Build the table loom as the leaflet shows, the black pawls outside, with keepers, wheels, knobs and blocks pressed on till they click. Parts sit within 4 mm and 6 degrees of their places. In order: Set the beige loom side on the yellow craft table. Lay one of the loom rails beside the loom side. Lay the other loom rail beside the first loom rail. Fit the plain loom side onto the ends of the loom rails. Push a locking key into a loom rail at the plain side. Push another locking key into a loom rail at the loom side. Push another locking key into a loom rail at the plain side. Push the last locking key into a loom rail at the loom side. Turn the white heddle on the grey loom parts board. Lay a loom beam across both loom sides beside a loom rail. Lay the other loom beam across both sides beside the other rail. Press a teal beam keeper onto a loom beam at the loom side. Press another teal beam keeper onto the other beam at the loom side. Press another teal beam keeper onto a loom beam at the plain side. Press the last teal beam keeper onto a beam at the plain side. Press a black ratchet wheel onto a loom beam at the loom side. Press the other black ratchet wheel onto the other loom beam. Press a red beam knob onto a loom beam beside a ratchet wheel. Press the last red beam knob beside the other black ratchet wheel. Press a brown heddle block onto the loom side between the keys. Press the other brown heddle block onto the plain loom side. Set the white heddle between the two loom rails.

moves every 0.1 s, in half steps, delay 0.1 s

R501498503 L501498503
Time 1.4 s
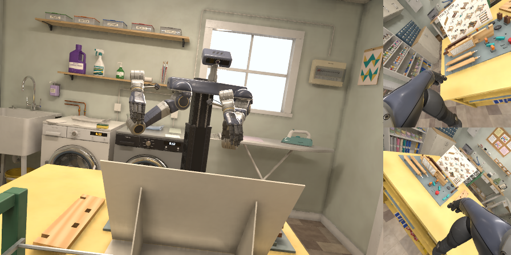C507 R440539569500600500532500405096t515488623i521606624m504606625r487607622l472604602e425554629 L549550570500600500468500595096t515512623i521394624m504394625r487393622l472396602e563562633

R501492503 L501494503
R502478504e500482500 L502480504e500482500
R503464502e502466501 L502464504e500464500
R502452504e501456498 L502452504e499454497
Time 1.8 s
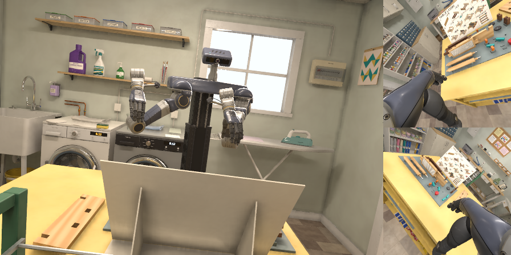C507 R440536569500600500532500405096t515488623i521606624m504606625r487607622l472604602e424552629 L549547570500600500468500595096t515512623i521394624m504394625r487393622l472396602e563560633

R502448504e498454496 L502450504e499452494
R501454503e499456497 L502454501e499456497
R501464503e502464501 L502462501e501462503
R501476503e506476506 L501476503e501474506
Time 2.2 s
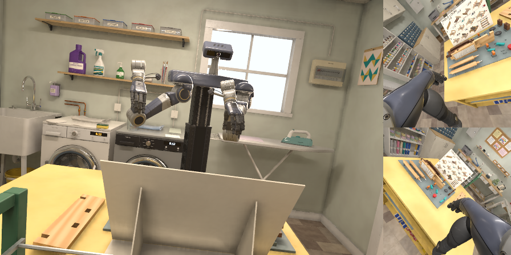C507 R440525569500600500532500405096t515488623i521606624m504606625r487607622l472604602e424542628 L549536569500600500468500595096t515512623i521394624m504394625r487393622l472396602e563550633

hold
hold
hold
hold
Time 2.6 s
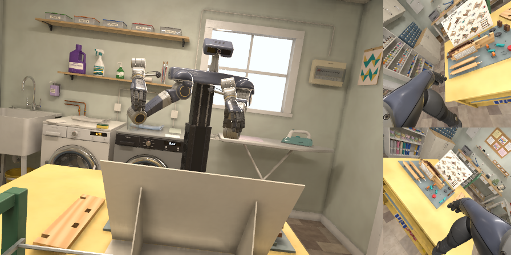C507 R440524569500600500532500405096t515488623i521606624m504606625r487607622l472604602e425539629 L549535570500600500468500595096t515512623i521394624m504394625r487393622l472396602e563547633

hold
B501500498
B503498493
B506496485
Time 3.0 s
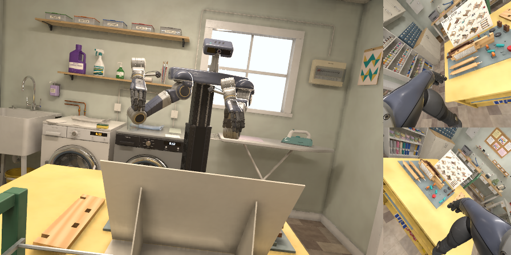C507 R440523570500600500531500405096t515488623i521606624m504606625r487607622l472604602e425539629 L549534569500600500469500595096t515512623i521394624m504394625r487393622l472396602e563547633

R500500500 L500500500 B510494477
B513493469
B516491461
B519489454
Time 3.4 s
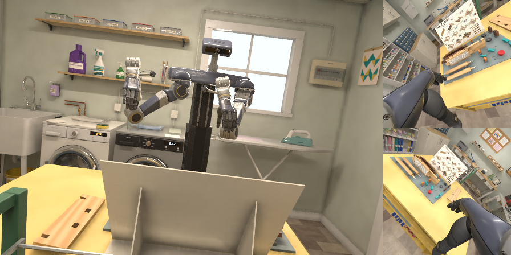C507 R429524571500600500524500403096t515488623i521606624m504606625r487607622l472604602e420539632 L538535562500600500476500597096t515512623i521394624m504394625r487393622l472396602e558546626

B522487447
B524485441
B526483436
B528482431
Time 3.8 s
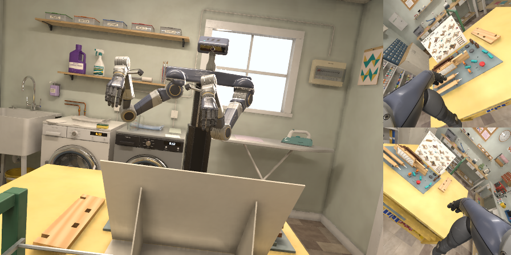C507 R407523578500600500507500400096t515488623i521606624m504606625r487607622l472604602e409539639 L513535551500600500493500600096t515512623i521394624m504394625r487393622l472396602e545546611

B529481427
B530481424
B531480422
B532479420
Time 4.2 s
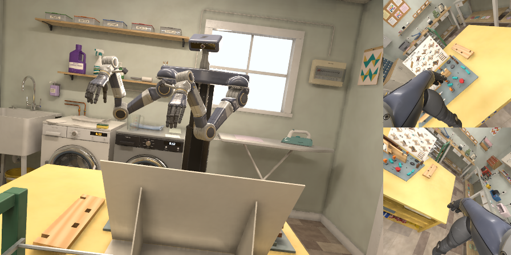C507 R380524593500600500484500401096t515488623i521606624m504606625r487607622l472604602e396539652 L477535542500600500516500599096t515512623i521394624m504394625r487393622l472396602e522546594

B532479420
B532480420
B531480421
B531480424
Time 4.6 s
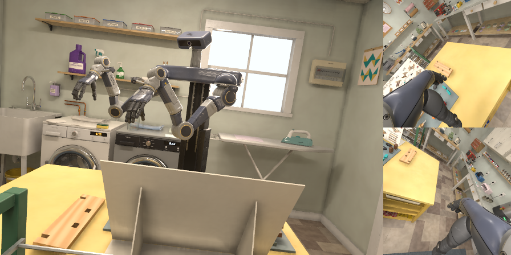C507 R356524616500600500460500409096t515488623i521606624m504606625r487607622l472604602e386539669 L437535543500600500540500592096t515512623i521394624m504394625r487393622l472396602e494546582

B530481427
B528482430
B526484435
B524485441
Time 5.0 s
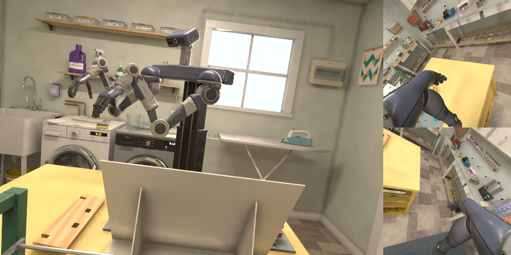C507 R339524642500600500440500420096t515488623i521606624m504606625r487607622l472604602e380539686 L402535552500600500560500580096t515512623i521394624m504394625r487393622l472396602e465546577

B522486446
B519488453
B516491460
B513492467
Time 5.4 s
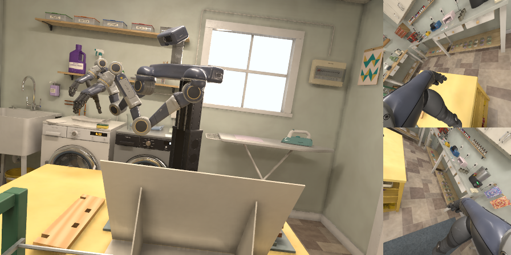C507 R331524662500600500428500430096t515488623i521606624m504606625r487607622l472604602e379539700 L378535563500600500572500570096t515512623i521394624m504394625r487393622l472396602e444547578

B510494475
B507496484
B503498491
hold
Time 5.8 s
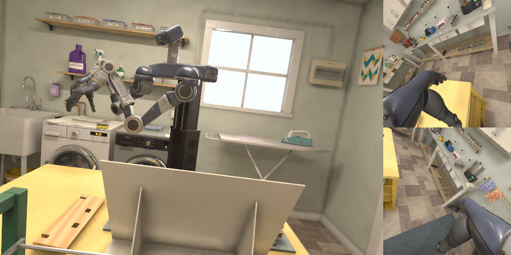C507 R329523670500600500424500435096t515488623i521606624m504606625r487607622l472604602e379539706 L370535569500600500576500565096t515512623i521394624m504394625r487393622l472396602e434547579

hold
B500500500
hold
Li501500500r500511501l500502501
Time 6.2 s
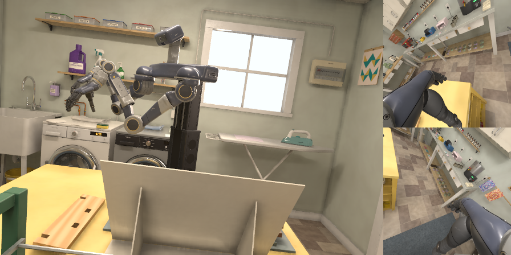C507 R329523670500600500424500435096t515488623i521606624m504606625r487607622l472604602e379539707 L369534569500600500576500565096t515512623i521394624m504394625r487393622l472396602e434546580

Li502500500m501500500r500542494l502524507
Li502500500m502500500r502563467l506554496
Lr503549448l507560468
Lr502521458l505536455
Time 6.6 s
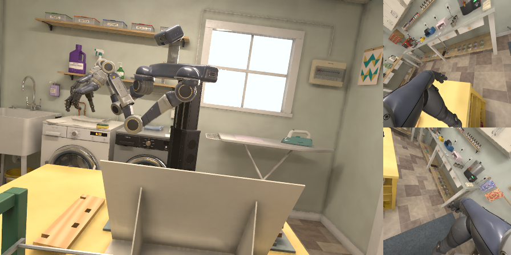C507 R329523670500600500424500435096t515488623i521606624m504606625r487607622l472604602e379539706 L369535569500600500576500565096t515512623i523395624m505394625r489452601l476440605e434546580

Ll501509466
Ll500499485
L503500499r500500498
L510498485500502500500r500500498
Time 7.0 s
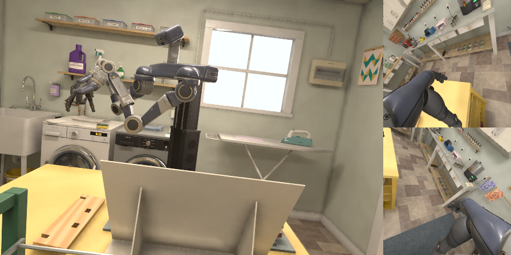C507 R329523670500600500424500435096t515488623i521606624m504606625r487607622l472604602e379539707 L369535569500600500576500565096t515512623i523394624m506394625r490461570l478461562e434546580

L521496461498504499500r500500498l500500498
L532504437497506498500r500500498
L539516418494510498500
L542524410494514498500r500499499
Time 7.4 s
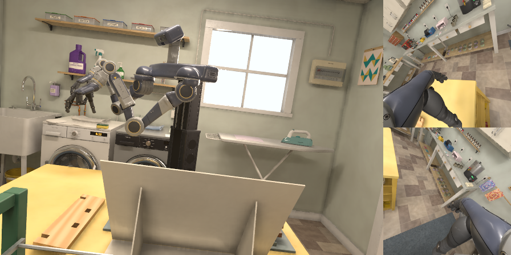C507 R329523670500600500424500435096t515488623i521606624m504606625r487607622l472604602e379539707 L374535558501600498579500562096t515512623i523394624m506394625r490461567l478461559e435548576

L542526410494514498500r500499499
L542528410492514497500
L543530411492514497500
L542530413492512497500
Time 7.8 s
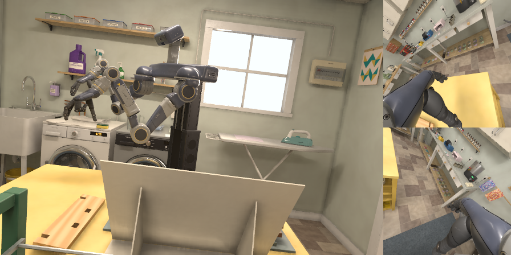C507 R329523670500600500424500435096t515488623i521606624m504606625r487607622l472604602e379539707 L383542537502600492585502552096t515512623i523394624m506394625r490460566l478461559e443554567

L542532413492512497500
L542532413493514500500
L542534413493514500500
L542534413491514499500
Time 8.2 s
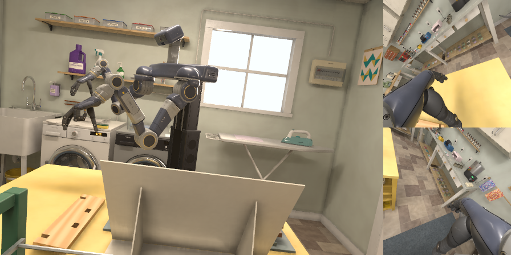C507 R329523670500600500424500435096t515488623i521606624m504606625r487607622l472604602e379539707 L392549517503599487590503543096t515512623i523394624m506394625r490460566l478461559e452559561

L542534413491514499500
L541536415493514500500
L541536415493512500500
L540536414493512500500
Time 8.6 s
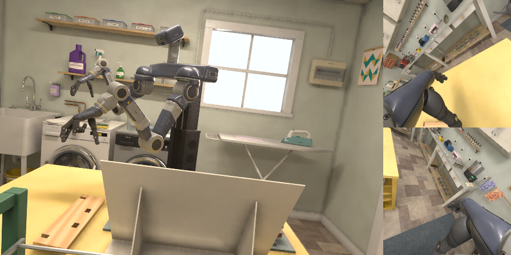C507 R329523670500600500424500435096t515488623i521606624m504606625r487607622l472604602e379539707 L401557497502598481594505533096t515512623i523394624m506394625r490460566l478461559e459561556

L541536415493514500500
L541536415491514499500
L541538415490512501500
L540540416492514502500
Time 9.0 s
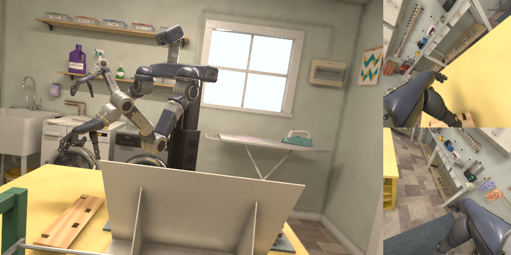C507 R329523670500600500424500435096t515488623i521606624m504606625r487607622l472604602e379539707 L410566477500597475597506523096t515512623i523394624m506394625r490460566l478461559e464560550

L540540416492514502500
L540540416492512502500
L540542416492514502500
L541542419492514502500
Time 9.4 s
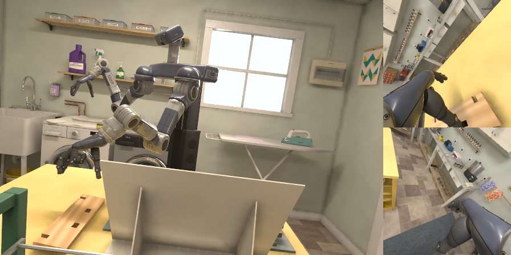C507 R329523670500600500424500435096t515488623i521606624m504606625r487607622l472604602e379539707 L419575458496595470599508512096t515512623i523394624m506394625r490460566l478461559e467557541

L539544422492512502500
L532542437493510500500
L522536455494506501500
L511522476
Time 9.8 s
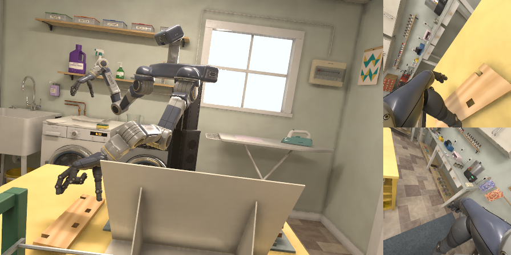C507 R329523670500600500424500435096t515488623i521606624m504606625r487607622l472604602e379539707 L426585442493594467600509503096t515512623i523394624m506394625r490460566l478461559e471550531

L504508493
L501500503498500499500
hold
hold
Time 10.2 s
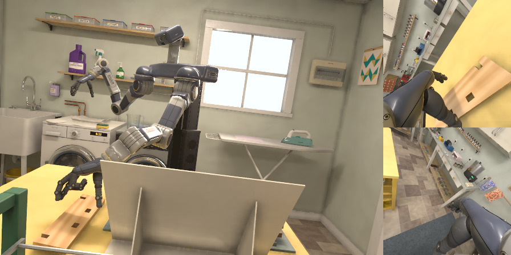C507 R329523670500600500424500435096t515488623i521606624m504606625r487607622l472604602e379539707 L427587439492594466600509502096t515512623i523394624m506394625r490460566l478461559e472548529

hold
L501498503
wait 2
L499514504
L499530504
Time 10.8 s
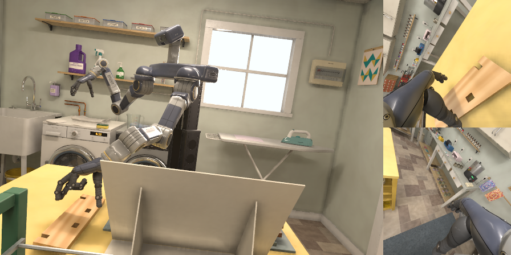C507 R329523670500600500424500435096t515488623i521606624m504606625r487607622l472604602e379539707 L427587440493594465600509502096t515512623i523394624m506394625r490460566l478461559e472548529

L499536504
L502534501499502502500
L502530501
L501524503
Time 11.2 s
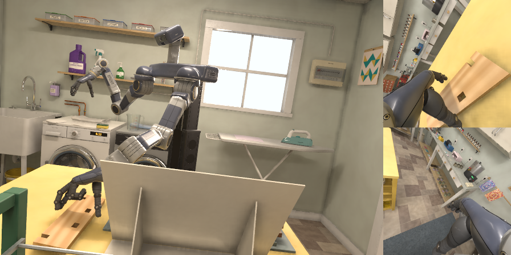C507 R329523670500600500424500435096t515488623i521606624m504606625r487607622l472604602e379539707 L427596440492594466600509501096t515512623i523394624m506394625r490460566l478461559e472548529

L501514503
hold
L501496503
Lt500496501i500507501m500504500
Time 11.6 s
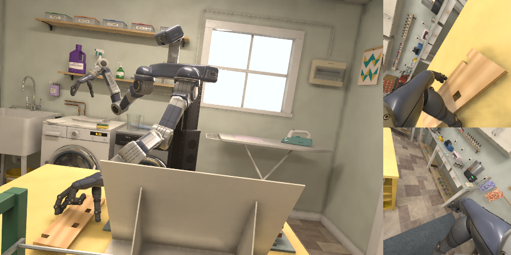C507 R329523670500600500424500435096t515488623i521606624m504606625r487607622l472604602e379539707 L427599440492593465600509501096t515512623i523394624m506394625r490460566l478461559e472548529

Li500508501m500505500
Lt500496501i500507500m500505500
Lt500493500i501505500m500505500
Lt500494500i501505500m500505500
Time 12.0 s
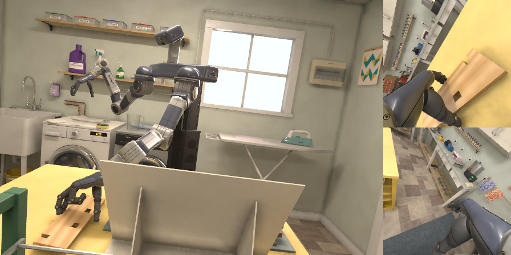C507 R329523670500600500424500435096t515488623i521606624m504606625r487607622l472604602e379539707 L427598440492593465600509501091t515508624i523404625m506399625r490460566l478461559e472549529

Lt500495500i500506500m500505500
Lt500494500i500502500m500505500
Lt500494500i500499500m500505500
Lt500499500i500499500m500505500
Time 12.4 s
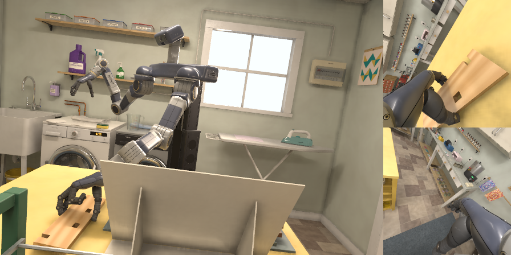C507 R329523670500600500424500435096t515488623i521606624m504606625r487607622l472604602e379539707 L427599440492593465600509501079t515500624i524407625m506406625r490460566l478461559e472549529

Lm500505500
Lt500491501i500505501m500503500r500500499
Lt500482501i499509501m500506500r500500497l501499498
Lt501475499i499511500m500509499
Li499511500r500500497l501499497
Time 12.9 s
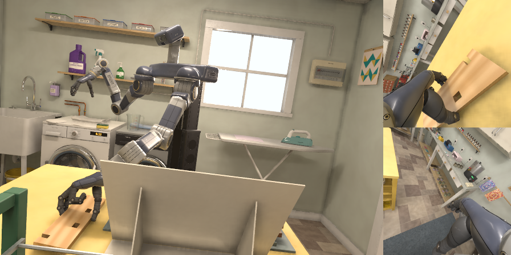C507 R329523670500600500424500435096t515488623i521606624m504606625r487607622l472604602e379539707 L427598440492593465600509501075t515498625i524408626m506408625r490460564l479461558e472549529

Lt501478499m500510499r500500497
Lr500500497l500500498
L501494503r500500497l500500498
L501476503
L499452502r500499497l500499498
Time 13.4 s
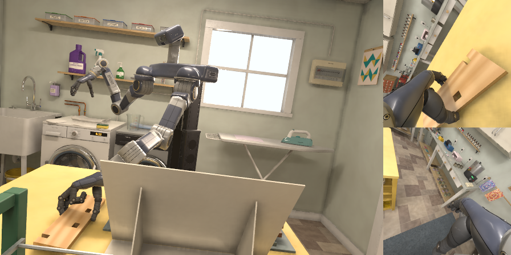C507 R329523670500600500424500435096t515488623i521606624m504606625r487607622l472604602e379539707 L427598440492594466600509501075t516498624i524408625m506408625r490460561l479460555e472549529

L499428502
L501410503t500478499r500499498l500499498
L501402503
L501406503t499478499r500499498l500499498
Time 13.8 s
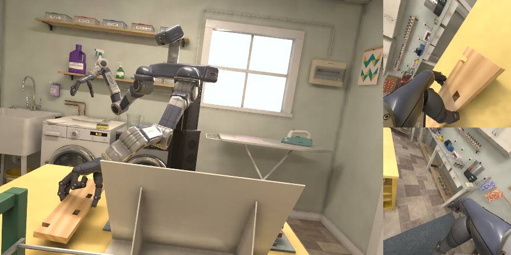C507 R329523670500600500424500435096t515488623i521606624m504606625r487607622l472604602e379539707 L427584440492593465600509501075t516498624i524408625m506408625r490459558l478459552e472548529

L501426503e487480487
L501448503
L501472503r499498500
hold
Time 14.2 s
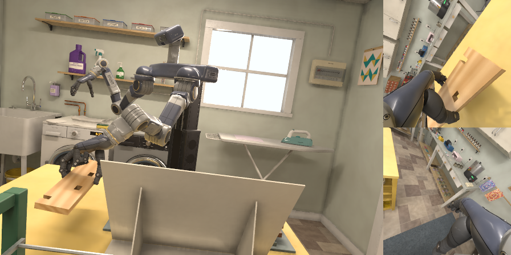C507 R329523670500600500424500435096t515488623i521606624m504606625r487607622l472604602e379539707 L427568440491593466600510501075t516498624i524408625m506408625r490458556l478458551e470544526

hold
hold
R506498480e502490511 L493482526498496499500
R510500452e502482518 L483468551498490499500
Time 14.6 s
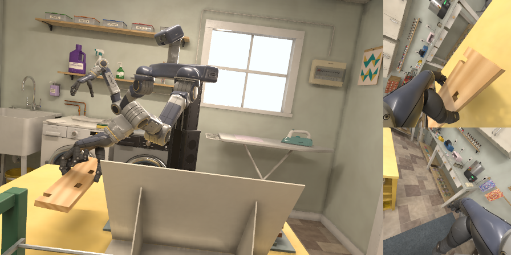C507 R329523670500600500424500435096t515488623i521606624m504606625r487607622l472604602e379539707 L427568440492594466600509501075t515498624i524408625m506408625r489457556l478458551e470544526

R515512433e504482519 L474470576500484500500
R517526418e506482520 L469476595500480500500
R519536412e498490506 L468480604500478500500
R519540412e488506482 L467484602500478500500
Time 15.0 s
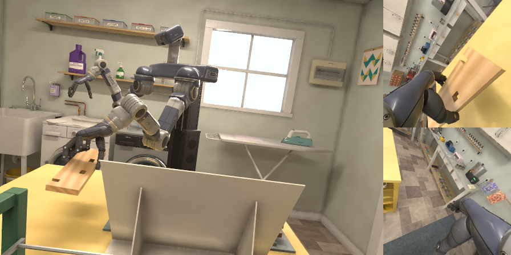C507 R332526655500600501424501435096t515488623i521606624m504606625r487607622l472604602e380535711 L422562455496593464599509512075t515498624i524408625m506408625r489457556l478458551e467554537

R519544412e481518466 L467488602500478500500
R518544414 L467490602500476500500
R520544415 L467492602501476498500
R519546417 L467494602501478498500
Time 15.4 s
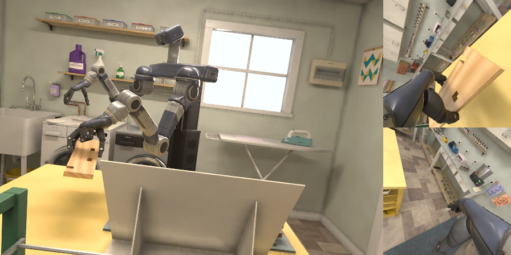C507 R336535635500600501424501435096t515488623i521606624m504606625r487607622l472604602e376537705 L415559478502593464595510530075t515498624i524408625m506408625r489457556l478458551e466563553

R519548417 L469496602500478500500
R519550417e482516455 L469496602500476500500
R517550418 L467498602500476500500
R518552421 L467502602500478500500
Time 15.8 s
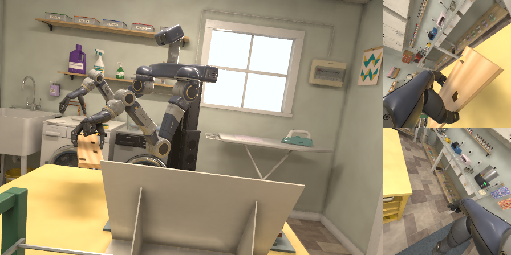C507 R340546615500600500424500435096t515488623i521606624m504606625r487607622l472604602e371541694 L408559500508593465588509546075t515498624i524408625m506408625r489457556l478458551e467567564

R517554423 L468508601500478500500
R515554429e501528448 L469512595500478500500
R512550448 L476516573500484500500
R508540469 L484518550501492498500
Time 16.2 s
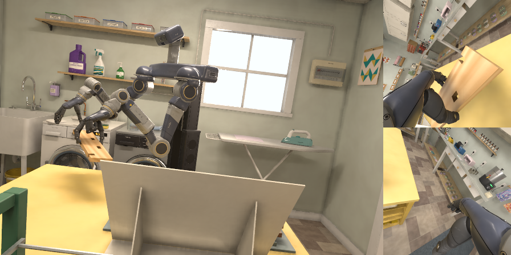C507 R343558598500600500424500435096t515488623i521606624m504606625r487607622l472604602e369546683 L401561522514593467579510561075t515498624i524408625m506408625r489457556l478458551e467569571

R505520489 L494512527
hold
hold
hold
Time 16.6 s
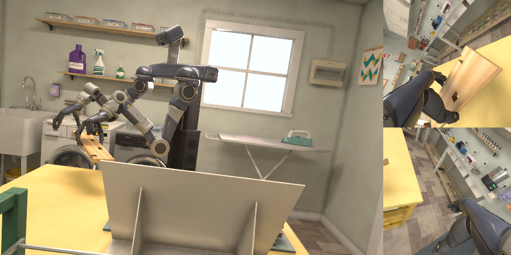C507 R344564593500600500424500435096t515488623i521606624m504606625r487607622l472604602e371549680 L399564528516593468577509564075t515498624i524408625m506408625r489457556l478458551e468569573

hold
hold
hold
R502498504 L501498503
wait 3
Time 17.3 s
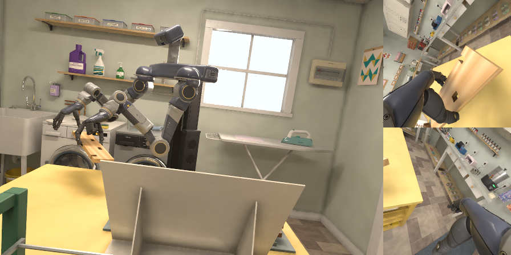C507 R345564593500600500424500435096t515488623i521606624m504606625r487607622l472604602e371549680 L399564528516593468577509564075t515498624i524408625m506408625r489457556l478458551e468569573

B498502504
B492507515
R503498502 B482513530
B474520544
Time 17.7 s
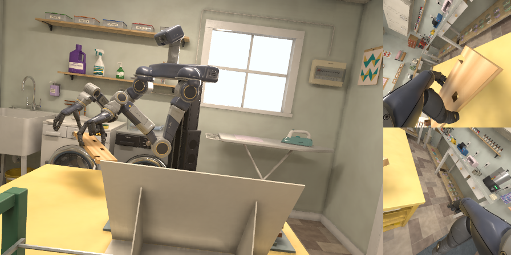C507 R347564590501600500426500433096t515488623i521606624m504606625r487607622l472604602e372549678 L404564527517593468575508566075t515498624i524408625m506408625r489457556l478458551e471569573

B467525556
B462528564
B460529568
L498498503499500502500 B460529568
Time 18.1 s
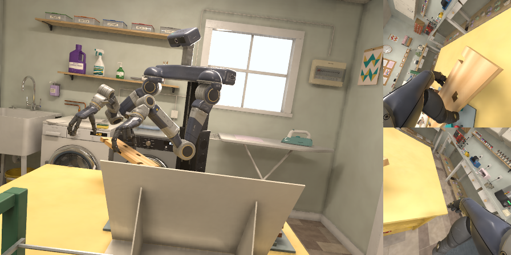C507 R378564570500600500439500421096t515488623i521606624m504606625r487607622l472604602e384549663 L445564518522593472562509578075t515498624i524408625m506408625r489457556l478458551e499569575

R495500504500502500500 B462527564
B467524556
B474520545
L496498499 B482514532
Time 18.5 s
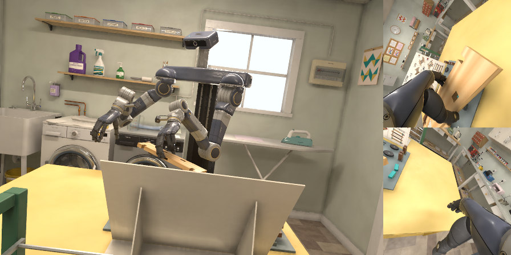C507 R412563556500600500454500411096t515488623i521606624m504606625r487607622l472604602e400549647 L487564517526594476546510588075t515498624i524408625m506408625r489457556l478458551e530569584

B491507516
hold
hold
hold
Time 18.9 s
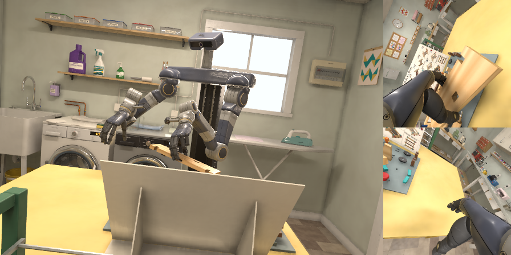C507 R419564554500600500458500409096t515488623i521606624m504606625r487607622l472604602e406549643 L496564518527594477542510590075t515498624i524408625m506408625r489457556l478458551e540569588

R505498503
hold
hold
hold
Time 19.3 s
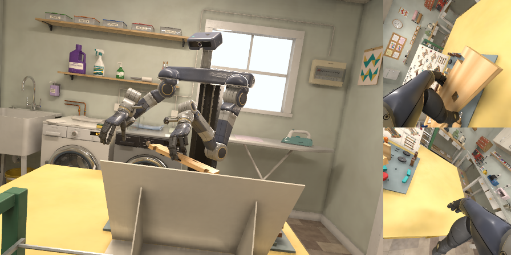C507 R419564554500600500458500409096t515488623i521606624m504606625r487607622l472604602e406549643 L495564518527593477542510590075t515498624i524408625m506408625r489457556l478458551e539569588

hold
hold
Rr500498500
Ri501500500m501500500r500475500l501490505
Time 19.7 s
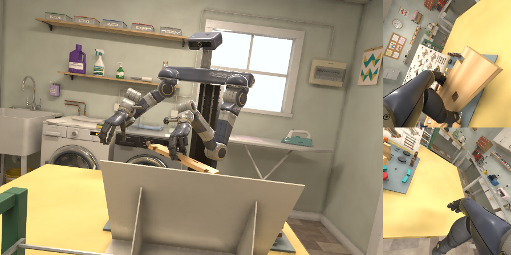C507 R418564554500600500458500409096t515488623i521606624m504606625r487607622l472604602e406549643 L495564518527593477542509590075t515498624i524408625m506408625r489457556l478458551e539569588

Ri502500500m502500500r501445484l504460505
Ri502500500r502442458l507438483
Rr502465448l506450456
Rr501490464l503479457
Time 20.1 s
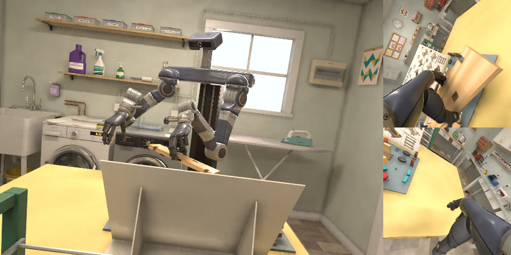C507 R419564554500600500458500409096t515488623i523605624m506606625r489544591l478548596e406549643 L495564518527593477542510590075t515498624i524408625m506408625r489457556l478458551e539569588

Rl500499478
Rl500501495
Rl501500498 L501494503
Rl501500498 L496484507496506502500
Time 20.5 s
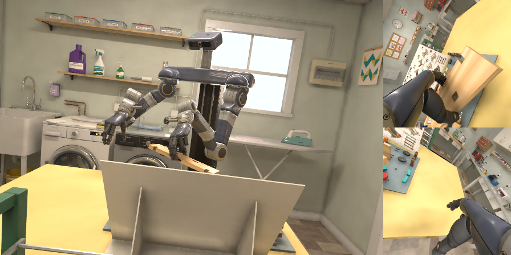C507 R419564554500600500458500409096t515488623i523606624m506606625r490540567l478539563e406549643 L495564518527593477542510590075t515498624i524408625m506408625r489457556l478458551e539569588

R504494501500498500500 L491476511492514505500
R512480496497492501500l500500498 L491482513488522507500
R520468491493484503500t500501500m500499500 L494488513485528509500
R527468489491476503500 L494490513483530511500
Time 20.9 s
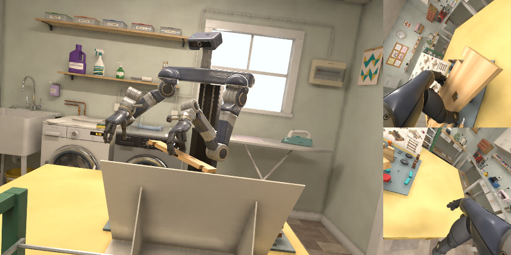C507 R420561553500600499462499408096t515488623i523606624m506606625r490540567l479539561e405548643 L493560520520593468553517583075t515498624i524408625m506408625r489457556l478458551e541570589

R530472486491468503500t500504501i500496501m500496500 L495490511485530512500
R529476485489466502500t500506502i500494502r500500499l500500499 L493492510487530513500
R529478485487466501500t500513503i500490502m500493501r500500497l500501498 L493494510487530513500
R530480484487466501500t500504500i500495500m500495500r501500500l501500500 L492494512486530515500
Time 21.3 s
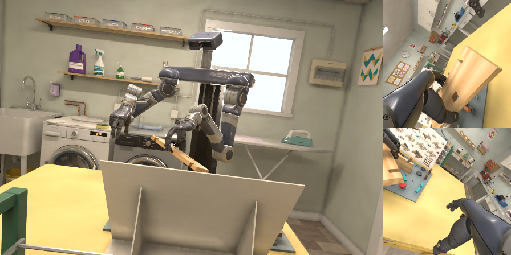C507 R426555549499600491485491402094t515493625i523601626m506602625r490540566l478539560e404547642 L490559521503589455568531566075t515498624i524408625m506408625r489457556l478458551e550573597

R530482484488466500500t500508501i500498500m500496500r500500499l501500499e493492500 L494494513487530516500
R530482484488466500500t501522501i500492501m500489500r500500498l500500498 L495494511487530516500
R530482484488466500500t500501499i501497499m500495500r500500501l500500501 L493496510489530517500
R531484485488466497500i501500499m500496500l500500501 L493496510490530515500
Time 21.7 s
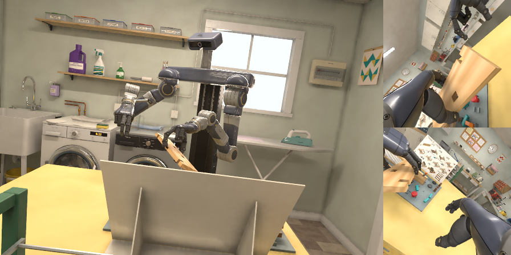C507 R432551545502598482511482402066t515511627i523592627m506592626r490540564l479539558e403545642 L487558523481584449577545545075t515498624i524408625m506408625r489457556l478458551e557574605

R530486484488466497500t499495498i500498499m500495500 L493496510492530516500
R530486484489466495500t500501499m500495500 L492498509492530519500t501478500i500511501
R531486482489466495500t500508500i500492500m501495500 L493498507492530519500
R531486482489466495500t500505500i500496500m501495500 L495498508492530519500
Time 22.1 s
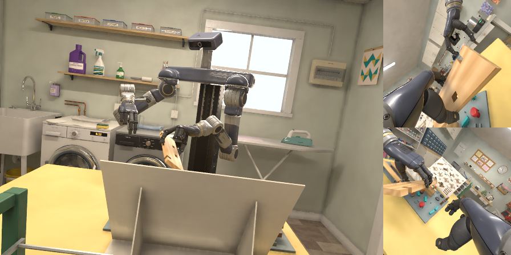C507 R439548540510596475536473411068t515505624i524589626m506587626r490540566l479539559e403545640 L485557525459577450578557524075t516498624i524408625m506408625r489457556l478458551e559573610

R531488482489466495500t500505500i500493500m500495500 L492496509492532519500
R533488483490466493500t500504500i500496500m500495500 L492498509495532518500
R533488483491466492500t500504500i500496500m500495500 L492498509497530519500
R531490482491466492500t500504500i500495500m500496500 L490498508497530519500
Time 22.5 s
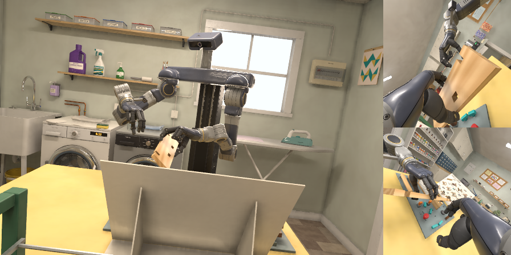C507 R446546536522594472557465425055t515512624i524582626m506581626r490540566l479539559e403544635 L482557526438567459573569503075t516498625i524408626m506408625r489457556l478458551e558573610

R531492482491466492500t500504500e503488462 L491498506499530521500
R530492479491466492500t501510499i500495499m500494498r500500498l500500499 L491500506500532519500
R530494479493466493500t501518497i499492498m500491497r500500497l501500497 L491502506500532519500
R532498480494466491500t500499500i500501500m500501500r500500501l500500501 L491502506501530520500
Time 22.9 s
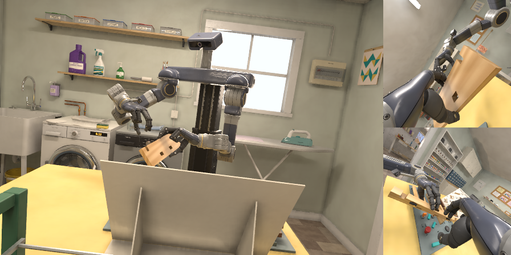C507 R453544531535590474571456445040t516520624i524576625m506575624r490540565l478539559e404542626 L479557528421556476560579487075t516498625i524408626m506408625r489457556l478458551e555574604

R534502481494468491500r500500502 L490504508502526518500
R533506483495476492500l500500502 L489512510501520513500
R528510487498486496500i500501500 L489516510500512507500
R516506494498494499500 L493508507501506503500
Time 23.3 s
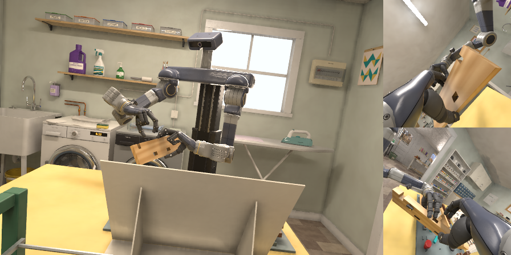C507 R461545527545587479578450463045t515517624i523578625m506577625r490540566l478539560e408540616 L476559530412547491547585478075t516498625i524408626m506409625r489457556l478458551e553573597

R506502502
hold
hold
hold
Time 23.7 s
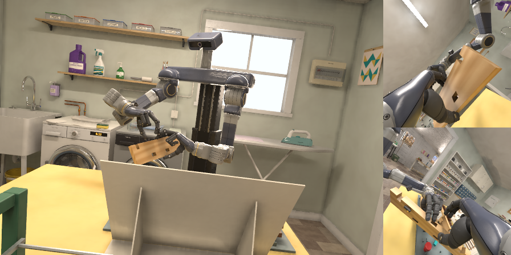C507 R462546526546587479579450464046t515517624i523577625m506577625r490540566l479539560e410541615 L475560530412546493547586478075t516498625i524408626m506409625r489457556l478458551e552573597

R502498501
L503498502
R503498502
L503498502
hold
R502500501
hold
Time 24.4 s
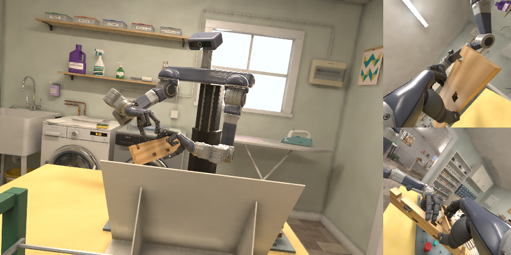C507 R462546526546587479579450464046t515517624i523577625m506577625r490540566l479539560e410541614 L476560530412546493547586478075t516498625i524408626m506409625r489457556l478458551e552573597

R502506501504506498500
R503516502506512494500
R508528503506514494500
R513534499505512496500e508520517
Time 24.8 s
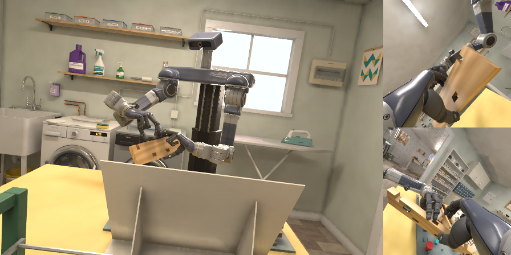C507 R463548526547586479575449458046t515517624i523577625m506577625r490540566l479539560e410542616 L476560530412546493547586478075t516498625i524408626m506409625r489457556l478458551e552573597

R517536496504508498500e509514508
R520534494501504498500e513512502
R515524495
R507510500
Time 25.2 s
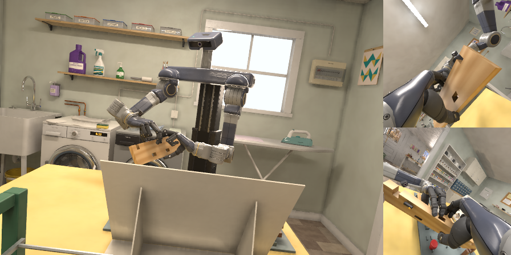C507 R466556524547585479572449453046t515517624i523577625m506577625r490540566l479539560e413546618 L475560530412546493547586478075t516498625i524408626m506409625r489457556l478458551e552573597

hold
Rt500501500m500499500
Rt500506500i500495500m500495500
Rt500505500
Rt500505500i500495500m500495500
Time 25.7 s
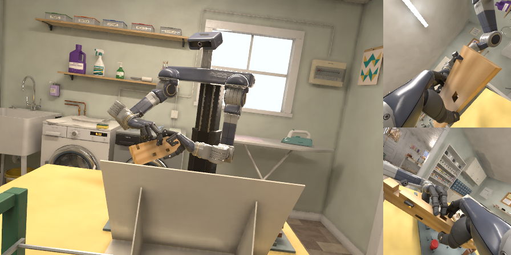C507 R466557524547585479572449453042t515518624i523576625m506575625r490540566l479539560e413547618 L475560530412546493547586478075t516498625i524408626m506409625r489457556l478458551e552573597

Rt500504500i500496500m500495500
Ri500496500m500495500
Rt500504500i500496500m500495500
Rt500504500i500496500m500495500
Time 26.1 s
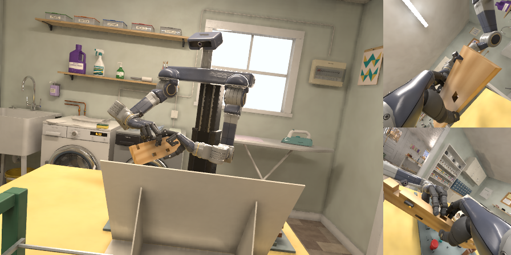C507 R466557524547585479572449453030t515524624i523570625m506569625r490540566l479539560e413547618 L476560530412546493547586478075t516498625i524408626m506409625r489457556l478458551e552573597

Rt500504500i500496500m500495500
Rt500504500i500496500m500495500
Rt500504500i500495500m500495500
Rt499504500i500495500m500495500
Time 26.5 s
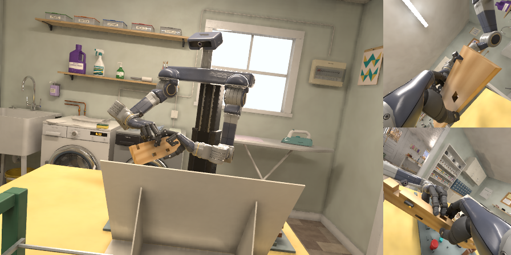C507 R466557524547585479572449453020t516528624i523565625m506562625r490540566l479539560e413547618 L475560530412546493547586478075t516498625i524408626m506409625r489457556l478458551e552573597

Rt499504500i500495500m500495500
Rt499500500i500495500m500499500
Ri500495500
Rt501509498i500497499m500495498r500500499l500500499
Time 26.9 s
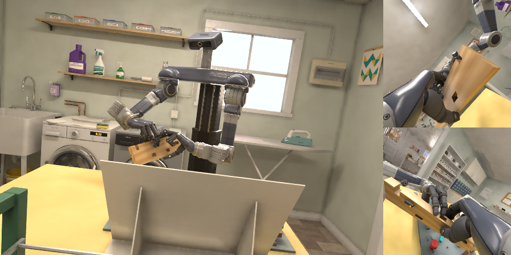C507 R466557524547585479572449453014t515530625i524559626m507559626r490540566l479539560e413547618 L475560530412546493547586478075t516498625i524409626m506409625r489457556l478458551e552573597

Rt502521494i499493497m499490496r500500497l500500498
Rt503530489i498489495m499487494l501500497
Rt503529488i497487495m499486493r500500497
Rt503529488i497486495m499485493r500500497l501501497 Lt499479499i499509500m500508499
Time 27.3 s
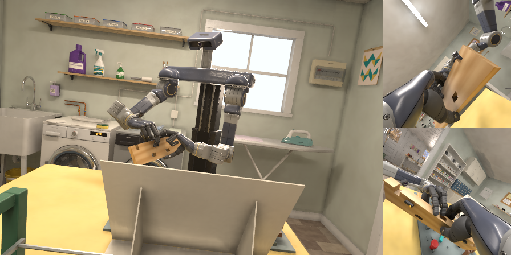C507 R466557524547585479572449453011t515533625i524558625m506558626r490540564l479539558e413547618 L475560530412546493547586478075t516498625i524409626m506409625r489457556l478458551e552573597

Rr500500497 Lt499490500i500505500m500504500
Ri498486494r500500497l500500498 Lt500501500i500499500m500499500
Rr500500497l500500498 Lt500501500i500498500m500498500
Lt500502500i500497500m500497500
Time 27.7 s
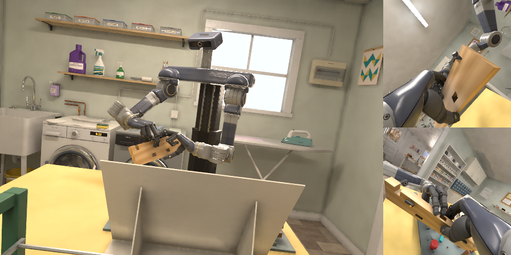C507 R466557524547585479572448453010t515533625i524558626m507558626r490540560l479540555e413547618 L475560530412546493547586478077t516500624i524408625m506408625r489457556l478458551e552573597

Rr500501498l500501498 Lt500502500i500496500m500496500
Lt500507500i500491500m500491500r500502502l500501502
Lt499512498i500489499m500488500r500501503l500501503
Rr499501498l500501499 Lt499508499r500502506l501502506
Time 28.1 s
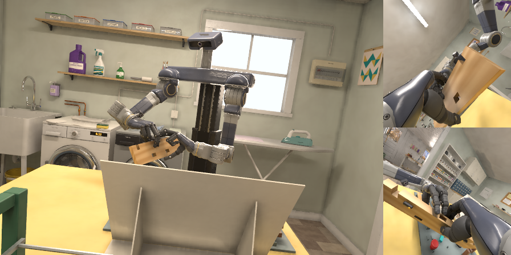C507 R466557524547586479572449453010t515533625i524558625m507558626r490541558l479540552e413547618 L476560530412546493547586478088t516505624i524401626m506403625r490457557l478458551e552573597

Li499497499r500500504l501501504
Lr500500504
Rt504529487r500502499 L513494502r500500502l500500502
L533484505r500500502
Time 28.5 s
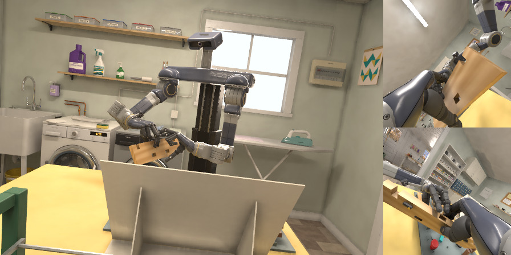C507 R466557524547586479572449453010t515533625i524558625m507558626r490542556l478541551e413547618 L476560530412546493547586478096t515513623i524394624m506394625r490458562l478460556e552573597

L550474504501498498500r500500502l500500502
L558472499501494496500
L548478493501488491500r500501501
L532486487504480483500
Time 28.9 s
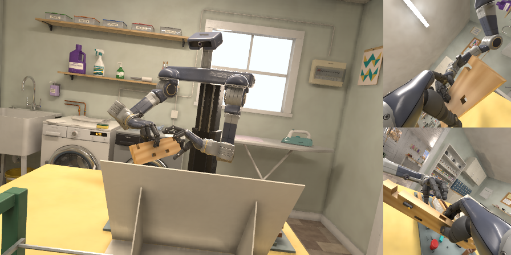C507 R466557524547586479572449453010t515533624i524558625m507558626r490543556l478542551e413547618 L485555530413548491548585479096t515513623i524394624m506394625r490458565l478460559e553573598

L520492484504474479500r500501501l501501501
L515494484505474477500
L515494484507474478500
L514496483506472480500
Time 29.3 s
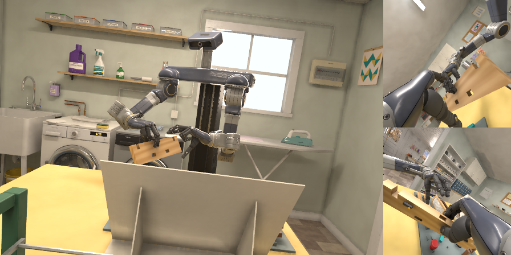C507 R466557524547586479572449453010t515533624i524558625m507558626r490543556l478542551e413547618 L491554526424561478563577492096t515513623i524394624m506394625r490460566l479461560e554573601

L513498484508472481500
L511498483509474479500
Rt505529488m498484492 L510498480510474480500
L511498479512472482500
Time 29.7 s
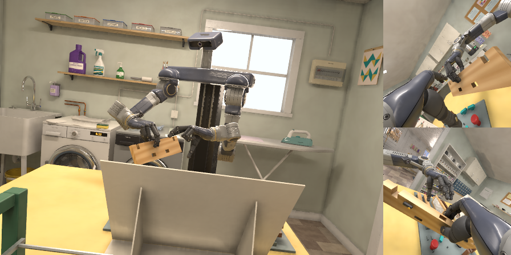C507 R466557524547586479572449453010t515533624i524558625m507558626r490543556l478542551e413547618 L494554521440573468575566511096t515513623i524394624m506394625r490460566l479461560e555573602

L513500480512472482500
L510500480512474482500
L509500479514474483500
L510500478515472484500
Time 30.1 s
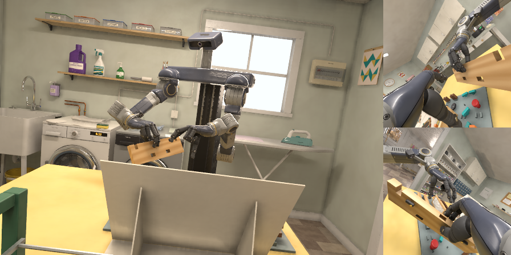C507 R466557524547586479572449453010t516532624i524558625m504557625r490543556l478542551e413547618 L497555516458584465578553533096t515513623i524394624m506394625r490460566l479461560e553573598

L511502479515472484500
L511502479516474487500
L510504478518474488500
L508504477518472488500
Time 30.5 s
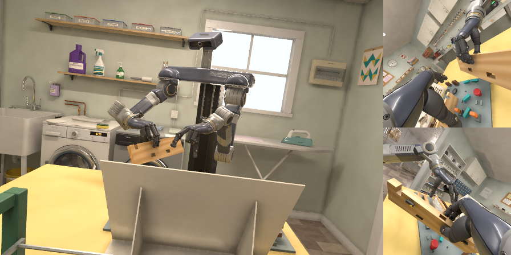C507 R466557524547586479572449453010t516532624i524558625m504557625r490543556l478542551e413547618 L500556511476592469575538555096t515513623i524394624m506394625r490460566l479461560e550572591

L509504475518472488500
L510506478519474489500
L510506478518474490500
Rt503529488i496485494 L510506478520474491500
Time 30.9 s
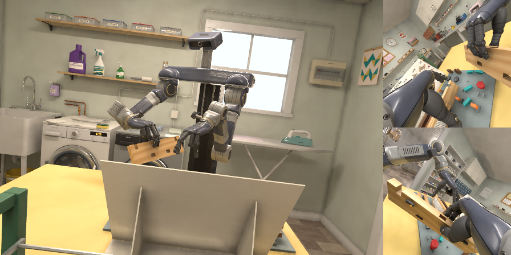C507 R466557524547586479572449453010t516532624i524558625m504557625r490543556l478542551e413547618 L502557506490597480564522574096t515513623i524394624m506394625r490460566l479461560e545569583

L510510478520474491500
L510512478519474493500
L509516479517478496500
L508522484511486498500
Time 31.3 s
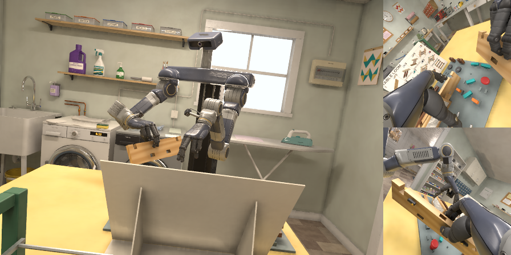C507 R466557524547586479572449453010t516532624i522558625m504556625r490543556l478542551e413547618 L505560501498600494548506588096t515513623i524394624m506394625r490460566l479461560e541565575

L507520490506492499500
Rt502529488i499485494
hold
hold
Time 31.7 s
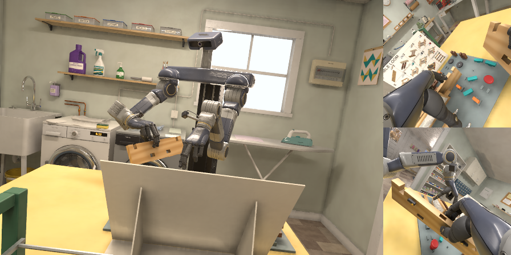C507 R466557524547586479572449453010t516532624i522558625m504556625r490543556l478542551e413547618 L506564498500600500541500591096t515513623i524394624m506394625r490460566l479461560e540564574

hold
R499496502
R487492501502508501500t501529488
R476486501502518504500
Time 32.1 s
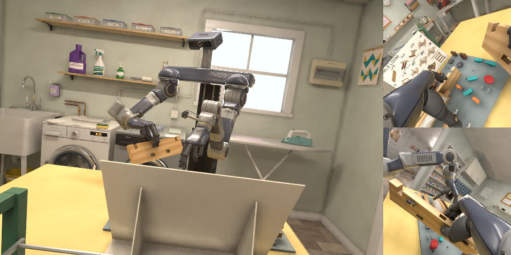C507 R466557524547586478572449453010t515532624i524558625m504557625r490543556l478542551e413547618 L506564498500600500541501591096t515513623i524394624m506394625r490460566l479461560e540564574

R476490501502526504500
R477498502504532505500
R479502503504534505500
R480504501504536505500
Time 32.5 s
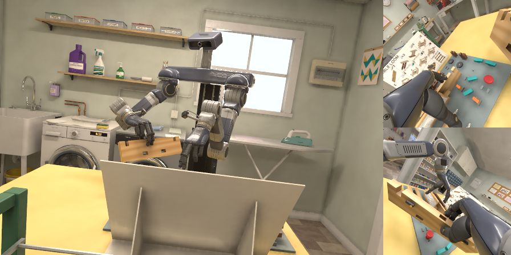C507 R460556524538588472562453437010t515532624i524558625m504557625r490543556l478542551e411548624 L506564498500600500541501591096t515513623i524394624m506394625r490460566l479461560e540564574

R479506499507536504500e492504523
R481506500507536504500e492504519
R481506500505536503500e499508516
R481506500505536503500
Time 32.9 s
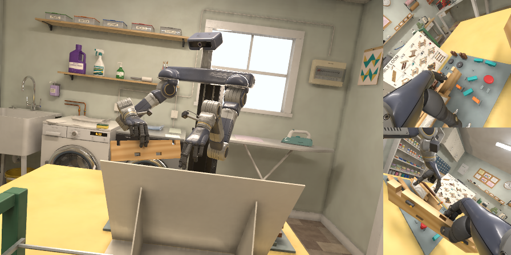C507 R455558523526590466543458420010t515532624i524558625m504557625r490543556l478542551e410550629 L506564498500600500541500591096t515513623i524394624m506394625r490460566l479461560e540565574

R481506500508536503500
R482508502508536503500
R483510501506536502500
R481510500506536502500
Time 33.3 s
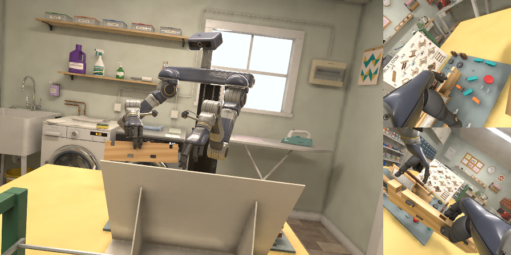C507 R450560523515593465520463409010t515532624i524558625m504557625r490543556l478542551e412553632 L506564498500600500541501591096t515513623i524394624m506394625r490460566l479461560e540565574

R482508498508536503500t500529488i497485493
R482510498509536501500
R481510500507536500500
R481510500507536500500
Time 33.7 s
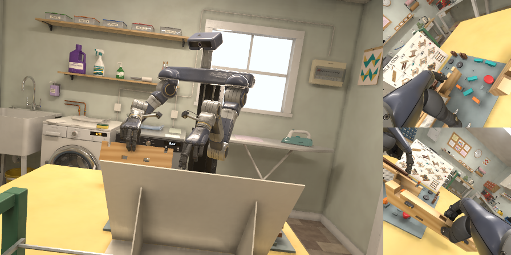C507 R445563522505595468494469405010t513532624i523557625m504557625r490543556l478542551e417556630 L506564498500600500541501591096t515513623i524394624m506394625r490460566l479461560e540565574

R481508500507536500500
R482510498507536500500
R482512498506536499500
R481510500507536497500e507492474
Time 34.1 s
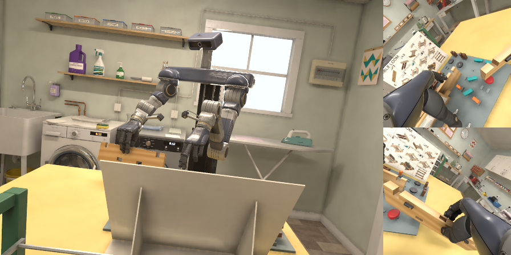C507 R440566521497596473468474409010t513532624i523557625m504557625r490543556l478542551e422558625 L506564498500600500541501591096t515513623i524394624m506394625r490460566l479461560e540565574

R481510500507536497500
R479510499507536497500
R481512497507534497500
R482510498507534497500
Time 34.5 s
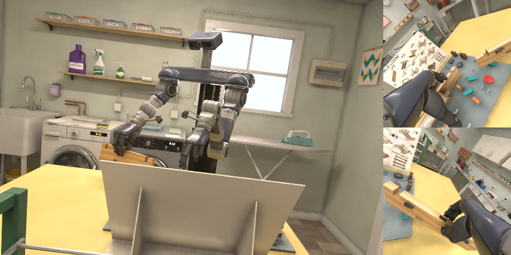C507 R435569521493598480443480420010t513532624i523557625m503557625r490543556l478542551e424557620 L506564498500600500541501591096t515513623i524394624m506394625r490460566l479461560e540565574

R481512500505536496500
R481512500505536496500
R482512498505536496500
R482512498503536495500
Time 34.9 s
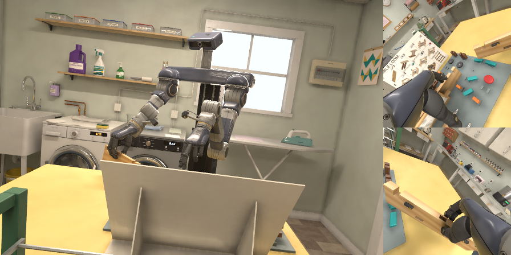C507 R431573520492599486423485438010t513532624i523557625m503557625r490543556l478542551e427555613 L506564498500600500541501591096t515513623i524394624m506394625r490460566l479461560e540565574

R481512500503536495500t502529488i498486494m502484491e507482471
R481512500504536493500
R481514500503536492500m499486493
R483516501502534494500t503530488i498488495m496490495
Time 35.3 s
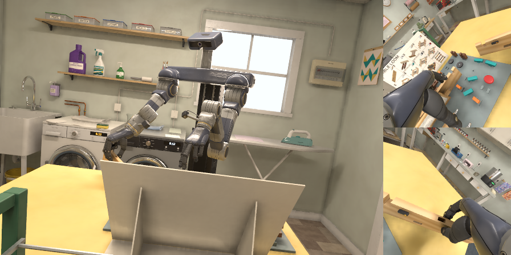C507 R426576520494599491408491462009t511532624i523555624m510557625r490543556l478542551e429551607 L506564498500600500541501591096t515513623i524394624m506394625r490460566l479461560e540564574

R482514498502534494500t506529488m496488494
R484516499502534494500t508529489m497485493
R484522502501526496500
R487524501501516498500t509529489m498484492
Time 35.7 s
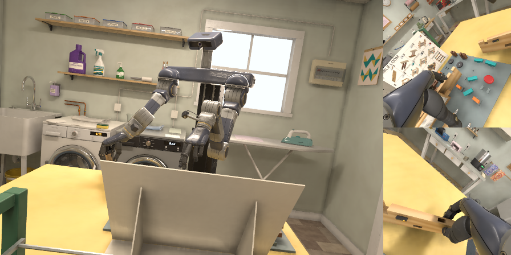C507 R423581519497600494401496487010t510533624i523556624m507559626r490543556l478542551e433549601 L506564498500600500541501591096t515513623i524394624m506394625r490460566l479461560e540564574

R492512502
R496500502498502499500
hold
hold
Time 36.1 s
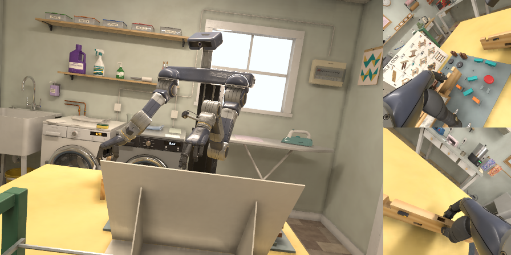C507 R421584519497600494400497492010t513532624i523556625m509558626r490543556l478542551e434548600 L506564498500600500541501591096t515513623i524394624m506394625r490460566l479461560e540564574

R501496503497508501500
R501498503496516499500
R501496503493524500500t508530488
R502496504491528499500
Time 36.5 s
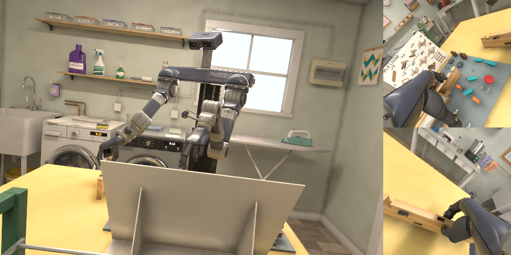C507 R421584519497600492400497501010t513532624i523556625m509558626r490543556l478542551e435548600 L506564498500600500541501591096t515513623i524394624m506394625r490460566l479461560e540564574

R501496506491522499500
R499496504494514501500
R501498503497508501500
hold
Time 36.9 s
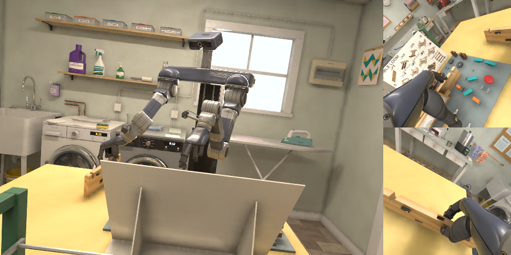C507 R421584519495599488401497516010t515532625i523557625m509558625r490543556l478542551e437547598 L506564498500600500541501591096t515513623i524394624m506394625r490460566l479461560e540564574

hold
hold
R499496504496488499500
R498498506494478498500t507530487m496485492
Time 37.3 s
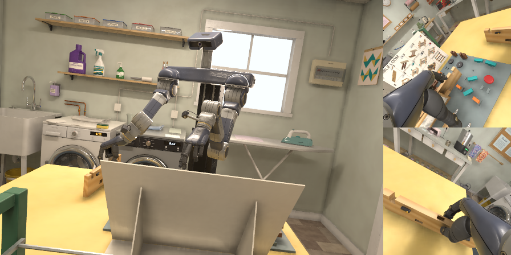C507 R421584519496599487401498515010t515532625i523557625m509558625r490543556l478542551e437547598 L506564498500600500541501591096t515513623i524394624m506394625r490460566l479461560e540564574

R499504504496484499500
R501510503
R503510502
R503508502
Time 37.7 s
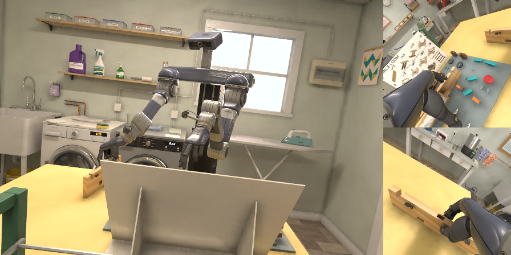C507 R421586520497599484400498506010t517532625i523558625m507557625r490543556l478542551e435551602 L506564498500600500541501591096t515513623i524394624m506394625r490460566l479461560e540564574

R501504503
R501502503
R501500503
hold
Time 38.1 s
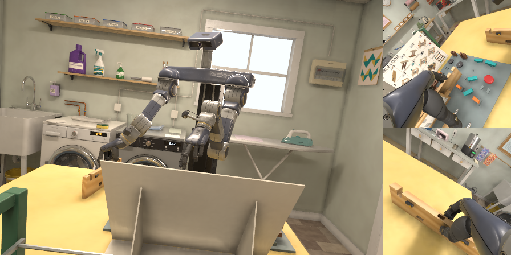C507 R421587519497599484400498506010t517532625i523558625m507557625r490543556l478542551e435551603 L506564498500600500541501591096t515513623i524394624m506394625r490460566l479461560e540564574

hold
R501494503t503530488
R501490503500496500500e491496499
R499492502499484502500e485502509
R499496502499472504500
R499498504501480503500
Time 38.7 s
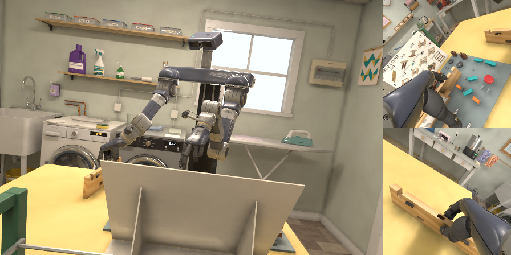C507 R421586519498599484400498500010t517532625i523558625m507557625r490543556l478542551e434552604 L506564498500600500541500591096t515513623i524394624m506394625r490460566l479461560e540565574

R502500504
R502502501
R502502501
R501500503
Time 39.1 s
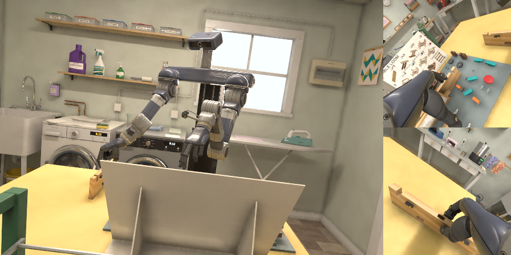C507 R421587520498599484400496491010t516532625i523558625m507557625r490543556l478542551e433553606 L506564498500600500541501591096t515513623i524394624m506394625r490460566l479461560e540565574

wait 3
R501500503t502523492i498490496m498489495
Rt501508498i499496499m499496499
Rt500499500i500501500m500501500
Rt500498500i500502500m501502500
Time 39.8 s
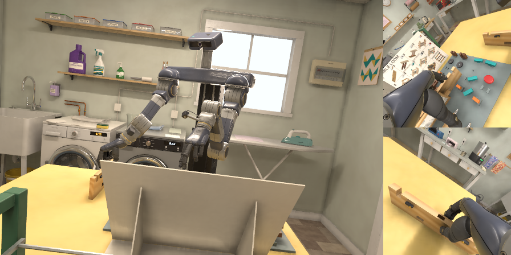C507 R421587519498599484400496491012t516531625i523558625m507557626r490543556l478542551e433553606 L506564498500600500541501591096t515513623i524394624m506394625r490460566l479461560e540565574

Rt500497500i500503500m501503500
Rt500496500i500504500m500504500
Rt500491499i501511500m500512499r500498504l500499502
Rt499488499i501514500m499516499l501498505
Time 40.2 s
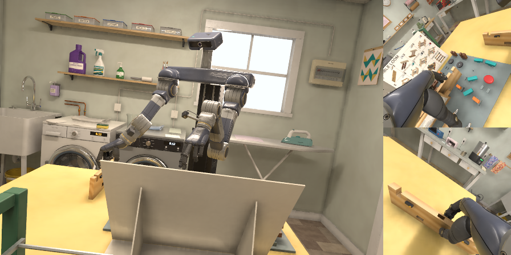C507 R421588520498599484400496492020t516527625i523563625m507562626r490543556l478541551e433553606 L506564498500600500541501591096t515513623i524394624m506394625r490460566l479461560e540565574

Rt499491500m499512500r500498507l500499504
Rt499496500r500500504
Ri500502500r500500503l500500502
Rr500500502
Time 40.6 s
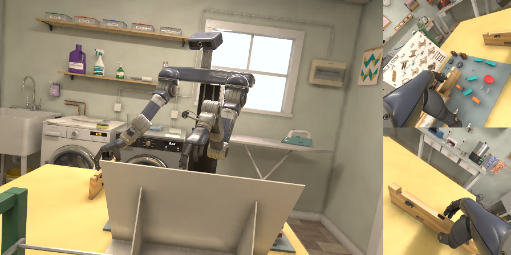C507 R421588520498599484400496492044t515517624i524576625m506576625r490541563l478540556e433553606 L506564498500600500541501591096t515513623i524394624m506394625r490460566l479461560e540565574

R499494502r500499503
R499476502r500500502l500500502
R501454503500498500500r500500501
R502444504500494500500r500500501
R502444504502488501500l501500501
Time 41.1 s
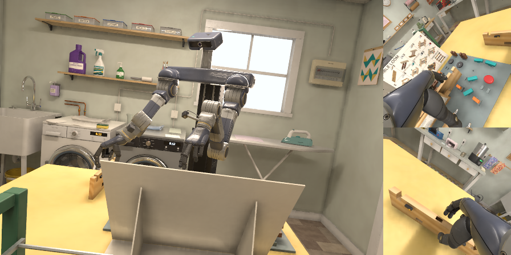C507 R421582520498599484400496491044t515517624i524576625m506576625r490541566l478540559e432552605 L506564498500600500541501591096t515513623i524394624m506394625r490460566l479461560e540565574

R502458504504478501500
R504478505506468499500l501499501
R501486506506466499500e477500516
R502486504504466501500
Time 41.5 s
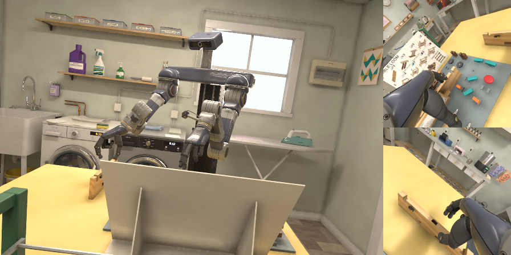C507 R421574520500599487403497475044t515517624i524576625m506576625r490540566l479539560e429551606 L506564498500600500541501591096t515513623i524394624m506394625r490460566l479461560e540565574

R502484504504464501500
R506486506504464501500
R504486505506466502500
R504486505505466503500
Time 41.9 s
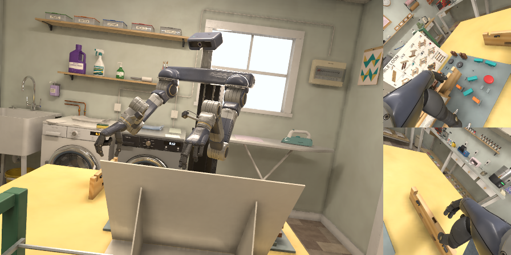C507 R422571521503600491414498449044t515517624i524576625m506576625r490540566l479539560e425551610 L506564498500600500541501591096t515513623i524394624m506394625r490460566l479461560e540565574

R504484505503464502500
R503484507503464502500
R503484507503466502500
R506486506505466503500e480490509
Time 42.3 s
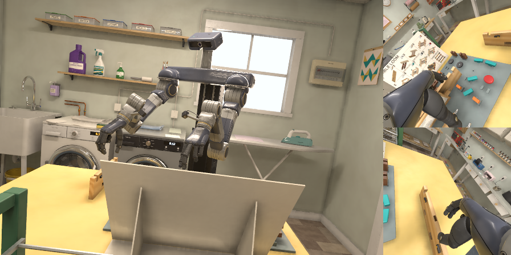C507 R423568522502600495431498428044t515517624i524576625m506576625r490540566l479539560e422551613 L506564498500600500541501591096t515513623i524394624m506394625r490460566l479461560e540565574

R504486505505466503500
R506486506503468502500
R506488509502476501500
R507492512502484501500
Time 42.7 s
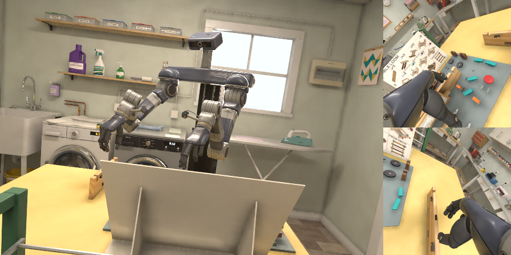C507 R423565523501600499452500412044t515517624i524576625m506576625r490540566l479539560e418549615 L506564498500600500541501591096t515513623i524394624m506394625r490460566l479461560e540565574

R505496508
R502498504500498500500
R502498501
hold
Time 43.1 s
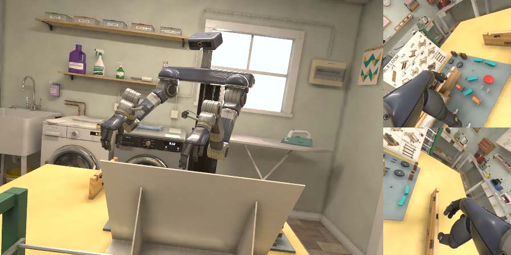C507 R424564524500600500459500409044t515517624i524576625m506576625r490540566l479539560e418549616 L506564498500600500541501591096t515513623i524394624m506394625r490460566l479461560e540565574

hold
B501501506
B501503515
B502505526
B503506536
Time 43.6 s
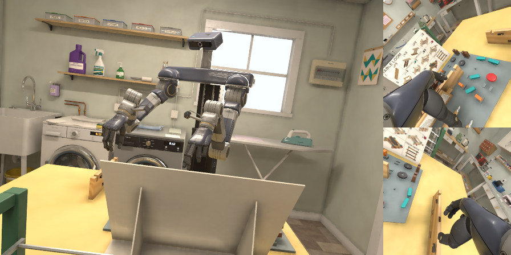C507 R428564521500600500461500408044t515517624i524576625m506576625r490540566l479539560e419549613 L511564497500600499539501592096t515513623i524394624m506394625r490460566l479461560e542565574

B504508545
B505510554
B506511561
R503498502 B506512567
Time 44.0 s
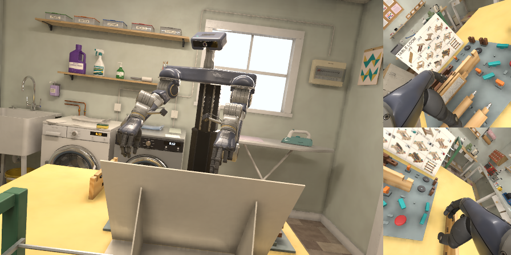C507 R451564505500600500476500403044t515517624i524576625m506576625r490540566l479539560e427549597 L536564495500600499524501597096t515513623i524394624m506394625r490460566l479461560e554565575

B506514572
B506514575
B506514577
B506514577
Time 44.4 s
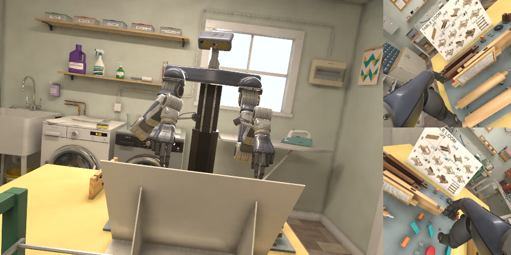C507 R489564489500600500498500400044t515517624i524576625m506576625r490540566l479539560e444549573 L574564498500600500502501600096t515513623i524394624m506394625r490460566l479461560e573565580

B507514576
B507513573
B506513569
B505512563
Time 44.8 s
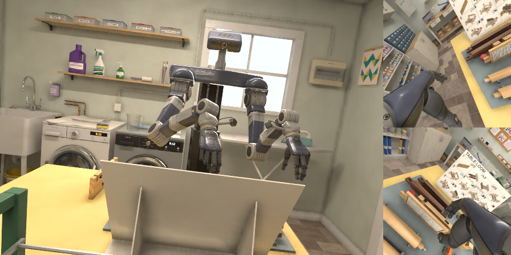C507 R530564482500600500521500402044t515517624i524576625m506576625r490540566l479539560e467549553 L611564510500600499479501598096t515513623i524394624m506394625r490460566l479461560e592565590

B505510557
B504509549
B503507539
B503505529
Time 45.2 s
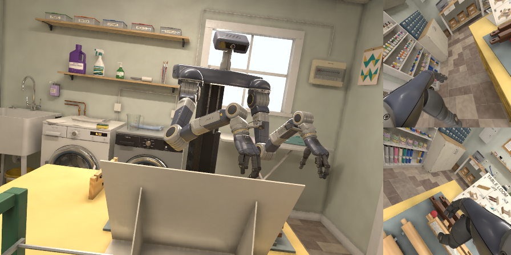C507 R561564483500600500537500407044t515517624i524576625m506576625r490540566l479539560e488549542 L636564524500600499463501593096t515513623i524394624m506394625r490460566l479461560e604565600

B502503519
L497498501 B501502509
hold
hold
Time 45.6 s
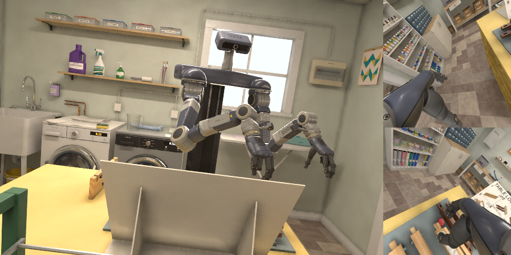C507 R570564484500600500542500409044t515517624i524576625m506576625r490540566l479539560e496549539 L643564529500600499458501591096t515513623i524394624m506394625r490460566l479461560e608565604

hold
hold
hold
R490490486500504500500
R476484468500510500500t500501500
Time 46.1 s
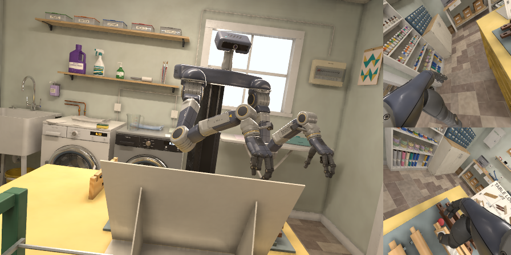C507 R569564484500600500542500409044t515517624i524576625m506576625r490540566l479539560e496549539 L643564529500600499458501591096t515513623i524394624m506394625r490460566l479461560e608565604

R465500448500520500500t500506499i500497499m500497499r500500499l500500499
R456522436500528500500t500503500i500497500m500497500
R454536432498532499500t500504500m500498500
R457544434497532501500t501512498i499494500m500494499r500500497l500501498
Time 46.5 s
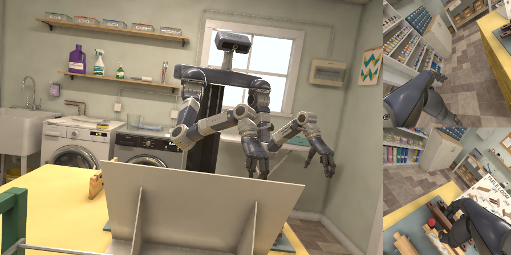C507 R562565473500600501528501404038t515521624i524574625m506574625r490540566l479539559e496548537 L643564529500600499458501591096t515513623i524394624m506394625r490460566l479461560e608565604

R460552441499530502500t500501500i500499500m500499500r500500501l500500501
R466554449497528501500t500508498i500495499m500495499r500500499l500500499
R477548466497520501500t499495501i500501500m500501501r500500502l500500501e503498499
R488538482498510499500r500500501
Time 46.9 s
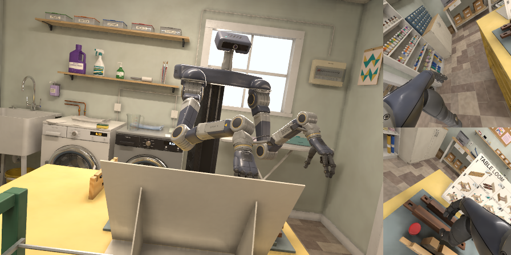C507 R553576459500600500505500400029t516527623i524570625m506570625r490540565l479539559e497548537 L643564529500600499458501591096t515513623i524394624m506394625r490460566l479461560e608565604

R493520493498504499500i500502501
hold
hold
hold
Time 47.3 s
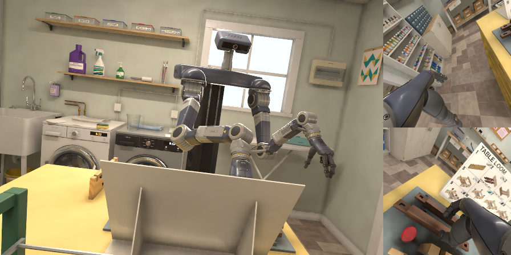C507 R552581456500600500500500400033t515523624i523571626m506571625r490540566l478539559e496548538 L643564529500600499458501591096t515513623i524394624m506394625r490460566l479461560e608564604

hold
R501498503
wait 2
R501512503
R499528504
R499536504
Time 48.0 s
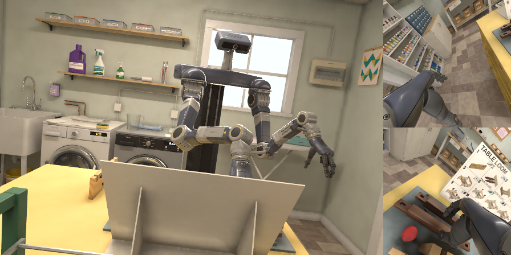C507 R552583457500600500501500400033t515523624i523571626m506571625r490540566l478539559e497548538 L643564529500600499458501591096t515513623i524394624m506394625r490460566l479461560e608564604

R499536504
R501530503
R499524502
R498516503
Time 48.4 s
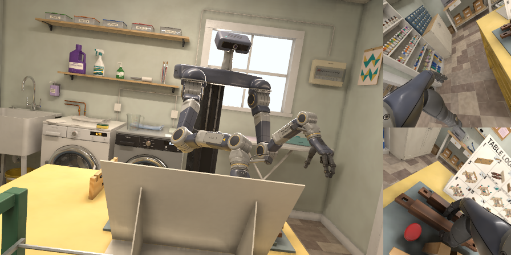C507 R552590457500600499501499400033t515523624i523571626m506569625r490540566l478539559e497550540 L643564529500600499458501591096t515513623i524394624m506394625r490460566l479461560e608564604

Rm500502500
hold
Rt500504500i500495500m500496500
R499498502t500505500i500494500
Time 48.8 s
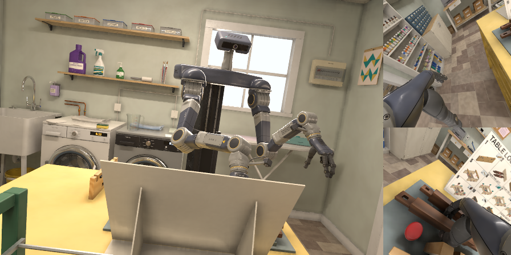C507 R552592457500600500501500400033t515523624i523571626m506571625r490540566l478539559e497551541 L643564529500600499458501591096t515513623i524394624m506394625r490460566l479461560e608564604

Ri500494500m500495500
Rt500504500i500494500m500495500
Rt500504500i500499499m500495500
Rt500499500i500498499m499500500
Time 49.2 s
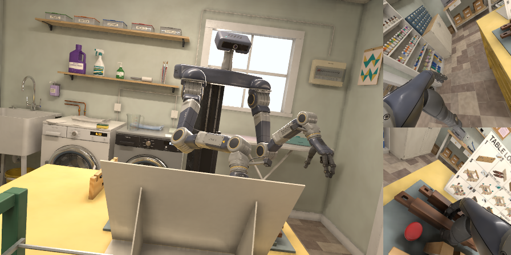C507 R552592457500600500501500400022t515528624i524564626m506565625r490540566l478539559e497551541 L643564529500600499458501591096t515513623i524394624m506394625r490460566l479461560e608564604

Rt501504499i500496499m500499499r500500499
Rt501508498i499494499m500497498r500500497l500500498
Rt501512497i499493498m500495498l501500497
Rt501511497r500500497
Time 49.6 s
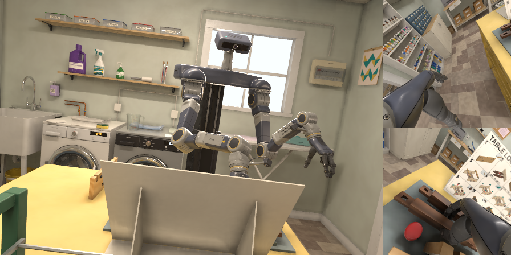C507 R552592457500600500500500400020t515528624i524563625m506564625r490540564l478539558e497551541 L643564529500600499458501591096t515513623i524394624m506394625r490460566l479461560e608564604

R501494503r500500497l501501498
R501478503r500500497l501500498
R499460502r500500497l500500498
R499452502r500500497l500500498
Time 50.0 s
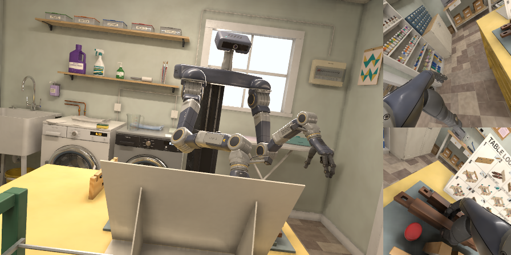C507 R552589457500600500501500400020t515529624i524563625m506564625r490540561l479540555e497551540 L643564529500600499458501591096t515513623i524394624m506394625r490460566l479461560e608564604

R499454502
R501470503r500501498l500501498
hold
R501498503
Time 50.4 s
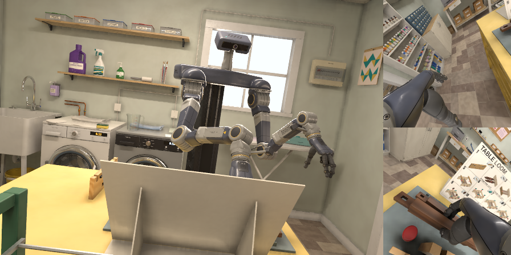C507 R552582457500600500500500400020t515529624i524563625m506564625r491540558l479540552e497549538 L643564529500600499458501591096t515513623i524394624m506394625r490460566l479461560e608564604

Rr499501499l500501499
R498494503
R487474506e489492491
R471452508i499494499r500501499
R451436513
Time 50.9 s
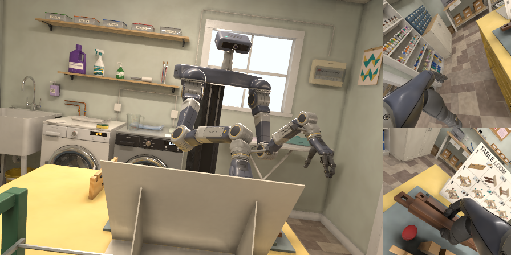C507 R551580457500600500501500400020t515529624i524563625m506564625r490541557l478542551e496548538 L643564529500600499458500591096t515513623i524394624m506394625r490460566l479461560e608565604

R433432518
R416446522502500501500
R407464525
R402478527
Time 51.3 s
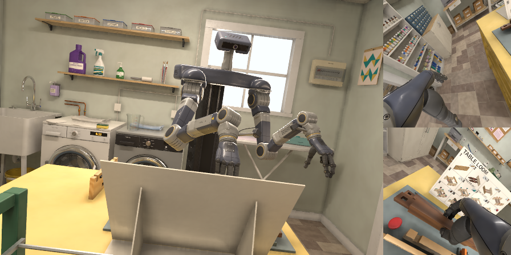C507 R537567461500600499500499400020t515529624i524563626m506564625r490542556l478542551e487549540 L643564529500600499458501591096t515513623i524394624m506394625r490460566l479461560e608565604

R399486527e448516535
R400492528
R400492528
R399492527503502499500
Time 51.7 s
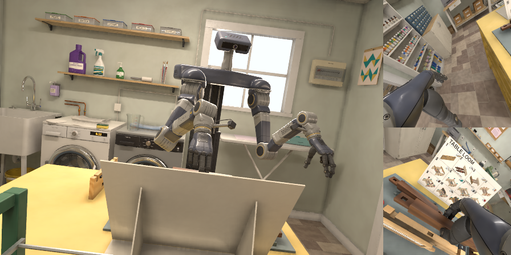C507 R514564466500600500501500400020t515529624i524563626m506564625r490542556l478542551e476553548 L643564529500600499458501591096t515513623i524394624m506394625r490460566l479461560e608565604

R399492527
R400492528
R400494528e467504536
R400492528e467500533
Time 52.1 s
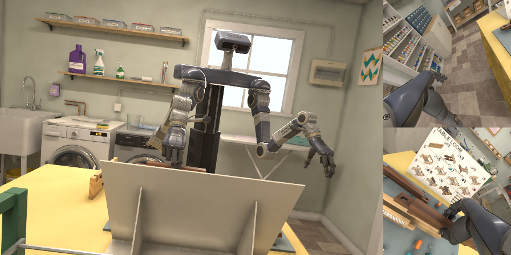C507 R492563472500600501500501400020t515529624i524563626m506564625r490542556l478542551e469557557 L643564529500600499458501591096t515513623i524394624m506394625r490460566l479461560e608565604

R400492528e471500529
R402492527e474498526
R402492527
R400492528502500501500
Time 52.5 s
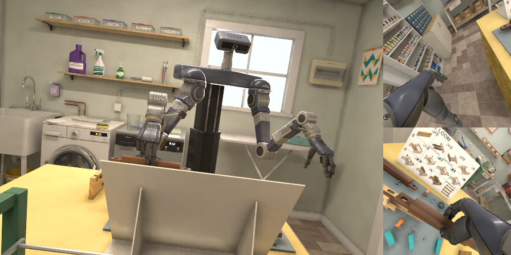C507 R469562478500600501500501400020t515529624i524563626m506564625r490542556l478542551e463557564 L642564529500600499458501591096t515513623i524394624m506394625r490460566l479461560e608564604

R400492528
R400492528
R400492528
R402490527
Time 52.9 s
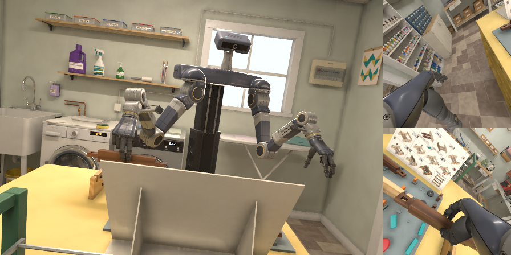C507 R447561483500600502500502400020t515529624i524563626m506564625r490542556l478542551e457555569 L642564529500600499458501591096t515513623i524394624m506394625r490460566l479461560e608564604

R402492527e464476512
R400492528
R400492528
R400490528
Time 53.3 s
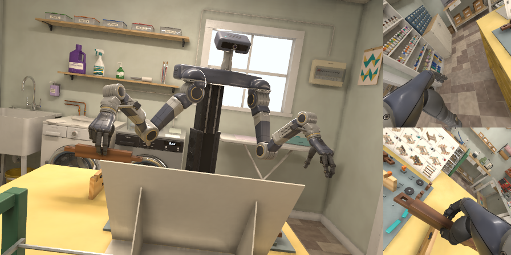C507 R424560489500600502500502400020t515529624i524563626m506564625r490542556l478542551e449550572 L642564529500600499458501591096t515513623i524394624m506394625r490460566l479461560e608565604

R400492528500500500500
R400496528
R403500528
R407514530
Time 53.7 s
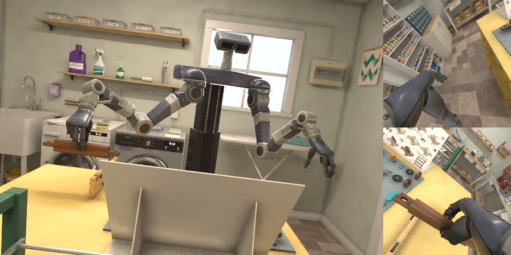C507 R401559495500600502500502400020t515529624i524563626m506564625r490542556l478542551e442542572 L642564529500600499458501591096t515513623i524394624m506394625r490460566l479461560e608564604

R412530529
R433556526
R458580520501500503500
R483594515
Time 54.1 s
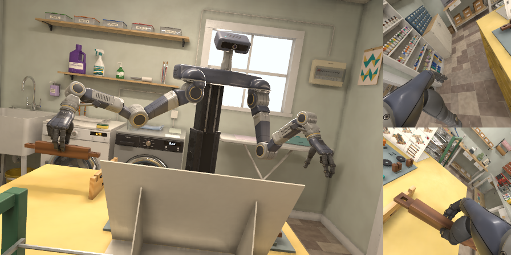C507 R382566500501600502500502400020t515529624i524563626m506564625r490542556l478542551e437534571 L642564529500600499458501591096t515513623i524394624m506394625r490460566l479461560e608564604

R503596509
R516584505t500510498i499493498m500496499r500501499e516530505
R517566504e513522506
R511544505e508514503
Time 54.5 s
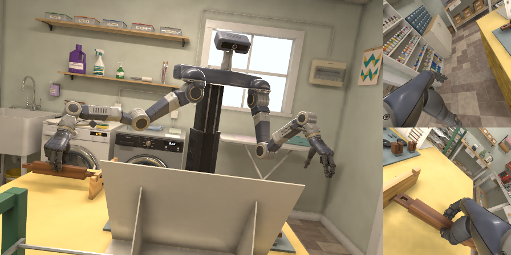C507 R381587502500600503500503400020t515529624i524563626m506564625r490542556l478542551e440539572 L642564529500600499458501591096t515513623i524394624m506394625r490460566l479461560e608564604

R508526503500500500500e505506496
R503512502e501500496
Re499500497
hold
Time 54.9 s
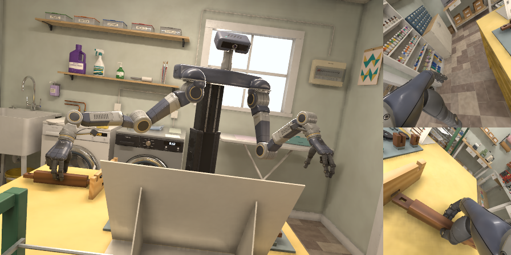C507 R382594502500600503500503400020t514528624i523562626m506564625r490543556l478542551e441541572 L643564529500600499458501591096t515513623i524394624m506394625r490460566l479461560e608564604

Rt501512497
hold
R504500501500504500500
R506498499500508500500
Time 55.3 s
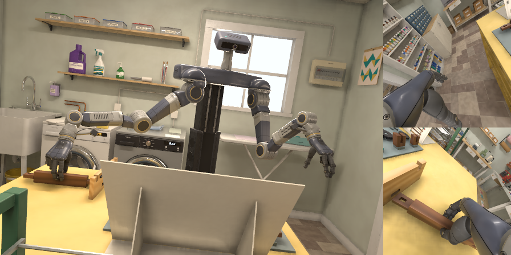C507 R382594502499600503500503400020t514528624i523562626m506563625r490543556l478542551e441541572 L643564529500600499458501591096t515513623i524394624m506394625r490460566l479461560e608564604

R506498499500506500500
hold
Rt503512497
R502498504
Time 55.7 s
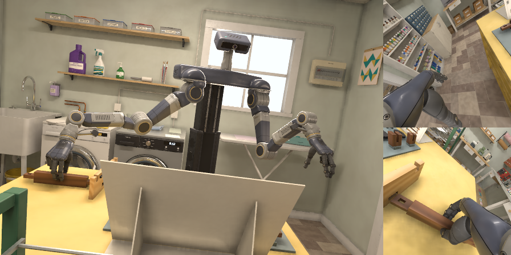C507 R383594502499600503496503400020t513528624i523562626m506564625r490543556l478542551e442543573 L642564529500600499458501591096t515513623i524394624m506394625r490460566l479461560e608564604

hold
R502498504500504500500
R502498504500506500500
hold
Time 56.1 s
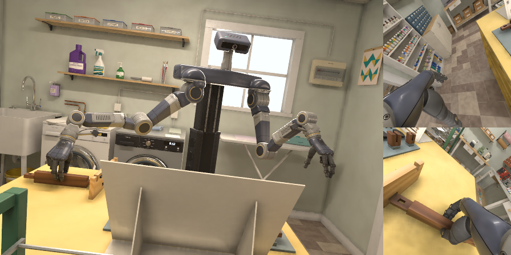C507 R383594502500600503494503400020t513528624i523562626m506564625r490543556l478542551e442543573 L642564529500600499458501591096t515513623i524394624m506394625r490460566l479461560e608564604

hold
R501498503500504500500
Rt504512497i499495498
hold
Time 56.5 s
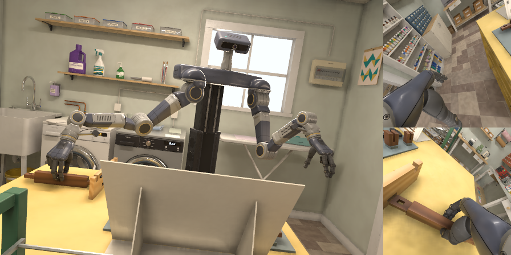C507 R383594502500600503492503400020t513528624i523562626m507564625r490543556l478542551e443544574 L643564529500600499458501591096t515513623i524394624m506394625r490460566l479461560e608564604

hold
R502498501500504500500
hold
R501498503
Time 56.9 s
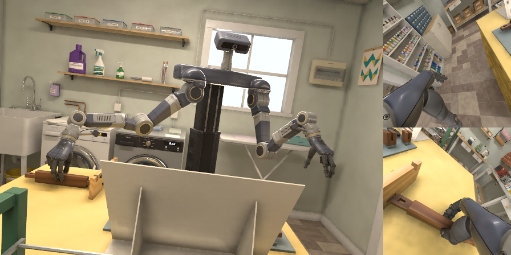C507 R383594502500600503491503400020t514529624i523563625m507564625r490543556l478542551e443544574 L642564529500600499458501591096t515513623i524394624m506394625r490460566l479461560e608564604

hold
hold
R501498503500498500500
R501498503500494500500
hold
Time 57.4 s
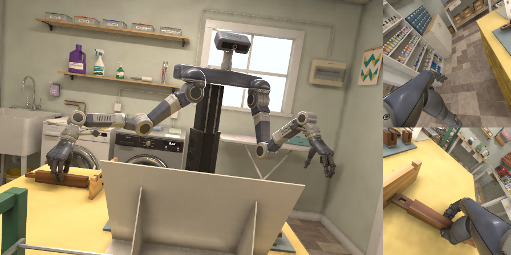C507 R383594502500600503492503400020t514529624i523563625m507564625r490543556l478542551e443544574 L643564529500600499458501591096t515513623i524394624m506394625r490460566l479461560e608564604

R501498503500498500500
hold
hold
R501498503500496500500
R501498503500494500500
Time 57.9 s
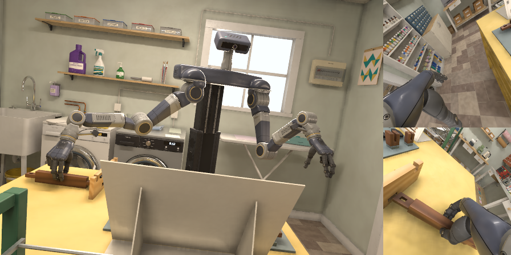C507 R383594502500600503494503400020t515529624i523563625m507564625r490543556l478542551e443543573 L643564529500600499458501591096t515513623i524394624m506394625r490460566l479461560e608564604

hold
R501498503
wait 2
R501498503500496500500
R501498503500494500500
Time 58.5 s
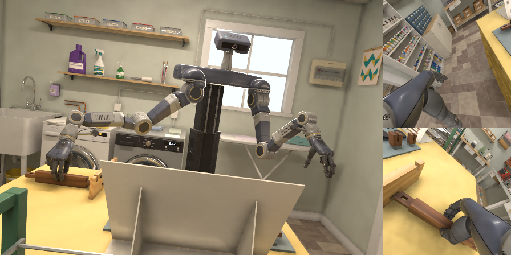C507 R383594502500600503497503400020t516529624i523563625m506564625r490543556l478542551e442543573 L643564529500600499458501591096t515513623i524394624m506394625r490460566l479461560e608564604

R501498503500496500500
hold
hold
R501496503
R501494503
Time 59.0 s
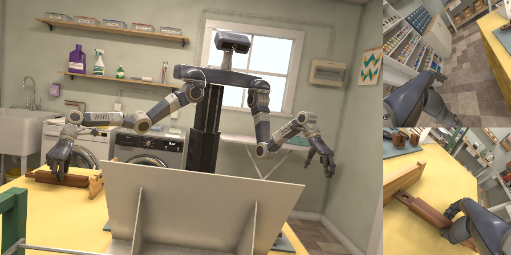C507 R383594502500600503500503400020t516529624i523564625m506564625r490543556l478542551e442542572 L643564529500600499458501591096t515513623i524394624m506394625r490460566l479461560e608564604

R501494503502496501500
R501494503502494501500t500511497i500494499m500495498
R502498501500496500500
R502500501
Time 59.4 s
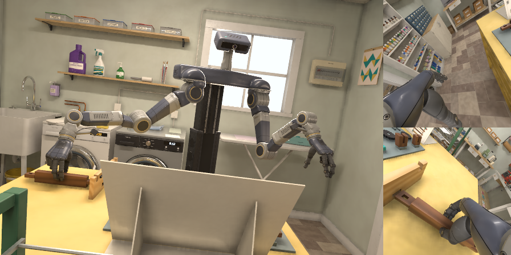C507 R383594502499600504502504400020t516529624i524564626m507564625r490543556l478542551e441541572 L642564529500600499458501591096t515513623i524394624m506394625r490460566l479461560e608564604

hold
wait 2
R501498498
R502498497
hold
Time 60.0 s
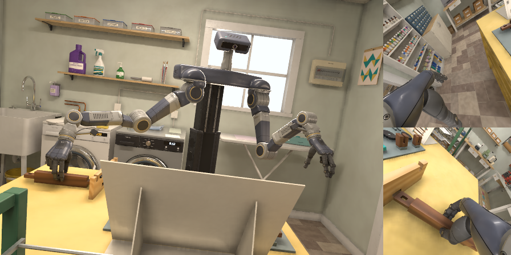C507 R383594502499600504502504400020t515529624i524563626m507564625r490543556l478542551e441540571 L642564529500600499458501591096t515513623i524394624m506394625r490460566l479461560e608564604

R502498501
hold
hold
R500498500
R501498498
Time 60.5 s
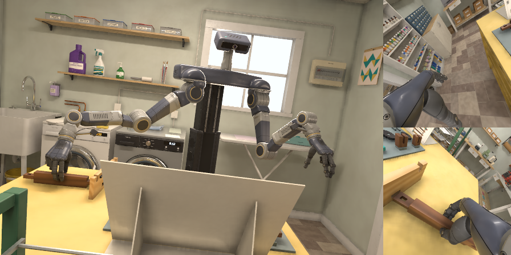C507 R383594501499600504502504400020t515529624i524563626m507564625r490543556l478542551e441540571 L642564529500600499458501591096t515513623i524394624m506394625r490460566l479461560e608564604

R501498498
hold
hold
hold
R503498502
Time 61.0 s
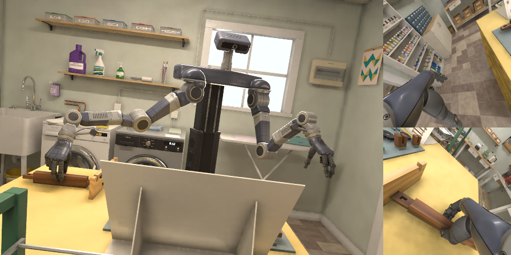C507 R383594501499600504502504400020t515529624i524563626m507564625r490543556l478542551e441539570 L643564529500600499458501591096t515513623i524394624m506394625r490460566l479461560e608564604

R506498502
R508498503
R509498504
R509498504
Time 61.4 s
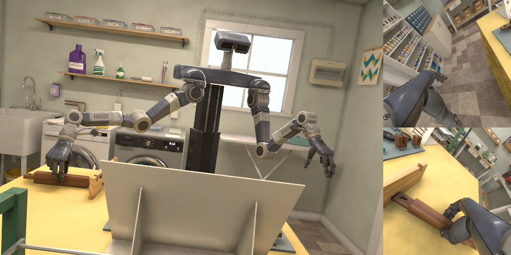C507 R384594500499600504502504400020t515529624i524563626m507564625r490543556l478542551e441540571 L642564529500600499458501591096t515513623i524394624m506394625r490460566l479461560e608564604

hold
R503498502
hold
hold
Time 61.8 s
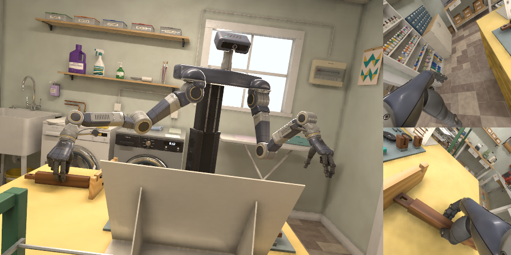C507 R385594500499600504502504400020t515529624i524563626m507564625r490543556l478542551e442542571 L642564529500600499458501591096t515513623i524394624m506394625r490460566l479461560e608564604

R506498509500504500500
R511498512499508502500
R517498511499506502500
R523496505
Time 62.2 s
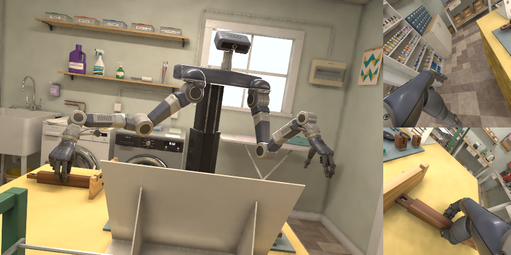C507 R386594502499600503499503400020t515529624i524563626m507564625r490543556l478542551e443545573 L642564529500600499458501591096t515513623i524394624m506394625r490460566l479461560e608564604

R524498504
R525498502
R522498503
R519498503
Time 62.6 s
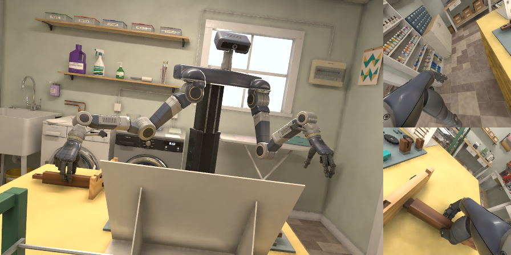C507 R391594502499600503498503400020t515529624i524563626m507564625r490543556l478542551e447549576 L642564529500600499458501591096t515513623i524394624m506394625r490460566l479461560e608564604

R515498503
R511498502
R508498503
hold
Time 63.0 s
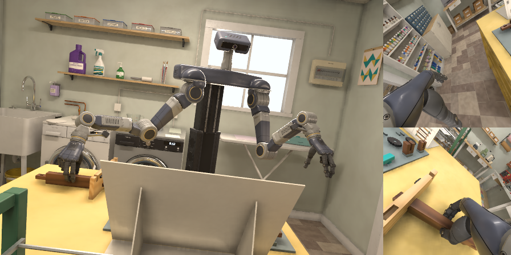C507 R394594502499600503498503400020t515529624i524563626m507564625r490543556l478542551e449551577 L642564529500600499458501591096t515513623i524394624m506394625r490460566l479461560e608564604

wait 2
Rt501506498i499497499m500498499
Rt500501500i500499500m500499500
Rt500499500i500502500m500501500
Rt500497500i500503500m500503500
Rt500497500i500504500m500504500
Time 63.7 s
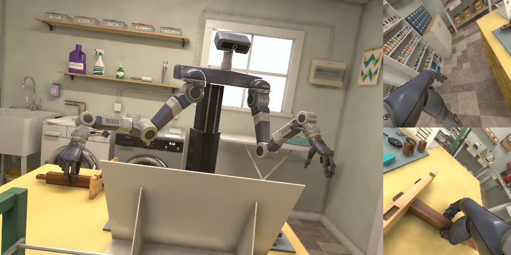C507 R394594502499600504498504400022t515527624i524564626m507564625r490543556l478542551e449552577 L643564529500600499458501591096t515513623i524394624m506394625r490460566l479461560e608564604

Rt500495500i500507500m500506500r500499502l500499501
Rt500497500r500498506l500498504
Rr500498506l500499503
Rr500497504l501499505
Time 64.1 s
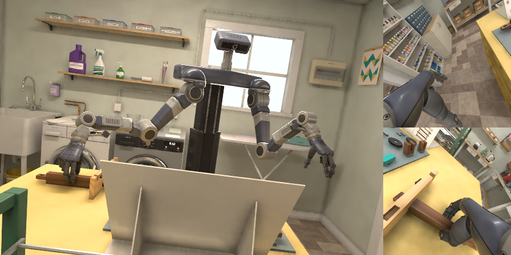C507 R394594502499600504499504400033t515523624i524571626m507570625r490541558l478540553e449552577 L643564529500600499458501591096t515513623i524394624m506394625r490460566l479461560e608564604

Rr500500504l501499504
R501484503m499500500l501499504
R502462501r500501503l500500502
R515440495i500499499
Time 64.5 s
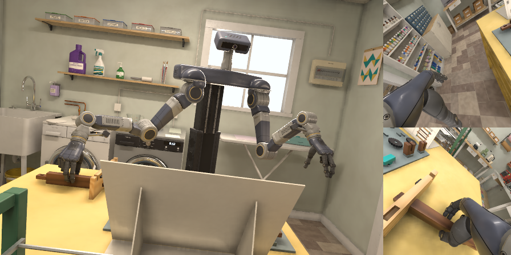C507 R394593502499600504499504400034t515522624i524572626m507571625r490540564l479539558e449551577 L642564529500600499458501591096t515513623i524394624m506394625r490460566l479461560e608564604

R539430487e498498503
R564436479
R582452473
R591468466i500501500m500501500
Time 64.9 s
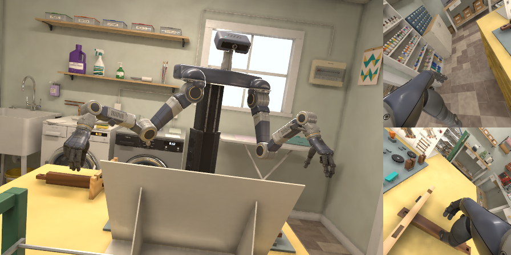C507 R402579499498600503498503400034t515522624i524571625m506571625r490540566l479539559e449552578 L642564529500600499458501591096t515513623i524394624m506394625r490460566l479461560e608564604

R595476464
R597480465t500499500
R596484467498502499500
R596488467i500501500m500501500
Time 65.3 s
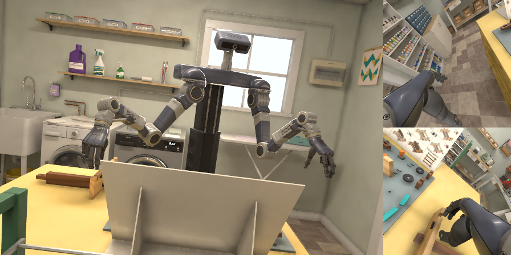C507 R423574491499600503498503400035t515522624i524572625m506572625r490540566l479539559e455556575 L643564529500600500458501591096t515513623i524394624m506394625r490460566l479461560e608564604

R598490466
R599492465t501499500e519506481
R598494463e516504479
R597496465t500498500i500501500m500501500e518504476
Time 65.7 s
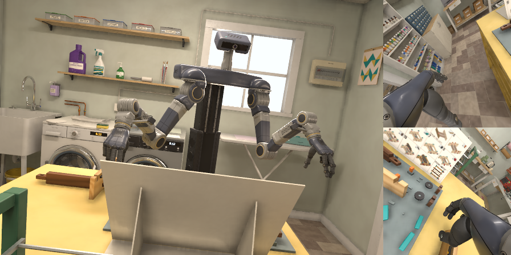C507 R445572482499600503497503400036t515521624i524573625m506573625r490540566l479539559e460559571 L643564529500600499458501591096t515513623i524394624m506394625r490460566l479461560e608564604

R597496465498500499500t500499500
R597498465t500499500
R598500466
R598500466t500499500i500501500m500501500
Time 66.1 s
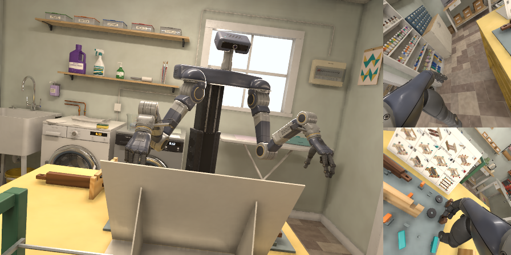C507 R466572474499600502497502400038t515520624i524574625m506574625r490540566l479539559e465559565 L642564529500600499458501591096t515513623i524394624m506394625r490460566l479461560e608565604

R597500465
R597500465497500501500t500499500i500501500
R597502465t500499500
R597504465e526480457
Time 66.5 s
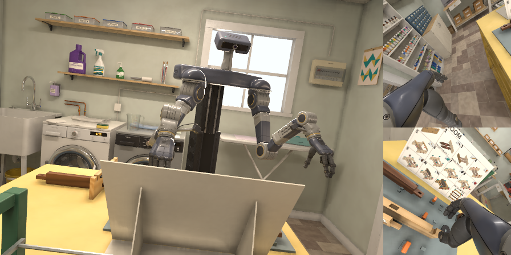C507 R488572465499600502497502400040t515519624i524574625m506575625r490540566l479539559e471557557 L643564529500600499458501591096t515513623i524394624m506394625r490460566l479461560e608565604

R598504466498500499500e528476454
R598506466
R597508465
R597508465
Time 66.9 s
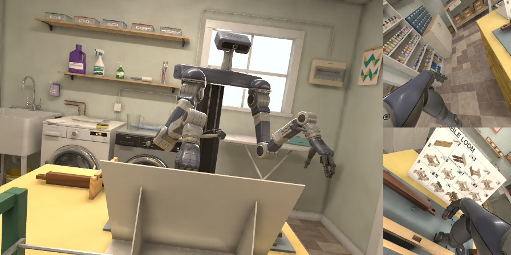C507 R510574457499600501497501400041t515519624i524575625m506575625r490540566l479539559e478553547 L643564529500600499458501591096t515513623i524394624m506394625r490460566l479461560e608564604

R597510465497500501500
R596512467
R592514469
R578518472
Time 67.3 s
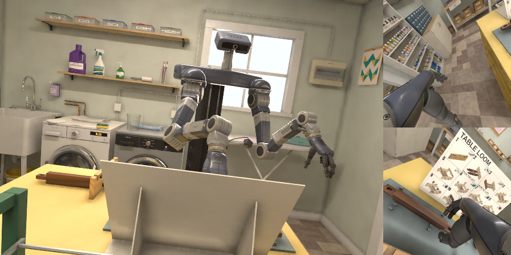C507 R532577449499600501497501400041t515519624i524575625m506575625r490540566l479539559e490547537 L643564529500600499458501591096t515513623i524394624m506394625r490460566l479461560e608564604

R558520481497500498500
R534516489
R511506498
hold
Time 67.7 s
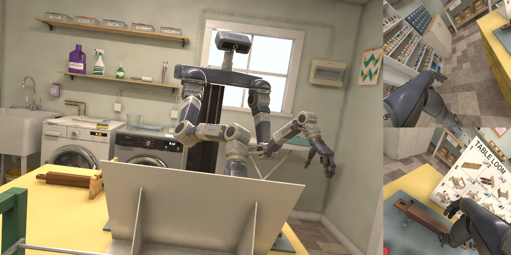C507 R546581443500600500497500400041t515519624i524575625m506575625r490540566l479539559e499542533 L643564529500600499458501591096t515513623i524394624m506394625r490460566l479461560e608565604

hold
R499498502
R500506500
R500522500
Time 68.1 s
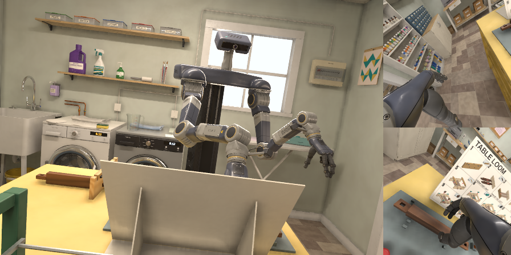C507 R546581443500600500497500400041t515519624i524575625m506575625r490540566l479539559e499542533 L643564529500600499458501591096t515513623i524394624m506394625r490460566l479461560e608565604

R498534503
R499536504
R501532503
R501528503
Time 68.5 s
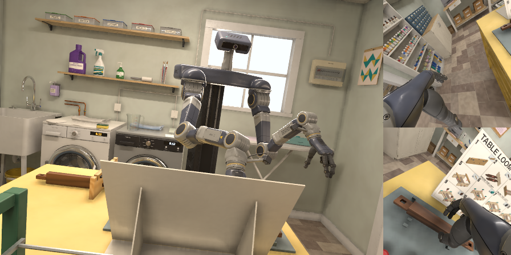C507 R546588443500600500497500400041t515519624i524575625m506575625r490540566l479539559e500544534 L643564529500600499458501591096t515513623i524394624m506394625r490460566l479461560e608565604

R501520503
hold
hold
Rt500504500i500497500m500496500
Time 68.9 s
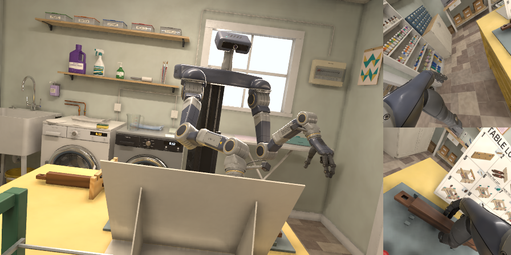C507 R546593443500600500497500400041t515519624i524575625m506575625r490540566l479539559e501545535 L643564529500600499458501591096t515513623i524394624m506394625r490460566l479461560e608564604

Rt500505500i500496500m500495500
Rt500505500i500496500m500495500
Rt500504500i500496500m500495500
Rt500504500i500496500m500495500
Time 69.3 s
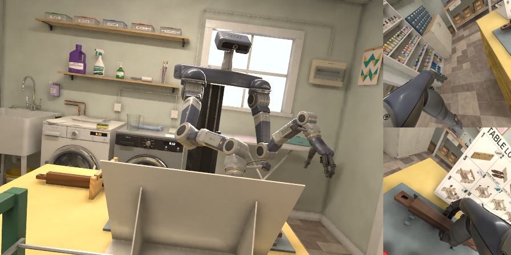C507 R546592443500600500497500400032t515523624i524571625m506570625r490540566l479539559e501545535 L643564529500600499458501591096t515513623i524394624m506394625r490460566l479461560e608564604

Rt500504500i500496500m500495500
Rt500504500i500496500m500495500
Rt500504500i500496500m500495500
Rt500499500i500496501m500500499
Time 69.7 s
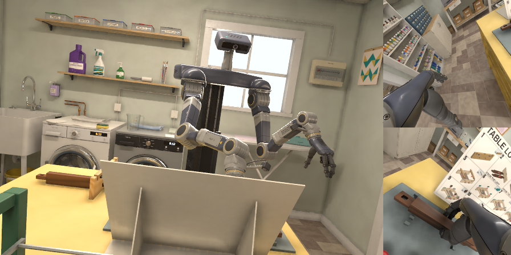C507 R546592443500600500497500400023t515528624i524566625m506565626r490540566l479539559e501545535 L643564529500600499458501591096t515513623i524394624m506394625r490460566l479461560e608564604

Rt500499500i500498500
R499496504t500505499i499500500m500496499
R498480503t501510498i499498499m500494499r500500498l500500498e495490492
R499460502t501513497i499495498m500493498r500500497l501500497e493486488
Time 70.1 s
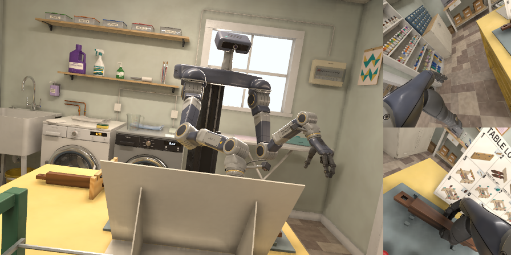C507 R546592443500600500497500400022t515527625i524564626m506564625r490540566l479539559e501545535 L643564529500600499458501591096t515513623i524394624m506394625r490460566l479461560e608565604

R499436502m500493497e497482486
R501420503i499494498m500492497r500500497l501501498e498478484
R501412503i499495499r500500497l500500498e499472480
R501418503t500512497l500500498
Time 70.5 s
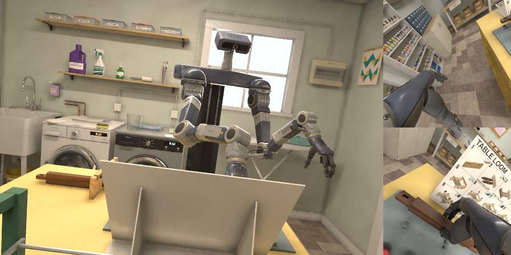C507 R546580443500600499497499400020t515529624i524564625m507563625r490540562l479540556e499542532 L643564529500600499458501591096t515513623i524394624m506394625r490460566l479461560e608565604

R499434502r500500497l500500498
R501454503
R501476503r500501497l500501498
R501490503
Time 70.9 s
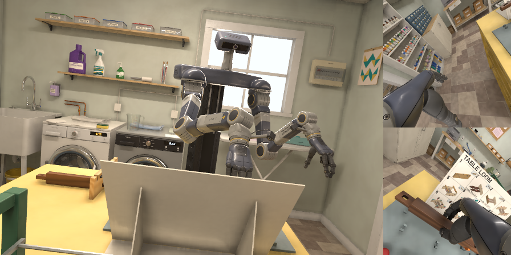C507 R546566443500600500497500400020t515528625i523563625m507563625r490540559l479540554e499537529 L643564529500600499458501591096t515513623i524394624m506394625r490460566l479461560e608565604

hold
Ri500496499r499501499l500501499
B500500499
B498499492
Rr500501499 B496498477
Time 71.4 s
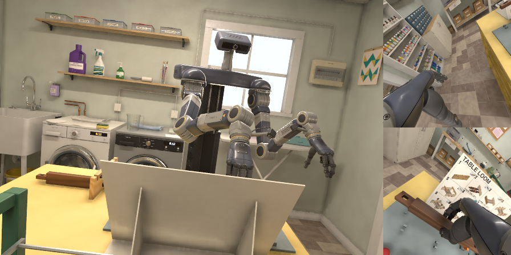C507 R546565443500600500497500400020t515528625i524563625m507563625r490542557l478541552e499536529 L643564529500600499458501591096t515513623i524394624m506394625r490460566l479461560e608565604

B493498462
B490497449
B488496439
B488496433
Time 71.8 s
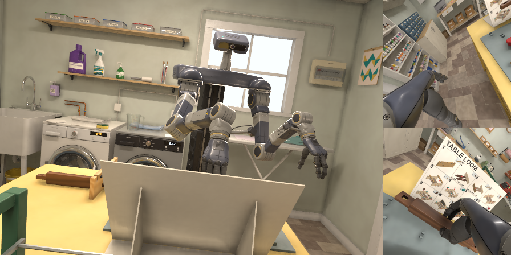C507 R523565446500600500486500401020t515528625i524563625m507563625r490542556l478542551e486537536 L629564520500600499468500595096t515513623i524394624m506394625r490460566l479461560e602565599

B488496432
B488496436
B489496443
B491497453
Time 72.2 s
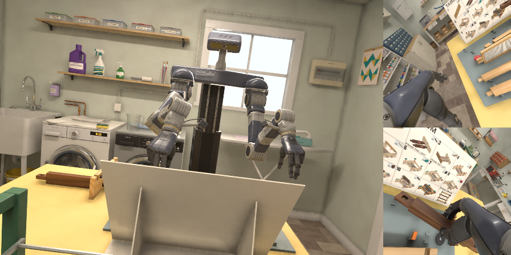C507 R480565457500600500466500406020t515528625i524563625m507563625r490542556l478542551e463537554 L599564509500600500488500599096t515513623i524394624m506394625r490460566l479461560e590565591

B494498466
B497499481
hold
hold
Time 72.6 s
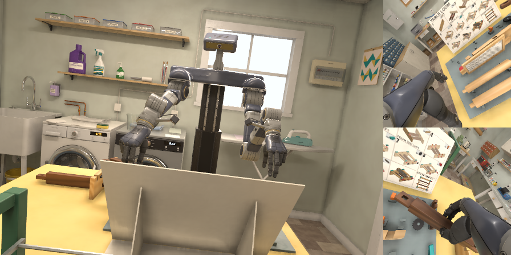C507 R459565467500600500456500410020t515528625i524563625m507563625r490542556l478542551e452536565 L583563505500600499499501600096t515513623i524394624m506394625r490460566l479461560e583565588

hold
hold
hold
hold
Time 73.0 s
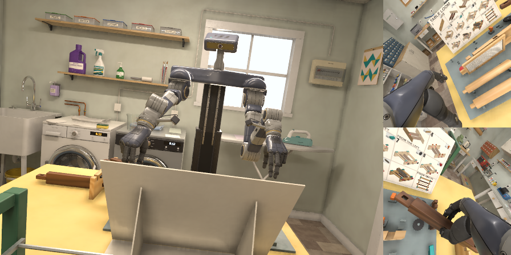C507 R460565467500600500456500410020t515528625i524563625m507563625r490542556l478542551e453536564 L584564505500600499499501600096t515513623i524394624m506394625r490460566l479461560e583565588

hold
hold
hold
hold
R483478515500498500500
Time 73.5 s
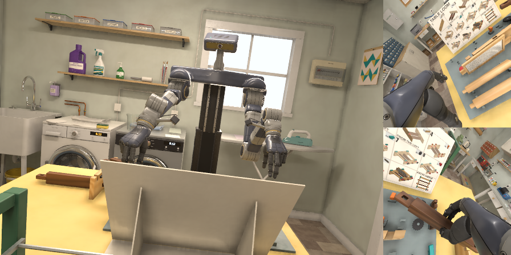C507 R460565467500600500456500410020t515528625i524563625m507563625r490542556l478542551e453536564 L583564505500600499499501600096t515513623i524394624m506394625r490460566l479461560e583565588

R463462528500494500500i500497499m499492497
R441466543500492500500
R426480555500490500500
R416492560500488500500
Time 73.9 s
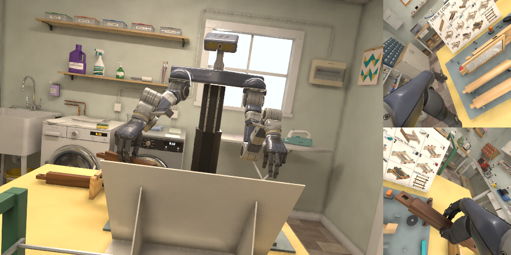C507 R452559472500600500460500409020t515528625i524564625m506563625r490542556l478542551e447538568 L584564505500600499499501600096t515513623i524394624m506394625r490460566l479461560e583565588

R414500559501486498500
R416506560501486498500e460518550
R417508561500488500500e463516553
R417508561500488500500
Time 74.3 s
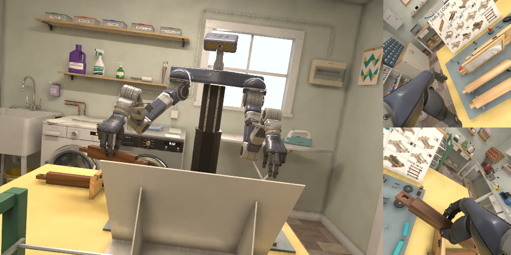C507 R433560485500600500469500405020t515528625i524564625m506563625r490542556l478542551e438544580 L583564505500600499499501600096t515513623i524394624m506394625r490460566l479461560e583565588

R416508560501488498500
R416508560502488501500
R419508559502486501500
R419508559501486498500
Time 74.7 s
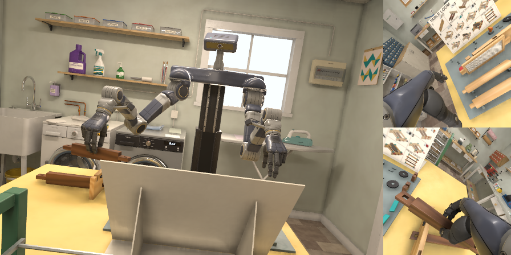C507 R414562498500600500478500402020t515528625i524564625m506563625r490542556l478542551e432547591 L583564505500600499499501600096t515513623i524394624m506394625r490460566l479461560e583565588

R416508560501488498500
R417512561500488500500
R421520559500488500500e476492532
R430536557502488501500
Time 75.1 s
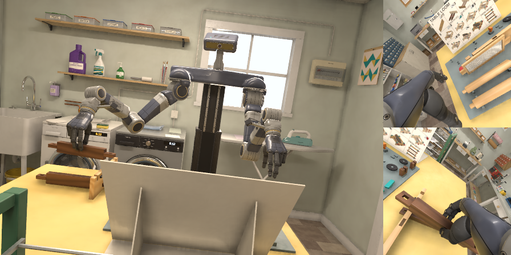C507 R395565511501600501488501401020t515528625i524564625m506563625r490542556l478542551e427547599 L583564505500600499499501600096t515513623i524394624m506394625r490460566l479461560e583565588

R441552554502488501500
R462572544500488500500
R484586532499488502500
R500580519499490502500
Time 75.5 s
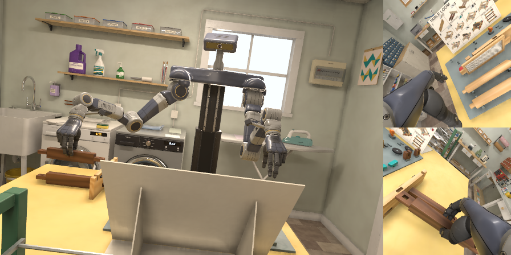C507 R381577522501600502498502400020t515528625i524564625m506563625r490542556l478542551e425547605 L583564505500600499499501600096t515513623i524394624m506394625r490460566l479461560e583565588

R508564510500494500500
R508544505
R505526503
R503510502
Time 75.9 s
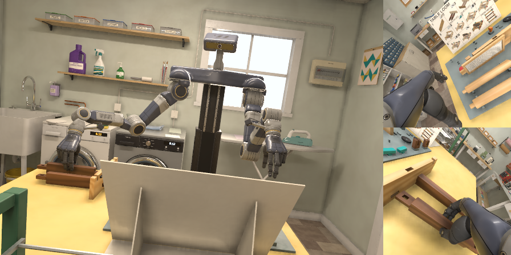C507 R382593525501600501503501400020t515528625i524564625m506563625r490542556l478542551e429552606 L583564505500600499499501600096t515513623i524394624m506394625r490460566l479461560e583565588

hold
hold
hold
R508500505
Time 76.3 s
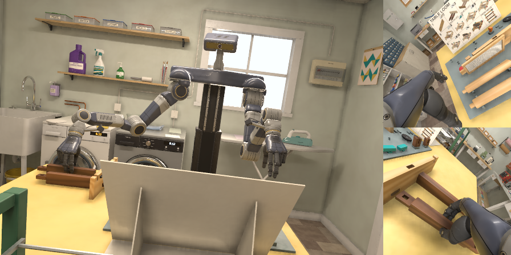C507 R382594525500600501503501400019t515528625i524563625m506562625r490542556l478542551e429552606 L583564505500600499499501600096t515513623i524394624m506394625r490460566l479461560e583565588

R514498507
R514498504
R512498503
R511498502
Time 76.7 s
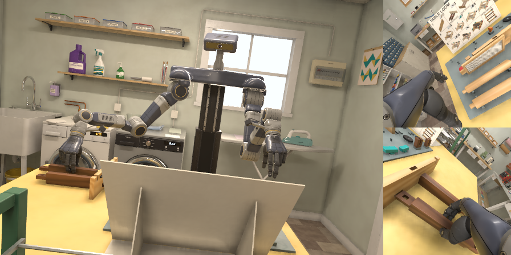C507 R384594525500600501503501400019t515528625i524563625m506562625r490542556l478542551e430553607 L583564505500600499499501600096t515513623i524394624m506394625r490460566l479461560e583565588

R508498503
hold
hold
hold
R506498499500498500500
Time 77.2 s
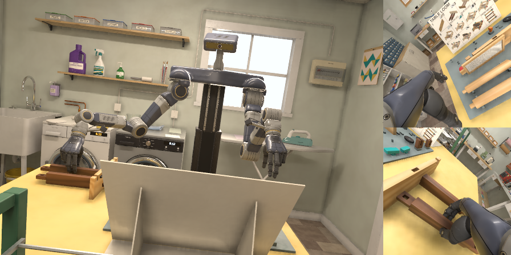C507 R385594526500600501503501400019t515528625i524564625m506562625r490542556l478542551e431554608 L583564505500600499499501600096t515513623i524394624m506394625r490460566l479461560e583565588

R511498498500496500500
R518498498
R523498501
R525498502
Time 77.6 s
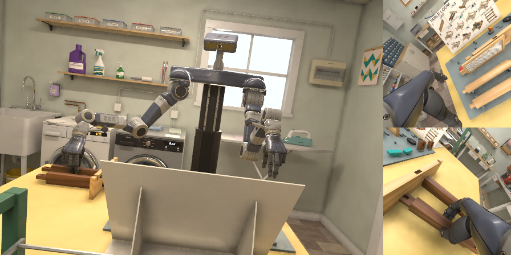C507 R387594525500600501504501400020t515528625i524564625m506562625r490542556l478542551e432554608 L583564505500600499499501600096t515513623i524394624m506394625r490460566l479461560e583565588

R525498502
R525498502
R521498501
R515500503e501502506
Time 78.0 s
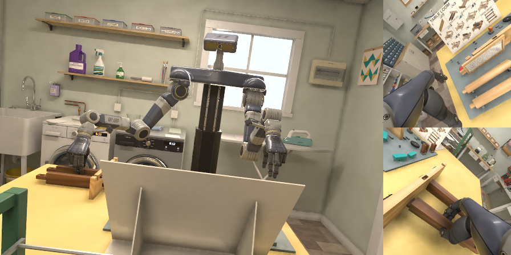C507 R392594525500600501504501400020t515528625i524564625m506562625r490542556l478542551e435557609 L583564505500600499499501600096t515513623i524394624m506394625r490460566l479461560e583565588

R511500502
R508498503
R506498502500498500500
hold
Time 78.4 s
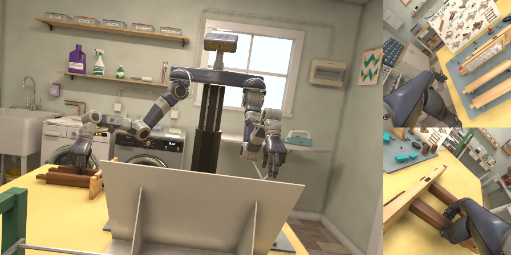C507 R394594525500600501504501400019t515528625i524564625m506562625r490542556l478542551e435558610 L583564505500600499499501600096t515513623i524394624m506394625r490460566l479461560e583565588

hold
Rt500506499i500499500m500496499
Rt500501500i500499500m500499500
Rt500499500i500502500m500502500
Rt500498500i500503500m500503500
R501500503t500497500i500504500m500504500
Rt500493500i500508500m500509500r500499502l500499501
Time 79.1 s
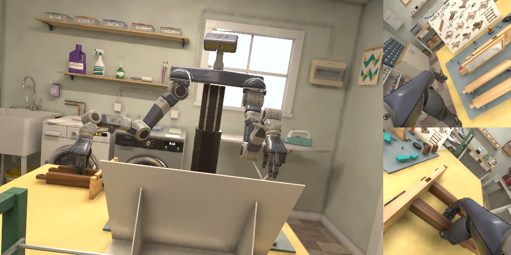C507 R394594525500600502505502400025t515526625i524566625m506565626r490542556l478542551e435558610 L583564505500600499499501600096t515513623i524394624m506394625r490460566l479461560e583565588

Rt500492500i500508500m500510500r500497503l500499504
Rr500499506l500499503
Rt500498500i499503500r500499504l501499505
Rr500500503
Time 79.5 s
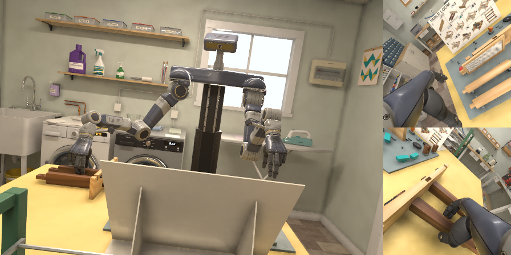C507 R394594525500600502505501400042t515518625i524574625m506575626r490540561l478540555e435558610 L583564505500600499499501600096t515513623i524394624m506394625r490460566l479461560e583565588

Rr500500502l501499504
Rr500500502l500500502
R502484501r500500502
R503460502r500500502l500500501
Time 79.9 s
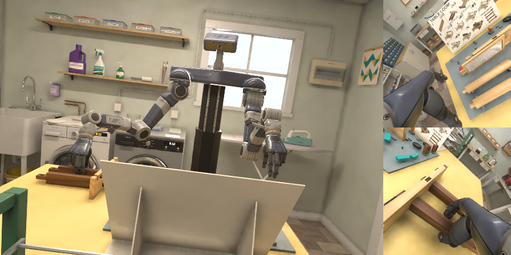C507 R394594525501600502505502400042t515518625i523575625m506576626r490540564l479539559e435558610 L583564505500600499499501600096t515513623i524394624m506394625r490460566l479461560e583565588

R518442495r500500502
R543434482
R566440472
R582454465500502500500
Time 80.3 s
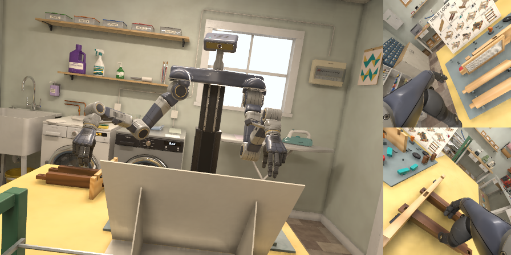C507 R400581522500600501505501400042t515518625i523575625m506576626r490540566l479539560e434557609 L583564505500600499499501600096t515513623i524394624m506394625r490460566l479461560e583565588

R590466461i500499500m500499499
R594472459e510500478
R596478460t500501499m500499500
R593480460
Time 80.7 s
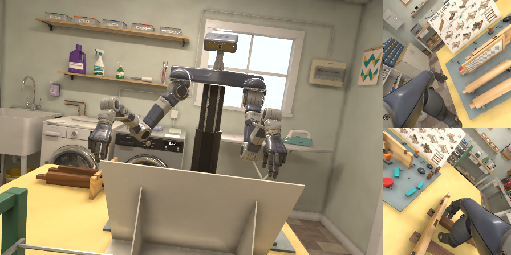C507 R420574513500600501504501400041t515518625i523575625m506575625r490540566l479539560e437557604 L583564505500600499499501600096t515513623i524394624m506394625r490460566l479461560e583565588

R596482460500502500500i500499500
R597482458t500501500
R595484457t500502500m500499500
R594484459497500501500t501507499i500497499m500496499r500500498l500500498
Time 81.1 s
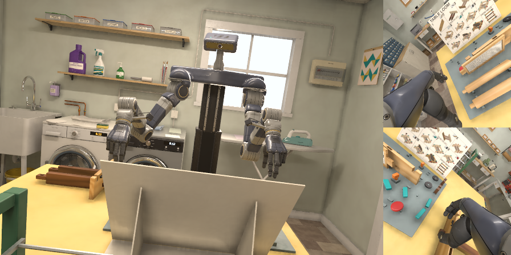C507 R441571503500600502503502400039t515520624i523574625m506574625r490540566l479539560e440557597 L583564505500600499499501600096t515513623i524394624m506394625r490460566l479461560e583565588

R596486460t500501500i500499500m500499500r500501500l501500500
R596488460t500504500i500497500m500498500r500500499l500500499e516482453
R594490459498502499500t500498501i500500501m500501501r500500501l500500501e517480452
R594492459
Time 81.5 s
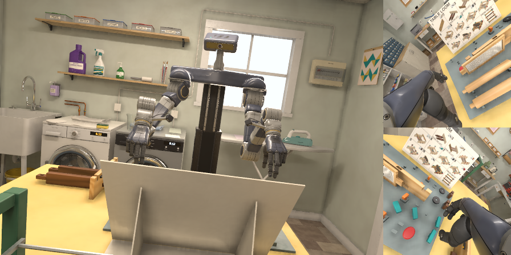C507 R462568493500600501503501400033t515524624i523571625m506572625r490540565l479539559e444554587 L583564505500600499499501600096t515513623i524394624m506394625r490460566l479461560e583565588

R596492460
R594492459
R594496459
R596498460497502501500
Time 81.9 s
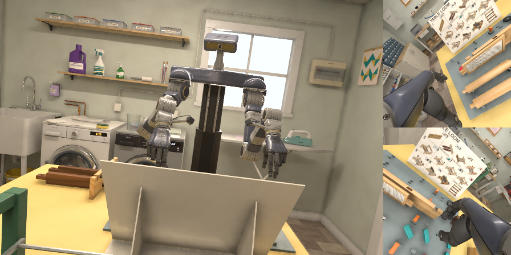C507 R483567483500600501502501400035t515522625i523572626m506573626r490540566l479539560e451549576 L583564505500600499499501600096t515513623i524394624m506394625r490460566l479461560e583565588

R594500461
R592502462e549464453
R577508466
R557514475
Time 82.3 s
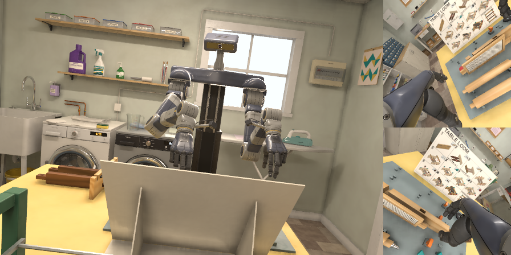C507 R504568474500600500501500400035t515522625i523572626m506573626r490540566l479539560e462543565 L584564505500600499499501600096t515513623i524394624m506394625r490460566l479461560e583565588

R535514487
R514506497
hold
hold
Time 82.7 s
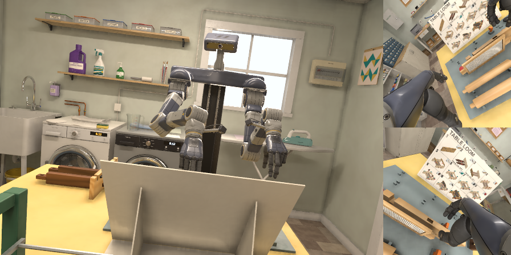C507 R510570471500600500501500400035t515522625i523572626m506573626r490540566l479539560e468540562 L584564505500600499499501600096t515513623i524394624m506394625r490460566l479461560e583565588

hold
hold
R497500501
hold
R498498503
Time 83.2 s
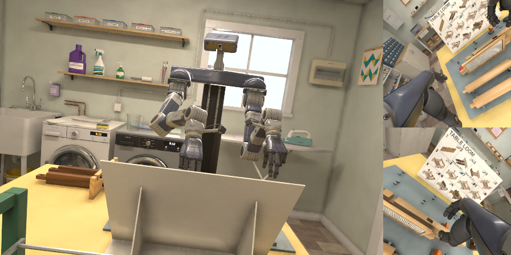C507 R510571471500600500501500400035t515522625i523572626m506573626r490540566l479539560e468540562 L584564505500600499499501600096t515513623i524394624m506394625r490460566l479461560e583565588

hold
hold
R501514503
R502530501500502500500
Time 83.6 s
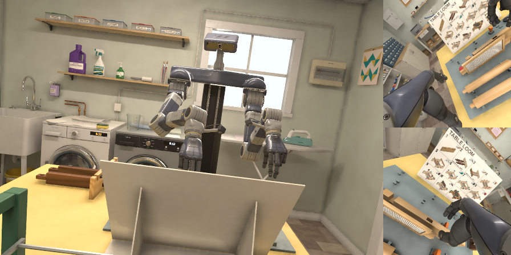C507 R510571471500600499501499400035t515522625i523572626m506573626r490540566l479539560e468540562 L584564505500600499499501600096t515513623i524394624m506394625r490460566l479461560e583565588

R502536501
R502534501499500502500
R501532503
R501524503500500500500
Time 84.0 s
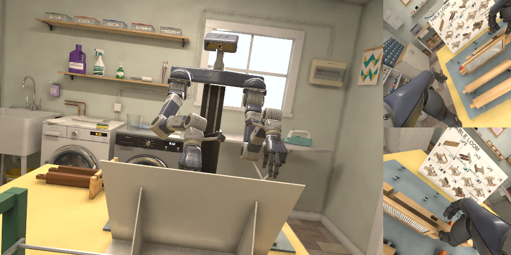C507 R510579471499600500501500400035t515522625i523572626m506573626r490540566l479539560e469543563 L584564505500600499499501600096t515513623i524394624m506394625r490460566l479461560e583565588

R498512503
hold
R499500502
Rt500505500i500495500m500495500
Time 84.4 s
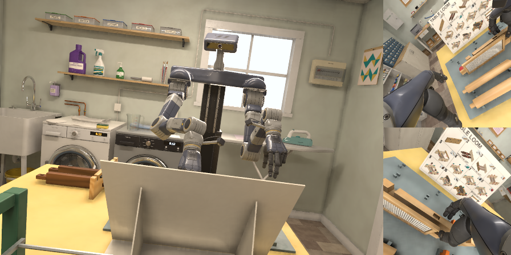C507 R510582471500600500501500400035t515522625i523572626m506573626r490540566l479539560e469544564 L584564505500600499499501600096t515513623i524394624m506394625r490460566l479461560e583565588

Rt500506500i500494500m500494500
Ri500493500m500494500
Rt500505500i500493500m500494500
Rt500505500i500493500m500494500
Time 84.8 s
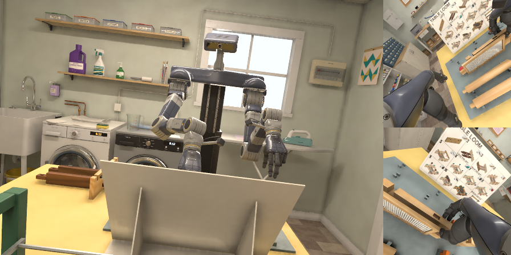C507 R510582471500600500501500400023t516527625i523565626m506566626r490540566l479539560e469544564 L584564505500600499499501600096t515513623i524394624m506394625r490460566l479461560e583565588

Ri500493500m500494500
Rt499505500i500493500m500494500
Rt499500499i500498499m500494499
Rt500502499i500497499m500498499
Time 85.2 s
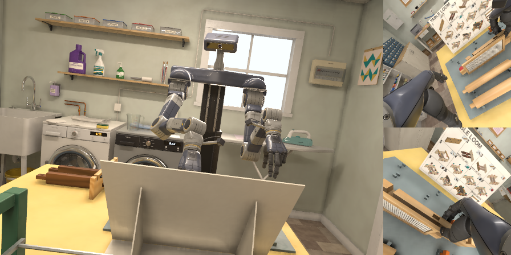C507 R510582471500600500501500400013t515531625i524559627m506559626r490540566l479539560e469544564 L584564505500600499499501600096t515513623i524394624m506394625r490460566l479461560e583565588

Rt501513496i499492497m500495497r500500499l500500499
Rt502525492i498488496m499491495r500500497l501500497
Rt503531488i497484494m499487494
R499494502r500500497l501500497
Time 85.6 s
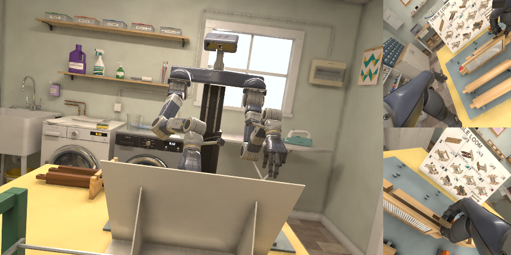C507 R510582471500600500500500400011t515532624i524558626m506558625r490540564l479539558e469544564 L584564505500600499499501600096t515513623i524394624m506394625r490460566l479461560e583565588

R499478497500502500500r500500497
R500460493500504500500i495484493r500500497l500500498
R501438496500504500500m499487493r500500497l500500498
R501420498
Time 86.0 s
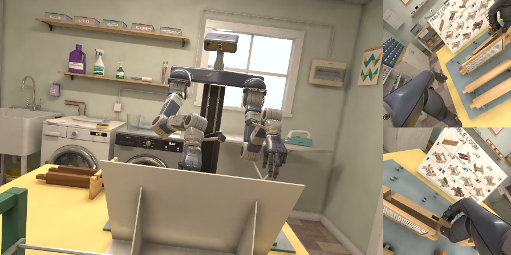C507 R510576470499600500498500400010t515532624i524557626m506558625r490540560l479539555e470542563 L584564505500600499499501600096t515513623i524394624m506394625r490460566l479461560e583565588

R502410501t504529488m500488494r500501497l500501498e496460476
R501414503
R499432502
R501452503r499501499l500501498
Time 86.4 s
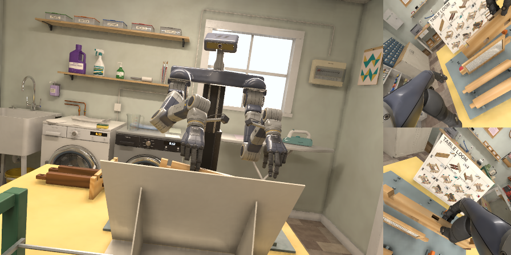C507 R510558469499600500498500400010t515532624i523557626m507557625r490541557l479540553e469534558 L584564505500600499499501600096t515513623i524394624m506394625r490460566l479461560e583565588

R501474503
R501490503
Rr500501499
hold
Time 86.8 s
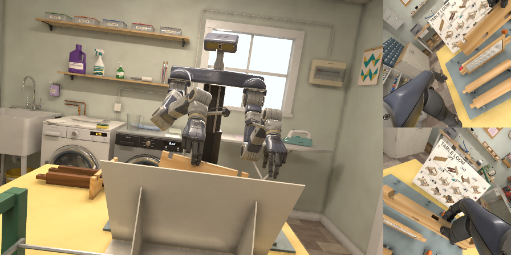C507 R510554469499600500498500400010t515532624i523557626m507557625r490542557l478541551e470532557 L584564505500600499499501600096t515513623i524394624m506394625r490460566l479461560e583565588

hold
B499494505
B499484513
B498473522
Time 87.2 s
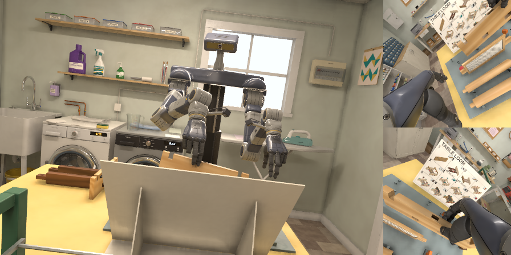C507 R511554469499600500499500400010t515532624i523557626m507557625r490542556l478541551e469532557 L584564506499600500498500600096t515513623i524394624m506394625r490460566l479461560e582565588

B497462531
B497453538
B497446543
B496442548
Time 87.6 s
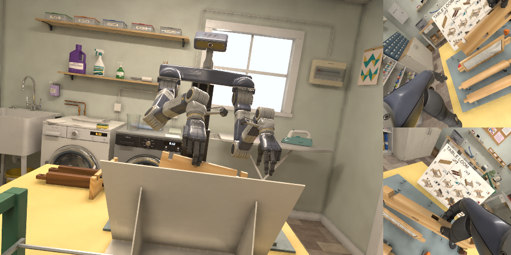C507 R510554469499600500509500400010t515532624i523557626m507557625r490542556l478541551e461532552 L579564513500600499488501599096t515513623i524394624m506394625r490460566l479461560e571565594

B496439551
R498498506498500499500 B497436554
B497437551
B497441547
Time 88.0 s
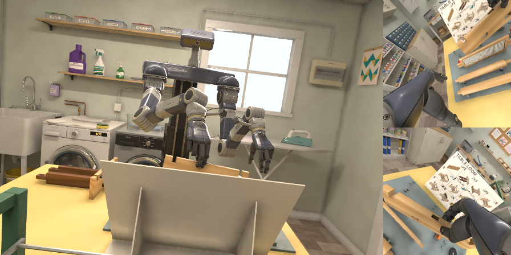C507 R513555468499600500525500403010t516532624i523557626m507557625r490542556l478541551e448533543 L574564522499600500472500596096t515513623i524394624m506394625r490460566l479461560e551565602

B497447543
B497454538
B498463531
B498473523
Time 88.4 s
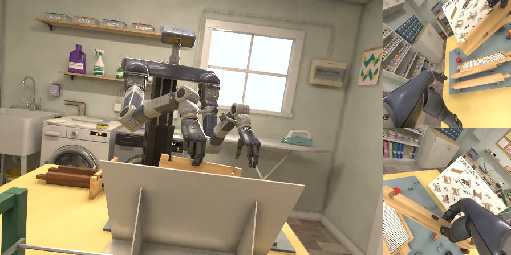C507 R510554467500600500537500407010t516532625i523557626m507557625r490542556l478541551e438533533 L564564529500600499460501592096t515513623i524394624m506394625r490460566l479461560e532565606

B499484514
hold
R497498505
hold
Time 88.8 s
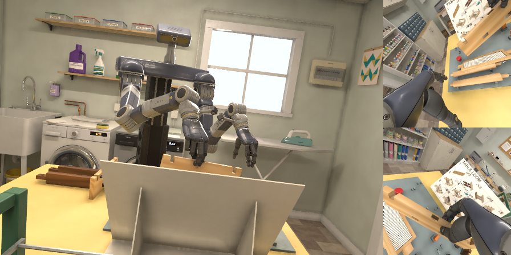C507 R511554467500600499540499408010t516532625i523557626m507557625r490542556l478541551e435533529 L562563531500600499457501590096t515513623i524394624m506394625r490460566l479461560e526565606

hold
hold
hold
R493498503t502530487m499489495r500501500l500501500
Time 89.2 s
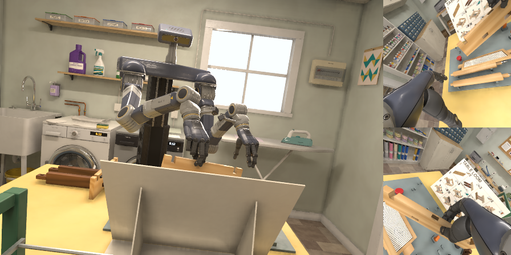C507 R511554467500600499540500408010t516532625i523557626m507557625r490542556l478541551e435533530 L563564531500600499457501590096t515513623i524394624m506394625r490460566l479461560e526565606

hold
hold
R473484509501496498500
R445468514501490498500
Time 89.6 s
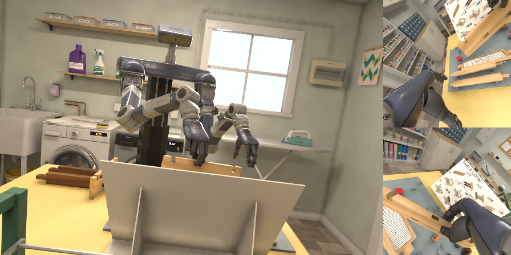C507 R511554468500600499541500409010t515533624i523557626m507558625r490543556l478542551e435533530 L563564531500600499457501590096t515513623i524394624m506394625r490460566l479461560e526565606

R419466519501486498500
R404474523502482497500
R395486525502480497500
R394498524503480499500 L496500502
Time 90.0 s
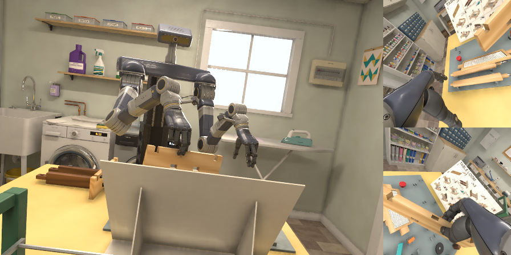C507 R493547472502600500551499414010t515533624i523557626m507558625r490543556l478542551e423538530 L562564531500600499457501590096t515513623i524394624m506394625r490460566l479461560e526565606

R394506524503480499500e440524518
R393508526504480498500
R390508526504480498500
R391508524504478498500
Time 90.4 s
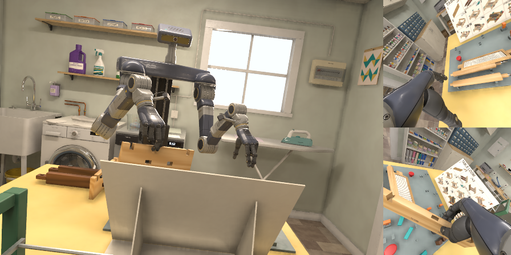C507 R470548477502600501563499423010t515533624i523557626m507558625r490543556l478542551e407546537 L562564531500600499457501590096t515513623i524394624m506394625r490460566l479461560e526565606

R393508526504478498500
R393508526504480498500t504529488i498484494
R394508524504480498500
R394508524504478498500
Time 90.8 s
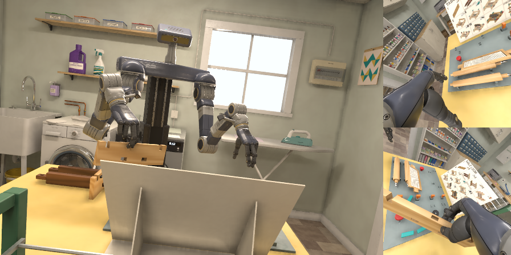C507 R447550482504600503575499433010t515533624i524557626m507558625r490543556l478542551e396552545 L562564531500600499457501590096t515513623i524394624m506394625r490460566l479461560e526565606

R393508526504478498500e462496518
R393508526504480498500
R394508524504480501500e455486514
R395508525504480501500e439472517
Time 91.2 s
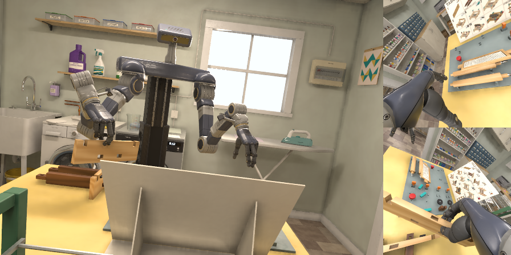C507 R424551488504600505584499446010t515533624i524557626m507558625r490543556l478542551e387553552 L562564531500600499457501590096t515513623i524394624m506394625r490460566l479461560e526565606

R394508524504480498500e427462524
R394508524504480498500e426456526
R394508524503480499500e429448525
R394508524503480499500e434442524
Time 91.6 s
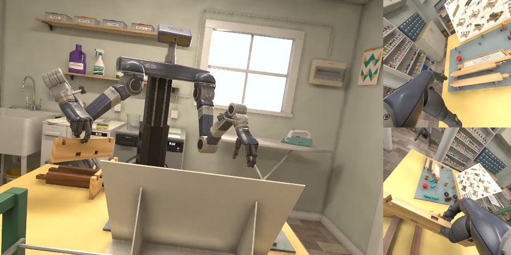C507 R401553493504600508592500460010t515533624i524557626m507558625r490543556l478542551e371546560 L562564531500600499457501590096t515513623i524394624m506394625r490460566l479461560e526565606

R395508525503480499500e441436521
R395508525503480499500e452438514
R395512525503480499500e462440506
R398520524504480501500e476450496
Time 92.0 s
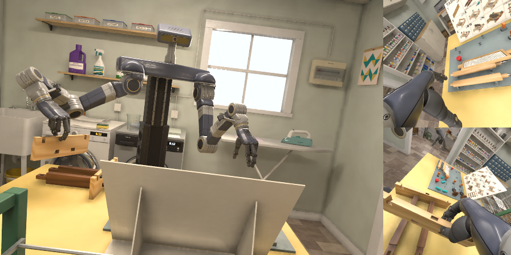C507 R378555499503599510597500475010t515533624i524557626m507558625r490543556l478542551e357534567 L562563531500600499457501590096t515513623i524394624m506394625r490460566l479461560e526565606

R404534523504480501500t505529488e490466486
R414552523503478499500
R436574518503478499500
R460588514503480502500
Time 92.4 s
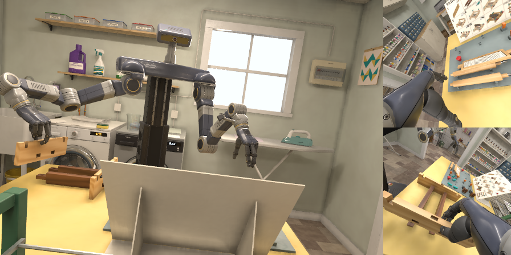C507 R358564504502599513600499491010t515533624i524557626m507558625r490543556l478542551e353526567 L562564531500600499457501590096t515513623i524394624m506394625r490460566l479461560e526565606

R485586509503484502500
R498574506502488501500
R501552503
R499530502
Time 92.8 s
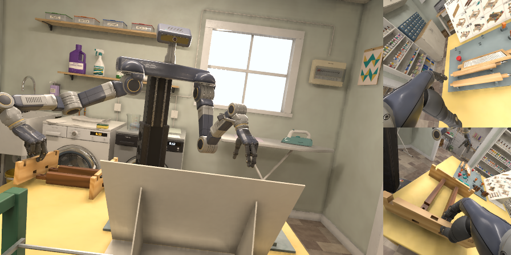C507 R355582506500599514600500502010t516533624i524557626m507558625r490543556l478542551e356529564 L562564531500600499457501590096t515513623i524394624m506394625r490460566l479461560e526565606

R497514501
R497506501
hold
hold
Rt502515495i498492497m499494497
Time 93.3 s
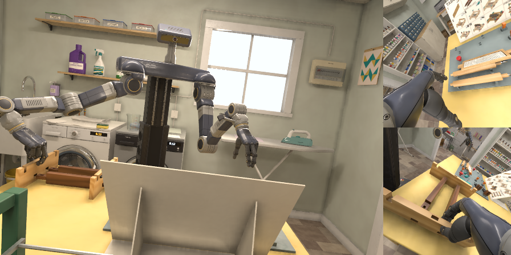C507 R355584506500599514600500502010t516533624i524557626m507558626r490543556l478542551e357530563 L562564531500600499457501590096t515513623i524394624m506394625r490460566l479461560e526565606

Rt499500500i500499500m500499500
Rt500499500i500502500m500501500
Rt500498500i500503500m500503500
Rt500498500i500504500m500504500
R497504501t500494500i500510500m500508500r500499502l500499501
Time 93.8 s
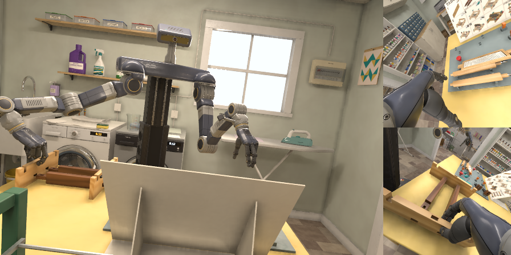C507 R355584506499599514600500502016t515530625i524560626m507561626r490543556l478542551e357530563 L562564531500600499457501590096t515513623i524394624m506394625r490460566l479461560e526565606

R497504501t500491499i499511499m500509499r500500504l501498505
Rt500494500i499508499m500507500r500499503l500499503
Rt500499500i500503499r500497504l501498505
Rm499501500r500498504
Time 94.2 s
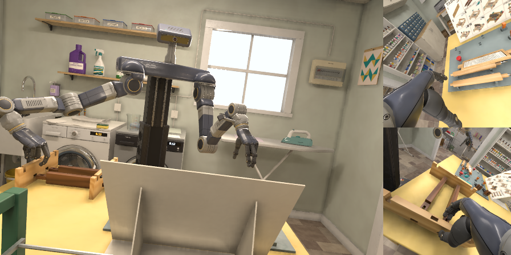C507 R355584506500599514600500502034t515522624i524571625m507570625r490542560l478541554e357531563 L562564531500600499457501590096t515513623i524394624m506394625r490460566l479461560e526565606

Rr500498504l501499504
Rr500500502l500500502
R496506507497498501500r500500502l500500502
R495514518491498499500e494512527
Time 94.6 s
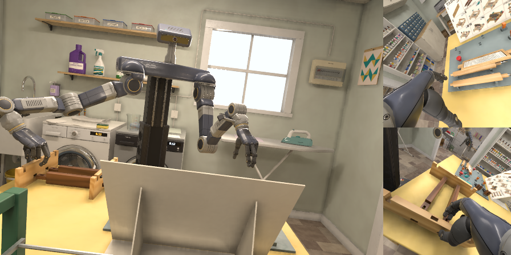C507 R355584506499599514600500502032t515523625i524571625m506570625r490540564l479539559e357531563 L562564531500600499457501590096t515513623i524394624m506394625r490460566l479461560e526565606

R494520527488498500500r500501502
R492522531486498500500
R495522530486498500500
R494520527488496500500
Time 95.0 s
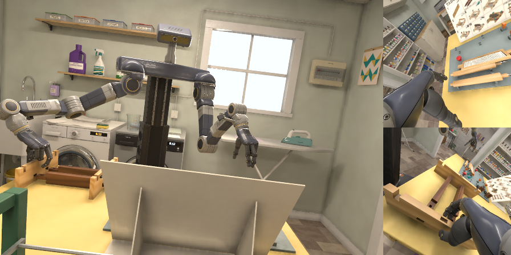C507 R355588511499600504600501503032t515523625i524571625m506570625r490540566l479539560e356535573 L562563531500600499457501590096t515513623i524394624m506394625r490460566l479461560e526565606

R494514520493498500500
R496508509
hold
hold
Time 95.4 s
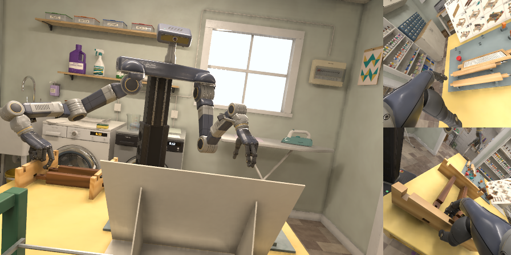C507 R354590514499600500600501504032t515523625i524571625m506570625r490541566l479539560e356538579 L562564531500600499457501590096t515513623i524394624m506394625r490460566l479461560e526565606

Rt500505500i500496500m500495500
hold
Rt500505500i500496500m500495500
Rt500505500i500496500m500495500
Rt500504500i500496500m500495500
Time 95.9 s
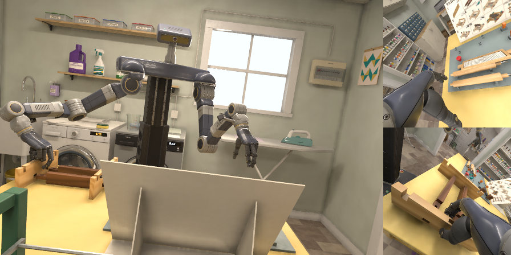C507 R354590514499600500600501504023t515528625i524567625m506565625r490541566l479539560e356538579 L562564531500600499457501590096t515513623i524394624m506394625r490460566l479461560e526565606

Rt500504500i500496500m500495500
Rt500499500i500496500m500495500
Ri500496500m500495500
Ri500495500m500500499
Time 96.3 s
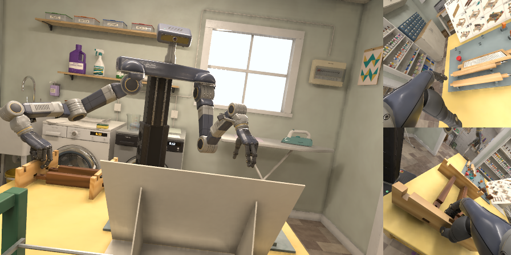C507 R354590514499600500600501504015t515531625i524562625m506560626r490541566l479539560e356538579 L562564531500600499457501590096t515513623i524394624m506394625r490460566l479461560e526565606

Ri500495500m500502499
R496504499i500495500
Rt500506498i499498499m500497499r500500499
Rt501514496i498496498m500493498r500500497l500501498
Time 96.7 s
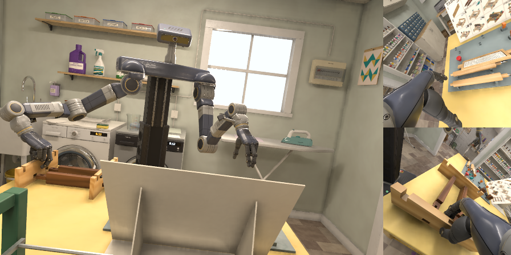C507 R354590514499600500600501504015t515529625i525557626m506560625r490541566l479539560e356538579 L562564531500600499457501590096t515513623i524394624m506394625r490460566l479461560e526565606

Rt501521493i498492496m500490496l501500497
Rt502520494i498490496r500500497l501500497
Rr500500497l501501497
Rr500500497l501500498
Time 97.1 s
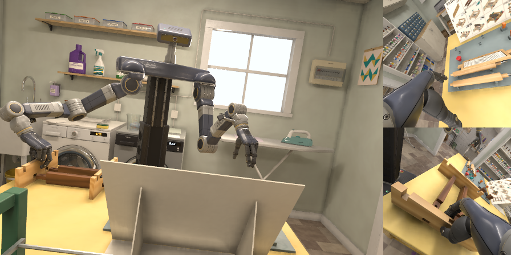C507 R354590514499600500600501504011t515532624i524558625m507558624r490541563l479539557e356538579 L562564531500600499457501590096t515513623i524394624m506394625r490460566l479461560e526565606

R496504499m499491496r500500497l500500498
Rr500500497l500500498
hold
Rr500501497l500501498
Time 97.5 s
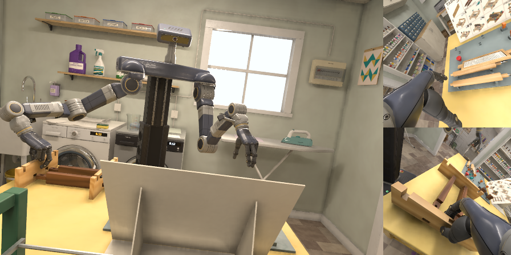C507 R354590514499600500600501504011t516532624i524558625m507558624r490540560l479540554e356538579 L562563531500600499457501590096t515513623i524394624m506394625r490460566l479461560e526565606

hold
R497506501
R507506500500504500500r499501499l500501499
R514506500500508500500
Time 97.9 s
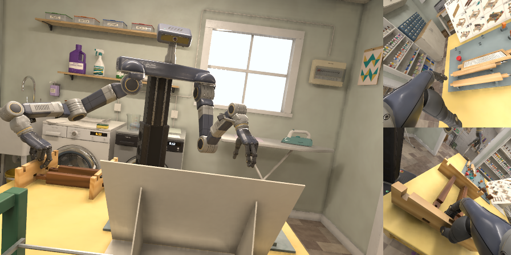C507 R354590514498600500600502504011t515532624i524558625m507558624r490541557l479541552e356538579 L562564531500600499457501590096t515513623i524394624m506394625r490460566l479461560e526565606

R514506500500506500500
R510506499
R510506499
R510506499
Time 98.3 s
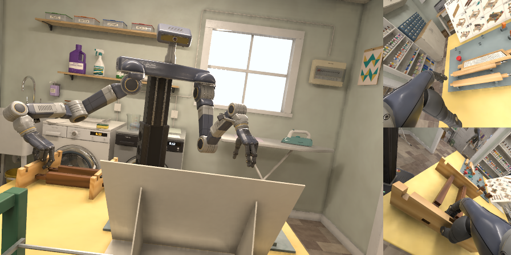C507 R357590514498600500600502501011t515532624i524558625m507558625r490542556l478542551e357540581 L562564531500600499457501590096t515513623i524394624m506394625r490460566l479461560e526565606

R506506502
hold
hold
R497506501
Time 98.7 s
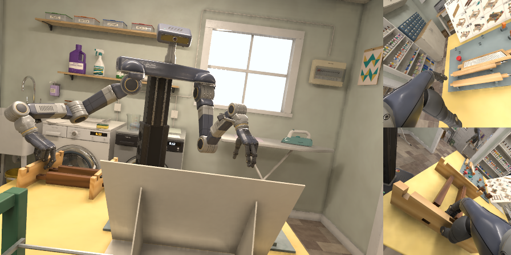C507 R358590514498600500600502500011t515532624i524558625m507558625r490542556l478542551e357541581 L562564531500600499457501590096t515513623i524394624m506394625r490460566l479461560e526565606

R493506500
R492506502
R492506502
hold
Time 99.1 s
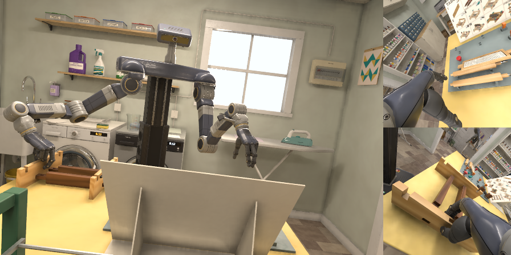C507 R358590514498600500600502501011t515532624i524558625m507558625r490542556l478542551e357541581 L562564531500600499457501590096t515513623i524394624m506394625r490460566l479461560e526565606

hold
hold
R492506502
R490506501501498498500
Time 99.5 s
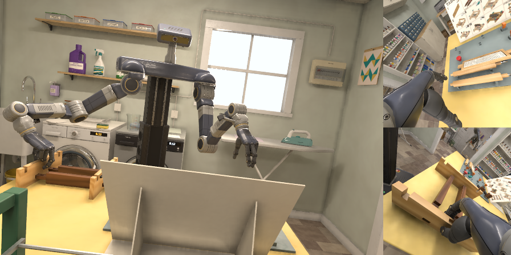C507 R357590514498600500600502501011t515532624i524558625m507558624r490542556l478542551e357540581 L562564531500600499457501590096t515513623i524394624m506394625r490460566l479461560e526565606

R490506501
hold
R494506501
hold
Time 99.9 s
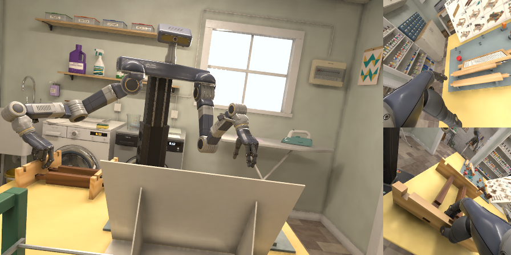C507 R357590514499600500600501502011t516532624i524558625m507558624r490542556l478542551e357540580 L563564531500600499457501590096t515513623i524394624m506394625r490460566l479461560e526565606

hold
R497506501499498504500
R500506500501498510500
R502506501
R503506502
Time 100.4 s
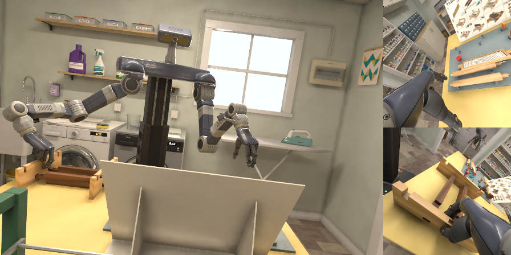C507 R357590514496600500600504502011t516532624i524558625m507557624r490542556l478542551e357540580 L562564531500600499457501590096t515513623i524394624m506394625r490460566l479461560e526565606

R506506502
R509506501
R506506502
hold
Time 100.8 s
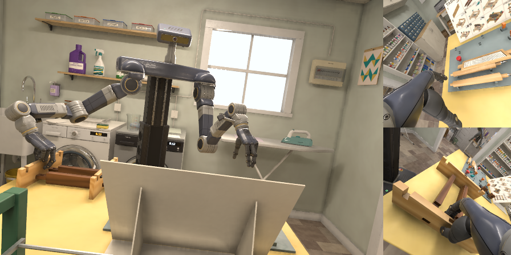C507 R358590514494600500600506502011t516532624i524557625m506557624r490542556l478542551e357541581 L562563531500600499457501590096t515513623i524394624m506394625r490460566l479461560e526565606

Rt500519494i499492497m499491496r500501499
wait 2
R496506502
R493506500
R492506502
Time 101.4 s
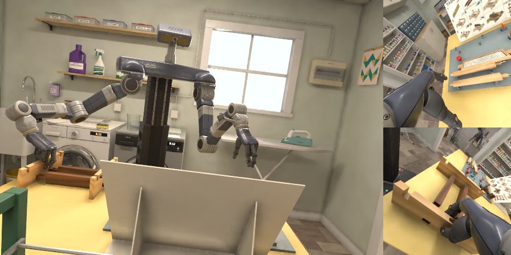C507 R358590514494600500600506502011t515532624i524558625m506557624r490543556l478542551e357541581 L562564531500600499457501590096t515513623i524394624m506394625r490460566l479461560e526565606

R492506502
hold
hold
hold
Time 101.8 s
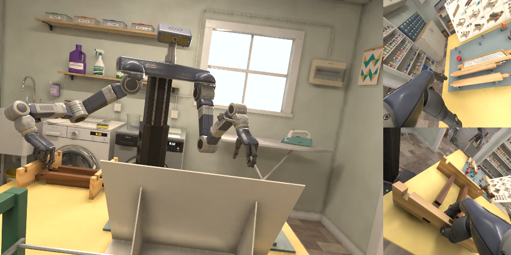C507 R357590514494600500600506502011t515531624i524557625m506557624r490543556l478542551e357541581 L562564531500600499457501590096t515513623i524394624m506394625r490460566l479461560e526565606

R492506502499500497500
R490504501501498496500
R492504502
hold
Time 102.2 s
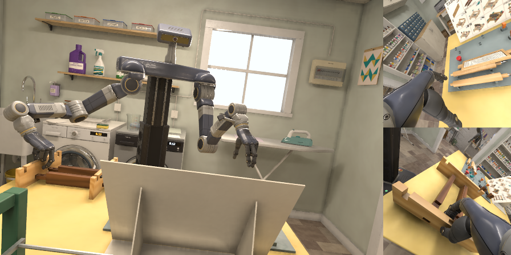C507 R357590514496600500600504503011t515532624i524558625m506557624r490543556l478542551e357540580 L563564531500600499457501590096t515513623i524394624m506394625r490460566l479461560e526565606

hold
R497506501
R499506502
R502506501501500503500e499500497
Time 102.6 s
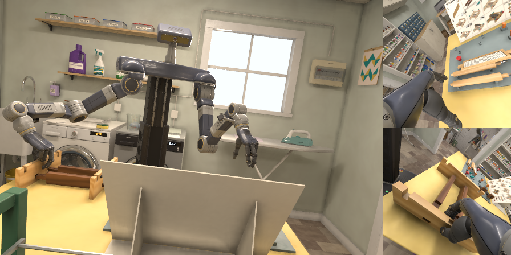C507 R357590514496600500600504503011t515532624i524558625m506557624r490543556l478542551e357540580 L562564531500600499457501590096t515513623i524394624m506394625r490460566l479461560e526565606

R504506501e499500497
R509506501
R511506502
R506506502
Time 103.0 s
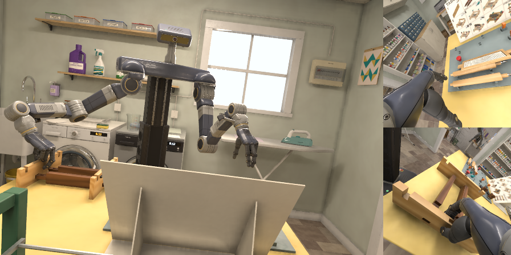C507 R358590514495600500600505503011t515531624i524557625m506557624r490543556l478542551e357540581 L562563531500600499457501590096t515513623i524394624m506394625r490460566l479461560e526565606

hold
hold
R497506501
R494506501
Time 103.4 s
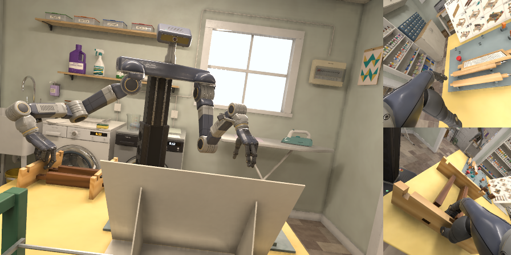C507 R359590514494600500600506503011t515532624i524557625m506557624r490543556l478542551e357540581 L562564531500600499457501590096t515513623i524394624m506394625r490460566l479461560e526565606

R493506500
R492506502
R494506501
hold
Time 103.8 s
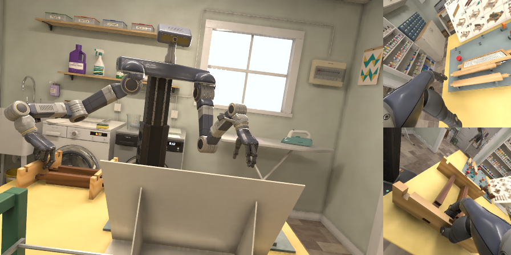C507 R357590514495600500600505503011t515532624i524557625m506557624r490543556l478542551e357540581 L562564531500600499457501590096t515513623i524394624m506394625r490460566l479461560e526565606

hold
R493506500501500496500
R490506501500500493500
R492504502501500496500
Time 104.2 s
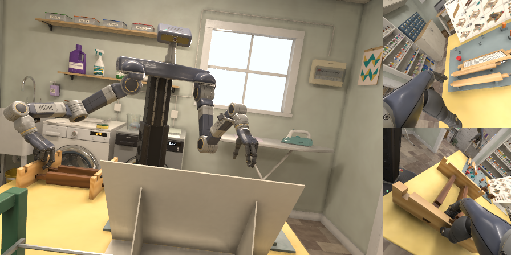C507 R357590514496600501600504503011t515531624i524557625m506557624r490543556l478542551e357540580 L562564531500600499457501590096t515513623i524394624m506394625r490460566l479461560e526565606

hold
hold
hold
R497506501t502519493m499490495
R500506500501502503500
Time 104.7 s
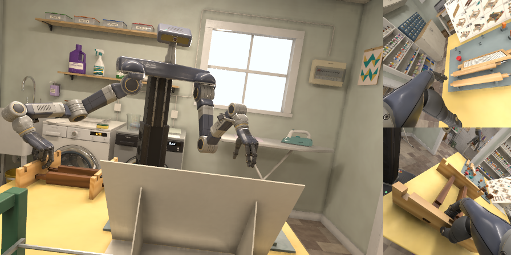C507 R357590514498600501600502503011t515532624i524557625m506557624r490543556l478542551e357539580 L562564531500600499457501590096t515513623i524394624m506394625r490460566l479461560e526565606

R503506499
R504506501500500500500
R507504500
R510506499
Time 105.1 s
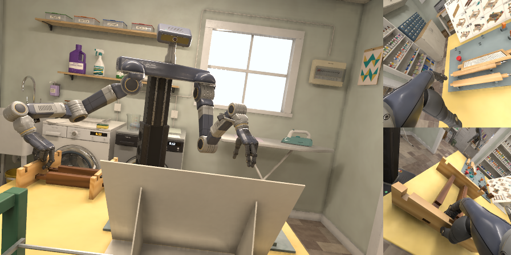C507 R357590514496600501600504502011t515531624i524557625m505557624r490543556l478542551e357540580 L562563531500600499457501590096t515513623i524394624m506394625r490460566l479461560e526565606

R507506500
hold
hold
R497506501
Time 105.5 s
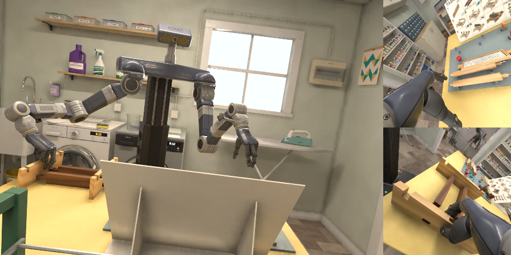C507 R359590514496600501600504502011t515531624i524557625m505557624r490543556l478542551e357541581 L562564531500600499457501590096t515513623i524394624m506394625r490460566l479461560e526565606

R493506500
R491506499
R493506500
R494504501
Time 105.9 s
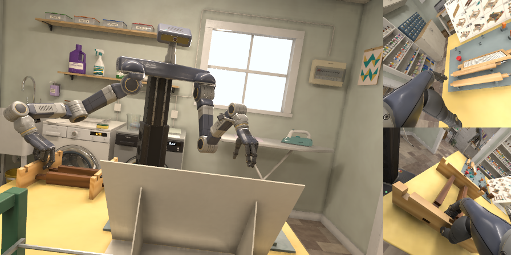C507 R358590514496600501600503502011t515531624i524557625m505557624r490543556l478542551e357540580 L562564531500600499457501590096t515513623i524394624m506394625r490460566l479461560e526565606

hold
hold
R494504501499500497500
R494504501501498496500
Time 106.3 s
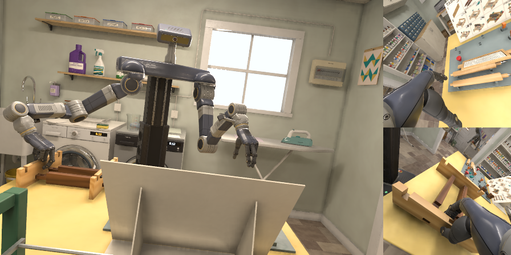C507 R357590514497600501600503502011t515531624i524557625m505557624r490543556l478542551e357540580 L562564531500600499457501590096t515513623i524394624m506394625r490460566l479461560e526565606

R497502501
R502502501500500500500
R506504502
R509504501
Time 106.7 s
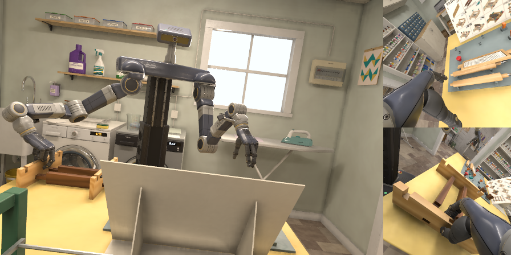C507 R358590514498600501600502503011t515531624i524557625m505557624r490543556l478542551e357540580 L562564531500600499457501590096t515513623i524394624m506394625r490460566l479461560e526565606

hold
hold
hold
R502502501500498493500
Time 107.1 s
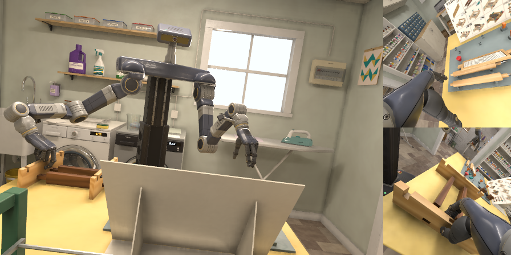C507 R359590514498600501600502503011t515531624i524557625m505557624r490543556l478542551e357541580 L562564531500600499457501590096t515513623i524394624m506394625r490460566l479461560e526565606

R506500502499498487500
R509500501499498490500
R513500502
R517502499
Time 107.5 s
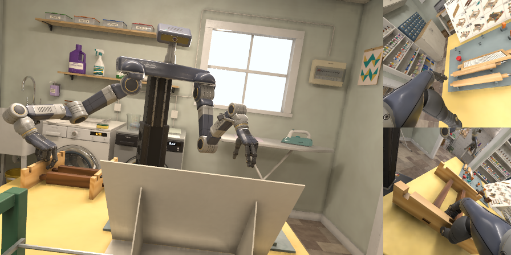C507 R361590514504600501600496504011t515531624i524557625m505557624r490543556l478542551e358541580 L562564531500600499457501590096t515513623i524394624m506394625r490460566l479461560e526565606

R519502500
R518502502t501519494i498492497e503504499
R514502500
R510502499500500500500
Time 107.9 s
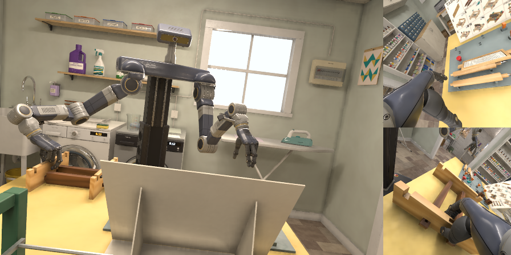C507 R366590514504600501600496504011t515531624i524557625m505557624r490543556l478542551e359543581 L562563531500600499457501590096t515513623i524394624m506394625r490460566l479461560e526565606

R509504501499500502500
hold
hold
hold
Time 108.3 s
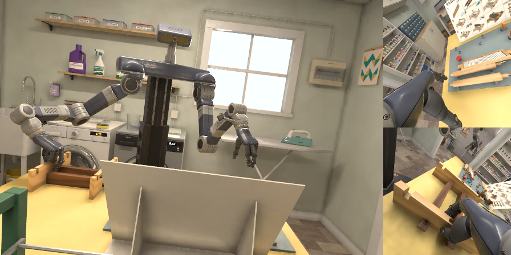C507 R368590514503600500600497504011t515531624i524557625m505557624r490543556l478542551e359544582 L562564531500600499457501590096t515513623i524394624m506394625r490460566l479461560e526565606

Rt500510498i499496499m500495498
Rt500501500i500500501m500499500
Rt500499500i500502500m500502500
Rt500498500i500503500m500503500
Rt500497499i500504499m500504499
Rt500493499i500510500m500509500r500499502l500499502
R497502501t500491500i500511500m500511501r500497503l500499504
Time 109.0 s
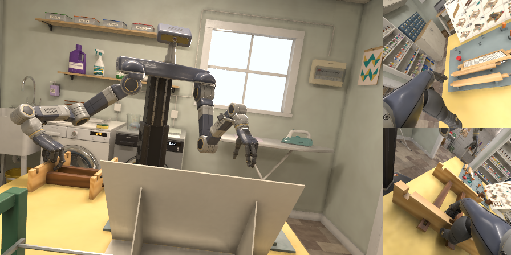C507 R368590514503600501600497504017t515528624i524560625m505560624r490543556l478542551e359544582 L562564531500600499457501590096t515513623i524394624m506394625r490460566l479461560e526565606

Rt500495500m501509501r500498506l500499503
R497502501i500504500m501505501r500499504l501499505
Rt500501500
R497490501r500500502l501499503
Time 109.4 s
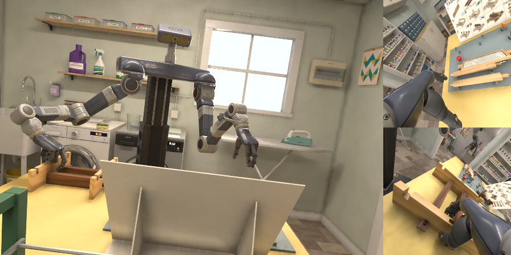C507 R368590514503600500600497504035t515521624i524571625m506571625r490540561l478540556e359544582 L562564531500600499457501590096t515513623i524394624m506394625r490460566l479461560e526565606

R497468501m500501500r500500502l500500502
R502448497502502501500r500500502
R517438489504506501500r500500502l500500501
R540442476506514499500r500500502
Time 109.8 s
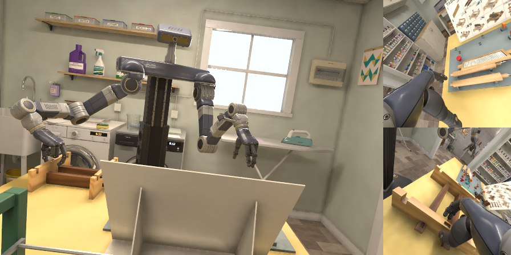C507 R368583514503600501600497503036t515521624i524572625m506572625r490540564l478540559e358542582 L562563531500600499457501590096t515513623i524394624m506394625r490460566l479461560e526565606

R564458460510524499500e504494464
R579472451516530498500
R584482448516532498500
R587488447514534497500i500501500
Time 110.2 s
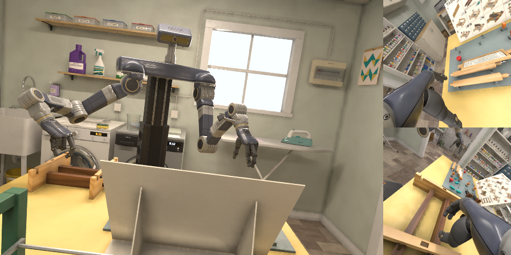C507 R382573506504600508599497487036t515521624i524572625m506572625r490540566l478539559e358541576 L562564531500600499457501590096t515513623i524394624m506394625r490460566l479461560e526565606

R586490449513534494500e523504450
R585492450513534494500t500499500m500501500e523500450
R583494449513534494500e527500448
R584496448512534493500e532500447
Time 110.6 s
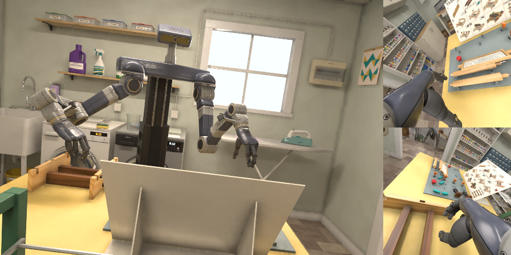C507 R402570495510598518592498462036t515521624i524573625m506573625r490540566l478539559e363542566 L562564531500600499457501590096t515513623i524394624m506394625r490460566l479461560e526565606

R586498449512534493500e534500448
R586500449510534492500i500501500e537498447
R584500448511534490500
R583500449511534490500t500499500
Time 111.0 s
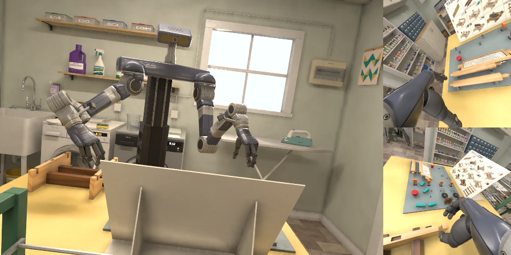C507 R422569483520595524580498439038t515521624i524573625m506573625r490540566l478539559e369542557 L562564531500600499457501590096t515513623i524394624m506394625r490460566l479461560e526565606

R585502450509532489500
R583504449508534488500m500501500
R583506449508534488500e547494454
R585506450508534488500e549490453
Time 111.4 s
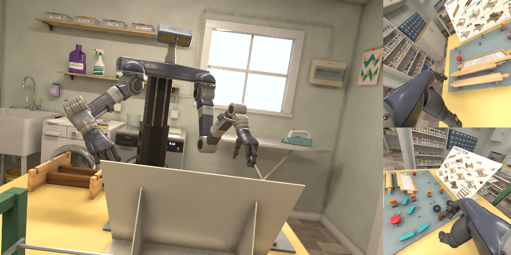C507 R443568471534591525562499421039t515520624i524574625m506574625r490540566l478539559e378543548 L562564531500600499457501590096t515513623i524394624m506394625r490460566l479461560e526565606

R584506452506534487500e556492455
R582506451506534487500e559492457
R582508451505534489500
R582510451503534488500
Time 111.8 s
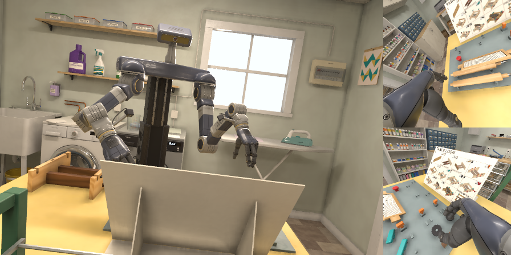C507 R463569460548585520540499408039t515520624i524574625m506574625r490540566l478539559e387542541 L562564531500600499457501590096t515513623i524394624m506394625r490460566l479461560e526565606

R584512452503536485500
R583516454503534485500
R580518454502534487500
R568520461499528490500
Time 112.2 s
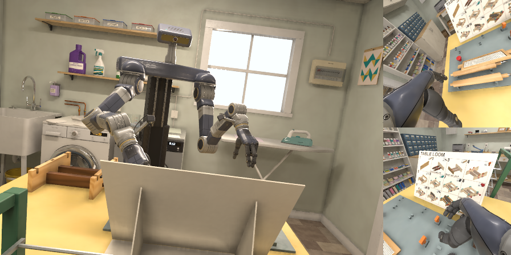C507 R483571448561579509515500401039t515520624i524574625m506574625r490540566l478539559e400541534 L562564531500600499457501590096t515513623i524394624m506394625r490460566l479461560e526565606

R549522472499518494500e570478477
R527520484498510496500e553480482
R506510494e534488489
hold
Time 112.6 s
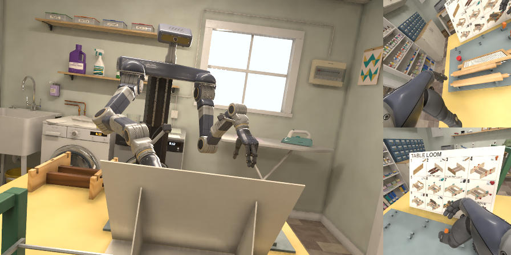C507 R496575441566575501501500400039t515520624i524574625m506574625r490540566l478539559e411539531 L563564531500600499457501590096t515513623i524394624m506394625r490460566l479461560e526565606

hold
hold
Rt501499501i500502501m500499500
Rt500492502i498510502m500491497
Rt500482501i495521501m499478480
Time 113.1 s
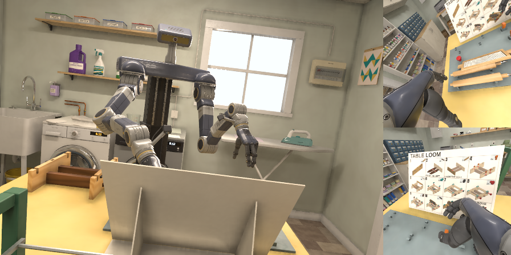C507 R496575440566575500500499400040t515519624i524574625m506574625r490540566l478539559e411539531 L562564531500600499457501590096t515513623i524394624m506394625r490460566l479461560e526565606

Rt500474499i495526498m500472461
R497500505t500477497i494520496m501481457
hold
hold
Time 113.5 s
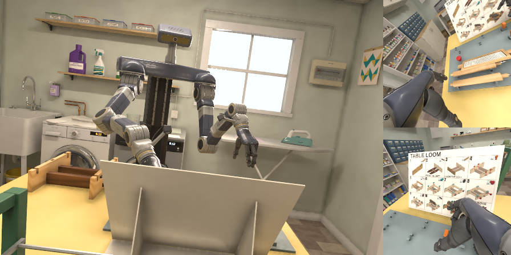C507 R496575440566575500500499400065t515493625i518602625m506544586r490540566l478539559e411539531 L562564531500600499457501590096t515513623i524394624m506394625r490460566l479461560e526565606

Ri499501500m500500497
hold
hold
hold
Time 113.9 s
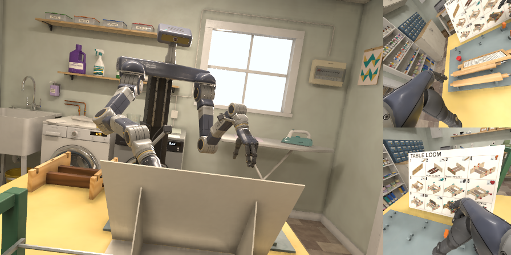C507 R496575440566575500500499400072t515488623i515606624m506543575r490540566l478539559e411539531 L562564531500600499457501590096t515513623i524394624m506394625r490460566l479461560e526565606

Rt500513502i499492502
Rt501516502i500489502
Rt500514501i500487501
Rt500509500i500489500
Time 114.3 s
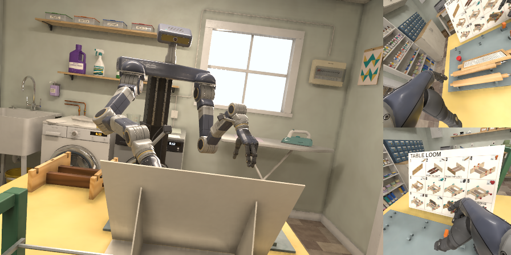C507 R496575440566575500500499400053t515501625i515596626m506543575r490540566l478539559e411539531 L562564531500600499457501590096t515513623i524394624m506394625r490460566l479461560e526565606

Rt500509499i500490499
Rt500511500i500489500
Rt500511500i500488500
Rt500501500i500497500m500500499
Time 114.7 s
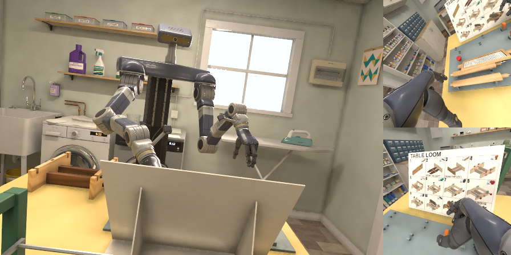C507 R496575440566575500500499400034t515514625i515581625m506543575r490540566l478539559e411539531 L562564531500600499457501590096t515513623i524394624m506394625r490460566l479461560e526565606

Rt500505499i500493499m500500497r500501498l501500498
Rt500502500i500497500m500501500r500500501l501500500
Rt500503500m500500501r500500501
Rt500502500i500497500m500500501r500500501
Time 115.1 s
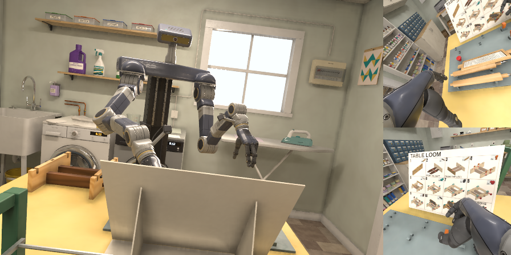C507 R496575440566575500500499400026t515518624i515575625m506544573r490540565l479539559e411539531 L562564531500600499457501590096t515513623i524394624m506394625r490460566l479461560e526565606

Rt500500499i500500501
Rt500501500i500501500
R495514504i500501500
R497536505
R497552505
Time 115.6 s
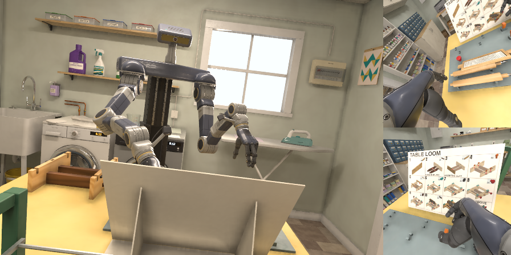C507 R496577440566575500500499400024t515520624i515575625m506544574r490540566l479539559e412539531 L562564531500600499457501590096t515513623i524394624m506394625r490460566l479461560e526565606

R496556507t500499500
R496552507
R496546507502500501500
R496530507
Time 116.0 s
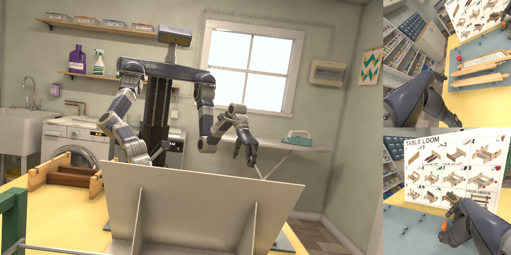C507 R496589440566575500501500400025t515519624i515575625m506544574r490540566l479539559e415542533 L562564531500600499457501590096t515513623i524394624m506394625r490460566l479461560e526565606

R496512507
hold
hold
Rt500505500i500495500
hold
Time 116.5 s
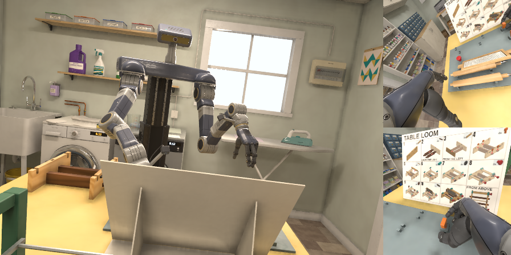C507 R496592441566576500501500400025t515519624i515574625m506544574r490540566l479539559e417543533 L562564531500600499457501590096t515513623i524394624m506394625r490460566l479461560e526565606

Rt500505500i500495500
Rt500504500i500495500
Rt500504500i500495500
Rt500504500i500494500
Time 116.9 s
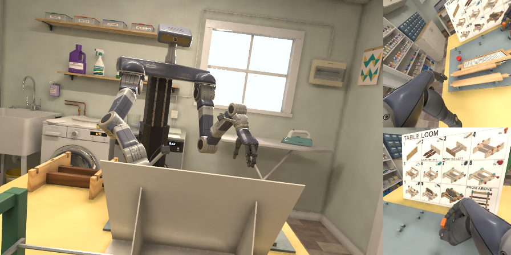C507 R496592441565576500501500400015t515525624i515568626m506543574r490540566l479539559e417543533 L562564531500600499457501590096t515513623i524394624m506394625r490460566l479461560e526565606

Rt500504500i500494500
Rt500504500i500494500
Rt499500500i500498500
Rt500504499i501494498
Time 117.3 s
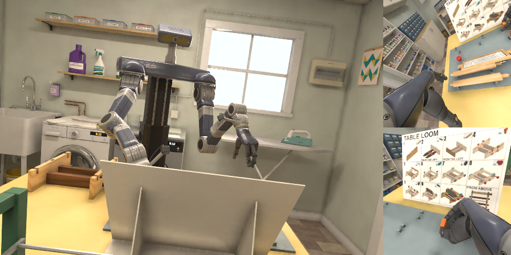C507 R496592440566576500501500400010t515528625i515563626m506543574r490540566l479539559e417543533 L562564531500600499457501590096t515513623i524394624m506394625r490460566l479461560e526565606

Rt501509497i502490496m500500497r500500497l500500497
Ri501491497
R496490507t501510498m500500497r500500497
R496474507m500500497r500500497l501500498
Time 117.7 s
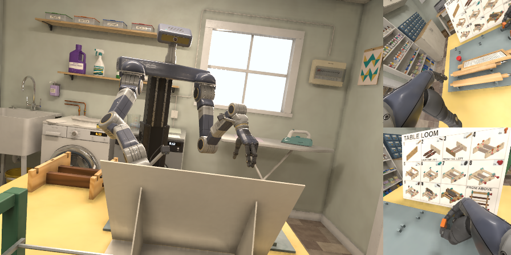C507 R496592440565576500501500400009t515529624i515562625m506544571r490540563l479539557e417543533 L562564531500600499457501590096t515513623i524394624m506394625r490460566l479461560e526565606

R497454505m500500497l501501498
R496440502m500500497r500500497l501501498
R496432502i502491498m500500497r500500497l500500498e501470479
R496428502e501466479
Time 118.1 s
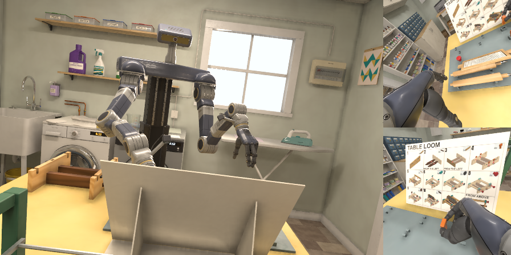C507 R496581440566576500500500400008t515529624i515562625m507544568r490540560l479540554e414541532 L562564531500600499457501590096t515513623i524394624m506394625r490460566l479461560e526565606

R498436503m500500497r500501498l500500498e508470481
R497452505e513476484
R497472505e517482489
R496488502m500501498r499501499l500501499
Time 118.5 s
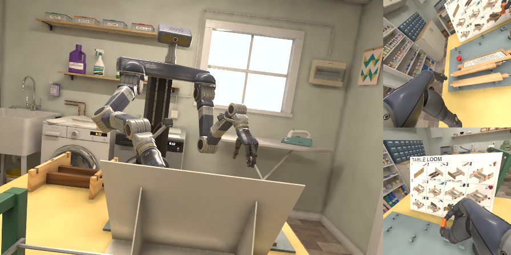C507 R496569440565576500500500400008t515530624i516562626m507544565r491541558l479540552e411537530 L562564531500600499457501590096t515513623i524394624m506394625r490460566l479461560e526565606

hold
hold
Rr500501499l500501499
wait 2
R496500507
hold
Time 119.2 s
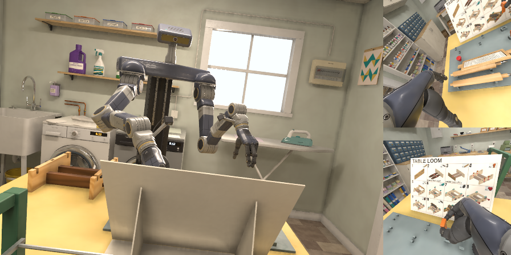C507 R496568440565576500501500400009t515530624i516562626m507545563r490542556l478542551e410536529 L562564531500600499457501590096t515513623i524394624m506394625r490460566l479461560e526565606

hold
hold
B500500496
B500500485
B500501470
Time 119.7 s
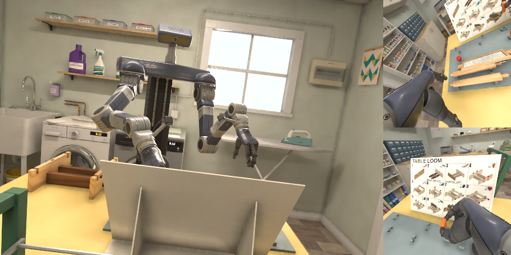C507 R495568440565576500500500400009t515530624i516562626m507545563r490542556l478542551e410536530 L562564530500600499458501591096t515513623i524394624m506394625r490460566l479461560e526565606

Rt502509498r500501500 B500501456
B500501444
B500502436
B500502432
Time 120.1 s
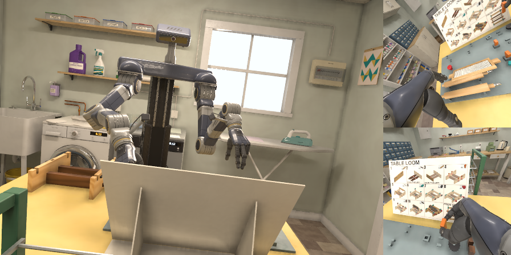C507 R470568437565576492487500401009t516530625i516562626m507545563r490543556l478542551e397536537 L548564518500600499469501595096t515513623i524394624m506394625r490460566l479461560e522565597

B500502432
B500502436
B500501443
B500501453
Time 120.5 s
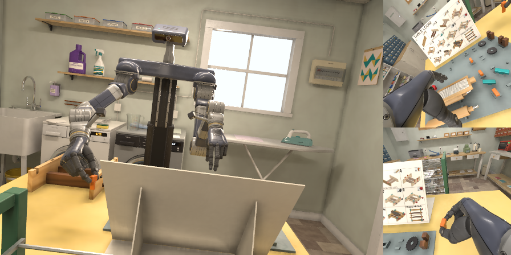C507 R430568439562576479467500406009t516530625i516562626m507545563r490543556l478542551e379536552 L523564502500600499490501599096t515513623i524394624m506394625r490460566l479461560e514565585

B500501467
B500501482
hold
hold
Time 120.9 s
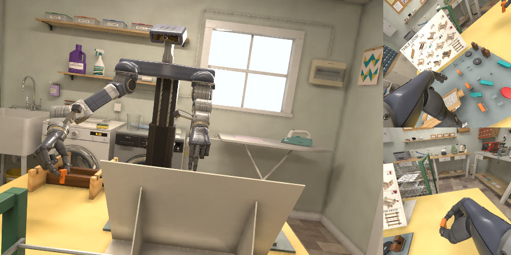C507 R409568443559575472457500410009t516530625i516562626m507545563r490543556l478542551e371537561 L508563496500600499501501600096t515513623i524394624m506394625r490460566l479461560e508565579

hold
hold
hold
R477492514500498500500 L498500503
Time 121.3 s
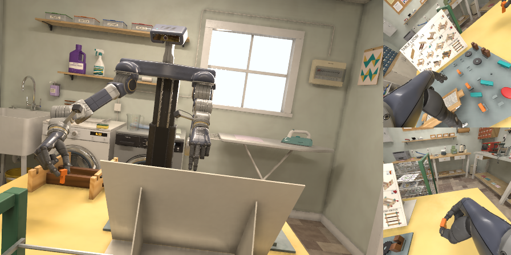C507 R410568443559576472457500410009t516530625i516562626m507545563r490543556l478542551e371536561 L509564496500600499501501600096t515513623i524394624m506394625r490460566l479461560e508565579

R454484523500496500500
R433488533500492500500
R419498540501488498500
R411506545501488498500
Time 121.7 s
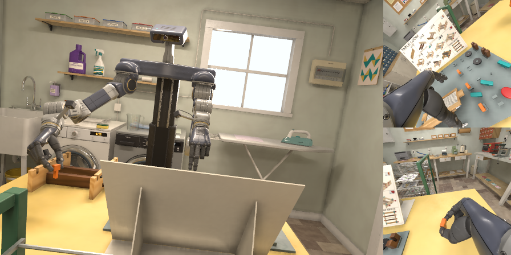C507 R401566447560576474460500408009t516530625i516562626m507545563r490543556l478542551e366537564 L509564496500600499501501600096t515513623i524394624m506394625r490460566l479461560e508565580

R411510545503488499500
R415512547503488499500e481492511
R415514550500488500500e481492511
R416518552500488500500e486496510
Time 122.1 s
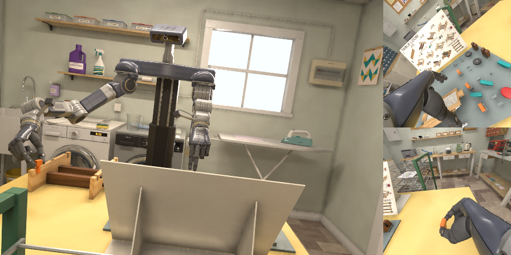C507 R382567457562576481469502405009t516530625i516562626m507545563r490543556l478542551e360539572 L509564496500600499501501600096t515513623i524394624m506394625r490460566l479461560e508565580

R421520556503486499500e488494507
R425522561503486499500e488494507
R426522562502488501500e489494510
R434526569500488500500e488498514
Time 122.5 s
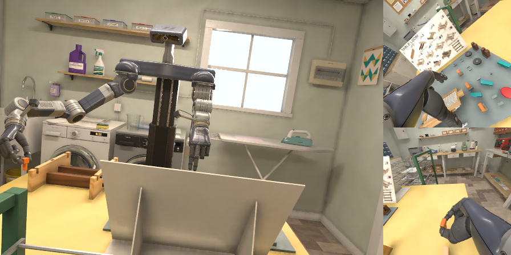C507 R364571469564576487478502402009t516530625i516562626m507545563r490543556l478542551e355540578 L509564496500600499501501600096t515513623i524394624m506394625r490460566l479461560e509565579

R444530575501488498500e490504520
R461532582503488499500e493514529
R479532587503486499500e497522538
R508530584502488501500e504532548
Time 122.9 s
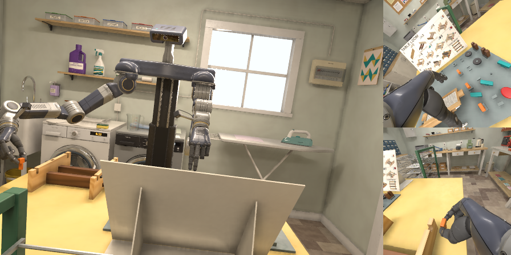C507 R352577485565576494487503401009t516530625i516562626m507545563r490543556l478542551e352542586 L509564496500600499501501600096t515513623i524394624m506394625r490460566l479461560e509565580

R527526575502490501500
R534520558501492498500
R528514537501494498500
R516508520
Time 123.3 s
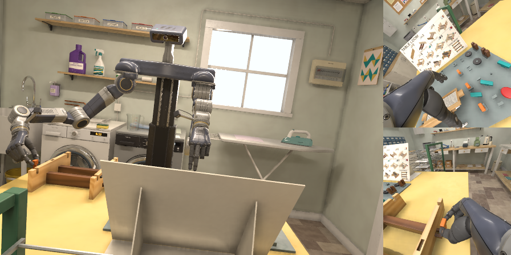C507 R357583501565576499494504400009t516530625i516562626m507545563r490543556l478542551e355551599 L509563496500600499501501600096t515513623i524394624m506394625r490460566l479461560e509565580

hold
hold
hold
hold
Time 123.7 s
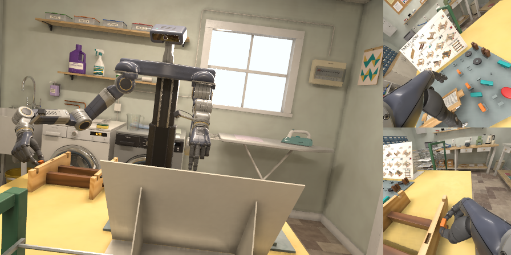C507 R359584503565576500496504400009t516530625i516562626m507545563r490543556l478542551e356553601 L509564496500600499501501600096t515513623i524394624m506394625r490460566l479461560e509565580

hold
R504506498498496499500
R509508494498494499500
R511510498
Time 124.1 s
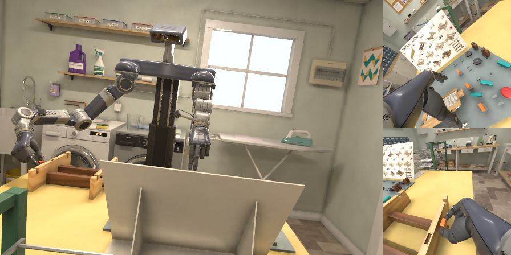C507 R360584503565576501498504400009t516530625i516562626m507545563r490543556l478542551e356552601 L509564496500600499501501600096t515513623i524394624m506394625r490460566l479461560e509565580

R509512501
R505510503
R501508503
R498510503
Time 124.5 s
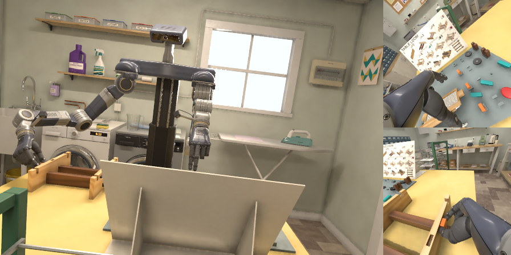C507 R362586502565576502498504400009t516530625i516562626m507545563r490543556l478542551e357553600 L509564496500600499501501600096t515513623i524394624m506394625r490460566l479461560e509565580

R498514503
R499518502
R499520502
R498520503
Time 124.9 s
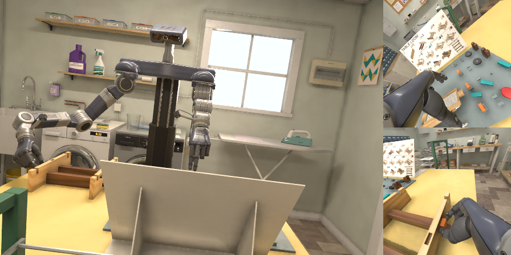C507 R361589502565576502498504400009t516530625i516562626m507545563r490543556l478542551e357554600 L509564496500600499501501600096t515513623i524394624m506394625r490460566l479461560e509565580

R498520503
R498516503
R498512503
hold
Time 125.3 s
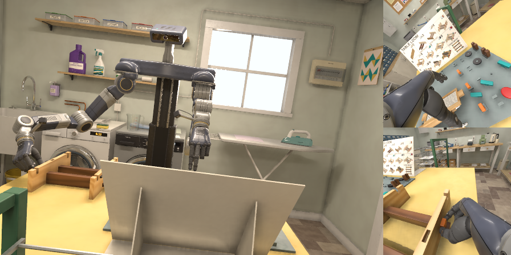C507 R361593502565576502498503400009t516530625i516562626m507545563r490543556l478542551e358554599 L509564496500600499501501600096t515513623i524394624m506394625r490460566l479461560e509565580

hold
hold
Lm500501500
Li498500500m499517499
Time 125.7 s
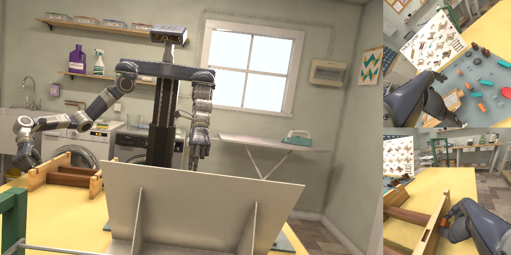C507 R361593502565576502498504400009t516530625i516562626m507545563r490543556l478542551e358554599 L509564496500600499501501600096t515513623i524394624m506394625r490460566l479461560e509565580

Li495500500m498544487
Li493500499m500556463
Li494500499m501539456
Li497500500m502516470
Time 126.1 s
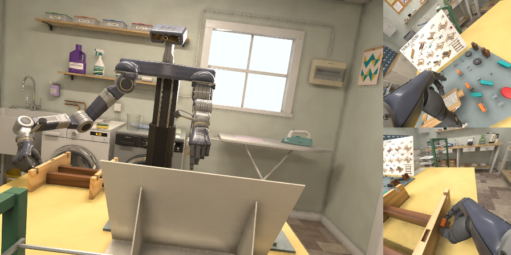C507 R361593502565576502498504400009t516530625i516562626m507545563r490543556l478542551e358554599 L509564496500600499501501600076t515513623i517395624m505449599r490460566l479461560e509565580

hold
Lm500502493
Lm500501495
R499502502t500504499i500495499
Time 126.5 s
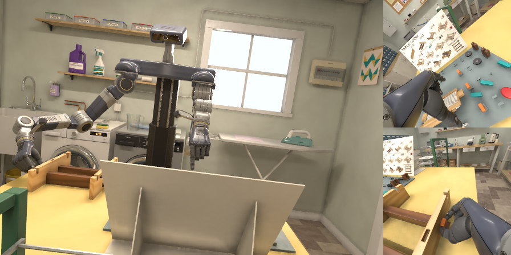C507 R361593502565576502498504400009t516530625i516562626m507545563r490543556l478542551e358554599 L509564496500600499501501600072t515513623i516394624m506457576r490460566l479461560e509565580

Rt500499500i500499500
Rt500498500i500501500
Rt500498500i500503500
Rt500497500i500504500
R498502503t500493500i500508500m500500502r500499502l500499501
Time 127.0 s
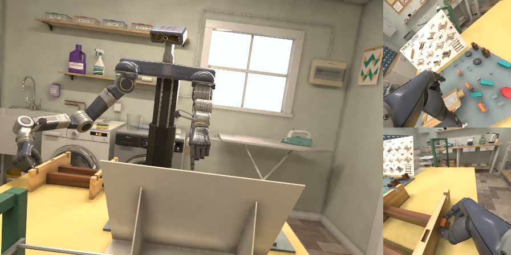C507 R361593502565576502498504400012t516527625i516565626m507545563r490543556l478542551e358554599 L509564496500600499501501600072t515513623i516394624m506457575r490460566l479461560e509565580

Rt500492500i500509499m500499507r500500504l501497503
Rt499494500i499507499m500498508r500499504l500499504
Rm500499507r500497504l500499503
Ri499501500m500500504r500497504l500499505
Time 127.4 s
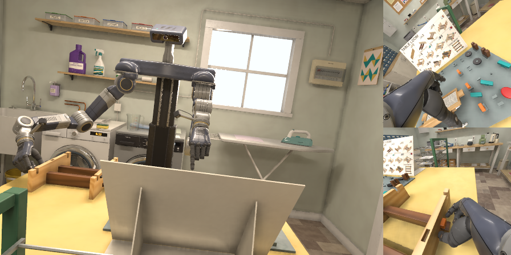C507 R361593502565576502498504400024t515520625i515574625m507543570r490542560l478540554e358554599 L509564496500600499501501600072t515513623i516394624m506457575r490460566l479461560e509565580

R496488502m500500503r500498503 L494494494501500503500t500499500
R492464502r500500502l501500504 L491486480500500507500
R489438502498500506500r500500502e477480495 L490490465499500516500t500495501i500504501
R493416503499498516500e469474499 L487502454500500526500t500494501
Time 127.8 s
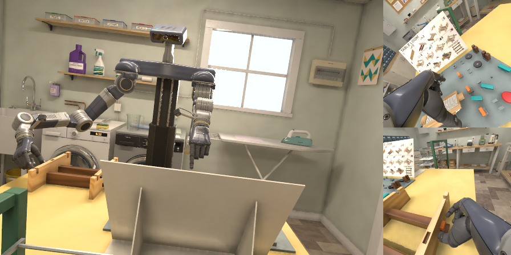C507 R360587502564576501498503400025t515519625i515575625m507543574r490539564l479539559e357554599 L508562492495600500501500600071t515511623i516395624m506457575r490460566l479461560e508564577

R503406502500498526500r500501501e472470496 L488512449499500531500t500486501i500511501
R518410502500500533500r500501501e474470493 L488520449500500533500t500493501i500508501
R537420502499500535500 L488524449500500533500t500488500i500513500
R554432502499498535500 L487528451498500532500t500488500i500512500
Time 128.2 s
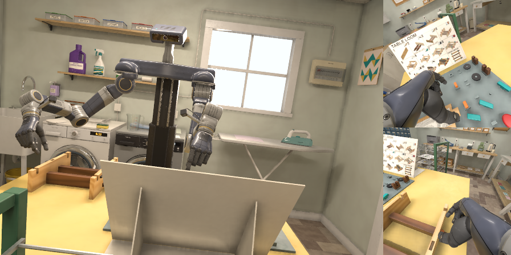C507 R362568502546589501498502400025t515519625i515575625m507543574r490540566l479539560e351548602 L504565480472596501501500600053t515500625i516406626m506457575r490460566l479461560e508560571

R568450502498498537500 L487532451498498532500t500489500i500511500
R582468503498498537500 L487534454500498533500t500489500i499512500
R587488502499498535500e498476448 L488536456500500533500t500499500i500502500
R587506502500498533500e505476441 L490540460498500532500t500492499i500508499m500500498r500500498l500500498
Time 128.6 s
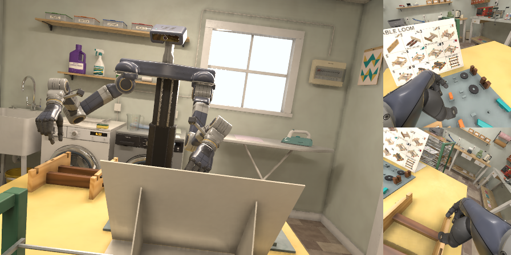C507 R378558502519598500499501400025t515519625i515575625m507543574r490540566l479539560e349545599 L501571469448586501501499600031t515485625i515422626m506457575r490460566l479461560e509557567

R572520504500498529500e513488444 L490542467498498525500t500498500i500504500m500499500r501500500l501500500
R550532504500500519500e518500457 L491542480499498516500t500497500l500500501
R527530503499500509500e517504470 L494530491499498509500t500496500i500504500m500500501l500500501
Re510500478 L496512499t501488498i501512498m500500497r499500497l500499498
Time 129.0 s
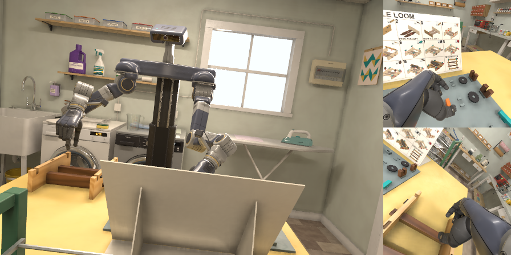C507 R392563502501600500499500400025t515519625i515575625m507543574r490540566l479539560e350543591 L499580462434575501501499600026t515482624i515426626m506456574r491460566l479461560e510553563

R499504504 L497502505498500499500t500499500i500499500m500501500r499500500l501500500
L497500505m500500501l500500501
hold
hold
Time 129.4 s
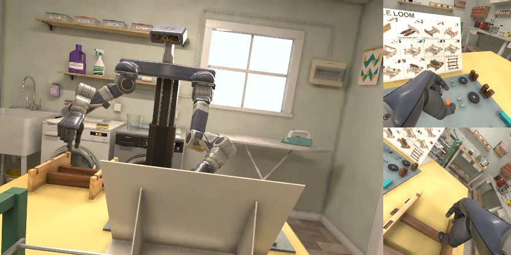C507 R392564502500600500499500400025t515519625i515575625m507543574r490540566l479539560e351544591 L499581462434575500501500600022t515479624i515427625m506457574r490460566l479461560e510553563

Lt500501500
R494504501 L495500504
hold
hold
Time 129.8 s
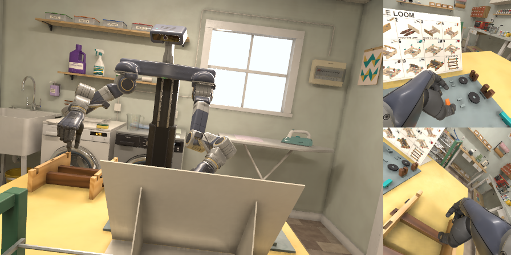C507 R392564502500600500499500400025t515519625i515575625m507543574r490540566l479539560e351544591 L499581461434575500501500600024t515480624i515426625m506456574r490460566l478461560e510553563

hold
L501516506
L503532507
L501536506
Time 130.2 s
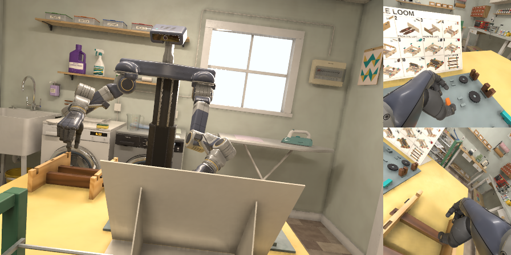C507 R392564502500600500499500400025t515519625i515575625m507543574r490540566l479539560e351544591 L499584462434575501501500600024t515480624i515426625m506456574r490460566l478461560e510554563

L498534506
L498530506
L497526505
R498502503 L497514505
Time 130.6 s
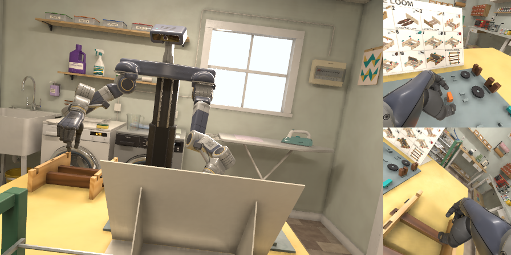C507 R392564502500600500499500400025t515519625i515575625m507543574r490540566l479539560e351544591 L499591462434575501501500600024t515480624i515426625m506456574r490460566l478461560e511554564

hold
hold
Lt500496500i500504500
Lt500495500i500505500
Lt500495500i500505500
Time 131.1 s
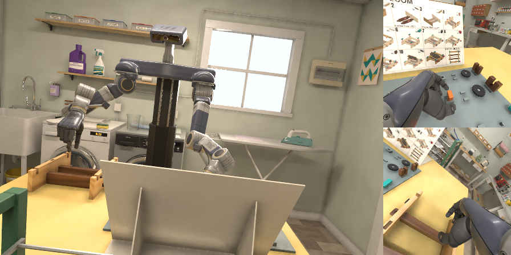C507 R392564502500600500499500400025t515519625i515575625m507543574r490540566l479539560e351544591 L499592462434575500501500600021t515478624i515428626m506456574r490460566l478461560e511554564

Lt500496500i500505500
Lt500496500i500505500
Lt500496500i500505500
Lt500496500i500505500
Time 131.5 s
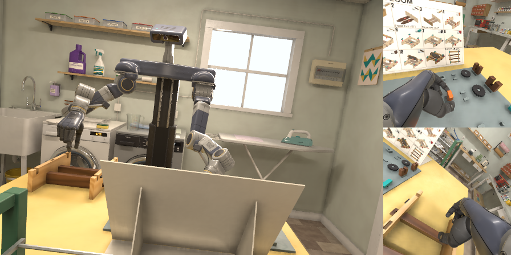C507 R392564502500600500499500400025t515519625i515575625m507543574r490540566l479539560e351544591 L499592462434575500501500600013t515473624i516434626m506456574r490460566l478461560e511554564

Lt500496500i500506500
Lt500498500i500501500
Lt500496499i500505498m500500499r500500499l501500499
Lt500492498i501509497m500500497r500500497l501500497
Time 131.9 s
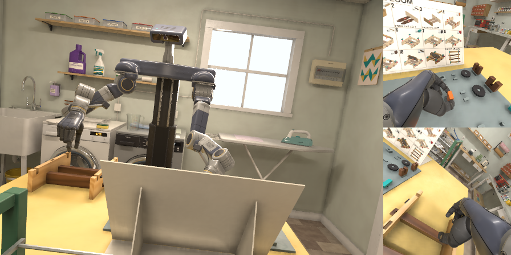C507 R392564502500600500499500400025t515519625i515575625m507543574r490540566l479539560e351544591 L499592462434575500501500600010t515471625i515436626m506456574r490460566l478461560e511554564

hold
L497496505t501491498i502509498m500500497r500500497l501500497
L498480503m500500497r500500497l501500497
L498462503m500500497
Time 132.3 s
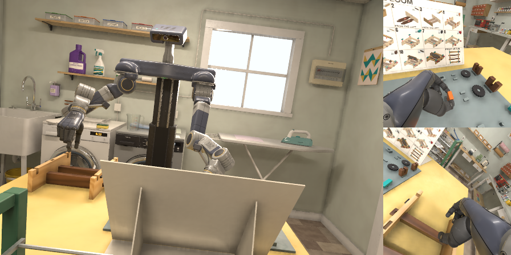C507 R392564502500600500499500400025t515519625i515575625m507543574r490540566l479539560e351544591 L499592462434575500501500600008t515470625i516438626m506456571r490460562l479461556e511554564

L498454503m500500497r500500497l500500498
L497458505
L497474505m500500497r500499497l500499498
L498490503
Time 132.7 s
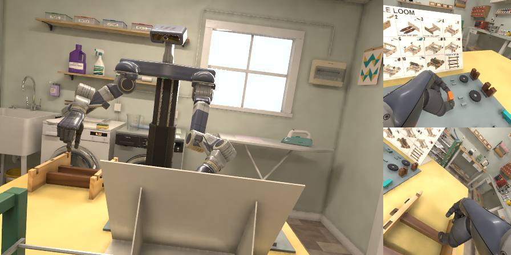C507 R392564502500600500499500400025t515519625i515575625m507543574r490540566l479539560e351544591 L499583462434575500500500600009t515470625i516438626m506456568r490460559l479461554e510554563

Li500509497m500500497r500499498l500499498
hold
L495498508m500499498r500499499l500499499
L476486518
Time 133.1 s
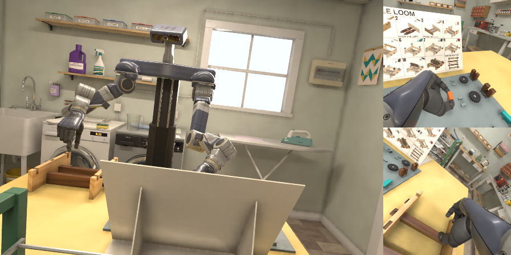C507 R392564502500600500499500400025t515519625i515575625m507543574r490540566l479539560e351544591 L499582462434575500501500600009t515471625i515438625m507456564r490459557l478459552e511554563

L455476528
L432476542500498500500i501508498m500500499r499499499
L413484553503498499500
L406492556
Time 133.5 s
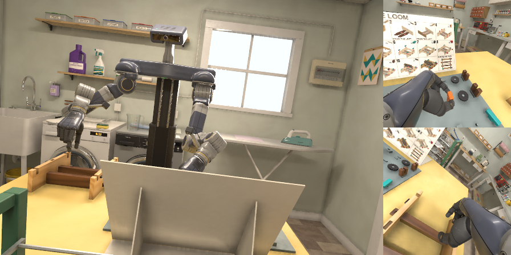C507 R392564502500600500499500400025t515519625i515575625m507543574r490540566l479539560e351544591 L488578469434575500500500600009t515471625i515438626m507455563r490458556l478459551e506558569

L408496557
L408498557502500501500
L407502554503500499500
L406504556503500499500
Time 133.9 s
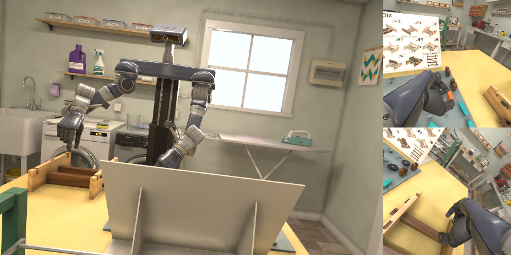C507 R392564502500600500499500400025t515519625i515575625m507543574r490540566l479539560e351544591 L468577481434575501499498600009t515470625i515438626m507455563r489458556l478459551e500565580

L406506556
L407510554502500501500
L407512554503500499500
L408516553
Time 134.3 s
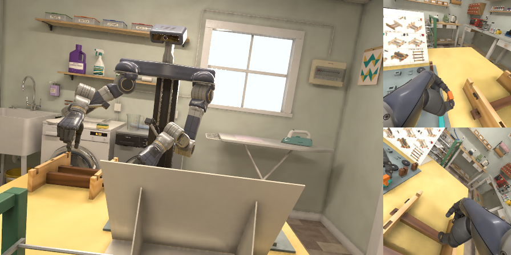C507 R392564502500600500499500400025t515519625i515575625m507543574r490540566l479539560e351544591 L447578492434575502499497600009t515470625i515438626m507455563r489458556l478459551e497568590

L412522550
L432524539500498500500
L454526527
L476516515
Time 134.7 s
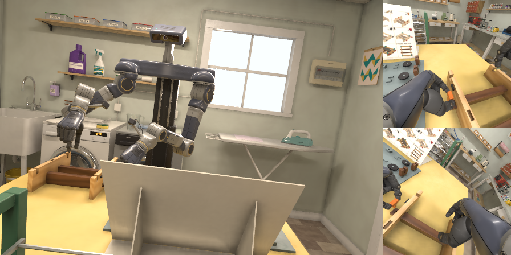C507 R392564502500600500499500400025t515519625i515575625m507543574r490540566l479539560e351544591 L431583502435576501498496600009t515470625i515438626m507455563r489458556l478459551e496570595

hold
hold
L496504502499504502500
L493506500
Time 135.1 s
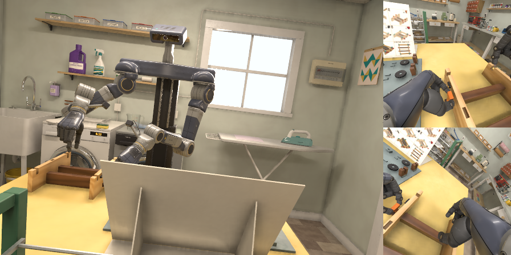C507 R392564502500600500499500400025t515519625i515575625m507543574r490540566l479539560e351544591 L429584502434575502498496600009t515470625i515438626m507455563r489458556l478459551e495570596

L490508501499502502500
L489508502
L491508503
L495508504
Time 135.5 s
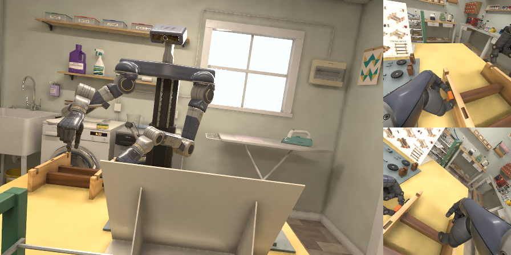C507 R392564502500600500499500400025t515519625i515575625m507543574r490540566l479539560e351544591 L427586502433575502500497600009t515470625i515438626m507455563r489458556l478459551e495570596

L498510503
L498514503
L498516503
L498520503
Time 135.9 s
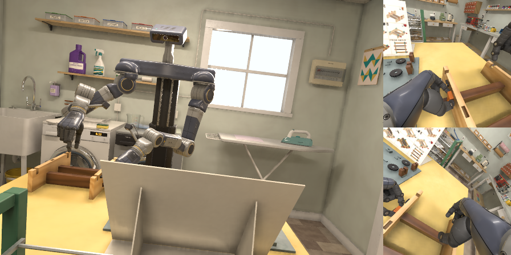C507 R392564502500600500499500400025t515519625i515575625m507543574r490540566l479539560e351544591 L427588502433575502500497600009t515470625i515438626m507455563r489458556l478459551e496570596

L499522502
L499520502
L498516503
L498510503
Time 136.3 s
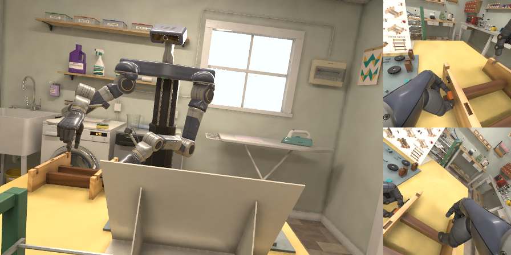C507 R392564502500600500499500400025t515519625i515575625m507543574r490540566l479539560e351544591 L427592502434575502500497600009t515470625i515438626m507455563r489458556l478459551e496570597

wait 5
L496504502
hold
hold
Lt500493498i501506498r500499500
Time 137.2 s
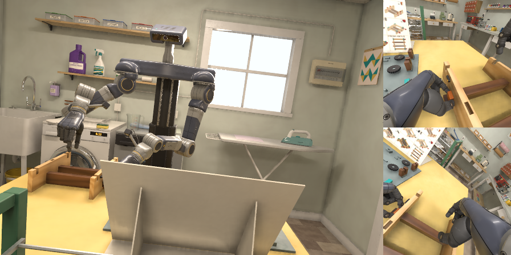C507 R392564502500600500499500400025t515519625i515575625m507543574r490540566l479539560e351544591 L427593502433575502500497600009t515470624i515438625m507455563r490457556l478459551e497571597

Lt500498499i500502499r500499500
Lt500501500i500499500r500501500
Lt500502500i500498500r500501500
Lt500503500i500497500
Lt500504500i500496500
Lt500510500i500490500m500501505r500500503l500501501
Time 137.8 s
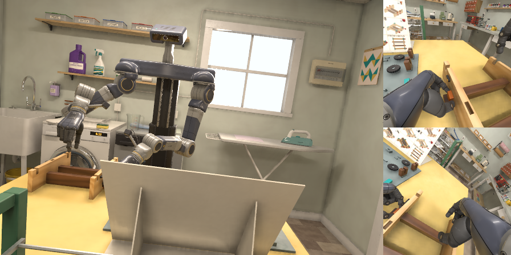C507 R392564502500600500499500400025t515519625i515575625m507543574r490540566l479539560e351544591 L427594502434575502500497600013t515473624i515435625m507455563r490458556l478459551e497571597

Lt500508500m500502507r500501504l501502505
Lm500502507r500501507l500501504
L498500503t500501500m500500506l500501503
L498496503m500499504r500500504l500500502
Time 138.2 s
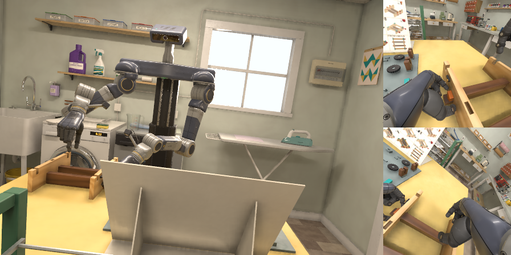C507 R392564502500600500499500400025t515519625i515575625m507543574r490540566l479539560e351544591 L427593502434575502500497600025t515481624i515426625m507457570r490459562l478460555e497571597

L502476504t500499500m500499503
R501500503 L512454503r500500502l501500502
R524492504499500497500 L537446498500502493500
R550486504500500493500 L563448491500502488500l500500502
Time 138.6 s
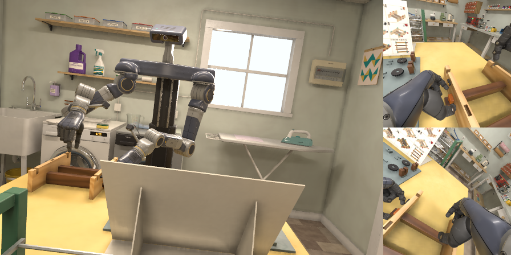C507 R393564502500600500499500400025t515519625i515575625m507543574r490540566l479539560e351544591 L430587502434575502500497600025t515481624i515425625m507456574r490459565l478461558e497570597

R575492506500500486500e525498454 L580454488499500483500l500500501
R592500505499500480500e532506454 L587462487499500480500
R598506507500500478500e541514455 L590466487500502478500l501500501
R600510508500500478500e544516457 L592470486500502478500
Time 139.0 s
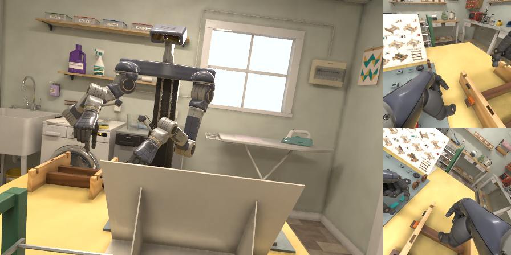C507 R412562502512599500499500400025t515519625i515575625m507543574r490540566l479539560e355545585 L449577499444583502500497600025t515481624i515425625m507456574r490459566l478461559e498570594

R598514507500500478500e547516461 L592472486500500478500
R598516507500498478500e549518465 L592474486498500477500
R598518507501498477500e550516468 L592474486498502477500
R597518508500500478500e550516471 L594476485500502478500e505482456
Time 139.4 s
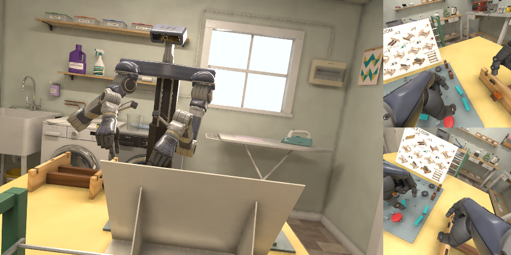C507 R435565503528596500500500400025t515519625i515575625m507543574r490540566l479539560e364550579 L471571495459591501500498600025t515481624i515425625m507456574r490459566l479461560e499568588

R597520508498500477500e552516472 L594478485500500478500
R597522506498500477500e552514474 L591480485500500478500
R597522506500500478500e554512476 L592480486498500477500
R597524508500500478500e556512477 L592480486498500477500
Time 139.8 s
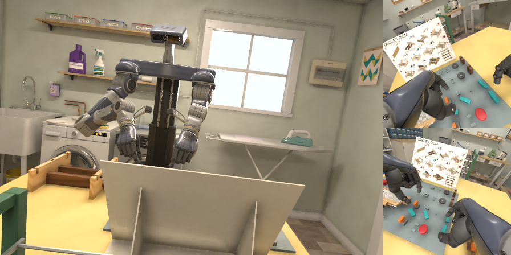C507 R459569504544590500500500400025t515519625i515575625m507543574r490540566l479539560e374554576 L493566491474597501500499600025t515481624i515425625m507456574r490459566l479461560e501565580

R597526508498500477500e556512479 L592484486500500478500
R595528507498500477500e555508481 L592486486500500478500
R592532505500500478500 L592490486498500477500
R587536506500500478500 L588496486499502480500
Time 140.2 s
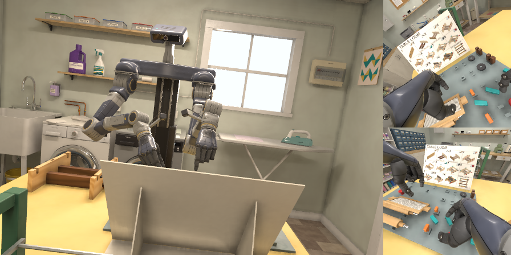C507 R482574505558581500501500400025t515519625i515575625m507543574r490540566l479539560e385558574 L515563488491600501500499600025t515481624i515425625m507456574r490459566l479461560e506561573

R565536507498500484500 L569504490500500486500
R542532506498500492500 L547510495498500492500
R517518504 L522510500
R501504503
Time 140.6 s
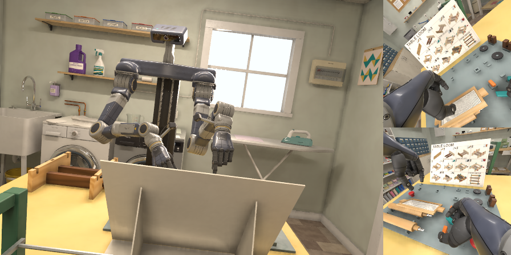C507 R496581505566575501501500400025t515519625i515575625m507543574r490540566l479539560e393560574 L529564485499600500501500600025t515481624i515425625m507456574r490459566l479461560e511559570

hold
hold
hold
R498502503 L499500502
R498510503
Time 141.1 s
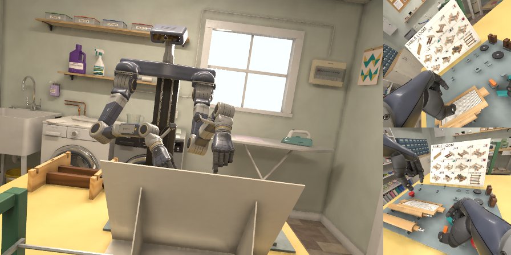C507 R496581505566575500501500400025t515519625i515575625m507543574r490540566l479539560e394560574 L529564485500600500501500600025t515481624i515425625m507456574r490459566l479461560e512560571

R496524502501500498500
R498536503
R498538503e509496489
R497534505e508494488
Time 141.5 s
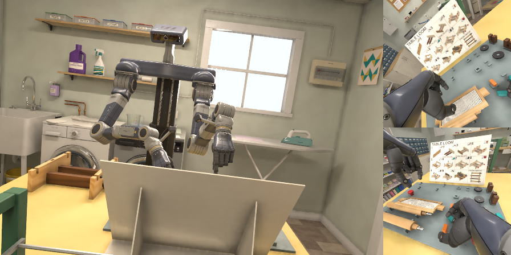C507 R496586505566575501501500400025t515519625i515575625m507543574r490540566l479539560e394562576 L530564485500600500501500600025t515481624i515425625m507456574r490459566l479461560e512560570

R495530504
R495522504
hold
R496504502
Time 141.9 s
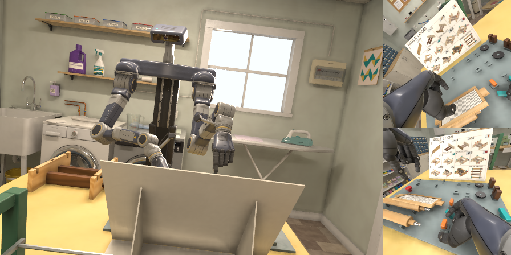C507 R496592505566575501501500400025t515519625i515575625m507543574r490540566l479539560e394562577 L530564485500600500501500600025t515481624i515425625m507456574r490459566l479461560e512560570

R498502503t500505500i500495500
Rt500506500
Rt500506500i500495500
Rt500505500i500494500
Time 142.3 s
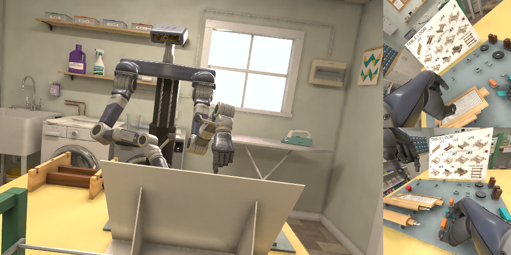C507 R496592505566575500501500400020t515523625i515571625m507543574r490540566l479539560e394562577 L530564485500600500501500600025t515481624i515425625m507456574r490459566l479461560e512560570

Rt500505500
Rt500505500i500494500
Rt500505500i501494500
Rt500505500i501494500
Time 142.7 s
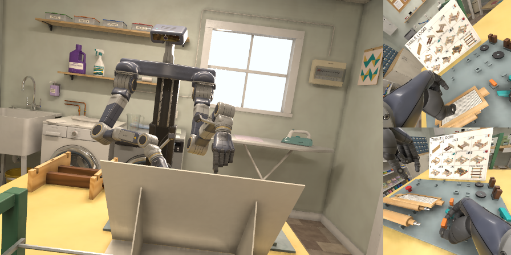C507 R496592505566575500501500400010t515529625i515565626m507543574r490540566l479539560e394562577 L530564485500600500501500600025t515481624i515425625m507456574r490459566l479461560e512560570

Rt500503499i500496499
Rt501508497i501493497m500500498r500500498l500500498
R495498504t501509497i501491497m500500497r500500497
R496482502t501510497m500500497r500500497l501500497
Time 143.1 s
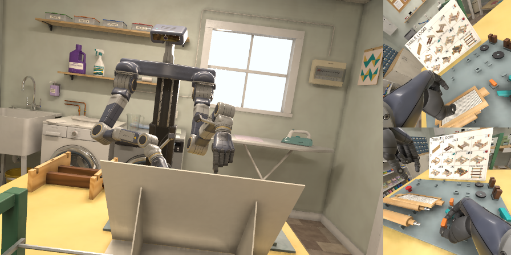C507 R496592505566575500501500400008t515530625i515563626m507543574r490540566l479539559e394562577 L530564485500600500501500600025t515481624i515425625m507456574r490459566l479461560e512560570

R496464502i501491498m500500497r500500497
R497456505m500500497r500500497l501501497
R497460505m500500497r500500497
R498476503
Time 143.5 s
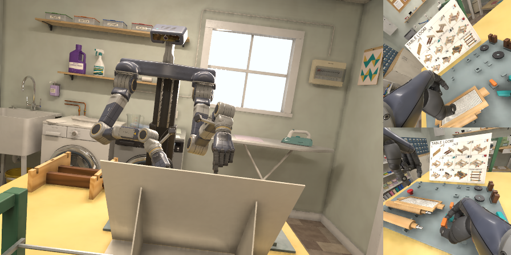C507 R496585505566575500501500400007t515531624i515563626m507543569r490540561l479540556e394561576 L530564485500600500501500600025t515481624i515425625m507456574r490459566l479461560e512560570

Rm500500497r500500497l500500498
hold
Rt500509498m500500497r500501498l500500498
R495498504
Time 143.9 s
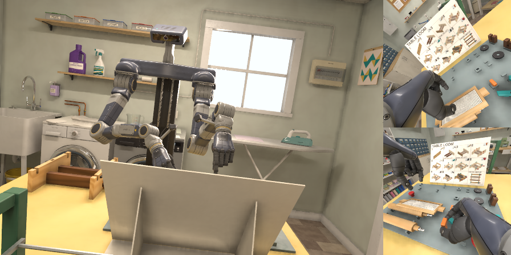C507 R496582505566575500501500400007t515531624i515563626m507543566r491540558l479540553e394561575 L530564485500600500501500600025t515481624i515425625m507456574r490459566l479461560e512560570

R480480506m500501498r499501499l500501498
R461460508e483486486
R435456512e465490499
R414462515t501509498m499501499r500501499l500501500e457500518
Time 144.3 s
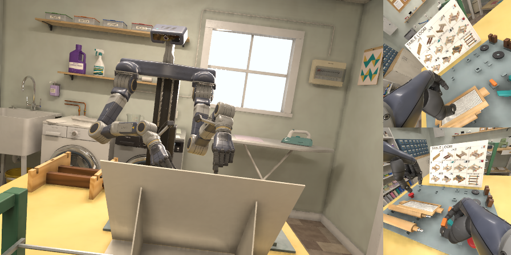C507 R492577506566575500500500400008t515531624i515563626m507544564r490541557l479541551e391560575 L530564485500600500501500600025t515481624i515425625m507456574r490459566l479461560e512560570

R401476517500500500500e455506533
R395486518e455506540
R394492519e459504545
R394494519e463502545
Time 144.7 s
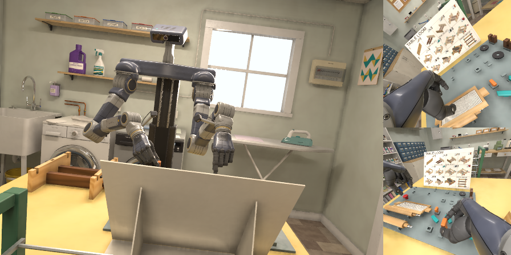C507 R472571508566575499500499400008t515531624i515563626m506545563r490542556l478542551e380563586 L529564485500600500501500600025t515481624i515425625m507456574r490459566l479461560e512560570

R393494518e465500542 L498500503
R393496518e468498539
R393494518e470494535
R393494518e471490534
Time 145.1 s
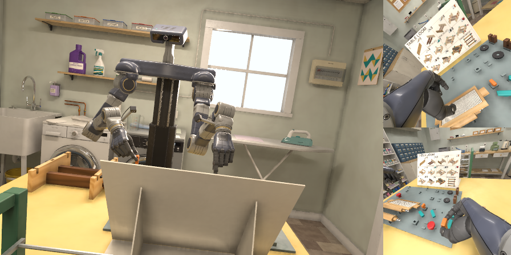C507 R449569512566575499500499400008t515531624i515563626m506545563r490542556l478542551e373565600 L530564485500600500501500600025t515481624i515425625m507456574r490459566l479461560e512560570

R393496518499500502500e470488528
R393494518
R393492518
R394494517
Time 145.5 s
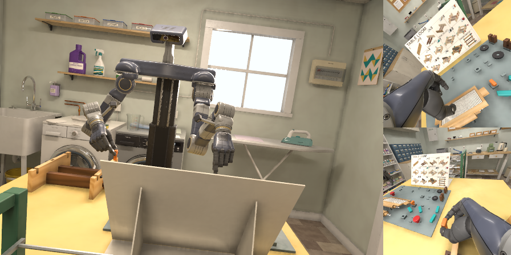C507 R426567515566575498500498400008t515531624i515563626m506545563r490542556l478542551e369564612 L530564485500600500501500600025t515481624i515425625m507456574r490459566l479461560e512560570

R394494517e467478510
R394494517e464476508
R393492518e466476504
R395492518e466476501
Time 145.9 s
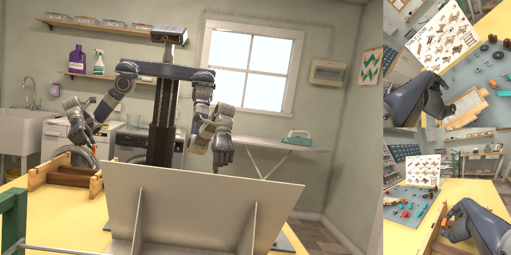C507 R403564518566575499500498400008t515531624i515563626m506545563r490542556l478542551e364561618 L530564485500600500501500600025t515481624i515425625m507456574r490459566l479461560e512560570

R395492518e465474499
R395494518500500500500e466472497
R396496516e466470494
R396502516e468472491
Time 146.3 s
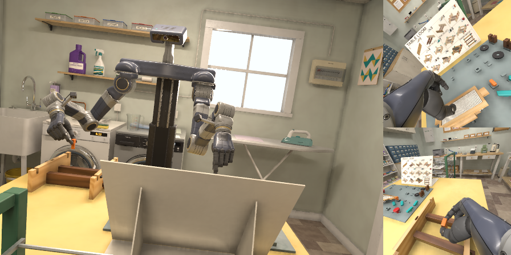C507 R380562522566575498500498400008t515531624i515563626m506545563r490542556l478542551e357556621 L530564485500600500501500600025t515481624i515425625m507456574r490459566l479461560e512560570

R408524516498500499500e479482491
R426550514
R457576510
R490590508
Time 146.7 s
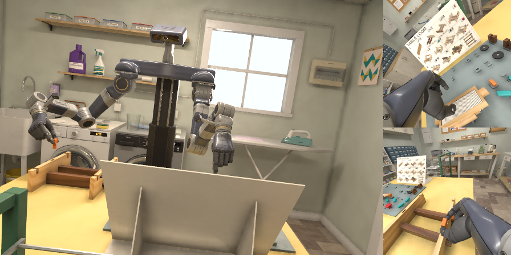C507 R360567525566575498500497400008t515531624i515563626m506545563r490542556l478542551e354552622 L529564485500600500501500600025t515481624i515425625m507456574r490459566l479461560e512560570

R507578504
R509554504
R505530503
hold
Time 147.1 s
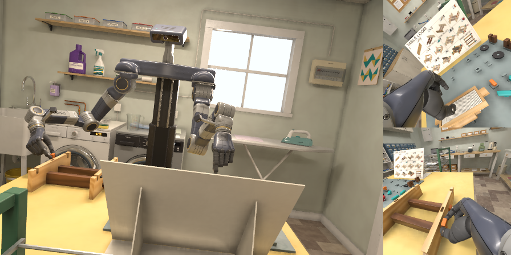C507 R360583526566575498500498400008t515531624i515563626m506545563r490542556l478542551e359557621 L530564485500600500501500600025t515481624i515425625m507456574r490459566l479461560e512560570

hold
hold
R504508501
R509512501499502497500e501500496
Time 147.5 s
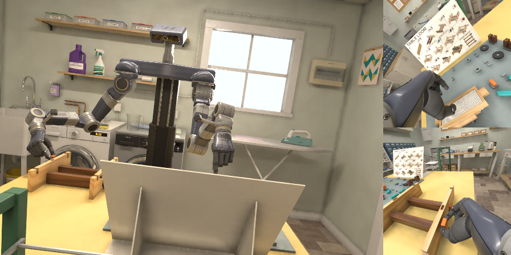C507 R360584526566575498499498400008t515531624i515563626m506545563r490542556l478542551e360558622 L529564485500600500501500600025t515481624i515425625m507456574r490459566l479461560e512560570

R508512503
R501510503501500498500
R499512502
R499514502
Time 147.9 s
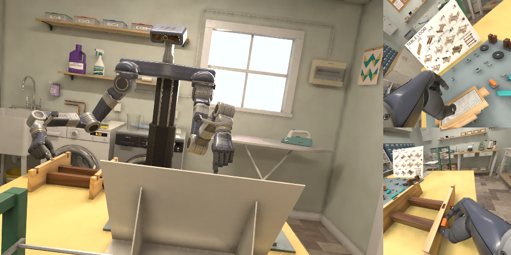C507 R362587526567574498499498400008t515531624i515563626m506545563r490542556l478542551e361558622 L530564485500600500501500600025t515481624i515425625m507456574r490459566l479461560e512560570

R499518502t502509498r500501499
R499520502
R498522503
R498522503
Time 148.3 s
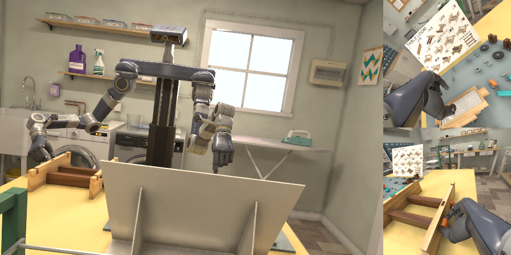C507 R362590525567574498499498400008t515531625i515563626m506545563r490543556l478542551e361559622 L530564485500600500501500600025t515481624i515425625m507456574r490459566l479461560e512560570

R499516502
R499512502
hold
hold
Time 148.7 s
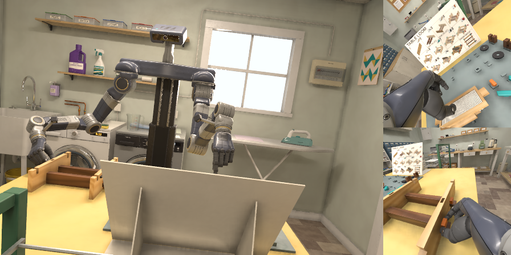C507 R362593525567574498499498400008t515531625i515563626m506545563r490543556l478542551e362559621 L530564485500600500501500600025t515481624i515425625m507456574r490459566l479461560e512560570

Rt502507498
Rt502505499i501494498m500499501r500500501
Rt501503499i500496499l501499501
Rt500501500i500499500m500500501l500500501
Rt500499500i500501500m500501499r500500499l500501500
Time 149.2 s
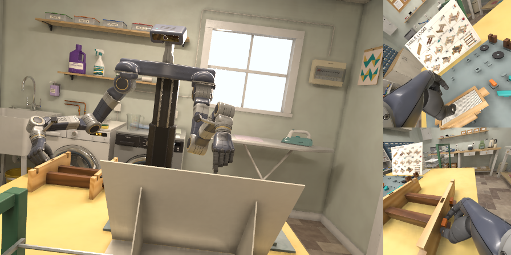C507 R362593525567574498499498400009t515530624i515563626m506544563r490543557l478541552e362560621 L530564485500600500501500600025t515481624i515425625m507456574r490459566l479461560e512560570

Rt500498500i500502500l500501499
Rt501497500i500503500
Rt501496500i500504500
Rt501489500i500509500m500499505r500500503l500500502
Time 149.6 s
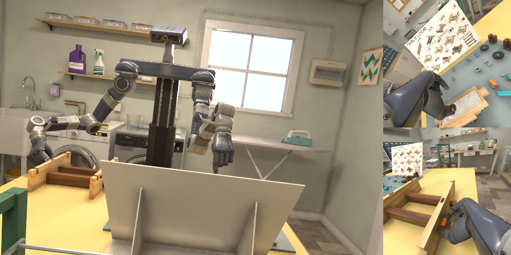C507 R362593525567574498499498400013t515528624i515567626m506545562r490543556l478542551e362560621 L530564485500600500501500600025t515481624i515425625m507456574r490459566l479461560e512560570

Rt501488500m500498507r500499504l500498504
Rt501489500m500500506r500498507l501497506
Rm500500506r500499504l500499503
R498498503m500500505r499500503l500500502 L495498504
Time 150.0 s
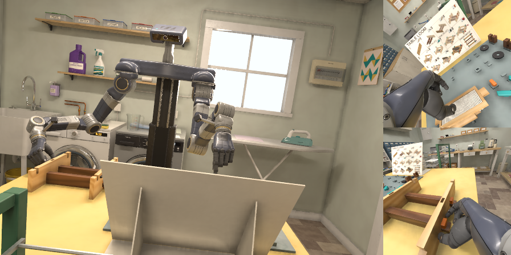C507 R362593525567574498499498400028t515516624i515575626m506544569r490541562l478540556e362560621 L530564485500600500501500600025t515481624i515425625m507456574r490459566l479461560e512560570

R493480503r500500502l500500502 L483490504499500504500
R490456501499500502500t501500500r500500502 L470484502500500512500
R491432499500500507500t500504500m500500501r500500502 L461494501501498520500
R499418494501500513500t500505500l501500501e467474495 L454508501500498529500
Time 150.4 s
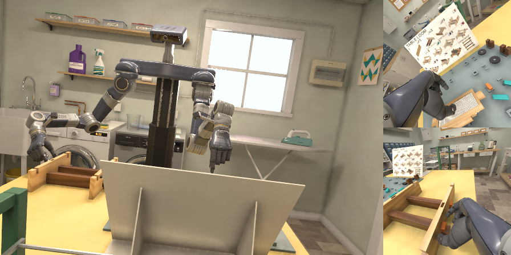C507 R361586525566575498499498400030t515514624i515575626m506544574r490541564l478540558e361559621 L525562485493600500501500600025t515481624i515425625m507456574r490459566l479461560e511559570

R517414485500500519500r500499501e463470490 L451518502500500533500
R537416476500500526500r500499501e464470482 L453522503500500533500
R556430469500500529500l500499501e465470465 L456526502500498533500
R571444465501500527500e467468452 L457530500500498533500
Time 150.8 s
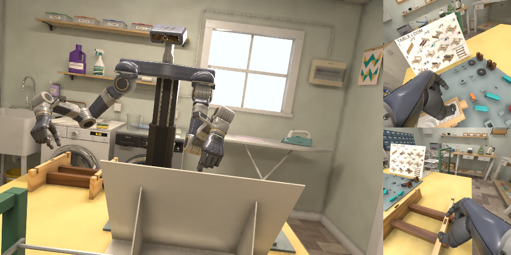C507 R366567521552585498499498400025t516519624i515575626m506544574r490540566l479540559e354553621 L514566485469595500500500600025t515481624i515425625m507456574r490459566l479461560e508560572

R578458460500500526500e469466437 L458534502500500533500
R582470458500500526500 L460534503498500532500
R587480459501502527500 L462538504498498532500
R589488458500502529500 L466538501499498531500
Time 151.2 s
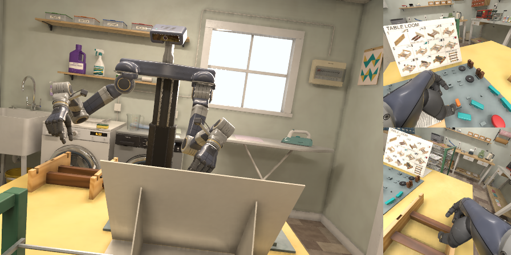C507 R383559511533594499500499400025t516519624i515575626m506544574r490540566l478539560e348546611 L504573485446584500500500600025t515481624i515425625m507456574r490459566l479461560e506563576

R589496458499500528500 L473540501500500522500
R588504460500500526500e516458379 L481538504500500512500
R587512461500500526500e529458378 L490522505498500506500
R578518465500500526500e545466386 L495506504
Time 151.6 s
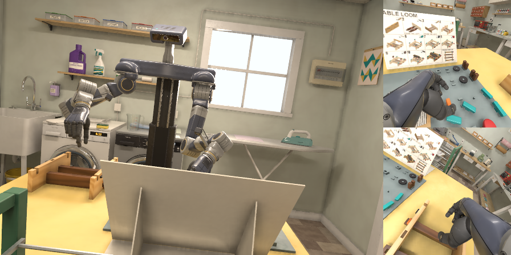C507 R403559501512599500499500400025t516519624i515575626m506544574r490540566l478539560e348538590 L499581484434575499499500600025t515481624i515425625m507456574r490459566l479461560e505566581

R557526475500502519500e546482415
R536528485499502509500e537494447
R515518495
hold
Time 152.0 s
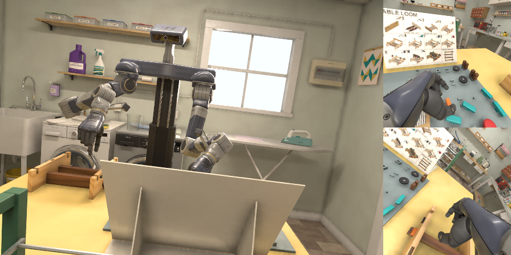C507 R415564496500600500499500400025t516519624i515575626m506544574r490540566l479539560e354534574 L499581484434575499499500600025t515481624i515425625m507456574r490459566l479461560e505566582

hold
hold
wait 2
R498502503 L499500502
L499498502
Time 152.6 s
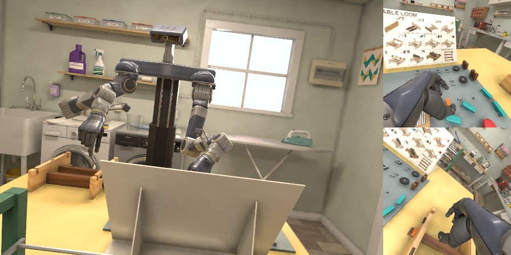C507 R415564496500600500499500400025t516519624i515575626m506544574r490540566l479539560e355535574 L499581484434575499499500600025t515481624i515425625m507456574r490459566l479461560e505566582

hold
hold
hold
L498516503
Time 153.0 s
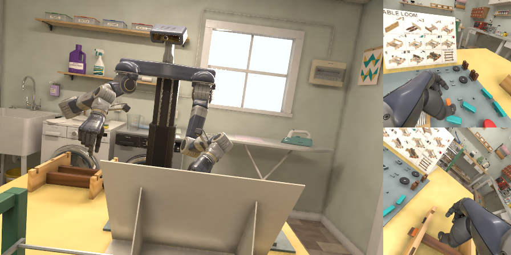C507 R415564496500600500499500400025t516519624i515575626m506544574r490540566l479539560e355535574 L499581484434575499499500600025t515481624i515425625m507456574r490459566l479461560e505566581

L496532502
L498538503
L498536503501498498500
L498534503
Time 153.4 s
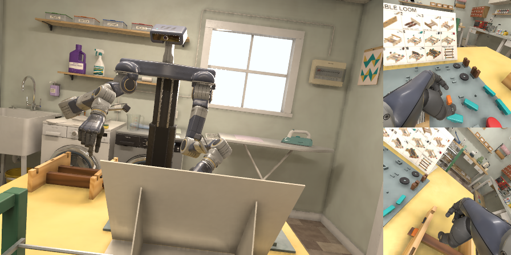C507 R415564496500600500499500400025t516519624i515575626m506544574r490540566l479539560e355535574 L499587484434575499499500600025t515481624i515425625m507456574r490459566l479461560e505566583

L498528503500500500500
L498514503
L498504503
hold
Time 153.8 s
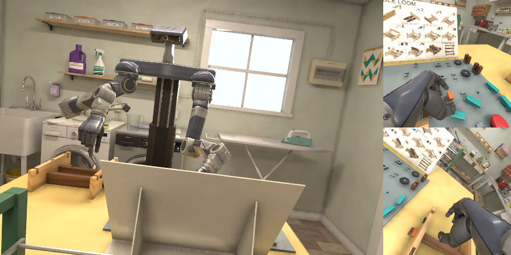C507 R415564496500600500499500400025t516519624i515575626m506544574r490540566l479539560e355535574 L499592484434575499499500600025t515481624i515425625m507456574r490459566l479461560e505567584

Lt500495500i500505500
hold
Lt500495500i500505500
Lt500496500i500505500
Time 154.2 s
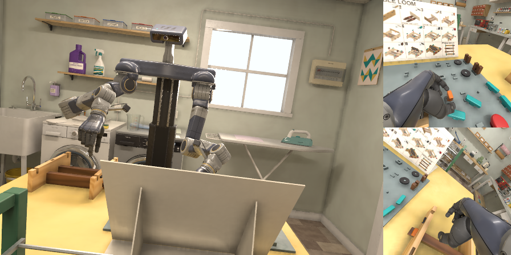C507 R415564496500600500499500400025t516519624i515575626m506544574r490540566l479539560e355535574 L499592484434575499499500600018t515476624i515430625m507456574r490459566l479461560e505567584

Lt500496500i500505500
Lt500496500i500505500
Lt500496500i500505500
Lt500496500i500505500
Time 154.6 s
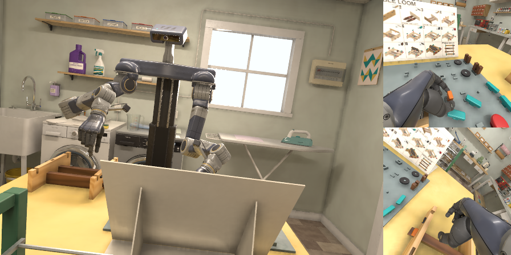C507 R415564496500600500499500400025t516519624i515575626m506544574r490540566l479539560e355535574 L499592484434575499499500600011t515472624i515435626m507456574r490459566l479461560e505567584

Lt499500500i500502500
Lt500496498i501505498m500500499r500500499l500500499
Lt500491497i501509497m500500497r500500497l500500497
Lt501491498
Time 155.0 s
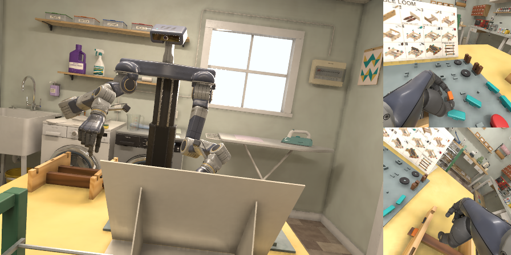C507 R415564496500600500499500400025t516519624i515575626m506544574r490540566l479539560e355535574 L499592484434575499499500600009t515471624i516438625m507456573r490459565l479461559e505567584

L498488503m500500497r500500497l501500497
L498470503m500500497r500500497
L498458503m500500497l501499498
L498454503m500500497r500500497l500500498
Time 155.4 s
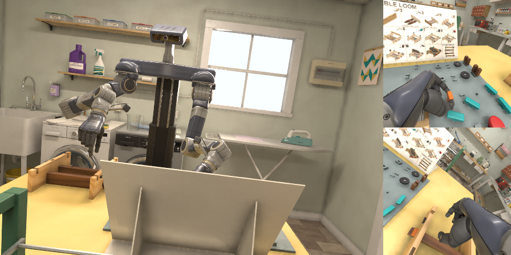C507 R415564496500600500499500400025t516519624i515575626m506544574r490540566l479539560e355535574 L499588484434575499499500600008t515470624i515438625m507456569r490460561l479461556e505567583

L498466503
L498486503m500500497r500499497l500500498
hold
Lm500500497r500499498l500499498
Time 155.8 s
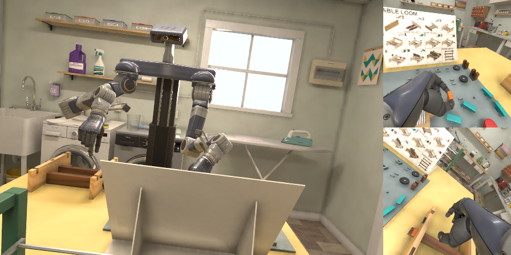C507 R415564496500600500499500400025t516519624i515575626m506544574r490540566l479539560e355535574 L499582484434575499499500600009t515470624i515438625m507456566r490459558l479460553e505566582

hold
L486492510
L465478520m500499499r500499499l500499499
L441474536
L421480549501500498500
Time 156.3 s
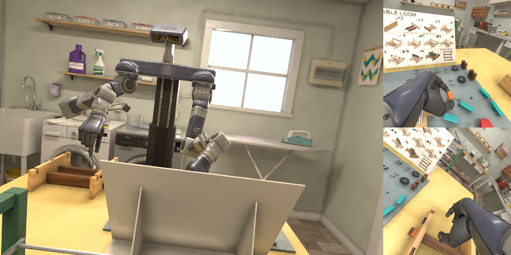C507 R415564496500600500499500400025t516519624i515575626m506544574r490540566l479539560e355535574 L496580486434575499499500600009t515470624i515438625m507456564r490458557l478459551e504567584

L412488555
L408494557
L406498556502500501500
L405500558503500499500
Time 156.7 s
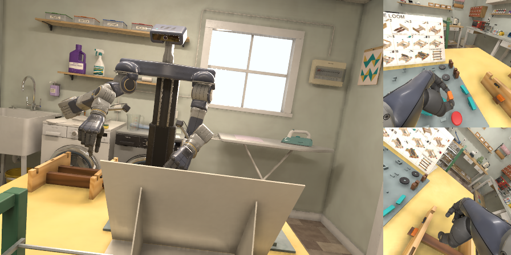C507 R415564496500600500499500400025t516519624i515575626m506544574r490540566l479539560e355535574 L478577497435576499499500600009t515470624i515438625m507455563r490458556l478458551e502571596

L406504556
L406506556
L406508556
L406510556503500499500
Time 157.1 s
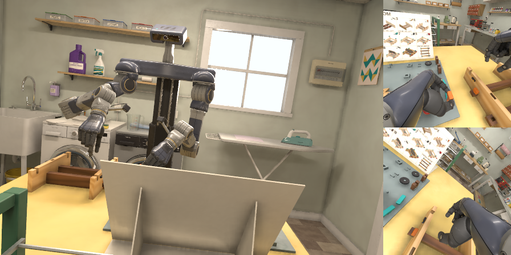C507 R415564496500600500499500400025t516519624i515575626m506544574r490540566l479539560e355535574 L457577509435576500498498600009t515470624i515438625m507455563r490458556l478458551e504573606

L407514554
L408518553
L422524547
L442528534
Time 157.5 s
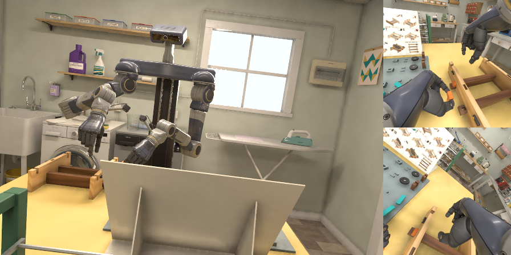C507 R415564496500600500499500400025t516519624i515575626m506544574r490540566l479539560e355535574 L437580521435576501498497600009t515470624i515438625m507455563r490458556l478458551e505574610

L465522520
L485510509
hold
hold
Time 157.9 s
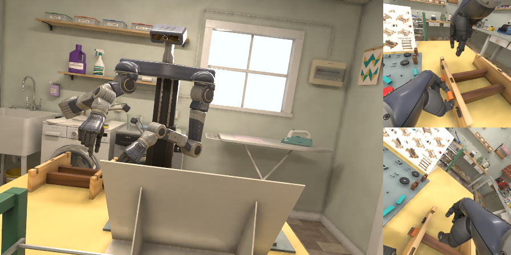C507 R415564496500600500499500400025t516519624i515575626m506544574r490540566l479539560e355535574 L428584525435576501498497600009t515470624i515438625m507455563r490458556l478458551e506574611

L491506503
L484512502
L487514501
L493510503499500502500
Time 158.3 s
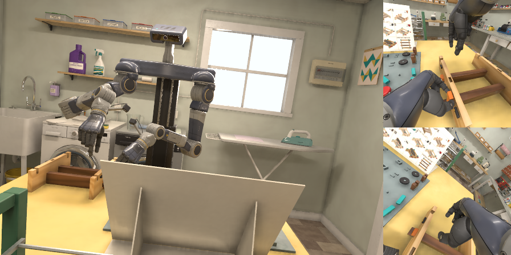C507 R415564496500600500499500400025t516519624i515575626m506544574r490540566l479539560e355535574 L427585525435576501498497600009t515470624i515438625m507455563r490458556l478458551e506574610

L498510503
L498514503
L496518502
L496520502
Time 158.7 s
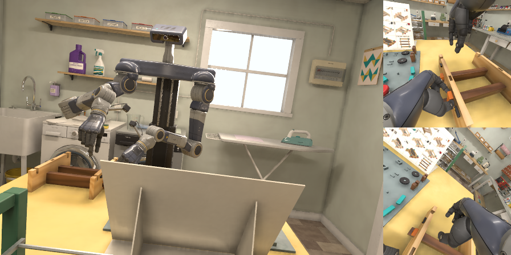C507 R415564496500600500499500400025t516519624i515575626m506544574r490540566l479539560e355535574 L427588525434575501499498600009t515470624i515438625m507455563r490458556l478458551e506574611

L498520503
L498520503
L498518503
L498512503
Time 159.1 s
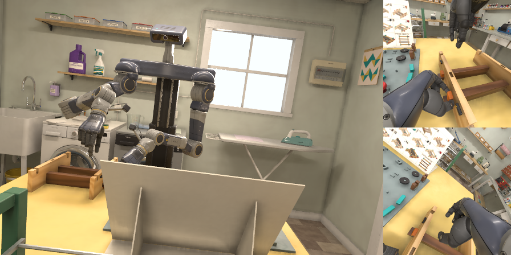C507 R415564496500600500499500400025t516519624i515575626m506544574r490540566l479539560e355535574 L427592525434575501499497600009t515470624i515438625m507455563r490458556l478458551e507574612

hold
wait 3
L496502502
L495502504
hold
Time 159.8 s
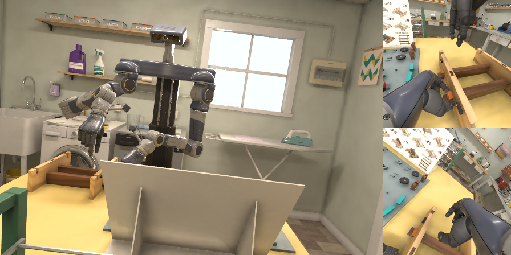C507 R415564496500600500499500400025t516519624i515575626m506544574r490540566l479539560e355535574 L427593525434575501498498600009t515470624i515438625m507455563r490458556l478458551e507574612

hold
hold
hold
Le484500502
hold
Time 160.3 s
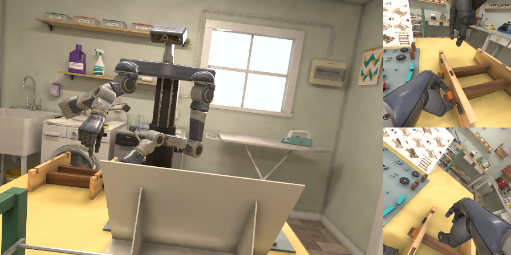C507 R415564496500600500499500400025t516519624i515575626m506544574r490540566l479539560e355535574 L427593525434575501498498600009t515470624i515438625m507455563r490458556l478458551e507574612

Le480498506
Lt502492498r499499499
Le478498507
hold
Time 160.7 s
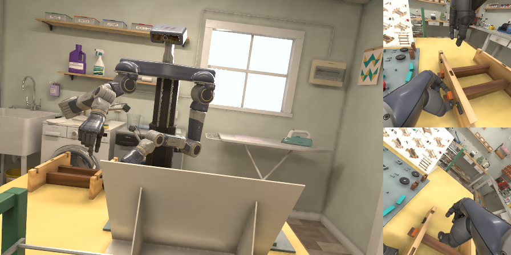C507 R415564496500600500499500400025t516519624i515575626m506544574r490540566l479539560e355535574 L427593525434575501499497600009t515470624i515438625m507455563r490458556l478458551e505574614

Le473496509
Le468494513
Le468494513
Le465494510
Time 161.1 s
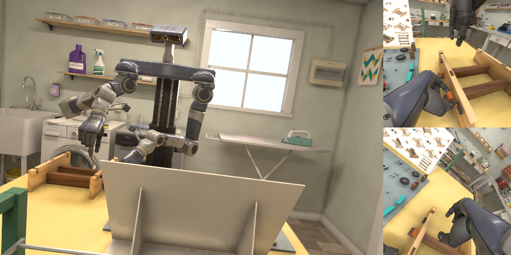C507 R415564496500600500499500400025t516519624i515575626m506544574r490540566l479539560e355535574 L427593525434575501499498600009t515470624i515438625m507455563r490457556l478458551e501573617

Le461492513
Le454488515
Le447484516
Le441482517
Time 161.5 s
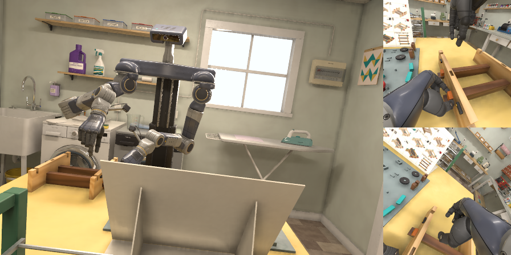C507 R415564496500600500499500400025t516519624i515575626m506544574r490540566l479539560e355535574 L427593525434575501499497600009t515470624i515438625m507455563r490457556l478458551e494572621

Le435476515
Le432470513
Le430466509
Le438468503
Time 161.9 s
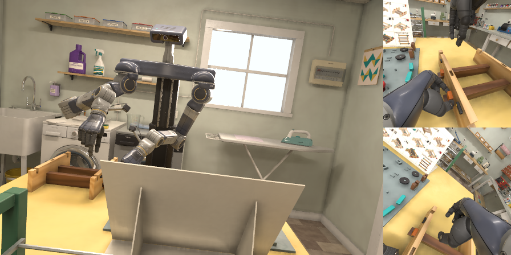C507 R415564496500600500499500400025t516519624i515575626m506544574r490540566l479539560e355535574 L427593525434575501499497600009t515470624i515438625m507455563r490457556l478458551e481566627

L498500503501500498500
hold
hold
Lt501496499i500504499
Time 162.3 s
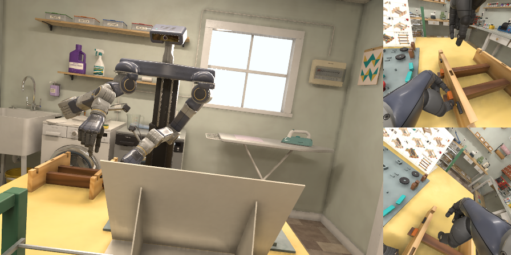C507 R415564496500600500499500400025t516519624i515575626m506544574r490540566l479539560e355535574 L427593525435576502499497600009t515470624i515438625m507455563r490457556l478458551e473562629

Lt500499500i500501500
Lt500501500i500499500
Lt500503500i500498500
L498502503t500504500i500496500
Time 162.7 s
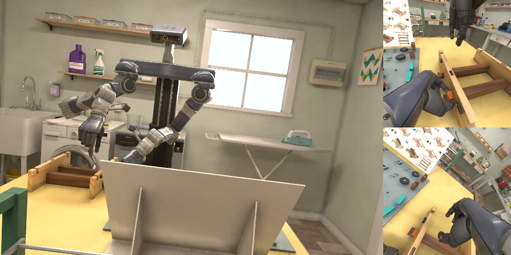C507 R415564496500600500499500400025t516519624i515575626m506544574r490540566l479539560e355535574 L427593525435576501499497600010t515471624i515436626m507455563r490457556l478458551e473562629

Lt500507500i500492500m500500502r500501502l500501501
Lt500508500i500491500m500502504r500502504l500501504
Lm499502507r500501503l500501503
Lm499501507r500501506l501501505
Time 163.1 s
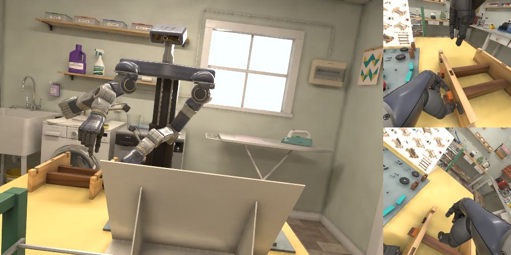C507 R415564496500600500499500400025t516519624i515575626m506544574r490540566l479539560e355535574 L427593525435576502499497600021t515478624i515428626m507456565r490458558l478459552e473562629

Lm500500506l501500503
L501490503r500500504l500499503
L505470503r500500502l500500502
L518456502497498498500m500499501r500500502
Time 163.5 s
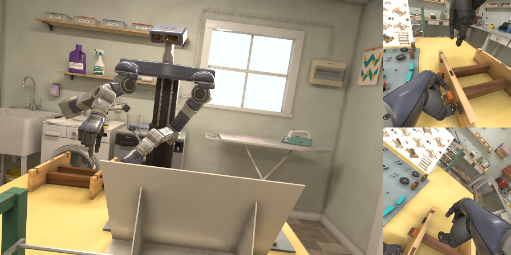C507 R415564496500600500499500400025t516519624i515575626m506544574r490540566l479539560e355535574 L427592525435576501499497600025t515481624i515426626m507457573r490459564l478460557e473562629

L540454497491496492500
L557464494487494484500t500499500i500501500e505504492
L566478490481492478500l501501501e514508497
L565486488478490476500t500498500i500503500e498498506
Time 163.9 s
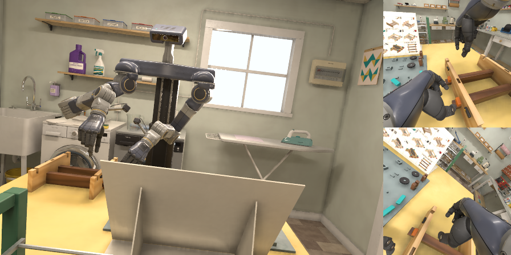C507 R415564496500600500499500400025t516519624i515575626m506544574r490540566l479539560e355535574 L436583524440579495496503600025t515481624i515426626m507456574r490459565l478460559e473562630

L565490488478488476500t501493499i501507499m500500498r500500499l501500499e449464512
L564494489480488475500t500499500i500501500m499500500r500500501l501500500e426444511
L563498491479490474500t500496499i500505499m500501500r500500499e441452502
L552500493483492479500t499500500i499499500m500500501r500500501l500500501e453460491
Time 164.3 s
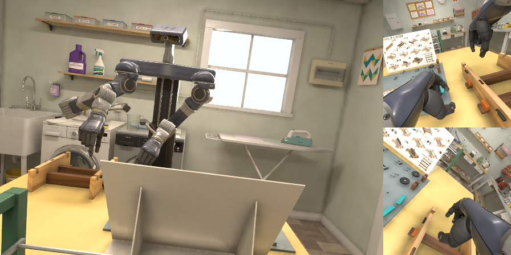C507 R415564496500600500499500400025t516519624i515575626m506544574r490540566l479539560e355535574 L452580520456587477490521597018t515477624i516430625m506456573r490459565l479461559e465554636

L525500498t500498500i500503500e449458479
L504502501498498496500t500501501i500498501m500500501e446452470
Li500499500e448448466
Le452446459
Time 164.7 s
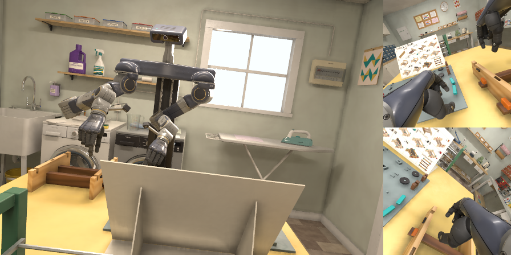C507 R415564496500600500499500400025t516519624i515575626m506544574r490540566l479539560e355535574 L460580518466588468488529595017t515476624i515431625m506457574r490459566l479461560e454543636

Le456446454
Le459446449
Le464446445
Le468442439
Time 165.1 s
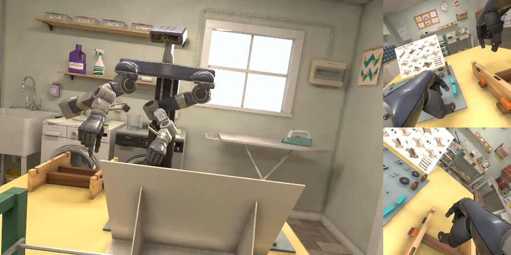C507 R415564496500600500499500400025t516519624i515575626m506544574r490540566l479539560e355535574 L459580518466589468488529595019t515477625i515430625m506457574r490459566l479461560e444529630

L506500502498498496500t500498500e477456447
L532500495489494488500t500493499i500505499m500500498r500500499l500500499e499508473
L557500489481492478500t500497500i499503500m500499500r500501500l501500500e518554495
L567500489479490474500t500496499i500503500m500500499r500500499
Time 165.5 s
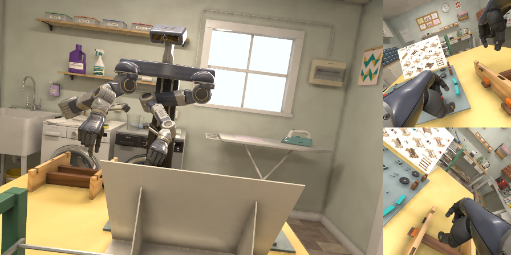C507 R415564496500600500499500400025t516519624i515575626m506544574r490540566l479539560e355535574 L463580517470589465487533593016t515474624i515431625m506457574r490459566l479461559e440521626

L566502486479488474500t500501500i500498500m500500501r501500500l500500501
L565504485480488475500t500499500i500501500r501500500
L564506487480490475500t500496499i500505499m500500499r500500498l500500498
L564508487479490474500t500499500i500502500m499500500r499500500l500500499
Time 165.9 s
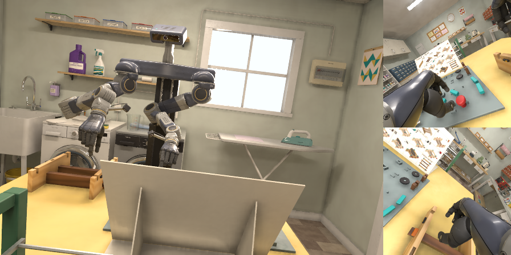C507 R415564496500600499499499400025t516519624i515575626m506544574r490540566l479539560e355535574 L479580513491586449488550586013t515472624i515432625m507457574r491460566l479461560e448536631

L562508485480490475500t500498500i500501500
L552506486484490477500t500502501i500498501m500500501l500500501
L541506488486492481500t500499500i500501500e541544484
L537506491487494484500t500501500i500499500e525530476
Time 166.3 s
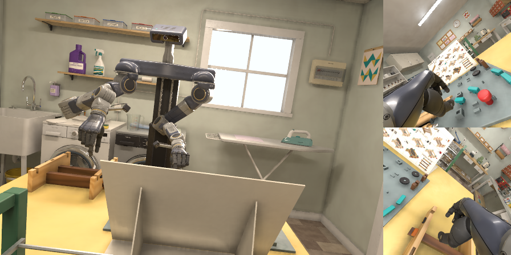C507 R415564496500600500499500400025t516519624i515575626m506544574r490540566l479539560e355535574 L494581509510577438493563577010t515470624i515434625m506457574r490460566l478461559e462552636

L529508492490496486500t500501500i500501500e518522476
L520508494492496487500e512518474
L517510496492496490500e516520479
L520510494492496490500e509514472
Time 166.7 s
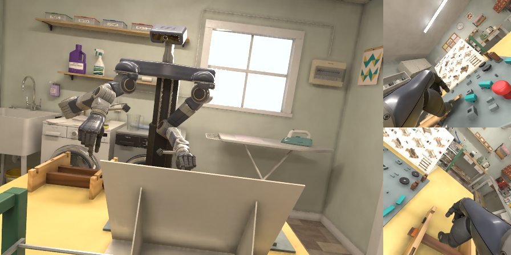C507 R415564496500600500499500400025t516519624i515575626m506544574r490540566l479539560e355535574 L502583506521571432497570572011t515471624i516434625m506457574r490460566l478461559e467557634

L524508492492496490500e493506460
L530514486492494490500e487504446
L527516484494496491500e493508445
L515508491e503510462
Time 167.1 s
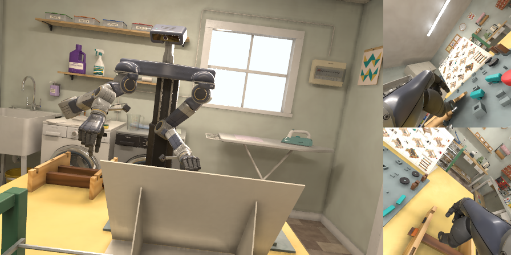C507 R415564496500600500499500400025t516519624i515575626m506544574r490540566l479539560e355535574 L508584503528565429500574568011t515471624i516435625m506457574r490460566l478461559e464556628

Le512512482
hold
hold
hold
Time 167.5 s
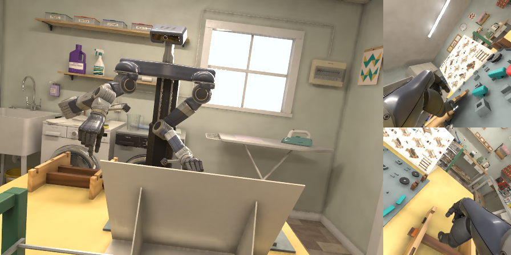C507 R415564496500600500499500400025t516519624i515575626m506544574r490540566l479539560e355535574 L511585501530564429501574567011t515471624i516435625m506457574r490460566l478461559e463556625

Le495500475
Le479486462
Le477484459
hold
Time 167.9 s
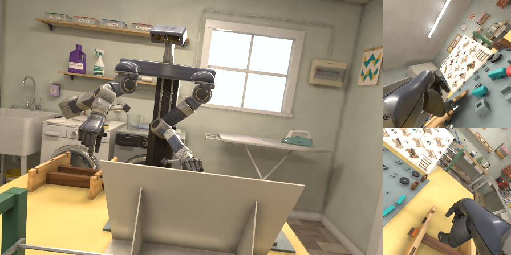C507 R415564496500600500499500400025t516519624i515575626m506544574r490540566l479539560e355535574 L511585501530564429501574567011t515471624i516435625m506457574r490460566l478461559e459553622

hold
hold
hold
hold
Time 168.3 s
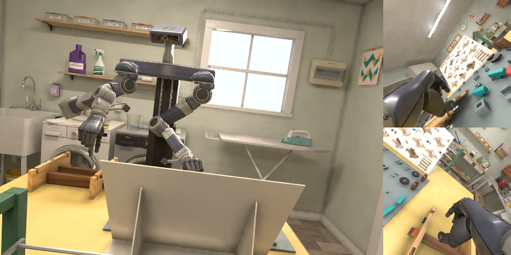C507 R415564496500600500499500400025t516519624i515575626m506544574r490540566l479539560e355535574 L511585501530564429501574567011t515471624i516435625m506457574r490460566l478461559e457551620

L502510494
L504520486
L506522483
L505520484
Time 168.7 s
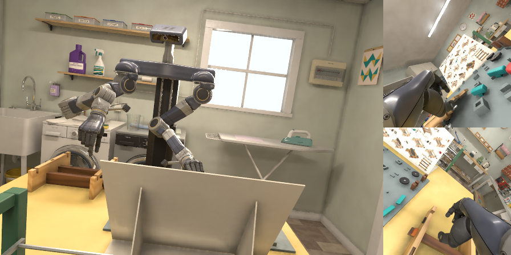C507 R415564496500600499499499400025t516519624i515575626m506544574r490540566l479539560e355535574 L512587499530564429501574567011t515471624i516435625m506457574r490460566l478461559e458552617

L504516486
L502512489
L501506496
hold
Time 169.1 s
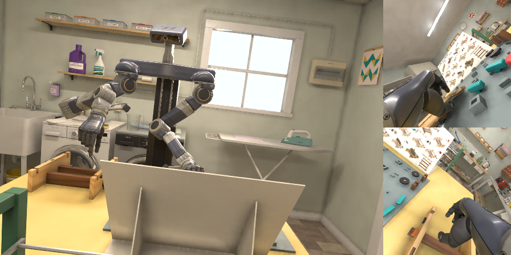C507 R415564496500600500499500400025t516519624i515575626m506544574r490540566l479539560e355535574 L513591496529564429501574567011t515471624i516435625m506457574r490460566l478461559e460554613

hold
Lt500497500i500503500
Lt500496500i500504500
Lt500496500i500504500
Lt500496500i500505500
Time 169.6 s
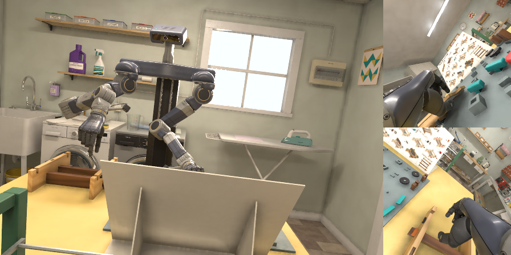C507 R415564496500600500499500400025t516519624i515575626m506544574r490540566l479539560e355535574 L513591495529564429501574567007t515469624i516437625m506457574r490460566l478461559e460554613

Lt500497500i500505500
Lt500497500i500505500
Lt500497500i500501500
Lt500496500
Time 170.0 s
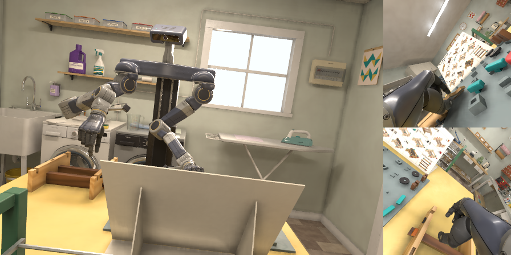C507 R415564496500600500499500400025t516519624i515575626m506544574r490540566l479539560e355535574 L513591495529564429501574567001t515465624i516442626m506457574r490460566l478461559e460554613

Lt500499500i501504499
Lt500496499i501509498m500500499r500500499l501500499
Lt501492497i502513496m500500497r500500497l501500497
L497494501t501489496i502513495
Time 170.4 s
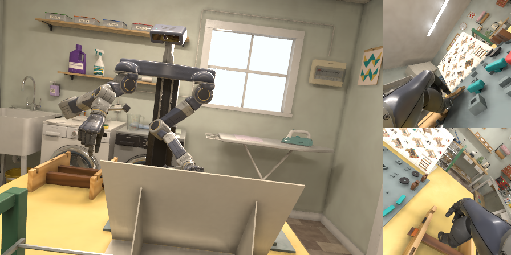C507 R415564496500600500499500400025t516519624i515575626m506544574r490540566l479539560e355535574 L513591495529564429501574567000t515464625i516443626m506457573r490460565l479461559e460554613

L498488496t501488496i502513496m500500497r500500497l501500497
L497482491i502512496m500500497r500500497
L496480488502500501500m500500497l500500498
L495480485507500500500m500500497r500500497l500500498
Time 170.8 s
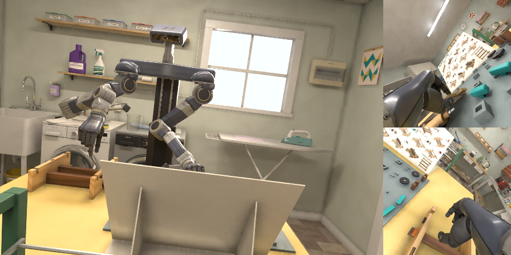C507 R415564496500600500499500400025t516519624i515575626m506544574r490540566l479539560e355535574 L513588493529564429500574567000t515464624i516445626m506456569r490460561l479461555e460554613

L495480485512500500500e511508476
L497482486517500499500m500500497r500499497l500499498e480476446
L497484486522500500500e455444418
L497488486523500501500m500500497l500499498e448420400
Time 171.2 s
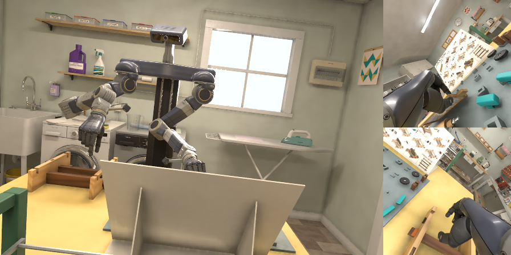C507 R415564496500600499499499400025t516519624i515575626m506544574r490540566l479539560e355535574 L513584490530571437501566575000t515463624i516445626m506456566r490460558l478460553e459553609

L498488484527500499500e453396381
L499488480532500499500m500499498r500499499l500499499
L498486477536500500500
L496488476536500500500
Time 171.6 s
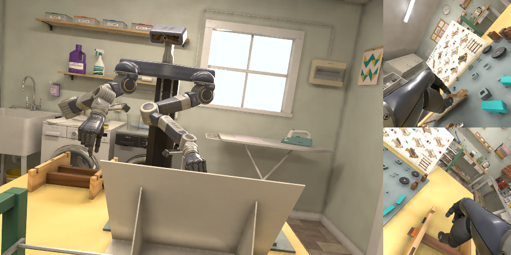C507 R414564496500600500499500400025t516519624i515575626m506544574r490540566l479539560e355535574 L513582486530584454500548588000t515463624i516445626m507456563r490459557l478459551e448531589

L496490476536500500500r500498499
L496492476535500501500
L496496476533502500500
L498498477532502499500
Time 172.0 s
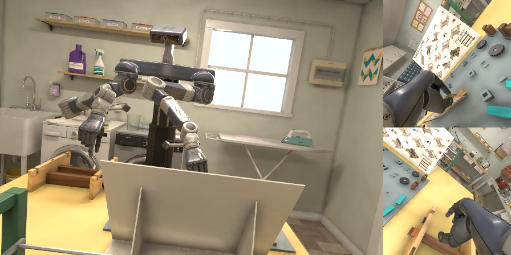C507 R415564496500600499499499400025t516519624i515575626m506544574r490540566l479539560e355535574 L513580481529593478499523597000t515463624i516445626m507455563r490457556l478458551e452499568

L496500481527502499500
L497500486520502499500
Le577466462
Le530504479
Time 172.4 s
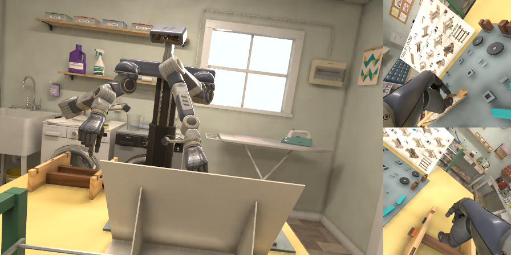C507 R415564496500600500499500400025t516519624i515575626m506544574r490540566l479539560e355535574 L514579476530595494500506600000t515463624i516445626m507455563r490457556l478458551e472475555

L495506511503500499500e509520487
Le502526489
L497504508e493534493
Lt503489497e483546496
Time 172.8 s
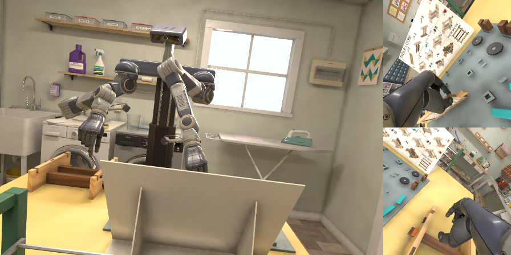C507 R415564496500600499499499400025t516519624i515575626m506544574r490540566l479539560e355535574 L513579476530595495500505600000t514463624i516445626m507455563r490457556l478458551e471476555

L498504506e472560503
L498502506e470570506
Le474578507
L498504503497500501500e477588509
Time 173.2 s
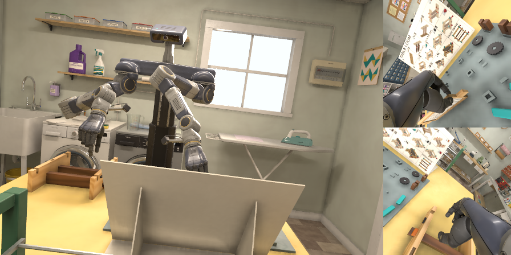C507 R415564496500600500499500400025t516519624i515575626m506544574r490540566l479539560e355535574 L513579476530595496500505600000t515463624i516445626m507455563r490457556l478458551e462486559

Re510496485 L498502503e483590511
Le491588511
Le501594510
Le508592510
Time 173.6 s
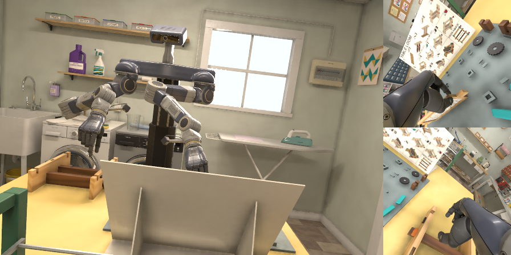C507 R415564496500600500499500400025t516519624i515575626m506544574r490540566l479539560e355535574 L513579476529595494500506600000t515463624i516445626m507455563r490457556l478458551e455503565

L494502501503502499500e521582501
L488502497507502500500e525548488
L483500494510500499500e524516478
L478500497
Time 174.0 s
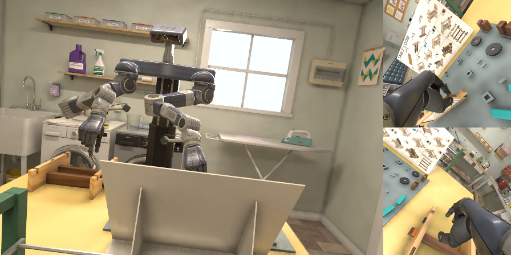C507 R415564496500600499499499400025t516519624i515575626m506544574r490540566l479539560e355535574 L512579476530596498500502600000t515463624i516445626m507455563r490457556l478458551e455518568

L474500500
L475500502
L481500504
L489502502
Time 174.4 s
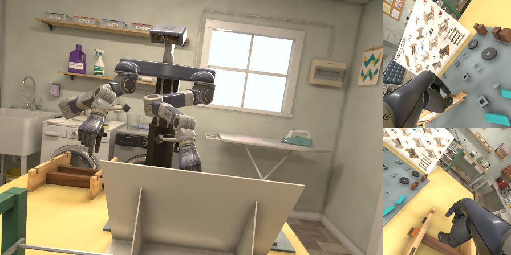C507 R415564496500600500499500400025t516519624i515575626m506544574r490540566l479539560e355535574 L507579475530595500500500600000t515463624i516445626m507455563r490457556l478458551e454519570

hold
hold
L505502503501498506500
L508500503500496512500
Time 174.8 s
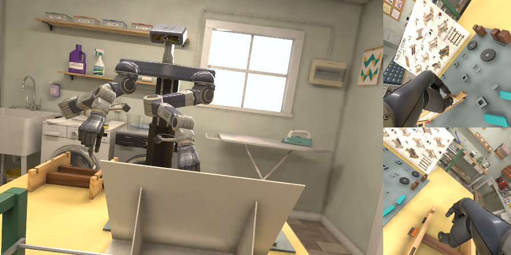C507 R415564496500600500499500400025t516519624i515575626m506544574r490540566l479539560e355535574 L507579475529596500500500600000t515463624i516445626m507455563r490457556l478458551e454519570

L511500502500494514500
L511500502500494514500t504489496i502511496
L512500503500496514500
L509500504500498514500
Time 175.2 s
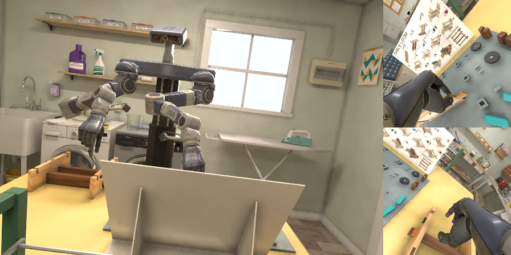C507 R415564496500600500499500400025t516519624i515575626m506544574r490540566l479539560e355535574 L509579475519598501496500600000t515463624i516445626m507455563r490457556l478458551e456516566

L505498503
L499494504e519492479
L492494505500498500500
L485496505
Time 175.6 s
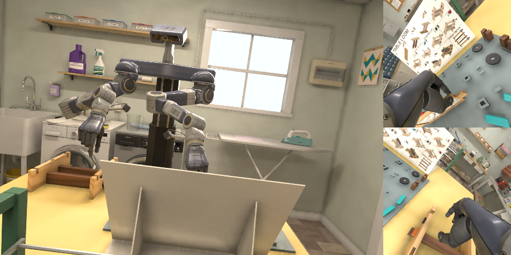C507 R415564496500600500499500400025t516519624i515575626m506544574r490540566l479539560e355535574 L510579475514599501495499600000t516463624i516445626m507455563r490457556l478458551e457514564

L476498504
L472498503
L473500501
L477502502
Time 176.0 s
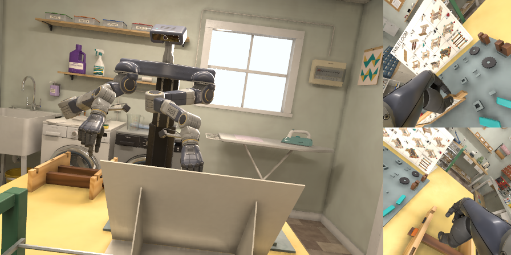C507 R415564496500600500499500400025t516519624i515575626m506544574r490540566l479539560e355535574 L505578475514599501494499600000t516463624i516445626m507455563r490457556l478458551e455514566

L488504504
L495506504
hold
hold
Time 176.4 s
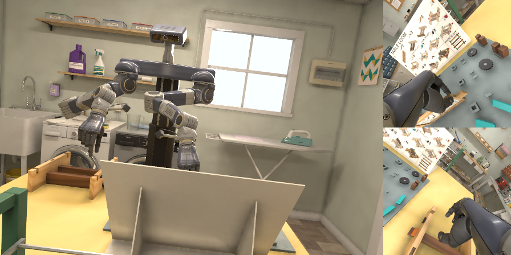C507 R415564496500600500499500400025t516519624i515575626m506544574r490540566l479539560e355535574 L503579475514599501495499600000t516463624i516445626m507455563r490457556l478458551e455514567

hold
Lt501495498i501506498
Lt499500500i500501500
Lt500501500i500498500
Lt500502500i499497500
Lt501503500i500496500
Lt500508500i499491499m500500502r500501502l500501501
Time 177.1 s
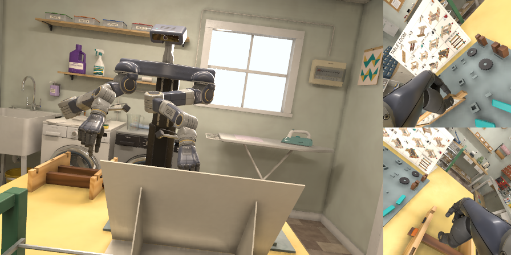C507 R415564496500600500499500400025t516519624i515575626m506544574r490540566l479539560e355535574 L503579475514599501495499600001t516465624i516442626m507455563r490457556l478458551e455515567

Lt499510500i499489499m500500504r500503503l500501504
Lm500501504r500501505l500501503
Lm500503505r500501503l501501505
Lm500502505r500500502l501501504
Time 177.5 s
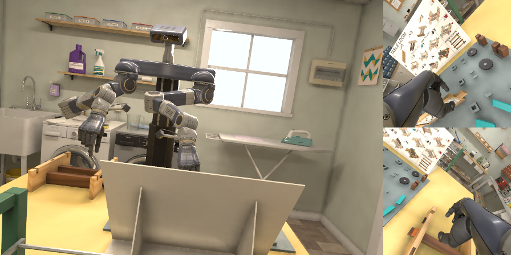C507 R415564496500600500499500400025t516519624i515575626m506544574r490540566l479539560e355535574 L503579475514599501495499600016t515475624i515431625m507456567r490459560l478460554e455515567

L498490503r500500502l501501504
L498472503m500500502r500500502l500500502
L500456507m500500502r500500502e510476480
L502446511501502503500r500500502l500500501
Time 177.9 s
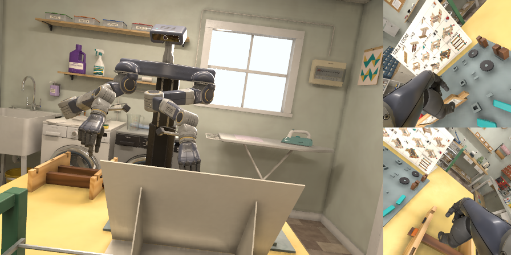C507 R415564496500600500499500400025t516519624i515575626m506544574r490540566l479539560e355535574 L503575475514599501495499600016t515476624i515430625m507458572r490459563l478461559e454513567

L506446523499504509500m500499502r500500502
L513456539498508518500
L514472545498508518500r500500502
L513488539498506513500r500501501
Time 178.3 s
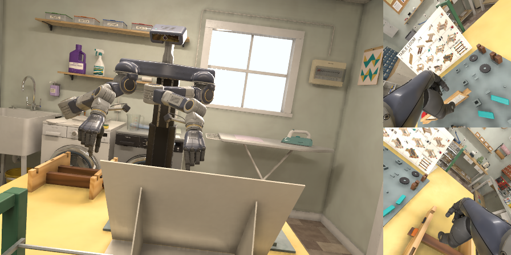C507 R415564496500600500499500400025t516519624i515575626m506544574r490540566l479539560e355535574 L505565481505600500499500600017t515476624i515430625m507457574r490459565l478461560e453505567

L507500526500504507500e520494477
L501502513e519498479
Le518502480
hold
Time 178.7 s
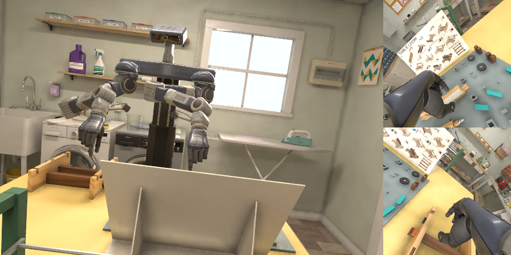C507 R415564496500600500499500400025t516519624i515575626m506544574r490540566l479539560e355535574 L507564485500600500501500600017t515476624i515430625m507457574r490460566l478461560e453502567

hold
L498500503500500500500 B496500500
B484500500
L498498506 B468500500
B457499500
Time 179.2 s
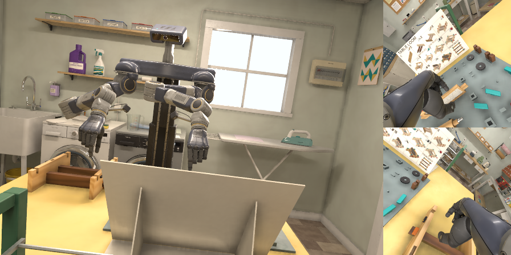C507 R415565497500600500499500400025t516519624i515575626m506544574r490540566l479539560e355535577 L507565487500600500501500600017t515476624i515430625m507457574r490460566l478461560e453502569

B453498501
B457498502
B471500500
B489501500
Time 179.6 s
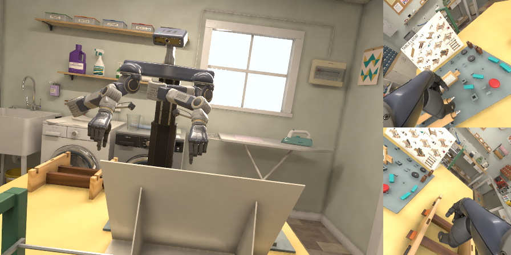C507 R415563520500600499499499400025t516519624i515575626m506544574r490540566l479539560e355535596 L507563509500600499501501600017t515476624i515430625m507457574r490460566l478461560e453502589

B501501503
B505502510
B505503518
B505503526
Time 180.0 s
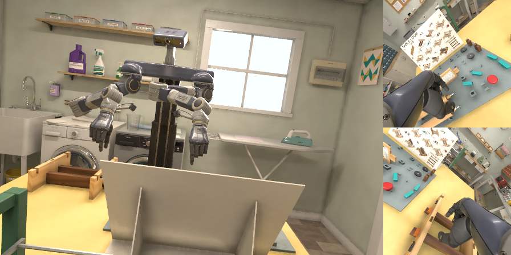C507 R417565518500600500500500400025t516519624i515575626m506544574r490540566l479539560e356535596 L509565509500600501499499600017t515476624i515430625m507457574r490460566l478461560e455502590

B506504534
B507505541
B509506547
B511507553
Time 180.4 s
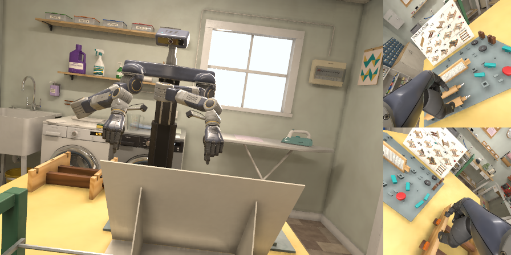C507 R433563514500600499510499401025t516519624i515575626m506544574r490540566l479539560e365535584 L526563514500600499489501599017t515476624i515430625m507457574r490460566l478461560e463502588

B512507559
B512508564
B512509569
B513509573
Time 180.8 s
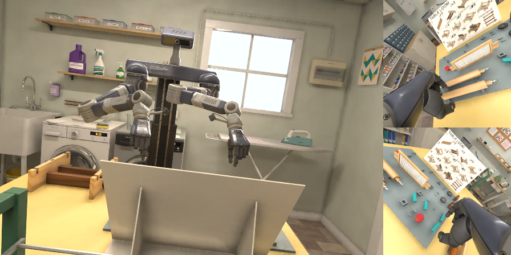C507 R464564506500600500528500404025t516519624i515575626m506544574r490540566l479539560e383535563 L555564523500600500472500596017t515476624i515430625m507457574r490460566l478461560e480502585

B514509576
B515510578
B515511580
B515510581
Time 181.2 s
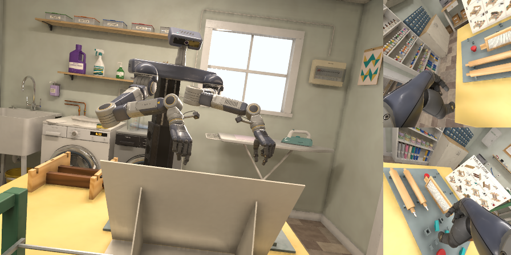C507 R503564506500600500550500413025t516519624i515575626m506544574r490540566l479539560e413535542 L588564543500600500450500587017t515476624i515430625m507457574r490460566l478461560e501502586

B515510581
B515510581
B515510579
B515510577
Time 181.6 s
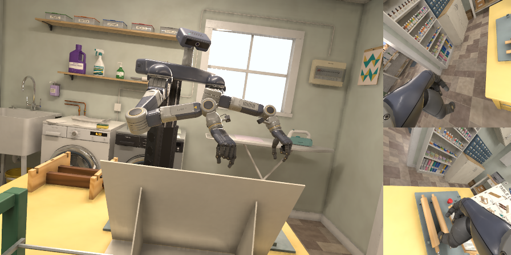C507 R546564515500600500570500428025t516519624i515575626m506544574r490540566l479539560e448535528 L618564573500600500430500571017t515476624i515430625m507457574r490460566l478461560e523502592

B514510573
B513509571
B512509567
B512508562
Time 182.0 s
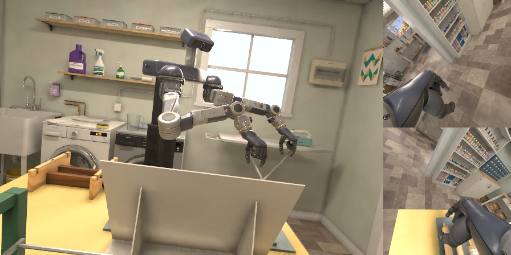C507 R580564533501600500585499447025t516519624i515575626m506544574r490540566l479539560e486534523 L637563605501600500415500553017t515476624i515430625m507457574r490460566l478461560e544502603

B511507557
B510506551
B509505544
B507504538
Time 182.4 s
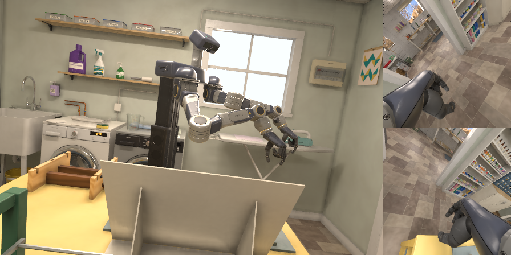C507 R605564552500600500593500463025t516519624i515575626m506544574r490540566l479539560e513534525 L649564634500600500407500537017t515476624i515430625m507457574r490460566l478461560e556503615

B505504531
B504503523
B503502515
B502501508
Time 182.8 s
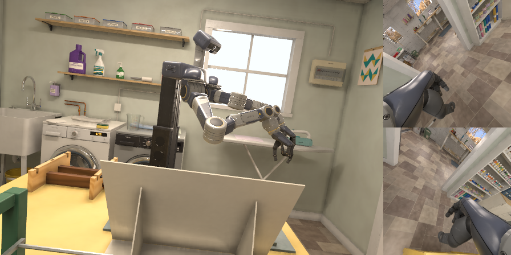C507 R617564564500600500596500472025t516519624i515575626m506544574r490540566l479539560e528534529 L652564650500600500404500528017t515476624i515430625m507457574r490460566l478461560e562503622

hold
hold
hold
hold
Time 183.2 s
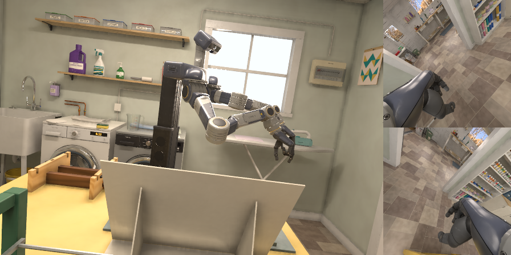C507 R618564566500600500596500473025t516519624i515575626m506544574r490540566l479539560e530534529 L652564652500600500404500526017t515476624i515430625m507457574r490460566l478461560e563503623

hold
hold
Rt499496501i501505501m500500506
Rt499486501i501515501m499506525
Rt500476500i504521500m498531544
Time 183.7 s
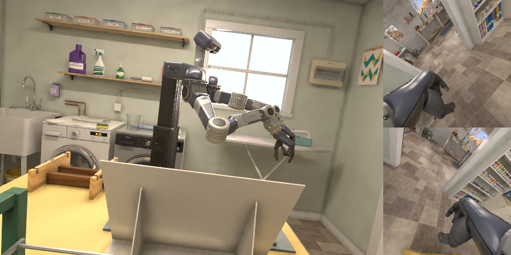C507 R618564566500600500596500473030t515516625i516579627m506543579r490540566l479539560e530534529 L652564652500600500404500527017t515476624i515430625m507457574r490460566l478461560e563503623

Rt500475498i506520498m501556541
Rt500483497i504513498m502553523
Rt500492498i504508498m500532505
Ri502504499m500513499
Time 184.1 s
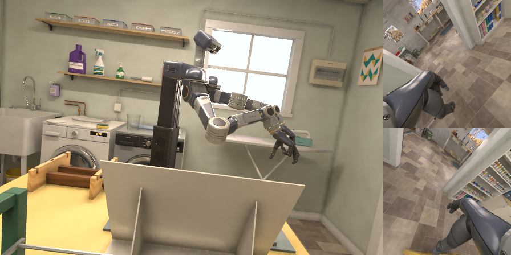C507 R618564566500600500596500473096t515489623i522603625m506599626r490540566l479539560e530534529 L652564652500600500404500527017t515476624i515430625m507457574r490460566l478461560e563503623

hold
Rm500502500
R496496499500498500500
R482490488500492500500
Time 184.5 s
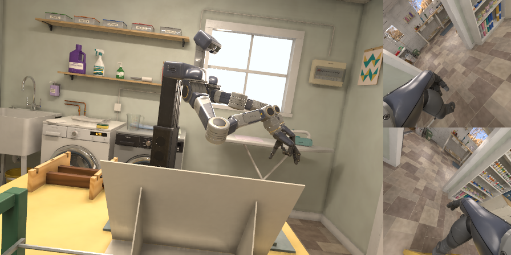C507 R618564566500600500596500473096t515487623i524606624m506607625r490540566l479539560e530534529 L652564652500600500404500527017t515476624i515430625m507457574r490460566l478461560e563503623

R468484476500484500500t500502501i500499500m500499500
R458490470500476500500t500501500
R455498466500470500500i500498501
R455502466500466500500t500501501m500497500
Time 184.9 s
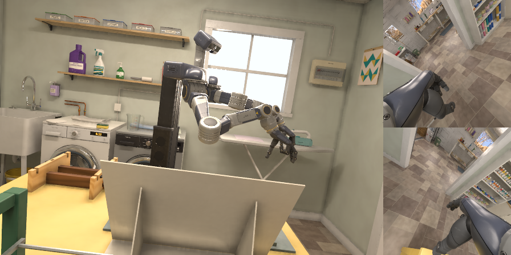C507 R611562560500600500599500488096t515489623i524605624m506606625r490540566l479539560e522535526 L652564652500600500404500527017t515476624i515430625m507457574r490460566l478461560e563503623

R455504466500464500500t500505501i500495501m500495500e435498486
R455506466500464500500m500495500e438496488
R455506466500466500500t500506501i500499500m500499500
R455508466500466500500t500509502i500499501m500498501r500501498l500501498
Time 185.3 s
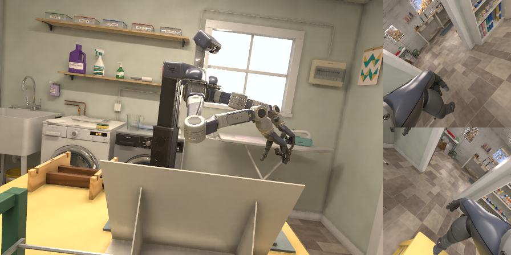C507 R601564552501600500599499515092t515493624i523600626m506601625r490540566l479539560e506535523 L652564652500600500404500527017t515476624i515430625m507457574r490460566l478461560e563503623

R456508464500466500500t500506500i500496500m500495500r500501500l501500500
R456508464499466502500t500505500i500496500m500496500r500500501
R457510467499464502500t500503498i500492499m500493499l500500501
R457512467500464500500t500504499i500492500
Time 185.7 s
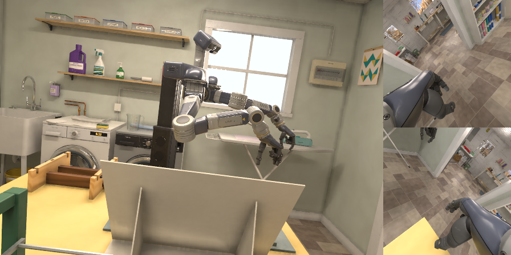C507 R592566544501600500592500540080t515502625i523596626m506597625r490540566l479539560e496536523 L652564652500600500404500527017t515476624i515430625m507457574r490460566l478461560e563503623

R457510467500466500500t500505500i500490500m500492500
R457510467499466502500t500504500i500497500
R455512466499464502500t500508499i500494499m500491500e488490497
R457512467500464500500t500503500i500497500m500495500e491488496
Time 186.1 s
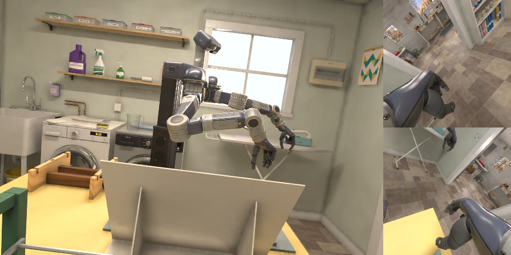C507 R582569536500600500578500563065t515507625i523586626m506588625r490540566l478539560e490536524 L652564652500600500404500527017t515476624i515430625m507457574r490460566l478461560e563503623

R457512467500466500500t500503500i500496500m500495500
R457512467499466502500t500504500i500495500m500495500
R457514467499466502500t500504500m500495500
R457514467500466500500t500504500i500495500m500495500
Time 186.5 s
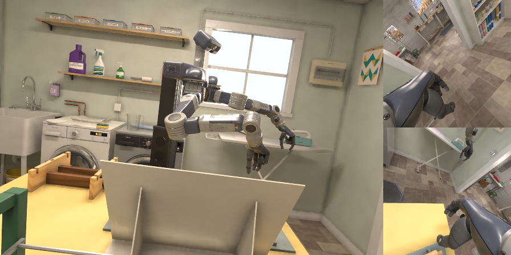C507 R573572528500600500558500581052t515513624i523580625m506581625r490540566l478539560e488534524 L652564652500600500404500527017t515476624i515430625m507457574r490460566l478461560e563503623

R457516467500464500500t500504500m500496500
R457516467499464502500t500499500i501500500m501500500
R459516468499466502500t500504500i500498500m500498500r500500499l501500499e508482488
R459516468500466500500t500502500i500499500m500499500r500500499l501500500e507482490
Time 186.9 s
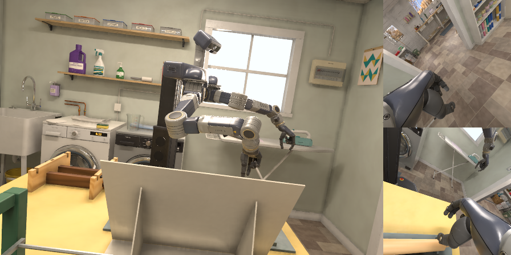C507 R563576520500600500534500594047t515515624i524577625m507577625r490540566l478539560e488532523 L652564652500600500404500527017t515476624i515430625m507457574r490460566l478461560e563503623

R459518468498466499500t500504500i500497500m500498500l500500499e508486491
R460522469497466501500t500501500i500499500r500500501l500500501e510486492
R461524472499468502500i500501500
R466526478499478502500i500501500
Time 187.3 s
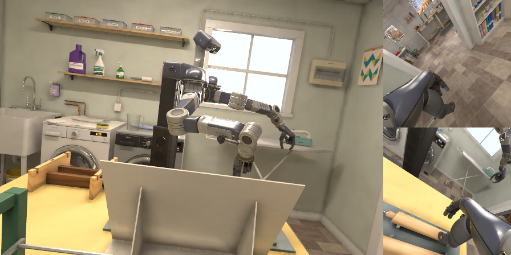C507 R555580512500600500509500600041t515519625i524575625m506575625r490540566l479539560e489529521 L652564652500600500404500527017t515476624i515430625m507457574r490460566l478461560e563503623

R477524485500486500500m500501500
R488512492l500500499
R496502499
hold
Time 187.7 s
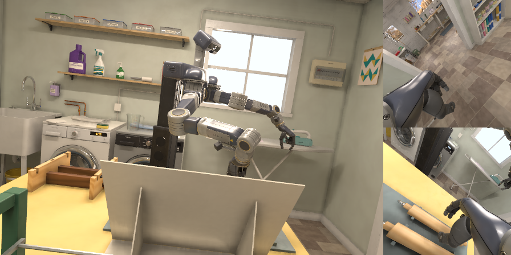C507 R551585509500600501499499600042t515519625i524575625m507576625r490540567l479539560e490529521 L652564652500600500404500527017t515476624i515430625m507457574r490460566l478461560e563503623

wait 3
R499496504
R502494508
hold
hold
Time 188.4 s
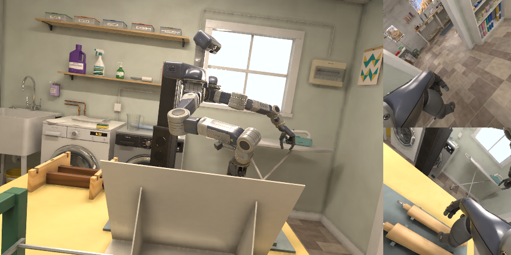C507 R551584510500600500500500600042t515519625i524575625m507576625r490540567l479539559e490529521 L652564652500600500404500527017t515476624i515430625m507457574r490460566l478461560e563503623

hold
R499516502
R499532502497500501500
R499538502
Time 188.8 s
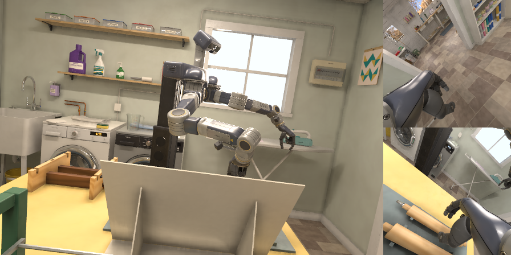C507 R551586510500600500500500600042t515518625i524575625m507576625r490540567l479539559e490530521 L652564652500600500404500527017t515476624i515430625m507457574r490460566l478461560e563503623

R498536503
R498532503
R497524501
R499514502
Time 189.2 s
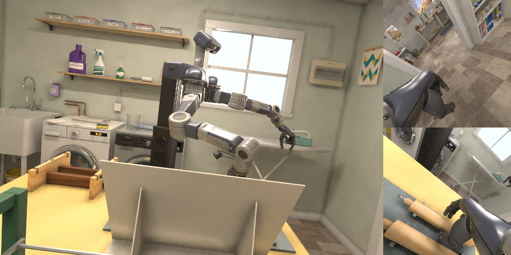C507 R551594510500600499500501600042t515518625i524575625m507576625r490540567l479539559e491533522 L652564652500600500404500527017t515476624i515430625m507457574r490460566l478461560e563503623

R498504503
Re501492496
Rt500504500i500495500m500496500
Rt500505500m500495500
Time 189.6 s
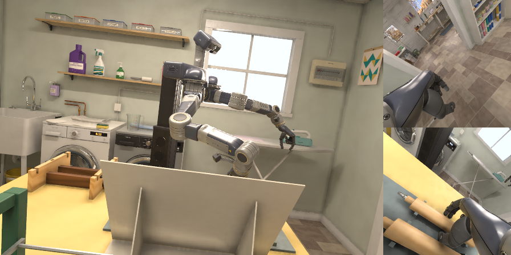C507 R551596510500600499500501600042t515518625i524575625m507576625r490540567l479539559e492533522 L652564652500600500404500527017t515476624i515430625m507457574r490460566l478461560e563503623

Rt500505500i500495500m500495500
Rt500505500i500495500m500495500
Rt500504500i500495500m500495500
Rt500505500i500494500m500495500
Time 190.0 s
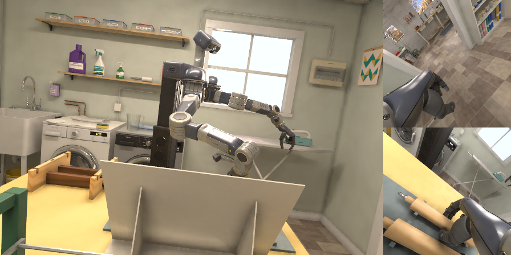C507 R551596510500600499500501600030t515524625i524569626m506570625r490540567l479539559e492533522 L652564652500600500404500527017t515476624i515430625m507457574r490460566l478461560e563503623

Rt499502500i500494500m500495500
Rt500503499i500498499m500499499r500500499
R499498502t500508498i499497499m500498499r500500498l500500499
Rt501512497i499495498m500496498r500500497l501500497
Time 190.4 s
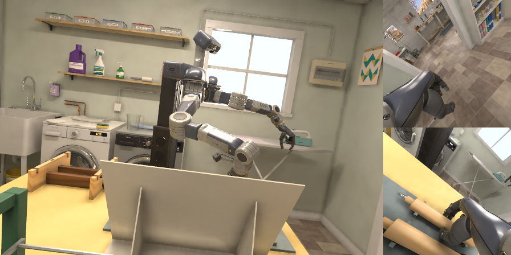C507 R551596510500600499500501600026t515525625i524566626m507566625r490540566l479539559e492533522 L652564652500600500404500527017t515476624i515430625m507457574r490460566l478461560e563503623

Rt501512497i499494498r500500497
Rt501512497i499493498m499494498r500500497l501501497
R498494503r500500497
R498478503r500500497l500500498
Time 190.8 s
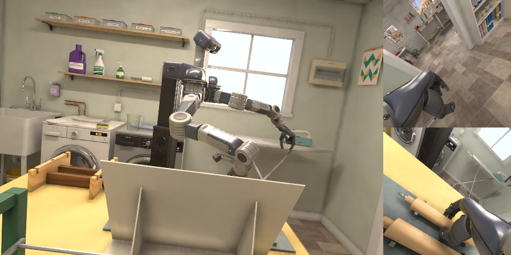C507 R551596510500600499500501600024t515527624i524566625m506566625r490540562l479540556e492533522 L652564652500600500404500527017t515476624i515430625m507457574r490460566l478461560e563503623

R499458502r500500497l500500498
R499436502
R499420502r500501497l500501498e492458483
R499414502e490432475
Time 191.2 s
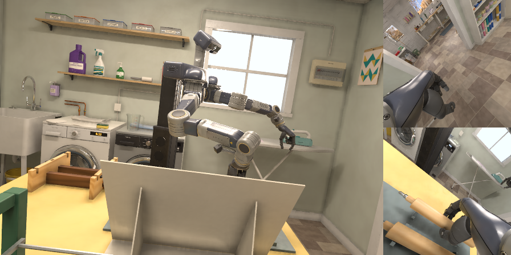C507 R551585510500600499500501600024t515527624i524566625m506566625r490540559l479540553e490530521 L652564652500600500404500527017t515476624i515430625m507457574r490460566l478461560e563503623

R498416503e491428477
R498434503r499501499l500501499e496442483
R499454504e497456491
R501476503e504474493
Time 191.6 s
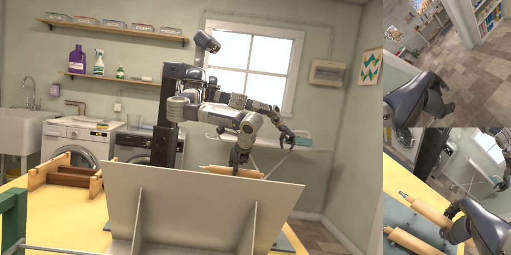C507 R551570510500600499500501600023t515527624i523566625m506566625r490541557l478541552e487516517 L652564652500600500404500527017t515476624i515430625m507457574r490460566l478461560e563503623

R499492502r500501499
hold
hold
hold
B500500495
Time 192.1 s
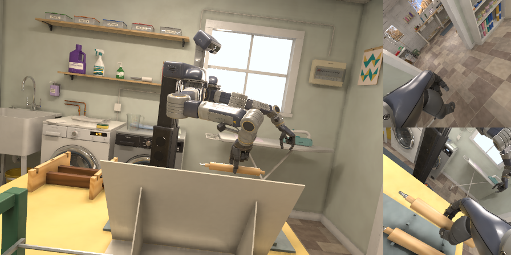C507 R551568510500600499500501600023t515527624i524566625m506566625r490542556l478542551e487513516 L652564652500600500404500527017t515476624i515430625m507457574r490460566l478461560e563503623

B500500485
B500500474
B500500464
B500501455
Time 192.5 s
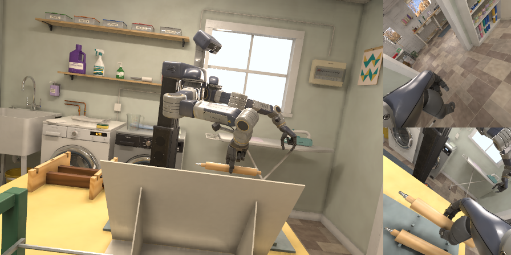C507 R545568508500600499504501600023t515527624i523566625m506566625r490542556l478542551e482513517 L653564646500600500405500531017t515476624i515430625m507457574r490460566l478461560e562503620

B500501447
B500500440
B500500434
B500501429
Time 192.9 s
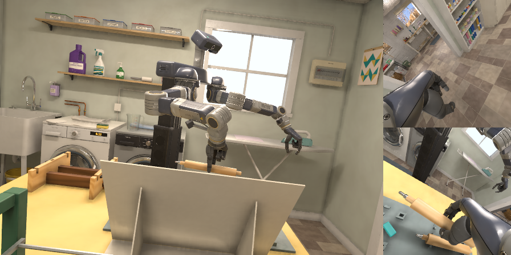C507 R522568502500600499520501598023t515527624i523566625m506566625r490542556l478542551e461513521 L651564621500600500411500546017t515476624i515430625m507457574r490460566l478461560e557503610

B500501425
B500500423
B499500423
B499502422
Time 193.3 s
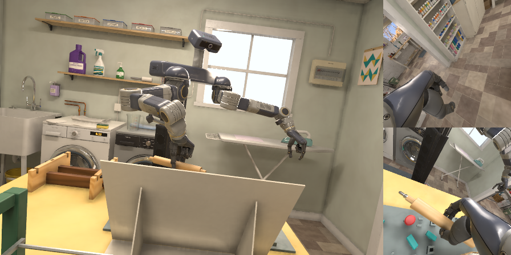C507 R489568499499600499542501591023t515527624i523566625m506566625r490542556l478542551e434513531 L641564586500600500424500565017t515476624i515430625m507457574r490460566l478461560e548503597

B498503424
B499502429
B500500436
B500499442
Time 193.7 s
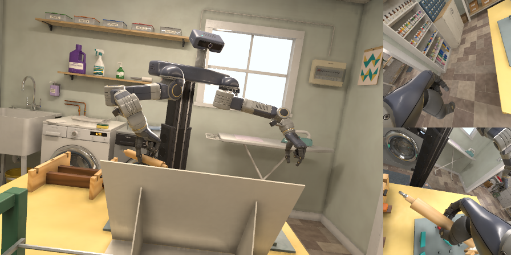C507 R457567506499600499561501579023t515527624i523566625m506566625r490542556l478542551e409513551 L625564555500600500441500580017t515476624i515430625m507457574r490460566l478461560e533502588

B501499450
B501500459
B501501469
B500501478
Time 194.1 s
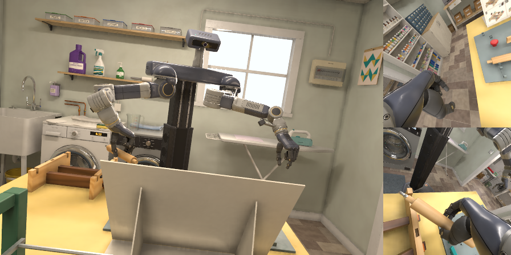C507 R435568513499600500573501568023t515527624i523566625m506566625r490542556l478542551e395513566 L608564535500600500454500589017t515476624i515430625m507457574r490460566l478461560e523502582

Rt500511497r500501499 B500500488
hold
hold
R498502499
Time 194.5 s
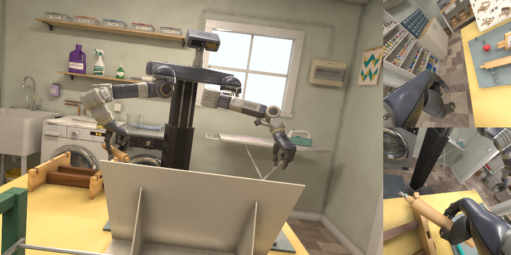C507 R429567517499600499576501565023t515527624i523565625m506566625r490543556l478542551e391513571 L603564531500600500458500591017t515476624i515430625m507457574r490460566l478461560e520502581

hold
hold
hold
hold
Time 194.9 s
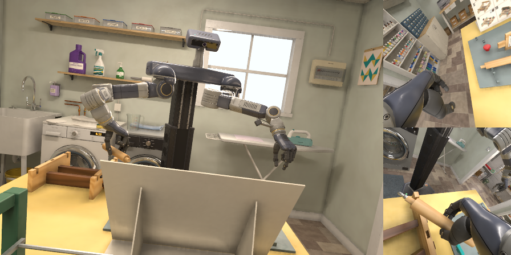C507 R429567516499600500576501565023t515527624i523565625m506566625r490543556l478542551e392513570 L604564531500600500458500591017t515476624i515430625m507457574r490460566l478461560e521502581

hold
hold
R489490495500508500500
R480482487500518500500
R475484484500528500500
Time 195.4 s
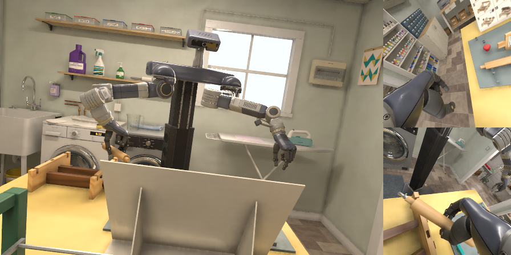C507 R429567516499600500578501563023t515527624i523565625m506566625r490543556l478542551e391512570 L604564531500600500458500591017t515476624i515430625m507457574r490460566l478461560e521502581

R477492485500534500500
R477498485498536499500
R478500483498536499500e499500502
R479502484500536500500e499498502
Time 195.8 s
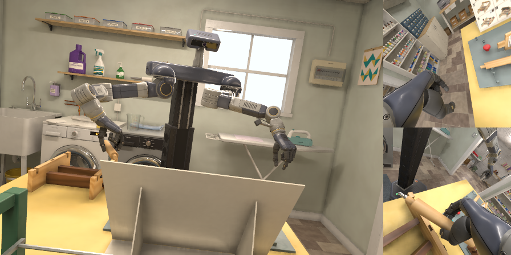C507 R424564512499600500591501542023t515527624i523565625m506566625r490543556l478542551e390513573 L604564531500600500458500591017t515476624i515430625m507457574r490460566l478461560e521502581

R478502486500538500500e498500503
R477502485498538499500e497504508
R477504485498536499500e498504506
R478504486500536500500e499504504
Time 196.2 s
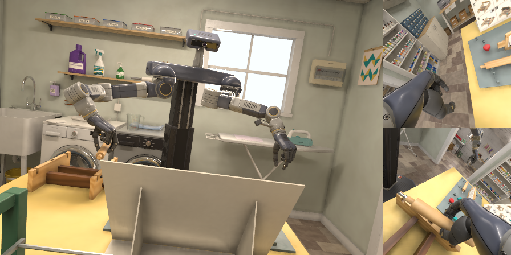C507 R419564508499600500599501515023t515527624i523565625m506566625r490543556l478542551e388513577 L604564531500600500458500591017t515476624i515430625m507457574r490460566l478461560e521502581

R478504486500536500500e498504506
R477506485498536499500e498506506
R477506485498536499500e498504506
R478504486500536500500e498502506
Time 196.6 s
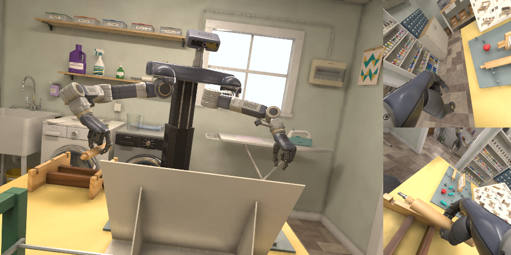C507 R415565504500600500599500487023t515527624i523565625m506566625r490543556l478542551e387515581 L604564531500600500458500591017t515476624i515430625m507457574r490460566l478461560e521502581

R478506486500538500500e498504506
R478506483498538499500e498502511
R479506484498536499500
R478508486500536500500
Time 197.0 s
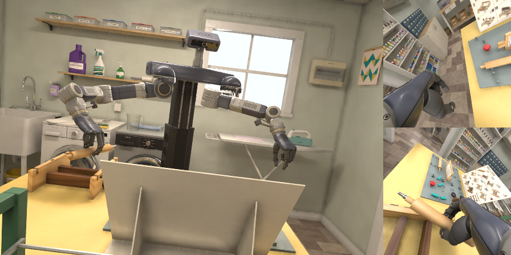C507 R411566500500600500591500459023t515527624i523565625m506566625r490543556l478542551e386515586 L604564531500600500458500591017t515476624i515430625m507457574r490460566l478461560e521502581

R478508486500536500500
R478508486499536502500
R479508484497536501500e498494503
R477508485498538499500
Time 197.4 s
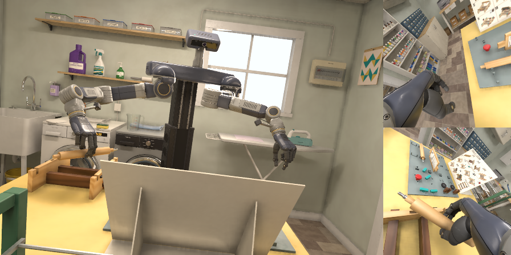C507 R407567497500600500576500435023t515527624i523565625m506566625r490543556l478542551e385517589 L604564531500600500458500591017t515476624i515430625m507457574r490460566l478461560e521502581

R478510486500538500500
R478510486500536500500
R478510486498536499500
R478512486498536499500e497486493
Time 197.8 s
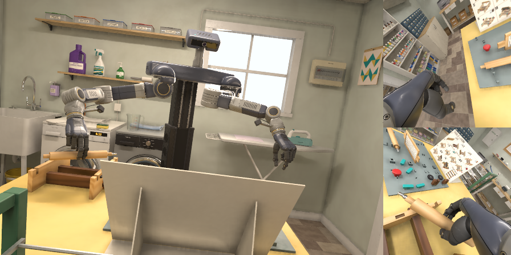C507 R402569493500600500554500416023t515527624i523565625m506566625r490543556l478542551e385516592 L604564531500600500458500591017t515476624i515430625m507457574r490460566l478461560e521502581

R478512486499536502500
R480510487499536502500
R480512487500536500500
R478514486500536500500
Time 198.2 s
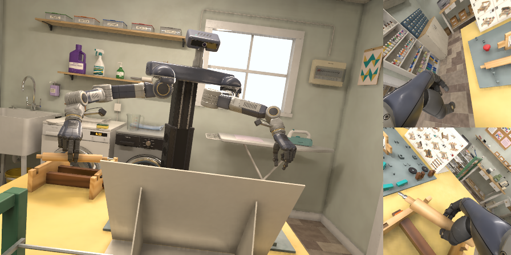C507 R398571490500600499529499404023t515527624i523565625m506566625r490543556l478542551e384514593 L604564531500600500458500591017t515476624i515430625m507457574r490460566l478461560e521502581

R481518485498534499500
R483524486498528499500e503488473
R485526490500518500500t502511497m500495498
R488516497
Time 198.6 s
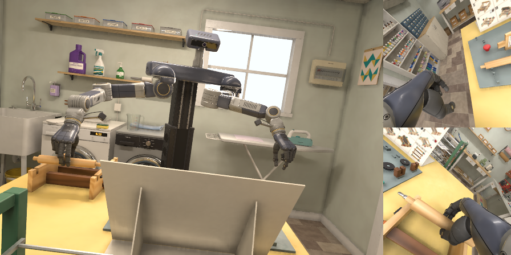C507 R395575486500600499504499400023t515527624i523565625m506566625r490543556l478542551e384512591 L604564531500600500458500591017t515476624i515430625m507457574r490460566l478461560e521502581

R493508500500502500500
hold
hold
hold
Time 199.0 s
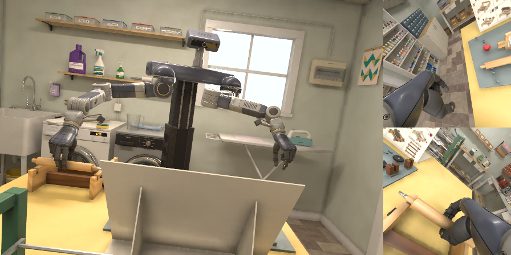C507 R394577486500600499500499400023t515527624i523565625m506566625r490543556l478542551e384513590 L604564531500600500458500591017t515476624i515430625m507457574r490460566l478461560e521502581

hold
hold
R493504500
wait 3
R503502495500498500500
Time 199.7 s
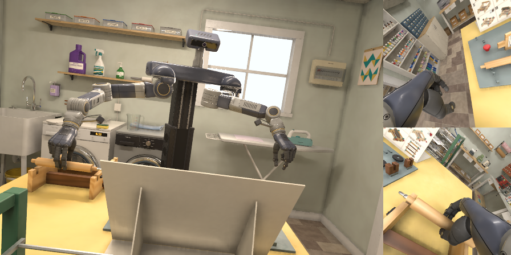C507 R393577486500600499500499400023t516527624i523565625m506566625r490543556l478542551e384513590 L604564531500600500458500591017t515476624i515430625m507457574r490460566l478461560e521502581

R509502489498496499500
R507502493
R499500497
hold
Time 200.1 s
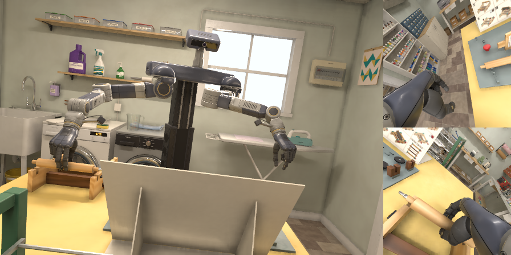C507 R395577484500600499502499400023t516527624i523565625m506566625r490543556l478542551e385514589 L604564531500600500458500591017t515476624i515430625m507457574r490460566l478461560e521502581

hold
R496508502
R496514502499500497500
R494518501
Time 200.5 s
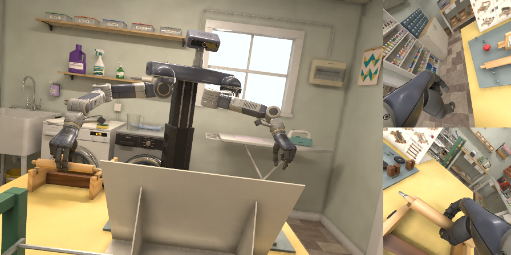C507 R395578484500600498502498400023t516527624i523565625m506566625r490543556l478542551e385514589 L604564531500600500458500591017t515476624i515430625m507457574r490460566l478461560e521502581

R496516499
R497516501
R496518502t500511497i499493498
R496520502
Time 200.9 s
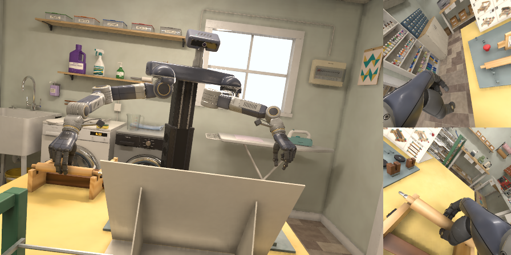C507 R395581484501600498502498400023t515527624i523565625m506566625r490543556l478542551e385516589 L604564531500600500458500591017t515476624i515430625m507457574r490460566l478461560e521502581

R497522501
R497522501
R497520501
R497514501e504496483
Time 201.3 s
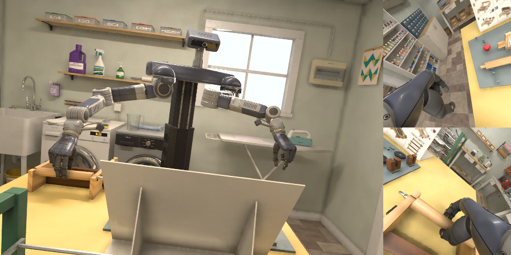C507 R395585484501600498502498400023t515527624i523565625m506566625r490543556l478542551e386519588 L604564531500600500458500591017t515476624i515430625m507457574r490460566l478461560e521502581

R497508501
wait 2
R496504502t500506499i500497499m500498499
Rt500499500i500499500m500499500 L496500502
Rt500498500i500501500m500501500
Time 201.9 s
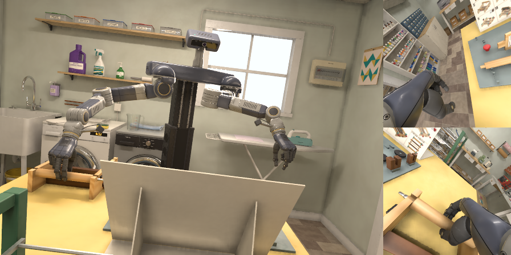C507 R395587484501600498502498400024t515527624i523565625m506566625r490543556l478542551e386519588 L604564531500600500458500591017t515476624i515430625m507457574r490460566l478461560e521502581

Rt500497500i500503500m500503500
Rt500497500i500504500m500504500
Rt500494500i500508500m500507500r500499502l500499501
Rm500506500r500497503l500500503
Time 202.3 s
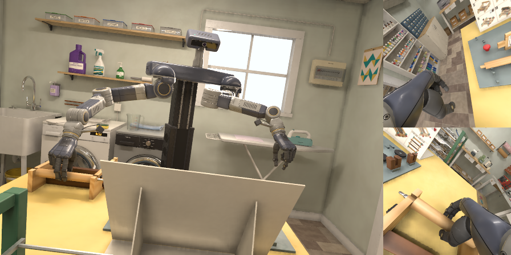C507 R395587484501600498502498400030t515524624i524568625m506569625r490543556l478542551e386519588 L604564531500600500458500591017t515476624i515430625m507457574r490460566l478461560e521502581

Rr500498506l500499504
Rr500499504
Rl501498504
R497490501m500501500r500500502
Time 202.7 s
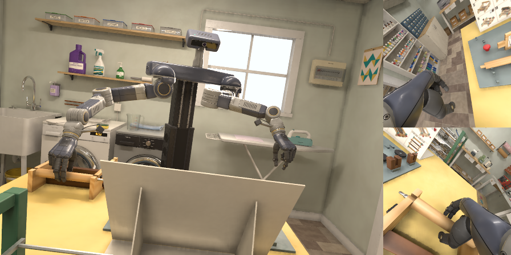C507 R395587484501600498502498400041t515519624i524575625m506574625r490540561l478541555e386519588 L604564531500600500458500591017t515476624i515430625m507457574r490460566l478461560e521502581

R497466501r500500502l501499503
R511448502500496500500r500500502
R533440507502492501500r500500502e493458488
R556442510502486501500r500500502l500500501e494454487
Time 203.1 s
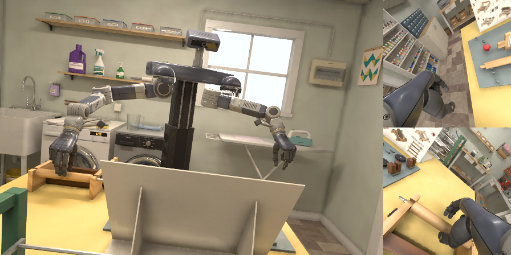C507 R396580484501600498503498400041t515519624i524575625m506575625r490540564l479539559e385516589 L603564531500600500458500591017t515476624i515430625m507457574r490460566l478461560e521502581

R574452510500480500500r500500502e499464480
R585462512501478498500e503476473
R589468513503478499500e504478472
R589472513502478501500e507478464
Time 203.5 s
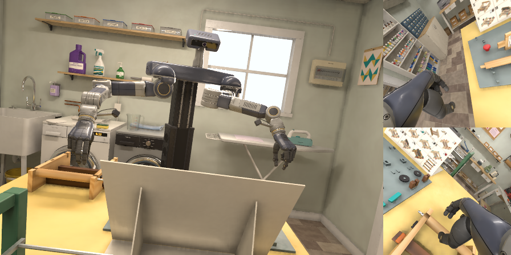C507 R413568486501600499516499401042t515519624i524575625m506575625r490540566l479539560e384508589 L604564531500600500458500591017t515476624i515430625m507457574r490460566l478461560e521502581

R591476514500476500500e509482461
R591482514501476498500e512486455
R589490513501478498500e517488449
R576500511500484500500e519490445
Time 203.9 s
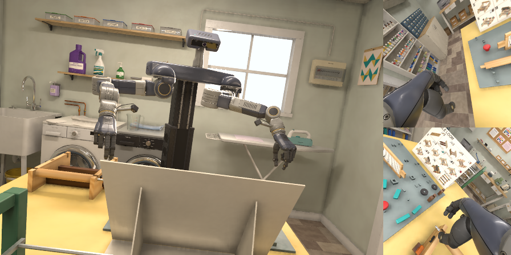C507 R434563489500600500534500406042t515519624i524575625m506575625r490540566l479539560e385505584 L604564531500600500458500591017t515476624i515430625m507457574r490460566l478461560e521502581

R554514509500490500500
R530516505501494498500
R508508503
hold
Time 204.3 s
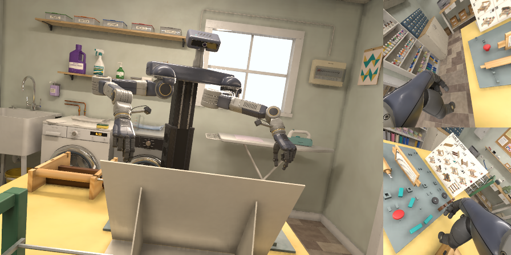C507 R447564491500600500542500409042t515519624i524575625m506575625r490540566l479539560e387504578 L604564531500600500458500591017t515476624i515430625m507457574r490460566l478461560e520502581

hold
hold
R497502501 B500500502
B501499510
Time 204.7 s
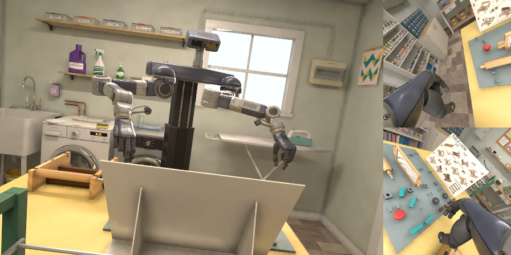C507 R447564491500600500542500409042t515519624i524575625m506575625r490540566l479539560e387505578 L603564531500600500458500591017t515476624i515430625m507457574r490460566l478461560e520502581

B501498520
B501498531
B502497540
B503496549
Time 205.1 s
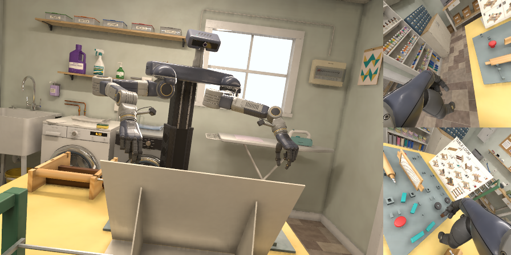C507 R456564488500600500547500412042t515519624i524575625m506575625r490540566l479539560e390505571 L609564537500600500453500588017t515476624i515430625m507457574r490460566l478461560e524502582

B503496557
B503496564
B504495569
B504494573
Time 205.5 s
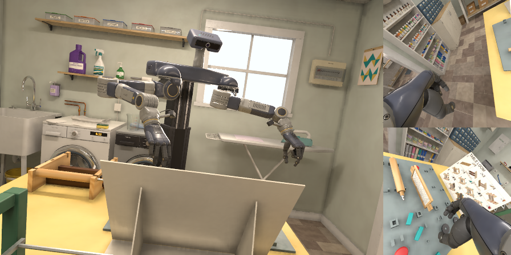C507 R483564481500600500562500421042t515519624i524575625m506575625r490540566l479539560e404505552 L626564556500600500438500579017t515476624i515430625m507457574r490460566l478461560e533502586

B504494576
B504495577
B504495577
B504495576
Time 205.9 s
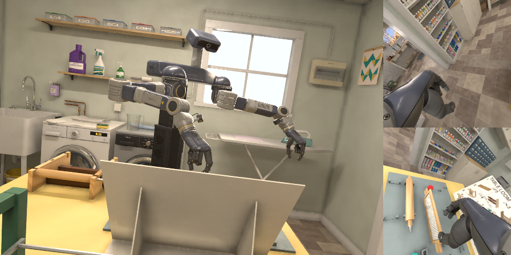C507 R518564480501600500578500438042t515519624i524575625m506575625r490540566l479539560e428504530 L639563586501600500422501562017t515476624i515430625m507457574r490460566l478461560e546502594

B505495572
B504495568
B503495562
B503496554
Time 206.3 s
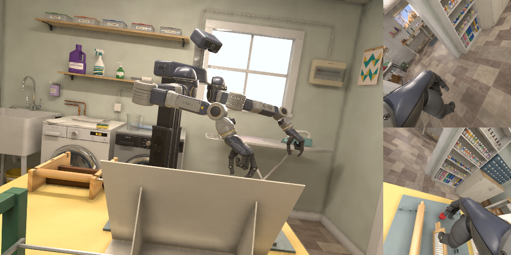C507 R556565487500600500590501457042t515519624i524575625m506575625r490540566l479539560e455504514 L651565617500600500410500543017t515476624i515430625m507457574r490460566l478461560e557503604

B502496545
B502497537
B502498528
B501499517
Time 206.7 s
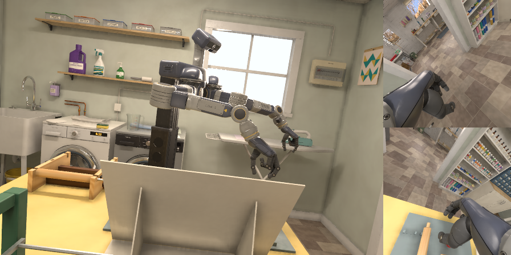C507 R577564495500600500596500471042t515519624i524575625m506575625r490540566l479539560e474504508 L651564638500600500404500529017t515476624i515430625m507457574r490460566l478461560e561503611

hold
hold
hold
hold
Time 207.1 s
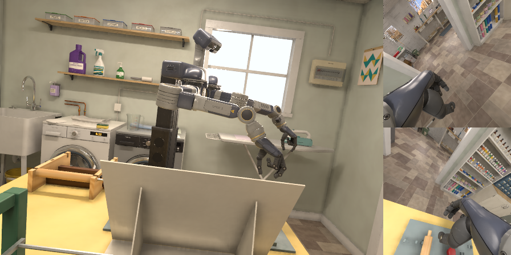C507 R581564497500600500596500474042t515519624i524575625m506575625r490540566l479539560e478504507 L651564643500600500404500526017t515476624i515430625m507457574r490460566l478461560e562503613

hold
hold
hold
hold
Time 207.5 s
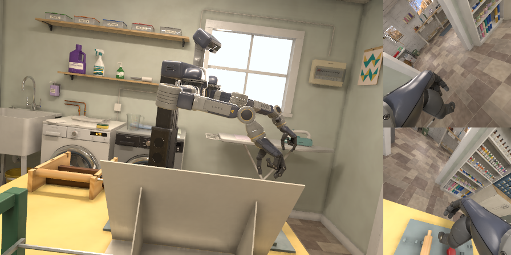C507 R581565497500600500596500474042t515519624i524575625m506575625r490540566l479539560e478504507 L651564643500600500404500526017t515476624i515430625m507457574r490460566l478461560e562503613

R487490501500492500500
R476484501500484500500
R473488501500476500500
R475500502500468500500
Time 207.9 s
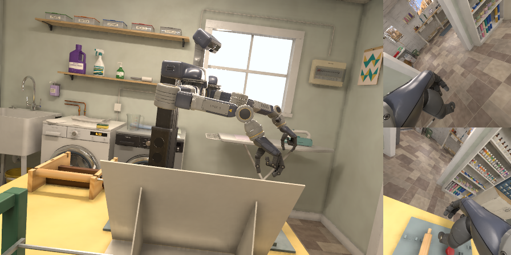C507 R579563497500600500598500480042t515519624i524575625m506575625r490540566l479539560e475504508 L651564643500600500404500526017t515476624i515430625m507457574r490460566l478461560e562503613

R476506501500464500500
R476506501500462500500
R476508501500462500500
R476510501500462500500e503518502
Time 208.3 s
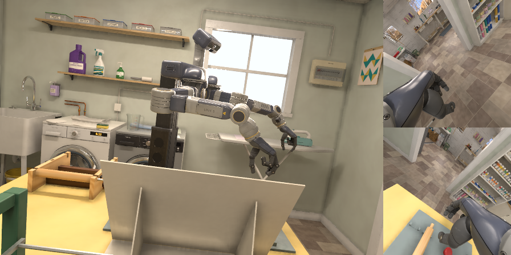C507 R573564497500600500600500506042t515519624i524575625m506575625r490540566l479539560e472510510 L651564642500600500404500526017t515476624i515430625m507457574r490460566l478461560e562503613

R478510500500462500500
R478510500500464500500
R477510502500464500500
R478510500500462500500
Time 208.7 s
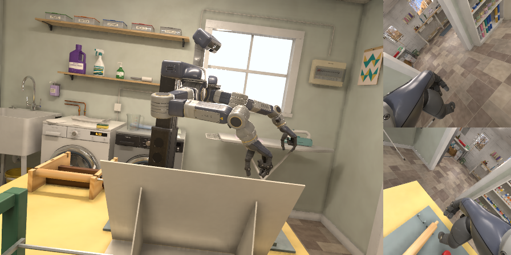C507 R568566497500600501594500534042t515519624i524575625m506575625r490540566l479539560e472514510 L651564643500600500404500526017t515476624i515430625m507457574r490460566l478461560e562503613

R478512500500462500500
R480512501500464500500e519502493
R480512501500464500500e523498491
R477512502499462502500e522498493
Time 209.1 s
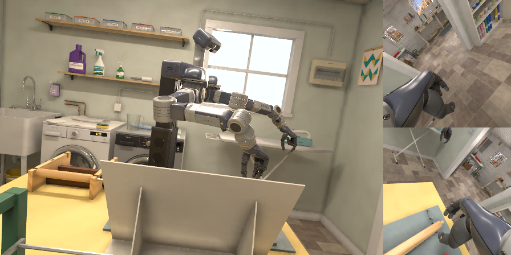C507 R564569496500600501580499559042t515519624i524575625m506575625r490540566l479539560e475517510 L651564642500600500404500526017t515476624i515430625m507457574r490460566l478461560e562503613

R477514502497462501500
R480514501500464500500
R482514502500464500500
R480514501500464500500
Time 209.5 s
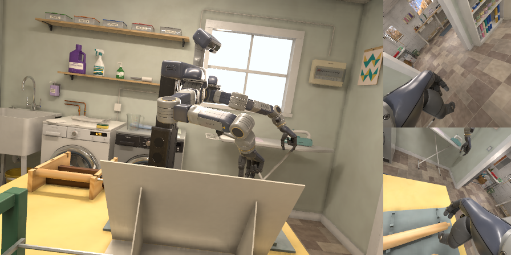C507 R559573496500600500560500580042t515519624i524575625m506575625r490540566l479539560e480517509 L651564643500600500404500526017t515476624i515430625m507457574r490460566l478461560e562503613

R480514501500464500500
R483514501499462502500e529494492
R483516501499462502500e529490492
R483516501500464500500
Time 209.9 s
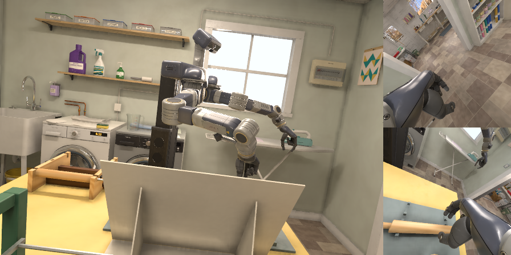C507 R556576496500600500535500594042t515519624i524575625m506575625r490540566l479539560e485517507 L651564643500600500404500526017t515476624i515430625m507457574r490460566l478461560e562503613

R483518501500464500500
R483520504500466500500
R486524503500474500500
R487526501499482502500
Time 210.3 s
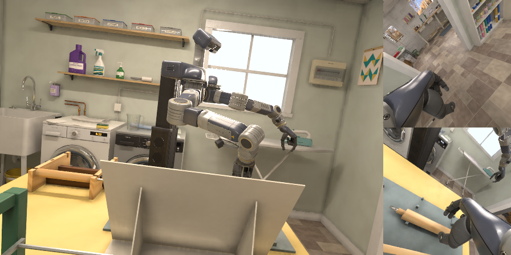C507 R552581495501600501508499600042t515519624i524575625m506575625r490540566l479539560e490518507 L651564643500600500404500526017t515476624i515430625m507457574r490460566l478461560e562503613

R492516502
hold
hold
hold
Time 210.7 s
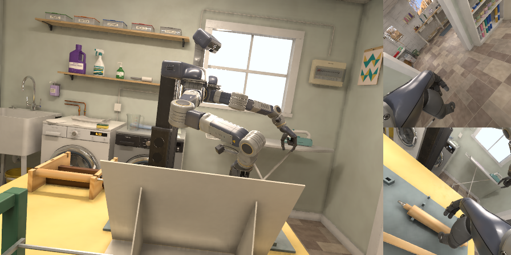C507 R551585495500600500500500600042t515519624i524575625m506575625r490540566l479539560e491519507 L651564643500600500404500526017t515476624i515430625m507457574r490460566l478461560e562503613

hold
hold
R499494504
R500494507
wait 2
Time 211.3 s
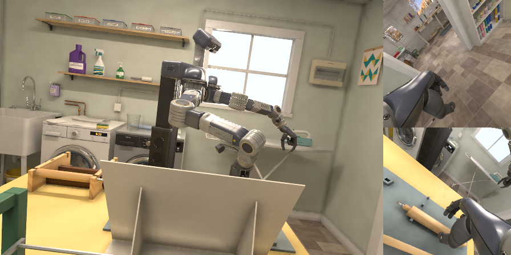C507 R551584496500600500500500600042t515519624i524575625m506575625r490540566l479539560e491519507 L651564643500600500404500526017t515476624i515430625m507457574r490460566l478461560e562503613

R499514502
R499530502498498499500e512508500
R499538502e513510502
R499536502
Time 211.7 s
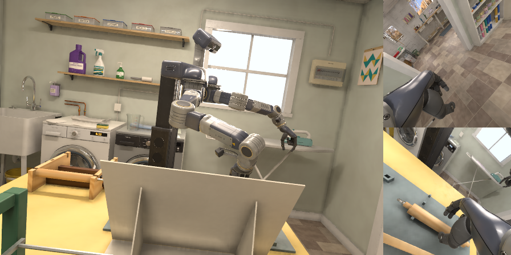C507 R551589496500600500499500600042t515519624i524575625m506575625r490540566l479539560e492520507 L651564643500600500404500526017t515476624i515430625m507457574r490460566l478461560e562503613

R499532502
R498526503
R498514503
hold
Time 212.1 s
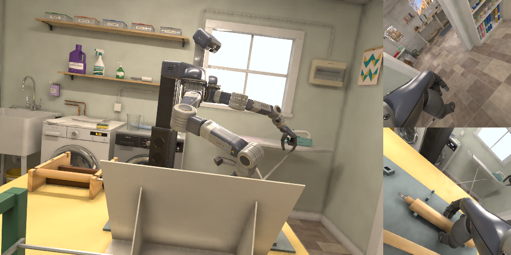C507 R551596496500600500499500600042t515519624i524575625m506575625r490540566l479539560e494523508 L651564643500600500404500526017t515476624i515430625m507457574r490460566l478461560e562503613

hold
Rt500504500i500496500m500497500
Ri500495500m500496500
Rt500504500i500495500m500496500
Rt500503500i500495500m500496500
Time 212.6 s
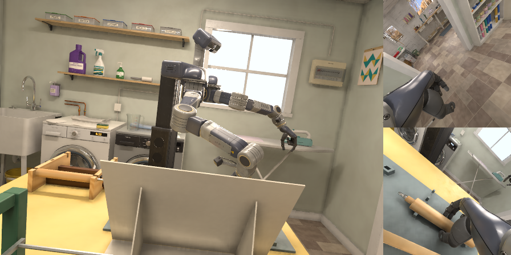C507 R551596496500600500499500600035t515522624i524571625m506572625r490540566l479539560e494523508 L651564643500600500404500526017t515476624i515430625m507457574r490460566l478461560e562503613

Rt500503500i500495500m500496500
Rt500503500i500495500m500496500
Rt500503500i500495500m500496500
Rt500499500i500501500m500496500
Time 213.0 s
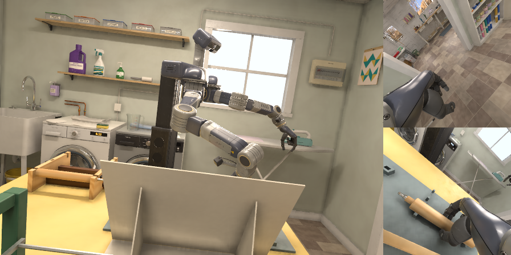C507 R551596496500600500499500600027t515524624i524566626m506567625r490540566l479539560e494523508 L651564643500600500404500526017t515476624i515430625m507457574r490460566l478461560e562503613

Rm500496500
Rt500503499i500497499m500501500
R499496502t501509499i500494499m500499499r500500499l500500499
R499478502t501512498i499492499m500496498r500500497l501500497
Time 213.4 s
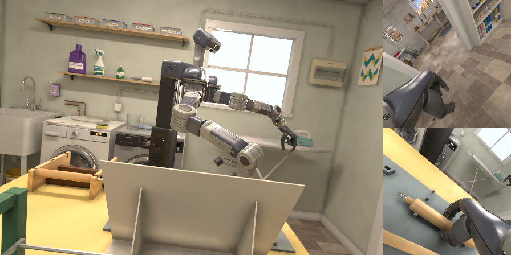C507 R551596496500600500499500600027t515524624i524565625m506566625r490540566l479539560e494523508 L651564643500600500404500526017t515476624i515430625m507457574r490460566l478461560e562503613

R499458502m500494498
R499436502t501511498i499492498r500500497l501501497e491472492
R498420503r500500497e487462491
R498414503r500500497l500500498e489460491
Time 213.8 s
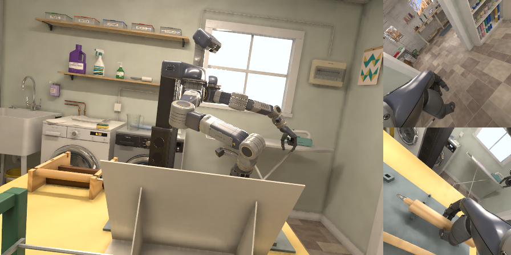C507 R551585495500600499499501600025t515525624i524564626m506565625r490540562l479540556e492520507 L651564642500600500404500526017t515476624i515430625m507457574r490460566l478461560e562503613

R498418503t501512497r500500497l500500498e493462493
R499434502e499470494
R499454502r500501497l500501498e499480497
R499476504
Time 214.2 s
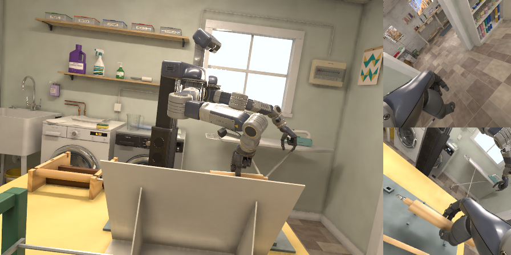C507 R551570496500600499499501600024t515525624i524564626m506565625r490540559l479540554e489512505 L651564643500600500404500526017t515476624i515430625m507457574r490460566l478461560e562503613

hold
R499498502r499501499l500501498
R499498502
hold
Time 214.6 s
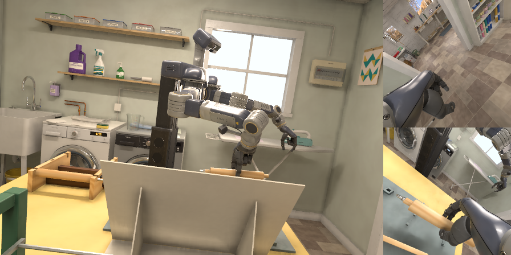C507 R551568495500600499499501600024t515525624i524564626m506565625r490541557l478541551e489511505 L651564642500600500404500526017t515476624i515430625m507457574r490460566l478461560e562503613

Rm500496499r500501499 B494499494
B483497482
B471495470
B461493460
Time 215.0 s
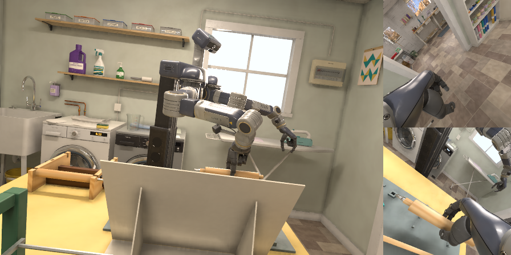C507 R542568494499600499503501600024t515525624i524564626m507565625r490542556l478542551e483511506 L648565637500600500405500530017t515476624i515430625m507457574r490460566l478461560e558503612

B451491452
B443490445
B439491438
B438491435
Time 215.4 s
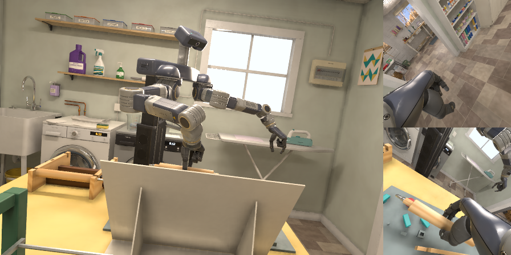C507 R496569490500600500519500598024t515525624i524564626m507565625r490542556l478542551e440510512 L622564615500600501411500545017t515476624i515430625m507457574r490460566l478461560e533502605

B438492435
B441492438
B446492443
Rt503512498r500501500 B453493450
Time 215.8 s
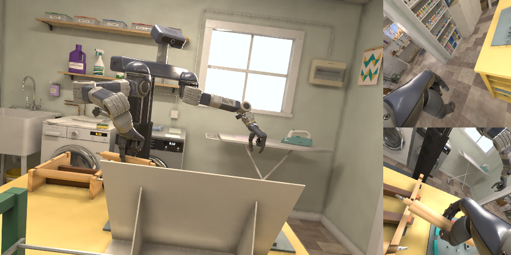C507 R441567498500600499537501593024t515525624i524564626m507565625r490542556l478542551e390510530 L589563596500600500421500561017t515476624i515430625m507457574r490460566l478461560e500502603

B460496456
B470496469
B482496482
B494498492
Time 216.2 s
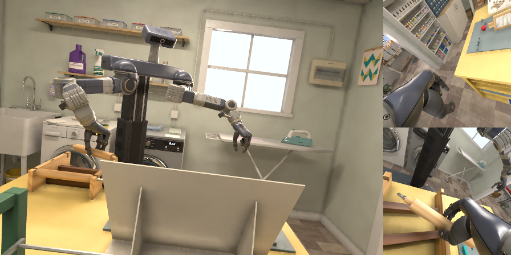C507 R409567508500600499548501588025t516525625i524564626m507565625r490543556l478542551e358510548 L568563588501600500429501570017t515476624i515430625m507457574r490460566l478461560e475502605

B501499493
R512502500 B504499485
B504499473
B505499461
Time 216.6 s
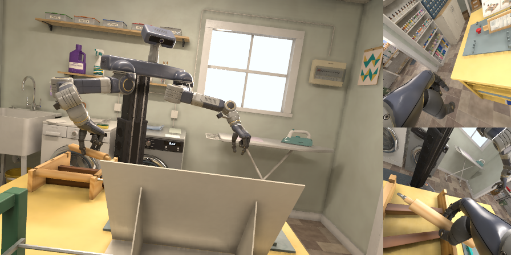C507 R405568508499600500551501586024t516525625i524564626m507565625r490543556l478542551e354510550 L567565581500600500431500573017t515476624i515430625m507457574r490460566l478461560e472502604

B505499451
B506498443
B507498437
B508498432
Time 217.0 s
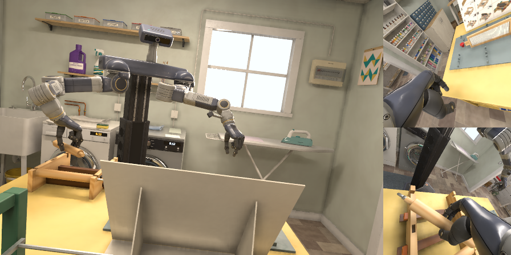C507 R380568512500600499564501576024t516525625i524564626m507565625r490543556l478542551e339510561 L552563558500600500444500583017t515476624i515430625m507457574r490460566l478461560e464502596

Rt501512497 B508498427
B508498424
B508498424
B508497425
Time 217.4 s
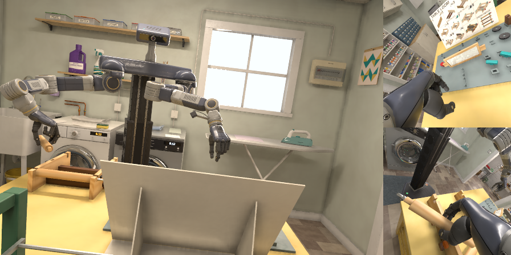C507 R351568522500600500580501560024t516525625i524564626m507565625r490543556l478542551e322510579 L529564528500600500464500593017t515476624i515430625m507457574r490460566l478461560e451502586

B508497428
B508498433
B507499439
B506499446
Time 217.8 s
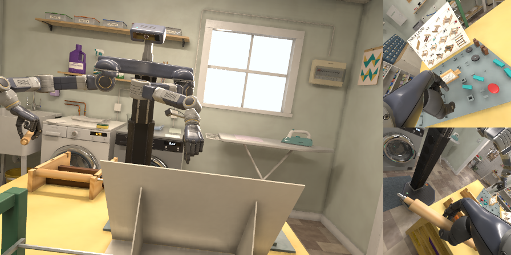C507 R325568539500600500591500541024t516525625i524564626m507565625r490543556l478542551e309510601 L500564506500600500485500599017t515476624i515430625m507457574r490460566l478461560e436502579

B505499455
B504499465
B502499476
B501499487
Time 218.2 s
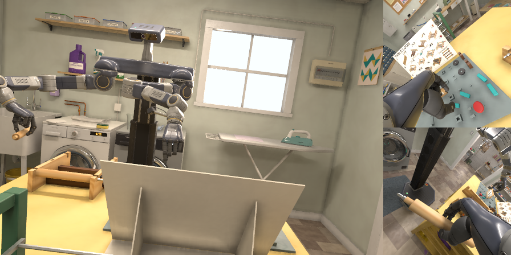C507 R313567552499600499596501529024t516525625i524564626m507565625r490543556l478542551e304510616 L482564497500600500498500600017t515476624i515430625m507457574r490460566l478461560e427502576

hold
hold
hold
hold
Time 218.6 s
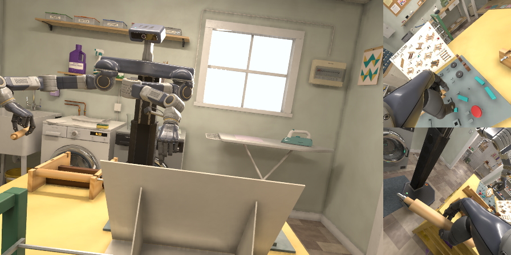C507 R311567553499600500596501527024t516525625i524564626m507565625r490543556l478542551e303511617 L479564495500600500500500600017t515476624i515430625m507457574r490460566l478461560e425502576

hold
hold
hold
Rt500512497m499497499
hold
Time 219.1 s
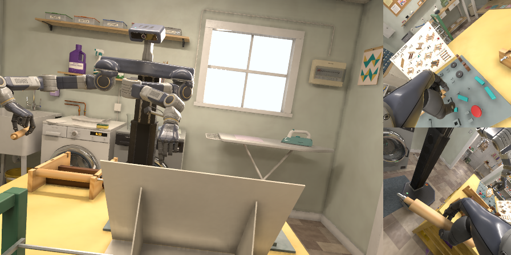C507 R311567553499600500596501527024t516525625i524564626m507565625r490543556l478542551e303511617 L479564495500600500500500600017t515476624i515430625m507457574r490460566l478461560e425502576

hold
R518490502500508500500 L492492516
R536482500500516500500 L484486528
R544486498500524500500 L477490540
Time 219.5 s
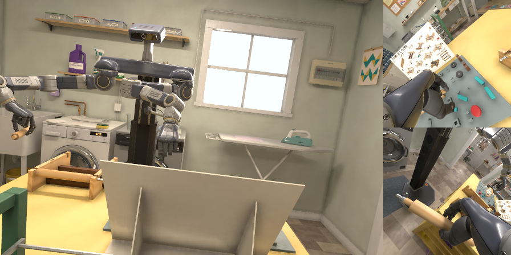C507 R313566553499600500597501525024t515525624i524564626m506565625r490543556l478542551e303511618 L479563496500600500500500600017t515476624i515430625m507457574r490460566l478461560e424502577

R547494497500532500500e500504507 L475498546
R550498497500534500500 L478508538
R550498497501534498500 L484514525
R550500497499534497500 L491510513
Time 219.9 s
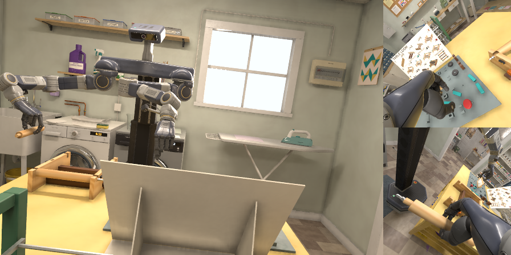C507 R324564552498600501600502503024t515525624i524564626m506565625r490543556l478542551e303512624 L474563505500600500500500600017t515476624i515430625m507457574r490460566l478461560e419502584

R551502495498536499500 L497504505
R552504498500536500500e501504506
R549504498500534500500e501502503
R549504498498534499500t503512497i498492497e502506501
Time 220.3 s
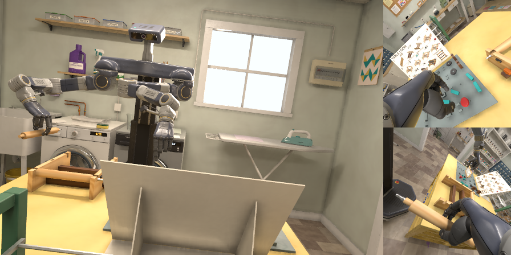C507 R336564550499600501597501476024t515525624i524564626m506565625r490543556l478542551e304515631 L473564506500600500500500600017t515476624i515430625m507457574r490460566l478461560e418503585

R550504497499536497500e501504496
R550506497499536497500e500502493
R550506497500534500500e498498484
R550506497500534500500e496494481
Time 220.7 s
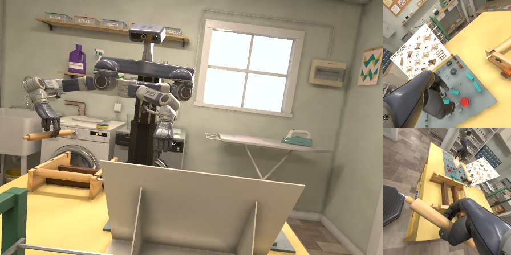C507 R347565549500600502587501451024t516525624i523564625m506565625r490543556l478542551e304515635 L473564506500600500500500600017t515476624i515430625m507457574r490460566l478461560e418503585

R550508497498536499500e495492478
R549508498499536497500e495486468
R549508498499534497500e493486460
R549508498500534500500e493492448
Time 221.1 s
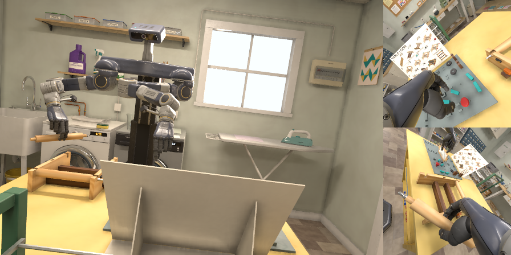C507 R359566547501600502571501429024t516525624i523564625m506565625r490543556l478542551e304513636 L473564506500600500500500600017t515476624i515430625m507457574r490460566l478461560e418502585

R549508498500536500500t500512497i499492498e495502442
R550510497498536499500e498512434
R549512498499534497500
R547512497501534498500
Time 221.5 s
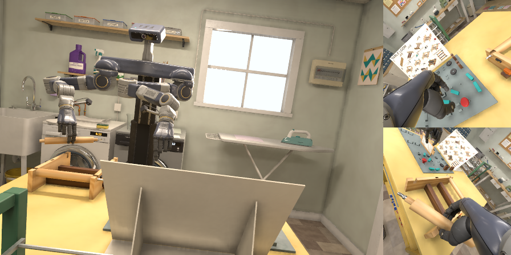C507 R371568546501600501550501413024t515526624i523564625m506565625r490543556l478542551e303513629 L473564506500600500500500600017t515476624i515430625m507457574r490460566l478461560e418502585

R547512497500536500500
R548512496498536499500
R547514495498536499500
R545518496500536500500
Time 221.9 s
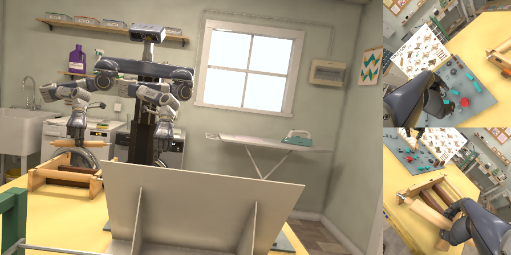C507 R382571545503600501525500403024t515526624i523564625m506566625r490543556l478542551e307525616 L473564506500600500500500600017t515476624i515430625m507457574r490460566l478461560e418502585

R544520498500532500500
R538524501500524500500
R528526501500516500500
R513518502
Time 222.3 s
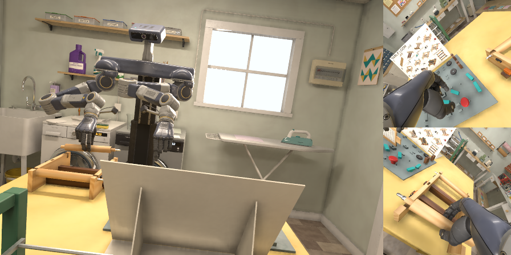C507 R393575544503600501502500400024t515526624i523564625m506566625r490543556l478542551e317537602 L474564506500600500500500600017t515476624i515430625m507457574r490460566l478461560e418502585

hold
hold
hold
hold
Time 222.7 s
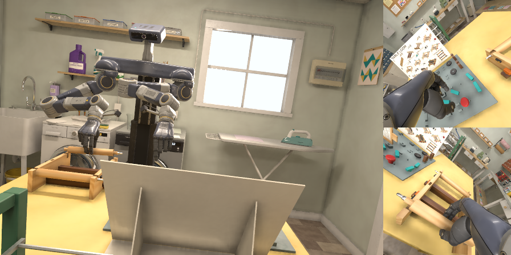C507 R395577544503600500499500400024t515526624i523564625m506566625r490543556l478542551e319540599 L473564506500600500500500600017t515476624i515430625m507457574r490460566l478461560e418502585

hold
R496502502
R491506503e504496486
Re503496488
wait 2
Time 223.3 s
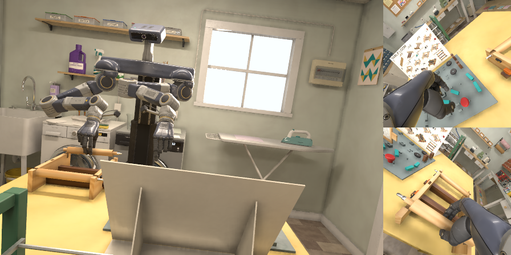C507 R394577543503600500499501400024t515526624i523564625m506566625r490543556l478542551e318539600 L473564506500600500500500600017t515476624i515430625m507457574r490460566l478461560e418502585

R498502503497502505500
R499502504496502507500
R501506503497500505500
R498510503
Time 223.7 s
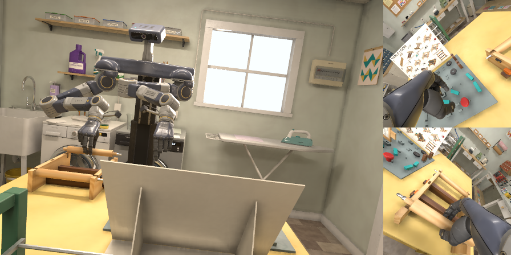C507 R394577544501600499498499400024t515526624i523564625m506566625r490543556l478542551e319539598 L473564506500600500500500600017t515476624i515430625m507457574r490460566l478461560e418502585

R497514505
R497516505
R496516502
R496518502
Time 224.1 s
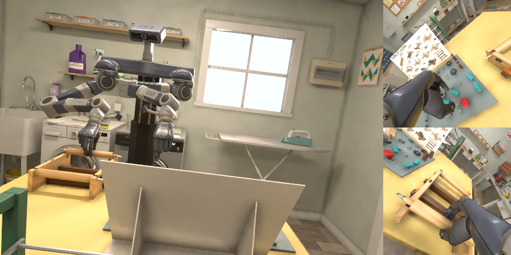C507 R394580544499600498498498400024t515526624i523564625m506566625r490543556l478542551e319540599 L473564506500600500500500600017t515476624i515430625m507457574r490460566l478461560e418502585

R498520503
R498522503
R496522502500500500500
R496520502
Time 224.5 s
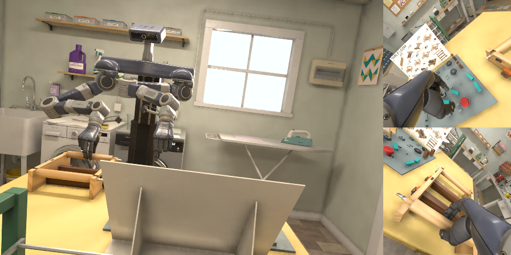C507 R394584544499600498498498400024t515526624i523564625m506566625r490543556l478542551e320541600 L473564506500600500500500600017t515476624i515430625m507457574r490460566l478461560e418502585

R498512503
R498506503
hold
hold
R496504502t501506499i500496499m500498500
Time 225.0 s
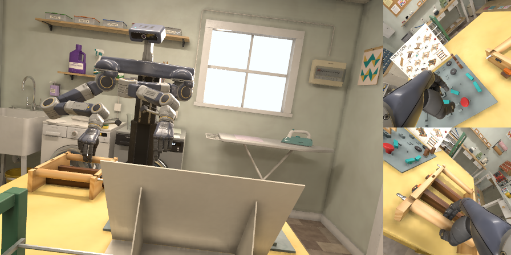C507 R394586544499600498498498400024t514526624i523564625m506565625r490543556l478542551e320541601 L473564506500600500500500600017t515476624i515430625m507457574r490460566l478461560e418502585

Rt500499500i500499500m500499500
Rt500499500i500502500m500502500
Rt500498500i500503500m500503500
Rt500497500i500504500m500505500
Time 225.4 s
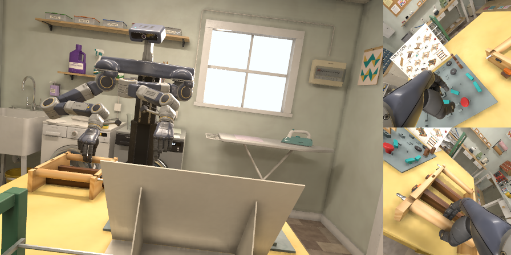C507 R394586543499600499498499400027t514524624i523566625m506566625r490543556l478542551e320541601 L473564506500600500500500600017t515476624i515430625m507457574r490460566l478461560e418502585

Rt500493500i500509500m500508500r500499502l500499501
Rt500495500r500500504l501498505
Rt501498500r500499504l500499504
Rr500499503l500499502
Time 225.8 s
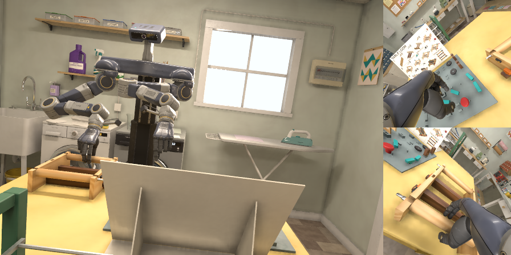C507 R394586543499600499498499400041t514518624i524574625m506575625r490543559l479540554e320541601 L473564506500600500500500600017t515476624i515430625m507457574r490460566l478461560e418502585

Rr500497504l500499504
R498492503r500498504l501499504e508496477 L504498501500496500500
R498472503r500499504l501500504e507492471 L516492494500490500500
R492452497e506488468 L524494489500480500500t500503500i500498500
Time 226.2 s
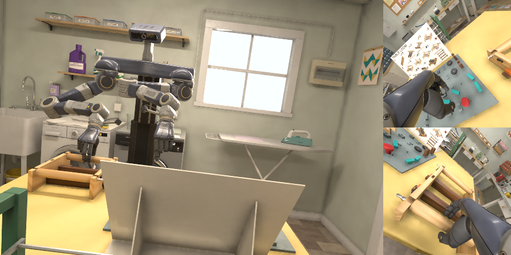C507 R394585544499600499498499400042t515518624i524575625m506575625r490540564l479539558e319541600 L475563505500600500498500600017t515476624i515430625m507457574r490460566l478461560e418502585

R484440487e502482468 L525504488500472500500e517500473
R475436472500498500500e497474467 L525512488498466499500t500505500i500495500e517506478
R465440458501498498500e492466471 L524518489498464499500e517512478
R456448450501498498500 L523520491500464500500t500506500i500495500
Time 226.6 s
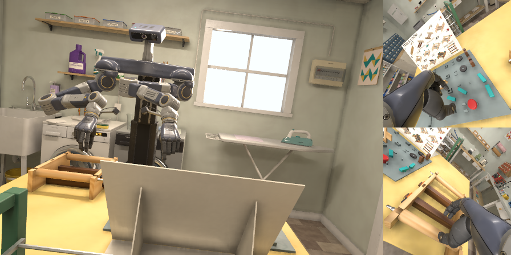C507 R391571539499600499499499400042t515518624i524575625m506575625r490540566l479539560e318536597 L481565502500600500475500597023t515480624i515426625m507457574r490460566l478461560e420502583

R454456446 L524520489500464500500
R460474452500498500500 L524522489498464499500t500506500i500495500
R469498463 L523524491498466499500i500496500
R480508480 L522524493501466498500t500506500i500494500
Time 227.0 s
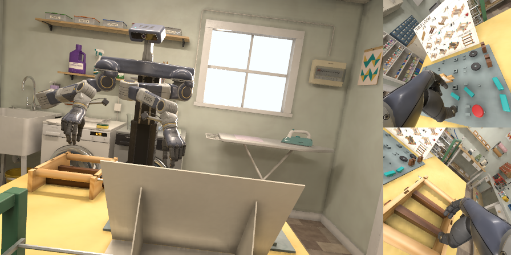C507 R382563527500600500500500400042t515518624i524575625m506575625r490540566l479539560e315530596 L486569499499600499450500586032t515486624i515421625m507457574r490460566l478461560e421505581

L522524493501464498500e525528473
R496504502 L520524491498464499500t500504500i500496500e527532473
L519526493498464499500e529538474
L518526495500464500500
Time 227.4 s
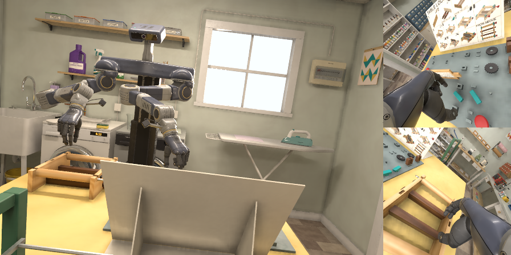C507 R381564525500600499500499400042t515518624i524575625m506575625r490540566l479539560e314530597 L492575497500600500428500570040t515491624i515415625m507457574r490460566l478461560e423510579

L516528494500464500500
L513530494500470500500
L511534498500480500500
L507526500498488499500
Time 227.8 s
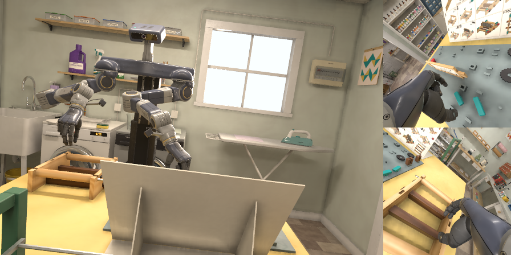C507 R381564525500600499500499400042t515518624i524575625m506575625r490540566l479539560e314530597 L495582495500600500414500551041t515492624i515415625m507457574r490460566l478461560e428518576

L502512501
hold
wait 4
L498498503
hold
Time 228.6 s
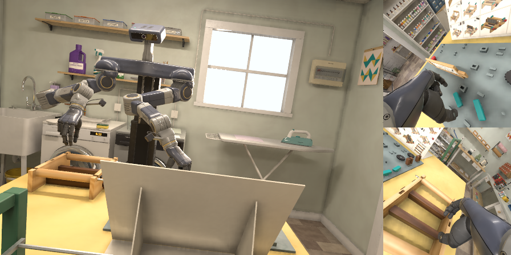C507 R381564525500600499500499400042t515518624i524575625m506575625r490540566l479539560e314530597 L496584494500600500412500547041t515492624i515415625m507457574r490460566l478461560e429521576

hold
hold
L496516502
L496532502499502502500
L496538502e525518483
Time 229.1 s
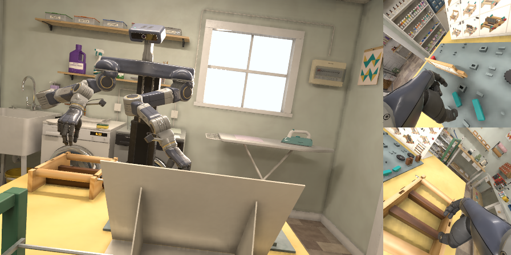C507 R381564525500600499500499400042t515518624i524575625m506575625r490540566l479539560e314530597 L496587494500600500412500548041t515492624i515415625m507457574r490460566l478461560e430521576

L498538503e525516483
L498532503
L498526503
L498514503
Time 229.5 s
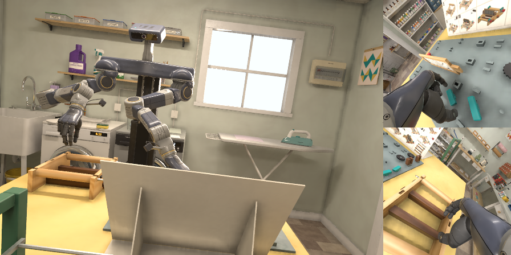C507 R381564525500600499500499400042t515518624i524575625m506575625r490540566l479539560e314530597 L496594494500600500412500548041t515492624i515415625m507457574r490460566l478461560e431525576

hold
L499500504
Lt500494500i500505500
Li500506500
Lt500494500i500506500
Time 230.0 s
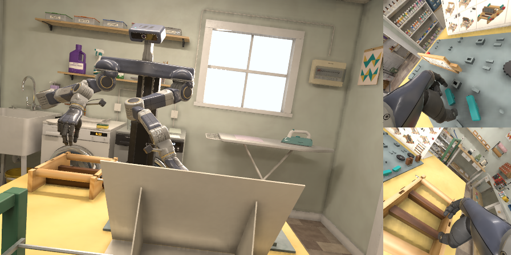C507 R381564525500600499500499400042t515518624i524575625m506575625r490540566l479539560e314530597 L496596494499600499412500548036t515489624i515418625m507457574r490460566l478461560e432526576

Lt500496500i500505500
Li500505500
Lt500497500i500505500
Lt500497500i500504500
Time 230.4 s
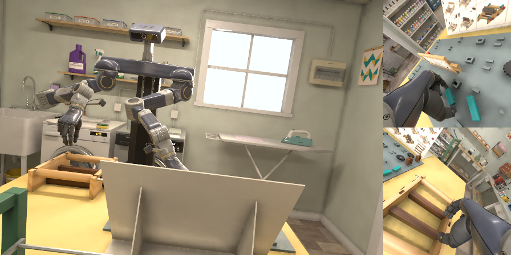C507 R381564525500600499500499400042t515518624i524575625m506575625r490540566l479539560e314530597 L496596494500600500412500548028t515484624i515424625m507457574r490460566l478461560e432526576

Lt500496500i500504500
Lt500499500i500502500
Lt501494499i501506499m500500499r500500499l501500499
Lt501490498i501510498m500500497r500500497l501500497
Lt501489498i501511498
L498496503t501489499i501512498m500500497r500500497l501500497
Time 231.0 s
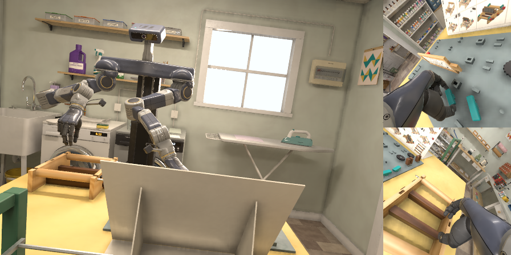C507 R381564525500600499500499400042t515518624i524575625m506575625r490540566l479539560e314530597 L496596494500600500412500548025t515482624i515427625m507457573r490460564l479461558e432526576

L498480503m500500497r500500497
L498462503m500500497l500500498
L498456503m500500497r500500497l500500498
L498458503
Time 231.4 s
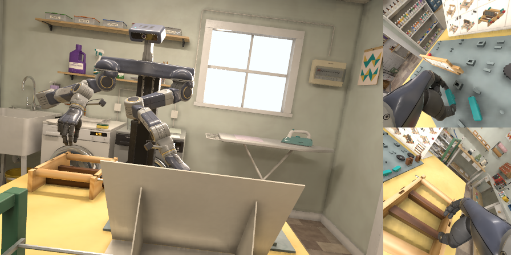C507 R381564525500600499500499400042t515518624i524575625m506575625r490540566l479539560e314530597 L496591494500600499412500548025t515482624i515428625m507457569r491460561l479461555e431524576

L498474503m500500497r499499497l500499498
hold
L498500503
Lm500499498r500499499l500499498
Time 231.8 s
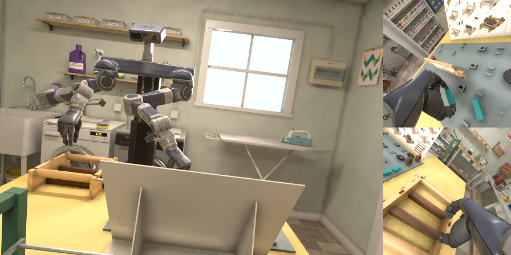C507 R381564525500600499500499400042t515518624i524575625m506575625r490540566l479539560e314530597 L496586494500600499412500548025t515482624i515428625m507457565r490460557l479460553e430521576

L493498503500502500500
L478484500500508500500e508490488
L458468499500514500500t500488498m500499499r500498499l500499500e496480495
L437466495500524500500e488476504
L423470493498532499500
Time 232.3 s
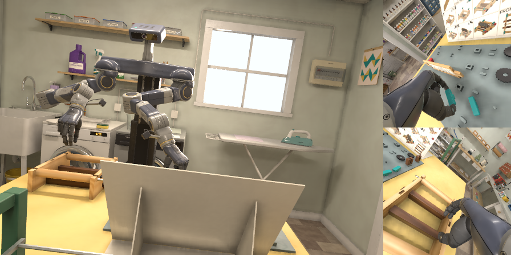C507 R381564525500600499500499400042t515518624i524575625m506575625r490540566l479539560e314530597 L491582493499600500415500553025t515482624i515428625m507456563r490458556l478459551e427518577

L419476493498534499500
L417480491500536500500
L417482491500536500500e494480501
L417484491500536500500e496478499
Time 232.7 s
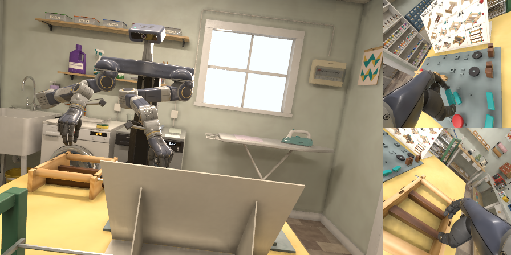C507 R381564525500600499500499400042t515518624i524575625m506575625r490540566l479539560e314530597 L474576491500600500432500573025t514482624i515427625m507455563r490457556l478458551e421514584

L414486492499536502500e498486499
L414488492499536502500e501488496
L414490492500536500500e503488492
L417492491500536500500e506490487
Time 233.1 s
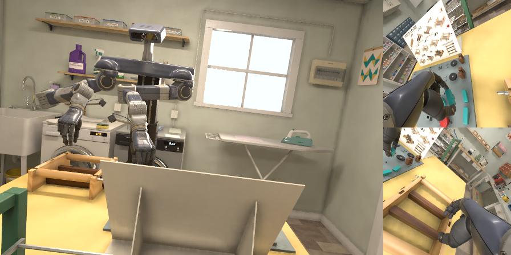C507 R381564525500600499500499400042t515518624i524575625m506575625r490540566l479539560e314530597 L455573488499600499455500589025t514482624i515427625m507455563r490457556l478458551e417509588

L416494490499536502500e508490484
L414498492499536502500e509490482
L416502493500536500500
L422504492500532500500
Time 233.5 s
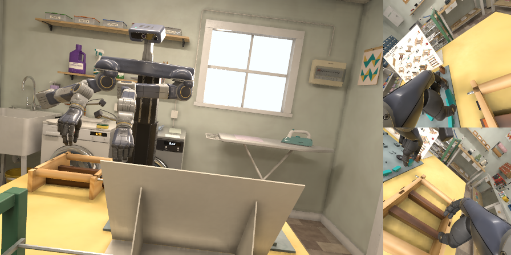C507 R381564525500600499500499400042t515518624i524575625m506575625r490540566l479539560e314530597 L437572486499600500481500598025t514482624i515427625m507455563r490457556l478458551e416506589

L437512495499524502500
L453520498499514502500
L476514501
L492504502500502500500
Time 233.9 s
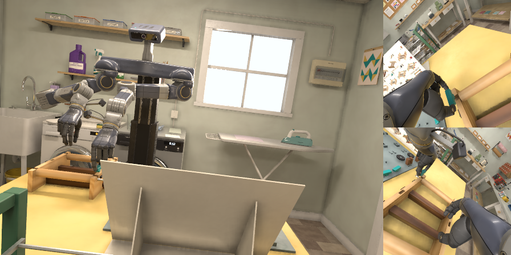C507 R381564525500600499500499400042t515518624i524575625m506575625r490540566l479539560e314530597 L422574484499600500500500600025t514482624i515427625m507455563r490457556l478458551e416507589

hold
L499500504
L499500504499500502500
L499500504499500509500
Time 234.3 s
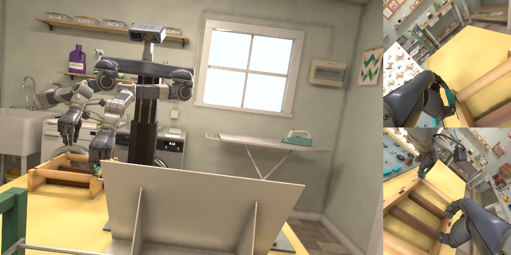C507 R381564525500600499500499400042t515518624i524575625m506575625r490540566l479539560e314530597 L422575484499600500501500600025t514482624i515427625m507455563r490457556l478458551e417507589

L502502504500498514500e517486470
L505502503500498522500
L503500502500498529500
L506502502502498530500
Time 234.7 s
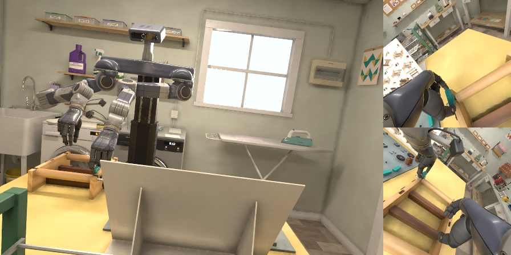C507 R381564525500600499500499400042t515518624i524575625m506575625r490540566l479539560e314530597 L422575484488599500501500600025t514482624i515427625m507455563r490457556l478458551e417503587

L505500503501498527500
L504500505500498522500
L499500504500500514500
Le520500473
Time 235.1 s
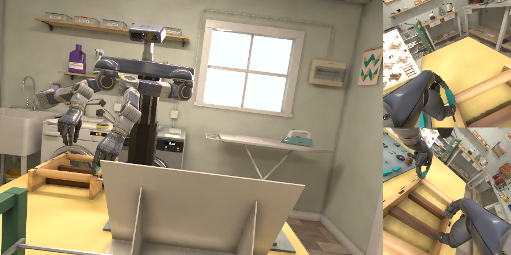C507 R381564525500600499500499400042t515518624i524575625m506575625r490540566l479539560e314530597 L423575484468595501499499600025t514482624i515427625m507455563r490457556l478458551e420500583

hold
hold
L499502504
hold
L498504503499500490500
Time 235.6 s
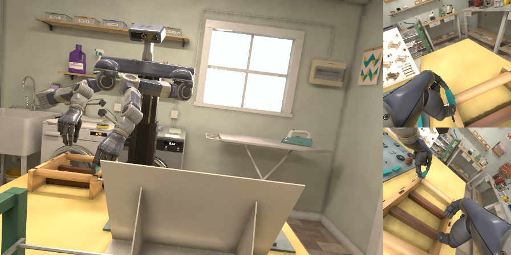C507 R381564525500600499500499400042t515518624i524575625m506575625r490540566l479539560e314530597 L422575484465594501499499600025t514482624i515427625m507455563r490457556l478458551e420499582

L498504503500500481500
L495506504500500486500
L498510503
L501512503
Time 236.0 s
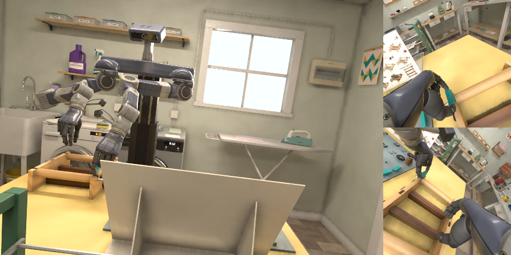C507 R381564525500600499500499400042t515518624i524575625m506575625r490540566l479539560e314530597 L422576484474596501499499600025t514482624i515427625m507455563r490457556l478458551e419501583

L501512503
L498512503
L498512503
R496502502 L498512503
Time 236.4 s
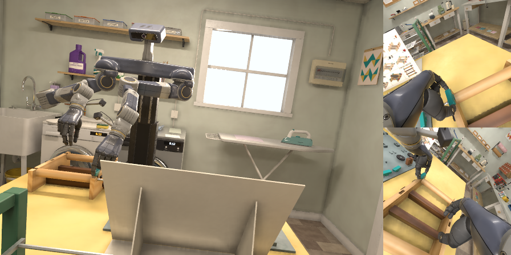C507 R381564525500600499500499400042t515518624i524575625m506575625r490540566l479539560e314530597 L423578484474597501499499600025t514482624i515428625m507455563r490457556l478458551e419502583

L497512505
L497512505
hold
Lt502488498i501510498
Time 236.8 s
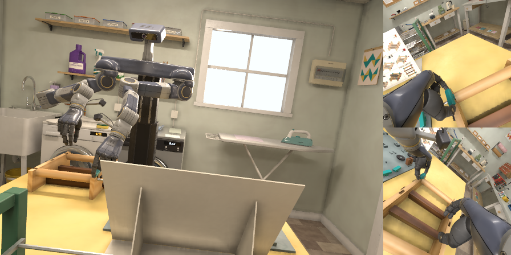C507 R381564525500600499500499400042t515518624i524575625m506575625r490540566l479539560e314530597 L423579483474597500499499600025t514482624i515428625m507455563r490457556l478458551e420503583

hold
hold
Lt501494499i501505499
Lt499500500i500500501
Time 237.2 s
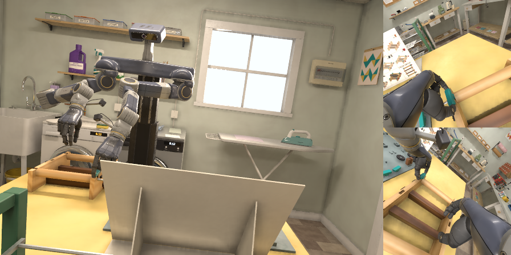C507 R381564525500600499500499400042t515518624i524575625m506575625r490540566l479539560e314530597 L423579483474597500499499600025t514482624i515428625m507455563r490457556l478458551e420503583

Lt500501500i500499500
Lt500503500i500497500
Lt500503500i500496500
Lt500508500i500490500m500501503r500501502l500501501
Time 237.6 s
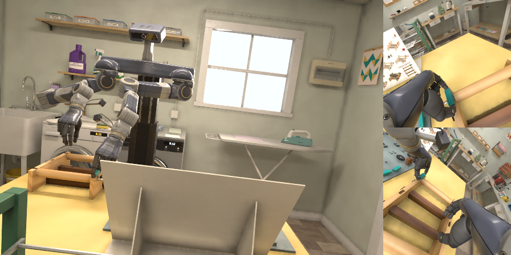C507 R381564525500600499500499400042t515518624i524575625m506575625r490540566l479539560e314530597 L423580483474597500499499600028t514484624i515426625m507455563r490457556l478458551e420503583

Lt500511500i500486500m500501507r500502504l501502505
Lt501512500i501491500m500502507r500501503l500501503
Lt501510500m500500506r500501506l501502503
Li500501500m500500505l501502503
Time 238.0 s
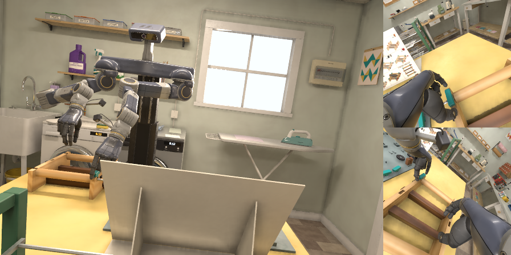C507 R381564525500600499500499400042t515518624i524575625m506575625r490540566l479539560e314530597 L423580483474597501499499600041t515492624i515414625m507457569r490459560l478460555e420503583

L498496506r500501505
L498484506r500500502
L498476506t499497500r500500502l500500501
L498474506t499495500l500500501e511488483
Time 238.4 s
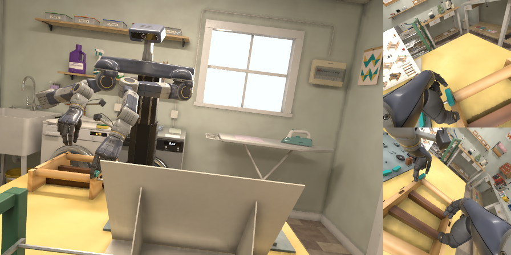C507 R381564525500600499500499400042t515518624i524575625m506575625r490540566l479539560e314530597 L423579484474597501499499600047t516498624i515415625m507457574r490460565l479462558e419503583

L497480505t500495500
Ll500499501
hold
hold
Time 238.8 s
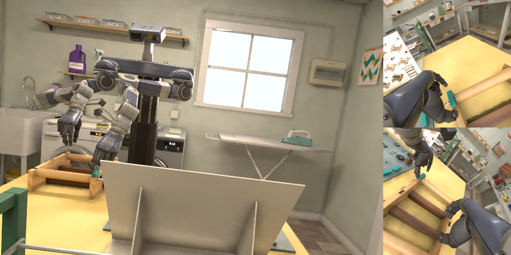C507 R381564525500600499500499400042t515518624i524575625m506575625r490540566l479539560e314530597 L422574484474597501499499600042t515493624i515415625m507457574r490460566l479462559e419499584

Lt500492500i500509500
Lt500488500i500513500
Lt500488500i500513500
Lt500491500i500511500
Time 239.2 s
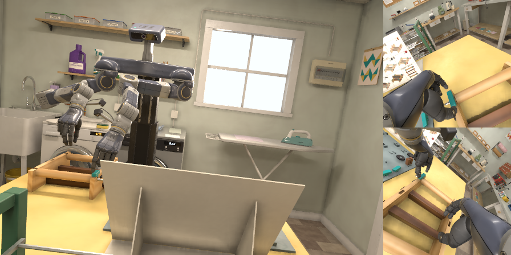C507 R381564525500600499500499400042t515518624i524575625m506575625r490540566l479539560e314530597 L422575484474597501499499600028t515484624i515425625m507457574r490460566l479461559e419499584

Lt500492500i501511500
Lt500492500i500504500
Lt500491500i500504500
Lt500499500i500503500r500500499
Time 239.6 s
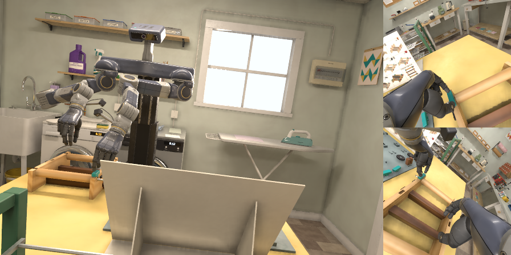C507 R381564525500600499500499400042t515518624i524575625m506575625r490540566l479539560e314530597 L422575484474597501499499600013t515473624i515435625m507457574r490460566l479461559e419499584

Lt500496499i501509498m500500498r500500498l500500498
Lt500501500i500501500m499500501r499500500l500500501
Lt500496499i500502499m499500500r499500500l501500500
Lt500499501i500497501m500500501r500500501l500500501
Lt500499500i500501500
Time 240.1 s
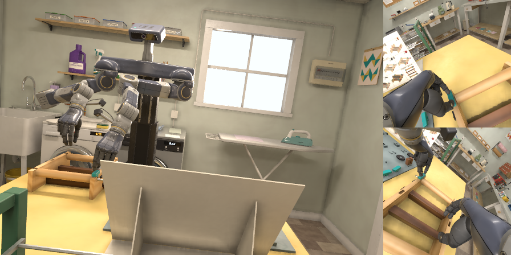C507 R381564525500600499500499400042t515518624i524575625m506575625r490540566l479539560e314530597 L422575484474597501499499600007t515470624i516440625m506457574r490460566l479461559e419499584

Lt500495499i500505499m500500498r500500498l500500499
L499502504t500498500i499500500m500500501r500500501l501500500
L498506503t500495499i500502499m500500499r500500499l501500499
L498510503t499502501i499496501m500500501r500500501l500500501
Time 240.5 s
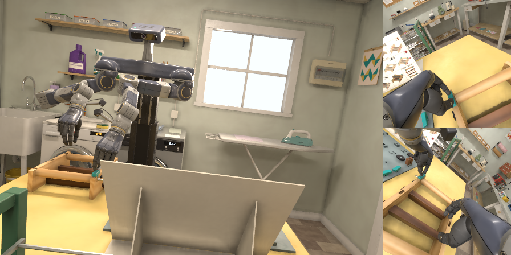C507 R381564525500600499500499400042t515518624i524575625m506575625r490540566l479539560e314530597 L423575484474597501499499600002t515466623i516442624m506457573r490460565l479461559e419500584

L498510503
L498510503t500503501l500500501
L499512504
L499512504i500498501
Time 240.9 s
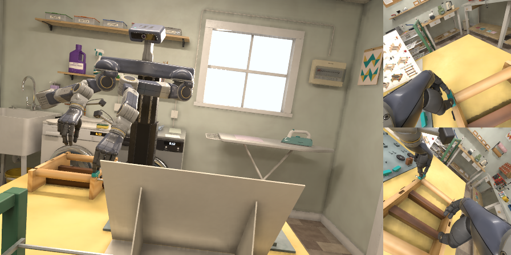C507 R381564525500600499500499400042t515518624i524575625m506575625r490540566l479539560e314530597 L422576484474597500499499600003t515466624i516440625m506457574r490460566l478461560e419501584

L499512504500500500500t500503501i500498501
hold
Li499497501
Lt499504500i499496500
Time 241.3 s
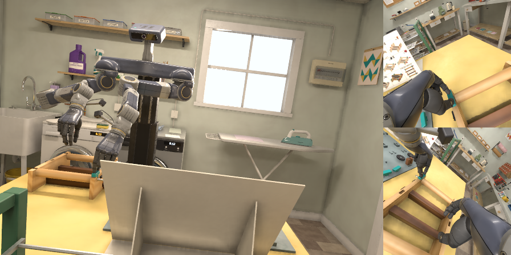C507 R381564525500600499500499400042t515518624i524575625m506575625r490540566l479539560e314530597 L423576484473596500499500600003t516467624i516440625m506457574r490460566l479461560e419501583

hold
hold
R502484482 L498488506t499504501i499496501
R509470461e520472437 L504466505501498498500t499500500i500499500
R518474435e530468421 L530456505498490496500t501493498i501507498m500500498r500500498l500500498
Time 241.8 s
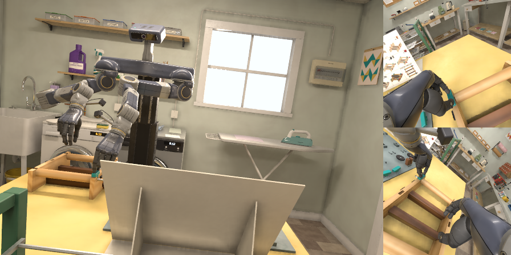C507 R381563523500600499500499400042t515518624i524575625m506575625r490540566l479539560e315529595 L423575484474596501499499600007t515469624i515437625m506457574r490460566l479461560e419500584

R521484416e543474416 L559466512500482493500t501504500i500495500m500500501r500499500l501500500
R523500410e552484420 L575484513501474491500t500508501i499492501m500500501r500500501
R522514414e552492431 L581500512500468488500t499508501r500500501l500500501
R515526436e546500448 L582512513502468487500t500510500i500490500
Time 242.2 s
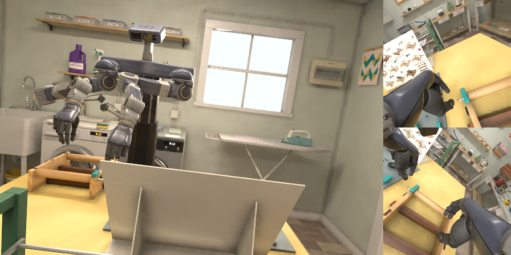C507 R386559506500600500500500400042t515518624i524575625m506575625r490540566l479539560e321524580 L434568485478598497486500599011t515471624i515435625m506457574r490459566l479461559e418497586

R508530462 L582516513503468488500t500503500i500496500
R500522486 L581518512505466489500t500510500i500490500e520528470
L579520514505466489500t500504500i500497500e521536471
L579524514503466488500t500511500i500490500e525542466
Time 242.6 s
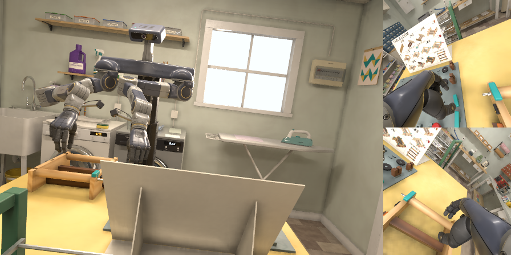C507 R388564495500600500500500400042t515518624i524575625m506575625r490540566l479539560e327524575 L453572487488599495461499592023t515479624i515426625m506456574r490460566l478461560e418501586

L579528511505466489500t500509500i500491500
L576532509507468490500
R499502502 L568534509507470490500
L553538511504478493500
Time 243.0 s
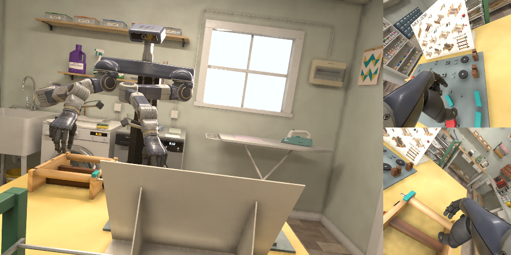C507 R388564495500600499500499400042t515518624i524575625m506575625r490540566l479539560e326525575 L472578489497600497439500579039t515490624i515415625m506456574r490460566l478461560e421509582

L535534509502488497500
L516520505
hold
L496500502498500499500
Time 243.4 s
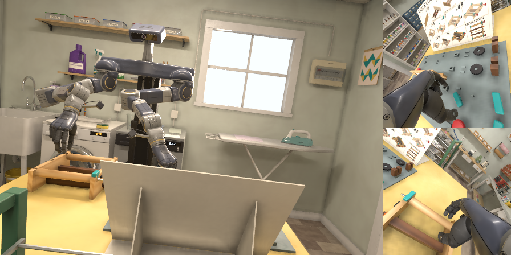C507 R389564495500600499500499400042t515518624i524575625m506575625r490540566l479539560e326525575 L481584490500600500430500572041t515491624i515415625m506456574r490460566l478461560e424516579

hold
R498500503
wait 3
R498500503
hold
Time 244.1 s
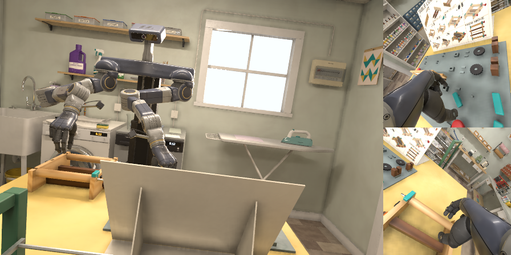C507 R388564495500600499500499400042t515518624i524575625m506575625r490540566l479539560e326525575 L481585490500600499430501572041t515491624i515415625m506456574r490460566l478461560e424516580

R499500504
hold
hold
L498516503500498500500e521510478
L498532503500496500500
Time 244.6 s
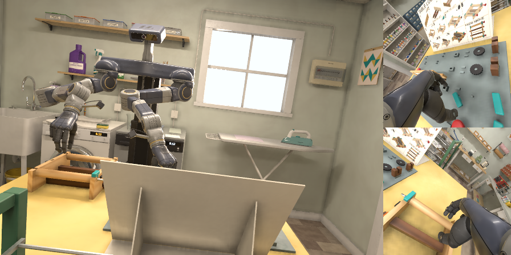C507 R389564495500600499500499400042t515518624i524575625m506575625r490540566l479539560e327525575 L481585490500600499430501572041t515491624i515415625m506456574r490460566l478461560e424516580

L498536503500496500500
L498536503
L499532504
L498526506
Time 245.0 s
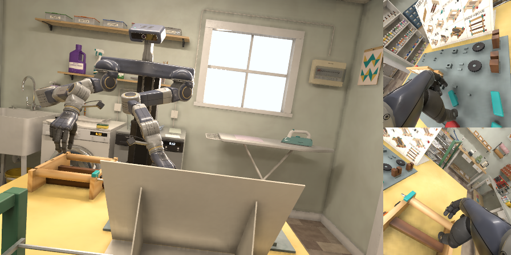C507 R389564495500600499500499400042t515518624i524575625m506575625r490540566l479539560e327524575 L480592490500600500428500570041t515491624i515415625m506456574r490460566l478461560e426520579

L498514503
hold
hold
Lt500495500i500504500
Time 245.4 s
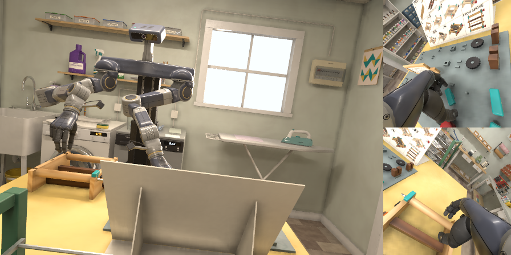C507 R389564495500600499500499400042t515518624i524575625m506575625r490540566l479539560e327524575 L480596490500600499428500570041t515491624i515415625m506456574r490460566l478461560e427523580

Lt500494500i500505500
Li500505500
Lt500496500i500505500
Lt500497500i500505500
Lt500497500i500505500
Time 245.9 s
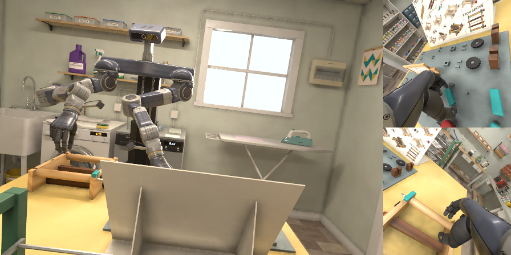C507 R389564495500600499500499400042t515518624i524575625m506575625r490540566l479539560e327524575 L480596490500600499428500570032t515485624i515421625m506456574r490460566l478461560e427523580

Lt500497500i500505500
Lt500496500i500505500
Lt501500500i500501500
Lt500497499i500504499m500500499
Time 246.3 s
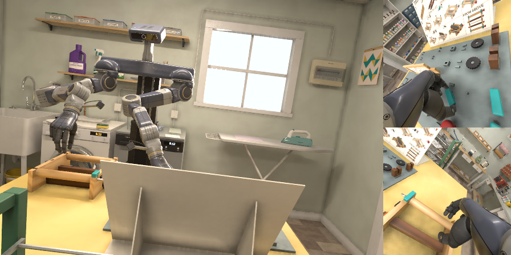C507 R389564495500600499500499400042t515518624i524575625m506575625r490540566l479539560e327524575 L480596490500600499428500570026t515483624i515426626m506456574r490460566l478461560e427523580

Lt501492499i501508498m500500497r500500497l501500498
Lt500488498i501511498
L499496504m500500497r500500497l501500497
L499480504t501488498i501511498m500500497r500500497
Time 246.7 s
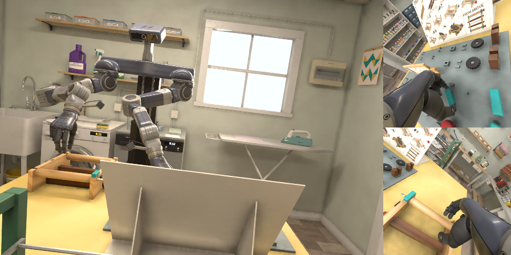C507 R389564495500600499500499400042t515518624i524575625m506575625r490540566l479539560e327524575 L480596490500600500429500570025t515482624i515427625m506456572r490460564l479461558e427523580

L498462503m500500497r500500497l501500497e509478479
L496454502t501489499m500500497r500500497
L498458503
L499476504m500500497r500499497l500500498
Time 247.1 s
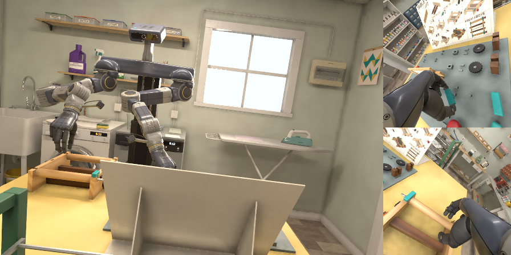C507 R389564495500600499500499400042t515518624i524575625m506575625r490540566l479539560e327524575 L480588490500600499429501570025t515481624i515427625m506456568r490460560l479461555e425518579

L498492503
Lm500500497r500499498l500499498
hold
Lm500499498r499499498l500499499
Le520528487
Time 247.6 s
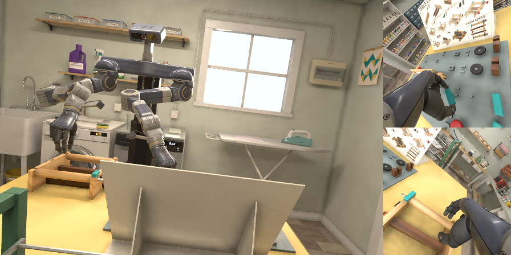C507 R389564495500600499500499400042t515518624i524575625m506575625r490540566l479539560e327524575 L480586490500600499428500570025t515481624i515427625m506456564r491459558l479460552e424516580

Le525556495
Lr500498499l500499499e531566496
Le535562494
Le538558494
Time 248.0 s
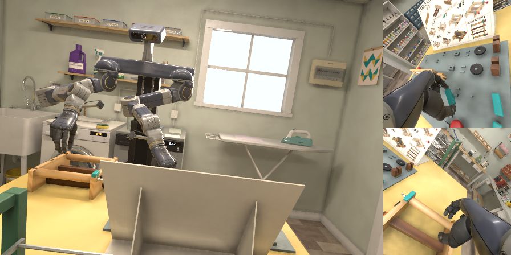C507 R389564495500600499500499400042t515518624i524575625m506575625r490540566l479539560e327524575 L480586490500600499429501570025t515481624i515427625m506455563r490458556l478459551e426525582

Le543558492
Le546552492
Le547546490
Le549542487
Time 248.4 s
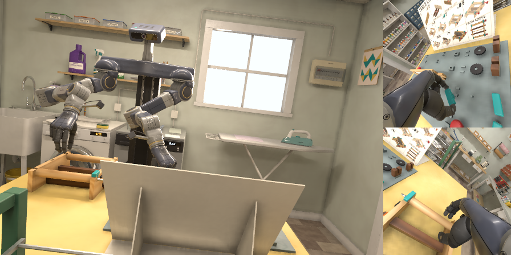C507 R389564495500600499500499400042t515518624i524575625m506575625r490540566l479539560e327524575 L480586490500600499428501570025t515481624i515427625m506455563r490457556l478459551e432538585

Le550540485
Le550534485
Le551530483
Le553526482
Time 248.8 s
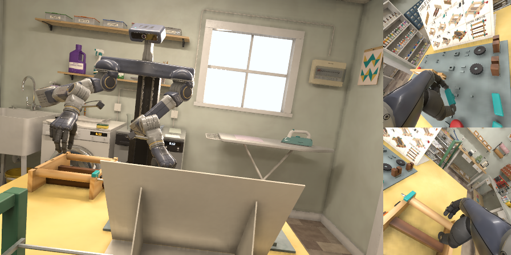C507 R389564495500600499500499400042t515518624i524575625m506575625r490540566l479539560e327524575 L480586490500600500429501570025t515481624i515427625m506455563r490457556l478459551e441549587

L495496508e545520486
L479480522500506500500e519510496
L459466538500514500500
L439464553500522500500
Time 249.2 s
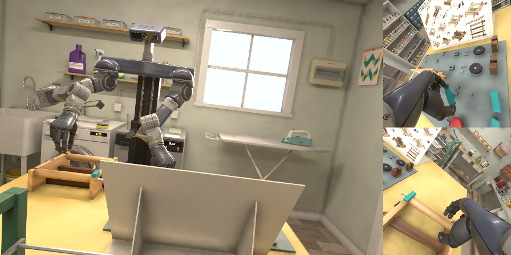C507 R389564495500600499500499400042t515518624i524575625m506575625r490540566l479539560e327524575 L479584492500600500430500571025t515481624i515427625m506455563r490457556l478459551e448555588

L427470567500528500500
L424476572502530501500
L423480574502532501500
L421484573502532501500
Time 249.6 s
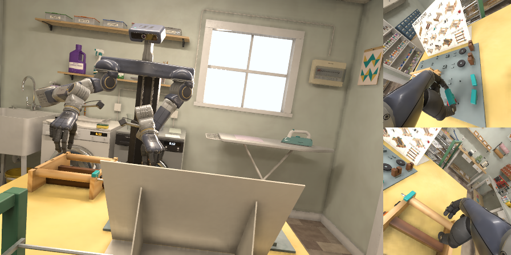C507 R389564496500600499500499400042t515518624i524575625m506575625r490540566l479539560e326524575 L464577505500600499445501584025t515481624i515427625m506455563r490457556l478459551e447561600

L420486572503532499500
L420488572501532498500
L419490574500532500500
L420494575502532501500
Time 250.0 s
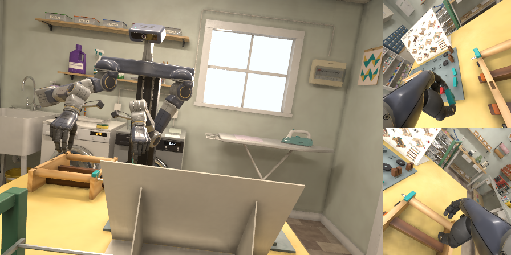C507 R389564495500600499500499400042t515518624i524575625m506575625r490540566l479539560e327524575 L447573521500600499467501595025t515481624i515427625m506455563r490457556l478459551e450566612

L419498574502532501500e508506529
L420502572503530499500
L429508566503528499500
L446516550500520500500
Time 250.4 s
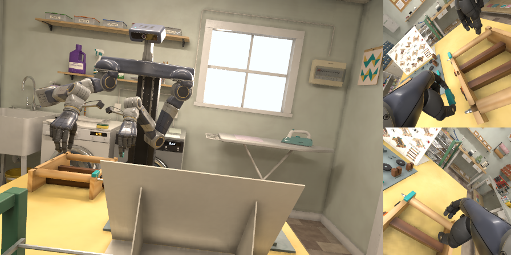C507 R389564495500600499500499400042t515518624i524575625m506575625r490540566l479539560e327524575 L429572537500600500491500600025t515481624i515427625m506455563r490457556l478459551e454568621

L464520534500510500500
L482514517
hold
hold
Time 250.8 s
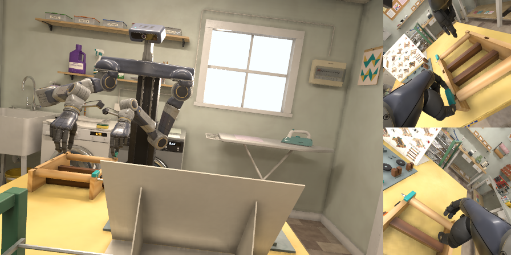C507 R389564495500600499500499400042t515518624i524575625m506575625r490540566l479539560e327524575 L421575544500600500501500600025t515481624i515427625m506455563r490457556l478459551e458570624

Lt500489498
hold
hold
hold
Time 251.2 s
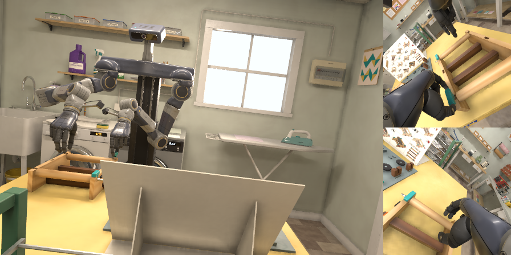C507 R389564495500600499500499400042t515518624i524575625m506575625r490540566l479539560e327524575 L421575544500600500501500600025t514481624i515427625m506455563r490457556l478459551e458570624

hold
L499504502501500506500
L497506501502500508500
L499510502
L498512503
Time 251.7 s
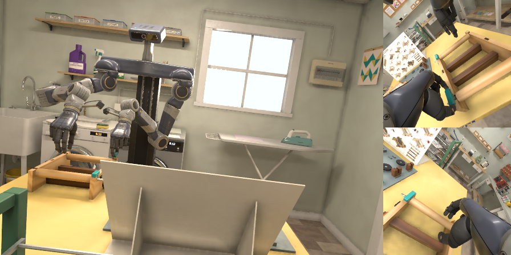C507 R389564495500600499500499400042t515518624i524575625m506575625r490540566l479539560e327524575 L421576544496600501501499600025t514481624i515427625m506455563r490457556l478459551e458570624

L495512504500500500500
L496512502
L498512503
L499512504
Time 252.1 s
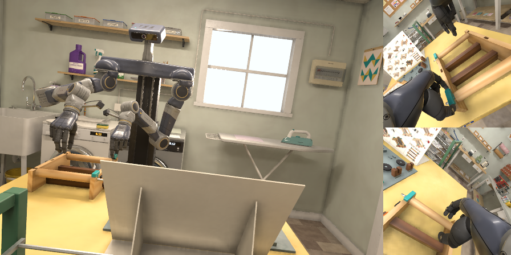C507 R389564495500600499500499400042t515518624i524575625m506575625r490540566l479539560e327524575 L421578544496600501501499600025t514481624i515427625m506455563r490457556l478459551e460571624

L499514502
L498512503
L498510503
hold
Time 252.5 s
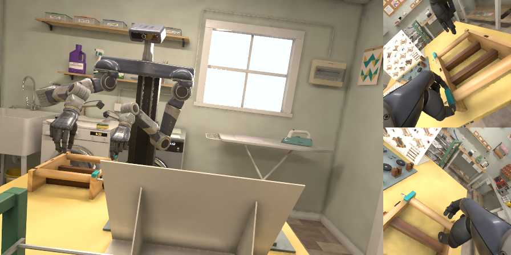C507 R389564495500600499500499400042t515518624i524575625m506575625r490540566l479539560e327524575 L421580544496600501500499600025t514481624i515427625m506455563r490457556l478459551e462571624

hold
Lt500495499i501506499
Lt501500500i500501500
Lt500501500i500498500
Lt500502500i500497500
Lt500503500i500496500
Lt500508500i500490500m500501503r500501502l500501501
Lt500508500i500487501m500500506r500504504l501502505
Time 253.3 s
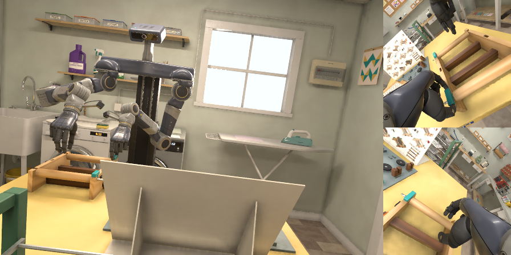C507 R389564495500600499500499400042t515518624i524575625m506575625r490540566l479539560e327524575 L421580544496600501500499600028t514484624i515426625m506455563r490457556l478459551e462571625

Li500486501m500500506r500501505l500501504
Lt501502500i501487500m500500506r500501503l500501503
Li501490500m500501505r500499504l500500503
Li501493500
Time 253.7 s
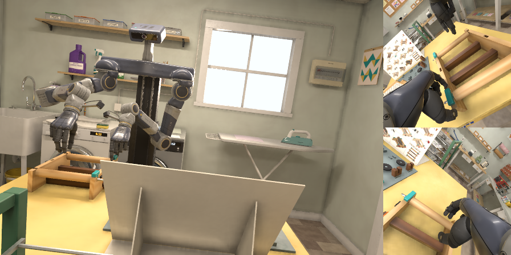C507 R389564496500600499500499400042t515518624i524575625m506575625r490540566l479539560e327524575 L421580544496600500500500600041t514491624i515415625m506456570r490459560l478460555e462571625

Lm500500502r500499503l500500503
R486494503 L497494501r500500502
R467478503 L497470501i501497500l501500501
R441470502 L504456493500506500500i500503500r500501501l501500501
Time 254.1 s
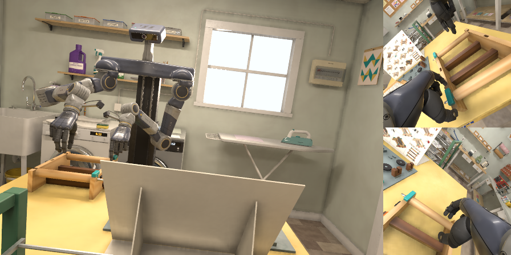C507 R388563495500600499500499400042t515518624i524575625m506575625r490540566l479539560e326524575 L421579544496600501500499600044t515492624i515409625m506456574r490458564l478461559e461571624

R417474503e474484521 L515460481500516500500i499506500r500501501
R402486503e471488529 L521474471501526498500t500499500r500501501
R399492501e475494531 L524488468501532498500t500498500i500501500
R399498501e481500528 L524498468500536500500t500493500i500505500m500500499r500500499l500500499
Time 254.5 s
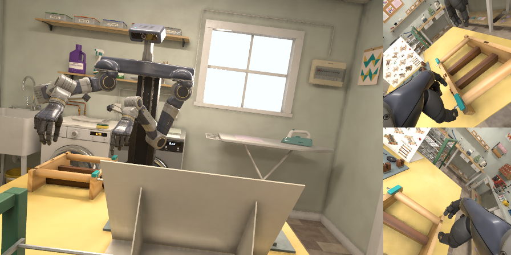C507 R371558495500600499500499400042t515518624i524575625m506575625r490540566l479539560e318522583 L424571539496600502512499599042t515491624i515413625m506456574r490460566l479461559e455569620

R398504503e485502526 L522502469498536499500t500498500i500503500m500500501r500500501l500501500
R398512503e487502523 L521504471498534499500t500497500i500505500m500500501r500500501
R402518503e493502514 L521504471498534499500i500502500
R420524503 L522504469498536499500t500494500i500506500m500500498r500500498l500499499
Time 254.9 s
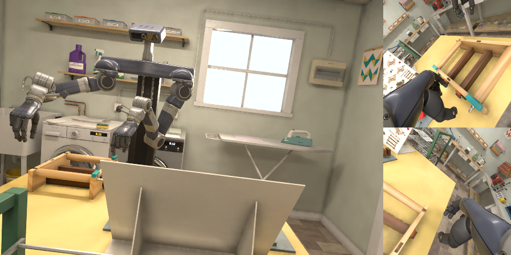C507 R349558495500600499500499400042t515518624i524575625m506575625r490540566l479539560e313522593 L430571532498600503538498592035t515487624i515417625m506456574r490460566l479461559e454568614

R444530502 L524506470498536499500t500501500i500501500m499500500r500500499l500499500
R469526504 L523508472500536500500t500497500i500505500m500500499
R486512503 L521508471500536500500m500500501r500500501
R495504504 L521508471498534499500t500496500i500505500e492476442
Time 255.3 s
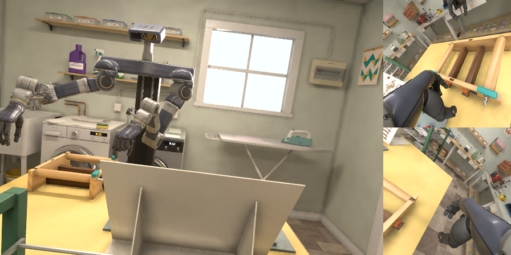C507 R336563495500600499500499400042t515518624i524575625m506575625r490540566l479539560e312525598 L435572525499600503562499578031t515485624i515421625m506456574r490460565l478461559e453565605

L521510471497534501500t500496500i500505500e495474442
L521510471497536501500t500496500i500505500
L521510471498536499500t500496500i500504500
L521510471498534499500t500497500i500504500
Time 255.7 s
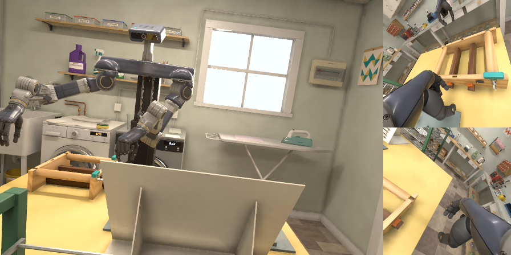C507 R336564495500600499500499400042t515518624i524575625m506575625r490540566l479539560e311525599 L441574517499600502581500558023t515480624i515428625m506457574r490460566l478461559e452561595

L521512471498534499500t500497500
L521512471500536500500t500496500i500503500
L520512473500536500500t500499500
L522514474497534501500t500495499i500507498m500500499r500500499l501500499
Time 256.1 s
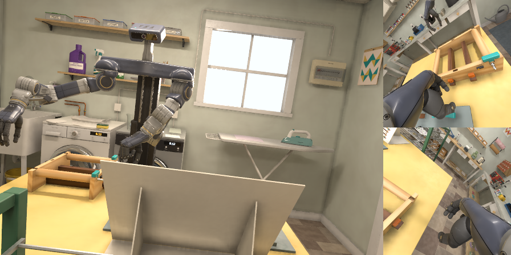C507 R336564495500600499500499400042t515518624i524575625m506575625r490540566l479539560e311525599 L446576510500600502594499534017t515476624i515431626m506457574r490460566l478461559e456556584

L520514473497534501500t500499500i500502500m500499500r499500500l501500500
L519516474498534499500t500496499i500505499m500500499r500500499l500500499
L519518474498534499500t499501501i499497501m500500501r500500501l500500501
L519522479499528502500
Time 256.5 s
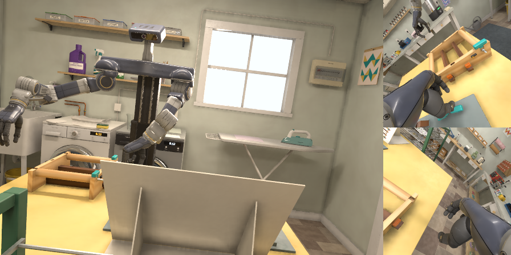C507 R336564495500600499500499400042t515518624i524575625m506575625r490540566l479539560e311525599 L451579503500600501600500508012t516473624i515436625m506456574r490460566l479461559e461550574

L515526484499520502500
L508522491498510499500i500499500
L502510501498504499500
hold
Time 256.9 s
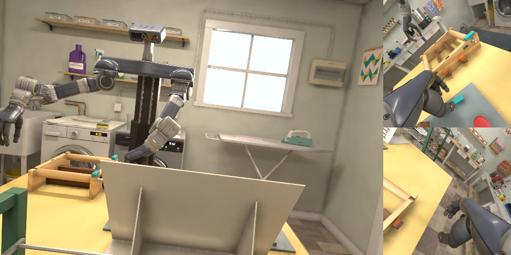C507 R336564495500600499500499400042t515518624i524575625m506575625r490540566l479539560e311525599 L455585498500600501600500491015t515474625i515433626m506456575r490460566l479461560e467545568

hold
hold
L499516502500498500500
L499532502
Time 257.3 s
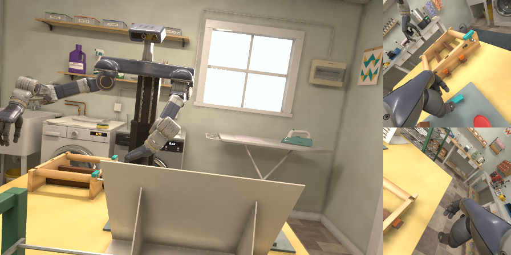C507 R336564495500600499500499400042t515518624i524575625m506575625r490540566l479539560e311525599 L455585498500600500600500491015t515474625i515433625m506456575r490460566l479461560e467545568

L499536504
L498534506
L497532508
L496526507
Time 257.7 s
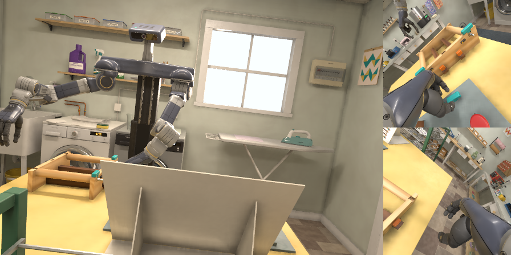C507 R336564495500600499500499400042t515518624i524575625m506575625r490540566l479539560e311525599 L455592498500600500600500491015t515474625i515433625m506456575r490460566l479461560e468546568

L497514505
hold
hold
Lt500494500i500504500
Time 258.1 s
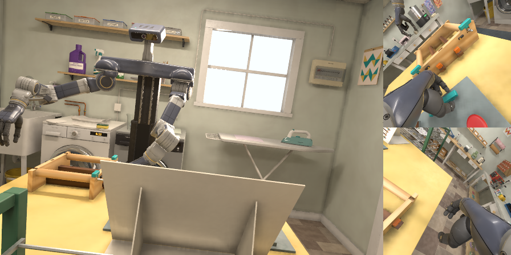C507 R336564495500600499500499400042t515518624i524575625m506575625r490540566l479539560e311525599 L455596498500600500600500491015t515474625i515433625m506456575r490460566l479461560e468547569

Lt500493500i500505500
Lt500494500i500506500
Lt500494500i500506500
Lt500494500i501506500
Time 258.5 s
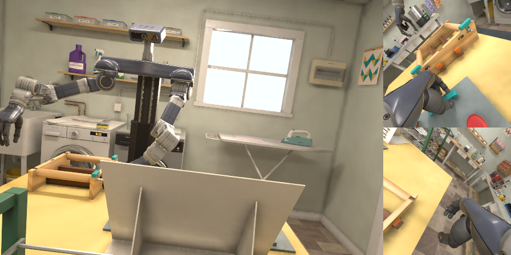C507 R336564495500600499500499400042t515518624i524575625m506575625r490540566l479539560e311525599 L455596498500600500600500491006t515468625i515438626m506456575r490460566l479461560e468547569

Lt501497499i501503499
Lt501493497i501507497m500500498r500500498l500500498
Lt501488496i501511496m500500497r500500497
L498498506t501488496i502511496m500500497r500500497l501500497
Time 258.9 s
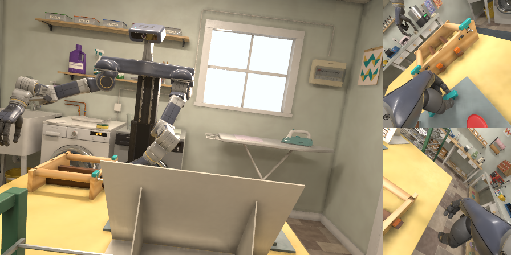C507 R336564495500600499500499400042t515518624i524575625m506575625r490540566l479539560e311525599 L455596498500600500600500491004t515467625i516440625m506456573r490460565l479461559e468547569

L499480504t501488496i502511496m500500497r500500497
L498462503m500500497r500500497l501499497
L497454505m500500497r500500497
L497458505m500500497r500500497l500500498
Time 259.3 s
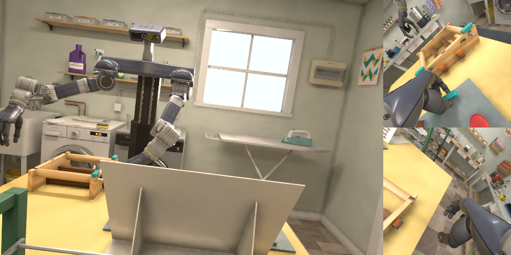C507 R336564495500600499500499400042t515518624i524575625m506575625r490540566l479539560e311525599 L455590498500600500600500491003t515466624i516440625m506456570r490460561l479460555e468546568

L497476505m500500497r500500497l500500498
hold
Lm500500497r500499498l500499498
hold
L496496507m500500497l500499498
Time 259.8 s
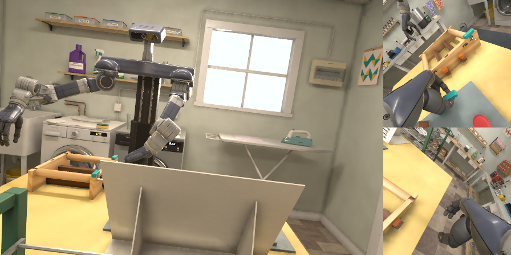C507 R336564495500600499500499400042t515518624i524575625m506575625r490540566l479539560e311525599 L455586498500600500600500491003t515466624i516440625m507456566r490460558l479459553e467546568

L482478512m500499498r499499499e493482488
L465460520500498500500
L442456531
L421464544501496498500t502488497r500498499
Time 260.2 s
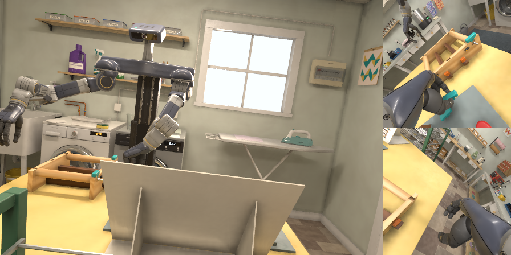C507 R336564495500600499500499400042t515518624i524575625m506575625r490540566l479539560e311525599 L451581499500600500600500492004t515466624i516440625m507455563r490459557l478458551e464545569

L411472549501496498500
L411476549500496500500
L411482549
L408486550500496500500
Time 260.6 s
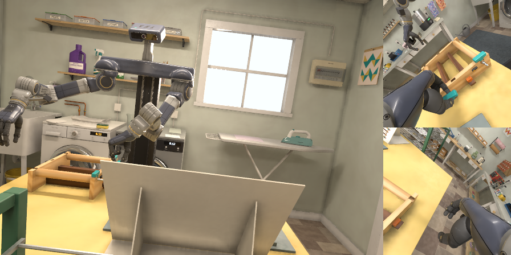C507 R336564495500600499500499400042t515518624i524575625m506575625r490540566l479539560e311525599 L433574509500600500600500495004t515466625i516440625m507455563r490457556l478458551e454549577

L407490551e463500528
L407492551502496501500
L408494550
L408496550500496500500
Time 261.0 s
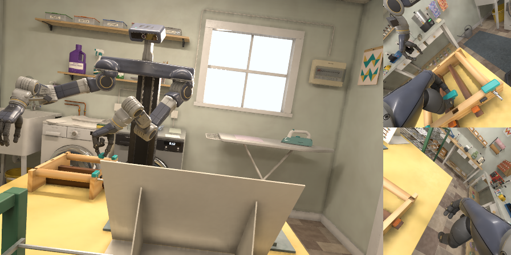C507 R336564495500600499500499400042t515518624i524575625m506575625r490540566l479539560e312525599 L413571520500600500600500498004t515466625i516440625m507455563r490457556l478458551e445551586

L408498550500496500500
L408500550500496500500
L408502550e471490522
L407506551500498500500
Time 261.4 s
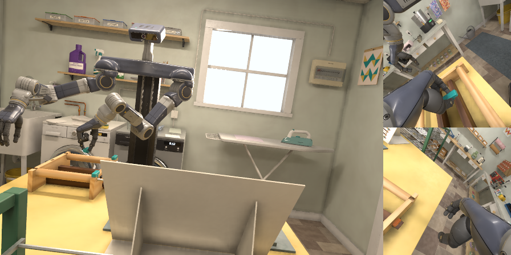C507 R336564495500600499500499400042t515518624i524575625m506575625r490540566l479539560e312525598 L392570530500600501600500500004t515466625i516440625m507455563r490457556l478458551e439552593

L408510550500496500500
L416514545
L434520536499498502500
L455522525499498502500
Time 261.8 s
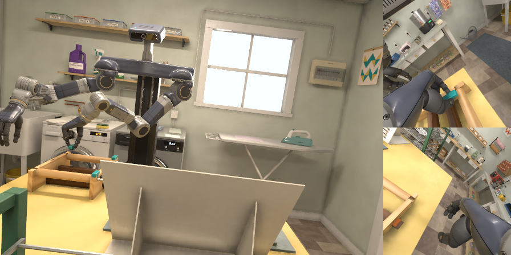C507 R336564495500600499500499400042t515518624i524575625m506575625r490540566l479539560e312525598 L372572541501600501600499502004t515466625i516440625m507455563r490457556l478458551e434551600

L479516515
L494506506
hold
hold
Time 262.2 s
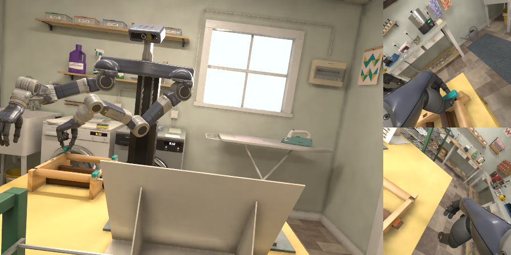C507 R336564495500600499500499400042t515518624i524575625m506575625r490540566l479539560e312525598 L367575544500600501600500503004t515466625i516440625m507455563r490457556l478458551e433551602

L498508503497502501500
L499514502
L499514502
L499514502
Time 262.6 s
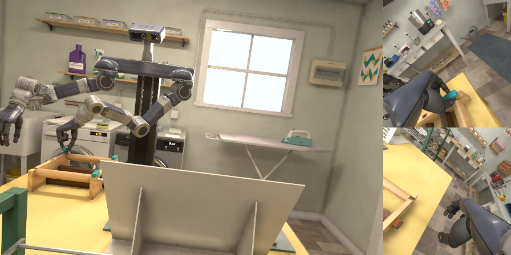C507 R336564495500600499500499400042t515518624i524575625m506575625r490540566l479539560e312525598 L366577543500600500600500502004t515466625i516440625m507455563r490457556l478458551e433551602

L498514503
L498512503
L498512503
L501510503
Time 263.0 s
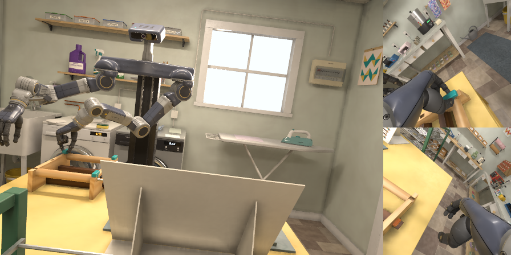C507 R336564495500600499500499400042t515518624i524575625m506575625r490540566l479539560e312525598 L366579543500600500600500502004t515466625i516440625m507455563r490457556l478458551e434552602

L501508503
hold
hold
Rt500499500i500502500
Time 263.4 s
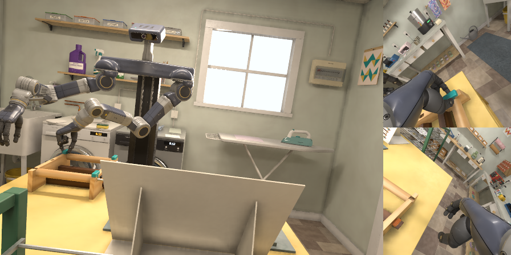C507 R336564495500600499500499400042t515518624i524575625m506575625r490540566l479539560e312525598 L366580543499600500600501502003t515466625i516440625m507455563r490457556l478458551e434552602

Rt500493501i499509501m500490495
Rt500482501i496520501m499477480
Rt500475499i493522499m500471461
Rt500477498i494520497m501481458
Ri496511498m501494474
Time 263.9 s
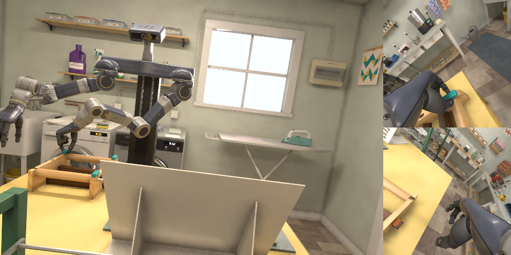C507 R336564495500600499500499400056t515501625i519595626m505550602r490540566l479539560e312525598 L366580543500600500600500502003t515466625i516440625m507455563r490457556l478458551e434552602

Rm501499490
Rm500500497
Rm500500498
hold
hold
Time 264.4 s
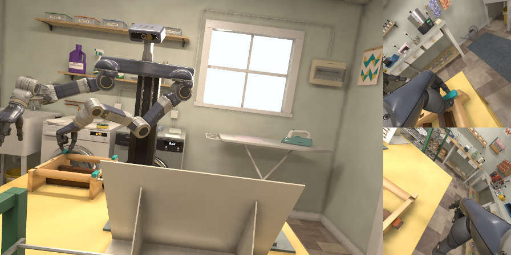C507 R336564495500600499500499400072t515488623i516605624m506544575r490540566l479539560e312525598 L366580543500600500600500502003t515466625i516440625m507455563r490457556l478458551e434552602

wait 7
Lt501490497i501509498
Lt500496499i500503499
Lt500501500i500499500
Lt500502500i500498500
Lt500504500i500497500
Lt500505500i500496500
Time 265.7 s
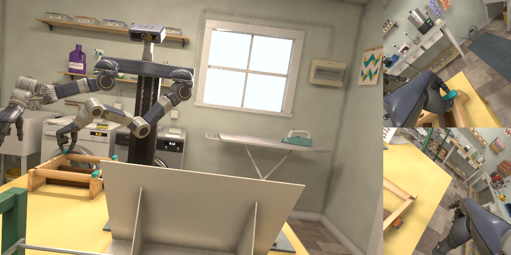C507 R336564495500600499500499400072t515488623i516605624m506544575r490540566l479539560e312525598 L366580543500600500600500502005t515467624i516438625m507455563r490457556l478458551e434552602

Lt500508500i500496500m500499503r500500503l500501501
Lt500508500m500501507r500501504l500502505
Lt500508501m500503506r500504505l500501504
Lt500507501m500501506r500502505l500501503
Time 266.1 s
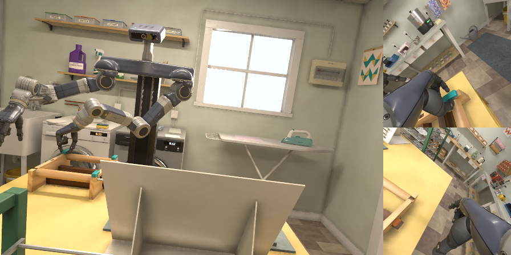C507 R336564495500600499500499400072t515488623i516605624m506544575r490540566l479539560e312525598 L366580543500600500600500502012t515471624i516434625m507455566r490457558l478460553e434552602

L501502503r500500504l501502503
L501484503i499500500m499499503r500499503l501501503
L503460502m499500502r500500502
L531450496498492499500t500498500m500500502r500500502l500500502e495492490
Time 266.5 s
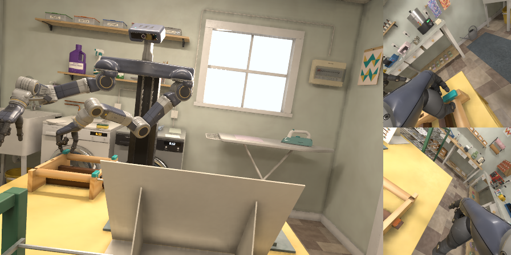C507 R336564495500600499500499400072t515488623i516605624m506544575r490540566l479539560e312525598 L367578544500600500600500502018t515477625i515433625m506456572r490459564l479462557e434552602

R501500503 L564458489498482499500t500496500r500501501e509506497
R521494501 L585470486500474500500m500500501l500500501e521518497
R546488499500498500500t500502501i499498501 L595478483501468498500e525522498
R572492496t500501500i499500500 L597484482501466498500e527520496
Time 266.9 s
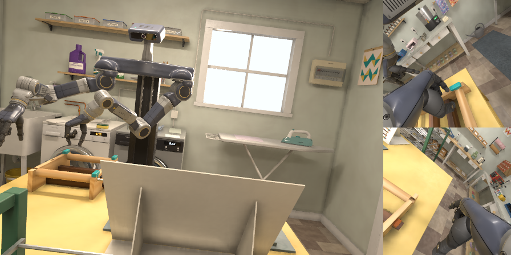C507 R338563495500600499500499400072t515488623i516605624m506544575r490540566l479539560e312525598 L379569541500600499599501515015t515475625i515433626m506456574r490460566l478462559e436554603

R588500493500496500500t500503501i500498501 L599488481501466498500e527516496
R595506493500496500500 L600490482501466498500e526514493
R597510494500496500500t500505501i500495501 L599492483501466498500e523512491
R597512494500494500500t500505501i500494502m500500499 L597492482501466498500
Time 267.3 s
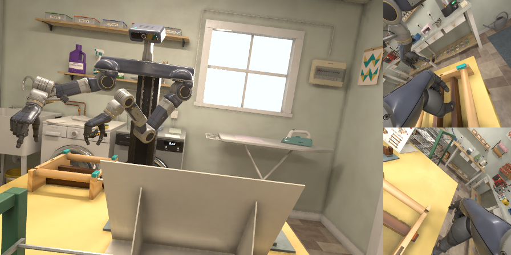C507 R357562493500600500503500400068t515491624i515604624m506544575r490540566l479539560e315524589 L401565536500600499592501540014t515474625i515433626m506456574r490460566l478462559e442559605

R594514495t500502500i500497500m500499500e547500435 L597492482501466498500
R596516496498496499500t500501500i500497500e551498436 L597492482500466500500
R596514496498496499500t500505501i500493501m500500498r500501499l500500499e559500436 L599494483500466500500
R594516495500496500500t500504500i500502499m500501500r500500501l500499500e566502436 L599494483501466498500
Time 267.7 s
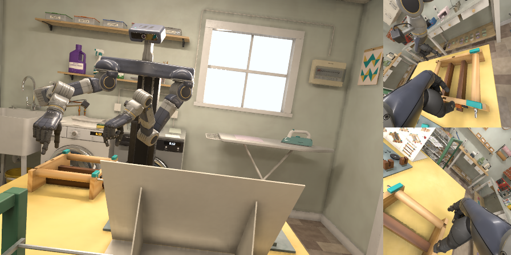C507 R379565491500600499506499400060t515495625i515596627m506543574r490540566l479539560e323525579 L424563532499600499578501562014t515474625i515433626m506456574r490460566l478462559e447562605

R595518493500496500500t500507500i500502498r500500501l500500501e571502439 L597496482501468498500
R597518494500494500500t500502499i500500498m500500501l500500501e574500441 L597496482501468498500
R594520495t500505499i500497498e578500446 L597496482499466497500
R594520495498496499500i500494499e582500451 L595496483498466499500
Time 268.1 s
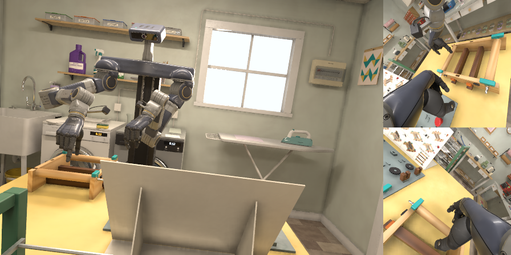C507 R401569489499600500510500400051t515501625i515592626m506544574r490540566l479539560e335525567 L446561527499600500560500580014t515474625i515433626m506456574r490460566l478462559e450563601

R593520496498496499500t500505500i500497500e586500456 L596498484500466500500
R593522496500496500500l500500499e590500461 L597498482501466498500
R594522495500494500500t500508500i500494500m500500499r500500499l500500498e595498464 L597498482499466497500
R594522495t500501500i500499500m500499500l501500500e601496470 L597500482498466499500
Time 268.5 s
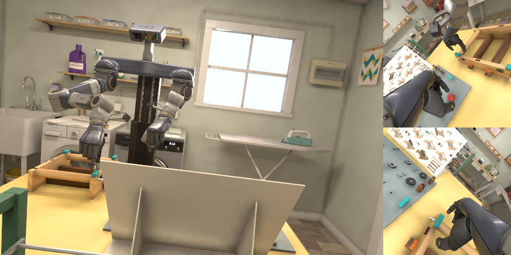C507 R422573487499600500513500401044t515506624i515587626m506544574r490540566l478539560e351525559 L469561523500600500536500593014t515474625i515433626m506456574r490460566l478462559e453562596

R593524496499496497500t500506500i500495500m500500499l501500499e603496477 L597504482500466500500
R590528497498496499500t500498500i500501500m500500501r500500501l500500501e605498485 L595506483500468500500
R583530497498496499500e606498491 L589508484499470497500
R563530498 L571514489499478497500
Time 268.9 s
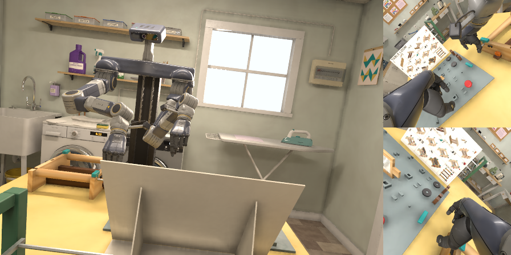C507 R444579485499600500516500401037t515511624i515583626m506543574r490540566l479539559e370525554 L491561518499600500511500599014t515474625i515433626m506456574r490460566l478462559e457559588

R539526502498498499500 L549516494498486499500
R517516504 L523512498
R501506506 L503504502
hold
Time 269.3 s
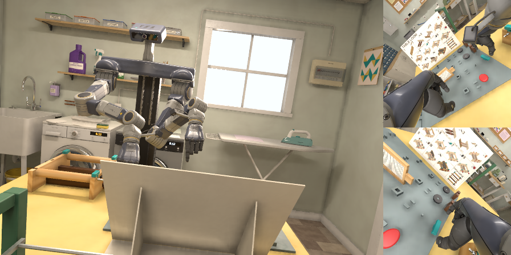C507 R455584484500600500518500402041t515508624i515585626m506543575r490540566l478539560e381525554 L504564516499600500500500600014t515474625i515433626m506456574r490460566l478462559e460559585

hold
R497516505
R497532505
R497536505
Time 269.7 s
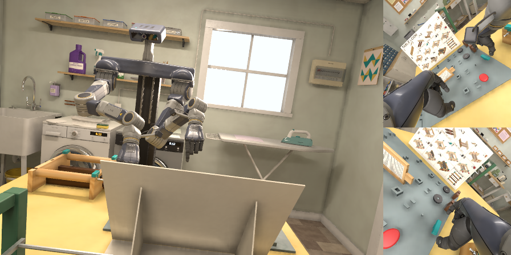C507 R455586484500600500518500402041t515508624i515585626m506543575r490540567l478539560e381526554 L504564516500600500500500600014t515474625i515433626m506456574r490460566l478462559e461559585

R496534507
R496532507
R496526507
R496514507
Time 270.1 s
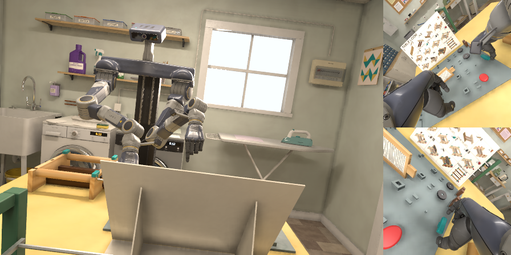C507 R455594484500600500518500402041t515508624i515585626m506543575r490540567l478539560e383529556 L504564516500600500500500600014t515474625i515433626m506456574r490460566l478462559e460559585

hold
hold
Rt500505500i500497500
Ri500496500
Rt500505500i500496500
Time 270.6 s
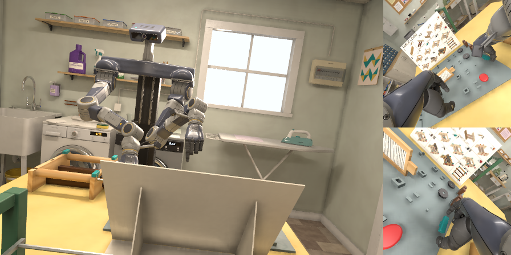C507 R455596484500600500518500402040t515509624i515584626m506543575r490540567l478539560e383530556 L504564516500600500500500600014t515474625i515433626m506456574r490460566l478462559e460559585

Rt500504500i500496500
Ri500495500
Rt500503500i500495500
Rt500504500i500495500
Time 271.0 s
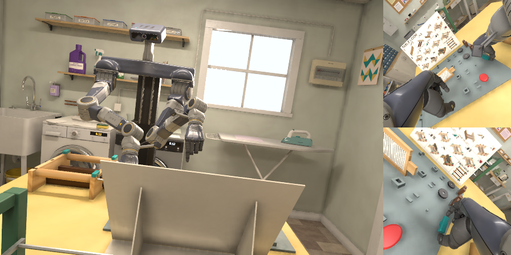C507 R455596484500600500518500402031t515515624i515578626m506543575r490540567l478539560e383530556 L504564516500600500500500600014t515474625i515433626m506456574r490460566l478462559e460559585

Rt500504500i500494500
Rt500504500i500494500
Rt500502500i500497499r500500499
Rt500506499i500494498m500500498r500500498l501500498
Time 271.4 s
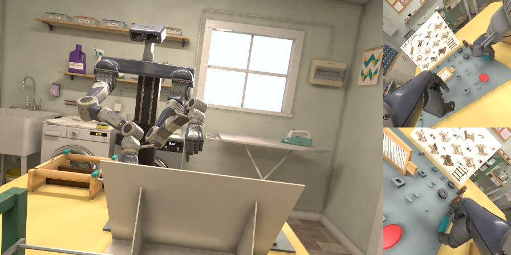C507 R455596484500600500518500402026t515517624i515574626m506543575r490540567l478539560e383530556 L504564516500600500500500600014t515474625i515433626m506456574r490460566l478462559e460559585

Rt501511498i501490498m500500497r500500497
R496496507t501512498i501489498m500500497r500500497l501500497
R497480505i501488498m500500497r500500497
R497462505m500500497r500500497l501500497
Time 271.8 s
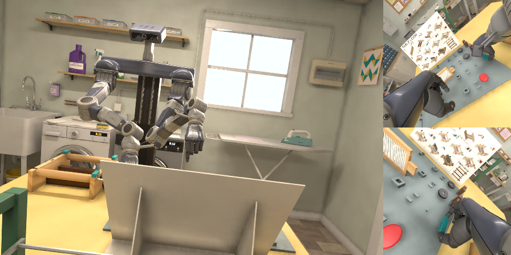C507 R455595484500600500518500402024t515519624i515573625m506543572r490540564l479539558e383530556 L504564516500600500500500600014t515474625i515433626m506456574r490460566l478462559e460559585

R498456506m500500497r500500497e517474492
R497460505m500500497r500500497l500500498
R495474504t500512498m500500497r500500497l500500498
hold
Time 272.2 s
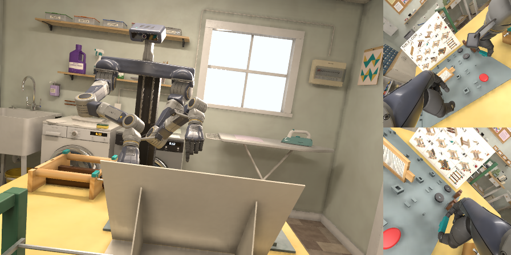C507 R455587484500600499518499402024t515519624i515573625m506544568r491540560l479539554e381526554 L504564516500600500500500600014t515474625i515433626m506456574r490460566l478462559e460559585

Rm500500497r500501498l500501498
hold
R494496506
R481476504m500501498r499501499l500501499
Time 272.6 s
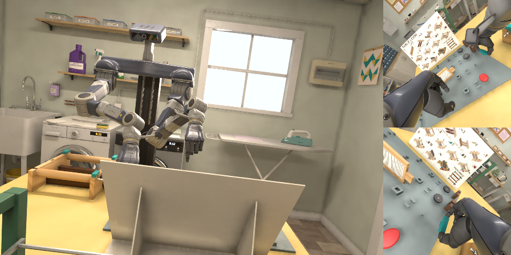C507 R455586484500600500518500402024t515519624i515573625m506544564r491540557l479540552e381526554 L504564516500600500500500600014t515474625i515433626m506456574r490460566l478462559e460559585

R462456504500502500500
R435452505
R411456504501504498500m500501500r500502499l500501499e444488497
R398462503501506498500e440488501
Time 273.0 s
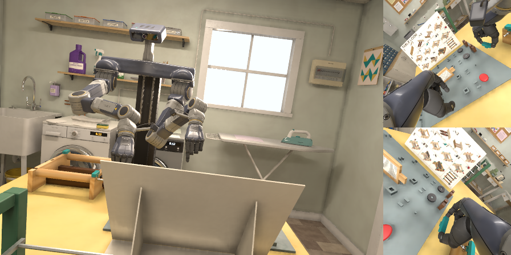C507 R447578484500600499517499401025t515519624i515573625m506545563r490541557l478541551e372524554 L504564516500600500500500600014t515474625i515433626m506456574r490460566l478462559e460559585

R396468502502506501500e441494509
R395476503502506501500e444498513
R394482502501506498500e443500518
R394484502501506498500e447500523
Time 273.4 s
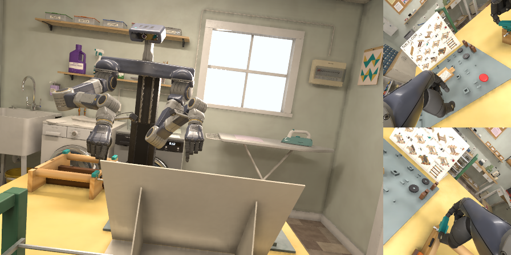C507 R425570484500600500512500401025t515519624i515573625m506545563r490543556l478542550e354523557 L503564516500600500500500600014t515474625i515433626m506456574r490460566l478462559e460559585

R392488504e450500525
R392492504502506501500e456498524
R392496501502506501500e463502524
R392500501501506498500e463502528
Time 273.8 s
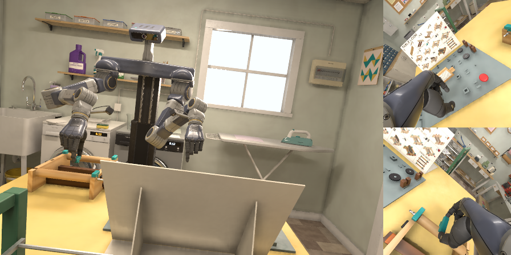C507 R401567484501600500508500400025t515519624i515573625m506545563r490543556l478542550e338524565 L503564516500600500500500600014t515474625i515433626m506456574r490460566l478462559e461559585

R392506504501506498500
R395516503500506500500
R405526503500506500500
R428534504e495510511
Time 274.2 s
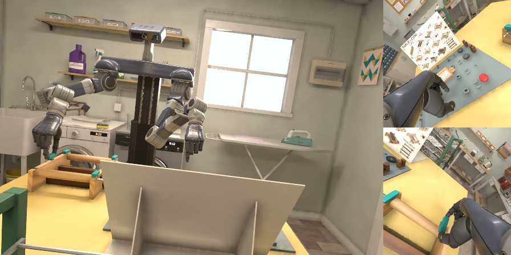C507 R378568483502600500503500400025t515519624i515573625m506545563r490543556l478542550e327526575 L503564516500600500500500600014t515474625i515433626m506456574r490460566l478462559e461559585

R457536503e503504499
R482524502e512504489
R493510503
hold
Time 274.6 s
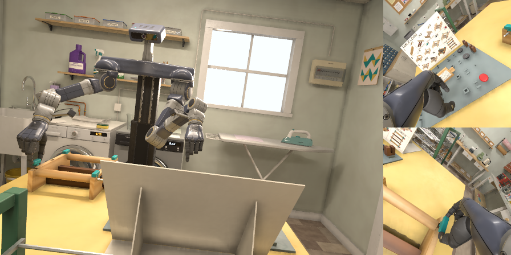C507 R367575483502600501502501400025t515519624i515573625m506545563r490543556l478542550e324528580 L503564516500600500500500600014t515474625i515433626m506456574r490460566l478462559e461559585

L498500503
hold
R498506503
R498512503503502499500
R498516503
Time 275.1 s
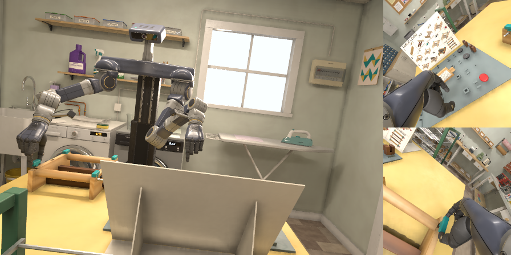C507 R367576483502600501502501400025t515519624i515573625m506545563r490543556l478542550e324529580 L504564516500600500500500600014t515474625i515433626m506456574r490460566l478462559e461559585

R498514503
R498512503
R498512506
R497514505
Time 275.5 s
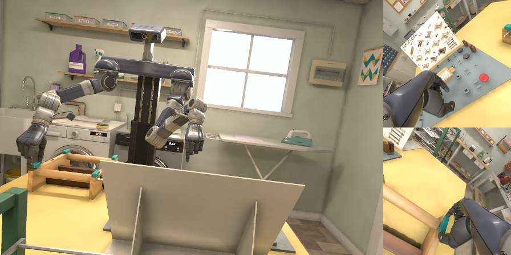C507 R367578483502600502501502400025t515518624i515572625m506545563r490543556l478542550e325530580 L504564516500600500500500600014t515474625i515433626m506456574r490460566l478462559e461559585

R498514503
Rt500511498
R498508503
hold
hold
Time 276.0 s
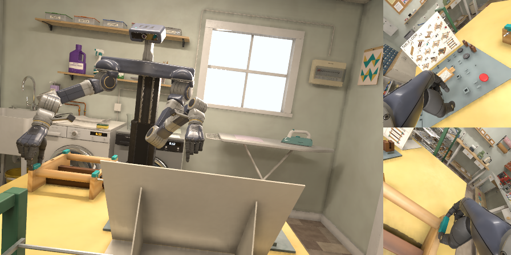C507 R367580483502600502501502400027t515517624i515573625m506545563r490543556l478542550e325531580 L504564516500600500500500600014t515474625i515433626m506456574r490460566l478462559e461559585

Rt500509499i502492499
Rt500503500i501497500
Rt500499500i500501500
Rt500498500i499502500
R498506503t500497500i499504500
Rt500496500i500505500
Rt500491500i500514500m500499505r500498504l500499503
Rt500493500m500498507r500499504
Rt500493500i500507500m500498507r500498507l501498506
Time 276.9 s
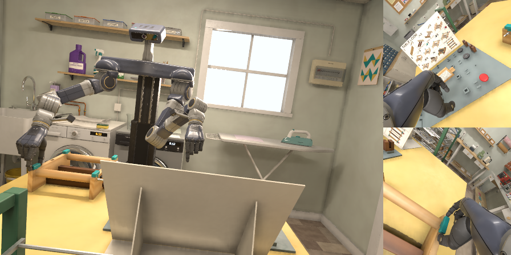C507 R367580483502600502501502400034t515513624i515580625m506545564r490542557l478541551e325531580 L504564516500600500500500600014t515474625i515433626m506456574r490460566l478462559e461559585

Rt501495500i501501500m500500506l501499503
R499498504i500499500m500500504r500500503 L496500499
R499478504r500500502l500500502 L483494482501502498500
R499454509t500501500m500500501r500500502 L470488459502504494500t500503500i500496500
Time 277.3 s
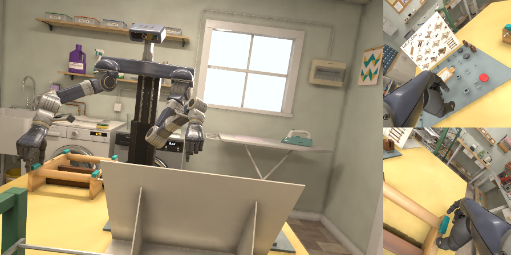C507 R367580484502600502501502400044t515506624i515586625m506543573r490540563l479540556e325531580 L503564516500600500500500600014t515474625i515433626m506456574r490460566l478462559e461559585

R509450534t499503500m500500501r500500502e493478493 L455498437500506488500
R521456564t499504500i500498500l500500502e487486506 L445512423498510484500t500503500
R528470585t500505500i501494500e485500519 L441522419496512483500t500507500i500494500
R533486596500500500500t500503500i500497500e490510522 L440528420496512483500t500503500i500497500
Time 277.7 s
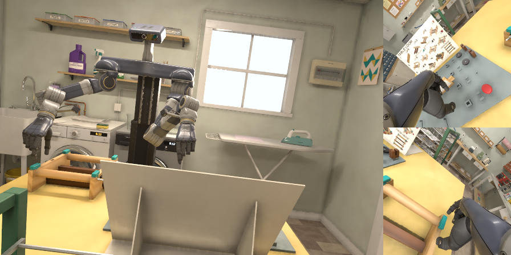C507 R370570490502600501501501400041t515508624i515585625m506543574r490541566l478539558e321528583 L495564502507600500505499600019t515477625i515429626m506456574r490460566l478462559e458556581

R534498598t500505500i500495500e496516521 L443532420496512483500t500509500i500491500
R534502598500500500500t501510500i501491500m500500497r500500498l501500498e501518517 L444536421496512483500t500503500i500498500
R535506599t500501500i500497500m500501500r500499500l501500500e502520516 L444538421496512483500t500509500i500491500
R535510599502500501500t500498500i500502500m500500501r500500501e504520512 L445542423496512483500i500494500
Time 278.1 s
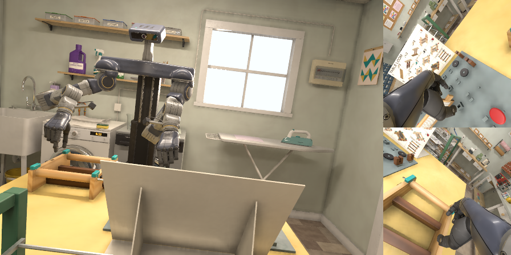C507 R378567511501600500501500400031t515515624i515578625m506543573r490541565l478539559e317532592 L483571483520598498514499599030t515484625i515422626m506456574r490460566l478462559e456552578

R534514598t500497500e508520510 L447546427495512485500
R534518598i500503500e511522509 L450548434494512487500
R533528593500500500500e512526510 L464546453495508490500
R527540582e515528510 L477540473494506494500
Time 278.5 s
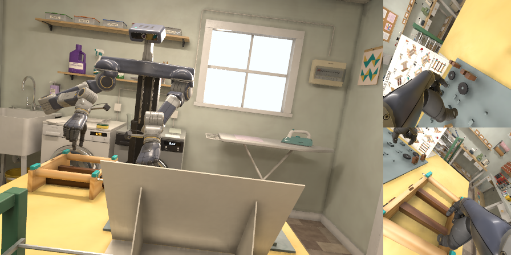C507 R386570533501600500501500400033t515514624i515579625m506543574r490540566l479539559e317537600 L472580466531595494523499597039t515490625i515416626m506456574r490460566l478462559e457546572

R514550552e514522507 L489522491
R503556521502500501500e512518503 L496508502498500499500
R497554508e511514498
R497544505
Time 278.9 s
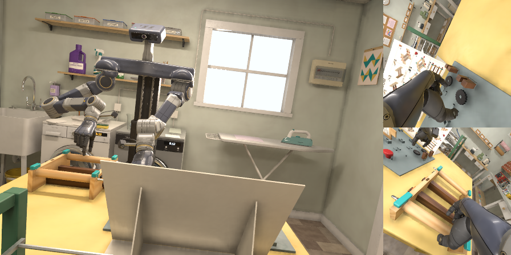C507 R390579544501600500500500400033t515514624i515580625m506543574r490541566l479539559e318541606 L469585461533594492525500597039t515490625i515416626m506456574r490460566l478462559e458544570

R496526502 L499500504
hold
hold
Rt500505500i500496500
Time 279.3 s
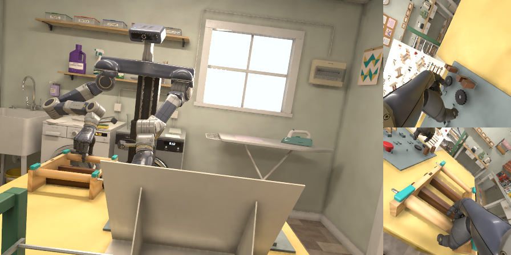C507 R390585544500600501500501400033t515514624i515580625m506543574r490541566l479539559e318543608 L469586461533594491525500597039t515490625i515416626m506456574r490460566l478462559e458544570

Ri500495500
Rt500505500
Rt500504500i500496500
Rt500504500i500496500
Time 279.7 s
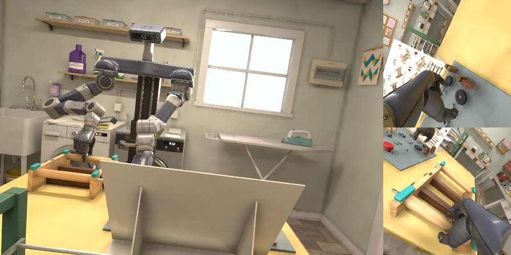C507 R390585544500600501501501400026t515519624i515575625m506543574r490541566l479539559e318543608 L469586461533594491525500597039t515490625i515416626m506456574r490460566l478462559e458544570

Ri500496500
Rt500504500i500496500
Rt500504500i500496500
Rt500504500i500496500
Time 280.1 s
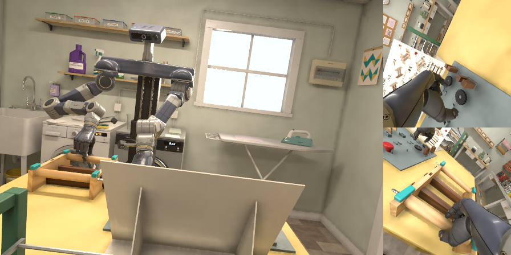C507 R390585544500600501501501400019t515523624i515571625m506543574r490541566l479539559e318542608 L469586461533594491525500597039t515490625i515416626m506456574r490460566l478462559e458544570

Rt500504500i500496500
Rt500504500i500496500
Rt500499500i500498500
Rt500507498i500493498m500500499r500500499
Rt501516496i502486496m500500497r500500497l500500497
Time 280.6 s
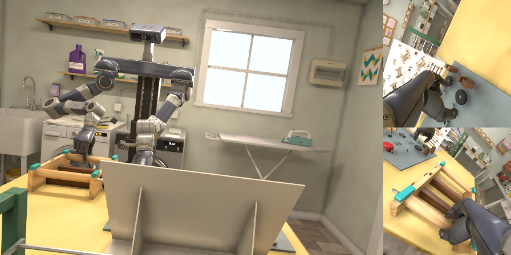C507 R390585544500600501501501400015t515525625i515567626m506543574r490541566l479539559e318542608 L469586461533594491525500597039t515490625i515416626m506456574r490460566l478462559e458544570

Rt502522493i503480493
Ri503481494m500500497r500500497
Ri503480494m500500497r500500497l501500498
Rm500500497r500500497l501501498
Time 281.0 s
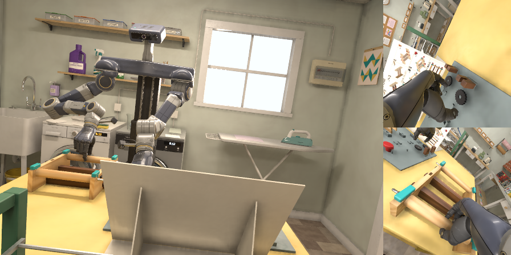C507 R390585544500600501501501400012t516527624i516566625m506543571r490540563l479540557e318543608 L469586461533594491525500597039t515490625i515416626m506456574r490460566l478462559e458544570

Rm500500497r500500497l500501498
Ri502480493m500500497r500500497l500500498
Rm500500497l500500498
Rm500500497r500501498l500501498 L499508504
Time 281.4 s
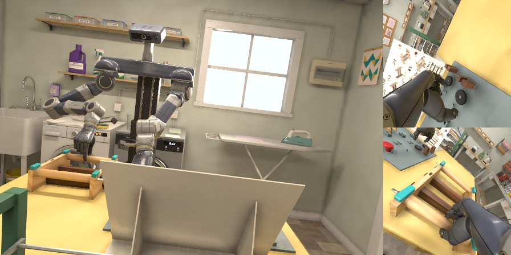C507 R390585544500600501500501400012t516527624i516566625m506544567r490540559l479540554e318543608 L469586461533594491525500597039t515490625i515416626m506456574r490460566l478462559e458544570

L498524506
Rm500501498r499501498l500501498 L500534507
L500536507500500500500
L498532506
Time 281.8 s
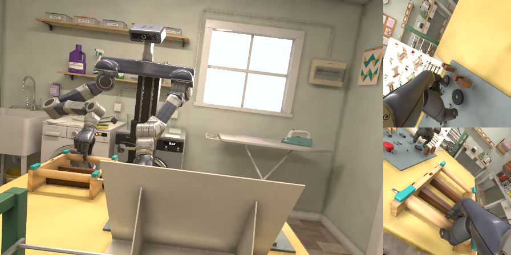C507 R390585544501600501501501400012t515527624i515566625m507544564r490541557l479541552e318543608 L470590462533594492525500597039t515490625i515416626m506456574r490460566l478462559e459545570

Rm500501499r500502499 L498530506
L498520506
L500508507
hold
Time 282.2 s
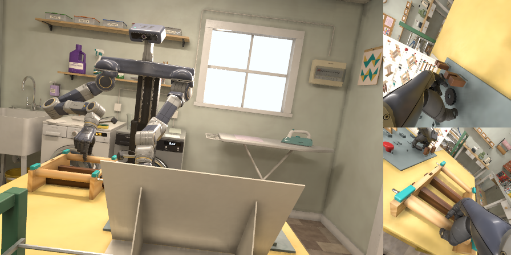C507 R390585544501600501501501400013t515527624i515565625m507545563r490543556l478542551e318542608 L470597462533594492525499597039t515490625i515416626m506456574r490460566l478462559e460546571

hold
Lt500494500i500504500
hold
Li500504500
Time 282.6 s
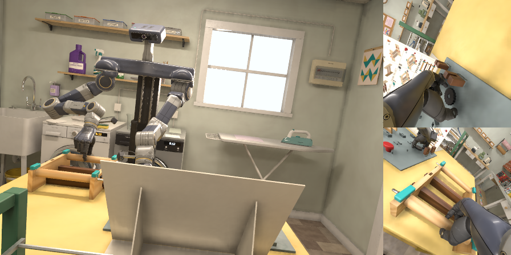C507 R390585544501600501501501400013t515527624i515565625m507545562r490543556l478542551e318542608 L470597462533594492525500597035t515488625i515418626m506456574r490460566l478462559e460547571

Lt500496500i500505500
Li500505500
Lt500497500i500506500
Lt500496500i500506500
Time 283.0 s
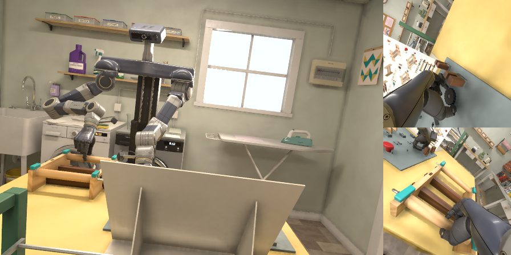C507 R390585544500600501501501400013t515527624i515565625m507545562r490543556l478542551e318542608 L470597462533594492525500597028t515483625i515424626m506456574r490460566l478462559e460547571

Lt500496500i500506500
Lt500495500i500501500
L498500506t500496499i500505499
Lt501492498i501510498m500500498r500499498l501499498
Lt501489498i501514497m500500497r500500497
L498488506t501489498m500500497r500500497l501499497
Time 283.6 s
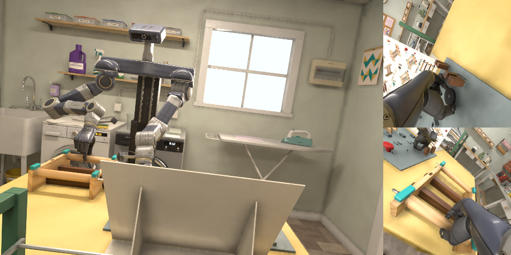C507 R390585544500600501501501400013t515527624i515565625m507545562r490543556l478542551e318542608 L470597462533594492525500597023t515480624i515427626m506456573r490460564l479461558e460547571

L498470506t501488498m500500497r500500497
L499456504i502513497m500500497r500500497l500500498
L499454504m500500497r500500497l500500498
L498466503
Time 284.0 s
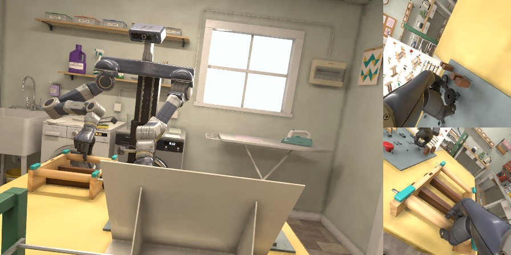C507 R390585544500600501501501400013t515527624i515565625m507545562r490543556l478542551e318542608 L470590462533594492525500597023t515480624i515428625m506456569r490460561l479460555e459546571

L497484505m500500497r500499497l500499498
hold
Li501512498m500500497r500499498l500499498
L499500504
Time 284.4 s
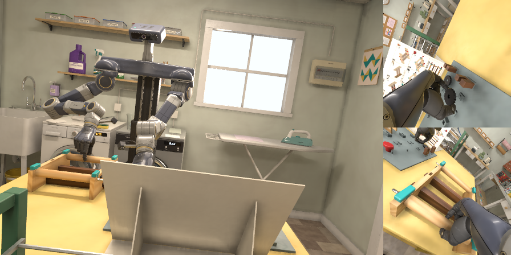C507 R390585544500600501501501400013t515527624i515565625m507545562r490543556l478542551e318542608 L470587462533594492525500597023t515480624i515428625m506456566r490459558l479459553e458545570

Rt501520494 L496492514503498502500m500499498r500499499l500499498
L490480530507494507500
L484478542511490512500e487484494
L483482551518486516500r499499499
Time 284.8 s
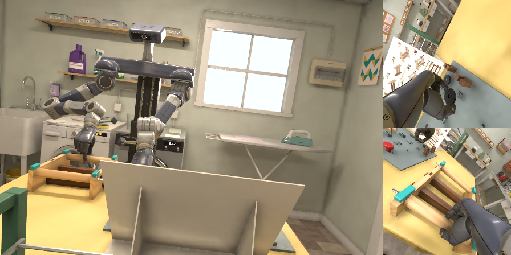C507 R390585544500600501501501400013t515527624i515565625m507545562r490543556l478542551e318542608 L468584465530595496522497597023t515480624i515428626m506455563r490458557l478458551e457545571

L480486556523482520500
L482492557522480521500
L483494556521482523500
L482496557522482524500
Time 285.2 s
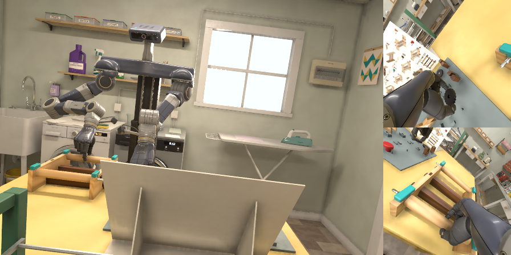C507 R390585544500600501501501400013t515527624i515565625m507545562r490543556l478542551e318542608 L464582478514598514511485598023t515480624i515428626m506455563r490457556l478458551e453545573

L480496556522482524500
L482498557520482525500
L482500557519482526500
L482502557519482526500
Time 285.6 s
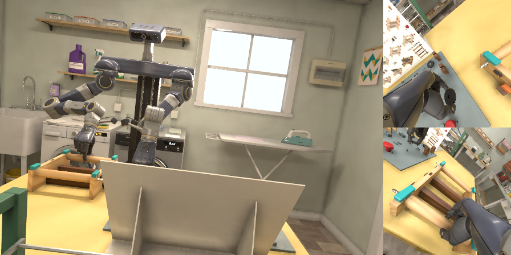C507 R390585544500600501501501400013t515527624i515565625m507545562r490543556l478542551e318542608 L459581490492595529502471596023t515480624i515428626m506455563r490457556l478458551e450545575

L482502557517482525500
L482502557517480525500
L481502559516482527500e492498505
L481504559516482527500e490500508
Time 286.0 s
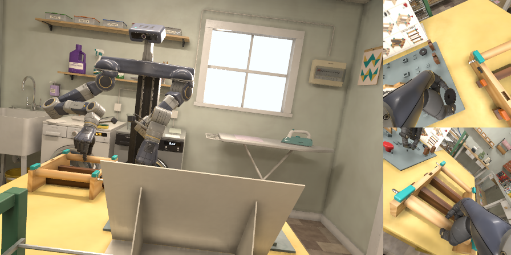C507 R390585544500600501501501400013t515527624i515565625m507545562r490543556l478542551e318542608 L455581503468587538495459591023t515480624i515428626m506455563r490457556l478458551e447548579

L479504558515482529500
L482506557513482528500
L482506557513482528500
L478508560512482529500
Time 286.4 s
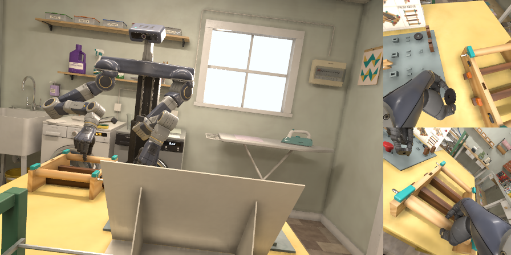C507 R390585544501600501501501400013t515527624i515565625m507545562r490543556l478542551e318542608 L450581515445574540493449585023t515480624i515428626m506455563r490457556l478458551e444550586

L476508558509482530500
L478510560509484530500
L476512558509484530500e485504526
L475512557508482532500
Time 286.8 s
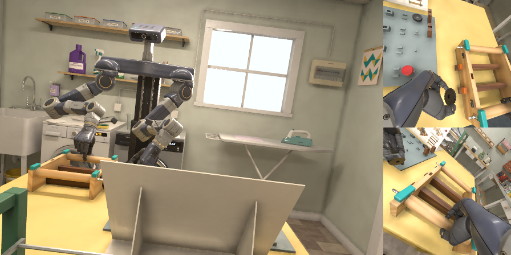C507 R390585544500600501501501400013t515527624i515565625m507545562r490543556l478542551e318542608 L445582528425556535494441580023t515480624i515428626m506455563r490457556l478458551e441554595

L473512559506482530500
L472514558506484528500t500488498m500500499
L472516551505486525500
L471518541504490517500
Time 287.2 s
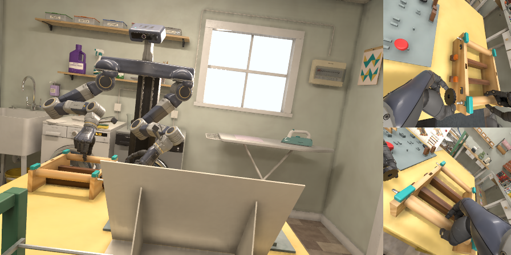C507 R390585544500600501501501400013t515527624i515565625m507545562r490543556l478542551e318542608 L438584539410535526498436577023t515480624i515428626m506455563r490457556l478458551e436555608

L478516526502494508500
L488508514
hold
L498500503500502500500
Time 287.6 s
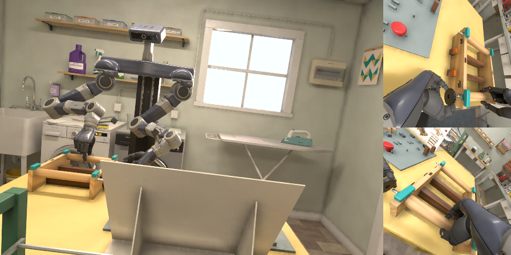C507 R390585544500600501501501400013t515527624i515565625m507545562r490543556l478542551e318542608 L435586544407529523498435576023t514480624i515428626m506455562r490457556l478458551e432554614

hold
L498502503
L494502501
L487502501500498500500
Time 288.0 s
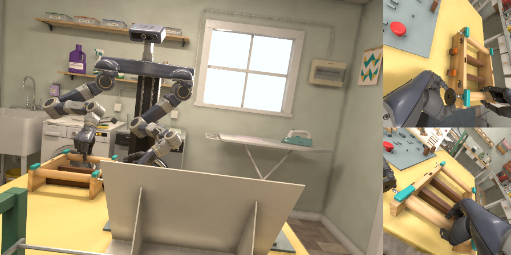C507 R390585544500600501501501400013t515527624i515565625m507545562r490543556l478542551e318542608 L435586544407529524499435576023t514480624i515428626m506455562r490457556l478458551e432554614

L482502502
L483500504
L483500504
L482500502
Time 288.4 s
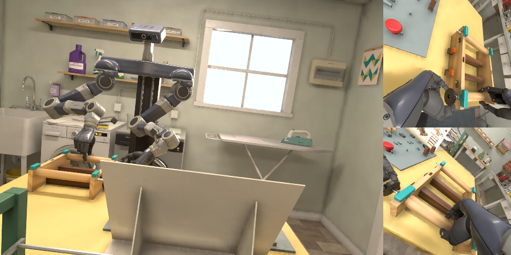C507 R390585544501600501501501400013t515527624i515565625m507545562r490543556l478542551e318542608 L432586543407529523499435576023t514480624i515428626m506455562r490457556l478458551e431553615

L482502502
L483502504
L488500504
L491500503
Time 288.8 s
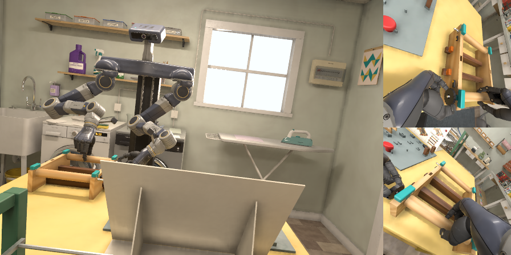C507 R390585544500600501501501400013t515527624i515565625m507545562r490543556l478542551e318542608 L429586543407529523499435576023t514480624i515428626m506455562r490457556l478458551e430552617

L493502503t500494499i501507499
Lt501500500i500501500
L495500504t500502500i500499500
Lt500502500i500497500
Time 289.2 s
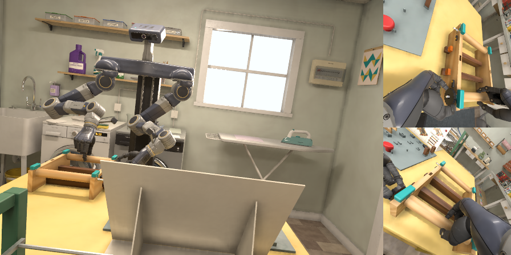C507 R390585544500600501501501400013t515527624i515565625m507545562r490543556l478542551e318542608 L428586543407529523499435576025t514481624i515427626m506455562r490457556l478458551e429552617

Lt500503500i500496500
Lt500507500i500492500m500501503r500501502l500501501
Lt500505500i500494500m500501507r501503503l501502505
Lm500502507r500502506l500501504
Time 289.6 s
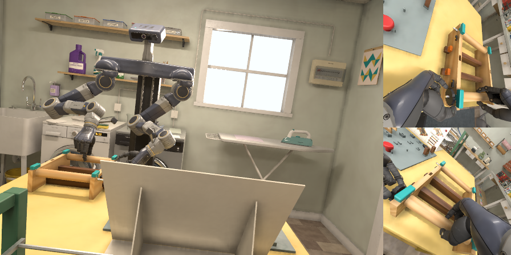C507 R390585544500600501501501400013t515527624i515565625m507545562r490543556l478542551e318542608 L428586543407529523499435576033t514486624i515420626m506456564r490458557l478459551e429552617

Lm500500506r500501504l501502504
Lt501500500m500500505l501501504
L505502503r500500502l501501504
L519500503r500500502
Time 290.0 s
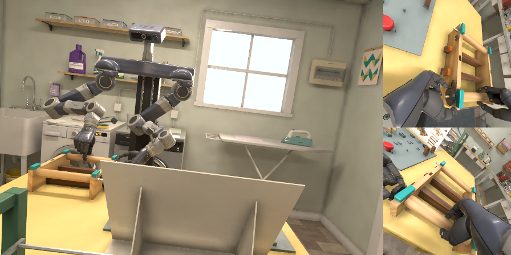C507 R390585544500600501501501400013t515527624i515565625m507545562r490543556l478542551e318542608 L428586543407529523499435576035t515488624i515418626m506457573r490460562l479461557e429552617

L521500504t500491500i500508500m500499501r500500504
Lt500488500i500512500
Lt500489500i500513500
Lt500490500i501513500
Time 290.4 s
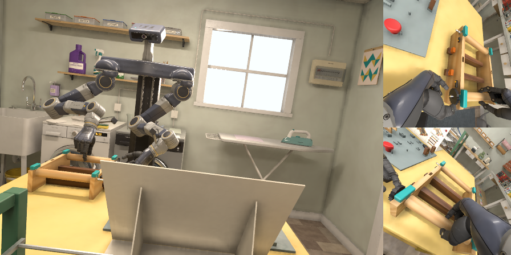C507 R390585544500600501501501400013t515527624i515565625m507545562r490543556l478542551e318542608 L432586544407529523499435576022t515479625i515428626m506456574r490460566l479461559e431553616

Lt500491500i500507500
Lt500496500i500505500
Lt500500499i500503499
Lt500496499i501507498m500500499r500500499
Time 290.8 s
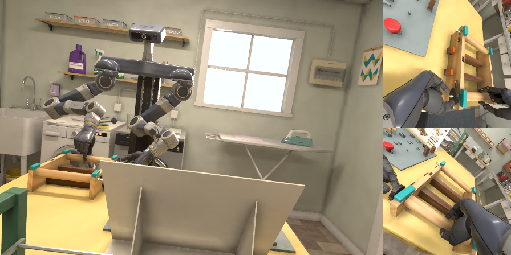C507 R390585544500600501501501400013t515527624i515565625m507545562r490543556l478542551e318542608 L432586544407529523499435576008t515470625i515437626m506456574r490460566l479461559e431553616

L495502504t500498500i500500499m500501500r500499500
L489502502i500498500
L484500502m500500501
L485500505i500499501
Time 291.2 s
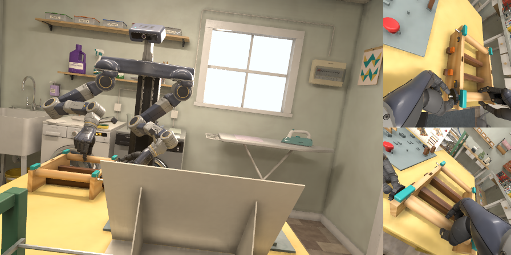C507 R390585544500600501501501400013t515527624i515565625m507545562r490543556l478542551e318542608 L430586543407529523499435576005t515468624i516439625m506457574r490459566l479461559e431553616

R498502503 L488500504t500497499i500501500
R501502503 L489500502t501492498i501506498m500500497r500500498l500499498
R503502502 L489502502t501491498i501508498r500500497l501500497
Lt501494499i501506499m500500497r500500497l501500497
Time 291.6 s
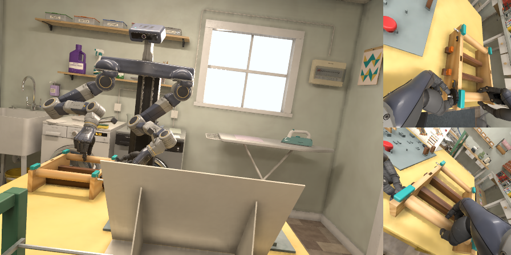C507 R390585544500600501500501400013t514527624i515565625m507545562r490543556l478542551e318542608 L429586543407529523498435576000t515464623i516441624m506456573r490459565l479461558e430552617

R501502503 L492500505i500502499m500500497r500500497l501500497
R499502504 L497500505t501498500i500501500m500500497r500500497
R498502503 Lt501499500i500500501m500500497r500500497l500499498
L498502503t501501501i500499501r500499498
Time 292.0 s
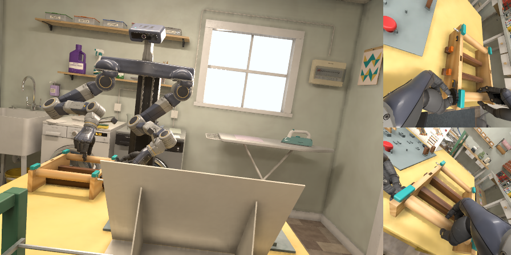C507 R390585544500600501500501400013t514527624i515565625m507545562r490543556l478542551e318543608 L429586544407529523498435576000t515462623i516443624m507456569r490460561l479461555e430552617

Lr500499500l500499501
Lt500502500i500497500m500500502r500500502l500500502
Lm500500503r500500503l500501503
Rt502510498i502490497 Lt500501500i499499500m500500503
Rt499500500i500499500 Lt500504501i499497501m500500502r500500502l500500502
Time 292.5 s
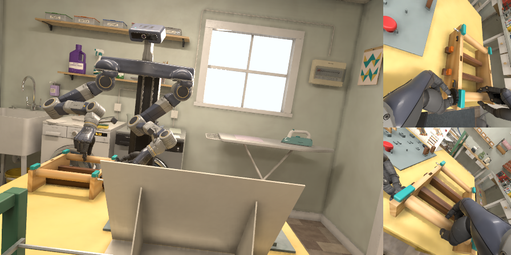C507 R390585544500600501500501400013t514527624i515565625m507545562r490543556l478542551e318542608 L429586544407529523499435576000t515464624i516442624m507456570r490459562l479460556e430552617

Rt500499500i500501500 Lm500500502
Rt500498500i500503500 Ll500500501
Rt500497500i500504500
Rt501493500i500508500m500499503r500499502l500499501
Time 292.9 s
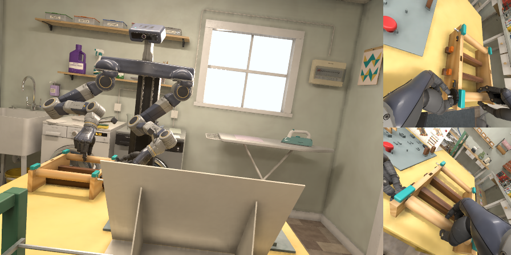C507 R390585544501600501501501400017t514525624i515568625m507545562r490543556l478542551e318542608 L429586543407529523499435576003t515466624i516440625m507456572r490459564l479460558e430552617

Rt501489500i500511500m500499506r500497503l500498505 Lr500500501
Rr500498506l500499504
Rm500500506r500499504l501498504
Rm500500505l501499504
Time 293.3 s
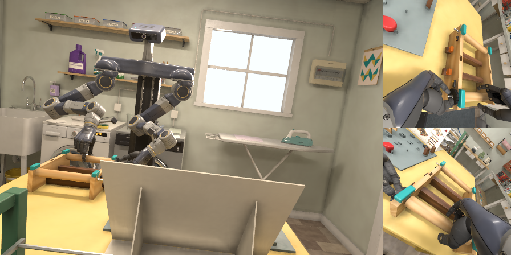C507 R390585544501600501501501400032t515515624i515579625m507544568r490540559l478540554e318542608 L429586543407529523499435576004t515467624i516439625m507456573r491459565l478461558e430552617

Rm500499505r500500502l501500504
Rr500500502
R498490503r500500502
R498466503r500500502l500500501
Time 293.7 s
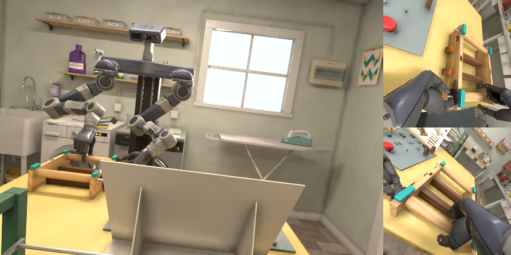C507 R390585544500600501501501400034t515513624i515580625m507543574r490540563l479539559e318542608 L429586543407529523499435576004t515467624i516439625m507456573r491459565l478461558e430552617

R496444495r500500502
R497430479r500500502e512484438
R497430457e515474422
R498436434e518468414
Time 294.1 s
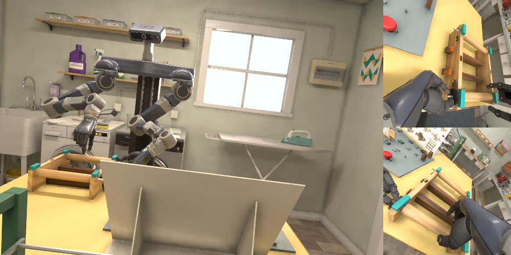C507 R390573541500600500501500400034t515513624i515580625m507543574r490540565l479539560e318540602 L429586544407529523499435576004t515467624i515439625m507456573r491459565l478461558e430552617

R497456431e523472424
R498482444497500501500e521482447 Lt500501500i500499500m500500502r500501501l500500501
R499498466e516490465 L509496504
R496502488 L530490505
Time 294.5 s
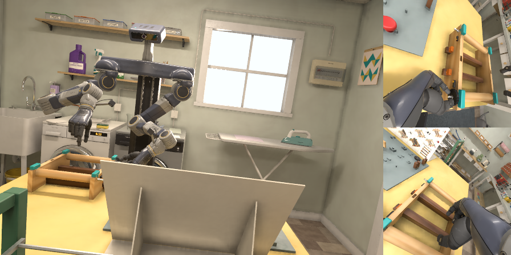C507 R390564527500600501501501400034t515513624i515580625m507543574r490540566l479539560e321535590 L429586543407529523499435576005t515468625i516439625m507456573r491459565l478461558e430552617

L542482498499502494500
L538474489497504486500
R498502503 L525470483493508478500
L506470480491512473500
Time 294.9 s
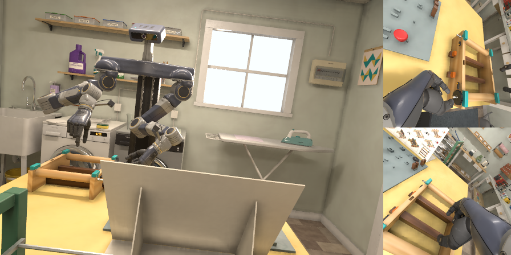C507 R390564525500600500501500400034t515513624i515580625m507543574r490540566l479539560e321535589 L437582542409534524496436577006t515468624i516438625m507456574r491460566l478461559e433555612

L494474480489512469500
L491476480487512468500
L489476481489512469500e504494469
L486476481488512471500e499490468
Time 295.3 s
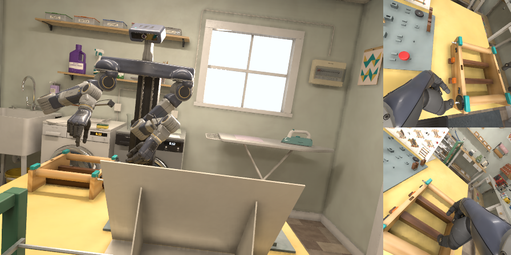C507 R390564525500600500501500400034t515513624i515580625m507543574r490540566l479539560e321535589 L439577537422556528490444582006t515468624i516438625m507456574r491460566l478461559e436556609

L486476481485514471500
L486478481485514471500
L484480480485512471500
L483480482484512470500
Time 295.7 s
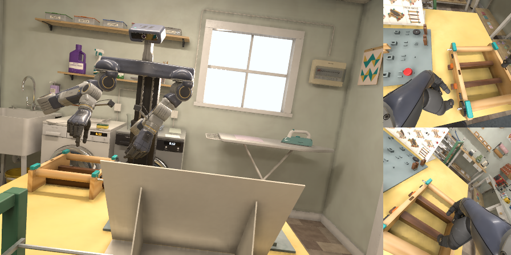C507 R390564525500600500501500400034t515513624i515580625m507543574r490540566l479539560e321535589 L437572532440574529487455588006t515468624i516438625m507456574r491460566l478461559e436555607

L483480482484512470500
L483480482483512472500
L483482482483514472500
L482482484483514472500
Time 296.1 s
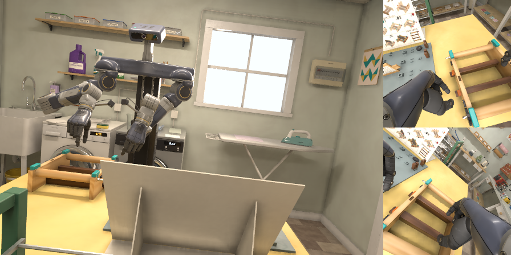C507 R390564525500600500501500400034t515513624i515580625m507543574r490540566l479539560e321535589 L435568527461589523487470594006t515468624i516438625m507456574r491460566l478461559e436555606

L480484482481512474500
L480484482479512474500
L481486481479512474500
L481490481480512475500
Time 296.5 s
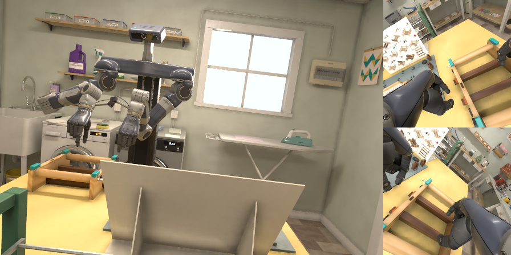C507 R390564525500600500501500400034t515513624i515580625m507543574r490540566l479539560e321535589 L432564522483598513492486599006t515468624i516438625m507456574r491460566l478461559e437556606

L483496482483510479500
L483508482487508487500
L487510487493504493500
L493506496
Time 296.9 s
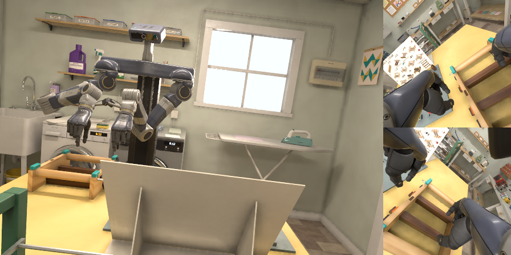C507 R390564525500600500501500400034t515513624i515580625m507543574r490540566l479539560e321535589 L429563516499600501499499600006t515468624i516438625m507456574r491460566l478461559e438557606

hold
L498502503
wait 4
R496504502
hold
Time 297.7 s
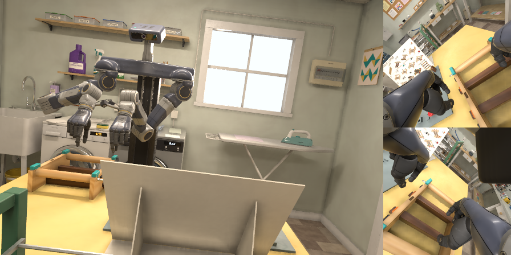C507 R390564525500600500501500400034t515513624i515580625m507543574r490540566l479539560e321535589 L429564515500600500499500600006t515468624i516438625m507456574r491460566l478461559e438557606

R498502503
hold
B500500499
B501502492
B503505478
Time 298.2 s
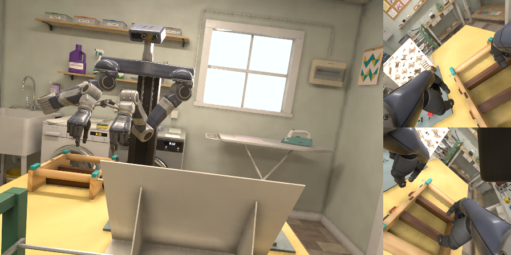C507 R390564525500600500500500400034t515513624i515580625m507543574r490540566l479539560e321535589 L428564515500600500500500600006t515468624i516438625m507456574r491460566l478461559e438557606

R496502502 B505509462
B506512449
B507514440
B508516434
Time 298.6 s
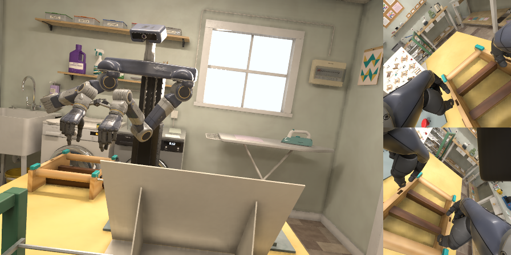C507 R379564529500600500488500401034t515513624i515580625m507543574r490540566l479539560e319535599 L416564514500600500512500599006t515468624i516438625m507456574r491460566l478461559e437557603

B509516431
B509515433
B508514439
B506512448
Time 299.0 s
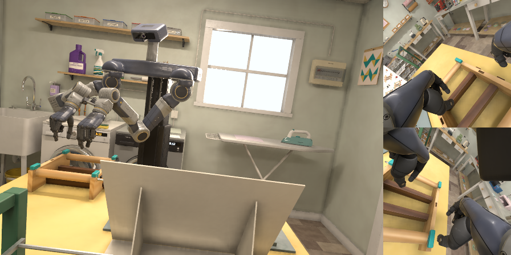C507 R363564538500600500467500405034t515513624i515580625m507543574r490540566l479539560e319535619 L396564516500600500533500595006t515468624i516438625m507456574r491460566l478461559e435557599

B505509460
B503505475
B501502490
hold
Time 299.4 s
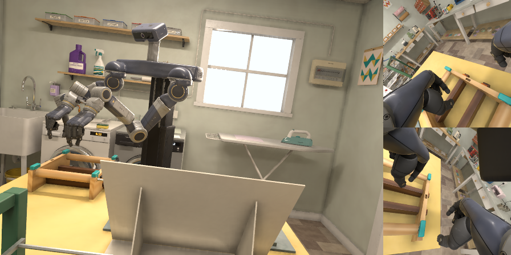C507 R355564543500600500457500409034t515513624i515580625m507543574r490540566l479539560e320535631 L386564518500600500542500591006t515468624i516438625m507456574r491460566l478461559e433557596

hold
hold
hold
hold
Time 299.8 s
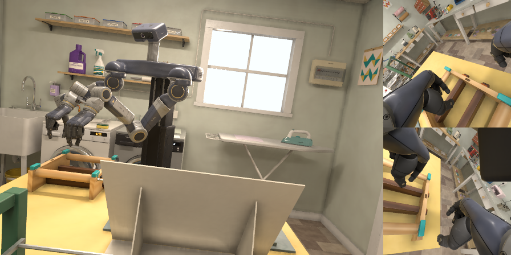C507 R356564544500600500458500409034t515513624i515580625m507543574r490540566l479539560e320535631 L386564518500600500542500591006t515468624i516438625m507456574r491460566l478461559e433557596

hold
hold
L519492486
R502500501 L539486466498498496500t501501500i500499500
R511490483500498500500 L555494448497496493500t500501500
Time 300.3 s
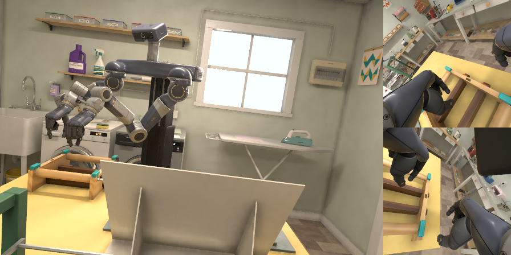C507 R356564544500600500458500409034t515513624i515580625m507543574r490540566l479539560e320535631 L388563516500600500542500591006t515468624i516438625m507456574r491460566l478461559e433557595

R521482464500494500500 L568502437495496492500t500504500i499496500
R533488443500488500500 L573508433495496492500t500504500
R543498427500484500500e519478405 L573512433497496491500i500496500e500494452
R545504420500482500500e525478404 L573514433497496491500t500505500i500494500e500492452
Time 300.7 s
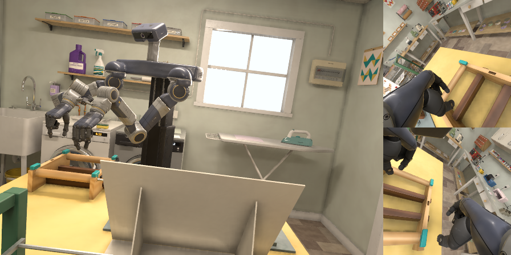C507 R360561535500600500462500407034t515513624i515580625m507543574r490540566l479539560e321533621 L402563502505600497540500592011t515471624i515435625m507456575r491460566l478461559e434557587

R546508418498482499500e533484409 L571514434497496491500t500503500i500497500e504494450
R547512421498482499500e538486415 L571516434497494491500t500507500i500493500e508494448
R547516421498480499500e544486419 L571518434494494491500t500504500i500497500e509492446
R545520420498480499500e547486424 L571518434494496491500t500509500i500492500
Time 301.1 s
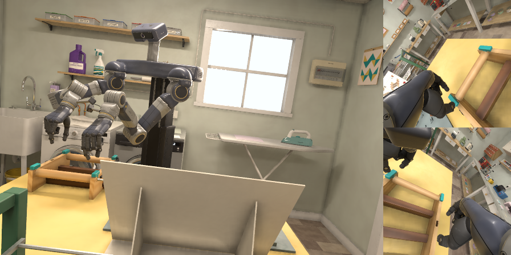C507 R371563516500600501475501403034t515513624i515580625m507543574r490540566l479539560e327529603 L419566486512599496536499593018t515476624i515430625m507456575r491460566l478461559e435556578

R544522421497482501500 L571520434497496491500t500503500i500497500
R546526422497482501500 L571522434497496491500t500509500i500491500
R545530424498482499500 L570522436495496492500t500503500i500497500
R539538430498484499500 L570522436494494491500t500507500i500493500
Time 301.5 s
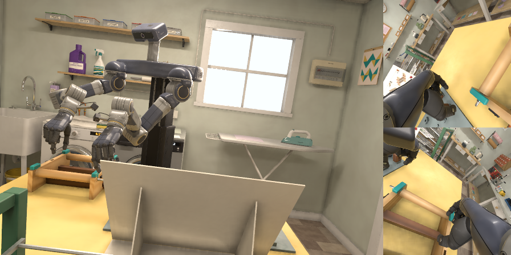C507 R382568497500600501490501401034t515513624i515580625m507543574r490540566l479539560e337526589 L435571471519598494533499594029t515484625i515422625m507456575r491460566l478461559e438555568

R533546443497488501500 L570524436495494490500i500496500
R517552470e550506468 L569526435497496491500
R503554495497498501500e531512485 L569526435497496491500
R495550504e526516493 L566528438495496490500
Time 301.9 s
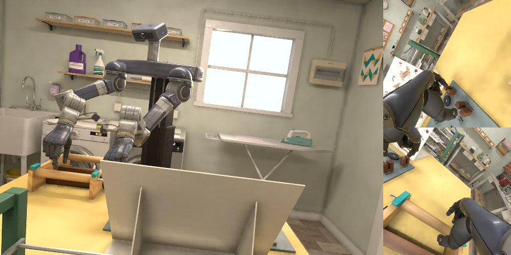C507 R389577484500600501499501400034t515513624i515580625m507543574r490540566l479539560e347527581 L452576455526596493530499595039t515490625i515416625m507456575r491460566l478461559e442552558

R496540507498500499500e525514490 L562532445494496491500
R498524506 L549534458496496495500
L532528473498498496500
L514516490
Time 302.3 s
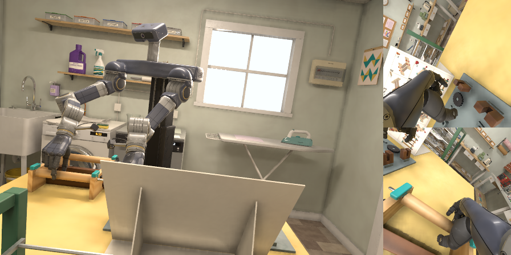C507 R389585484500600500499500400034t515513624i515580625m507543574r490540566l479539560e348530582 L465584442532594492526499596039t515490625i515416625m507456575r491460566l478461559e448549548

hold
hold
Rt500505500i500496500 L498498506
Ri500495500
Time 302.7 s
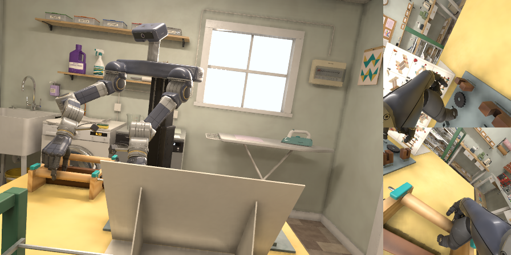C507 R389586484500600500499500400034t515513624i515580625m507543574r490540566l479539560e348530582 L467586440533594491526500596039t515490625i515416625m507456575r491460566l478461559e450549547

Rt500505500i500495500
Rt500504500i500495500 L499500504
Rt500504500i500495500
Rt500504500i500495500
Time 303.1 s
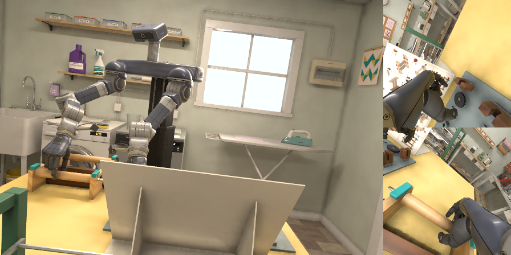C507 R389586484500600500499500400025t515518624i515574625m507543574r490540566l479539560e348530582 L467586440533594491526500596039t515490625i515416625m507456575r491460566l478461559e450549547

Rt500504500i500495500
Rt500504500i500495500
Rt500504500i500495500
Rt500504500i500501500
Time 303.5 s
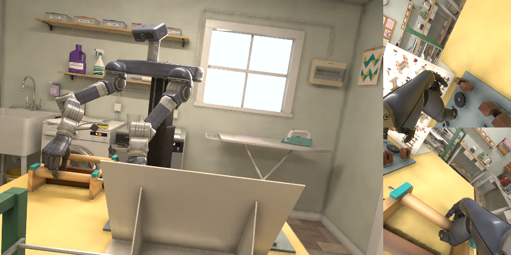C507 R389586484500600500499500400017t515523624i515568625m507543574r490540566l479539560e348530582 L467586440533594491526500596039t515490625i515416625m507456575r491460566l478461559e450549547

Rt500504500i500501500
Ri501494499
Rt501511497i502485496m500500498r500500498l500500498
Rt502518494i503478493m500500497r500500497
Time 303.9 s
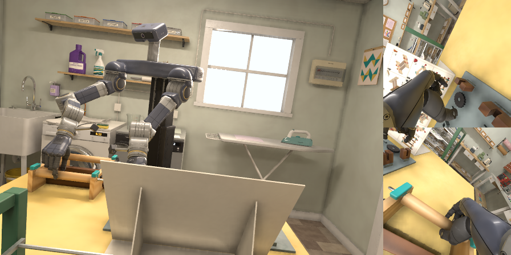C507 R389586484500600500499500400014t515526625i515568626m507543574r490540566l479539560e348530582 L467586440533594491526500596039t515490625i515416625m507456575r491460566l478461559e450549547

Rt502520494i503478493m500500497r500500497l501500497
Rt502520494m500500497r500500497
R500498507m500500497r500500497l501501498
Rm500500497r500500497l500500498
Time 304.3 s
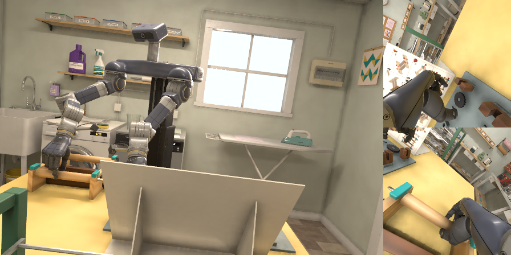C507 R389586484500600500499500400012t515527624i515566625m507543570r490540562l479539556e348530582 L467586440533594491526500596039t515490625i515416625m507456575r491460566l478461559e450549547

Rm500500497r500500497l500500498
hold
Rm500500497r500501497l500501498
hold
L500498507
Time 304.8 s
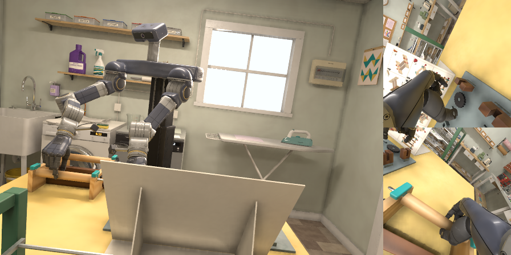C507 R389586484500600500499500400012t515527624i515566625m507543566r490540558l479540554e348530582 L467586440533594491526500596039t515490625i515416625m507456575r491460566l478461559e450549547

Rm500501498r499501499l500501498
hold
hold
Rm500501499r500502499 L507514507
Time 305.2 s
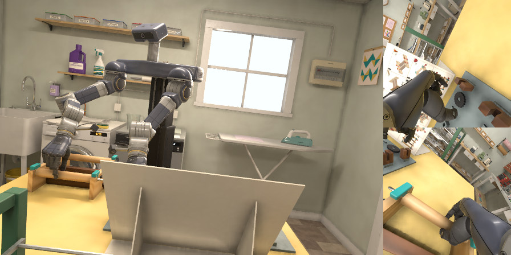C507 R389586484500600500499500400013t515527624i515566625m507544563r490542557l478541551e348530582 L467586440533594491526500596039t515490625i515416625m507456575r491460566l478461559e450549547

L512530508500498500500
L512538508
L507534504e513492484
L503532507e511490483
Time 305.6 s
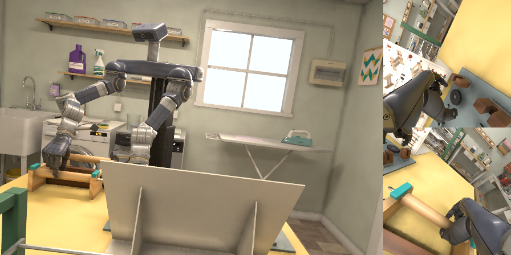C507 R389586484500600500499500400013t515527624i515566625m507545562r490543556l478542551e348530582 L470592440533594492526500597039t515490625i515416625m507456575r491460566l478461559e451551548

L498526506
L500516507
hold
hold
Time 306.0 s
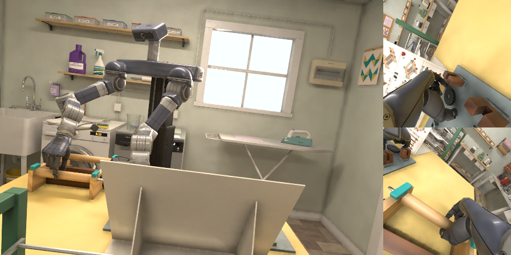C507 R389586484500600500499500400013t515527624i515566625m507545562r490543556l478542551e348530582 L470597440533594492526500597039t515490625i515416625m507456575r491460566l478461559e452552549

Lt501495500i500504500
Li500505500
Lt500495500i500505500
Lt500496500i500505500
Li500505500
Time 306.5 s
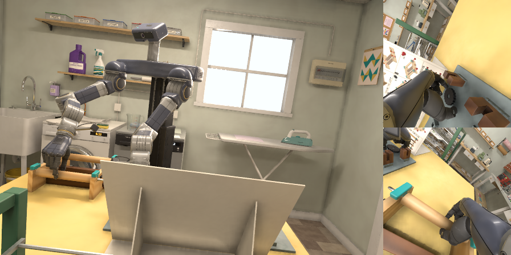C507 R389586484500600500499500400013t515527624i515566625m507545562r490543556l478542551e348530582 L470597440533594491526500597032t515486625i515421626m507456575r491460566l478461559e452552549

Lt500497500i500505500
Lt500496500i500505500
Lt500496500i500505500
Lt500495500i500501500
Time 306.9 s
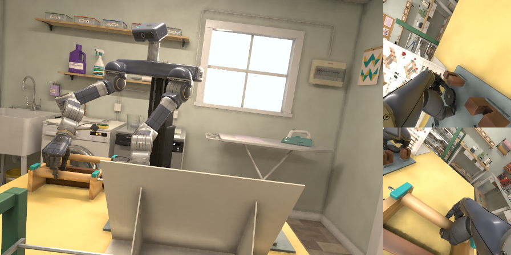C507 R389586484500600500499500400013t515527624i515566625m507545562r490543556l478542551e348530582 L470597440533594491526500597026t515482625i515426626m507456575r491460566l478461559e452552549

Lt500497499i500504499
Lt500493498i501508498m500500498r499499498l501500499
Lt500490498i501513497m500500497r500500497l501500497
L499496504t500489498m500500497r500500497
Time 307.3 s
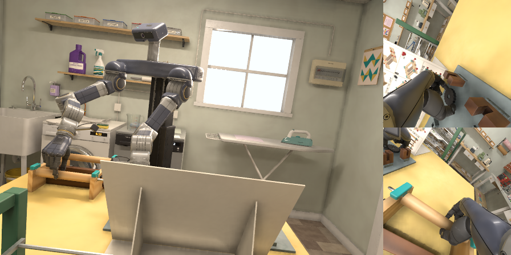C507 R389586484500600500499500400013t515527624i515566625m507545562r490543556l478542551e348530582 L470597440533594491526500597023t515480624i515427625m507456573r490460565l479461558e452552549

L499480504t501489498m500500497r500500497l501500497
L500462507m500500497r500500497
L500454507m500500497r500500497l500500498
L499456504m500500497r500500497l500500498
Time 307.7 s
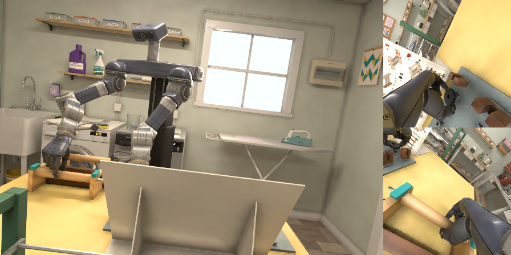C507 R389586484500600500499500400013t515527624i515566625m507545562r490543556l478542551e348530582 L470591440533594491526500597023t515480624i515428625m507456569r490460561l479461555e451551549

L499474504
L498490506m500500497r500499498l500499498
hold
L499500504m500500497r499499498
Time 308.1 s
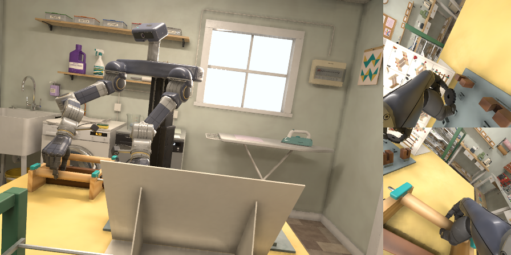C507 R389586484500600500499500400013t515527624i515566625m507545562r490543556l478542551e348530582 L470587440533594491526500597023t515480624i515428625m507456566r491460558l479460552e450550548

L498498506500498500500
L495482511505496503500m500499498r500499499l500499499
L492466516511492509500
L489466521515486514500
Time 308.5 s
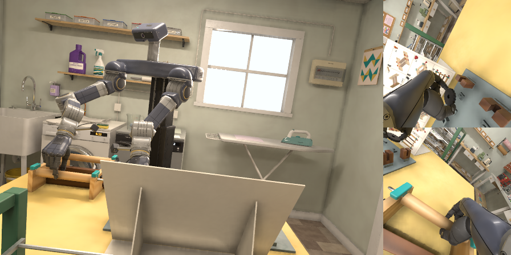C507 R389586484500600500499500400013t515527624i515566625m507545562r490543556l478542551e348530582 L469584441531595495524498597023t515480624i515428625m507455563r490459557l478459551e450549547

L485474526520484518500t500489498r499499499
L483480530522482521500
L485486531521480523500
L482490531521482523500
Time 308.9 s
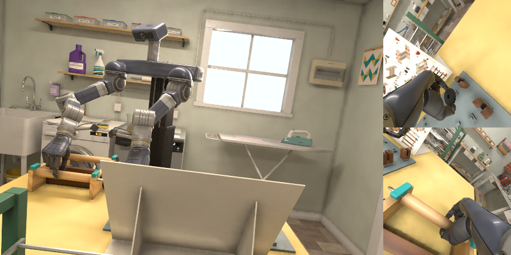C507 R389586484500600500499500400013t515527624i515566625m507545562r490543556l478542551e348530582 L465579447516598512512486598024t515480624i515428625m507455563r490458556l478458551e447543543

L481494533521482523500
L481496533520482525500e503466473
L482498536520482525500
L480498535517482525500
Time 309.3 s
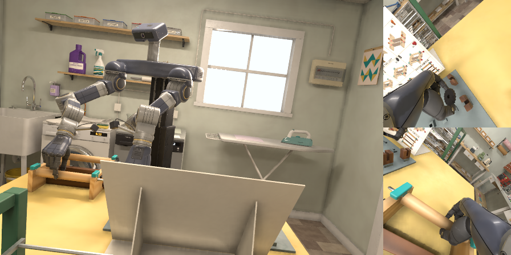C507 R389586484500600500499500400013t515527624i515566625m507545562r490543556l478542551e348530582 L460578454495596528502472596024t515480624i515428625m507455563r490458556l478458551e445538540

L483500534517482525500
L483502534516482527500
L483504534516480527500
L480506535516482527500
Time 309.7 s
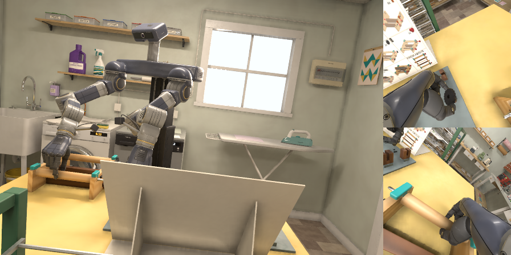C507 R389586484500600500499500400013t515527624i515566625m507545562r490543556l478542551e348530582 L456578461471588537496460592024t515480624i515428625m507455563r490458556l478458551e444536540

L482506536513482528500
L482506536513482528500
L480508535513482528500
L479510536512482529500
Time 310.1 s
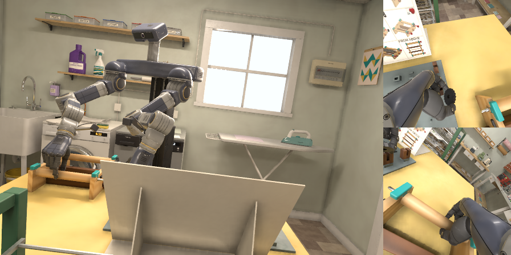C507 R389586484500600500499500400013t515527624i515566625m507545562r490543556l478542551e348530582 L450579468448575540493449586024t515480624i515428625m507455563r490458556l478458551e443537541

L480510537510482528500
L480510535509482530500
L477512535509482530500
L478514534508482529500e498500503
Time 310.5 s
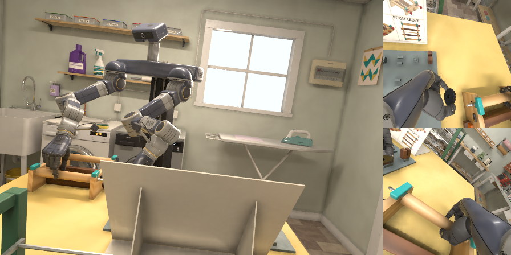C507 R389586484500600500499500400013t515527624i515566625m507545562r490543556l478542551e348530582 L445581475427558537494441581024t515480624i515428625m507455563r490458556l478458551e440539545

L478514534506482530500e496500502
L475516534506482530500
L475518531506484528500
L474520526503488521500
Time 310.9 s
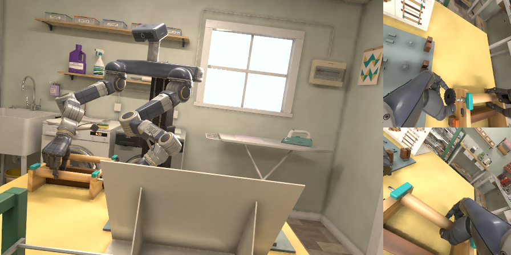C507 R389586484500600500499500400013t515527624i515566625m507545562r490543556l478542551e348530582 L439584481412538528497436577024t515480624i515428625m507455563r490458556l478458551e436540549

L474518521501492513500
L483510515501496506500
hold
hold
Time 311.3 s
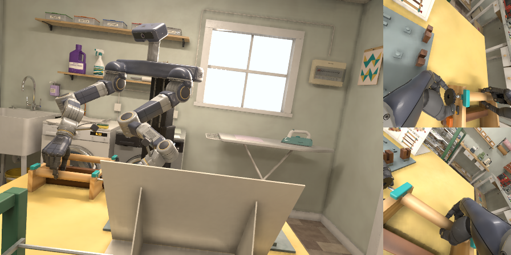C507 R389586484500600500499500400013t515527624i515566625m507545562r490543556l478542551e348530582 L435586484407529523498435576024t515480624i515428625m507455563r490458556l478458551e433541554

hold
L493500503499498502500
L488502504498496503500
L485500505499496502500
L485500505
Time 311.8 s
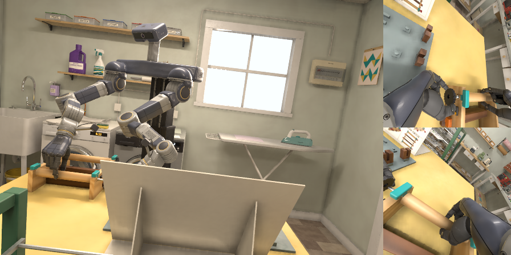C507 R389586484500600500499500400013t515527624i515566625m507545562r490543556l478542551e348530582 L434587484407528522498435576024t515480624i515428625m507455563r490458556l478458551e433541554

L483500504
L483500504
L485498505
L488498504
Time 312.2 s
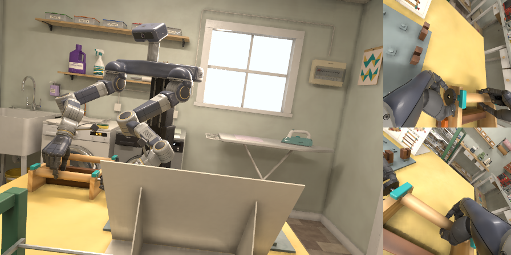C507 R389586484500600500499500400013t515527624i515566625m507545562r490543556l478542551e348530582 L431587483406528521498435576024t515480624i515428625m507455563r490458556l478458551e431541556

L491500503
L492500505t500492499i502509499r500499500
Rt501520494i504478493 Lt500497500i501503500r500499500
Lt500501500i500499500r500501500
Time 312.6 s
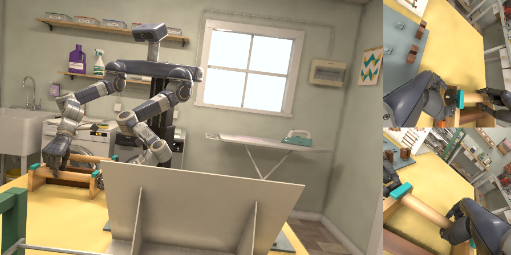C507 R389586484500600500499500400013t515527624i515566625m507545562r490543556l478542551e348530582 L429587483406528521498435576024t515480624i515428625m507455563r490458556l478458551e430541557

Lt500502500i499498500r500501500
Lt500503500i499497500
Lt501504500i500496500
Lt500505500i500494500m500501505r500500503l500500503
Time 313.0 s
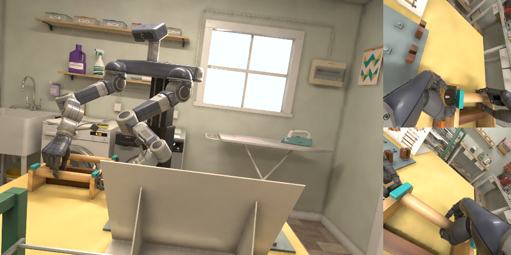C507 R389586484500600500499500400013t515527624i516566626m507545562r490543556l478542551e348530582 L428586483406528521498435576027t514483624i514425625m507455563r490458556l478458551e430541557

Lt500504500m500501506r500501504l500501503
Lt500502500m500500506r500501507l501502506
Li501499500m499500506
L501500506m499500505r500500504l500500503
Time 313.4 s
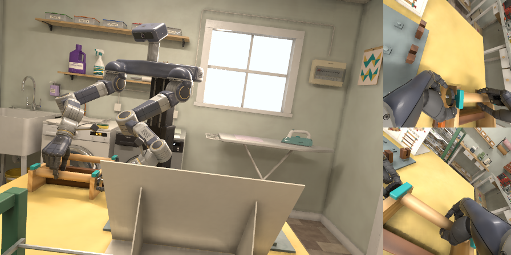C507 R389586484500600500499500400013t515527624i516566626m507545562r490543556l478542551e348530582 L428586483406528521498435576034t515487624i514420625m507456569r490459561l478460555e430541557

L513500506r500500502l500500502
L526500505m500500502r500500502
L519500503
hold
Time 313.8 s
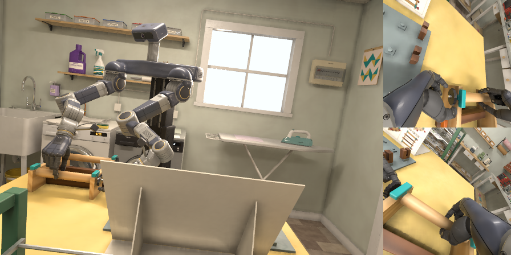C507 R389586484500600500499500400013t515527624i516566626m507545562r490543556l478542551e348530582 L431587484406528521497435576035t515487624i515419625m506456574r490459565l478461559e432541556

L498498506
Lt501496500i500504500l500500501
Lt501488500i500512500
Lt500488500i499512500
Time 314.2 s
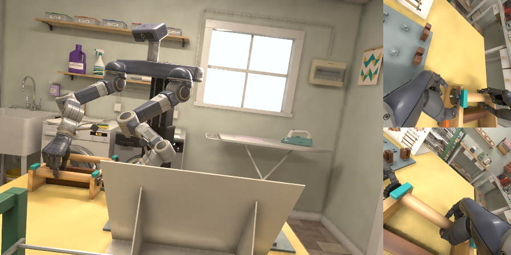C507 R389586484500600500499500400013t515527624i516566626m507545562r490543556l478542551e348530582 L432586484406528521497435576034t515487624i515420625m506456574r490459566l478461559e432541556

Lt500489500i500512500
Lt500491500i500505500
Lt500498500i500506500
Lt500497500i500504500
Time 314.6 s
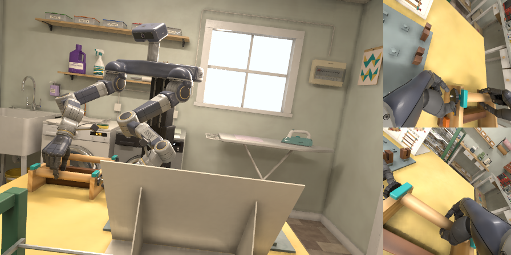C507 R389586484500600500499500400013t515527624i516566626m507545562r490543556l478542551e348530582 L432586484406528521498435576013t515473624i515434626m506456574r490459566l478461560e432541556

Li500503499
Lt500493498i501506498m500500498r500500499l501500499
Lt500499500i500502500m500501500r500501500l501500500
Lt500497499i500504499m500500499r500500499l501500499
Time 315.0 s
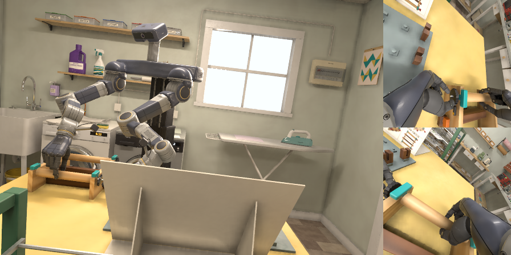C507 R389586484500600500499500400013t515527624i516566626m507545562r490543556l478542551e348530582 L432586484406528521498435576006t515469624i516439625m506456574r490459566l478461560e432541556

Rt502520494 Lt501494498i501507498m500500497r500500497l500500497
L498500503t500501500i500499500m500500501r500500501l500501500
L493500503t500498500i500501500m500500501r500500501l500501500
L488500504t500495499i501504499m500500498r500499498l500499498
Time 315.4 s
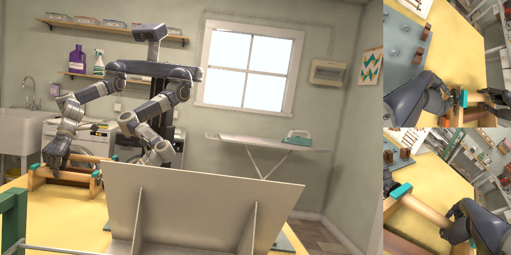C507 R389586484500600500499500400013t515527624i516566626m507545562r490543556l478542551e348530582 L432587484406528521498435576000t516465623i516444624m506457572r490460564l479461558e432541556

L485500505t500492498i501507498r500500497l501499497
L487498506t500505502i499493502m500500502r500500502l500500502
R503500507 L488498504t499506502i498491502m500500502r500500502l500501503
L490500505t500507502i498491502m500500502r500500502l500500502
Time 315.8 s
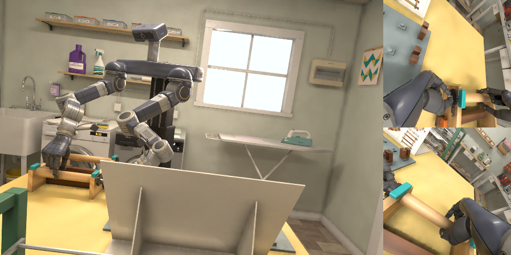C507 R389586484500600500499500400013t515527624i516566626m507545562r490543556l478542551e348530582 L430586484406528521497435576000t515463623i516444624m506457571r490460564l479461557e431541557

R506500506 Lt500507501i499494501m500500501r500500501l500500501
Lt500507502
R503498507 L497500505t501506502i499496501
L499500504t501506502
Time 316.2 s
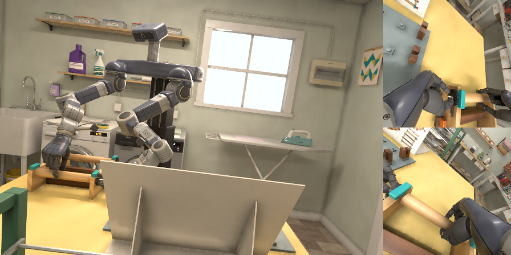C507 R389586484500600500499500400013t514527624i516566626m507545562r490543556l478542551e348530582 L430587484406529521497435576005t514467624i515437625m506456574r490460566l478461560e431541557

R501498506 Li500499501e513494480
Lt502503500i501502499
Rt504520494 Li501503499
hold
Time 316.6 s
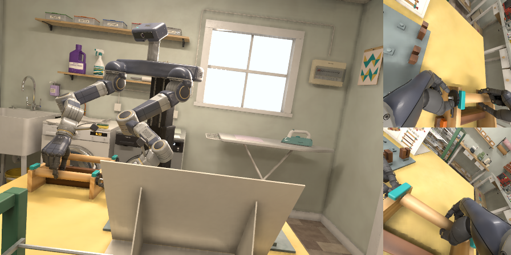C507 R388586484500600500499500400013t515527624i516565626m507545562r490543556l478542551e348530582 L430586483406528521498435576009t514470625i515436626m506456574r490460566l478461560e431540556

R501500506 L501498506t502501500i500501500
L520492506t501496499i500503499
L546486503t501491498i501507498m500500498r500500498l501500498
L568474502498506492500t500487497i501510497m500500497r500500497
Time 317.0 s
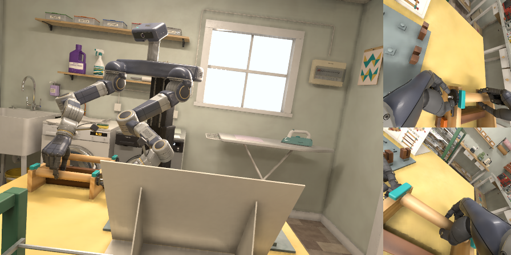C507 R389586484500600500499500400013t516527624i516565626m507545562r490543556l478542551e348530582 L432586484406528521498435576008t515470625i516438625m506456574r490460566l478461560e431540556

L581464500498512482500t499502501i499497501m500500501r500500501l500500501
L584460500496514476500m500500502r500500502
L585462498495516471500t500509502i499491502l500500501e553490444
L583468497494518470500
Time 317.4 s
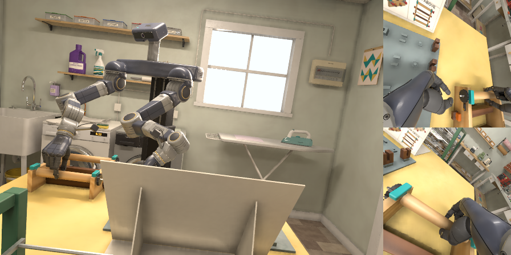C507 R389586484500600500499500400013t516527624i516565626m507545562r490543556l478542551e348530582 L449579483412540527495437577003t515466624i516440625m506456574r490460566l479461560e439541548

L583472494494520470500t500503500
L583476494492520471500t500503500i500497500
L583478494492518471500
L583482494491518470500t500504500i499495500
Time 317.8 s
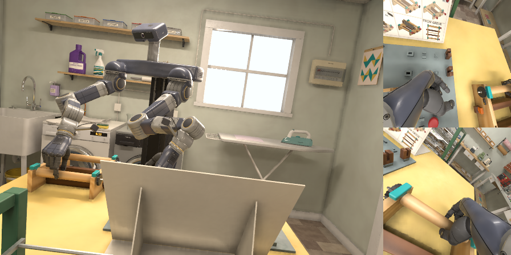C507 R389586484500600500499500400013t516527624i516565626m507545562r490543556l478542551e348530582 L469573481429560536493442581010t515471625i516436626m506456574r490460566l479461560e449540539

L583484494490520472500i499497500
L583486494488518471500t500505500i500495500e553486470
L583488494488518471500t500503500i500498500
L583490494487518472500t500505500i500495500
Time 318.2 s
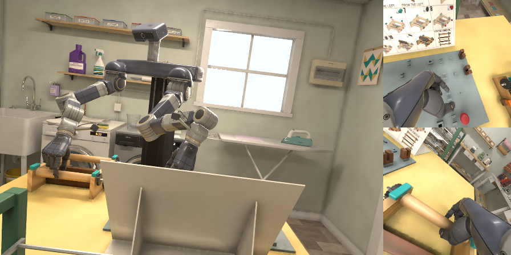C507 R389586484500600500499500400013t516527624i516565626m507545562r490543556l478542551e348530582 L489571479450577540492450586017t515475625i515431626m506456574r490460566l479461560e460539534

L584494492485518471500t500503500i500497500
L583494494484518473500t500505500i500495500
L583496494484518473500t500502500i500498500
L583500494484518473500t500505500i499495500
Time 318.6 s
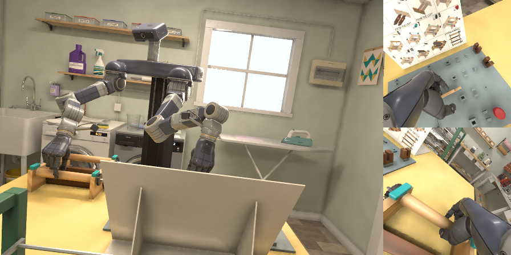C507 R389586484500600500499500400013t516527624i516565626m507545562r490543556l478542551e348530582 L509569477473589537496461592024t515480625i515426626m506456574r490460566l479461560e469539532

L583502494483518475500t501503500i500497500
L584504495481520474500t500504500i500496500e541498496
L584506495480520475500
L582508496480518475500
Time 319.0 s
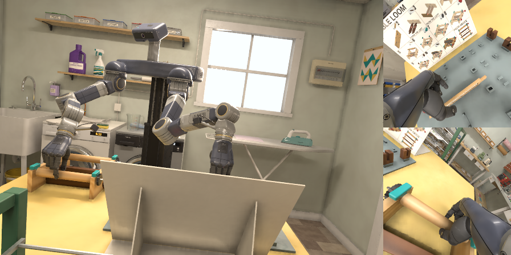C507 R389586484500600500499500400013t516527624i516565626m507545562r490543556l478542551e348530582 L529570474497596527503473596030t515484625i515422626m506456574r490460566l479461559e478540531

L582510496478518476500
L583516494478518476500
L582522496479518477500
L577528495478518479500
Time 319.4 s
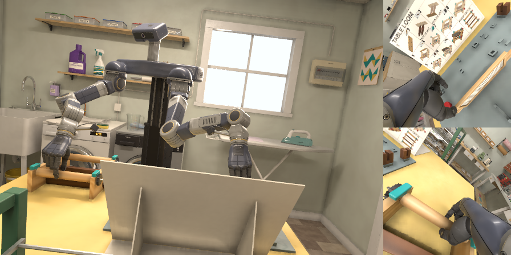C507 R389586484500600500499500400013t516527624i516565626m507545562r490543556l478542551e348530582 L549573471518598511513487598033t515486625i515420626m506456574r490460566l479461559e486543533

L569534497477516480500
L550538499483512486500
L532536502489506491500
L512522503
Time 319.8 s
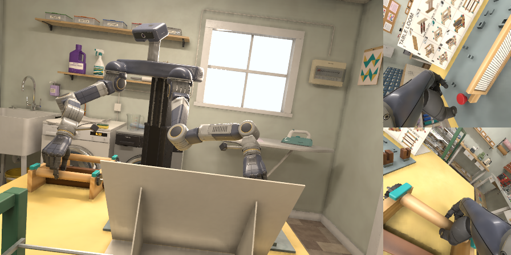C507 R389586484500600500499500400013t516527624i516565626m507545562r490543556l478542551e348530582 L564580469531595494524498597033t515486625i515420626m506456574r490460566l479461559e493546536

L501506503
L498500503
hold
L498502506
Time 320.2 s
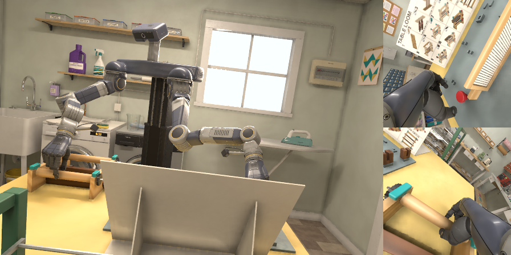C507 R389586484500600500499500400013t516527624i516565626m507545562r490543556l478542551e348530582 L567583468533594492525500597033t515486625i515420626m506456574r490460566l479461559e494547537

L497514505499502502500e509490494
L497530505
L498536503
L498536506
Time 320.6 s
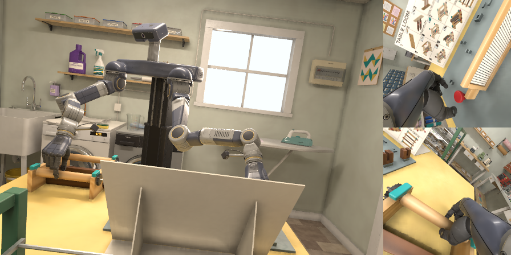C507 R389586484500600500499500400013t516527624i516565626m507545562r490543556l478542551e348530582 L566586468533594491526500597033t515486625i515420626m506456574r490460566l479461559e494547538

L498530506
L498524506
L497514505
hold
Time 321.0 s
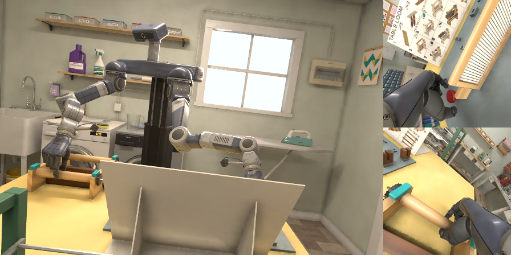C507 R389586484500600500499500400013t516527624i516565626m507545562r490543556l478542551e348530582 L567593469533594491526500597033t515486625i515420626m506456574r490460566l479461559e494549539

hold
Lt500494500i500504500
Lt500493500i500505500
Li500505500
Lt500495500i500506500
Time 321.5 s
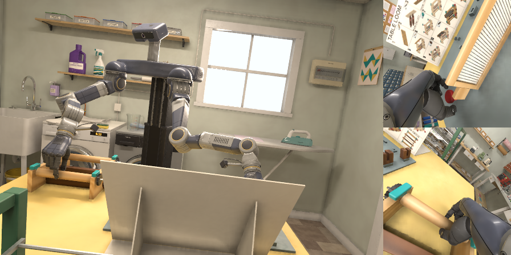C507 R389586484500600500499500400013t516527624i516565626m507545562r490543556l478542551e348530582 L566594469533594491526500597027t515481625i515423626m506456574r490460566l479461559e494549540

Lt500495500i500506500
Lt500495500i500506500
Lt500495500i500506500
Lt500499500i500502500
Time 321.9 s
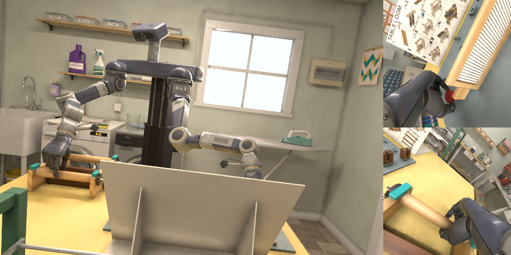C507 R389586484500600500499500400013t516527624i516565626m507545562r490543556l478542551e348530582 L566594469533594491526500597018t515476625i515430626m506456574r490460566l479461559e494549540

Lt501494498i501506498m500500499r500500499
Lt501488497i501512497m500500497r500500497l501500498
L499498504t501484496i502515496
L499480504t501485496m500500497r500500497l501500497
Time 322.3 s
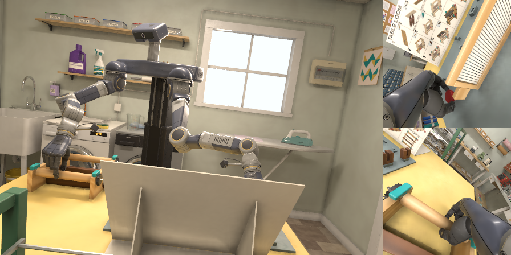C507 R389586484500600500499500400013t516527624i516565626m507545562r490543556l478542551e348530582 L566594469533594491526500597015t515475624i515432625m506456572r490460564l479461558e494549540

L497462505t501485496m500500497r500500497
L497454505m500500497r500500497l501500497
L499458504m500500497r500500497
L499474504m500500497r500500497l500500498
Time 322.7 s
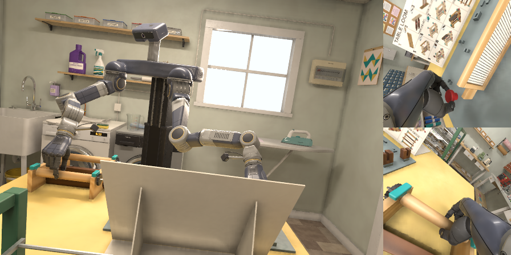C507 R389586484500600500499500400013t516527624i516565626m507545562r490543556l478542551e348530582 L566586469533594491526500597015t515474624i516432625m506456568r490460561l480461555e494548538

hold
Lm500500497r500499497l500499498
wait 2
Lm500499498r499499499l500499499
L495498504
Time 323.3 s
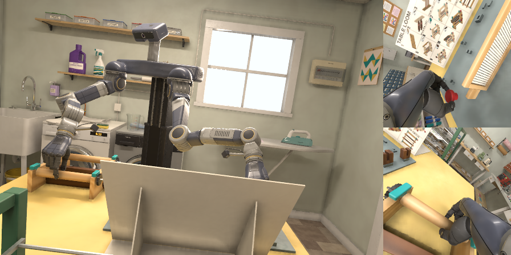C507 R389586484500600500499500400013t516527624i516565626m507545562r490543556l478542551e348530582 L567584469533594491526500597015t515474624i516432625m507456564r490459557l479460552e494547538

hold
Lr500498499l500499499
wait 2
Rt504520494 L492476505502498504500
L482450505505496510500e507466474
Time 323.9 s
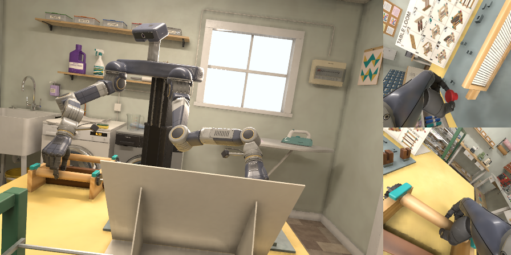C507 R389586484500600500499500400013t516527624i516565626m507545562r490543556l478542551e348530582 L566584468533594491526500597015t515474624i516432625m507455563r490457556l478458551e494547538

L461436508510492518500
L440438511512490525500
L425450513515488529500
L416464515516488530500
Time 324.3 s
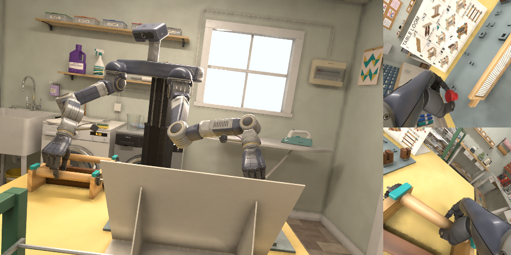C507 R389586484500600500499500400013t517527624i516565626m507545562r490543556l478542551e348531582 L558572470521598498521497598015t515474624i516432625m507455563r490457556l478458551e492542533

L412476514514488530500
L411486516514488530500
L410494518514488530500e468486491
L408498516513488532500
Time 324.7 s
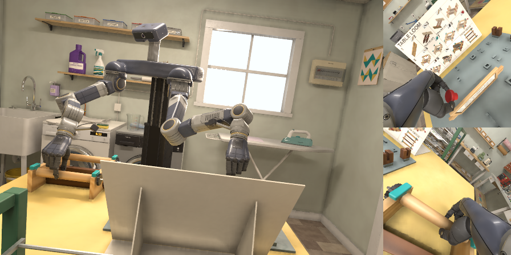C507 R389586484500600500499500400013t517527624i516565626m507545562r490543556l478542551e348530582 L538566472498599510513491599015t515474624i516432625m507455563r490457556l478458551e484540531

L409502515513488532500
L409506515511490531500
L409510515510490533500
L410512518510488533500
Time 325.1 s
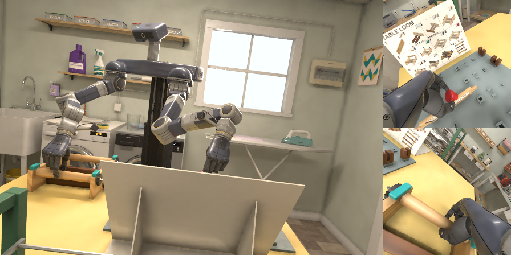C507 R389586484500600500499500400013t517527624i516565626m507545562r490543556l478542551e348530582 L517567475473595517508484598015t515474624i516432625m507455563r490457556l478458551e474540531

L410514518508488532500e457500508
L411516516508490532500
L409516515508490532500
L411520516508488532500
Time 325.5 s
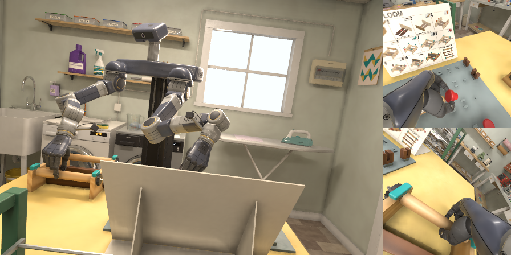C507 R389586484500600500499500400013t517527624i516565626m507545562r490543556l478542551e348530582 L496569478449584520504479598015t515474624i516432625m507455563r490457556l478458551e462542535

L411522516505488532500
L411524516505488532500e457502522
L410526518505488532500e456498524
L410526518503490533500e458500528
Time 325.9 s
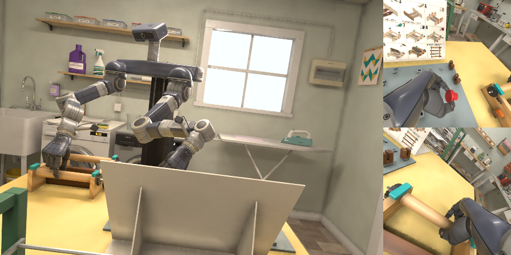C507 R389586484500600500499500400013t517527624i516565626m507545562r490543556l478542551e348530582 L475574481429568518500474597015t515474624i516432625m507455563r490457556l478458551e450544542

L413530517503490533500e463500528
L414532515504488531500e465498528
L415534514504488531500e468496527
L417536513502490530500e475496524
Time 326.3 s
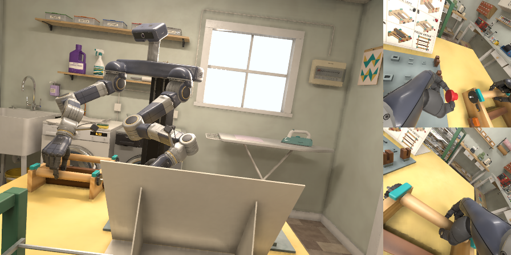C507 R389586484500600500499500400013t517527624i516565626m507545562r490543556l478542551e348530582 L455580483413547513499472596015t515474624i516432625m507455563r490457556l478458551e439544551

L435532512501494520500e485498516
L456526509501496510500e494500506
L478514505
L491502503
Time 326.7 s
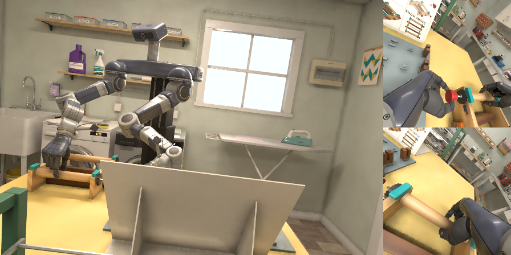C507 R389586484500600500499500400013t517527624i516565626m507545562r490543556l478542551e348530582 L440586485406532508498470595015t515474624i516432625m507455563r490457556l478458551e432543557

hold
hold
hold
hold
L499500504499498497500
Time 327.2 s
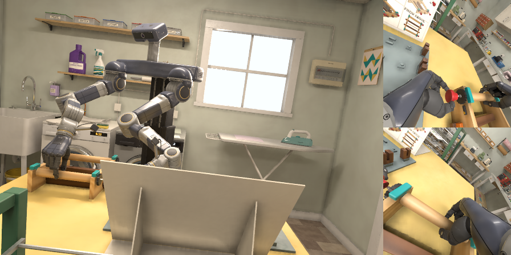C507 R389586484500600500499500400013t517527624i516565626m507545562r490543556l478542551e348530582 L439586485406532508498470595015t515474624i516432625m507455563r490457556l478458551e432543558

L498500503500496493500
L493498503
L491498503
L488500504
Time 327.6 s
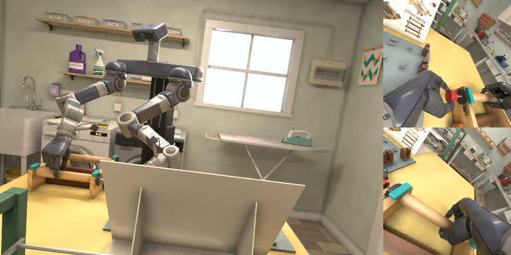C507 R389586484500600500499500400013t517527624i516565626m507545562r490543556l478542551e348530582 L439587485407535507496470595015t515474624i516432625m507455563r490457556l478458551e431543559

L486500503
L485500505
L485500505
L486500503
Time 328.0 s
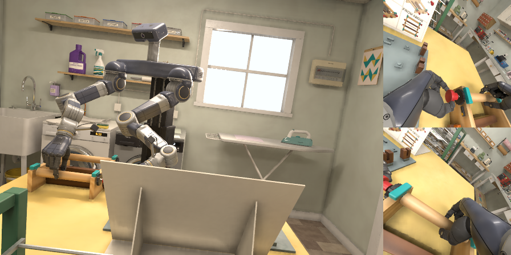C507 R389586484500600500499500400013t517527624i516565626m507545562r490543556l478542551e348530582 L436587485407535507496470595015t515474624i516432625m507455563r490457556l478458551e429542560

L486500503
R501498506 L487500506
R504498505 L487500506
R506498506 L490500505500500500500
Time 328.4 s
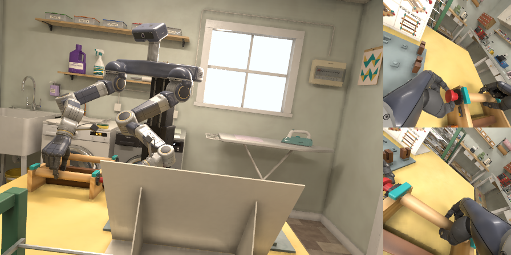C507 R389586484500600500499500400013t516527624i516565626m507545562r490543556l478542551e348530582 L434587485407535507495470595015t515474624i516432625m507455563r490457556l478458551e428542562

L492500505
R504498505 L495500504
R503498507 L498500503
hold
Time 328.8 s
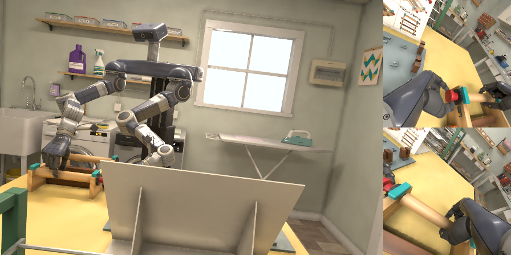C507 R388586484500600500499500400013t516527624i516565626m507545562r490543556l478542551e348530582 L434586485407535506495470595015t515474624i515432625m507455563r490457556l478458551e428542562

hold
R506498506t504523492i503476490 L499500504t502483496i502518495
R508498505t504526491i504473489 Lt504474491i504526490m500500501l500500501
R511498505 L497500505t504472491i504528490
R513498506 L492500505t504472490
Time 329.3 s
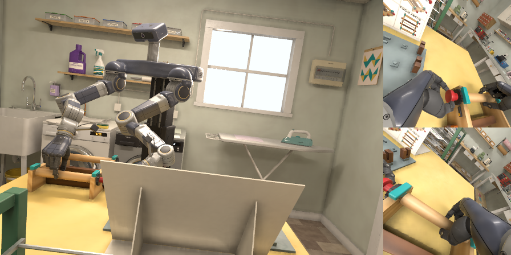C507 R389586484500600500499500400013t516527624i517565625m507545562r490543556l478542551e348530582 L434587484407535507495470595015t515474624i516433625m507455563r490457556l478458551e428542562

R517498506i500472488 L488500504m500500499
R519498508 L485500505
hold
Rt509526491i505473489
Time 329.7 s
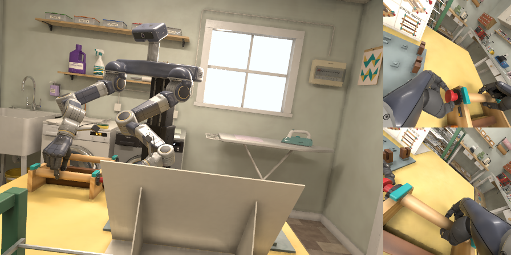C507 R390586484499600500498500400012t513528624i516565625m507545562r490543556l478542551e349530581 L434586484407535506495470595015t514473624i515433625m507455563r490457556l478458551e428542562

R507496504 L494502506
R501496506 L499502504
R501496506 L504500505
R501498506 L506500506
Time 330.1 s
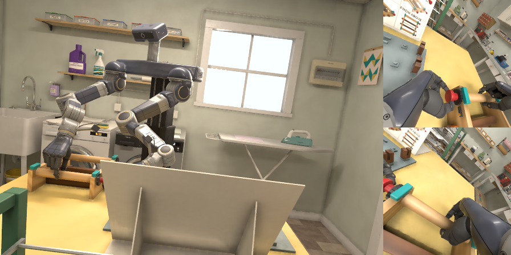C507 R389586484500600500499500400012t514527624i515565625m507545562r490543556l478542551e349531581 L434586484407535507495470595014t514473624i515433625m507455562r490457556l478458551e428542562

L504500505
hold
hold
hold
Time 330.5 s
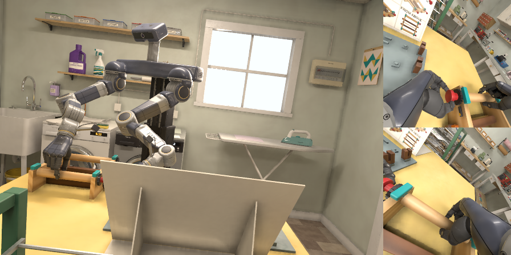C507 R390586484500600500500500400012t515527624i516565625m507545562r490543556l478542551e349531582 L435586485407535507496470595014t515473624i515433625m507455562r490457556l478458551e429542561

hold
R498494506
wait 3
R497496505t506524492i504475490 L502500504t503474491i504526490
Rt506522493i503476491 Lt503475492i504525491
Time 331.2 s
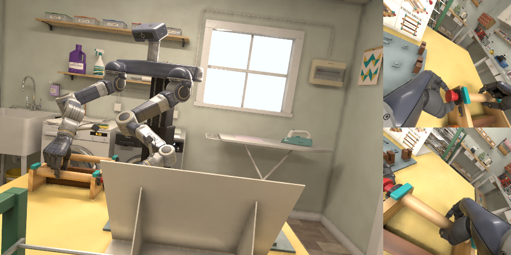C507 R390586484500600500500500400013t516527624i516565625m507545562r490543556l478542551e349531582 L435586485407535507496470595014t515473624i515433625m507455562r490457556l478458551e429542561

R495496504 L504500505t503476493i504524492
Rt504521493i501477491 Lt503477493i504523492
R494496506i504479492
Rt504520494 Lt502478493i504522492
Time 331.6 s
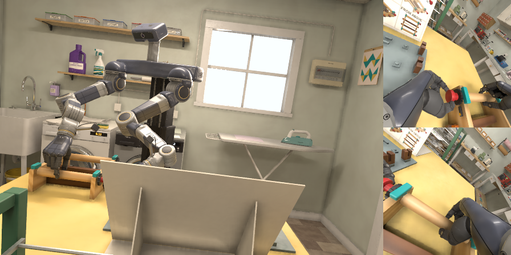C507 R390585484500600500500500400013t517527624i515564625m507545562r490543556l478542551e349531582 L435586485407535507496470595015t515474624i515433625m507455562r490457556l478458551e429542561

Ri503480493
hold
Rt503516496i502484495 Lt501484496i502517495
Rt501506499i501495499 Lt500494499i500506499
Rt500499500i501501500 Lt500501500i500499500
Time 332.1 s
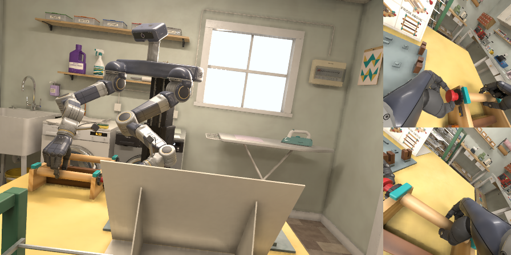C507 R390585484500600500500500400013t517526624i515564625m507545562r490543556l478542551e348531582 L435586485407535507496470595015t515474624i516433625m507455562r490457556l478458551e429542561

Rt500498500i500502500 L502500504t500502500i500498500
Rt500497500i501502500 Lt500503500i500497500
Rt500497500i500503500 Lt500504500i500496500
Rt499490500i500511500m500499505r500498503l500499504 Lt500511500i500489500m500501505r500502503l501502502
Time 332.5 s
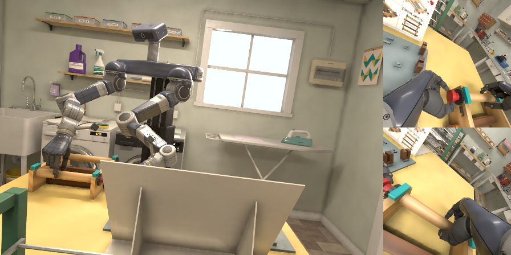C507 R389585484500600500499500400018t517524625i516568626m507545562r490543556l478542551e348530582 L436587485407535507495470595019t515476624i515430625m507455562r490457556l478458551e429542561

Rt498490500i499512500m500498507r500496505l500499503 Li500491500m500501506l500501503
Rm499499508r500499505l501498506 Lm500500507r500502507l501502506
Rm499500506r500500503l500500503 Lt500502500m500500506r500500504
Rm500500504r500500502l500500503 Lm500500505r500500503l500500503
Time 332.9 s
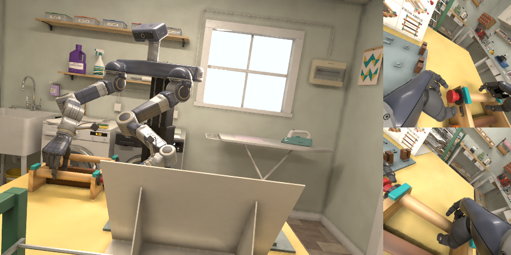C507 R389585484500600500499500400032t516514625i515579626m507543569r490540560l478540555e348530582 L436587485407535507495470595033t515486625i515420626m507456568r490459560l478460555e429542561

Rm500500503r500500502 Lr500500502l500500502
R499498504r500500502 L502498504m500500502r500500502
R499482504r500500502l501500501 L521494504r500500502
R498462506r500500502 L541486503l501500501
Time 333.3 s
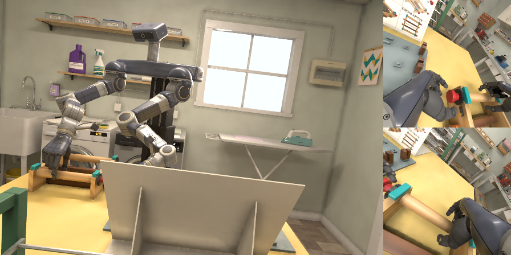C507 R389585484500600500499500400034t515513625i515580626m506543574r490541563l478540558e348530582 L436586485407535507495470595034t515487625i515420625m507456574r490459564l478461559e429542561

R501446510r500500502 L540474500498504492500r500501501
R505436515500498500500l500499501e504468483 L525466495498510482500r500501501e522494466
R510434525500494500500e497466486 L505468492496514476500
R511438534500490500500 L493472493495516471500
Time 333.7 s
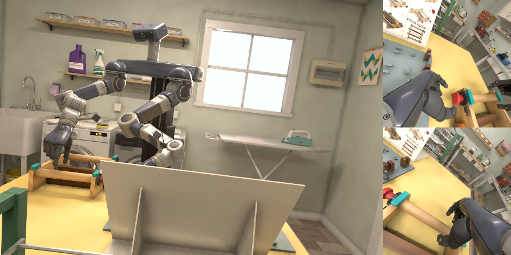C507 R390574485500600500500500400034t515513625i515580626m506544574r490541566l479540559e346526581 L444582484410541510497471596034t515487625i515420625m506456574r490460566l479461560e432543557

R511458534500492500500 L489476495494518470500
R512476529500496500500 L486478496494518470500
R507492519 L486480496492518468500
L484478495491518470500
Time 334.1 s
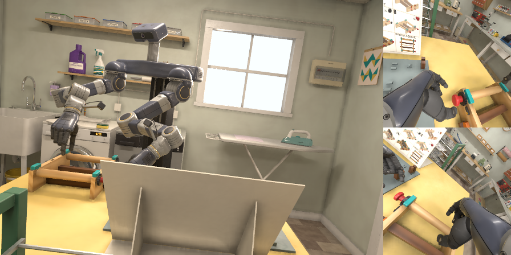C507 R392564491500600499505499400034t515513625i515580626m506544574r490541566l478539559e342523583 L442577482423561519503475597034t515487625i515420625m506456574r490460566l479461560e432543557

L484478495490518472500
L484480495488518471500
L483480496488518471500e502492489
L482480498487518472500
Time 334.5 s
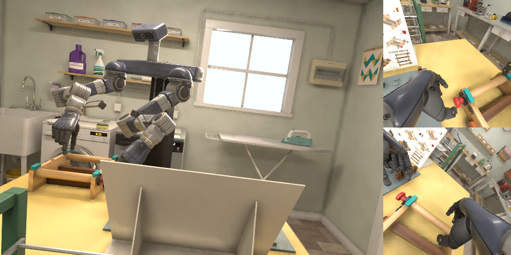C507 R393564492500600500505500400034t515513625i515580626m506544574r490541566l478539559e342523583 L440573480443579523512481597034t515487625i515420625m506456574r490460566l479461560e432543558

L481480497486518474500
L483484496484518473500
R499500504 L483484496484518473500
L482484498484518473500
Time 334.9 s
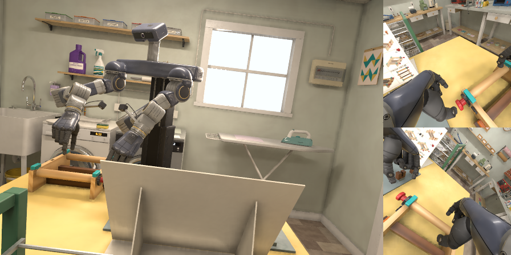C507 R393564492500600500505500400034t515513625i515580626m506544574r490541566l478539559e342523583 L437569478464591520522487597034t515487625i515420625m506456574r490460566l479461560e431543560

L481484500481518474500
L481484500480518475500
L481484497479518477500
L481486497481516478500
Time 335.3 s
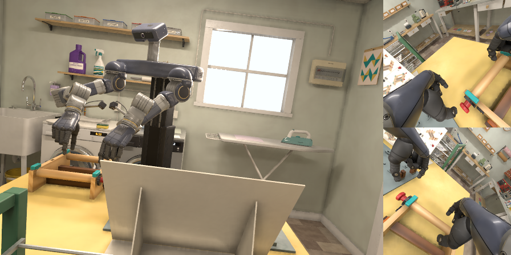C507 R393564492500600500505500400034t515513625i515580626m506544574r490541566l478539559e342523583 L434566477486598511534495594034t515487625i515420625m507456574r490460566l479461560e431546564

L479494496487512484500e499498497
L479500496492508490500
L485502497496504495500
hold
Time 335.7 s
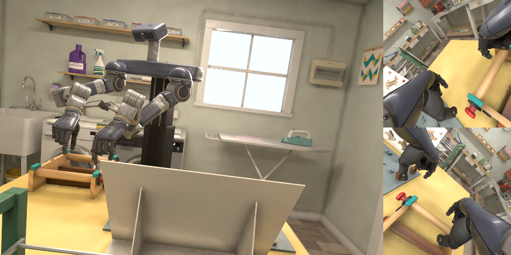C507 R393564492500600500505500400034t515513625i515580626m506544574r490541566l478539559e342523583 L430564474499600501543500590034t515487625i515420625m506456574r490460566l479461560e430547566

hold
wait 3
R499502504 L501500503
hold
R499502504
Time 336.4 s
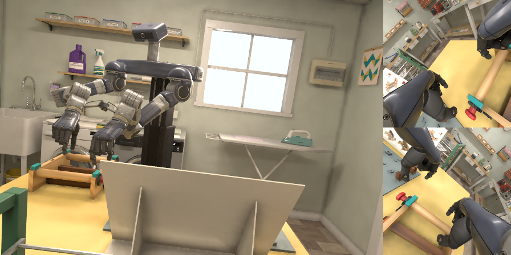C507 R393564492500600500505500400034t515513625i515580626m506544574r490541566l478539559e342523583 L430564474500600500543500590034t515487625i515420625m506456574r490460566l479461560e430547566

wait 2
B500500501
B498500508
B496499522
R501500506500498500500 B494499538
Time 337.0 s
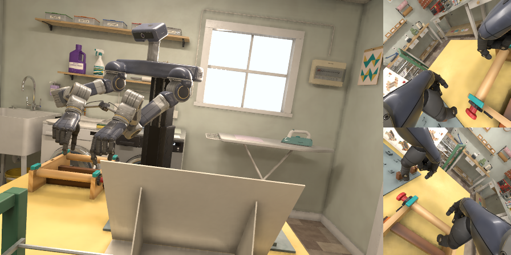C507 R394564492500600500506500400034t515513625i515580626m506544574r490541566l478539559e343523582 L431564474500600500542500591034t515487625i515420625m506456574r490460566l479461560e431547566

B491499551
R501500506 B489498560
B488498566
B488498568
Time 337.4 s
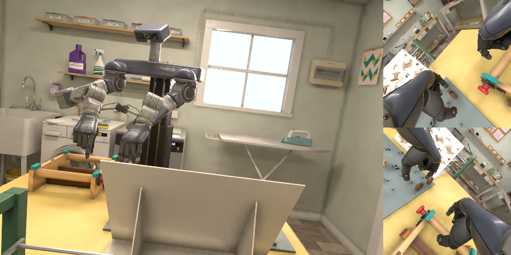C507 R417564490500600500522500402034t515513625i515580626m506544574r490541566l478539559e352523572 L457564478500600500528500596034t515487625i515420625m506456574r490460566l479461560e442547569

L495500504498500499500 B489498566
B490498560
B491499551
B493499539
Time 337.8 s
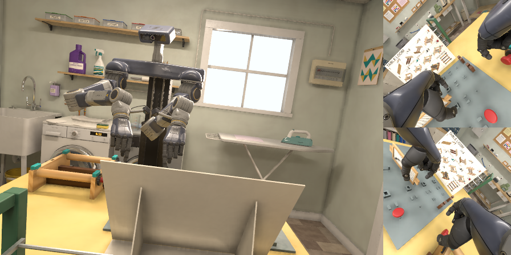C507 R448564493500600500541500409034t515513625i515580626m506544574r490541566l478539559e368523560 L489564489500600500508500600034t515487625i515420625m506456574r490460566l479461560e456547575

B496499524
B499500509
hold
hold
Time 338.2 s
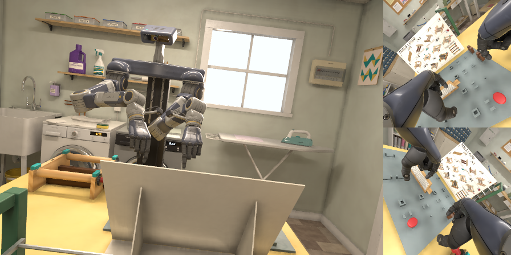C507 R460564496500600500548500412034t515513625i515580626m506544574r490541566l478539559e375523556 L501564496500600500500500600034t515487625i515420625m506456574r490460566l479461560e462547579

hold
hold
hold
hold
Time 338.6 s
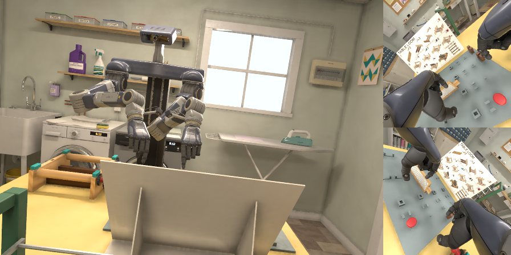C507 R459564495500600500548500412034t515513625i515580626m506544574r490541566l478539559e375523556 L501564495500600500500500600034t515487625i515420625m506456574r490460566l479461560e462547579

hold
R494500506 L495500504
R478490519500502500500 L482492510499500497500
R458482532500506500500 L463490516500500493500
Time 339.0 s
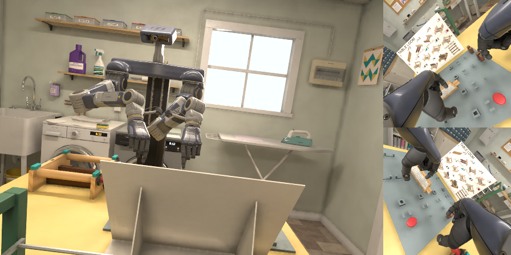C507 R459563496500600500548500412034t515513625i515580626m506544574r490541566l478539559e374523556 L500564495500600500500500600034t515487625i515420625m506456574r490460566l479461560e462547579

R434486546500512500500 L443506525499498483500
R418494556500516500500e446512524 L429528528499498476500
R412502562500516500500e442514531 L425544527500498474500
R413508560502516501500e444520538 L428554527501498472500
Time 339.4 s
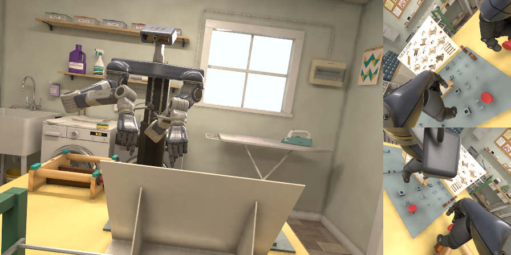C507 R444561506500600499539499408034t515513625i515580626m506544574r490541566l478539559e362526561 L488567500514599499500501600034t515487625i515420625m506456574r490460566l479461560e458553589

R416512560502518501500e451522542 L436558525501500472500
R416514560502518501500e451522547 L448558521501500477500
R415516561502518501500e452522552 L464550515500500486500
R413518560502518501500e453522560 L479538510500500493500
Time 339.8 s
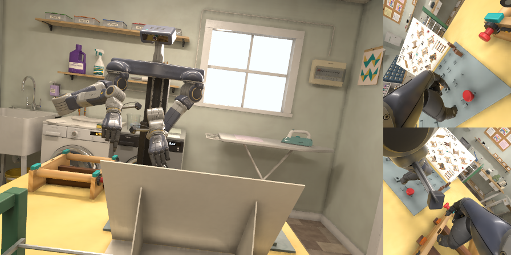C507 R426563519500600499527499404034t515513625i515580626m506544574r490541566l478539559e347531574 L476579505532595500499500600034t515487625i515420625m507456574r490460566l479461560e458560603

R413520560502516501500e456520567 L490520505
R413524560502516501500e460520572 L495508504
R414526559502518501500e463518579
R415528557502518501500e469514585
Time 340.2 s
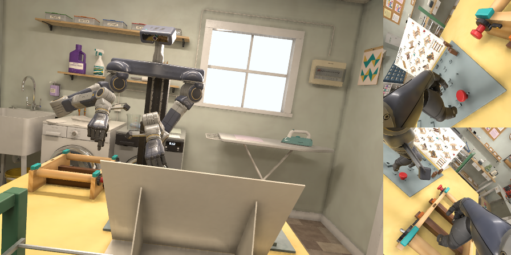C507 R407567532500600499513499401034t515513625i515580626m506544574r490541566l478539559e335537593 L474583505534594500499500600034t515487625i515420625m507456574r490460566l479461560e460562605

R421536556502516501500e475512589
R428544551502514501500
R453552532
R480556513
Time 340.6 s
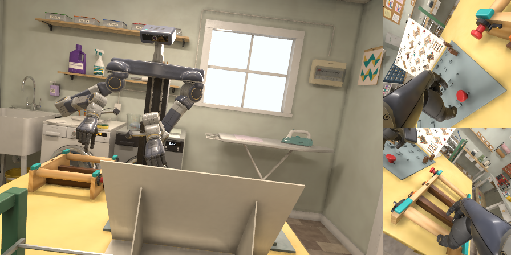C507 R391575543500600500502500400034t515513625i515580626m506544574r490541566l478539559e328540618 L474583505534594500499500600034t515487625i515420625m506456574r490460566l479461560e460562605

R494554506
R496544502
R496526502
hold
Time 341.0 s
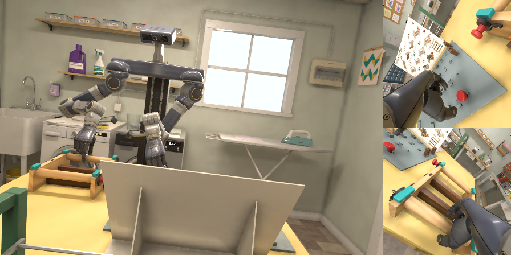C507 R390585544500600500502500400034t515513625i515580626m506544574r490541566l478539559e329542624 L475583505534594500499500600034t515487625i515420625m507456574r490460566l479461560e460562605

hold
Rt500504500i500496500
Rt500505500i500495500
Rt500505500i500495500
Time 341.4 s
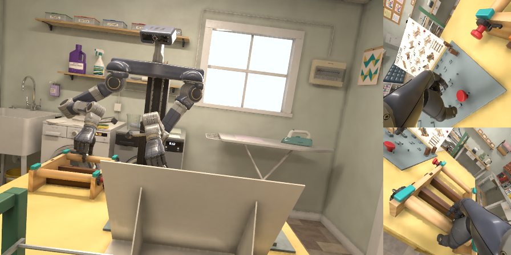C507 R390585544500600500502500400031t515515625i515578626m506544574r490541566l478539559e329542625 L474583505534594500499500600034t515487625i515420625m506456574r490460566l479461560e460562605

Rt500504500i500494500
Rt500504500i500494500
Rt500504500i500494500
Rt500504500i500494500
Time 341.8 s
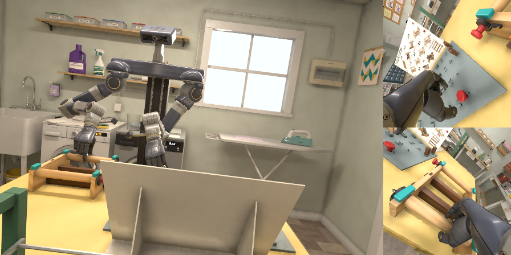C507 R390585544500600500502500400022t515520625i515571626m506543574r490541566l478539559e329542625 L474583505534594500499500600034t515487625i515420625m506456574r490460566l479461560e460562605

Rt500505500i500494500
Rt500505500i500494500
Rt499505500i500494500
Rt500504499i500495499
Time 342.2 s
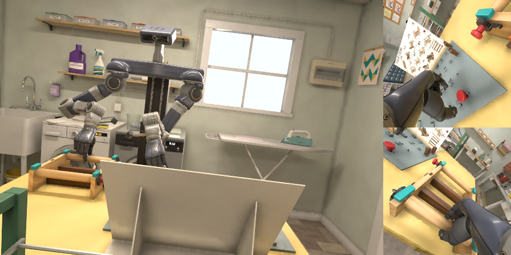C507 R390585544500600500502500400016t515524625i515565626m506543574r490541566l478539559e329542625 L474583505534594500499500600034t515487625i515420625m506456574r490460566l479461560e460562605

Rt501512497i502487496m500500498r500500498l501500498
Rt501520494i503480492m500500497r500500497
Rt502523493i504478492m500500497r500500497l501500497
Rt502524493i504478492m500500497r500500497
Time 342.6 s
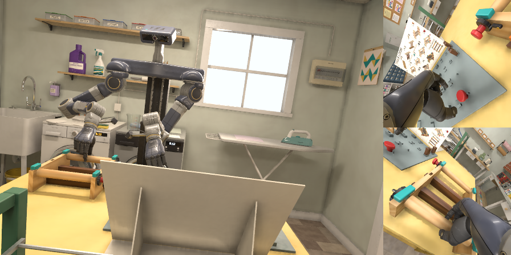C507 R390585544500600500502500400013t515525624i515563625m506544572r490541564l479539558e329542625 L474583505534594500499500600034t515487625i515420625m507456574r490460566l479461560e460562605

Rm500500497r500500497l501500497 L498504503
Rt501523493m500500497r500500497 L495516504
Rm500500497r500500497l500500498 L492530502499500497500
Rm500500497r500501497l500500498 L492536502
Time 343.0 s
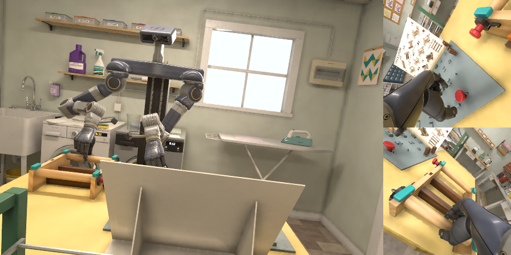C507 R390585544500600500502500400013t516525624i517563626m506544568r490540560l480539554e329542625 L474585505534594500499500600034t515487625i515420625m506456574r490460566l479461560e460562606

L495538504
Rm500500497r500501498l500501499 L498534503
L499526502
L498516503
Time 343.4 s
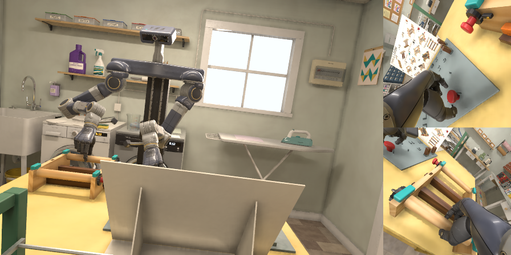C507 R390585544500600500502500400013t516525624i517563626m506544565r490541557l479540552e329542625 L473593505535594500499500600034t515487625i515420625m507456574r490460566l479461560e463564608

Rm500501499r499501499l500501499 L498506503
hold
Lt500496500i500504500
Lt500495500i500505500
Lt500495500i500505500
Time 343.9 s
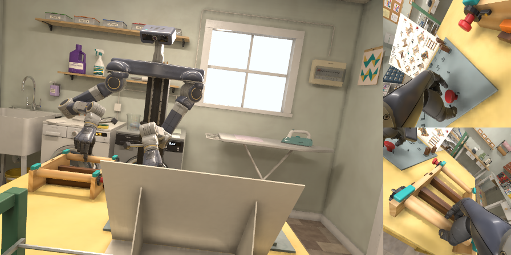C507 R390585544500600500502500400014t516525624i517563626m506545563r490542556l478541551e329542625 L473594505535594500499500600033t515486625i515421626m507456574r490460566l479461560e463564608

Lt500495500i500505500
Lt500496500i500505500
Lt500496500i500505500
Lt500495500i500505500
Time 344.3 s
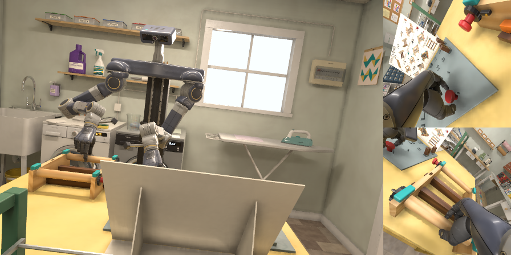C507 R390585544500600500502500400014t516525624i517563626m506545563r490542556l478541551e329542625 L473594505535594500499500600023t515480625i515428626m507456574r490460566l479461560e463564608

Lt500495500i500505500
Lt500495500i500506500
Rt502523493r500501499l500501499 Lt500497499i500503499
Lt500492498i501508498m500500498r500500498l500500499
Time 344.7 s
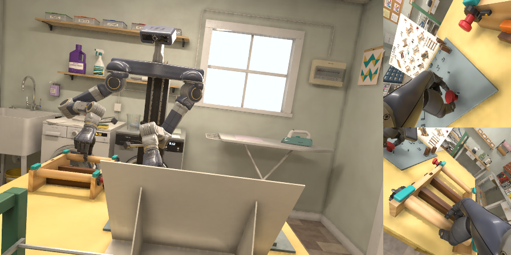C507 R390585544500600500502500400014t516525624i517563626m506545563r490542556l478541551e329542625 L473594505535594500499500600017t515476625i515432626m507456574r490460566l479461560e463564608

Lt501487496i502513496m500500497r500500497l500500497
L498498503t501485496i502514496m500500497r500500497
L498482503i502515496m500500497r500500497l501500497
L498462503m500500497r500500497
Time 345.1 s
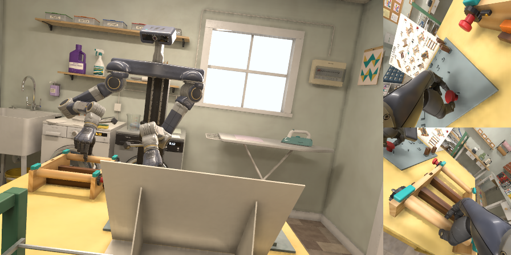C507 R390585544500600500502500400014t516525624i517563626m506545563r490543556l478542550e329542625 L473593505535594500499500600015t515475624i516433625m507456571r490460563l479461557e463564608

L498456503m500500497r500500497l501499498e479482477
L499460502m500500497r500500497l500500498
L498476503
L498492503m500500497r500499498l500500498
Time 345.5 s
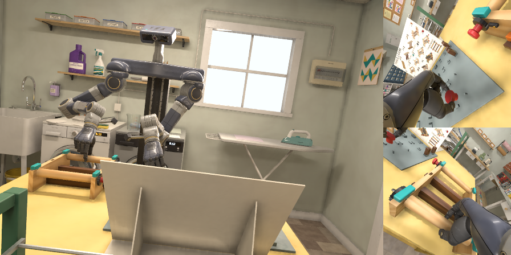C507 R390585544500600500502500400014t516525624i517564626m506545563r490543556l478542550e329542625 L473584505535594500499501600015t515475624i516433625m507456567r490460559l479460554e460562606

hold
Lm500500497r500499498l500499498
L497498505502500501500
L491488513503500507500
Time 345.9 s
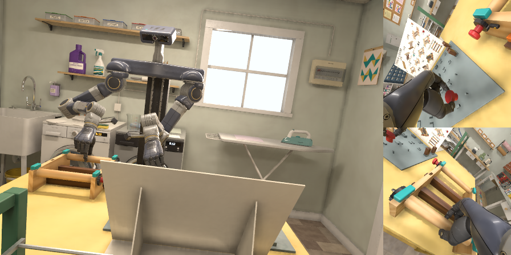C507 R390585544500600500502500400014t516525624i517563626m506545563r490543556l478542550e329542625 L473584505535594500499500600015t515475624i516433625m507456564r491459557l479460552e460562606

L486478522503498514500m500499499r499499499l500499499
L481480528505496522500
L480488530506494530500
L480492530507494533500r500498500l500499500
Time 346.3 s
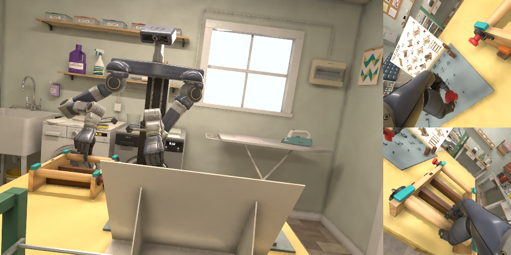C507 R390585544500600500502500400014t517526624i517564626m506545563r490543556l478542550e329542625 L470580510522598504497497600016t515475624i516433625m507455563r490458556l478459551e458561606

L480494530509494534500
L479498532509492534500
L479500532507492533500
L479502532507494533500e491494499
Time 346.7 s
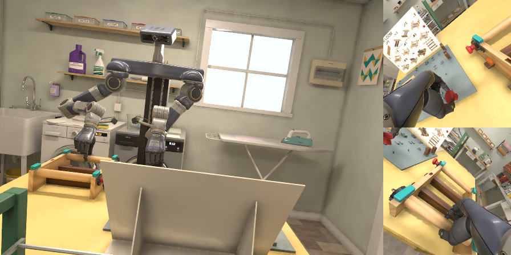C507 R390585544500600500502500400014t516525624i517564626m506545563r490543556l478542550e329542625 L465579516495599510493490599016t515475624i516433625m507455563r490457556l478458551e456560607

L479502532506494535500e491494499
L479502532506494535500e496498499
L479506532507494533500e499500502
Rt503523493 L479506532505494532500e499500504
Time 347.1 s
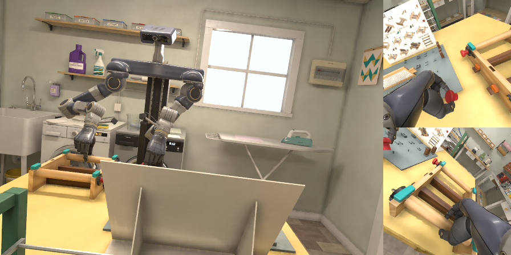C507 R390585544500600500502500400014t516526624i517564626m506545563r490543556l478542550e329542625 L460579523468594513492484598016t515475624i516433625m507455563r490457556l478458551e455561611

L479506532504494534500
L479508532504494534500
L479510532504494534500
L478510531504494534500
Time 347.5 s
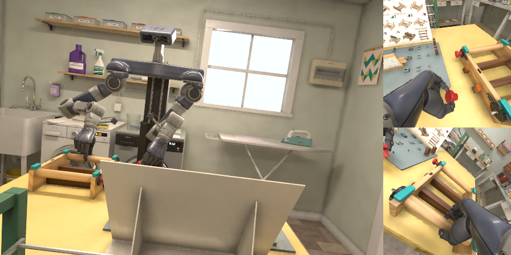C507 R390585544500600500502500400014t517525624i517564626m506545563r490543556l478542550e329542625 L454580530445582514493478597016t515475624i516433625m507455563r490457556l478458551e456562616

L475510531504494534500
L476510532504494534500e491496518
L476512532503494535500
L473514530503494535500
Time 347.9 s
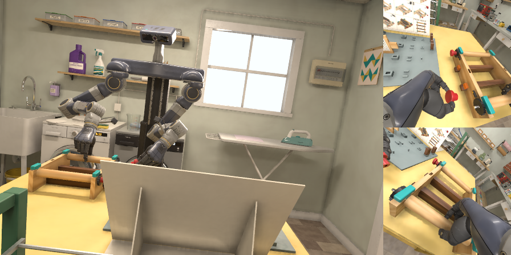C507 R390585544500600500502500400014t517525624i517564626m506545563r490543556l478542550e329542625 L449581536424564513494474596016t515475624i516433625m507455563r490457556l478458551e456562624

L473514530503494533500
L474516529503494533500
L473518527501494532500
L470518524501496524500t502486497
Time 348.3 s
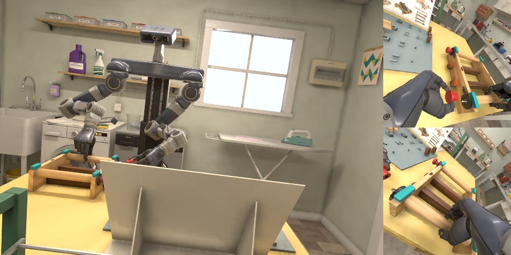C507 R390585544500600500502500400014t517526624i517564626m506545563r490543556l478542550e329542625 L443584542410542510497471596016t515475624i516433625m507455563r490457556l478458551e451559630

L472518517500498514500
L483512511
hold
L498502503500500500500
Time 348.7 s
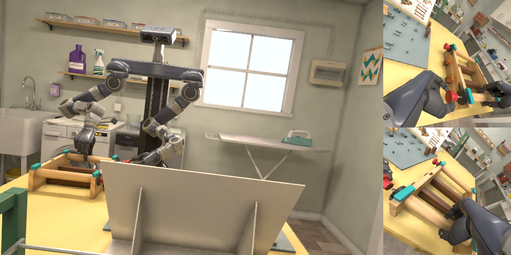C507 R390585544500600500502500400014t517525624i517564626m506545563r490543556l478542550e329542625 L439586544406533508498470596016t516475624i516433625m507455563r490457556l478458551e447555633

hold
hold
L498500503502498494500
L498498503501498491500
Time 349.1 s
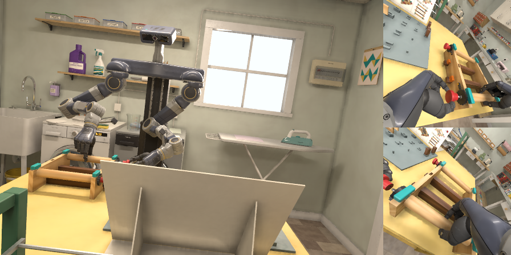C507 R390585544500600500502500400014t517525624i517564626m506545563r490543556l478542550e329542625 L439587544406533508498470595016t516475624i516433625m507455563r490457556l478458551e447555633

L493498503500500493500
L489500502
L486502503
L486502503e492494483
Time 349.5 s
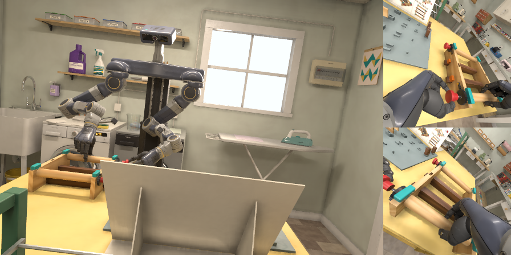C507 R390585544500600500502500400014t517525624i517564626m506545563r490543556l478542550e329542625 L438586544407537508496470595016t516475624i516433625m507455563r490457556l478458551e446554635

L486500503e485490479
L484500502e488492478
L483502504e494496484
L484502502
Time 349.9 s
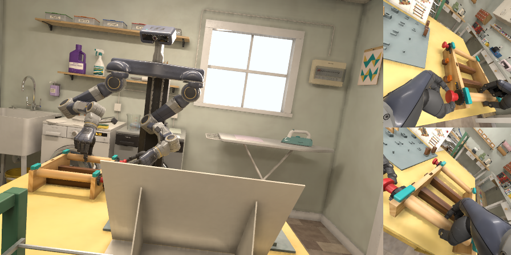C507 R390585544500600500502500400014t517526624i517564626m506545563r490543556l478542550e329542625 L435586544407537508496470595016t516475624i516433625m507455563r490457556l478458551e443551634

R498502503 L486500503
R501502503 L488500504
hold
hold
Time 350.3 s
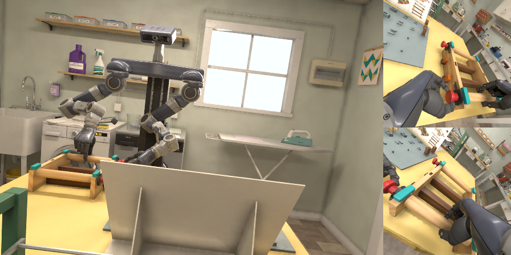C507 R390585544499600500502500400014t516525624i517564626m506545563r490543556l478542550e330542624 L433586544407537508496470595016t515475624i516433625m507455563r490457556l478458551e442550634

L496502502
R498502503 L498502503
L498500503
hold
hold
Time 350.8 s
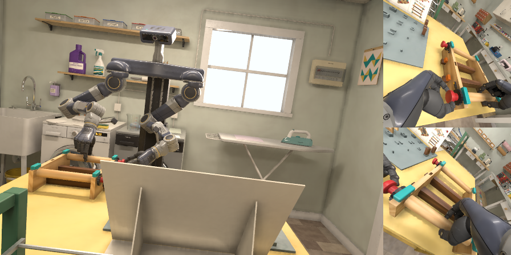C507 R390585544500600500502500400014t517526624i517564626m506545563r490543556l478542550e329542625 L433586544407537508496470595016t515475624i516433625m507455563r490457556l478458551e442550634

L501502503t503481495i502518494
Rt503522494i502478492 L502502504t503480495i503519494
R496502502 L503500502500498500500i503519494
L503500502
R493502503
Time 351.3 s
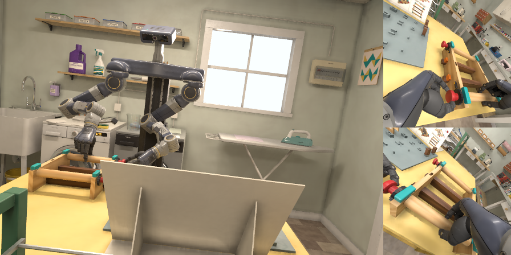C507 R391585544500600500502500400014t517525625i516563626m506545563r490543556l478542550e329542624 L434586544407537508496470595015t516474624i516433625m507455563r490457556l478458551e442550634

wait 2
Rt501511498i501489497 Lt501490498i501510498
Rt500499500i500499500 Lt500499500i500501500
Rt500499500i500501500 Lt500501500i500499500
Rt500498500i500503500 Lt500503500i500498500
Rt500497500i500503500 Lt500503500i500496500
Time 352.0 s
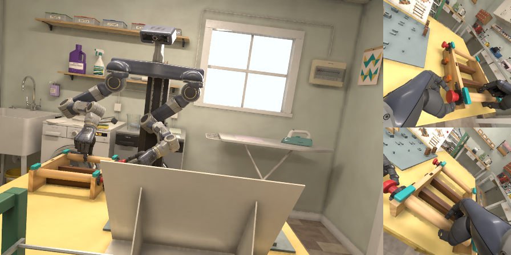C507 R391585544500600500502500400017t517523625i516565626m506545563r490543556l478542550e329542625 L434586544407537508496470595018t516476625i516432626m507455563r490457556l478458551e442550634

Rt499493500i500509500m500500502r500499502l500499501 Lt500507500i500492500m500501503r500501502l500501501
Rt499489499i500514499m500499506r500497503l501498505 Lt500510500i500490500m500501507r500502505l501502505
Rt499493499m500500506r500498506l500499504 Li499493500m500502507r500501504l500501503
Rm500500506r500499504l501498504 Lt499504500m500500506r500503504l501501505
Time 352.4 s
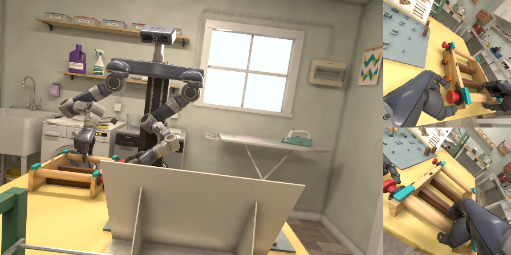C507 R390585544500600500502500400031t516515624i516577625m506544567r490541558l478540553e329542625 L435586544407537507496470595030t516485625i516422626m507456568r490458560l478460554e442550634

Rt499500500m500499505l501499504 Lm500500505r500502504l501501504
Rm500499504r500500502l501499504
Ri499500500r500500502 Lr500500502l500500502
R496488502r500500502 L509498504r500500502l500500501
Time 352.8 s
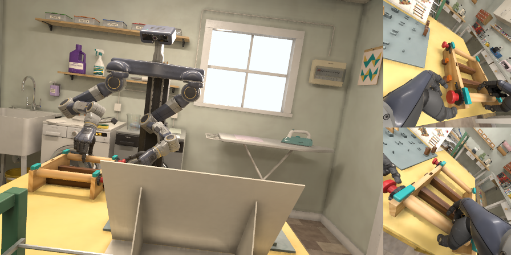C507 R390585544500600500502500400034t515513624i516581625m506543573r490540563l479539558e329542625 L434586544407537507496470595033t515487625i515421626m507457574r490460564l479461558e442550634

R498466503r500500502l500500501 L531492504
R499444494r500500502e495490449 L544482498499502494500r500499501
R497430479r500500502e495482427 L540470486497504486500
R497430457500502500500e499478406 L524466478498506477500
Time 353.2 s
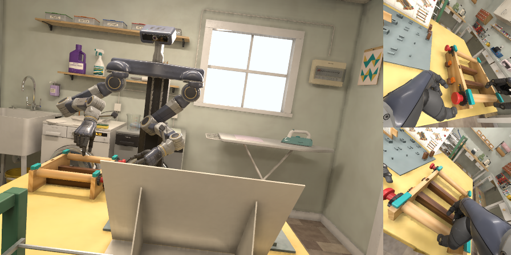C507 R390576542500600500502500400034t515513624i515581625m506543574r490540565l478539560e328540622 L442583543409540508496470595033t515487625i515421626m507457574r490460566l479461559e444553631

R497436436e505472393 L505470477498506470500
R497454431498502499500e514474402 L493472478496506466500
R498482444498502499500e514484428 L488472478494506465500
R497500467 L488474478494506465500
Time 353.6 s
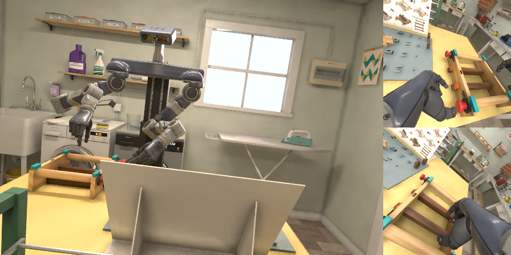C507 R390564528500600500500500400034t515513624i515581625m506543574r490540566l478539560e328535605 L444577538421560511494474596033t515487625i515421626m507457574r490460566l479461559e448557627

R496502488 L487474480493508467500
L484474480493508467500
L481476478493506467500
L482476476493506467500
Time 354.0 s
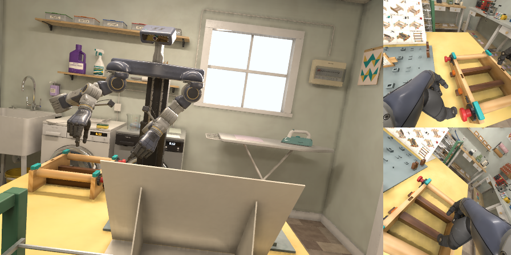C507 R390564525500600500500500400034t515513624i515581625m506543574r490540566l478539560e329534601 L442572532440579512493480598033t515487625i515421626m507457574r490460566l479461559e449558622

L482478476491508466500
L479478477491508466500
L481478478490506467500
L481480478490506467500
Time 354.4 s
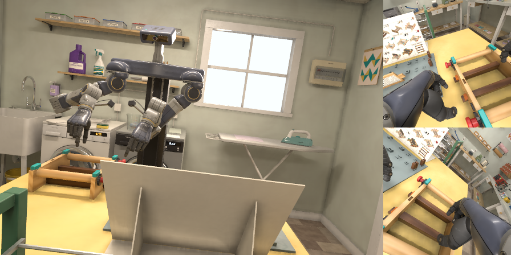C507 R390564525500600500500500400034t515513624i515581625m506543574r490540566l478539560e329534601 L439567526463592510494487599033t515487625i515421626m507457574r490460566l479461559e446555616

L479482477490508467500
L478484476490508467500
L479486474490506467500e489482476
L479494477491506473500
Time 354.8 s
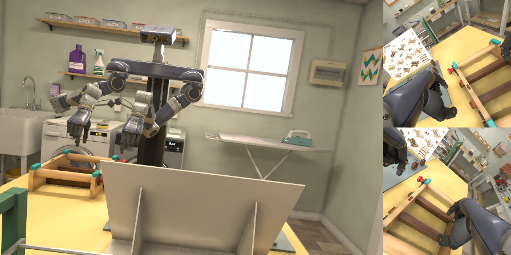C507 R390564525500600500500500400034t515513624i515581625m506543574r490540566l478539560e329534601 L437563520488599504497496600033t515487625i515421626m507457574r490460566l479461559e444552612

L481506478492504483500
L488510485495502492500
L493506496498500496500
hold
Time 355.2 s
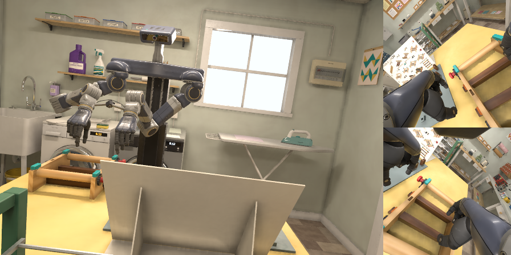C507 R390564525500600500500500400034t515513624i515581625m506543574r490540566l478539560e329534602 L434564515500600500500500600033t515487625i515421626m507457574r490460566l479461559e444551610

hold
hold
B500499496
B501497485
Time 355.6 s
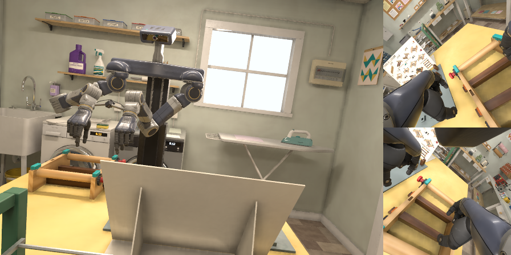C507 R390564525500600500500500400034t515513624i515581625m506543574r490540566l478539560e329534602 L434564515500600500500500600033t515487625i515421626m507457574r490460566l479461559e444551610

B501493470
B501490456
B502487445
B503485436
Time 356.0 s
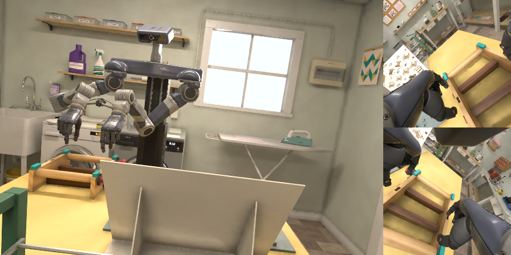C507 R374564531500600500489500401034t515513624i515581625m506543574r490540566l478539560e323534611 L417564516500600500510500599033t515487625i515421626m507457574r490460566l479461559e438551610

B502484432
B502485432
B502486436
B502487444
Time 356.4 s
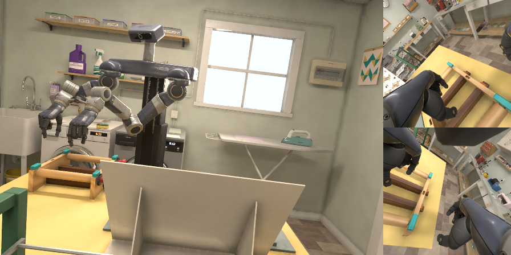C507 R345564547500600500469500405034t515513624i515581625m506543574r490540566l478539560e312534636 L383564524500600500531500595033t515487625i515421626m507457574r490460566l479461559e424551611

B501489455
B501493468
B501497484
hold
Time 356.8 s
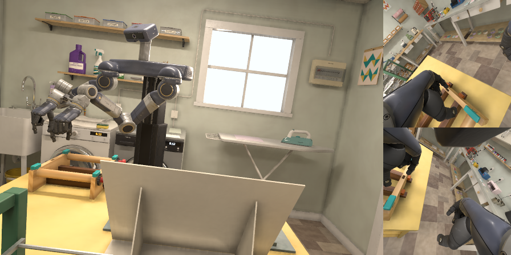C507 R329564560500600500457500409034t515513624i515581625m506543574r490540566l478539560e307534654 L365564532500600499542500591033t515487625i515421626m507457574r490460566l479461559e415551614

hold
hold
hold
hold
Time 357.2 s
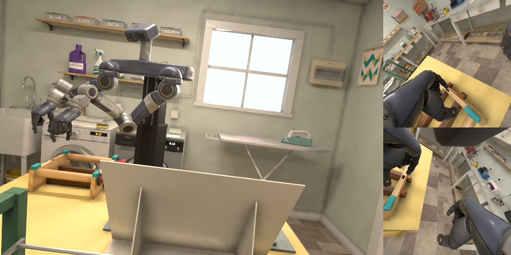C507 R330564559500600500458500409034t515513624i515581625m506543574r490540566l478539560e307534655 L365564532500600500542500591033t515487625i515421626m507457574r490460566l479461559e414551614

hold
hold
hold
L520492487500498500500
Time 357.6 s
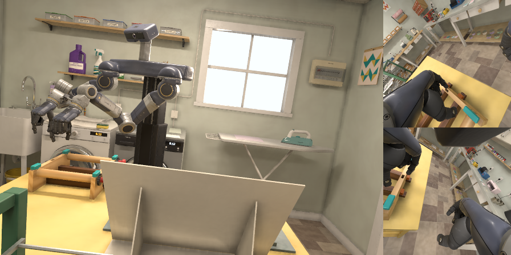C507 R330564560500600500457500410034t515513624i515581625m506543574r490540566l478539560e307534655 L365564532500600500542500591033t515487625i515421626m507457574r490460566l479461559e414551614

L543484471500496500500
L561488454500492500500
L575498444500490500500i500499500
L583504439500488500500e496498455
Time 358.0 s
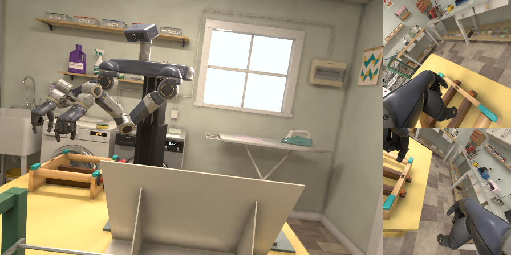C507 R330564560500600500457500409034t515513624i515581625m506543574r490540566l478539560e307534655 L376561523500600500538500592033t515487625i515420626m507457574r490460566l479461559e414551610

L583506439500488500500t500501500i500498500e496496452
L580508440498488499500e499496447
L580510440498488499500e501496443
L580512440500488500500e502494439
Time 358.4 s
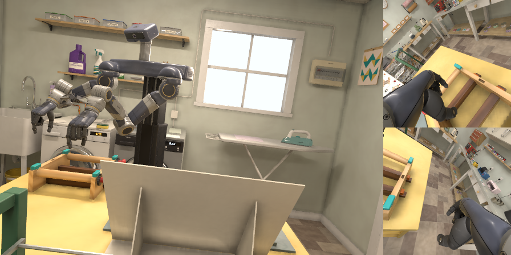C507 R330564560500600500457500410034t515513624i515581625m506543574r490540566l478539560e307534655 L394563509500600500529500596035t515488625i515419626m507457574r490460566l479461559e414551602

L580512440500488500500t500501500i500499500e503492437
L580514440498488499500e507492435
L580514440498488499500t500502500i500499500e509490434
L580516440498488499500e511488431
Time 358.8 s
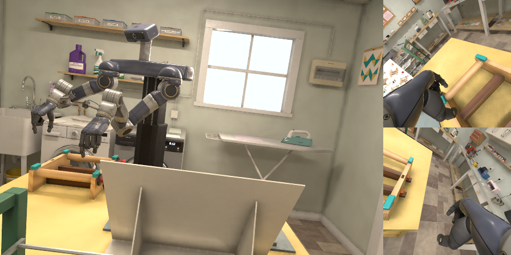C507 R330564560500600500457500409034t515513624i515581625m506543574r490540566l478539560e307534655 L412566495500600500521500598036t515488625i515418626m507457574r490460566l479461559e415551591

L581518441500488500500i500499500e515486429
L581518441499488502500e521486428
L580518440497488501500e525484428
L579520441498488499500e528482428
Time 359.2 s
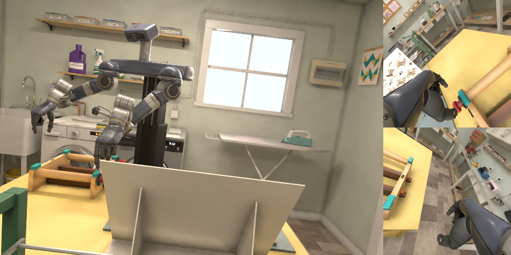C507 R330564560500600500457500410034t515513624i515581625m506543574r490540566l478539560e307534655 L431570480500600500512500599038t515490625i515417626m507457574r490460566l479461559e418549579

L578522443498490499500e533482428
L578526443498490499500e539482430
L573528447498488499500
L555528459
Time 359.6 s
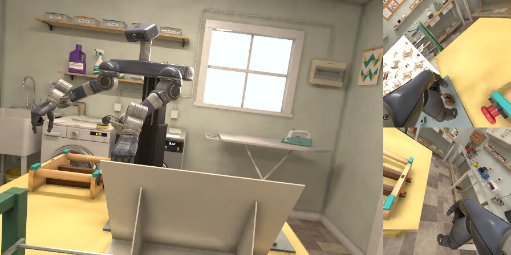C507 R330564560500600500457500410034t515513624i515581625m506543574r490540566l478539560e307534655 L448575466500600500503500600038t515490625i515417626m507457574r490460566l479461559e424545565

L537528476498496499500
L517516492
L502504501
hold
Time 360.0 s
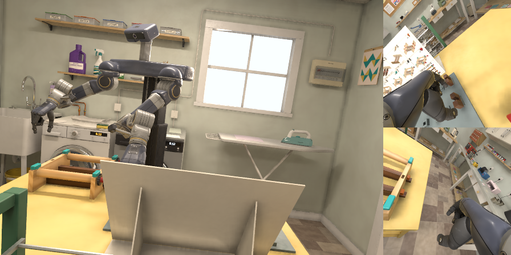C507 R330564560500600500457500409034t515513624i515581625m506543574r490540566l478539560e307534655 L456580461500600500500500600038t515490625i515417626m507457574r490460566l479461559e429545560

hold
L503516507500498500500
L505532508
L505538508
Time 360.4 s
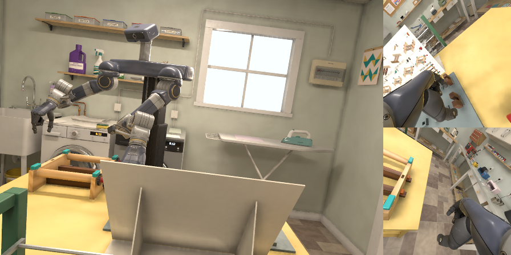C507 R330564560500600500457500409034t515513624i515581625m506543574r490540566l478539560e307534655 L456582461500600500500500600038t515490625i515417626m507457574r490460566l479461559e429545560

L501536506
L499532504
L499526504499498502500
L499516504
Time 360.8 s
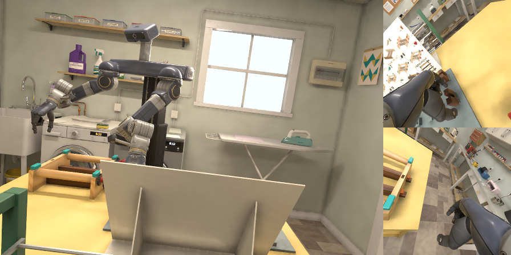C507 R330564560500600500457500409034t515513624i515581625m506543574r490540566l478539560e307534655 L456590461500600500499500600038t515490625i515417626m507457574r490460566l479461559e431548562

L498504506500500500500
hold
Lt500497500i500503500
L499500504t500496500
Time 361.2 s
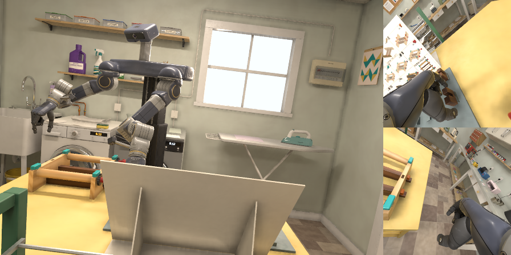C507 R330564560500600500457500409034t515513624i515581625m506543574r490540566l478539560e307534655 L456591461500600500499500600038t515490625i515417626m507457574r490460566l479461559e432549562

Li500504500
Lt500497500i500505500
Lt500496500i500505500
Li500506500
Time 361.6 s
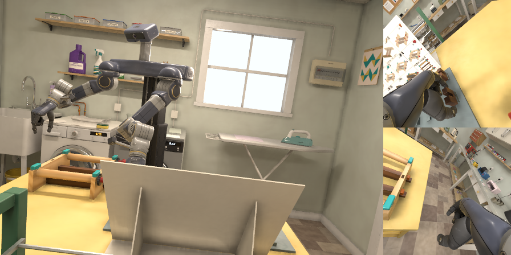C507 R330564560500600500457500410034t515513624i515581625m506543574r490540566l478539560e307534655 L456591461500600500499500600031t515485625i515423626m507457574r490460566l479461559e432549562

Lt500496500i500506500
Lt500495500i500507500
Lt500495500i500502500
Lt500498499i500501499
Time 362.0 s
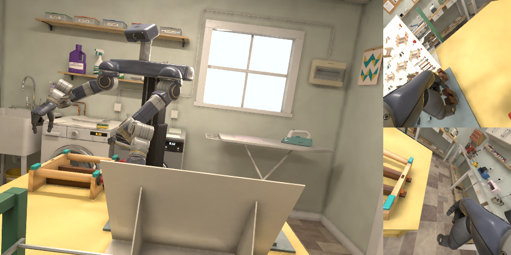C507 R330564560500600500457500409034t515513624i515581625m506543574r490540566l478539560e307534655 L456591461500600500499500600023t515481625i515428626m507457574r490460566l479461559e432549562

Lt501496499i501508498
Lt501492498i501513497m500500498r500500498l500500498
L499496504t501488498i502515497m500500497r500500497
L499480504m500500497r500500497l501500497e501482479
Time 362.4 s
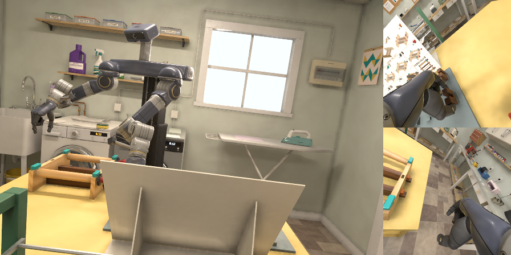C507 R330564560500600500457500410034t515513624i515581625m506543574r490540566l478539560e307534655 L456591461500600500499500600022t515480624i515430625m507457573r490460565l479461558e432549562

L499462504m500500497r500500497e496476476
L498454506t501487498i501512498m500500497r500500497l501499498
L499458504t501488498m500500497r500500497l500500498
L501474503
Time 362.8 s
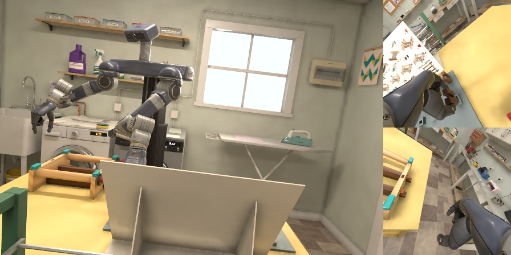C507 R330564560500600500457500410034t515513624i515581625m506543574r490540566l478539560e307534655 L456583462500600500499500600022t515480624i515430626m507457568r490460561l479460555e430547561

Lt500487498i501513497m500500497r500499497l500500498
hold
Lm500500497r500499498l500499498
L497496508
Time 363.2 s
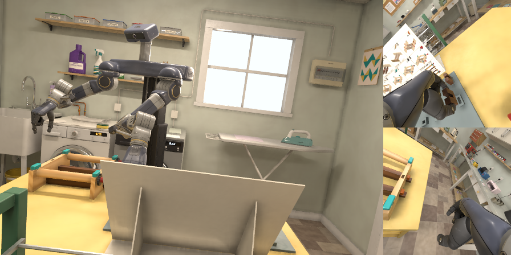C507 R330564560500600500457500409034t515513624i515581625m506543574r490540566l478539560e307534655 L456581461500600500499500600022t515480624i515430626m507457565r490459558l479460553e429545560

L489482521t501488498m500499498r499499498
L476468537
L463464557m500499499r499499499l500499499
L454466575502500501500
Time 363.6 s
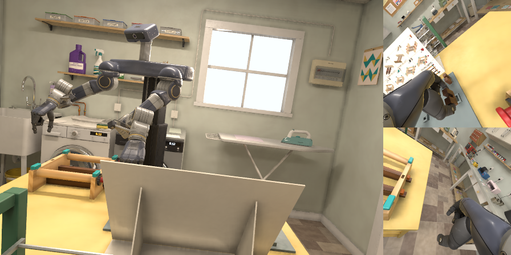C507 R330564560500600500457500409034t515513624i515581625m506543574r490540566l478539560e307534655 L453576467500600499499501600022t515480625i514430626m507456563r490458556l478459552e427546563

L448472583e472508546
L447476585
L446482587
L446486587504498501500
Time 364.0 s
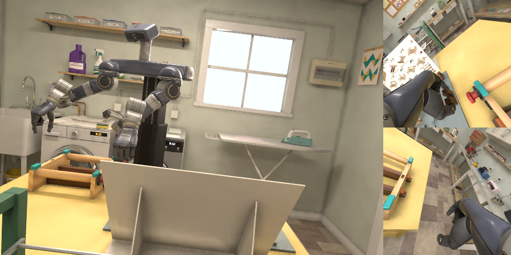C507 R330564560500600500457500409034t515513624i515581625m506543574r490540566l478539560e307534655 L441570484499600500499500600022t515480625i514430626m507455563r489458556l478458551e421550577

L444488585
L444492585e493512558
L446498587e498512561
L449504582503500502500
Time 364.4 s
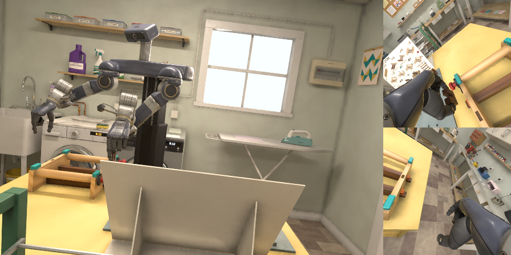C507 R330564560500600500457500409034t515513624i515581625m506543574r490540566l478539560e307534655 L430568503499600501498499600022t515480625i514430626m507455563r489458556l478458551e419555593

L460514562
L474522540
L487518523
hold
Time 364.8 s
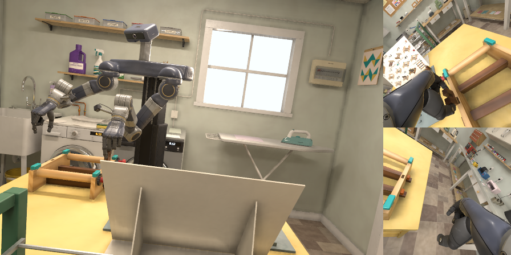C507 R330564560500600500457500409034t515513624i515581625m506543574r490540566l478539560e307534655 L422570514498600502498498600022t515480625i514430626m507455563r489458556l478458551e423559606

hold
L498500503
hold
hold
L498506503
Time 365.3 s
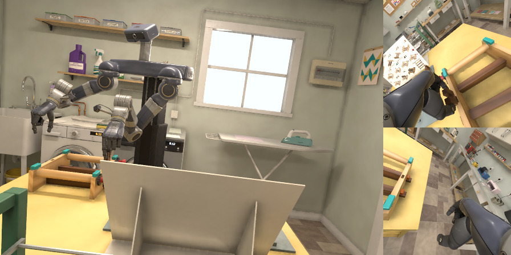C507 R330564560500600500457500409034t515513624i515581625m506543574r490540566l478539560e307534655 L422571514498600502498498600022t515480625i514430626m507455563r489458556l478458551e424560607

L497512505
L497514505
L499514504
L499514504
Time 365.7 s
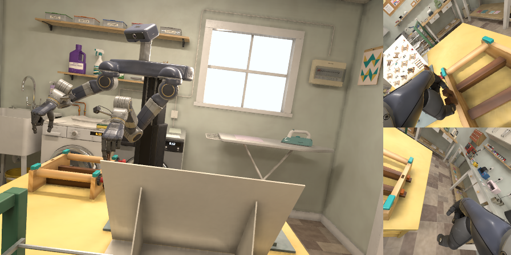C507 R330564560500600500457500409034t515513624i515581625m506543574r490540566l478539560e307534655 L422573514498600502498498600022t515480625i514430626m507455563r489458556l478458551e425561608

L498514503
L498514503
L499514504
L498510506
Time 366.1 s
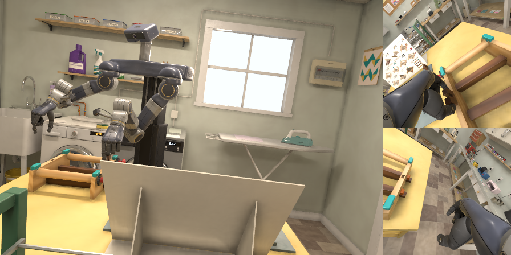C507 R330564560500600500457500409034t515513624i515581625m506543574r490540566l478539560e307534655 L422575514498600502498498600022t515479624i514430626m507455563r489458556l478458551e427562609

L498508506
L498508506
hold
hold
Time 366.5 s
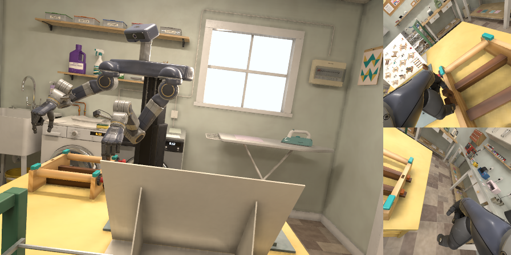C507 R330564560500600500457500409034t515513624i515581625m506543574r490540566l478539560e307534655 L422576514497600502498498600020t515478624i514430625m507455563r489458556l478458551e428562609

Lt500492499i502510498r500499500
Lt500497500i501503500r500499500
Lt500501500i500499500r500501500
Lt500501500i500498500r500501500
Lt501502500i500498500
Lt501503500i500497500
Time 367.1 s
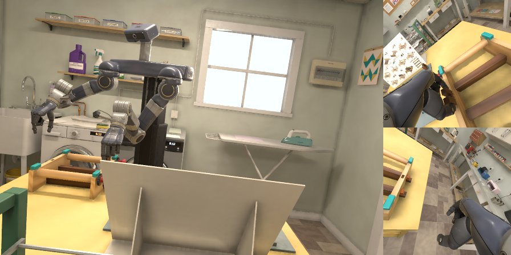C507 R330564560500600500457500410034t515513624i515581625m506543574r490540566l478539560e307534655 L422577514498600502498498600025t514481625i515428626m507455563r490458556l478458551e428563609

Lt501511500i500488500m500501505r500500503l500501504
L499500504t500509500i500490500m500501506r500501503l500501503
Lt500505500m500500506r500501507l501502506
Lm499500506l501501503
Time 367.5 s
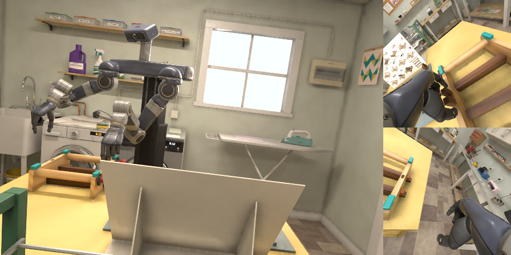C507 R330564560500600500457500410034t515513624i515581625m506543574r490540566l478539560e307534655 L422577514498600502498498600038t515490625i515417626m507456568r490459559l478459554e428563609

L499496504m499500505l500500503
L499476504m500500504r500500502l500500502
L502454497m500500502r500500502
L515450469
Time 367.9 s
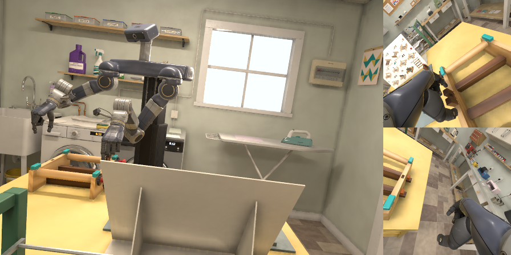C507 R330564560500600500457500409034t515513624i515581625m506543574r490540566l478539560e307534655 L422573514498600502498498600039t515490625i515417626m506456574r490459564l478460558e427562609

L529460438r500500501l501500501e449454414
L539476418498500499500e463454402
L542488410e483460398
L543496409498502499500e497464398
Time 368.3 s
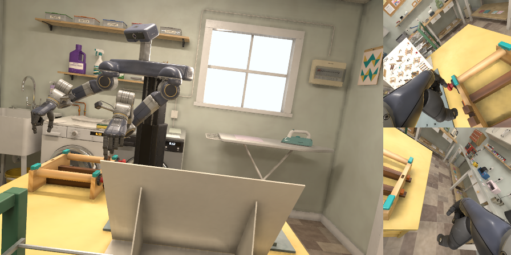C507 R330564560500600500457500409034t515513624i515581625m506543574r490540566l478539560e307534655 L429566499498600502498498600039t515490625i515417626m506456574r490459566l479461559e417553594

L545500410e508464400
L545502410497500498500e518464407
L543506409e526464409
L543512409e536466411
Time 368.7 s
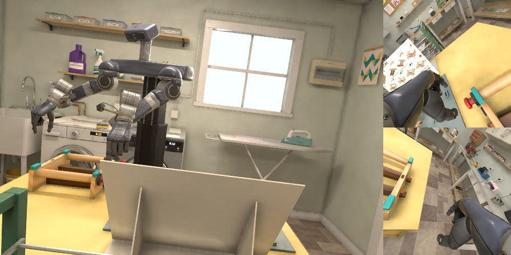C507 R330564560500600500457500410034t515513624i515581625m506543574r490540566l478539560e307534655 L439565478499600502499498600039t515490625i515417626m506456574r490459566l479461559e418545574

L542516410496500499500e544466414
L542520410e551464418
L541524412
L539532418
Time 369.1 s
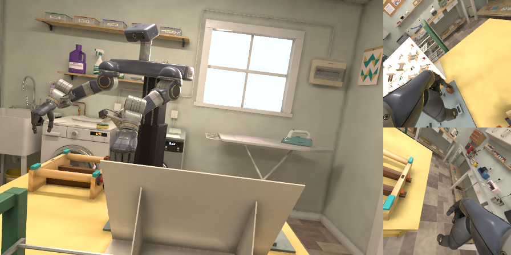C507 R330564560500600500457500410034t515513624i515581625m506543574r490540566l478539560e307534655 L449569456500600501499499600039t515490625i515417626m506456574r490459566l479461559e425538557

L535542428497500498500
L523546450
L509542475497500501500
L501526496
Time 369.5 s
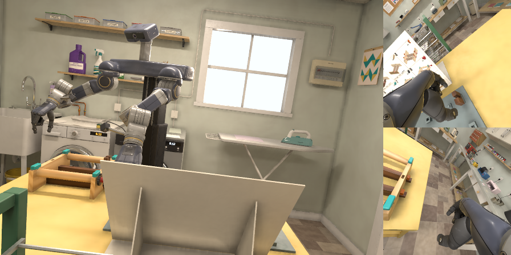C507 R330564559500600500457500409034t515513624i515581625m506543574r490540566l478539560e307534655 L456578441501600501499499600039t515490625i515417626m506456574r490459566l479461559e438532545

L497510505
hold
hold
hold
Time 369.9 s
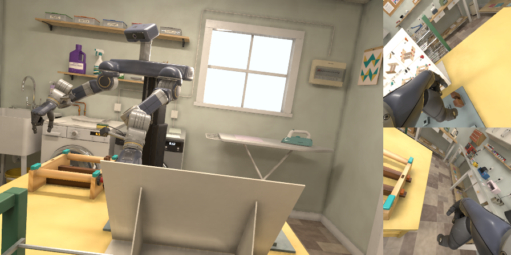C507 R330564560500600500457500409034t515513624i515581625m506543574r490540566l478539560e307534655 L456580440500600500499500600039t515490625i515417626m506456574r490459566l479461559e439533544

hold
L500516507
L500530507
L500536507
L500534507
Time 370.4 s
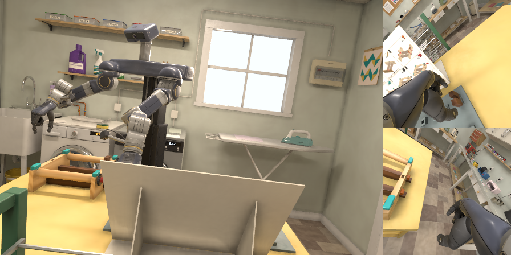C507 R330564560500600500457500410034t515513624i515581625m506543574r490540566l478539560e307534655 L456584440500600500499500600039t515490625i515417626m506456574r490459566l479461559e440534545

L499532509
L499526509
L500514507
hold
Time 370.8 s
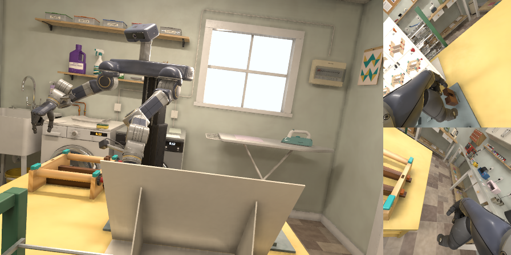C507 R330564560500600500457500409034t515513624i515581625m506543574r490540566l478539560e307534655 L456591440500600500499500600039t515490625i515417626m506456574r490459566l479461559e442536545

hold
Lt500497500i500503500
Lt500496500
L499498509i500504500
Lt500496500i500505500
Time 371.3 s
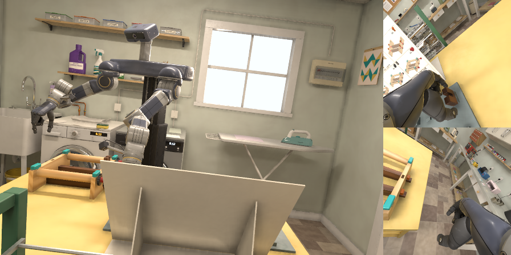C507 R330564560500600500457500409034t515513624i515581625m506543574r490540566l478539560e307534655 L456591440500600500499500600035t515488625i515419626m506456574r490459566l479461559e442536545

Lt500496500i501506500
Li500506500
Lt500496500i500507500
Lt500496500i500507500
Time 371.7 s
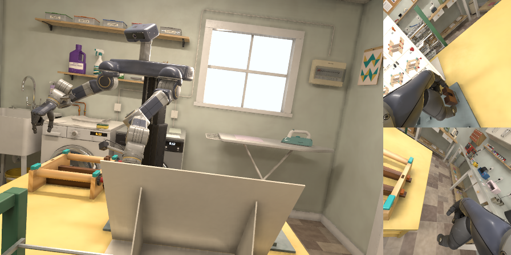C507 R330564560500600500457500409034t515513624i515581625m506543574r490540566l478539560e307534655 L456591440500600500499500600028t515484625i515425626m506456574r490459566l479461559e442537545

Lt500495500i500502500
Lt500495499i500501499
L499496509t500498500i500506499
L500478507t500495499i501512498m500500499r500500499l500500499
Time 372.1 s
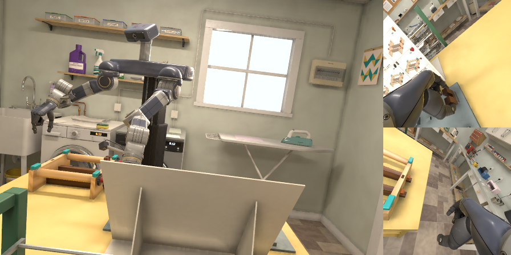C507 R330564560500600500457500409034t515513624i515581625m506543574r490540566l478539560e307534655 L456591440500600500499500600023t515480625i515427626m506456574r490459566l479461559e442537545

L500460507t501491498i502515497m500500497r500500497l500500497
L500452507t501488498i502514497m500500497
L498456506t501486497m500500497r500500497l501500497e509472479
L499474504m500500497r500500497e512474482
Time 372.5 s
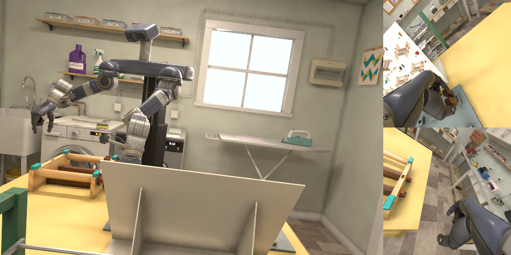C507 R330564560500600500457500409034t515513624i515581625m506543574r490540566l478539560e307534655 L456584440500600500499500600022t515481624i515431626m506456572r490459563l479460557e440535545

Lt501487498m500500497l501499498
L500500507m500500497r500500497l500500498
hold
L496496509m500500497r500499497l500500498
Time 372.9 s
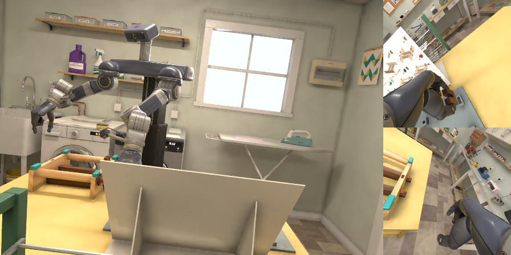C507 R330564560500600500457500409034t515513624i515581625m506543574r490540566l478539560e307534655 L456581440500600500499500600022t515480624i515430626m506456568r490460560l479460554e439533544

L484478518
L468462531m500500497r500499498l500499498
L447458549
L429462561
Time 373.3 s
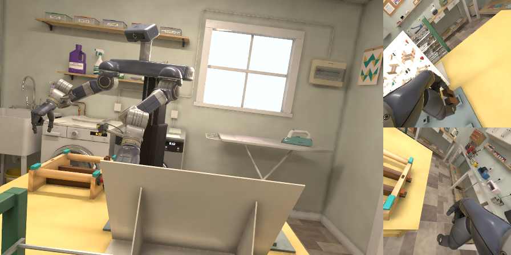C507 R330564560500600500457500409034t515513624i515581625m506543574r490540566l478539560e307534655 L453577443500600500499500600022t515480624i515430626m506456565r490459557l479460552e435534547

L420470567m500499499r500499499l500499499
L419478569503498499500e457506541
L418484571e458504542
L416486570
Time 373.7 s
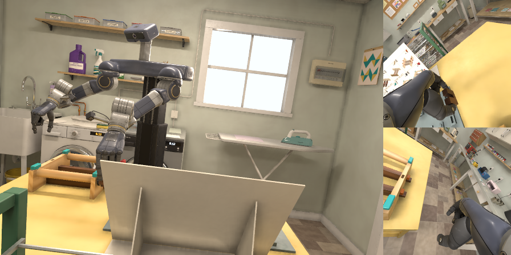C507 R330564560500600500457500410034t515513624i515581625m506543574r490540566l478539560e307534655 L436570457500600500499500600022t515480624i515430626m506455563r490458556l478458551e423538559

L418488571503500499500
L417492572
L415494571
L416494570503500499500e478500541
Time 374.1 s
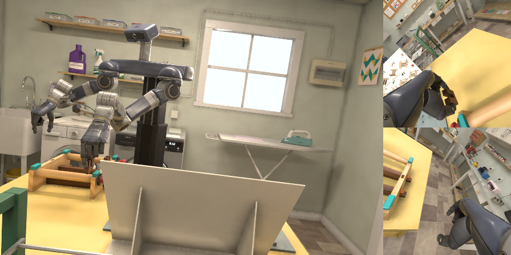C507 R330564560500600500457500410034t515513624i515581625m506543574r490540566l478539560e307534655 L418567472500600501498499600023t515480624i515430626m506455563r490458556l478458551e415542573

L418494571e478496538
L416496570e483498537
L416500570503498499500e487498535
L418502571e489496531
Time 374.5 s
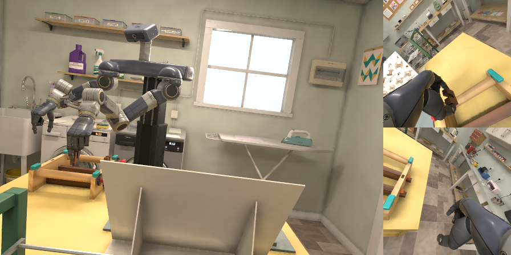C507 R330564560500600500457500409034t515513624i515581625m506543574r490540566l478539560e307534655 L399566487501600502498498600023t515480624i515430626m506455563r490458556l478458551e410544586

L418504571e490496530
L416504570e490494527
L419508569e490492522
L424512565503500499500e491490518
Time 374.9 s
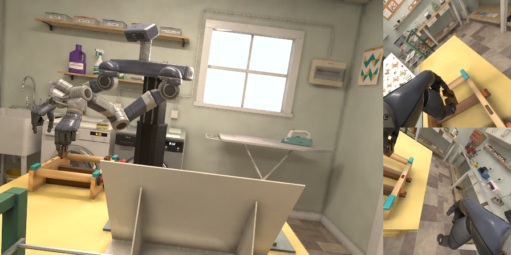C507 R330564560500600500457500409034t515513624i515581625m506543574r490540566l478539560e307534655 L381567502501600503497497600023t515480624i515430626m506455563r490458556l478458551e408544596

L440518552
L457522537
L480516520
hold
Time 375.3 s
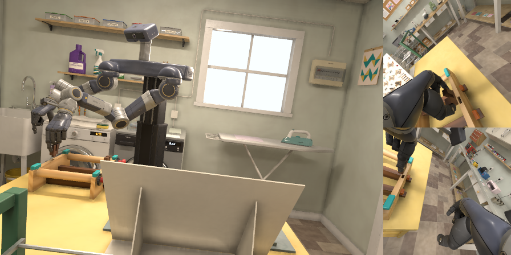C507 R330564560500600500457500409034t515513624i515581625m506543574r490540566l478539560e307534655 L367570513501600504497496600023t515480624i515430626m506455563r490458556l478458551e408544602

L501500503
hold
hold
L499506502
L499514502500502500500
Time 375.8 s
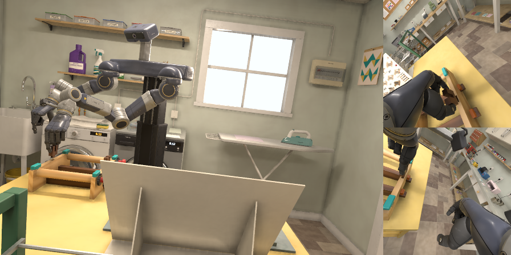C507 R330564560500600500457500409034t515513624i515581625m506543574r490540566l478539560e307534655 L367571514501600504497496600023t515480624i515430626m506455563r490458556l478458551e408544602

L501516503
L501514503
L499512504
L499514504
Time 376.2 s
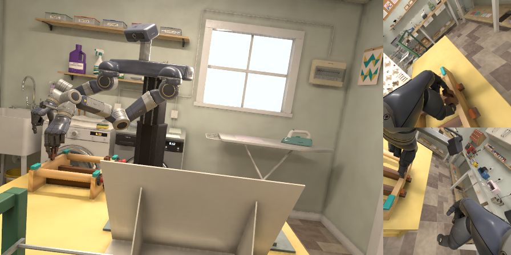C507 R330564560500600500457500409034t515513624i515581625m506543574r490540566l478539560e307534655 L367574513501600504498496600023t515480624i515430626m506455563r490458556l478458551e409545602

L499514504
L499512504
L498510503
L498510503t502487497i501512497r499499500
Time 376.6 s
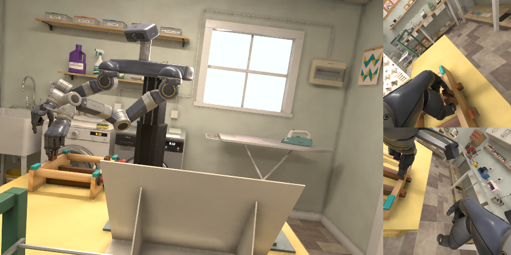C507 R330564560500600500457500409034t515513624i515581625m506543574r490540566l478539560e307534655 L367576513501600504498496600022t515480624i515430626m506455563r490458556l478458551e409546602

L499510504
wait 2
Lt502491499i501509498
Lt500497500i500503500
Lt500501500i500499500
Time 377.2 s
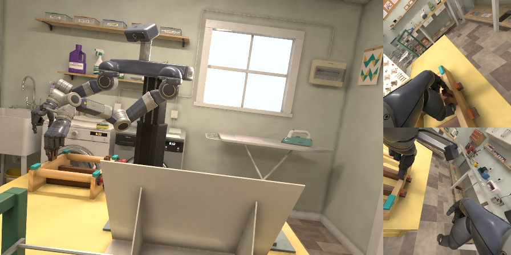C507 R330564560500600500457500409034t515513624i515581625m506543574r490540566l478539560e307534655 L367576513500600504498496600022t515480624i515430625m506455563r490457556l478458551e409546602

Lt500502500i500498500
Lt500503500i500497500
Lt500504500i500496500
Lt500508500i500489500m500501505r500502503l500501504
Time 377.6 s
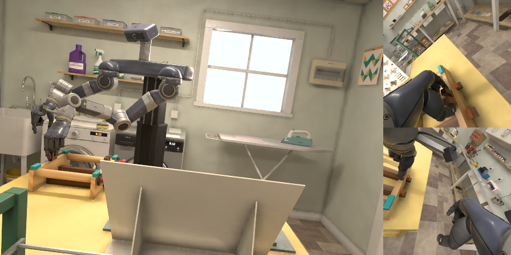C507 R330564560500600500457500409034t515513624i515581625m506543574r490540566l478539560e307534655 L367578513501600504498496600026t515483624i514428625m506455563r490457556l478458551e410546602

Lt500506500m500502507r500501503l500501503
Lm500502507r500502506l501502505
Lm500500506r500500504l501501502
L501496503m500499504r500500504l500500502
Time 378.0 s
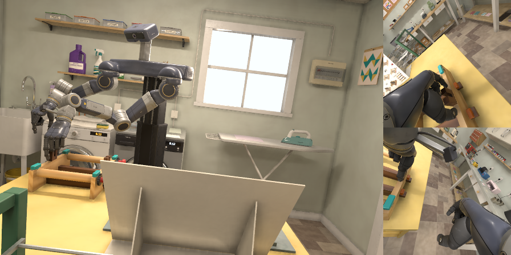C507 R330564560500600500457500410034t515513624i515581625m506543574r490540566l478539560e307534655 L367577514501600504498496600037t515490624i514417625m506457569r490459560l478460554e410546602

L501476503m500499503r500500502l500500502
L506454502r500500502
L537452495r500500502l501500502
L571462486500502500500e500500488
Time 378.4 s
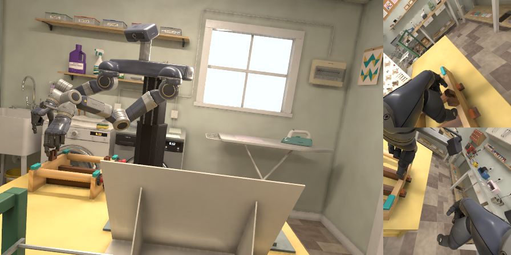C507 R330564560500600500457500409034t515513624i515581625m506543574r490540566l478539560e307534655 L367572513501600504498496600038t515490624i514417625m506457574r490459564l478461557e408545602

L590476482500504500500r500501501l501500501
L596486481t500499500i501501500r500501501l500501501
L599490481498502499500t500494500i501505500m500500499r500501500
L599492481498504499500t500497500i500503500m500500501l500500501
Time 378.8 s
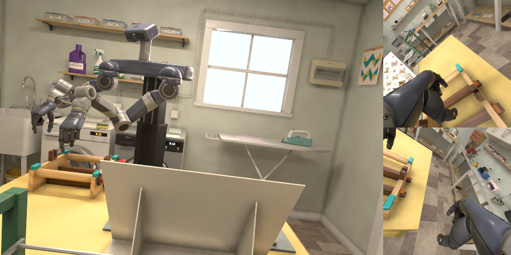C507 R330564560500600500457500409034t515513624i515581625m506543574r490540566l478539560e307534655 L386566509500600504500496600038t515490624i515417625m506457574r490460566l479461559e411548601

L599494481t500496500i500504500m500500499e511508469
L599494481498502499500i500501500m500500501e509504465
L599494481498502499500t500497500i500504500m500500499e511504457
L599496481500502500500i500502500m500500501r500500501e513502451
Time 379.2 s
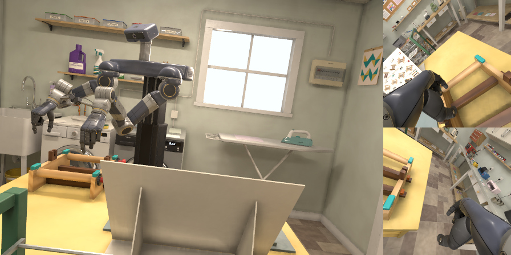C507 R330564560500600500457500409034t515513624i515581625m506543574r490540566l478539560e307534655 L408564504500600503502497600031t515485624i515421625m506457574r490460566l478461560e414551597

L600496479500504500500t500497500i500504500m500500499r500499500e514500445
L601498480t501493499i501508499m500500498r500499498l501500498e515498440
L600498482498502499500t500499500i500502500m500500501r501500500l501500500e516496439
L597498482497502501500t500495500i500505499m500500499r500500499l500500499e519492434
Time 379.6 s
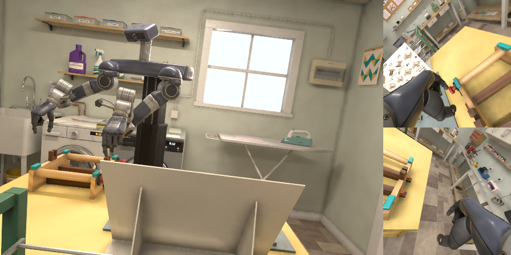C507 R330564560500600500457500409034t515513624i515581625m506543574r490540566l478539560e307534655 L431563498501600503505497600024t515481624i515427625m506457573r490459565l479461559e417552588

L597498482498504499500t500501500i499500500m500500501r500500501l500500501e524490430
L599498481t500496500i500505500m500500499r500500499l500500499e529486426
L600500479500502500500t500500501i500499500m500500501r500500501l500500501e533484424
L599500481499502502500t500495500i500504500m500500499r500500499l500500499e540482424
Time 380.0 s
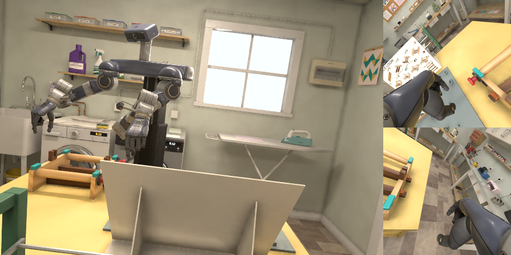C507 R330564560500600500457500409034t515513624i515581625m506543574r490540566l478539560e307534655 L453563493501600502507498600020t515479624i515430625m506457573r490460565l479461559e422551576

L599500481497502501500t499500500i499500500m500500501r500500501l500500501e546482425
L599500481498504499500t500496499i500505499m500499500r500500499l501500500e552480427
L599502481t500501500i500499500m500500502r500500501e559478431
L599502481498502499500t500496500i500503500m500500501e564476434
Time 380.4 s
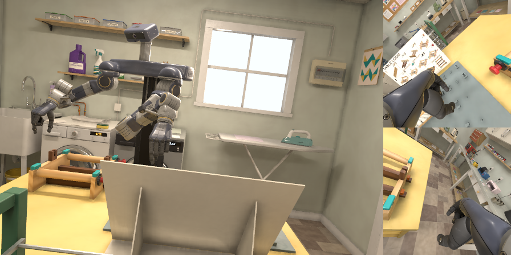C507 R330564560500600500457500410034t515513624i515581625m506543574r490540566l478539560e307534655 L476563488500600501509499600017t515476624i515432625m506457573r490460565l479461559e431547560

L599504483497502501500t501493499i501506499m500500498r500500498l500500498e568476439
L597504482497502501500t501490498i502510498m500500497r500500497
L599504481498502499500t500503501i500496501m500500501r500500501l500500501
L599506481498502499500
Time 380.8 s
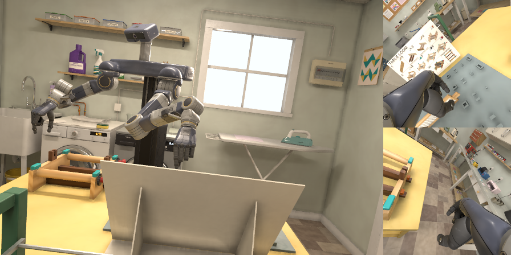C507 R330564560500600500457500409034t515513624i515581625m506543574r490540566l478539560e307534655 L498564483500600501511500599006t516469623i516438624m506457572r490460564l479461558e445542548

L596510481498504499500
L589512484i499498500e581470471
L571516489e565476480
L548516493497500501500e550486489
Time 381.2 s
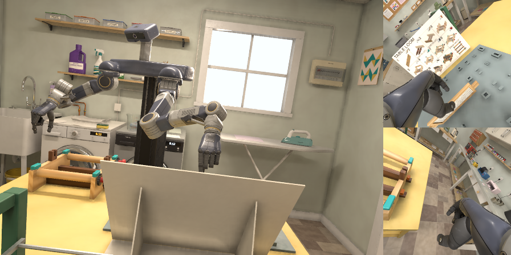C507 R330564560500600500457500409034t515513624i515581625m506543574r490540566l478539560e307534655 L520566478500600501514499599016t515475625i515431626m506457574r490460566l479461560e463537540

L523510498e529492495
L505502503498500499500
hold
L497500505
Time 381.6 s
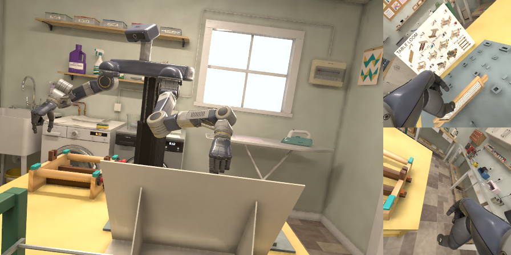C507 R330564560500600500457500409034t515513624i515581625m506543574r490540566l478539560e307534655 L527568476500600500514501599016t515475625i515431625m506457574r490460566l479461560e468535539

Lt500501500
Lt500505500i500495501m499499503r500500501
Lt500515502i501483502m499495522r499502514l501502505
Lt500523501i503478502m498474543r498490539l500500526
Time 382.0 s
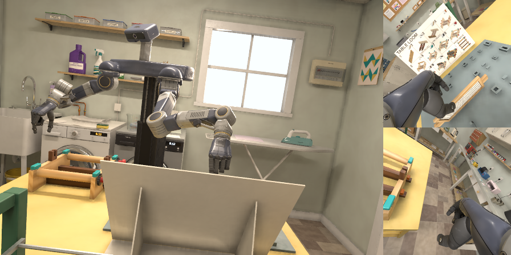C507 R330564560500600500457500410034t515513624i515581625m506543574r490540566l478539560e307534655 L527568476500600499514501599021t515478625i515427626m506456577r490460567l479461560e468535539

Lt500530498i504473498m497449544r495455552l497476545
Li505481497m498450525r498440538l492441537
Lt500513497i503488497m501469506r500452514l493442515
Lm501484500r502479500l496462496
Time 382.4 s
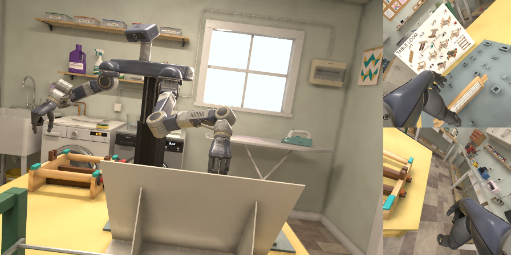C507 R330564560500600500457500409034t515513624i515581625m506543574r490540566l478539560e307534655 L527568476500600499514501599093t515509624i520397625m503406626r487411624l474421610e468535539

Lm501491500r500489498l499485494
Lr500492499
hold
Lt500489501i500506501m500507499r500508500l500503502
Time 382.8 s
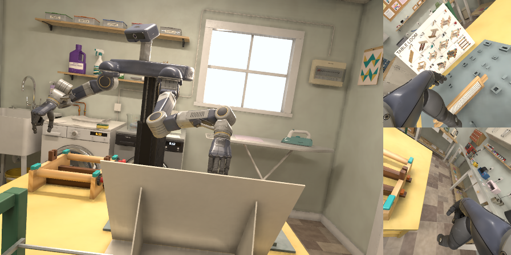C507 R330564560500600500457500409034t515513624i515581625m506543574r490540566l478539560e307534655 L527568476500600499514501599096t515512623i521394624m504394626r488394622l472396603e468535539

Lt500483501i500512501m500512499r500512500l501508504
Lt500485501i500514501m500512500r500511500
Lt500487500i500511500m500513501r500511500l501508503
Lt500487500i500511500m500512500r500511500l500507503
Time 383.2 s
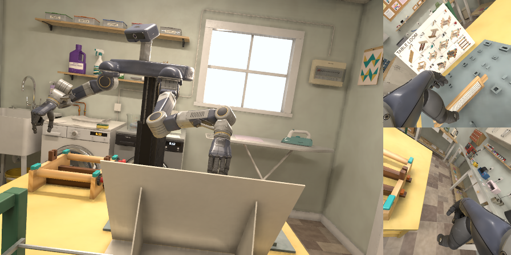C507 R330564560500600500457500410034t515513624i515581625m506543574r490540566l478539560e307534655 L527568476500600499514501599073t515496624i521408626m504407625r488406622l472404606e468535539

Lt500487500i500511500m500512500r500511500l500513502
Lt500488500i500511500m500512500r500511500l500516501
Lt500491500i500512500m500512500r500512500l500512500
Lt500501500i500501500m500501500r500507500
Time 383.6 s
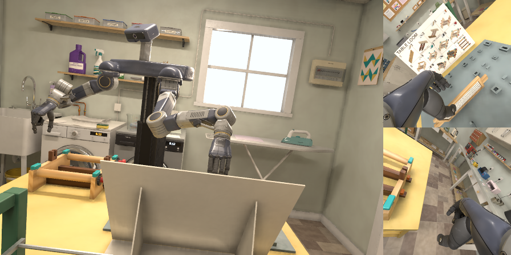C507 R330564560500600500457500410034t515513624i515581625m506543574r490540566l478539560e307534655 L527568476500600499514501599042t515480624i521423626m504423625r488421622l473421609e468535539

Lt500496499i500503499m500501499r500507500l500505500
Lt500497500i500505500m500505500l500505500
Lt500497500i500505500m500505500
Li500503500m500504500
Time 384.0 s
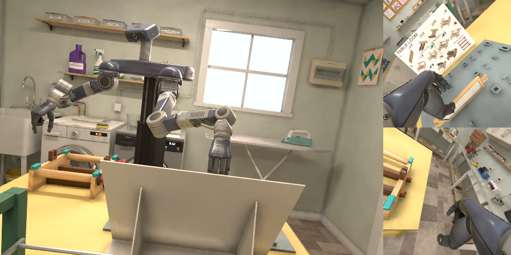C507 R330564560500600500457500409034t515513624i515581625m506543574r490540566l478539560e307534655 L527568476500600499514501599033t515476624i521429625m504428625r488430622l472428609e468535539

Lt500496500i500502500m499500500
Lt500499500i500501500m500501500
hold
L498506503t500502500
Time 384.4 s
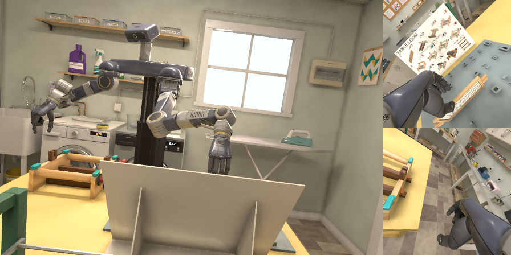C507 R330564560500600500457500410034t515513624i515581625m506543574r490540566l478539560e307534655 L527568476500600499514501599029t515474624i521431625m504430625r488430622l472428609e468535539

L497520505t500501500
L497532505
L497536505
L498536506
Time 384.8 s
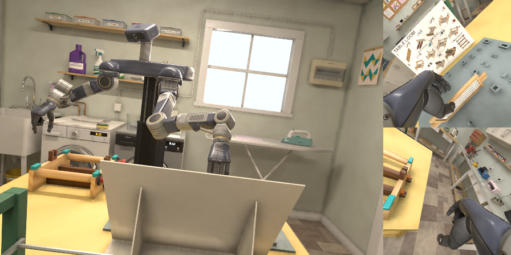C507 R330564560500600500457500409034t515513624i515581625m506543574r490540566l478539560e307534655 L526573476500600499514501599030t515475624i521431625m504431625r488430622l472428609e468537540

L499530504
L499522504
L497512505
hold
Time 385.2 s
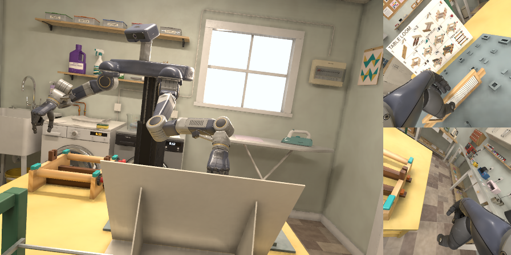C507 R330564560500600500457500409034t515513624i515581625m506543574r490540566l478539560e307534655 L526579477500600500514500599030t515475624i521431625m504431625r488430622l472428609e468540542

hold
L499498504t500495500i500505500m500505500r500506500l500505500
hold
Lt500495500i500505500m500505500r500506499l500505500
Lt500496500i501505500m500505500r500506499l500505500
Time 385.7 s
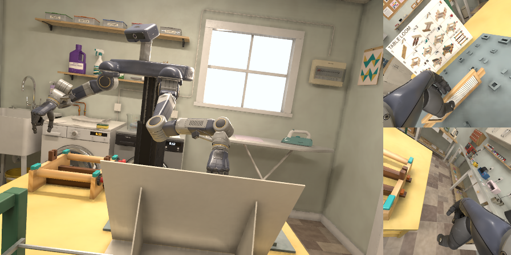C507 R330564560500600500457500410034t515513624i515581625m506543574r490540566l478539560e307534655 L526579477500600499514501599022t515472624i520435625m504434625r488435622l472432609e468540542

Lt500496500i501505500m500505500r500505500l500505500
Lt500496500i500506500m500505500r500504500l500505500
Lt500496500i500506500m500505500r500505500l500505500
Lt500496500i500506500m500505500r500505500l500505500
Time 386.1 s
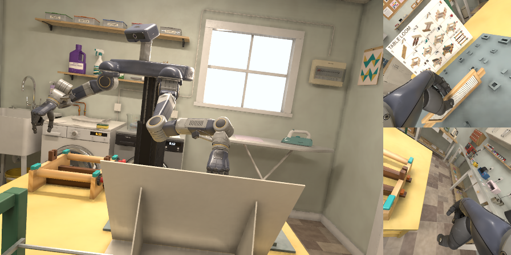C507 R330564560500600500457500409034t515513624i515581625m506543574r490540566l478539560e307534655 L526579477500600499514501599011t515467624i521441626m504440625r488441622l472438609e468540542

Lt500495500i500505500m500505500r500505500l501505500
Lt499500500i500501499m500505500r500505500l501505500
Lt500497499i499504499m499500500r500506500l500506500
Lt500492497i499506498m500500499
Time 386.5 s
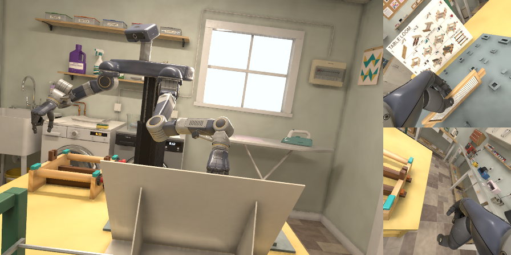C507 R330564560500600500457500409034t515513624i515581625m506543574r490540566l478539560e307534655 L526579477500600499514501599006t515466625i521444626m504447626r488447622l473445609e468540542

L498494503t501487496i499508498m500500499
L498474503t501487496i500509497m500502499r500502499
L498458503
L499452504r500503499
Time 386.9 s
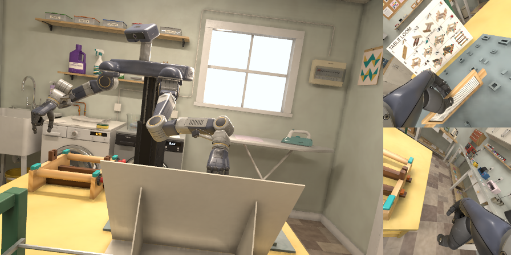C507 R330564560500600500457500410034t515513624i515581625m506543574r490540566l478539560e307534655 L526577476500600499514501599004t515464624i521444626m504446625r487450622l472449609e468540542

L498460506
L499478504
hold
hold
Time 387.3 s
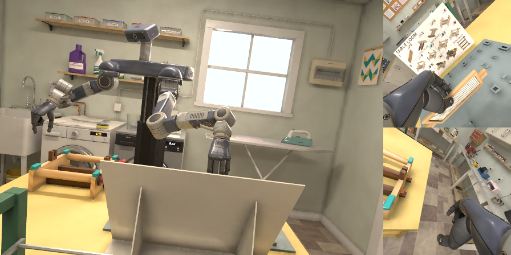C507 R330564560500600500457500410034t515513624i515581625m506543574r490540566l478539560e307534655 L526569477500600499514501599004t515464624i522445626m504447625r487451622l472449609e468537540

L476486511e485494497
L450472518e464498500
L424466525e447506508
L409468529e436514518
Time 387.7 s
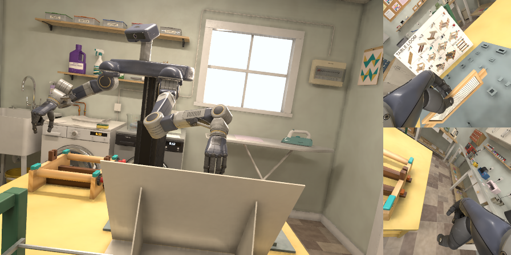C507 R330564560500600500457500409034t515513624i515581625m506543574r490540566l478539560e307534655 L521566478500600499514501599004t515465624i522445626m504447625r487451622l472449609e463537540

L404472530500500500500e434516524
L401476531e435516527
L401480531500502500500e436514532
L401480531e441514536
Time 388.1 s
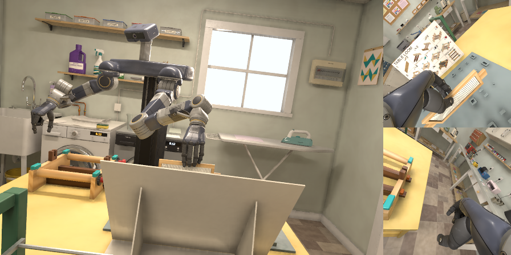C507 R330564560500600500457500410034t515513624i515581625m506543574r490540566l478539560e307534655 L500560484501600498514501599004t516465624i522445626m504447625r487451622l472449609e447541546

L401480531e443512539
L401482531e447512542
L400482533499502502500t500488496r501503498e452510545
L400484533e455510547
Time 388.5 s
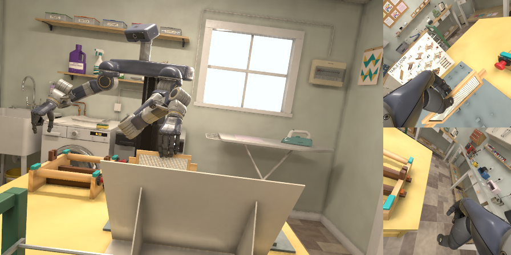C507 R330564560500600500457500410034t515513624i515581625m506543574r490540566l478539560e307534655 L478556490501600498515502599004t516465624i522445626m504447625r487451622l472449609e433545557

L401484531e458506549
L401484531e463506550
L401486531500502500500e467506550
L399488530e471504548
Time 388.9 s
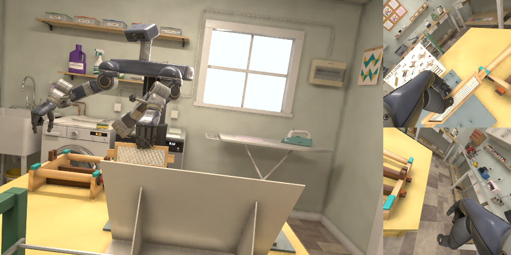C507 R330564560500600500457500409034t515513624i515581625m506543574r490540566l478539560e307534655 L456552496500600497515503599004t516464624i522445626m504447625r487451622l472449609e422547570

L399488530e475502546
L401488531e479500543
L400488533500502500500e480498542
L400490533e482498538
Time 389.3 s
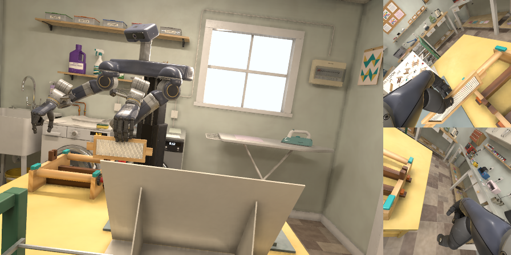C507 R330564560500600500457500410034t515513624i515581625m506543574r490540566l478539560e307534655 L434549503500600497516503599004t516464624i522445626m504447625r487451622l472449609e416549584

L399492530e485496533
L399494530499502502500e488494530
L401496531e489494528
L407500530e490494522
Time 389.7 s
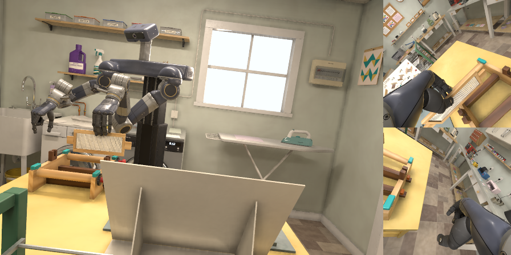C507 R330564560500600500457500409034t515513624i515581625m506543574r490540566l478539560e307534655 L412548509500600497517503598004t516464624i522445626m504447625r487451622l472449609e413549594

L424508525e493496514
L447514518t499488496i499510496e497500508
L473508511
hold
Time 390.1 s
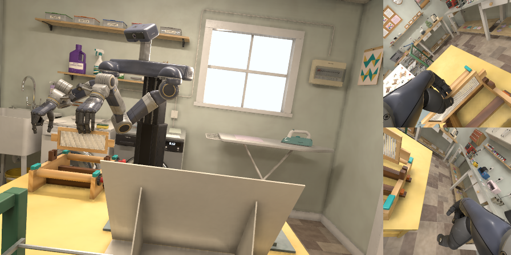C507 R330564560500600500457500410034t515513624i515581625m506543574r490540566l478539560e307534655 L395549514500600497518503598004t515465624i522445626m504447625r487451622l472449609e412549601

hold
L499506502
L499514502503498499500
L501518503
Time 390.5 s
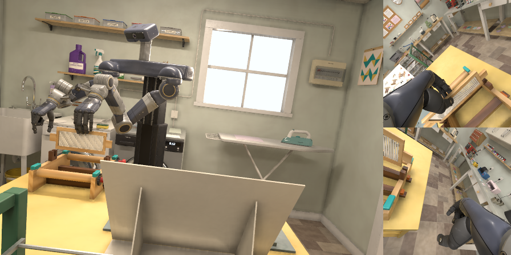C507 R330564560500600500457500409034t515513624i515581625m506543574r490540566l478539560e307534655 L394550514500600497518503598004t515465624i522446626m504447625r487451622l472449609e412549601

L501520503502498501500
L498522503
L498522503
L499520504
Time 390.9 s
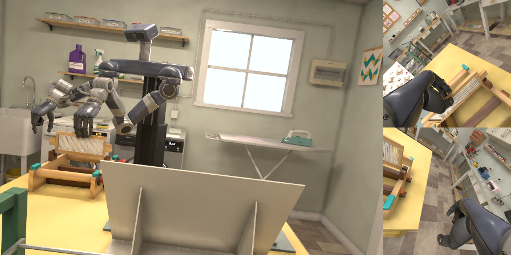C507 R330564560500600500457500410034t515513624i515581625m506543574r490540566l478539560e307534655 L394554514499600498516502599004t515465624i522446626m504447625r487451622l472449609e414551602

L499516504
hold
hold
hold
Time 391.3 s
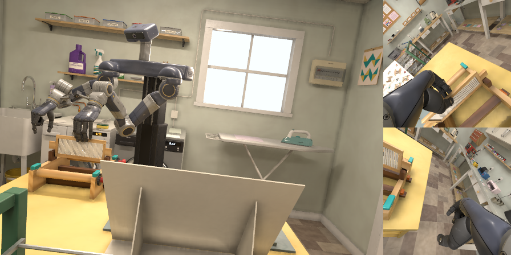C507 R330564560500600500457500409034t515513624i515581625m506543574r490540566l478539560e307534655 L394557514499600498516502599004t515465624i522446626m504447625r487451622l472449609e415553602

L501504503
L499506502
L498506503
L499506504
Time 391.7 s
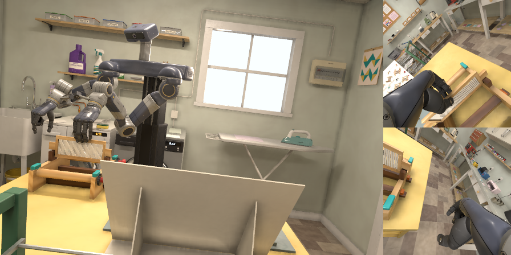C507 R330564560500600500457500409034t515513624i515581625m506543574r490540566l478539560e307534655 L394558513499600498516502599004t515465624i522446626m504447625r487451622l472449609e416553602

L499508504
L499510504
L499514504
L499518504
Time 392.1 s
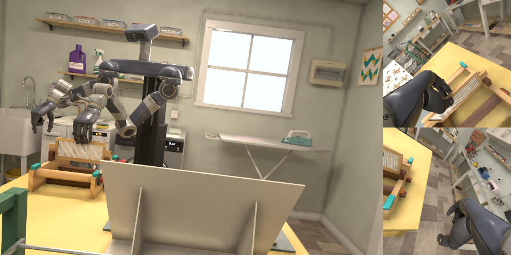C507 R330564560500600500457500409034t515513624i515581625m506543574r490540566l478539560e307534655 L394560514499600499516502599004t515465624i522446626m504447625r487451622l472449609e417554603

L498520503
L498520503
L499516504
L499512504
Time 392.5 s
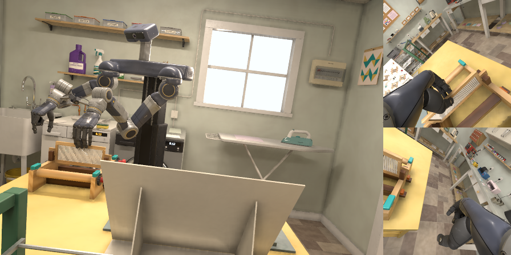C507 R330564560500600500457500409034t515513624i515581625m506543574r490540566l478539560e307534655 L394565514499600499516502599004t515465624i522446626m504447625r487451622l472449609e419556604

hold
hold
Lt500491498i499506498
L499502502t500497499i500502499m500501500r500501500
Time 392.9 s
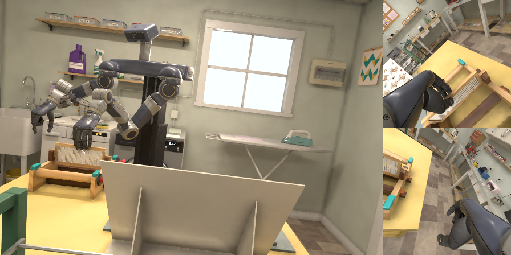C507 R330564560500600500457500409034t515513624i515581625m506543574r490540566l478539560e307534655 L394565514499600498516502599004t515465624i522446626m504447625r487451622l472449609e420557604

Lt500501500i500499500m500499500r500499500l500499500
Lt500502500i500498500m500497500r500498500l500497500
Lt500503500i500497500m500496500r500496500l500496500
Lt500504500i500496500m500495500r500495500l500495500
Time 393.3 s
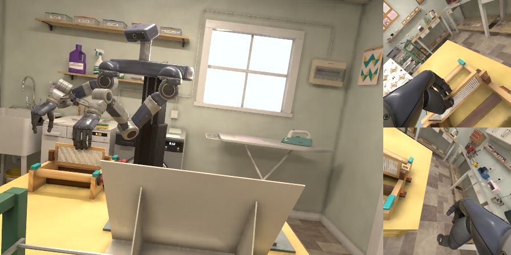C507 R330564560500600500457500409034t515513624i515581625m506543574r490540566l478539560e307534655 L394566513499600499516502599008t515467625i522444626m504445625r487449622l472447609e420557604

Lt500510500i500487500m500487501r500483501l500486500
Lt500507500r500486500
Li499492499m500492500
L499500504m500497500r500495499l501493500
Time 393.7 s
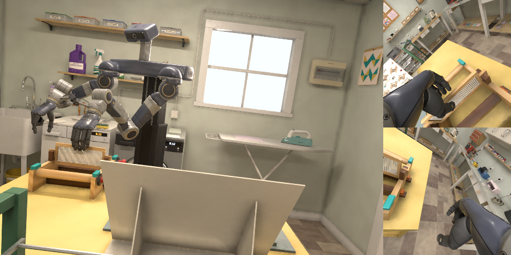C507 R330564560500600500457500410034t515513624i515581625m506543574r490540566l478539560e307534655 L394566513499600499516502599029t515476625i522432626m504433626r487434622l472434609e420557604

hold
hold
L499496504l500499500
L499478504
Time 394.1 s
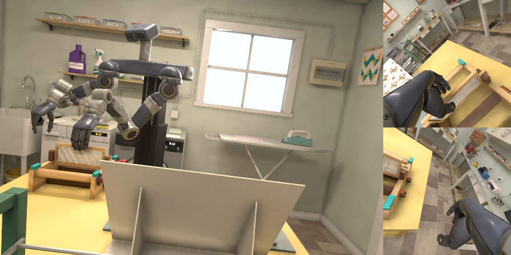C507 R330564560500600500457500409034t515513624i515581625m506543574r490540566l478539560e307534655 L394565514499600499516502599030t515476625i521430625m504431625r487430621l473428609e420557604

L502460504e470472480
L524450506501502498500
L551452509501506498500t500503500i500497501m500496500r500496500l500496500
L574464510500508500500t500506500i500494501m500493500r500493500l500493500
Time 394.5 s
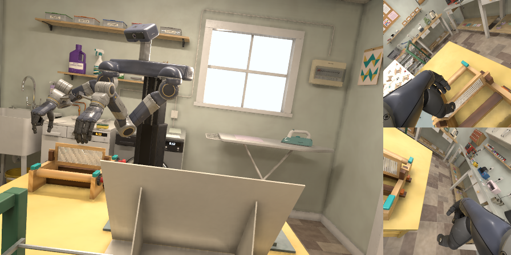C507 R330564560500600500457500409034t515513624i515581625m506543574r490540566l478539560e307534655 L398557514500600499517501598031t515476625i521430625m504431625r487430621l473428609e416553603

L588478512500510500500t500503500i500497500m500497500r500497500l500497500
L593490515500510500500t500509500i500491500m500491500r500491500l500491500
L593494515501510498500t500502500i500498500m500498500r500498500l500498500
L591498514501512498500t500509500i500491500m500491500r500491500l500492500e507500457
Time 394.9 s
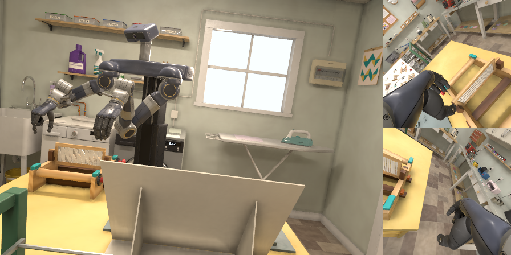C507 R330564560500600500458500409034t515513624i515581625m506543574r490540566l478539560e307534655 L418552516499600499525501597047t515484625i521422626m504422626r487421621l472419610e418554598

L591500514501512498500t500502500i500498500m500498500r500498500l500499500e507498452
L593504515501510498500t500510500i500491500m500491500r500491500l500491499e514498445
L594508513500510500500t500513500i500488500m500487500r500488500l500489497e519498441
L589514513500510500500
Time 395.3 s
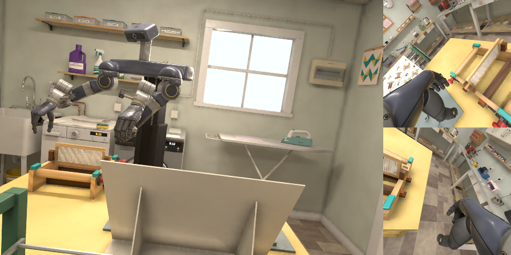C507 R330564560500600500457500410034t515513624i515581625m506543574r490540566l478539560e307534655 L439552519500600499533501594062t515491625i521415626m504415626r487414622l472411609e420555590

L582518513501510498500i500494499
L560522510501506498500t500502499
L538524508500504500500
L517516506
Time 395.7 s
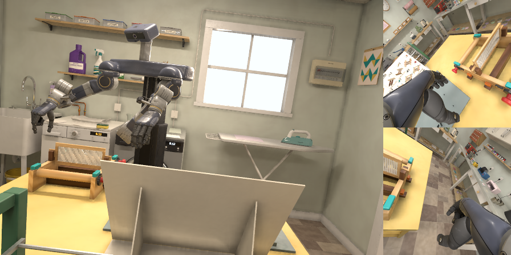C507 R330564560500600500457500409034t515513624i515581625m506543574r490540566l478539560e307534655 L455556520500600499539501592079t515500625i521406625m504405626r487406621l473406608e426557581

hold
L498502503
hold
hold
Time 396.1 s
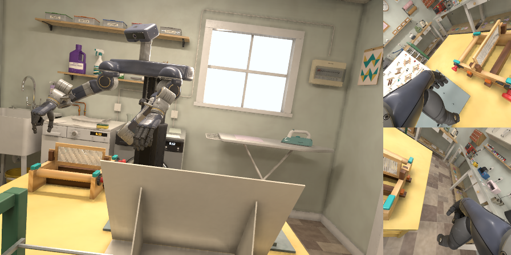C507 R330564560500600500457500410034t515513624i515581625m506543574r490540566l478539560e307534655 L456558521500600499539501592080t515500624i521406625m504405626r487406621l473406607e427558581

hold
hold
hold
hold
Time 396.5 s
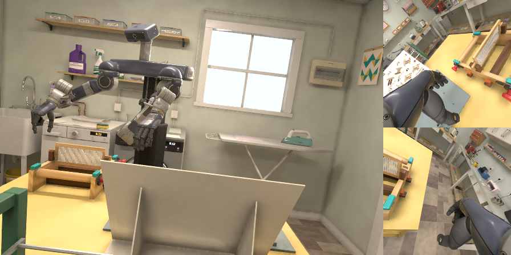C507 R330564560500600500457500409034t515513624i515581625m506543574r490540566l478539560e307534655 L456558521500600500539501592080t515500624i521406625m504405626r487406621l473406607e427558582

hold
hold
hold
hold
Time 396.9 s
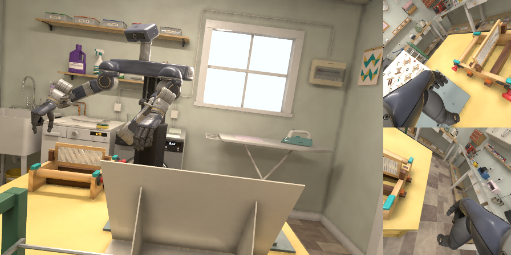C507 R330564560500600500457500409034t515513624i515581625m506543574r490540566l478539560e307534655 L456558521500600499539501592080t515500624i521406625m504405626r487406621l473406607e427558582

done
